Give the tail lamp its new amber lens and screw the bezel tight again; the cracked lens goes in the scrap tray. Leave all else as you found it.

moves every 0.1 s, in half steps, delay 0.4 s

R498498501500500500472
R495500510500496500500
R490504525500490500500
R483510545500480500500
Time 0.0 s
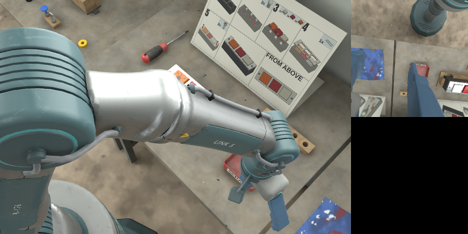C562 R530698309500600500445500583090e461570292

R477514563500472500500
R474516572500468500500
R473518575500468500500
R476518576502468499500
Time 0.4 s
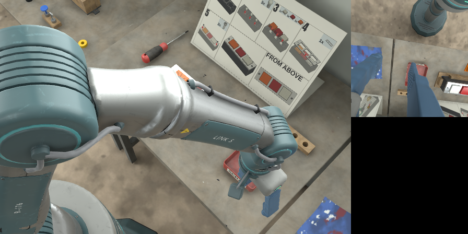C562 R529698313500600500441500580062e461570293

R476518576502468499500
R478518575502468499500
R477516573502468499500
R477516573503468501500
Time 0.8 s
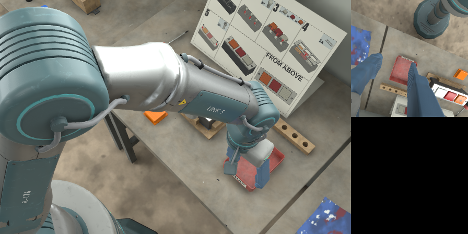C562 R525703328500600499424500565062e462572300

R475518574501468502500
R476520576500468500500
R476518576502468499500
R475516574503468501500
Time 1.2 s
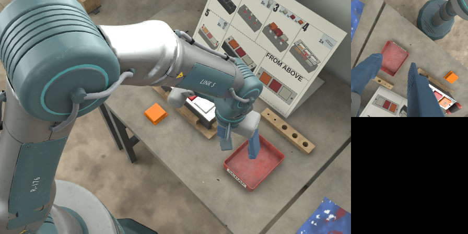C562 R520707344500600499411501545062e463574308

R477516573503468501500
R482516565502472499500
R487510550502478499500
R492504529502488499500
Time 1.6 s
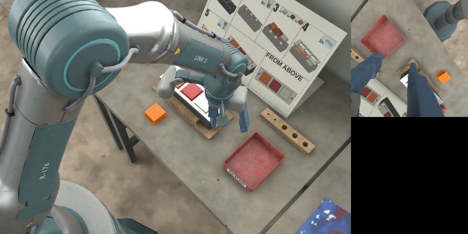C562 R515711361500600499402500522062e464578317

R495500510
hold
R499498496501500502500
hold
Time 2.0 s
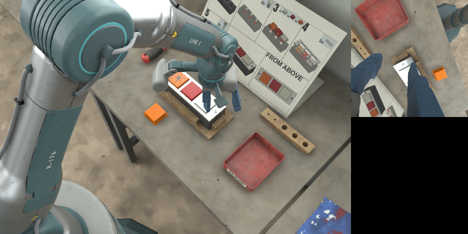C562 R512714373500600499400500503062e464582325

hold
hold
hold
R499496498
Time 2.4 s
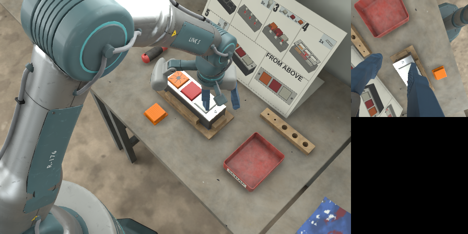C562 R512715374500600500400500503062e464583326

R499494496
hold
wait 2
R493498505500492500500
R485498510500484500500
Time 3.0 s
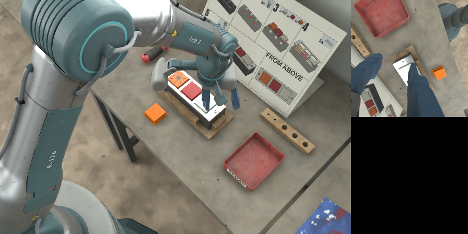C562 R512714374500600500400500503062e464582326

R475498518500476500500
R469498525500470500500
R468498528500466500500
R468498528502466499500
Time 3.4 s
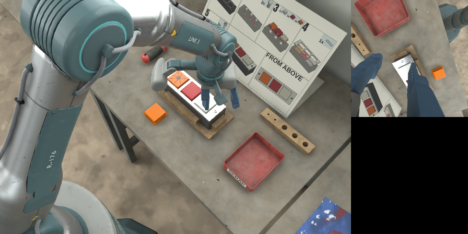C562 R511714374500600500400500501062e464582326

R468496528502466499500
R468496529500466500500
R468496529500466500500
R468498529500466500500
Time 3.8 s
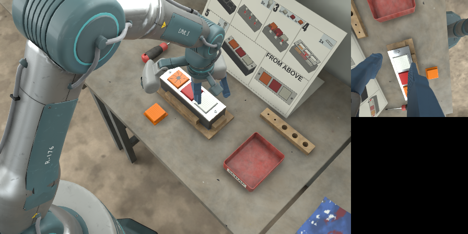C562 R505714380500600500403500477062e461582329

R467498530500466500500
R467498530501466502500
R468498528501466502500
R470498527502466499500
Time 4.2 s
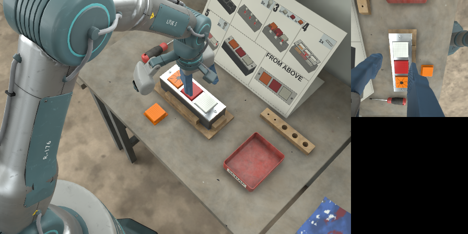C562 R498714387500600500412500453062e458583332

R468498528502466499500
R468496528500466500500
R468496528500466500500
R470496527500466500500
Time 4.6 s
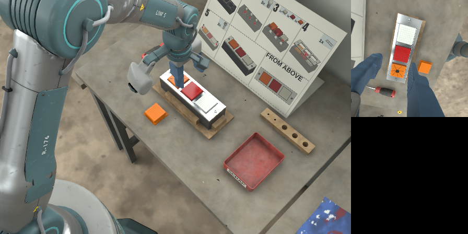C562 R491714393500600499427500432062e455584335

R470498527501466502500
R470500527501468502500
R474500521500474500500
R482498514502480499500
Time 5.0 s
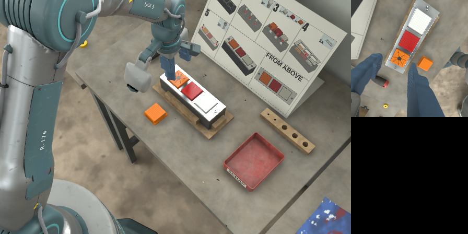C562 R485714400500600500446500416062e451584339

R491496505
R497496499
hold
R499498496500500500500
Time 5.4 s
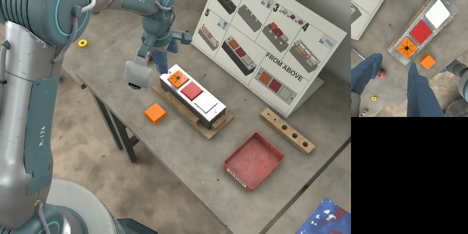C562 R479715405500600499466499406062e449586342

R499498498500498500492
R498500501500496496500
R496504506503490490500
R492508512504484483500
R489510517504480477500
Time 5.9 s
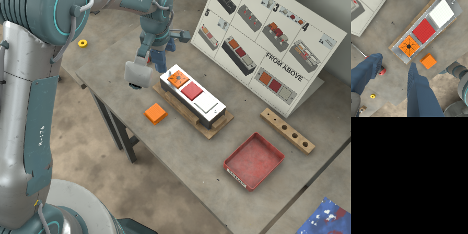C562 R478715406500600500468500405062e448586342

R488512518505476474500
R488510520505476474500
R488510518506476476500
R488510520506476476500
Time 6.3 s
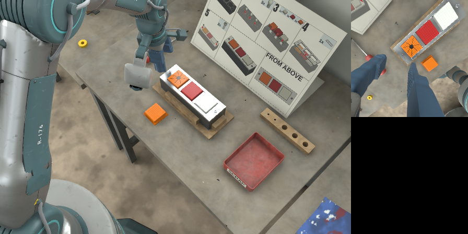C562 R478716407505600501474502404054e446586343

R488510518505478474500
R486510518505478474500
R486510518506476476500
R488510520506476476500
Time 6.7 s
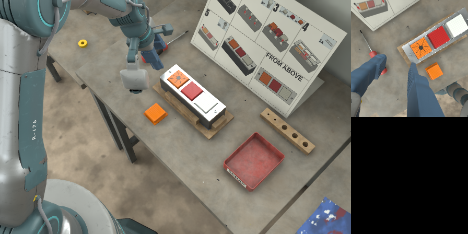C562 R475719412524597508494509401054e440586346

R488510520505476474500
R488510518505476474500
R486510518505476474500
R486508520506476476500
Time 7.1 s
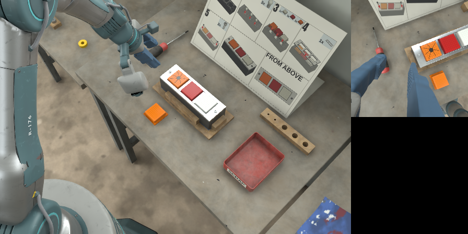C562 R473722417538591516513512402054e435588349

R486508520506478476500
R485510521505478474500
R485510521507476474500
R486510520506476476500
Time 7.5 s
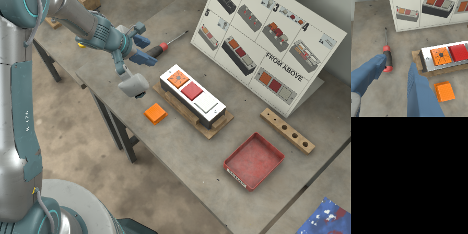C562 R470725421550582527532512406054e430591353

R486508520506476476500
R485506521506476476500
R487506516505480479500
R491504510505486485500
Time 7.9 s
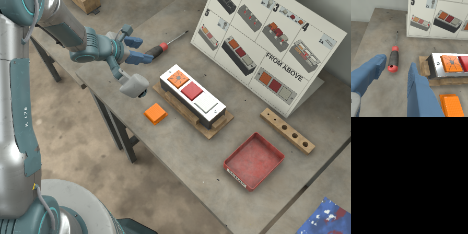C562 R467727426558571539549508413054e425596358

R495500504
R497498499501498497500
R499496498
hold
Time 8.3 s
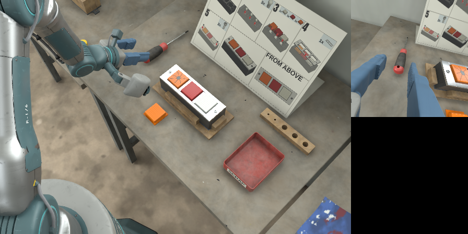C562 R464729431561560551564501423054e423602363

R501498497
R506502500
R510506505
R515514511
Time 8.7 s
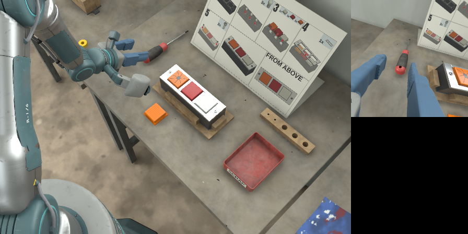C562 R463730432562557554566500425054e422603364

R519520516
R522522519
R524522518
R524520518
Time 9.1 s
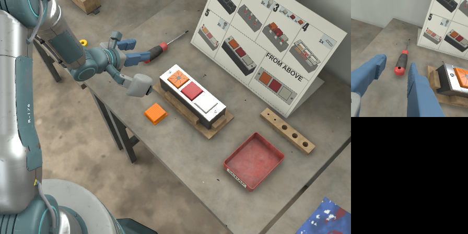C562 R465731432562557554566500425054e423604365

R522520517
R517516517
R511510511
R504502505
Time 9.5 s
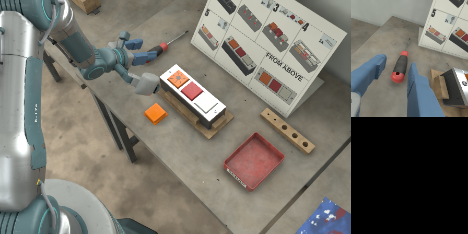C562 R470737437562557554566500425054e426610368

R500498500
hold
hold
R499496498500500500470
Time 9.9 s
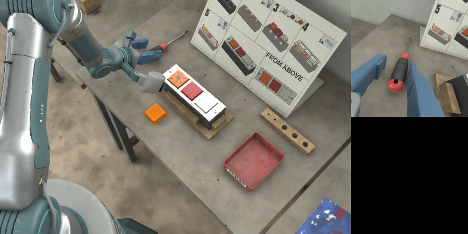C562 R473740441562557554566500425054e429615371

hold
hold
hold
hold
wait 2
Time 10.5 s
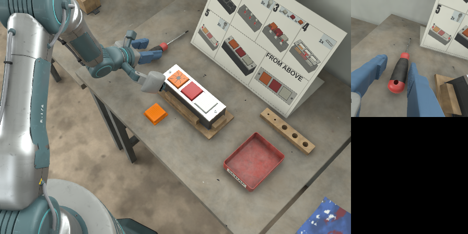C562 R473740441562557554566500425052e429615371

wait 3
R497490493
R492482490
R483480483
R475486475
R471492470
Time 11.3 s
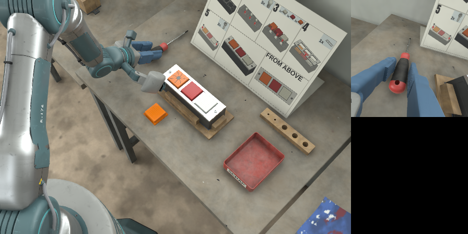C562 R473740441562557554566500425032e429615371

R468496467
R468498467500498500500
R468496467
R468498467
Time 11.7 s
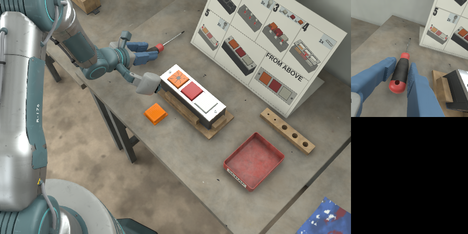C562 R470738438562557554566500425032e427611369

R466498468
R469498469
R469498469500498500500
R471496468
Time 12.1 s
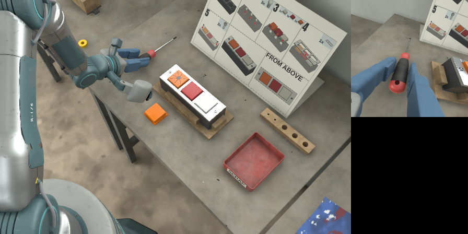C562 R462737431561558554567500425032e422609368

R469496469
R468496467
R465498466
R468498467
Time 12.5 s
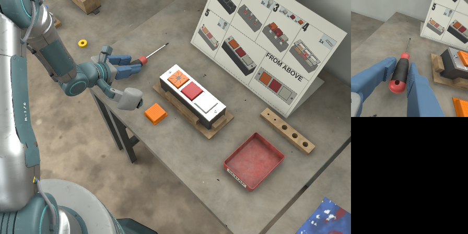C562 R456738425561558555567500426032e417608368

R469502469
R476506477500498500500
R483508485
R493506492
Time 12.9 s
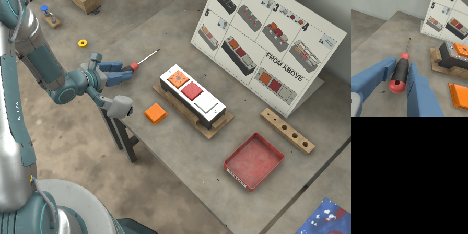C562 R449738418561558555567500426032e412607366

hold
hold
hold
hold
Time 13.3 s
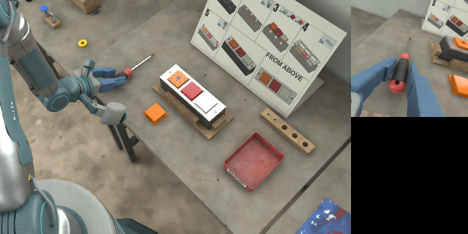C562 R444739414560558555568500427032e407608366

R499500498
hold
R500502496
hold
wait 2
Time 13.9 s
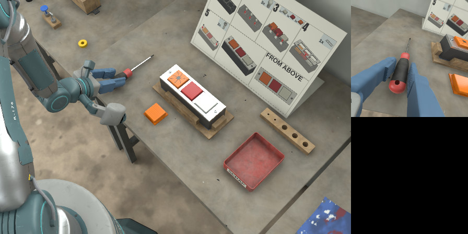C562 R444740414560558555568500426032e407608367

hold
hold
R499498498500502500514
R499498498500502500510
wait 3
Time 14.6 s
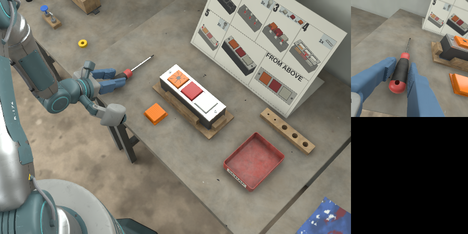C562 R444740414560557556568500427032e407609367

hold
hold
hold
R502496495503500497500
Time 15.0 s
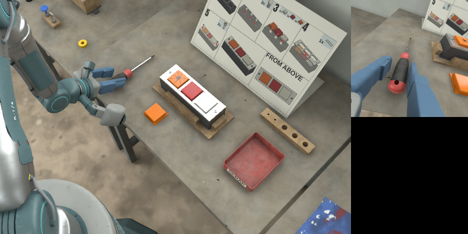C562 R444740414561557555567500426042e406609367

R503494492506498493500
R502496495511498489500
R501496497514500486500
R500496500515500483500
R502494499515500483500
R501494497515500483500
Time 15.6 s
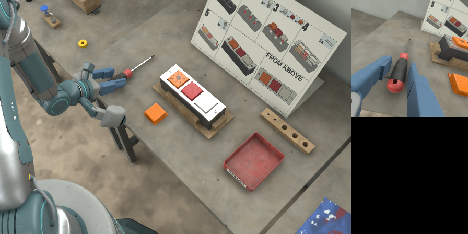C562 R445740413562554557568500427042e406610368

R501496497517500483500
R502496499516500481500
R500498500514500482500
R499498498515500483500
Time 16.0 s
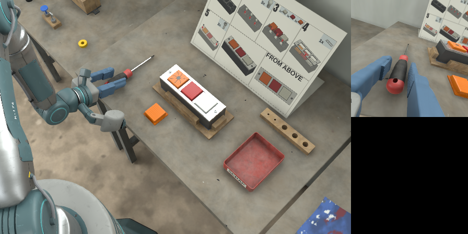C562 R445740414567541562568500427042e402618371

R500498496517500483500
R501496497517500483500
R501496497515500483500
R501496497512500487500
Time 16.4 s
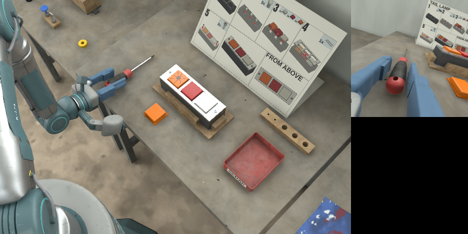C562 R445740414571525566568499426042e398628375

R499498498509500490500
hold
hold
hold
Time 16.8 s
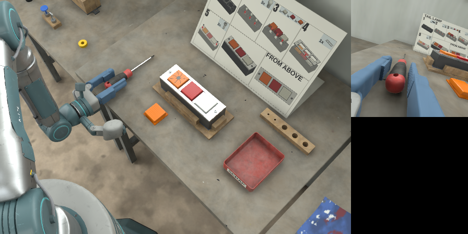C562 R446739414573509567568500426042e396638377

R499498498
R498500501
R498502501
R498502501
R498502501
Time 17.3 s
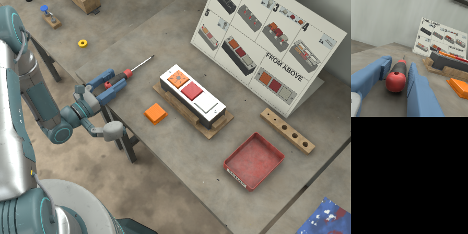C562 R446740414574505568568500426042e396642378

hold
hold
hold
hold
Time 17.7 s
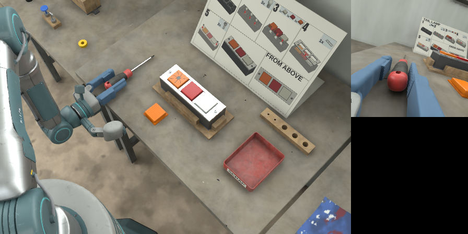C562 R445740415574505568568500426042e396643378

hold
R499496498502500499460
R499496498502500499460
R499498496500500500460
R499498496500500500461
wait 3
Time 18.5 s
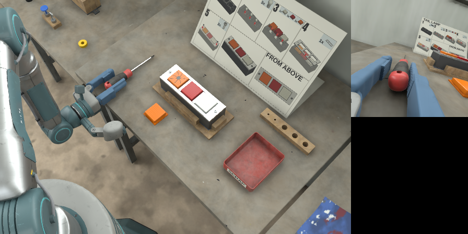C562 R445741415574504568568500426042e395644378

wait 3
R501480497498500501500
R500460496497500503500
R500438496496500506500
R500424496494502507500
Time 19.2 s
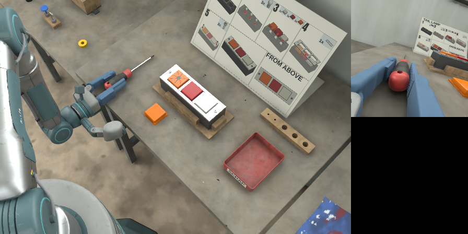C562 R445741415574504568568500426032e395644378

R507422497490504513500
R514430499486506518500
R519436499483506524500
R520440496482508526500
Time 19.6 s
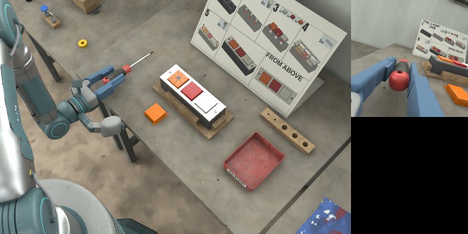C562 R445734415573508568568500427032e396634376

R519442495480508527500
R519442495479508528500
R518440495480508527500
R516440496480508527500
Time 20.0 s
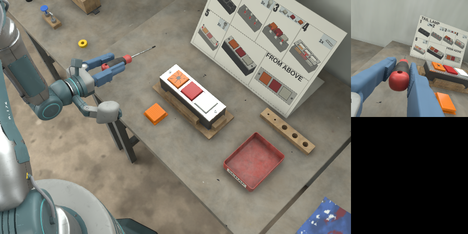C562 R448718415573527563565501424032e401610367

R516440496480508525500
R518440495480508527500
R518444495482510526500
R516450498486514525500
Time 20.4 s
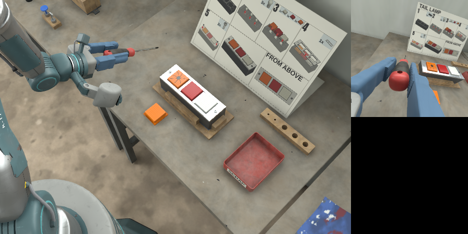C562 R452706414569550552560501420032e410587349

R516464498492520523500
R520478496496526519500
R521486494498528518500
R521486494498528518500
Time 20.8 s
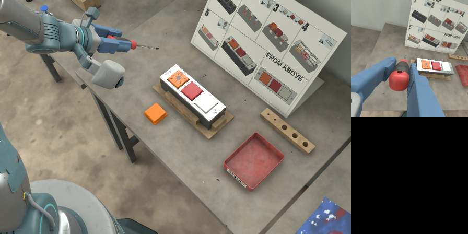C562 R456695413561569539554500416032e417574333

R521484494498528518500
R519486495498528518500
R520486496498530518500
R518486497498530518500
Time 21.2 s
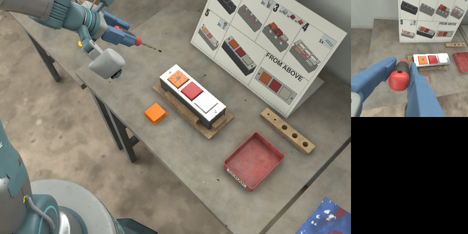C562 R460691413556579526537504407032e421572329

R518484495500528517500
R518484495500528517500
R518484495498528518500
R516486498499528520500
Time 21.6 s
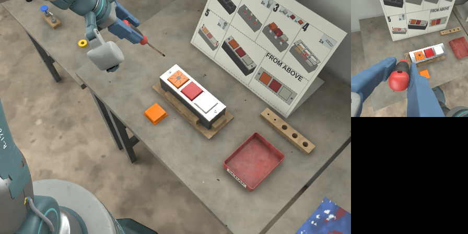C562 R465688413549586513515506401032e424573330

R518484497499528520500
R520482496498530518500
R520484496498530518500
R518488495498528518500
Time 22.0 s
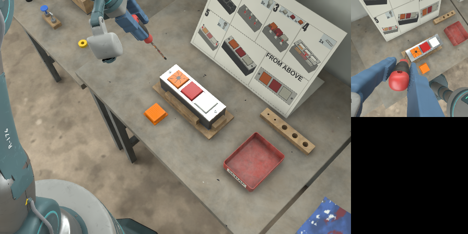C562 R468685413539592503494506400032e428574332

R515490494501530514500
R510492494504532509500
R509496495505532507500
R507500495506532504500
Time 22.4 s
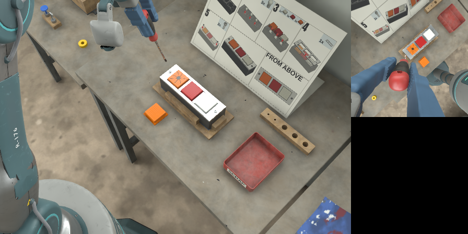C562 R472683413527596495474503403032e433576334

R505500496506534504500
R504500494506534504500
R504500494506532504500
R504500494506532504500
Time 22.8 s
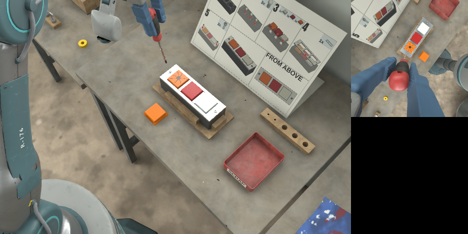C562 R475682412516598492450501413032e437578335

R505500496506532504500
R505500496506534504500
R505500496506534504500
R505500496506534504500
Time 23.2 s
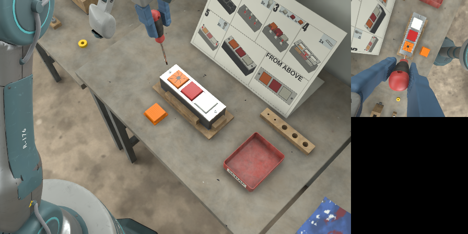C562 R476683412512599493430503428032e439578335

R507500495506532504500
R505500496506532504500
R504500494506532504500
R504500494506534504500
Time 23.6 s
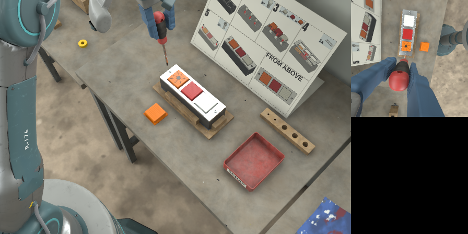C562 R477684411507600494414503448032e440578335

R507500495506534504500
R506502498506532504500
R504512499505520502500
R501520497503508501500
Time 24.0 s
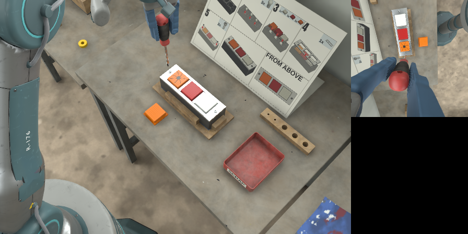C562 R478684411503600497404502471032e442578334

R501514497500502500500
hold
hold
R499496496
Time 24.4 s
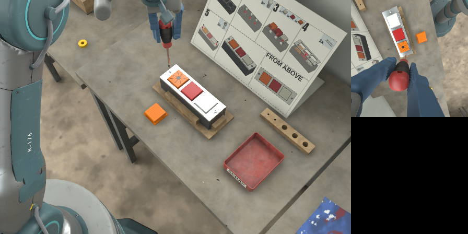C562 R480687411500600500401500489032e444578334

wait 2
R499500496
R499504496
R499506496
R499506498
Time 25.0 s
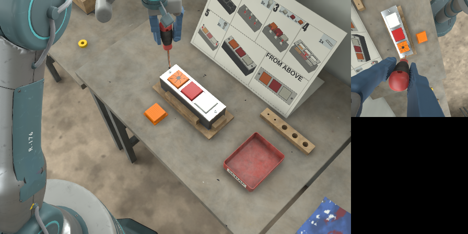C562 R480688411500600500401500490032e444579335

hold
hold
R499496496
hold
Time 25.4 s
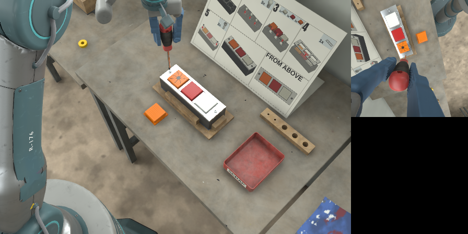C562 R480689411500600500401500490032e444579335

hold
hold
hold
hold
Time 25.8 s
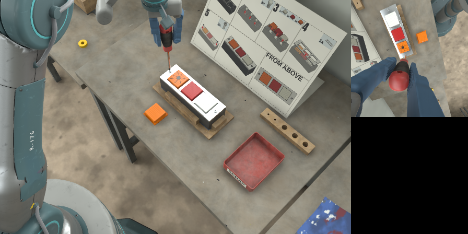C562 R480690411500600500401500490032e444580335

hold
hold
hold
R499494496
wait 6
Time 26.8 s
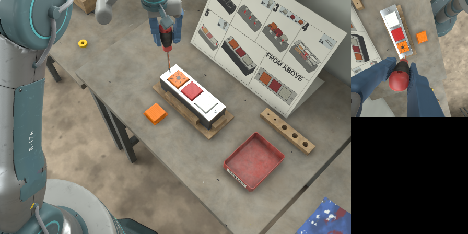C562 R479690411500600500401500490032e444579335

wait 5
R499498498
R501500497
R500502496
R499500496
R499500496
hold
R499500498
R499500498
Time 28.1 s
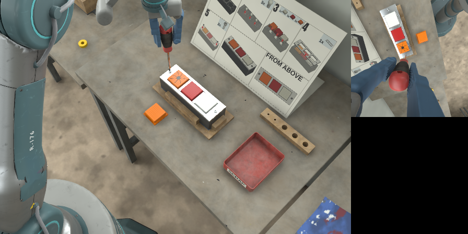C562 R480691411500600500401500490032e444580335

R499500498
R499500496
R499500496
R501500497
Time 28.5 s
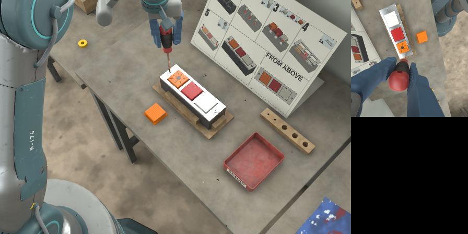C562 R480691411500600500401500490032e444580336

R499500498
hold
R499500496
R499496498
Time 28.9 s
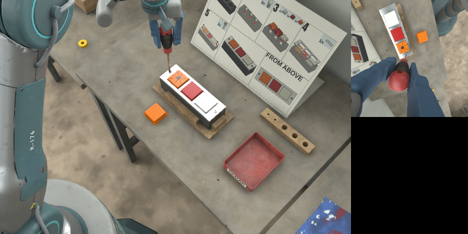C562 R479692411500600500401500490032e444580336

hold
hold
R500498496
hold
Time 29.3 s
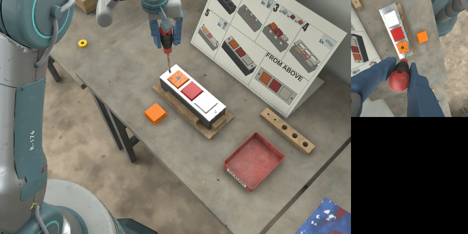C562 R480692411500600500401500490032e444580336

hold
R499498498
R499500498
hold
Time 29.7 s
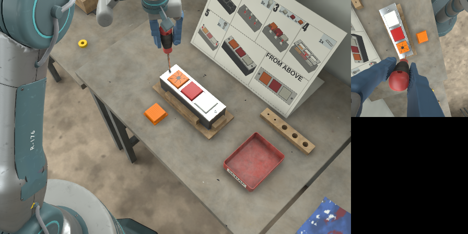C562 R480692411500600500401500490032e445580336

hold
R499502496
hold
R500500496
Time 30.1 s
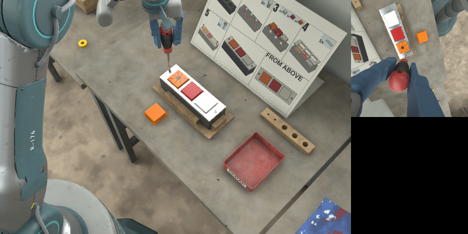C562 R480692411500600500401500490032e445580336

R500500496
hold
R499502496
hold
R499500498
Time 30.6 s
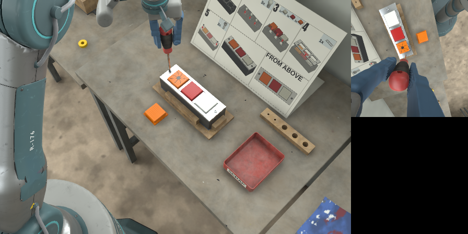C562 R480692411500600500401500490032e445580336

hold
R499500498
hold
R499502498
hold
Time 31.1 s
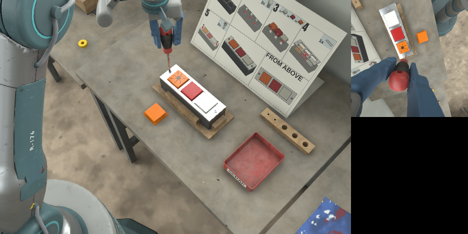C562 R480692411500600500401500490032e445580336

R499500496
hold
hold
R499502496
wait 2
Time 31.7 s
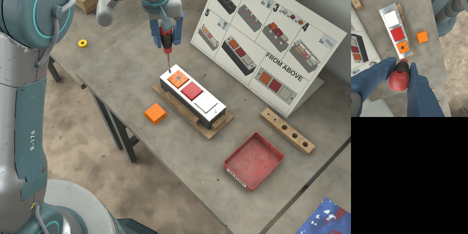C562 R480692411500600499401500490032e445580336

R499500496
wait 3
R501500497
hold
R501502497
hold
hold
R499500496
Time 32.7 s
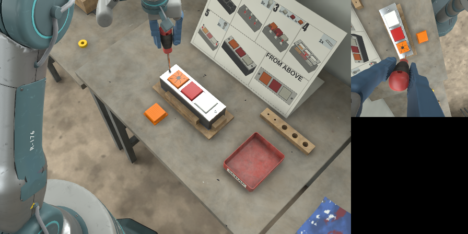C562 R480692411500600500401500490032e445580336

hold
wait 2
R499502496
hold
hold
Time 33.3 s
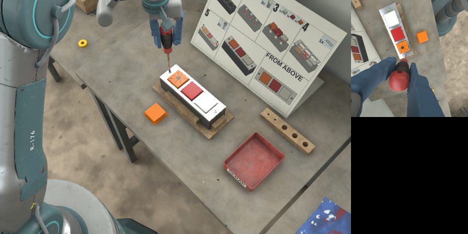C562 R480692411500600500401500490032e445580336

R499500498
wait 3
R499496498500500500500
R506494500498500505500
R511490502495500510500
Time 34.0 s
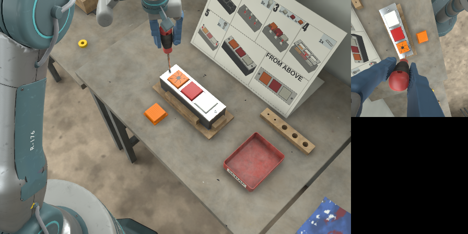C562 R480692411500600500401500490032e445580336

R516490502494500513500
R513490506494500511500
R505494502
R502496499499500503500
R500496496
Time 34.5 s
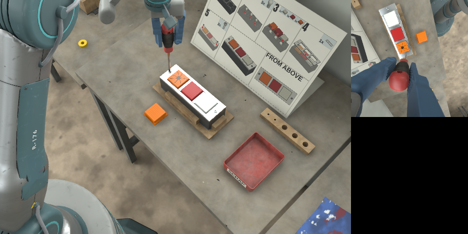C562 R480692412497600498401497490032e447582338

hold
hold
hold
hold
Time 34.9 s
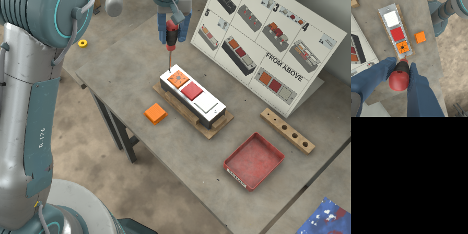C562 R483691413491599495401490490032e449584340

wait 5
R501498497
hold
hold
R499496496
hold
hold
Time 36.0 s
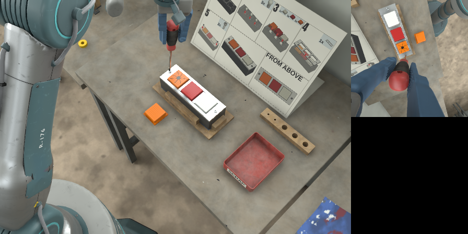C562 R483691413491599495401490490032e450585340

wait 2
R499494498
R499490498
R499490496
R500492496
hold
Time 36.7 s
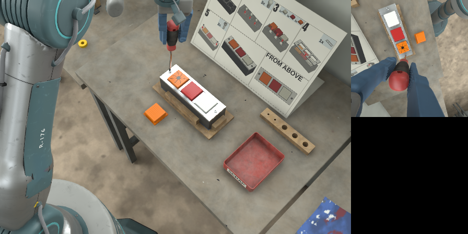C562 R483691413491599495401490490032e450585340

hold
hold
R499496498500516500500
R499496498500546500500
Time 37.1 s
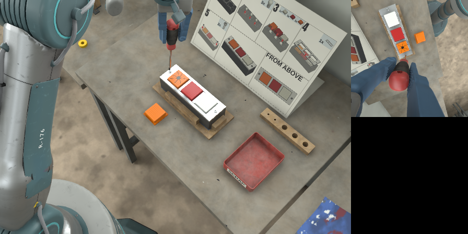C562 R483690413491599495401490490032e449584340

R499496496502566499500
R499496496502572499500
R498496501500572500500
R498496501500572500500
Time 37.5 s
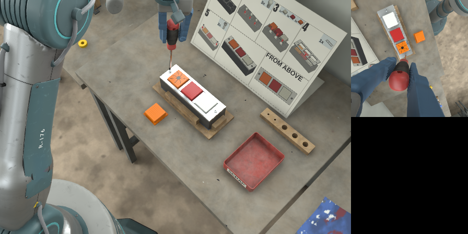C562 R483689413490599495401490494032e450584340

R500498500500574500500
R499496496502574499500
R499496496502572499500
R501496497502572499500
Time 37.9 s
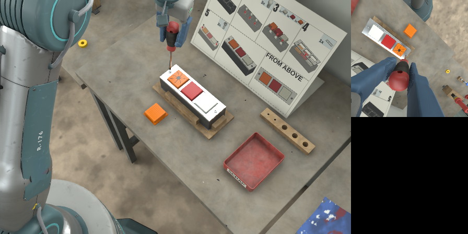C562 R483689413489599501414490550032e449583338

R500496500499574498500
R500496500499574498500
R500496500500556500500
R500496496502526499500
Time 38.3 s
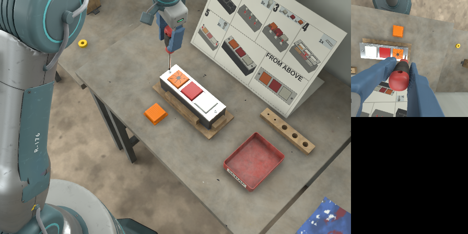C562 R483689413491599507452490587032e448581335

hold
R499496496500500500500
hold
hold
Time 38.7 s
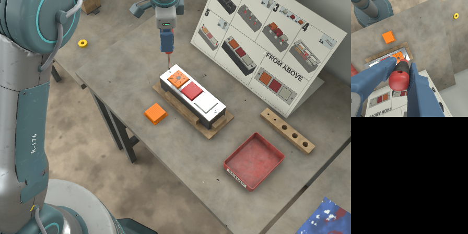C562 R483689414495599509493491599032e447579334

R499496496500502500500
R499496496
hold
hold
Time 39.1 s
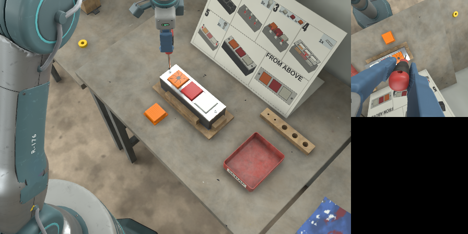C562 R483689414495599509496490599032e447579334

hold
R500496496
hold
hold
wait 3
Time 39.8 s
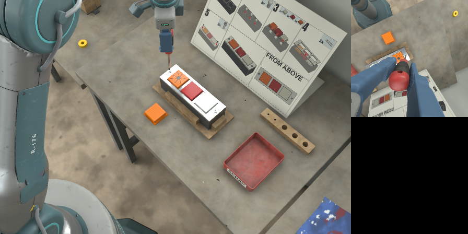C562 R483689414495599509497490600032e447579333

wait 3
R500498496
R500500496
R499502498
R499502498
R499502498
R499502496
R499502496
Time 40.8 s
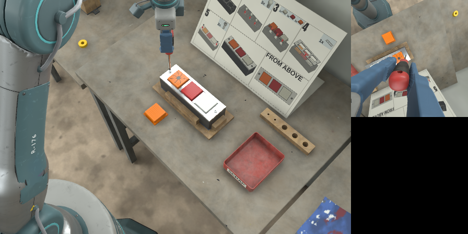C562 R483690413495599509497490600032e447579333

R499502498
R499502498
R499502498
R500502496
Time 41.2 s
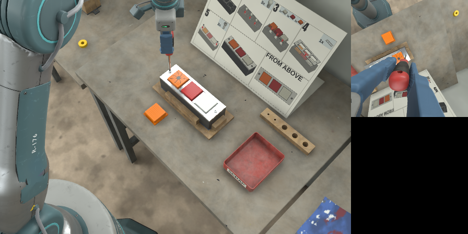C562 R483691414495599509497491600032e447580334

hold
R499496498
hold
hold
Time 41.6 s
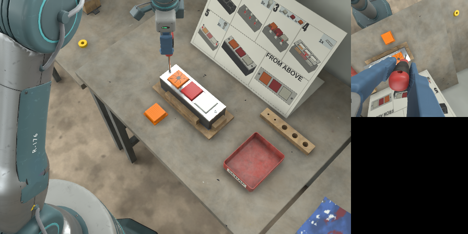C562 R483692414495599509497491600032e447580334

hold
hold
hold
hold
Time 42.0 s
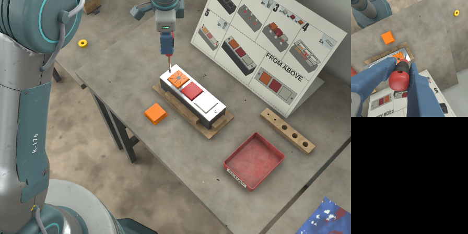C562 R483692414495599509497491600032e447580334

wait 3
R499498496
hold
R499500496
hold
R499502498500496500500
R499502498500490500500
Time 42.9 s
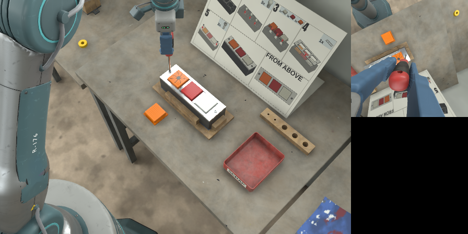C562 R483692414495599509497490600032e447580334

R499502498500486500500
R499500498500484500500
R499500498500482500500
R498502494502482499500
R498502494502484499500
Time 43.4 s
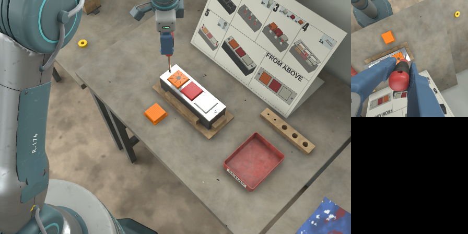C562 R483692414495599509494491599032e447580335

R499502498500484500500
R499500496500484500500
R499502498500484500500
R498502494502484499500
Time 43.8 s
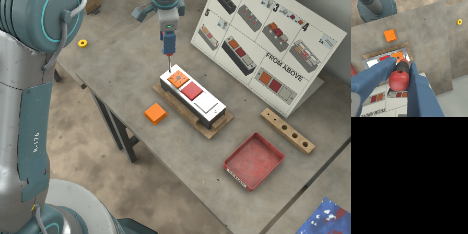C562 R483692414494600508481491598032e448581335

R499500496500484500500
R503500497501484502500
R502502495501482502500
R499502498500482500500
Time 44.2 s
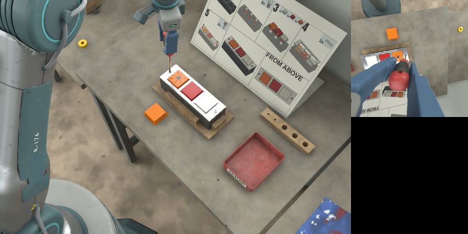C562 R483692414493600507470491595032e448581335

R496500495501484497500
R499500498500484500500
R499500496500484500500
R499500496500484500500
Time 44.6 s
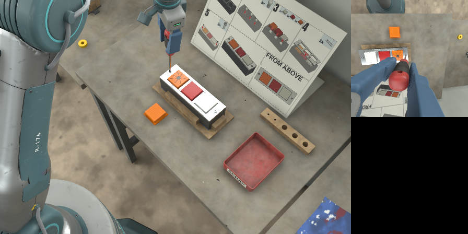C562 R483692414491599507459490591032e449581336

R498500494502484499500
R499500498500484500500
R499500496500484500500
R499500496500484500500
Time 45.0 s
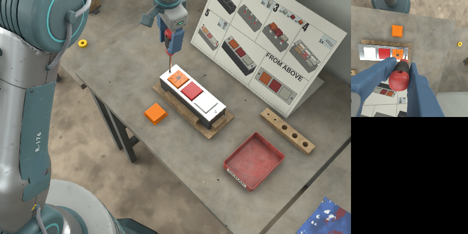C562 R483692414491599505448491585032e449582336

R498500494502482499500
R499496496500504500500
hold
hold
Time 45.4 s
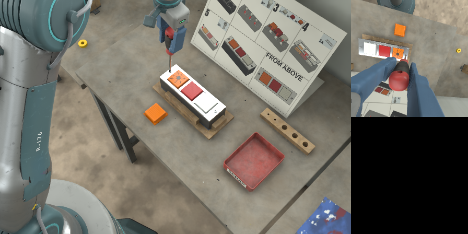C562 R483692414491599504438491578032e449582337

hold
hold
hold
R499498498
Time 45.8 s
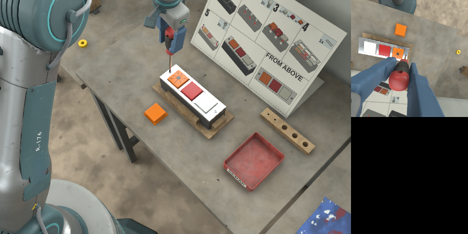C562 R483692413491599505437491577032e449582337

R499502498
R499504496
hold
hold
R501502497
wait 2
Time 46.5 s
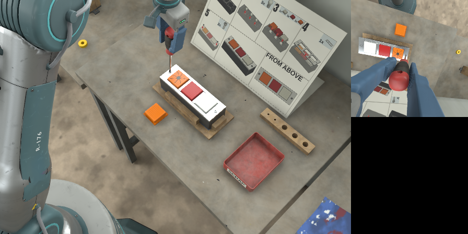C562 R483692413491599504437491577032e449582337

R499502496
hold
hold
hold
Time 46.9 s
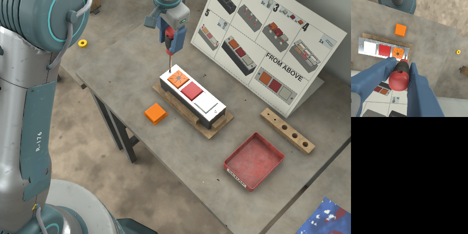C562 R483692413490599504437491577032e449582337

R499504496
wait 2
R499506496500496500500
R499506496500484500500
R499506496500472500500
R499506496500466500500
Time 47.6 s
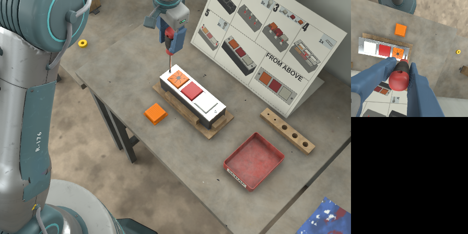C562 R483692413491599505437491577032e449582337

R499506496500464500500
R499506496500464500500
R499506496500464500500
R498506494500464500500
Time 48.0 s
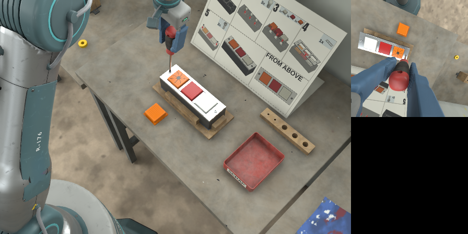C562 R483692413490599503427491568032e449582337

R498506494500464500500
R498504494500466500500
R498504494500466500500
R499506498498464501500
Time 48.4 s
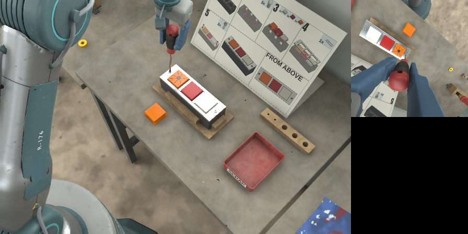C562 R483692413490599500412491547032e450583338

R499506498498464501500
R502506493501466502500
R502506495501466502500
R498506494500464500500
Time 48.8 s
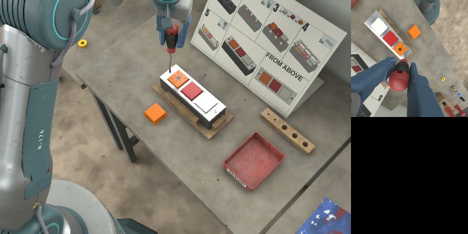C562 R483692413490600498403491523032e449584339

R496506495499464498500
R500506494500464500500
R502506493501466502500
R501506497498466501500
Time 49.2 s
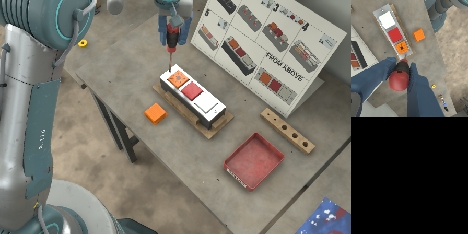C562 R483692413490599496401490498032e450585340

R500506494500464500500
R500506494500464500500
R500506496500466500500
R497506499497466499500
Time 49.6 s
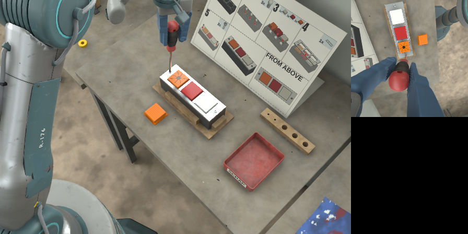C562 R483692413492599494404490473032e450585341

R497506499497464499500
R500506496500464500500
R502504495501464502500
R502506495501466502500
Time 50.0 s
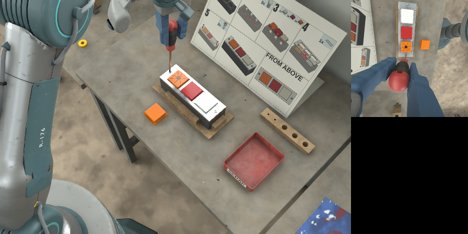C562 R483692413494599492414490449032e449586341

R500506496500466500500
R497506497499464498500
R497504497499464498500
R500506496500464500500
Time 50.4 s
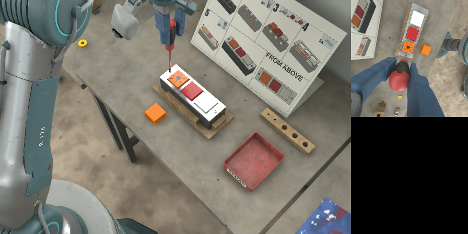C562 R483692413496599490430490429032e449586342

R502506495501466502500
R502504495501466502500
R500504496500464500500
R500506496500464500500
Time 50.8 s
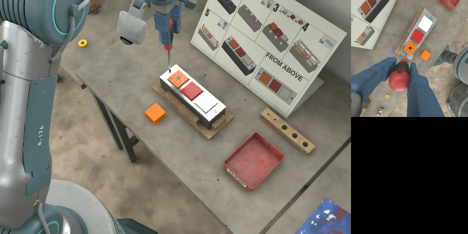C562 R483692413499599489451490414032e448586343

R500506496500466500500
R500506496500466500500
R497506497499464498500
R497506497499464498500
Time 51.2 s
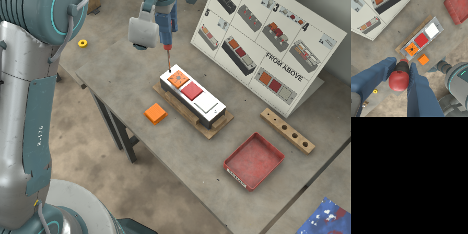C562 R483692413501599489471490405032e447585342

R500506496500464500500
R502506495501466502500
R500506496500466500500
R500506496500464500500
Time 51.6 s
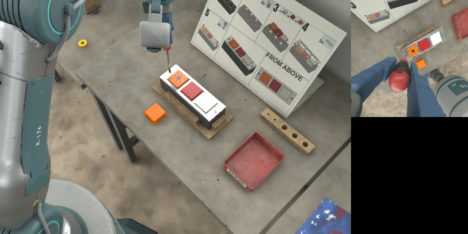C562 R483692413504599490500490401032e446585342

R500502496500468500500
R499496496500486500500
R497494497499502498500
R499494496500508500500
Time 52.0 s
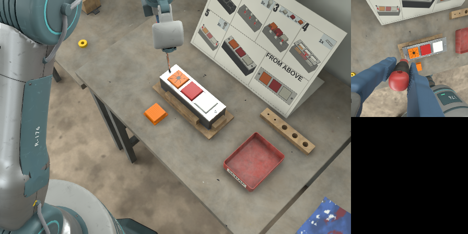C562 R484692413506599491521490403032e446584341

R499494496500508500500
R499494496
R499492496
hold
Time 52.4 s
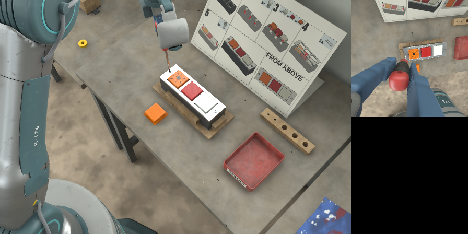C562 R483692413507599492533490406032e445583340

R501492497
hold
hold
hold
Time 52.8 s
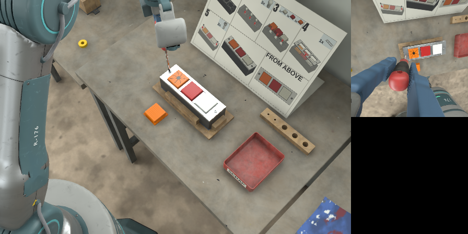C562 R483691413507599491529490405032e445583340

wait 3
R500496494503500501500
R500496494503508501500
R499494498500540500500
R499496496500570500500
R497498499500584500500
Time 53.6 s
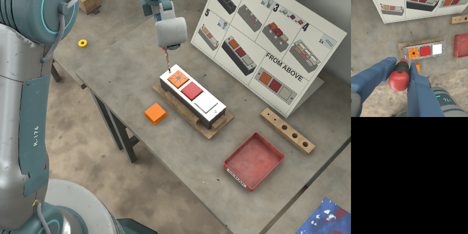C562 R484691413507599491529490405032e445583340

R500496496501586502500
R499496496501586502500
R499498496501586502500
R497498497500584500500
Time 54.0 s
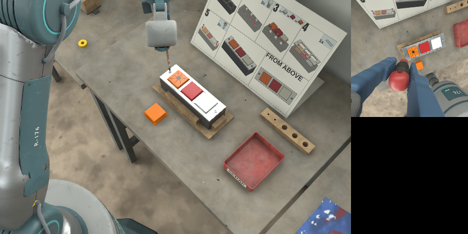C562 R484690412505599490503490401032e446584340

R495498498500584500500
R496496500500586500500
R499496498501586502500
R500496496503586501500
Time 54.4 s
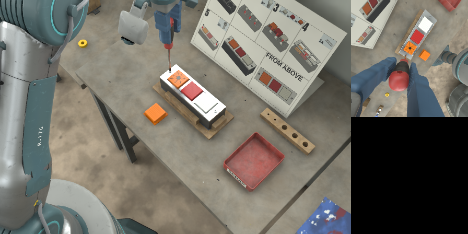C562 R483690412498599490443490419032e448585341

R499496496502586499500
R497496499500586500500
R498496501500586500500
R501496502500586500500
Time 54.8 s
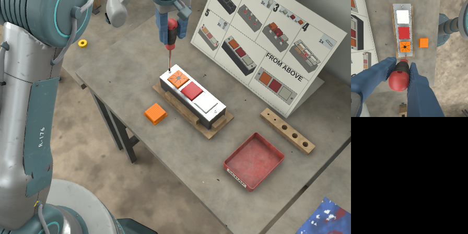C562 R483690413493599492408490461032e449585341

R499496498502586499500
R501496497502586499500
R500496496502586499500
R502496499500586500500
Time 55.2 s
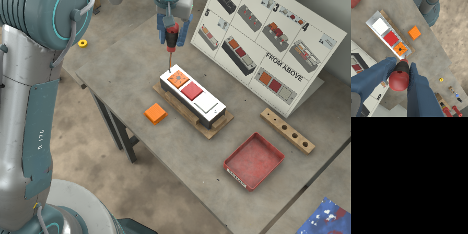C562 R483691413489599499406490531032e450583338

R499498498500578500500
R498498501499548498500
hold
R499496498
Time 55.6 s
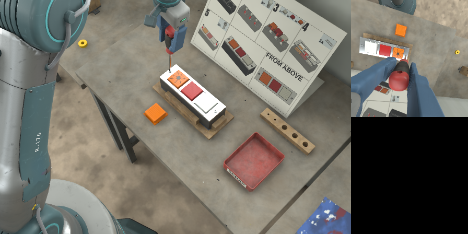C562 R483690413491599506443490582032e449581335

hold
hold
R499496496
hold
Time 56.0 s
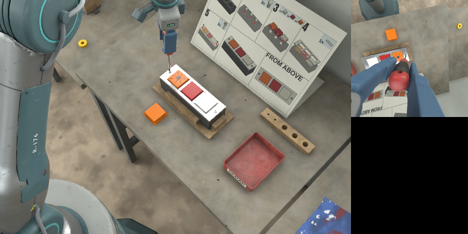C562 R483691414494600508477491597032e447580335

R499496496500502500500
hold
hold
hold
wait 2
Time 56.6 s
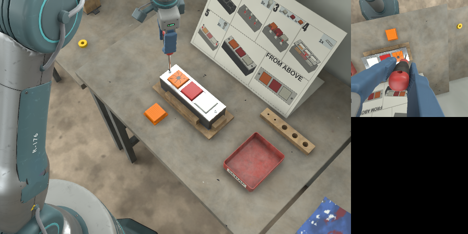C562 R483691413494600508477491597032e447580334

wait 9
R499496498
hold
hold
hold
hold
hold
hold
hold
R499498498
R499500498
R499502496
R499502496
R499502496
R499502496
R499502496
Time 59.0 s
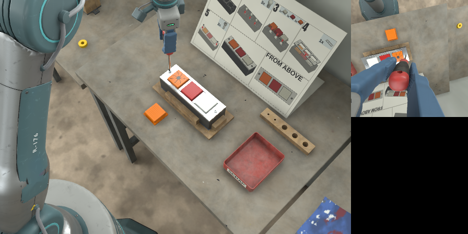C562 R483691414494600508477491597032e448580335

R499502496
hold
hold
hold
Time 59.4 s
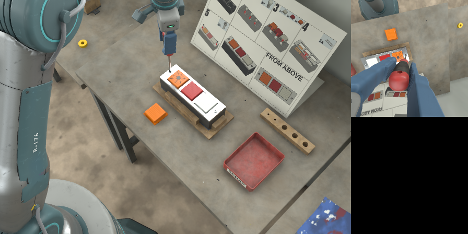C562 R483692414494600508477491597032e448580335

hold
R499504496
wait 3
R500506496501494502500
R500506496501476502500
R499506496500456500500
R499506496500446500500
R499506496500446500500
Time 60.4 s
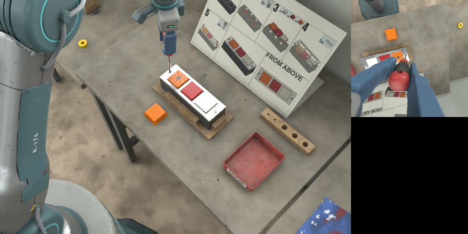C562 R483692414494600508477491597032e448581335

R498504494500446500500
R498504494500446500500
R498504494500446500500
R498506494500444500500
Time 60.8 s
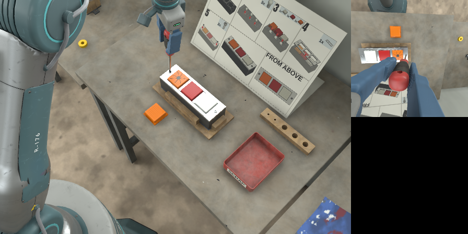C562 R483692413492599506452491587032e449582336

R498506494500444500500
R498504494500446500500
R499504498498446501500
R499506498498446501500
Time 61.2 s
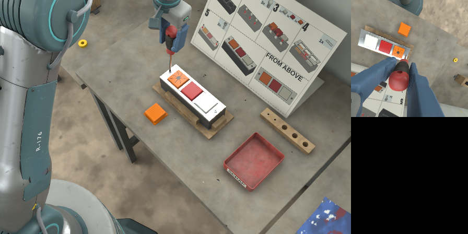C562 R483692413490599503422491562032e449583337

R498506494500444500500
R498504494500444500500
R498504494500446500500
R499504498498446501500
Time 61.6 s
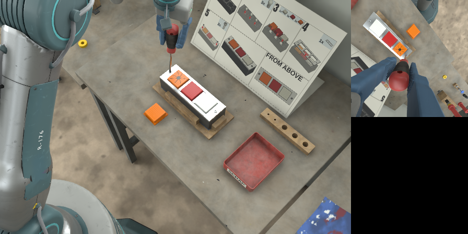C562 R483692413490599499404491527032e450584339

R502506493501446502500
R502506493501444502500
R500506494500446500500
R499504496499446498500
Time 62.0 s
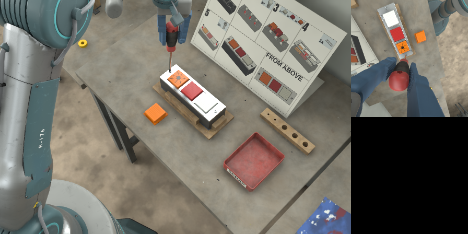C562 R483692413492600495401491487032e449585340

R500504496500446500500
R500506496500444500500
R500506496500444500500
R500504496500446500500
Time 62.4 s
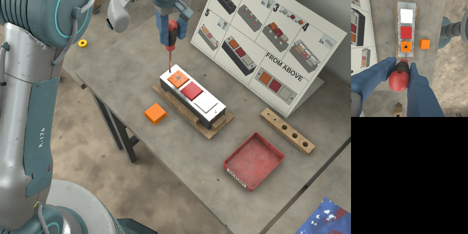C562 R483692413494600492414491450032e449585341

R500504496500446500500
R500506496500446500500
R500506496500444500500
R500504496500444500500
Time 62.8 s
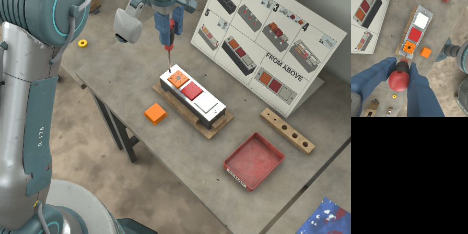C562 R483692412498600490441491420032e448585342

R500506496500446500500
R500506496500446500500
R500506496500446500500
R497502497499452498500
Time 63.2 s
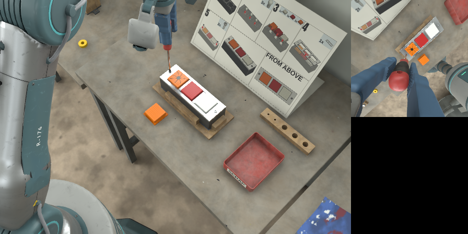C562 R483692412502600490477491403032e447585341

R497496497
R499494498498496501500
R502494495501506502500
R502494495501508502500
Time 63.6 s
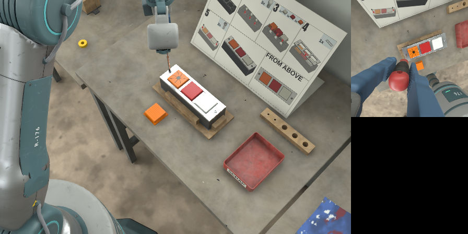C562 R484692412505600492512491401032e446584340

R500492496
R497492499499502498500
R496492500
hold
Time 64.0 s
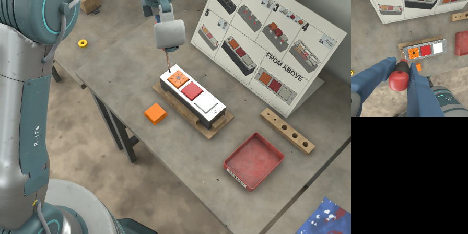C562 R484692413506599492525491404032e445583340

R500494496
hold
hold
hold
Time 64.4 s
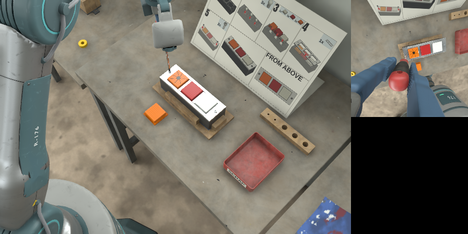C562 R483691413506599492523490403032e445583340

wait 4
R499496496500508500500
R500496496501540502500
R500496496501570502500
R497498497500584500500
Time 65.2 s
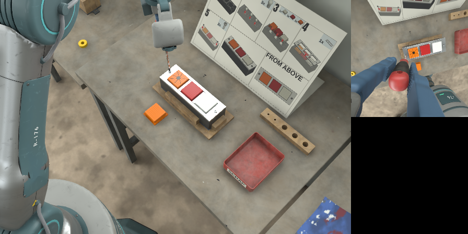C562 R483690412506599492523490403032e445583340

R497496497500586500500
R495496498500586500500
R499496498501586502500
R501496497501584502500
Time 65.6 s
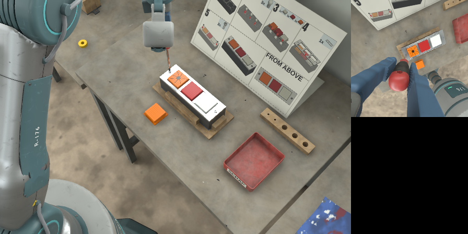C562 R484690412503599491496491401032e446584340

R499496498500586500500
R497496499500586500500
R495498498502586499500
R497498499502586499500
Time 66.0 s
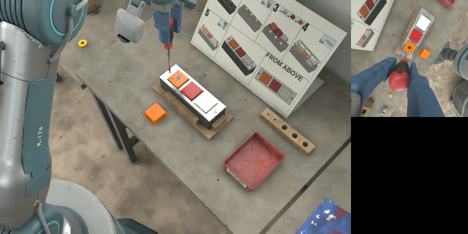C562 R483690412497599490437491423032e448585341

R500496500500586500500
R502496499501586502500
R497496499502586499500
R499496496502586499500
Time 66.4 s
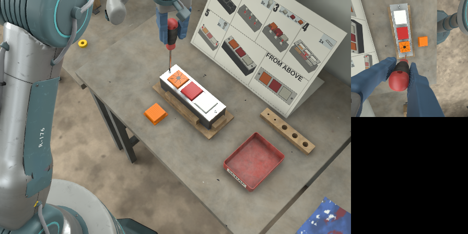C562 R483690413492599493406490468032e449585340

R497496497502586499500
R500496500500586500500
R502496499500586500500
R501496497502586499500
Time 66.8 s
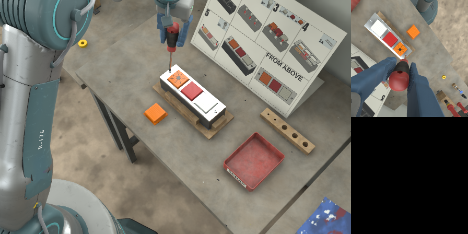C562 R483690413490599500408490538032e449583338

R500496496502578499500
R497496499499546498500
R499498498499516498500
R499498498
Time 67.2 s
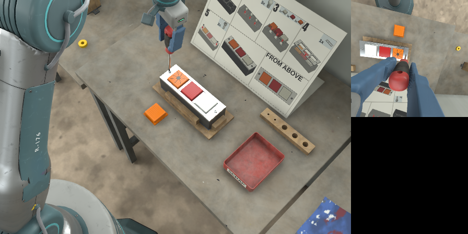C562 R483690413491599506449491586032e448581336

hold
hold
R499496496
hold
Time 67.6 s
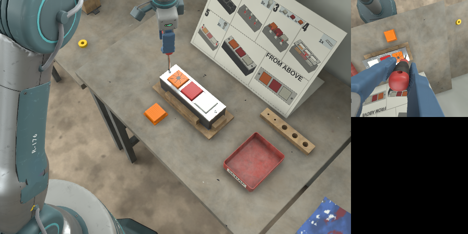C562 R483690414495600508484491598032e447580334

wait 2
R499498496
R499502496
R499502498
R499502498
R499502498
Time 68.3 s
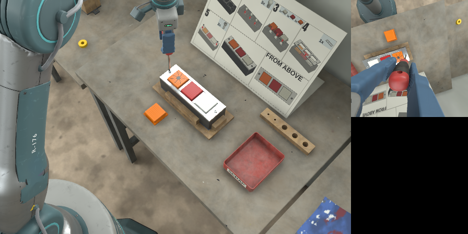C562 R483690413495600509484491598032e447580334

R499502496
R499502496
hold
hold
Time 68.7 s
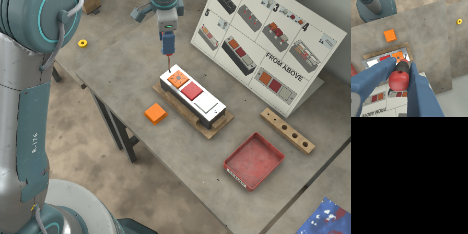C562 R483691413495600509484491598032e447580334

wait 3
R499504496
hold
hold
R502504499499496503500
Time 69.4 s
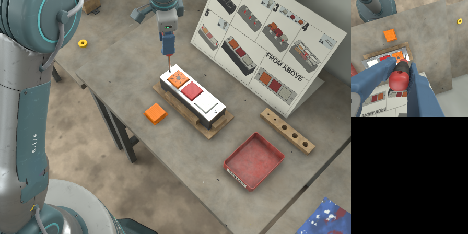C562 R483692413495600509483491598032e447580335

R502504499499476503500
R499506496500456500500
R498506494502448499500
R498504494502446499500
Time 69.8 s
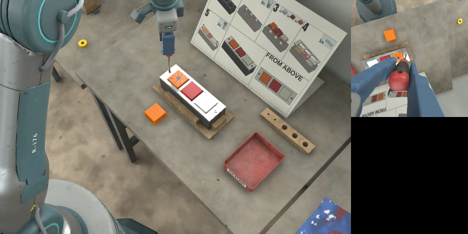C562 R483692413495600509483491598032e447580335

R499506496500446500500
R499506496500446500500
R499504496500444500500
R498504494500444500500
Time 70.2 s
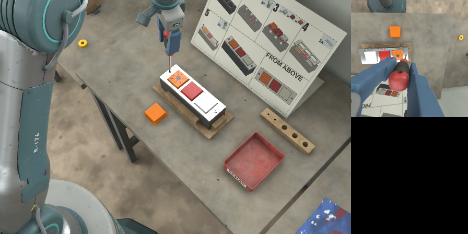C562 R483692413492599506454491588032e448581336

R498506494500446500500
R498506494500446500500
R498506494500446500500
R498504494500446500500
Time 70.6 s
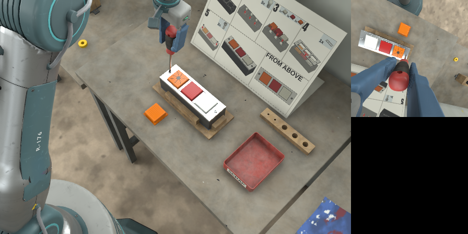C562 R483692413490600503423491563032e449582337

R498506494500444500500
R499506496498444501500
R499504496498446501500
R502504493501446502500
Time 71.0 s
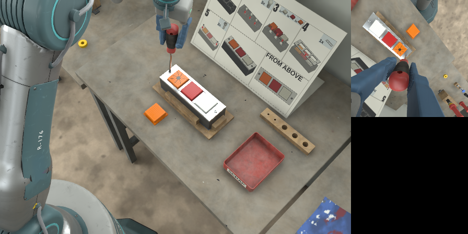C562 R483692413490600499405491529032e449584339

R502506493501446502500
R500506494500446500500
R497506499497444499500
R500506494500444500500
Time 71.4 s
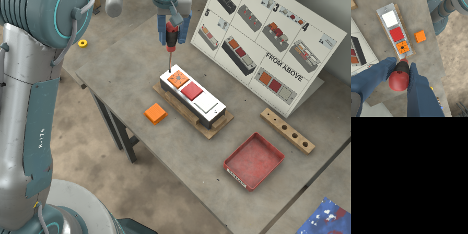C562 R483692413492600495401491489032e449585340

R500506494500446500500
R500506494500446500500
R501506497498446501500
R501506497498446501500
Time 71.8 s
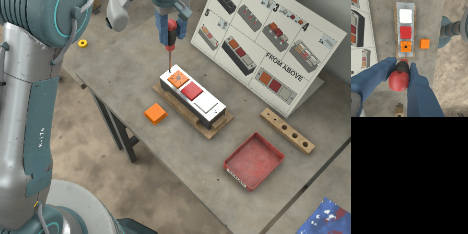C562 R483692413494599492413491451032e449585341

R500506496500444500500
R500506496500444500500
R500504496500446500500
R500504496500446500500
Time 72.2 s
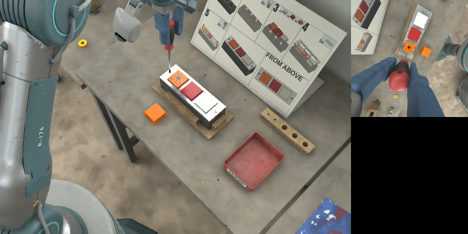C562 R483692413497599490439490421032e448585342

R500506496500446500500
R500506496500446500500
R500506496500444500500
R500504496500450500500
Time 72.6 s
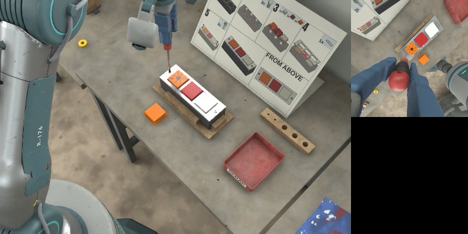C562 R483692413501599490475490404032e447585342

R499496496
R497494497499498498500
R499494496500508500500
R499494496500508500500
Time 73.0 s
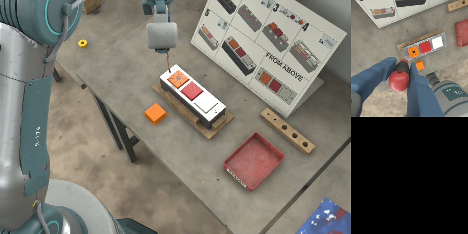C562 R484692413505600491515491402032e446584341

R500494496
R499492496
R499492498
R499492498
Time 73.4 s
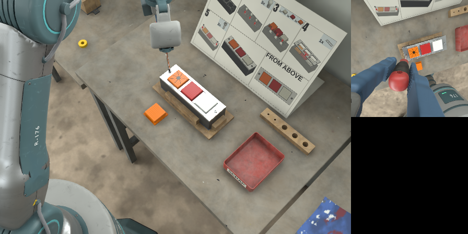C562 R483692413505599491518490402032e445584341

hold
hold
hold
hold
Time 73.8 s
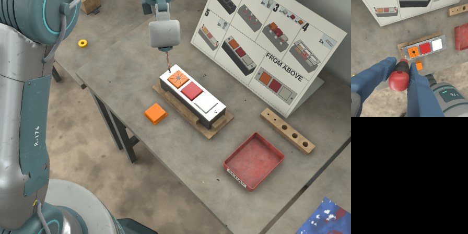C562 R483691413505599491516490402032e445583340

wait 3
R498496494502522499500
R498496494502556499500
R500496496501580502500
R499498496501586502500
R497498499500586500500
R495496498500586500500
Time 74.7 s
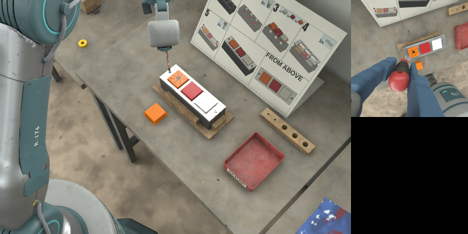C562 R483690412505599491511490401032e445583340

R499496496501586502500
R499498498501586502500
R497498499500586500500
R497496499500584500500
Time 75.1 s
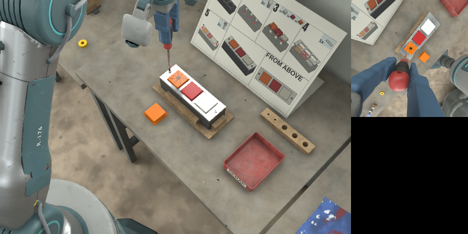C562 R483691412500600490459491409032e447584341

R497496497502584499500
R499496498502586499500
R499496498502586499500
R499496498502586499500
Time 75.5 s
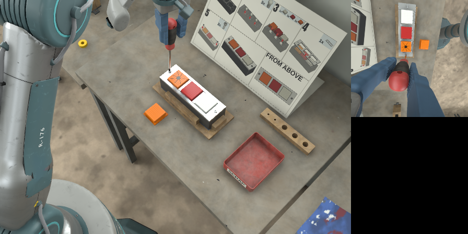C562 R483691412493599492413490452032e449585341

R500496500500586500500
R500496500500586500500
R499496498502586499500
R501496497502586499500
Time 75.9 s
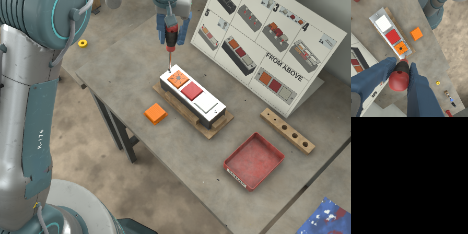C562 R483690413490600498403491521032e449583338

R501494497502586499500
R501498497500586500500
R500496500500564500500
R499496498500530500500
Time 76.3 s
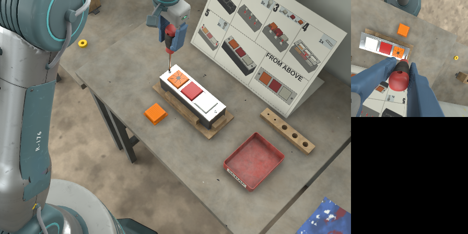C562 R483691413491600504435491575032e448581336

R501496497
hold
hold
hold
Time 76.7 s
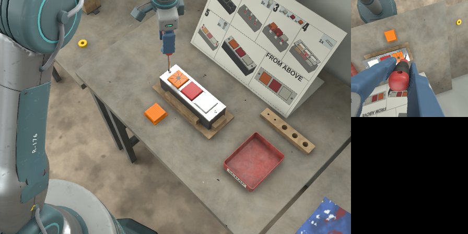C562 R483690413495599508487491599032e447580334

R499498496
R499500496
R499502496
R499502496
R499502498
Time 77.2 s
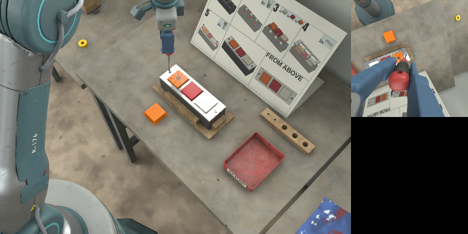C562 R483690413495600509490491599032e447580334

R499502498
R499502498
R499502496
hold
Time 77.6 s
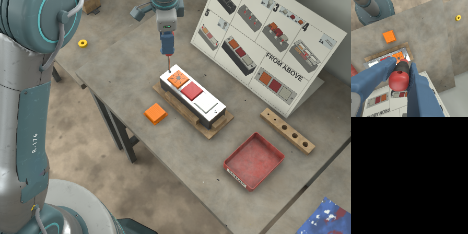C562 R483691413495600509490491599032e447580334

R499502496
hold
hold
hold
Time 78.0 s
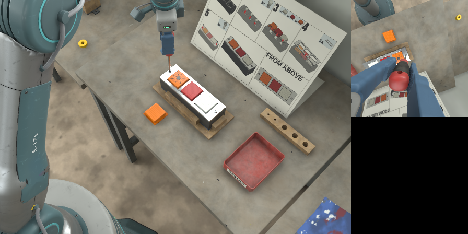C562 R483692413495600509490491599032e447580335

hold
R499504496
R499506496500500500500
R499506496500486500500
R499506496500466500500
R499504496500450500500
R499506496500446500500
R499506496500446500500
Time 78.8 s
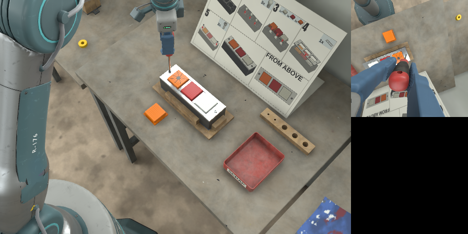C562 R483692413495600509490491599032e447580335

R498506494500446500500
R498504494500444500500
R498504494500444500500
R498506494500446500500
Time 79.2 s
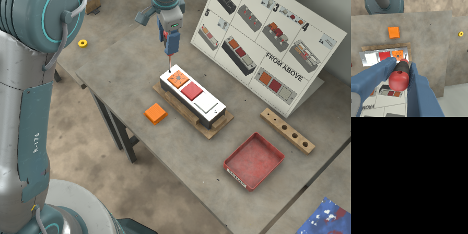C562 R483692413493600507460491591032e448581336

R498506494500446500500
R498504494500446500500
R499506496498446501500
R499506496498444501500
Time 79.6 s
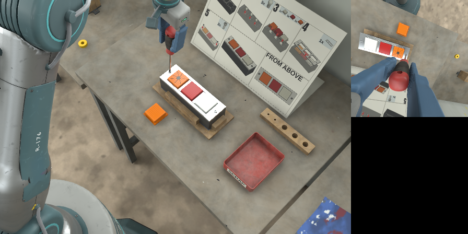C562 R483692413491600504427491568032e449582337

R500506494500444500500
R498504494500446500500
R500504494500446500500
R500506494500446500500
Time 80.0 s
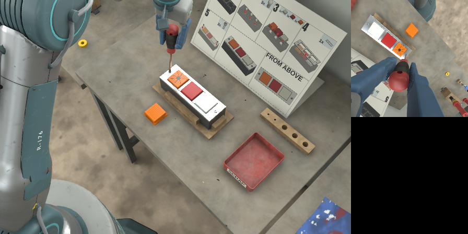C562 R483692413490600500407491535032e449583338

R500506494500446500500
R501506497498444501500
R501506497498444501500
R500506496500446500500
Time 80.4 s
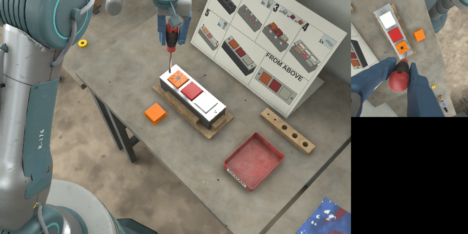C562 R483692413491600496401491495032e449584340

R499506492502446499500
R499504496499446498500
R499504496499446498500
R500506496500444500500
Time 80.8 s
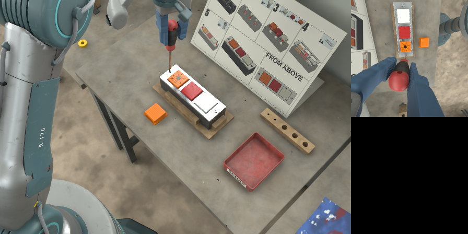C562 R483692413493599492411490456032e449586341

R500506496500444500500
R500506496500446500500
R500506496500446500500
R500506496500446500500
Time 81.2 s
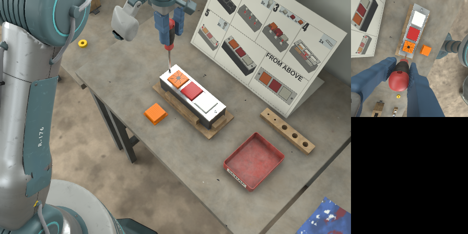C562 R483692413497600490434491425032e448585342

R500506496500446500500
R500504496500444500500
R500506496500444500500
R500500496500462500500
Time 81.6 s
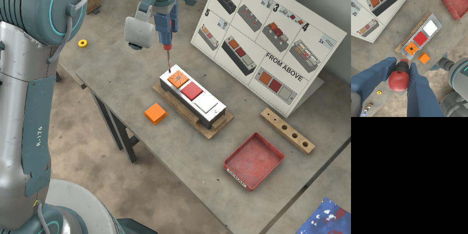C562 R483692412501600490469491405032e447585341

R500494496500488500500
R500494496500504500500
R497494497499508498500
R497494497499508498500
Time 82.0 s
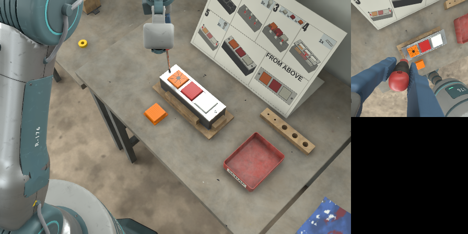C562 R483692412504600491504491400032e446584341

R499492496
R500492496
R499492496
hold
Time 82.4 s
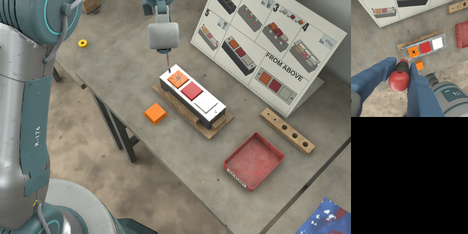C562 R484691412504600492512491401032e446583340

hold
hold
R503496492505500502500
R509494486511500506500
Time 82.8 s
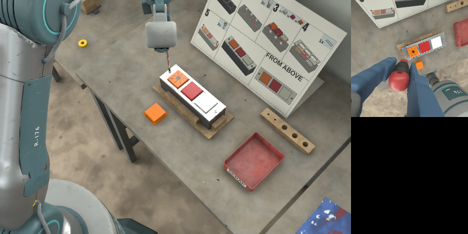C562 R483691412505599491510491401032e445583340

R510494481514500508500
R509496484511500506500
hold
R500496496503500501500
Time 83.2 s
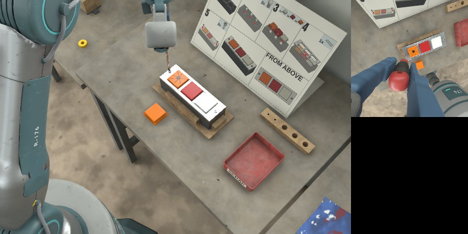C562 R483690412504600492510492401032e445583339

hold
R500496496
hold
hold
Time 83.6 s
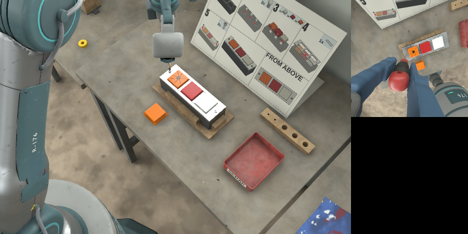C562 R485690409500600500510500401032e447580335

R494496496500524500500
R492496495500548500500
R489496494500576500500
R485498495500596500500
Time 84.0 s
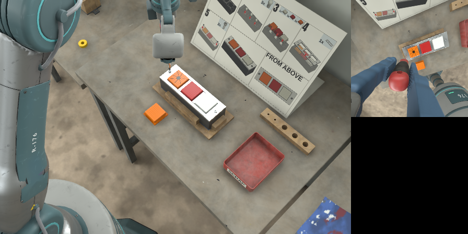C562 R485690409500600500510500401032e447580335

R486498497501604502500
R486498501501606502500
R486496503501606502500
R486496508500606500500
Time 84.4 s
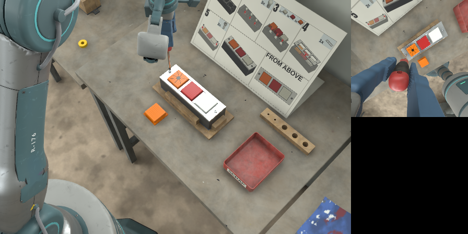C562 R484690409500600500477500403032e446579334

R488496507502608499500
R491498510502608499500
R495496510503608501500
R501496513501608502500
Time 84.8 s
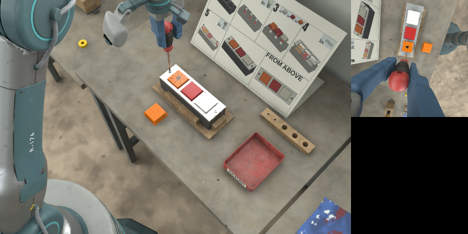C562 R481690410500600500415500447032e445579334

R501498513500606500500
R502498510502606499500
R506496510502608499500
R509494507502608499500
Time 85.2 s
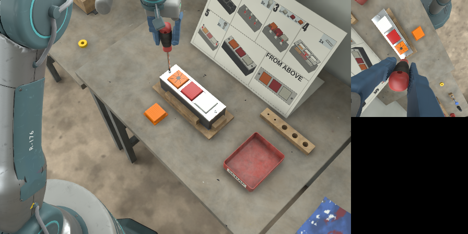C562 R479690412500600500403500524032e444580336

R512496508500608500500
R511498506499608498500
R512498504499608498500
R512496498501606497500
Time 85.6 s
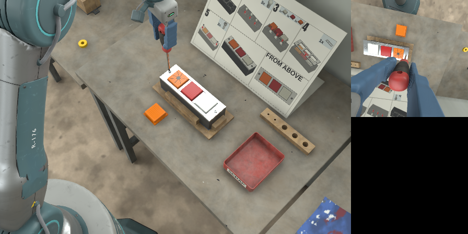C562 R480690415500600500449500586032e445581338

R516494492502606499500
R516496492500604500500
R512498491500586500500
R504498494499562498500
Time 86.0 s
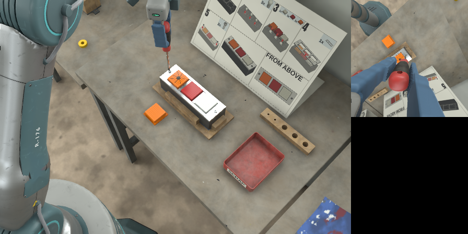C562 R483690417500600499527501596032e446583340

R500494496499534498500
hold
hold
hold
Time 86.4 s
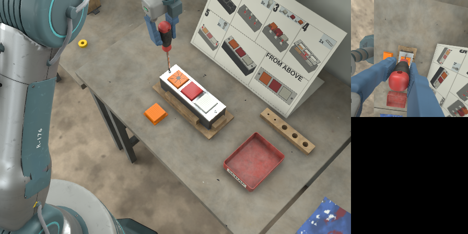C562 R486690416500600500581500559032e448584339

R501498497501500502500
R501500497
R501502497
R499500498
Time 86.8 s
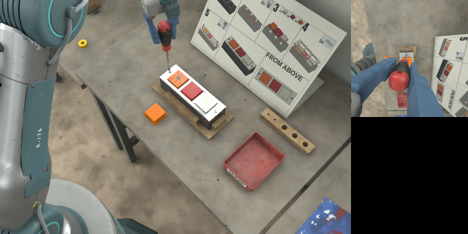C562 R486690416500600499591500540032e448584339

R499500496
hold
R499500496
R499500498500502500500
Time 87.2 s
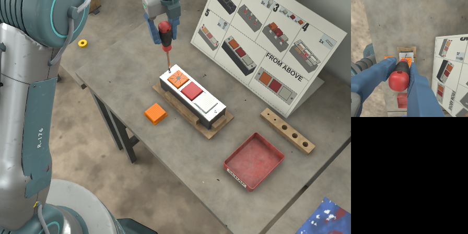C562 R486691416500600499591501540032e448584340

hold
hold
R499500496
hold
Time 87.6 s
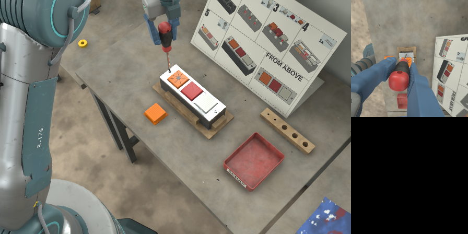C562 R486691416500600499591500540032e448584340

R499502498
hold
R499504498
R499496496
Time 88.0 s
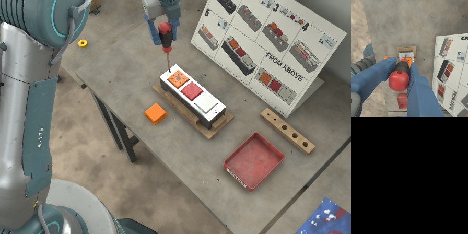C562 R486692416500600499592500540032e448584340

hold
hold
hold
R499498498
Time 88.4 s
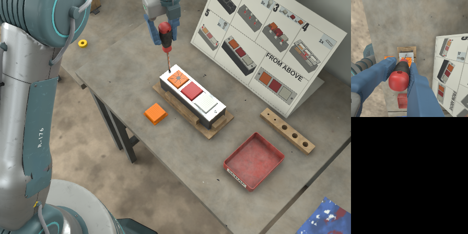C562 R486692416500600499592501540032e448585340

hold
hold
R499500498
R499502498
hold
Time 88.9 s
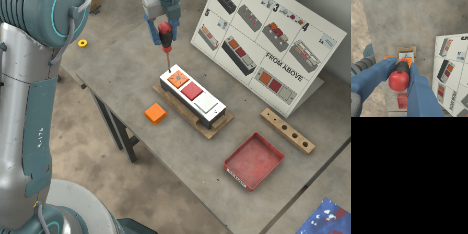C562 R486692416500600499592500540032e448584340

R499504498
hold
R497504499502492499500
R496504500502478499500
R496504500503468501500
R496504500503464501500
R496504500503464501500
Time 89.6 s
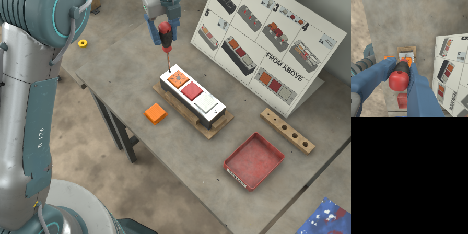C562 R486692416500600499592501540032e448585341

R491504499502464499500
R491504499502464499500
R495502498503464501500
R494504496503466501500
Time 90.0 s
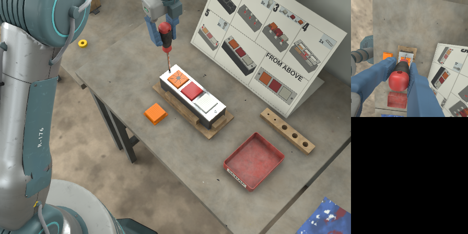C562 R486692417500600499582501557032e448585341

R494504496503466501500
R495504498501464502500
R495504498501464502500
R494504496501464502500
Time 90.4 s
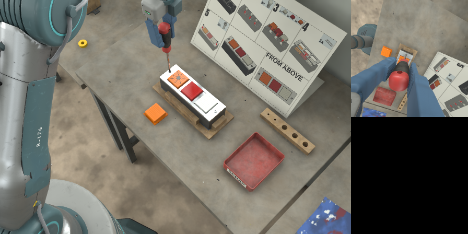C562 R484692417500600499561501579032e447585341

R493502494503464501500
R494504496501464502500
R492504497500464500500
R492504495500464500500
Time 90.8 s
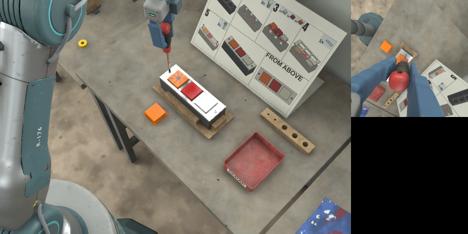C562 R483692417500600499539501592032e447584341

R493502492503464501500
R495502493501466502500
R495504493501466502500
R495502491501464502500
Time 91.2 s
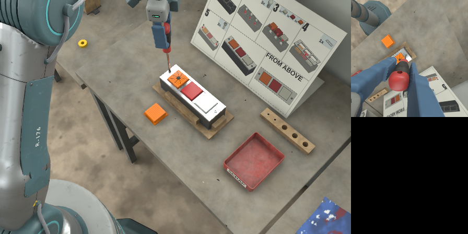C562 R482692417501600499514501599032e446584341

R493502492500464500500
R493502492500464500500
R493504494498464501500
R498504494499472503500
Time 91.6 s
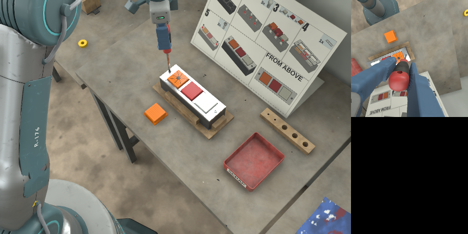C562 R481692417501600500492500600032e446583340

hold
R500504494501496502500
hold
hold
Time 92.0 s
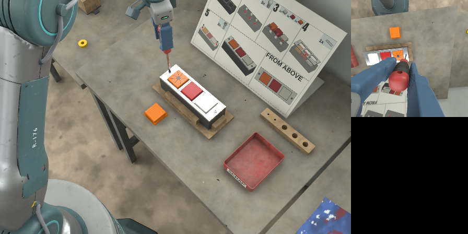C562 R480692416501600500466500594032e445582339

R495504493500482500500
R494504490500458500500
R494504485500434500500
R498504484499416503500
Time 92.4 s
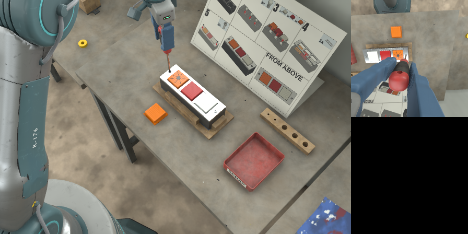C562 R480692416501600500460500592032e445582339

R497504482498406501500
R499504481498406501500
R500504483497406499500
R504504481497404499500
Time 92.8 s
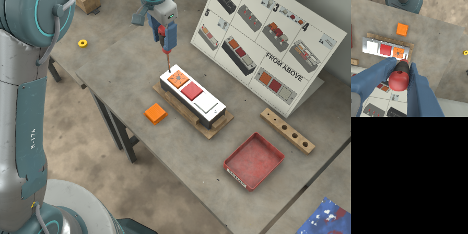C562 R479692414501600501430500572032e444581338

R506504483497404499500
R511504485498406501500
R512504487497406499500
R512504487499406498500
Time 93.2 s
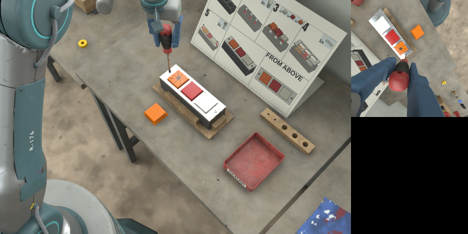C562 R479692412500600501401500510032e444580336

R511504489499406496500
R512504493499404496500
R513504495499404496500
R516504498499406498500
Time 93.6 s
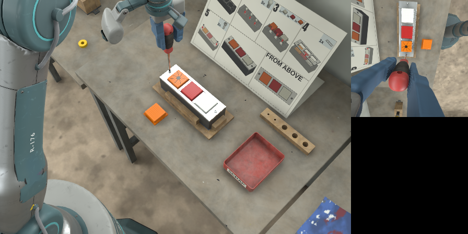C562 R481692409499600501417500444032e445580335

R517504500499406498500
R515504501501408497500
R511504502501424497500
R505504502500446496500
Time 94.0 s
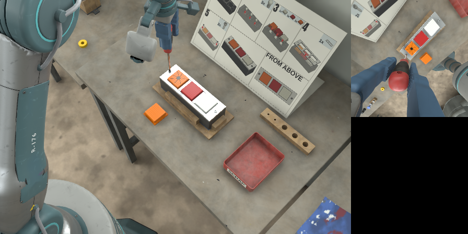C562 R483692409499600501465500406032e447580335

R503504501500470496500
R501504497
hold
hold
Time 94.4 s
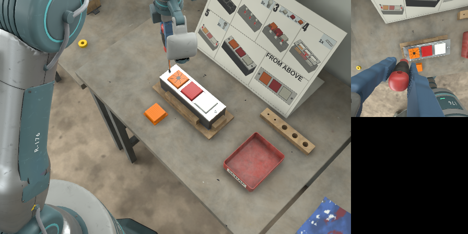C562 R487692410498600500532501405032e448581336

hold
R500500496
R500496496
R499492496
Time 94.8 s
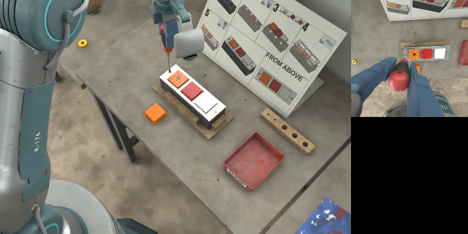C562 R487692410499600500540500408032e448582336

R497490493501504497500
R495490493499522498500
R494494490500546500500
R490496491500574500500
R488496492501596502500
R484496493501604502500
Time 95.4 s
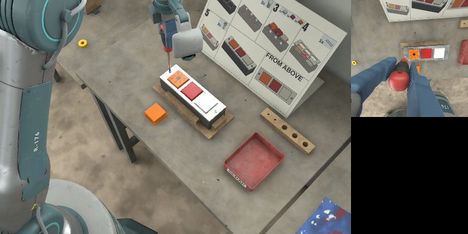C562 R487691410500600500539500408032e448581335

R481498496500606500500
R482496498500606500500
R485496499501608502500
R486496503501608502500
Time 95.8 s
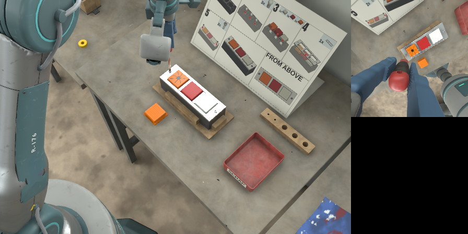C562 R484691409500600500479500402032e446580334

R488498507501608502500
R487498511500606500500
R491498510502606499500
R494496513502608499500
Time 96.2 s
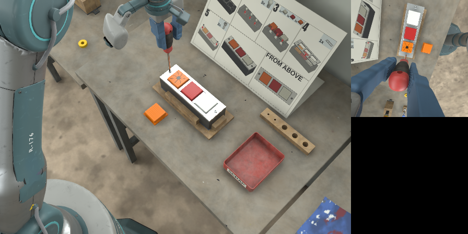C562 R481691409500600500422500438032e445579334

R500496511503608501500
R502496516500608500500
R506498515500608500500
R509498512502608499500
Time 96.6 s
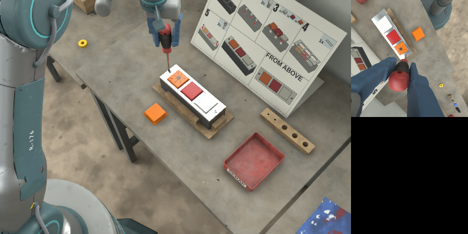C562 R479691411500600500401500512032e444580336

R512496508502608499500
R512496504502608499500
R512498504499606498500
R514498503499606498500
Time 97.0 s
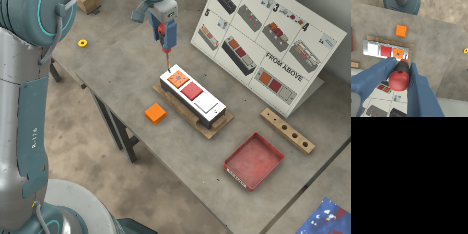C562 R479691415500600499440501580032e445582338

R514498499499608498500
R516496492502608499500
R515496488502604499500
R511496489500586500500
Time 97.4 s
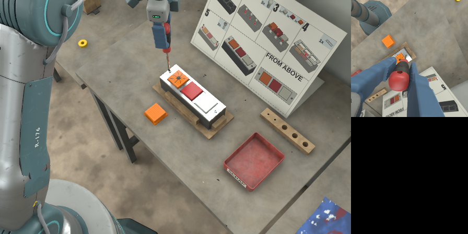C562 R482691417500600500515500599032e446583340

R504496494497562499500
R501496497497532499500
R500498496500512500500
R502500495
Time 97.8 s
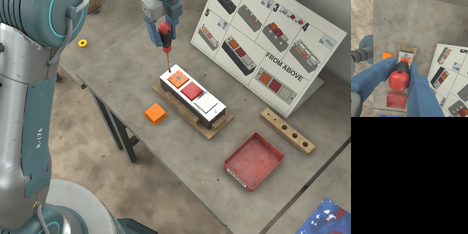C562 R486691416500600500581500558032e448584339

R500502496
R499504496
R499506496
hold
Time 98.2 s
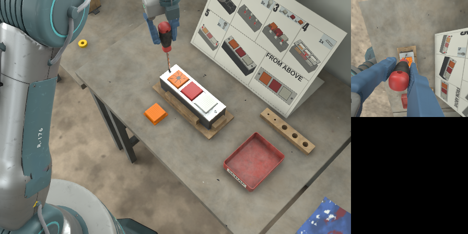C562 R486691416500600499595500532032e448584340

hold
hold
hold
hold
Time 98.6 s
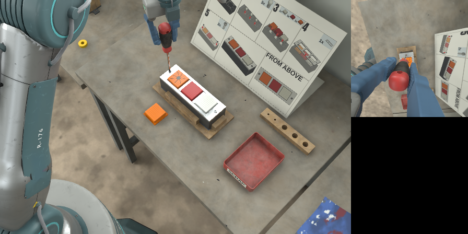C562 R486692416500600500595500532032e448584340

R499504496500480500500
R496506500500456500500
R488504502499430498500
R486504503499410498500
R486504501500400500500
R486504497501398502500
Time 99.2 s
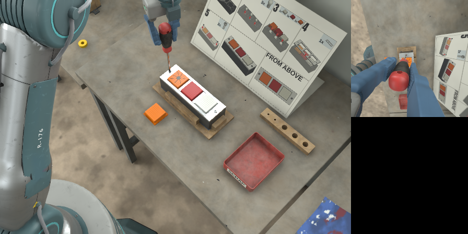C562 R486692416499600500591501541032e448584340

R486504492501398502500
R484504491500400500500
R485504489500400500500
R485504489498398501500
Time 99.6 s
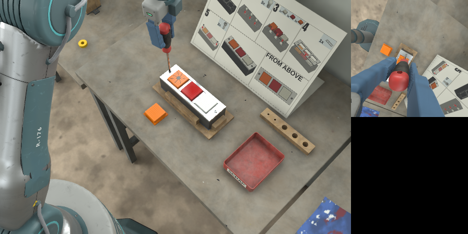C562 R484692417501600499556500583032e447584341

R488506485498398501500
R489506483498400501500
R491504482498400501500
R495504482496398501500
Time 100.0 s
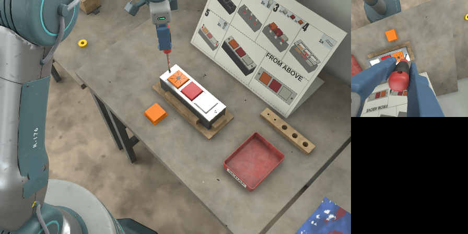C562 R481692416501600501476500597032e445583339

R497504482496398501500
R500504483496400501500
R504504481498400501500
R506504483498398501500
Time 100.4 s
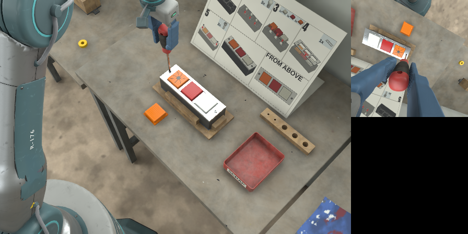C562 R479692414502600501417501556032e444581337

R509504484498398501500
R509506486497400499500
R512506487497400499500
R515504488497400499500
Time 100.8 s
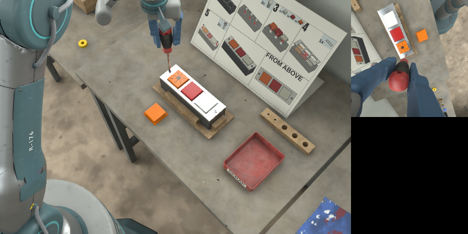C562 R480692411501600501401501485032e444580335

R516504492497400499500
R516504496497400497500
R515504501497398497500
R513504501499402496500
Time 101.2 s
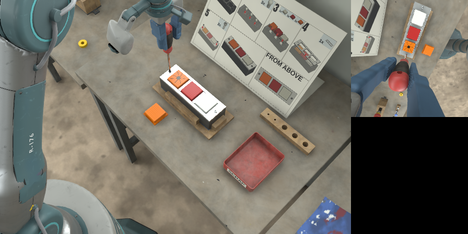C562 R482692409500600502437501423032e445579334

R513504501499420498500
R509504501499442498500
R502504499499468496500
hold
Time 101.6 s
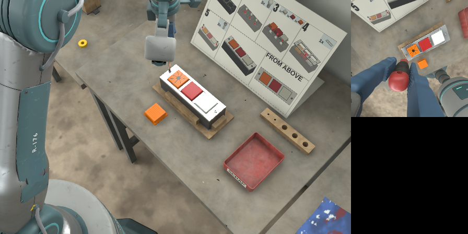C562 R485692409498600500505500400032e447580335

hold
hold
hold
R500500496499498498500
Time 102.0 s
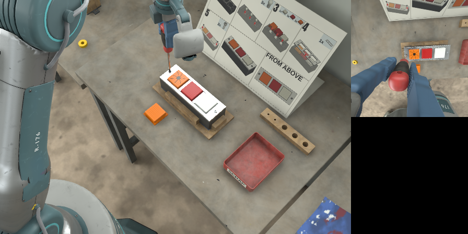C562 R486692410499600500539500408032e448581336

R500496496
R499494496
R499492496499504498500
R497490493499522498500
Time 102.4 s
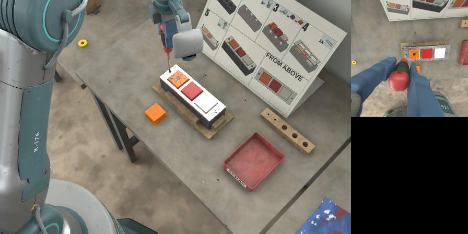C562 R486692410499600500540501408032e448581336

R496494491500546500500
R494496490501574502500
R488498492501596502500
R483498494500606500500
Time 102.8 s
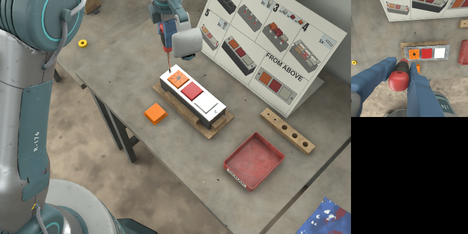C562 R486691410500600500537500407032e448581336

R481498496500606500500
R484498498501606502500
R486498501501608502500
R486498503501608502500
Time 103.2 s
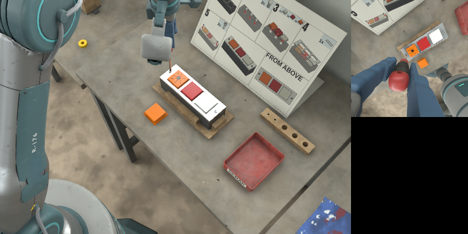C562 R485691409499600500489500401032e447580334

R483498507500608500500
R487498510500608500500
R492498512501608502500
R497496514501608504500
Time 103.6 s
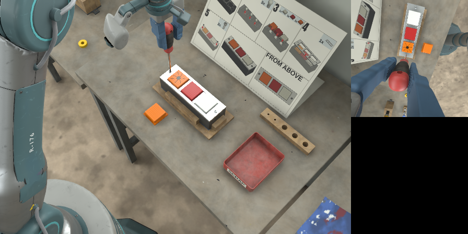C562 R481691409500600500416500446032e445579334

R499496513501608504500
R500498511503608501500
R502498512501606497500
R504498511501606497500
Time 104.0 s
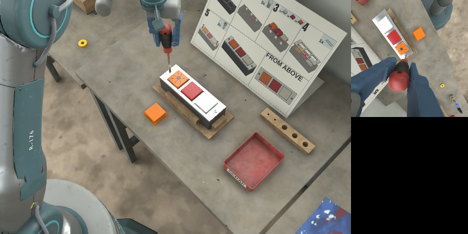C562 R479691412501600500403501523032e444580336

R510498509502608499500
R514496508502608499500
R516496502502608499500
R515496501502608499500
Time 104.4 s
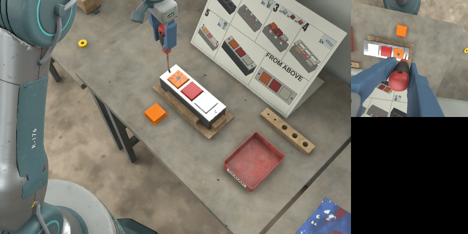C562 R480691415500600499440501580032e445582338

R516496496502608499500
R514496497499606498500
R512496493499602498500
R510496492499584498500
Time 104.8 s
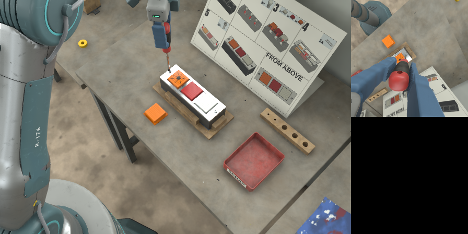C562 R483691417500600500526501597032e446583340

R509494490500562500500
R503496492500534500500
hold
R499500496
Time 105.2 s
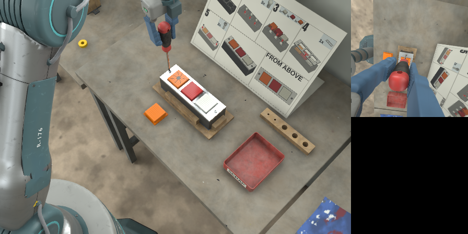C562 R486691416500600500586500552032e448584340

R499502496500500500500
R499506496
R499506498
hold
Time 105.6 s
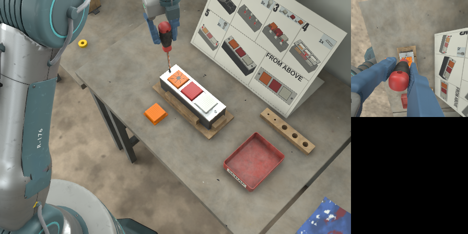C562 R486691416500600500595500532032e448584339

hold
hold
hold
hold
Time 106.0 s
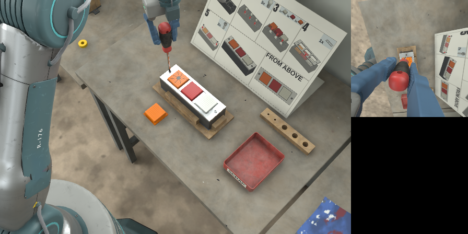C562 R486691416500600499595500532032e448584340

R497506499500480500500
R494506502500456500500
R489506504500430500500
R484506502502410499500
R484506498503400501500
R484506498501400502500
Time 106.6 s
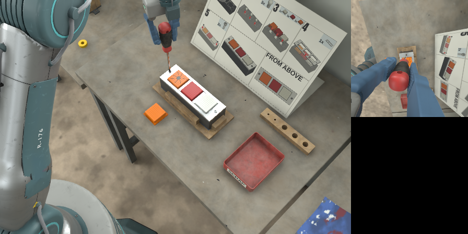C562 R486691416500600499593501537032e448584340

R484506493501400502500
R486506491501400502500
R486506491499398503500
R489506487499398503500
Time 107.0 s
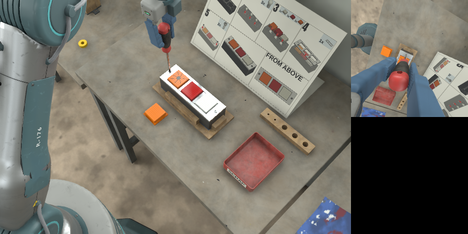C562 R484692417501600499555500583032e447584340

R486506486498400501500
R488506485498400501500
R491506482498398501500
R496506480499400503500
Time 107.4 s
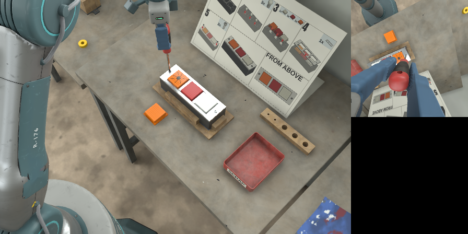C562 R481692416501600500485500599032e445583339

R500506478499400503500
R502506482496400501500
R504506483496400501500
R508506482498400501500
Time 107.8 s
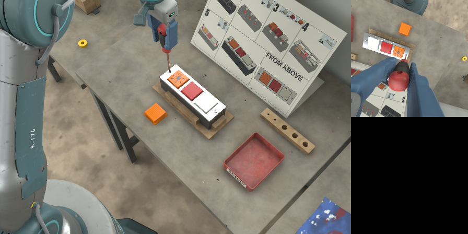C562 R479692414502600500422501563032e444581338

R509506484498398501500
R509506486497398499500
R513506489497400499500
R513506490497400499500
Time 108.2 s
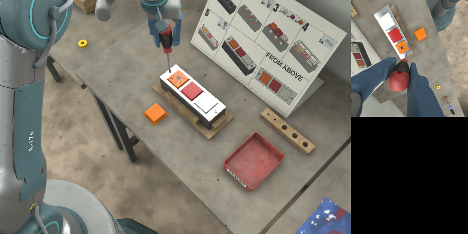C562 R480692411501600501400501495032e444580336

R515506494497400499500
R513506495499400496500
R513506499499400496500
R513506501499402496500
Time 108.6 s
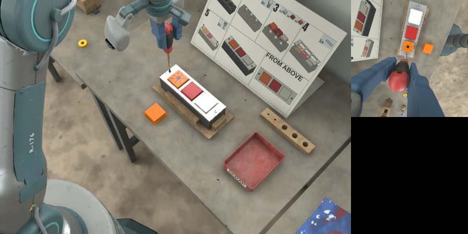C562 R482692409499600501430500429032e446579334

R511506502499420498500
R508506499501442497500
R505506496501468497500
hold
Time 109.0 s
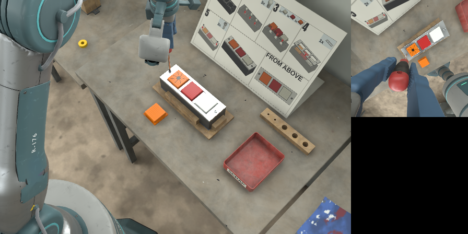C562 R485692409499600501496501400032e447580335

hold
hold
hold
R500502496
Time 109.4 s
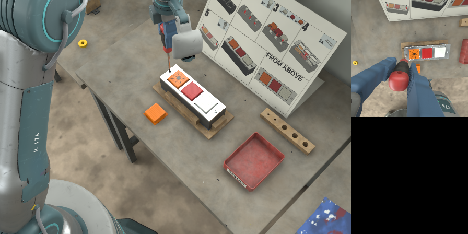C562 R486692410498600500538501407032e448581336

R500498496
R499494496
R497492497499502496500
R498490494499520498500
R495494491500546500500
R490496491500576500500
R484498493500596500500
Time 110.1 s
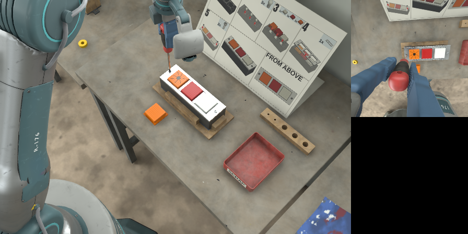C562 R486692410499600501539501408032e448581335

R483498494500604500500
R485496495501606502500
R484496498501608502500
R486496501501608502500
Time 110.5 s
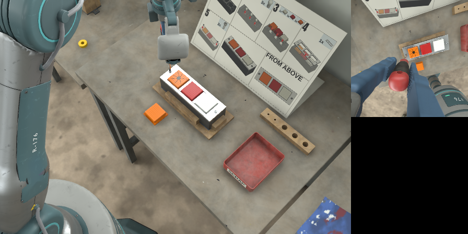C562 R485691409500600500508500400032e447580335

R487496505501606502500
R488498509501606502500
R488498513500608500500
R491498514500608500500
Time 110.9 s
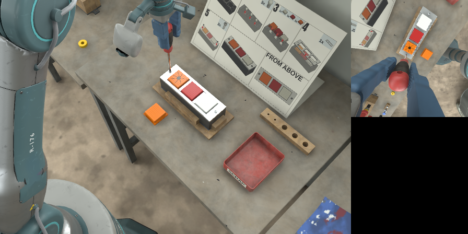C562 R482691409500600500435500424032e445579334

R494496511503608501500
R497496510502608499500
R502496510502608499500
R505498513502608499500
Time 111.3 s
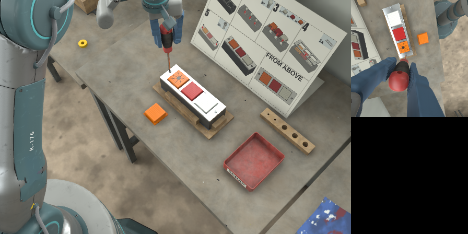C562 R480691411500600499400500493032e444580336

R508498510502608499500
R509498507502606499500
R511498506502606499500
R513496506502608499500
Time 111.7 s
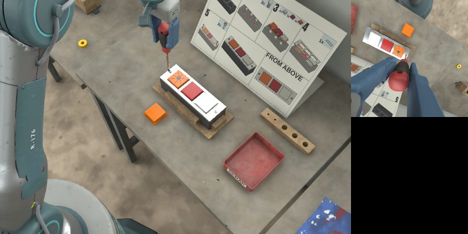C562 R479691414500600500426500567032e444581337

R516496502502608499500
R517498500502608499500
R518498495500608500500
R516498492500604500500
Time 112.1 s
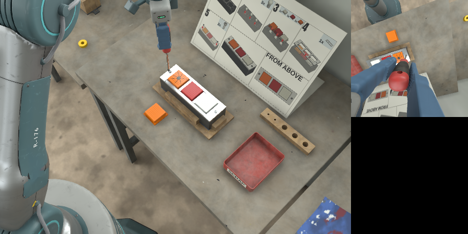C562 R481691416500600499496501600032e446583339

R512498491499584498500
R507498491499562498500
R502498495499534498500
R500498496
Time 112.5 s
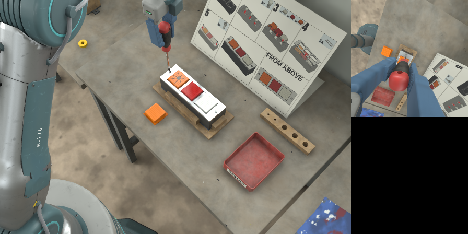C562 R485691417499600500569501572032e448584340

R499502496
R499504496
R499508496
R499510498
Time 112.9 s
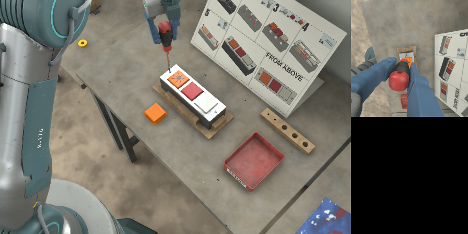C562 R486691416499600500594501534032e448584340

hold
hold
hold
hold
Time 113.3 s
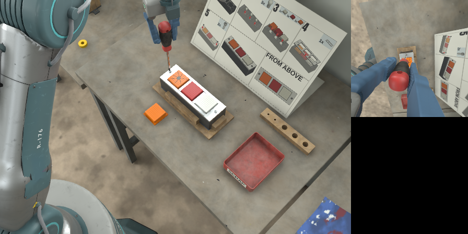C562 R486691416499600500595501532032e448584340

hold
R497510497502478499500
R495510498502456499500
R492510501502430499500
R484510502501410497500
R483510500501400497500
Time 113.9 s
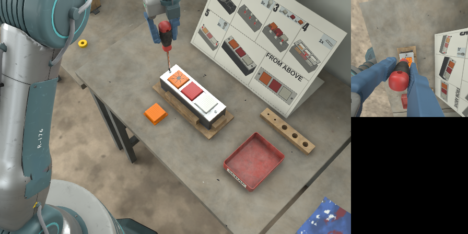C562 R486691416499600499595501532032e449584340

R483510496502398499500
R487510494501398502500
R487512494501398502500
R484512493500398500500
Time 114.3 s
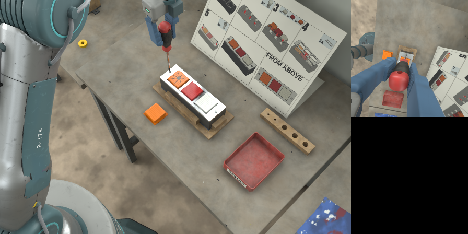C562 R485691417499600499576501565032e448584340

R485512489502400499500
R488512485503400501500
R491512482503398501500
R493510483501398502500
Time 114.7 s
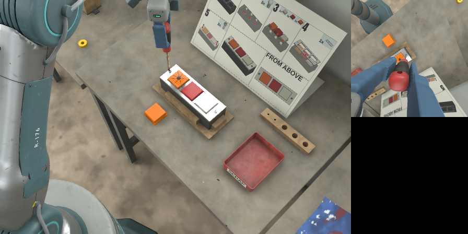C562 R482691417500600499503501600032e446584340

R495510481501398502500
R496510480501398502500
R499510481499398503500
R502512482498400501500
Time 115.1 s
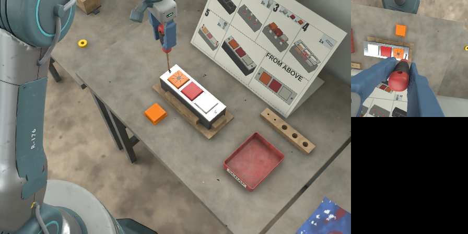C562 R480691415501600500435501576032e445582338

R504512483498400501500
R506512483498398501500
R509512486496398501500
R513512489496400501500
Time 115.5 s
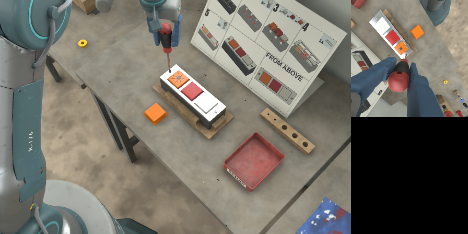C562 R479691412501600501401501513032e444580336

R513512490496400500500
R514512492497398499500
R515512494499398498500
R517510500499400498500
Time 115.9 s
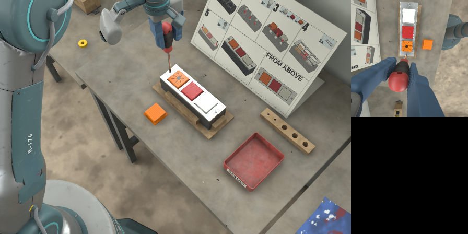C562 R481691409500600502418502443032e445579334

R511506502499404496500
R509506501500420496500
R506506500501440497500
R503506497501466497500
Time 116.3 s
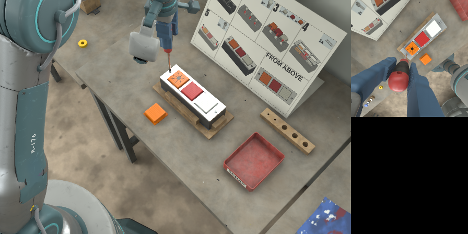C562 R484691409498600501478501402032e447580335

hold
hold
R499506496
hold
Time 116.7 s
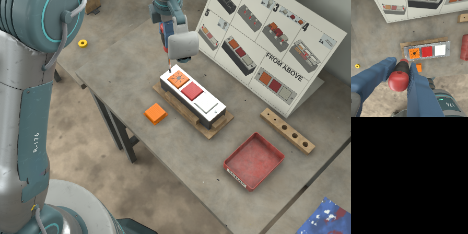C562 R486691410498600501531501405032e448581336

hold
hold
hold
hold
hold
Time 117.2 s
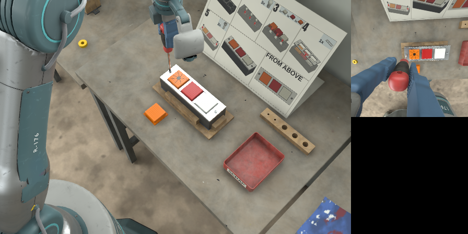C562 R486691410499600501540501408032e448581335

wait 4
R499502496
R499498496
R499496496
R500494494500502500500
R497492493500522500500
R494494490500546500500
R490496491498576501500
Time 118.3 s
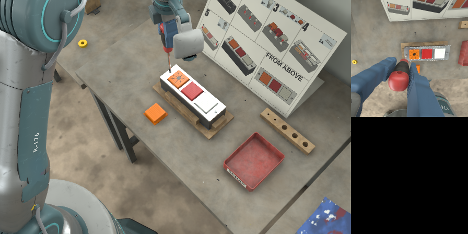C562 R486691410499600501540501408032e448581335

R484496493498596501500
R483496496498606501500
R481496496500608500500
R484496498501608502500
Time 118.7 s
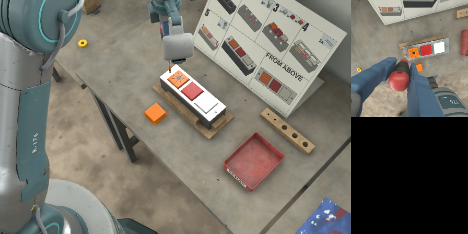C562 R486691409500600501518501402032e447580335

R486498501501606502500
R487498505501606502500
R487498510500608500500
R487496511500608500500
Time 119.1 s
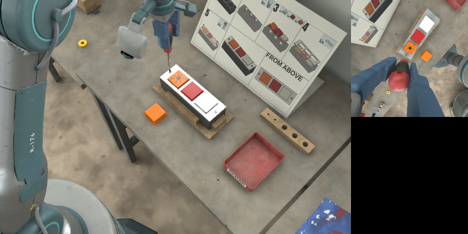C562 R482691408500600500443500418032e445579334

R491496510502608499500
R496496512502608499500
R499496513502608499500
R501498513502606499500
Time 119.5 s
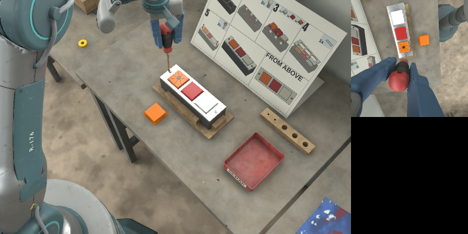C562 R480691410500600500401500483032e444579335

R504498511502606499500
R506496510502608499500
R509496507502608499500
R513496506502608499500
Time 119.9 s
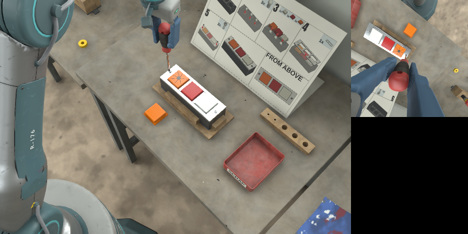C562 R479691414500600500419500559032e444580337

R515498505500608500500
R516498502500608500500
R518496497500608500500
R514496492501608497500
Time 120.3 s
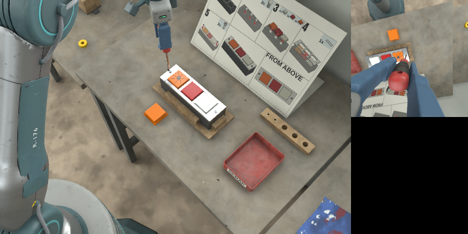C562 R481691416500600500486500599032e445582339

R511498489501604497500
R508496493499584498500
R507496491500560500500
R505496496498532501500
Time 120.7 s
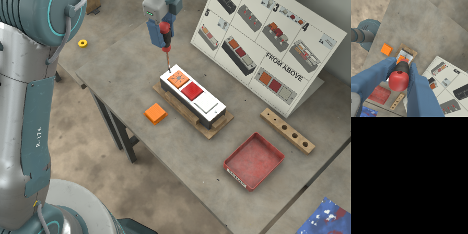C562 R484691417500600500562501579032e447584340

R500496496500512500500
R499500496
R499502496
R499504496500500500500
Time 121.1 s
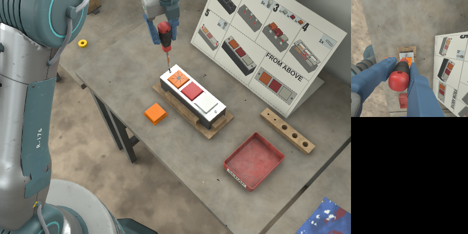C562 R486691416500600500593500537032e448583339

R499504496
R499502498
hold
hold
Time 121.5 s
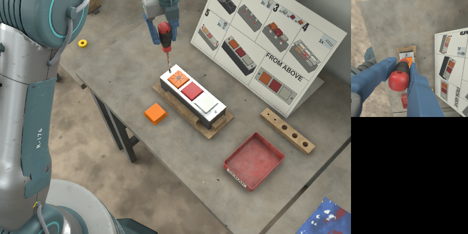C562 R486691415500600500595500532032e448584339

hold
hold
R498502501501480502500
R496502501501456502500
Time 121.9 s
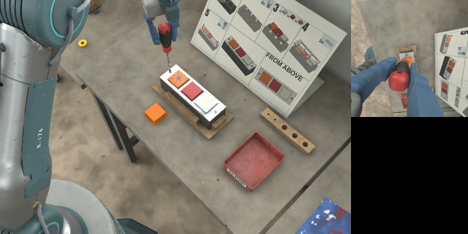C562 R486692416500600499595500532032e448584340

R489502504500430500500
R486502503502410499500
R486502501503402501500
R486500497503398501500
R485500495500392500500
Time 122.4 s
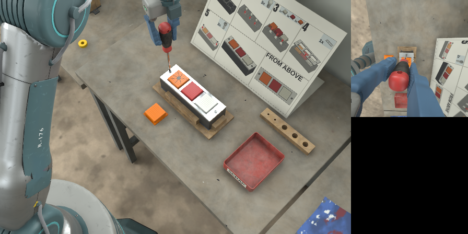C562 R486692416500600499586501551032e448584340

R486500491500392500500
R487498490500394500500
R489498489500394500500
R489498487500394500500
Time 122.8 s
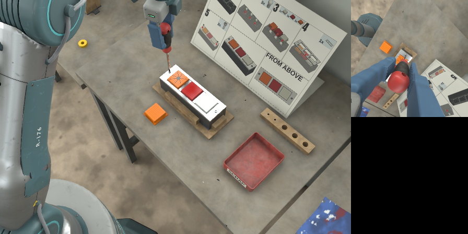C562 R483692417500600500534500594033e447584340

R490498485500394500500
R492498486500396500500
R495498482500396500500
R500498483501396502500
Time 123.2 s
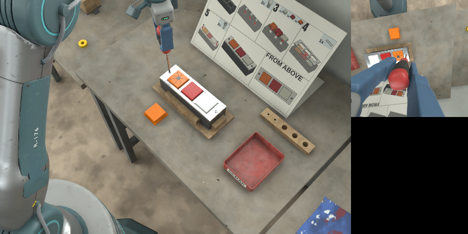C562 R480692415500600500461500592031e445583339

R502498482501396502500
R504496483501394502500
R504496483500392500500
R507496484500392500500
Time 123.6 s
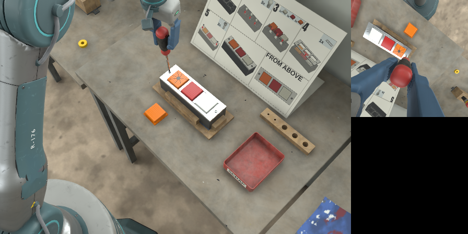C562 R479692413501600500413501550029e444581337

R511496485500394500500
R515494488500396500500
R514494492499396498500
R514496499499398498500
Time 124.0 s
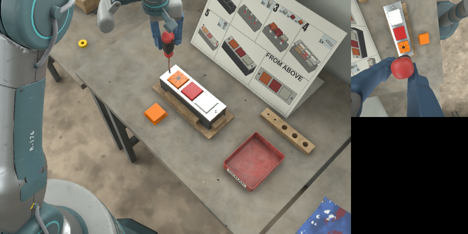C562 R480692410500600500405500469031e445580335

R510498498499422498500
R507498497500464500500
hold
hold
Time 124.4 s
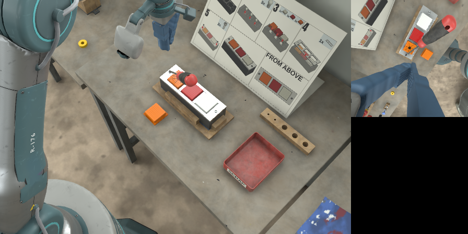C562 R483692408499600501444500417000e446579334

hold
R499498496500500500500
hold
hold
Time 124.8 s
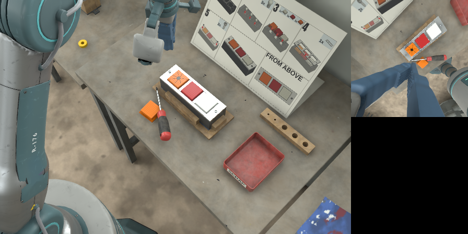C562 R484692408499600500475500403000e447580335

R500500494502494499540
R499504487502486499540
R496508480501476497540
R495510476503470497538
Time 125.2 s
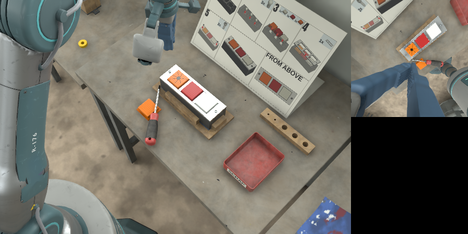C562 R484692408499600500476500403000e447580335

R494510474503468497500
R496510474503468497500
R494510474503468497500
R494510474500468496500
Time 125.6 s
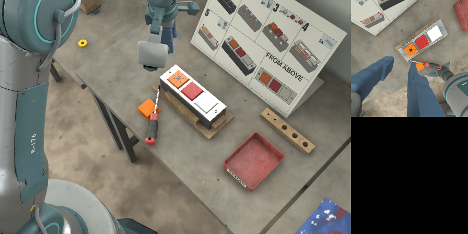C562 R484694406500600501485501401038e446579334

R494510474500468496500
R494510474503466497500
R494510474503466497500
R494510474503468497500
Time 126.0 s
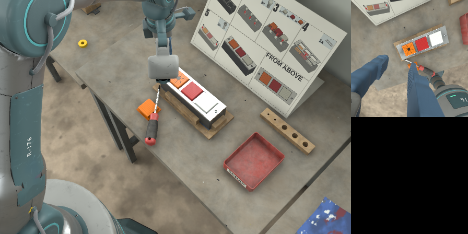C562 R483697401502600504512503401050e445577330

R494512474503468497500
R495512472503468497500
R495512472503468497500
R495510472500468496500
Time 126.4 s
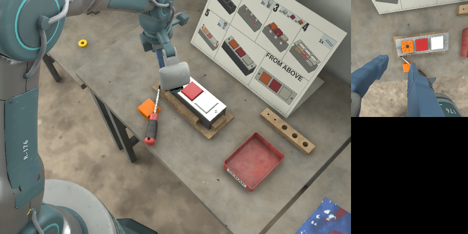C562 R482699396504600506537504407050e444575328

R494510472500468496500
R492512475503468497500
R494512474503468497500
R492510475500472494500
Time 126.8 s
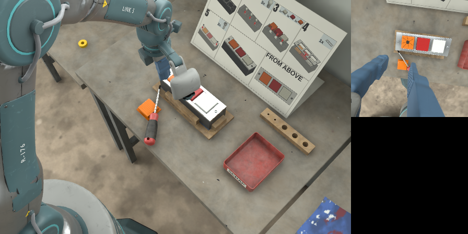C562 R481703391504600509558505419050e444573325

R493504483500484496500
hold
R501498497500500500500
hold
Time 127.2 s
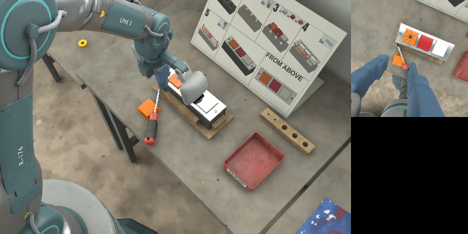C562 R480705387504599511574504433050e444572323

hold
hold
R498498494500508500500
R495500493500518500500
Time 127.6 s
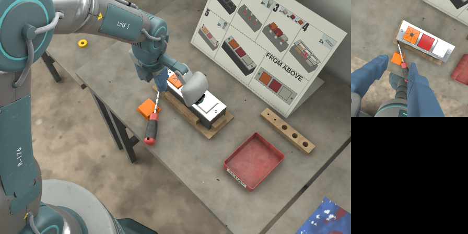C562 R479706385506599511579502438050e443572322

R495500493499528503500
R495502491499534503500
R495502491499538503500
R492502490500540504500
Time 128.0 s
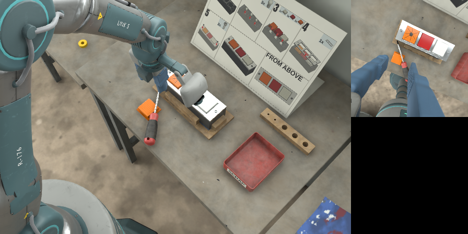C562 R479706384506599511576502435050e443572322

R492502490500540504500
R492504490499538503500
R493504492499538503500
R494504490500538504500
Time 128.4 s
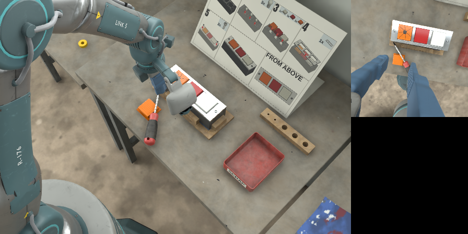C562 R478707383507599508557503418050e442572323

R494502490500538504500
R495502491497538503500
R493502492497538503500
R493502492499538503500
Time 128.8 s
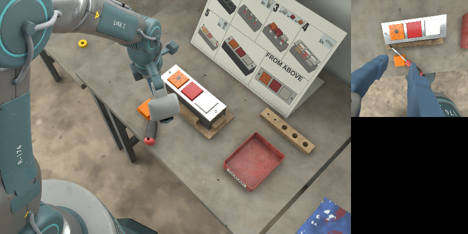C562 R477708382506600506531504405050e442572323

R493502492500538504500
R493502492500538504500
R492504490499540503500
R492502490499540503500
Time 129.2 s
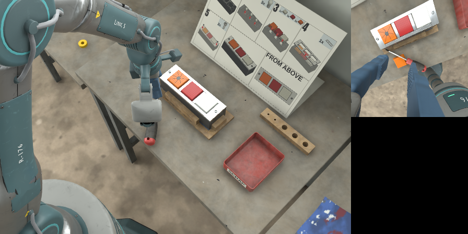C562 R475710381505600503502503400050e442573324

R492502490500538504500
R495504491500538504500
R493504492499538503500
R492504490499538503500
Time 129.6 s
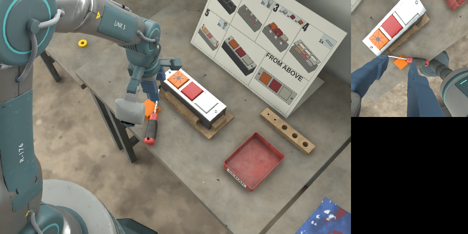C562 R474711379503600501473502404050e443573325

R489508489501538502500
R491514488501538502500
R491518488500538500500
R490520487500538500500
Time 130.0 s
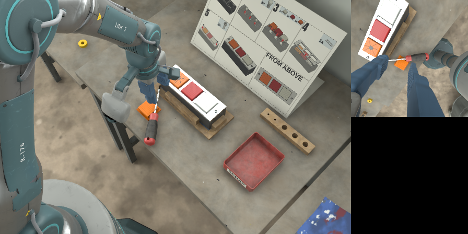C562 R472712378501600500447500415050e443573325

R489520487500538500500
R489520487501540502500
R489520487500540500500
R488520485500538500500
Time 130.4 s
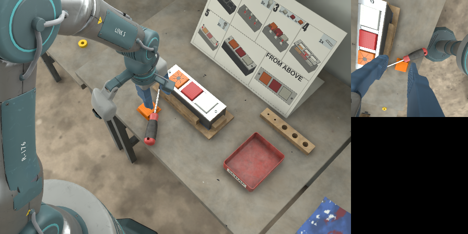C562 R471715376500600499427500431050e443574326

R487520488502538499500
R489520487502538499500
R490520487500538500500
R490520487501538502500
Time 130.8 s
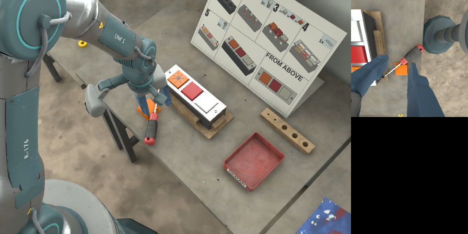C562 R468720374500600499409500459050e444575329

R489520487501538502500
R490520487500538500500
R491516488500530500500
R493510492502522499500
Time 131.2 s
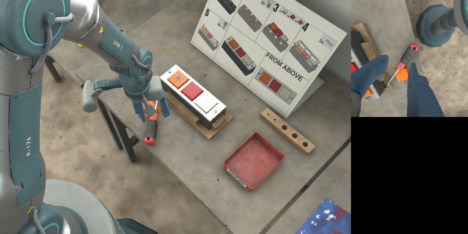C562 R466725372500600499401500486050e445577331

R496504495502512499500
hold
hold
hold
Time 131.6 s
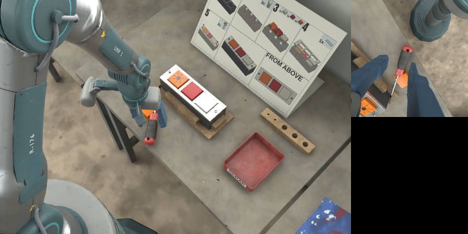C562 R464730370499600500401500511050e446579333

R499504498
R499512498500500500500
R499522498
R499528498500502500500
R499530498
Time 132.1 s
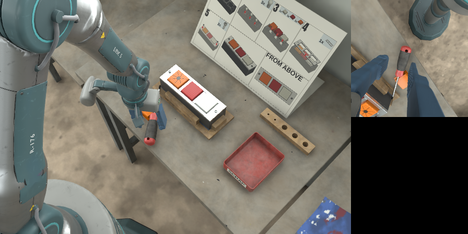C562 R464730369500600500401500515050e446579334

R499528498
R501528497
R501528497
R503524497500502500500
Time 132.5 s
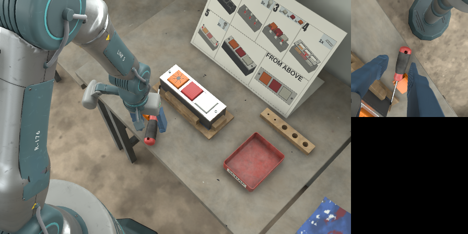C562 R464736370500600500401500515050e448582337

R500516496
R500508496
hold
hold
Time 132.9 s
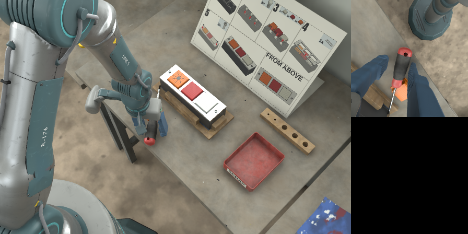C562 R464742370500600500401500516050e450587342

hold
R499496498500500500473
hold
R499498498
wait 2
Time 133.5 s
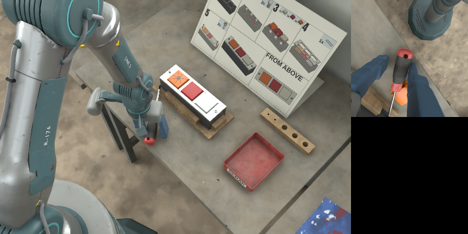C562 R464744369500600499401500516050e451589344

hold
hold
hold
hold
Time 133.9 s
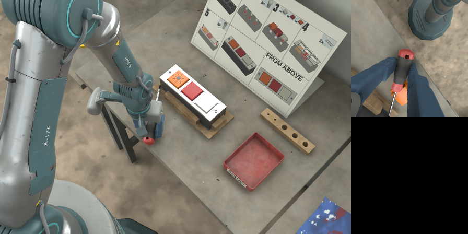C562 R464744369500600499401500516032e451589344

hold
R497484497
R494470496
R490458497
R486458501
R475470518502502499500
R464486533500506500500
R461496543500506500500
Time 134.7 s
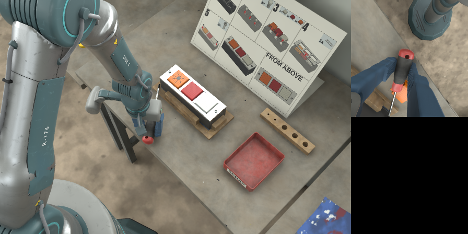C562 R464741369500600499401500516032e450587342

R461498543501506502500
R460496541503504501500
R458496542503504501500
R456494543502506499500
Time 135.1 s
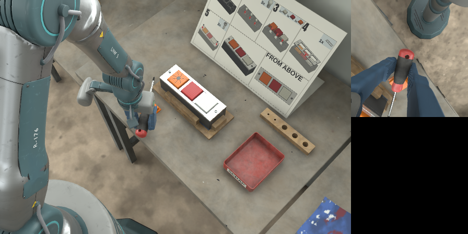C562 R459736373500600499402500518032e444583340

R458492542500508500500
R469496542499514503500
R480502542499520503500
R485504544499526503500
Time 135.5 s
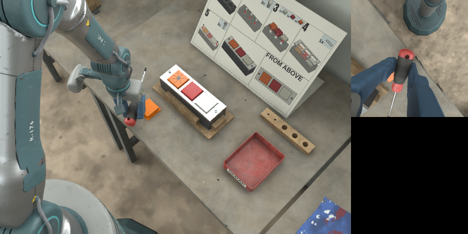C562 R450736383500600500402500522032e439585344

R486504546497526503500
R487504548497526503500
R486504546497528503500
R484504547498528501500
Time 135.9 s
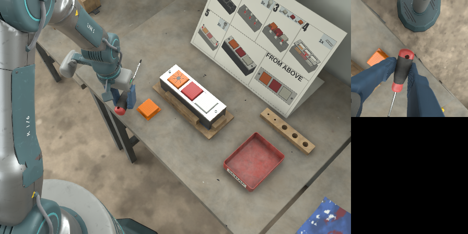C562 R444736392499600498405500532032e434587349

R482504548498526501500
R481504546499526503500
R481504544499526503500
R485510540497524503500
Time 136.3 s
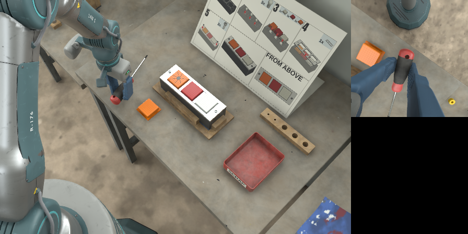C562 R441737403496600495414499551032e433593354

R488514535498520501500
R495520519500512500500
R497522503
R499514496
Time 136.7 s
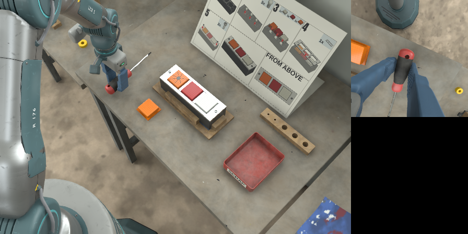C562 R437739413494600494425500567032e432598360

hold
hold
hold
R501498497
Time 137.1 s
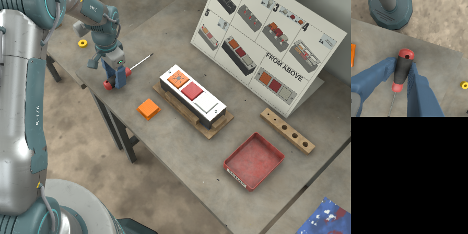C562 R435743418493599493432500574032e431604364

hold
R502500499
hold
R499496498
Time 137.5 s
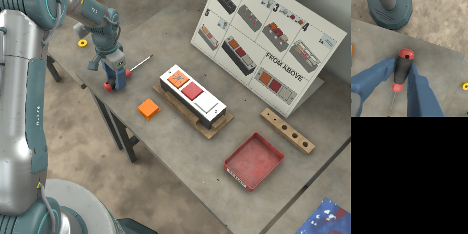C562 R435744418493600493432500574032e431604364

hold
hold
hold
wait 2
R501498497500500500516
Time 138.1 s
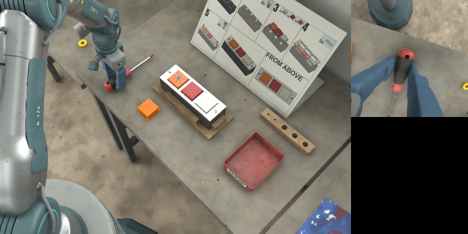C562 R436744418493600493432500574032e431604364

hold
hold
hold
hold
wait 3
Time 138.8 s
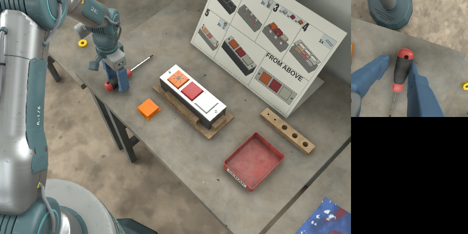C562 R436744418493599493432500574048e432605364

R497482499
R496464500
R496442501
R497432499500496500500
R499450498501484502500
R500478494503470501500
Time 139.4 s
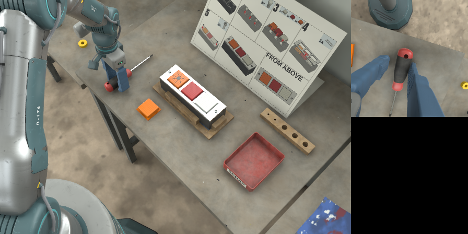C562 R436744418493599493432500574048e431604364

R500496494503464501500
R500496494502462499500
R500494494502462499500
R500494494503462501500
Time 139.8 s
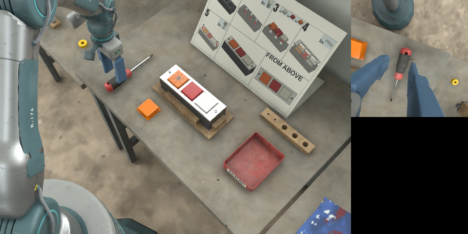C562 R435732418493600493427499568048e430597359

R500494494503462501500
R500494494502462499500
R500494494502462499500
R500494494503462501500
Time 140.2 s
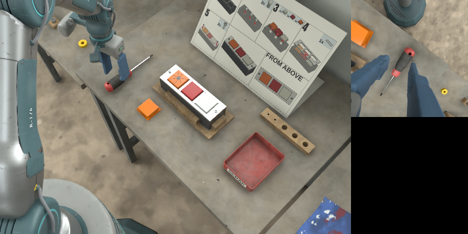C562 R435731417495600493411498545048e430596358

R500494494503462501500
R500494494502462499500
R500494494502462499500
R500492494503462501500
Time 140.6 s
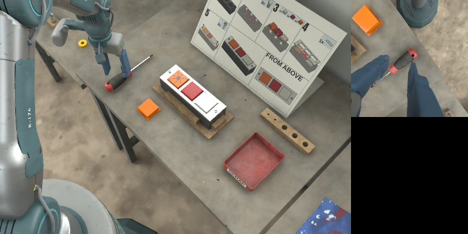C562 R435731416496600494402497518048e429595357

R500492494503464501500
R500494494502464499500
R499496492502462499500
R499494492502462499500
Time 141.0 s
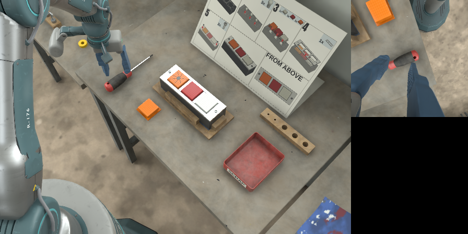C562 R435730416498600495401497489048e429594357

R500494494503462501500
R500494496503462501500
R500494496503462501500
R500494494502464499500
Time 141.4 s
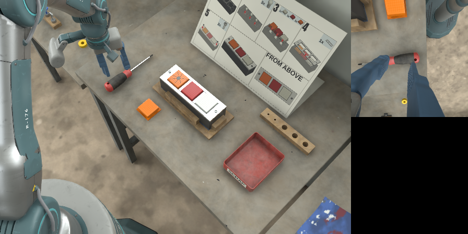C562 R435729415499600496408497462048e428593355

R500494494502464499500
R498496494502462499500
R498494494503462501500
R498494494502462499500
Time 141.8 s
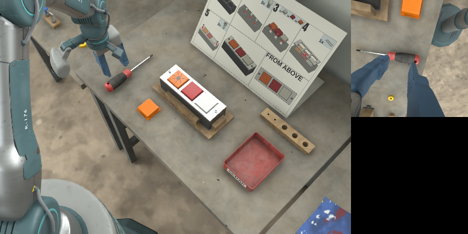C562 R435729414499600497422498437048e428592354

R500494494502466495500
R500496494503468490500
R501500491504470481500
R503502490503474475500
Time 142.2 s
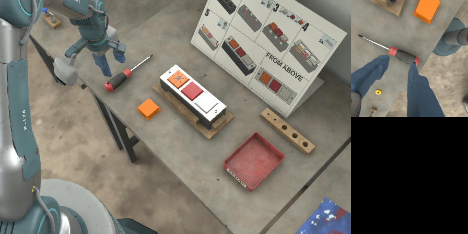C562 R435728413500600499443499418048e428591353

R502504489504476471500
R502504489505476468500
R502504489505476468500
R503502490504476471500
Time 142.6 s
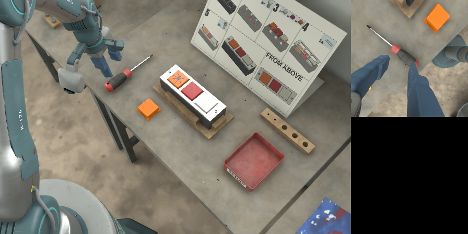C562 R435728412510600502464505407048e425589352

R503502490504476471500
R503504490504476471500
R501502491506476470500
R502502493506476470500
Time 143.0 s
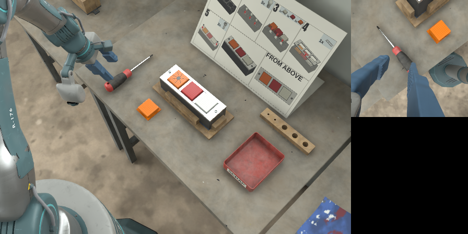C562 R436730411530595508483514402048e418589352

R502502493506474470500
R503502492503474469500
R501500491503476469500
R501500491506476470500
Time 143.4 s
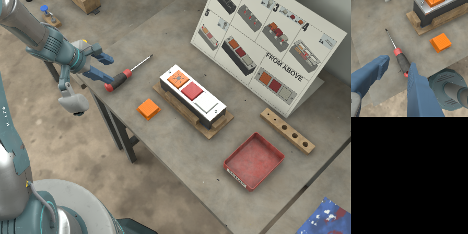C562 R436731409545588516501518402048e412590353

R499500492506476470500
R499500492506476470500
R499502492504476471500
R499502492504474471500
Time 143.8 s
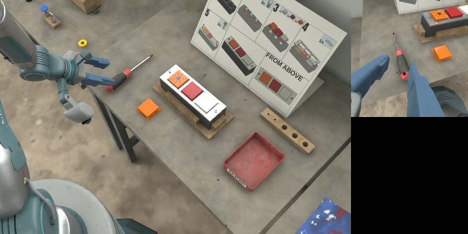C562 R437732408560574530526517405048e405594356

R499500492506476470500
R497500493506476470500
R497502493504476471500
R497504493506476470500
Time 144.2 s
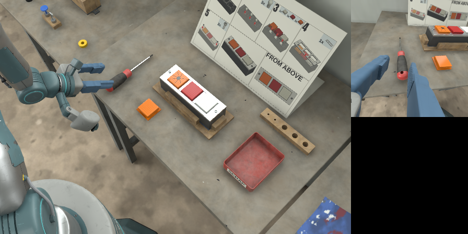C562 R437732407568559544546513412048e398600359

R503508497512484470500
R507514502521494471500
R507518506525498471500
R506518504525500471500
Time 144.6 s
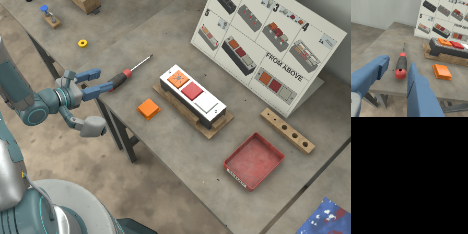C562 R436733406569543558563503423048e393609364

R507514502523500476500
R504510500517500483500
R502504499509500490500
hold
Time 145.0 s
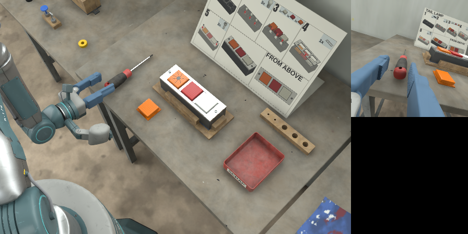C562 R437737407572519566568500426048e388627372

hold
hold
R505498502
R512498508
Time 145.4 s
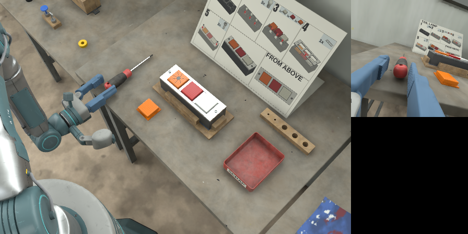C562 R438739407574504567567500426048e386642375

R519500516500498500500
R523500521500496500500
R526502522499496503500
R524500523
R518500519500498500500
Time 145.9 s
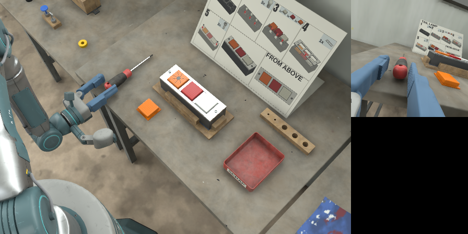C562 R439739408574504567567500426048e388643376

R513500512500498500500
R506500504500498500500
hold
hold
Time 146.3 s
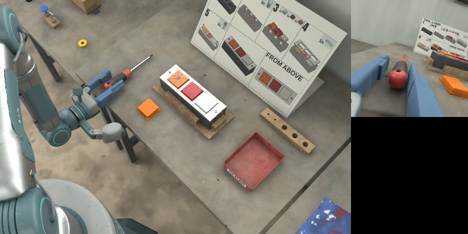C562 R445740414572506569569500428048e395642378

hold
hold
R499498498
R499500498
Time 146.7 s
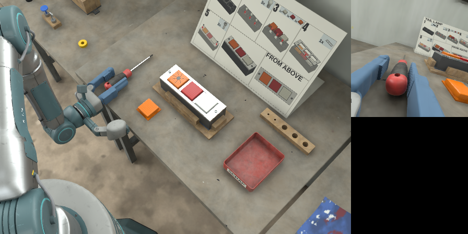C562 R446740416571505570570500428048e398643379

R497500499
R497500499
R497498499
hold
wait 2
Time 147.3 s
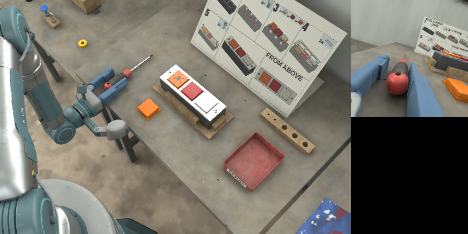C562 R446741416571505570570500428048e398643379

hold
R499498498500500500460
R499498498500500500460
R501498497500500500460
R501498497500500500468
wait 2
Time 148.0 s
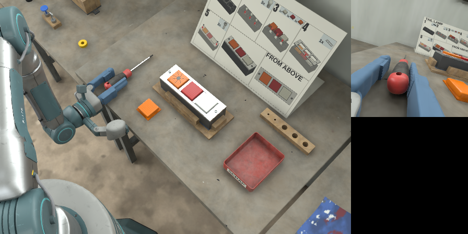C562 R446741416571505570570500428037e397643379

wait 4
R500480496
R500462496499500503500
R499438496495500504500
R501424497494502507500
R507420497490504513500
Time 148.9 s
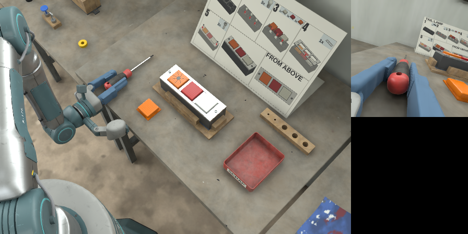C562 R446741416571505570570500429031e398643379

R514426497485508521500
R518432495479510528500
R519434495477510530500
R519432495476510531500
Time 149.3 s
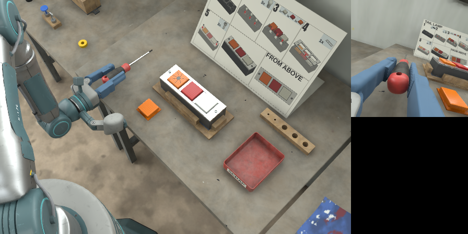C562 R446730416571510569570500428031e399629375

R521432494476512531500
R521432494477512530500
R519432495477510530500
R519434493477510530500
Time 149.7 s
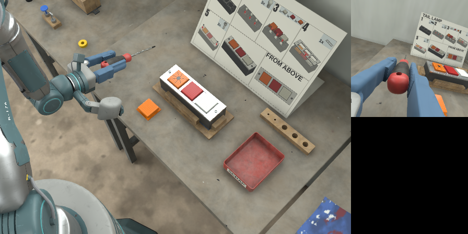C562 R450716415571533562565501424031e405601361

R517438493479512529500
R519456495487520527500
R522474496494528524500
R524484495497532520500
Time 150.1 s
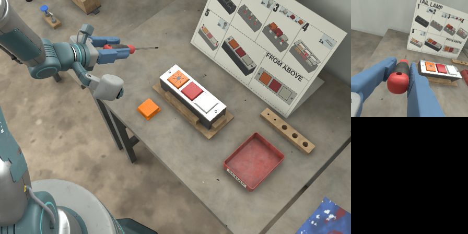C562 R454704414567555550559501419031e414580341

R524482495497534520500
R523480493498534522500
R521482494498534522500
R521482494497534520500
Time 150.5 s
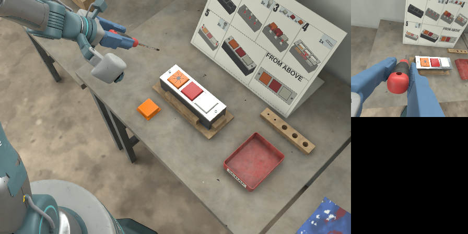C562 R459693414558575532546503411031e420573330

R521482494497534520500
R521482494500534522500
R521480494500532522500
R522480496497532520500
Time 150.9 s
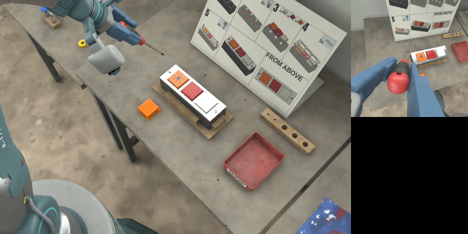C562 R464690413551584517522506403031e424573330

R522482496497534520500
R522482496499534520500
R520482496499534520500
R516484498500534517500
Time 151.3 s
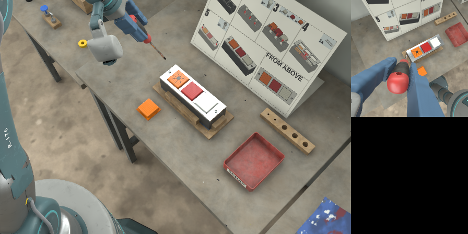C562 R467687413541591506499507400031e428574332

R513488499502536512500
R507492497505538507500
R504496499505538502500
R504498499504538500500
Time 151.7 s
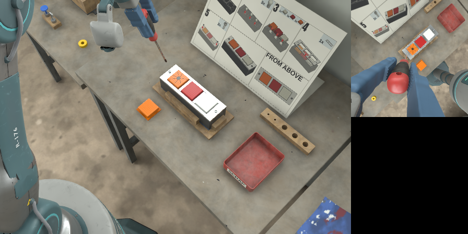C562 R473683412525597494471502404031e434577334

R504498500504538500500
R506498500507538502500
R504498499507538502500
R504496499504540500500
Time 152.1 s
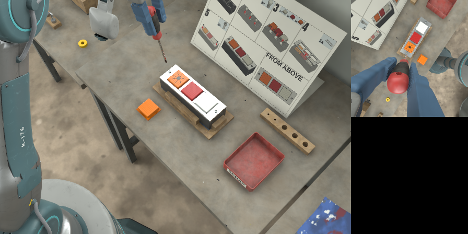C562 R475682412517598491448501414031e437578336

R504496499504540500500
R504498500504538500500
R502498499507538502500
R502498499507540502500
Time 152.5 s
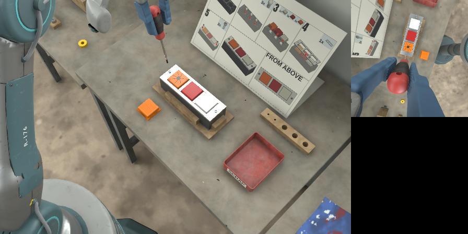C562 R476682413513599490424504435031e438579337

R504496499504540500500
R504496499504538500500
R504498500504538500500
R504498500507538502500
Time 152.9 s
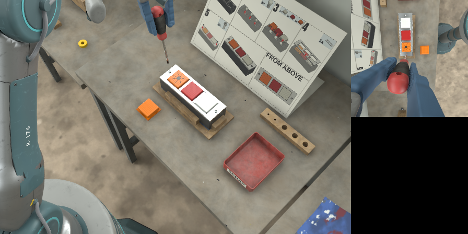C562 R477682414510599489410505457031e440580338

R504498500507538502500
R504498499504540500500
R504496500504540500500
R504498500504538500500
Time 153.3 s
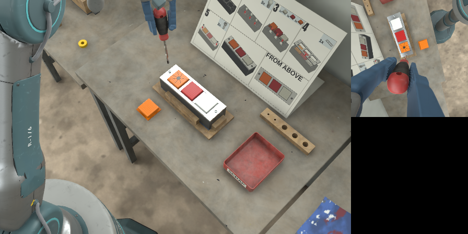C562 R478682414507599491401505489031e441581338

R504498500506538500500
R504498500506538500500
R504496500507538502500
R504496500505540502500
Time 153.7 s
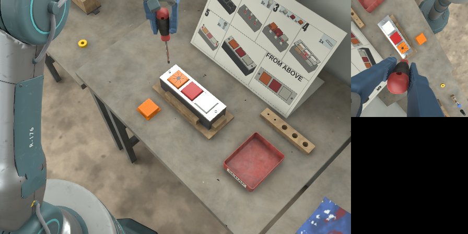C562 R479683415503600493402505519031e443581338

R506496500504540500500
R504496500504538500500
R504496500506538500500
R504498499504540500500
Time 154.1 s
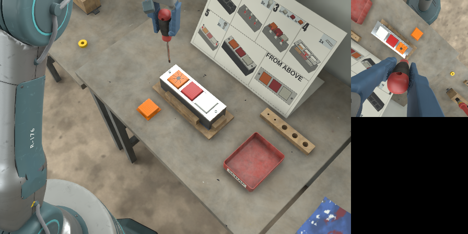C562 R480683416501600496411503546031e444581337

R503500497502540499500
R503500497500538500500
R503500497500538500500
R503498497500540500500
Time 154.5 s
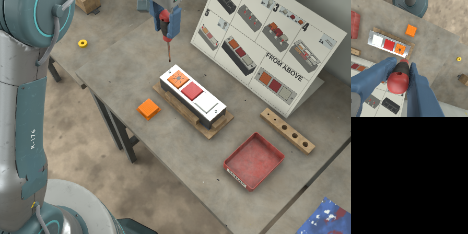C562 R481683416500600499426501567031e444581337

R503498497500540500500
R505498496502538499500
R504500494502538499500
R502498495500540500500
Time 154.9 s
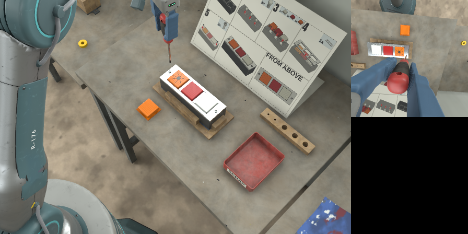C562 R482683416500600500452500587031e445581337

R503498497500540500500
R503500497499538498500
R503500497499538498500
R503498497500540500500
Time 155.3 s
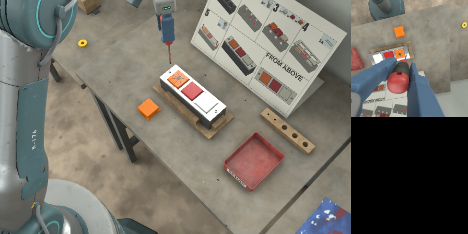C562 R483684416500600501479499598031e445581337

R505498496500540500500
R504498494502540499500
R502500495502538499500
R502498495500538500500
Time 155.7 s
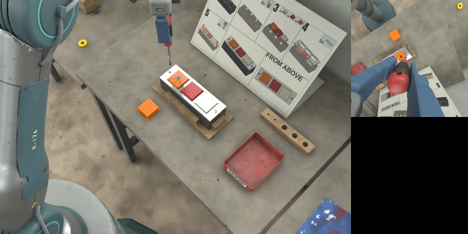C562 R483684416500600500509500600031e446581337

R503500497500538500500
R503500497500540500500
R502500495500540500500
R502498495500540500500
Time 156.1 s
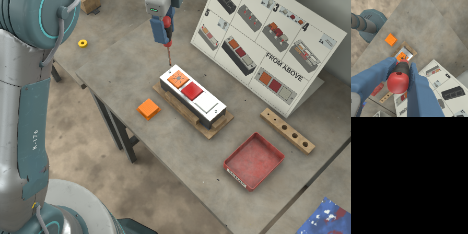C562 R484685416500600501537499593031e446581337

R502498495500538500500
R503500497500538500500
R503500497500536500500
R501498497500524500500
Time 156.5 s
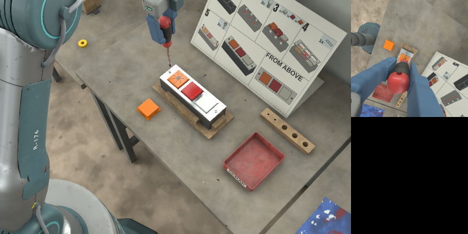C562 R485686415500600500563500578031e447581337

hold
hold
R500498496500516500500
R503500497500530500500
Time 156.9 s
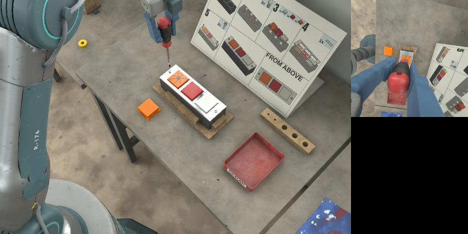C562 R486686415500600500582500557031e447582337

R502514495500524500500
R500526496
R499520496
hold
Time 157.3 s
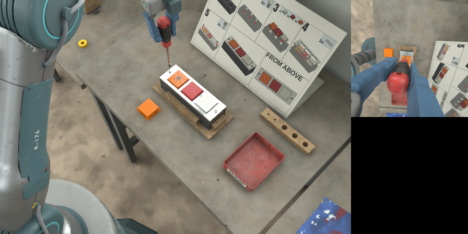C562 R486686415500600500587500550031e447582337

hold
R499496496
hold
R499498496500502500500
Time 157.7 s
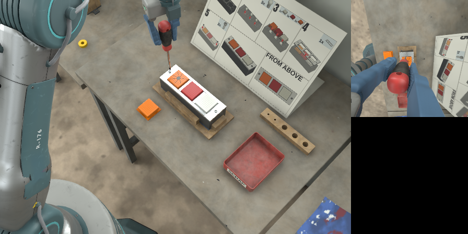C562 R486691415500600500592500540031e448583339

hold
hold
hold
R499500498
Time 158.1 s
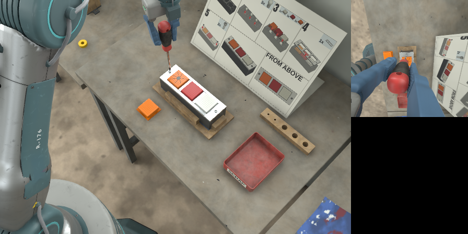C562 R486691415500600500592500540031e448583339

R499502498
R499504498
R497502499
hold
R499496496
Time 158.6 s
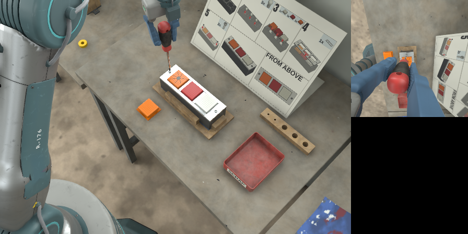C562 R486691415500600500592500539031e448583339

hold
hold
hold
R499500498
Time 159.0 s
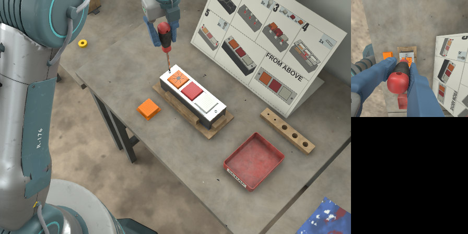C562 R486692415500600500592500540031e448584339

R499502498500496500500
R497502499500482500500
R498500501500468500500
R497500497502462499500
R495498498502462499500
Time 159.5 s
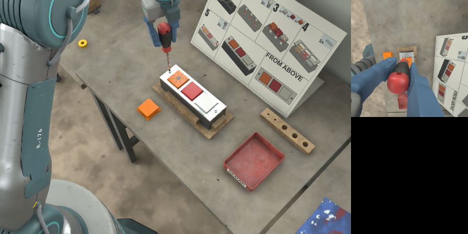C562 R486692415500600500592500539031e448583339

R493500498501460497500
R494500502499458498500
R496500501500458500500
R496500501500456500500
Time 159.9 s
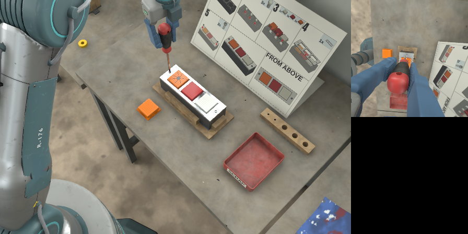C562 R485693416500600500582500557031e448584340

R497500497502452499500
R493500498501452497500
R492500497501452497500
R496500500500452500500
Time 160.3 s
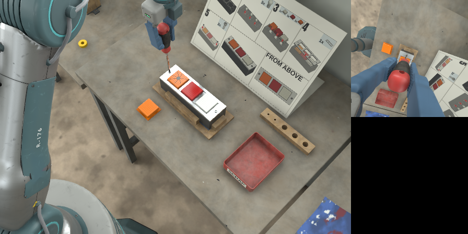C562 R484693416500600500565500576031e448584340

R495500498500454500500
R495500498500456500500
R494500496502456499500
R493500494502456499500
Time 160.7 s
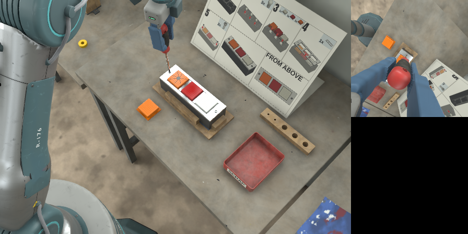C562 R484693416500600500543500590032e447584340

R493500494502454499500
R497500497500452500500
R497500497500454500500
R495500493502454499500
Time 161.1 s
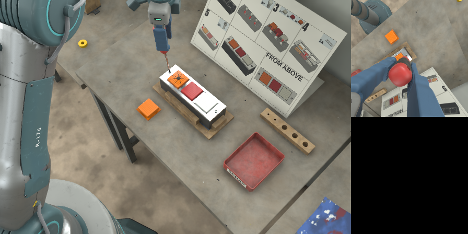C562 R483693416500600500514500599032e447584340

R493500492502456499500
R493500494500460500500
R495500493501460502500
R495502493501458502500
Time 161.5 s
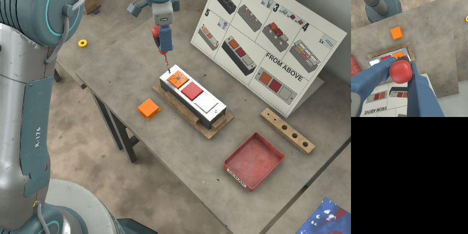C562 R482693416499600499480501598032e446584340

R495502493501458502500
R495500493501458502500
R496500491501458502500
R495500491500458500500
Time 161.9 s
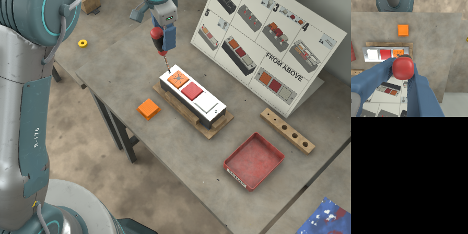C562 R481693415500600500452500588028e446583339

R496502491500458500500
R496502491500458500500
R496500489500458500500
R497498493500460500500
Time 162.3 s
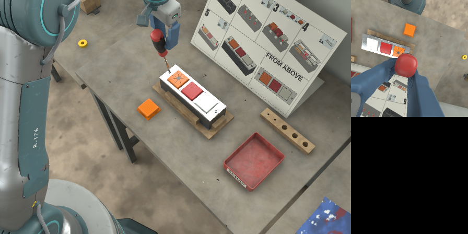C562 R480693415500600500428500570026e445582339

R500496500500514500500
hold
hold
hold
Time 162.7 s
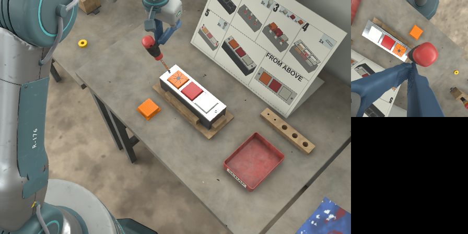C562 R480694413500600500411500545000e445582338

hold
R500498496500500500540
R500498496500500500540
R499498498500500500540
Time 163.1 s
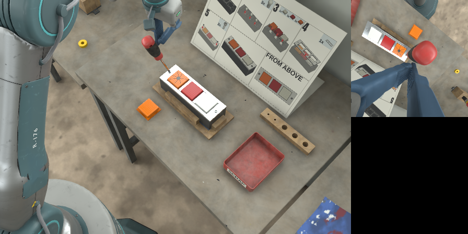C562 R480694414500600499413500550000e445582338

R499496498502500499540
R499496496502500499521
hold
hold
R499498498
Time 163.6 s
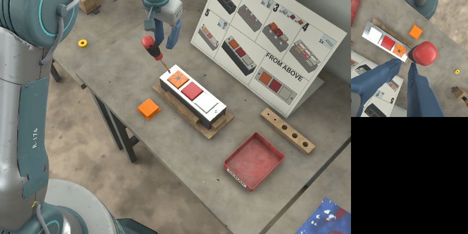C562 R480694413500600499413500550035e445582338

hold
hold
hold
hold
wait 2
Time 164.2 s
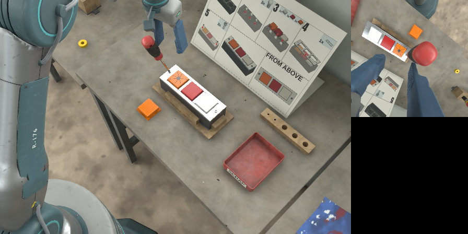C562 R480694413500600500414500550056e445582338

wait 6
R503488503
R505478509
R502462506
R499450496
R500442494500500500500
R500444494
R498450494500498500500
R495458493499492498500
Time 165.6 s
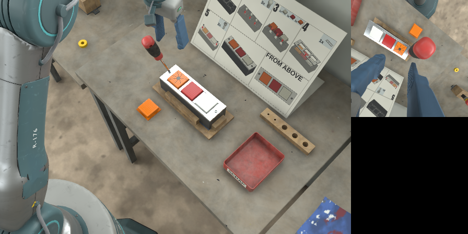C562 R481691415500600500414500550056e445581338

R489472487500482496500
R482486481501474491500
R480494476501470491500
R481494478501470491500
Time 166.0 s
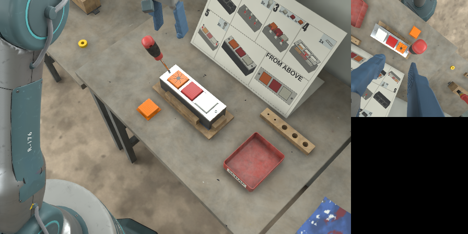C562 R480678414500600500413500550056e443578334

R483496479501470491500
R481496479501470491500
R483496479500470489500
R482494477502470489500
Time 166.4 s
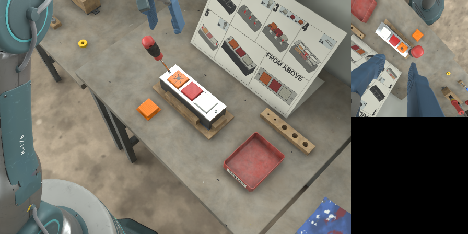C562 R477675411505600501406505534056e439575329

R481494478503468490500
R481496479501468491500
R485500482501470491500
R486504486501470491500
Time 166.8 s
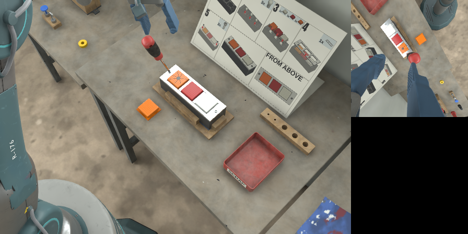C562 R474675408512599503401511512056e435571324

R486506486501470491500
R487506488501470491500
R487506488501470491500
R489508487501470491500
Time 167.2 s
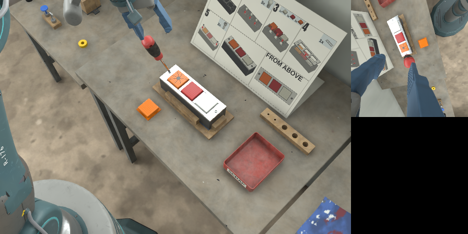C562 R470675404518598508402519489056e431568318

R489504489502476493500
R493502492502484495500
R496500495501492497500
R499498496
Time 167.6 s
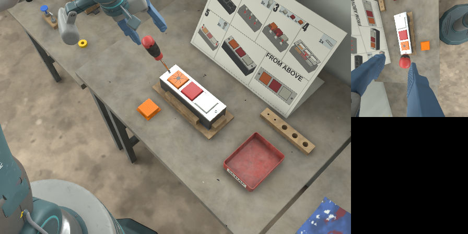C562 R467677402522597513409525468056e429566314

hold
R499496496500500500500
hold
hold
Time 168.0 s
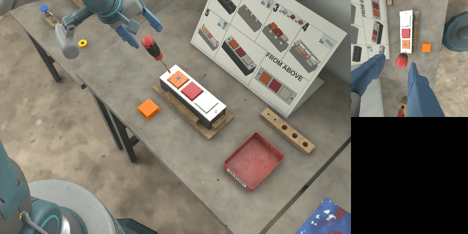C562 R466678401524596517415529457056e428565312

hold
R501506497
R504514499
R507524502
R510528503
R510532503
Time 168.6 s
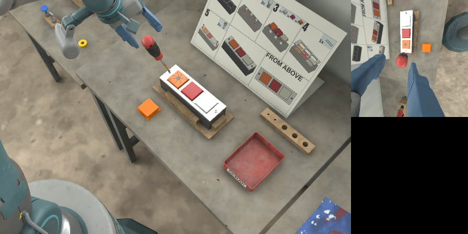C562 R466678401524596517415529456056e428565312

R508532503
R508532503
R508532503
R510532503
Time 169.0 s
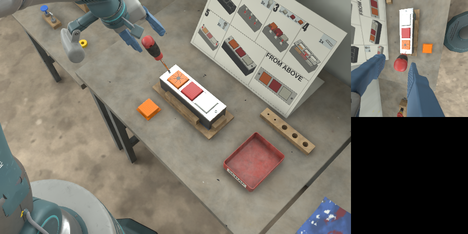C562 R467684402524596517415529456056e429567315

R508530505
R507524502
R504516500
hold
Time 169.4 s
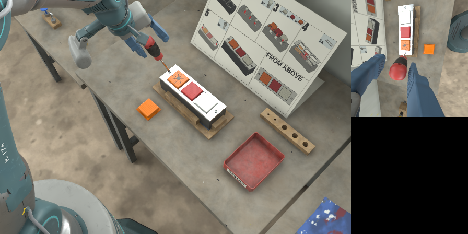C562 R469690403524596517415529456056e431569321

R499500498
hold
hold
R502496499
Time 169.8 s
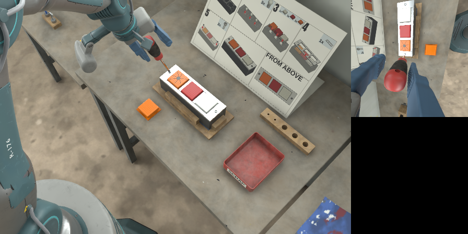C562 R471696404524596517415529456056e433571325

R504496499
R506494498
R504494499
hold
R501498497
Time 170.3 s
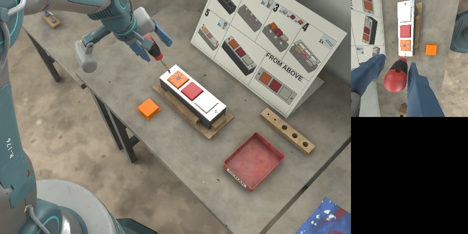C562 R471696404524596517415529456056e433571325

hold
hold
hold
R499496496500500500460
R499496496500500500460
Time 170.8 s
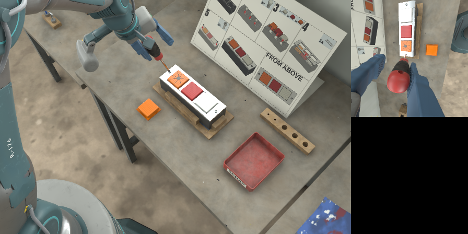C562 R472696404524596517415529456056e434571325

R499498498500500500460
R499498498502500499460
R499498496502500499468
R499498496
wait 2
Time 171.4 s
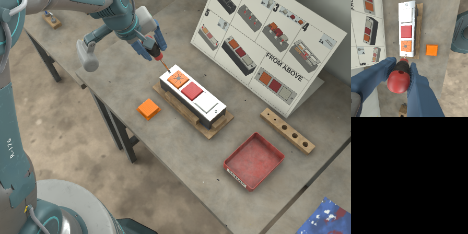C562 R472696404524596517415529456031e434571325

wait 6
R503494501495500504500
R508492505493500509500
R513492506492500512500
R512492504494500511500
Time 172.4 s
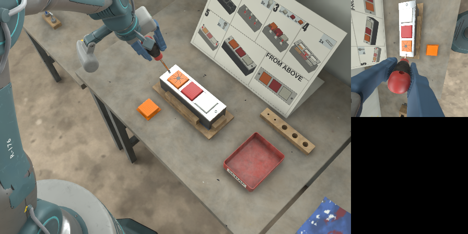C562 R472696404525595518415530456030e433571325

R512494504494500511500
R511494506491500510500
R511494506491500510500
R512494504494500511500
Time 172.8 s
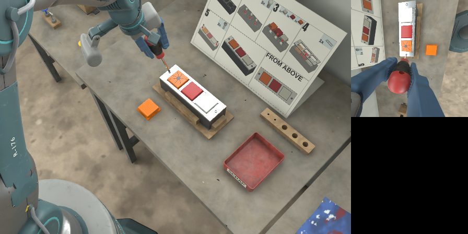C562 R473695406520597514414524455030e436573327

R513494506494502511500
R508496505493502509500
R510496509491500510500
R510494505494500511500
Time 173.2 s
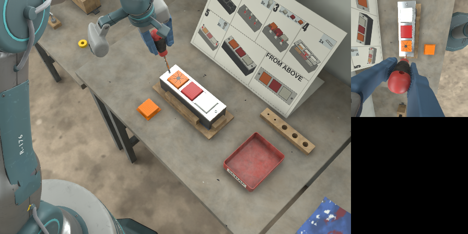C562 R476694408511599507412513454030e439575331

R507496502497500508500
hold
hold
hold
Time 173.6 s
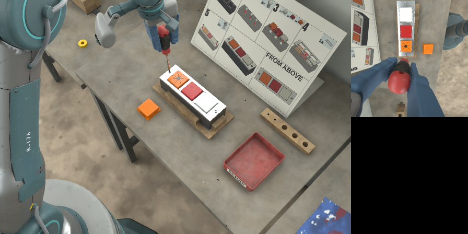C562 R479694410503600502411504454030e443579335

hold
hold
hold
hold
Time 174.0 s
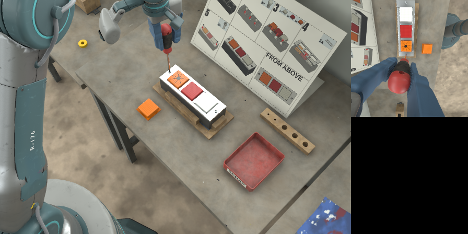C562 R480693410501600500411501454030e445580336

R499498496
R499500496
hold
R499500498498496501500
R501500497498488501500
R500500494500482500500
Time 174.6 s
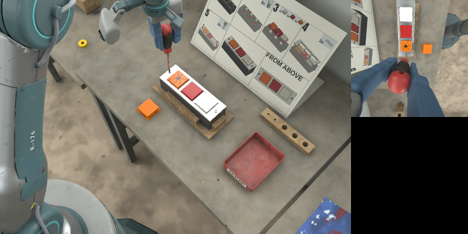C562 R480693410500600500411500454030e445580336

R502500493501482502500
R502500493501482502500
R500500496498482501500
R500500496498480501500
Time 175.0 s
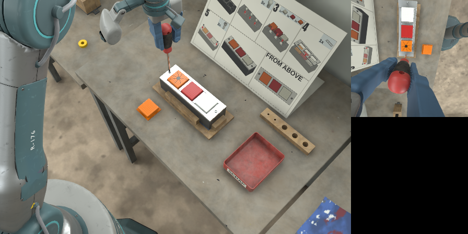C562 R480693410500600500414500449030e445580336

R500500494500480500500
R500500494500480500500
R500500496500482500500
R501498497498482501500
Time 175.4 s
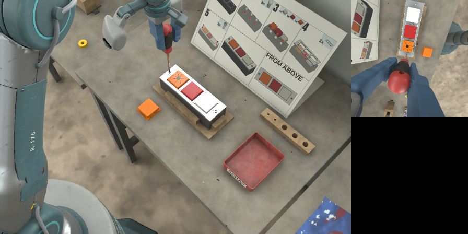C562 R480693410500600500421500439030e445580336

R501500497498482501500
R500500496500480500500
R500500496500480500500
R502498495501480502500
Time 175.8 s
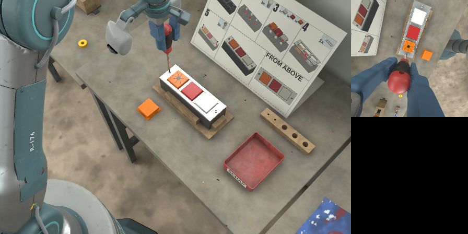C562 R481693409500600500431501427030e445580335

R503498497499482503500
R500500496500482500500
R500500496500482500500
R500500496500480500500
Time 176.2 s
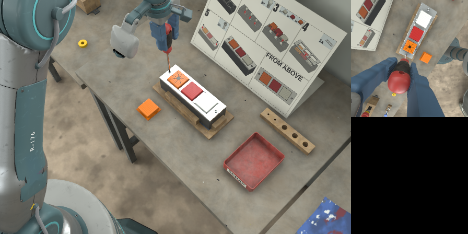C562 R481693409501600500442500418030e445580335

R501498497498480501500
R500498496500482500500
R500500496500482500500
R500500496500482500500
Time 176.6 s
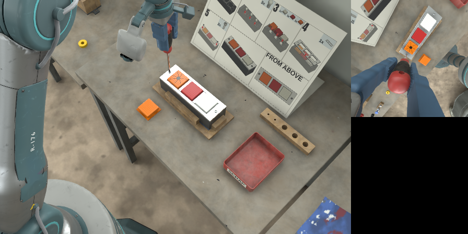C562 R482693409500600500454500411030e445580335

R501498497498480501500
R500500496500480500500
R499500496500482500500
R500500496500482500500
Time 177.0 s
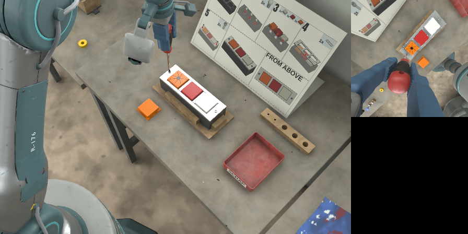C562 R482693409500600500467500406030e446580335

R503498497499482503500
R503498497499482503500
R500500496500482500500
R500500496500480500500
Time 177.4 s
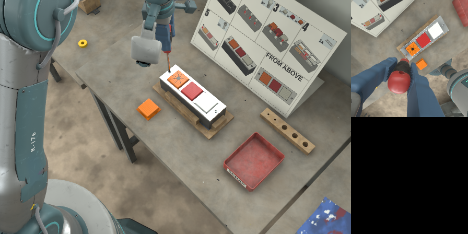C562 R483693409501600500480501402030e446580335

R500500496500480500500
R501498497498482501500
R501500497498482501500
R499500498498482501500
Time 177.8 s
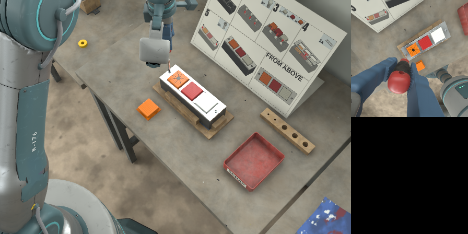C562 R483693409500600501494501400030e446580335

R499500496500482500500
R500498496500480500500
R503500497499480503500
R503500497499482503500
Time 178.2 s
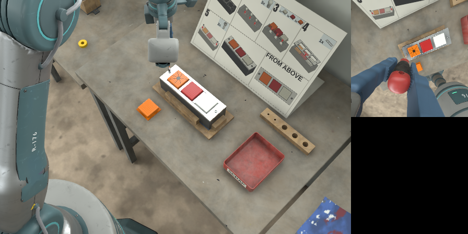C562 R484693409500600500508500400030e446580335

R502498499498482501500
R500500496500482500500
R500500496500482500500
R500498496500482500500
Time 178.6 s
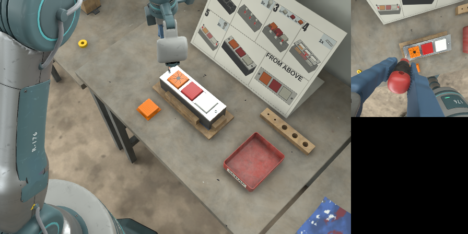C562 R484693409500600500522500403030e447580335

R502498499498480501500
R502500499498484501500
hold
hold
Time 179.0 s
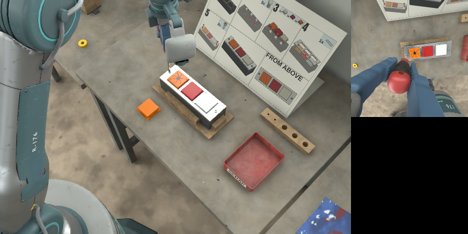C562 R485693409500600501534501406030e447580335

R499498496
hold
hold
R499494496
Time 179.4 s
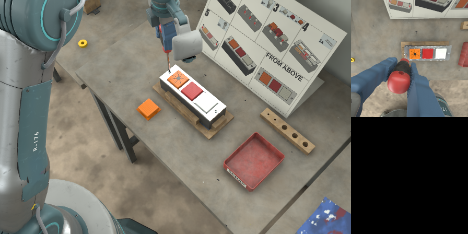C562 R485693410500600500543500410030e447581336

R499490496
R499488496
R499488496
hold
R500494500500504500500
R499496498500520500500
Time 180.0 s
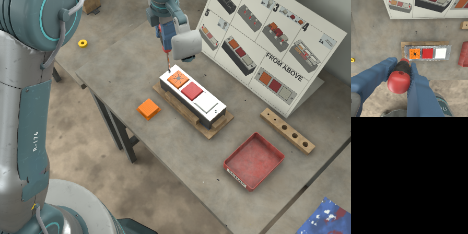C562 R485693410500600500543500410030e447581336

R498498494500538500500
R492498490502562499500
R489496494500582500500
R486496497500590500500
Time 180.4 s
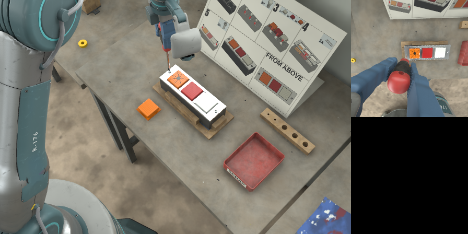C562 R485692410500600500541500409030e447581335

R487496499500590500500
R487496501500590500500
R490496502501590502500
R491496504501590502500
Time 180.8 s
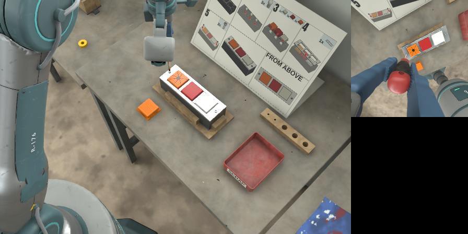C562 R483692409500600500492500400030e446580335

R493496505501590502500
R489496504502590499500
R491496505502590499500
R494496507502592499500
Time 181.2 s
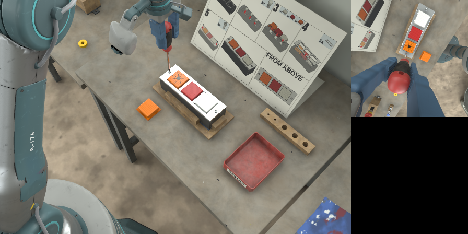C562 R481692409500600499438500422030e445580335

R499496509501592502500
R500496511500590500500
R502498510500590500500
R503498507502592499500
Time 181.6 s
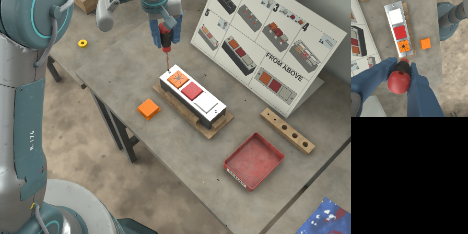C562 R479692411500600500401500485030e444580336

R505498507502592499500
R506496504502590499500
R508496505500590500500
R510496505500592500500
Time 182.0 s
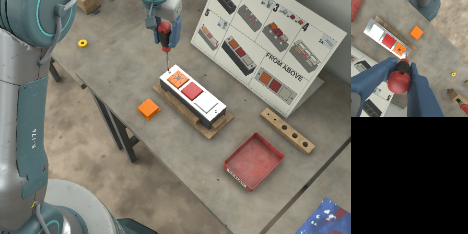C562 R479692414500600500414500551030e445581338

R511498502500592500500
R507498497501590497500
R509496496501590497500
R510494494502592499500
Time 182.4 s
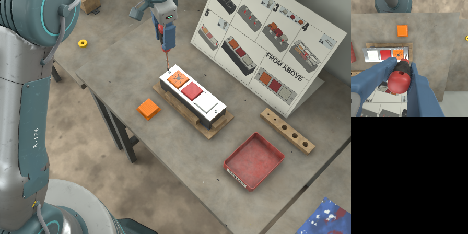C562 R481692416500600500465500594030e446582339

R512496493500592500500
R512496491500590500500
R508498493499588498500
R503496492499572498500
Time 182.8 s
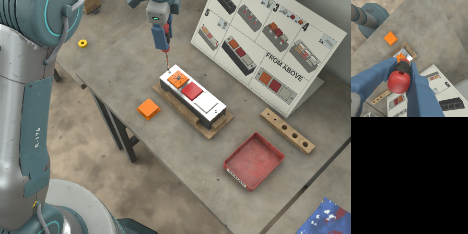C562 R483692416500600500531500595030e446583339

R503496492500552500500
R502496493500528500500
hold
hold
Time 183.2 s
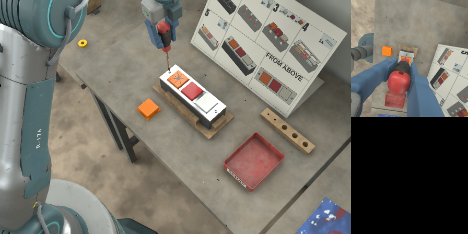C562 R486692415500600500583500556030e448583339

R499496498500500500500
hold
R499498498
R499500496
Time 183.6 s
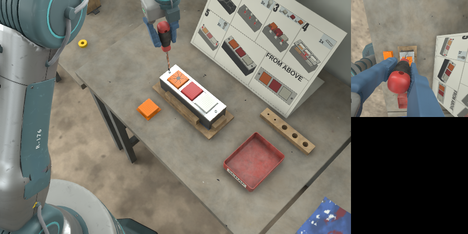C562 R486692414500600500592500540030e448583338

R499502496
R499504496
hold
R499500498
hold
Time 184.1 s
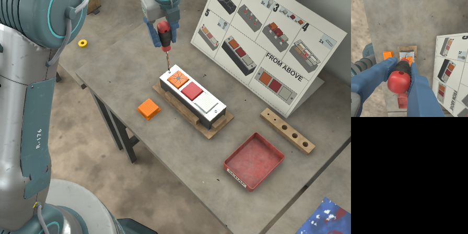C562 R486692414500600500592500540030e448583339

hold
hold
hold
R500498496501498502500
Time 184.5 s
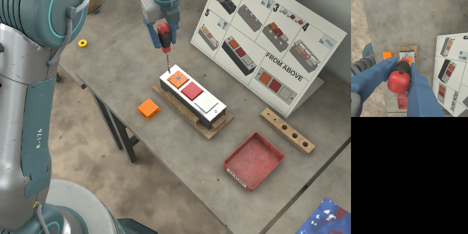C562 R486693414501600500592500540030e448583339

R499498498501484502500
R496498500500470500500
R494498502500462500500
R494498502500460500500
R496500500501460502500
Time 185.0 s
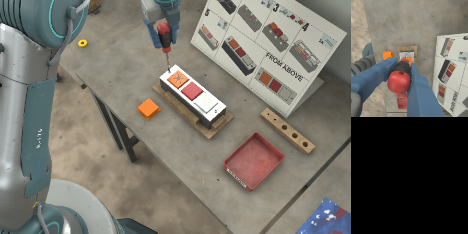C562 R486693414500600500591500542030e448583339

R496500500501460502500
R496500500501460502500
R496498500501462502500
R496498500501462502500
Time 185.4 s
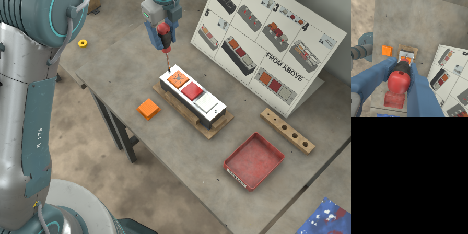C562 R485693415501600499578500563030e448584340

R495500498501460502500
R491498499500460500500
R491498499500460500500
R495498498501460502500
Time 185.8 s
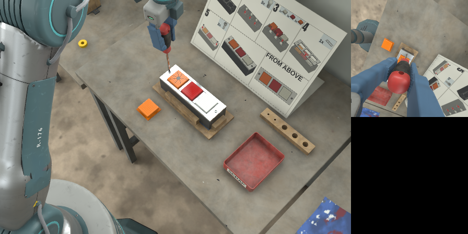C562 R485693416500600500553500585030e448584340

R496498495501462504500
R494500496501462502500
R492498497500460500500
R494498496501460502500
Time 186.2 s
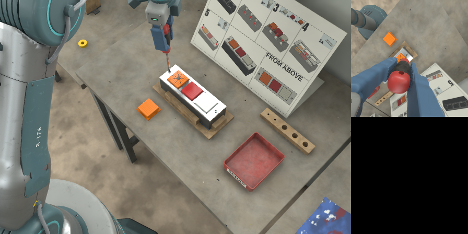C562 R483693416501600499525500597030e447584340

R493498494501462502500
R493498494501462502500
R492500495500460500500
R494500496499460503500
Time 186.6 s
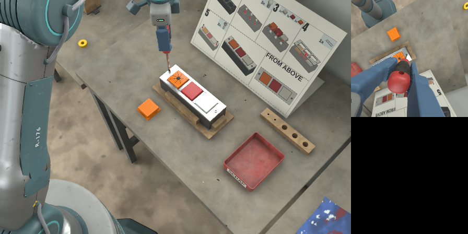C562 R482693416501600500496500600030e446584340

R496498495499462503500
R496498495499462503500
R495498491501460502500
R495498491501460502500
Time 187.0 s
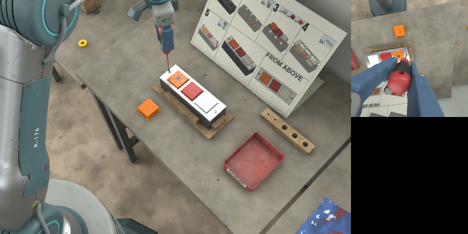C562 R481693416501600500471500596030e446583339

R495498491501462502500
R493500494498462501500
R493500494498460501500
R497498493499460503500
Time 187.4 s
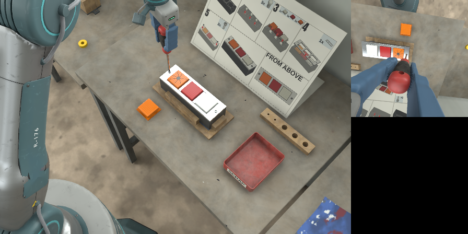C562 R481693415500600500441500581030e445582339

R497498493499460503500
R497498493499462503500
R495498493498462501500
R498498490501460502500
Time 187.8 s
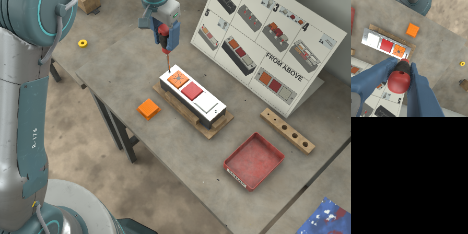C562 R480693414501600500420501560030e445582338

R498498490501460502500
R499498492499462503500
R497498493498462501500
R497500493498460501500
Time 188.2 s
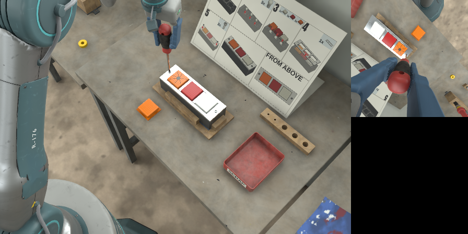C562 R479693413501600500406501534030e445581338

R497500493498460501500
R501498491499460503500
R501498491499462503500
R502500493499462503500
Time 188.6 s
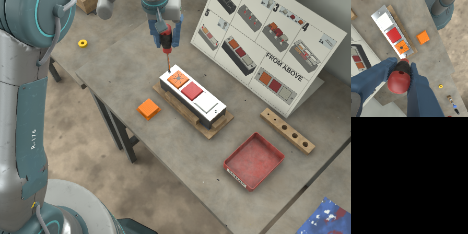C562 R479693412501600500400501505030e445581337

R500500494498460501500
R500498494498460501500
R503498490501460502500
R503498490501462502500
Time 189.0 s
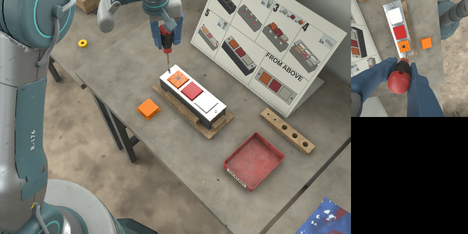C562 R480693411501600500403501476030e445580336

R503498492499462503500
R502498493498460501500
R502500495498460501500
R501500491500462500500
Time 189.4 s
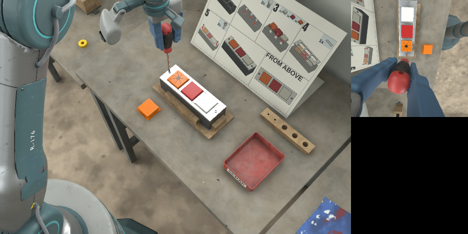C562 R480693410500600501415501448030e445580336

R502498495498462501500
R502498495498460501500
R502498495498460501500
R503500492501460502500
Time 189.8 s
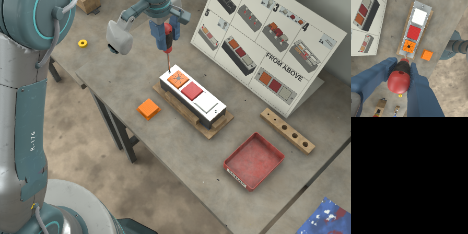C562 R481693410501600500433501426030e445580335

R505498496499460503500
R503498497498462501500
R503498497498462501500
R504500494500460500500
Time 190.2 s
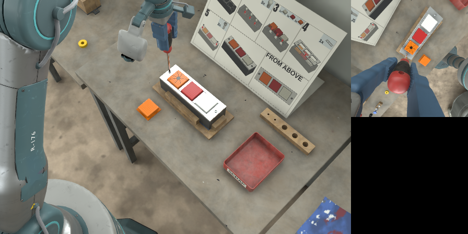C562 R482693409501600501458501409030e445580335

R504498494500460500500
R506498498498462501500
R506498498498462501500
R504498499498460501500
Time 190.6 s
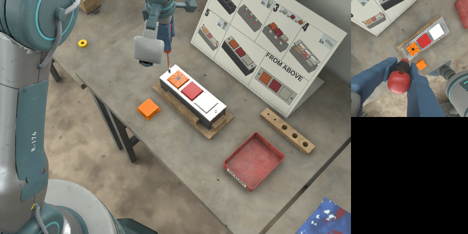C562 R483693409500600500482500402030e446580335

R501500497499460498500
R501498497499460498500
R503498497500464500500
R502498499498478501500
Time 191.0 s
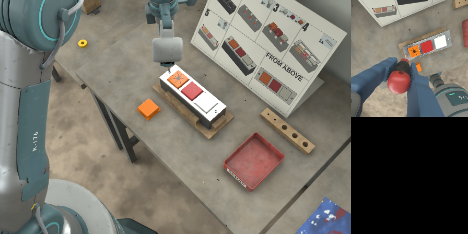C562 R484693409500600500515500401030e447581336

R501498497498492501500
hold
hold
R499500496
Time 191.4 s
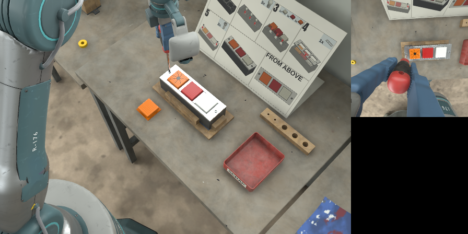C562 R485693409500600501542501409030e447581336

hold
hold
R499494496500500500500
R500490496
R500484494
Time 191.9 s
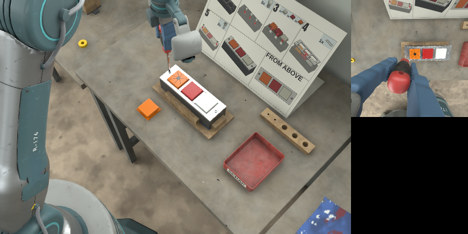C562 R485693410500600500543500410030e447581336

R498480494
R499476496
R500476500
R500480500
R499486498
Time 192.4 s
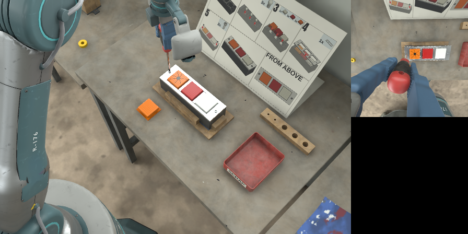C562 R485693410500600501543500410030e447580335

R499492498
hold
hold
R504496494500516500500
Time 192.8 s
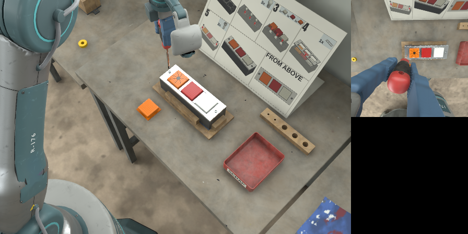C562 R485688409500600500543500410030e446579334

R509496490500534500500
R514496486500554500500
R516496481500568500500
R518494480500574500500
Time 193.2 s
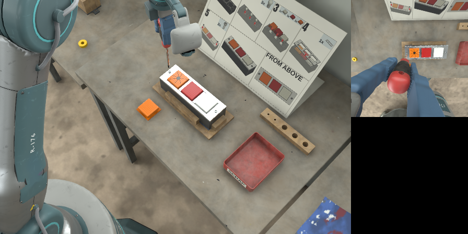C562 R485688410500600500543500410030e446579334

R518494480500576500500
R517496478500576500500
R515496479500576500500
R516494481500576500500
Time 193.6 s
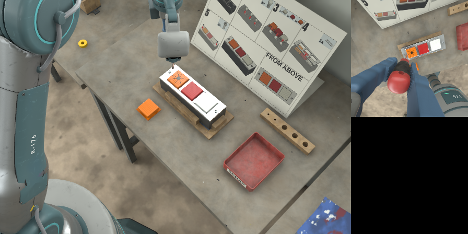C562 R488688407500600500507500400030e447579333

R519492482500576500500
R520492479500576500500
R517492478502576499500
R517494478502576499500
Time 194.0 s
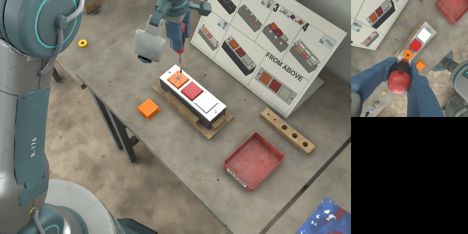C562 R491687403500600500453500412030e448578331

R519496482500576500500
R519498482500576500500
R521496481500576500500
R521494477502576499500
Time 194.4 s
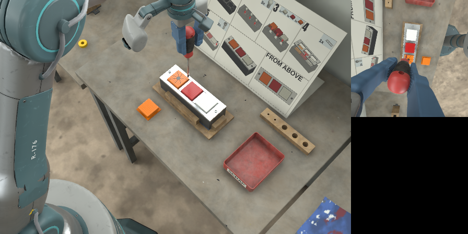C562 R495686400500600499416500445030e450577329

R521494477502576499500
R522496481500576500500
R521498481500576500500
R520500479500576500500
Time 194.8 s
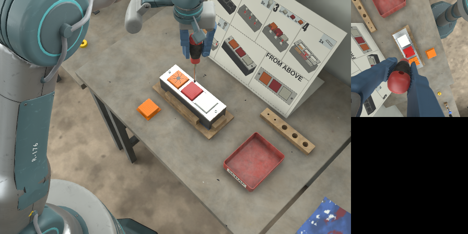C562 R500686396500600499400500506030e451577327

R515500479501576497500
R515498479501576497500
R519498482500576500500
R521498481500576500500
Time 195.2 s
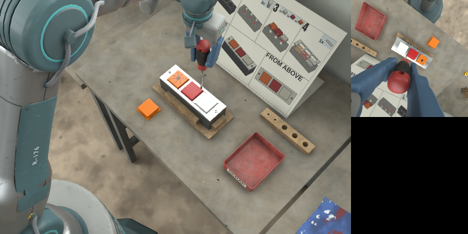C562 R504686393500600500415500553030e453577326

R521500481500576500500
R515498479501576497500
R517498483499576498500
R521498481500576500500
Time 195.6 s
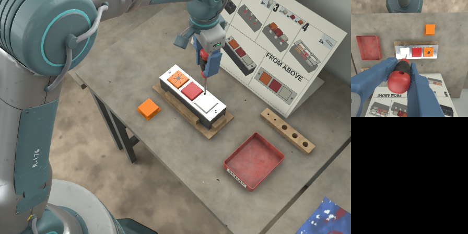C562 R508686389500600500463500593030e455577324

R521502481500576500500
R520500479500576500500
R516498481499576498500
R516498481499576498500
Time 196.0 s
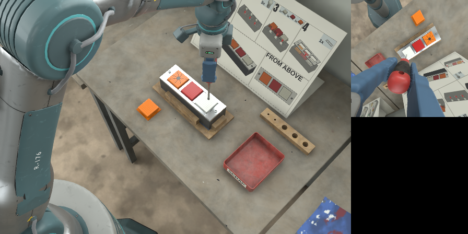C562 R512687385500600500519500598030e456577323

R516500481499574498500
R517504483500566500500
R514510486500552500500
R507516491500530500500
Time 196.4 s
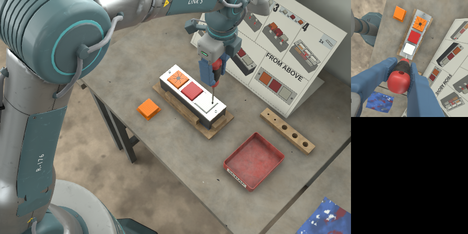C562 R516687382500600500564500577030e458577322

R500518496
hold
R499502498500500500500
hold
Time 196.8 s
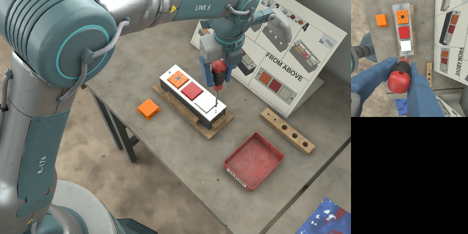C562 R520689379500600500595500532030e460578321

hold
R497496499
hold
hold
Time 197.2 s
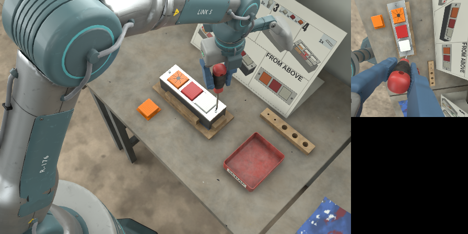C562 R521692378500600500596500527030e461579321

hold
R497502497
R496506500
R496506500
R497502499
R499500498
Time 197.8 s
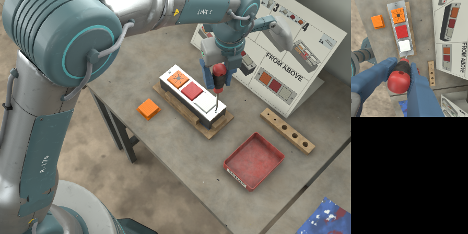C562 R521692378500600500596500527030e461579322

hold
hold
hold
R499498496
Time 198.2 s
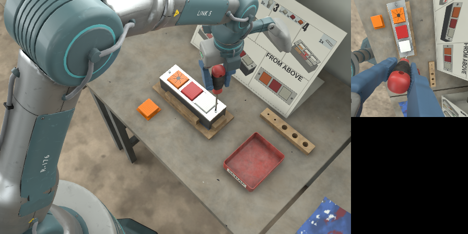C562 R520693379500600500596500527030e461579322

R499502496
R499504498
R497506499
R497506499500498500500
R497506497502490499500
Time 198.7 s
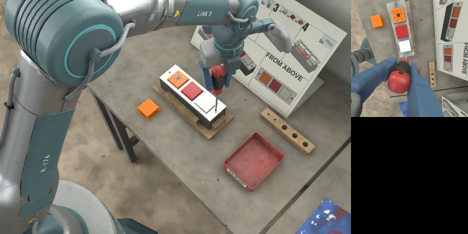C562 R520694378500600500596500527030e462579322

R496506501500482500500
R496504501500480500500
R496504501500482500500
R495504498502482499500
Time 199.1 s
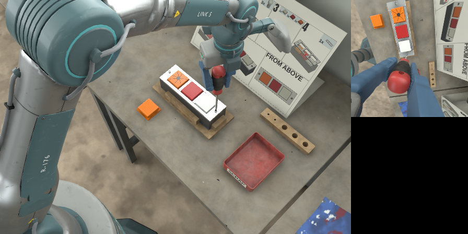C562 R520694379500600500596500529030e462579322

R495504498502480499500
R498504501501480502500
R498504501501482502500
R496504501500482500500
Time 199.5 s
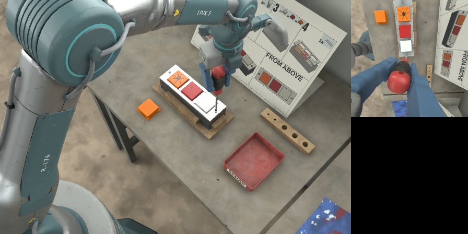C562 R520694379500600499592500540030e462579323

R495504498502480499500
R495504498502480499500
R497504497503482501500
R496504500500482500500
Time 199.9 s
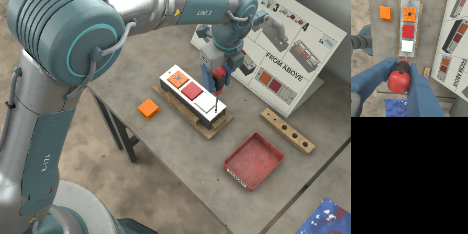C562 R520694379500600499585501552030e462580323

R496504500500480500500
R496504500500480500500
R497504499501480502500
R497504499501480502500
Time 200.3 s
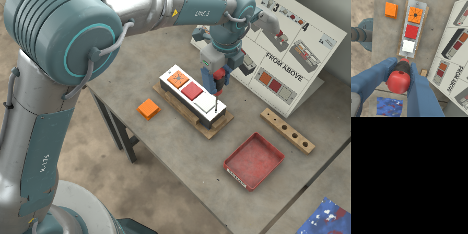C562 R519694380500600500576500565030e461579323

R497504499501482502500
R495504498502482499500
R493504498502480499500
R494504500500480500500
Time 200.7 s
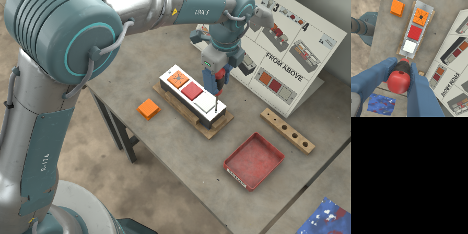C562 R519694380500600499566500575030e461579323

R497504499501480502500
R497504499501480502500
R497504497503482501500
R493504498502482499500
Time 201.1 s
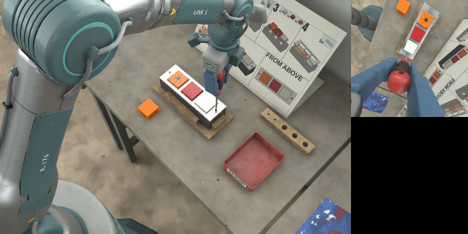C562 R518694380501600500555500583030e461579323

R493504498502480499500
R497506499501480502500
R496504500501480502500
R496504500501480502500
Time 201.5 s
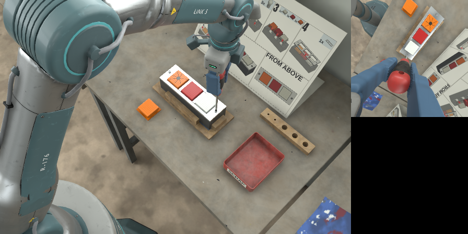C562 R518694380500600500543500590030e461579323

R492504497502480499500
R496504495503482501500
R497506499501482502500
R497504497501482502500
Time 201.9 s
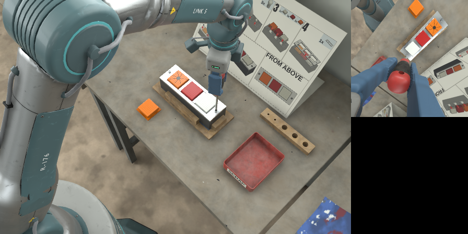C562 R518694381500600499532501595030e461579323

R493504498500480500500
R492504497502480499500
R495506498501480502500
R495504498501480502500
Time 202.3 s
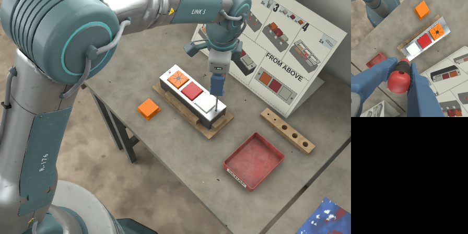C562 R517694381500600499517501599030e461579323

R495504498501482502500
R495506498501482502500
R495504498501480502500
R495504498501480502500
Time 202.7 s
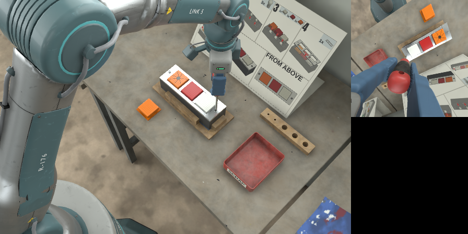C562 R517694380500600500502500600030e460579323

R495506498501480502500
R495504498501482502500
R495504498501482502500
R495504498501480502500
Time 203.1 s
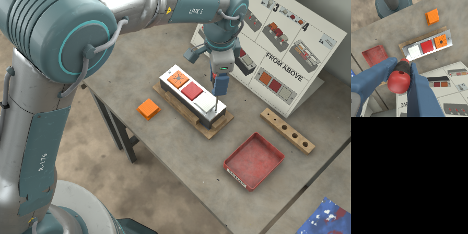C562 R516694380500600500488501599030e460579323

R493504494503480501500
R493506494503480501500
R495504498501482502500
R496504500499482503500
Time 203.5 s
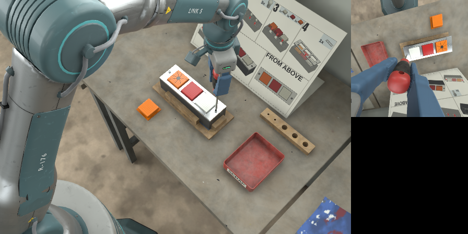C562 R516694380500600499475501597030e460578323

R494504496501480502500
R493504494503480501500
R495504498501480502500
R496504500499482503500
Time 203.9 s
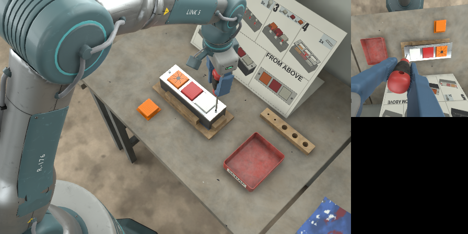C562 R515694380501600500463500593030e459578322

R496504495501482502500
R493504494503480501500
R494504496501480502500
R495504498499480503500
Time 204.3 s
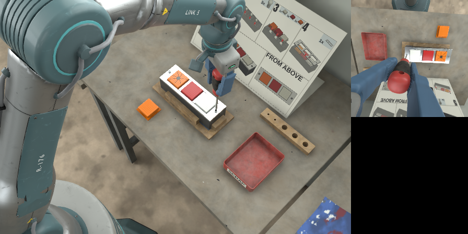C562 R515694380501600500451501587030e459578322

R495506498499480503500
R498504494501482504500
R499504496501486504500
R497504497501492502500
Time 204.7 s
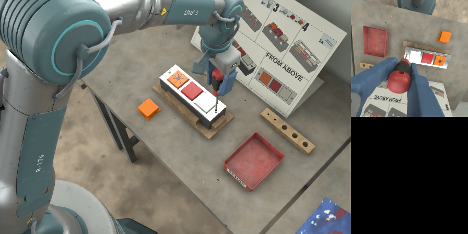C562 R514694379501600500438501578030e458577322

hold
hold
hold
hold
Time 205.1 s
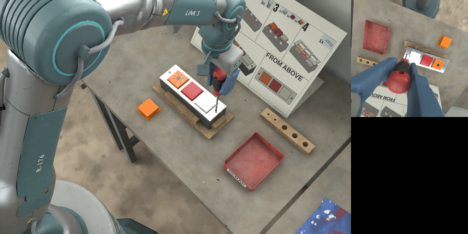C562 R514694379500600500430500571030e459578322

R499504496
hold
hold
hold
hold
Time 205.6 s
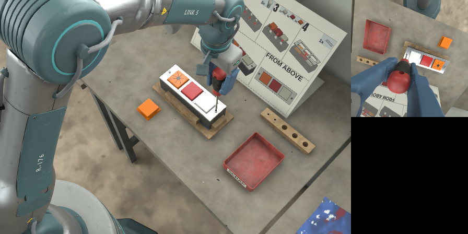C562 R514694379501600499429501570030e458577322

R499502496
R498502494501492502500
R497500493501476502500
R495500493500464500500
R495500491500460500500
R496500495498460501500
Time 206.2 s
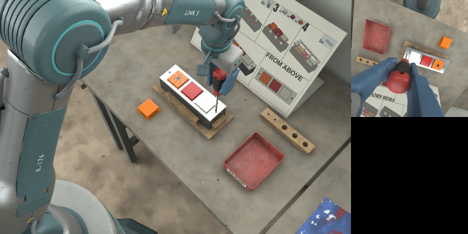C562 R514694379500600500428500570030e458577322

R495500493498462501500
R495500493498462501500
R498500490501460502500
R499500492499460503500
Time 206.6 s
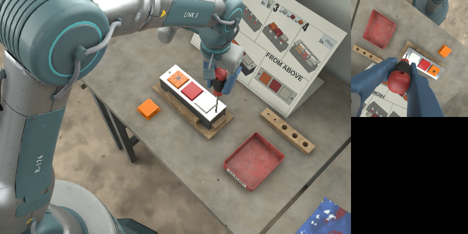C562 R514694378501600500415500552030e458577321

R497500493498460501500
R497500493498460501500
R497500493498460501500
R501500491499462503500
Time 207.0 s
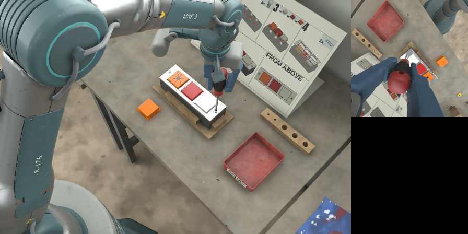C562 R514694377500600501403500522030e458576320

R501500491499462503500
R499500492498462501500
R500500494498460501500
R500500494498460501500
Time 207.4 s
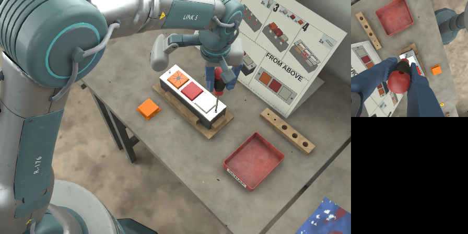C562 R514694376501600500400501493030e458576320

R500500494498460501500
R498500490500462500500
R498500490500462500500
R502500493498460501500
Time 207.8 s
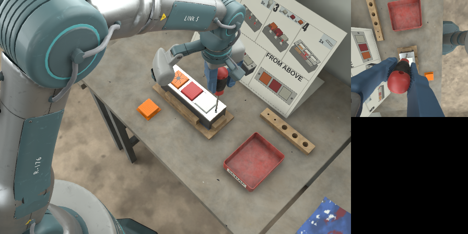C562 R514694375500600500406500465030e458576320

R502500495496460501500
R502500495496462501500
R502500493498462501500
R502500493498460501500
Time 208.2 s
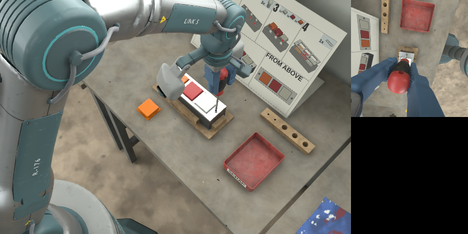C562 R515694374501600501420502440030e458576319

R502500493498460501500
R504500494498462501500
R504500494498462501500
R505500496496462501500
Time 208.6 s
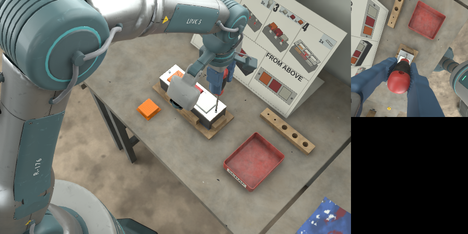C562 R515694374500600501438501422030e458576319

R502500495497460499500
R502500495497460499500
R501500497497462499500
R505500496498462501500
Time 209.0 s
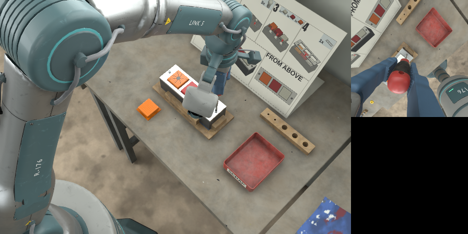C562 R517694373500600501466501406030e459576318

R505500496498460501500
R503500497497460499500
R503500497497462499500
R501500497497470499500
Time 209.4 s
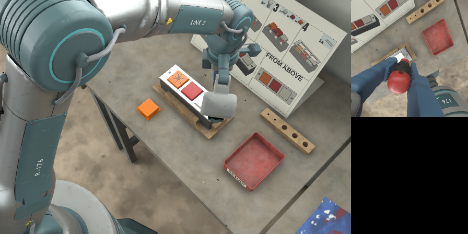C562 R517694374500600501495501400030e459576319

hold
hold
hold
hold
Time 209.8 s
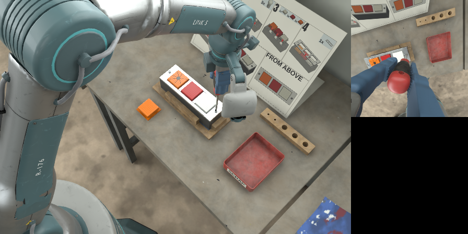C562 R519694374500600501523501403030e460577319

hold
R499494498
R499492496
R499490496
R499490496
hold
R500494500500502500500
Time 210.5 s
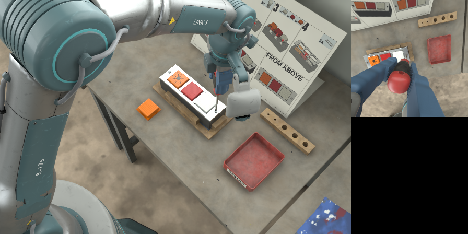C562 R518694374500600501526501404030e460577319

R497496499500518500500
R495498498500538500500
R492496497500564500500
R489496498500582500500
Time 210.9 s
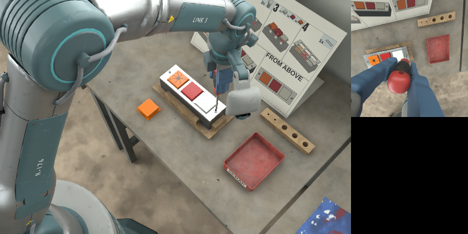C562 R518693373500600500526500404030e460577319

R487496499500588500500
R487496499500590500500
R490496502501590502500
R491496504501590502500
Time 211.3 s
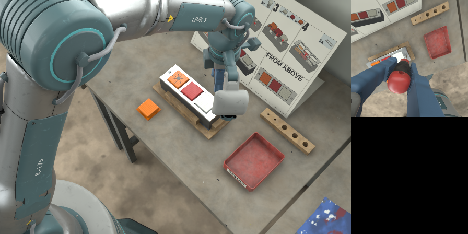C562 R518693373500600500499500400030e459576319

R488498507500590500500
R488498507502592499500
R492498507502592499500
R495496510500590500500
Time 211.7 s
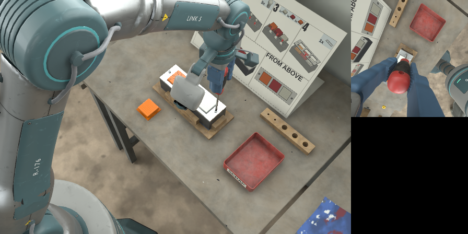C562 R515692374500600500438500422030e458576319

R499498509501590502500
R499498509502592499500
R501498508502592499500
R504496509500590500500
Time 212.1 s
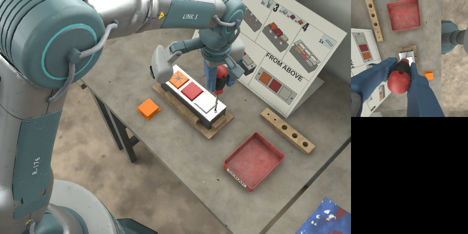C562 R514692376500600500402500478030e457576319

R505498509500590500500
R506498504502590499500
R506496504502592499500
R507494502502592499500
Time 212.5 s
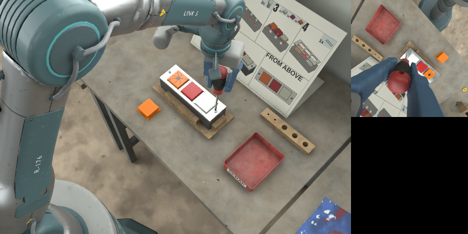C562 R514693378500600500407500537030e458576321

R508496503499590498500
R509498501499590498500
R513498499500592500500
R511496496502592499500
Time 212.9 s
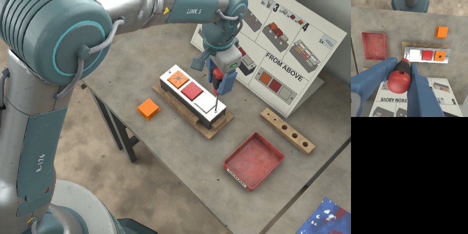C562 R515693380500600500458499591030e459577322

R510496494500590500500
R506496493499590498500
R507496491499592498500
R506496489500588500500
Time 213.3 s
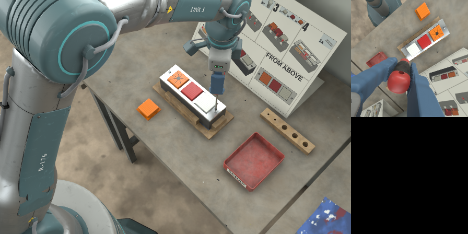C562 R517693380500600500524500597030e460578322

R505496490500572500500
R502498493500552500500
R500498494500528500500
hold
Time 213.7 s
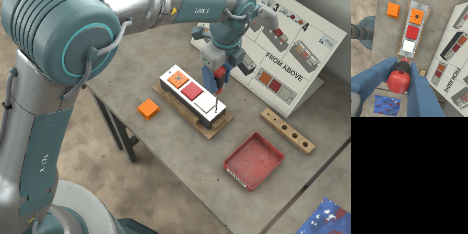C562 R519692380500600500580500561030e461579322

hold
R497498499500500500500
hold
hold
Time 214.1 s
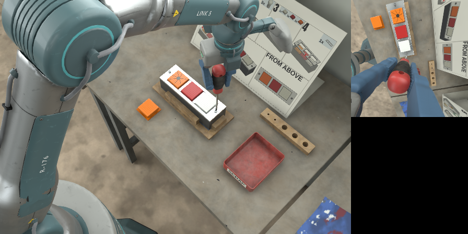C562 R520692378500600500597500524030e461579321

R499500498
R500502500
R500504500500502500500
R499504498
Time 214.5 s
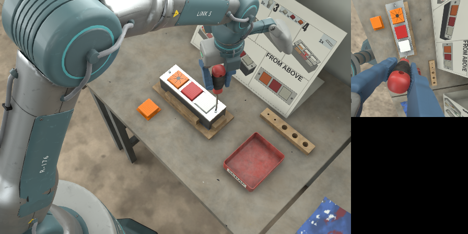C562 R520693378500600500597500524030e461579321

hold
hold
hold
hold
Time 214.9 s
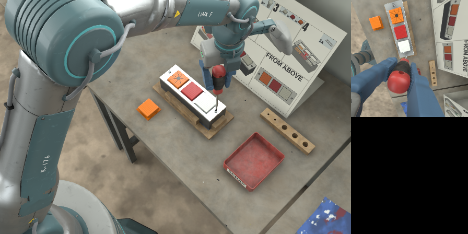C562 R520693378500600500597500523030e462579322

R499500498
R498500501499490498500
R496500501499474498500
R498500501502464499500
R498498501502460499500
R498498501502460499500
R495498504499460498500
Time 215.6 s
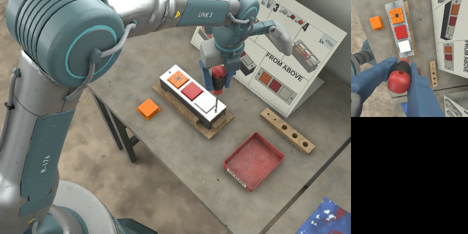C562 R520694378499600500597501525030e462579322

R495500504499460498500
R496500501502460499500
R496500501502460499500
R496500500502462499500
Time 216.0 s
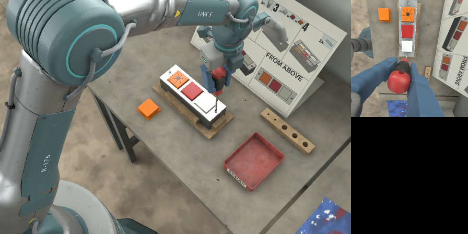C562 R520694379499600500588501548030e462579323

R496500500502462499500
R494498500502460499500
R494500500502460499500
R494500500502460499500
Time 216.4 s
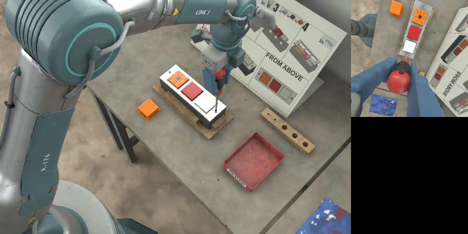C562 R519694380500600499567501574030e462580323

R497500497503460501500
R495500498503460501500
R493500498502462499500
R493500498502462499500
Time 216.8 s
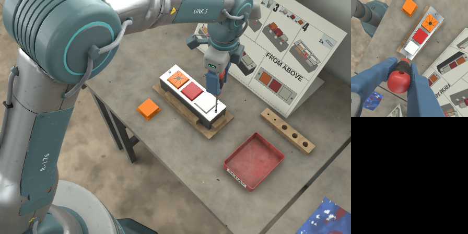C562 R518694380500600499542501591030e461579323

R494500500500460500500
R496500500501460502500
R494500496503460501500
R494500496503460501500
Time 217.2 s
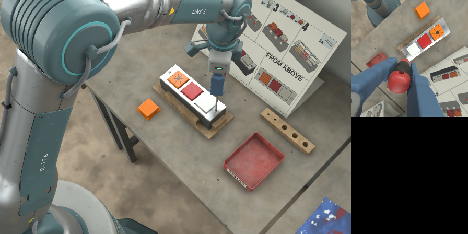C562 R517694380500600500514500599030e460579323

R492500497502460499500
R493500498500462500500
R493500498500462500500
R495500498501460502500
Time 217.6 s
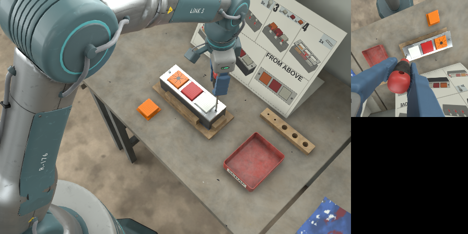C562 R516694380500600499484501599030e460579323

R493500494503460501500
R495500493503460501500
R495500493503460501500
R496498495501460502500
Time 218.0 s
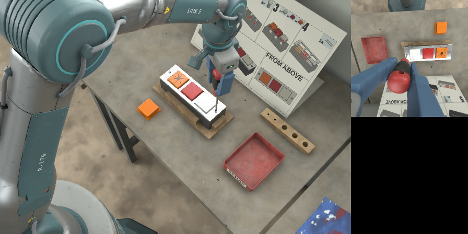C562 R515694380500600499457501590030e459578323

R496500495501462502500
R494500496500462500500
R493500494500460500500
R495500493501460502500
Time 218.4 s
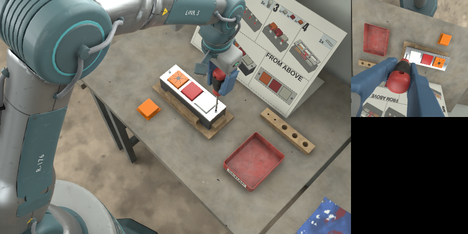C562 R514694379500600500432500573030e459577322

R497500493501460502500
R497500493501460502500
R497500493501462502500
R497500493501462502500
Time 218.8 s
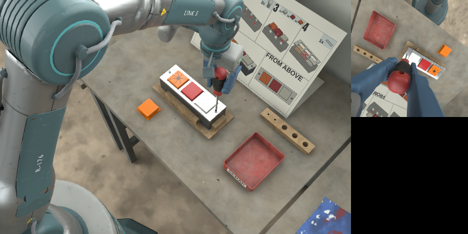C562 R514694378501600499413501550030e458577321

R499500492501460502500
R499500492501460502500
R498500494498462501500
R498500494498462501500
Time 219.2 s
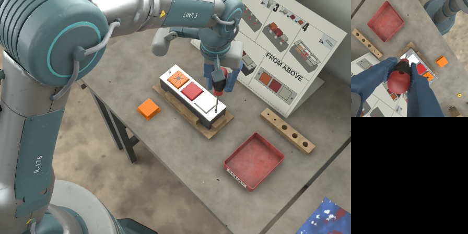C562 R514694377501600500403501523030e458576321

R497500493500460500500
R499500492501460502500
R501500491501460502500
R502498493499462503500
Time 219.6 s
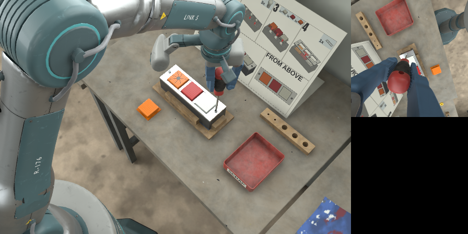C562 R514694376500600500400500493030e458576320

R500500494498462501500
R500500494498460501500
R500500494498460501500
R500500494498462501500
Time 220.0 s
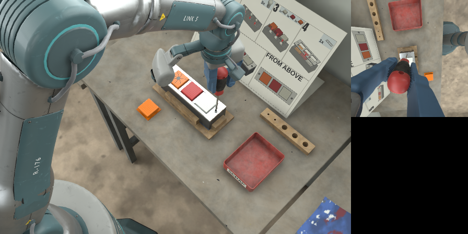C562 R514694375501600501407501464030e458576319

R502500495498462501500
R502500495498460501500
R502500495498460501500
R502500493500460500500
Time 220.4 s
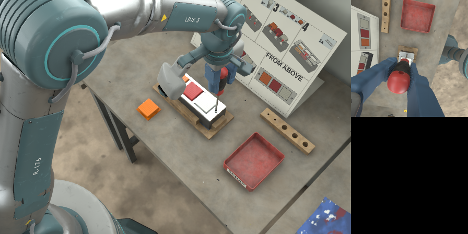C562 R515694375500600500419501441030e458576319

R502500493500460500500
R502500495498462501500
R504500494498462501500
R505500496498460501500
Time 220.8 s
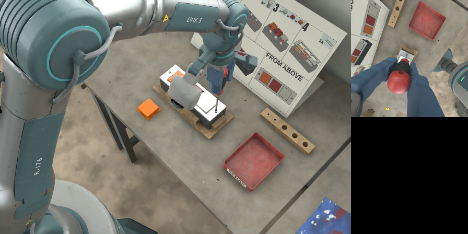C562 R516694374500600500443500418030e458576319

R505500496498460501500
R503500497497460499500
R502500495499462498500
R502500495499462498500
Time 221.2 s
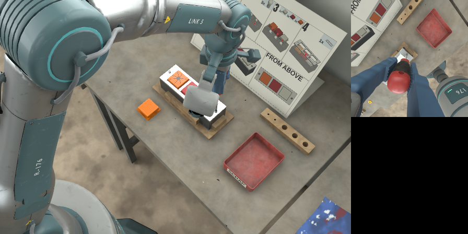C562 R516694374500600501465501406030e459576319

R506500498498460501500
R506500498498460501500
R502500499497470499500
R500500496499486498500
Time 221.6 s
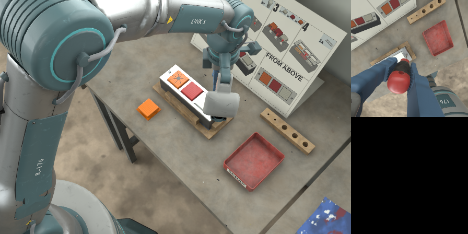C562 R517694374500600501498501400030e459576319

hold
hold
hold
hold
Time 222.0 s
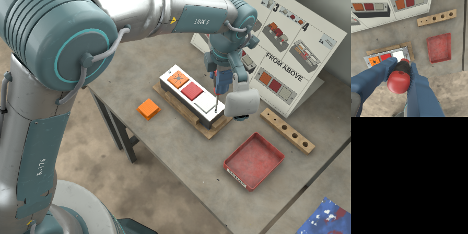C562 R518694374499600500525501403030e460577319

R497494499
R499492498
R500488496
R500490496
R499492498
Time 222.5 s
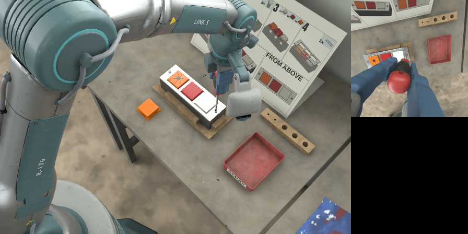C562 R519694374499600501527501404030e460577319

R498496501500502500500
R497496499500518500500
R494496496500540500500
R490496495500564500500
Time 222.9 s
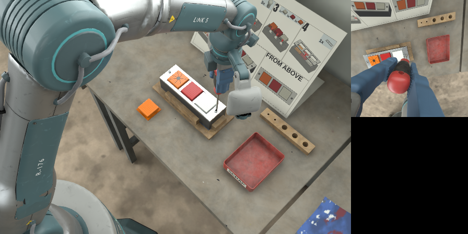C562 R519693374500600500527500404030e460577319

R488496496500580500500
R487496499500588500500
R487496501500590500500
R487498505500590500500
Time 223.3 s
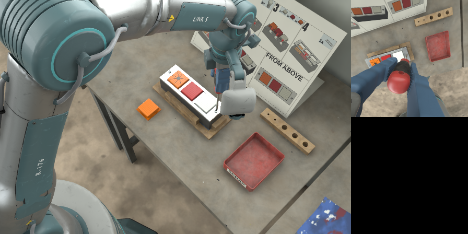C562 R518692374500600500513500401030e459576319

R489500504501590502500
R491500505501592502500
R492498507500592500500
R493496509500590500500
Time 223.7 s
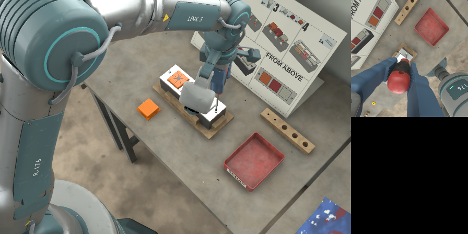C562 R516692374500600500452500412030e458576318

R494496507502590499500
R497496508502592499500
R499496509502592499500
R501498513500590500500
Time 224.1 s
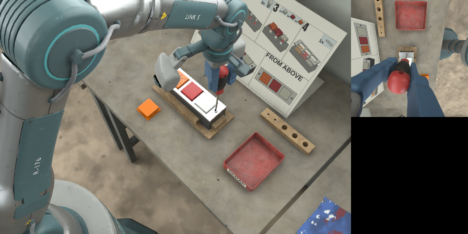C562 R514693375500600499407499462030e458576319

R502498510500590500500
R502498506502590499500
R506496504502592499500
R508496503502592499500
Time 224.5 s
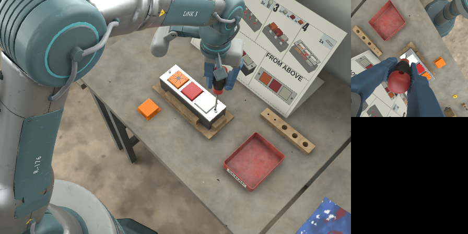C562 R514692377500600500404500529030e457576320

R510498505500592500500
R511498502500590500500
R509496501499590498500
R507496497501590497500
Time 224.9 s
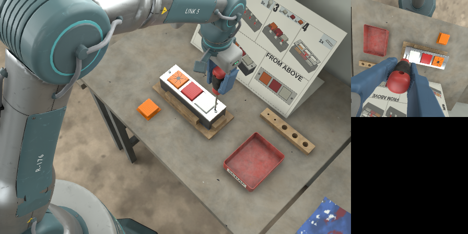C562 R514692380500600500443500582030e458577321

R509496496501592497500
R513496495500592500500
R510496494500590500500
R509498490500590500500
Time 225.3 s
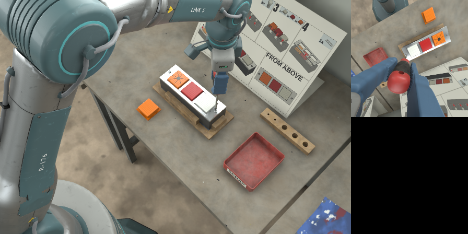C562 R517693381500600500507500600030e460578322

R505498490499588498500
R503498490500572500500
R501496491500552500500
R500496494500528500500
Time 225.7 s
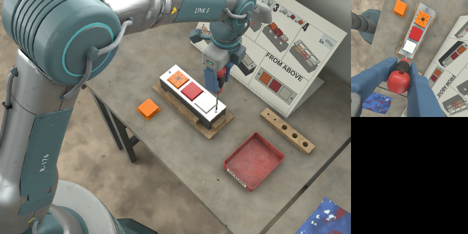C562 R519692380500600500568500573030e461579322

hold
R497498499500502500500
hold
hold
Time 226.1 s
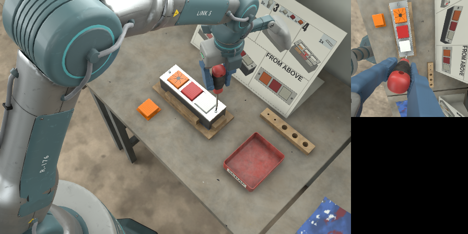C562 R520692378500600500596500528030e461579322

R499500496
R499502498
R499504498
R499502498
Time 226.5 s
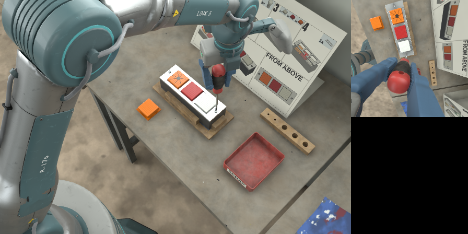C562 R520692378500600500597500523030e461579322

hold
hold
R499500498
hold
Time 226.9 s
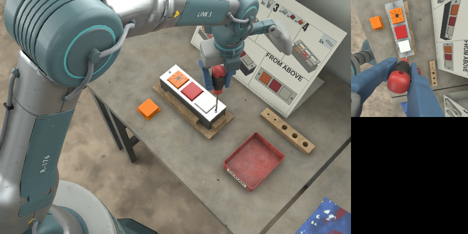C562 R520693378500600500597500524030e462579322

R500500500500492500500
R497498503499476498500
R496498501501464497500
R497498503502460499500
R496500501502460499500
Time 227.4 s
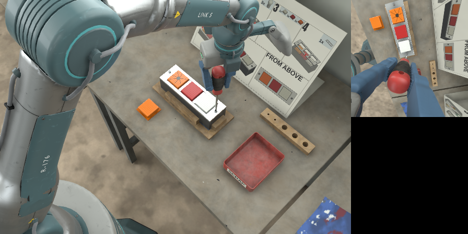C562 R520694378499600500597501524030e462579322

R496500501502460499500
R496500501502460499500
R496500501502460499500
R496500501502460499500
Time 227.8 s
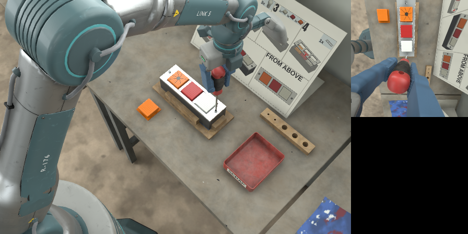C562 R520694379499600499588501548030e462579323

R494500502502462499500
R494500502502462499500
R494500502502460499500
R494498500502460499500
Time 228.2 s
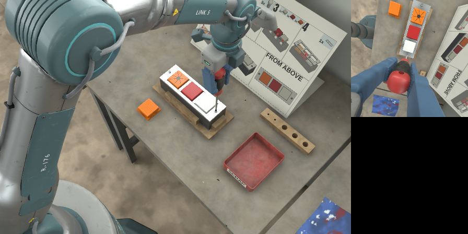C562 R519694380500600499572501569030e461579323

R494500500502460499500
R496500500503460501500
R496500500503460501500
R496500500503460501500
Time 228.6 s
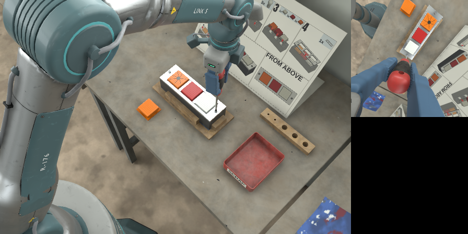C562 R518694380500600499546501589030e461579323

R491500499502460499500
R491500499502462499500
R491500499502462499500
R495500498503460501500
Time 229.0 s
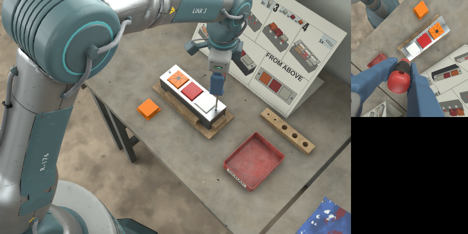C562 R517694380500600499517501598030e461579323

R492500497503460501500
R494500496503460501500
R495500498501460502500
R495500498501460502500
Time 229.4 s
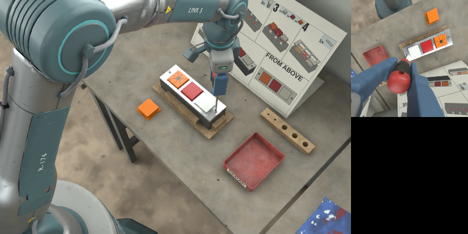C562 R516694380501600499492501600030e460578323

R493500494503460501500
R493500494503460501500
R495500498501462502500
R494500496501462502500
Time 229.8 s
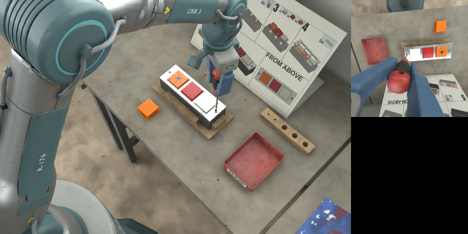C562 R515694380500600499460501591030e459578323

R494500496501460502500
R493500494503460501500
R496498495501460502500
R495500493501460502500
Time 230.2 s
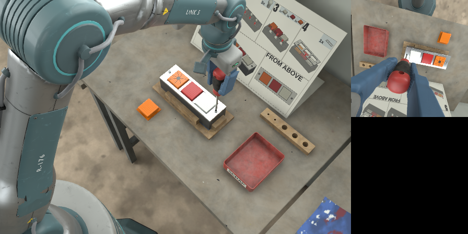C562 R515694379500600499435501576030e459578322

R495500493501460502500
R495500493501462502500
R495500493501462502500
R497500493501460502500
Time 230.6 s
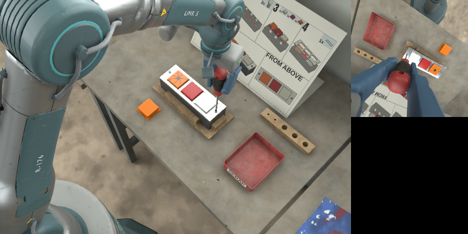C562 R514694378501600500417501556030e458577321

R497500493501460502500
R498500494499462503500
R496500495498462501500
R495500493500460500500
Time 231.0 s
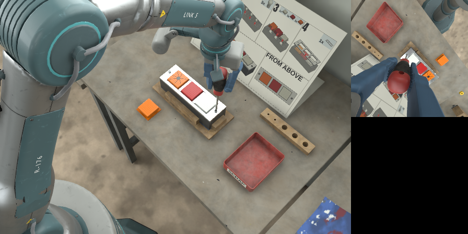C562 R514694377501600500404501526030e458576321

R499500492501460502500
R498498490501460502500
R500500494499460503500
R498500494498462501500
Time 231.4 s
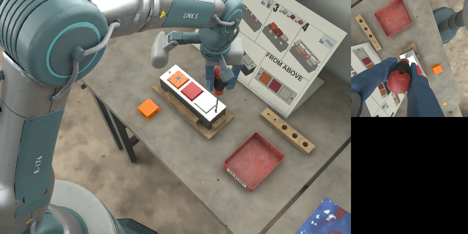C562 R514694377501600500400501501030e458576320

R502500493499462503500
R502500493499460503500
R502500493499460503500
R500500494498460501500
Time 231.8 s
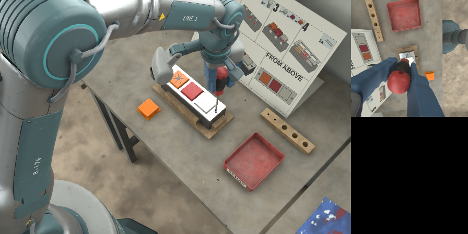C562 R514694375501600500405501467030e457576319

R499500492500462500500
R500500494498462501500
R502500493498460501500
R502500495498460501500
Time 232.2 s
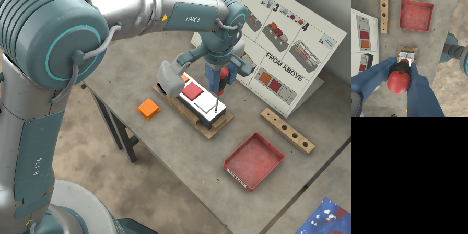C562 R515694375500600500419500441030e458576319

R502500495498460501500
R502500495498460501500
R502500495498462501500
R505500496498462501500
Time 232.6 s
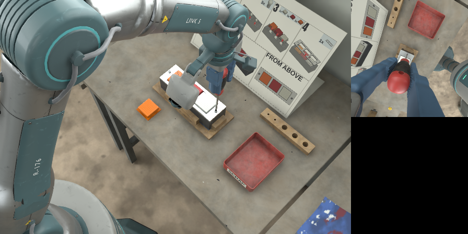C562 R515694374500600501440501420030e458576319

R503500497497460499500
R503500497497460499500
R502500495499462498500
R506498498498462501500
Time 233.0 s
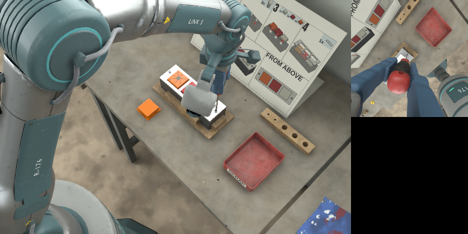C562 R516694374500600501462501407030e459576319

R506500498498460501500
R504500499497460499500
R503500497499460498500
R501500497499470498500
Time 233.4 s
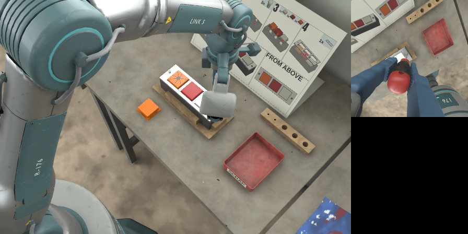C562 R517694374500600501494501400030e459576319

R500498496499486498500
R499500496
hold
hold
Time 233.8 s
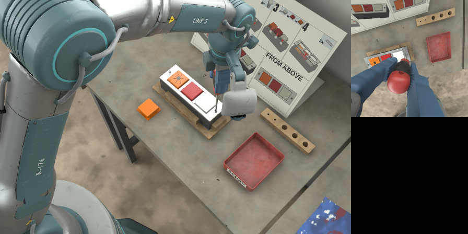C562 R518694374500600500524500403030e460577319

hold
R499494498500500500500
R500490496
R499488496
hold
R497494499
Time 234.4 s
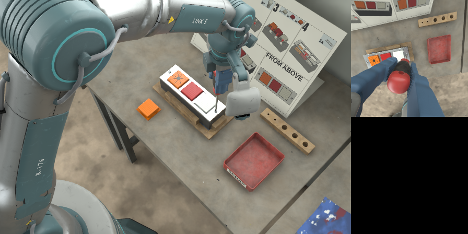C562 R518694374500600501527501404030e460577319

R497494499500504500500
R497496499500520500500
R495496498500540500500
R490498497500562500500
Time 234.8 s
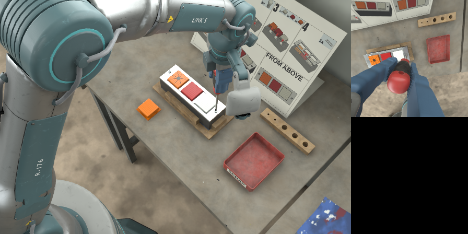C562 R518693374500600500527500404030e459576319

R489496498500580500500
R487496501500590500500
R489498500501590502500
R490498502501590502500
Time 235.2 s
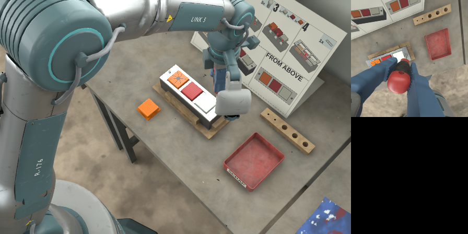C562 R518692374500600500507500400030e459576319

R492498501501590502500
R489496504500590500500
R490496506500590500500
R493496509500592500500
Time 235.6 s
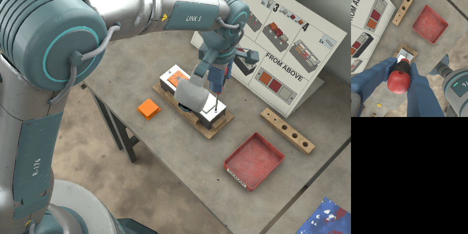C562 R515692374500600500445500417030e458576318

R499498509501592502500
R498500507503592501500
R498498507502590499500
R498496507502590499500
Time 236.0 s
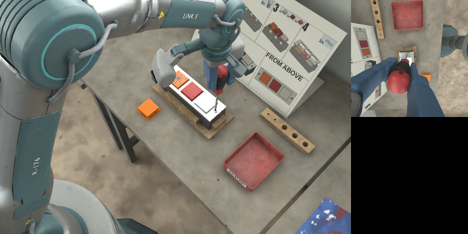C562 R514692375500600500408500462030e457575319

R504496509500590500500
R505496509500592500500
R507496506500592500500
R505496502502590499500
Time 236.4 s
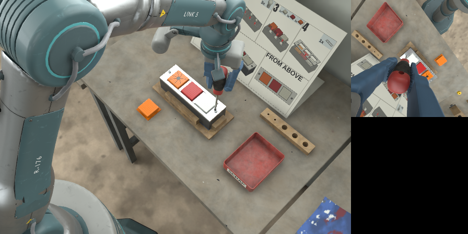C562 R514692377500600500407500536030e457576320

R505498502501590497500
R508498503499592498500
R511498500500592500500
R511498500500590500500
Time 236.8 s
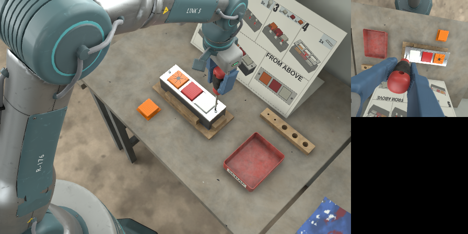C562 R515692379499600500450500587030e458577321

R509496496502590499500
R507496497499592498500
R506496493499592498500
R509498490500590500500
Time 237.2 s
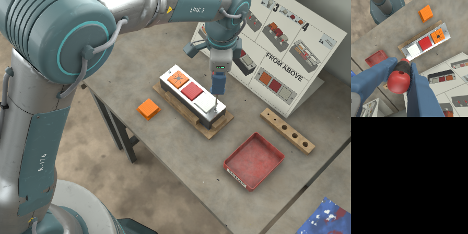C562 R517693380500600500516500599030e460578322

R508498488500588500500
R505496490500572500500
R500496494499552498500
R497496497499528498500
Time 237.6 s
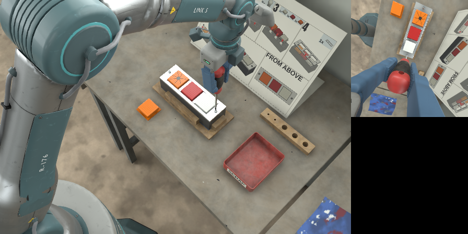C562 R519692380500600500568500573030e460579322

hold
hold
R501498497501500502500
hold
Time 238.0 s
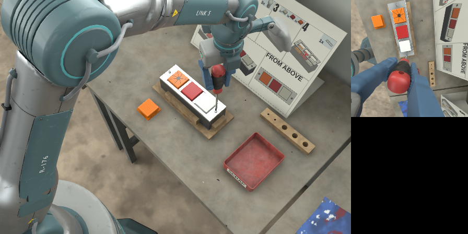C562 R520692378500600500597500525030e461578321

hold
R499500496
R499502498
R499504498
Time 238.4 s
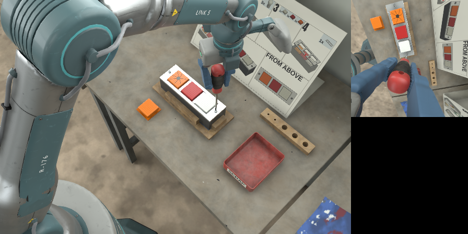C562 R520692378500600500597500524030e461578322

R498502501
R497500499
hold
R499500498
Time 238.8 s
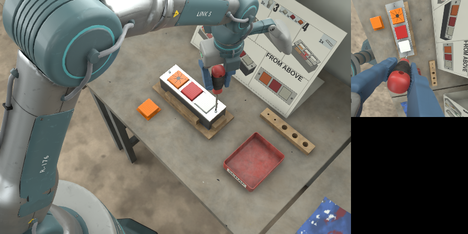C562 R520693378500600500597500524030e461579322

hold
hold
hold
R497498499502498499500
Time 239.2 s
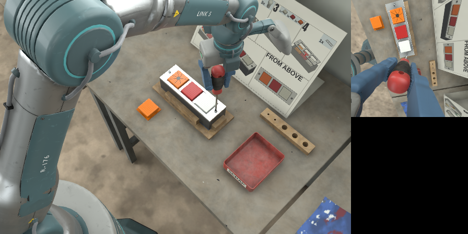C562 R520693378500600500597500524030e461579322

R498498501502484499500
R496498501502470499500
R496498501502462499500
R494500502502460499500
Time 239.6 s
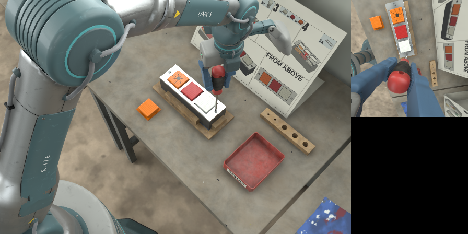C562 R520694378500600499597501524030e462579322

R496500506500460500500
R495500504500460500500
R496500501503460501500
R496498500504460500500
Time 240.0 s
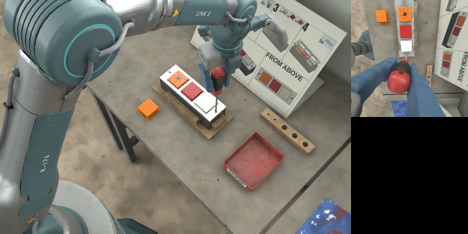C562 R520694379500600500591500541030e461579322

R496500501503462501500
R494500500502462499500
R494500500502460499500
R496498500503460501500
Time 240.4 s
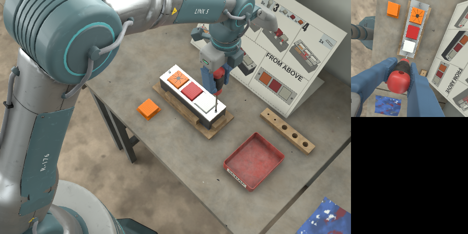C562 R519694380500600499572500569030e461579323

R496500501501460502500
R496500500503462501500
R492500501502460499500
R491498499502460499500
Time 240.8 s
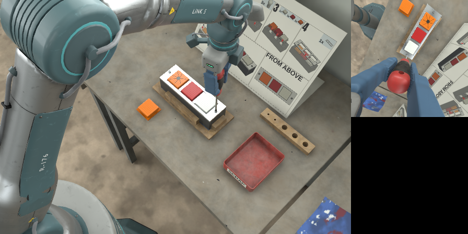C562 R518694380501600499549500587030e460579323

R495498498503460501500
R495500498503462501500
R495500498503462501500
R494500500500460500500
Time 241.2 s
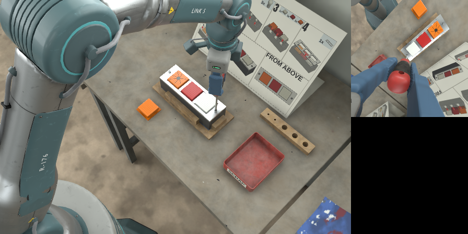C562 R517694380500600499525501597030e460579323

R494498500500460500500
R494498496503460501500
R494498496503460501500
R494500496503462501500
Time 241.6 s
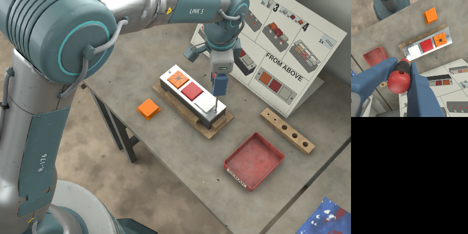C562 R516694380500600500492500600030e460578323

R493500498500462500500
R495498498501460502500
R495498498501460502500
R495500493503460501500
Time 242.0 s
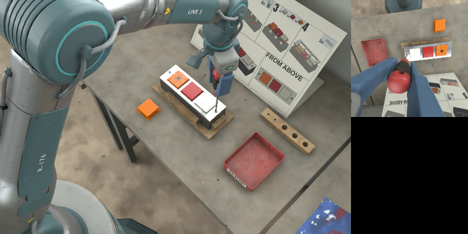C562 R515694380500600500463501593030e459578322

R495500493503460501500
R495498493503462501500
R497498497501462502500
R494500496500460500500
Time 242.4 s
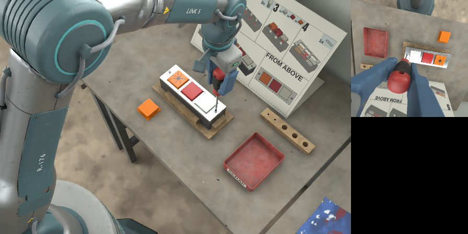C562 R515694379500600499440501580030e459578322

R494500496500460500500
R496500495501460502500
R498500494501460502500
R498500494501462502500
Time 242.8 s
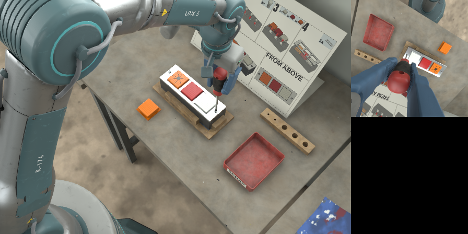C562 R514694378500600500418500557030e458577321

R498500494501462502500
R498500494501460502500
R498498494501460502500
R498498494501460502500
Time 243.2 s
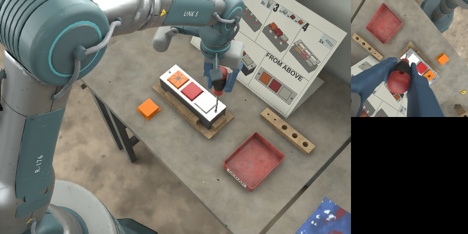C562 R514694378501600499404501530030e458577321

R500500494501460502500
R500500494501462502500
R500498494501462502500
R500498494501460502500
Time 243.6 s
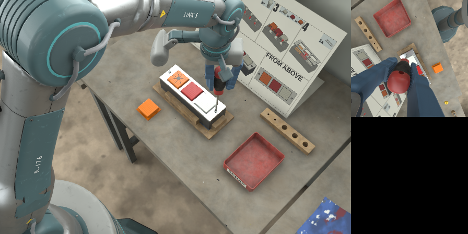C562 R514694377501600499400501501030e458576321

R498500494500460500500
R498500494500462500500
R502500493501462502500
R502498493501460502500
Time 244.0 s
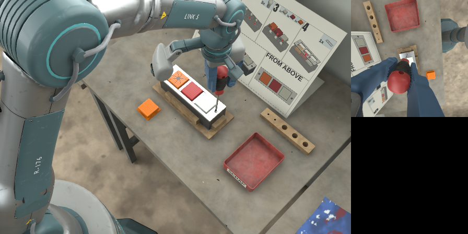C562 R514694376500600500404500471030e458576320

R502500493501460502500
R500500494500460500500
R501500497498462501500
R503498497498462501500
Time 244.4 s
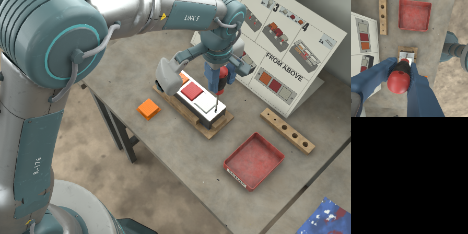C562 R515694375500600500417500445030e458576319

R503500497498460501500
R502500495500460500500
R502500495500460500500
R503498497500460500500
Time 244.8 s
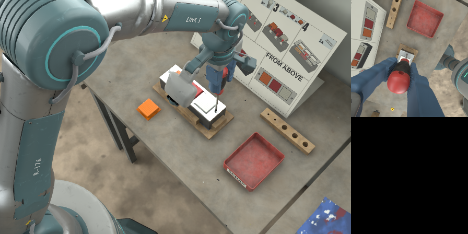C562 R515694374500600500434500425030e458576319

R503500497500462500500
R501500497499462498500
R501498497499460498500
R505500496500460500500
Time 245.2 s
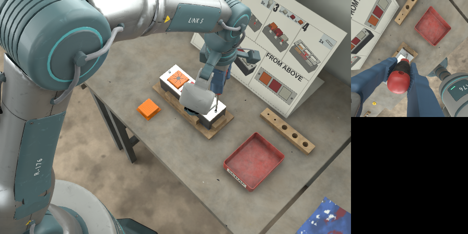C562 R516694374500600500462500407030e459576319

R504500499500462500500
R506498498500462500500
R502498499499460498500
R502500499499462498500
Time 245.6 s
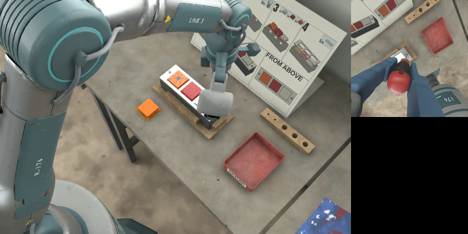C562 R517694374500600500491500400030e459576319

R502500499499478498500
hold
R501498497500500500500
hold
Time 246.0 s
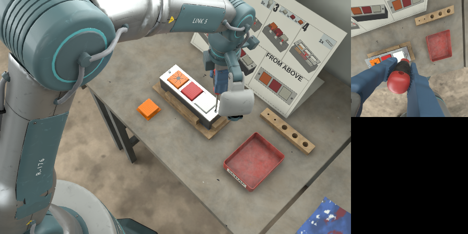C562 R518694374500600500520500402030e460577319

R499500498
hold
hold
R497494499
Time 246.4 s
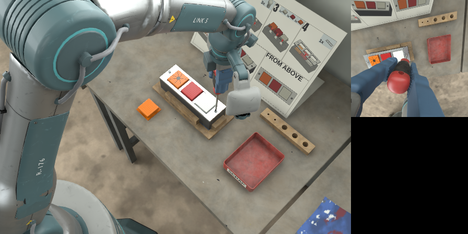C562 R518694374499600500527500404030e460577319

R499492498
R499490498
R499490496
hold
R497494499500504500500
R497496499500518500500
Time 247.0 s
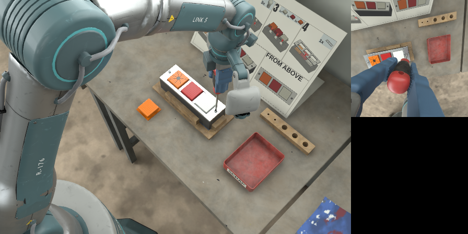C562 R518693374500600500527500404030e460577319

R495496498500538500500
R492496495500562500500
R490496495500582500500
R489496498500590500500
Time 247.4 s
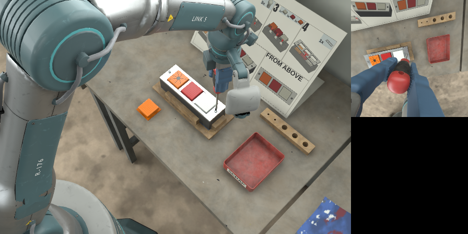C562 R518692374500600500526500404030e459576319

R488496502500590500500
R490496502501590502500
R491498504501590502500
R493498503501590502500
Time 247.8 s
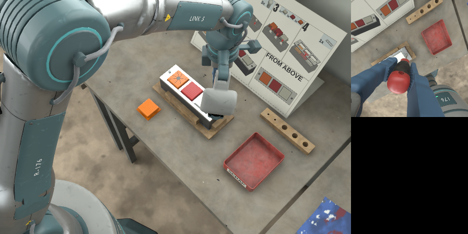C562 R517692374500600500483500401030e458576318

R491498505500590500500
R493496509500592500500
R492496507502592499500
R497498508502590499500
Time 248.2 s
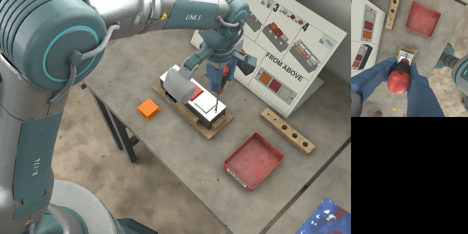C562 R515692374500600500431500427030e458576319

R498496507502590499500
R500498511500592500500
R502498510500592500500
R504498509500590500500
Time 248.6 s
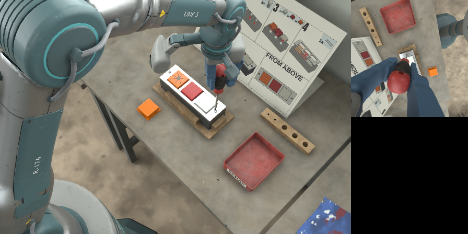C562 R514692376500600500400500495030e457576320

R504496505502590499500
R508496503502590499500
R509498501502592499500
R510498503500592500500
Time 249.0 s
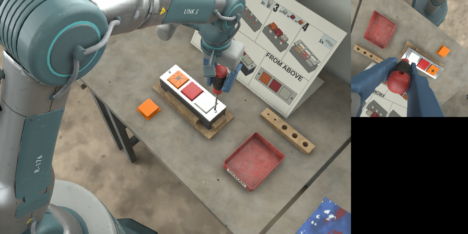C562 R514692379500600500419500559030e458577321

R507498502499590498500
R511496500499590498500
R509496496501592497500
R510496494502592499500
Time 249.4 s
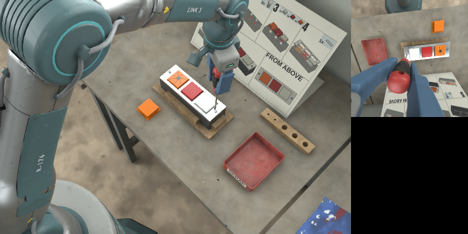C562 R515692380500600500465500594030e459578322

R510498492500590500500
R509496490500590500500
R506498489500588500500
R501496491499572498500
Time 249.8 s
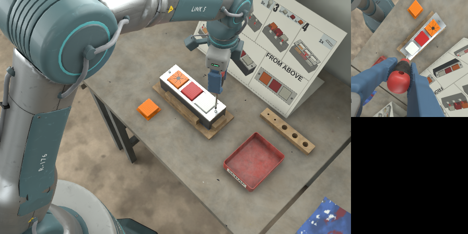C562 R518692381500600500540500592030e460578322

R499498496497552499500
R499498496500528500500
R499498498500510500500
hold
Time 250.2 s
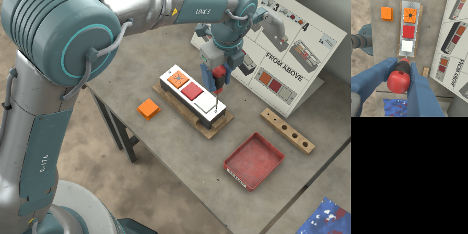C562 R520692379500600501588500547030e461578322

R497496499500500500500
hold
R499500496
R499504496
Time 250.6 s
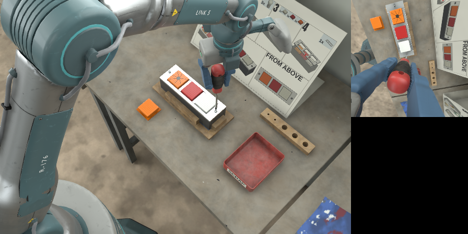C562 R520692378500600500597500524030e461578322

R499504498
R497502499
hold
hold
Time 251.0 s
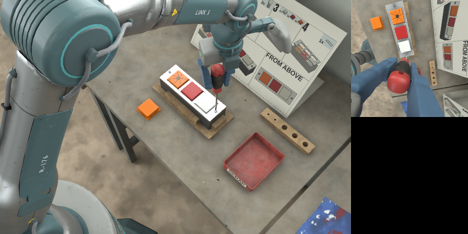C562 R520693378500600500597500524030e461578322

hold
hold
R499500498503492501500
R500500500503476501500
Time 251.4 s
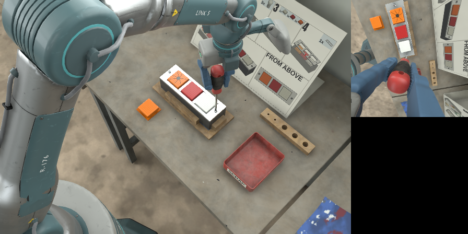C562 R520693378500600499597500524030e461579322

R496500501502464499500
R495498504502460499500
R495498504502460499500
R497500503503460501500
R496500501503462501500
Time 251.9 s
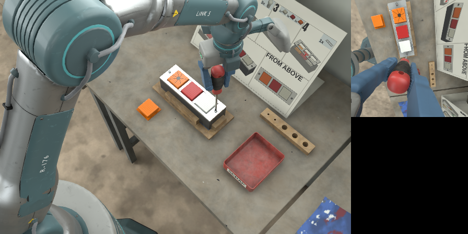C562 R520693378500600500596500528030e461579322

R494500502502462499500
R494498502502460499500
R496498501503460501500
R494498502503460501500
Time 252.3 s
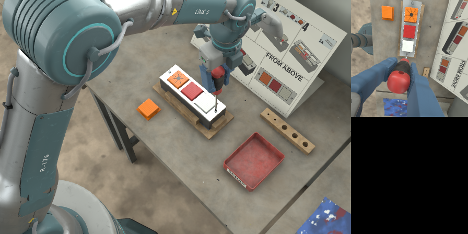C562 R519693379500600499582500558030e461579323

R496500500503460501500
R492500501502460499500
R496498500503462501500
R494498500503462501500
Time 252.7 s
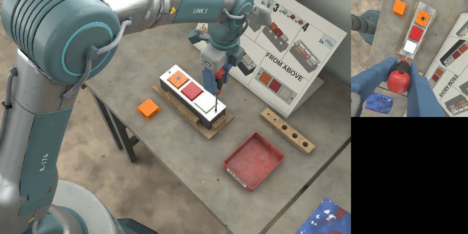C562 R518693380500600499561501579030e461579323

R494500500503462501500
R492500501502460499500
R493500498503460501500
R493498498503460501500
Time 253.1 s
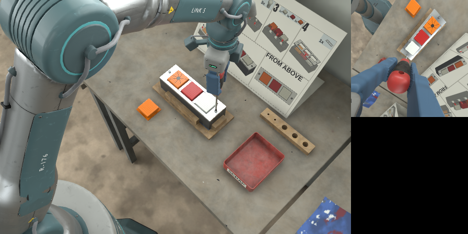C562 R518693380501600499539501592030e460579323

R493498498503460501500
R494500500501462502500
R494498500501462502500
R492498497503460501500
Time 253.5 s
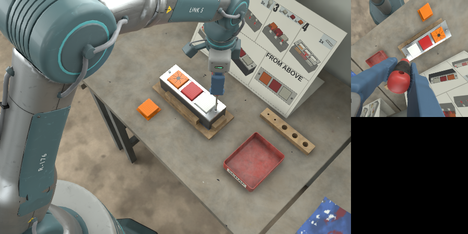C562 R517693380501600499510501599030e460578323

R494498496503460501500
R493498494503460501500
R494498496501462502500
R494500496501462502500
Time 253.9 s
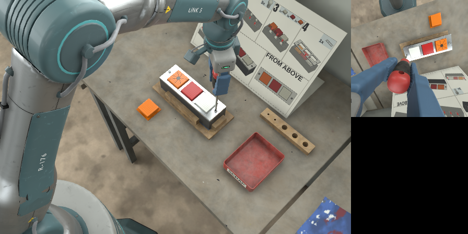C562 R516694380500600499477501597030e459578323

R494500496501460502500
R494500496501460502500
R494500496501460502500
R496500495501460502500
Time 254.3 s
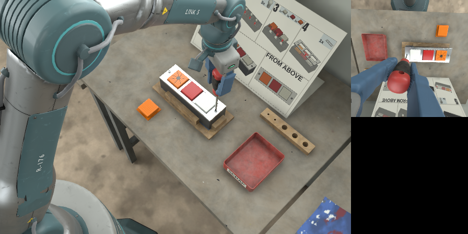C562 R515694379501600500450501586030e458577322

R496500495501462502500
R496500495501462502500
R495500493501460502500
R495500493501460502500
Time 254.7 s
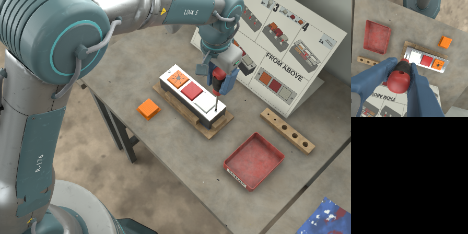C562 R514694379501600500429501571030e458577322

R495500493501462502500
R495500493501460502500
R496498495499460503500
R500498496500460504500
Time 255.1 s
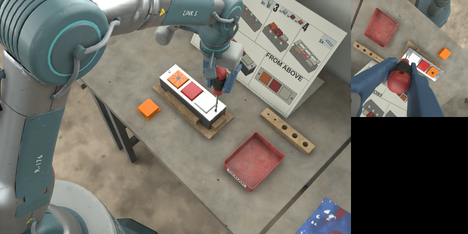C562 R514694378501600500412501547030e458577321

R497500493501462502500
R498500494501462502500
R499500492501460502500
R500498496499460503500
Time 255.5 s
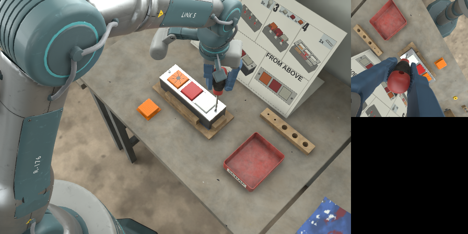C562 R513694377501600500401501515030e457576320

R499500492501462502500
R497500493500462500500
R501500491501460502500
R502498495499460503500
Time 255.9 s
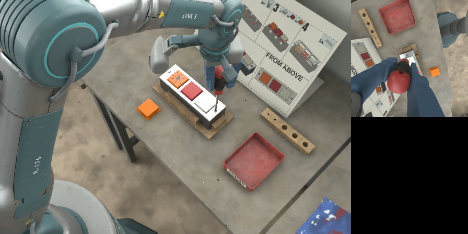C562 R514694376501600500401501486030e457576320

R502500495499462503500
R500500496498462501500
R500500494500460500500
R502498493500460500500
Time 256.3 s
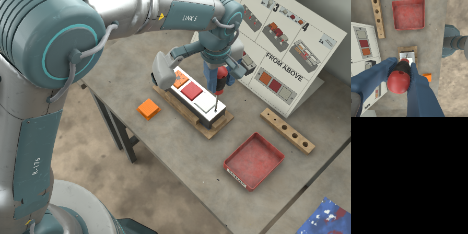C562 R514694375501600501408501461030e457576319

R502498495498460501500
R502500495498460501500
R503500497498460501500
R502500495500462500500
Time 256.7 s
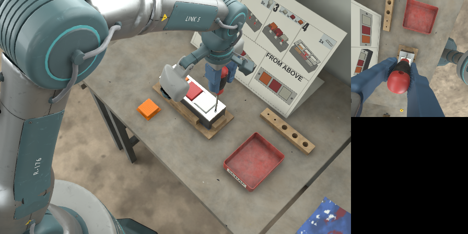C562 R515694375500600500426500433030e458576319

R500498496499462498500
R500498496499460498500
R504500499498460501500
R504500499498462501500
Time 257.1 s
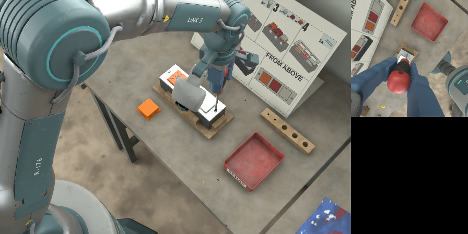C562 R516694374500600501449500414030e459576319

R503500497500462500500
R501498497499460498500
R505498496500460500500
R506498500498460501500
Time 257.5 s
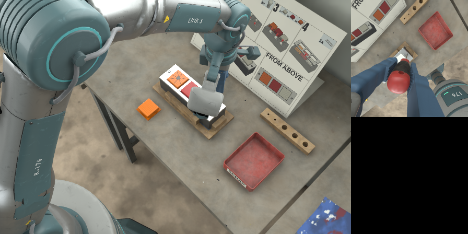C562 R516694374500600501473501404030e459576319

R505500496500462500500
R501500497499470498500
hold
hold
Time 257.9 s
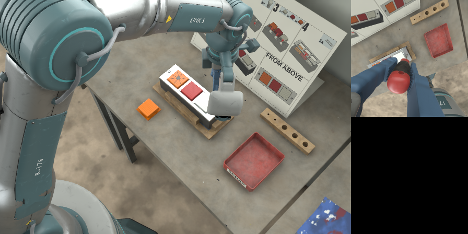C562 R517694374500600501506501400030e459577319

R500498500497500499500
hold
hold
hold
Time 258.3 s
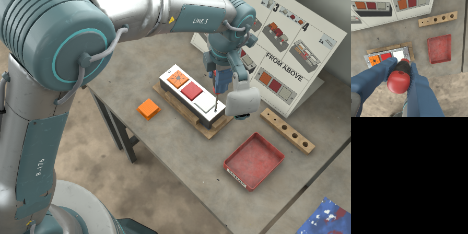C562 R518694374500600501526501404030e460577319

R499494498
R499492498
R499490496
R499490496
hold
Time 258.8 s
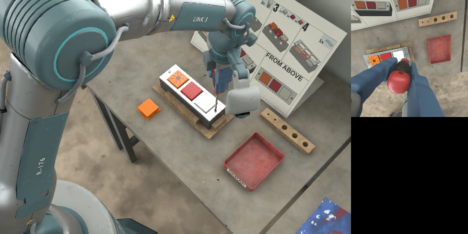C562 R518694374500600500527500404030e460577320

R499494498500502500500
R497496499500518500500
R494498496502540499500
R490498495502564499500
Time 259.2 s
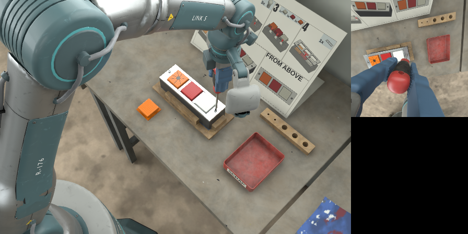C562 R518692374500600500527500404030e459577319

R488496496500580500500
R489496498501588502500
R489498500501590502500
R488498502500590500500
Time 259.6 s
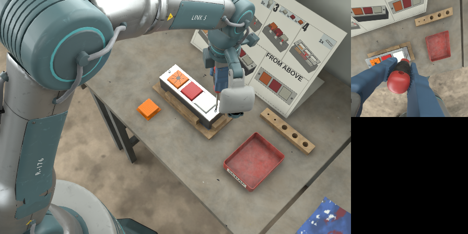C562 R518692374500600500512500401030e459576319

R489496504500590500500
R493496505501590502500
R493496505501592502500
R492498507500592500500
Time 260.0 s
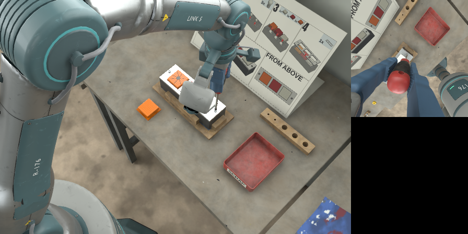C562 R516692374500600500459500409030e458576318

R495498508500590500500
R497498508502590499500
R498496507502592499500
R498496507502592499500
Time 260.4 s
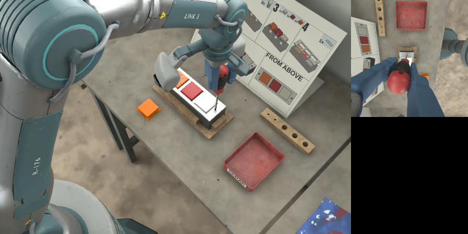C562 R514692375499600500408499462030e457576319

R504496509500590500500
R505496507500590500500
R504496505502592499500
R506496504502592499500
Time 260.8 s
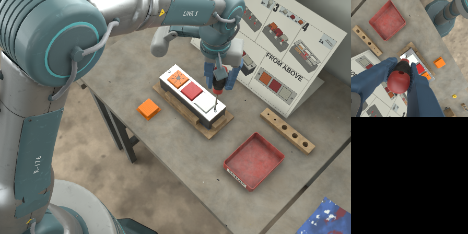C562 R513692377500600500402500520030e457576320

R505496502502590499500
R510498503500590500500
R511498500500592500500
R509498501499592498500
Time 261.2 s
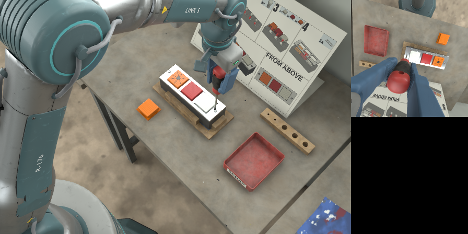C562 R514692379500600500443500582030e458577321

R510496498499590498500
R509496496499590498500
R509496490502592499500
R506498489502592499500
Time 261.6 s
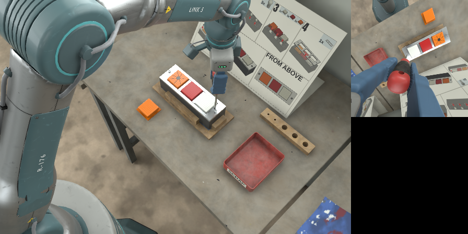C562 R516692380499600500507500600030e459578322

R506496489500588500500
R506496493498572501500
R502498495498552501500
R496498495499528498500
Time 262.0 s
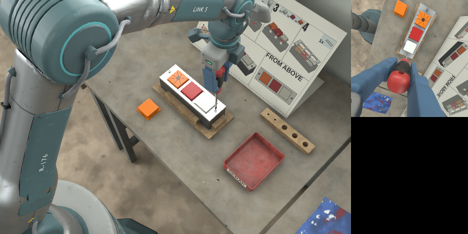C562 R519692380500600500568500573030e460578322

hold
R497496499500500500500
hold
hold
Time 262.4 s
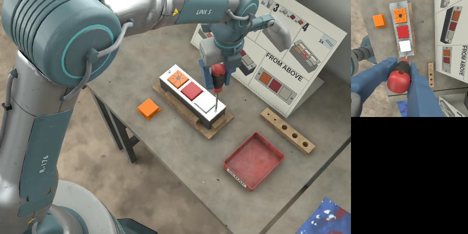C562 R520692379500600500596500528030e461579322

R499500496
R499502496500502500500
R499504498
R500504500
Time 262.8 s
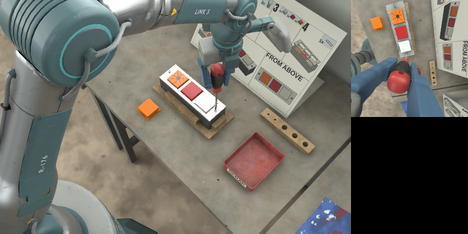C562 R520692379500600500597500524030e461578322

hold
hold
hold
hold
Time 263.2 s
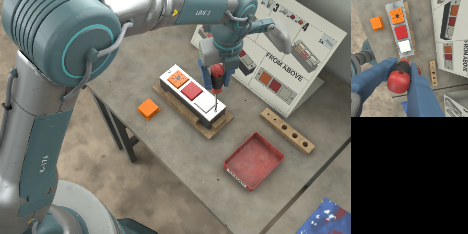C562 R520693378500600500597500523030e461579322

hold
R497500499502496499500
R497500499502484499500
R496500501502470499500
R496498501502462499500
R496498501502460499500
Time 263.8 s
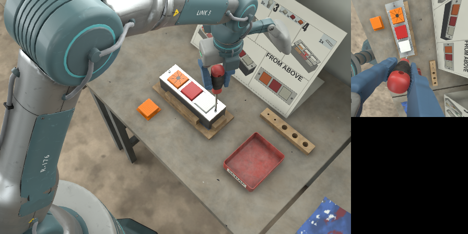C562 R520693379500600499597500523030e461579322

R498498501503460501500
R497500503501460502500
R495500504500460500500
R494500502502460499500
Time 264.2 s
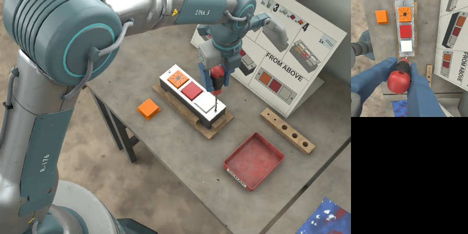C562 R519694379500600499590500545030e461579322

R493498503502460499500
R496498500503460501500
R496500500503462501500
R496500500503462501500
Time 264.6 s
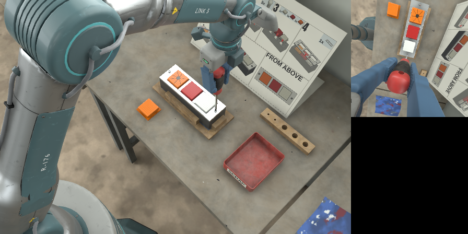C562 R519694380500600499572501569030e461579323

R492500501502460499500
R492498501502460499500
R493498498503460501500
R493500498503460501500
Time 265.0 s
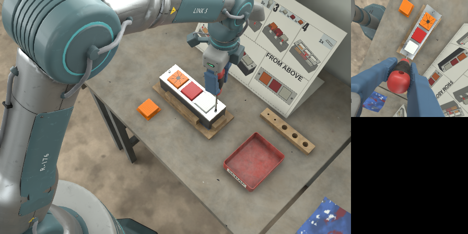C562 R518694380500600499549501587030e461579323

R493500498503462501500
R494500500501462502500
R494498500501460502500
R494500500501460502500
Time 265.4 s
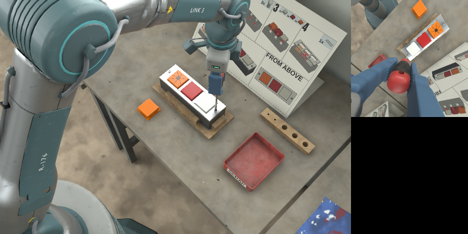C562 R517693380500600499521501598030e460579323

R492498497503460501500
R492500497503462501500
R492500497503462501500
R493498498501460502500
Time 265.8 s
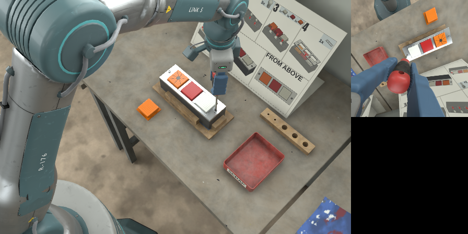C562 R516694380500600499495501600030e459578323

R497498497501460504500
R496500495501460504500
R493500494503462501500
R493498494503462501500
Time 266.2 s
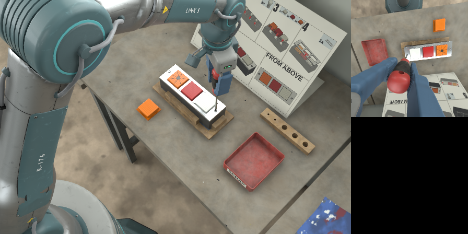C562 R515693380501600499463501593030e459578322

R494498496501460502500
R495500498499460503500
R496500495501460502500
R496500495501462502500
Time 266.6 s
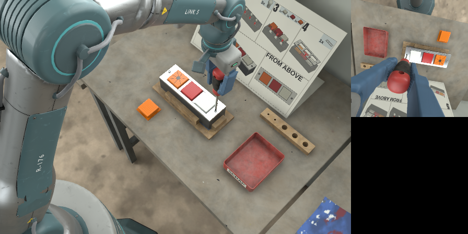C562 R514693379501600500438501578030e458577322

R495500493501462502500
R495500493501460502500
R495500493501460502500
R495500493501462502500
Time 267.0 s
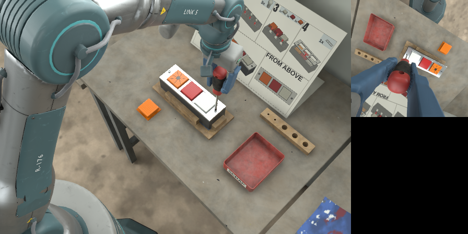C562 R514693379501600500417501556030e458577321

R497500493501462502500
R498498494499460503500
R498498494499460503500
R498500494499460503500
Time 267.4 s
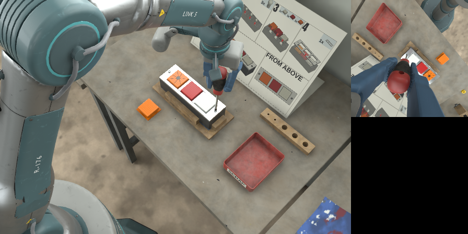C562 R514693378501600500405501530030e457576321

R497500493501460502500
R497498493501462502500
R499498492501462502500
R500500494499460503500
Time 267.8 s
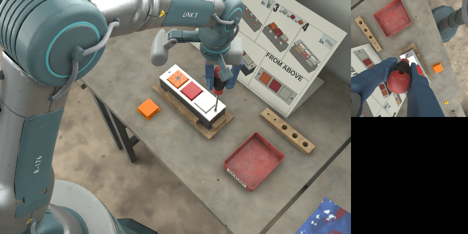C562 R514693377501600500400501500030e457576320

R500500494499460503500
R500500494499462503500
R500500496499462503500
R498500494498460501500
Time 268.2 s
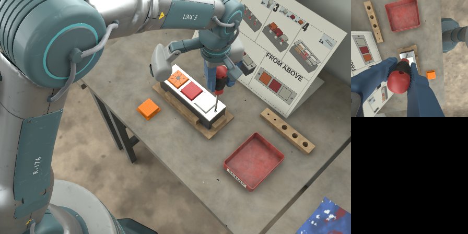C562 R514693376501600500404501471030e457576319

R499500492500460500500
R501500491501460502500
R502500495499460503500
R501498497496462501500
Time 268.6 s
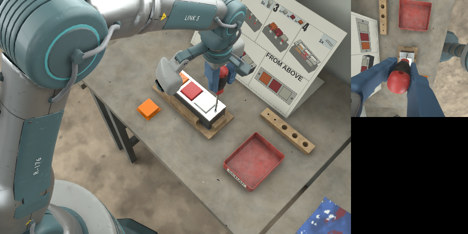C562 R515693375500600500417500445030e458576319

R502500495498462501500
R502500495498460501500
R503500497498460501500
R503500497498460501500
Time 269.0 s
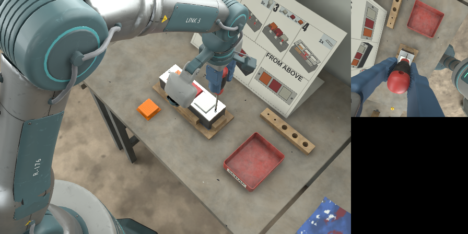C562 R515693374500600501437501423030e458576319

R502500495500460500500
R502498495500460500500
R502498499497460499500
R502498499497462499500
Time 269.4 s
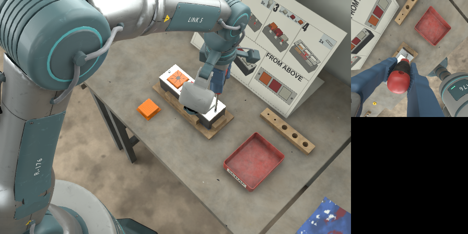C562 R516693374500600500462500408030e459576319

R503500497500462500500
R503500497500460500500
R504498500498460501500
R504498500498464501500
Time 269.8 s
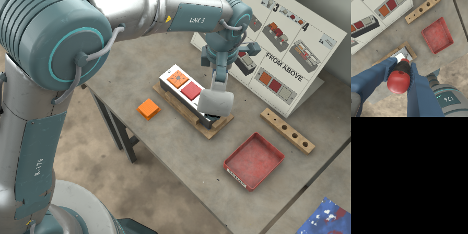C562 R517693374500600500487500401030e459576319

R503500497500478500500
hold
hold
hold
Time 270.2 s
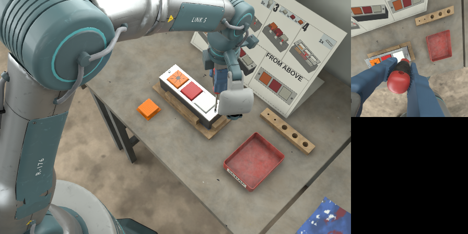C562 R518693374500600500520500402030e460577319

hold
R499494498
R499490498
R499488498
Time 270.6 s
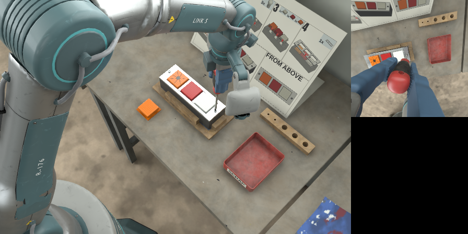C562 R518693374499600501526501404030e460577319

R499490498
hold
R499494498500502500500
R497496497500518500500
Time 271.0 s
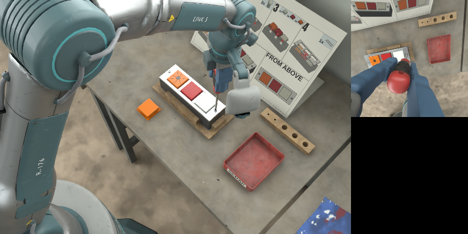C562 R518693374500600500526500404030e460577319

R495496498500538500500
R492496497500564500500
R489496498500582500500
R487498499500588500500
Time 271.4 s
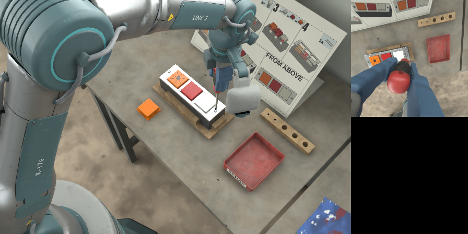C562 R518692374500600500524500403030e459577319

R487498501500590500500
R488498502500590500500
R491498504501590502500
R491496505501590502500
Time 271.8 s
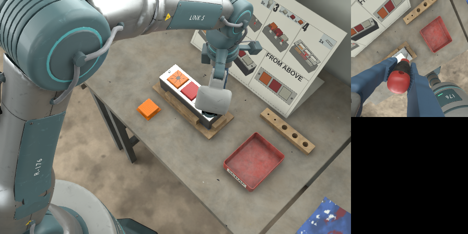C562 R517692374500600500475500403030e459576319

R492496507500592500500
R491496505502592499500
R494498507502590499500
R497496508502590499500
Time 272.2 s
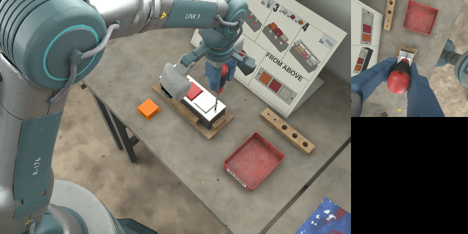C562 R515692375500600500420499440030e458576319

R499496509500590500500
R500496511500592500500
R502498510500592500500
R502498506502590499500
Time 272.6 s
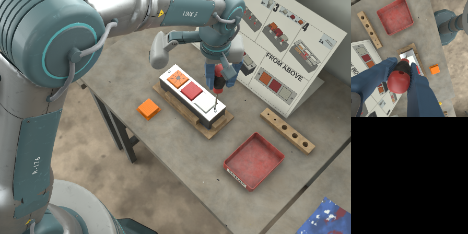C562 R513692377500600500400500503030e457576319

R506498504502590499500
R508498503502592499500
R508498503500592500500
R509496501500590500500
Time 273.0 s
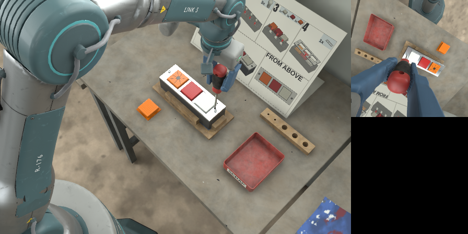C562 R514692379500600499419500559030e458577321

R506496500501590497500
R507496497501592497500
R511496496500592500500
R511498496500590500500
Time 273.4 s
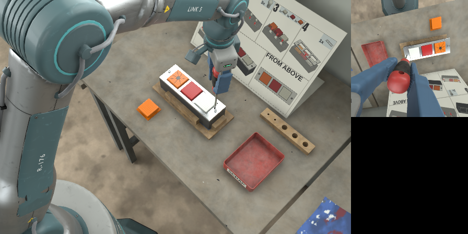C562 R515692380499600500474500597030e459578322

R510498494500590500500
R505496492499592498500
R505496490499588498500
R503498490499572498500
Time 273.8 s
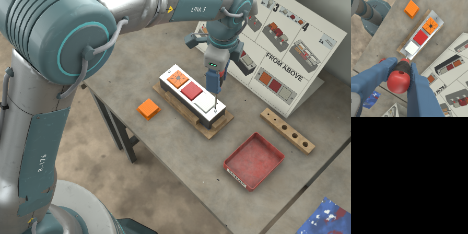C562 R518692380500600500548500588030e460578322

R503498492500552500500
R500496496500528500500
hold
R497496499500502500500
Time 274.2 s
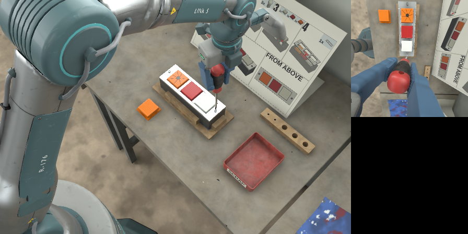C562 R519692379500600500591500541030e460578322

hold
hold
R499502498
R497504497
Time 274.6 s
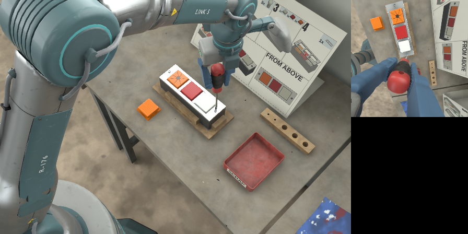C562 R520692379500600500597500524030e461578321

R497504497
R499502496
hold
R499500498
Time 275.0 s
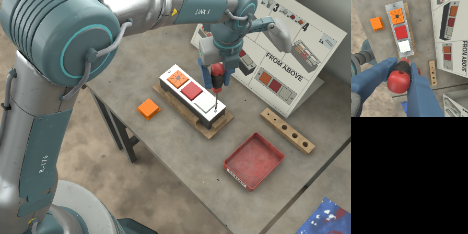C562 R520692379500600500597500523030e461578322

hold
hold
hold
R499498498
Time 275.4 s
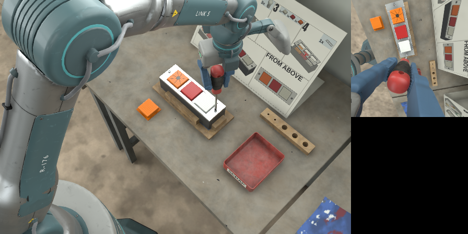C562 R520693378500600500597500523030e461579322

R500498500500498500500
R500500500500484500500
R498500501502468499500
R496500501502462499500
R496500501502460499500
R496498501502460499500
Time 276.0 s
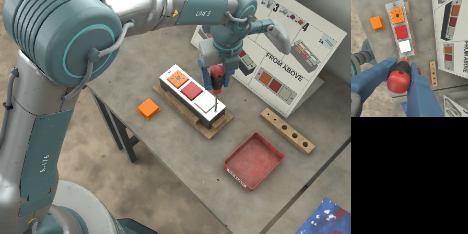C562 R520693379500600499597500525030e461579322

R496498501502460499500
R496500500502460499500
R497500503500460500500
R494500502500460500500
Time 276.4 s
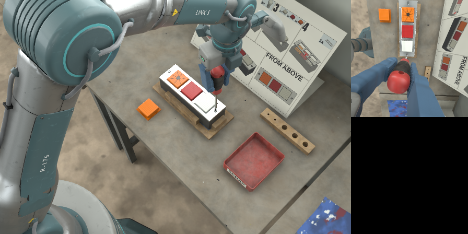C562 R519693379500600500586500551030e461579322

R494498500502460499500
R494498500502460499500
R494498500502462499500
R493498498502462499500
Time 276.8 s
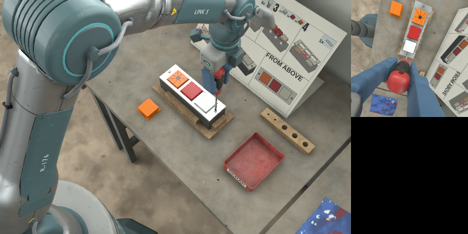C562 R519693380500600499567501574030e461579323

R495500498503460501500
R496500500501460502500
R496498500501460502500
R494498500500460500500
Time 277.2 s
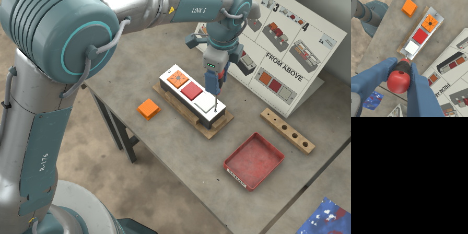C562 R517693380500600499543500590030e460579323

R493498498502462499500
R492498497502462499500
R494498496503460501500
R495500498501460502500
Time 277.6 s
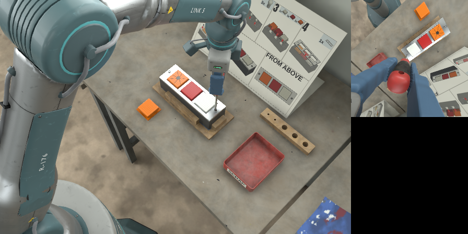C562 R517693380500600500514500599030e460579323

R495498498501462502500
R493500498500462500500
R493500498500460500500
R495498498501460502500
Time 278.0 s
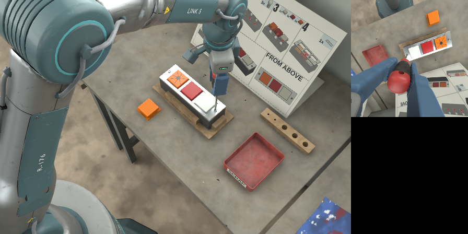C562 R516693380501600500488500599030e459578322

R493498494503460501500
R493498494503460501500
R496500495501462502500
R496498495501462502500
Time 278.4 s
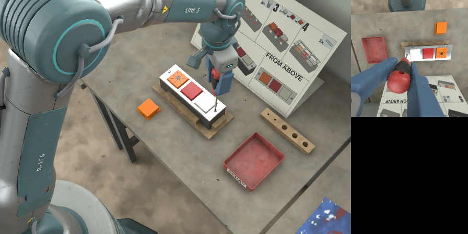C562 R515693380501600499456501590030e458578322

R496500495501460502500
R496500495501460502500
R495500493501462502500
R495498493501462502500
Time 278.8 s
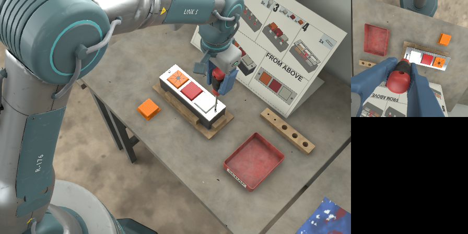C562 R514693379501600500432501573030e458577322

R497500493501460502500
R499500496499460503500
R498498494499460503500
R495500493500462500500
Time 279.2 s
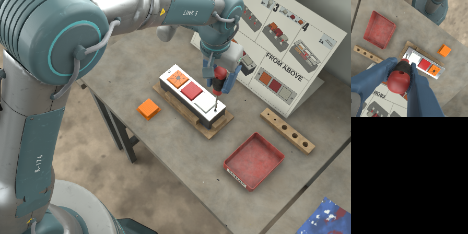C562 R514693378501600500414501550030e458577321

R495498493500462500500
R499498492501460502500
R500498494499460503500
R499500492501462502500
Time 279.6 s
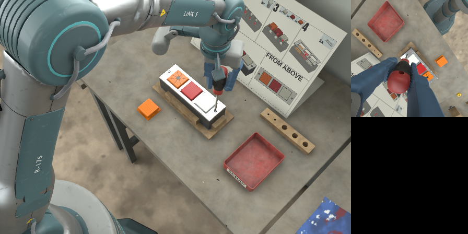C562 R514693377500600500403500522030e458577321

R497500493500462500500
R497498493500460500500
R498498494498460501500
R502498495499460503500
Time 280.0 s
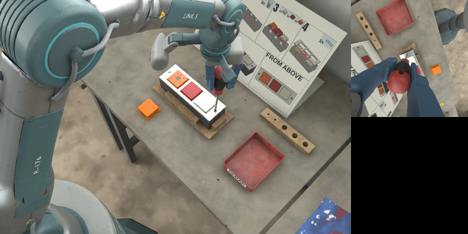C562 R514693376500600500400500493030e457576320

R502500495499462503500
R502500495499462503500
R500500494500460500500
R500500494500460500500
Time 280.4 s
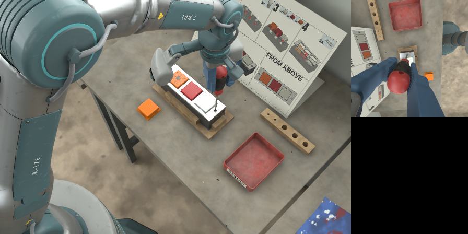C562 R514693376501600500405501468030e457575319

R502498493500462500500
R502498495498462501500
R503500497498460501500
R503500497498460501500
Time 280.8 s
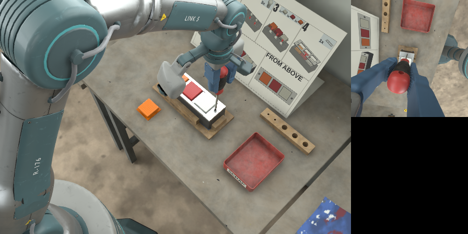C562 R515693375500600501421501438030e458576319

R502500495500460500500
R502498495500460500500
R500498496499462498500
R501498497497462499500
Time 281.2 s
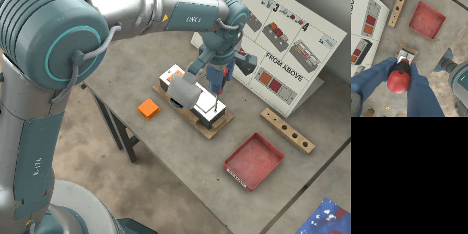C562 R515693374500600500443500418030e458576319

R504498499498460501500
R504498499498460501500
R503500497500462500500
R503500497500462500500
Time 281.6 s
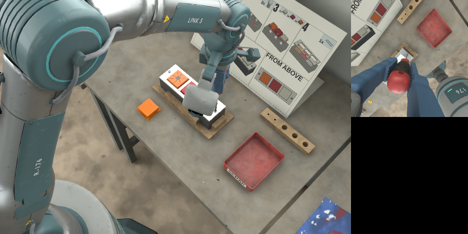C562 R516693374500600501465501406030e458576319

R505498496500460500500
R506498498500460500500
R502498499499464498500
R499500498499478498500
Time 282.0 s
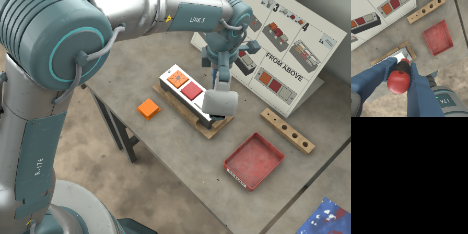C562 R517693374500600500498500400030e459576319

hold
hold
R502498499498500501500
hold
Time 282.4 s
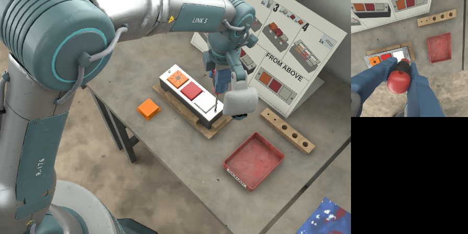C562 R518693374500600501523501403030e460577319

R499498498
hold
hold
R499494498
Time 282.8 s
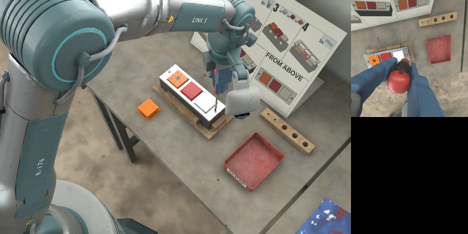C562 R518693374500600500527500404030e460577319

R499490498
R500488496
R499490496
hold
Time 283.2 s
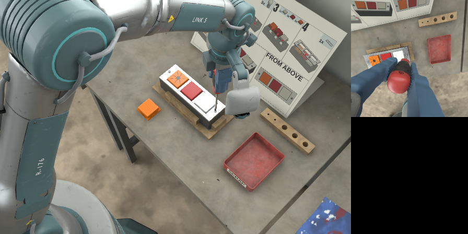C562 R518693374500600500527500404030e460577319

R497496499500504500500
R497496497500520500500
R495496498500538500500
R492496497500562500500
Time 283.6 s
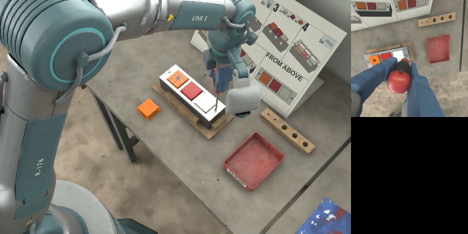C562 R518692374500600500527500404030e459576319

R489498498500580500500
R487498499500588500500
R486498501500590500500
R489496504500592500500
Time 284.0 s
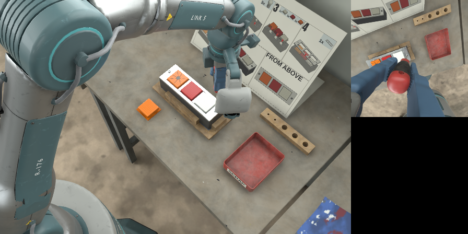C562 R518692374500600500507500400030e459576319

R493496505501592502500
R493496503503590501500
R491498504502590499500
R491496505500590500500
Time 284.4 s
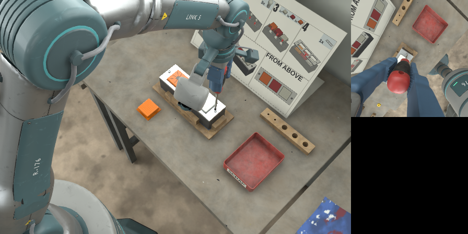C562 R515692374500600499444500417030e458576319

R494498507500590500500
R497498510500592500500
R497498510502592499500
R499496509502590499500
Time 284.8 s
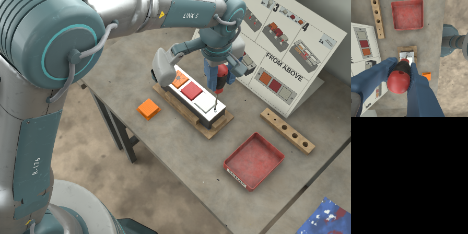C562 R514692376500600500405500470030e457575319

R502496506502590499500
R504496505502592499500
R507496508500592500500
R507496508500590500500
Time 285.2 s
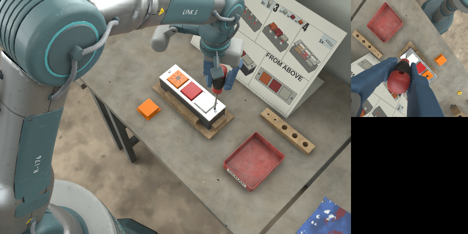C562 R513692378500600500407500536030e457576320

R508498503502590499500
R508498499502592499500
R509496496502592499500
R508498499499590498500
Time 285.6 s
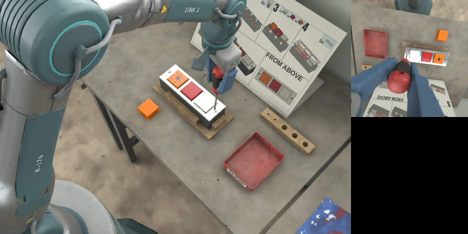C562 R515692380500600500450500587030e458577321

R508496499499590498500
R511496496500592500500
R510496494500592500500
R507498491500590500500
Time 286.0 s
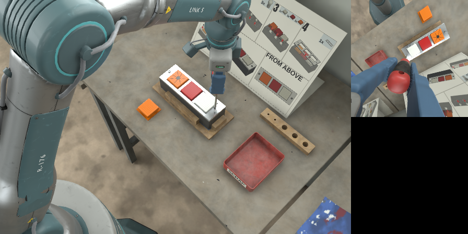C562 R516692380500600501508500600030e459578322

R503498490499588498500
R503498490499572498500
R503496490500552500500
R500496494500528500500
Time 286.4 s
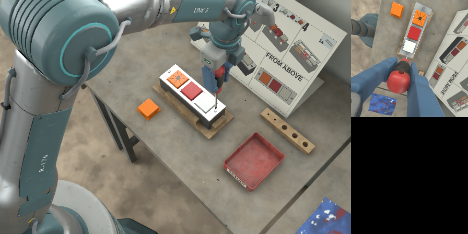C562 R519692380500600500568500573030e460578322

hold
hold
R497498499500500500500
hold
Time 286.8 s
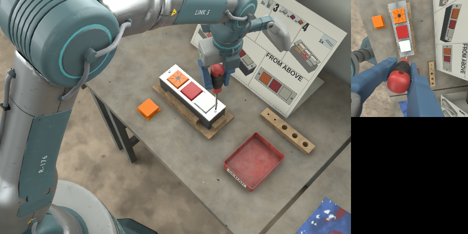C562 R520692378500600500596500528030e461578321

hold
R499500498
R499502498
R499504498
R499502498
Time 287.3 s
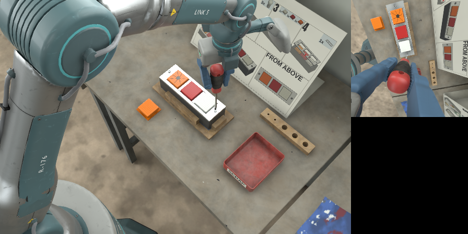C562 R519692378500600500597500524030e460578321

hold
R500498500
hold
hold
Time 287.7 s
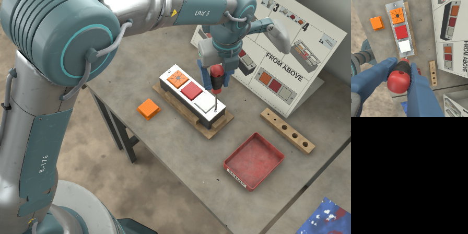C562 R519693378500600500597500524030e461578322

R499498498502502499500
hold
R499500498502498499500
R499500498502482499500
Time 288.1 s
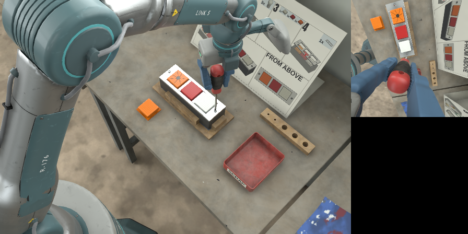C562 R519693379500600499597500524030e461579322

R498500501502468499500
R500500504500462500500
R496498506499460498500
R494498502501460497500
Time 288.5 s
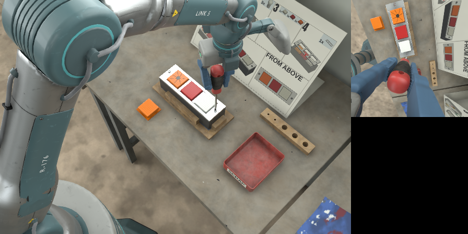C562 R519693378500600500597500525030e461579322

R496498500504460499500
R497498499504460500500
R494498502502460499500
R494500502502462499500
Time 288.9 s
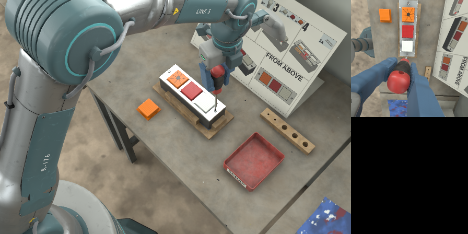C562 R519693379500600498586501551030e461579323

R494500502502462499500
R496498501503460501500
R496498500503460501500
R494500500502460499500
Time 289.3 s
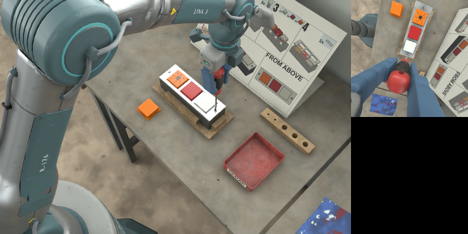C562 R518693380500600499567500574030e461579323

R494498500502462499500
R494496500502462499500
R495498498503460501500
R495498498503460501500
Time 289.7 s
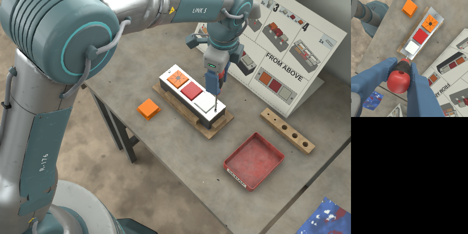C562 R518693380500600499542501591030e460579323

R494500500501460502500
R500498500499506498500
hold
hold
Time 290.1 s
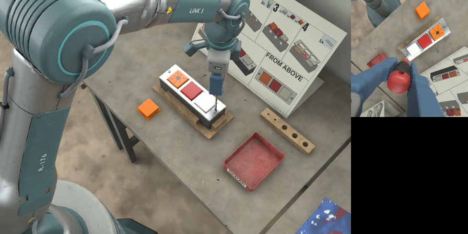C562 R516693380500600500515500599030e460578323

hold
R500496496502500499500
hold
R499494498
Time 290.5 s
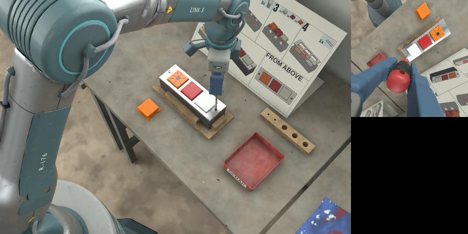C562 R516693380500600499515501599030e460579323

R497494499
R497490499
R497490497
R499488496
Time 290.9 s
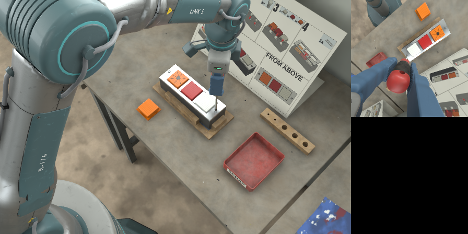C562 R517693380500600500515500599030e460578322

R499490498
R501490497
hold
R499494496
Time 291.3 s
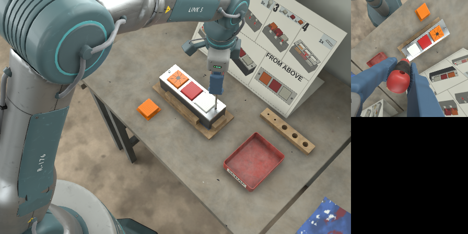C562 R516692380500600500515500599030e459578322

hold
hold
hold
R499484498
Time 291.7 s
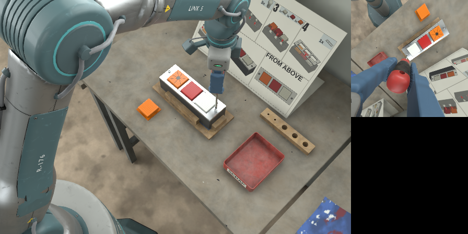C562 R517691380500600500515500599030e459577322

R500470500
R496460501500492500500
R490464502500484500500
R485476506500474500500
R481488512500466500500
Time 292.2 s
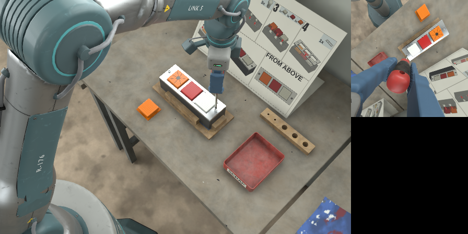C562 R516691380500600500515500599030e458577321

R480494514500462500500
R484494515501462502500
R484494513501462502500
R480496514500462500500
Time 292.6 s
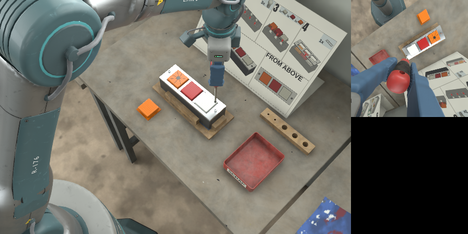C562 R515683381501600500504500600030e456575320

R479496512500462500500
R479494512500462500500
R481494512501460502500
R481496512501460502500
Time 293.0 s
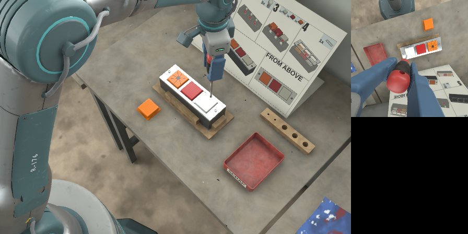C562 R511683385500600500476500597030e455575321

R479496512500462500500
R482494514500462500500
R482494514500462500500
R481494512500462500500
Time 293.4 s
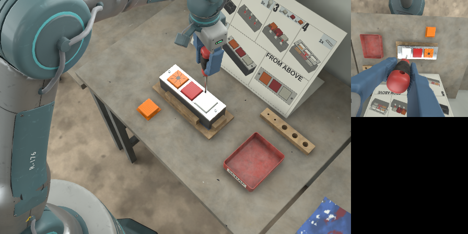C562 R507682388500600500449500586030e453575322

R479494512500462500500
R481494512501462502500
R481496512501462502500
R479498512500462500500
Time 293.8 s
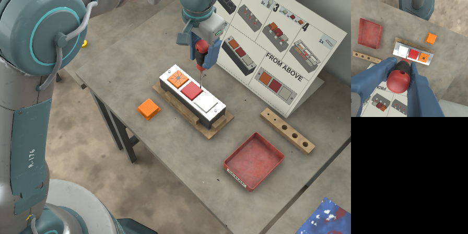C562 R503682391500600500427500568030e451575323

R479498512500462500500
R479496512500462500500
R482494514500462500500
R482494514500460500500
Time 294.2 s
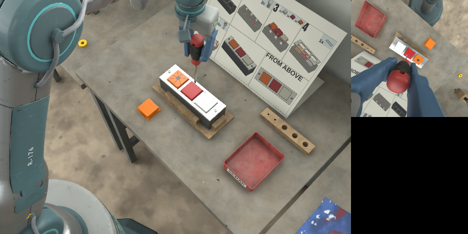C562 R500681394499600500412500547030e450575324

R481494512500460500500
R481494512500462500500
R484494513501462502500
R482496514501462502500
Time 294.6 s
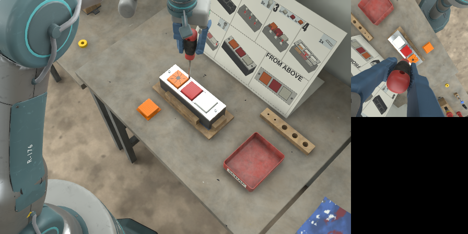C562 R495681398500600500401500517030e448575326

R480496514500462500500
R479494512500462500500
R479494512500462500500
R480494510502462499500
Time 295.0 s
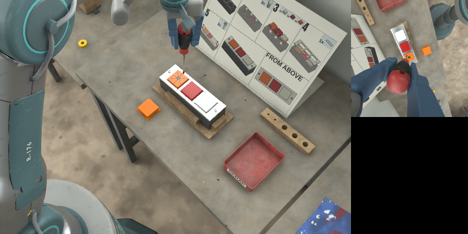C562 R491681401500600499401499488030e447576327

R480496510502462499500
R479494512500462500500
R479496512500462500500
R482496514500462500500
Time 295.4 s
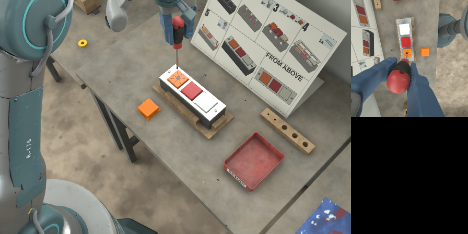C562 R487680404499600499408499460030e446576329

R480496510499462496500
R478496509495464491500
R475500508493464488500
R474502510492466486500
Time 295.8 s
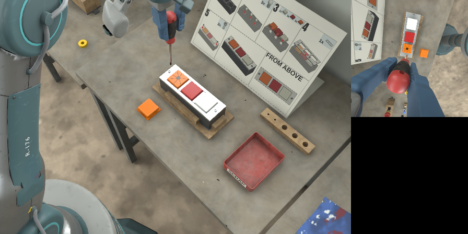C562 R483680408500600499423499436030e444576330

R472504506493466483500
R475504508493466483500
R475502512492466484500
R474502510492466484500
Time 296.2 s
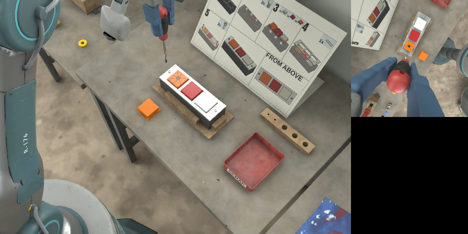C562 R479680410504600497441500419030e441577332

R476506505495466482500
R478510498501466480500
R478512498503468480500
R478514498505468479500
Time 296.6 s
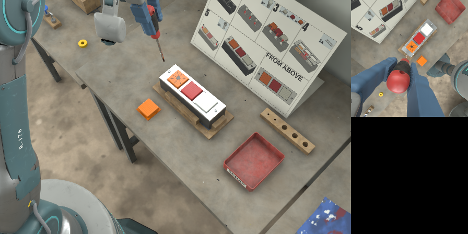C562 R473682413518598494467500406030e436577335

R478516498504468477500
R478518498504468477500
R480514497505470479500
R478516498505470479500
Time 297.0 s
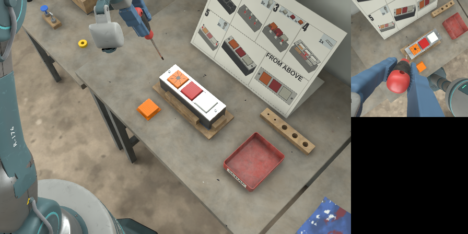C562 R468684414533594499491502400030e430576334

R479516495505468479500
R477518496504468477500
R477516496504468477500
R478516498504468477500
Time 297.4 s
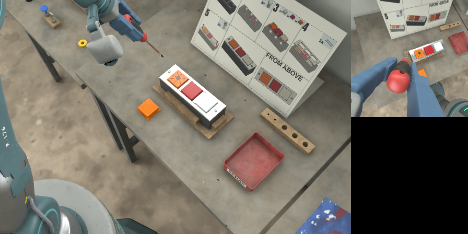C562 R464688414547588511515505401030e425574332

R480518497507470478500
R478524500508474477500
R478538500513482473500
R478554500520488469500
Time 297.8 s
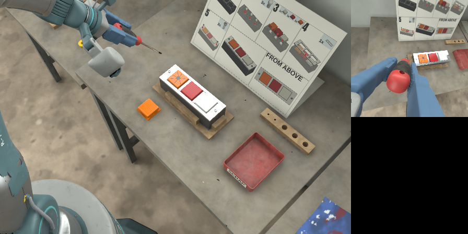C562 R459693414556578526539503408030e421573331

R481558501524488469500
R483554500525488471500
R483552500525490471500
R479556502524492469500
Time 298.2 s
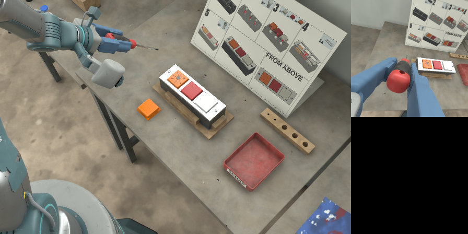C562 R455699414563566541555500417030e416576336

R477556502524492469500
R480554499523490470500
R483556496521490472500
R486558497519492478500
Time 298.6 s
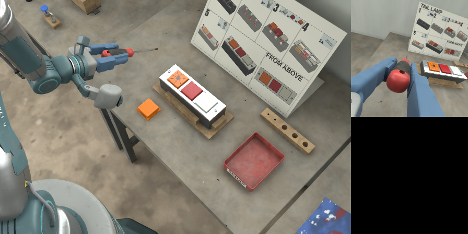C562 R451711415571543556562501421030e408592355

R490562497515496483500
R495558498509500490500
R497548497506500493500
R497534497505500496500
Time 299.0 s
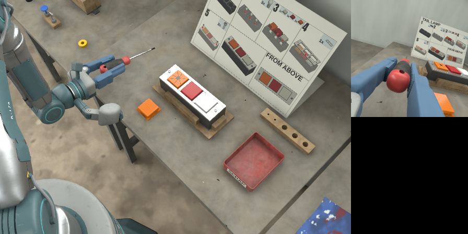C562 R447722416573520565566500425030e400618371

R499518496
hold
R499496498
hold
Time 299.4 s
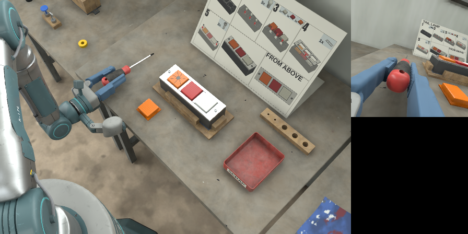C562 R446735416573505568568500427030e396639378

hold
R499498498
hold
R501500497
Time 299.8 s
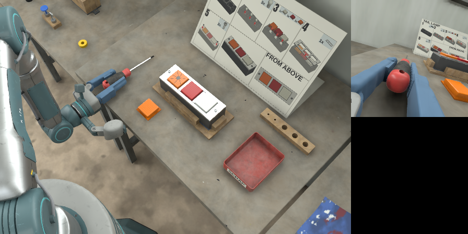C562 R445739416573504568568500427030e396643378

R502500499
R500500500
R499500498
hold
R499500498
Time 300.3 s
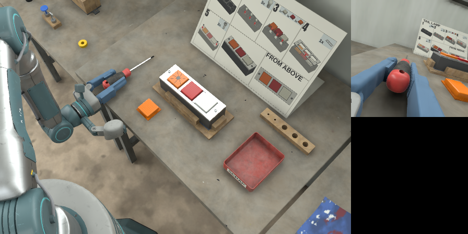C562 R446740416573504568568500427030e396643378

R499500498
R499502498
hold
R501500497
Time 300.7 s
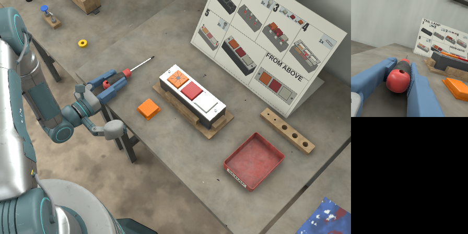C562 R446740416573504568568500427030e396644379

R499496498
hold
hold
hold
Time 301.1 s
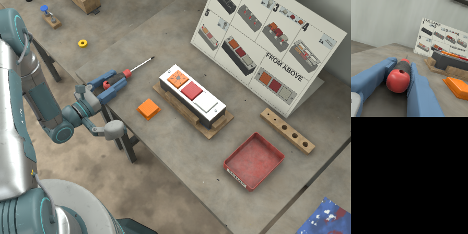C562 R446741416573503568568500427030e396644379

hold
hold
R501498497500500500515
R503496497
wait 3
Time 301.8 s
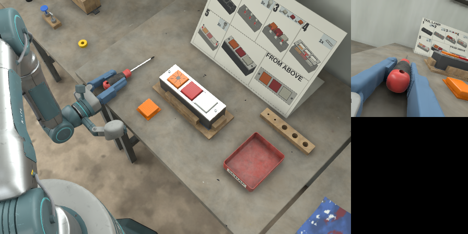C562 R445741416573504568568500427030e396644379

hold
hold
hold
hold
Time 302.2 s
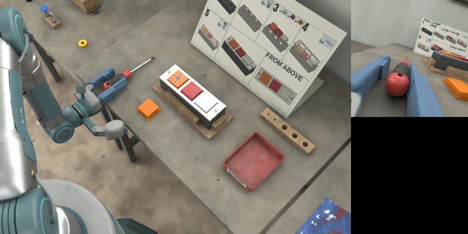C562 R446741416573504568568500427046e397644379

hold
R500496496
R502494495
R504494494
hold
R502496495
R500496496
hold
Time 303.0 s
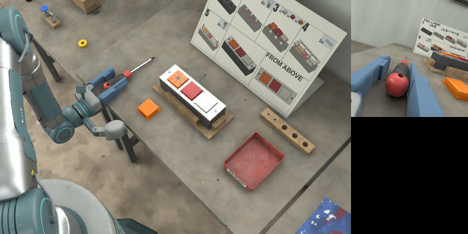C562 R446740416573504568568500427046e397644379

hold
R499482498
R499466498
R499448498
R501440497498500501534
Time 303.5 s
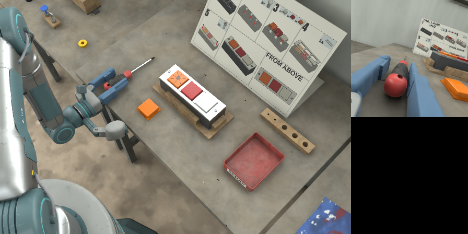C562 R447740415573504568568500427046e397644379

R509446495493502509500
R518462491486506518500
R521472488480508525500
R521476488477508528500
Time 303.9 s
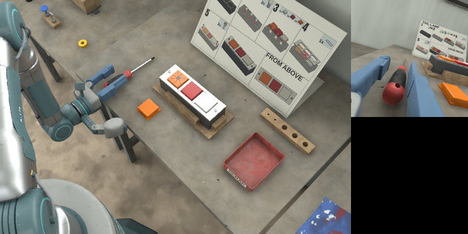C562 R447736415573504568568500427046e397637378

R523476487476508531500
R524476489476508531500
R523478487477508530500
R522478485477508530500
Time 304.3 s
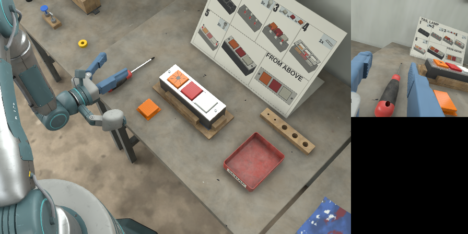C562 R449726414574515565566501425080e401619372

R521476488476508531500
R521476488476510531500
R522480485482512531500
R527486481486516529500
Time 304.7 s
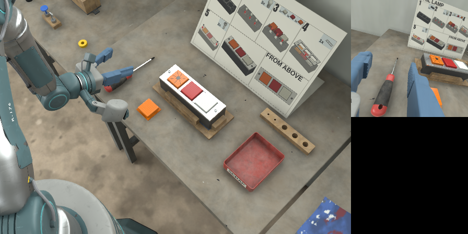C562 R455722412570545555561501421080e410599361

R533490474491522527500
R536494471495528526500
R537496468495530526500
R538494470495530526500
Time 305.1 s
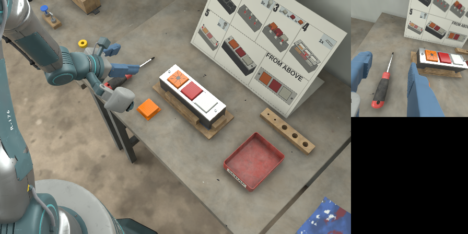C562 R459718409561567541555501417080e419585348

R539494468497530525500
R539496468497530525500
R537496468497530525500
R536496471497528525500
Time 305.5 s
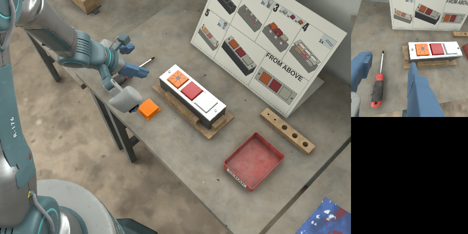C562 R467717404553580527538505408080e427581342

R536496471495528526500
R536494471495530526500
R535496469497530525500
R533496470497530525500
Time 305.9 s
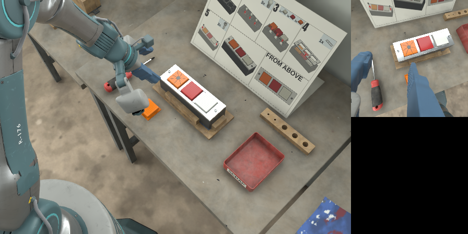C562 R474716399543589515519508402080e434579338

R534494472497528527500
R533494474497530525500
R527498481495532521500
R517504489494534517500
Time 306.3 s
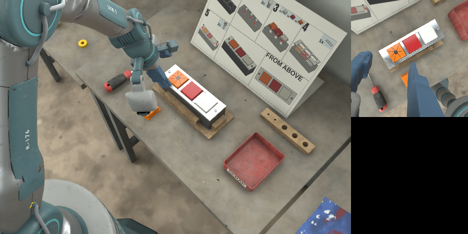C562 R483715392527596504493506400080e442579335

R510510494494534513500
R506512498495536510500
R506512498495536510500
R506512498494536511500
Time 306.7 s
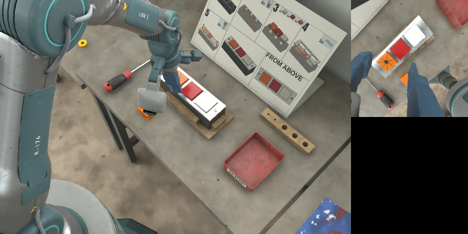C562 R490715388509600497470500404080e451581334

R505512496494536511500
R504512499495534510500
R504516499496524506500
R501520497499512503500
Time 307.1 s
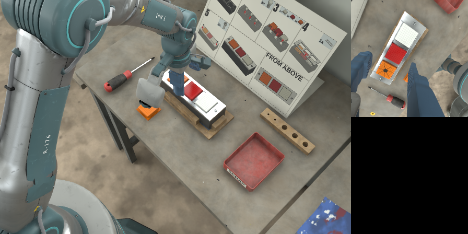C562 R492718388499600492447493416080e456585337

hold
R499502498
hold
hold
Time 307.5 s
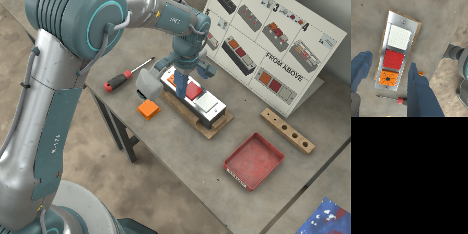C562 R493721388490599490430486430080e461590340

hold
hold
hold
R499502496
R499508496
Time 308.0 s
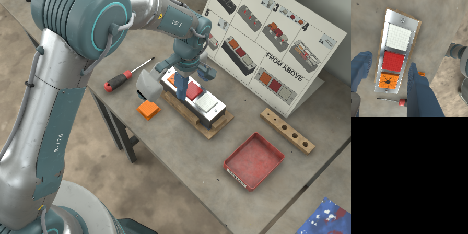C562 R493723388489599490428485432080e461591340

R499516496498500501500
R499520498
R497522499
R495522498
R497518497501498502500
R499512498
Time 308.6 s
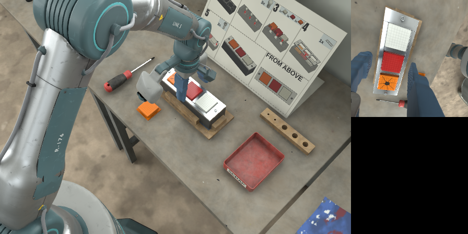C562 R493725387489599489428484432080e462592341

R501504497500500500500
hold
hold
R499498498
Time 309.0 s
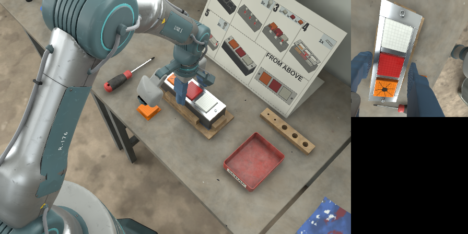C562 R492730388488599489429484432080e463595344

hold
R500498500
R502498499
R502498499
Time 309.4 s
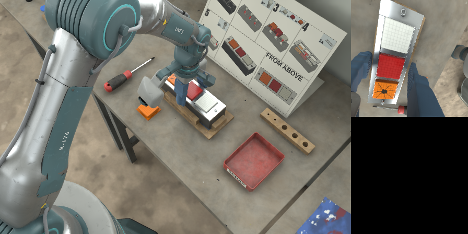C562 R492731388488599488429484432080e464595344

R502498499
R502496499
R502498499
R502498499
hold
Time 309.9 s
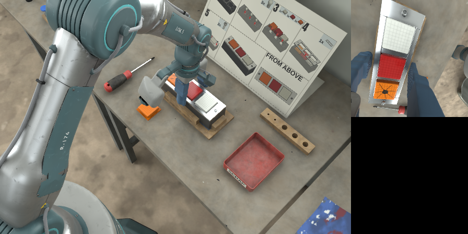C562 R493732388488599488429484432080e464596344

hold
hold
hold
R499496498500500500483
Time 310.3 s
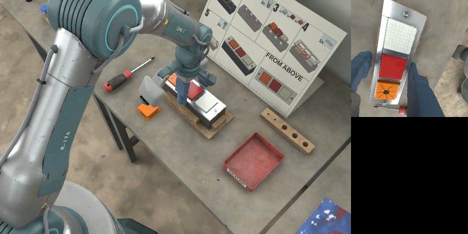C562 R493732388488599488429483432080e464596344

hold
hold
hold
hold
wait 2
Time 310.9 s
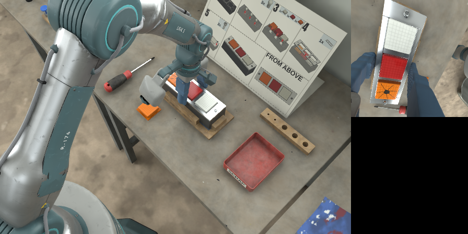C562 R493731389488599488429484432070e464596344

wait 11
R499496496
R499494496
hold
R499492496
R499490496
hold
R499492496
hold
R499492498
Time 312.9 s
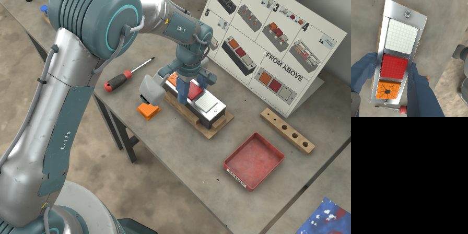C562 R493731389488599488429483432069e464596344

R501492497
hold
hold
hold
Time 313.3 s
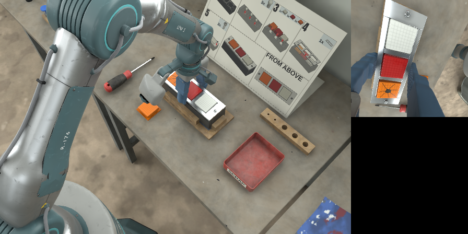C562 R493730389488599488428483432069e464596344

hold
hold
hold
hold
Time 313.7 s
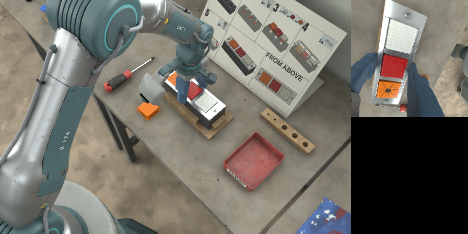C562 R493730389487599488428483432069e464596344

hold
hold
R500496500
R500496500502500499500
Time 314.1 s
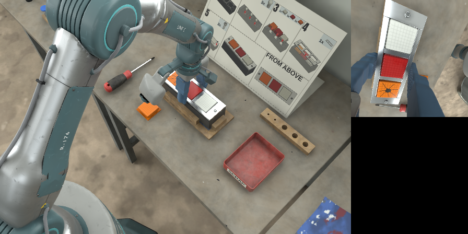C562 R493730389488599488428483432069e464596344

hold
hold
hold
hold
hold
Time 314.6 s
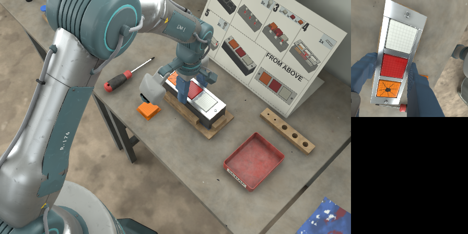C562 R493730389488599489429483432069e464596344

hold
hold
R499494498499500498500
hold
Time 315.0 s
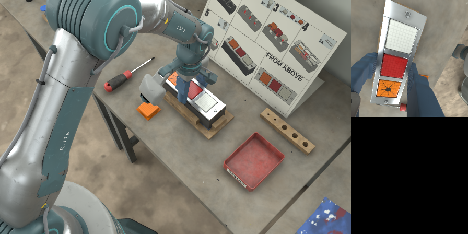C562 R493730389487599489429484432069e464595344

hold
R499496498
hold
hold
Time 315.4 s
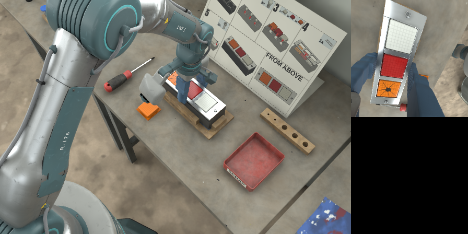C562 R493730389488599489428483432069e464595344

hold
R500496496
hold
hold
hold
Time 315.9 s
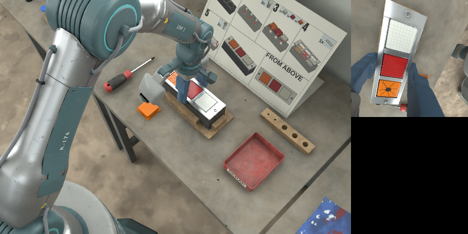C562 R493730389488599489428483432069e464595344

hold
R502496499
hold
R499496498
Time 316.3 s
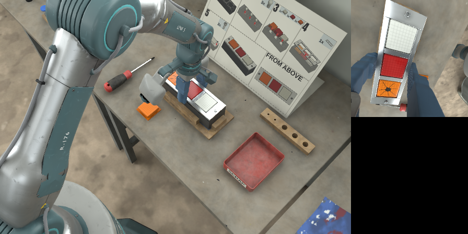C562 R493730389487599489429483432069e464595344

hold
hold
hold
hold
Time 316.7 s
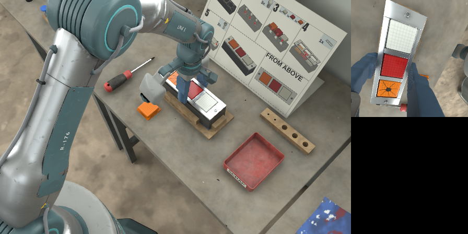C562 R494730389487599489428483432069e464596344

hold
hold
hold
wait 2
R499494496
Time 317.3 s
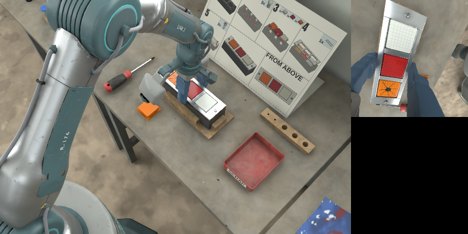C562 R493730389488599489428483432069e464596344

hold
R499494496
R500494496
R500492496
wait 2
R501494497
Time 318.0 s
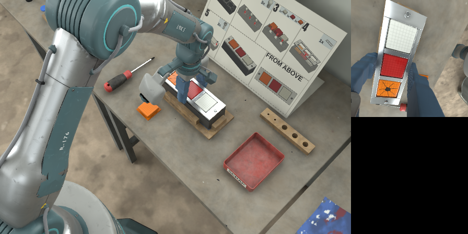C562 R493730389488599489428483432069e464595344

hold
hold
hold
hold
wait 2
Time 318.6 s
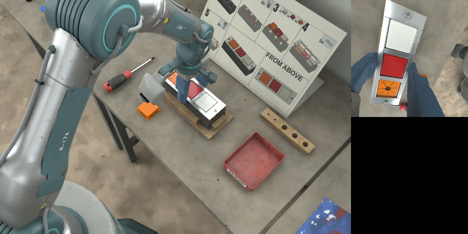C562 R493729389487599489428483432069e464595343

hold
R499496498
R499498498
R499498498499500498500
R499498498
R499498498499500498500
R499500498
R499500498
R501500497499500498500
hold
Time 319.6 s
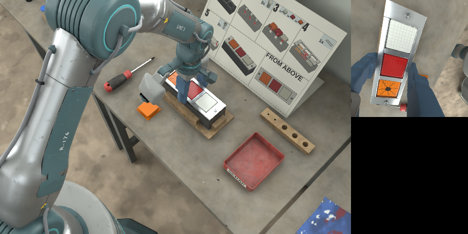C562 R493729389488599489428483432069e464595344

R499500498
hold
R499500496
R499500496499500498500
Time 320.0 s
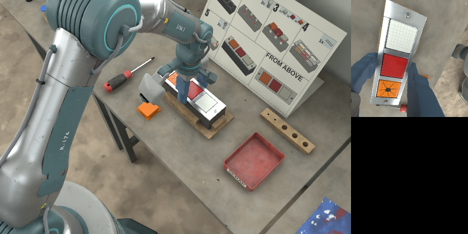C562 R493730389488599488428484433069e464596344

R500500496
R499500498
R499502498
hold
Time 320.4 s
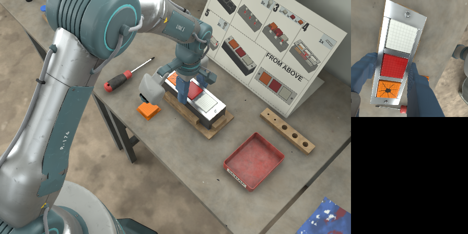C562 R493731389489599488428484433069e464596344

hold
R499502498
hold
R499498498
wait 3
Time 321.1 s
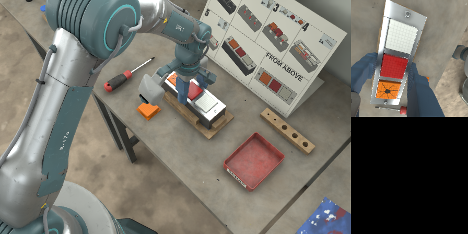C562 R494731389490599488428484433069e464596345

hold
hold
R499498498500500500514
R499498498500500500511
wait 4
R496484495
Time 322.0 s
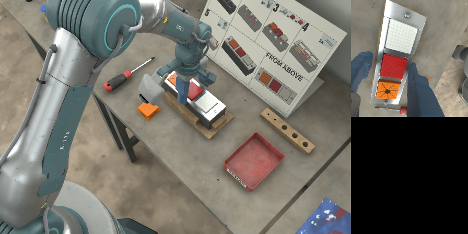C562 R493731389489599487428484433080e464596345

R493468492
R493448492
R494438496502498499468
R486450501502486495500
R475472508503474490500
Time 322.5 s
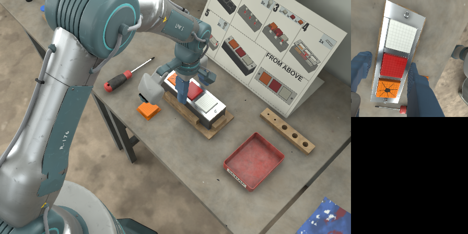C562 R493729389489599487428484433080e463596344

R468486512502466489500
R466488513504464488500
R466488513504464488500
R466488513504464488500
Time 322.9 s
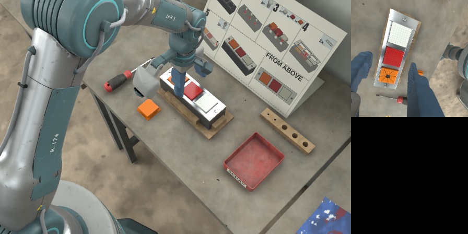C562 R491719389493599488432487428072e459589340

R466488513504464488500
R466488513504464488500
R466488511505464485500
R466492511504466483500
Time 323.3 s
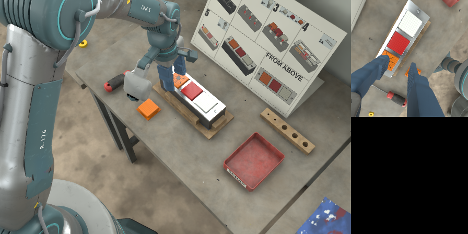C562 R484717392505599490453494412048e451585340

R466500511505468479500
R468508510505472474500
R467510509505472474500
R467508509505472474500
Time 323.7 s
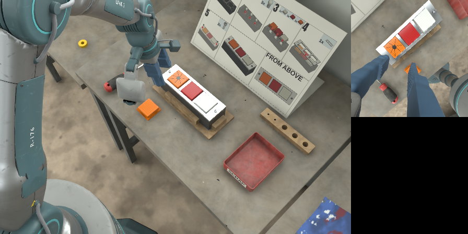C562 R477715395517598496478500403048e443581339

R465508509505472474500
R464508512504472473500
R464508512506472472500
R466508511507472474500
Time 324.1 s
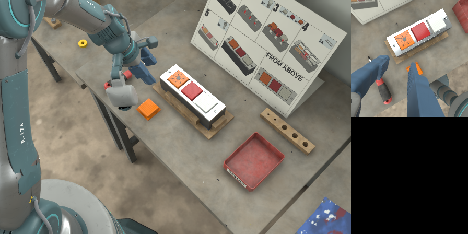C562 R471717398532595504497505400048e435580339

R466508511505472474500
R466506511505472474500
R464508512507472474500
R464506512506470472500
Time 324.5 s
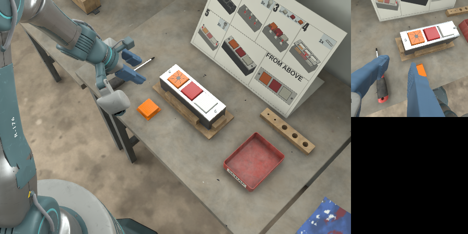C562 R462720401550585517521507403048e426581343

R464508512506472472500
R464508512509474473500
R466518507513480472500
R467526502519486471500
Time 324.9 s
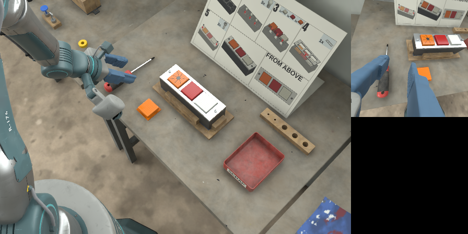C562 R455722404560574532542505409048e418585348

R466530500523488470500
R468530500524490469500
R467528498524490469500
R467528498524490469500
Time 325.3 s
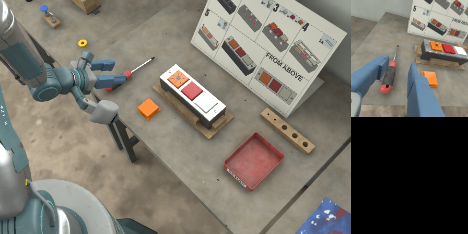C562 R447725406567558547557500418048e408593355

R474530499524492469500
R486530503523494472500
R497526503520496475500
R503518501514498482500
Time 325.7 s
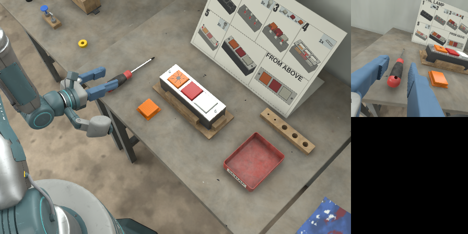C562 R440732407573533560564501423048e394613367

R501510497509500490500
hold
hold
hold
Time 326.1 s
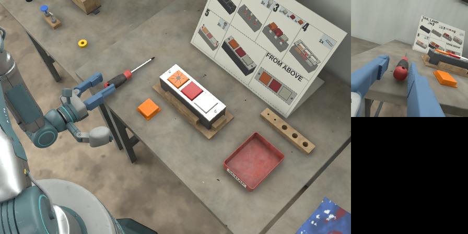C562 R438738407574511566566500425048e386636374

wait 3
R509496501
R517496504500502500500
R521498511
R522500517
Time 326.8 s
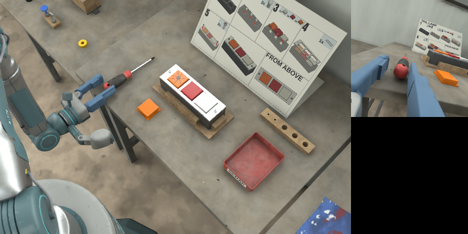C562 R438739407575505566566500425048e385642375

R524502518
R522502519
R518502514
R513500510
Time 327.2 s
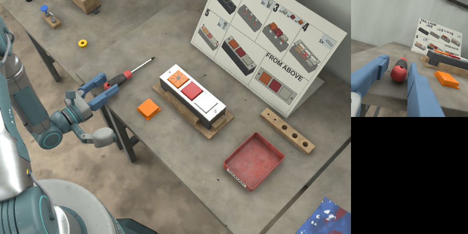C562 R441739409575506566566500425048e388642376

R508498503
hold
hold
hold
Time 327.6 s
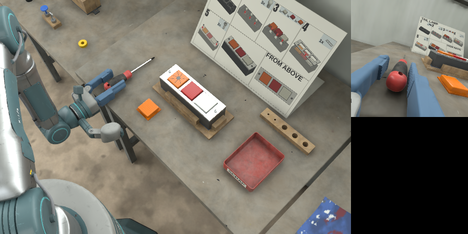C562 R445740413575505566566500425048e394642378

R497498499
hold
R497500499
R497500499
R497500499
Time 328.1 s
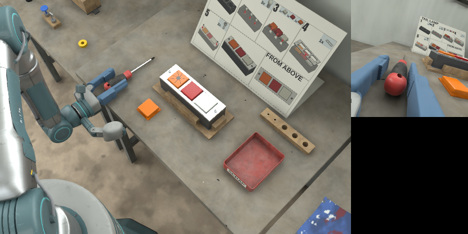C562 R446740414575506566566500425048e396642378

hold
R499500498
hold
hold
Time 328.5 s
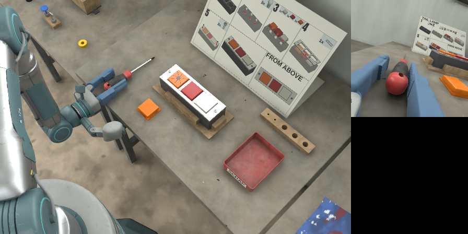C562 R446741414575506566566500425048e395643378

R499498498
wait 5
R499496498500500500460
R499496498500500500460
R499498498500500500460
R501498497500500500460
R500498496500500500490
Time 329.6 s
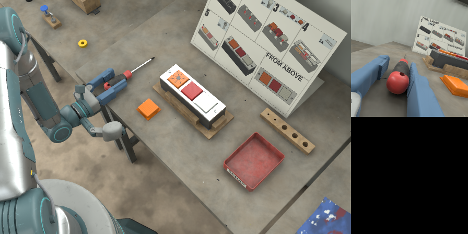C562 R446741414575505566566500425048e395643378

R500496496499500498490
R499496498499500498490
R499498498
hold
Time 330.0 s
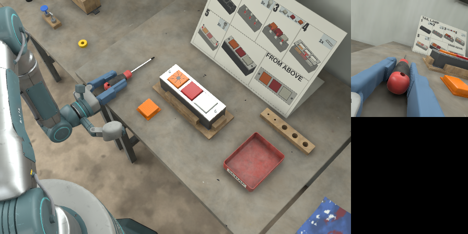C562 R446741415575506566566501425032e395643378

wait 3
R499480498
R501460497499500503500
R501438497496500506500
R501424497494500507500
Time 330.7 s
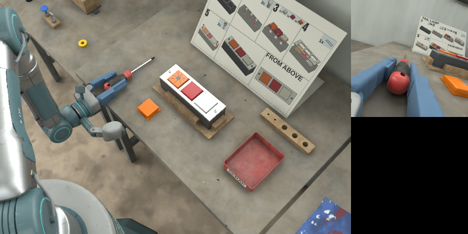C562 R446741415575505566566500425032e395643378

R507420497490502513500
R514426497485506521500
R520430496480508527500
R522432496477508530500
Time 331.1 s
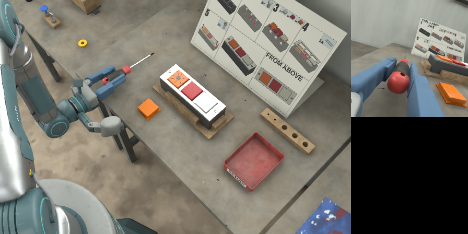C562 R446732415575509566566500425032e396634376

R520432496476508531500
R518432497477508530500
R518432497478508532500
R519434495478508532500
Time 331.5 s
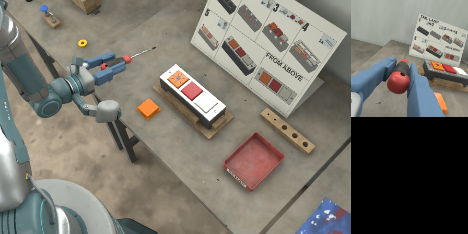C562 R449717414574529560563500422032e402608366

R521434494477510530500
R519438495479510529500
R519454495487518528500
R522470491494528524500
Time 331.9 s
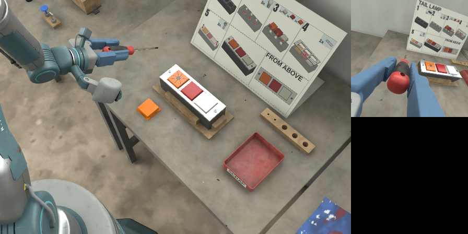C562 R454704414568555549558501419031e412584346

R524480491497532520500
R526482490499534520500
R527482487500534522500
R527482487498534522500
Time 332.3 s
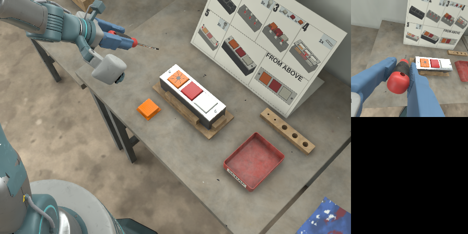C562 R458693413558574534549502413031e419573330

R525482488497532520500
R524482489497532520500
R524482491497534520500
R524480491498534522500
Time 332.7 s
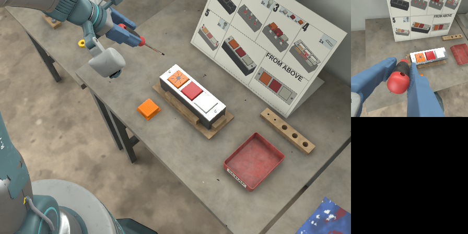C562 R464690411552583519525507403031e423572329

R522480491499532520500
R522480489499532520500
R522480491497534520500
R525480492499534520500
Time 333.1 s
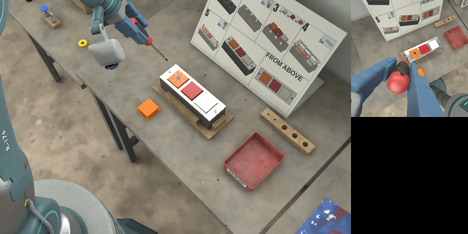C562 R469686410542591505499506400031e427573329

R526482490500534517500
R525486486502536512500
R522492485503536507500
R519496484505538502500
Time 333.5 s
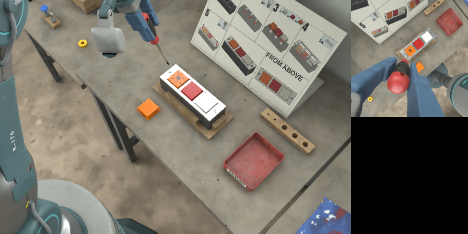C562 R474683409527596495474503403031e432574331

R519496484504538500500
R518496485504538500500
R518498486504538500500
R520498486506538500500
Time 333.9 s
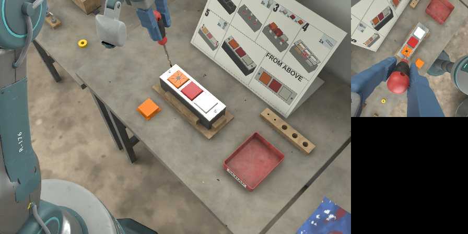C562 R479681407518598491450501414031e437576332

R519496484506538500500
R519496482505538502500
R519496484505540502500
R520498486504540500500
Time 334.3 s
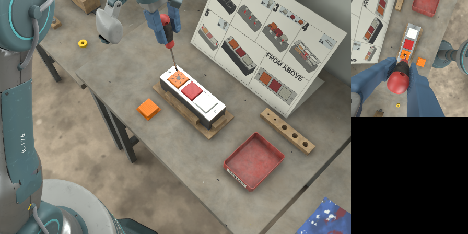C562 R483681404515598490427504432031e440576332

R519498484504538500500
R519498484506538500500
R519496484506538500500
R519496484504538500500
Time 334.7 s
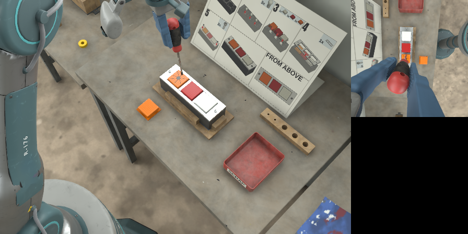C562 R488681401510599490410505456031e443576330

R518496485504538500500
R518496485504538500500
R518496485506538500500
R520496486506538500500
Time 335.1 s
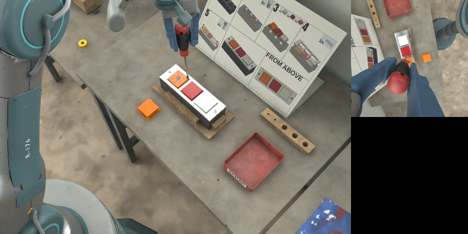C562 R492681398507599491402506483031e445576329

R519496484505540502500
R518496485505540502500
R519496484504538500500
R520496486504538500500
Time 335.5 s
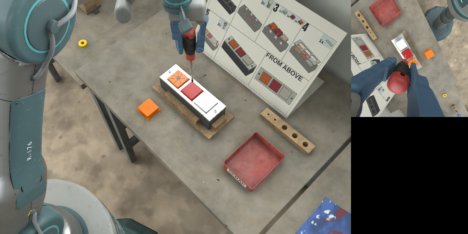C562 R496681396505600493401505512031e447576327

R520498486504538500500
R520500486506538500500
R520498486506538500500
R520496486504538500500
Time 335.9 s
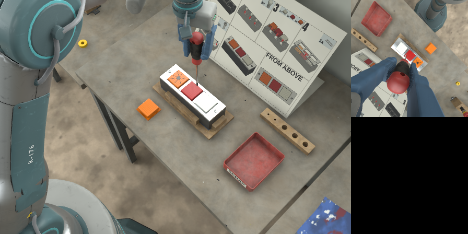C562 R500681393501600495409503540031e449576326

R516498487502538499500
R515500488502540499500
R513500489502540499500
R511500489502538499500
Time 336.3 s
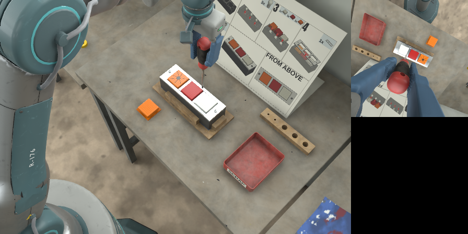C562 R505681391500600499424501565031e451575324

R511500489500538500500
R511500489500538500500
R511500489500538500500
R508502488499540498500
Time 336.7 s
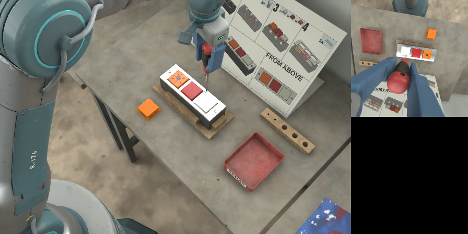C562 R508681389500600500443500582031e453575323

R509502490499540498500
R509500490502538499500
R511500489502538499500
R511500489500538500500
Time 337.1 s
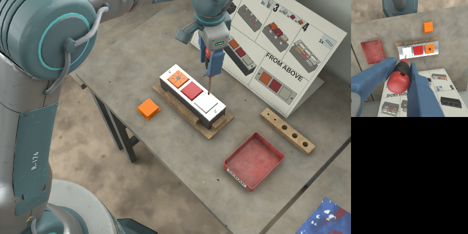C562 R510682387499600500469500595031e454576322

R511502489500540500500
R509502490500540500500
R508502488500538500500
R510500487499538498500
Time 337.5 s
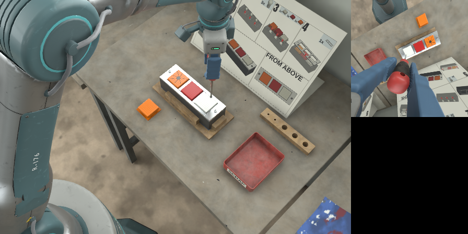C562 R513683385500600500501500600031e455576322

R510500487499538498500
R511500489500538500500
R511500489500540500500
R511500489500540500500
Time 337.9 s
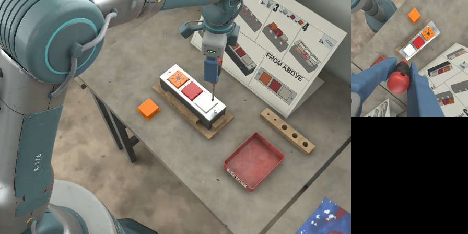C562 R515684384500600500530500595031e457576321

R509502490500538500500
R510506492500536500500
R506518493499522498500
R500528496
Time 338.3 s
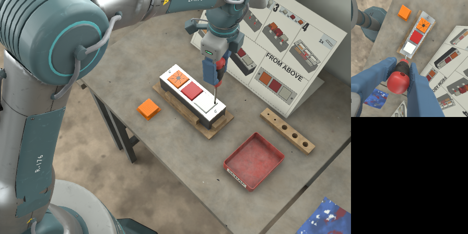C562 R517685382500600500557500582031e458577321

R497520497500500500500
hold
hold
hold
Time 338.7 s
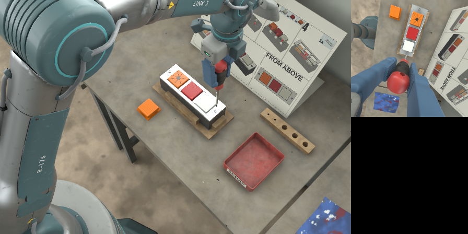C562 R519688381500600500572500569031e459578321

hold
hold
hold
hold
hold
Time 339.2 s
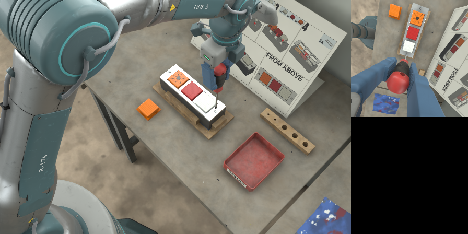C562 R519690380500600500572500569031e460578322

hold
R499502498
R499506498
R499508498
R499506498
R499504498
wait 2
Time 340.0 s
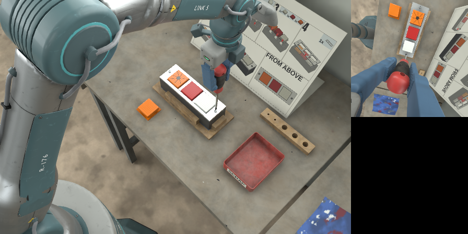C562 R519691381500600500572500569031e460579322

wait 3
R499498496502496499500
R499498496502490499500
R497498497502484499500
R496498501499482498500
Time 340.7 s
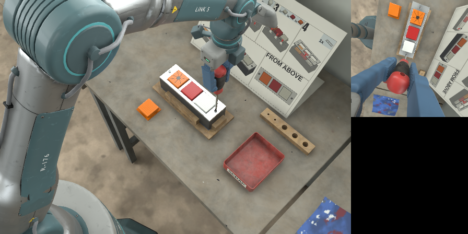C562 R519692381500600500572501569031e461579323

R496498501499480498500
R498498501500480500500
R497498499502482499500
R497498499502482499500
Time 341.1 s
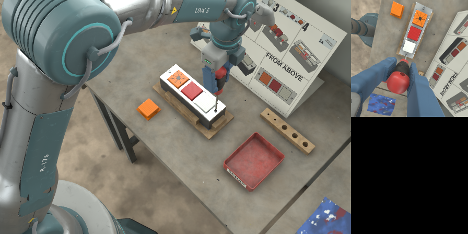C562 R519692380500600500566500575031e461579322

R497498499502482499500
R497498499502482499500
R497498499502482499500
R497498497502480499500
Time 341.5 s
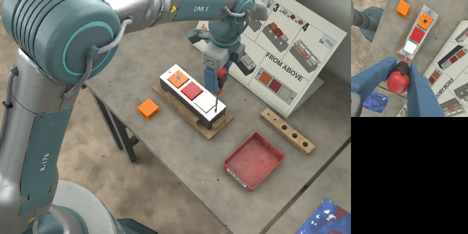C562 R518692381500600500555501583031e461579323

R497498497502480499500
R493498498501482497500
R494498502499482498500
R498498501500482500500
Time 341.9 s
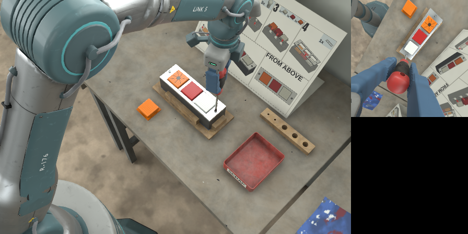C562 R518692381499600500543501590031e460579323

R500498500501482502500
R497498497502482499500
R497498497502482499500
R497498497502480499500
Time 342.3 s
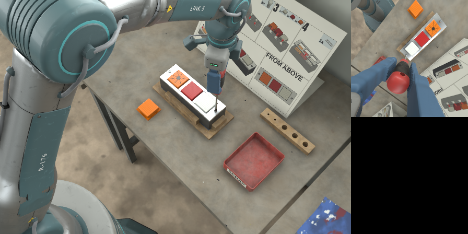C562 R517692381500600500531500595031e460578323

R497498497502480499500
R497498497502482499500
R497498497502482499500
R497498499500482500500
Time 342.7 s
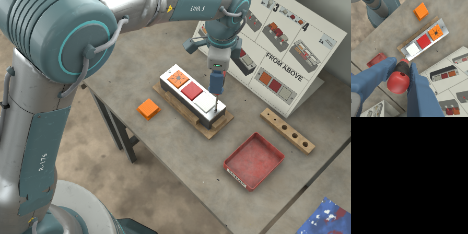C562 R517692381500600500516500599031e460579323

R496498500499482498500
R495498498501482497500
R497498497502482499500
R499498496503480501500
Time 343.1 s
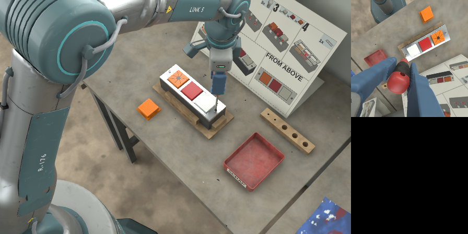C562 R516692381499600500502500600031e459578322

R497498499500480500500
R497498499500482500500
R496498495502482499500
R496498495502482499500
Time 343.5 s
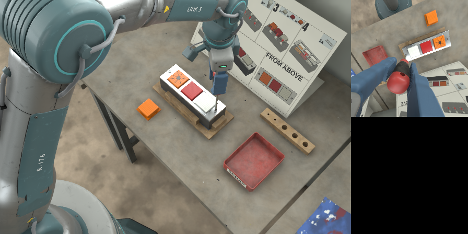C562 R516692381500600500489500599031e459578322

R496498495502482499500
R497498499500482500500
R497498497500482500500
R497498497500480500500
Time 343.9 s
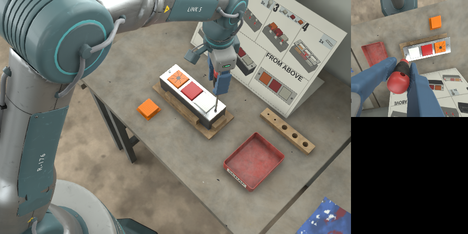C562 R515692380500600500475500597031e459578322

R496498495502480499500
R497498497500482500500
R497498497500482500500
R497498497500482500500
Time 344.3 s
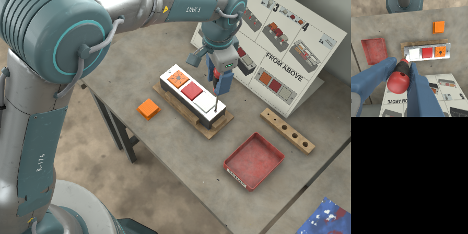C562 R515693380500600500462500592031e459578322

R497498497500482500500
R497498497500482500500
R497498497500482500500
R500498494503480501500
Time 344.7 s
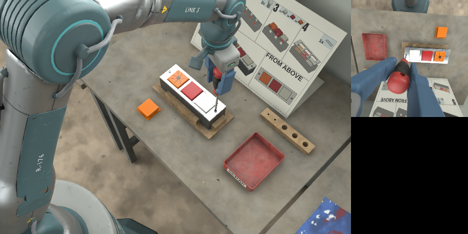C562 R514693380500600500449500586031e458577322

R500498494503480501500
R499498496500482500500
R495500498499482498500
R499498496500482500500
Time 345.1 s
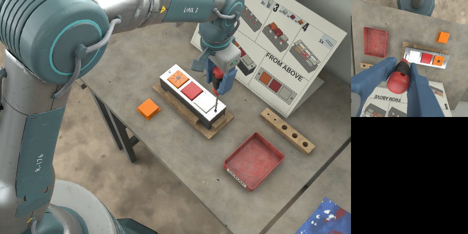C562 R514693379500600499438501578031e458577322

R499498496500482500500
R499498496500482500500
R497498493502480499500
R497498493502480499500
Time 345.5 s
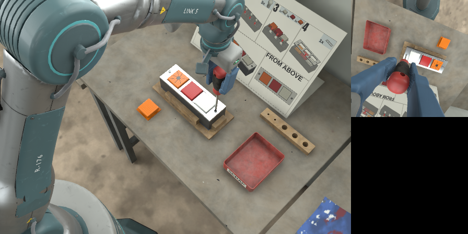C562 R514693379500600500427500569031e458577321

R499498496500482500500
R499498498498482501500
R499498496500482500500
R499498496500482500500
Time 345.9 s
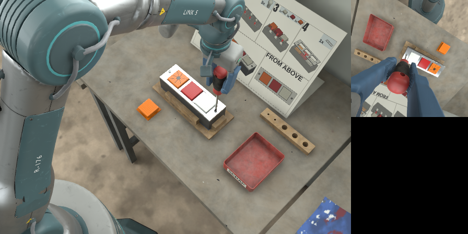C562 R513692378500600501418500558031e458576321

R499498496500482500500
R499498496500482500500
R499498492502482499500
R499498492502480499500
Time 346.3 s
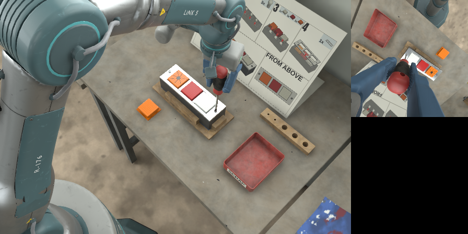C562 R513692378500600500411500546031e458576321

R496498495499480498500
R499498498497482499500
R501498497498482501500
R500498496500482500500
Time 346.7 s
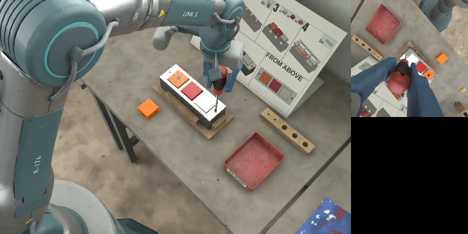C562 R513692377500600501406499533031e457576320

R499498492502482499500
R497498493501482497500
R500498496500482500500
R501498497498482501500
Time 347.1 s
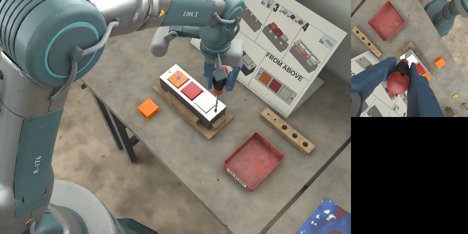C562 R513693377500600500402500521031e457576320

R500498496500482500500
R499498496499480498500
R499498496499480498500
R499496498500500500500
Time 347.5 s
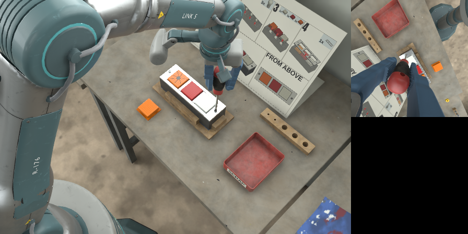C562 R513693376500600500400500506031e457576319

hold
hold
hold
hold
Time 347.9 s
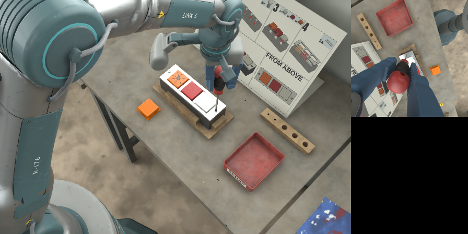C562 R514693376501600499400501496032e457576320

R497498499502498499500
R497498497502496499500
R499498496503496501500
hold
hold
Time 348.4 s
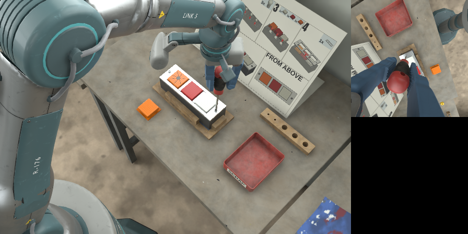C562 R514693376500600500400500498032e457576319

hold
R497498499500498500500
hold
hold
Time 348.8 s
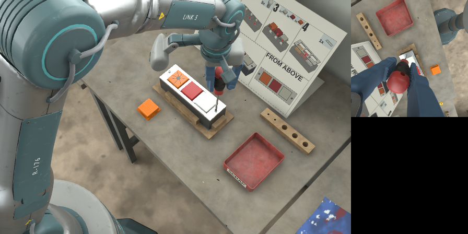C562 R514693376500600501400500497032e457575319

hold
R497498499500496500500
R497498499500494500500
hold
R501498497501494502500
hold
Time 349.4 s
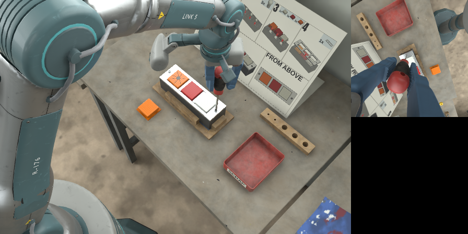C562 R514693376500600500400500497032e457576319

R499498498
hold
hold
hold
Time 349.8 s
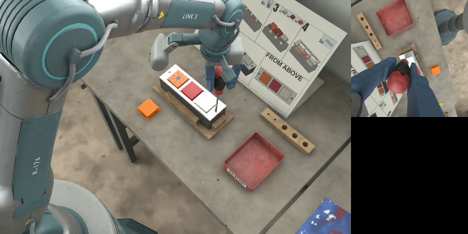C562 R514693376500600500400500496032e457576319

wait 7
R499496498
hold
R497496497502492499500
hold
R497496499500490500500
R498496501
hold
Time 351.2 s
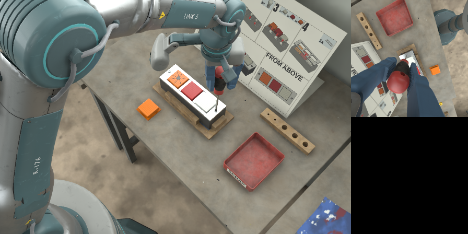C562 R514693376500600500400500496032e457576319

R499496496503494501500
R499496496
hold
hold
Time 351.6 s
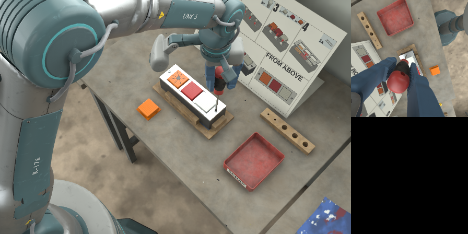C562 R514693376500600500400500494032e457576319

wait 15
R497494499
hold
hold
hold
hold
hold
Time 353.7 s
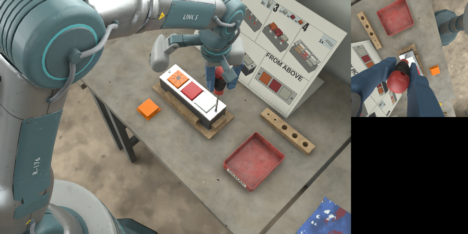C562 R514693376500600500400500494032e457575319

hold
R499500498
R497502499500502500500
hold
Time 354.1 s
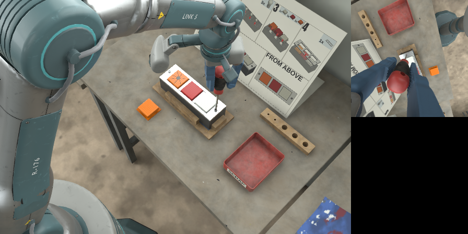C562 R514692376500600501400500492032e457575319

R499498498500502500500
hold
hold
hold
R499498498500494500500
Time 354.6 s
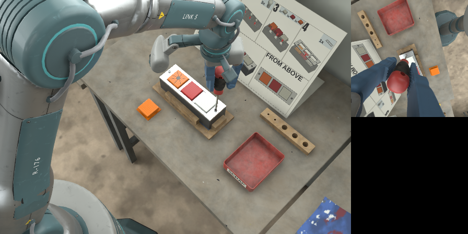C562 R514693376500600500400500492032e457576319

R499498496500488500500
R499498496500486500500
R498498494502486499500
R499498498500486500500
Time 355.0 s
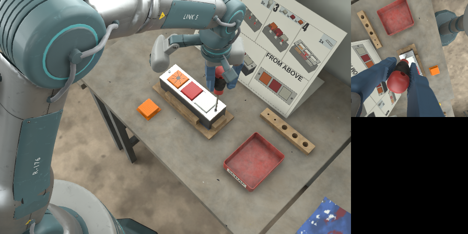C562 R514693376500600500400500493032e457576319

R499498498500486500500
R499498498500486500500
R503498497501486502500
R503498497501486502500
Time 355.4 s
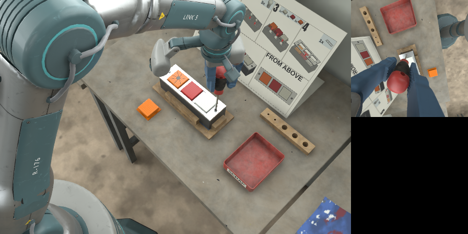C562 R514693375500600500401500485032e457575319

R499498498500486500500
R496498495501482497500
R500498494502478499500
R502498495501476502500
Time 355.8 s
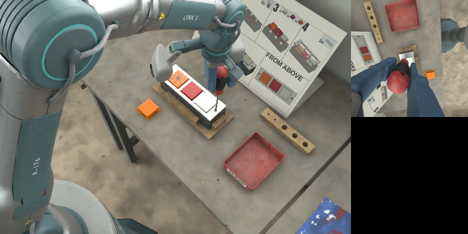C562 R514693375500600500404500473032e458576319

R500498496500478500500
R499498496499478498500
R500498496500478500500
R500498496500476500500
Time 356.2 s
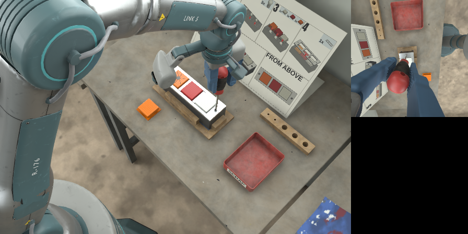C562 R514693374500600501408500461032e457575318

R502498493500476500500
R502498493500478500500
R501498497498478501500
R503498497498476501500
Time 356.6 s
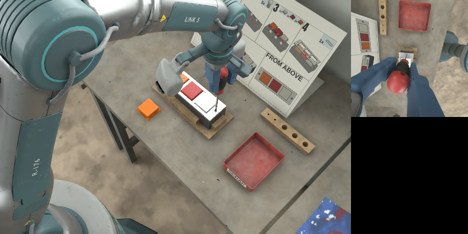C562 R515693374500600501416500446032e458575318

R502498493500476500500
R500498494500478500500
R499498498497478499500
R503498497498476501500
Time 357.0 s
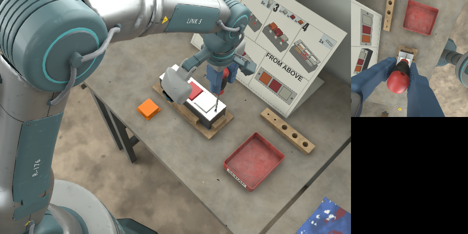C562 R515693374500600501427500432032e458576318

R500498496500478500500
R500498496500488500500
hold
hold
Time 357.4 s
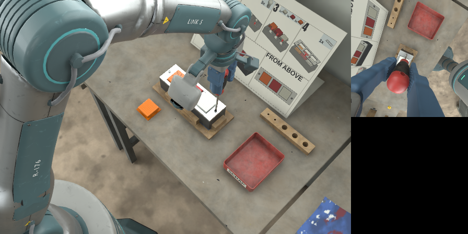C562 R516693373500600501439500420032e458576318

hold
hold
R499496498
hold
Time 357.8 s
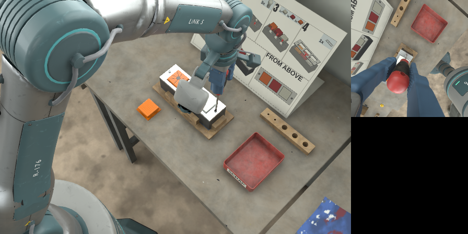C562 R516693373499600501448500415032e458576318

R499494498
R499490498
R499488498
R499488498
R499490498
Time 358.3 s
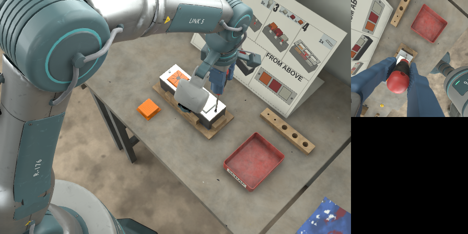C562 R516693373499600501448500415032e459576318

R499492498
R497494499
hold
hold
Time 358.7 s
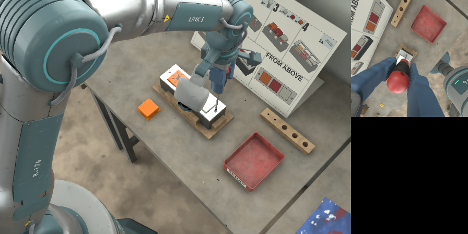C562 R517691373499600500448500415032e458575318

hold
R499482498
R498468501
R488458509500498500500
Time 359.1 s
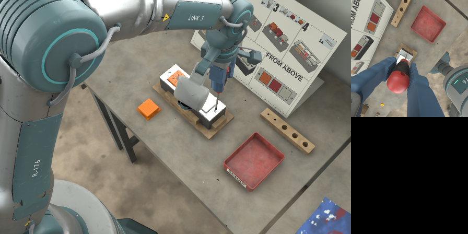C562 R516690373499600500448500415032e458575318

R476462520500496500500
R464472533500494500500
R454486541500492500500
R449492546502492499500
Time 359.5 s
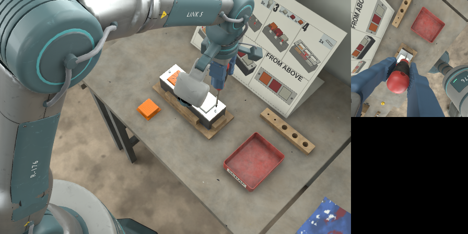C562 R516687373499600500448500415032e457574317

R445494547502492499500
R448492548500492500500
R448492548500492500500
R448494548500492500500
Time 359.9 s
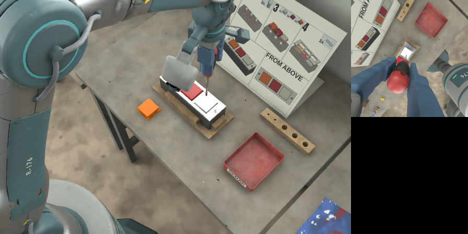C562 R508682381500600500452500412032e453573318

R449492546503492501500
R450492543503492501500
R449494546500492500500
R449496546499490496500
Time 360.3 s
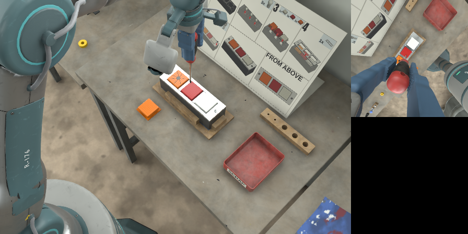C562 R497681392500600499457500410032e448573322

R448498544498486490500
R447500535497478482500
R448502533495474476500
R450504530496472474500
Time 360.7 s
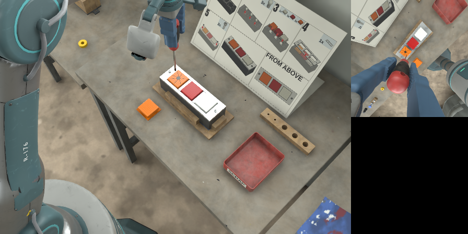C562 R486680402501600499463500407032e445575327

R451508528496472474500
R460510518499470475500
R470514505503470475500
R475516497506468476500
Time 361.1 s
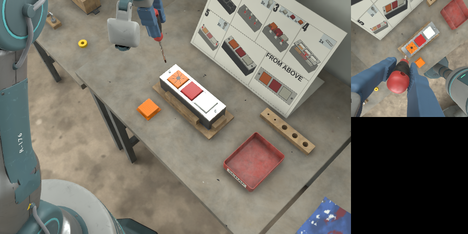C562 R476681411515599497478501402032e438575331

R476518494506468476500
R476518499506470476500
R474520499505470474500
R474520499505470474500
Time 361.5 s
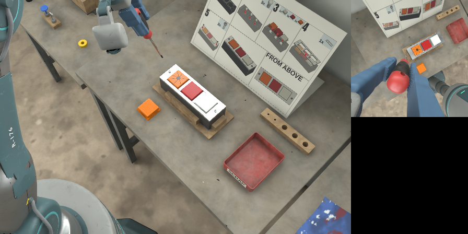C562 R468685414534594503500503400032e430575333

R478518498506468476500
R477518496506468476500
R476518494508468476500
R473518497508470476500
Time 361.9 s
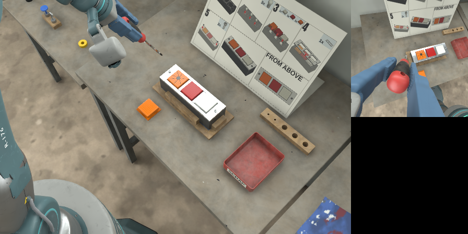C562 R463689415548586516524504403032e425573331

R475522497508472476500
R478538498513480472500
R484554498521486471500
R484560502524490469500
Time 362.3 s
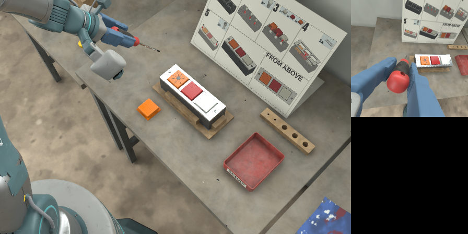C562 R458694414557576532547502412032e420573331

R482558503524492469500
R479556502524492469500
R480556499524490469500
R480556497524490469500
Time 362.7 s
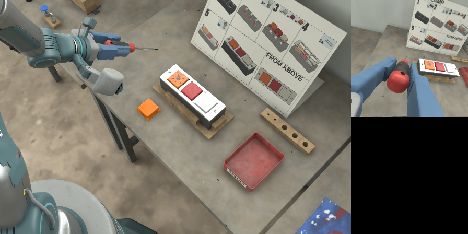C562 R454703414566559548558501419032e415579339

R480558497524492469500
R481560495523492472500
R483560496518494476500
R489562498513498484500
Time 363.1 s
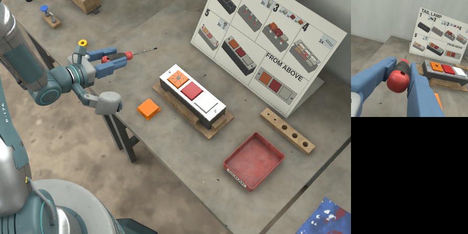C562 R450715415572537559563501422032e406598359

R497560497507500491500
R500550496502500495500
R500536496501500497500
R499518496502500499500
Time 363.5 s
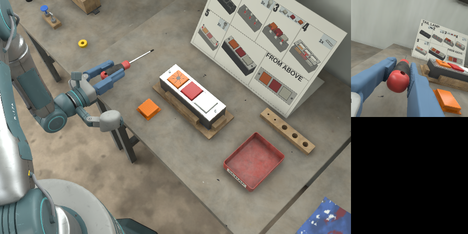C562 R446730415574510567567500426032e398626374

R499504498
hold
hold
hold
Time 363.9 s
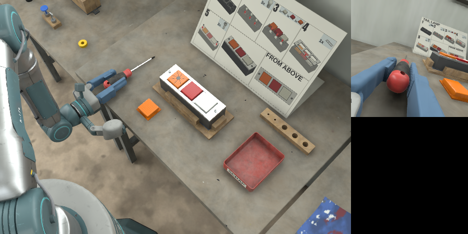C562 R446740415574505567567499426032e396641378

hold
R499498498
R501500497
R501502497
hold
R499500498
hold
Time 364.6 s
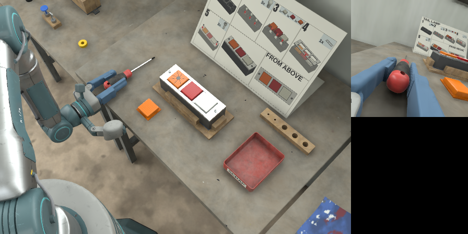C562 R446740415574506567567500426032e396642378

R499496498
hold
hold
hold
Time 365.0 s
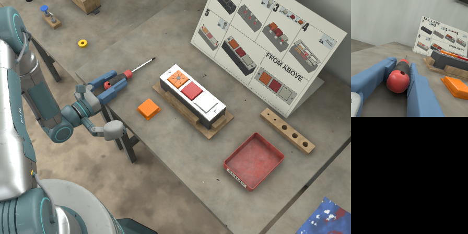C562 R446741415574505567567500426032e396643379

hold
hold
R499498496500500500514
hold
R499496498
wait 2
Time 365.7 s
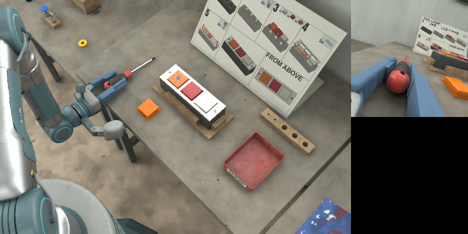C562 R446741415574506567567500426032e396643378

hold
R500496496
R502494495
R503494492
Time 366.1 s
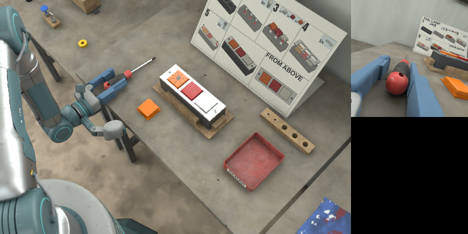C562 R446741415574506567567499426046e396643378

R503494492
hold
hold
hold
R499484498
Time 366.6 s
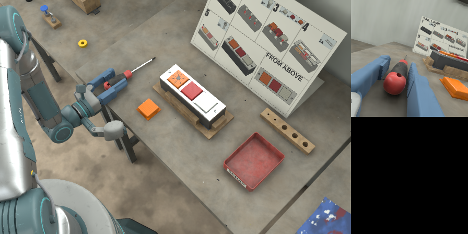C562 R446740415574506567567499426046e396642378

R499468498
R501448497
R503438497501502502534
R509444496494504511500
R517458493486506518500
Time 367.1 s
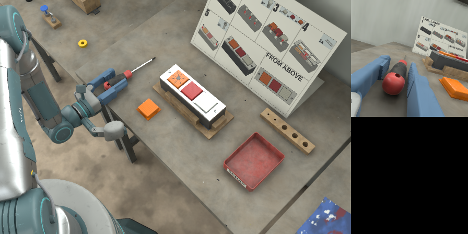C562 R446739414574506567567499426046e396641378

R522470489480506525500
R521476488479506529500
R521476488477508530500
R521476488477508530500
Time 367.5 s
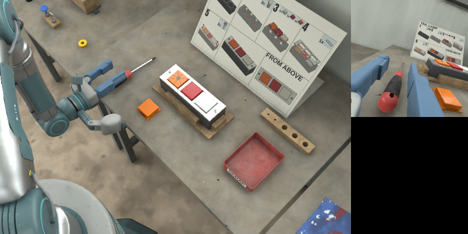C562 R447729414575510566566500425055e398628375

R522476489476508531500
R522476489476508531500
R521476488477508530500
R520476486477510530500
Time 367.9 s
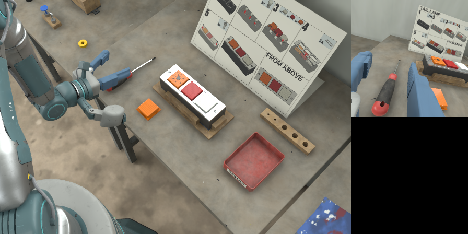C562 R451724412574530561563501423080e405607366

R524480484482514531500
R527486481487518528500
R532494477493522526500
R535496474495526526500
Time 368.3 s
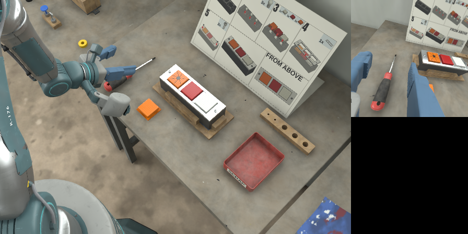C562 R457719410566558547558500418080e415590353

R538496470495530526500
R538496470497530525500
R537496468497530525500
R536496471497530525500
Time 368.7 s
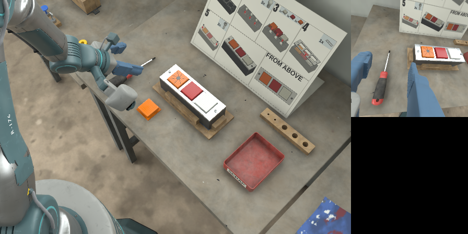C562 R462716407557575533547503412080e423582344

R536496471497528525500
R536496471497528525500
R537496468495530526500
R537494468495530526500
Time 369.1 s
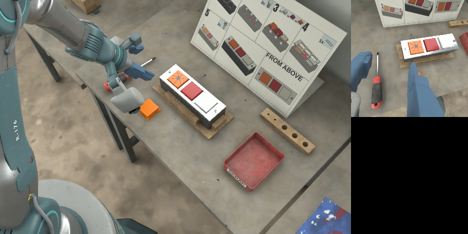C562 R471716401548586519526507404080e430580340

R537496468497528525500
R537494468497528525500
R536494471497530525500
R533494474497530525500
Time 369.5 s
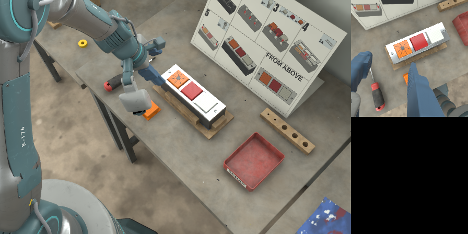C562 R478716396536593509506508400080e438579337

R525500482495532521500
R515506490493534516500
R509512495494534513500
R506514498495534510500
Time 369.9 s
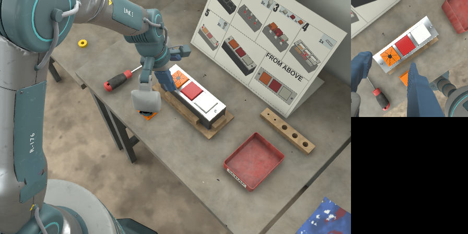C562 R487715389517599500481503402080e447579334

R506514498494536511500
R506514498494536511500
R504514499494536511500
R504514499495534510500
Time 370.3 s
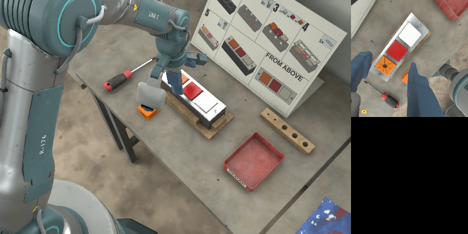C562 R491717387503600494458496410080e453583336

R504518500496524506500
R503522497499510503500
R499514498501502502500
hold
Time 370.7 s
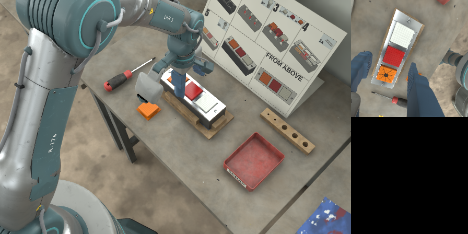C562 R492720387493599489436487424080e459588339

hold
R499502498
R499508498
R499514496
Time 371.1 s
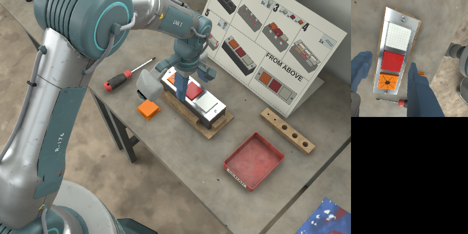C562 R493724388488599488428483432080e462592341

R499516496
R497518497
R497518499501500497500
R497516499
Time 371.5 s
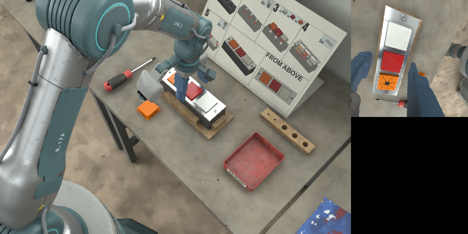C562 R492725388488599489428483432080e462592342

R499510496
R499504498
hold
hold
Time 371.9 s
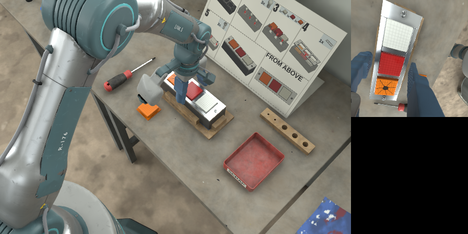C562 R492729388488599489428483432080e463594343

hold
hold
R501496497
R502496499
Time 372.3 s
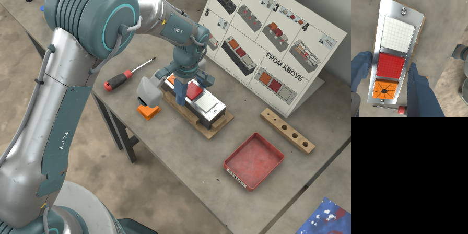C562 R492731388489599489428484432080e463595344

R503496501
R503498503501502502500
R503498501
R502498499
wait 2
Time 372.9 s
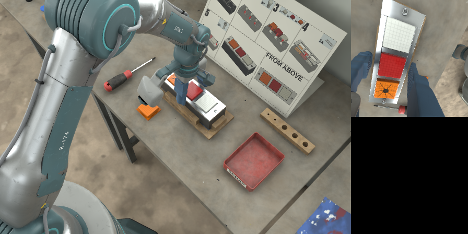C562 R492731388489599489428484432080e463595344

R501498497
hold
hold
R499496498
R499496498500500500482
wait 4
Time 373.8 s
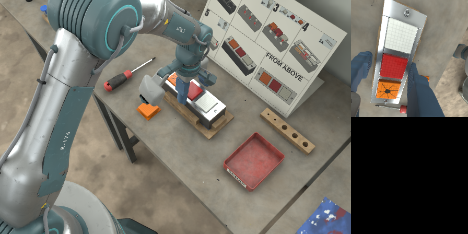C562 R493731389488599489428484433080e464596344

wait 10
R499496498
R499494498
hold
R499492498
R499490498
hold
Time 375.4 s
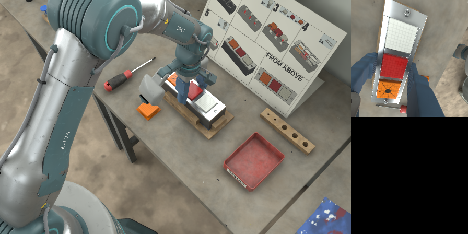C562 R493731389488599489428484433069e464596344

R499492498
R501492497
R500490496
hold
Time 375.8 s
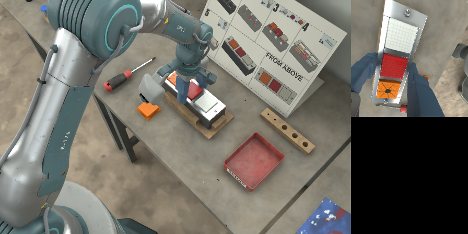C562 R493731389488599489428483433069e464596344

R499492498
hold
hold
hold
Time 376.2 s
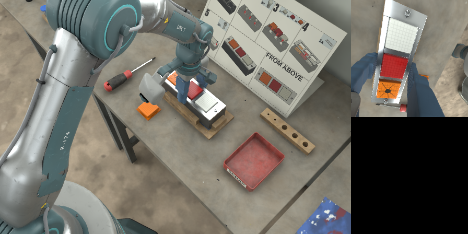C562 R493730389488599489428483433069e464596344

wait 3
R499498498
R499500498
R499500498
R499500498
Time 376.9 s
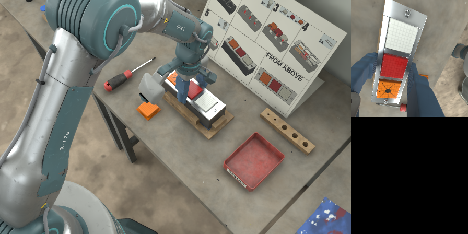C562 R493730389488599489428483433069e464595344

R499500496
R499502496
hold
R499502496
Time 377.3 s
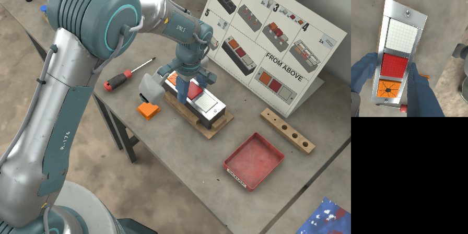C562 R493731389488599489428483433069e464596344

hold
hold
R499498498500500500500
hold
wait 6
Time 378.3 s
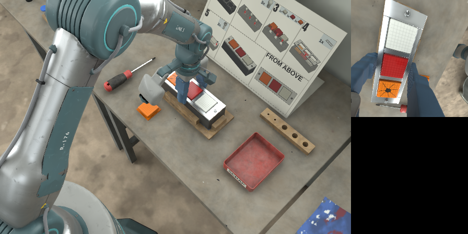C562 R493731389488599489428484433069e464596344

R499498498500500500508
hold
hold
hold
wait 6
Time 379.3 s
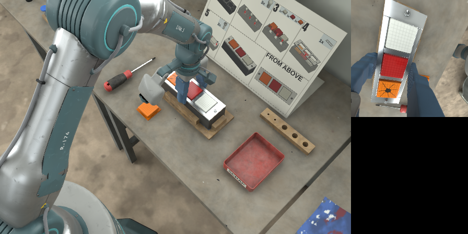C562 R493731389488599489428484433069e464596344

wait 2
R500498496
hold
R499496496
R499494496
R499492496
hold
R499494498
R499494498
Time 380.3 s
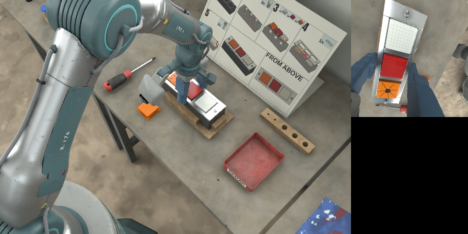C562 R493731389488599489428484433069e464596344

R499492498
hold
hold
hold
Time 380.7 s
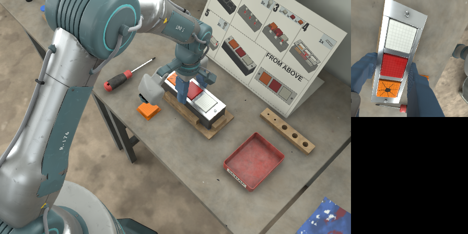C562 R493730389488599489428484433069e464595344

hold
hold
hold
hold
R499496498501498502490
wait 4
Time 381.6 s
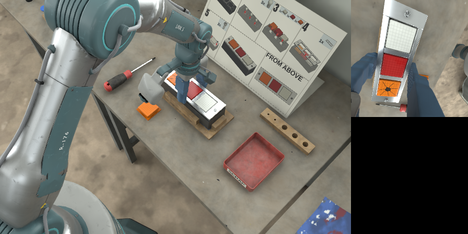C562 R493730389488599489428484433069e463595344

hold
hold
hold
hold
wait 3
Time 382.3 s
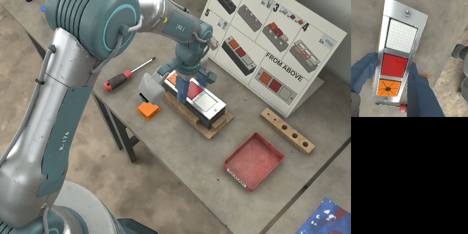C562 R493730389488599489428483432069e464595344

R499496498503500501500
hold
hold
hold
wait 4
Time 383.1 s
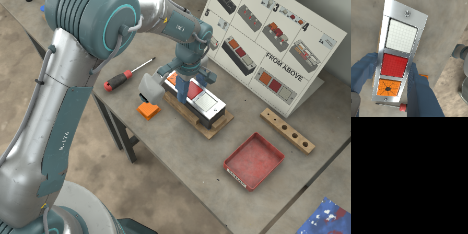C562 R493730389488599489428484432069e464595344

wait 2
R499494498
R499492498503500501500
R499492498
hold
R500492496501500502500
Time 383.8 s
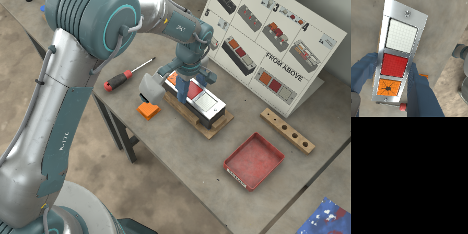C562 R493730389487599489428484432069e464595344

hold
R501492497503500501500
R499492498
R499490498
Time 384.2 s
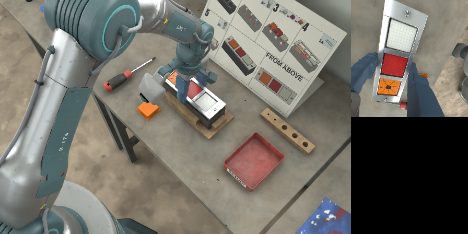C562 R493729389487599490429484432069e464595343

R499490498
R499490498
R497490499
R497490497
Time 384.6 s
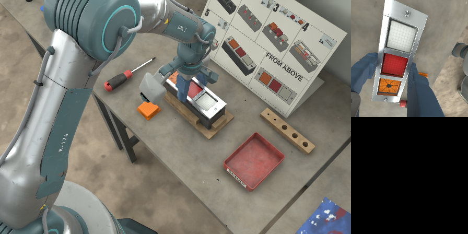C562 R493728389486599491429484432069e464594342

R499488496
R500486496
R501484497
R499484498
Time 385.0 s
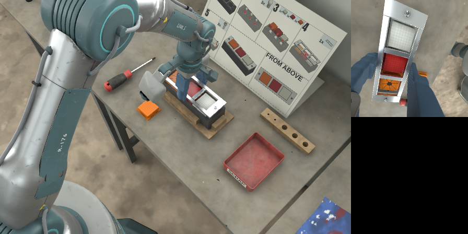C562 R493726389486599491429484432069e463593342

R499486498
R499488498
R499490498
hold
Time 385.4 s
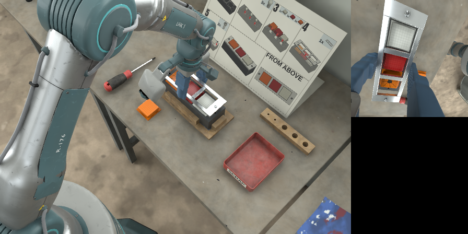C562 R493724389486599491429484432069e463592341

hold
R500496496
hold
hold
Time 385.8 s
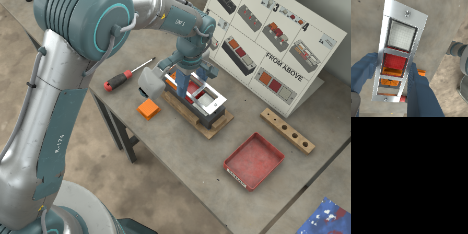C562 R493722389486599491429484432069e462591340

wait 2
R510498494
R521498488500498500500
R534498478500494500500
R541496473500492500500
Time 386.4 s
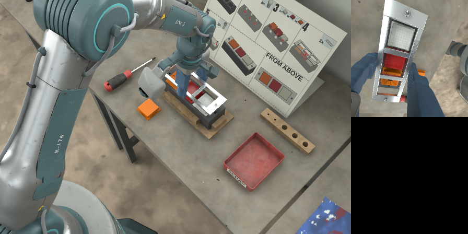C562 R493722389486599491429484432069e462591340

R549496470500492500500
R549500472499492498500
R549500470501492497500
R549498470501492497500
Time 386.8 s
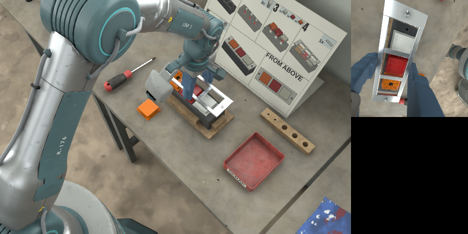C562 R498722386486599491431484430069e464591339

R550496470500494500500
R550496470500494500500
R550498470499492498500
R549496470499492498500
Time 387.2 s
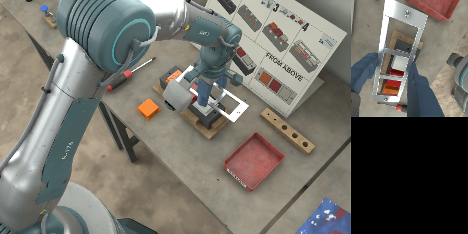C562 R508722381486599490434484426069e470593336

R549496470499492498500
R549496470499492498500
R549500472499492498500
R548500475500494500500
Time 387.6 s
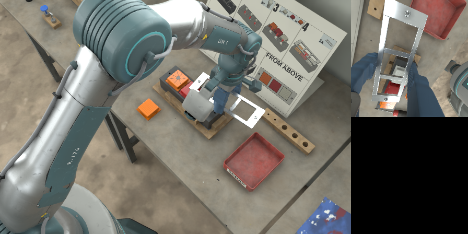C562 R520722375487599490439484422069e475595333

R548502475500494500500
R548508475499494498500
R548510475499494498500
R549508477501494497500
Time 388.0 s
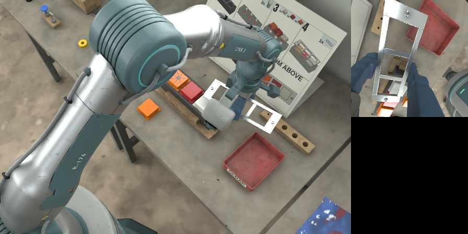C562 R531722369488599488444484419069e480597331

R550508479
R548506479500496500500
R550508479500494500500
R550508479499494498500
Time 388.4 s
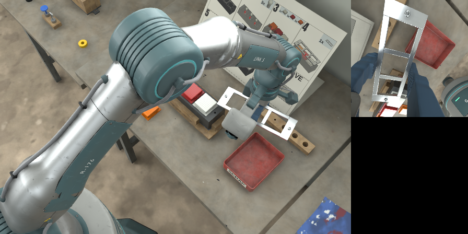C562 R540724365488599488447483417069e486602329

R550508479501494497500
R548508481501494497500
R550508480500496500500
R550510480500496500500
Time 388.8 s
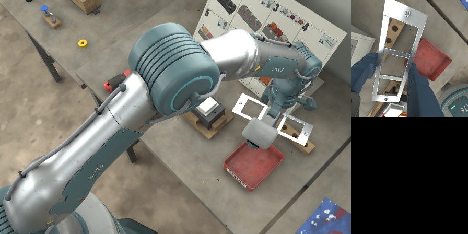C562 R551726360488599488450483415069e492607327

R546514480499494498500
R537522484
R522534496
R513542506
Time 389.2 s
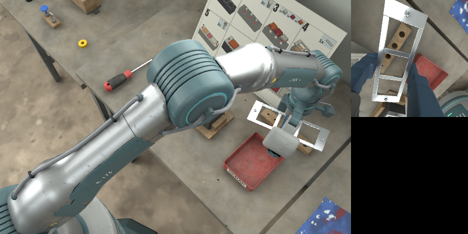C562 R563729356489599487454483413069e498614325

R505538507
R500528504
R498514501
hold
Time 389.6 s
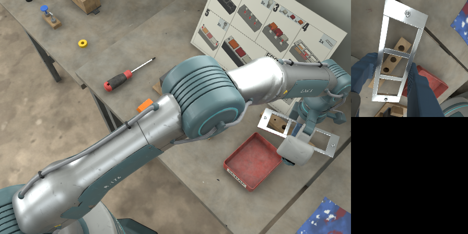C562 R570735353490599487456483412069e503623324

hold
hold
hold
hold
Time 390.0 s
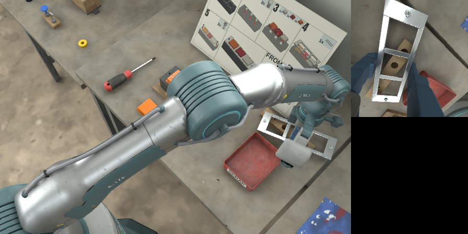C562 R571741354490599486456483412069e504628325

hold
R496496501
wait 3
R497498499
R497500499
hold
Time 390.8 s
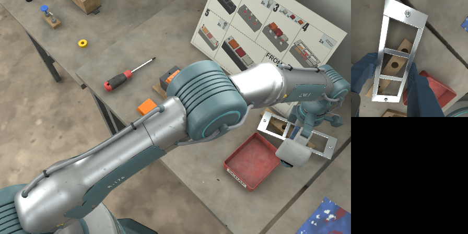C562 R571741355490599487456484412069e504628325

R496500500
R496502500502498499500
R497502499
R499500498
R497500499
R497500499
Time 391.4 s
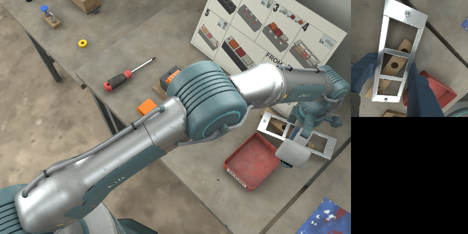C562 R571741354490599487456483412069e504628325

R497500499
R497502499
R497496499
hold
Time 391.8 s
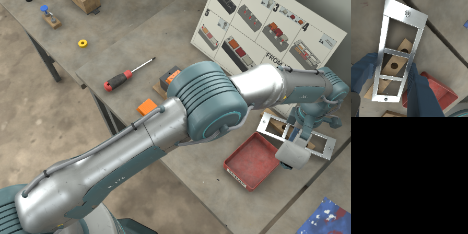C562 R571742354490599487456484411069e504628325

hold
hold
R498498501
hold
R497498499500500500514
R497498499500500500510
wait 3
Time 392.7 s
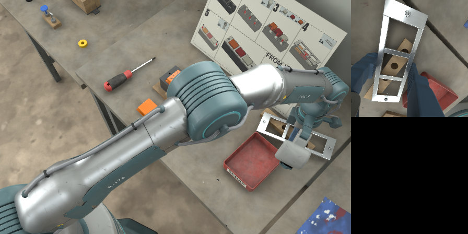C562 R571742354490599487456484411069e504628325

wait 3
R495496498
hold
R496494495
hold
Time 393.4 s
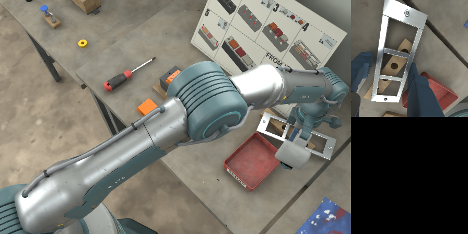C562 R571742354490599487456484411079e504628325

R497496497
hold
hold
hold
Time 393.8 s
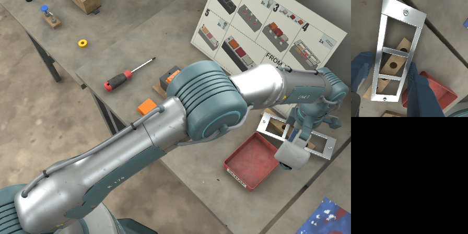C562 R570742354490599487456484411079e504628325

R497482499
R496464500500500500479
R494444500
R486438503500502500500
R466448513502506499500
R442466522502508499500
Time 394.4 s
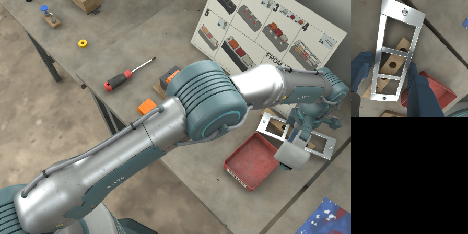C562 R570742354490599487456484411079e504627325

R432476529501510497500
R430476529501510497500
R430476529502510499500
R430478529502510499500
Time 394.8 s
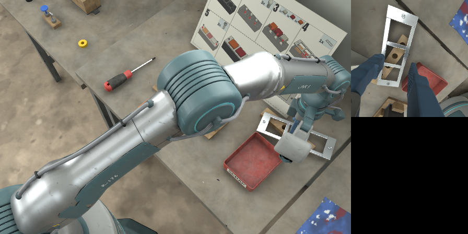C562 R567730355490599488455485412058e500618324

R431478531502510499500
R431478531502510499500
R430478529503510497500
R430478529503508497500
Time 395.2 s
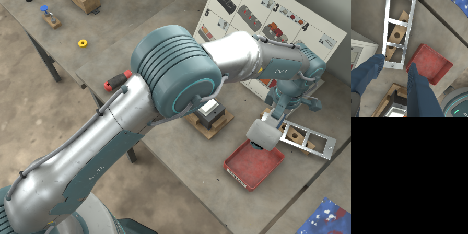C562 R555726360492599489449487415058e492607326

R431480531502508499500
R432484535502508499500
R433492537502508499500
R433496537502508499500
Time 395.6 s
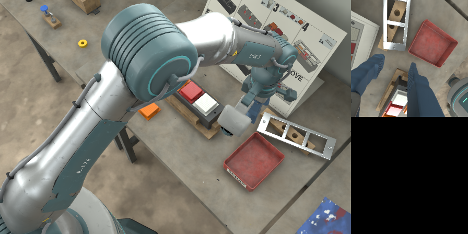C562 R538721368493599492442489420058e482598328

R435498538502506499500
R435500538502506499500
R433500539503506501500
R434500541503506501500
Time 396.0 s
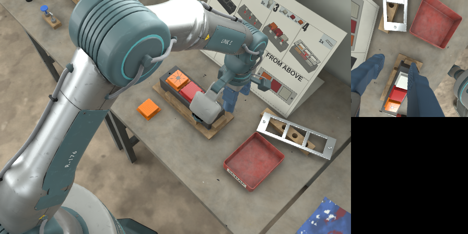C562 R524719375495600493437492423058e474592331

R434500541502506499500
R433500539502506499500
R433500539502506499500
R435500538502506499500
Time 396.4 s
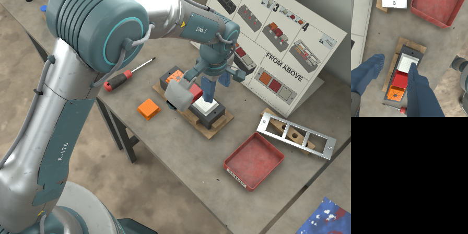C562 R510719384495600495433493426058e467590335

R438500539502504499500
R441502536502504499500
R459514527
R478522515503502501500
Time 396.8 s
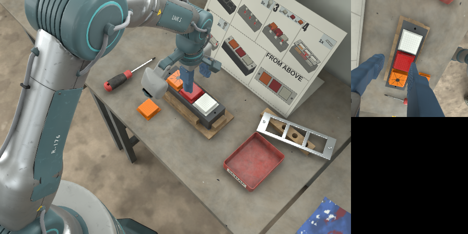C562 R496720393496600496429494430058e459589339

R493516505
R497504499
hold
hold
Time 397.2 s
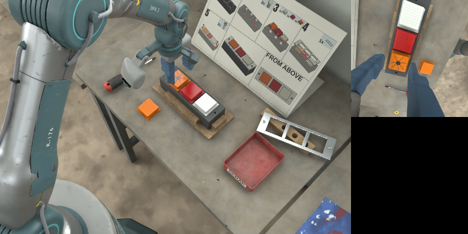C562 R485721401497600496427495432058e454590344

hold
hold
hold
hold
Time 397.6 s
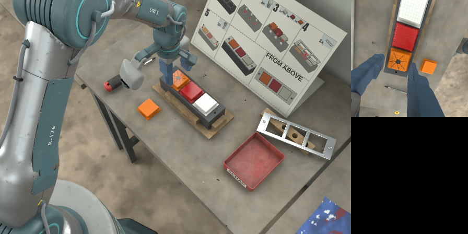C562 R484724402497600497427496432058e454591345

hold
R500496496
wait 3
R501502497
R503508497
R502514495
R502518495
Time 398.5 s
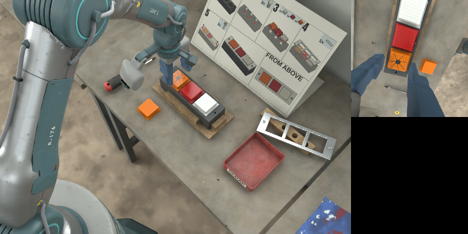C562 R484724401497600497427496432058e454591345

R500516496
R500510496
R499504496
hold
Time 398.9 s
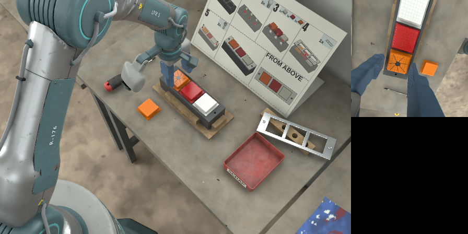C562 R484726401497600497427496432058e455592346

hold
hold
R500498500
hold
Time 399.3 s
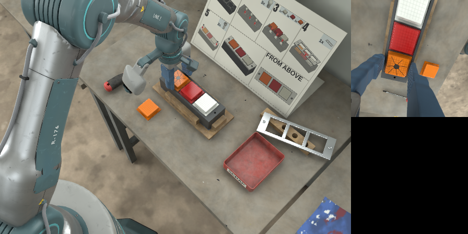C562 R484729401497600497427496432058e456593347

R503500501
R503500501
R502500499
hold
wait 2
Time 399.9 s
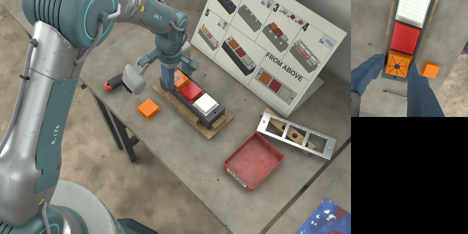C562 R485729401497600497427496432058e456594347

R501498497500500500484
hold
hold
hold
hold
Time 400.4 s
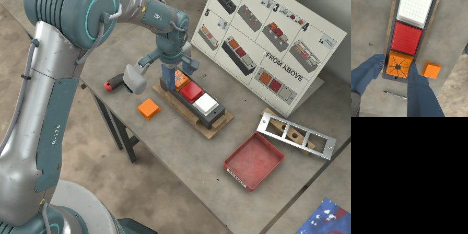C562 R485729402497600497427496432058e456594347

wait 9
R499494496
R499492496
R499490496
R497492497
R497492497
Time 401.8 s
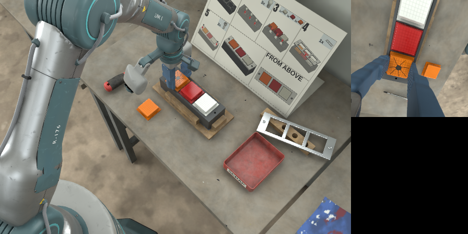C562 R485730402497600497427495432047e456594348

R499492498
R502490499
R502490499
hold
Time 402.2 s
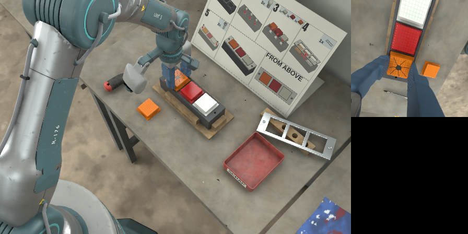C562 R485728401497600497427495432047e456593347

R499494496
hold
hold
hold
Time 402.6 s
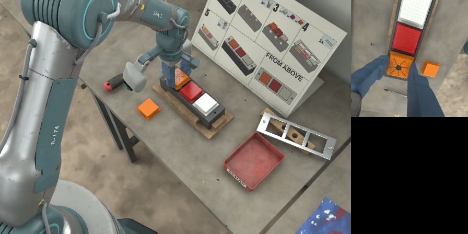C562 R485727402496600497427495432047e455593347

hold
R501482497
R502466493
R513460472
R525466448
R535474435
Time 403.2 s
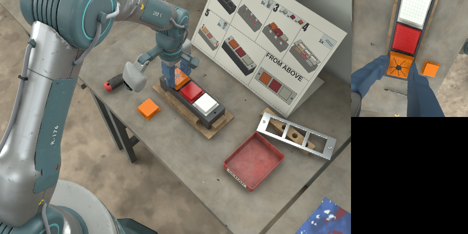C562 R485727402497600497427495432047e455593346

R540484431
R545494433
R553498437
R555500438
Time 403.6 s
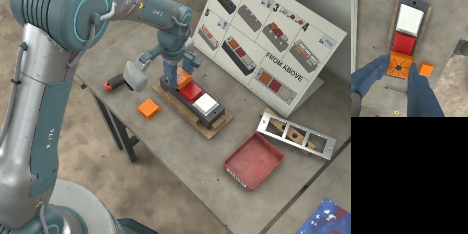C562 R487721398497600497427496432047e455588341

R553498437
R550498436
R552498435
R553500437
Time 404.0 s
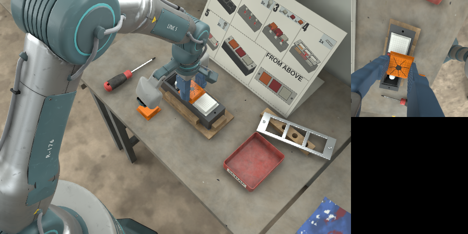C562 R497719383496600498427496432047e460584333

R553500439
R552500439
R552500439
R552500439
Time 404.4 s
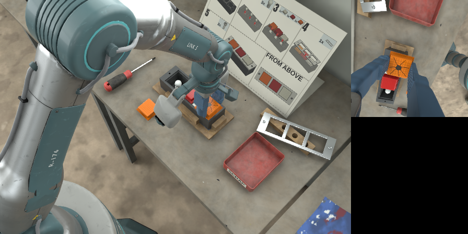C562 R509719370496600497427495432047e466584327

R551504437
R548514441
R545528444
R541540452
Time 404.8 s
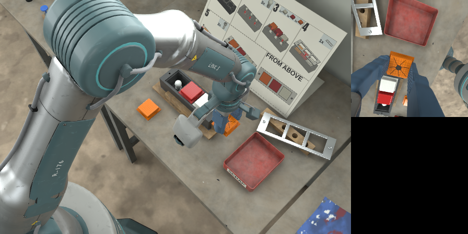C562 R520720357496600497427495432047e472584320

R536550460
R524560474
R512566487
R504558494
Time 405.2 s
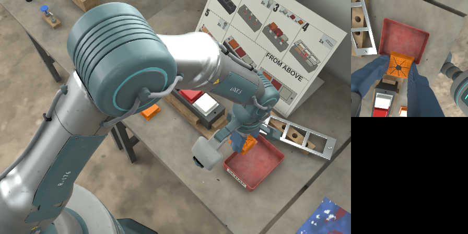C562 R531723345496600497427495432047e479587315

R499542498
R497522499
hold
hold
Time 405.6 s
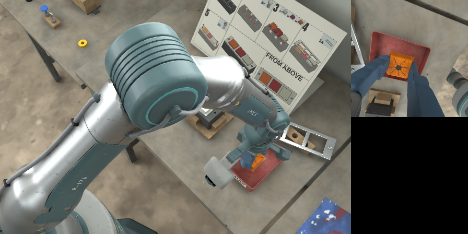C562 R537736338496600497427495432047e488595315

hold
hold
hold
hold
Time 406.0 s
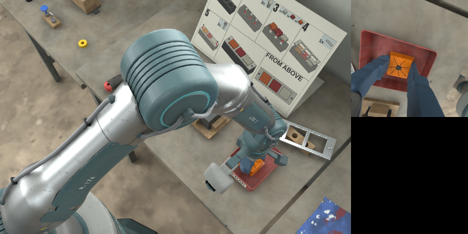C562 R537742338497600497427495432047e491599316

R497498503
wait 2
R497496499
hold
R497498499
R497500499
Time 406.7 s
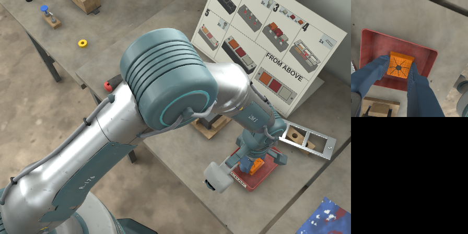C562 R537742339496600497427495432047e491599317

R497504499
R499504498
R499504498
R497498499
hold
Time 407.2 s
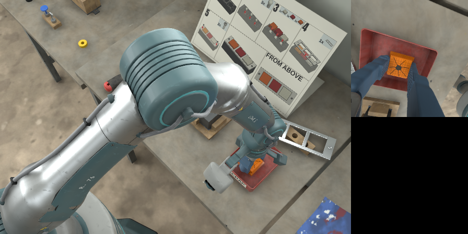C562 R537742339496600497427495432047e491599317

R498498501
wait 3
R497498499500500500515
R497498497500500500511
hold
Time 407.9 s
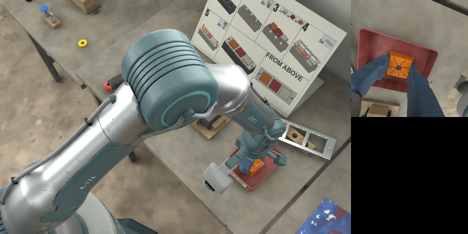C562 R537743339496600497427495432047e491599317

hold
hold
hold
hold
R497484499
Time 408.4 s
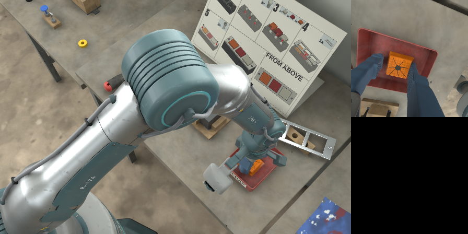C562 R536743338496600497427495432058e491599317

R497468499
R497450499
R497442499
R497448499
R497460499
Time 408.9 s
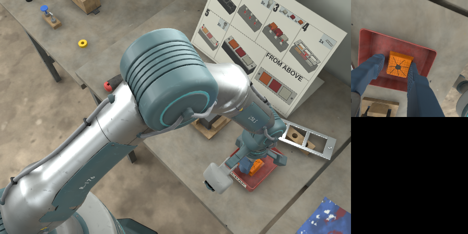C562 R536741338496600497427495432058e491599316

R497478499
hold
hold
R484494502
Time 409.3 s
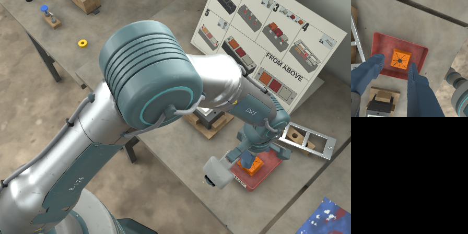C562 R536731338497600497427495432058e486592314

R465488503
R443478507
R427474511
R419478518
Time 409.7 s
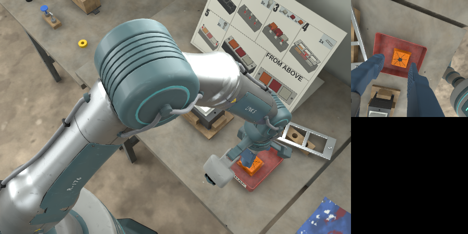C562 R536729338496600497427495432058e484591313

R420486525500500500500
R422492530
R425494533
R426494535
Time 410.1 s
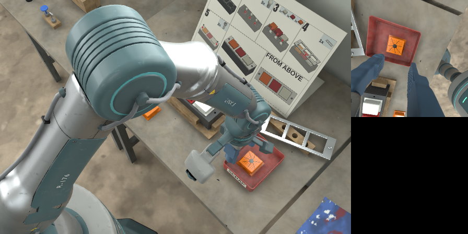C562 R523725340497600497427496432058e477585314

R423496534501498502500
R424496536
R426498537
R430502542
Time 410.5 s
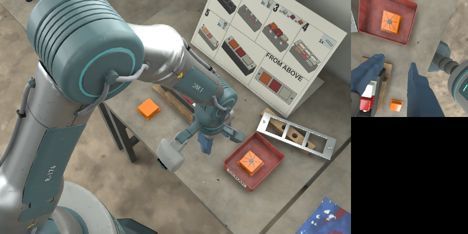C562 R509724346497600497427496432058e468580317

R435506547
R437510552
R439512558
R441512559
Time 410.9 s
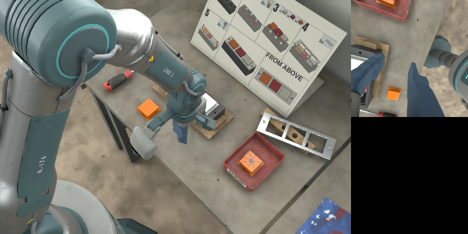C562 R492724355497600497427496431058e460578321

R443512557
R444508554
R444510554
R448524548
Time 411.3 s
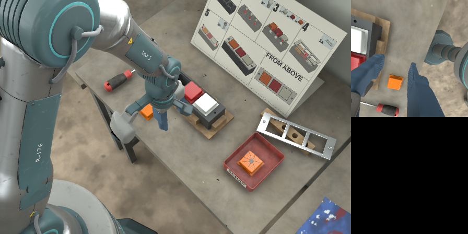C562 R479726367497600496427496431058e454579329

R456536543
R469540531
R480532521
R490518508
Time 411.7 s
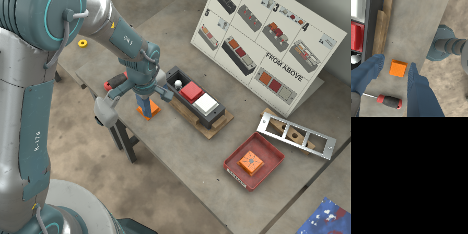C562 R467729379497600496427495431058e448582337

hold
hold
hold
hold
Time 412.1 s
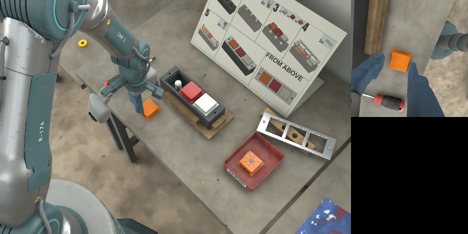C562 R461737385497600496427495431058e446588346

hold
hold
hold
hold
R500498496
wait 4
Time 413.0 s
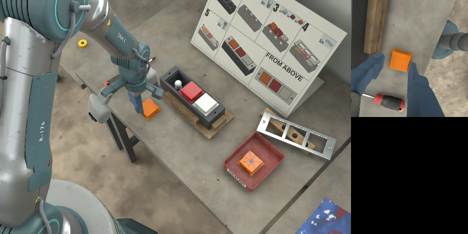C562 R461738385497600497427495431058e446589346

R500502496
R500508496
R502510495
R502510495
R502508495
R501510497
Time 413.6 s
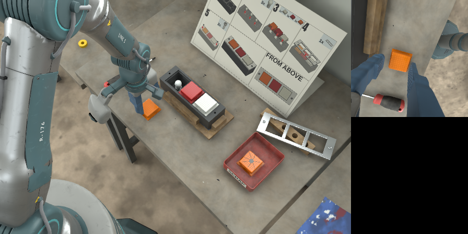C562 R461738385497600497427495431058e446589346

R501510497
R499510498
R499508498
R499508498
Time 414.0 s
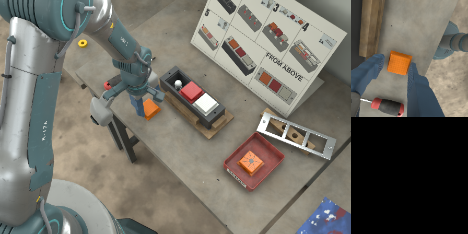C562 R461741384497600497428495431058e447590348

hold
hold
hold
R500498500500500500484
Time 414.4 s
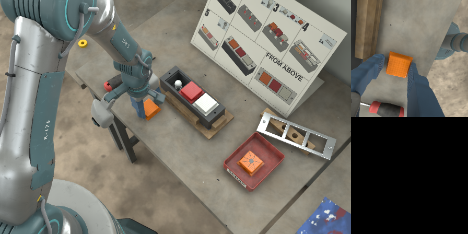C562 R462743384497600497427495431058e448592349

hold
hold
hold
hold
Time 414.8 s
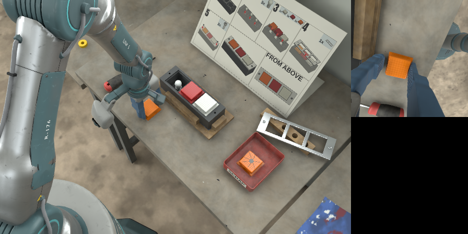C562 R462744384497600497427495431058e448593350

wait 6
R501482497
R501462497
R499440498
R500428500
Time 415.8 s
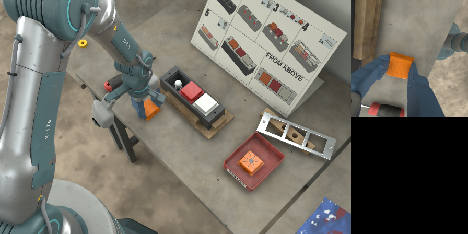C562 R462744385497600497428495431047e448593350

R509424507
R522430517
R541446527
R554462535
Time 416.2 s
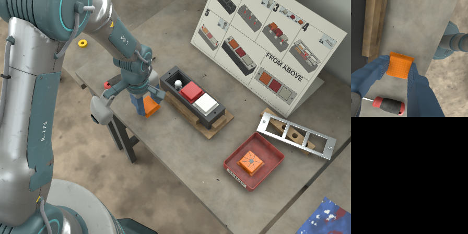C562 R462737385497600497427496431047e447588346

R561478536
R561488536501502497500
R559500537
R557510536
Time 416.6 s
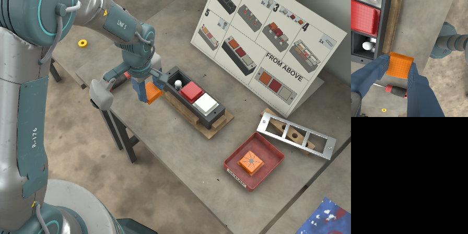C562 R466723388497600497428495431047e445582339

R542522526
R525528514
R508518505
hold
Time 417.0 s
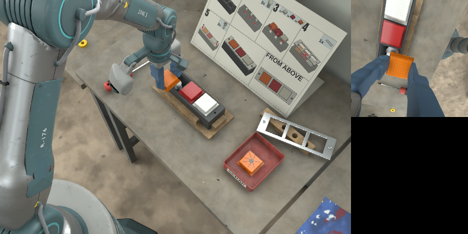C562 R479721397497600497427495432047e451587342

hold
hold
hold
hold
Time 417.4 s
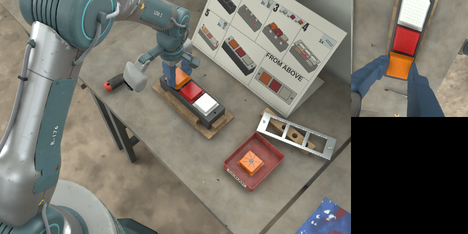C562 R486726401497600497427495432047e455592346

hold
R499502496
R499506498
R499506498
R499504498
hold
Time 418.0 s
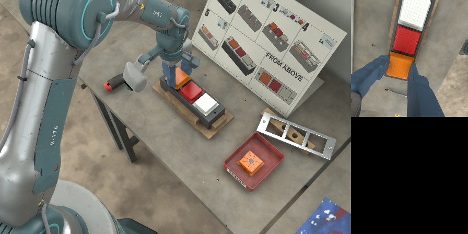C562 R486726401497600497427496432047e455592346

hold
hold
hold
R499498498
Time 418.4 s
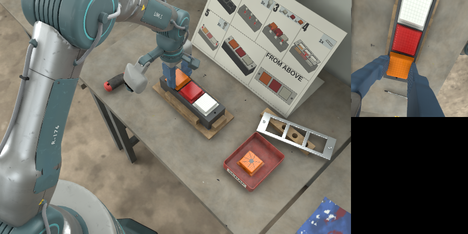C562 R486728401497600497427496432047e456593347

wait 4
R499498498
R499500498
hold
R499500498
R499500498
R499500498
R499500498
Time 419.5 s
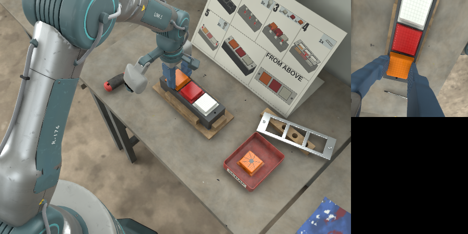C562 R486728402497600497427496432047e456594347

R499500498
R499502498
hold
R499500496
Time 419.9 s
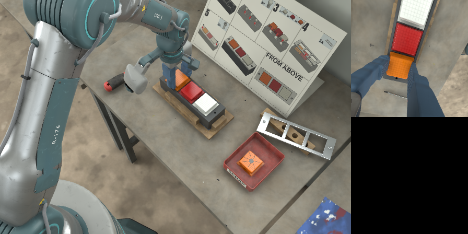C562 R486729402497600497427496432047e456594347

R499498498
hold
hold
hold
hold
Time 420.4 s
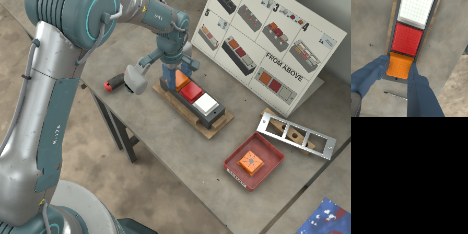C562 R486730402497600497427496432047e456594348

hold
R498496494500500500515
R498496494500500500511
R498496494
R499498496
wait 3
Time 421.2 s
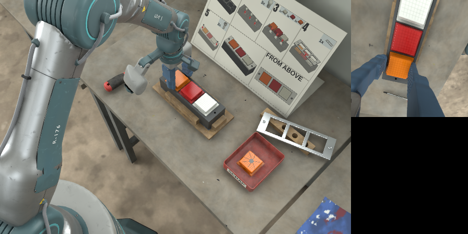C562 R485730401497600497427496432062e456594347

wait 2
R500462496
R500434496
R499446496
R499480496
R500498500
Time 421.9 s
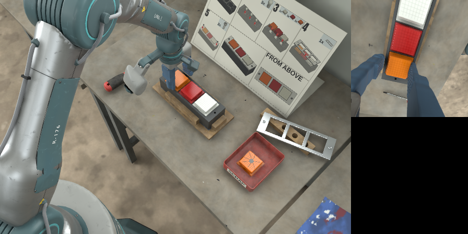C562 R485730401497600497427496432058e456594347

hold
hold
hold
R511492485500498500504
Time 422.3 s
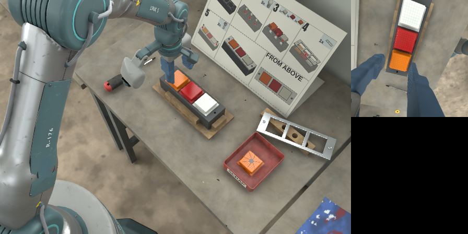C562 R485721401497600497427496432058e454589343

R525484471499496503500
R541478456499494503500
R551476448497494503520
R559484447497492503500
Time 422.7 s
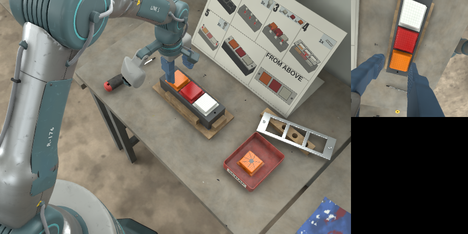C562 R485721401497600497427496432058e454589344

R565494451496492501500
R566502455498492501500
R567502457498490501500
R568502454498490501500
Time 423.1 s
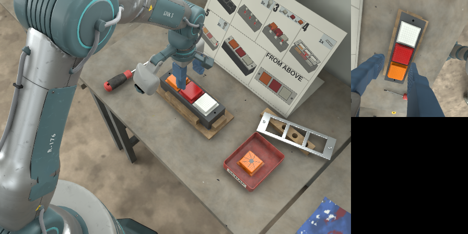C562 R495717392495600495430493429058e458587339

R570502454497492499500
R570504454496492500500
R571502457496490501500
R571502457498490501500
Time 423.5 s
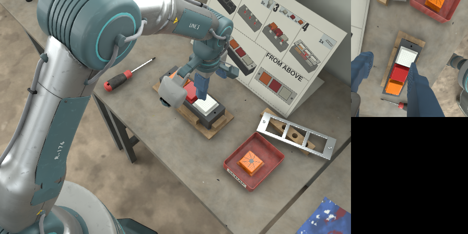C562 R507717384494600494435491425078e465589335

R571504455498492501500
R570504454497492499500
R570506454497490499500
R570506454498490501500
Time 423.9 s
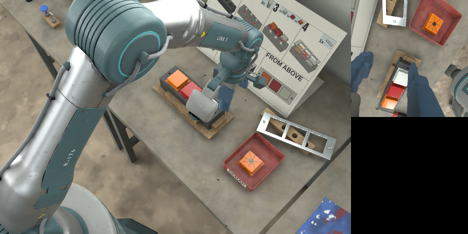C562 R524719374493599491441489420078e473592331

R571508455498492501503
R571514462497492499500
R570524471497492499500
R570534477497494499500
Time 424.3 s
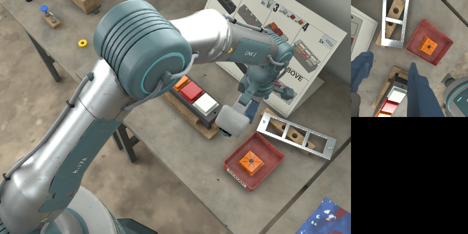C562 R539720364493599489447487416078e482597328

R571538479497494499500
R567538480498494501500
R560536483500494500500
R541538489499496498500
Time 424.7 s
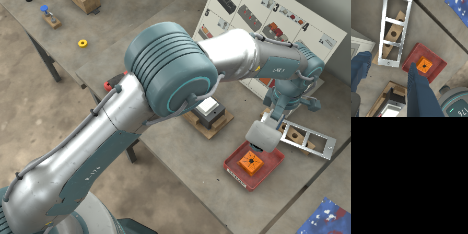C562 R555724357492599487452485414081e491605325

R518536495
R504522499
hold
hold
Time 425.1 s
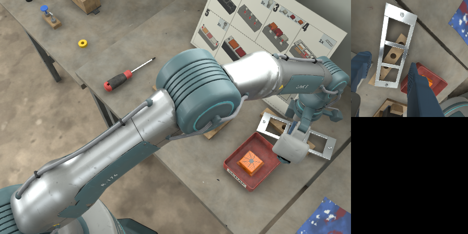C562 R569733353492599486456484412081e501619324

hold
hold
hold
hold
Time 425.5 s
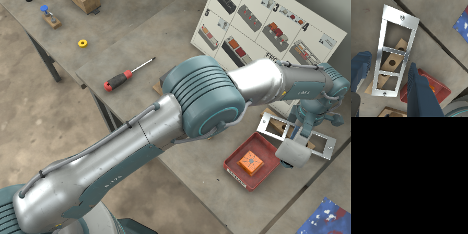C562 R571737353492599485456484412081e503624325

hold
hold
R496496501
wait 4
R496502501
R497504503
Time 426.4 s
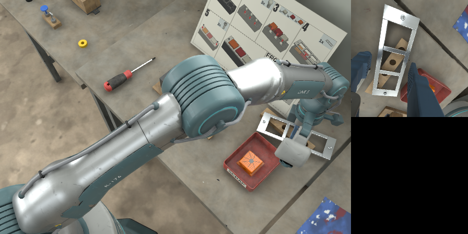C562 R570737353493599486456484412081e503623325

R497506503
R498506501
R498508501
R498508501
R499508503
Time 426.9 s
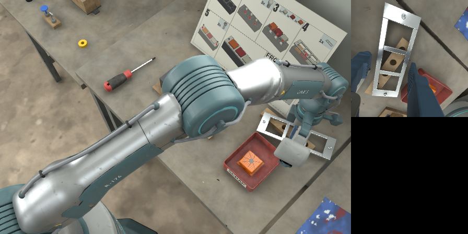C562 R570738354493599485456484412081e503624325

R499508503
R498508501
R498506501
hold
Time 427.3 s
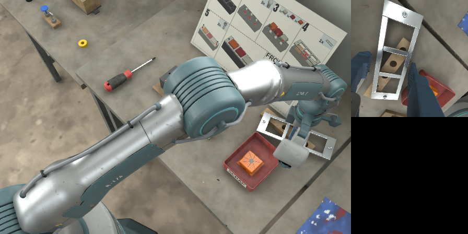C562 R570740354493599485456484412081e503625325

hold
R497496499500500500482
hold
R498498501
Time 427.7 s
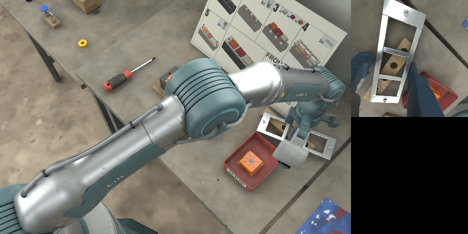C562 R570742354493599485456484412081e504627326

hold
hold
hold
hold
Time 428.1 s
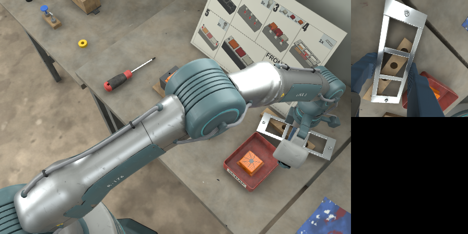C562 R570742354492599485456484412069e504627326

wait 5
R497484499
R497468497
R492448497
R486438497
R471440503500504500500
R453452507500508500500
R443460509500510500500
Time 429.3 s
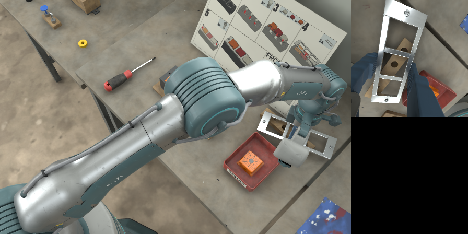C562 R570739354493599485456484412069e503625326

R443460507500510500500
R443460507501510502500
R443462509501508502500
R442474516499508503500
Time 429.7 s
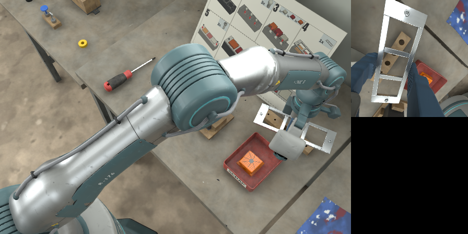C562 R566729354493599486454484413069e498615325

R440488523498508501500
R440494528500508500500
R437492526501508502500
R438490528501508502500
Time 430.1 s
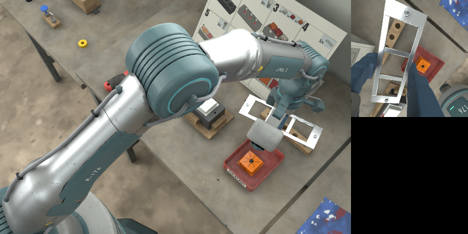C562 R553721357492599487447484416069e490603324

R436494529500508500500
R436494529500508500500
R435494527501508502500
R439494526501506502500
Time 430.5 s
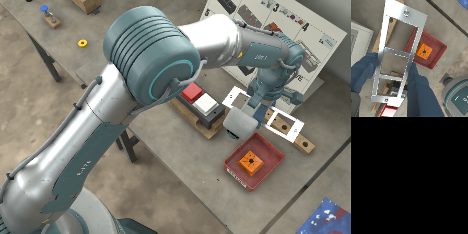C562 R541719362491599487442484420069e484598327

R439494526501506502500
R438494528500508500500
R439494530502508499500
R438494528501508502500
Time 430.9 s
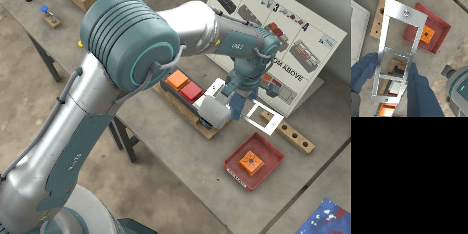C562 R527718369490599487438484423069e477594330

R440492528501508502500
R442494527500508500500
R443496529500506500500
R444502532501506502500
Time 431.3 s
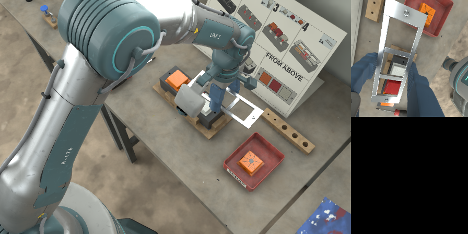C562 R516718374490599487434484427069e470591332

R447508535503504501500
R457520532503504501500
R468528523
R482532514
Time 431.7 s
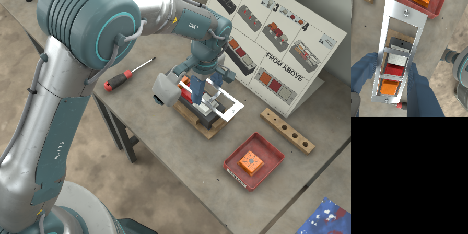C562 R502717381489599488430484431069e464589335

R493528505
R499516498
R501504497
hold
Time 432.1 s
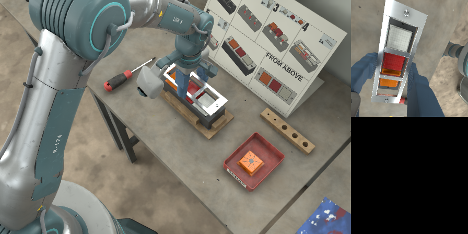C562 R493722388488599489428484433069e461591340

hold
hold
hold
hold
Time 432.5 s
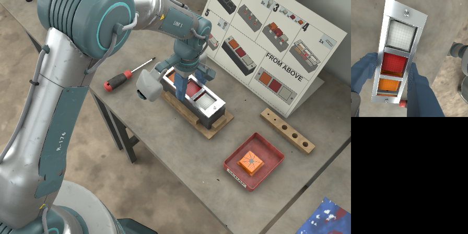C562 R492726389488599489428484433069e462593342

hold
hold
R500496496
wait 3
R501502497
R502504499
R502506499
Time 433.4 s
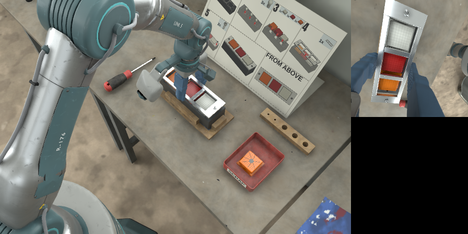C562 R492726389488599489428484433069e462593342

R502504499
R501502497
hold
hold
hold
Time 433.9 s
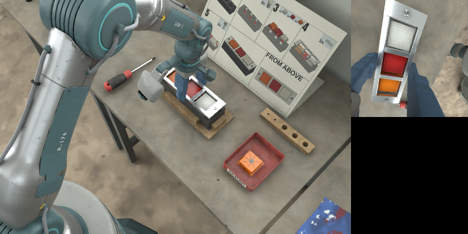C562 R493727389488599489428484433069e463594343

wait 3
R499498498
R499500498
R500500500
R499500498
R499502498
hold
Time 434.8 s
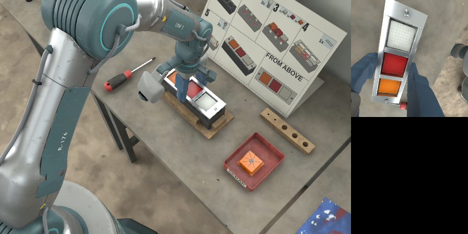C562 R493728389488599489428484433069e463594343

R499502498
hold
R499502498
hold
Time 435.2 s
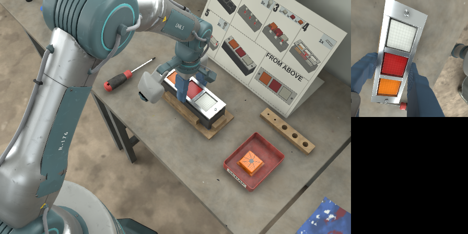C562 R493729389488599489428484433069e463595343

R499500498
R499502496
R499502496
R501502497
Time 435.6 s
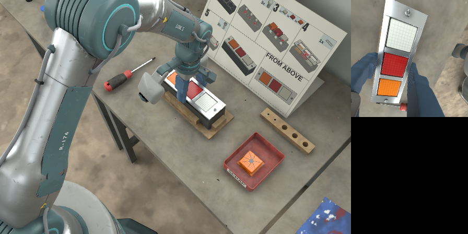C562 R493730389488599489428484433069e463595344

R499496498
hold
R499496498
hold
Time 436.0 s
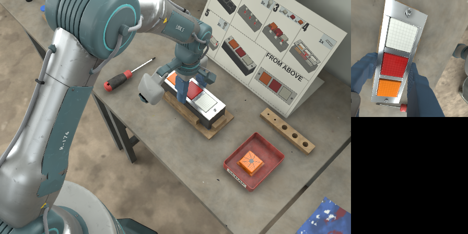C562 R493730389488599489428484433069e464596344

hold
hold
hold
R501498497
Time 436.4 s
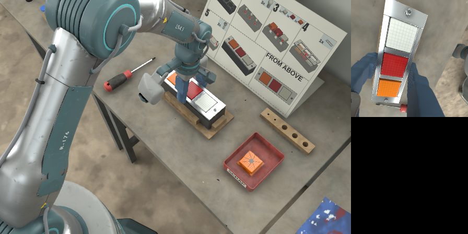C562 R493730389488599489428484433069e464596344

hold
R500498496
R500500496
R501500497
hold
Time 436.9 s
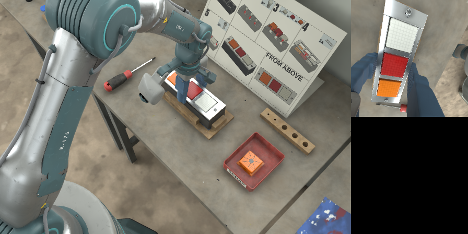C562 R493730389488599489428484433069e464596344

R501500497
R499502498
hold
R499496498
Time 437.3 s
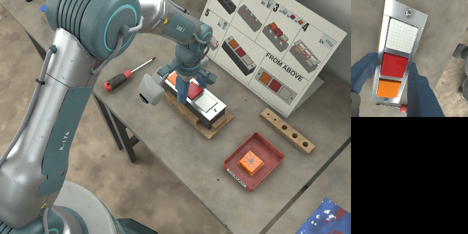C562 R493731389488599489428484433069e464596344

hold
hold
hold
hold
hold
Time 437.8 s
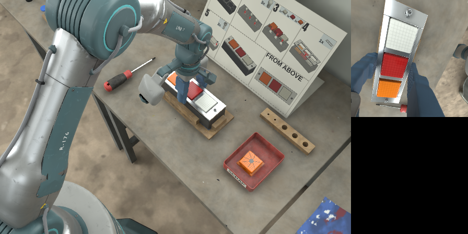C562 R493731389488599489428484433069e464596344

R501498497500500500507
hold
hold
hold
hold
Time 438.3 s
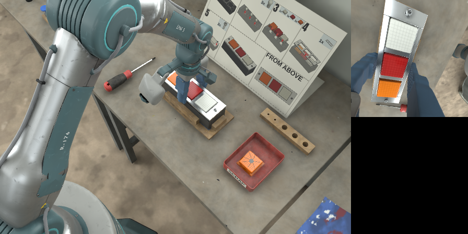C562 R493731389488599489428484433069e464596344

R499498498
R499500498
hold
R499502498
hold
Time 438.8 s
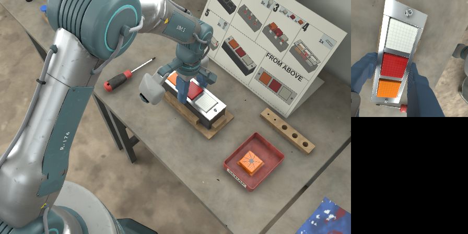C562 R493731389488599489428483433069e464596344

R501500497
R501502497
hold
hold
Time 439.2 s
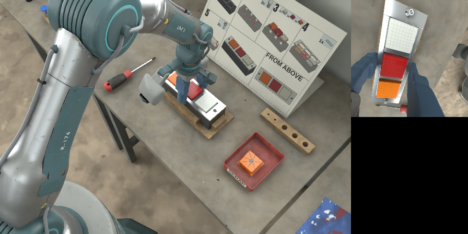C562 R493731389488599489428484433069e464596345

hold
hold
hold
hold
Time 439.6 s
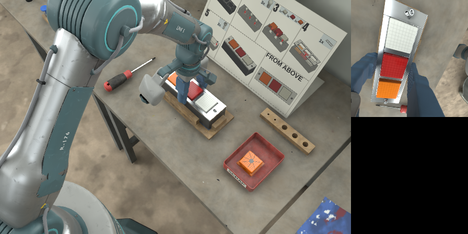C562 R493731389488599489428484433069e464596345

hold
hold
R499500496
hold
hold
hold
hold
R500500496500498500500
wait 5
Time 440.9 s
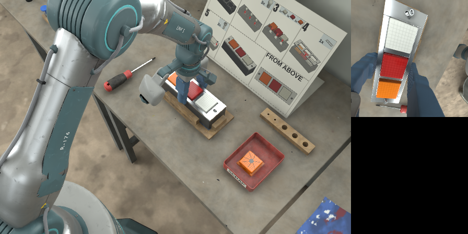C562 R493731389488599489428484433069e464596344

hold
hold
R499498496
hold
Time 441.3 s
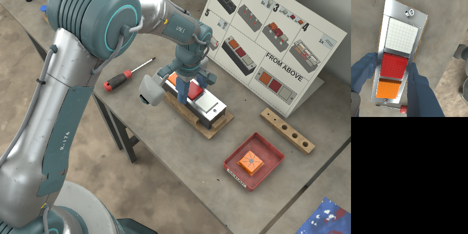C562 R493731389489599489428484432069e464596344

R499496496
hold
R501496497
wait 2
R499496498
hold
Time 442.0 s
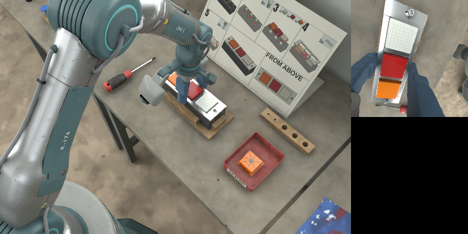C562 R493731389488599489428484432069e464596344

R499496498500500500500
hold
hold
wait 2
R499494498499500498500
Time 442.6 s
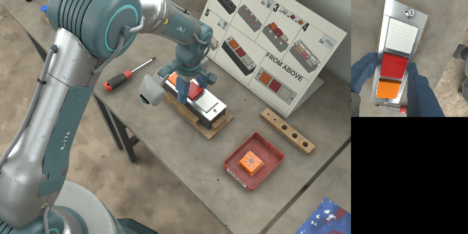C562 R493731389488599489428484432069e464596344

hold
hold
R499496496
hold
R499494496499500498500
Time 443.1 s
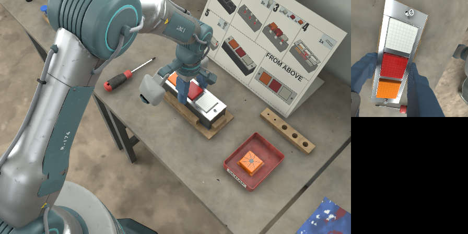C562 R493731389488599489428484432069e464596344

R497496499
hold
R497496499498500501500
R499496498498500501500
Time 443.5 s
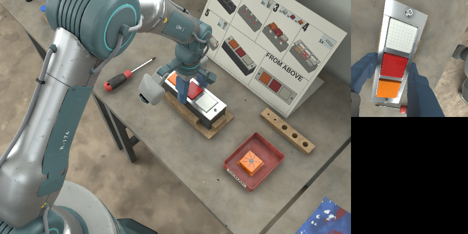C562 R493731389489599488428484432069e464596344

R499498498
R499496498
hold
hold
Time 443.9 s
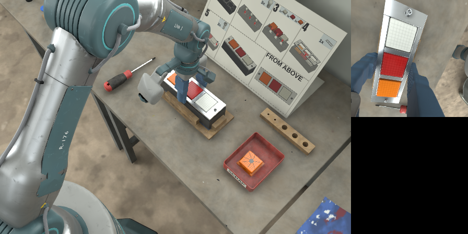C562 R493730389490599488428484432069e463596345

hold
hold
hold
R499498498
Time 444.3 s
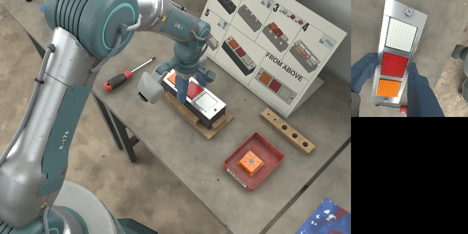C562 R493730389490599487428484433069e463596345

hold
R499500498501500502500
hold
R499500496503500501500
hold
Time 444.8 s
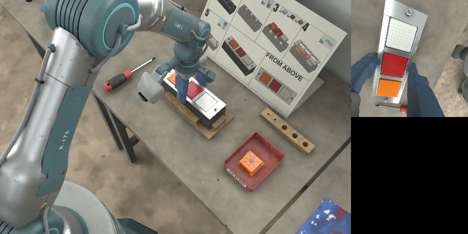C562 R493730389490599487428484433069e463596345

hold
hold
R499498496501500502500
hold
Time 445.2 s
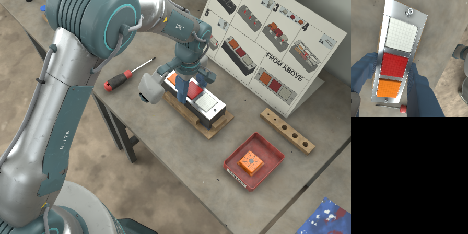C562 R493731389489599488428484432069e464596345

hold
hold
hold
hold
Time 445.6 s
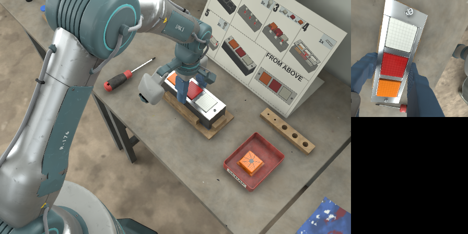C562 R493731389488599489428484432069e464596344

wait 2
R499496498497500499500
hold
R501498497
R500496496499500498500
hold
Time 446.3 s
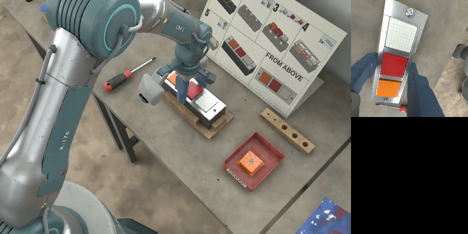C562 R493731389488599489428484432069e464596344

R499496498497500499500
R499494498497500499500
R499494498497500497500
R499494498
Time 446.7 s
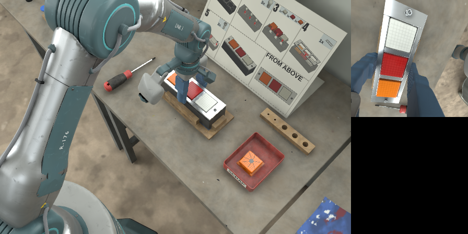C562 R493730389489599487428484433069e463596345

hold
hold
hold
hold
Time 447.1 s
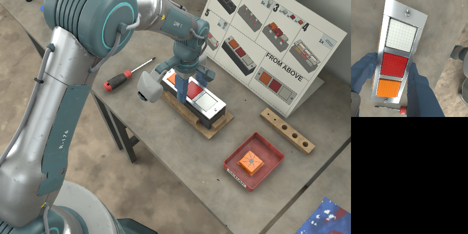C562 R493730389491599485428483433069e463596345

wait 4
R500498496
hold
R501496497
hold
R499500498503500501500
R499500496
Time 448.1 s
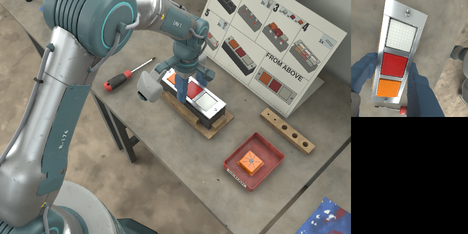C562 R493730389491598485428483433069e462596345

R500498496503500501500
R499498498503500501500
R499498498
R499500498503500501500
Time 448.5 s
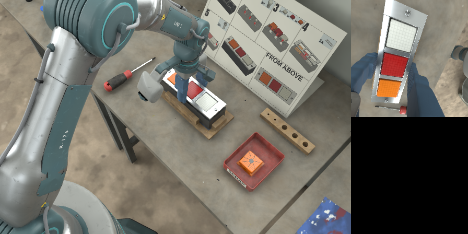C562 R493730389490599486428483433069e463596345

hold
R499500498501500502500
hold
R499500498501500502500
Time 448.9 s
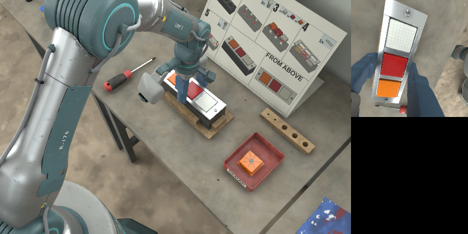C562 R493730389490599487428484433069e463596345

hold
R499500498501500502500
R499500498
hold
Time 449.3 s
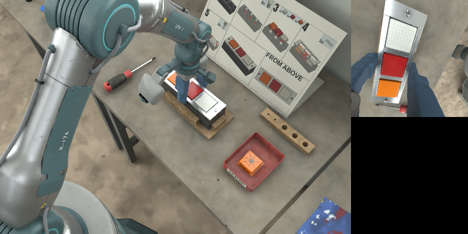C562 R493730389489599488428484432069e463596344

hold
hold
R499500498
R499502498
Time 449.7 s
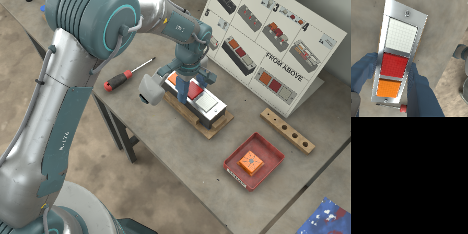C562 R493730389489599489428485432069e464596344

hold
R499504496
R499504498499500503500
hold
R499504498
hold
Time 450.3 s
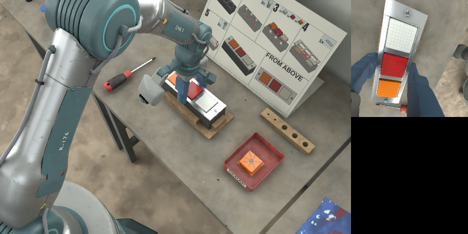C562 R493731389489599490428485432069e464596344

hold
R496504495499500503514
R498502494499500503510
hold
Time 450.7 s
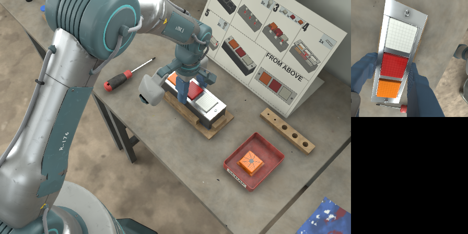C562 R493731389489599490428485432069e464596344

hold
hold
hold
hold
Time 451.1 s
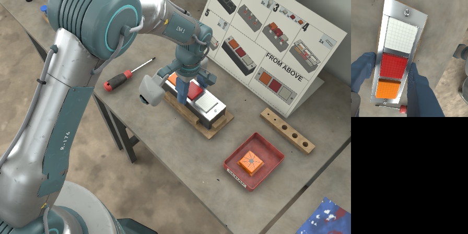C562 R493732389488599489428484432079e464596344

R497476497
R496454495
R495442491
R495446491
R495466493
hold
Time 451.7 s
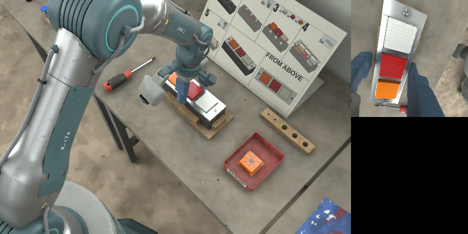C562 R493730389487599489428483432079e464596344

R499498498
hold
R499496498499498498469
R493496498501494497500
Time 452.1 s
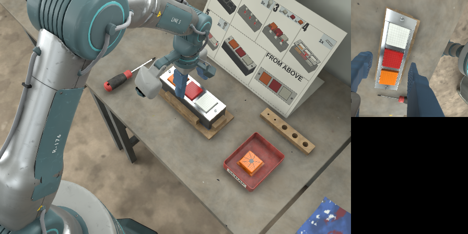C562 R492721388488599489428484432079e460590339

R486494503502488495500
R479490506503478492500
R474488510502472489500
R472488511502470489500
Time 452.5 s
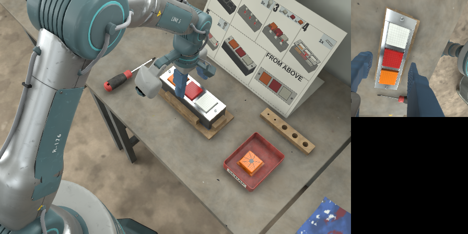C562 R492720388488599489428483432079e460590340

R473488513504468488500
R473488508504468488500
R473486508504468488500
R472488511502470489500
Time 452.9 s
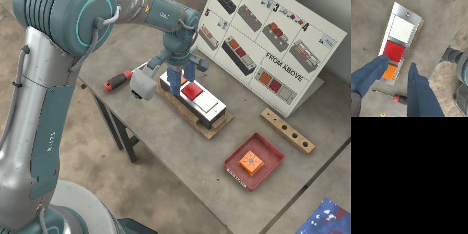C562 R489719389493599489436488424048e456587340

R473488513502470489500
R471488513504470488500
R470490512503470486500
R471498509504472481500
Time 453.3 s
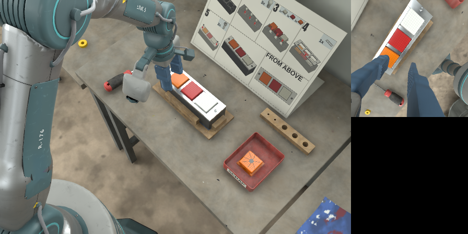C562 R483717392505599491455494411048e448584339

R471506509505474479500
R471508509505476479500
R469508508504476477500
R469508508504476477500
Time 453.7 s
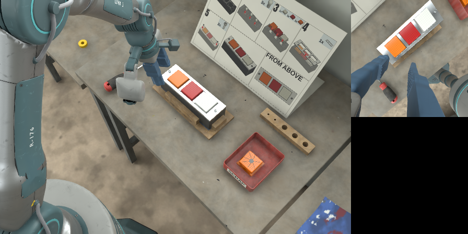C562 R477715395515599496476499403048e442581338

R469508508504476477500
R469506508505476479500
R469506510507476478500
R471506509506476476500
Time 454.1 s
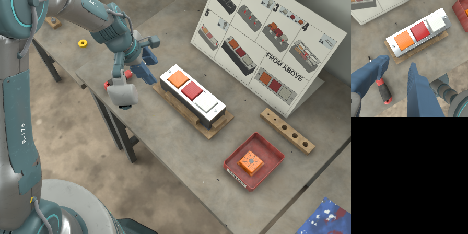C562 R470717398532595503498505400048e434580340

R471506509504476477500
R469506510504476477500
R469506510506476476500
R469504510506474476500
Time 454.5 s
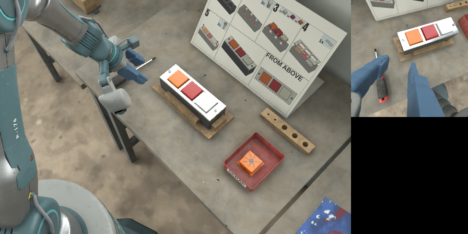C562 R464719400544589512514507401048e427581342

R469504510504474477500
R469506510504476477500
R469508510506478476500
R471514507510482477500
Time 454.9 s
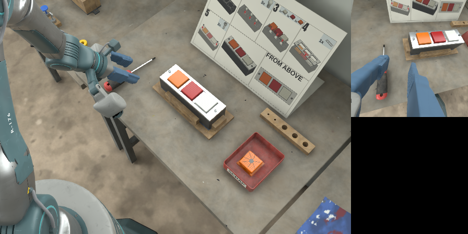C562 R457721403557578525534505406048e420584347

R471518503514486475500
R468522502518490474500
R468524500520492473500
R467526498520494473500
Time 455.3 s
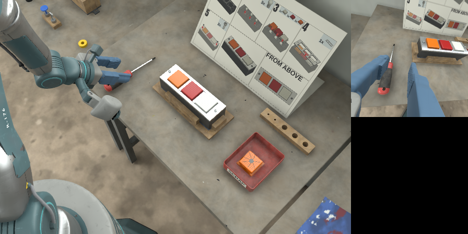C562 R451723406563567538551501414048e412589352

R467524498520494473500
R466524496521492472500
R470524494521492472500
R481526496520496473500
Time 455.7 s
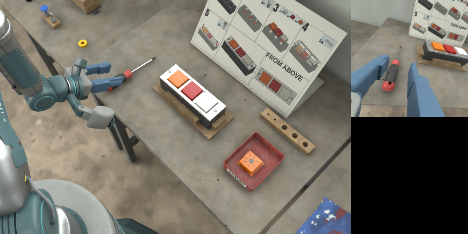C562 R445727406570552549558501418048e401602361

R492528501520498473500
R499524503517498478500
R501518502513498484500
hold
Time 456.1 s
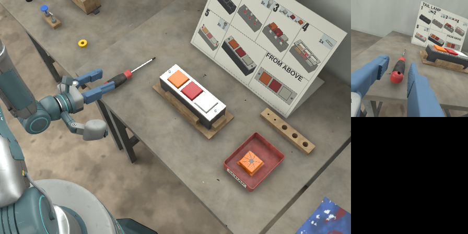C562 R438734406575527560562501422048e388622369

R501500497
hold
hold
hold
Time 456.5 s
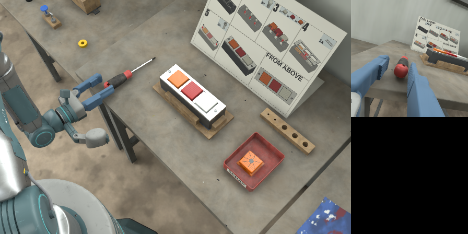C562 R437739407577507563563500423048e383640374

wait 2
R501498497
R506498500
R510498503
R510500505
R510500503
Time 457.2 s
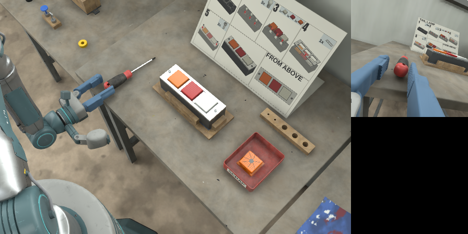C562 R437739407577506563563500423048e383641374

R510500503
R510500503
R510500505
R508500505
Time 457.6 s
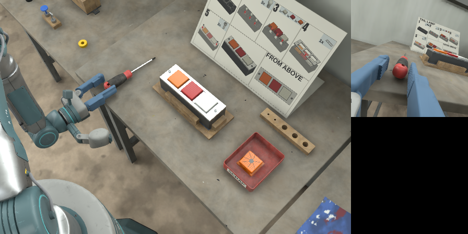C562 R438740408577506563563500423048e385641375

R508500505
R508498505
R508498505
R508498505
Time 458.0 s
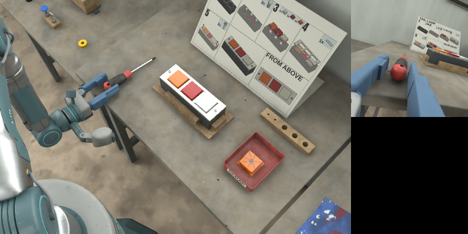C562 R441740409577506563563500423048e388642376

R508500505
R508500505
R508498505
R508498505
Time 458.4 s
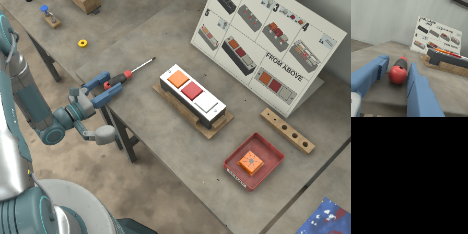C562 R443741411577506563563500423048e390642377

R497498497
hold
hold
hold
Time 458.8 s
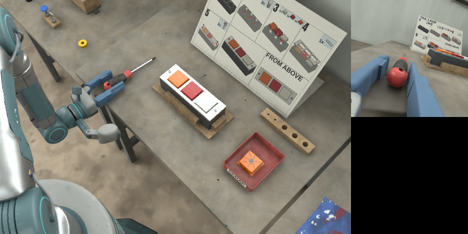C562 R444741412577506563563500423048e392643378

hold
hold
R499496498501498497460
R497496499501498497460
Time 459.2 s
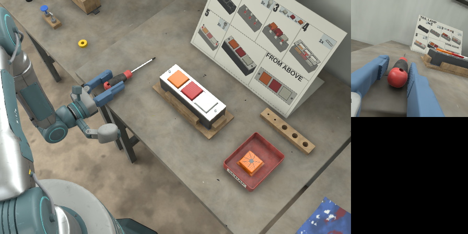C562 R444741412577506563563500423048e392643377

R497496499499500498460
R497496499499500498460
R499496498500500500490
R501496497500500500490
R501496497500500500490
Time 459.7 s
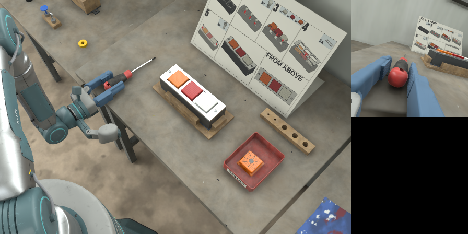C562 R444741413577505564564500423043e392643378

hold
hold
hold
hold
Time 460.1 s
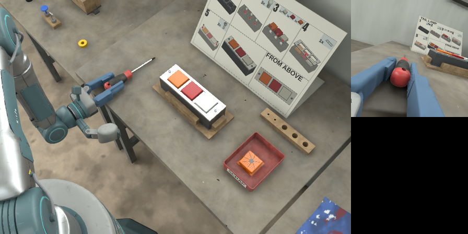C562 R444741413577505564564499423032e392643377

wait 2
R499480496
R499460496
R500438496499500503500
R503424497496500506500
R507424497491502514500
R513432499486504520500
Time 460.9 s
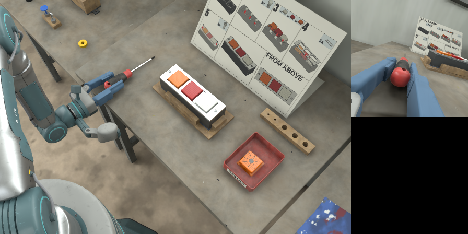C562 R444738413577506564564500423032e392642377

R517438500483504524500
R522442500480506527500
R523442499480506527500
R522440500480506527500
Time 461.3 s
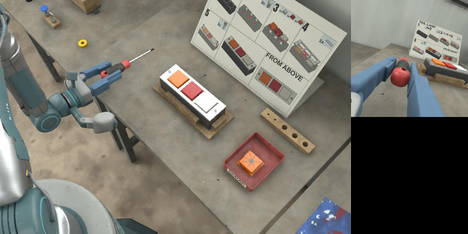C562 R445724412576515563563500423032e394623372

R521440498480506527500
R521440498480506527500
R522440500480504527500
R522442500482506526500
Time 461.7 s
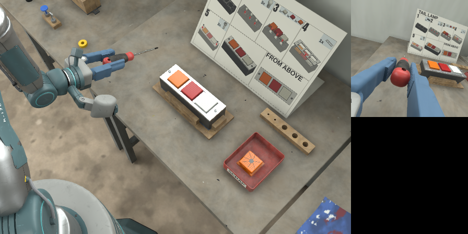C562 R449712413574538556560500420032e404598359

R518446497485508527500
R518450497487512527500
R520462496490518523500
R523474498493522522500
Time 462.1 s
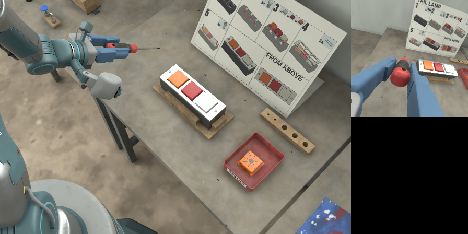C562 R454700413566560546557500418032e414580341

R524480495496526519500
R523480493496528519500
R521480494497528520500
R522480496497526520500
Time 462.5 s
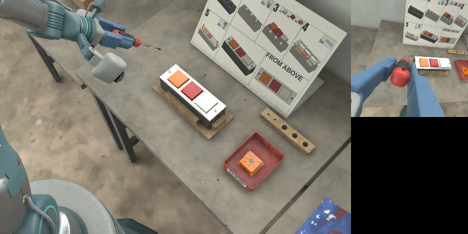C562 R458692413557575533548502412032e419572329

R522478496497526520500
R522478496497526520500
R520480496497526520500
R520480496496528519500
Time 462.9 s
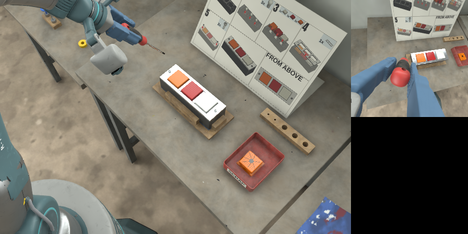C562 R463689413552583522531505405032e423572328

R523480498495528519500
R523480498495526521500
R520480496497526520500
R519482495499524520500
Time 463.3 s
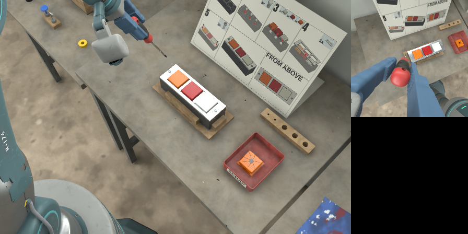C562 R468684412540591509509506401032e427572328

R521488494498510518500
R524496491498494516500
R525500488498482516500
R525502488497474514500
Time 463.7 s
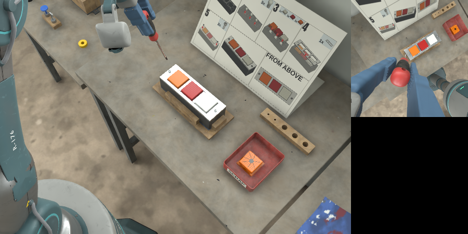C562 R473681412527596499488502401032e432574331

R526504490499470513500
R524504491499470513500
R525502488499470513500
R525504486499470513500
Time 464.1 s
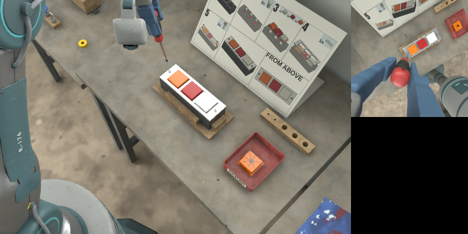C562 R478681411515599498494499400032e437575332

R519514493499468509500
R512522498500468504500
R505522502500474500500
R504516500502482499500
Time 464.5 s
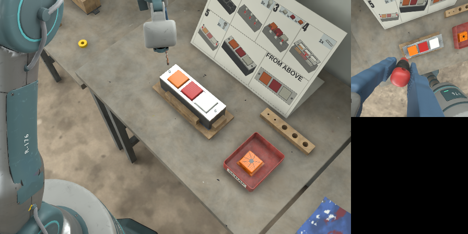C562 R483682409505600499517498402032e442577332

R501508497502490499500
hold
hold
R499496498
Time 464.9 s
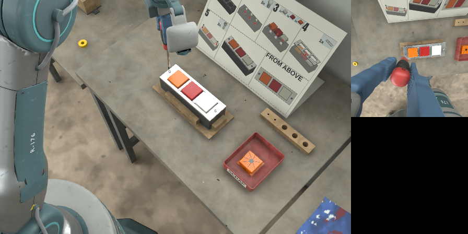C562 R486686409501600499536498407032e446579334

hold
hold
R499496498500500500500
hold
hold
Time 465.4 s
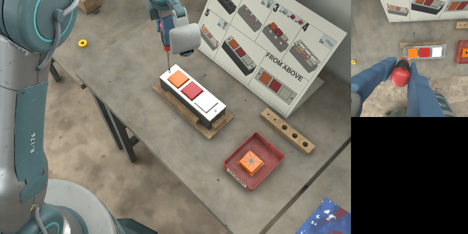C562 R486688409502600499540499408032e446579334

hold
R500500494
R500504494
R499506496
R499504498
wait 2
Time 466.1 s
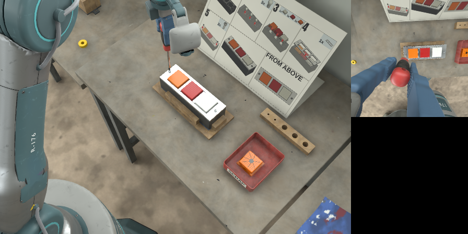C562 R486688409502600499540498408032e446579334

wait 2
R499502498500508500500
R497500497500524500500
R497500497500536500500
R493502494502540499500
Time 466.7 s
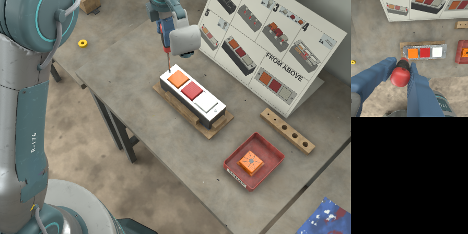C562 R486689409502600499540498408032e446580335

R494500496500540500500
R495498493500540500500
R495498493500540500500
R495498493500540500500
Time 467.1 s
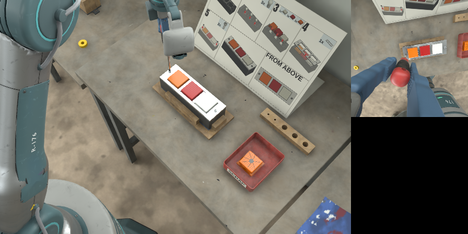C562 R485689409501600499526498403032e446580335

R492500497497538499500
R493500498497538499500
R492500497499540498500
R494500496500540500500
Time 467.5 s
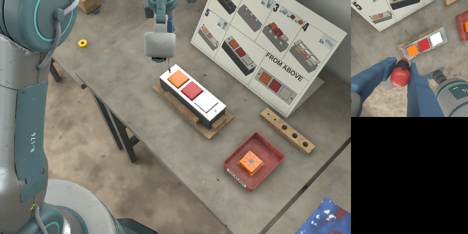C562 R484689409501600499496499400032e446579334

R494502496500538500500
R496500500498538501500
R496500500498540501500
R496502500498540501500
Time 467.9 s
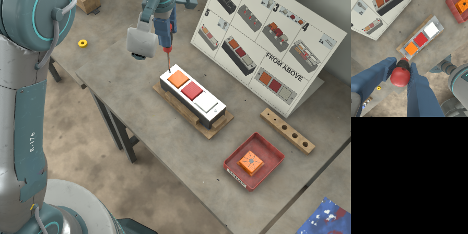C562 R483689409501600498471499404032e445579335

R495502498500538500500
R493500498499538498500
R494500500499540498500
R496500500500540500500
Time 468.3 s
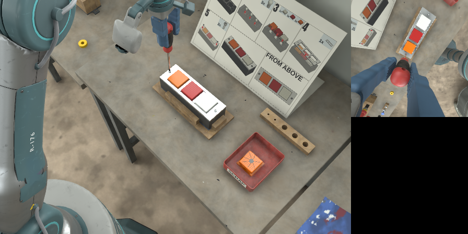C562 R482689409500600498441498419032e445580335

R496500500500538500500
R496498501500538500500
R496500501500540500500
R496500501500540500500
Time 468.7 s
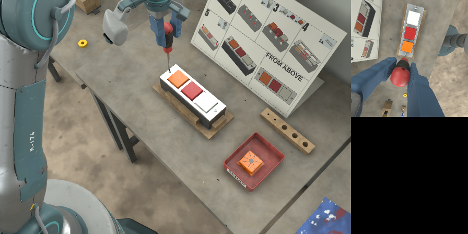C562 R481689410500600498420499440032e445580335

R497500503500540500500
R499500503500538500500
R498500501502538499500
R498500501502540499500
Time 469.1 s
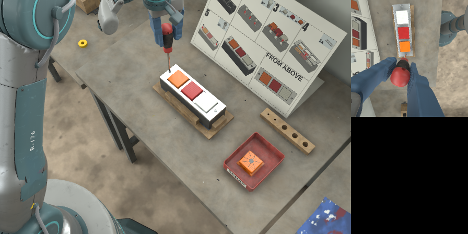C562 R480690411499600498406498465032e445580336

R498500501502540499500
R501500504500538500500
R501500504500538500500
R501502502502540499500
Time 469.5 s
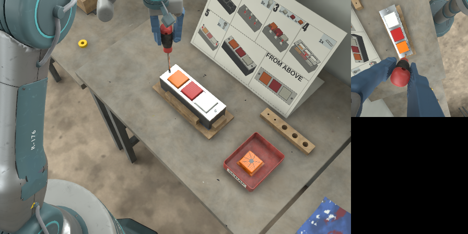C562 R480690412498600498400498494032e445580336

R499502503501540497500
R499500503501538497500
R501500504499538498500
R503500501502540499500
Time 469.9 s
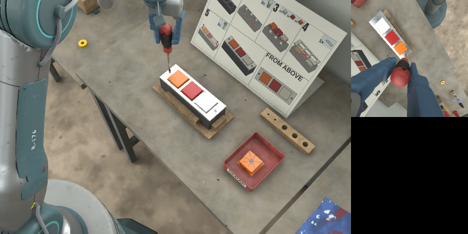C562 R480690413497600498403498523032e445581337

R504500500502540499500
R504500500502538499500
R503500503499538498500
R505500502499540498500
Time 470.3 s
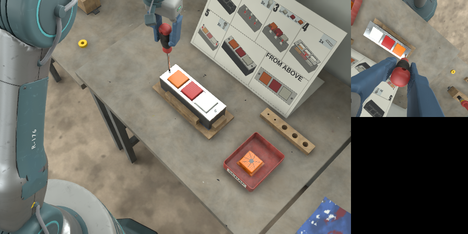C562 R479690414498600499414499550032e445581338

R504500500501540497500
R504500500501540497500
R506500500501538497500
R507500502499538498500
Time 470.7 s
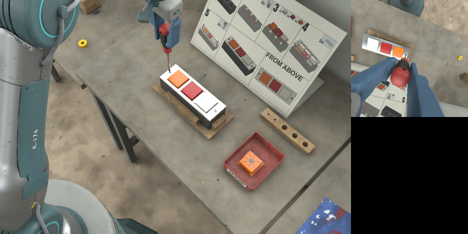C562 R480690415497600500432498573032e446582338

R507500502499538498500
R504500499500540496500
R504500499500540496500
R505500496501538497500
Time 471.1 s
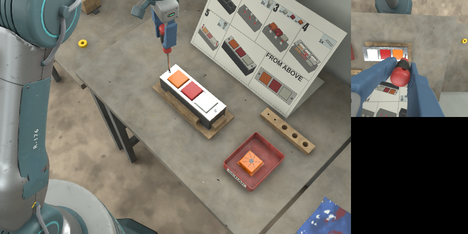C562 R481690416497600501453498588032e446582338

R506500498499538498500
R506500498499540498500
R507500497499540498500
R507500497499538498500
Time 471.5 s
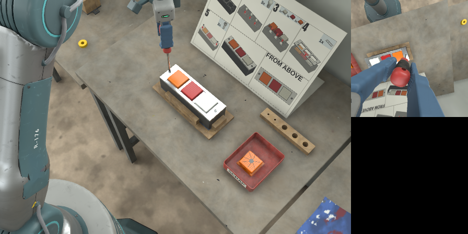C562 R482690416498600502485498599032e446582338

R507500495499538498500
R505502496499538498500
R505500496499538498500
R506500493499540498500
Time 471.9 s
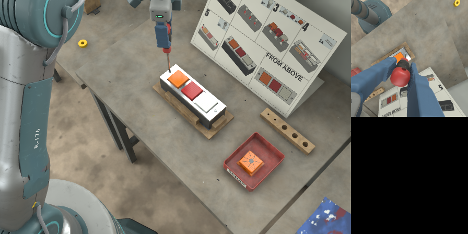C562 R483690417498600502514498599032e447583338

R506500493499540498500
R504502494499538498500
R504500494499538498500
R504500494499538498500
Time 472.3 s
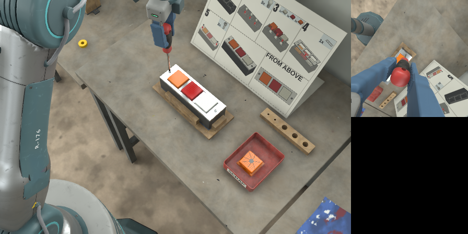C562 R484690417498600502538498592032e447583338

R503502492499540498500
R503500492499540498500
R503500492499538498500
R504500494497538499500
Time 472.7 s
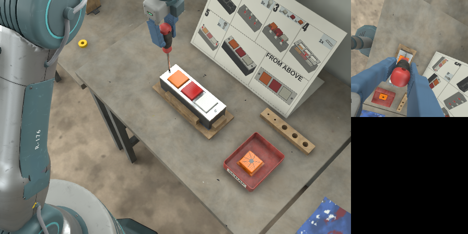C562 R485690416499600503566499575032e448583338

R505500496497530499500
R502500495499514498500
hold
hold
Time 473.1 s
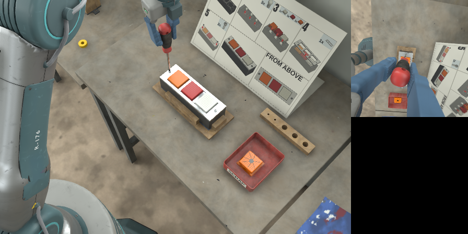C562 R486690415500600503585498552032e448582338

R500500496499500498500
hold
hold
R499494498
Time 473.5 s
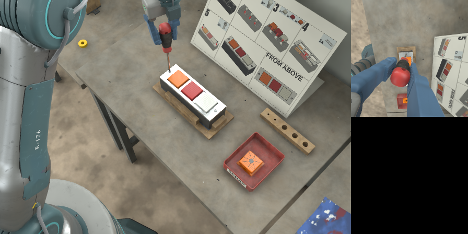C562 R487690415500600502592499540032e448582338

hold
R499492498
R499490496
hold
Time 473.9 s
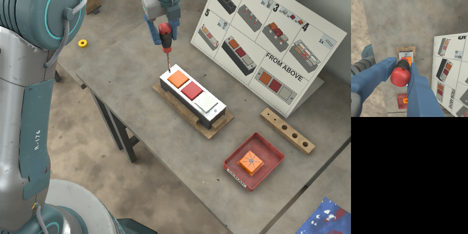C562 R486690415501600502592499539032e448582338

R499494498500496500500
R498496501500480500500
R496496501500462500500
R493496503500438500500
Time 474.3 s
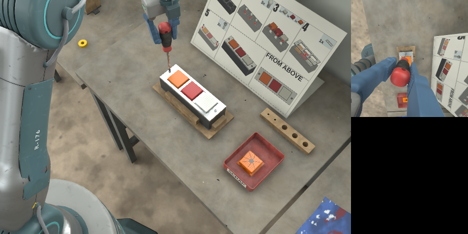C562 R487689415501600502592498540032e447582337

R493498503501420502500
R488498502501410502500
R487496501501410502500
R485496499500410500500
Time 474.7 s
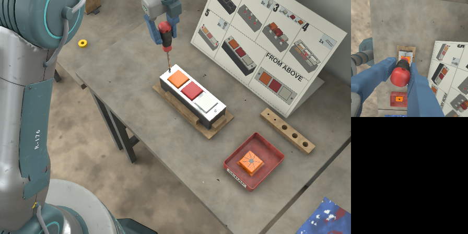C562 R486689416501600502582498557032e447582338

R484496498500410500500
R489496494501410502500
R490496491501410502500
R492498490501410502500
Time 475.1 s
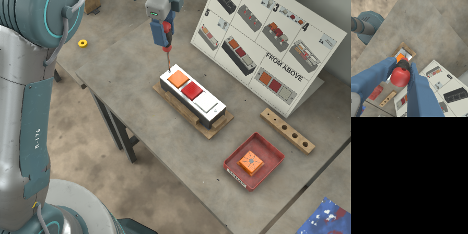C562 R484689417499600502530499595032e447582338

R487498490500410500500
R489496489500410500500
R492496486500408500500
R495496482500408500500
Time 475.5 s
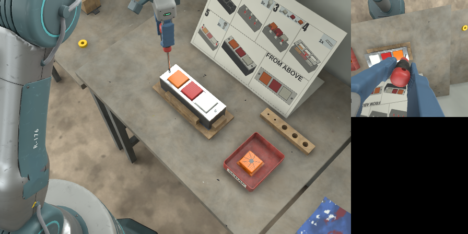C562 R481689416498600501464498593032e446582338

R498496484500410500500
R499496487498410501500
R503498486498410501500
R504498483500410500500
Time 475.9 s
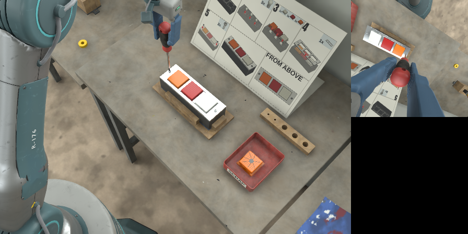C562 R479689414498600500413498550032e445581337

R506496483500410500500
R507494484500408500500
R508496488500408500500
R508496493499410498500
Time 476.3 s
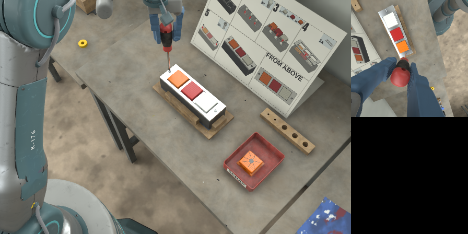C562 R480689412498600498401498485032e445580336

R510496494499410498500
R511496496499410498500
R513498495500410500500
R513498499500408500500
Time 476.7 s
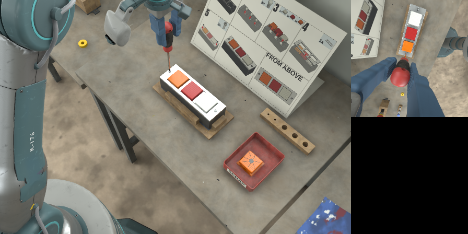C562 R482689409499600498432498426032e445579335

R513498501500412500500
R510498498502428499500
R506496498502448499500
R503496497502472499500
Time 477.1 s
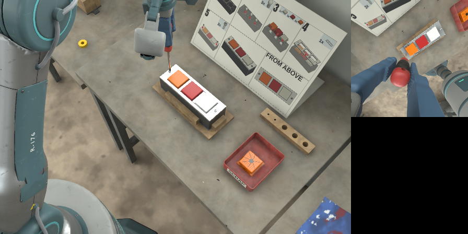C562 R484689409501600498493498400032e446580335

hold
R499498498
R499496498500500500500
hold
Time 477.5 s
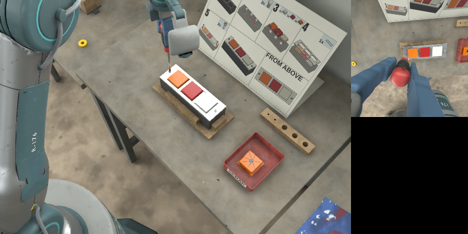C562 R486689409502600499540498408032e446580335

hold
R499500496
R497502497
R497504499
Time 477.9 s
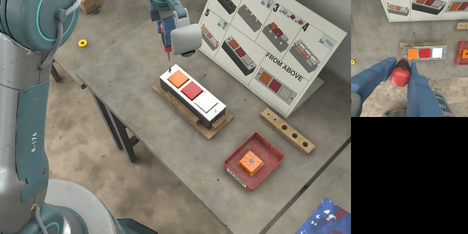C562 R486689410502600499541498409032e446580335

R499506498
hold
hold
hold
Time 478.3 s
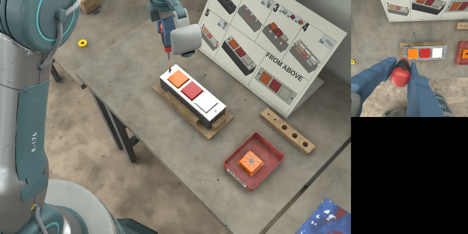C562 R486689410502600499541498409032e446580335

hold
R499504498
R497502499500508500500
R495502498500524500500
R493502494502536499500
R493502492502540499500
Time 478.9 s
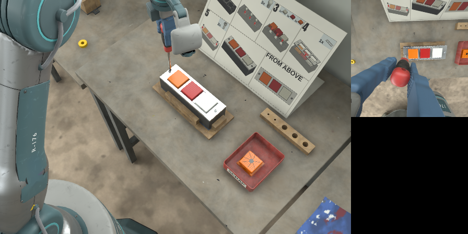C562 R486689410502600499541498409032e447580335

R491500493502540499500
R496500495501540502500
R494500496501540502500
R494500496501542502500
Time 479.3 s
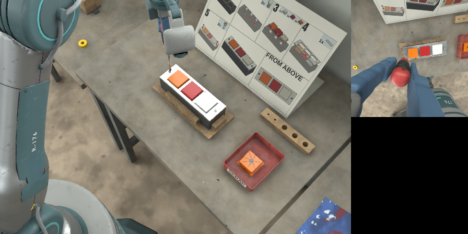C562 R486689410502600498527498404032e446580335

R493500498500540500500
R493500498500540500500
R493500498500540500500
R492502497502540499500
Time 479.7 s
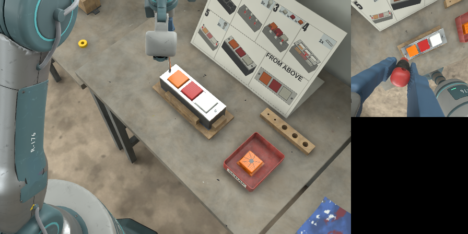C562 R485689409501600498498498400032e446580335

R494500496503540501500
R496500500501540502500
R492500501500540500500
R494500500500540500500
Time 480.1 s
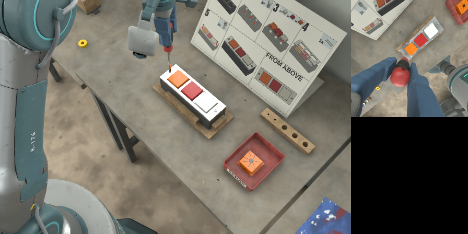C562 R483689409501600497469498405032e445580335

R493500498502540499500
R495500498503540501500
R494500502500540500500
R496498500500540500500
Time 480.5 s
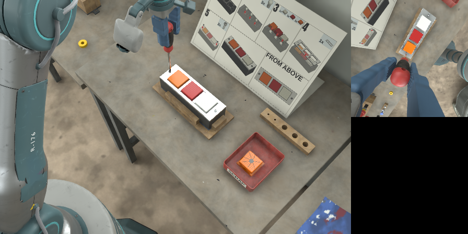C562 R482689409500600497442498418032e445580335

R496498501500540500500
R498500501500540500500
R498500501500540500500
R498500501500540500500
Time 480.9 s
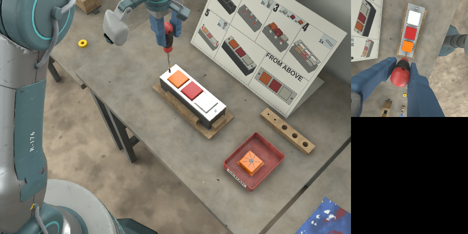C562 R481689410499600498421498439032e445580335

R496500501499540498500
R496500501499538498500
R496500500501538497500
R497500499502540499500
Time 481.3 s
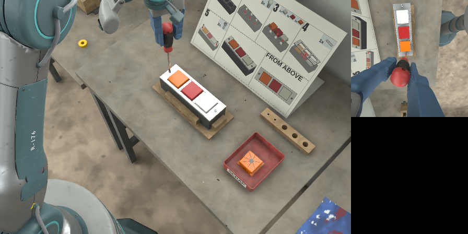C562 R480690411498600498406498465032e445580336

R499502503500540500500
R501500502500540500500
R501502502500538500500
R501502502500538500500
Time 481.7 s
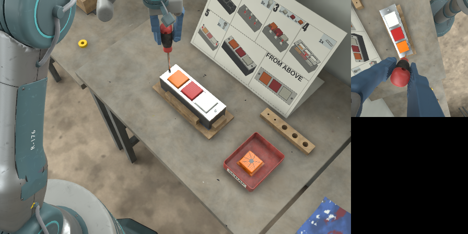C562 R480690412499600499400498494032e445580336

R501500504500540500500
R503500503500540500500
R498500501501540497500
R500500500501540497500
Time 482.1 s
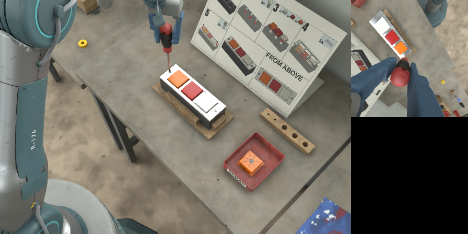C562 R480690413498600499403498523032e445581337

R500500500501538497500
R503500503500538500500
R503500503500540500500
R505500502500540500500
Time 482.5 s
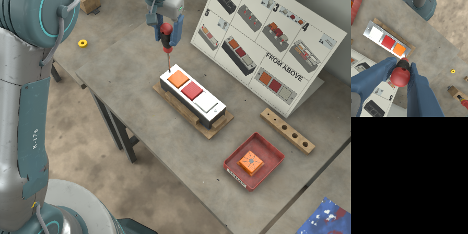C562 R480690414497600499414498551032e445582338

R504500500502540499500
R504500500502540499500
R502500499501538497500
R503500503499538498500
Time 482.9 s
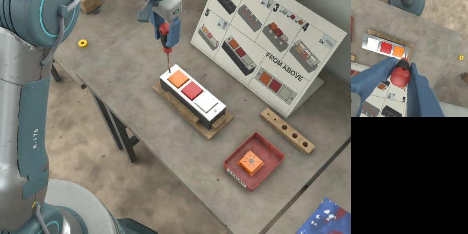C562 R480690415498600500432499574032e446582338

R503500503499540498500
R506500498502540499500
R506500498502538499500
R506500498502538499500
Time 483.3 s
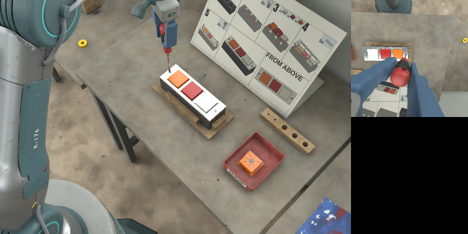C562 R481690416498600501457498590032e446582338

R504500500499540498500
R504500499501540497500
R506500498501540497500
R507500497502540499500
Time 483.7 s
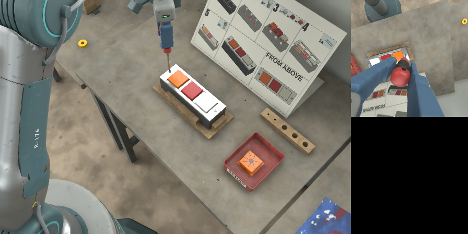C562 R482690416498600501485498599032e447583339

R507500495502538499500
R505500496501538497500
R503500497500540496500
R506500498499540498500
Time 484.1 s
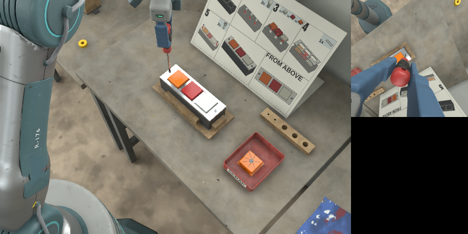C562 R483690417498600501515499599032e447583339

R506500498499538498500
R504500494501538497500
R504500494501540497500
R504500494501540497500
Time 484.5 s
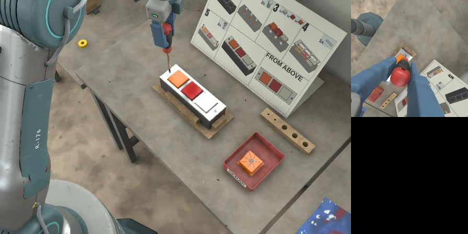C562 R484690417499600502543499590032e447583339

R505500496499538498500
R505500496499538498500
R503500492501540497500
R503500492501540497500
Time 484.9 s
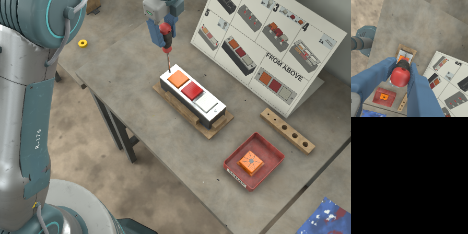C562 R485690416499600502568499574032e448583338

R503500492501530497500
R503500497499514498500
hold
hold
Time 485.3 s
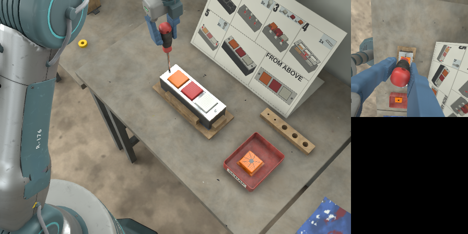C562 R486690416500600501586499551032e448583338

hold
hold
R500494496502500499500
R502494495
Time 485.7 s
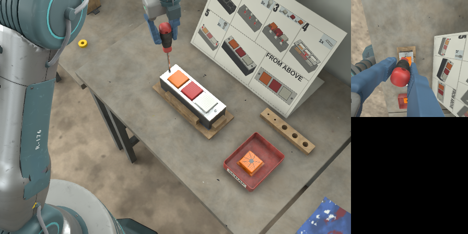C562 R487690415500600501593499538032e448583338

R500492496501498497500
R499490496
hold
R499494496500498500500
R497496499500482500500
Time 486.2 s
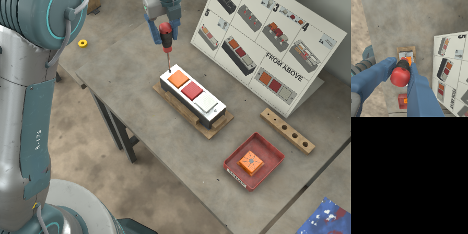C562 R487690415500600502593499538032e448582338

R496496501500460500500
R493496505500436500500
R490496506500420500500
R489498504501412502500
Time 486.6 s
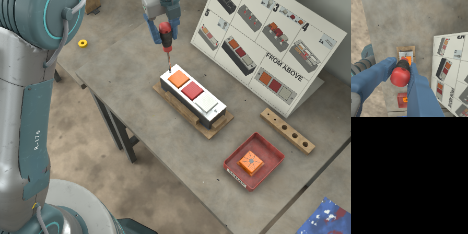C562 R487689415501600502592498540032e447582337

R487498501501410502500
R489496498501408502500
R484496498500408500500
R485496495500410500500
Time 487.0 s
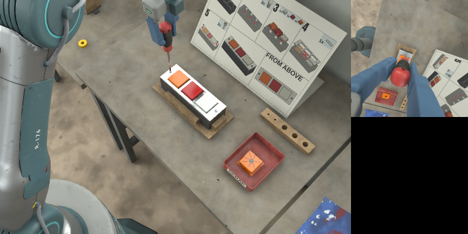C562 R485689417500600502561498579032e447582338

R486498492500410500500
R491496488501410502500
R491496488501410502500
R491494488500410500500
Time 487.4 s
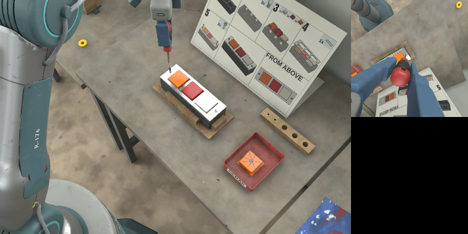C562 R482689417499600501498499600032e446582338

R492496486500408500500
R495496487498408501500
R499498486498410501500
R500498483500410500500
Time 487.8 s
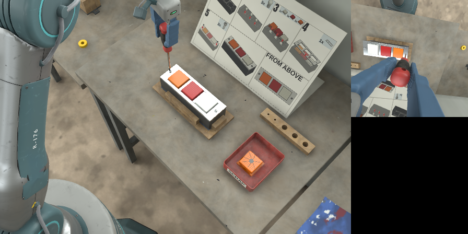C562 R481689415498600501436498577032e446582338

R502498482500408500500
R504496481500408500500
R505496485500410500500
R508496486500410500500
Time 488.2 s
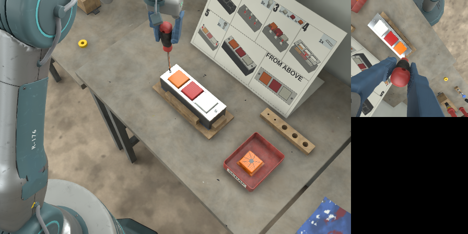C562 R480689413498600499402498520032e445581337

R506496489499408498500
R507498491499408498500
R512498493500410500500
R514498492500410500500
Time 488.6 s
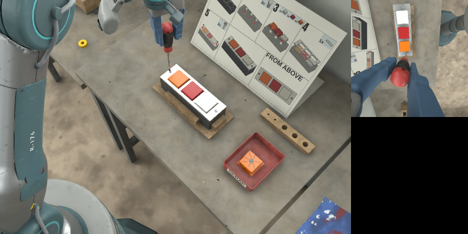C562 R480689410499600498408498461032e445580335

R514496497500408500500
R511496500499408498500
R510496503499412498500
R508496499502428499500
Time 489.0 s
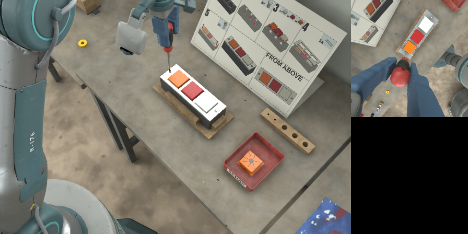C562 R483689409500600498460498408032e445579335

R506496500502448499500
R503496497502472499500
hold
hold
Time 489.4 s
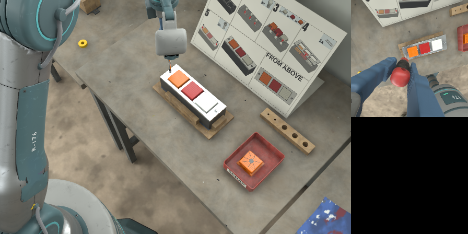C562 R485689410502600498524498403032e446580335

R499496498500500500500
hold
R499498498
R499502498
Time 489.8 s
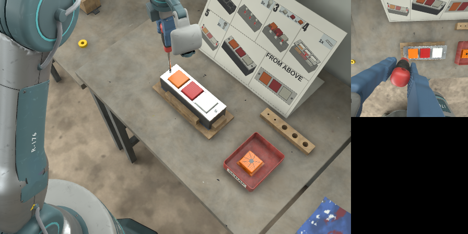C562 R486689409502600499541498409032e446580335

R499504496
R497504497
R497506497
hold
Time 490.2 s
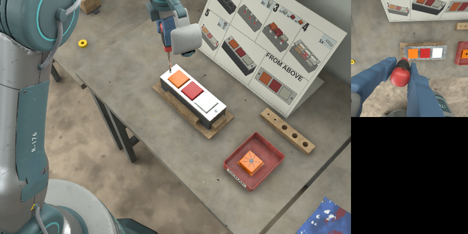C562 R486689410502600499541498409032e446580335

hold
hold
R499504496
R499502496501508502500
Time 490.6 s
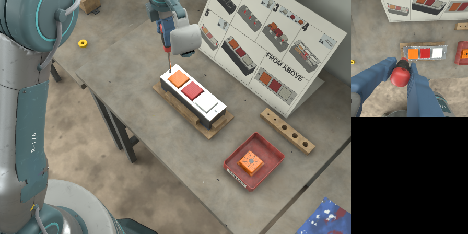C562 R486689410502600499541498409032e446580335

R498502494501524502500
R494502496500536500500
R493500494500540500500
R492500497500540500500
R496502495501540502500
R496500495501540502500
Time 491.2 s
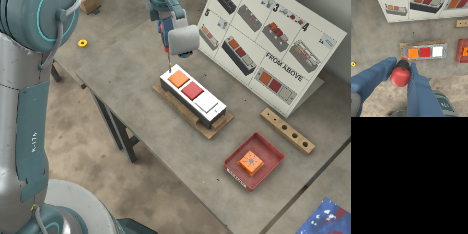C562 R486689410502600499537498407032e446580335

R492500495502542499500
R492502495502542499500
R492500497500540500500
R495500498501540502500
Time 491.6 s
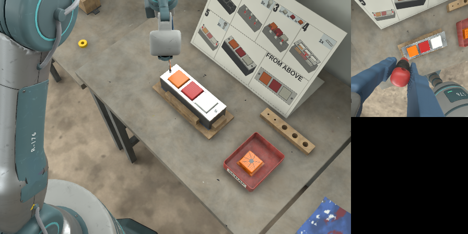C562 R485689409501600498506498400032e446580335

R493502498500540500500
R493502498500540500500
R493500498500540500500
R496500500501540502500
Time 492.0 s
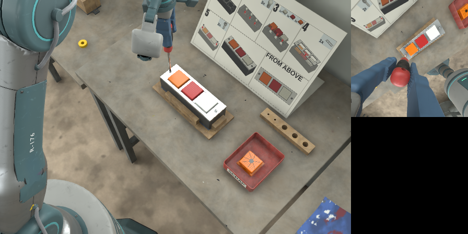C562 R484689409501600498476499403032e446580335

R493502498502542499500
R493500498502542499500
R493500498502540499500
R496500501501540502500
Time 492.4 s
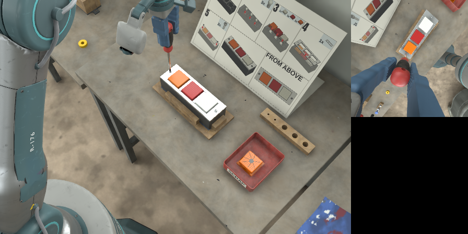C562 R483689409501600498452498412032e445580335

R496500501501540502500
R494500502500540500500
R494502500502540499500
R494500500502540499500
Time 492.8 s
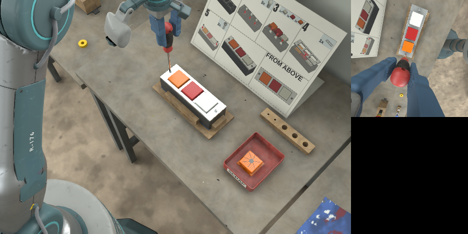C562 R481689410500600498426499433032e445580335

R497500499503540501500
R499500503501540502500
R499500503501540502500
R497500503500540500500
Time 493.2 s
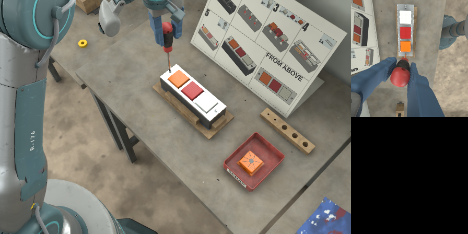C562 R480689411500600498409499458032e445580336

R496500500502540499500
R496498501500540500500
R496500501500540500500
R501500504499540503500
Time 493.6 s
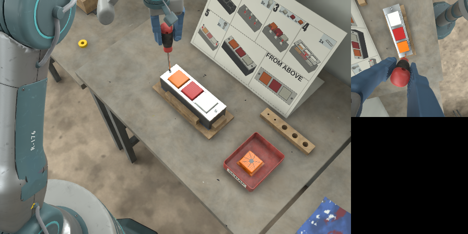C562 R480689412498600498401498486032e445580336

R500500500501540502500
R499502503500540500500
R499502503500540500500
R499500503500540500500
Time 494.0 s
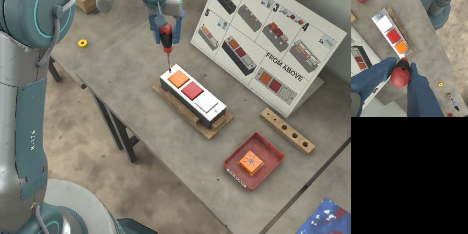C562 R480690413499600499401499516032e445581337

R503500501501538502500
R503500501501538502500
R503500501501540502500
R501500502500540500500
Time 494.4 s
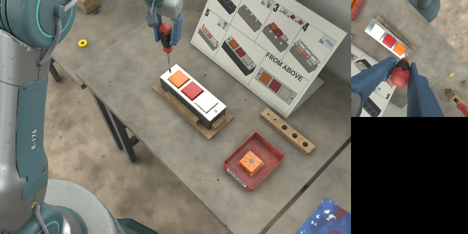C562 R480690414499600499410499544032e445581338

R503500501500540500500
R502500499502540499500
R502500499502540499500
R503500501500538500500
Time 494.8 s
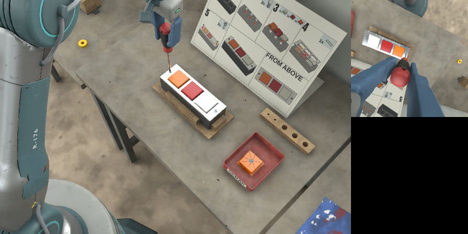C562 R480690415498600500427499568032e446582338

R503500501500538500500
R504500500500540500500
R504500499502540499500
R507498497503540501500
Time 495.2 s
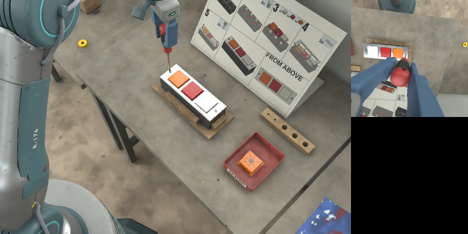C562 R481690416498600501451499587032e446582338

R504500499502540499500
R506500500500540500500
R506500498500538500500
R506500498500538500500
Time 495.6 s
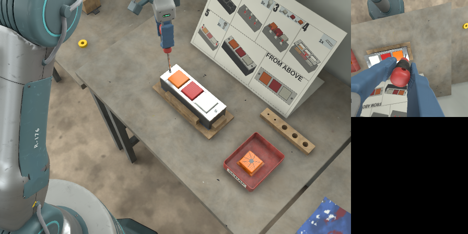C562 R482690417499600501478499598032e446583339

R503500497501540497500
R504500499499540498500
R507500497500538500500
R507500497500538500500
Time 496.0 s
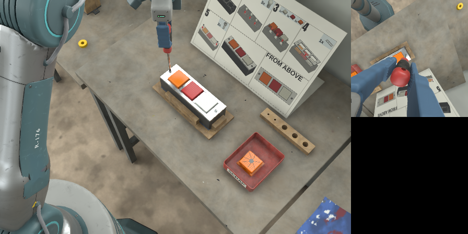C562 R483690417498600501507499600032e447583339

R504500494501540497500
R500500496500540496500
R504500494501538497500
R507500495500538500500
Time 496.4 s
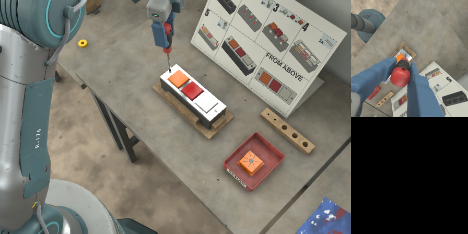C562 R484690417498600501536499593032e448583339

R506500493500540500500
R504500494499540498500
R503500490501538497500
R504500494499538498500
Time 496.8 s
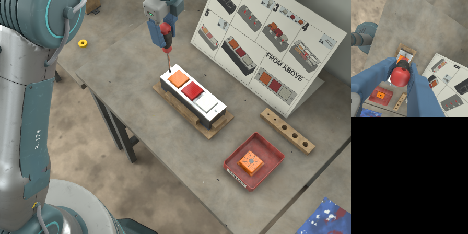C562 R485690417500600502559499581032e447583339

R503500492499540498500
R502500495499530498500
R500502496499514498500
R500500496499504498500
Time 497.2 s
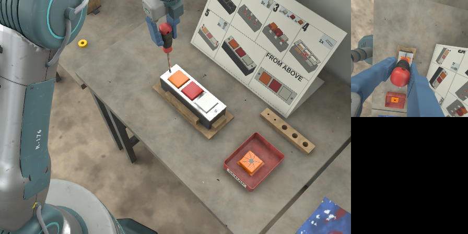C562 R486690416500600502582499557031e448583338

hold
hold
hold
R499494498
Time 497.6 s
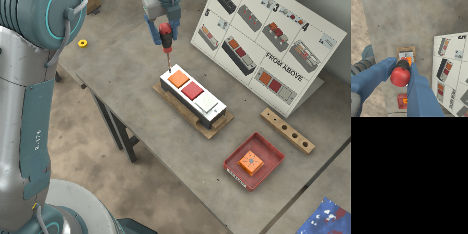C562 R487690415500600502592499538031e448583338

R501492497
R501490497
R499490496
hold
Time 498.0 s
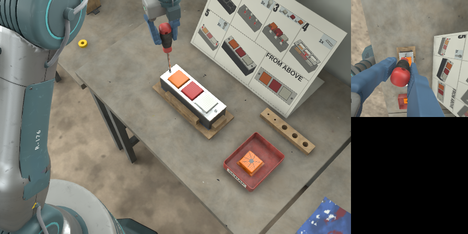C562 R487690415500600502593499538031e448582338

R497494499500496500500
R498496501500480500500
R496498501500460500500
R493498503500438500500
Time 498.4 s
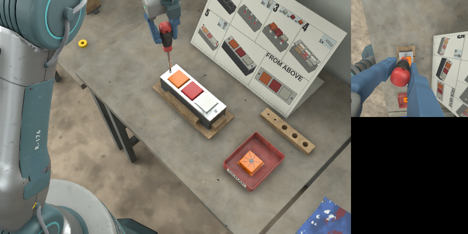C562 R487689415501600502592498538031e448582338

R489498504500420500500
R488498502501410502500
R487498501501410502500
R489496498501410502500
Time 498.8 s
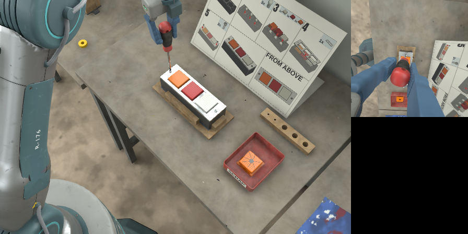C562 R486689416501600502583498556031e447582338

R486496497500410500500
R487496494501410502500
R488496492501408502500
R491496488501408502500
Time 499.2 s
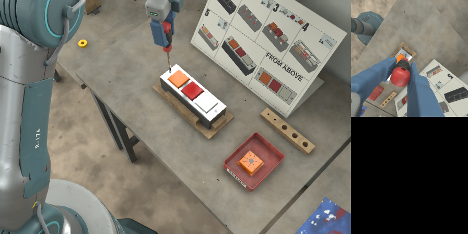C562 R484689417499600502531499595031e447583339

R489496487500410500500
R490496487500410500500
R492496486500408500500
R494496485500408500500
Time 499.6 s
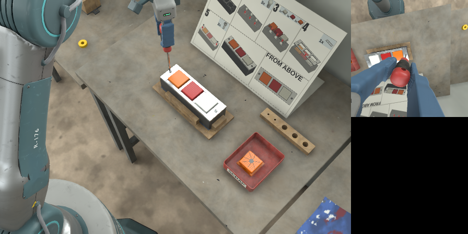C562 R481689416498600501465498594031e446582338

R496496484500410500500
R499496486498410501500
R502498484498410501500
R504498483500408500500
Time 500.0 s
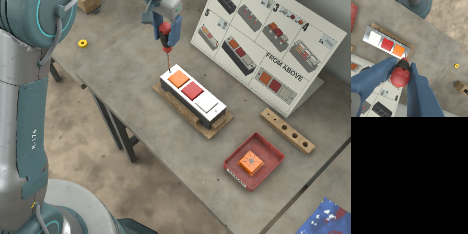C562 R480689414498600500414498551031e445581337

R505496485500408500500
R508494486500410500500
R509496490500410500500
R512498491500408500500
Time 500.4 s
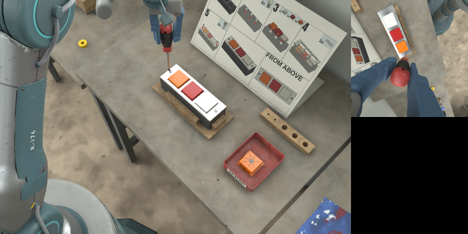C562 R480689411498600498401498486031e445580336

R508496493499408498500
R509496496499410498500
R510496498499410498500
R513498499500408500500
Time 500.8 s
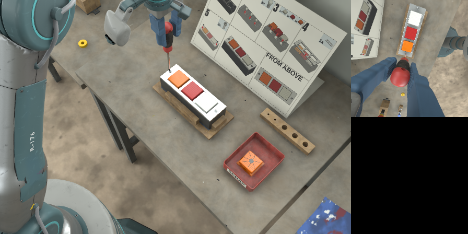C562 R482689409499600498432498427031e445580335

R510498498502412499500
R508496499502428499500
R507496497502448499500
R504496500500472500500
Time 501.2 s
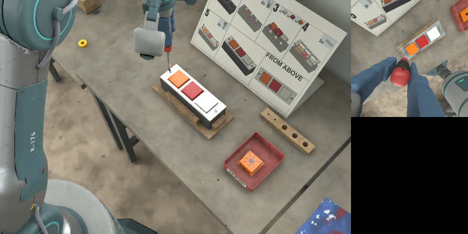C562 R484689409501600498493498400031e446580335

hold
hold
hold
R498500494502498499500
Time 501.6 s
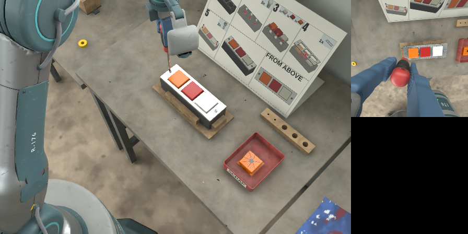C562 R486689409502600499537498407031e446580335

R499502496
R499502498500500500500
R500504500
hold
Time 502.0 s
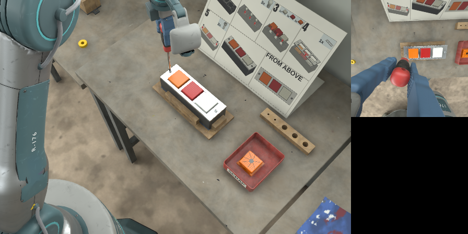C562 R486689410502600499541498409031e446580335

hold
hold
hold
hold
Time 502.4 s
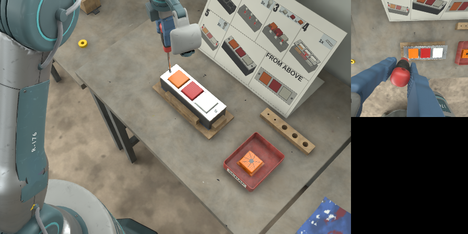C562 R486689410502600499541498409031e446580335

R498504494502508499500
R496502495502524499500
R496502495500536500500
R494502496500540500500
R494502496500542500500
R494502496500542500500
R494502496500540500500
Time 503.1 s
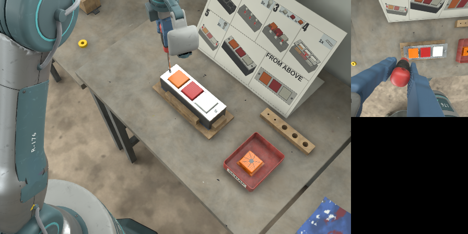C562 R485689410502600499534499406031e446580335

R493502494502540499500
R493502494502540499500
R493500498500542500500
R494500500498542501500
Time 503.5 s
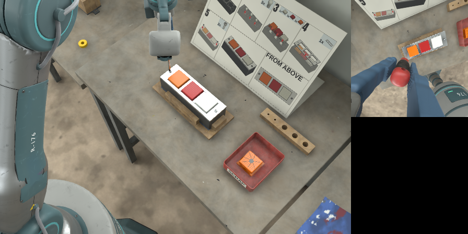C562 R484689409501600498505498400031e446580335

R493502498500540500500
R496502495503540501500
R496502495503540501500
R494502500500540500500
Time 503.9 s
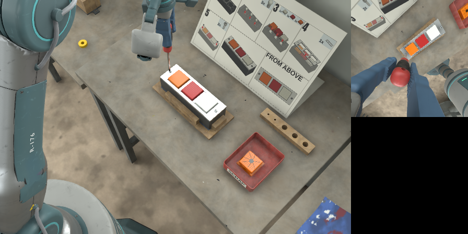C562 R483689409501600498476499403031e445580335

R492502501499542498500
R494502500500542500500
R496502500501540502500
R497502499501540502500
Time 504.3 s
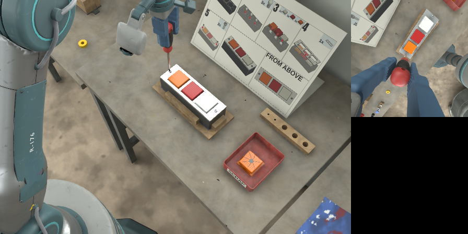C562 R482689409500600498452499412031e445580335

R494502502500540500500
R494502502500540500500
R496500501500540500500
R497502499503542501500
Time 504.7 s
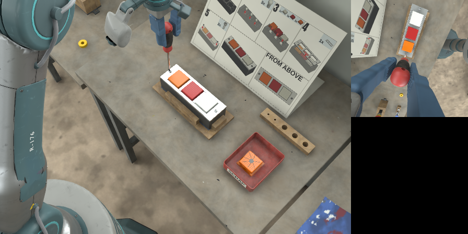C562 R481689410500600498426498433031e445580336

R496502500502542499500
R496502500502540499500
R497502503500540500500
R497498503501540502500
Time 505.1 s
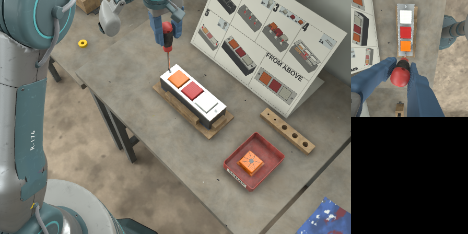C562 R480689411499600497410498457031e445580336

R497498503501540502500
R496500501503540501500
R496500501503540501500
R496500501503540501500
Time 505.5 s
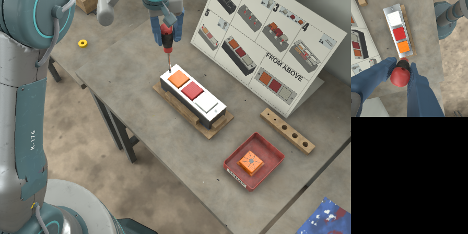C562 R480690412500600498401499486031e445580336

R500502504501540502500
R500502504501538502500
R499502503503538501500
R499502503503540501500
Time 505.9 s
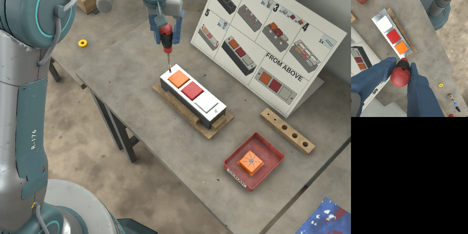C562 R480690413499600499401499516031e445581337

R501500502503540501500
R501500502503540501500
R501500502503538501500
R503500501503538501500
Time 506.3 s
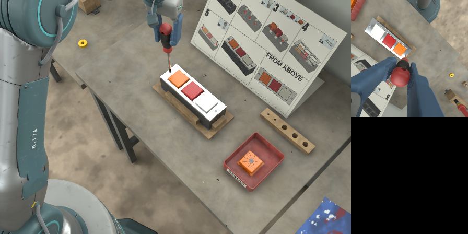C562 R480690414499600498409499541031e445582338

R503500501503540501500
R503502501503540501500
R504500500503540501500
R505500502501538502500
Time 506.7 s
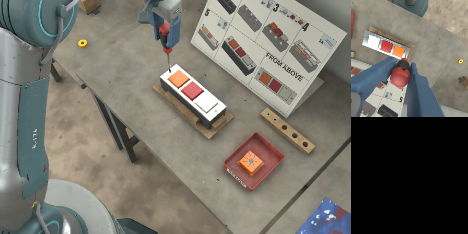C562 R480690415499600500427499569031e445582338

R503502503500538500500
R503502501502540499500
R504502500502540499500
R506500500503540501500
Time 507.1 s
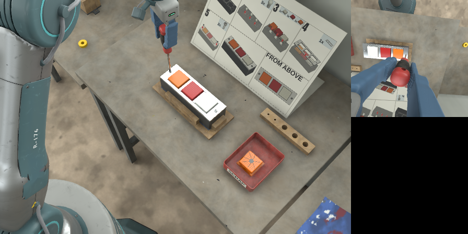C562 R481690416498600500451499587031e446582338

R508500499503540501500
R506502498502540499500
R506502498502538499500
R504500499501538497500
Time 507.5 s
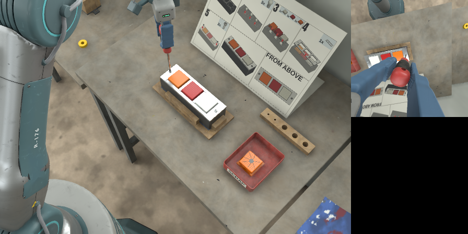C562 R482690417499600500478499598031e446583339

R506500498502540499500
R507502495502540499500
R507502495502540499500
R503500497501538497500
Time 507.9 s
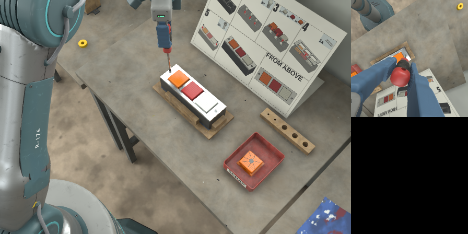C562 R483690417498600501507499600031e447583339

R502500495501538497500
R504500494501540497500
R507502495500540500500
R507502495500540500500
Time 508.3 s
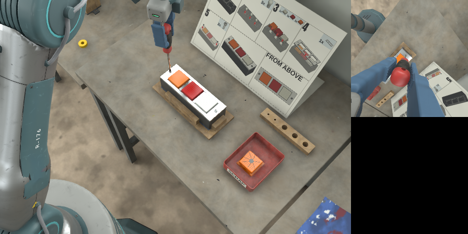C562 R484690417499600502536499593031e447583339

R507502495500538500500
R503500492501538497500
R504502494499540498500
R504502494499540498500
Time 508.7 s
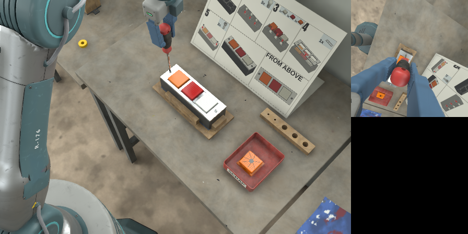C562 R485690417500600502562499578031e447583339

R505502492500540500500
R505500490502530499500
R500502496499514498500
hold
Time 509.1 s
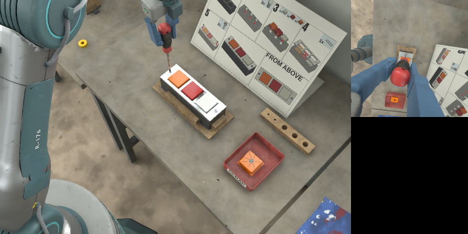C562 R486690416500600502580499560031e448583338

R500502496499500498500
hold
hold
hold
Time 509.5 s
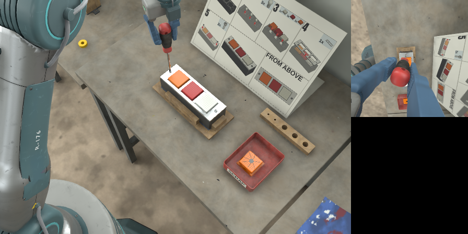C562 R486690415500600502592499538031e448583338

R499496498
R499494498
R500492496
R500490496
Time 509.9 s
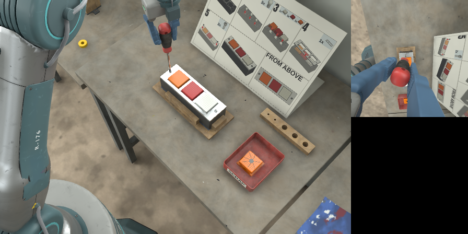C562 R486690415501600502593499538031e448582338

hold
R501494497500496500500
R497496499500480500500
R496496501500460500500
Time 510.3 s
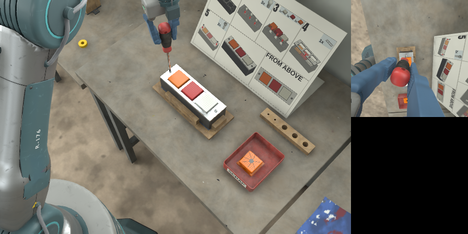C562 R486690415501600502592499538031e447582338

R493496503500438500500
R489496504500420500500
R489498504501410502500
R488498502501410502500
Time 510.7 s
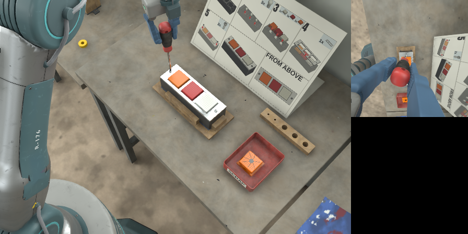C562 R487689415501600502591498540031e447582338

R489496500501410502500
R486496497500410500500
R485496495500410500500
R488496492501408502500
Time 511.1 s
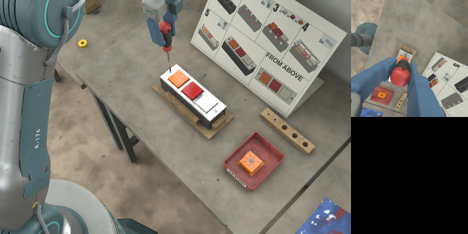C562 R485689417500600502554498584031e447583339

R491496488501408502500
R489498487500410500500
R490496487500410500500
R492496486500408500500
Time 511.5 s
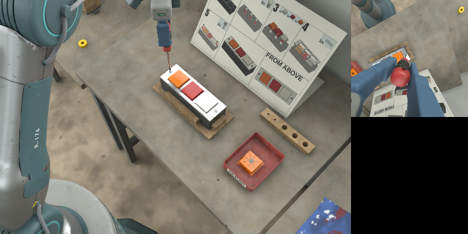C562 R482689417499600501498499600031e446582339

R497496486498408501500
R499496486498410501500
R500496483500410500500
R500496483500410500500
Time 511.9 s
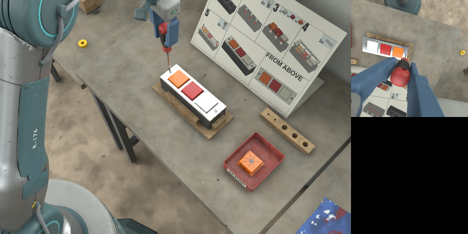C562 R480689415498600500430498571031e445581338

R502496484500408500500
R506496487498408501500
R508498486500410500500
R510498487500410500500
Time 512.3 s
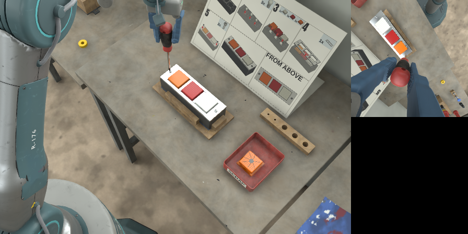C562 R480689413498600499401498511031e445580336

R511496489500408500500
R508496493499408498500
R509498496499410498500
R510496498499410498500
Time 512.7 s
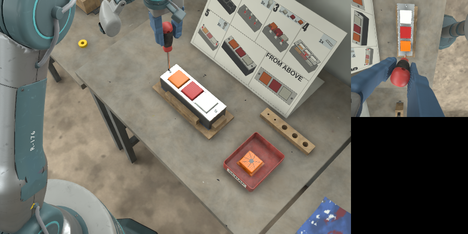C562 R480689411499600498411498454031e445580335

R512496498500408500500
R510496498502412499500
R508496499502428499500
R506496500502448499500
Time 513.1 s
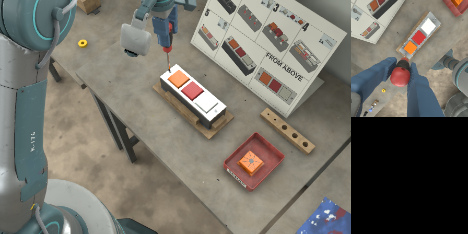C562 R483689409501600498468498405031e445580335

R503496501500472500500
hold
hold
hold
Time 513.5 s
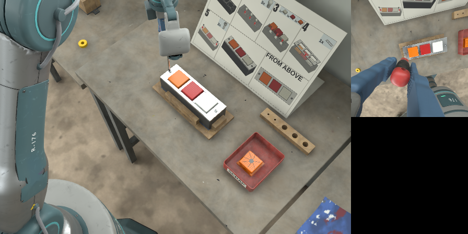C562 R485689409502600499529498404031e446580335

R499500498500498500500
R499504498
R501506497
R501508497
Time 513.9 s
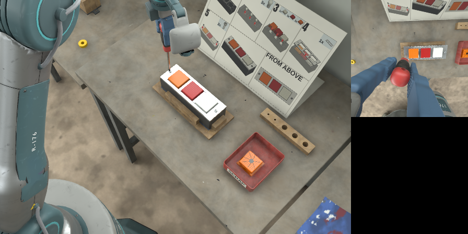C562 R486689410502600499541498409031e446580335

hold
hold
hold
R499506496
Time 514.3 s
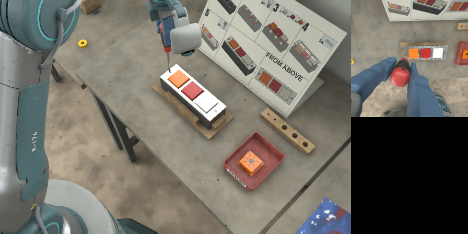C562 R486689410502600499542498409031e446580336

hold
R497504493502510499500
R496502491502526499500
R495502493500536500500
R496502495498540501500
R493502494500540500500
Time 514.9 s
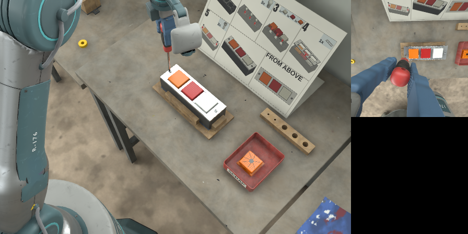C562 R486689410502600499542498409031e447581336

R493502494500540500500
R493502494500542500500
R493502494500542500500
R493502494500540500500
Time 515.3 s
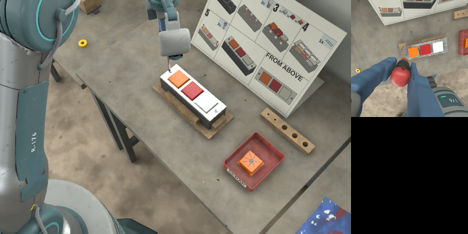C562 R485689410502600499520498402031e446580335

R492502497500540500500
R493500498498540501500
R493502498498540501500
R494502496501542502500
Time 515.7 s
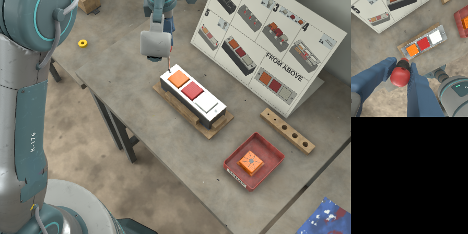C562 R484689409501600499490499400031e446580335

R495502498501542502500
R495502498501540502500
R493502498500540500500
R493502498500540500500
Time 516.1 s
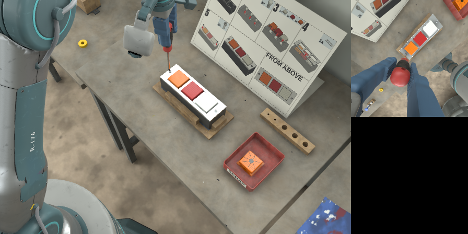C562 R483689409501600498462498407031e445580335

R493502498500540500500
R496502500501542502500
R496502500501542502500
R496502500501540502500
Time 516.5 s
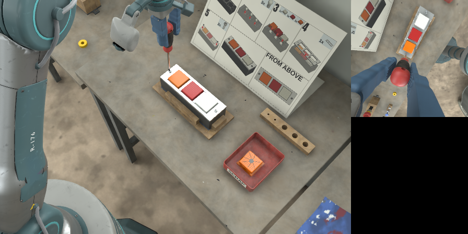C562 R482689410500600498440498420031e445580335

R494502500500540500500
R494502502500540500500
R498500501501540502500
R498502501501542502500
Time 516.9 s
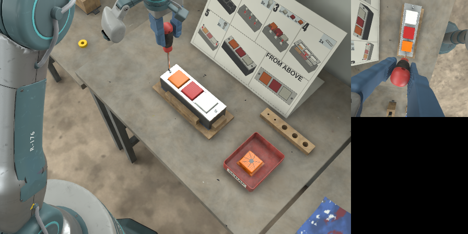C562 R481689410500600498419499442031e445580336

R498502501501542502500
R496502501500540500500
R497502503500540500500
R497502503500540500500
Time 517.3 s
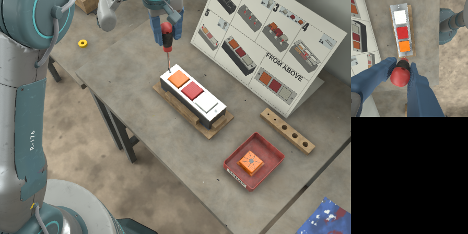C562 R480689411499600498404499471031e445580336

R496502501502542499500
R496502501502542499500
R500502500503540501500
R501502502501540502500
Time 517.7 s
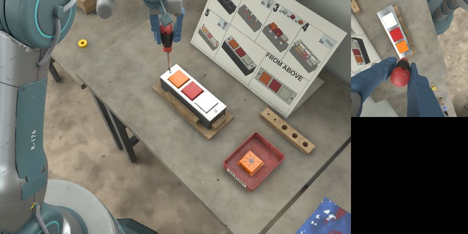C562 R480689412499600498400499500031e445581337

R503502501501540502500
R499502503500540500500
R500502500502542499500
R500502500502542499500
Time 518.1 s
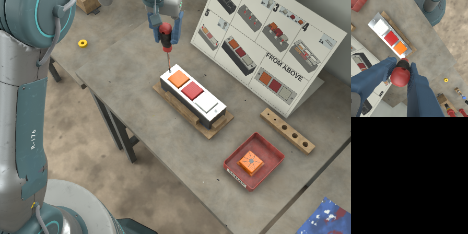C562 R480690413499600499405499530031e445581337

R505502502501540502500
R501502504500540500500
R503502501500540500500
R502502499502540499500
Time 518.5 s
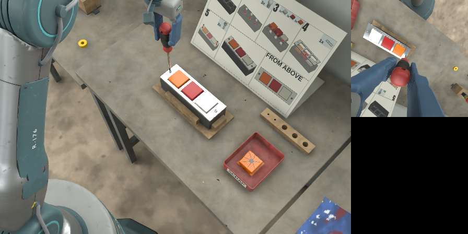C562 R480690415498600500417499556031e445581338

R506502498503542501500
R503502503500542500500
R504502500500540500500
R504502499502540499500
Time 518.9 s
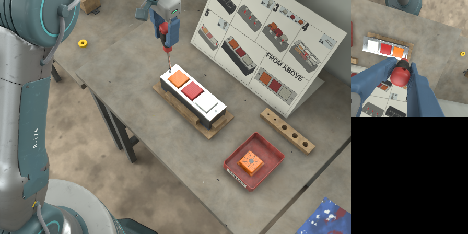C562 R480690416498600500437499578031e446582338

R504502499502542499500
R504502500500542500500
R504502500500540500500
R505502496502540499500
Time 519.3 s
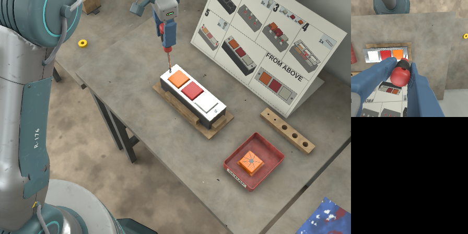C562 R481690417498600500463499593031e446583339

R505502496502540499500
R505502496502542499500
R506502498500542500500
R506502498500540500500
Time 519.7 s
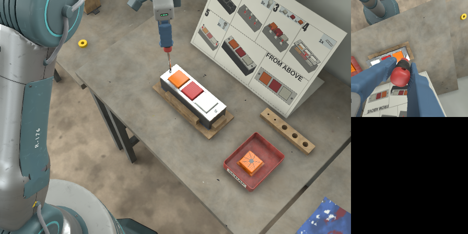C562 R482690417498600501492499600031e447583339

R503502497499540498500
R502502495501540497500
R506502493502540499500
R507502495500542500500
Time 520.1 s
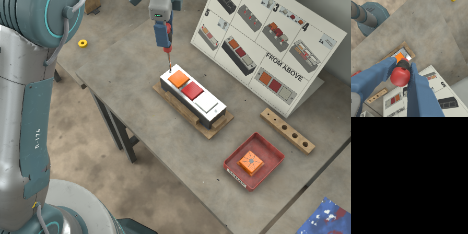C562 R484690417499600502522499598031e447583339

R506502493500542500500
R502502495499540498500
R502502493501540497500
R502502495499540498500
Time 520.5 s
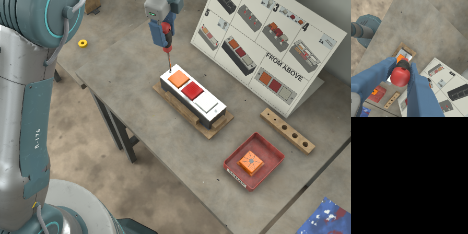C562 R484690417500600502545499589031e447583339

R505502492500540500500
R505502492500542500500
R502502489502542499500
R502502493499532498500
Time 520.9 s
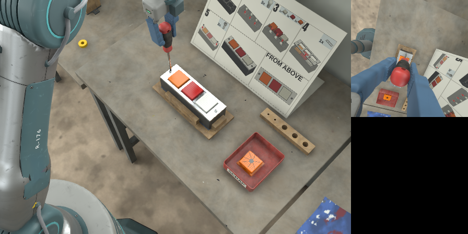C562 R486690416500600502572499569031e447583339

hold
hold
R500504496500502500500
hold
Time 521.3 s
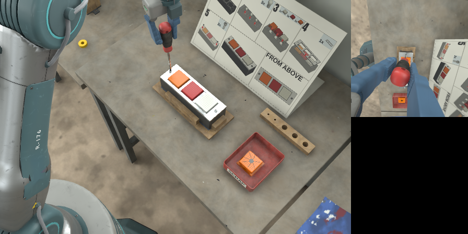C562 R487690416501600502589499545031e448582338

hold
hold
R499498498
R499498496
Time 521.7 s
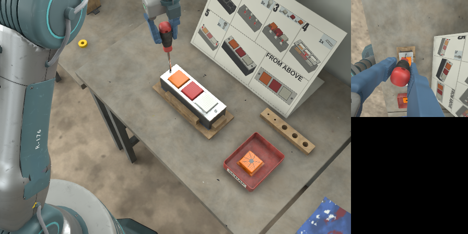C562 R487690416501600501592499539031e448583338

R500496496
hold
hold
R499496498500496500500
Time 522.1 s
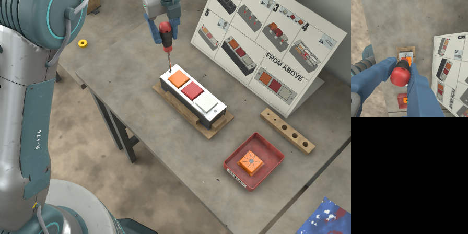C562 R487690416500600501592499538031e448583338

R497496499500480500500
R496496501500460500500
R492496501502438499500
R487496501502420499500
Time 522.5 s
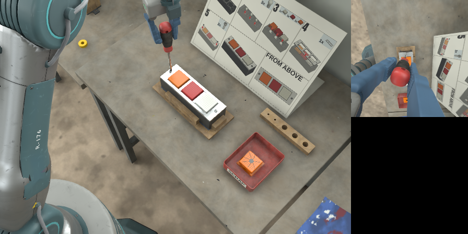C562 R487690415501600501592499538031e448583338

R486496501500412500500
R487498501501410502500
R489498500501410502500
R490496495501408502500
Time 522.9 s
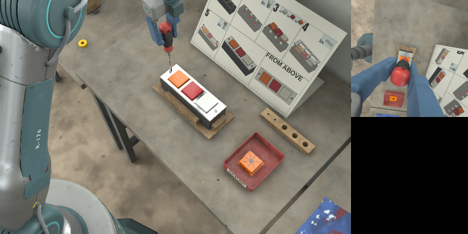C562 R486689416501600502573498568031e448583338

R485496495500408500500
R486498492500410500500
R488498492500410500500
R493496488501410502500
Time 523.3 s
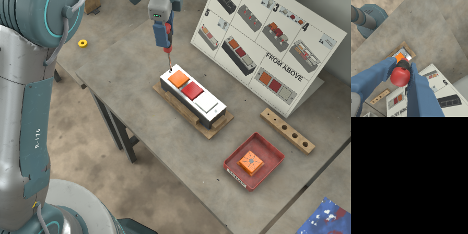C562 R483689417499600502515498599031e447583338

R493496488501408502500
R492496486500408500500
R492496486500410500500
R495496487498410501500
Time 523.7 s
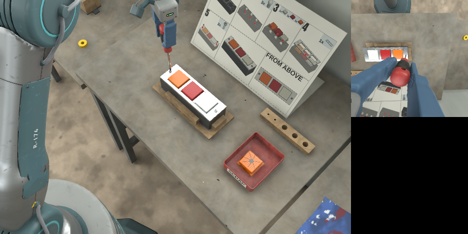C562 R481690416498600501450498586031e446582338

R501498485498410501500
R502498482500408500500
R504496483500408500500
R504496483499408498500
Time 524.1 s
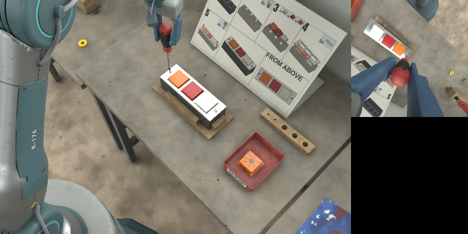C562 R480689414498600500407498536031e445581337

R506496487499410498500
R508496488500410500500
R511498489500410500500
R514498492500408500500
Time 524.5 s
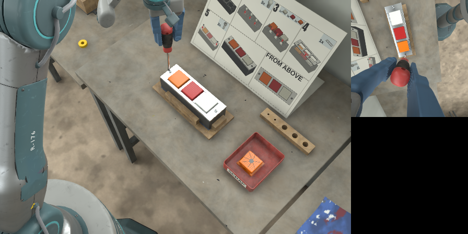C562 R480690411498600499403498477031e445580336

R511496496499408498500
R512496498499410498500
R511496500499410498500
R513496501500412500500
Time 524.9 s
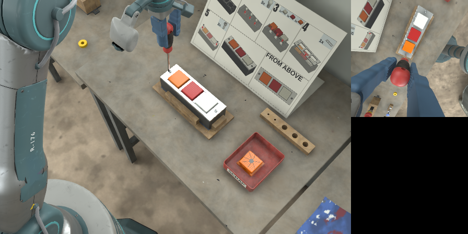C562 R482690409500600498445498417031e445580335

R508496499502428499500
R504498500502448499500
R502496499502472499500
R502496499500490500500
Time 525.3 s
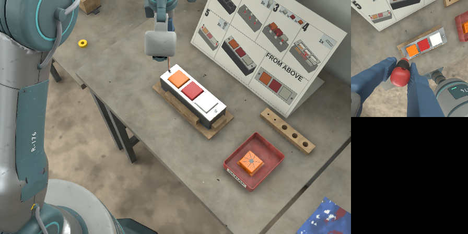C562 R485689409501600498509498400031e446580335

hold
hold
hold
hold
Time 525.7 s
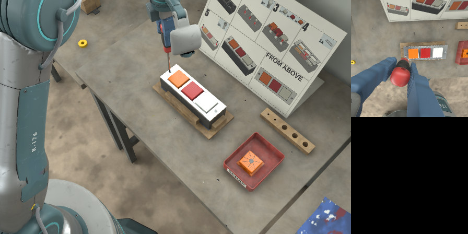C562 R486689410502600499541498409031e446580335

R497496499500498500500
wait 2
R499498496502500499500
R500496494504500500500
R500494496504500500500
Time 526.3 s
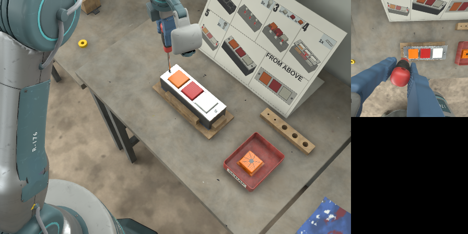C562 R486689410502600499542498409031e447580335

R500494496504500500500
R499496498502500499500
hold
hold
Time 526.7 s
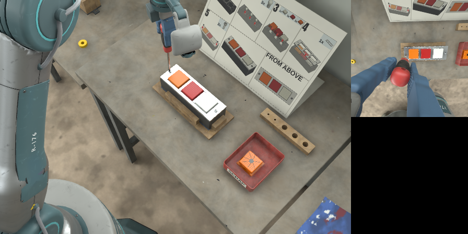C562 R486690410502600500542499409031e446580335

hold
hold
hold
hold
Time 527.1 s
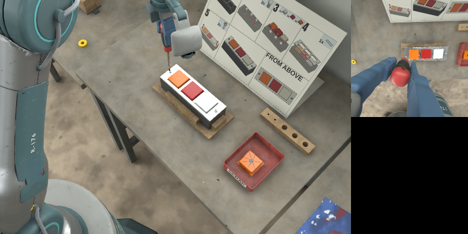C562 R486689410502600501542500409031e446579334

R501500497
R501504497
R501506497
hold
R500500496
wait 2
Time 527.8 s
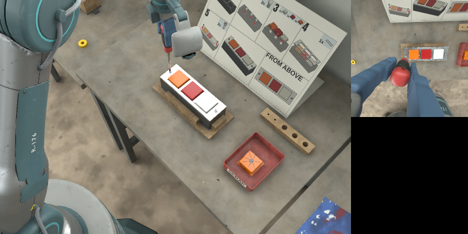C562 R486690410502600501542500409031e446580334

R499500498
hold
hold
R499502496500504500500
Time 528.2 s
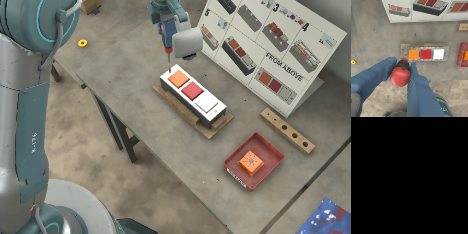C562 R486690410502600502542501409031e447580335

R499502496500516500500
R496502495500532500500
R495502493500540500500
R495502491502540499500
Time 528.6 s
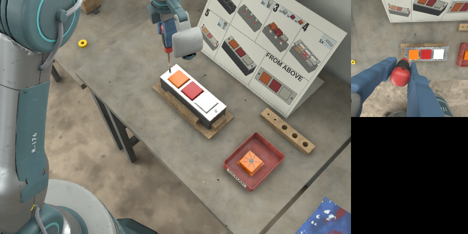C562 R486690410502600501542501409031e447580335

R495502493500540500500
R492500495499540498500
R490502495499540498500
R493502494500540500500
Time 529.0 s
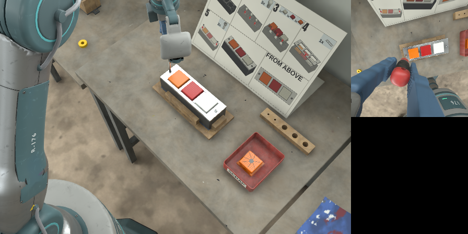C562 R486690409502600501520501402031e446580335

R497502497499540503500
R495502498499542503500
R492502497500542500500
R490502497499540498500
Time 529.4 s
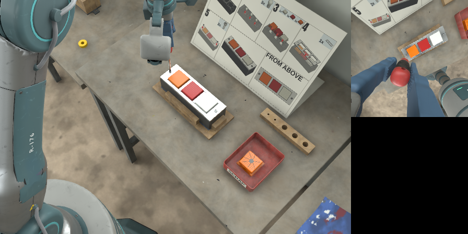C562 R484690409503600501491501400031e445579334

R492502497500540500500
R491502499500540500500
R495502498501540502500
R495502498501540502500
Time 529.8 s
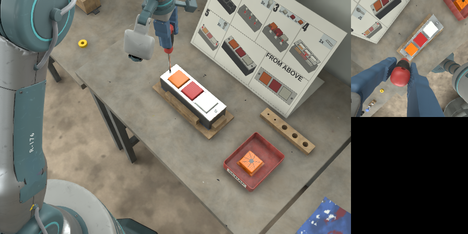C562 R484690409502600500465501406031e445579334

R496502500501540502500
R492502501500540500500
R492502501500542500500
R493502503500542500500
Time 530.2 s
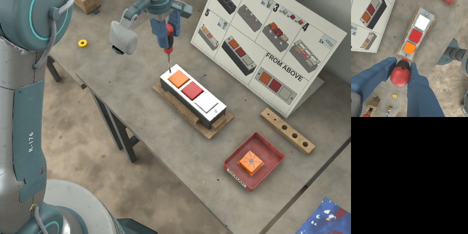C562 R482690409503600499437501423031e445579335

R496500501501540502500
R496500501501540502500
R496502500503540501500
R494502500502540499500
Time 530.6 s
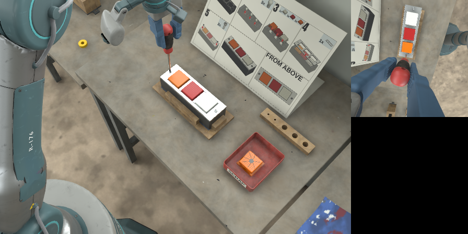C562 R481690410503600498419501442031e444579335

R495502504500540500500
R495502504500540500500
R496502506500542500500
R497502503502540499500
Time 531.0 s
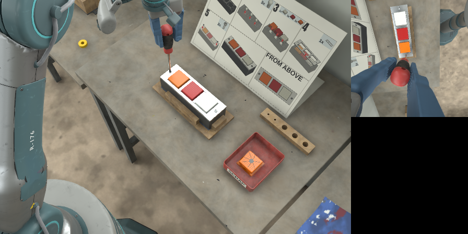C562 R480690410501600498404501471031e444580336

R499500503503540501500
R501502502503540501500
R499502503502540499500
R499502503502540499500
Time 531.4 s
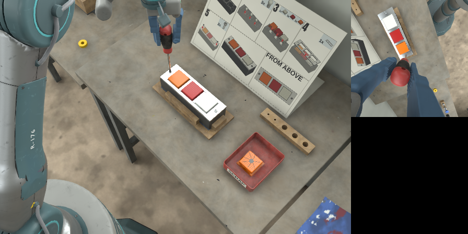C562 R480690412501600497400501497031e444581337

R499502503502542499500
R502500506500542500500
R502500506500540500500
R500502504501540497500
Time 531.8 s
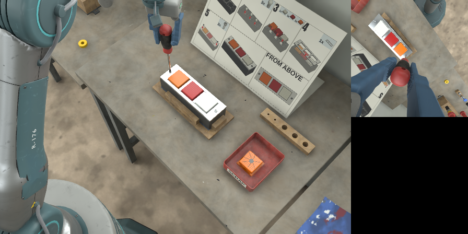C562 R479690413500600497404500530031e445581338

R501502504501540497500
R501502504501540497500
R503500503502540499500
R504502500502540499500
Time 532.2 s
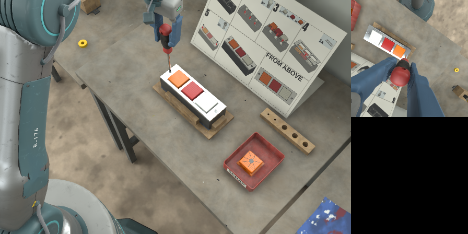C562 R480690414498600497415500553031e446583339

R503502501501540497500
R503502501501540497500
R503502501501540497500
R506500500502542499500
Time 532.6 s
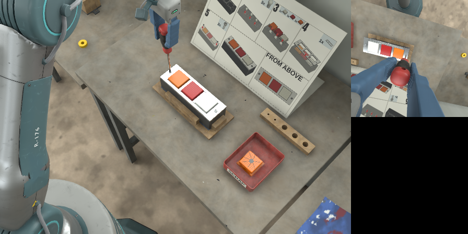C562 R480690415498600497437501578031e446583340

R506502500502542499500
R504502499501540497500
R506502500499540498500
R506500500499540498500
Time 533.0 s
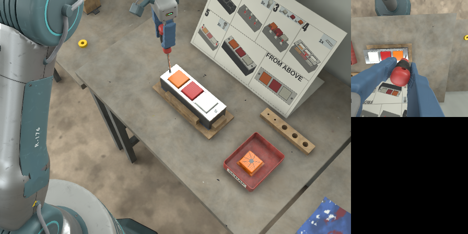C562 R481691416497600498463501593031e446584340

R506502500499540498500
R505500496501540497500
R505500496501540497500
R507502497499542498500
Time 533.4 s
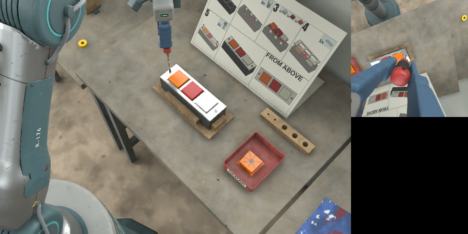C562 R482691417497600499488501599031e447584340

R507502497499542498500
R507502495499540498500
R507502495499540498500
R507500495499540498500
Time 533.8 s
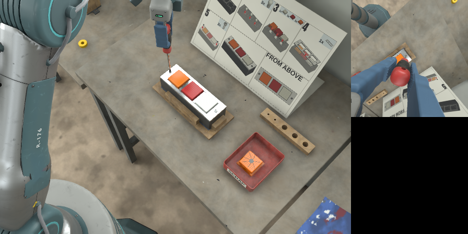C562 R483690417497600501521500598031e448584340

R506502493499540498500
R502502495499540496500
R503502497497540497500
R507502495497540499500
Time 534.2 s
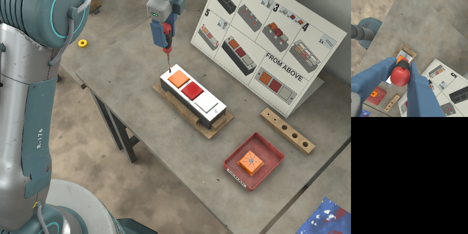C562 R484691417496600501546501589031e448584340

R507502491500540500500
R503502492499540498500
R503500490499540498500
R503502490499538498500
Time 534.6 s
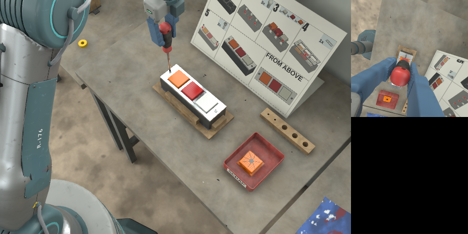C562 R485691417498600501570501572031e448584340

R502502493499526498500
R500502496497510499500
hold
hold
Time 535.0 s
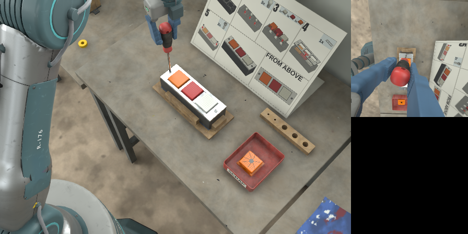C562 R486691416498600502587501549031e449583339

hold
R499496498
R500494496
R500492496
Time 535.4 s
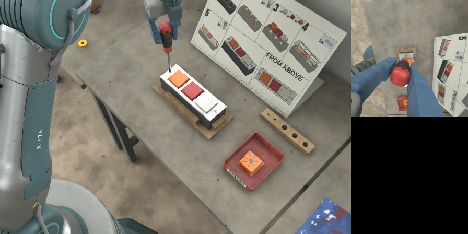C562 R487691416498600502592501538031e449583338

R502490495
R500492496
R499496496500496500500
R497498499500480500500
R496496501500462500500
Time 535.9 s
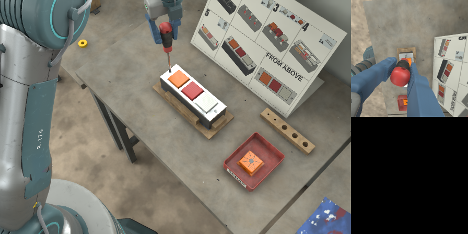C562 R487690416498600502592501538031e449583338

R491496504500438500500
R489496504500420500500
R490496502503410501500
R488496502501410502500
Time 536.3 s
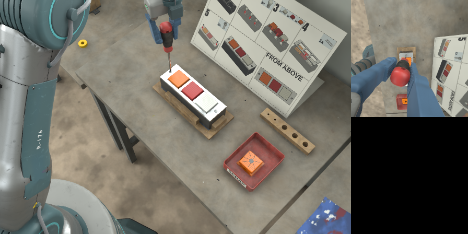C562 R487690416498600502591501541031e449583338

R487496499501410502500
R483496496500410500500
R483498494500410500500
R484496491500408500500
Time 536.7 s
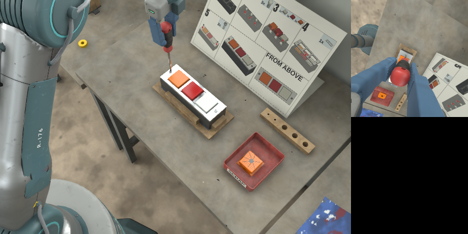C562 R485690417498600501554501584031e448584339

R489496489501408502500
R490496487501410502500
R490496485500410500500
R493496483500410500500
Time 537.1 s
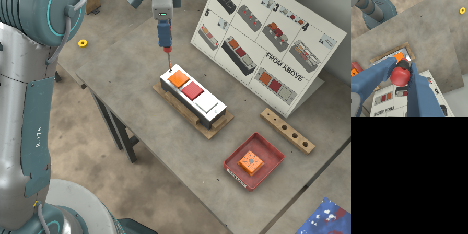C562 R482690417498600499490501599031e447584340

R497496486498410501500
R499496486498408501500
R500496483500408500500
R502496484500410500500
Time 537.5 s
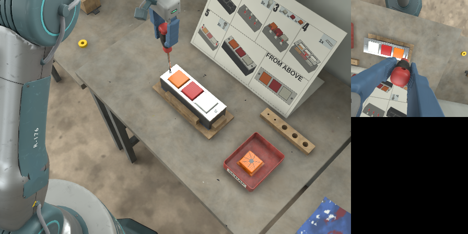C562 R480690415499600498430501571031e445582339

R504498483500410500500
R508498488498408501500
R510496487500408500500
R511496489500410500500
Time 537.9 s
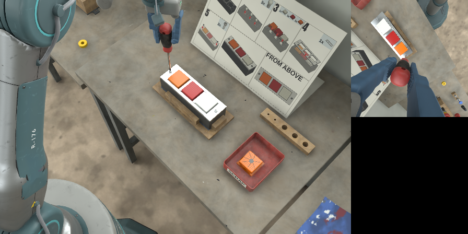C562 R480690413500600497402500519031e444581337

R509496490499410498500
R510498492499408498500
R513498495500408500500
R514496497500410500500
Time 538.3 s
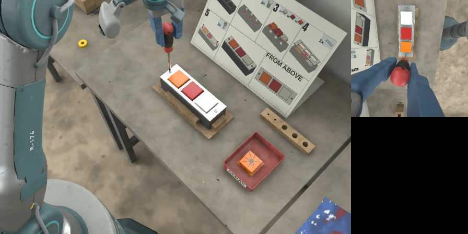C562 R481690410501600498416500446031e445580335

R513496501500410500500
R511496500502412499500
R509498501502428499500
R508496499502448499500
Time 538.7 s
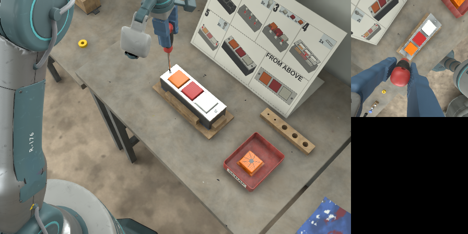C562 R484690409502600499468500405031e445579334

R503496501499472498500
R502496499500490500500
hold
hold
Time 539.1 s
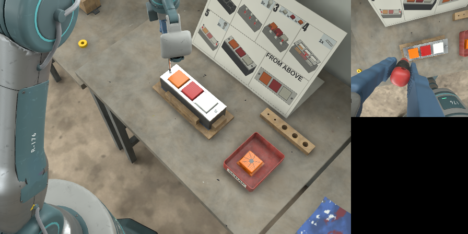C562 R486690410502600501529501404031e446580334

R499496496
hold
hold
R499496498500498500500
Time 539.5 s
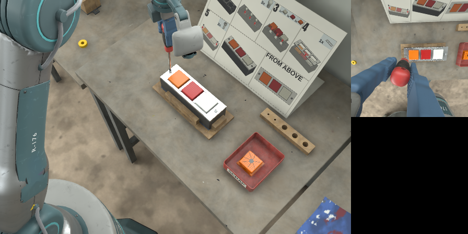C562 R487690410502600501541500409031e447580335

hold
hold
R497500497
R497504497
R497506499
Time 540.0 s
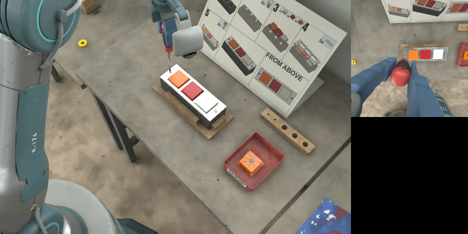C562 R487689410502600501542500409031e447580335

hold
R499502496
R499502496
hold
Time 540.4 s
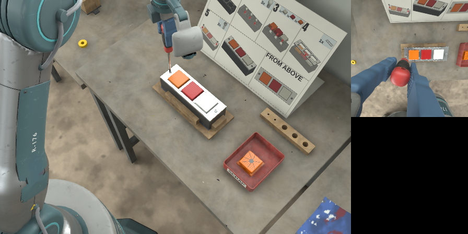C562 R487690410502600501542500409031e447580335

hold
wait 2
R499502496501510502500
R496502495501526502500
R491502493502536499500
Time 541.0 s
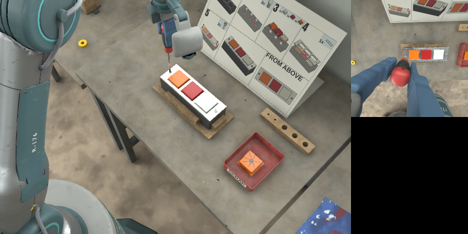C562 R486691410502600501542500409031e447580335

R491502493502540499500
R493502494501540502500
R495502493501540504500
R492502495501540502500
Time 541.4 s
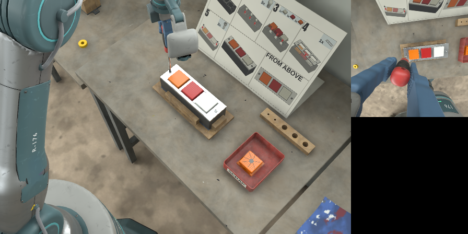C562 R486691410502600501531500405031e447580335

R492502497501540502500
R492502497501540502500
R492502497501540502500
R492502497501542502500
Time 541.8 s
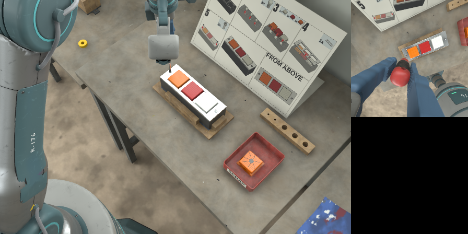C562 R485691409503600501502501400031e446580334

R491500499501542502500
R491502499501540502500
R492502501501540502500
R491502499503540501500
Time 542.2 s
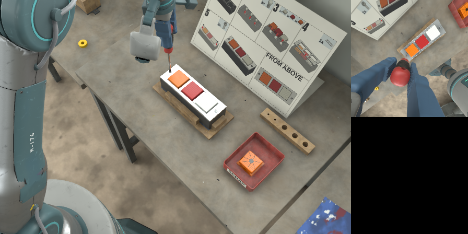C562 R484691409503600500473501404031e445579335

R491502499503540501500
R495502498503540503500
R496500501501540504500
R494500502501540502500
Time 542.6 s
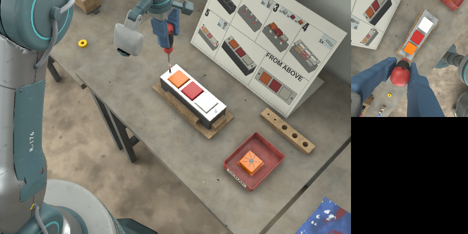C562 R482691409503600498445500416031e445580335

R494502500503540501500
R493502498504540500500
R494502502503542501500
R496502506501542502500
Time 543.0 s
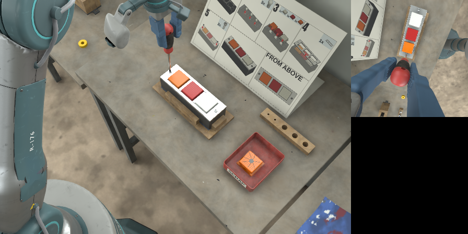C562 R482691410502600497424500436031e445580336

R494502502503540501500
R494502500504540500500
R497502503503542501500
R498500507501542502500
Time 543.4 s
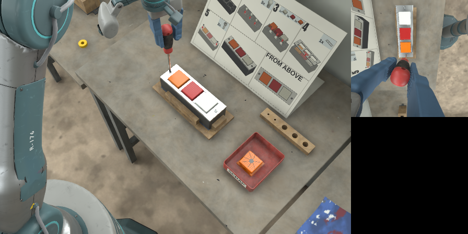C562 R480691411502600497408501461031e444580336

R497502503503542501500
R494502502504536499500
R496502501502524499500
R499502503500518500500
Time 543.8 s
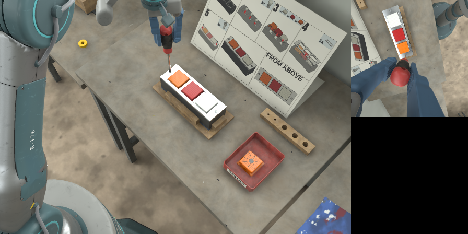C562 R480691412501600496401500489031e444581337

R499502498503516501500
R499502498503516501500
R500496496500496500500
hold
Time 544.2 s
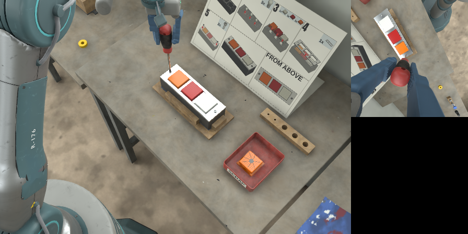C562 R479691413501600497401501510031e444581338

hold
hold
R499496496
R499498496
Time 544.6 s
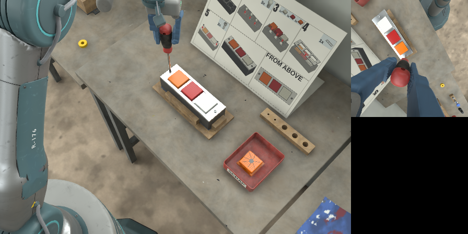C562 R480691413500600497401500513031e445582338

R499502496
R499506496
R499508496
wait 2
R501506497
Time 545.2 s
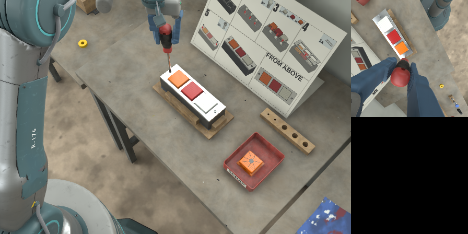C562 R479691413500600497401501513031e445581338

R500506500498504501500
R499504498500508500500
R499504498500508500500
R499504498500508500500
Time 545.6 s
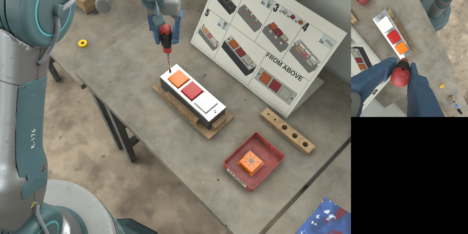C562 R479691413501600497401501513031e445581338

R499504498500508500500
R499504498500508500500
R499504496500510500500
R499506496500510500500
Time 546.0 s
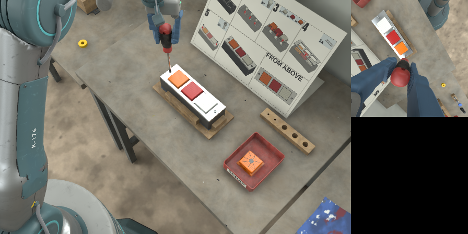C562 R479691413500600496401501517031e445582339

hold
R499504496500504500500
R500504496501504502500
R500504496501506502500
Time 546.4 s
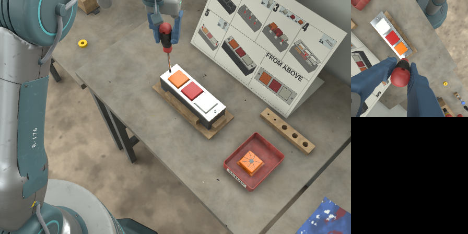C562 R479691414500600496402501522031e445582339

R500506496
R499506496500506500500
hold
R499504496500504500500
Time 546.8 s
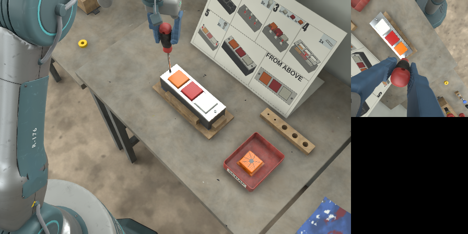C562 R479691414500600496403501524031e445582339

R499504496500504500500
R499504496500506500500
R499506496
hold
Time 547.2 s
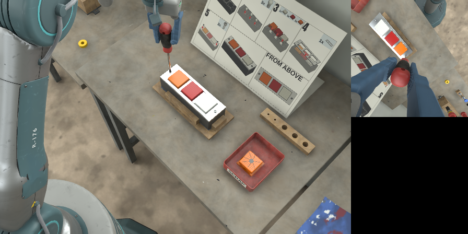C562 R479691414500600496403501526031e445582339

R499504496500504500500
R499504496500506500500
hold
R500506496501506502500
hold
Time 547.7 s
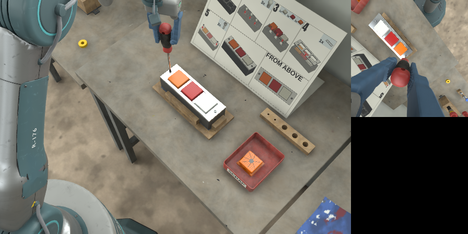C562 R479691414500600497404501528031e445582339

R499504496500506500500
R499504496500508500500
R499506496500510500500
R502504499499510503500
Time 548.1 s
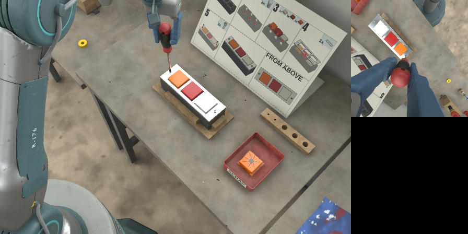C562 R479691414500600497405501530031e445582339

R500506500498510501500
R499506496500510500500
R498504494502510499500
R500504496501510502500
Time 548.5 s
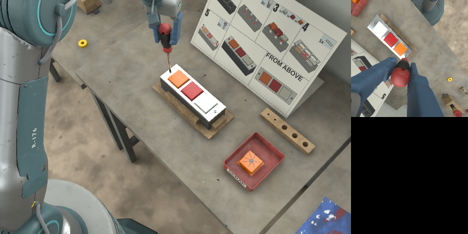C562 R479691414500600497406501533031e445582339

R499496496500498500500
hold
hold
hold
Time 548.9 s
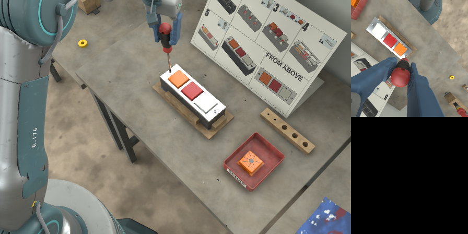C562 R479691414500600497407501538031e445582339

hold
R501484497498498501500
R502474495498492501500
R508474486500480500500
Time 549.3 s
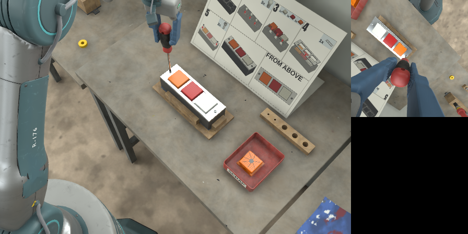C562 R479691414500600497407502537031e445582339

R511482479502470499500
R514486475500464500500
R515488473500462500500
R516488475500462500500
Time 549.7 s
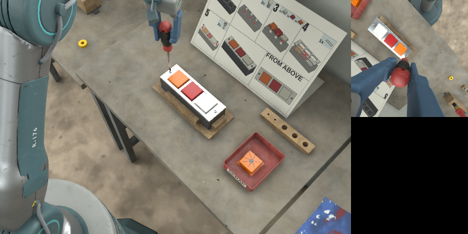C562 R480688414500600496406502535031e445582338

R516488475500464500500
R518490474498464501500
R523494472498462501500
R524496469500462500500
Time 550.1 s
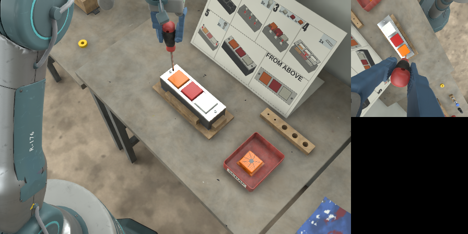C562 R483686410501600497401501510031e445579334

R523496470500464500500
R521494471500464500500
R521496472500462500500
R523496472500462500500
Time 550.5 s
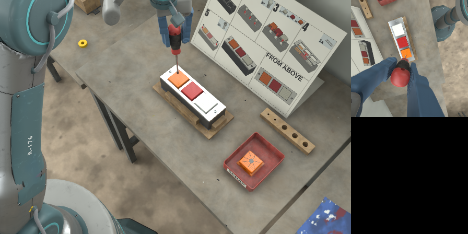C562 R487684405501600497402501482031e446577331

R523496472500464500500
R523494472500464500500
R523496472500462500500
R523496472500462500500
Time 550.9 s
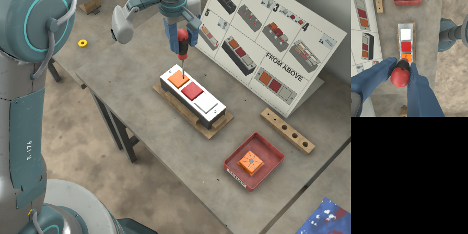C562 R492684399502600498410500456031e447576328

R521498472499462498500
R524498474499464498500
R528500472500464500500
R530500471500462500500
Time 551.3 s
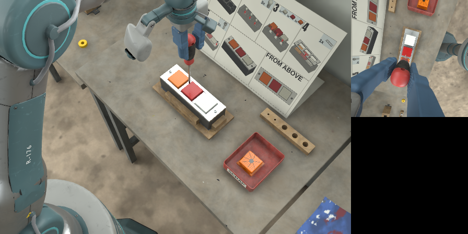C562 R497684393502600498426500433031e448575325

R530500471500462500500
R529498469500462500500
R527498470500464500500
R528498472500464500500
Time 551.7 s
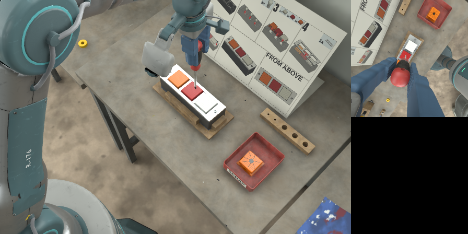C562 R502684388502600499447500415031e450574322

R528498474500462500500
R528500474500462500500
R521502472501462497500
R521504471501464497500
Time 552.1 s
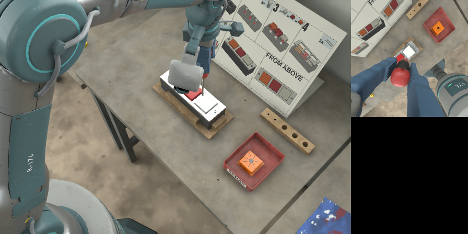C562 R508685382502600500473500404031e452574320

R524506474500464500500
R522512481498470501500
R516514485500478500500
R505508490
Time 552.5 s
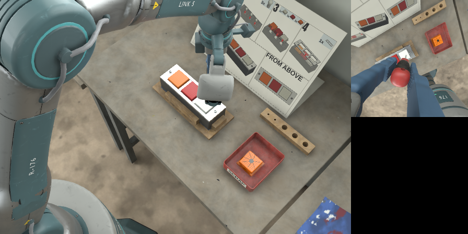C562 R514685378501600500498500400031e455574318

hold
R499496498500500500500
hold
R499498498
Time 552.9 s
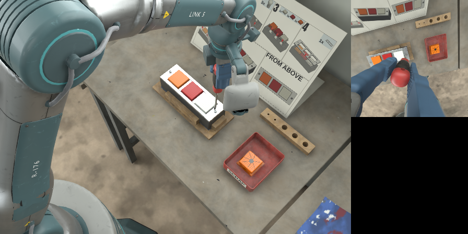C562 R518688374501600500522500402031e458575317

hold
hold
R497496499
hold
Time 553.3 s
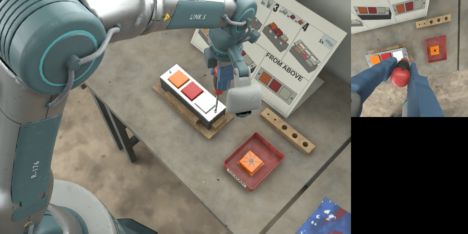C562 R519688373501600501525500403031e458575317

hold
R498498501
R497500503
hold
hold
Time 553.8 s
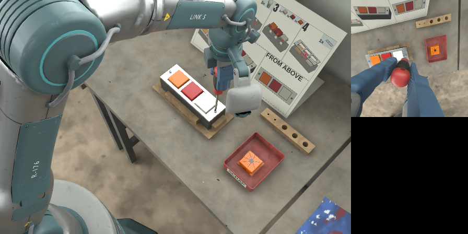C562 R519688373501600501525500403031e458575317

hold
hold
hold
hold
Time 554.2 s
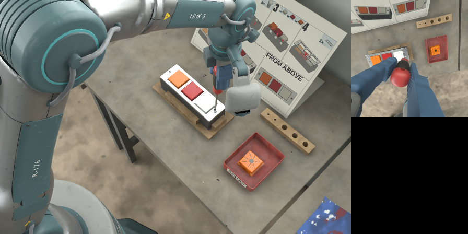C562 R519689374501600501525500403031e458575317

hold
R499500496
R497502497
R497502499
R497500499
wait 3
R497502499
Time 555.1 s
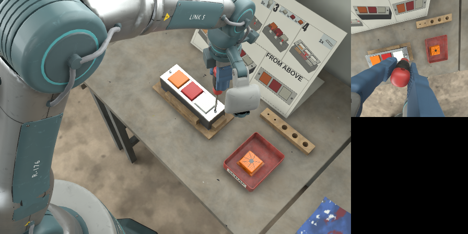C562 R519689373502600501525500403031e458575317

R499502498501508502500
R497502497501524502500
R492500497500536500500
R490500495502538499500
R490500495502538499500
R493500498501540502500
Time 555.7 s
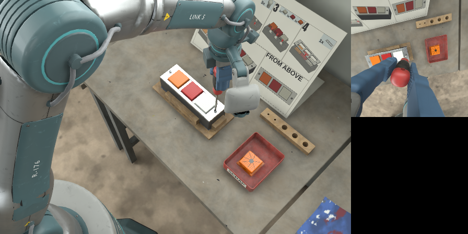C562 R519689373502600501523500403031e458575318

R494500500499540503500
R493502498501540502500
R492502497503540501500
R492500497503540501500
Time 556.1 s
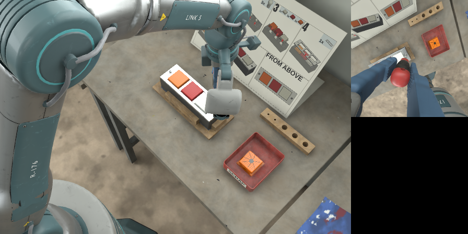C562 R517690373503600501496501400031e457574317

R494500500501538502500
R494500500501538502500
R494500500501540502500
R490500502500540500500
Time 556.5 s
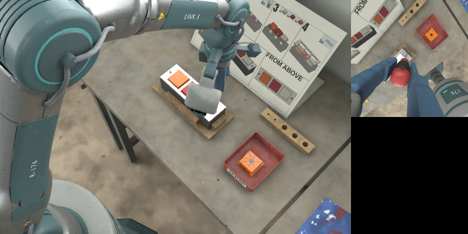C562 R516690373502600500467501406031e456574317

R490500502500540500500
R494498502501538502500
R494500502501538502500
R494500502501540502500
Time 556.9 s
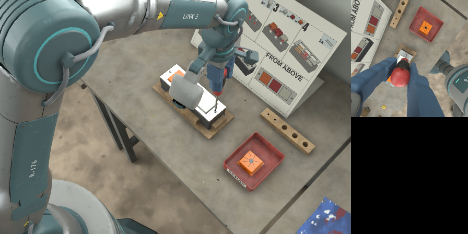C562 R515690373502600499441501419031e456574317

R492500501502540499500
R496500500503538501500
R496500500503538501500
R497500503501540502500
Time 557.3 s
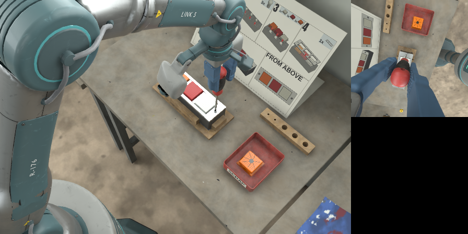C562 R514690374501600498420500439031e456574318

R493500505500540500500
R493500505500538500500
R496500501503538501500
R496500501503538501500
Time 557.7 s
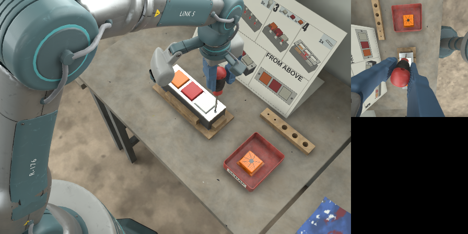C562 R513690374501600499406501465031e456574318

R498500505501540502500
R496502506500540500500
R496500506500538500500
R498500501503538501500
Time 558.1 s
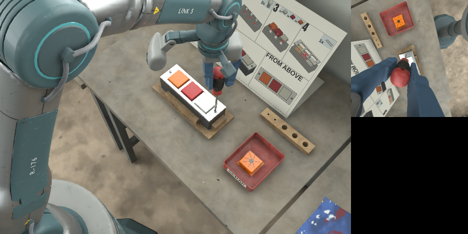C562 R513690375501600498400501493031e456575319

R499500503503538501500
R499500503503540501500
R498502505500540500500
R501500504501538502500
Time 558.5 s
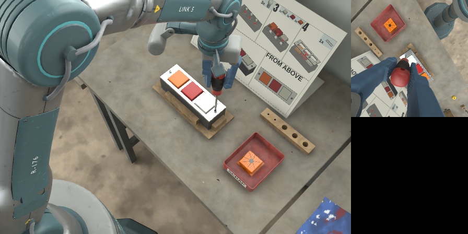C562 R512690377501600497403501523031e456575320

R501500504501538502500
R501502502503540501500
R499502503502540499500
R500500504500538500500
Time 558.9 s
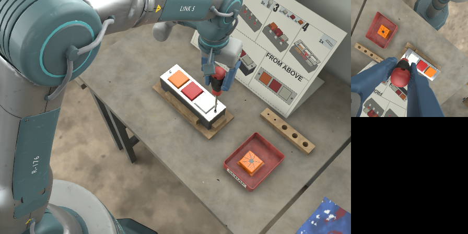C562 R512690377500600498412501547031e456576320

R500500504500538500500
R502500499503538501500
R503500501503540501500
R503500503501540502500
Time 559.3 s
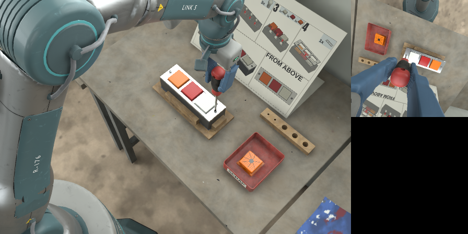C562 R513690379500600498432501573031e457576321

R501500502500538500500
R500500500502538499500
R500500500502540499500
R504500500501540502500
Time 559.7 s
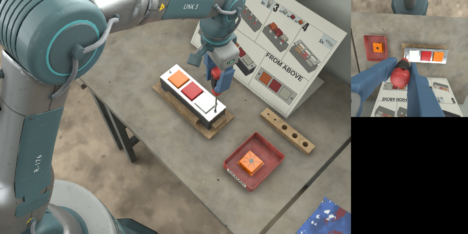C562 R514690380499600499455501589031e458577321

R504502500501538502500
R504502500501538502500
R503500501500540500500
R503500501500540500500
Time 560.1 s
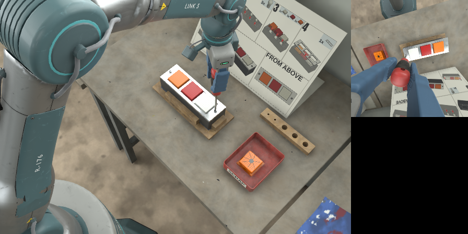C562 R514690380500600499483501599031e458577322

R501500497502538499500
R505500496503538501500
R506500498501540502500
R506500498501540502500
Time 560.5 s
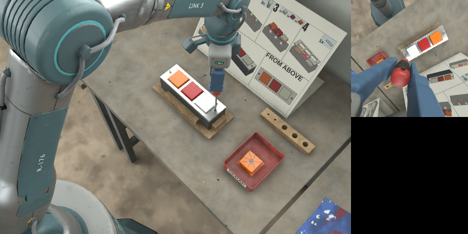C562 R516690381499600499512501599031e459578322

R503500497500538500500
R502500495502538499500
R503500497500540500500
R503500497500540500500
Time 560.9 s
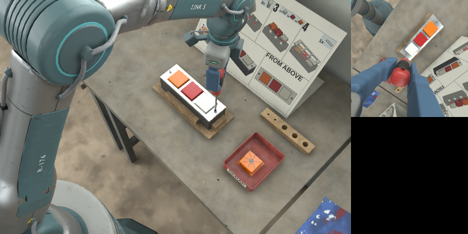C562 R517690381498600500540501591031e460578322

R501500497500538500500
R503500497500538500500
R504500494501540502500
R503500492503540501500
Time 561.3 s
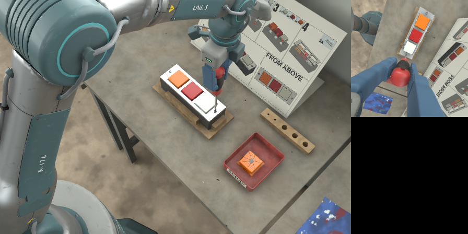C562 R518690381499600501565500576031e460578322

R499500492502538499500
R500500494500538500500
R501500497498530501500
R500500496501516502500
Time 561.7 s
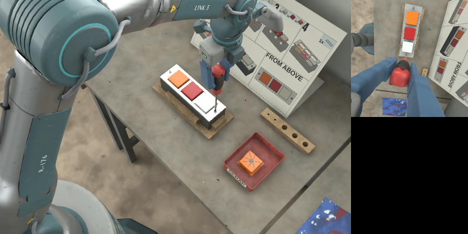C562 R519690380499600500584501554031e461578322

hold
hold
hold
hold
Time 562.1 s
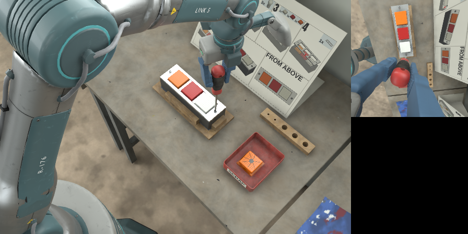C562 R520690379499600501595500530031e460578321

R499496498
R499494498
R497490499
R497488499
hold
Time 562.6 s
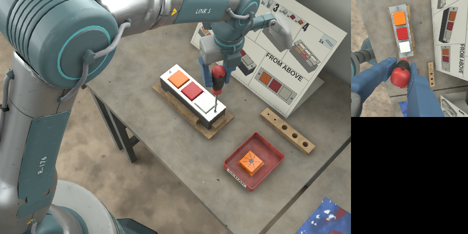C562 R520690379499600502596500528031e460578321

R499496498500496500500
R498498501500480500500
R496498501500462500500
R493496503500438500500
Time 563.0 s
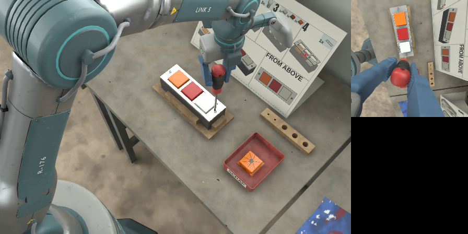C562 R520689379499600502596501528031e460578320

R489496504500420500500
R487496505500412500500
R486496503500410500500
R485496499500410500500
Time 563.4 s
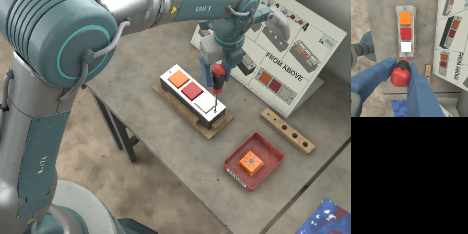C562 R519689380499600501589501546031e460578321

R488498496501410502500
R487498494501410502500
R486498492501410502500
R486496491500410500500
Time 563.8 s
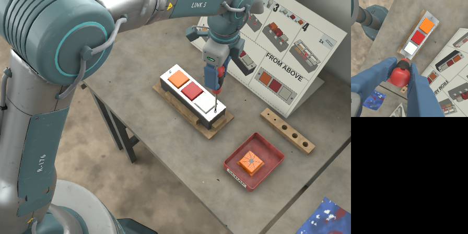C562 R517689381499600500542501591031e459578322

R487498488500410500500
R489498489500410500500
R495498487501410502500
R496496489498410501500
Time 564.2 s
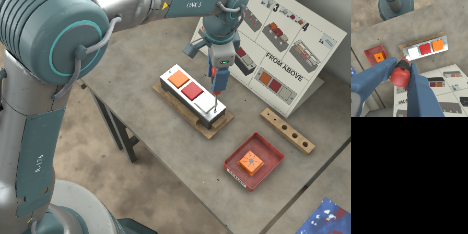C562 R514689380498600499476500597031e458577321

R498496488498410501500
R498498484500410500500
R500498483500410500500
R502498484500410500500
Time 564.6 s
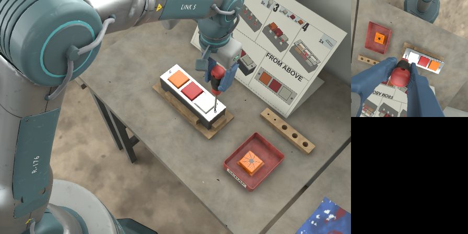C562 R513689378499600499421500561031e456575320

R506496487500410500500
R508498486500410500500
R506496489499408498500
R507496491499408498500
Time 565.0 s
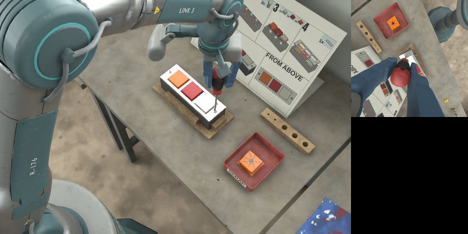C562 R513689375500600498400500499031e455574318

R507496491499410498500
R512498493500410500500
R514498497500410500500
R514498499500410500500
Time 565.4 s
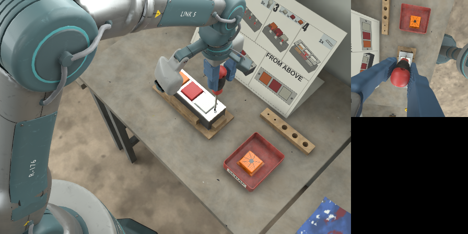C562 R514689373501600499423501436031e455574317

R510496503499412498500
R508496503499428498500
R504496505499448498500
R502496499502472499500
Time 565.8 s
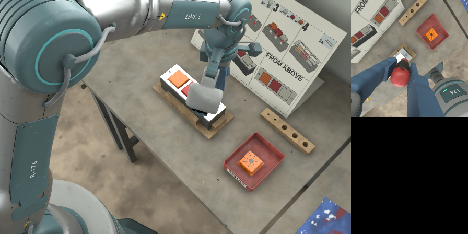C562 R517689373501600500479500402031e457574317

hold
hold
hold
hold
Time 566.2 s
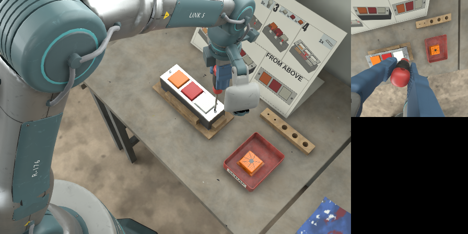C562 R519689374502600500527500404031e458575317

hold
R499502496
R499504498500498500500
R499504498
R497502499
R497502499
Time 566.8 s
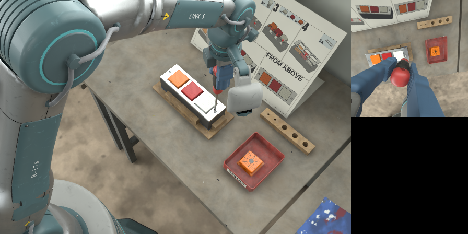C562 R519689374502600501528501404031e458575317

hold
hold
R499500498501500502500
hold
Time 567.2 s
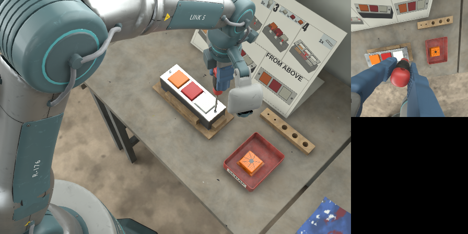C562 R519690373502600501529500404031e458575317

R499500496501510502500
R494500496500526500500
R492502497500536500500
R492502497500540500500
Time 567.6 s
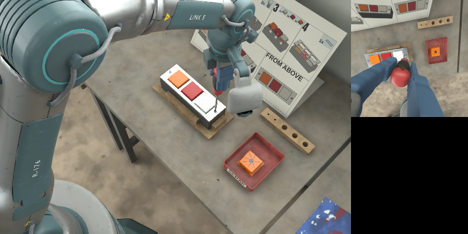C562 R519690373502600501529500404031e458575318

R494502496501540502500
R494500496501540502500
R494500496501540502500
R491500499500540500500
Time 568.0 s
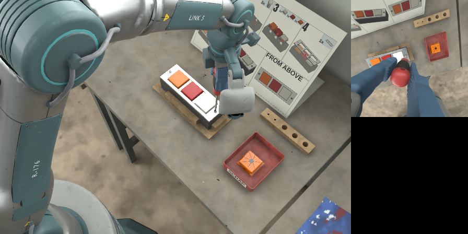C562 R518690373502600501513500401031e458575317

R491500499500540500500
R493500498501540502500
R494500500501540502500
R494500500501540502500
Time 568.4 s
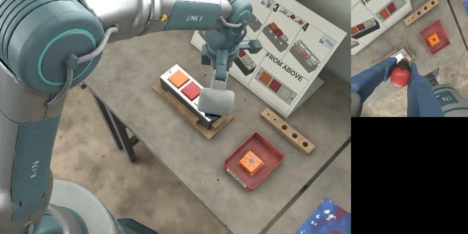C562 R518690373502600500487501401031e457575317

R492500501500540500500
R491502499502540499500
R491500499502540499500
R493500498503542501500
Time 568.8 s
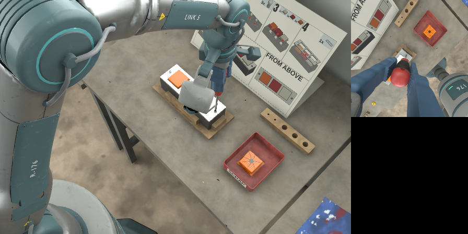C562 R516690373502600499456500410031e457575317

R494500502501542502500
R494500502501540502500
R494500502501540502500
R495500504501540502500
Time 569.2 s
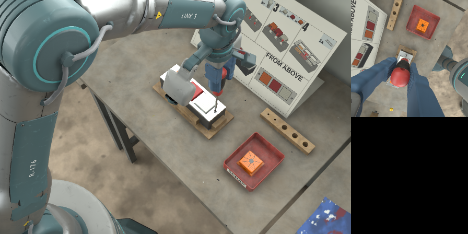C562 R515690373502600499434501424031e456574317

R493500505500540500500
R493500503502540499500
R496500501503540501500
R496500501503540501500
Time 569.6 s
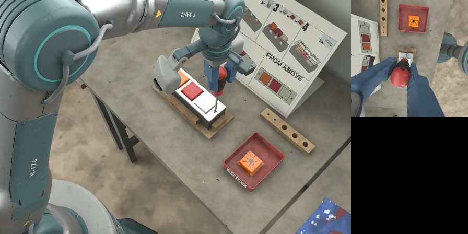C562 R514690374501600499413500451031e456574318

R493500503502540499500
R495500504502540499500
R498500505501540502500
R498500505501540502500
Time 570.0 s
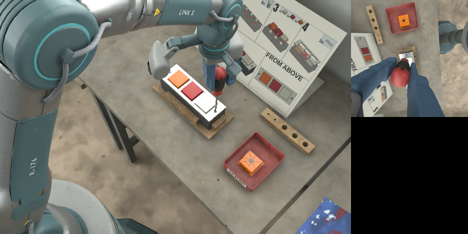C562 R513690375501600498402501478031e456575318

R495502504502540499500
R497500503502540499500
R499500503503540501500
R500500506501540502500
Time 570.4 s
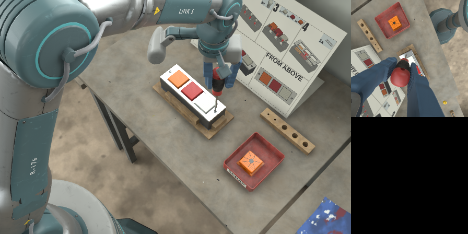C562 R513690376501600498400501508031e456575319

R498502507500540500500
R500502504502540499500
R501500504503540501500
R503500503503540501500
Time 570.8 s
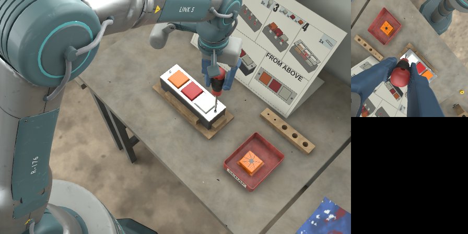C562 R513690377500600498407501536031e456575320

R500500504502540499500
R501500504502540499500
R501500504502540499500
R501500504502540499500
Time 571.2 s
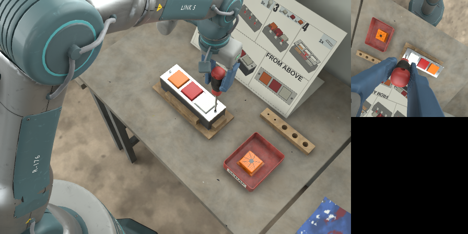C562 R513690378500600498419501559031e457576321

R503500501502540499500
R503500501502540499500
R503500501502540499500
R503500501502540499500
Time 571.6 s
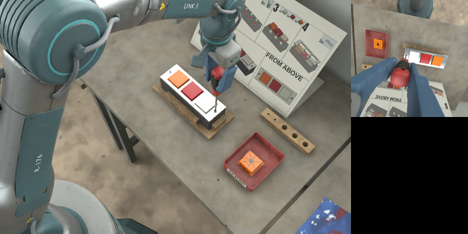C562 R513690379499600498443501582031e458577322

R503500501502540499500
R503500501502540499500
R505500502500538500500
R505502502500538500500
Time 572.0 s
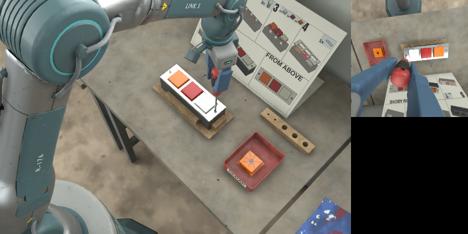C562 R514690380499600498470501595031e458577322

R504500499502540499500
R504500499502540499500
R504500499502540499500
R503500497502540499500
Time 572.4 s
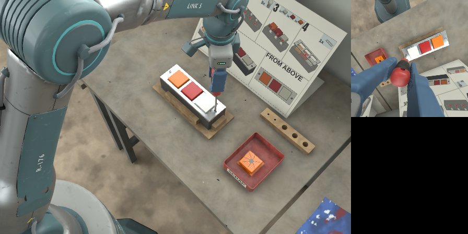C562 R515690381498600499499501600031e459578322

R505500496502540499500
R506500498500540500500
R506500498500540500500
R506500498500540500500
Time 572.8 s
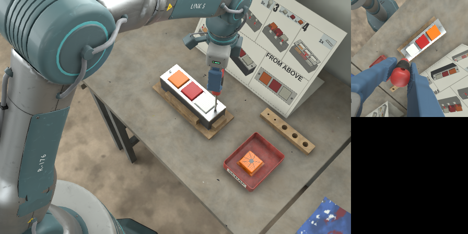C562 R516690381498600499528501596031e460578322

R504500494502540499500
R504500494502540499500
R503500492502540499500
R501500497499540498500
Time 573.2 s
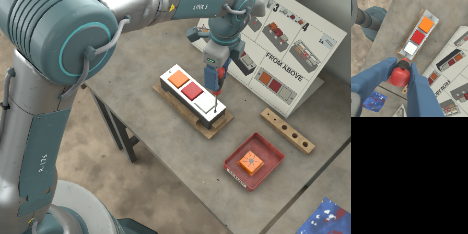C562 R518690381498600500555501584031e460578322

R500500496499540498500
R502500495500540500500
R506500493501540502500
R502500495500540500500
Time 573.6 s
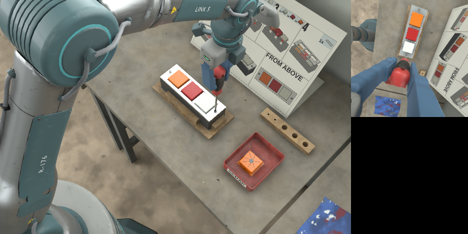C562 R519690380498600501574501567031e461578321

R499500496499532498500
R497500497
hold
R501500497501500502500
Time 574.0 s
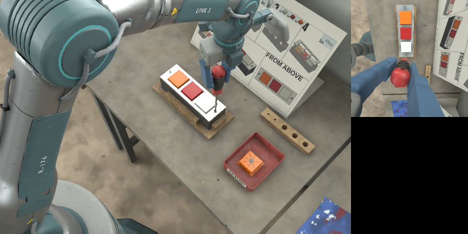C562 R520690379498600501592501539031e461578321

hold
hold
hold
R497494499
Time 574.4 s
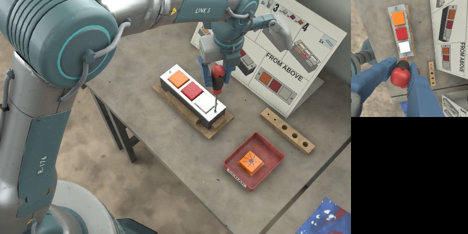C562 R520690379500600501597500525031e460578321

R499492496
R499490496
R499490498
hold
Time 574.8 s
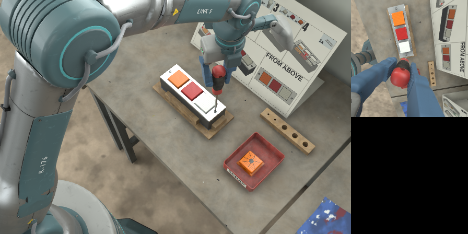C562 R520690379499600501597501525031e461578321

R500496500500496500500
R497498499500480500500
R494498502500462500500
R491496505500438500500
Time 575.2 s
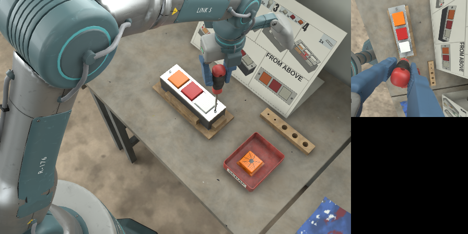C562 R520689379499600501597501525031e460578321

R490496506500418500500
R486496501502410499500
R485498499502410499500
R487496501501410502500
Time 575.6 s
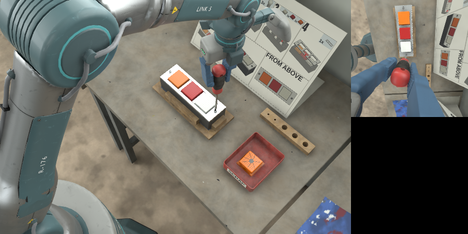C562 R520689380499600501590501544031e460578321

R489496498501410502500
R485496495500410500500
R484496493500410500500
R486498491500410500500
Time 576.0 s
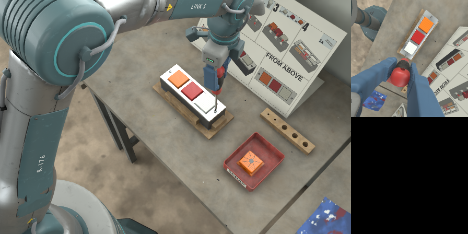C562 R517689381499600500544500590031e459577321

R491500488501410502500
R491498488500408500500
R492496490498408501500
R492496490498410501500
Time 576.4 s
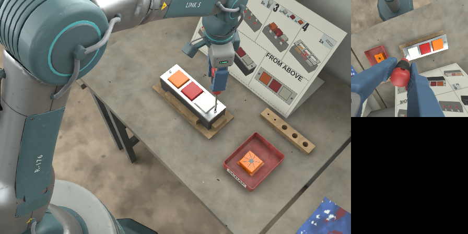C562 R514689380499600499479501598031e458577321

R494496485500410500500
R498498484500408500500
R502498482500408500500
R504498488498410501500
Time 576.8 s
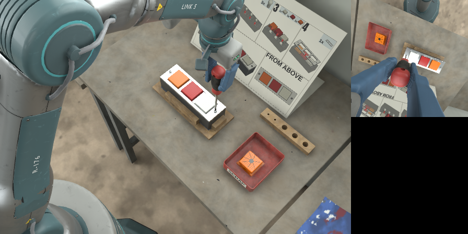C562 R513689378499600499427501569031e456576320

R505496485500410500500
R508496486500408500500
R510496487500408500500
R508498488499410498500
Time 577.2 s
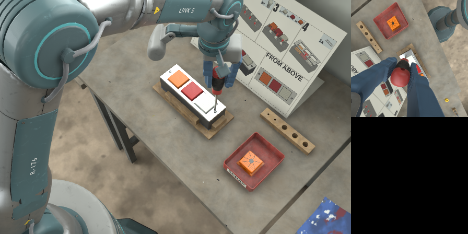C562 R513689376500600499400500508031e456575318

R508498493499410498500
R509496495499408498500
R514498497500408500500
R513498499500410500500
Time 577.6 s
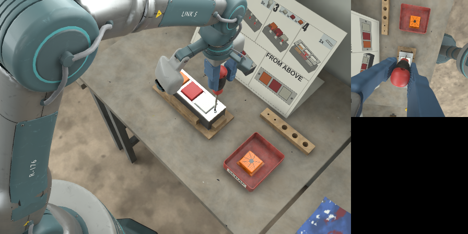C562 R515689373501600499422500437031e456574317

R511496502500412500500
R506494504499428498500
R502496499501448497500
R501498497502472499500
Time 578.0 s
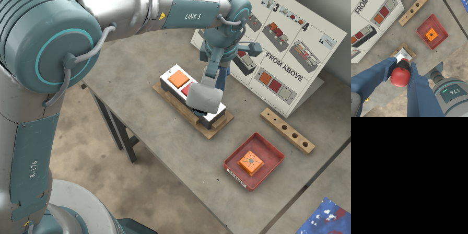C562 R517689373501600500479500402031e457574317

hold
hold
R499498498500500500500
hold
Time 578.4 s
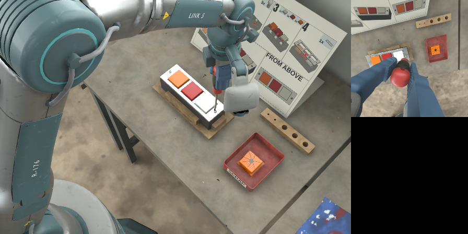C562 R518689374502600500524500403031e458575317

R497496499
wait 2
R499500498
R499504498
R499506498
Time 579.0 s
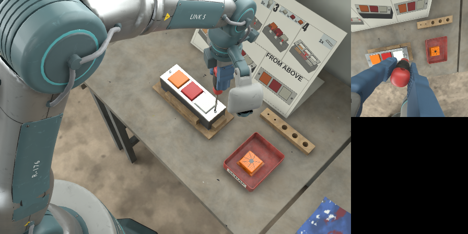C562 R519689373501600501528500404031e458575317

R499504498
hold
hold
hold
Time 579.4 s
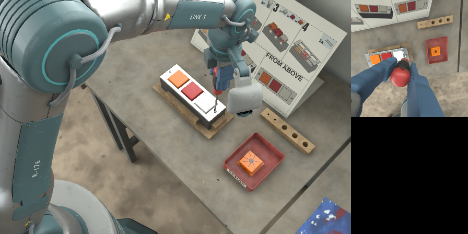C562 R519690373502600501528500404031e458575317

R499500496
hold
R497500497500516500500
R495502498498532501500
R492502495500538500500
R492500497500540500500
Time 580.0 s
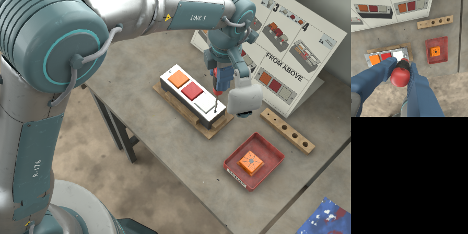C562 R519690373502600501528501404031e458575317

R494502496501540502500
R495500498499540503500
R494500496501540502500
R492500497500540500500
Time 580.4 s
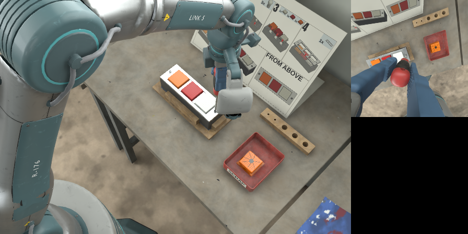C562 R518690373502600501510501401031e458575317

R491500499500540500500
R491500499500540500500
R495500498501540502500
R493500498501540502500
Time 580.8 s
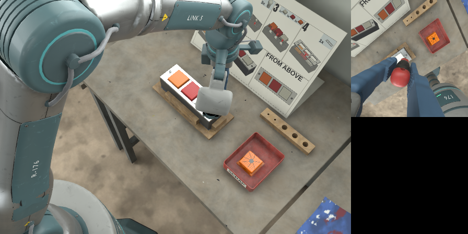C562 R517690373502600500480501402031e457575317

R492500501500540500500
R492500501500540500500
R494500500501540502500
R494500502501542502500
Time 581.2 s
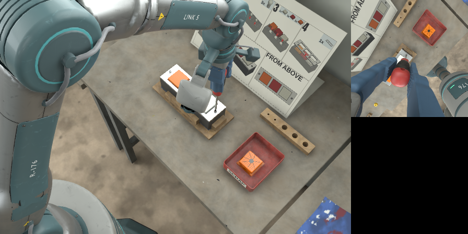C562 R516690373502600500456501410031e457575317

R493500503500542500500
R492500501502540499500
R492500501502540499500
R496500500503540501500
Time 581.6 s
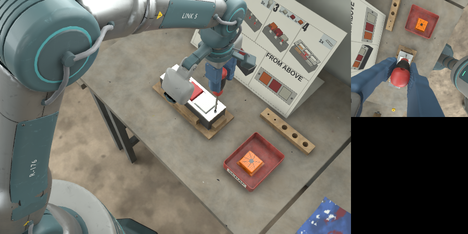C562 R515690373502600499429500430031e456575318

R497500503501540502500
R497500503501540502500
R495500504500540500500
R494500502502540499500
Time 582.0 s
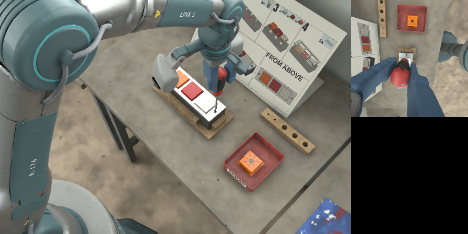C562 R514690374502600499411501454031e456574318

R494500502502540499500
R495500504502540499500
R500500504501540502500
R500500504501540502500
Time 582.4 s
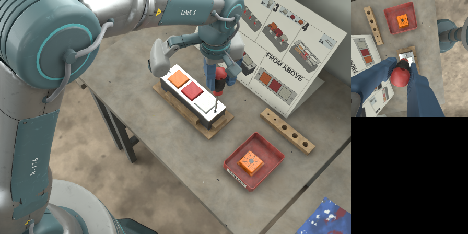C562 R513690375501600498402500482031e456575319

R497500503502540499500
R497500503502540499500
R497500503502540499500
R500500506500540500500
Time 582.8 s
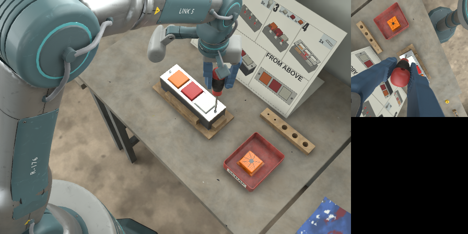C562 R513690376500600498401501511031e456575319

R500500506500540500500
R499502503502540499500
R500500504502540499500
R501500504502540499500
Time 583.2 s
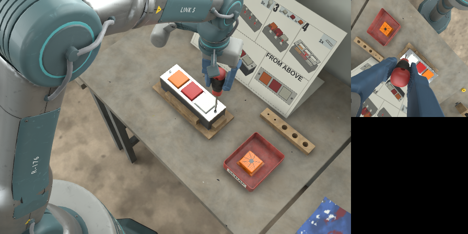C562 R513690377500600498408501540031e456575320

R503500501503540501500
R501500504502540499500
R503500501502540499500
R503500501502540499500
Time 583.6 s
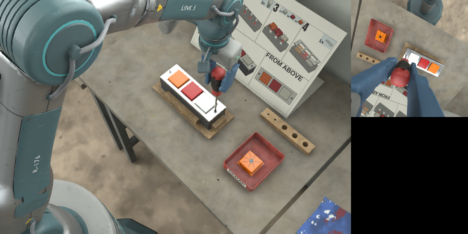C562 R513690378500600498424501565031e457576321

R503500501502540499500
R503500503500540500500
R503500503500540500500
R504500500502540499500
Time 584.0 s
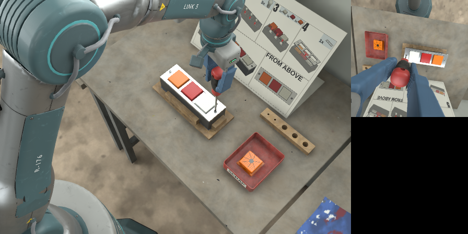C562 R513690379499600498443501582031e458577321

R504500500502540499500
R504500499502540499500
R503500503499540498500
R503500501499540498500
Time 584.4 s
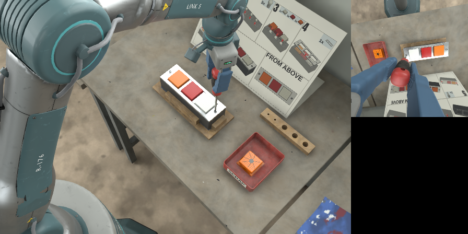C562 R514690380498600498473501596031e458577322

R506500498502540499500
R506500498502540499500
R505500496502540499500
R504500499499540498500
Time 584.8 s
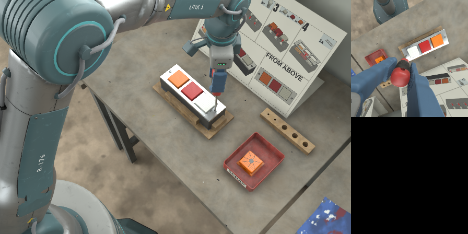C562 R515690381498600499503501600031e459578322

R504500499499540498500
R506500498500540500500
R504500494502540499500
R504500494502540499500
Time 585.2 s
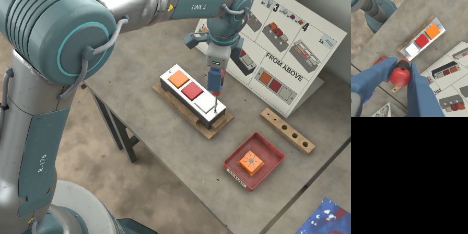C562 R517690381498600500532501595031e460578322

R505500496500540500500
R505500496500540500500
R503500497499540498500
R502500495499540498500
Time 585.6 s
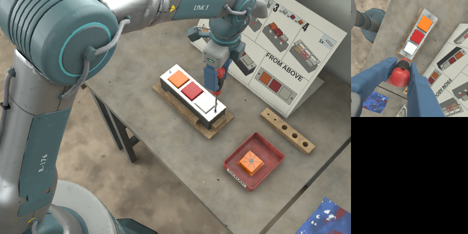C562 R518690381498600500558501581031e460578322

R504500494500540500500
R504500494500540500500
R503500492500540500500
R500500494499536498500
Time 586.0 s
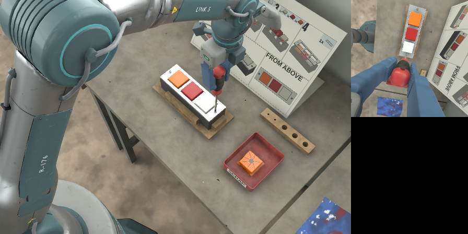C562 R519690380498600501577501564031e461578322

R499500496499524498500
hold
R499500498
hold
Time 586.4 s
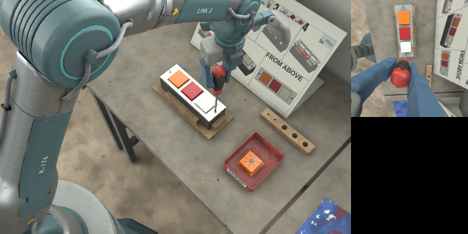C562 R520690379498600501594501535031e461578321

hold
R499494498
R499492498
R499490498
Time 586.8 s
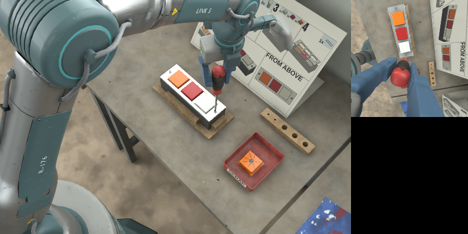C562 R520690379499600501597501525031e461578321

R499490496
hold
R499496498500496500500
R498496501500480500500
R494496502500462500500
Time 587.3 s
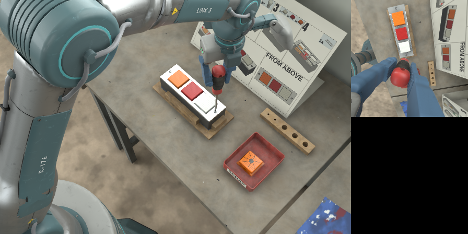C562 R520690379499600501597501525031e460578321

R493496505500438500500
R489498504500420500500
R489498504501410502500
R487496501501410502500
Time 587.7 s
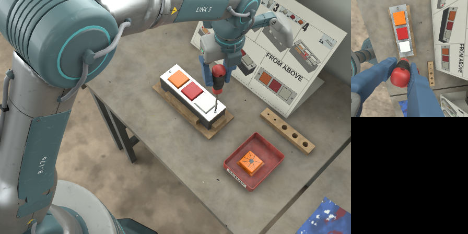C562 R520689379499600501595501531031e460578321

R487496501501410502500
R487496494503410501500
R484498498500410500500
R485498495500410500500
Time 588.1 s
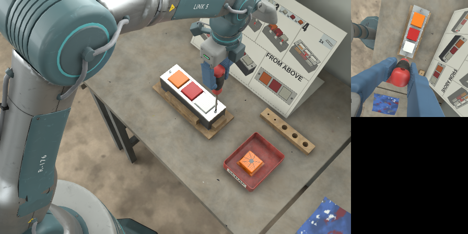C562 R518689380499600500565501576031e460578322

R486500491500408500500
R489498487501408502500
R491496488501410502500
R492496490498410501500
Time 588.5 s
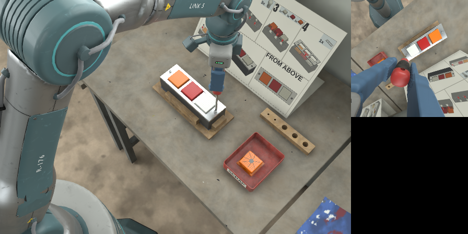C562 R516689380499600500504500600031e458577321

R494498485500410500500
R496498484500408500500
R498498484500408500500
R501496487498410501500
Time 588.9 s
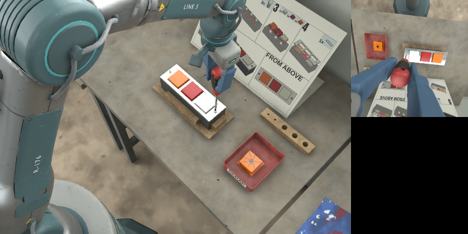C562 R513689379499600499447500585031e457576320

R503496486498410501500
R505496485500408500500
R508496486500408500500
R506494489499410498500
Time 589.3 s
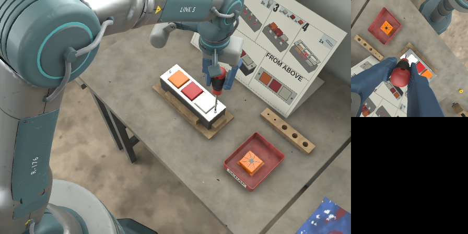C562 R513689376500600499403500525031e456575319

R507496491499410498500
R510498494500408500500
R512498493500408500500
R513498495500410500500
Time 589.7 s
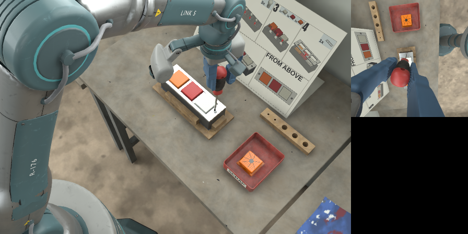C562 R514689374500600499409500459031e456574318

R509496496501410497500
R510498503499412498500
R510496503500428500500
R507498502500448500500
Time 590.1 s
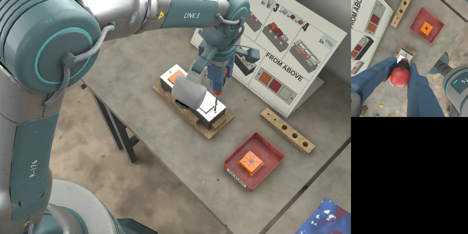C562 R516689373501600499455500411031e457574317

R503498497502472499500
R499498496502490499500
hold
R497496499500500500500
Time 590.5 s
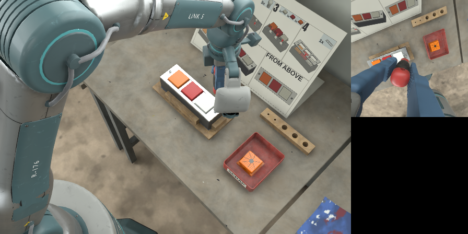C562 R519689373501600500515500401031e458575317

hold
hold
hold
R497502499
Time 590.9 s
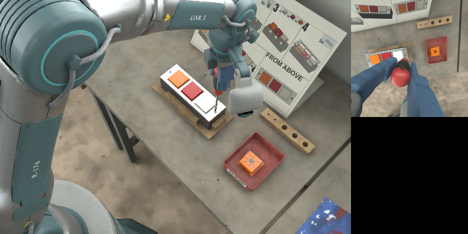C562 R519689373502600501528501404031e458575317

R497506499
R497506499
R499504498
hold
hold
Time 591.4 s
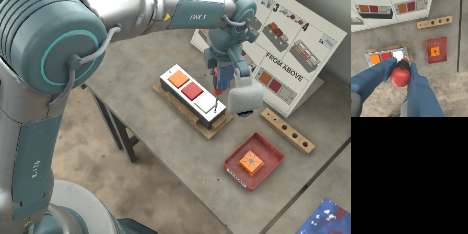C562 R519689373502600501528501404031e458575317

hold
hold
R497502497500508500500
R494502496500524500500
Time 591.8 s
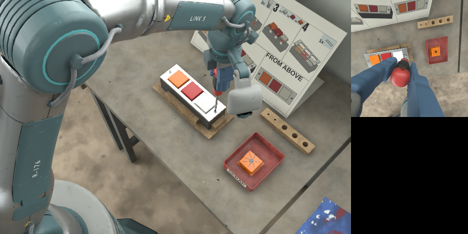C562 R519690373502600501528501404031e458575317

R492502495500536500500
R497502497499540503500
R495502498499540503500
R493502494501540502500
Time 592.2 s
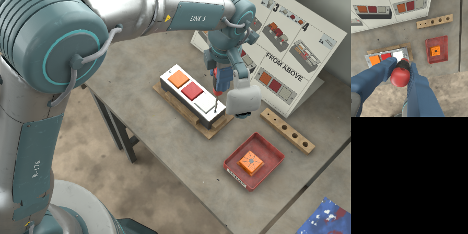C562 R519690373502600501526501403031e458575317

R492502497500540500500
R490502497500540500500
R492502501498540501500
R494502496501540502500
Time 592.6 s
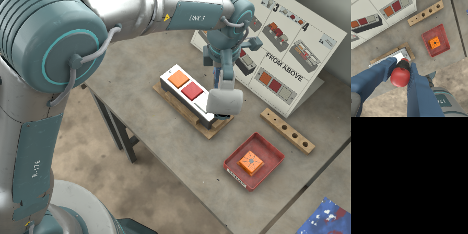C562 R518690373502600500495500400031e458575318

R495502498501540502500
R491502499500540500500
R491502499500540500500
R492502501500540500500
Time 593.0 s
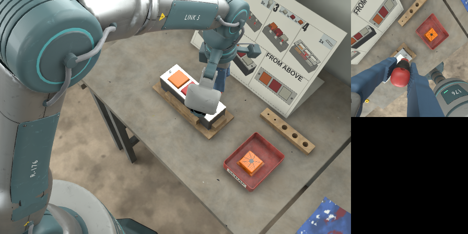C562 R517690373502600499466500406031e457575317

R494500500501542502500
R494502500501540502500
R494502500501540502500
R493502503500540500500
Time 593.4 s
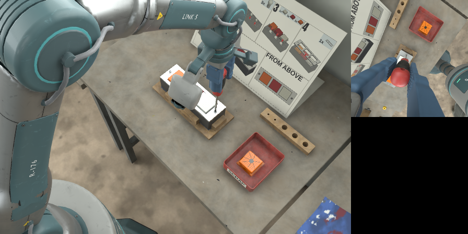C562 R515690373502600499443501418031e456574317

R493500503500540500500
R494502500503540501500
R496502500503540501500
R497500503501542502500
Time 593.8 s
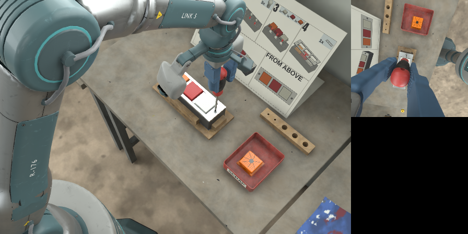C562 R514690373502600499419501441031e456574318

R497500503501542502500
R495502504500540500500
R494502502502540499500
R494502502502540499500
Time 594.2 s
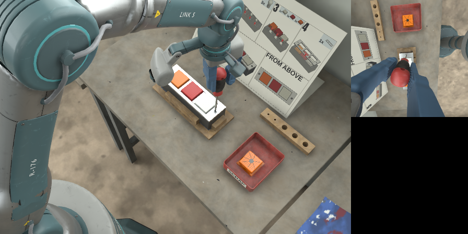C562 R513690374501600499406501467031e456574318

R496500501503540501500
R500500504501540502500
R496502506500540500500
R498502505500540500500
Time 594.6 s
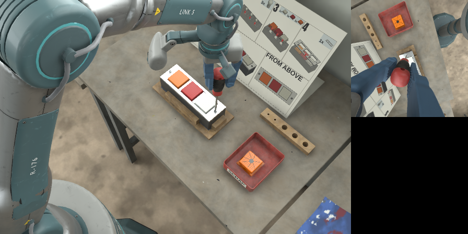C562 R513690375501600498400501496031e456575319

R497502503502540499500
R501502502503540501500
R497502503502540499500
R500502506500542500500
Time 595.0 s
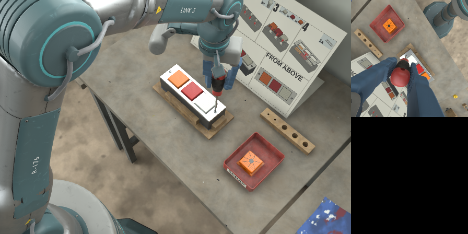C562 R512690376501600497403501526031e456575320

R500502506500540500500
R503502501503540501500
R503502501503540501500
R501500502502540499500
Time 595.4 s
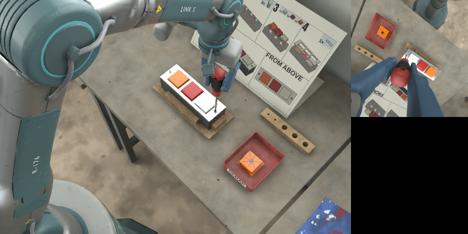C562 R512690377500600498415501553031e456576320

R502500506500540500500
R503502501502540499500
R503502501502540499500
R503502501502542499500
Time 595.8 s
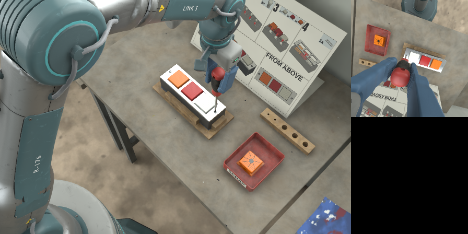C562 R513690379499600498434501575031e457576321

R503502503500542500500
R505502502500540500500
R504502499502540499500
R504500499502540499500
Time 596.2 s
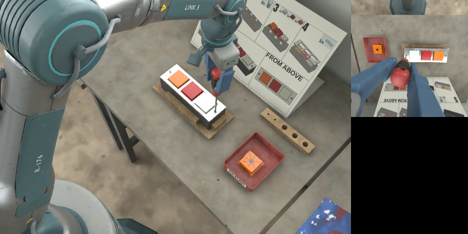C562 R514690379499600499459501591031e458577321

R502502499501540497500
R503502501499540498500
R506502500500540500500
R506502500500540500500
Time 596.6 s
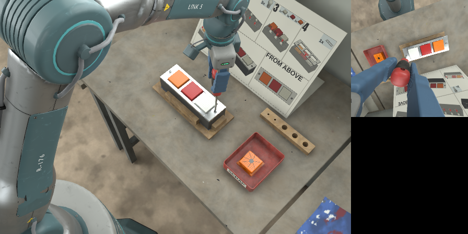C562 R515690380498600499488500599031e459578322

R506502500500540500500
R503500497501540497500
R505500496502540499500
R504500494502540499500
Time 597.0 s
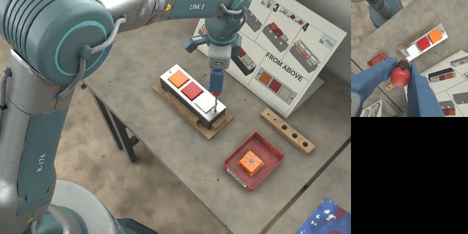C562 R516690381498600499517501599031e459578322

R505502496500540500500
R503502497499542498500
R503502497499542498500
R505502496500540500500
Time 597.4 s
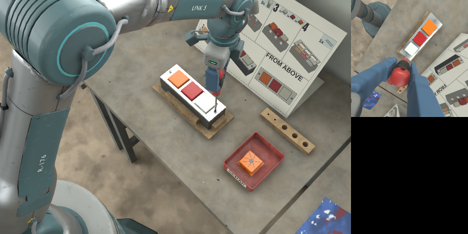C562 R517690381498600500545501589031e460578322

R504500494500540500500
R504500494500540500500
R504502494500540500500
R504502494500540500500
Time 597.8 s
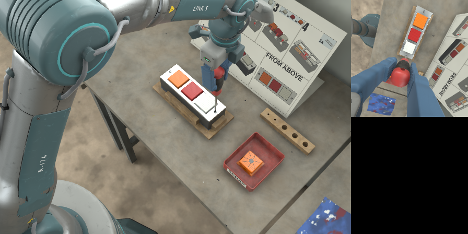C562 R518690380499600501569500572031e460578322

R503502492500540500500
R502500493499540498500
R500500494499532498500
hold
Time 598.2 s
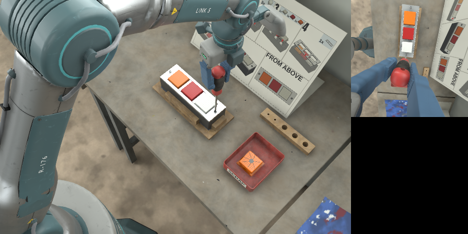C562 R519690380498600501587501549031e461578321

R501502497498504501500
hold
R499502498
hold
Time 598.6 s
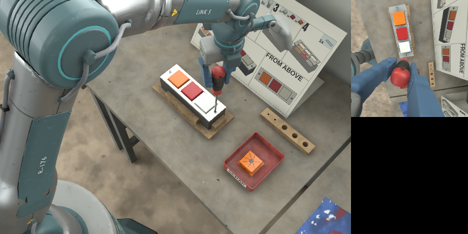C562 R520690379499600502597500526031e461578321

hold
R499496498500500500500
R501494497
R500492496
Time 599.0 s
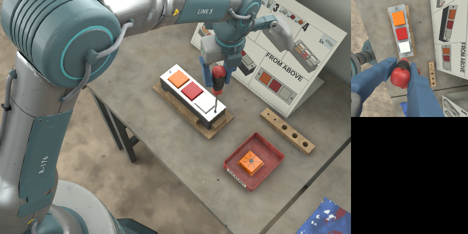C562 R520690379499600501597501525031e461578321

R499490496
R497492497499500498500
R496494500499496498500
R498496501500482500500
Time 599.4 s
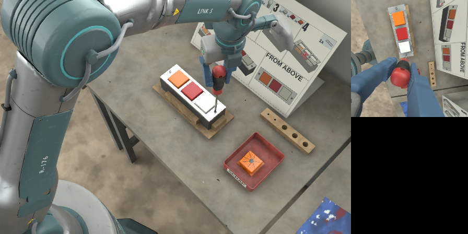C562 R520690379498600501597501525031e461578321

R495496504500462500500
R491498505500438500500
R488498507500418500500
R489498504501410502500
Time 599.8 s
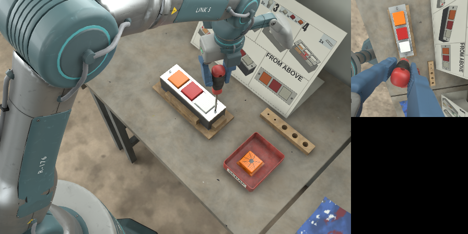C562 R520689379499600501596500528031e460578321

R489496498503410501500
R488496496503410501500
R484496498500410500500
R485498495500410500500
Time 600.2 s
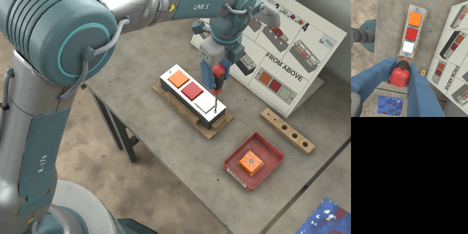C562 R518689381499600500571501570031e460578322

R488498492501410502500
R489496489501410502500
R487496490500408500500
R489498489500408500500
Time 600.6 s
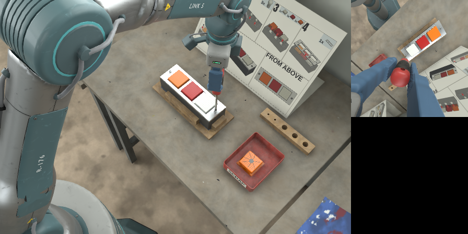C562 R516689381499600500520500598031e459577322

R492498490498410501500
R495496487498410501500
R496496484500408500500
R498496484500408500500
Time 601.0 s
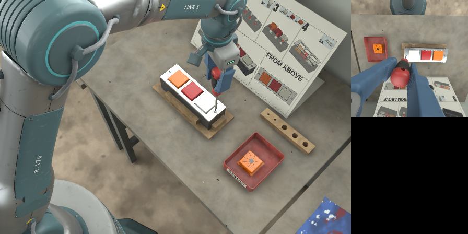C562 R514689379499600499455500589031e457576320

R500496483500410500500
R503496486500410500500
R506498487500408500500
R505498490497408499500
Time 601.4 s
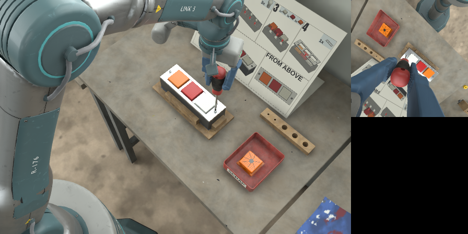C562 R513689377500600499406500533031e456575319

R506498489499410498500
R511496489500410500500
R512496491500408500500
R513498495500408500500
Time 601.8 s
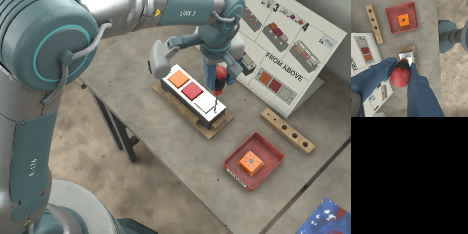C562 R514689374501600499406500466031e456574318

R510498498499410498500
R509498501499410498500
R510496503499412498500
R509496501500428500500
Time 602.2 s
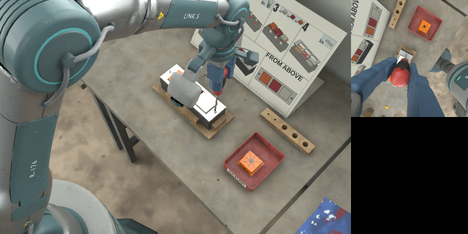C562 R516689373501600500448500415031e456574317

R506498498502448499500
R501498497502472499500
hold
R497496499500498500500
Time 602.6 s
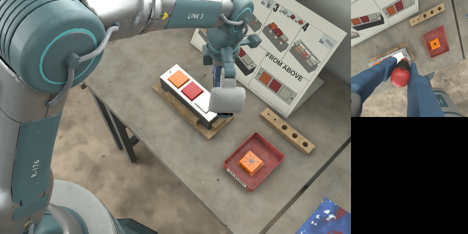C562 R518689373502600500510500401031e458575317

hold
hold
R499502498
R499504498
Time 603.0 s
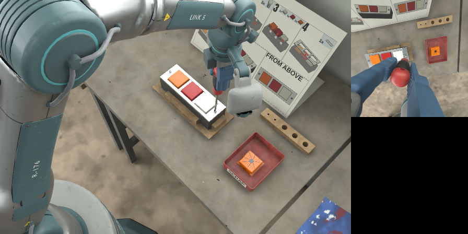C562 R519689373502600501528500404031e458575317

R497506499
R497506497
hold
hold
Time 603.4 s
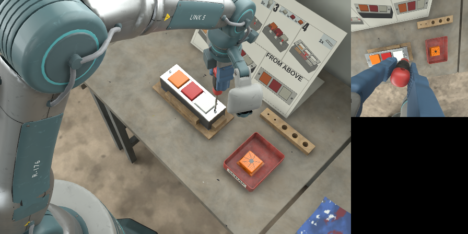C562 R519690373502600501528500404031e458575317

hold
hold
hold
R497502499499508503500
R497502497499524503500
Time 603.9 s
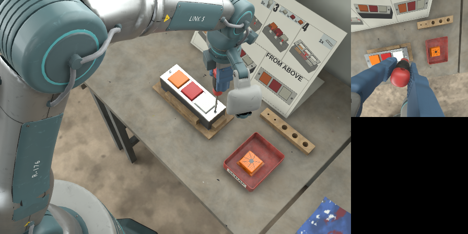C562 R519690373502600501528501404031e458575317

R493502494501536502500
R490502495500540500500
R490502495500540500500
R493502498499540503500
R492502495501540502500
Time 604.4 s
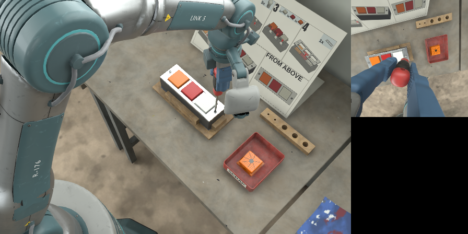C562 R519690373502600501524500403031e458575318

R492502497501540502500
R492502497501540502500
R494502500499540503500
R494502500499540503500
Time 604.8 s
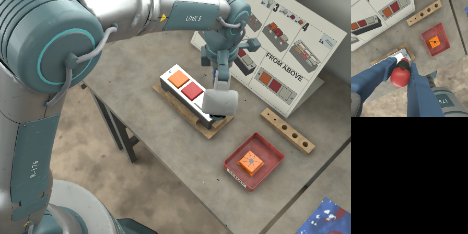C562 R517690373503600501495501400031e457575317

R493502498501540502500
R493502498501540502500
R489502500500540500500
R489502500500540500500
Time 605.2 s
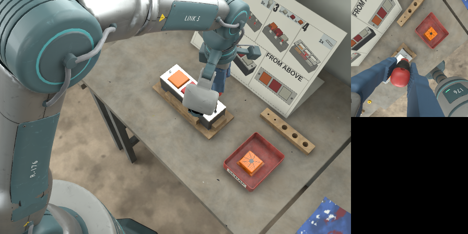C562 R517690373502600500466501406031e457575317

R492502501501540502500
R492500501501542502500
R492502501501542502500
R494502502501540502500
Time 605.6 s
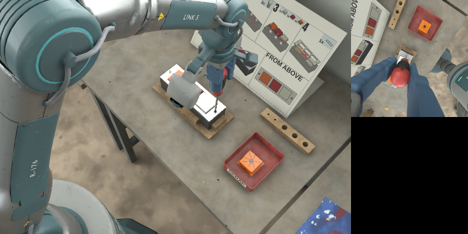C562 R515690373502600499437501422031e456575317

R493502503501540502500
R494500502501540502500
R494502502501540502500
R495502504501540502500
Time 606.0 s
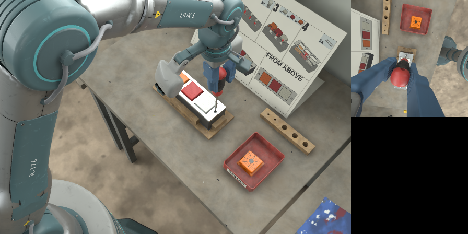C562 R514690373502600499419501441031e456574318

R495500504501540502500
R494502502503540501500
R494502502503542501500
R496502501503542501500
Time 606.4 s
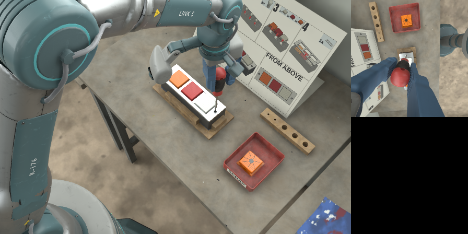C562 R513690374502600498404501471031e456575318

R498500505501540502500
R498502505501540502500
R496502506500540500500
R495502504502540499500
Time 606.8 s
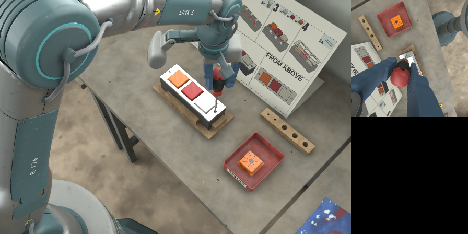C562 R513690375501600498400501500031e456575319

R499502503503540501500
R499502503503540501500
R500502504501540502500
R498502505500540500500
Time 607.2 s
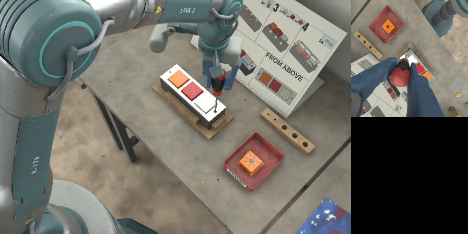C562 R513690377500600498404501529031e456575320

R501502504501540502500
R501502502503540501500
R503500501503540501500
R499502503502540499500
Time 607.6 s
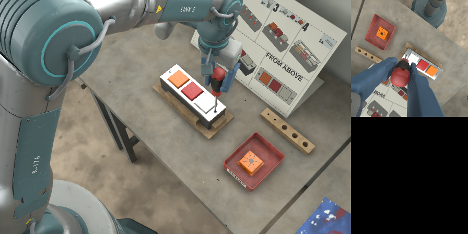C562 R513690378500600498417501556031e456576320

R501502504500542500500
R501500504500542500500
R505500502501540502500
R501502502502540499500
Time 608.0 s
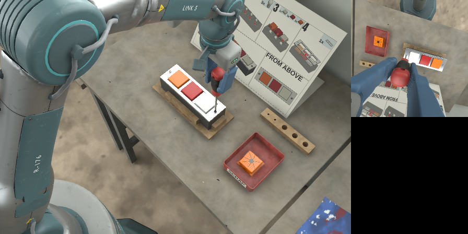C562 R513690379499600498437501577031e457576321

R503502501502540499500
R502502499502540499500
R507502502501540502500
R503502501500540500500
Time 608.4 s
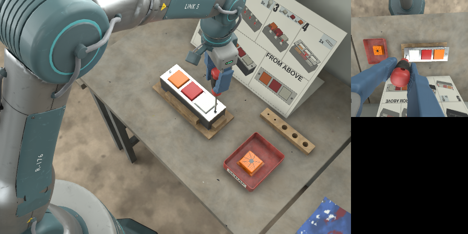C562 R514690380499600498463501593031e458577322

R504502500500540500500
R504502499502542499500
R503500497502542499500
R504502499500540500500
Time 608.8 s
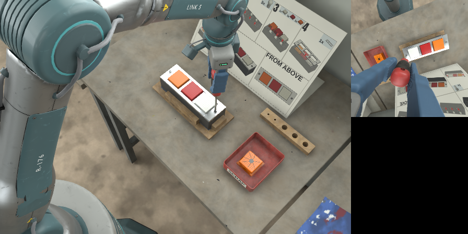C562 R515690380498600499491501600031e459578322

R504500499500540500500
R504502499500540500500
R506502498500540500500
R505502496500540500500
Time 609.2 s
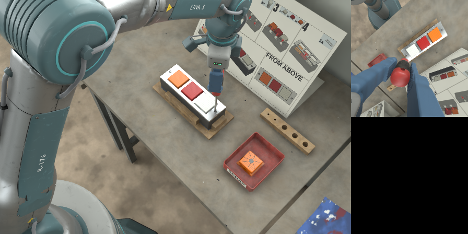C562 R516690381498600500521501598031e459578322

R505500496500542500500
R503500492502542499500
R504502494500540500500
R504502494500540500500
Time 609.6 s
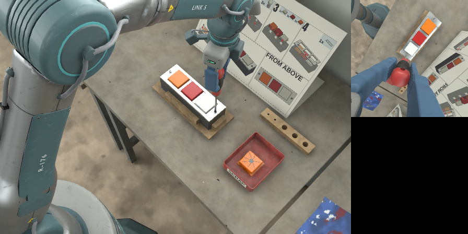C562 R517691381498600500545501589031e460578322

R501502497497540499500
R500502496499540498500
R503502492500540500500
R502502493500540500500
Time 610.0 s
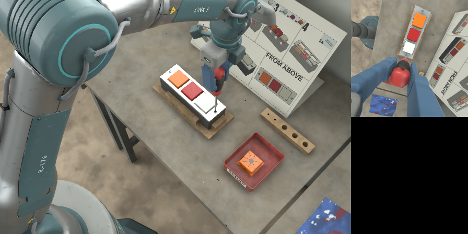C562 R518691380498600501572500569031e460578322

R502500493500540500500
R502502495498532501500
R500502494500516500500
hold
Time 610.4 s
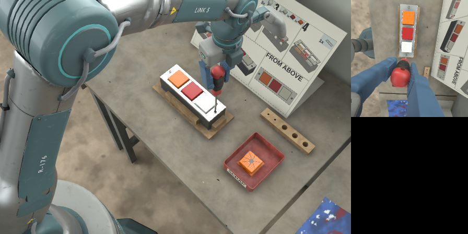C562 R519691380499600501589500546031e461578321

hold
hold
R499502498498500501500
hold
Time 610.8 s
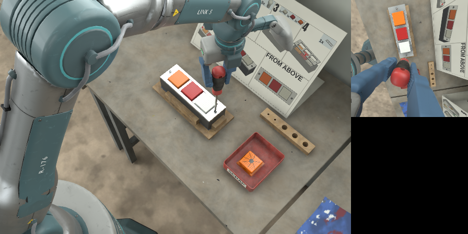C562 R520691379499600502597501525031e461578321

hold
hold
R497496499
R499494498
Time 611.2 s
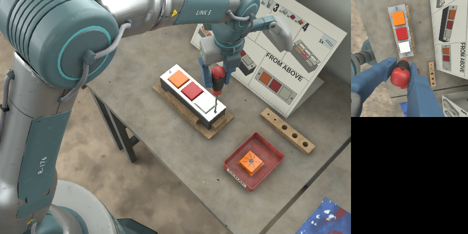C562 R520691379499600502597500525031e461578321

R499492496
R499490496
hold
R499494498500498500500
R498496501500482500500
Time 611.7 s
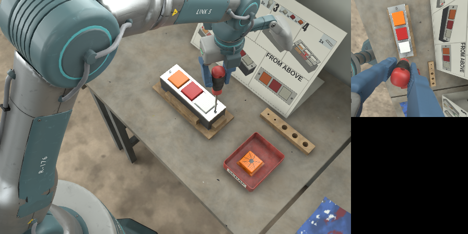C562 R520690379499600501597501525031e461578321

R494498502500462500500
R491498505500436500500
R488496507500418500500
R488496507500412500500
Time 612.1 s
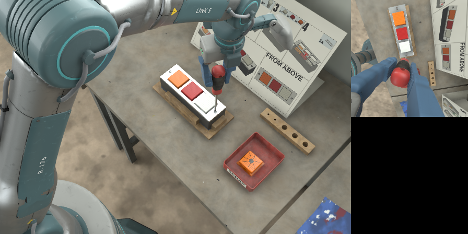C562 R520689379499600501597501525031e460578321

R489496500503410501500
R488496496503410501500
R485496499500410500500
R486496497500410500500
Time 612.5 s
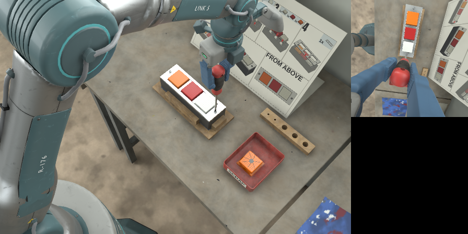C562 R518689380499600500577501564031e460578322

R484498493500408500500
R487498490501408502500
R488498492498410501500
R490498491498410501500
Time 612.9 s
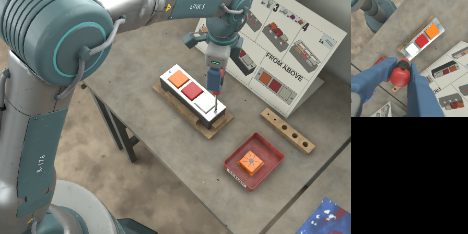C562 R516689381499600500521500598031e459577321

R490498487500410500500
R494496485501410502500
R498496484501408502500
R499498486498408501500
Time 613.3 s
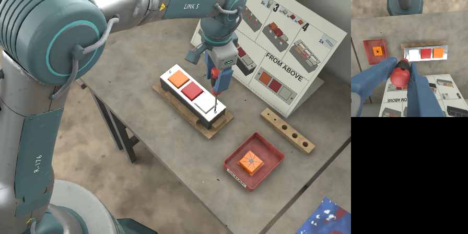C562 R514689380499600499462500593031e457576321

R499498487497410499500
R503496486500410500500
R505496485500408500500
R508498486500408500500
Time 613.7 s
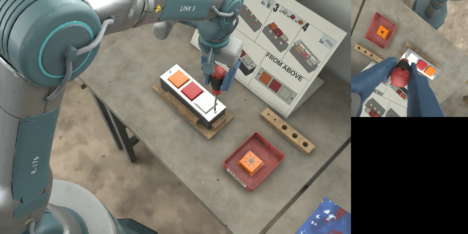C562 R512689377499600499409500541031e456575319

R506498489499410498500
R511498489500410500500
R512496491500408500500
R512496493500408500500
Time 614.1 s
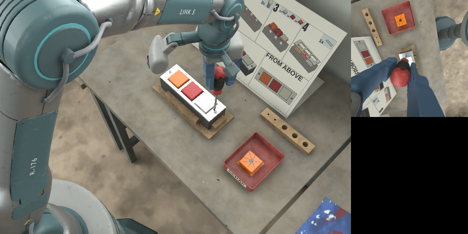C562 R513689375500600499403500475031e456574318

R510496498499410498500
R511498500499410498500
R510498503499412498500
R508496499502428499500
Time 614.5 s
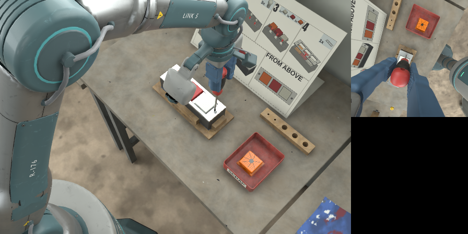C562 R515689373501600499441500420031e456574317

R506496498502448499500
R501496497502472499500
R500498500500490500500
hold
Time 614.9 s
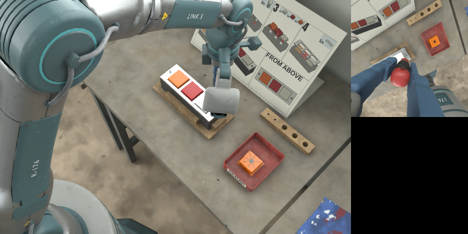C562 R518690373502600500503500400031e458575317

hold
R497496499500500500500
hold
hold
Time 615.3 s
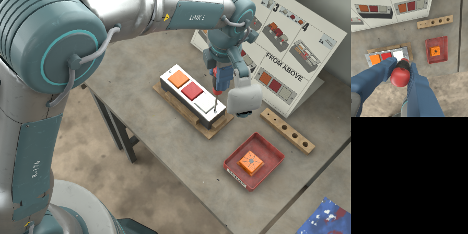C562 R519689373502600501528501404031e458575317

hold
R499500498
R499504498
R499506498
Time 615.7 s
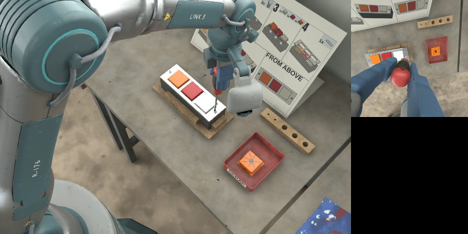C562 R519689374501600501528500404031e458575317

R499504496
R497502497
hold
R497500499
hold
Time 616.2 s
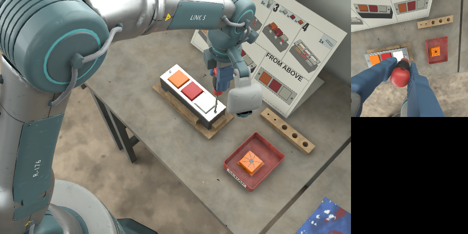C562 R519690374502600501528500404031e458575318

hold
R499500496501498502500
R499502496501502502500
R496502495501516502500
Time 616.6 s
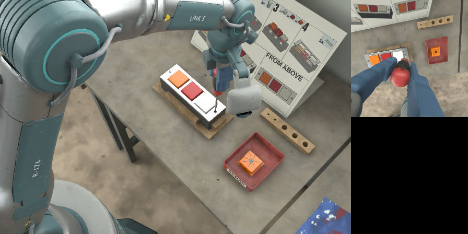C562 R519691373502600501528500404031e458575318

R493502498498532501500
R493502498498538501500
R495502498499540503500
R492504497501540502500
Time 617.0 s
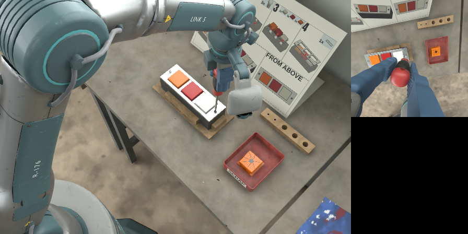C562 R519691373502600502526501404031e458575317

R492502497501540502500
R490502497500540500500
R492502497501540502500
R492502497501540502500
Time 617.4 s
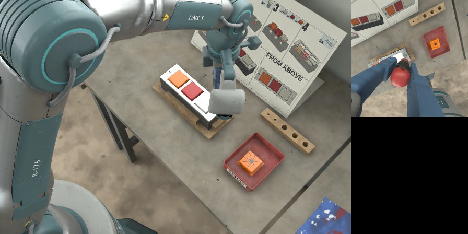C562 R518691373502600500499500400031e458575318

R493502498501542502500
R491502499501542502500
R493502498501540502500
R489502500500540500500
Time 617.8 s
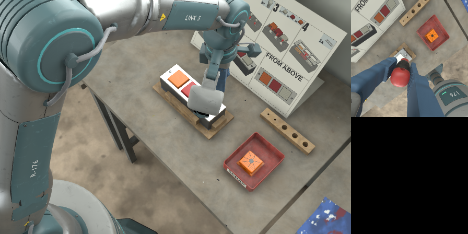C562 R517691373502600500470501405031e457575317

R490502502500540500500
R492502501501540502500
R496502500501540504500
R493502503501540502500
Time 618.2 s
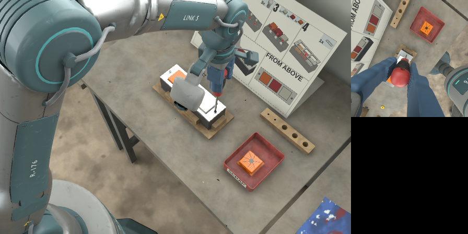C562 R516691373502600500443501418031e457575317

R493502503501540502500
R493502503501540502500
R493502505501540502500
R495502504501540502500
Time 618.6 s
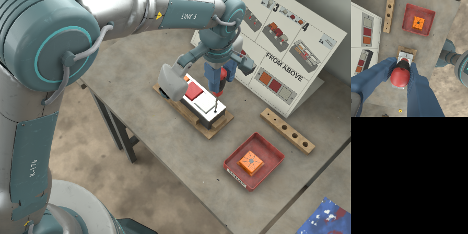C562 R515691373502600499424501435031e456574318

R494502502503542501500
R494502502503542501500
R494502502503540501500
R496502506501540502500
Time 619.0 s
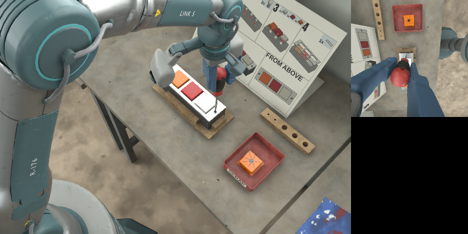C562 R513691374502600498407501463031e456575318

R494502502503540501500
R497502503503540501500
R497502503503540501500
R498502505501540502500
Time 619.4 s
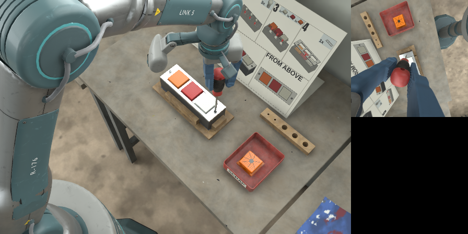C562 R513691375501600498400501493031e456575319

R496502506500540500500
R495502504502540499500
R499502503503540501500
R500502504503542501500
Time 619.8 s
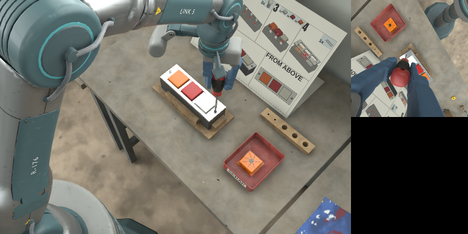C562 R513691376500600498402501522031e456575319

R500502506501542502500
R502502506501540502500
R501502504503540501500
R500502504502540499500
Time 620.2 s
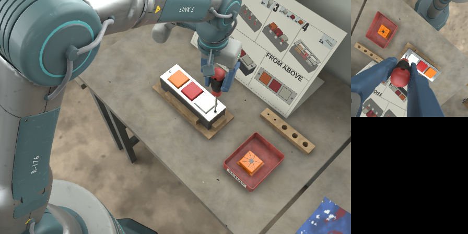C562 R513691377500600498413501549031e456576320

R500502504502540499500
R503502503503540501500
R503502503503540501500
R501502504502542499500
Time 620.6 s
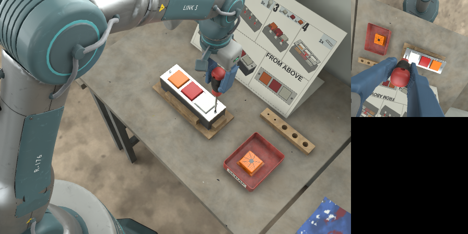C562 R513691379499600498429501570031e457577321

R501502502502542499500
R503502501502542499500
R504502500503540501500
R504502499503530501500
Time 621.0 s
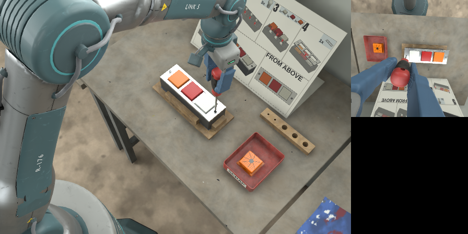C562 R514691380499600498455501589031e458577322

R500502500502520499500
R499502498502516499500
R501502502500516500500
R497498499500496500500
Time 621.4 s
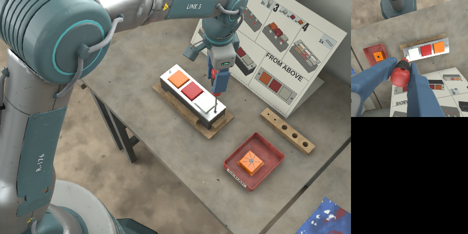C562 R514691380499600498479501598031e458578322

hold
hold
hold
hold
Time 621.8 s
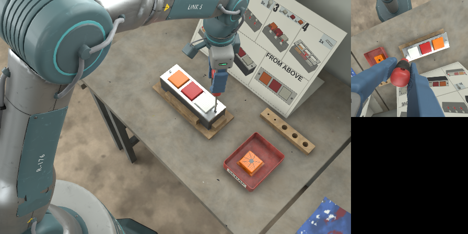C562 R515691380498600498491501600031e459578322

hold
R499502498
R499504498
hold
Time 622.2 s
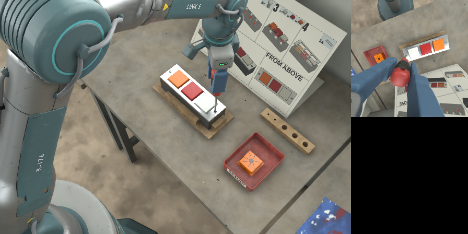C562 R515691380499600499487501599031e458577322

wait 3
R499504496502504499500
R499504496502508499500
R500504500500508500500
R500504500500508500500
R500504500500508500500
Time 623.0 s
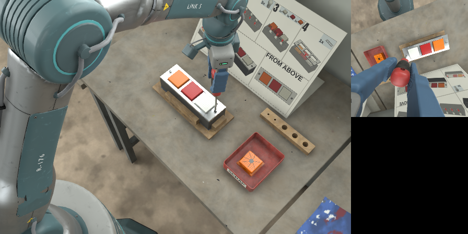C562 R515691380499600498487501599031e459578322

R499504496502508499500
R502504495503510501500
hold
R499504498500506500500
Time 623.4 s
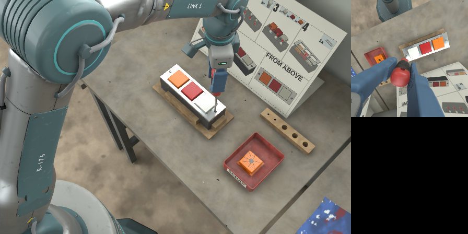C562 R515691381499600498492502600031e459578323

R497504499499506498500
R497504499
R499504496502506499500
hold
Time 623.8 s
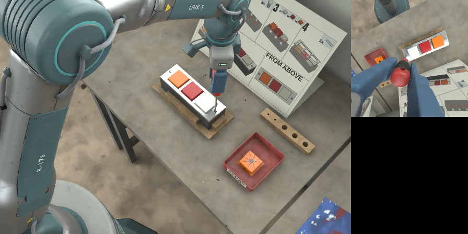C562 R515691380498600499496501600031e459578322

hold
R499504498500504500500
R499504498500506500500
R499504498
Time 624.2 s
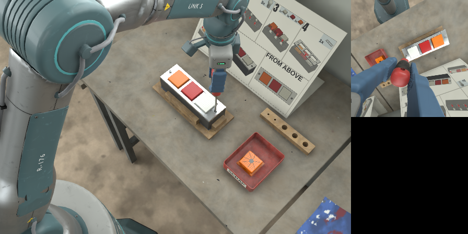C562 R515691381498600499499501600031e459578322

hold
R499504496502506499500
hold
R499504498500508500500
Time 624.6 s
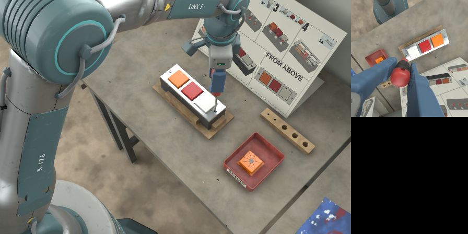C562 R515691381498600499500501600031e459578322

R499504498500510500500
R499504498500510500500
R499504496502510499500
R499504498500510500500
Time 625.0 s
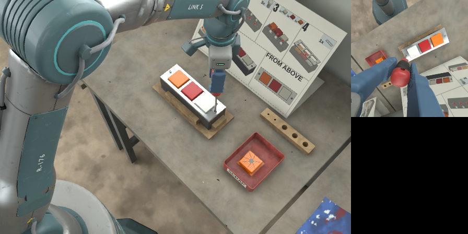C562 R515691380498600499502501600031e459578322

R499504498500510500500
R499504498
R499504496502506499500
R499496498500500500500
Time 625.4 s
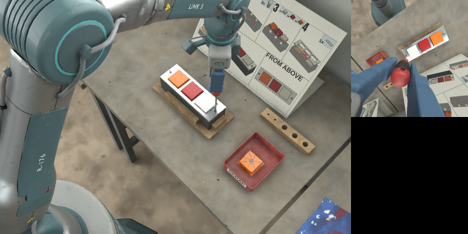C562 R515691381498600499508501600031e459578322

hold
hold
hold
hold
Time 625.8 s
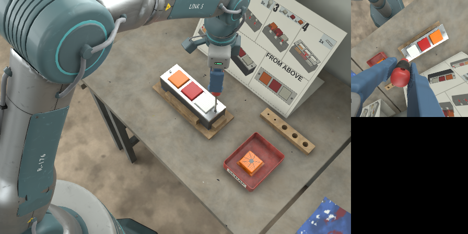C562 R516691381499600499511501599031e459578322

R497480499
R497466499500498500500
R494466502500484500500
R487478505499470498500
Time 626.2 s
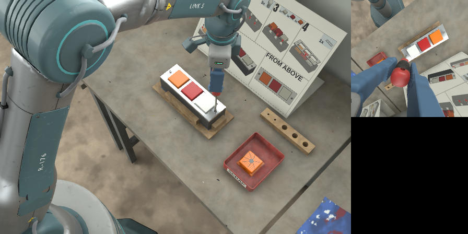C562 R516691381498600499511502599031e459578322

R485488510500464500500
R482488509502462499500
R482486509502462499500
R481484507502462499500
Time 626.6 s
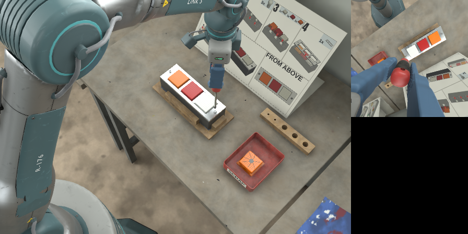C562 R515686381498600499506501600031e458577321

R486486508501462502500
R486488508501464502500
R484488508500464500500
R483488507502462499500
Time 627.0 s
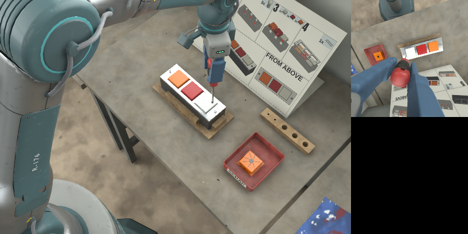C562 R512684384500600499478501598031e455576321

R481488507502462499500
R484486508502462499500
R485488510500462500500
R486492508501462502500
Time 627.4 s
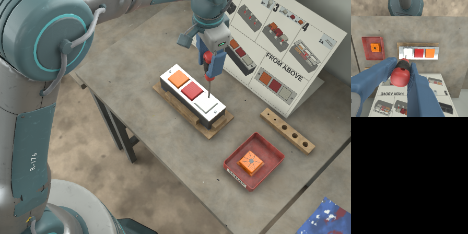C562 R509682386499600499452500588031e453575321

R486494508501464502500
R481494507500464500500
R482494509500462500500
R484494508500462500500
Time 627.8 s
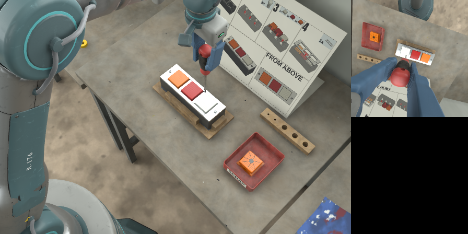C562 R505679388500600500429500571031e451574321

R484494508500462500500
R484496508500462500500
R485496510500464500500
R487494510500464500500
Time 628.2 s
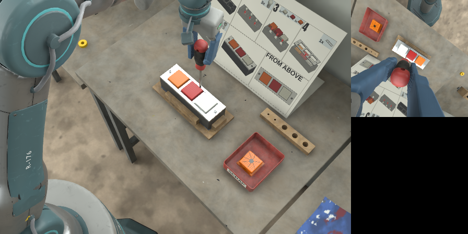C562 R502679390499600500414499552031e450574322

R484494508500462500500
R482494505502462499500
R484494508500462500500
R484494508500464500500
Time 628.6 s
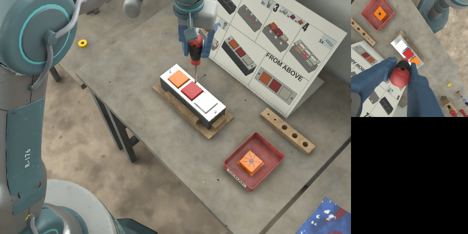C562 R499679393499600500403500525031e449574323

R484496508500464500500
R484496508500462500500
R484496508500462500500
R487498510501462502500
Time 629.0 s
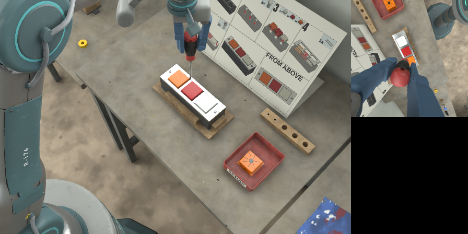C562 R495678395500600500400500494031e447574323

R485496510501462502500
R481494512500462500500
R479494508502464499500
R481494507502464499500
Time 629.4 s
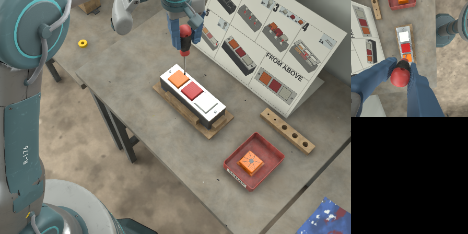C562 R492678398500600499406500466031e446574324

R483494511500462500500
R484496513500462500500
R484498513500462500500
R483496511500464500500
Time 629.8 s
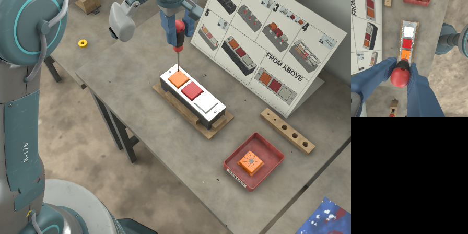C562 R489677401499600500419499441031e445574325

R483494511500464500500
R481496507502462499500
R476498511500464494500
R472500517498468488500
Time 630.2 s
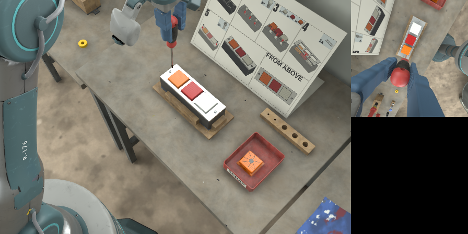C562 R486677403499600500436499423031e444575327

R467502521495468482500
R465504520496468478500
R462504519497470475500
R466504517498470477500
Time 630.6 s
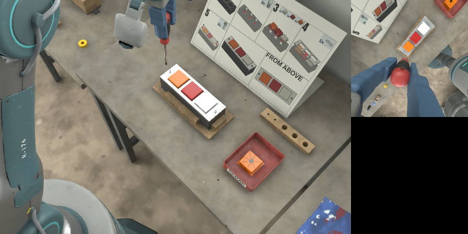C562 R481677406501600499462500407031e442575328

R467508515499470477500
R469514510501470476500
R472516506504472477500
R475520501506472476500
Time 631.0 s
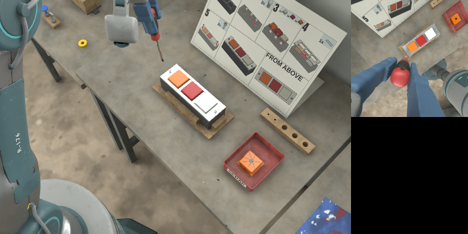C562 R475678411514599498482500402031e436575331

R475522497508472476500
R474520495508472476500
R475518497508472476500
R475518497508472476500
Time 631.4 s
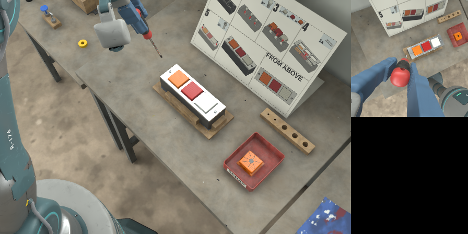C562 R468682415533594504507501400031e429574331

R472518500506472476500
R471518498506472476500
R473520496508472476500
R473524497510474475500
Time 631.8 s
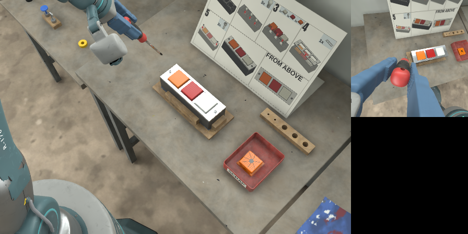C562 R463687415548586517528504404031e424572329

R474538499513480472500
R477552502516488470500
R479556502521490471500
R480556499523492472500
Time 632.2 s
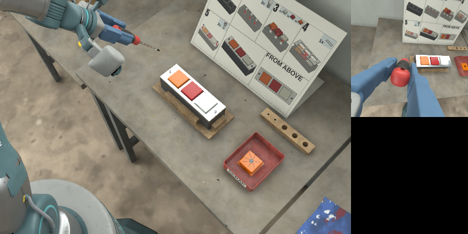C562 R457692415557576532548501412031e419572330

R479556495525492471500
R479560495524492469500
R479562495524492469500
R477560496523494470500
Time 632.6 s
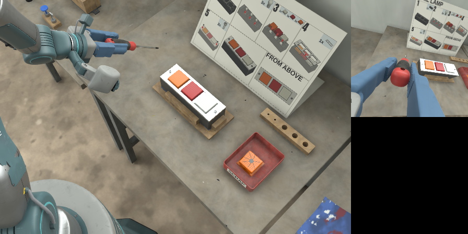C562 R453700415566561544556499417031e413580341

R477560496523494470500
R479560495521494471500
R490566495515494479500
R499570496510498487500
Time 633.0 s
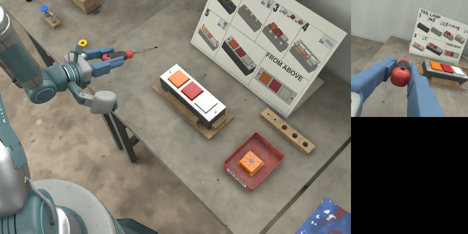C562 R448715415574534559562501422031e403600360

R501562497506500493500
R499544498503500497500
R499520498
hold
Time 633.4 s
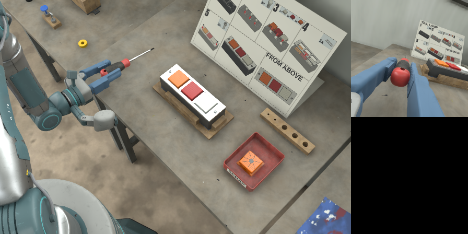C562 R444729415576510565565500424031e394628374

hold
hold
hold
R499498496
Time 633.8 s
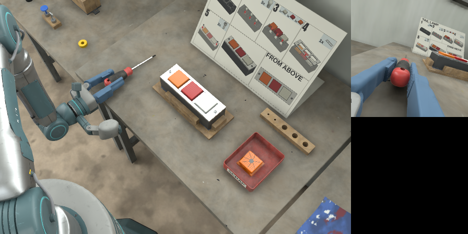C562 R444739415576505565565500424031e393641377

R499500496
hold
R501502497
hold
R499502498
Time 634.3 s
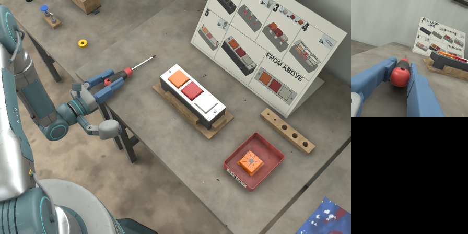C562 R444739415576506565565500424031e393641377

R497500497
R497502497
R499502498
R499498498500500500500
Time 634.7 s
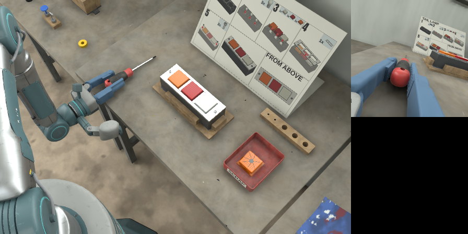C562 R444740415576506565565500424031e393642378

hold
hold
hold
hold
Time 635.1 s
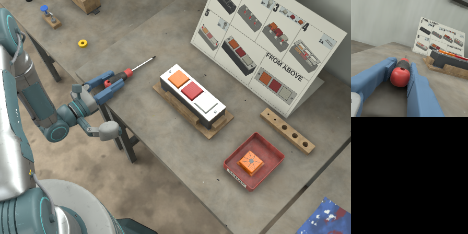C562 R444741415576504565565500424031e393643378

hold
R502496495498498501514
R502496493498498501511
R502496493
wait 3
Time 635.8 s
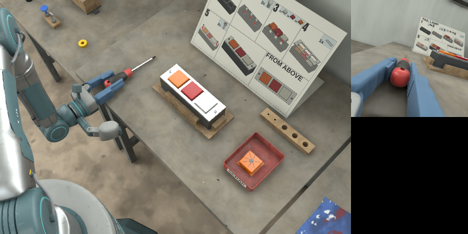C562 R444741415576505565565500424031e393643378

hold
hold
R501496497498500505500
R502494499494500511500
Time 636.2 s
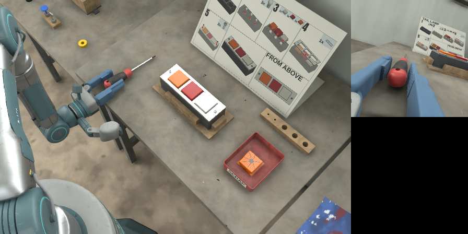C562 R444741414575506566566499425042e393643378

R501494497487502516500
R501494497482502520500
R501496497479500523500
R501496497479500523500
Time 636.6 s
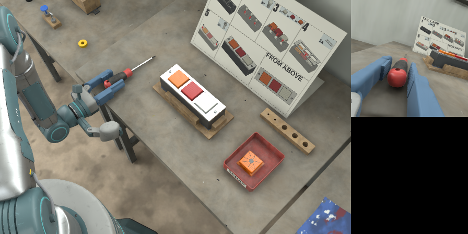C562 R444741414575506566566499425042e393642378

R499496498479500523500
R497496499480500525500
R499496498482500524500
R499496498481500522500
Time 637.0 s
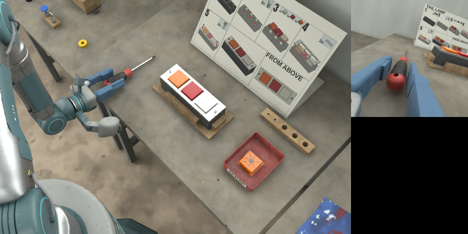C562 R444740414573525563565500424042e396629375

R499496498484500519500
R499496498488500513500
R499498496494500507500
hold
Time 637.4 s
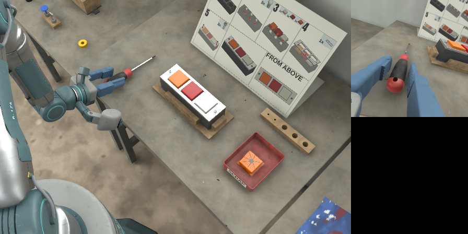C562 R444740414568543559565500424042e402616370

hold
hold
hold
hold
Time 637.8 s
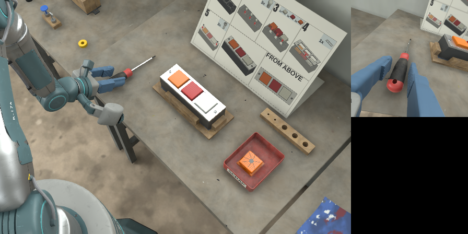C562 R444740414562557554566499425042e405609367

hold
R497500499500502500500
R496502500500504500500
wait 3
R501496497501500502482
hold
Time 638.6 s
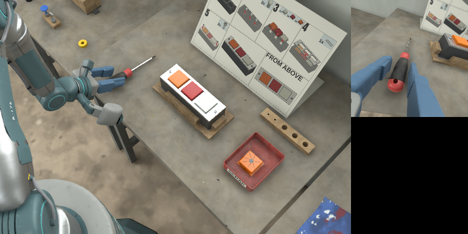C562 R444740414563557553564499423042e405609367

R499498498500500500500
hold
hold
hold
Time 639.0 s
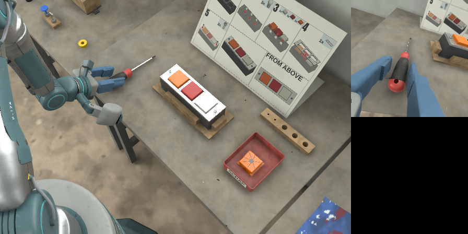C562 R444740414563558552564500423042e405609367

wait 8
R503486501
R507476506
R519476516
R532484526
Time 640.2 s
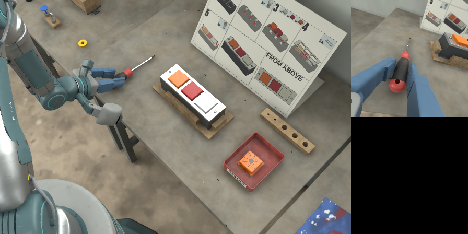C562 R444740414563557552564500423032e405609367

R539490534
R542492535
R541494533
R541496533502498499500
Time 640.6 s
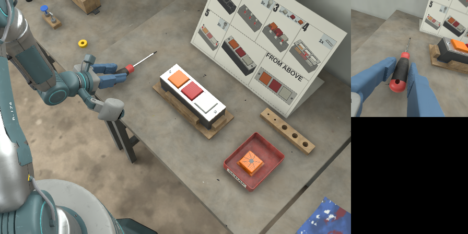C562 R446737417563558552564500423032e407607366

R541494533
R541494533
R539494534
R541496533500498500500
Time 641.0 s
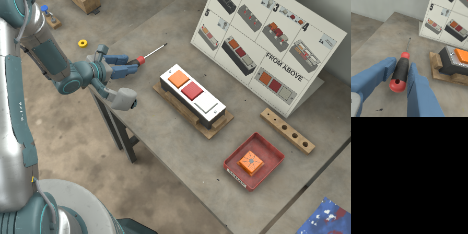C562 R455736425563558552564499423032e414607367

R540500532
R539502530
R530506523
R518508514
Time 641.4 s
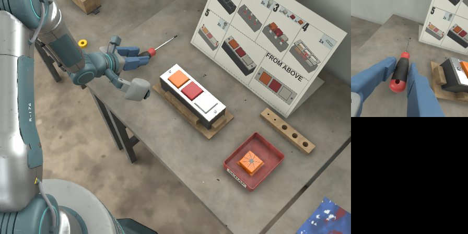C562 R463736432563558553565500424032e421609368

R508506503502500499500
hold
hold
hold
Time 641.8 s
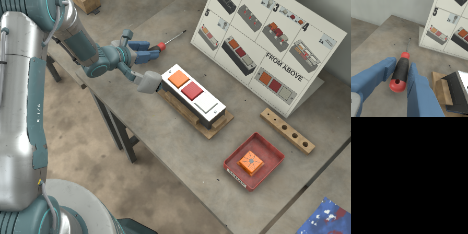C562 R472738439562558553565499424032e427611369

hold
R499498498
R499500498
R499502498
R499502498
hold
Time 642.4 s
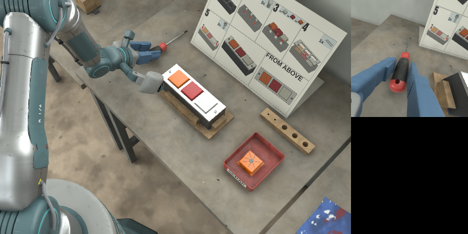C562 R472739440562558553565500424032e428613370

R501500497
R501500497
R499500498
R499500498
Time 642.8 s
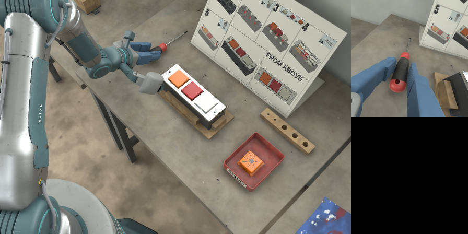C562 R472739440562558553565500424032e428614370

R499502498
R499496498
hold
hold
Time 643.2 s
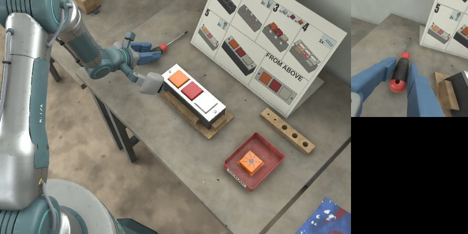C562 R472740440562558553565500424032e428614371

hold
hold
hold
R500498496500500500516
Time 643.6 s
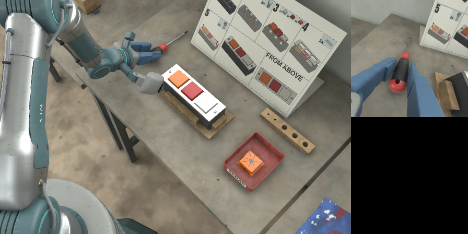C562 R472740440562558553565500424032e428614371

R502500493
hold
hold
R499496498
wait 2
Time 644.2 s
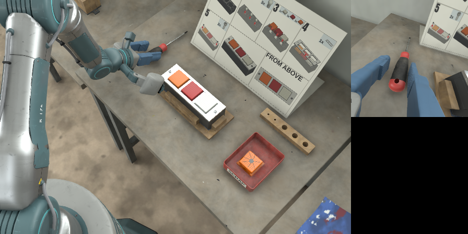C562 R473741439562558553565500424048e428614371

R492484490
R485468482500500500522
R475448473
R468438467
R464432467499500503500
R462430468497500503500
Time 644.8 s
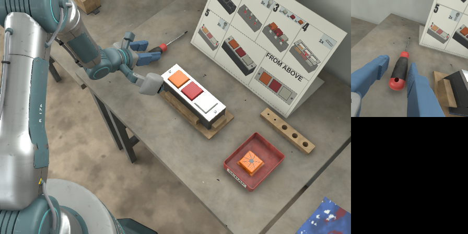C562 R472739438562558553565499424048e428614370

R464430469495500504500
R462430468
R462430470497502503500
R461430470498502505500
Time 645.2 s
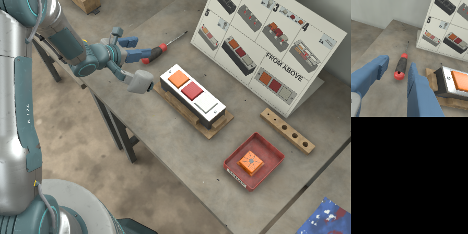C562 R465726432561559553566500425054e424602363

R463432471496500506500
R467434470
R473446474497500503500
R479460480
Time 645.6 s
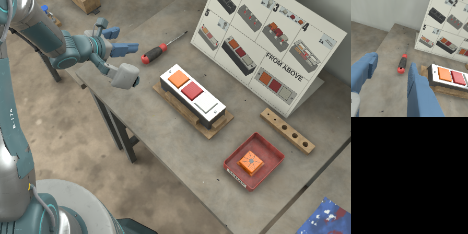C562 R457712426560561551565500424070e419589352

R490478491
hold
R499498498
hold
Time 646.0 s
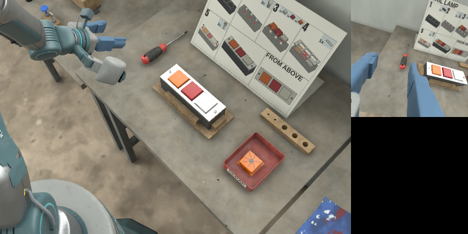C562 R450700421558564550566500425070e416578339

hold
hold
hold
hold
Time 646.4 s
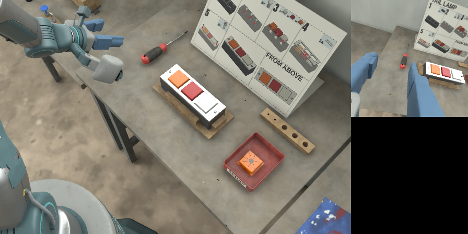C562 R449698420558564550566500425070e415577336

hold
hold
hold
hold
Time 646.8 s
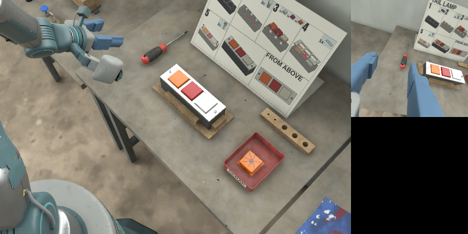C562 R449698420558564550566500425070e415577336

hold
hold
hold
hold
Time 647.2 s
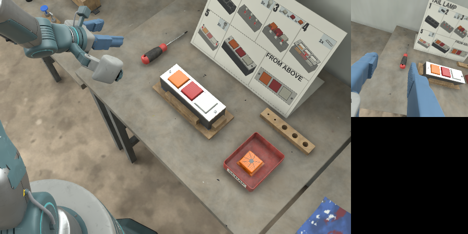C562 R449698420558564550566500425070e415577336

done
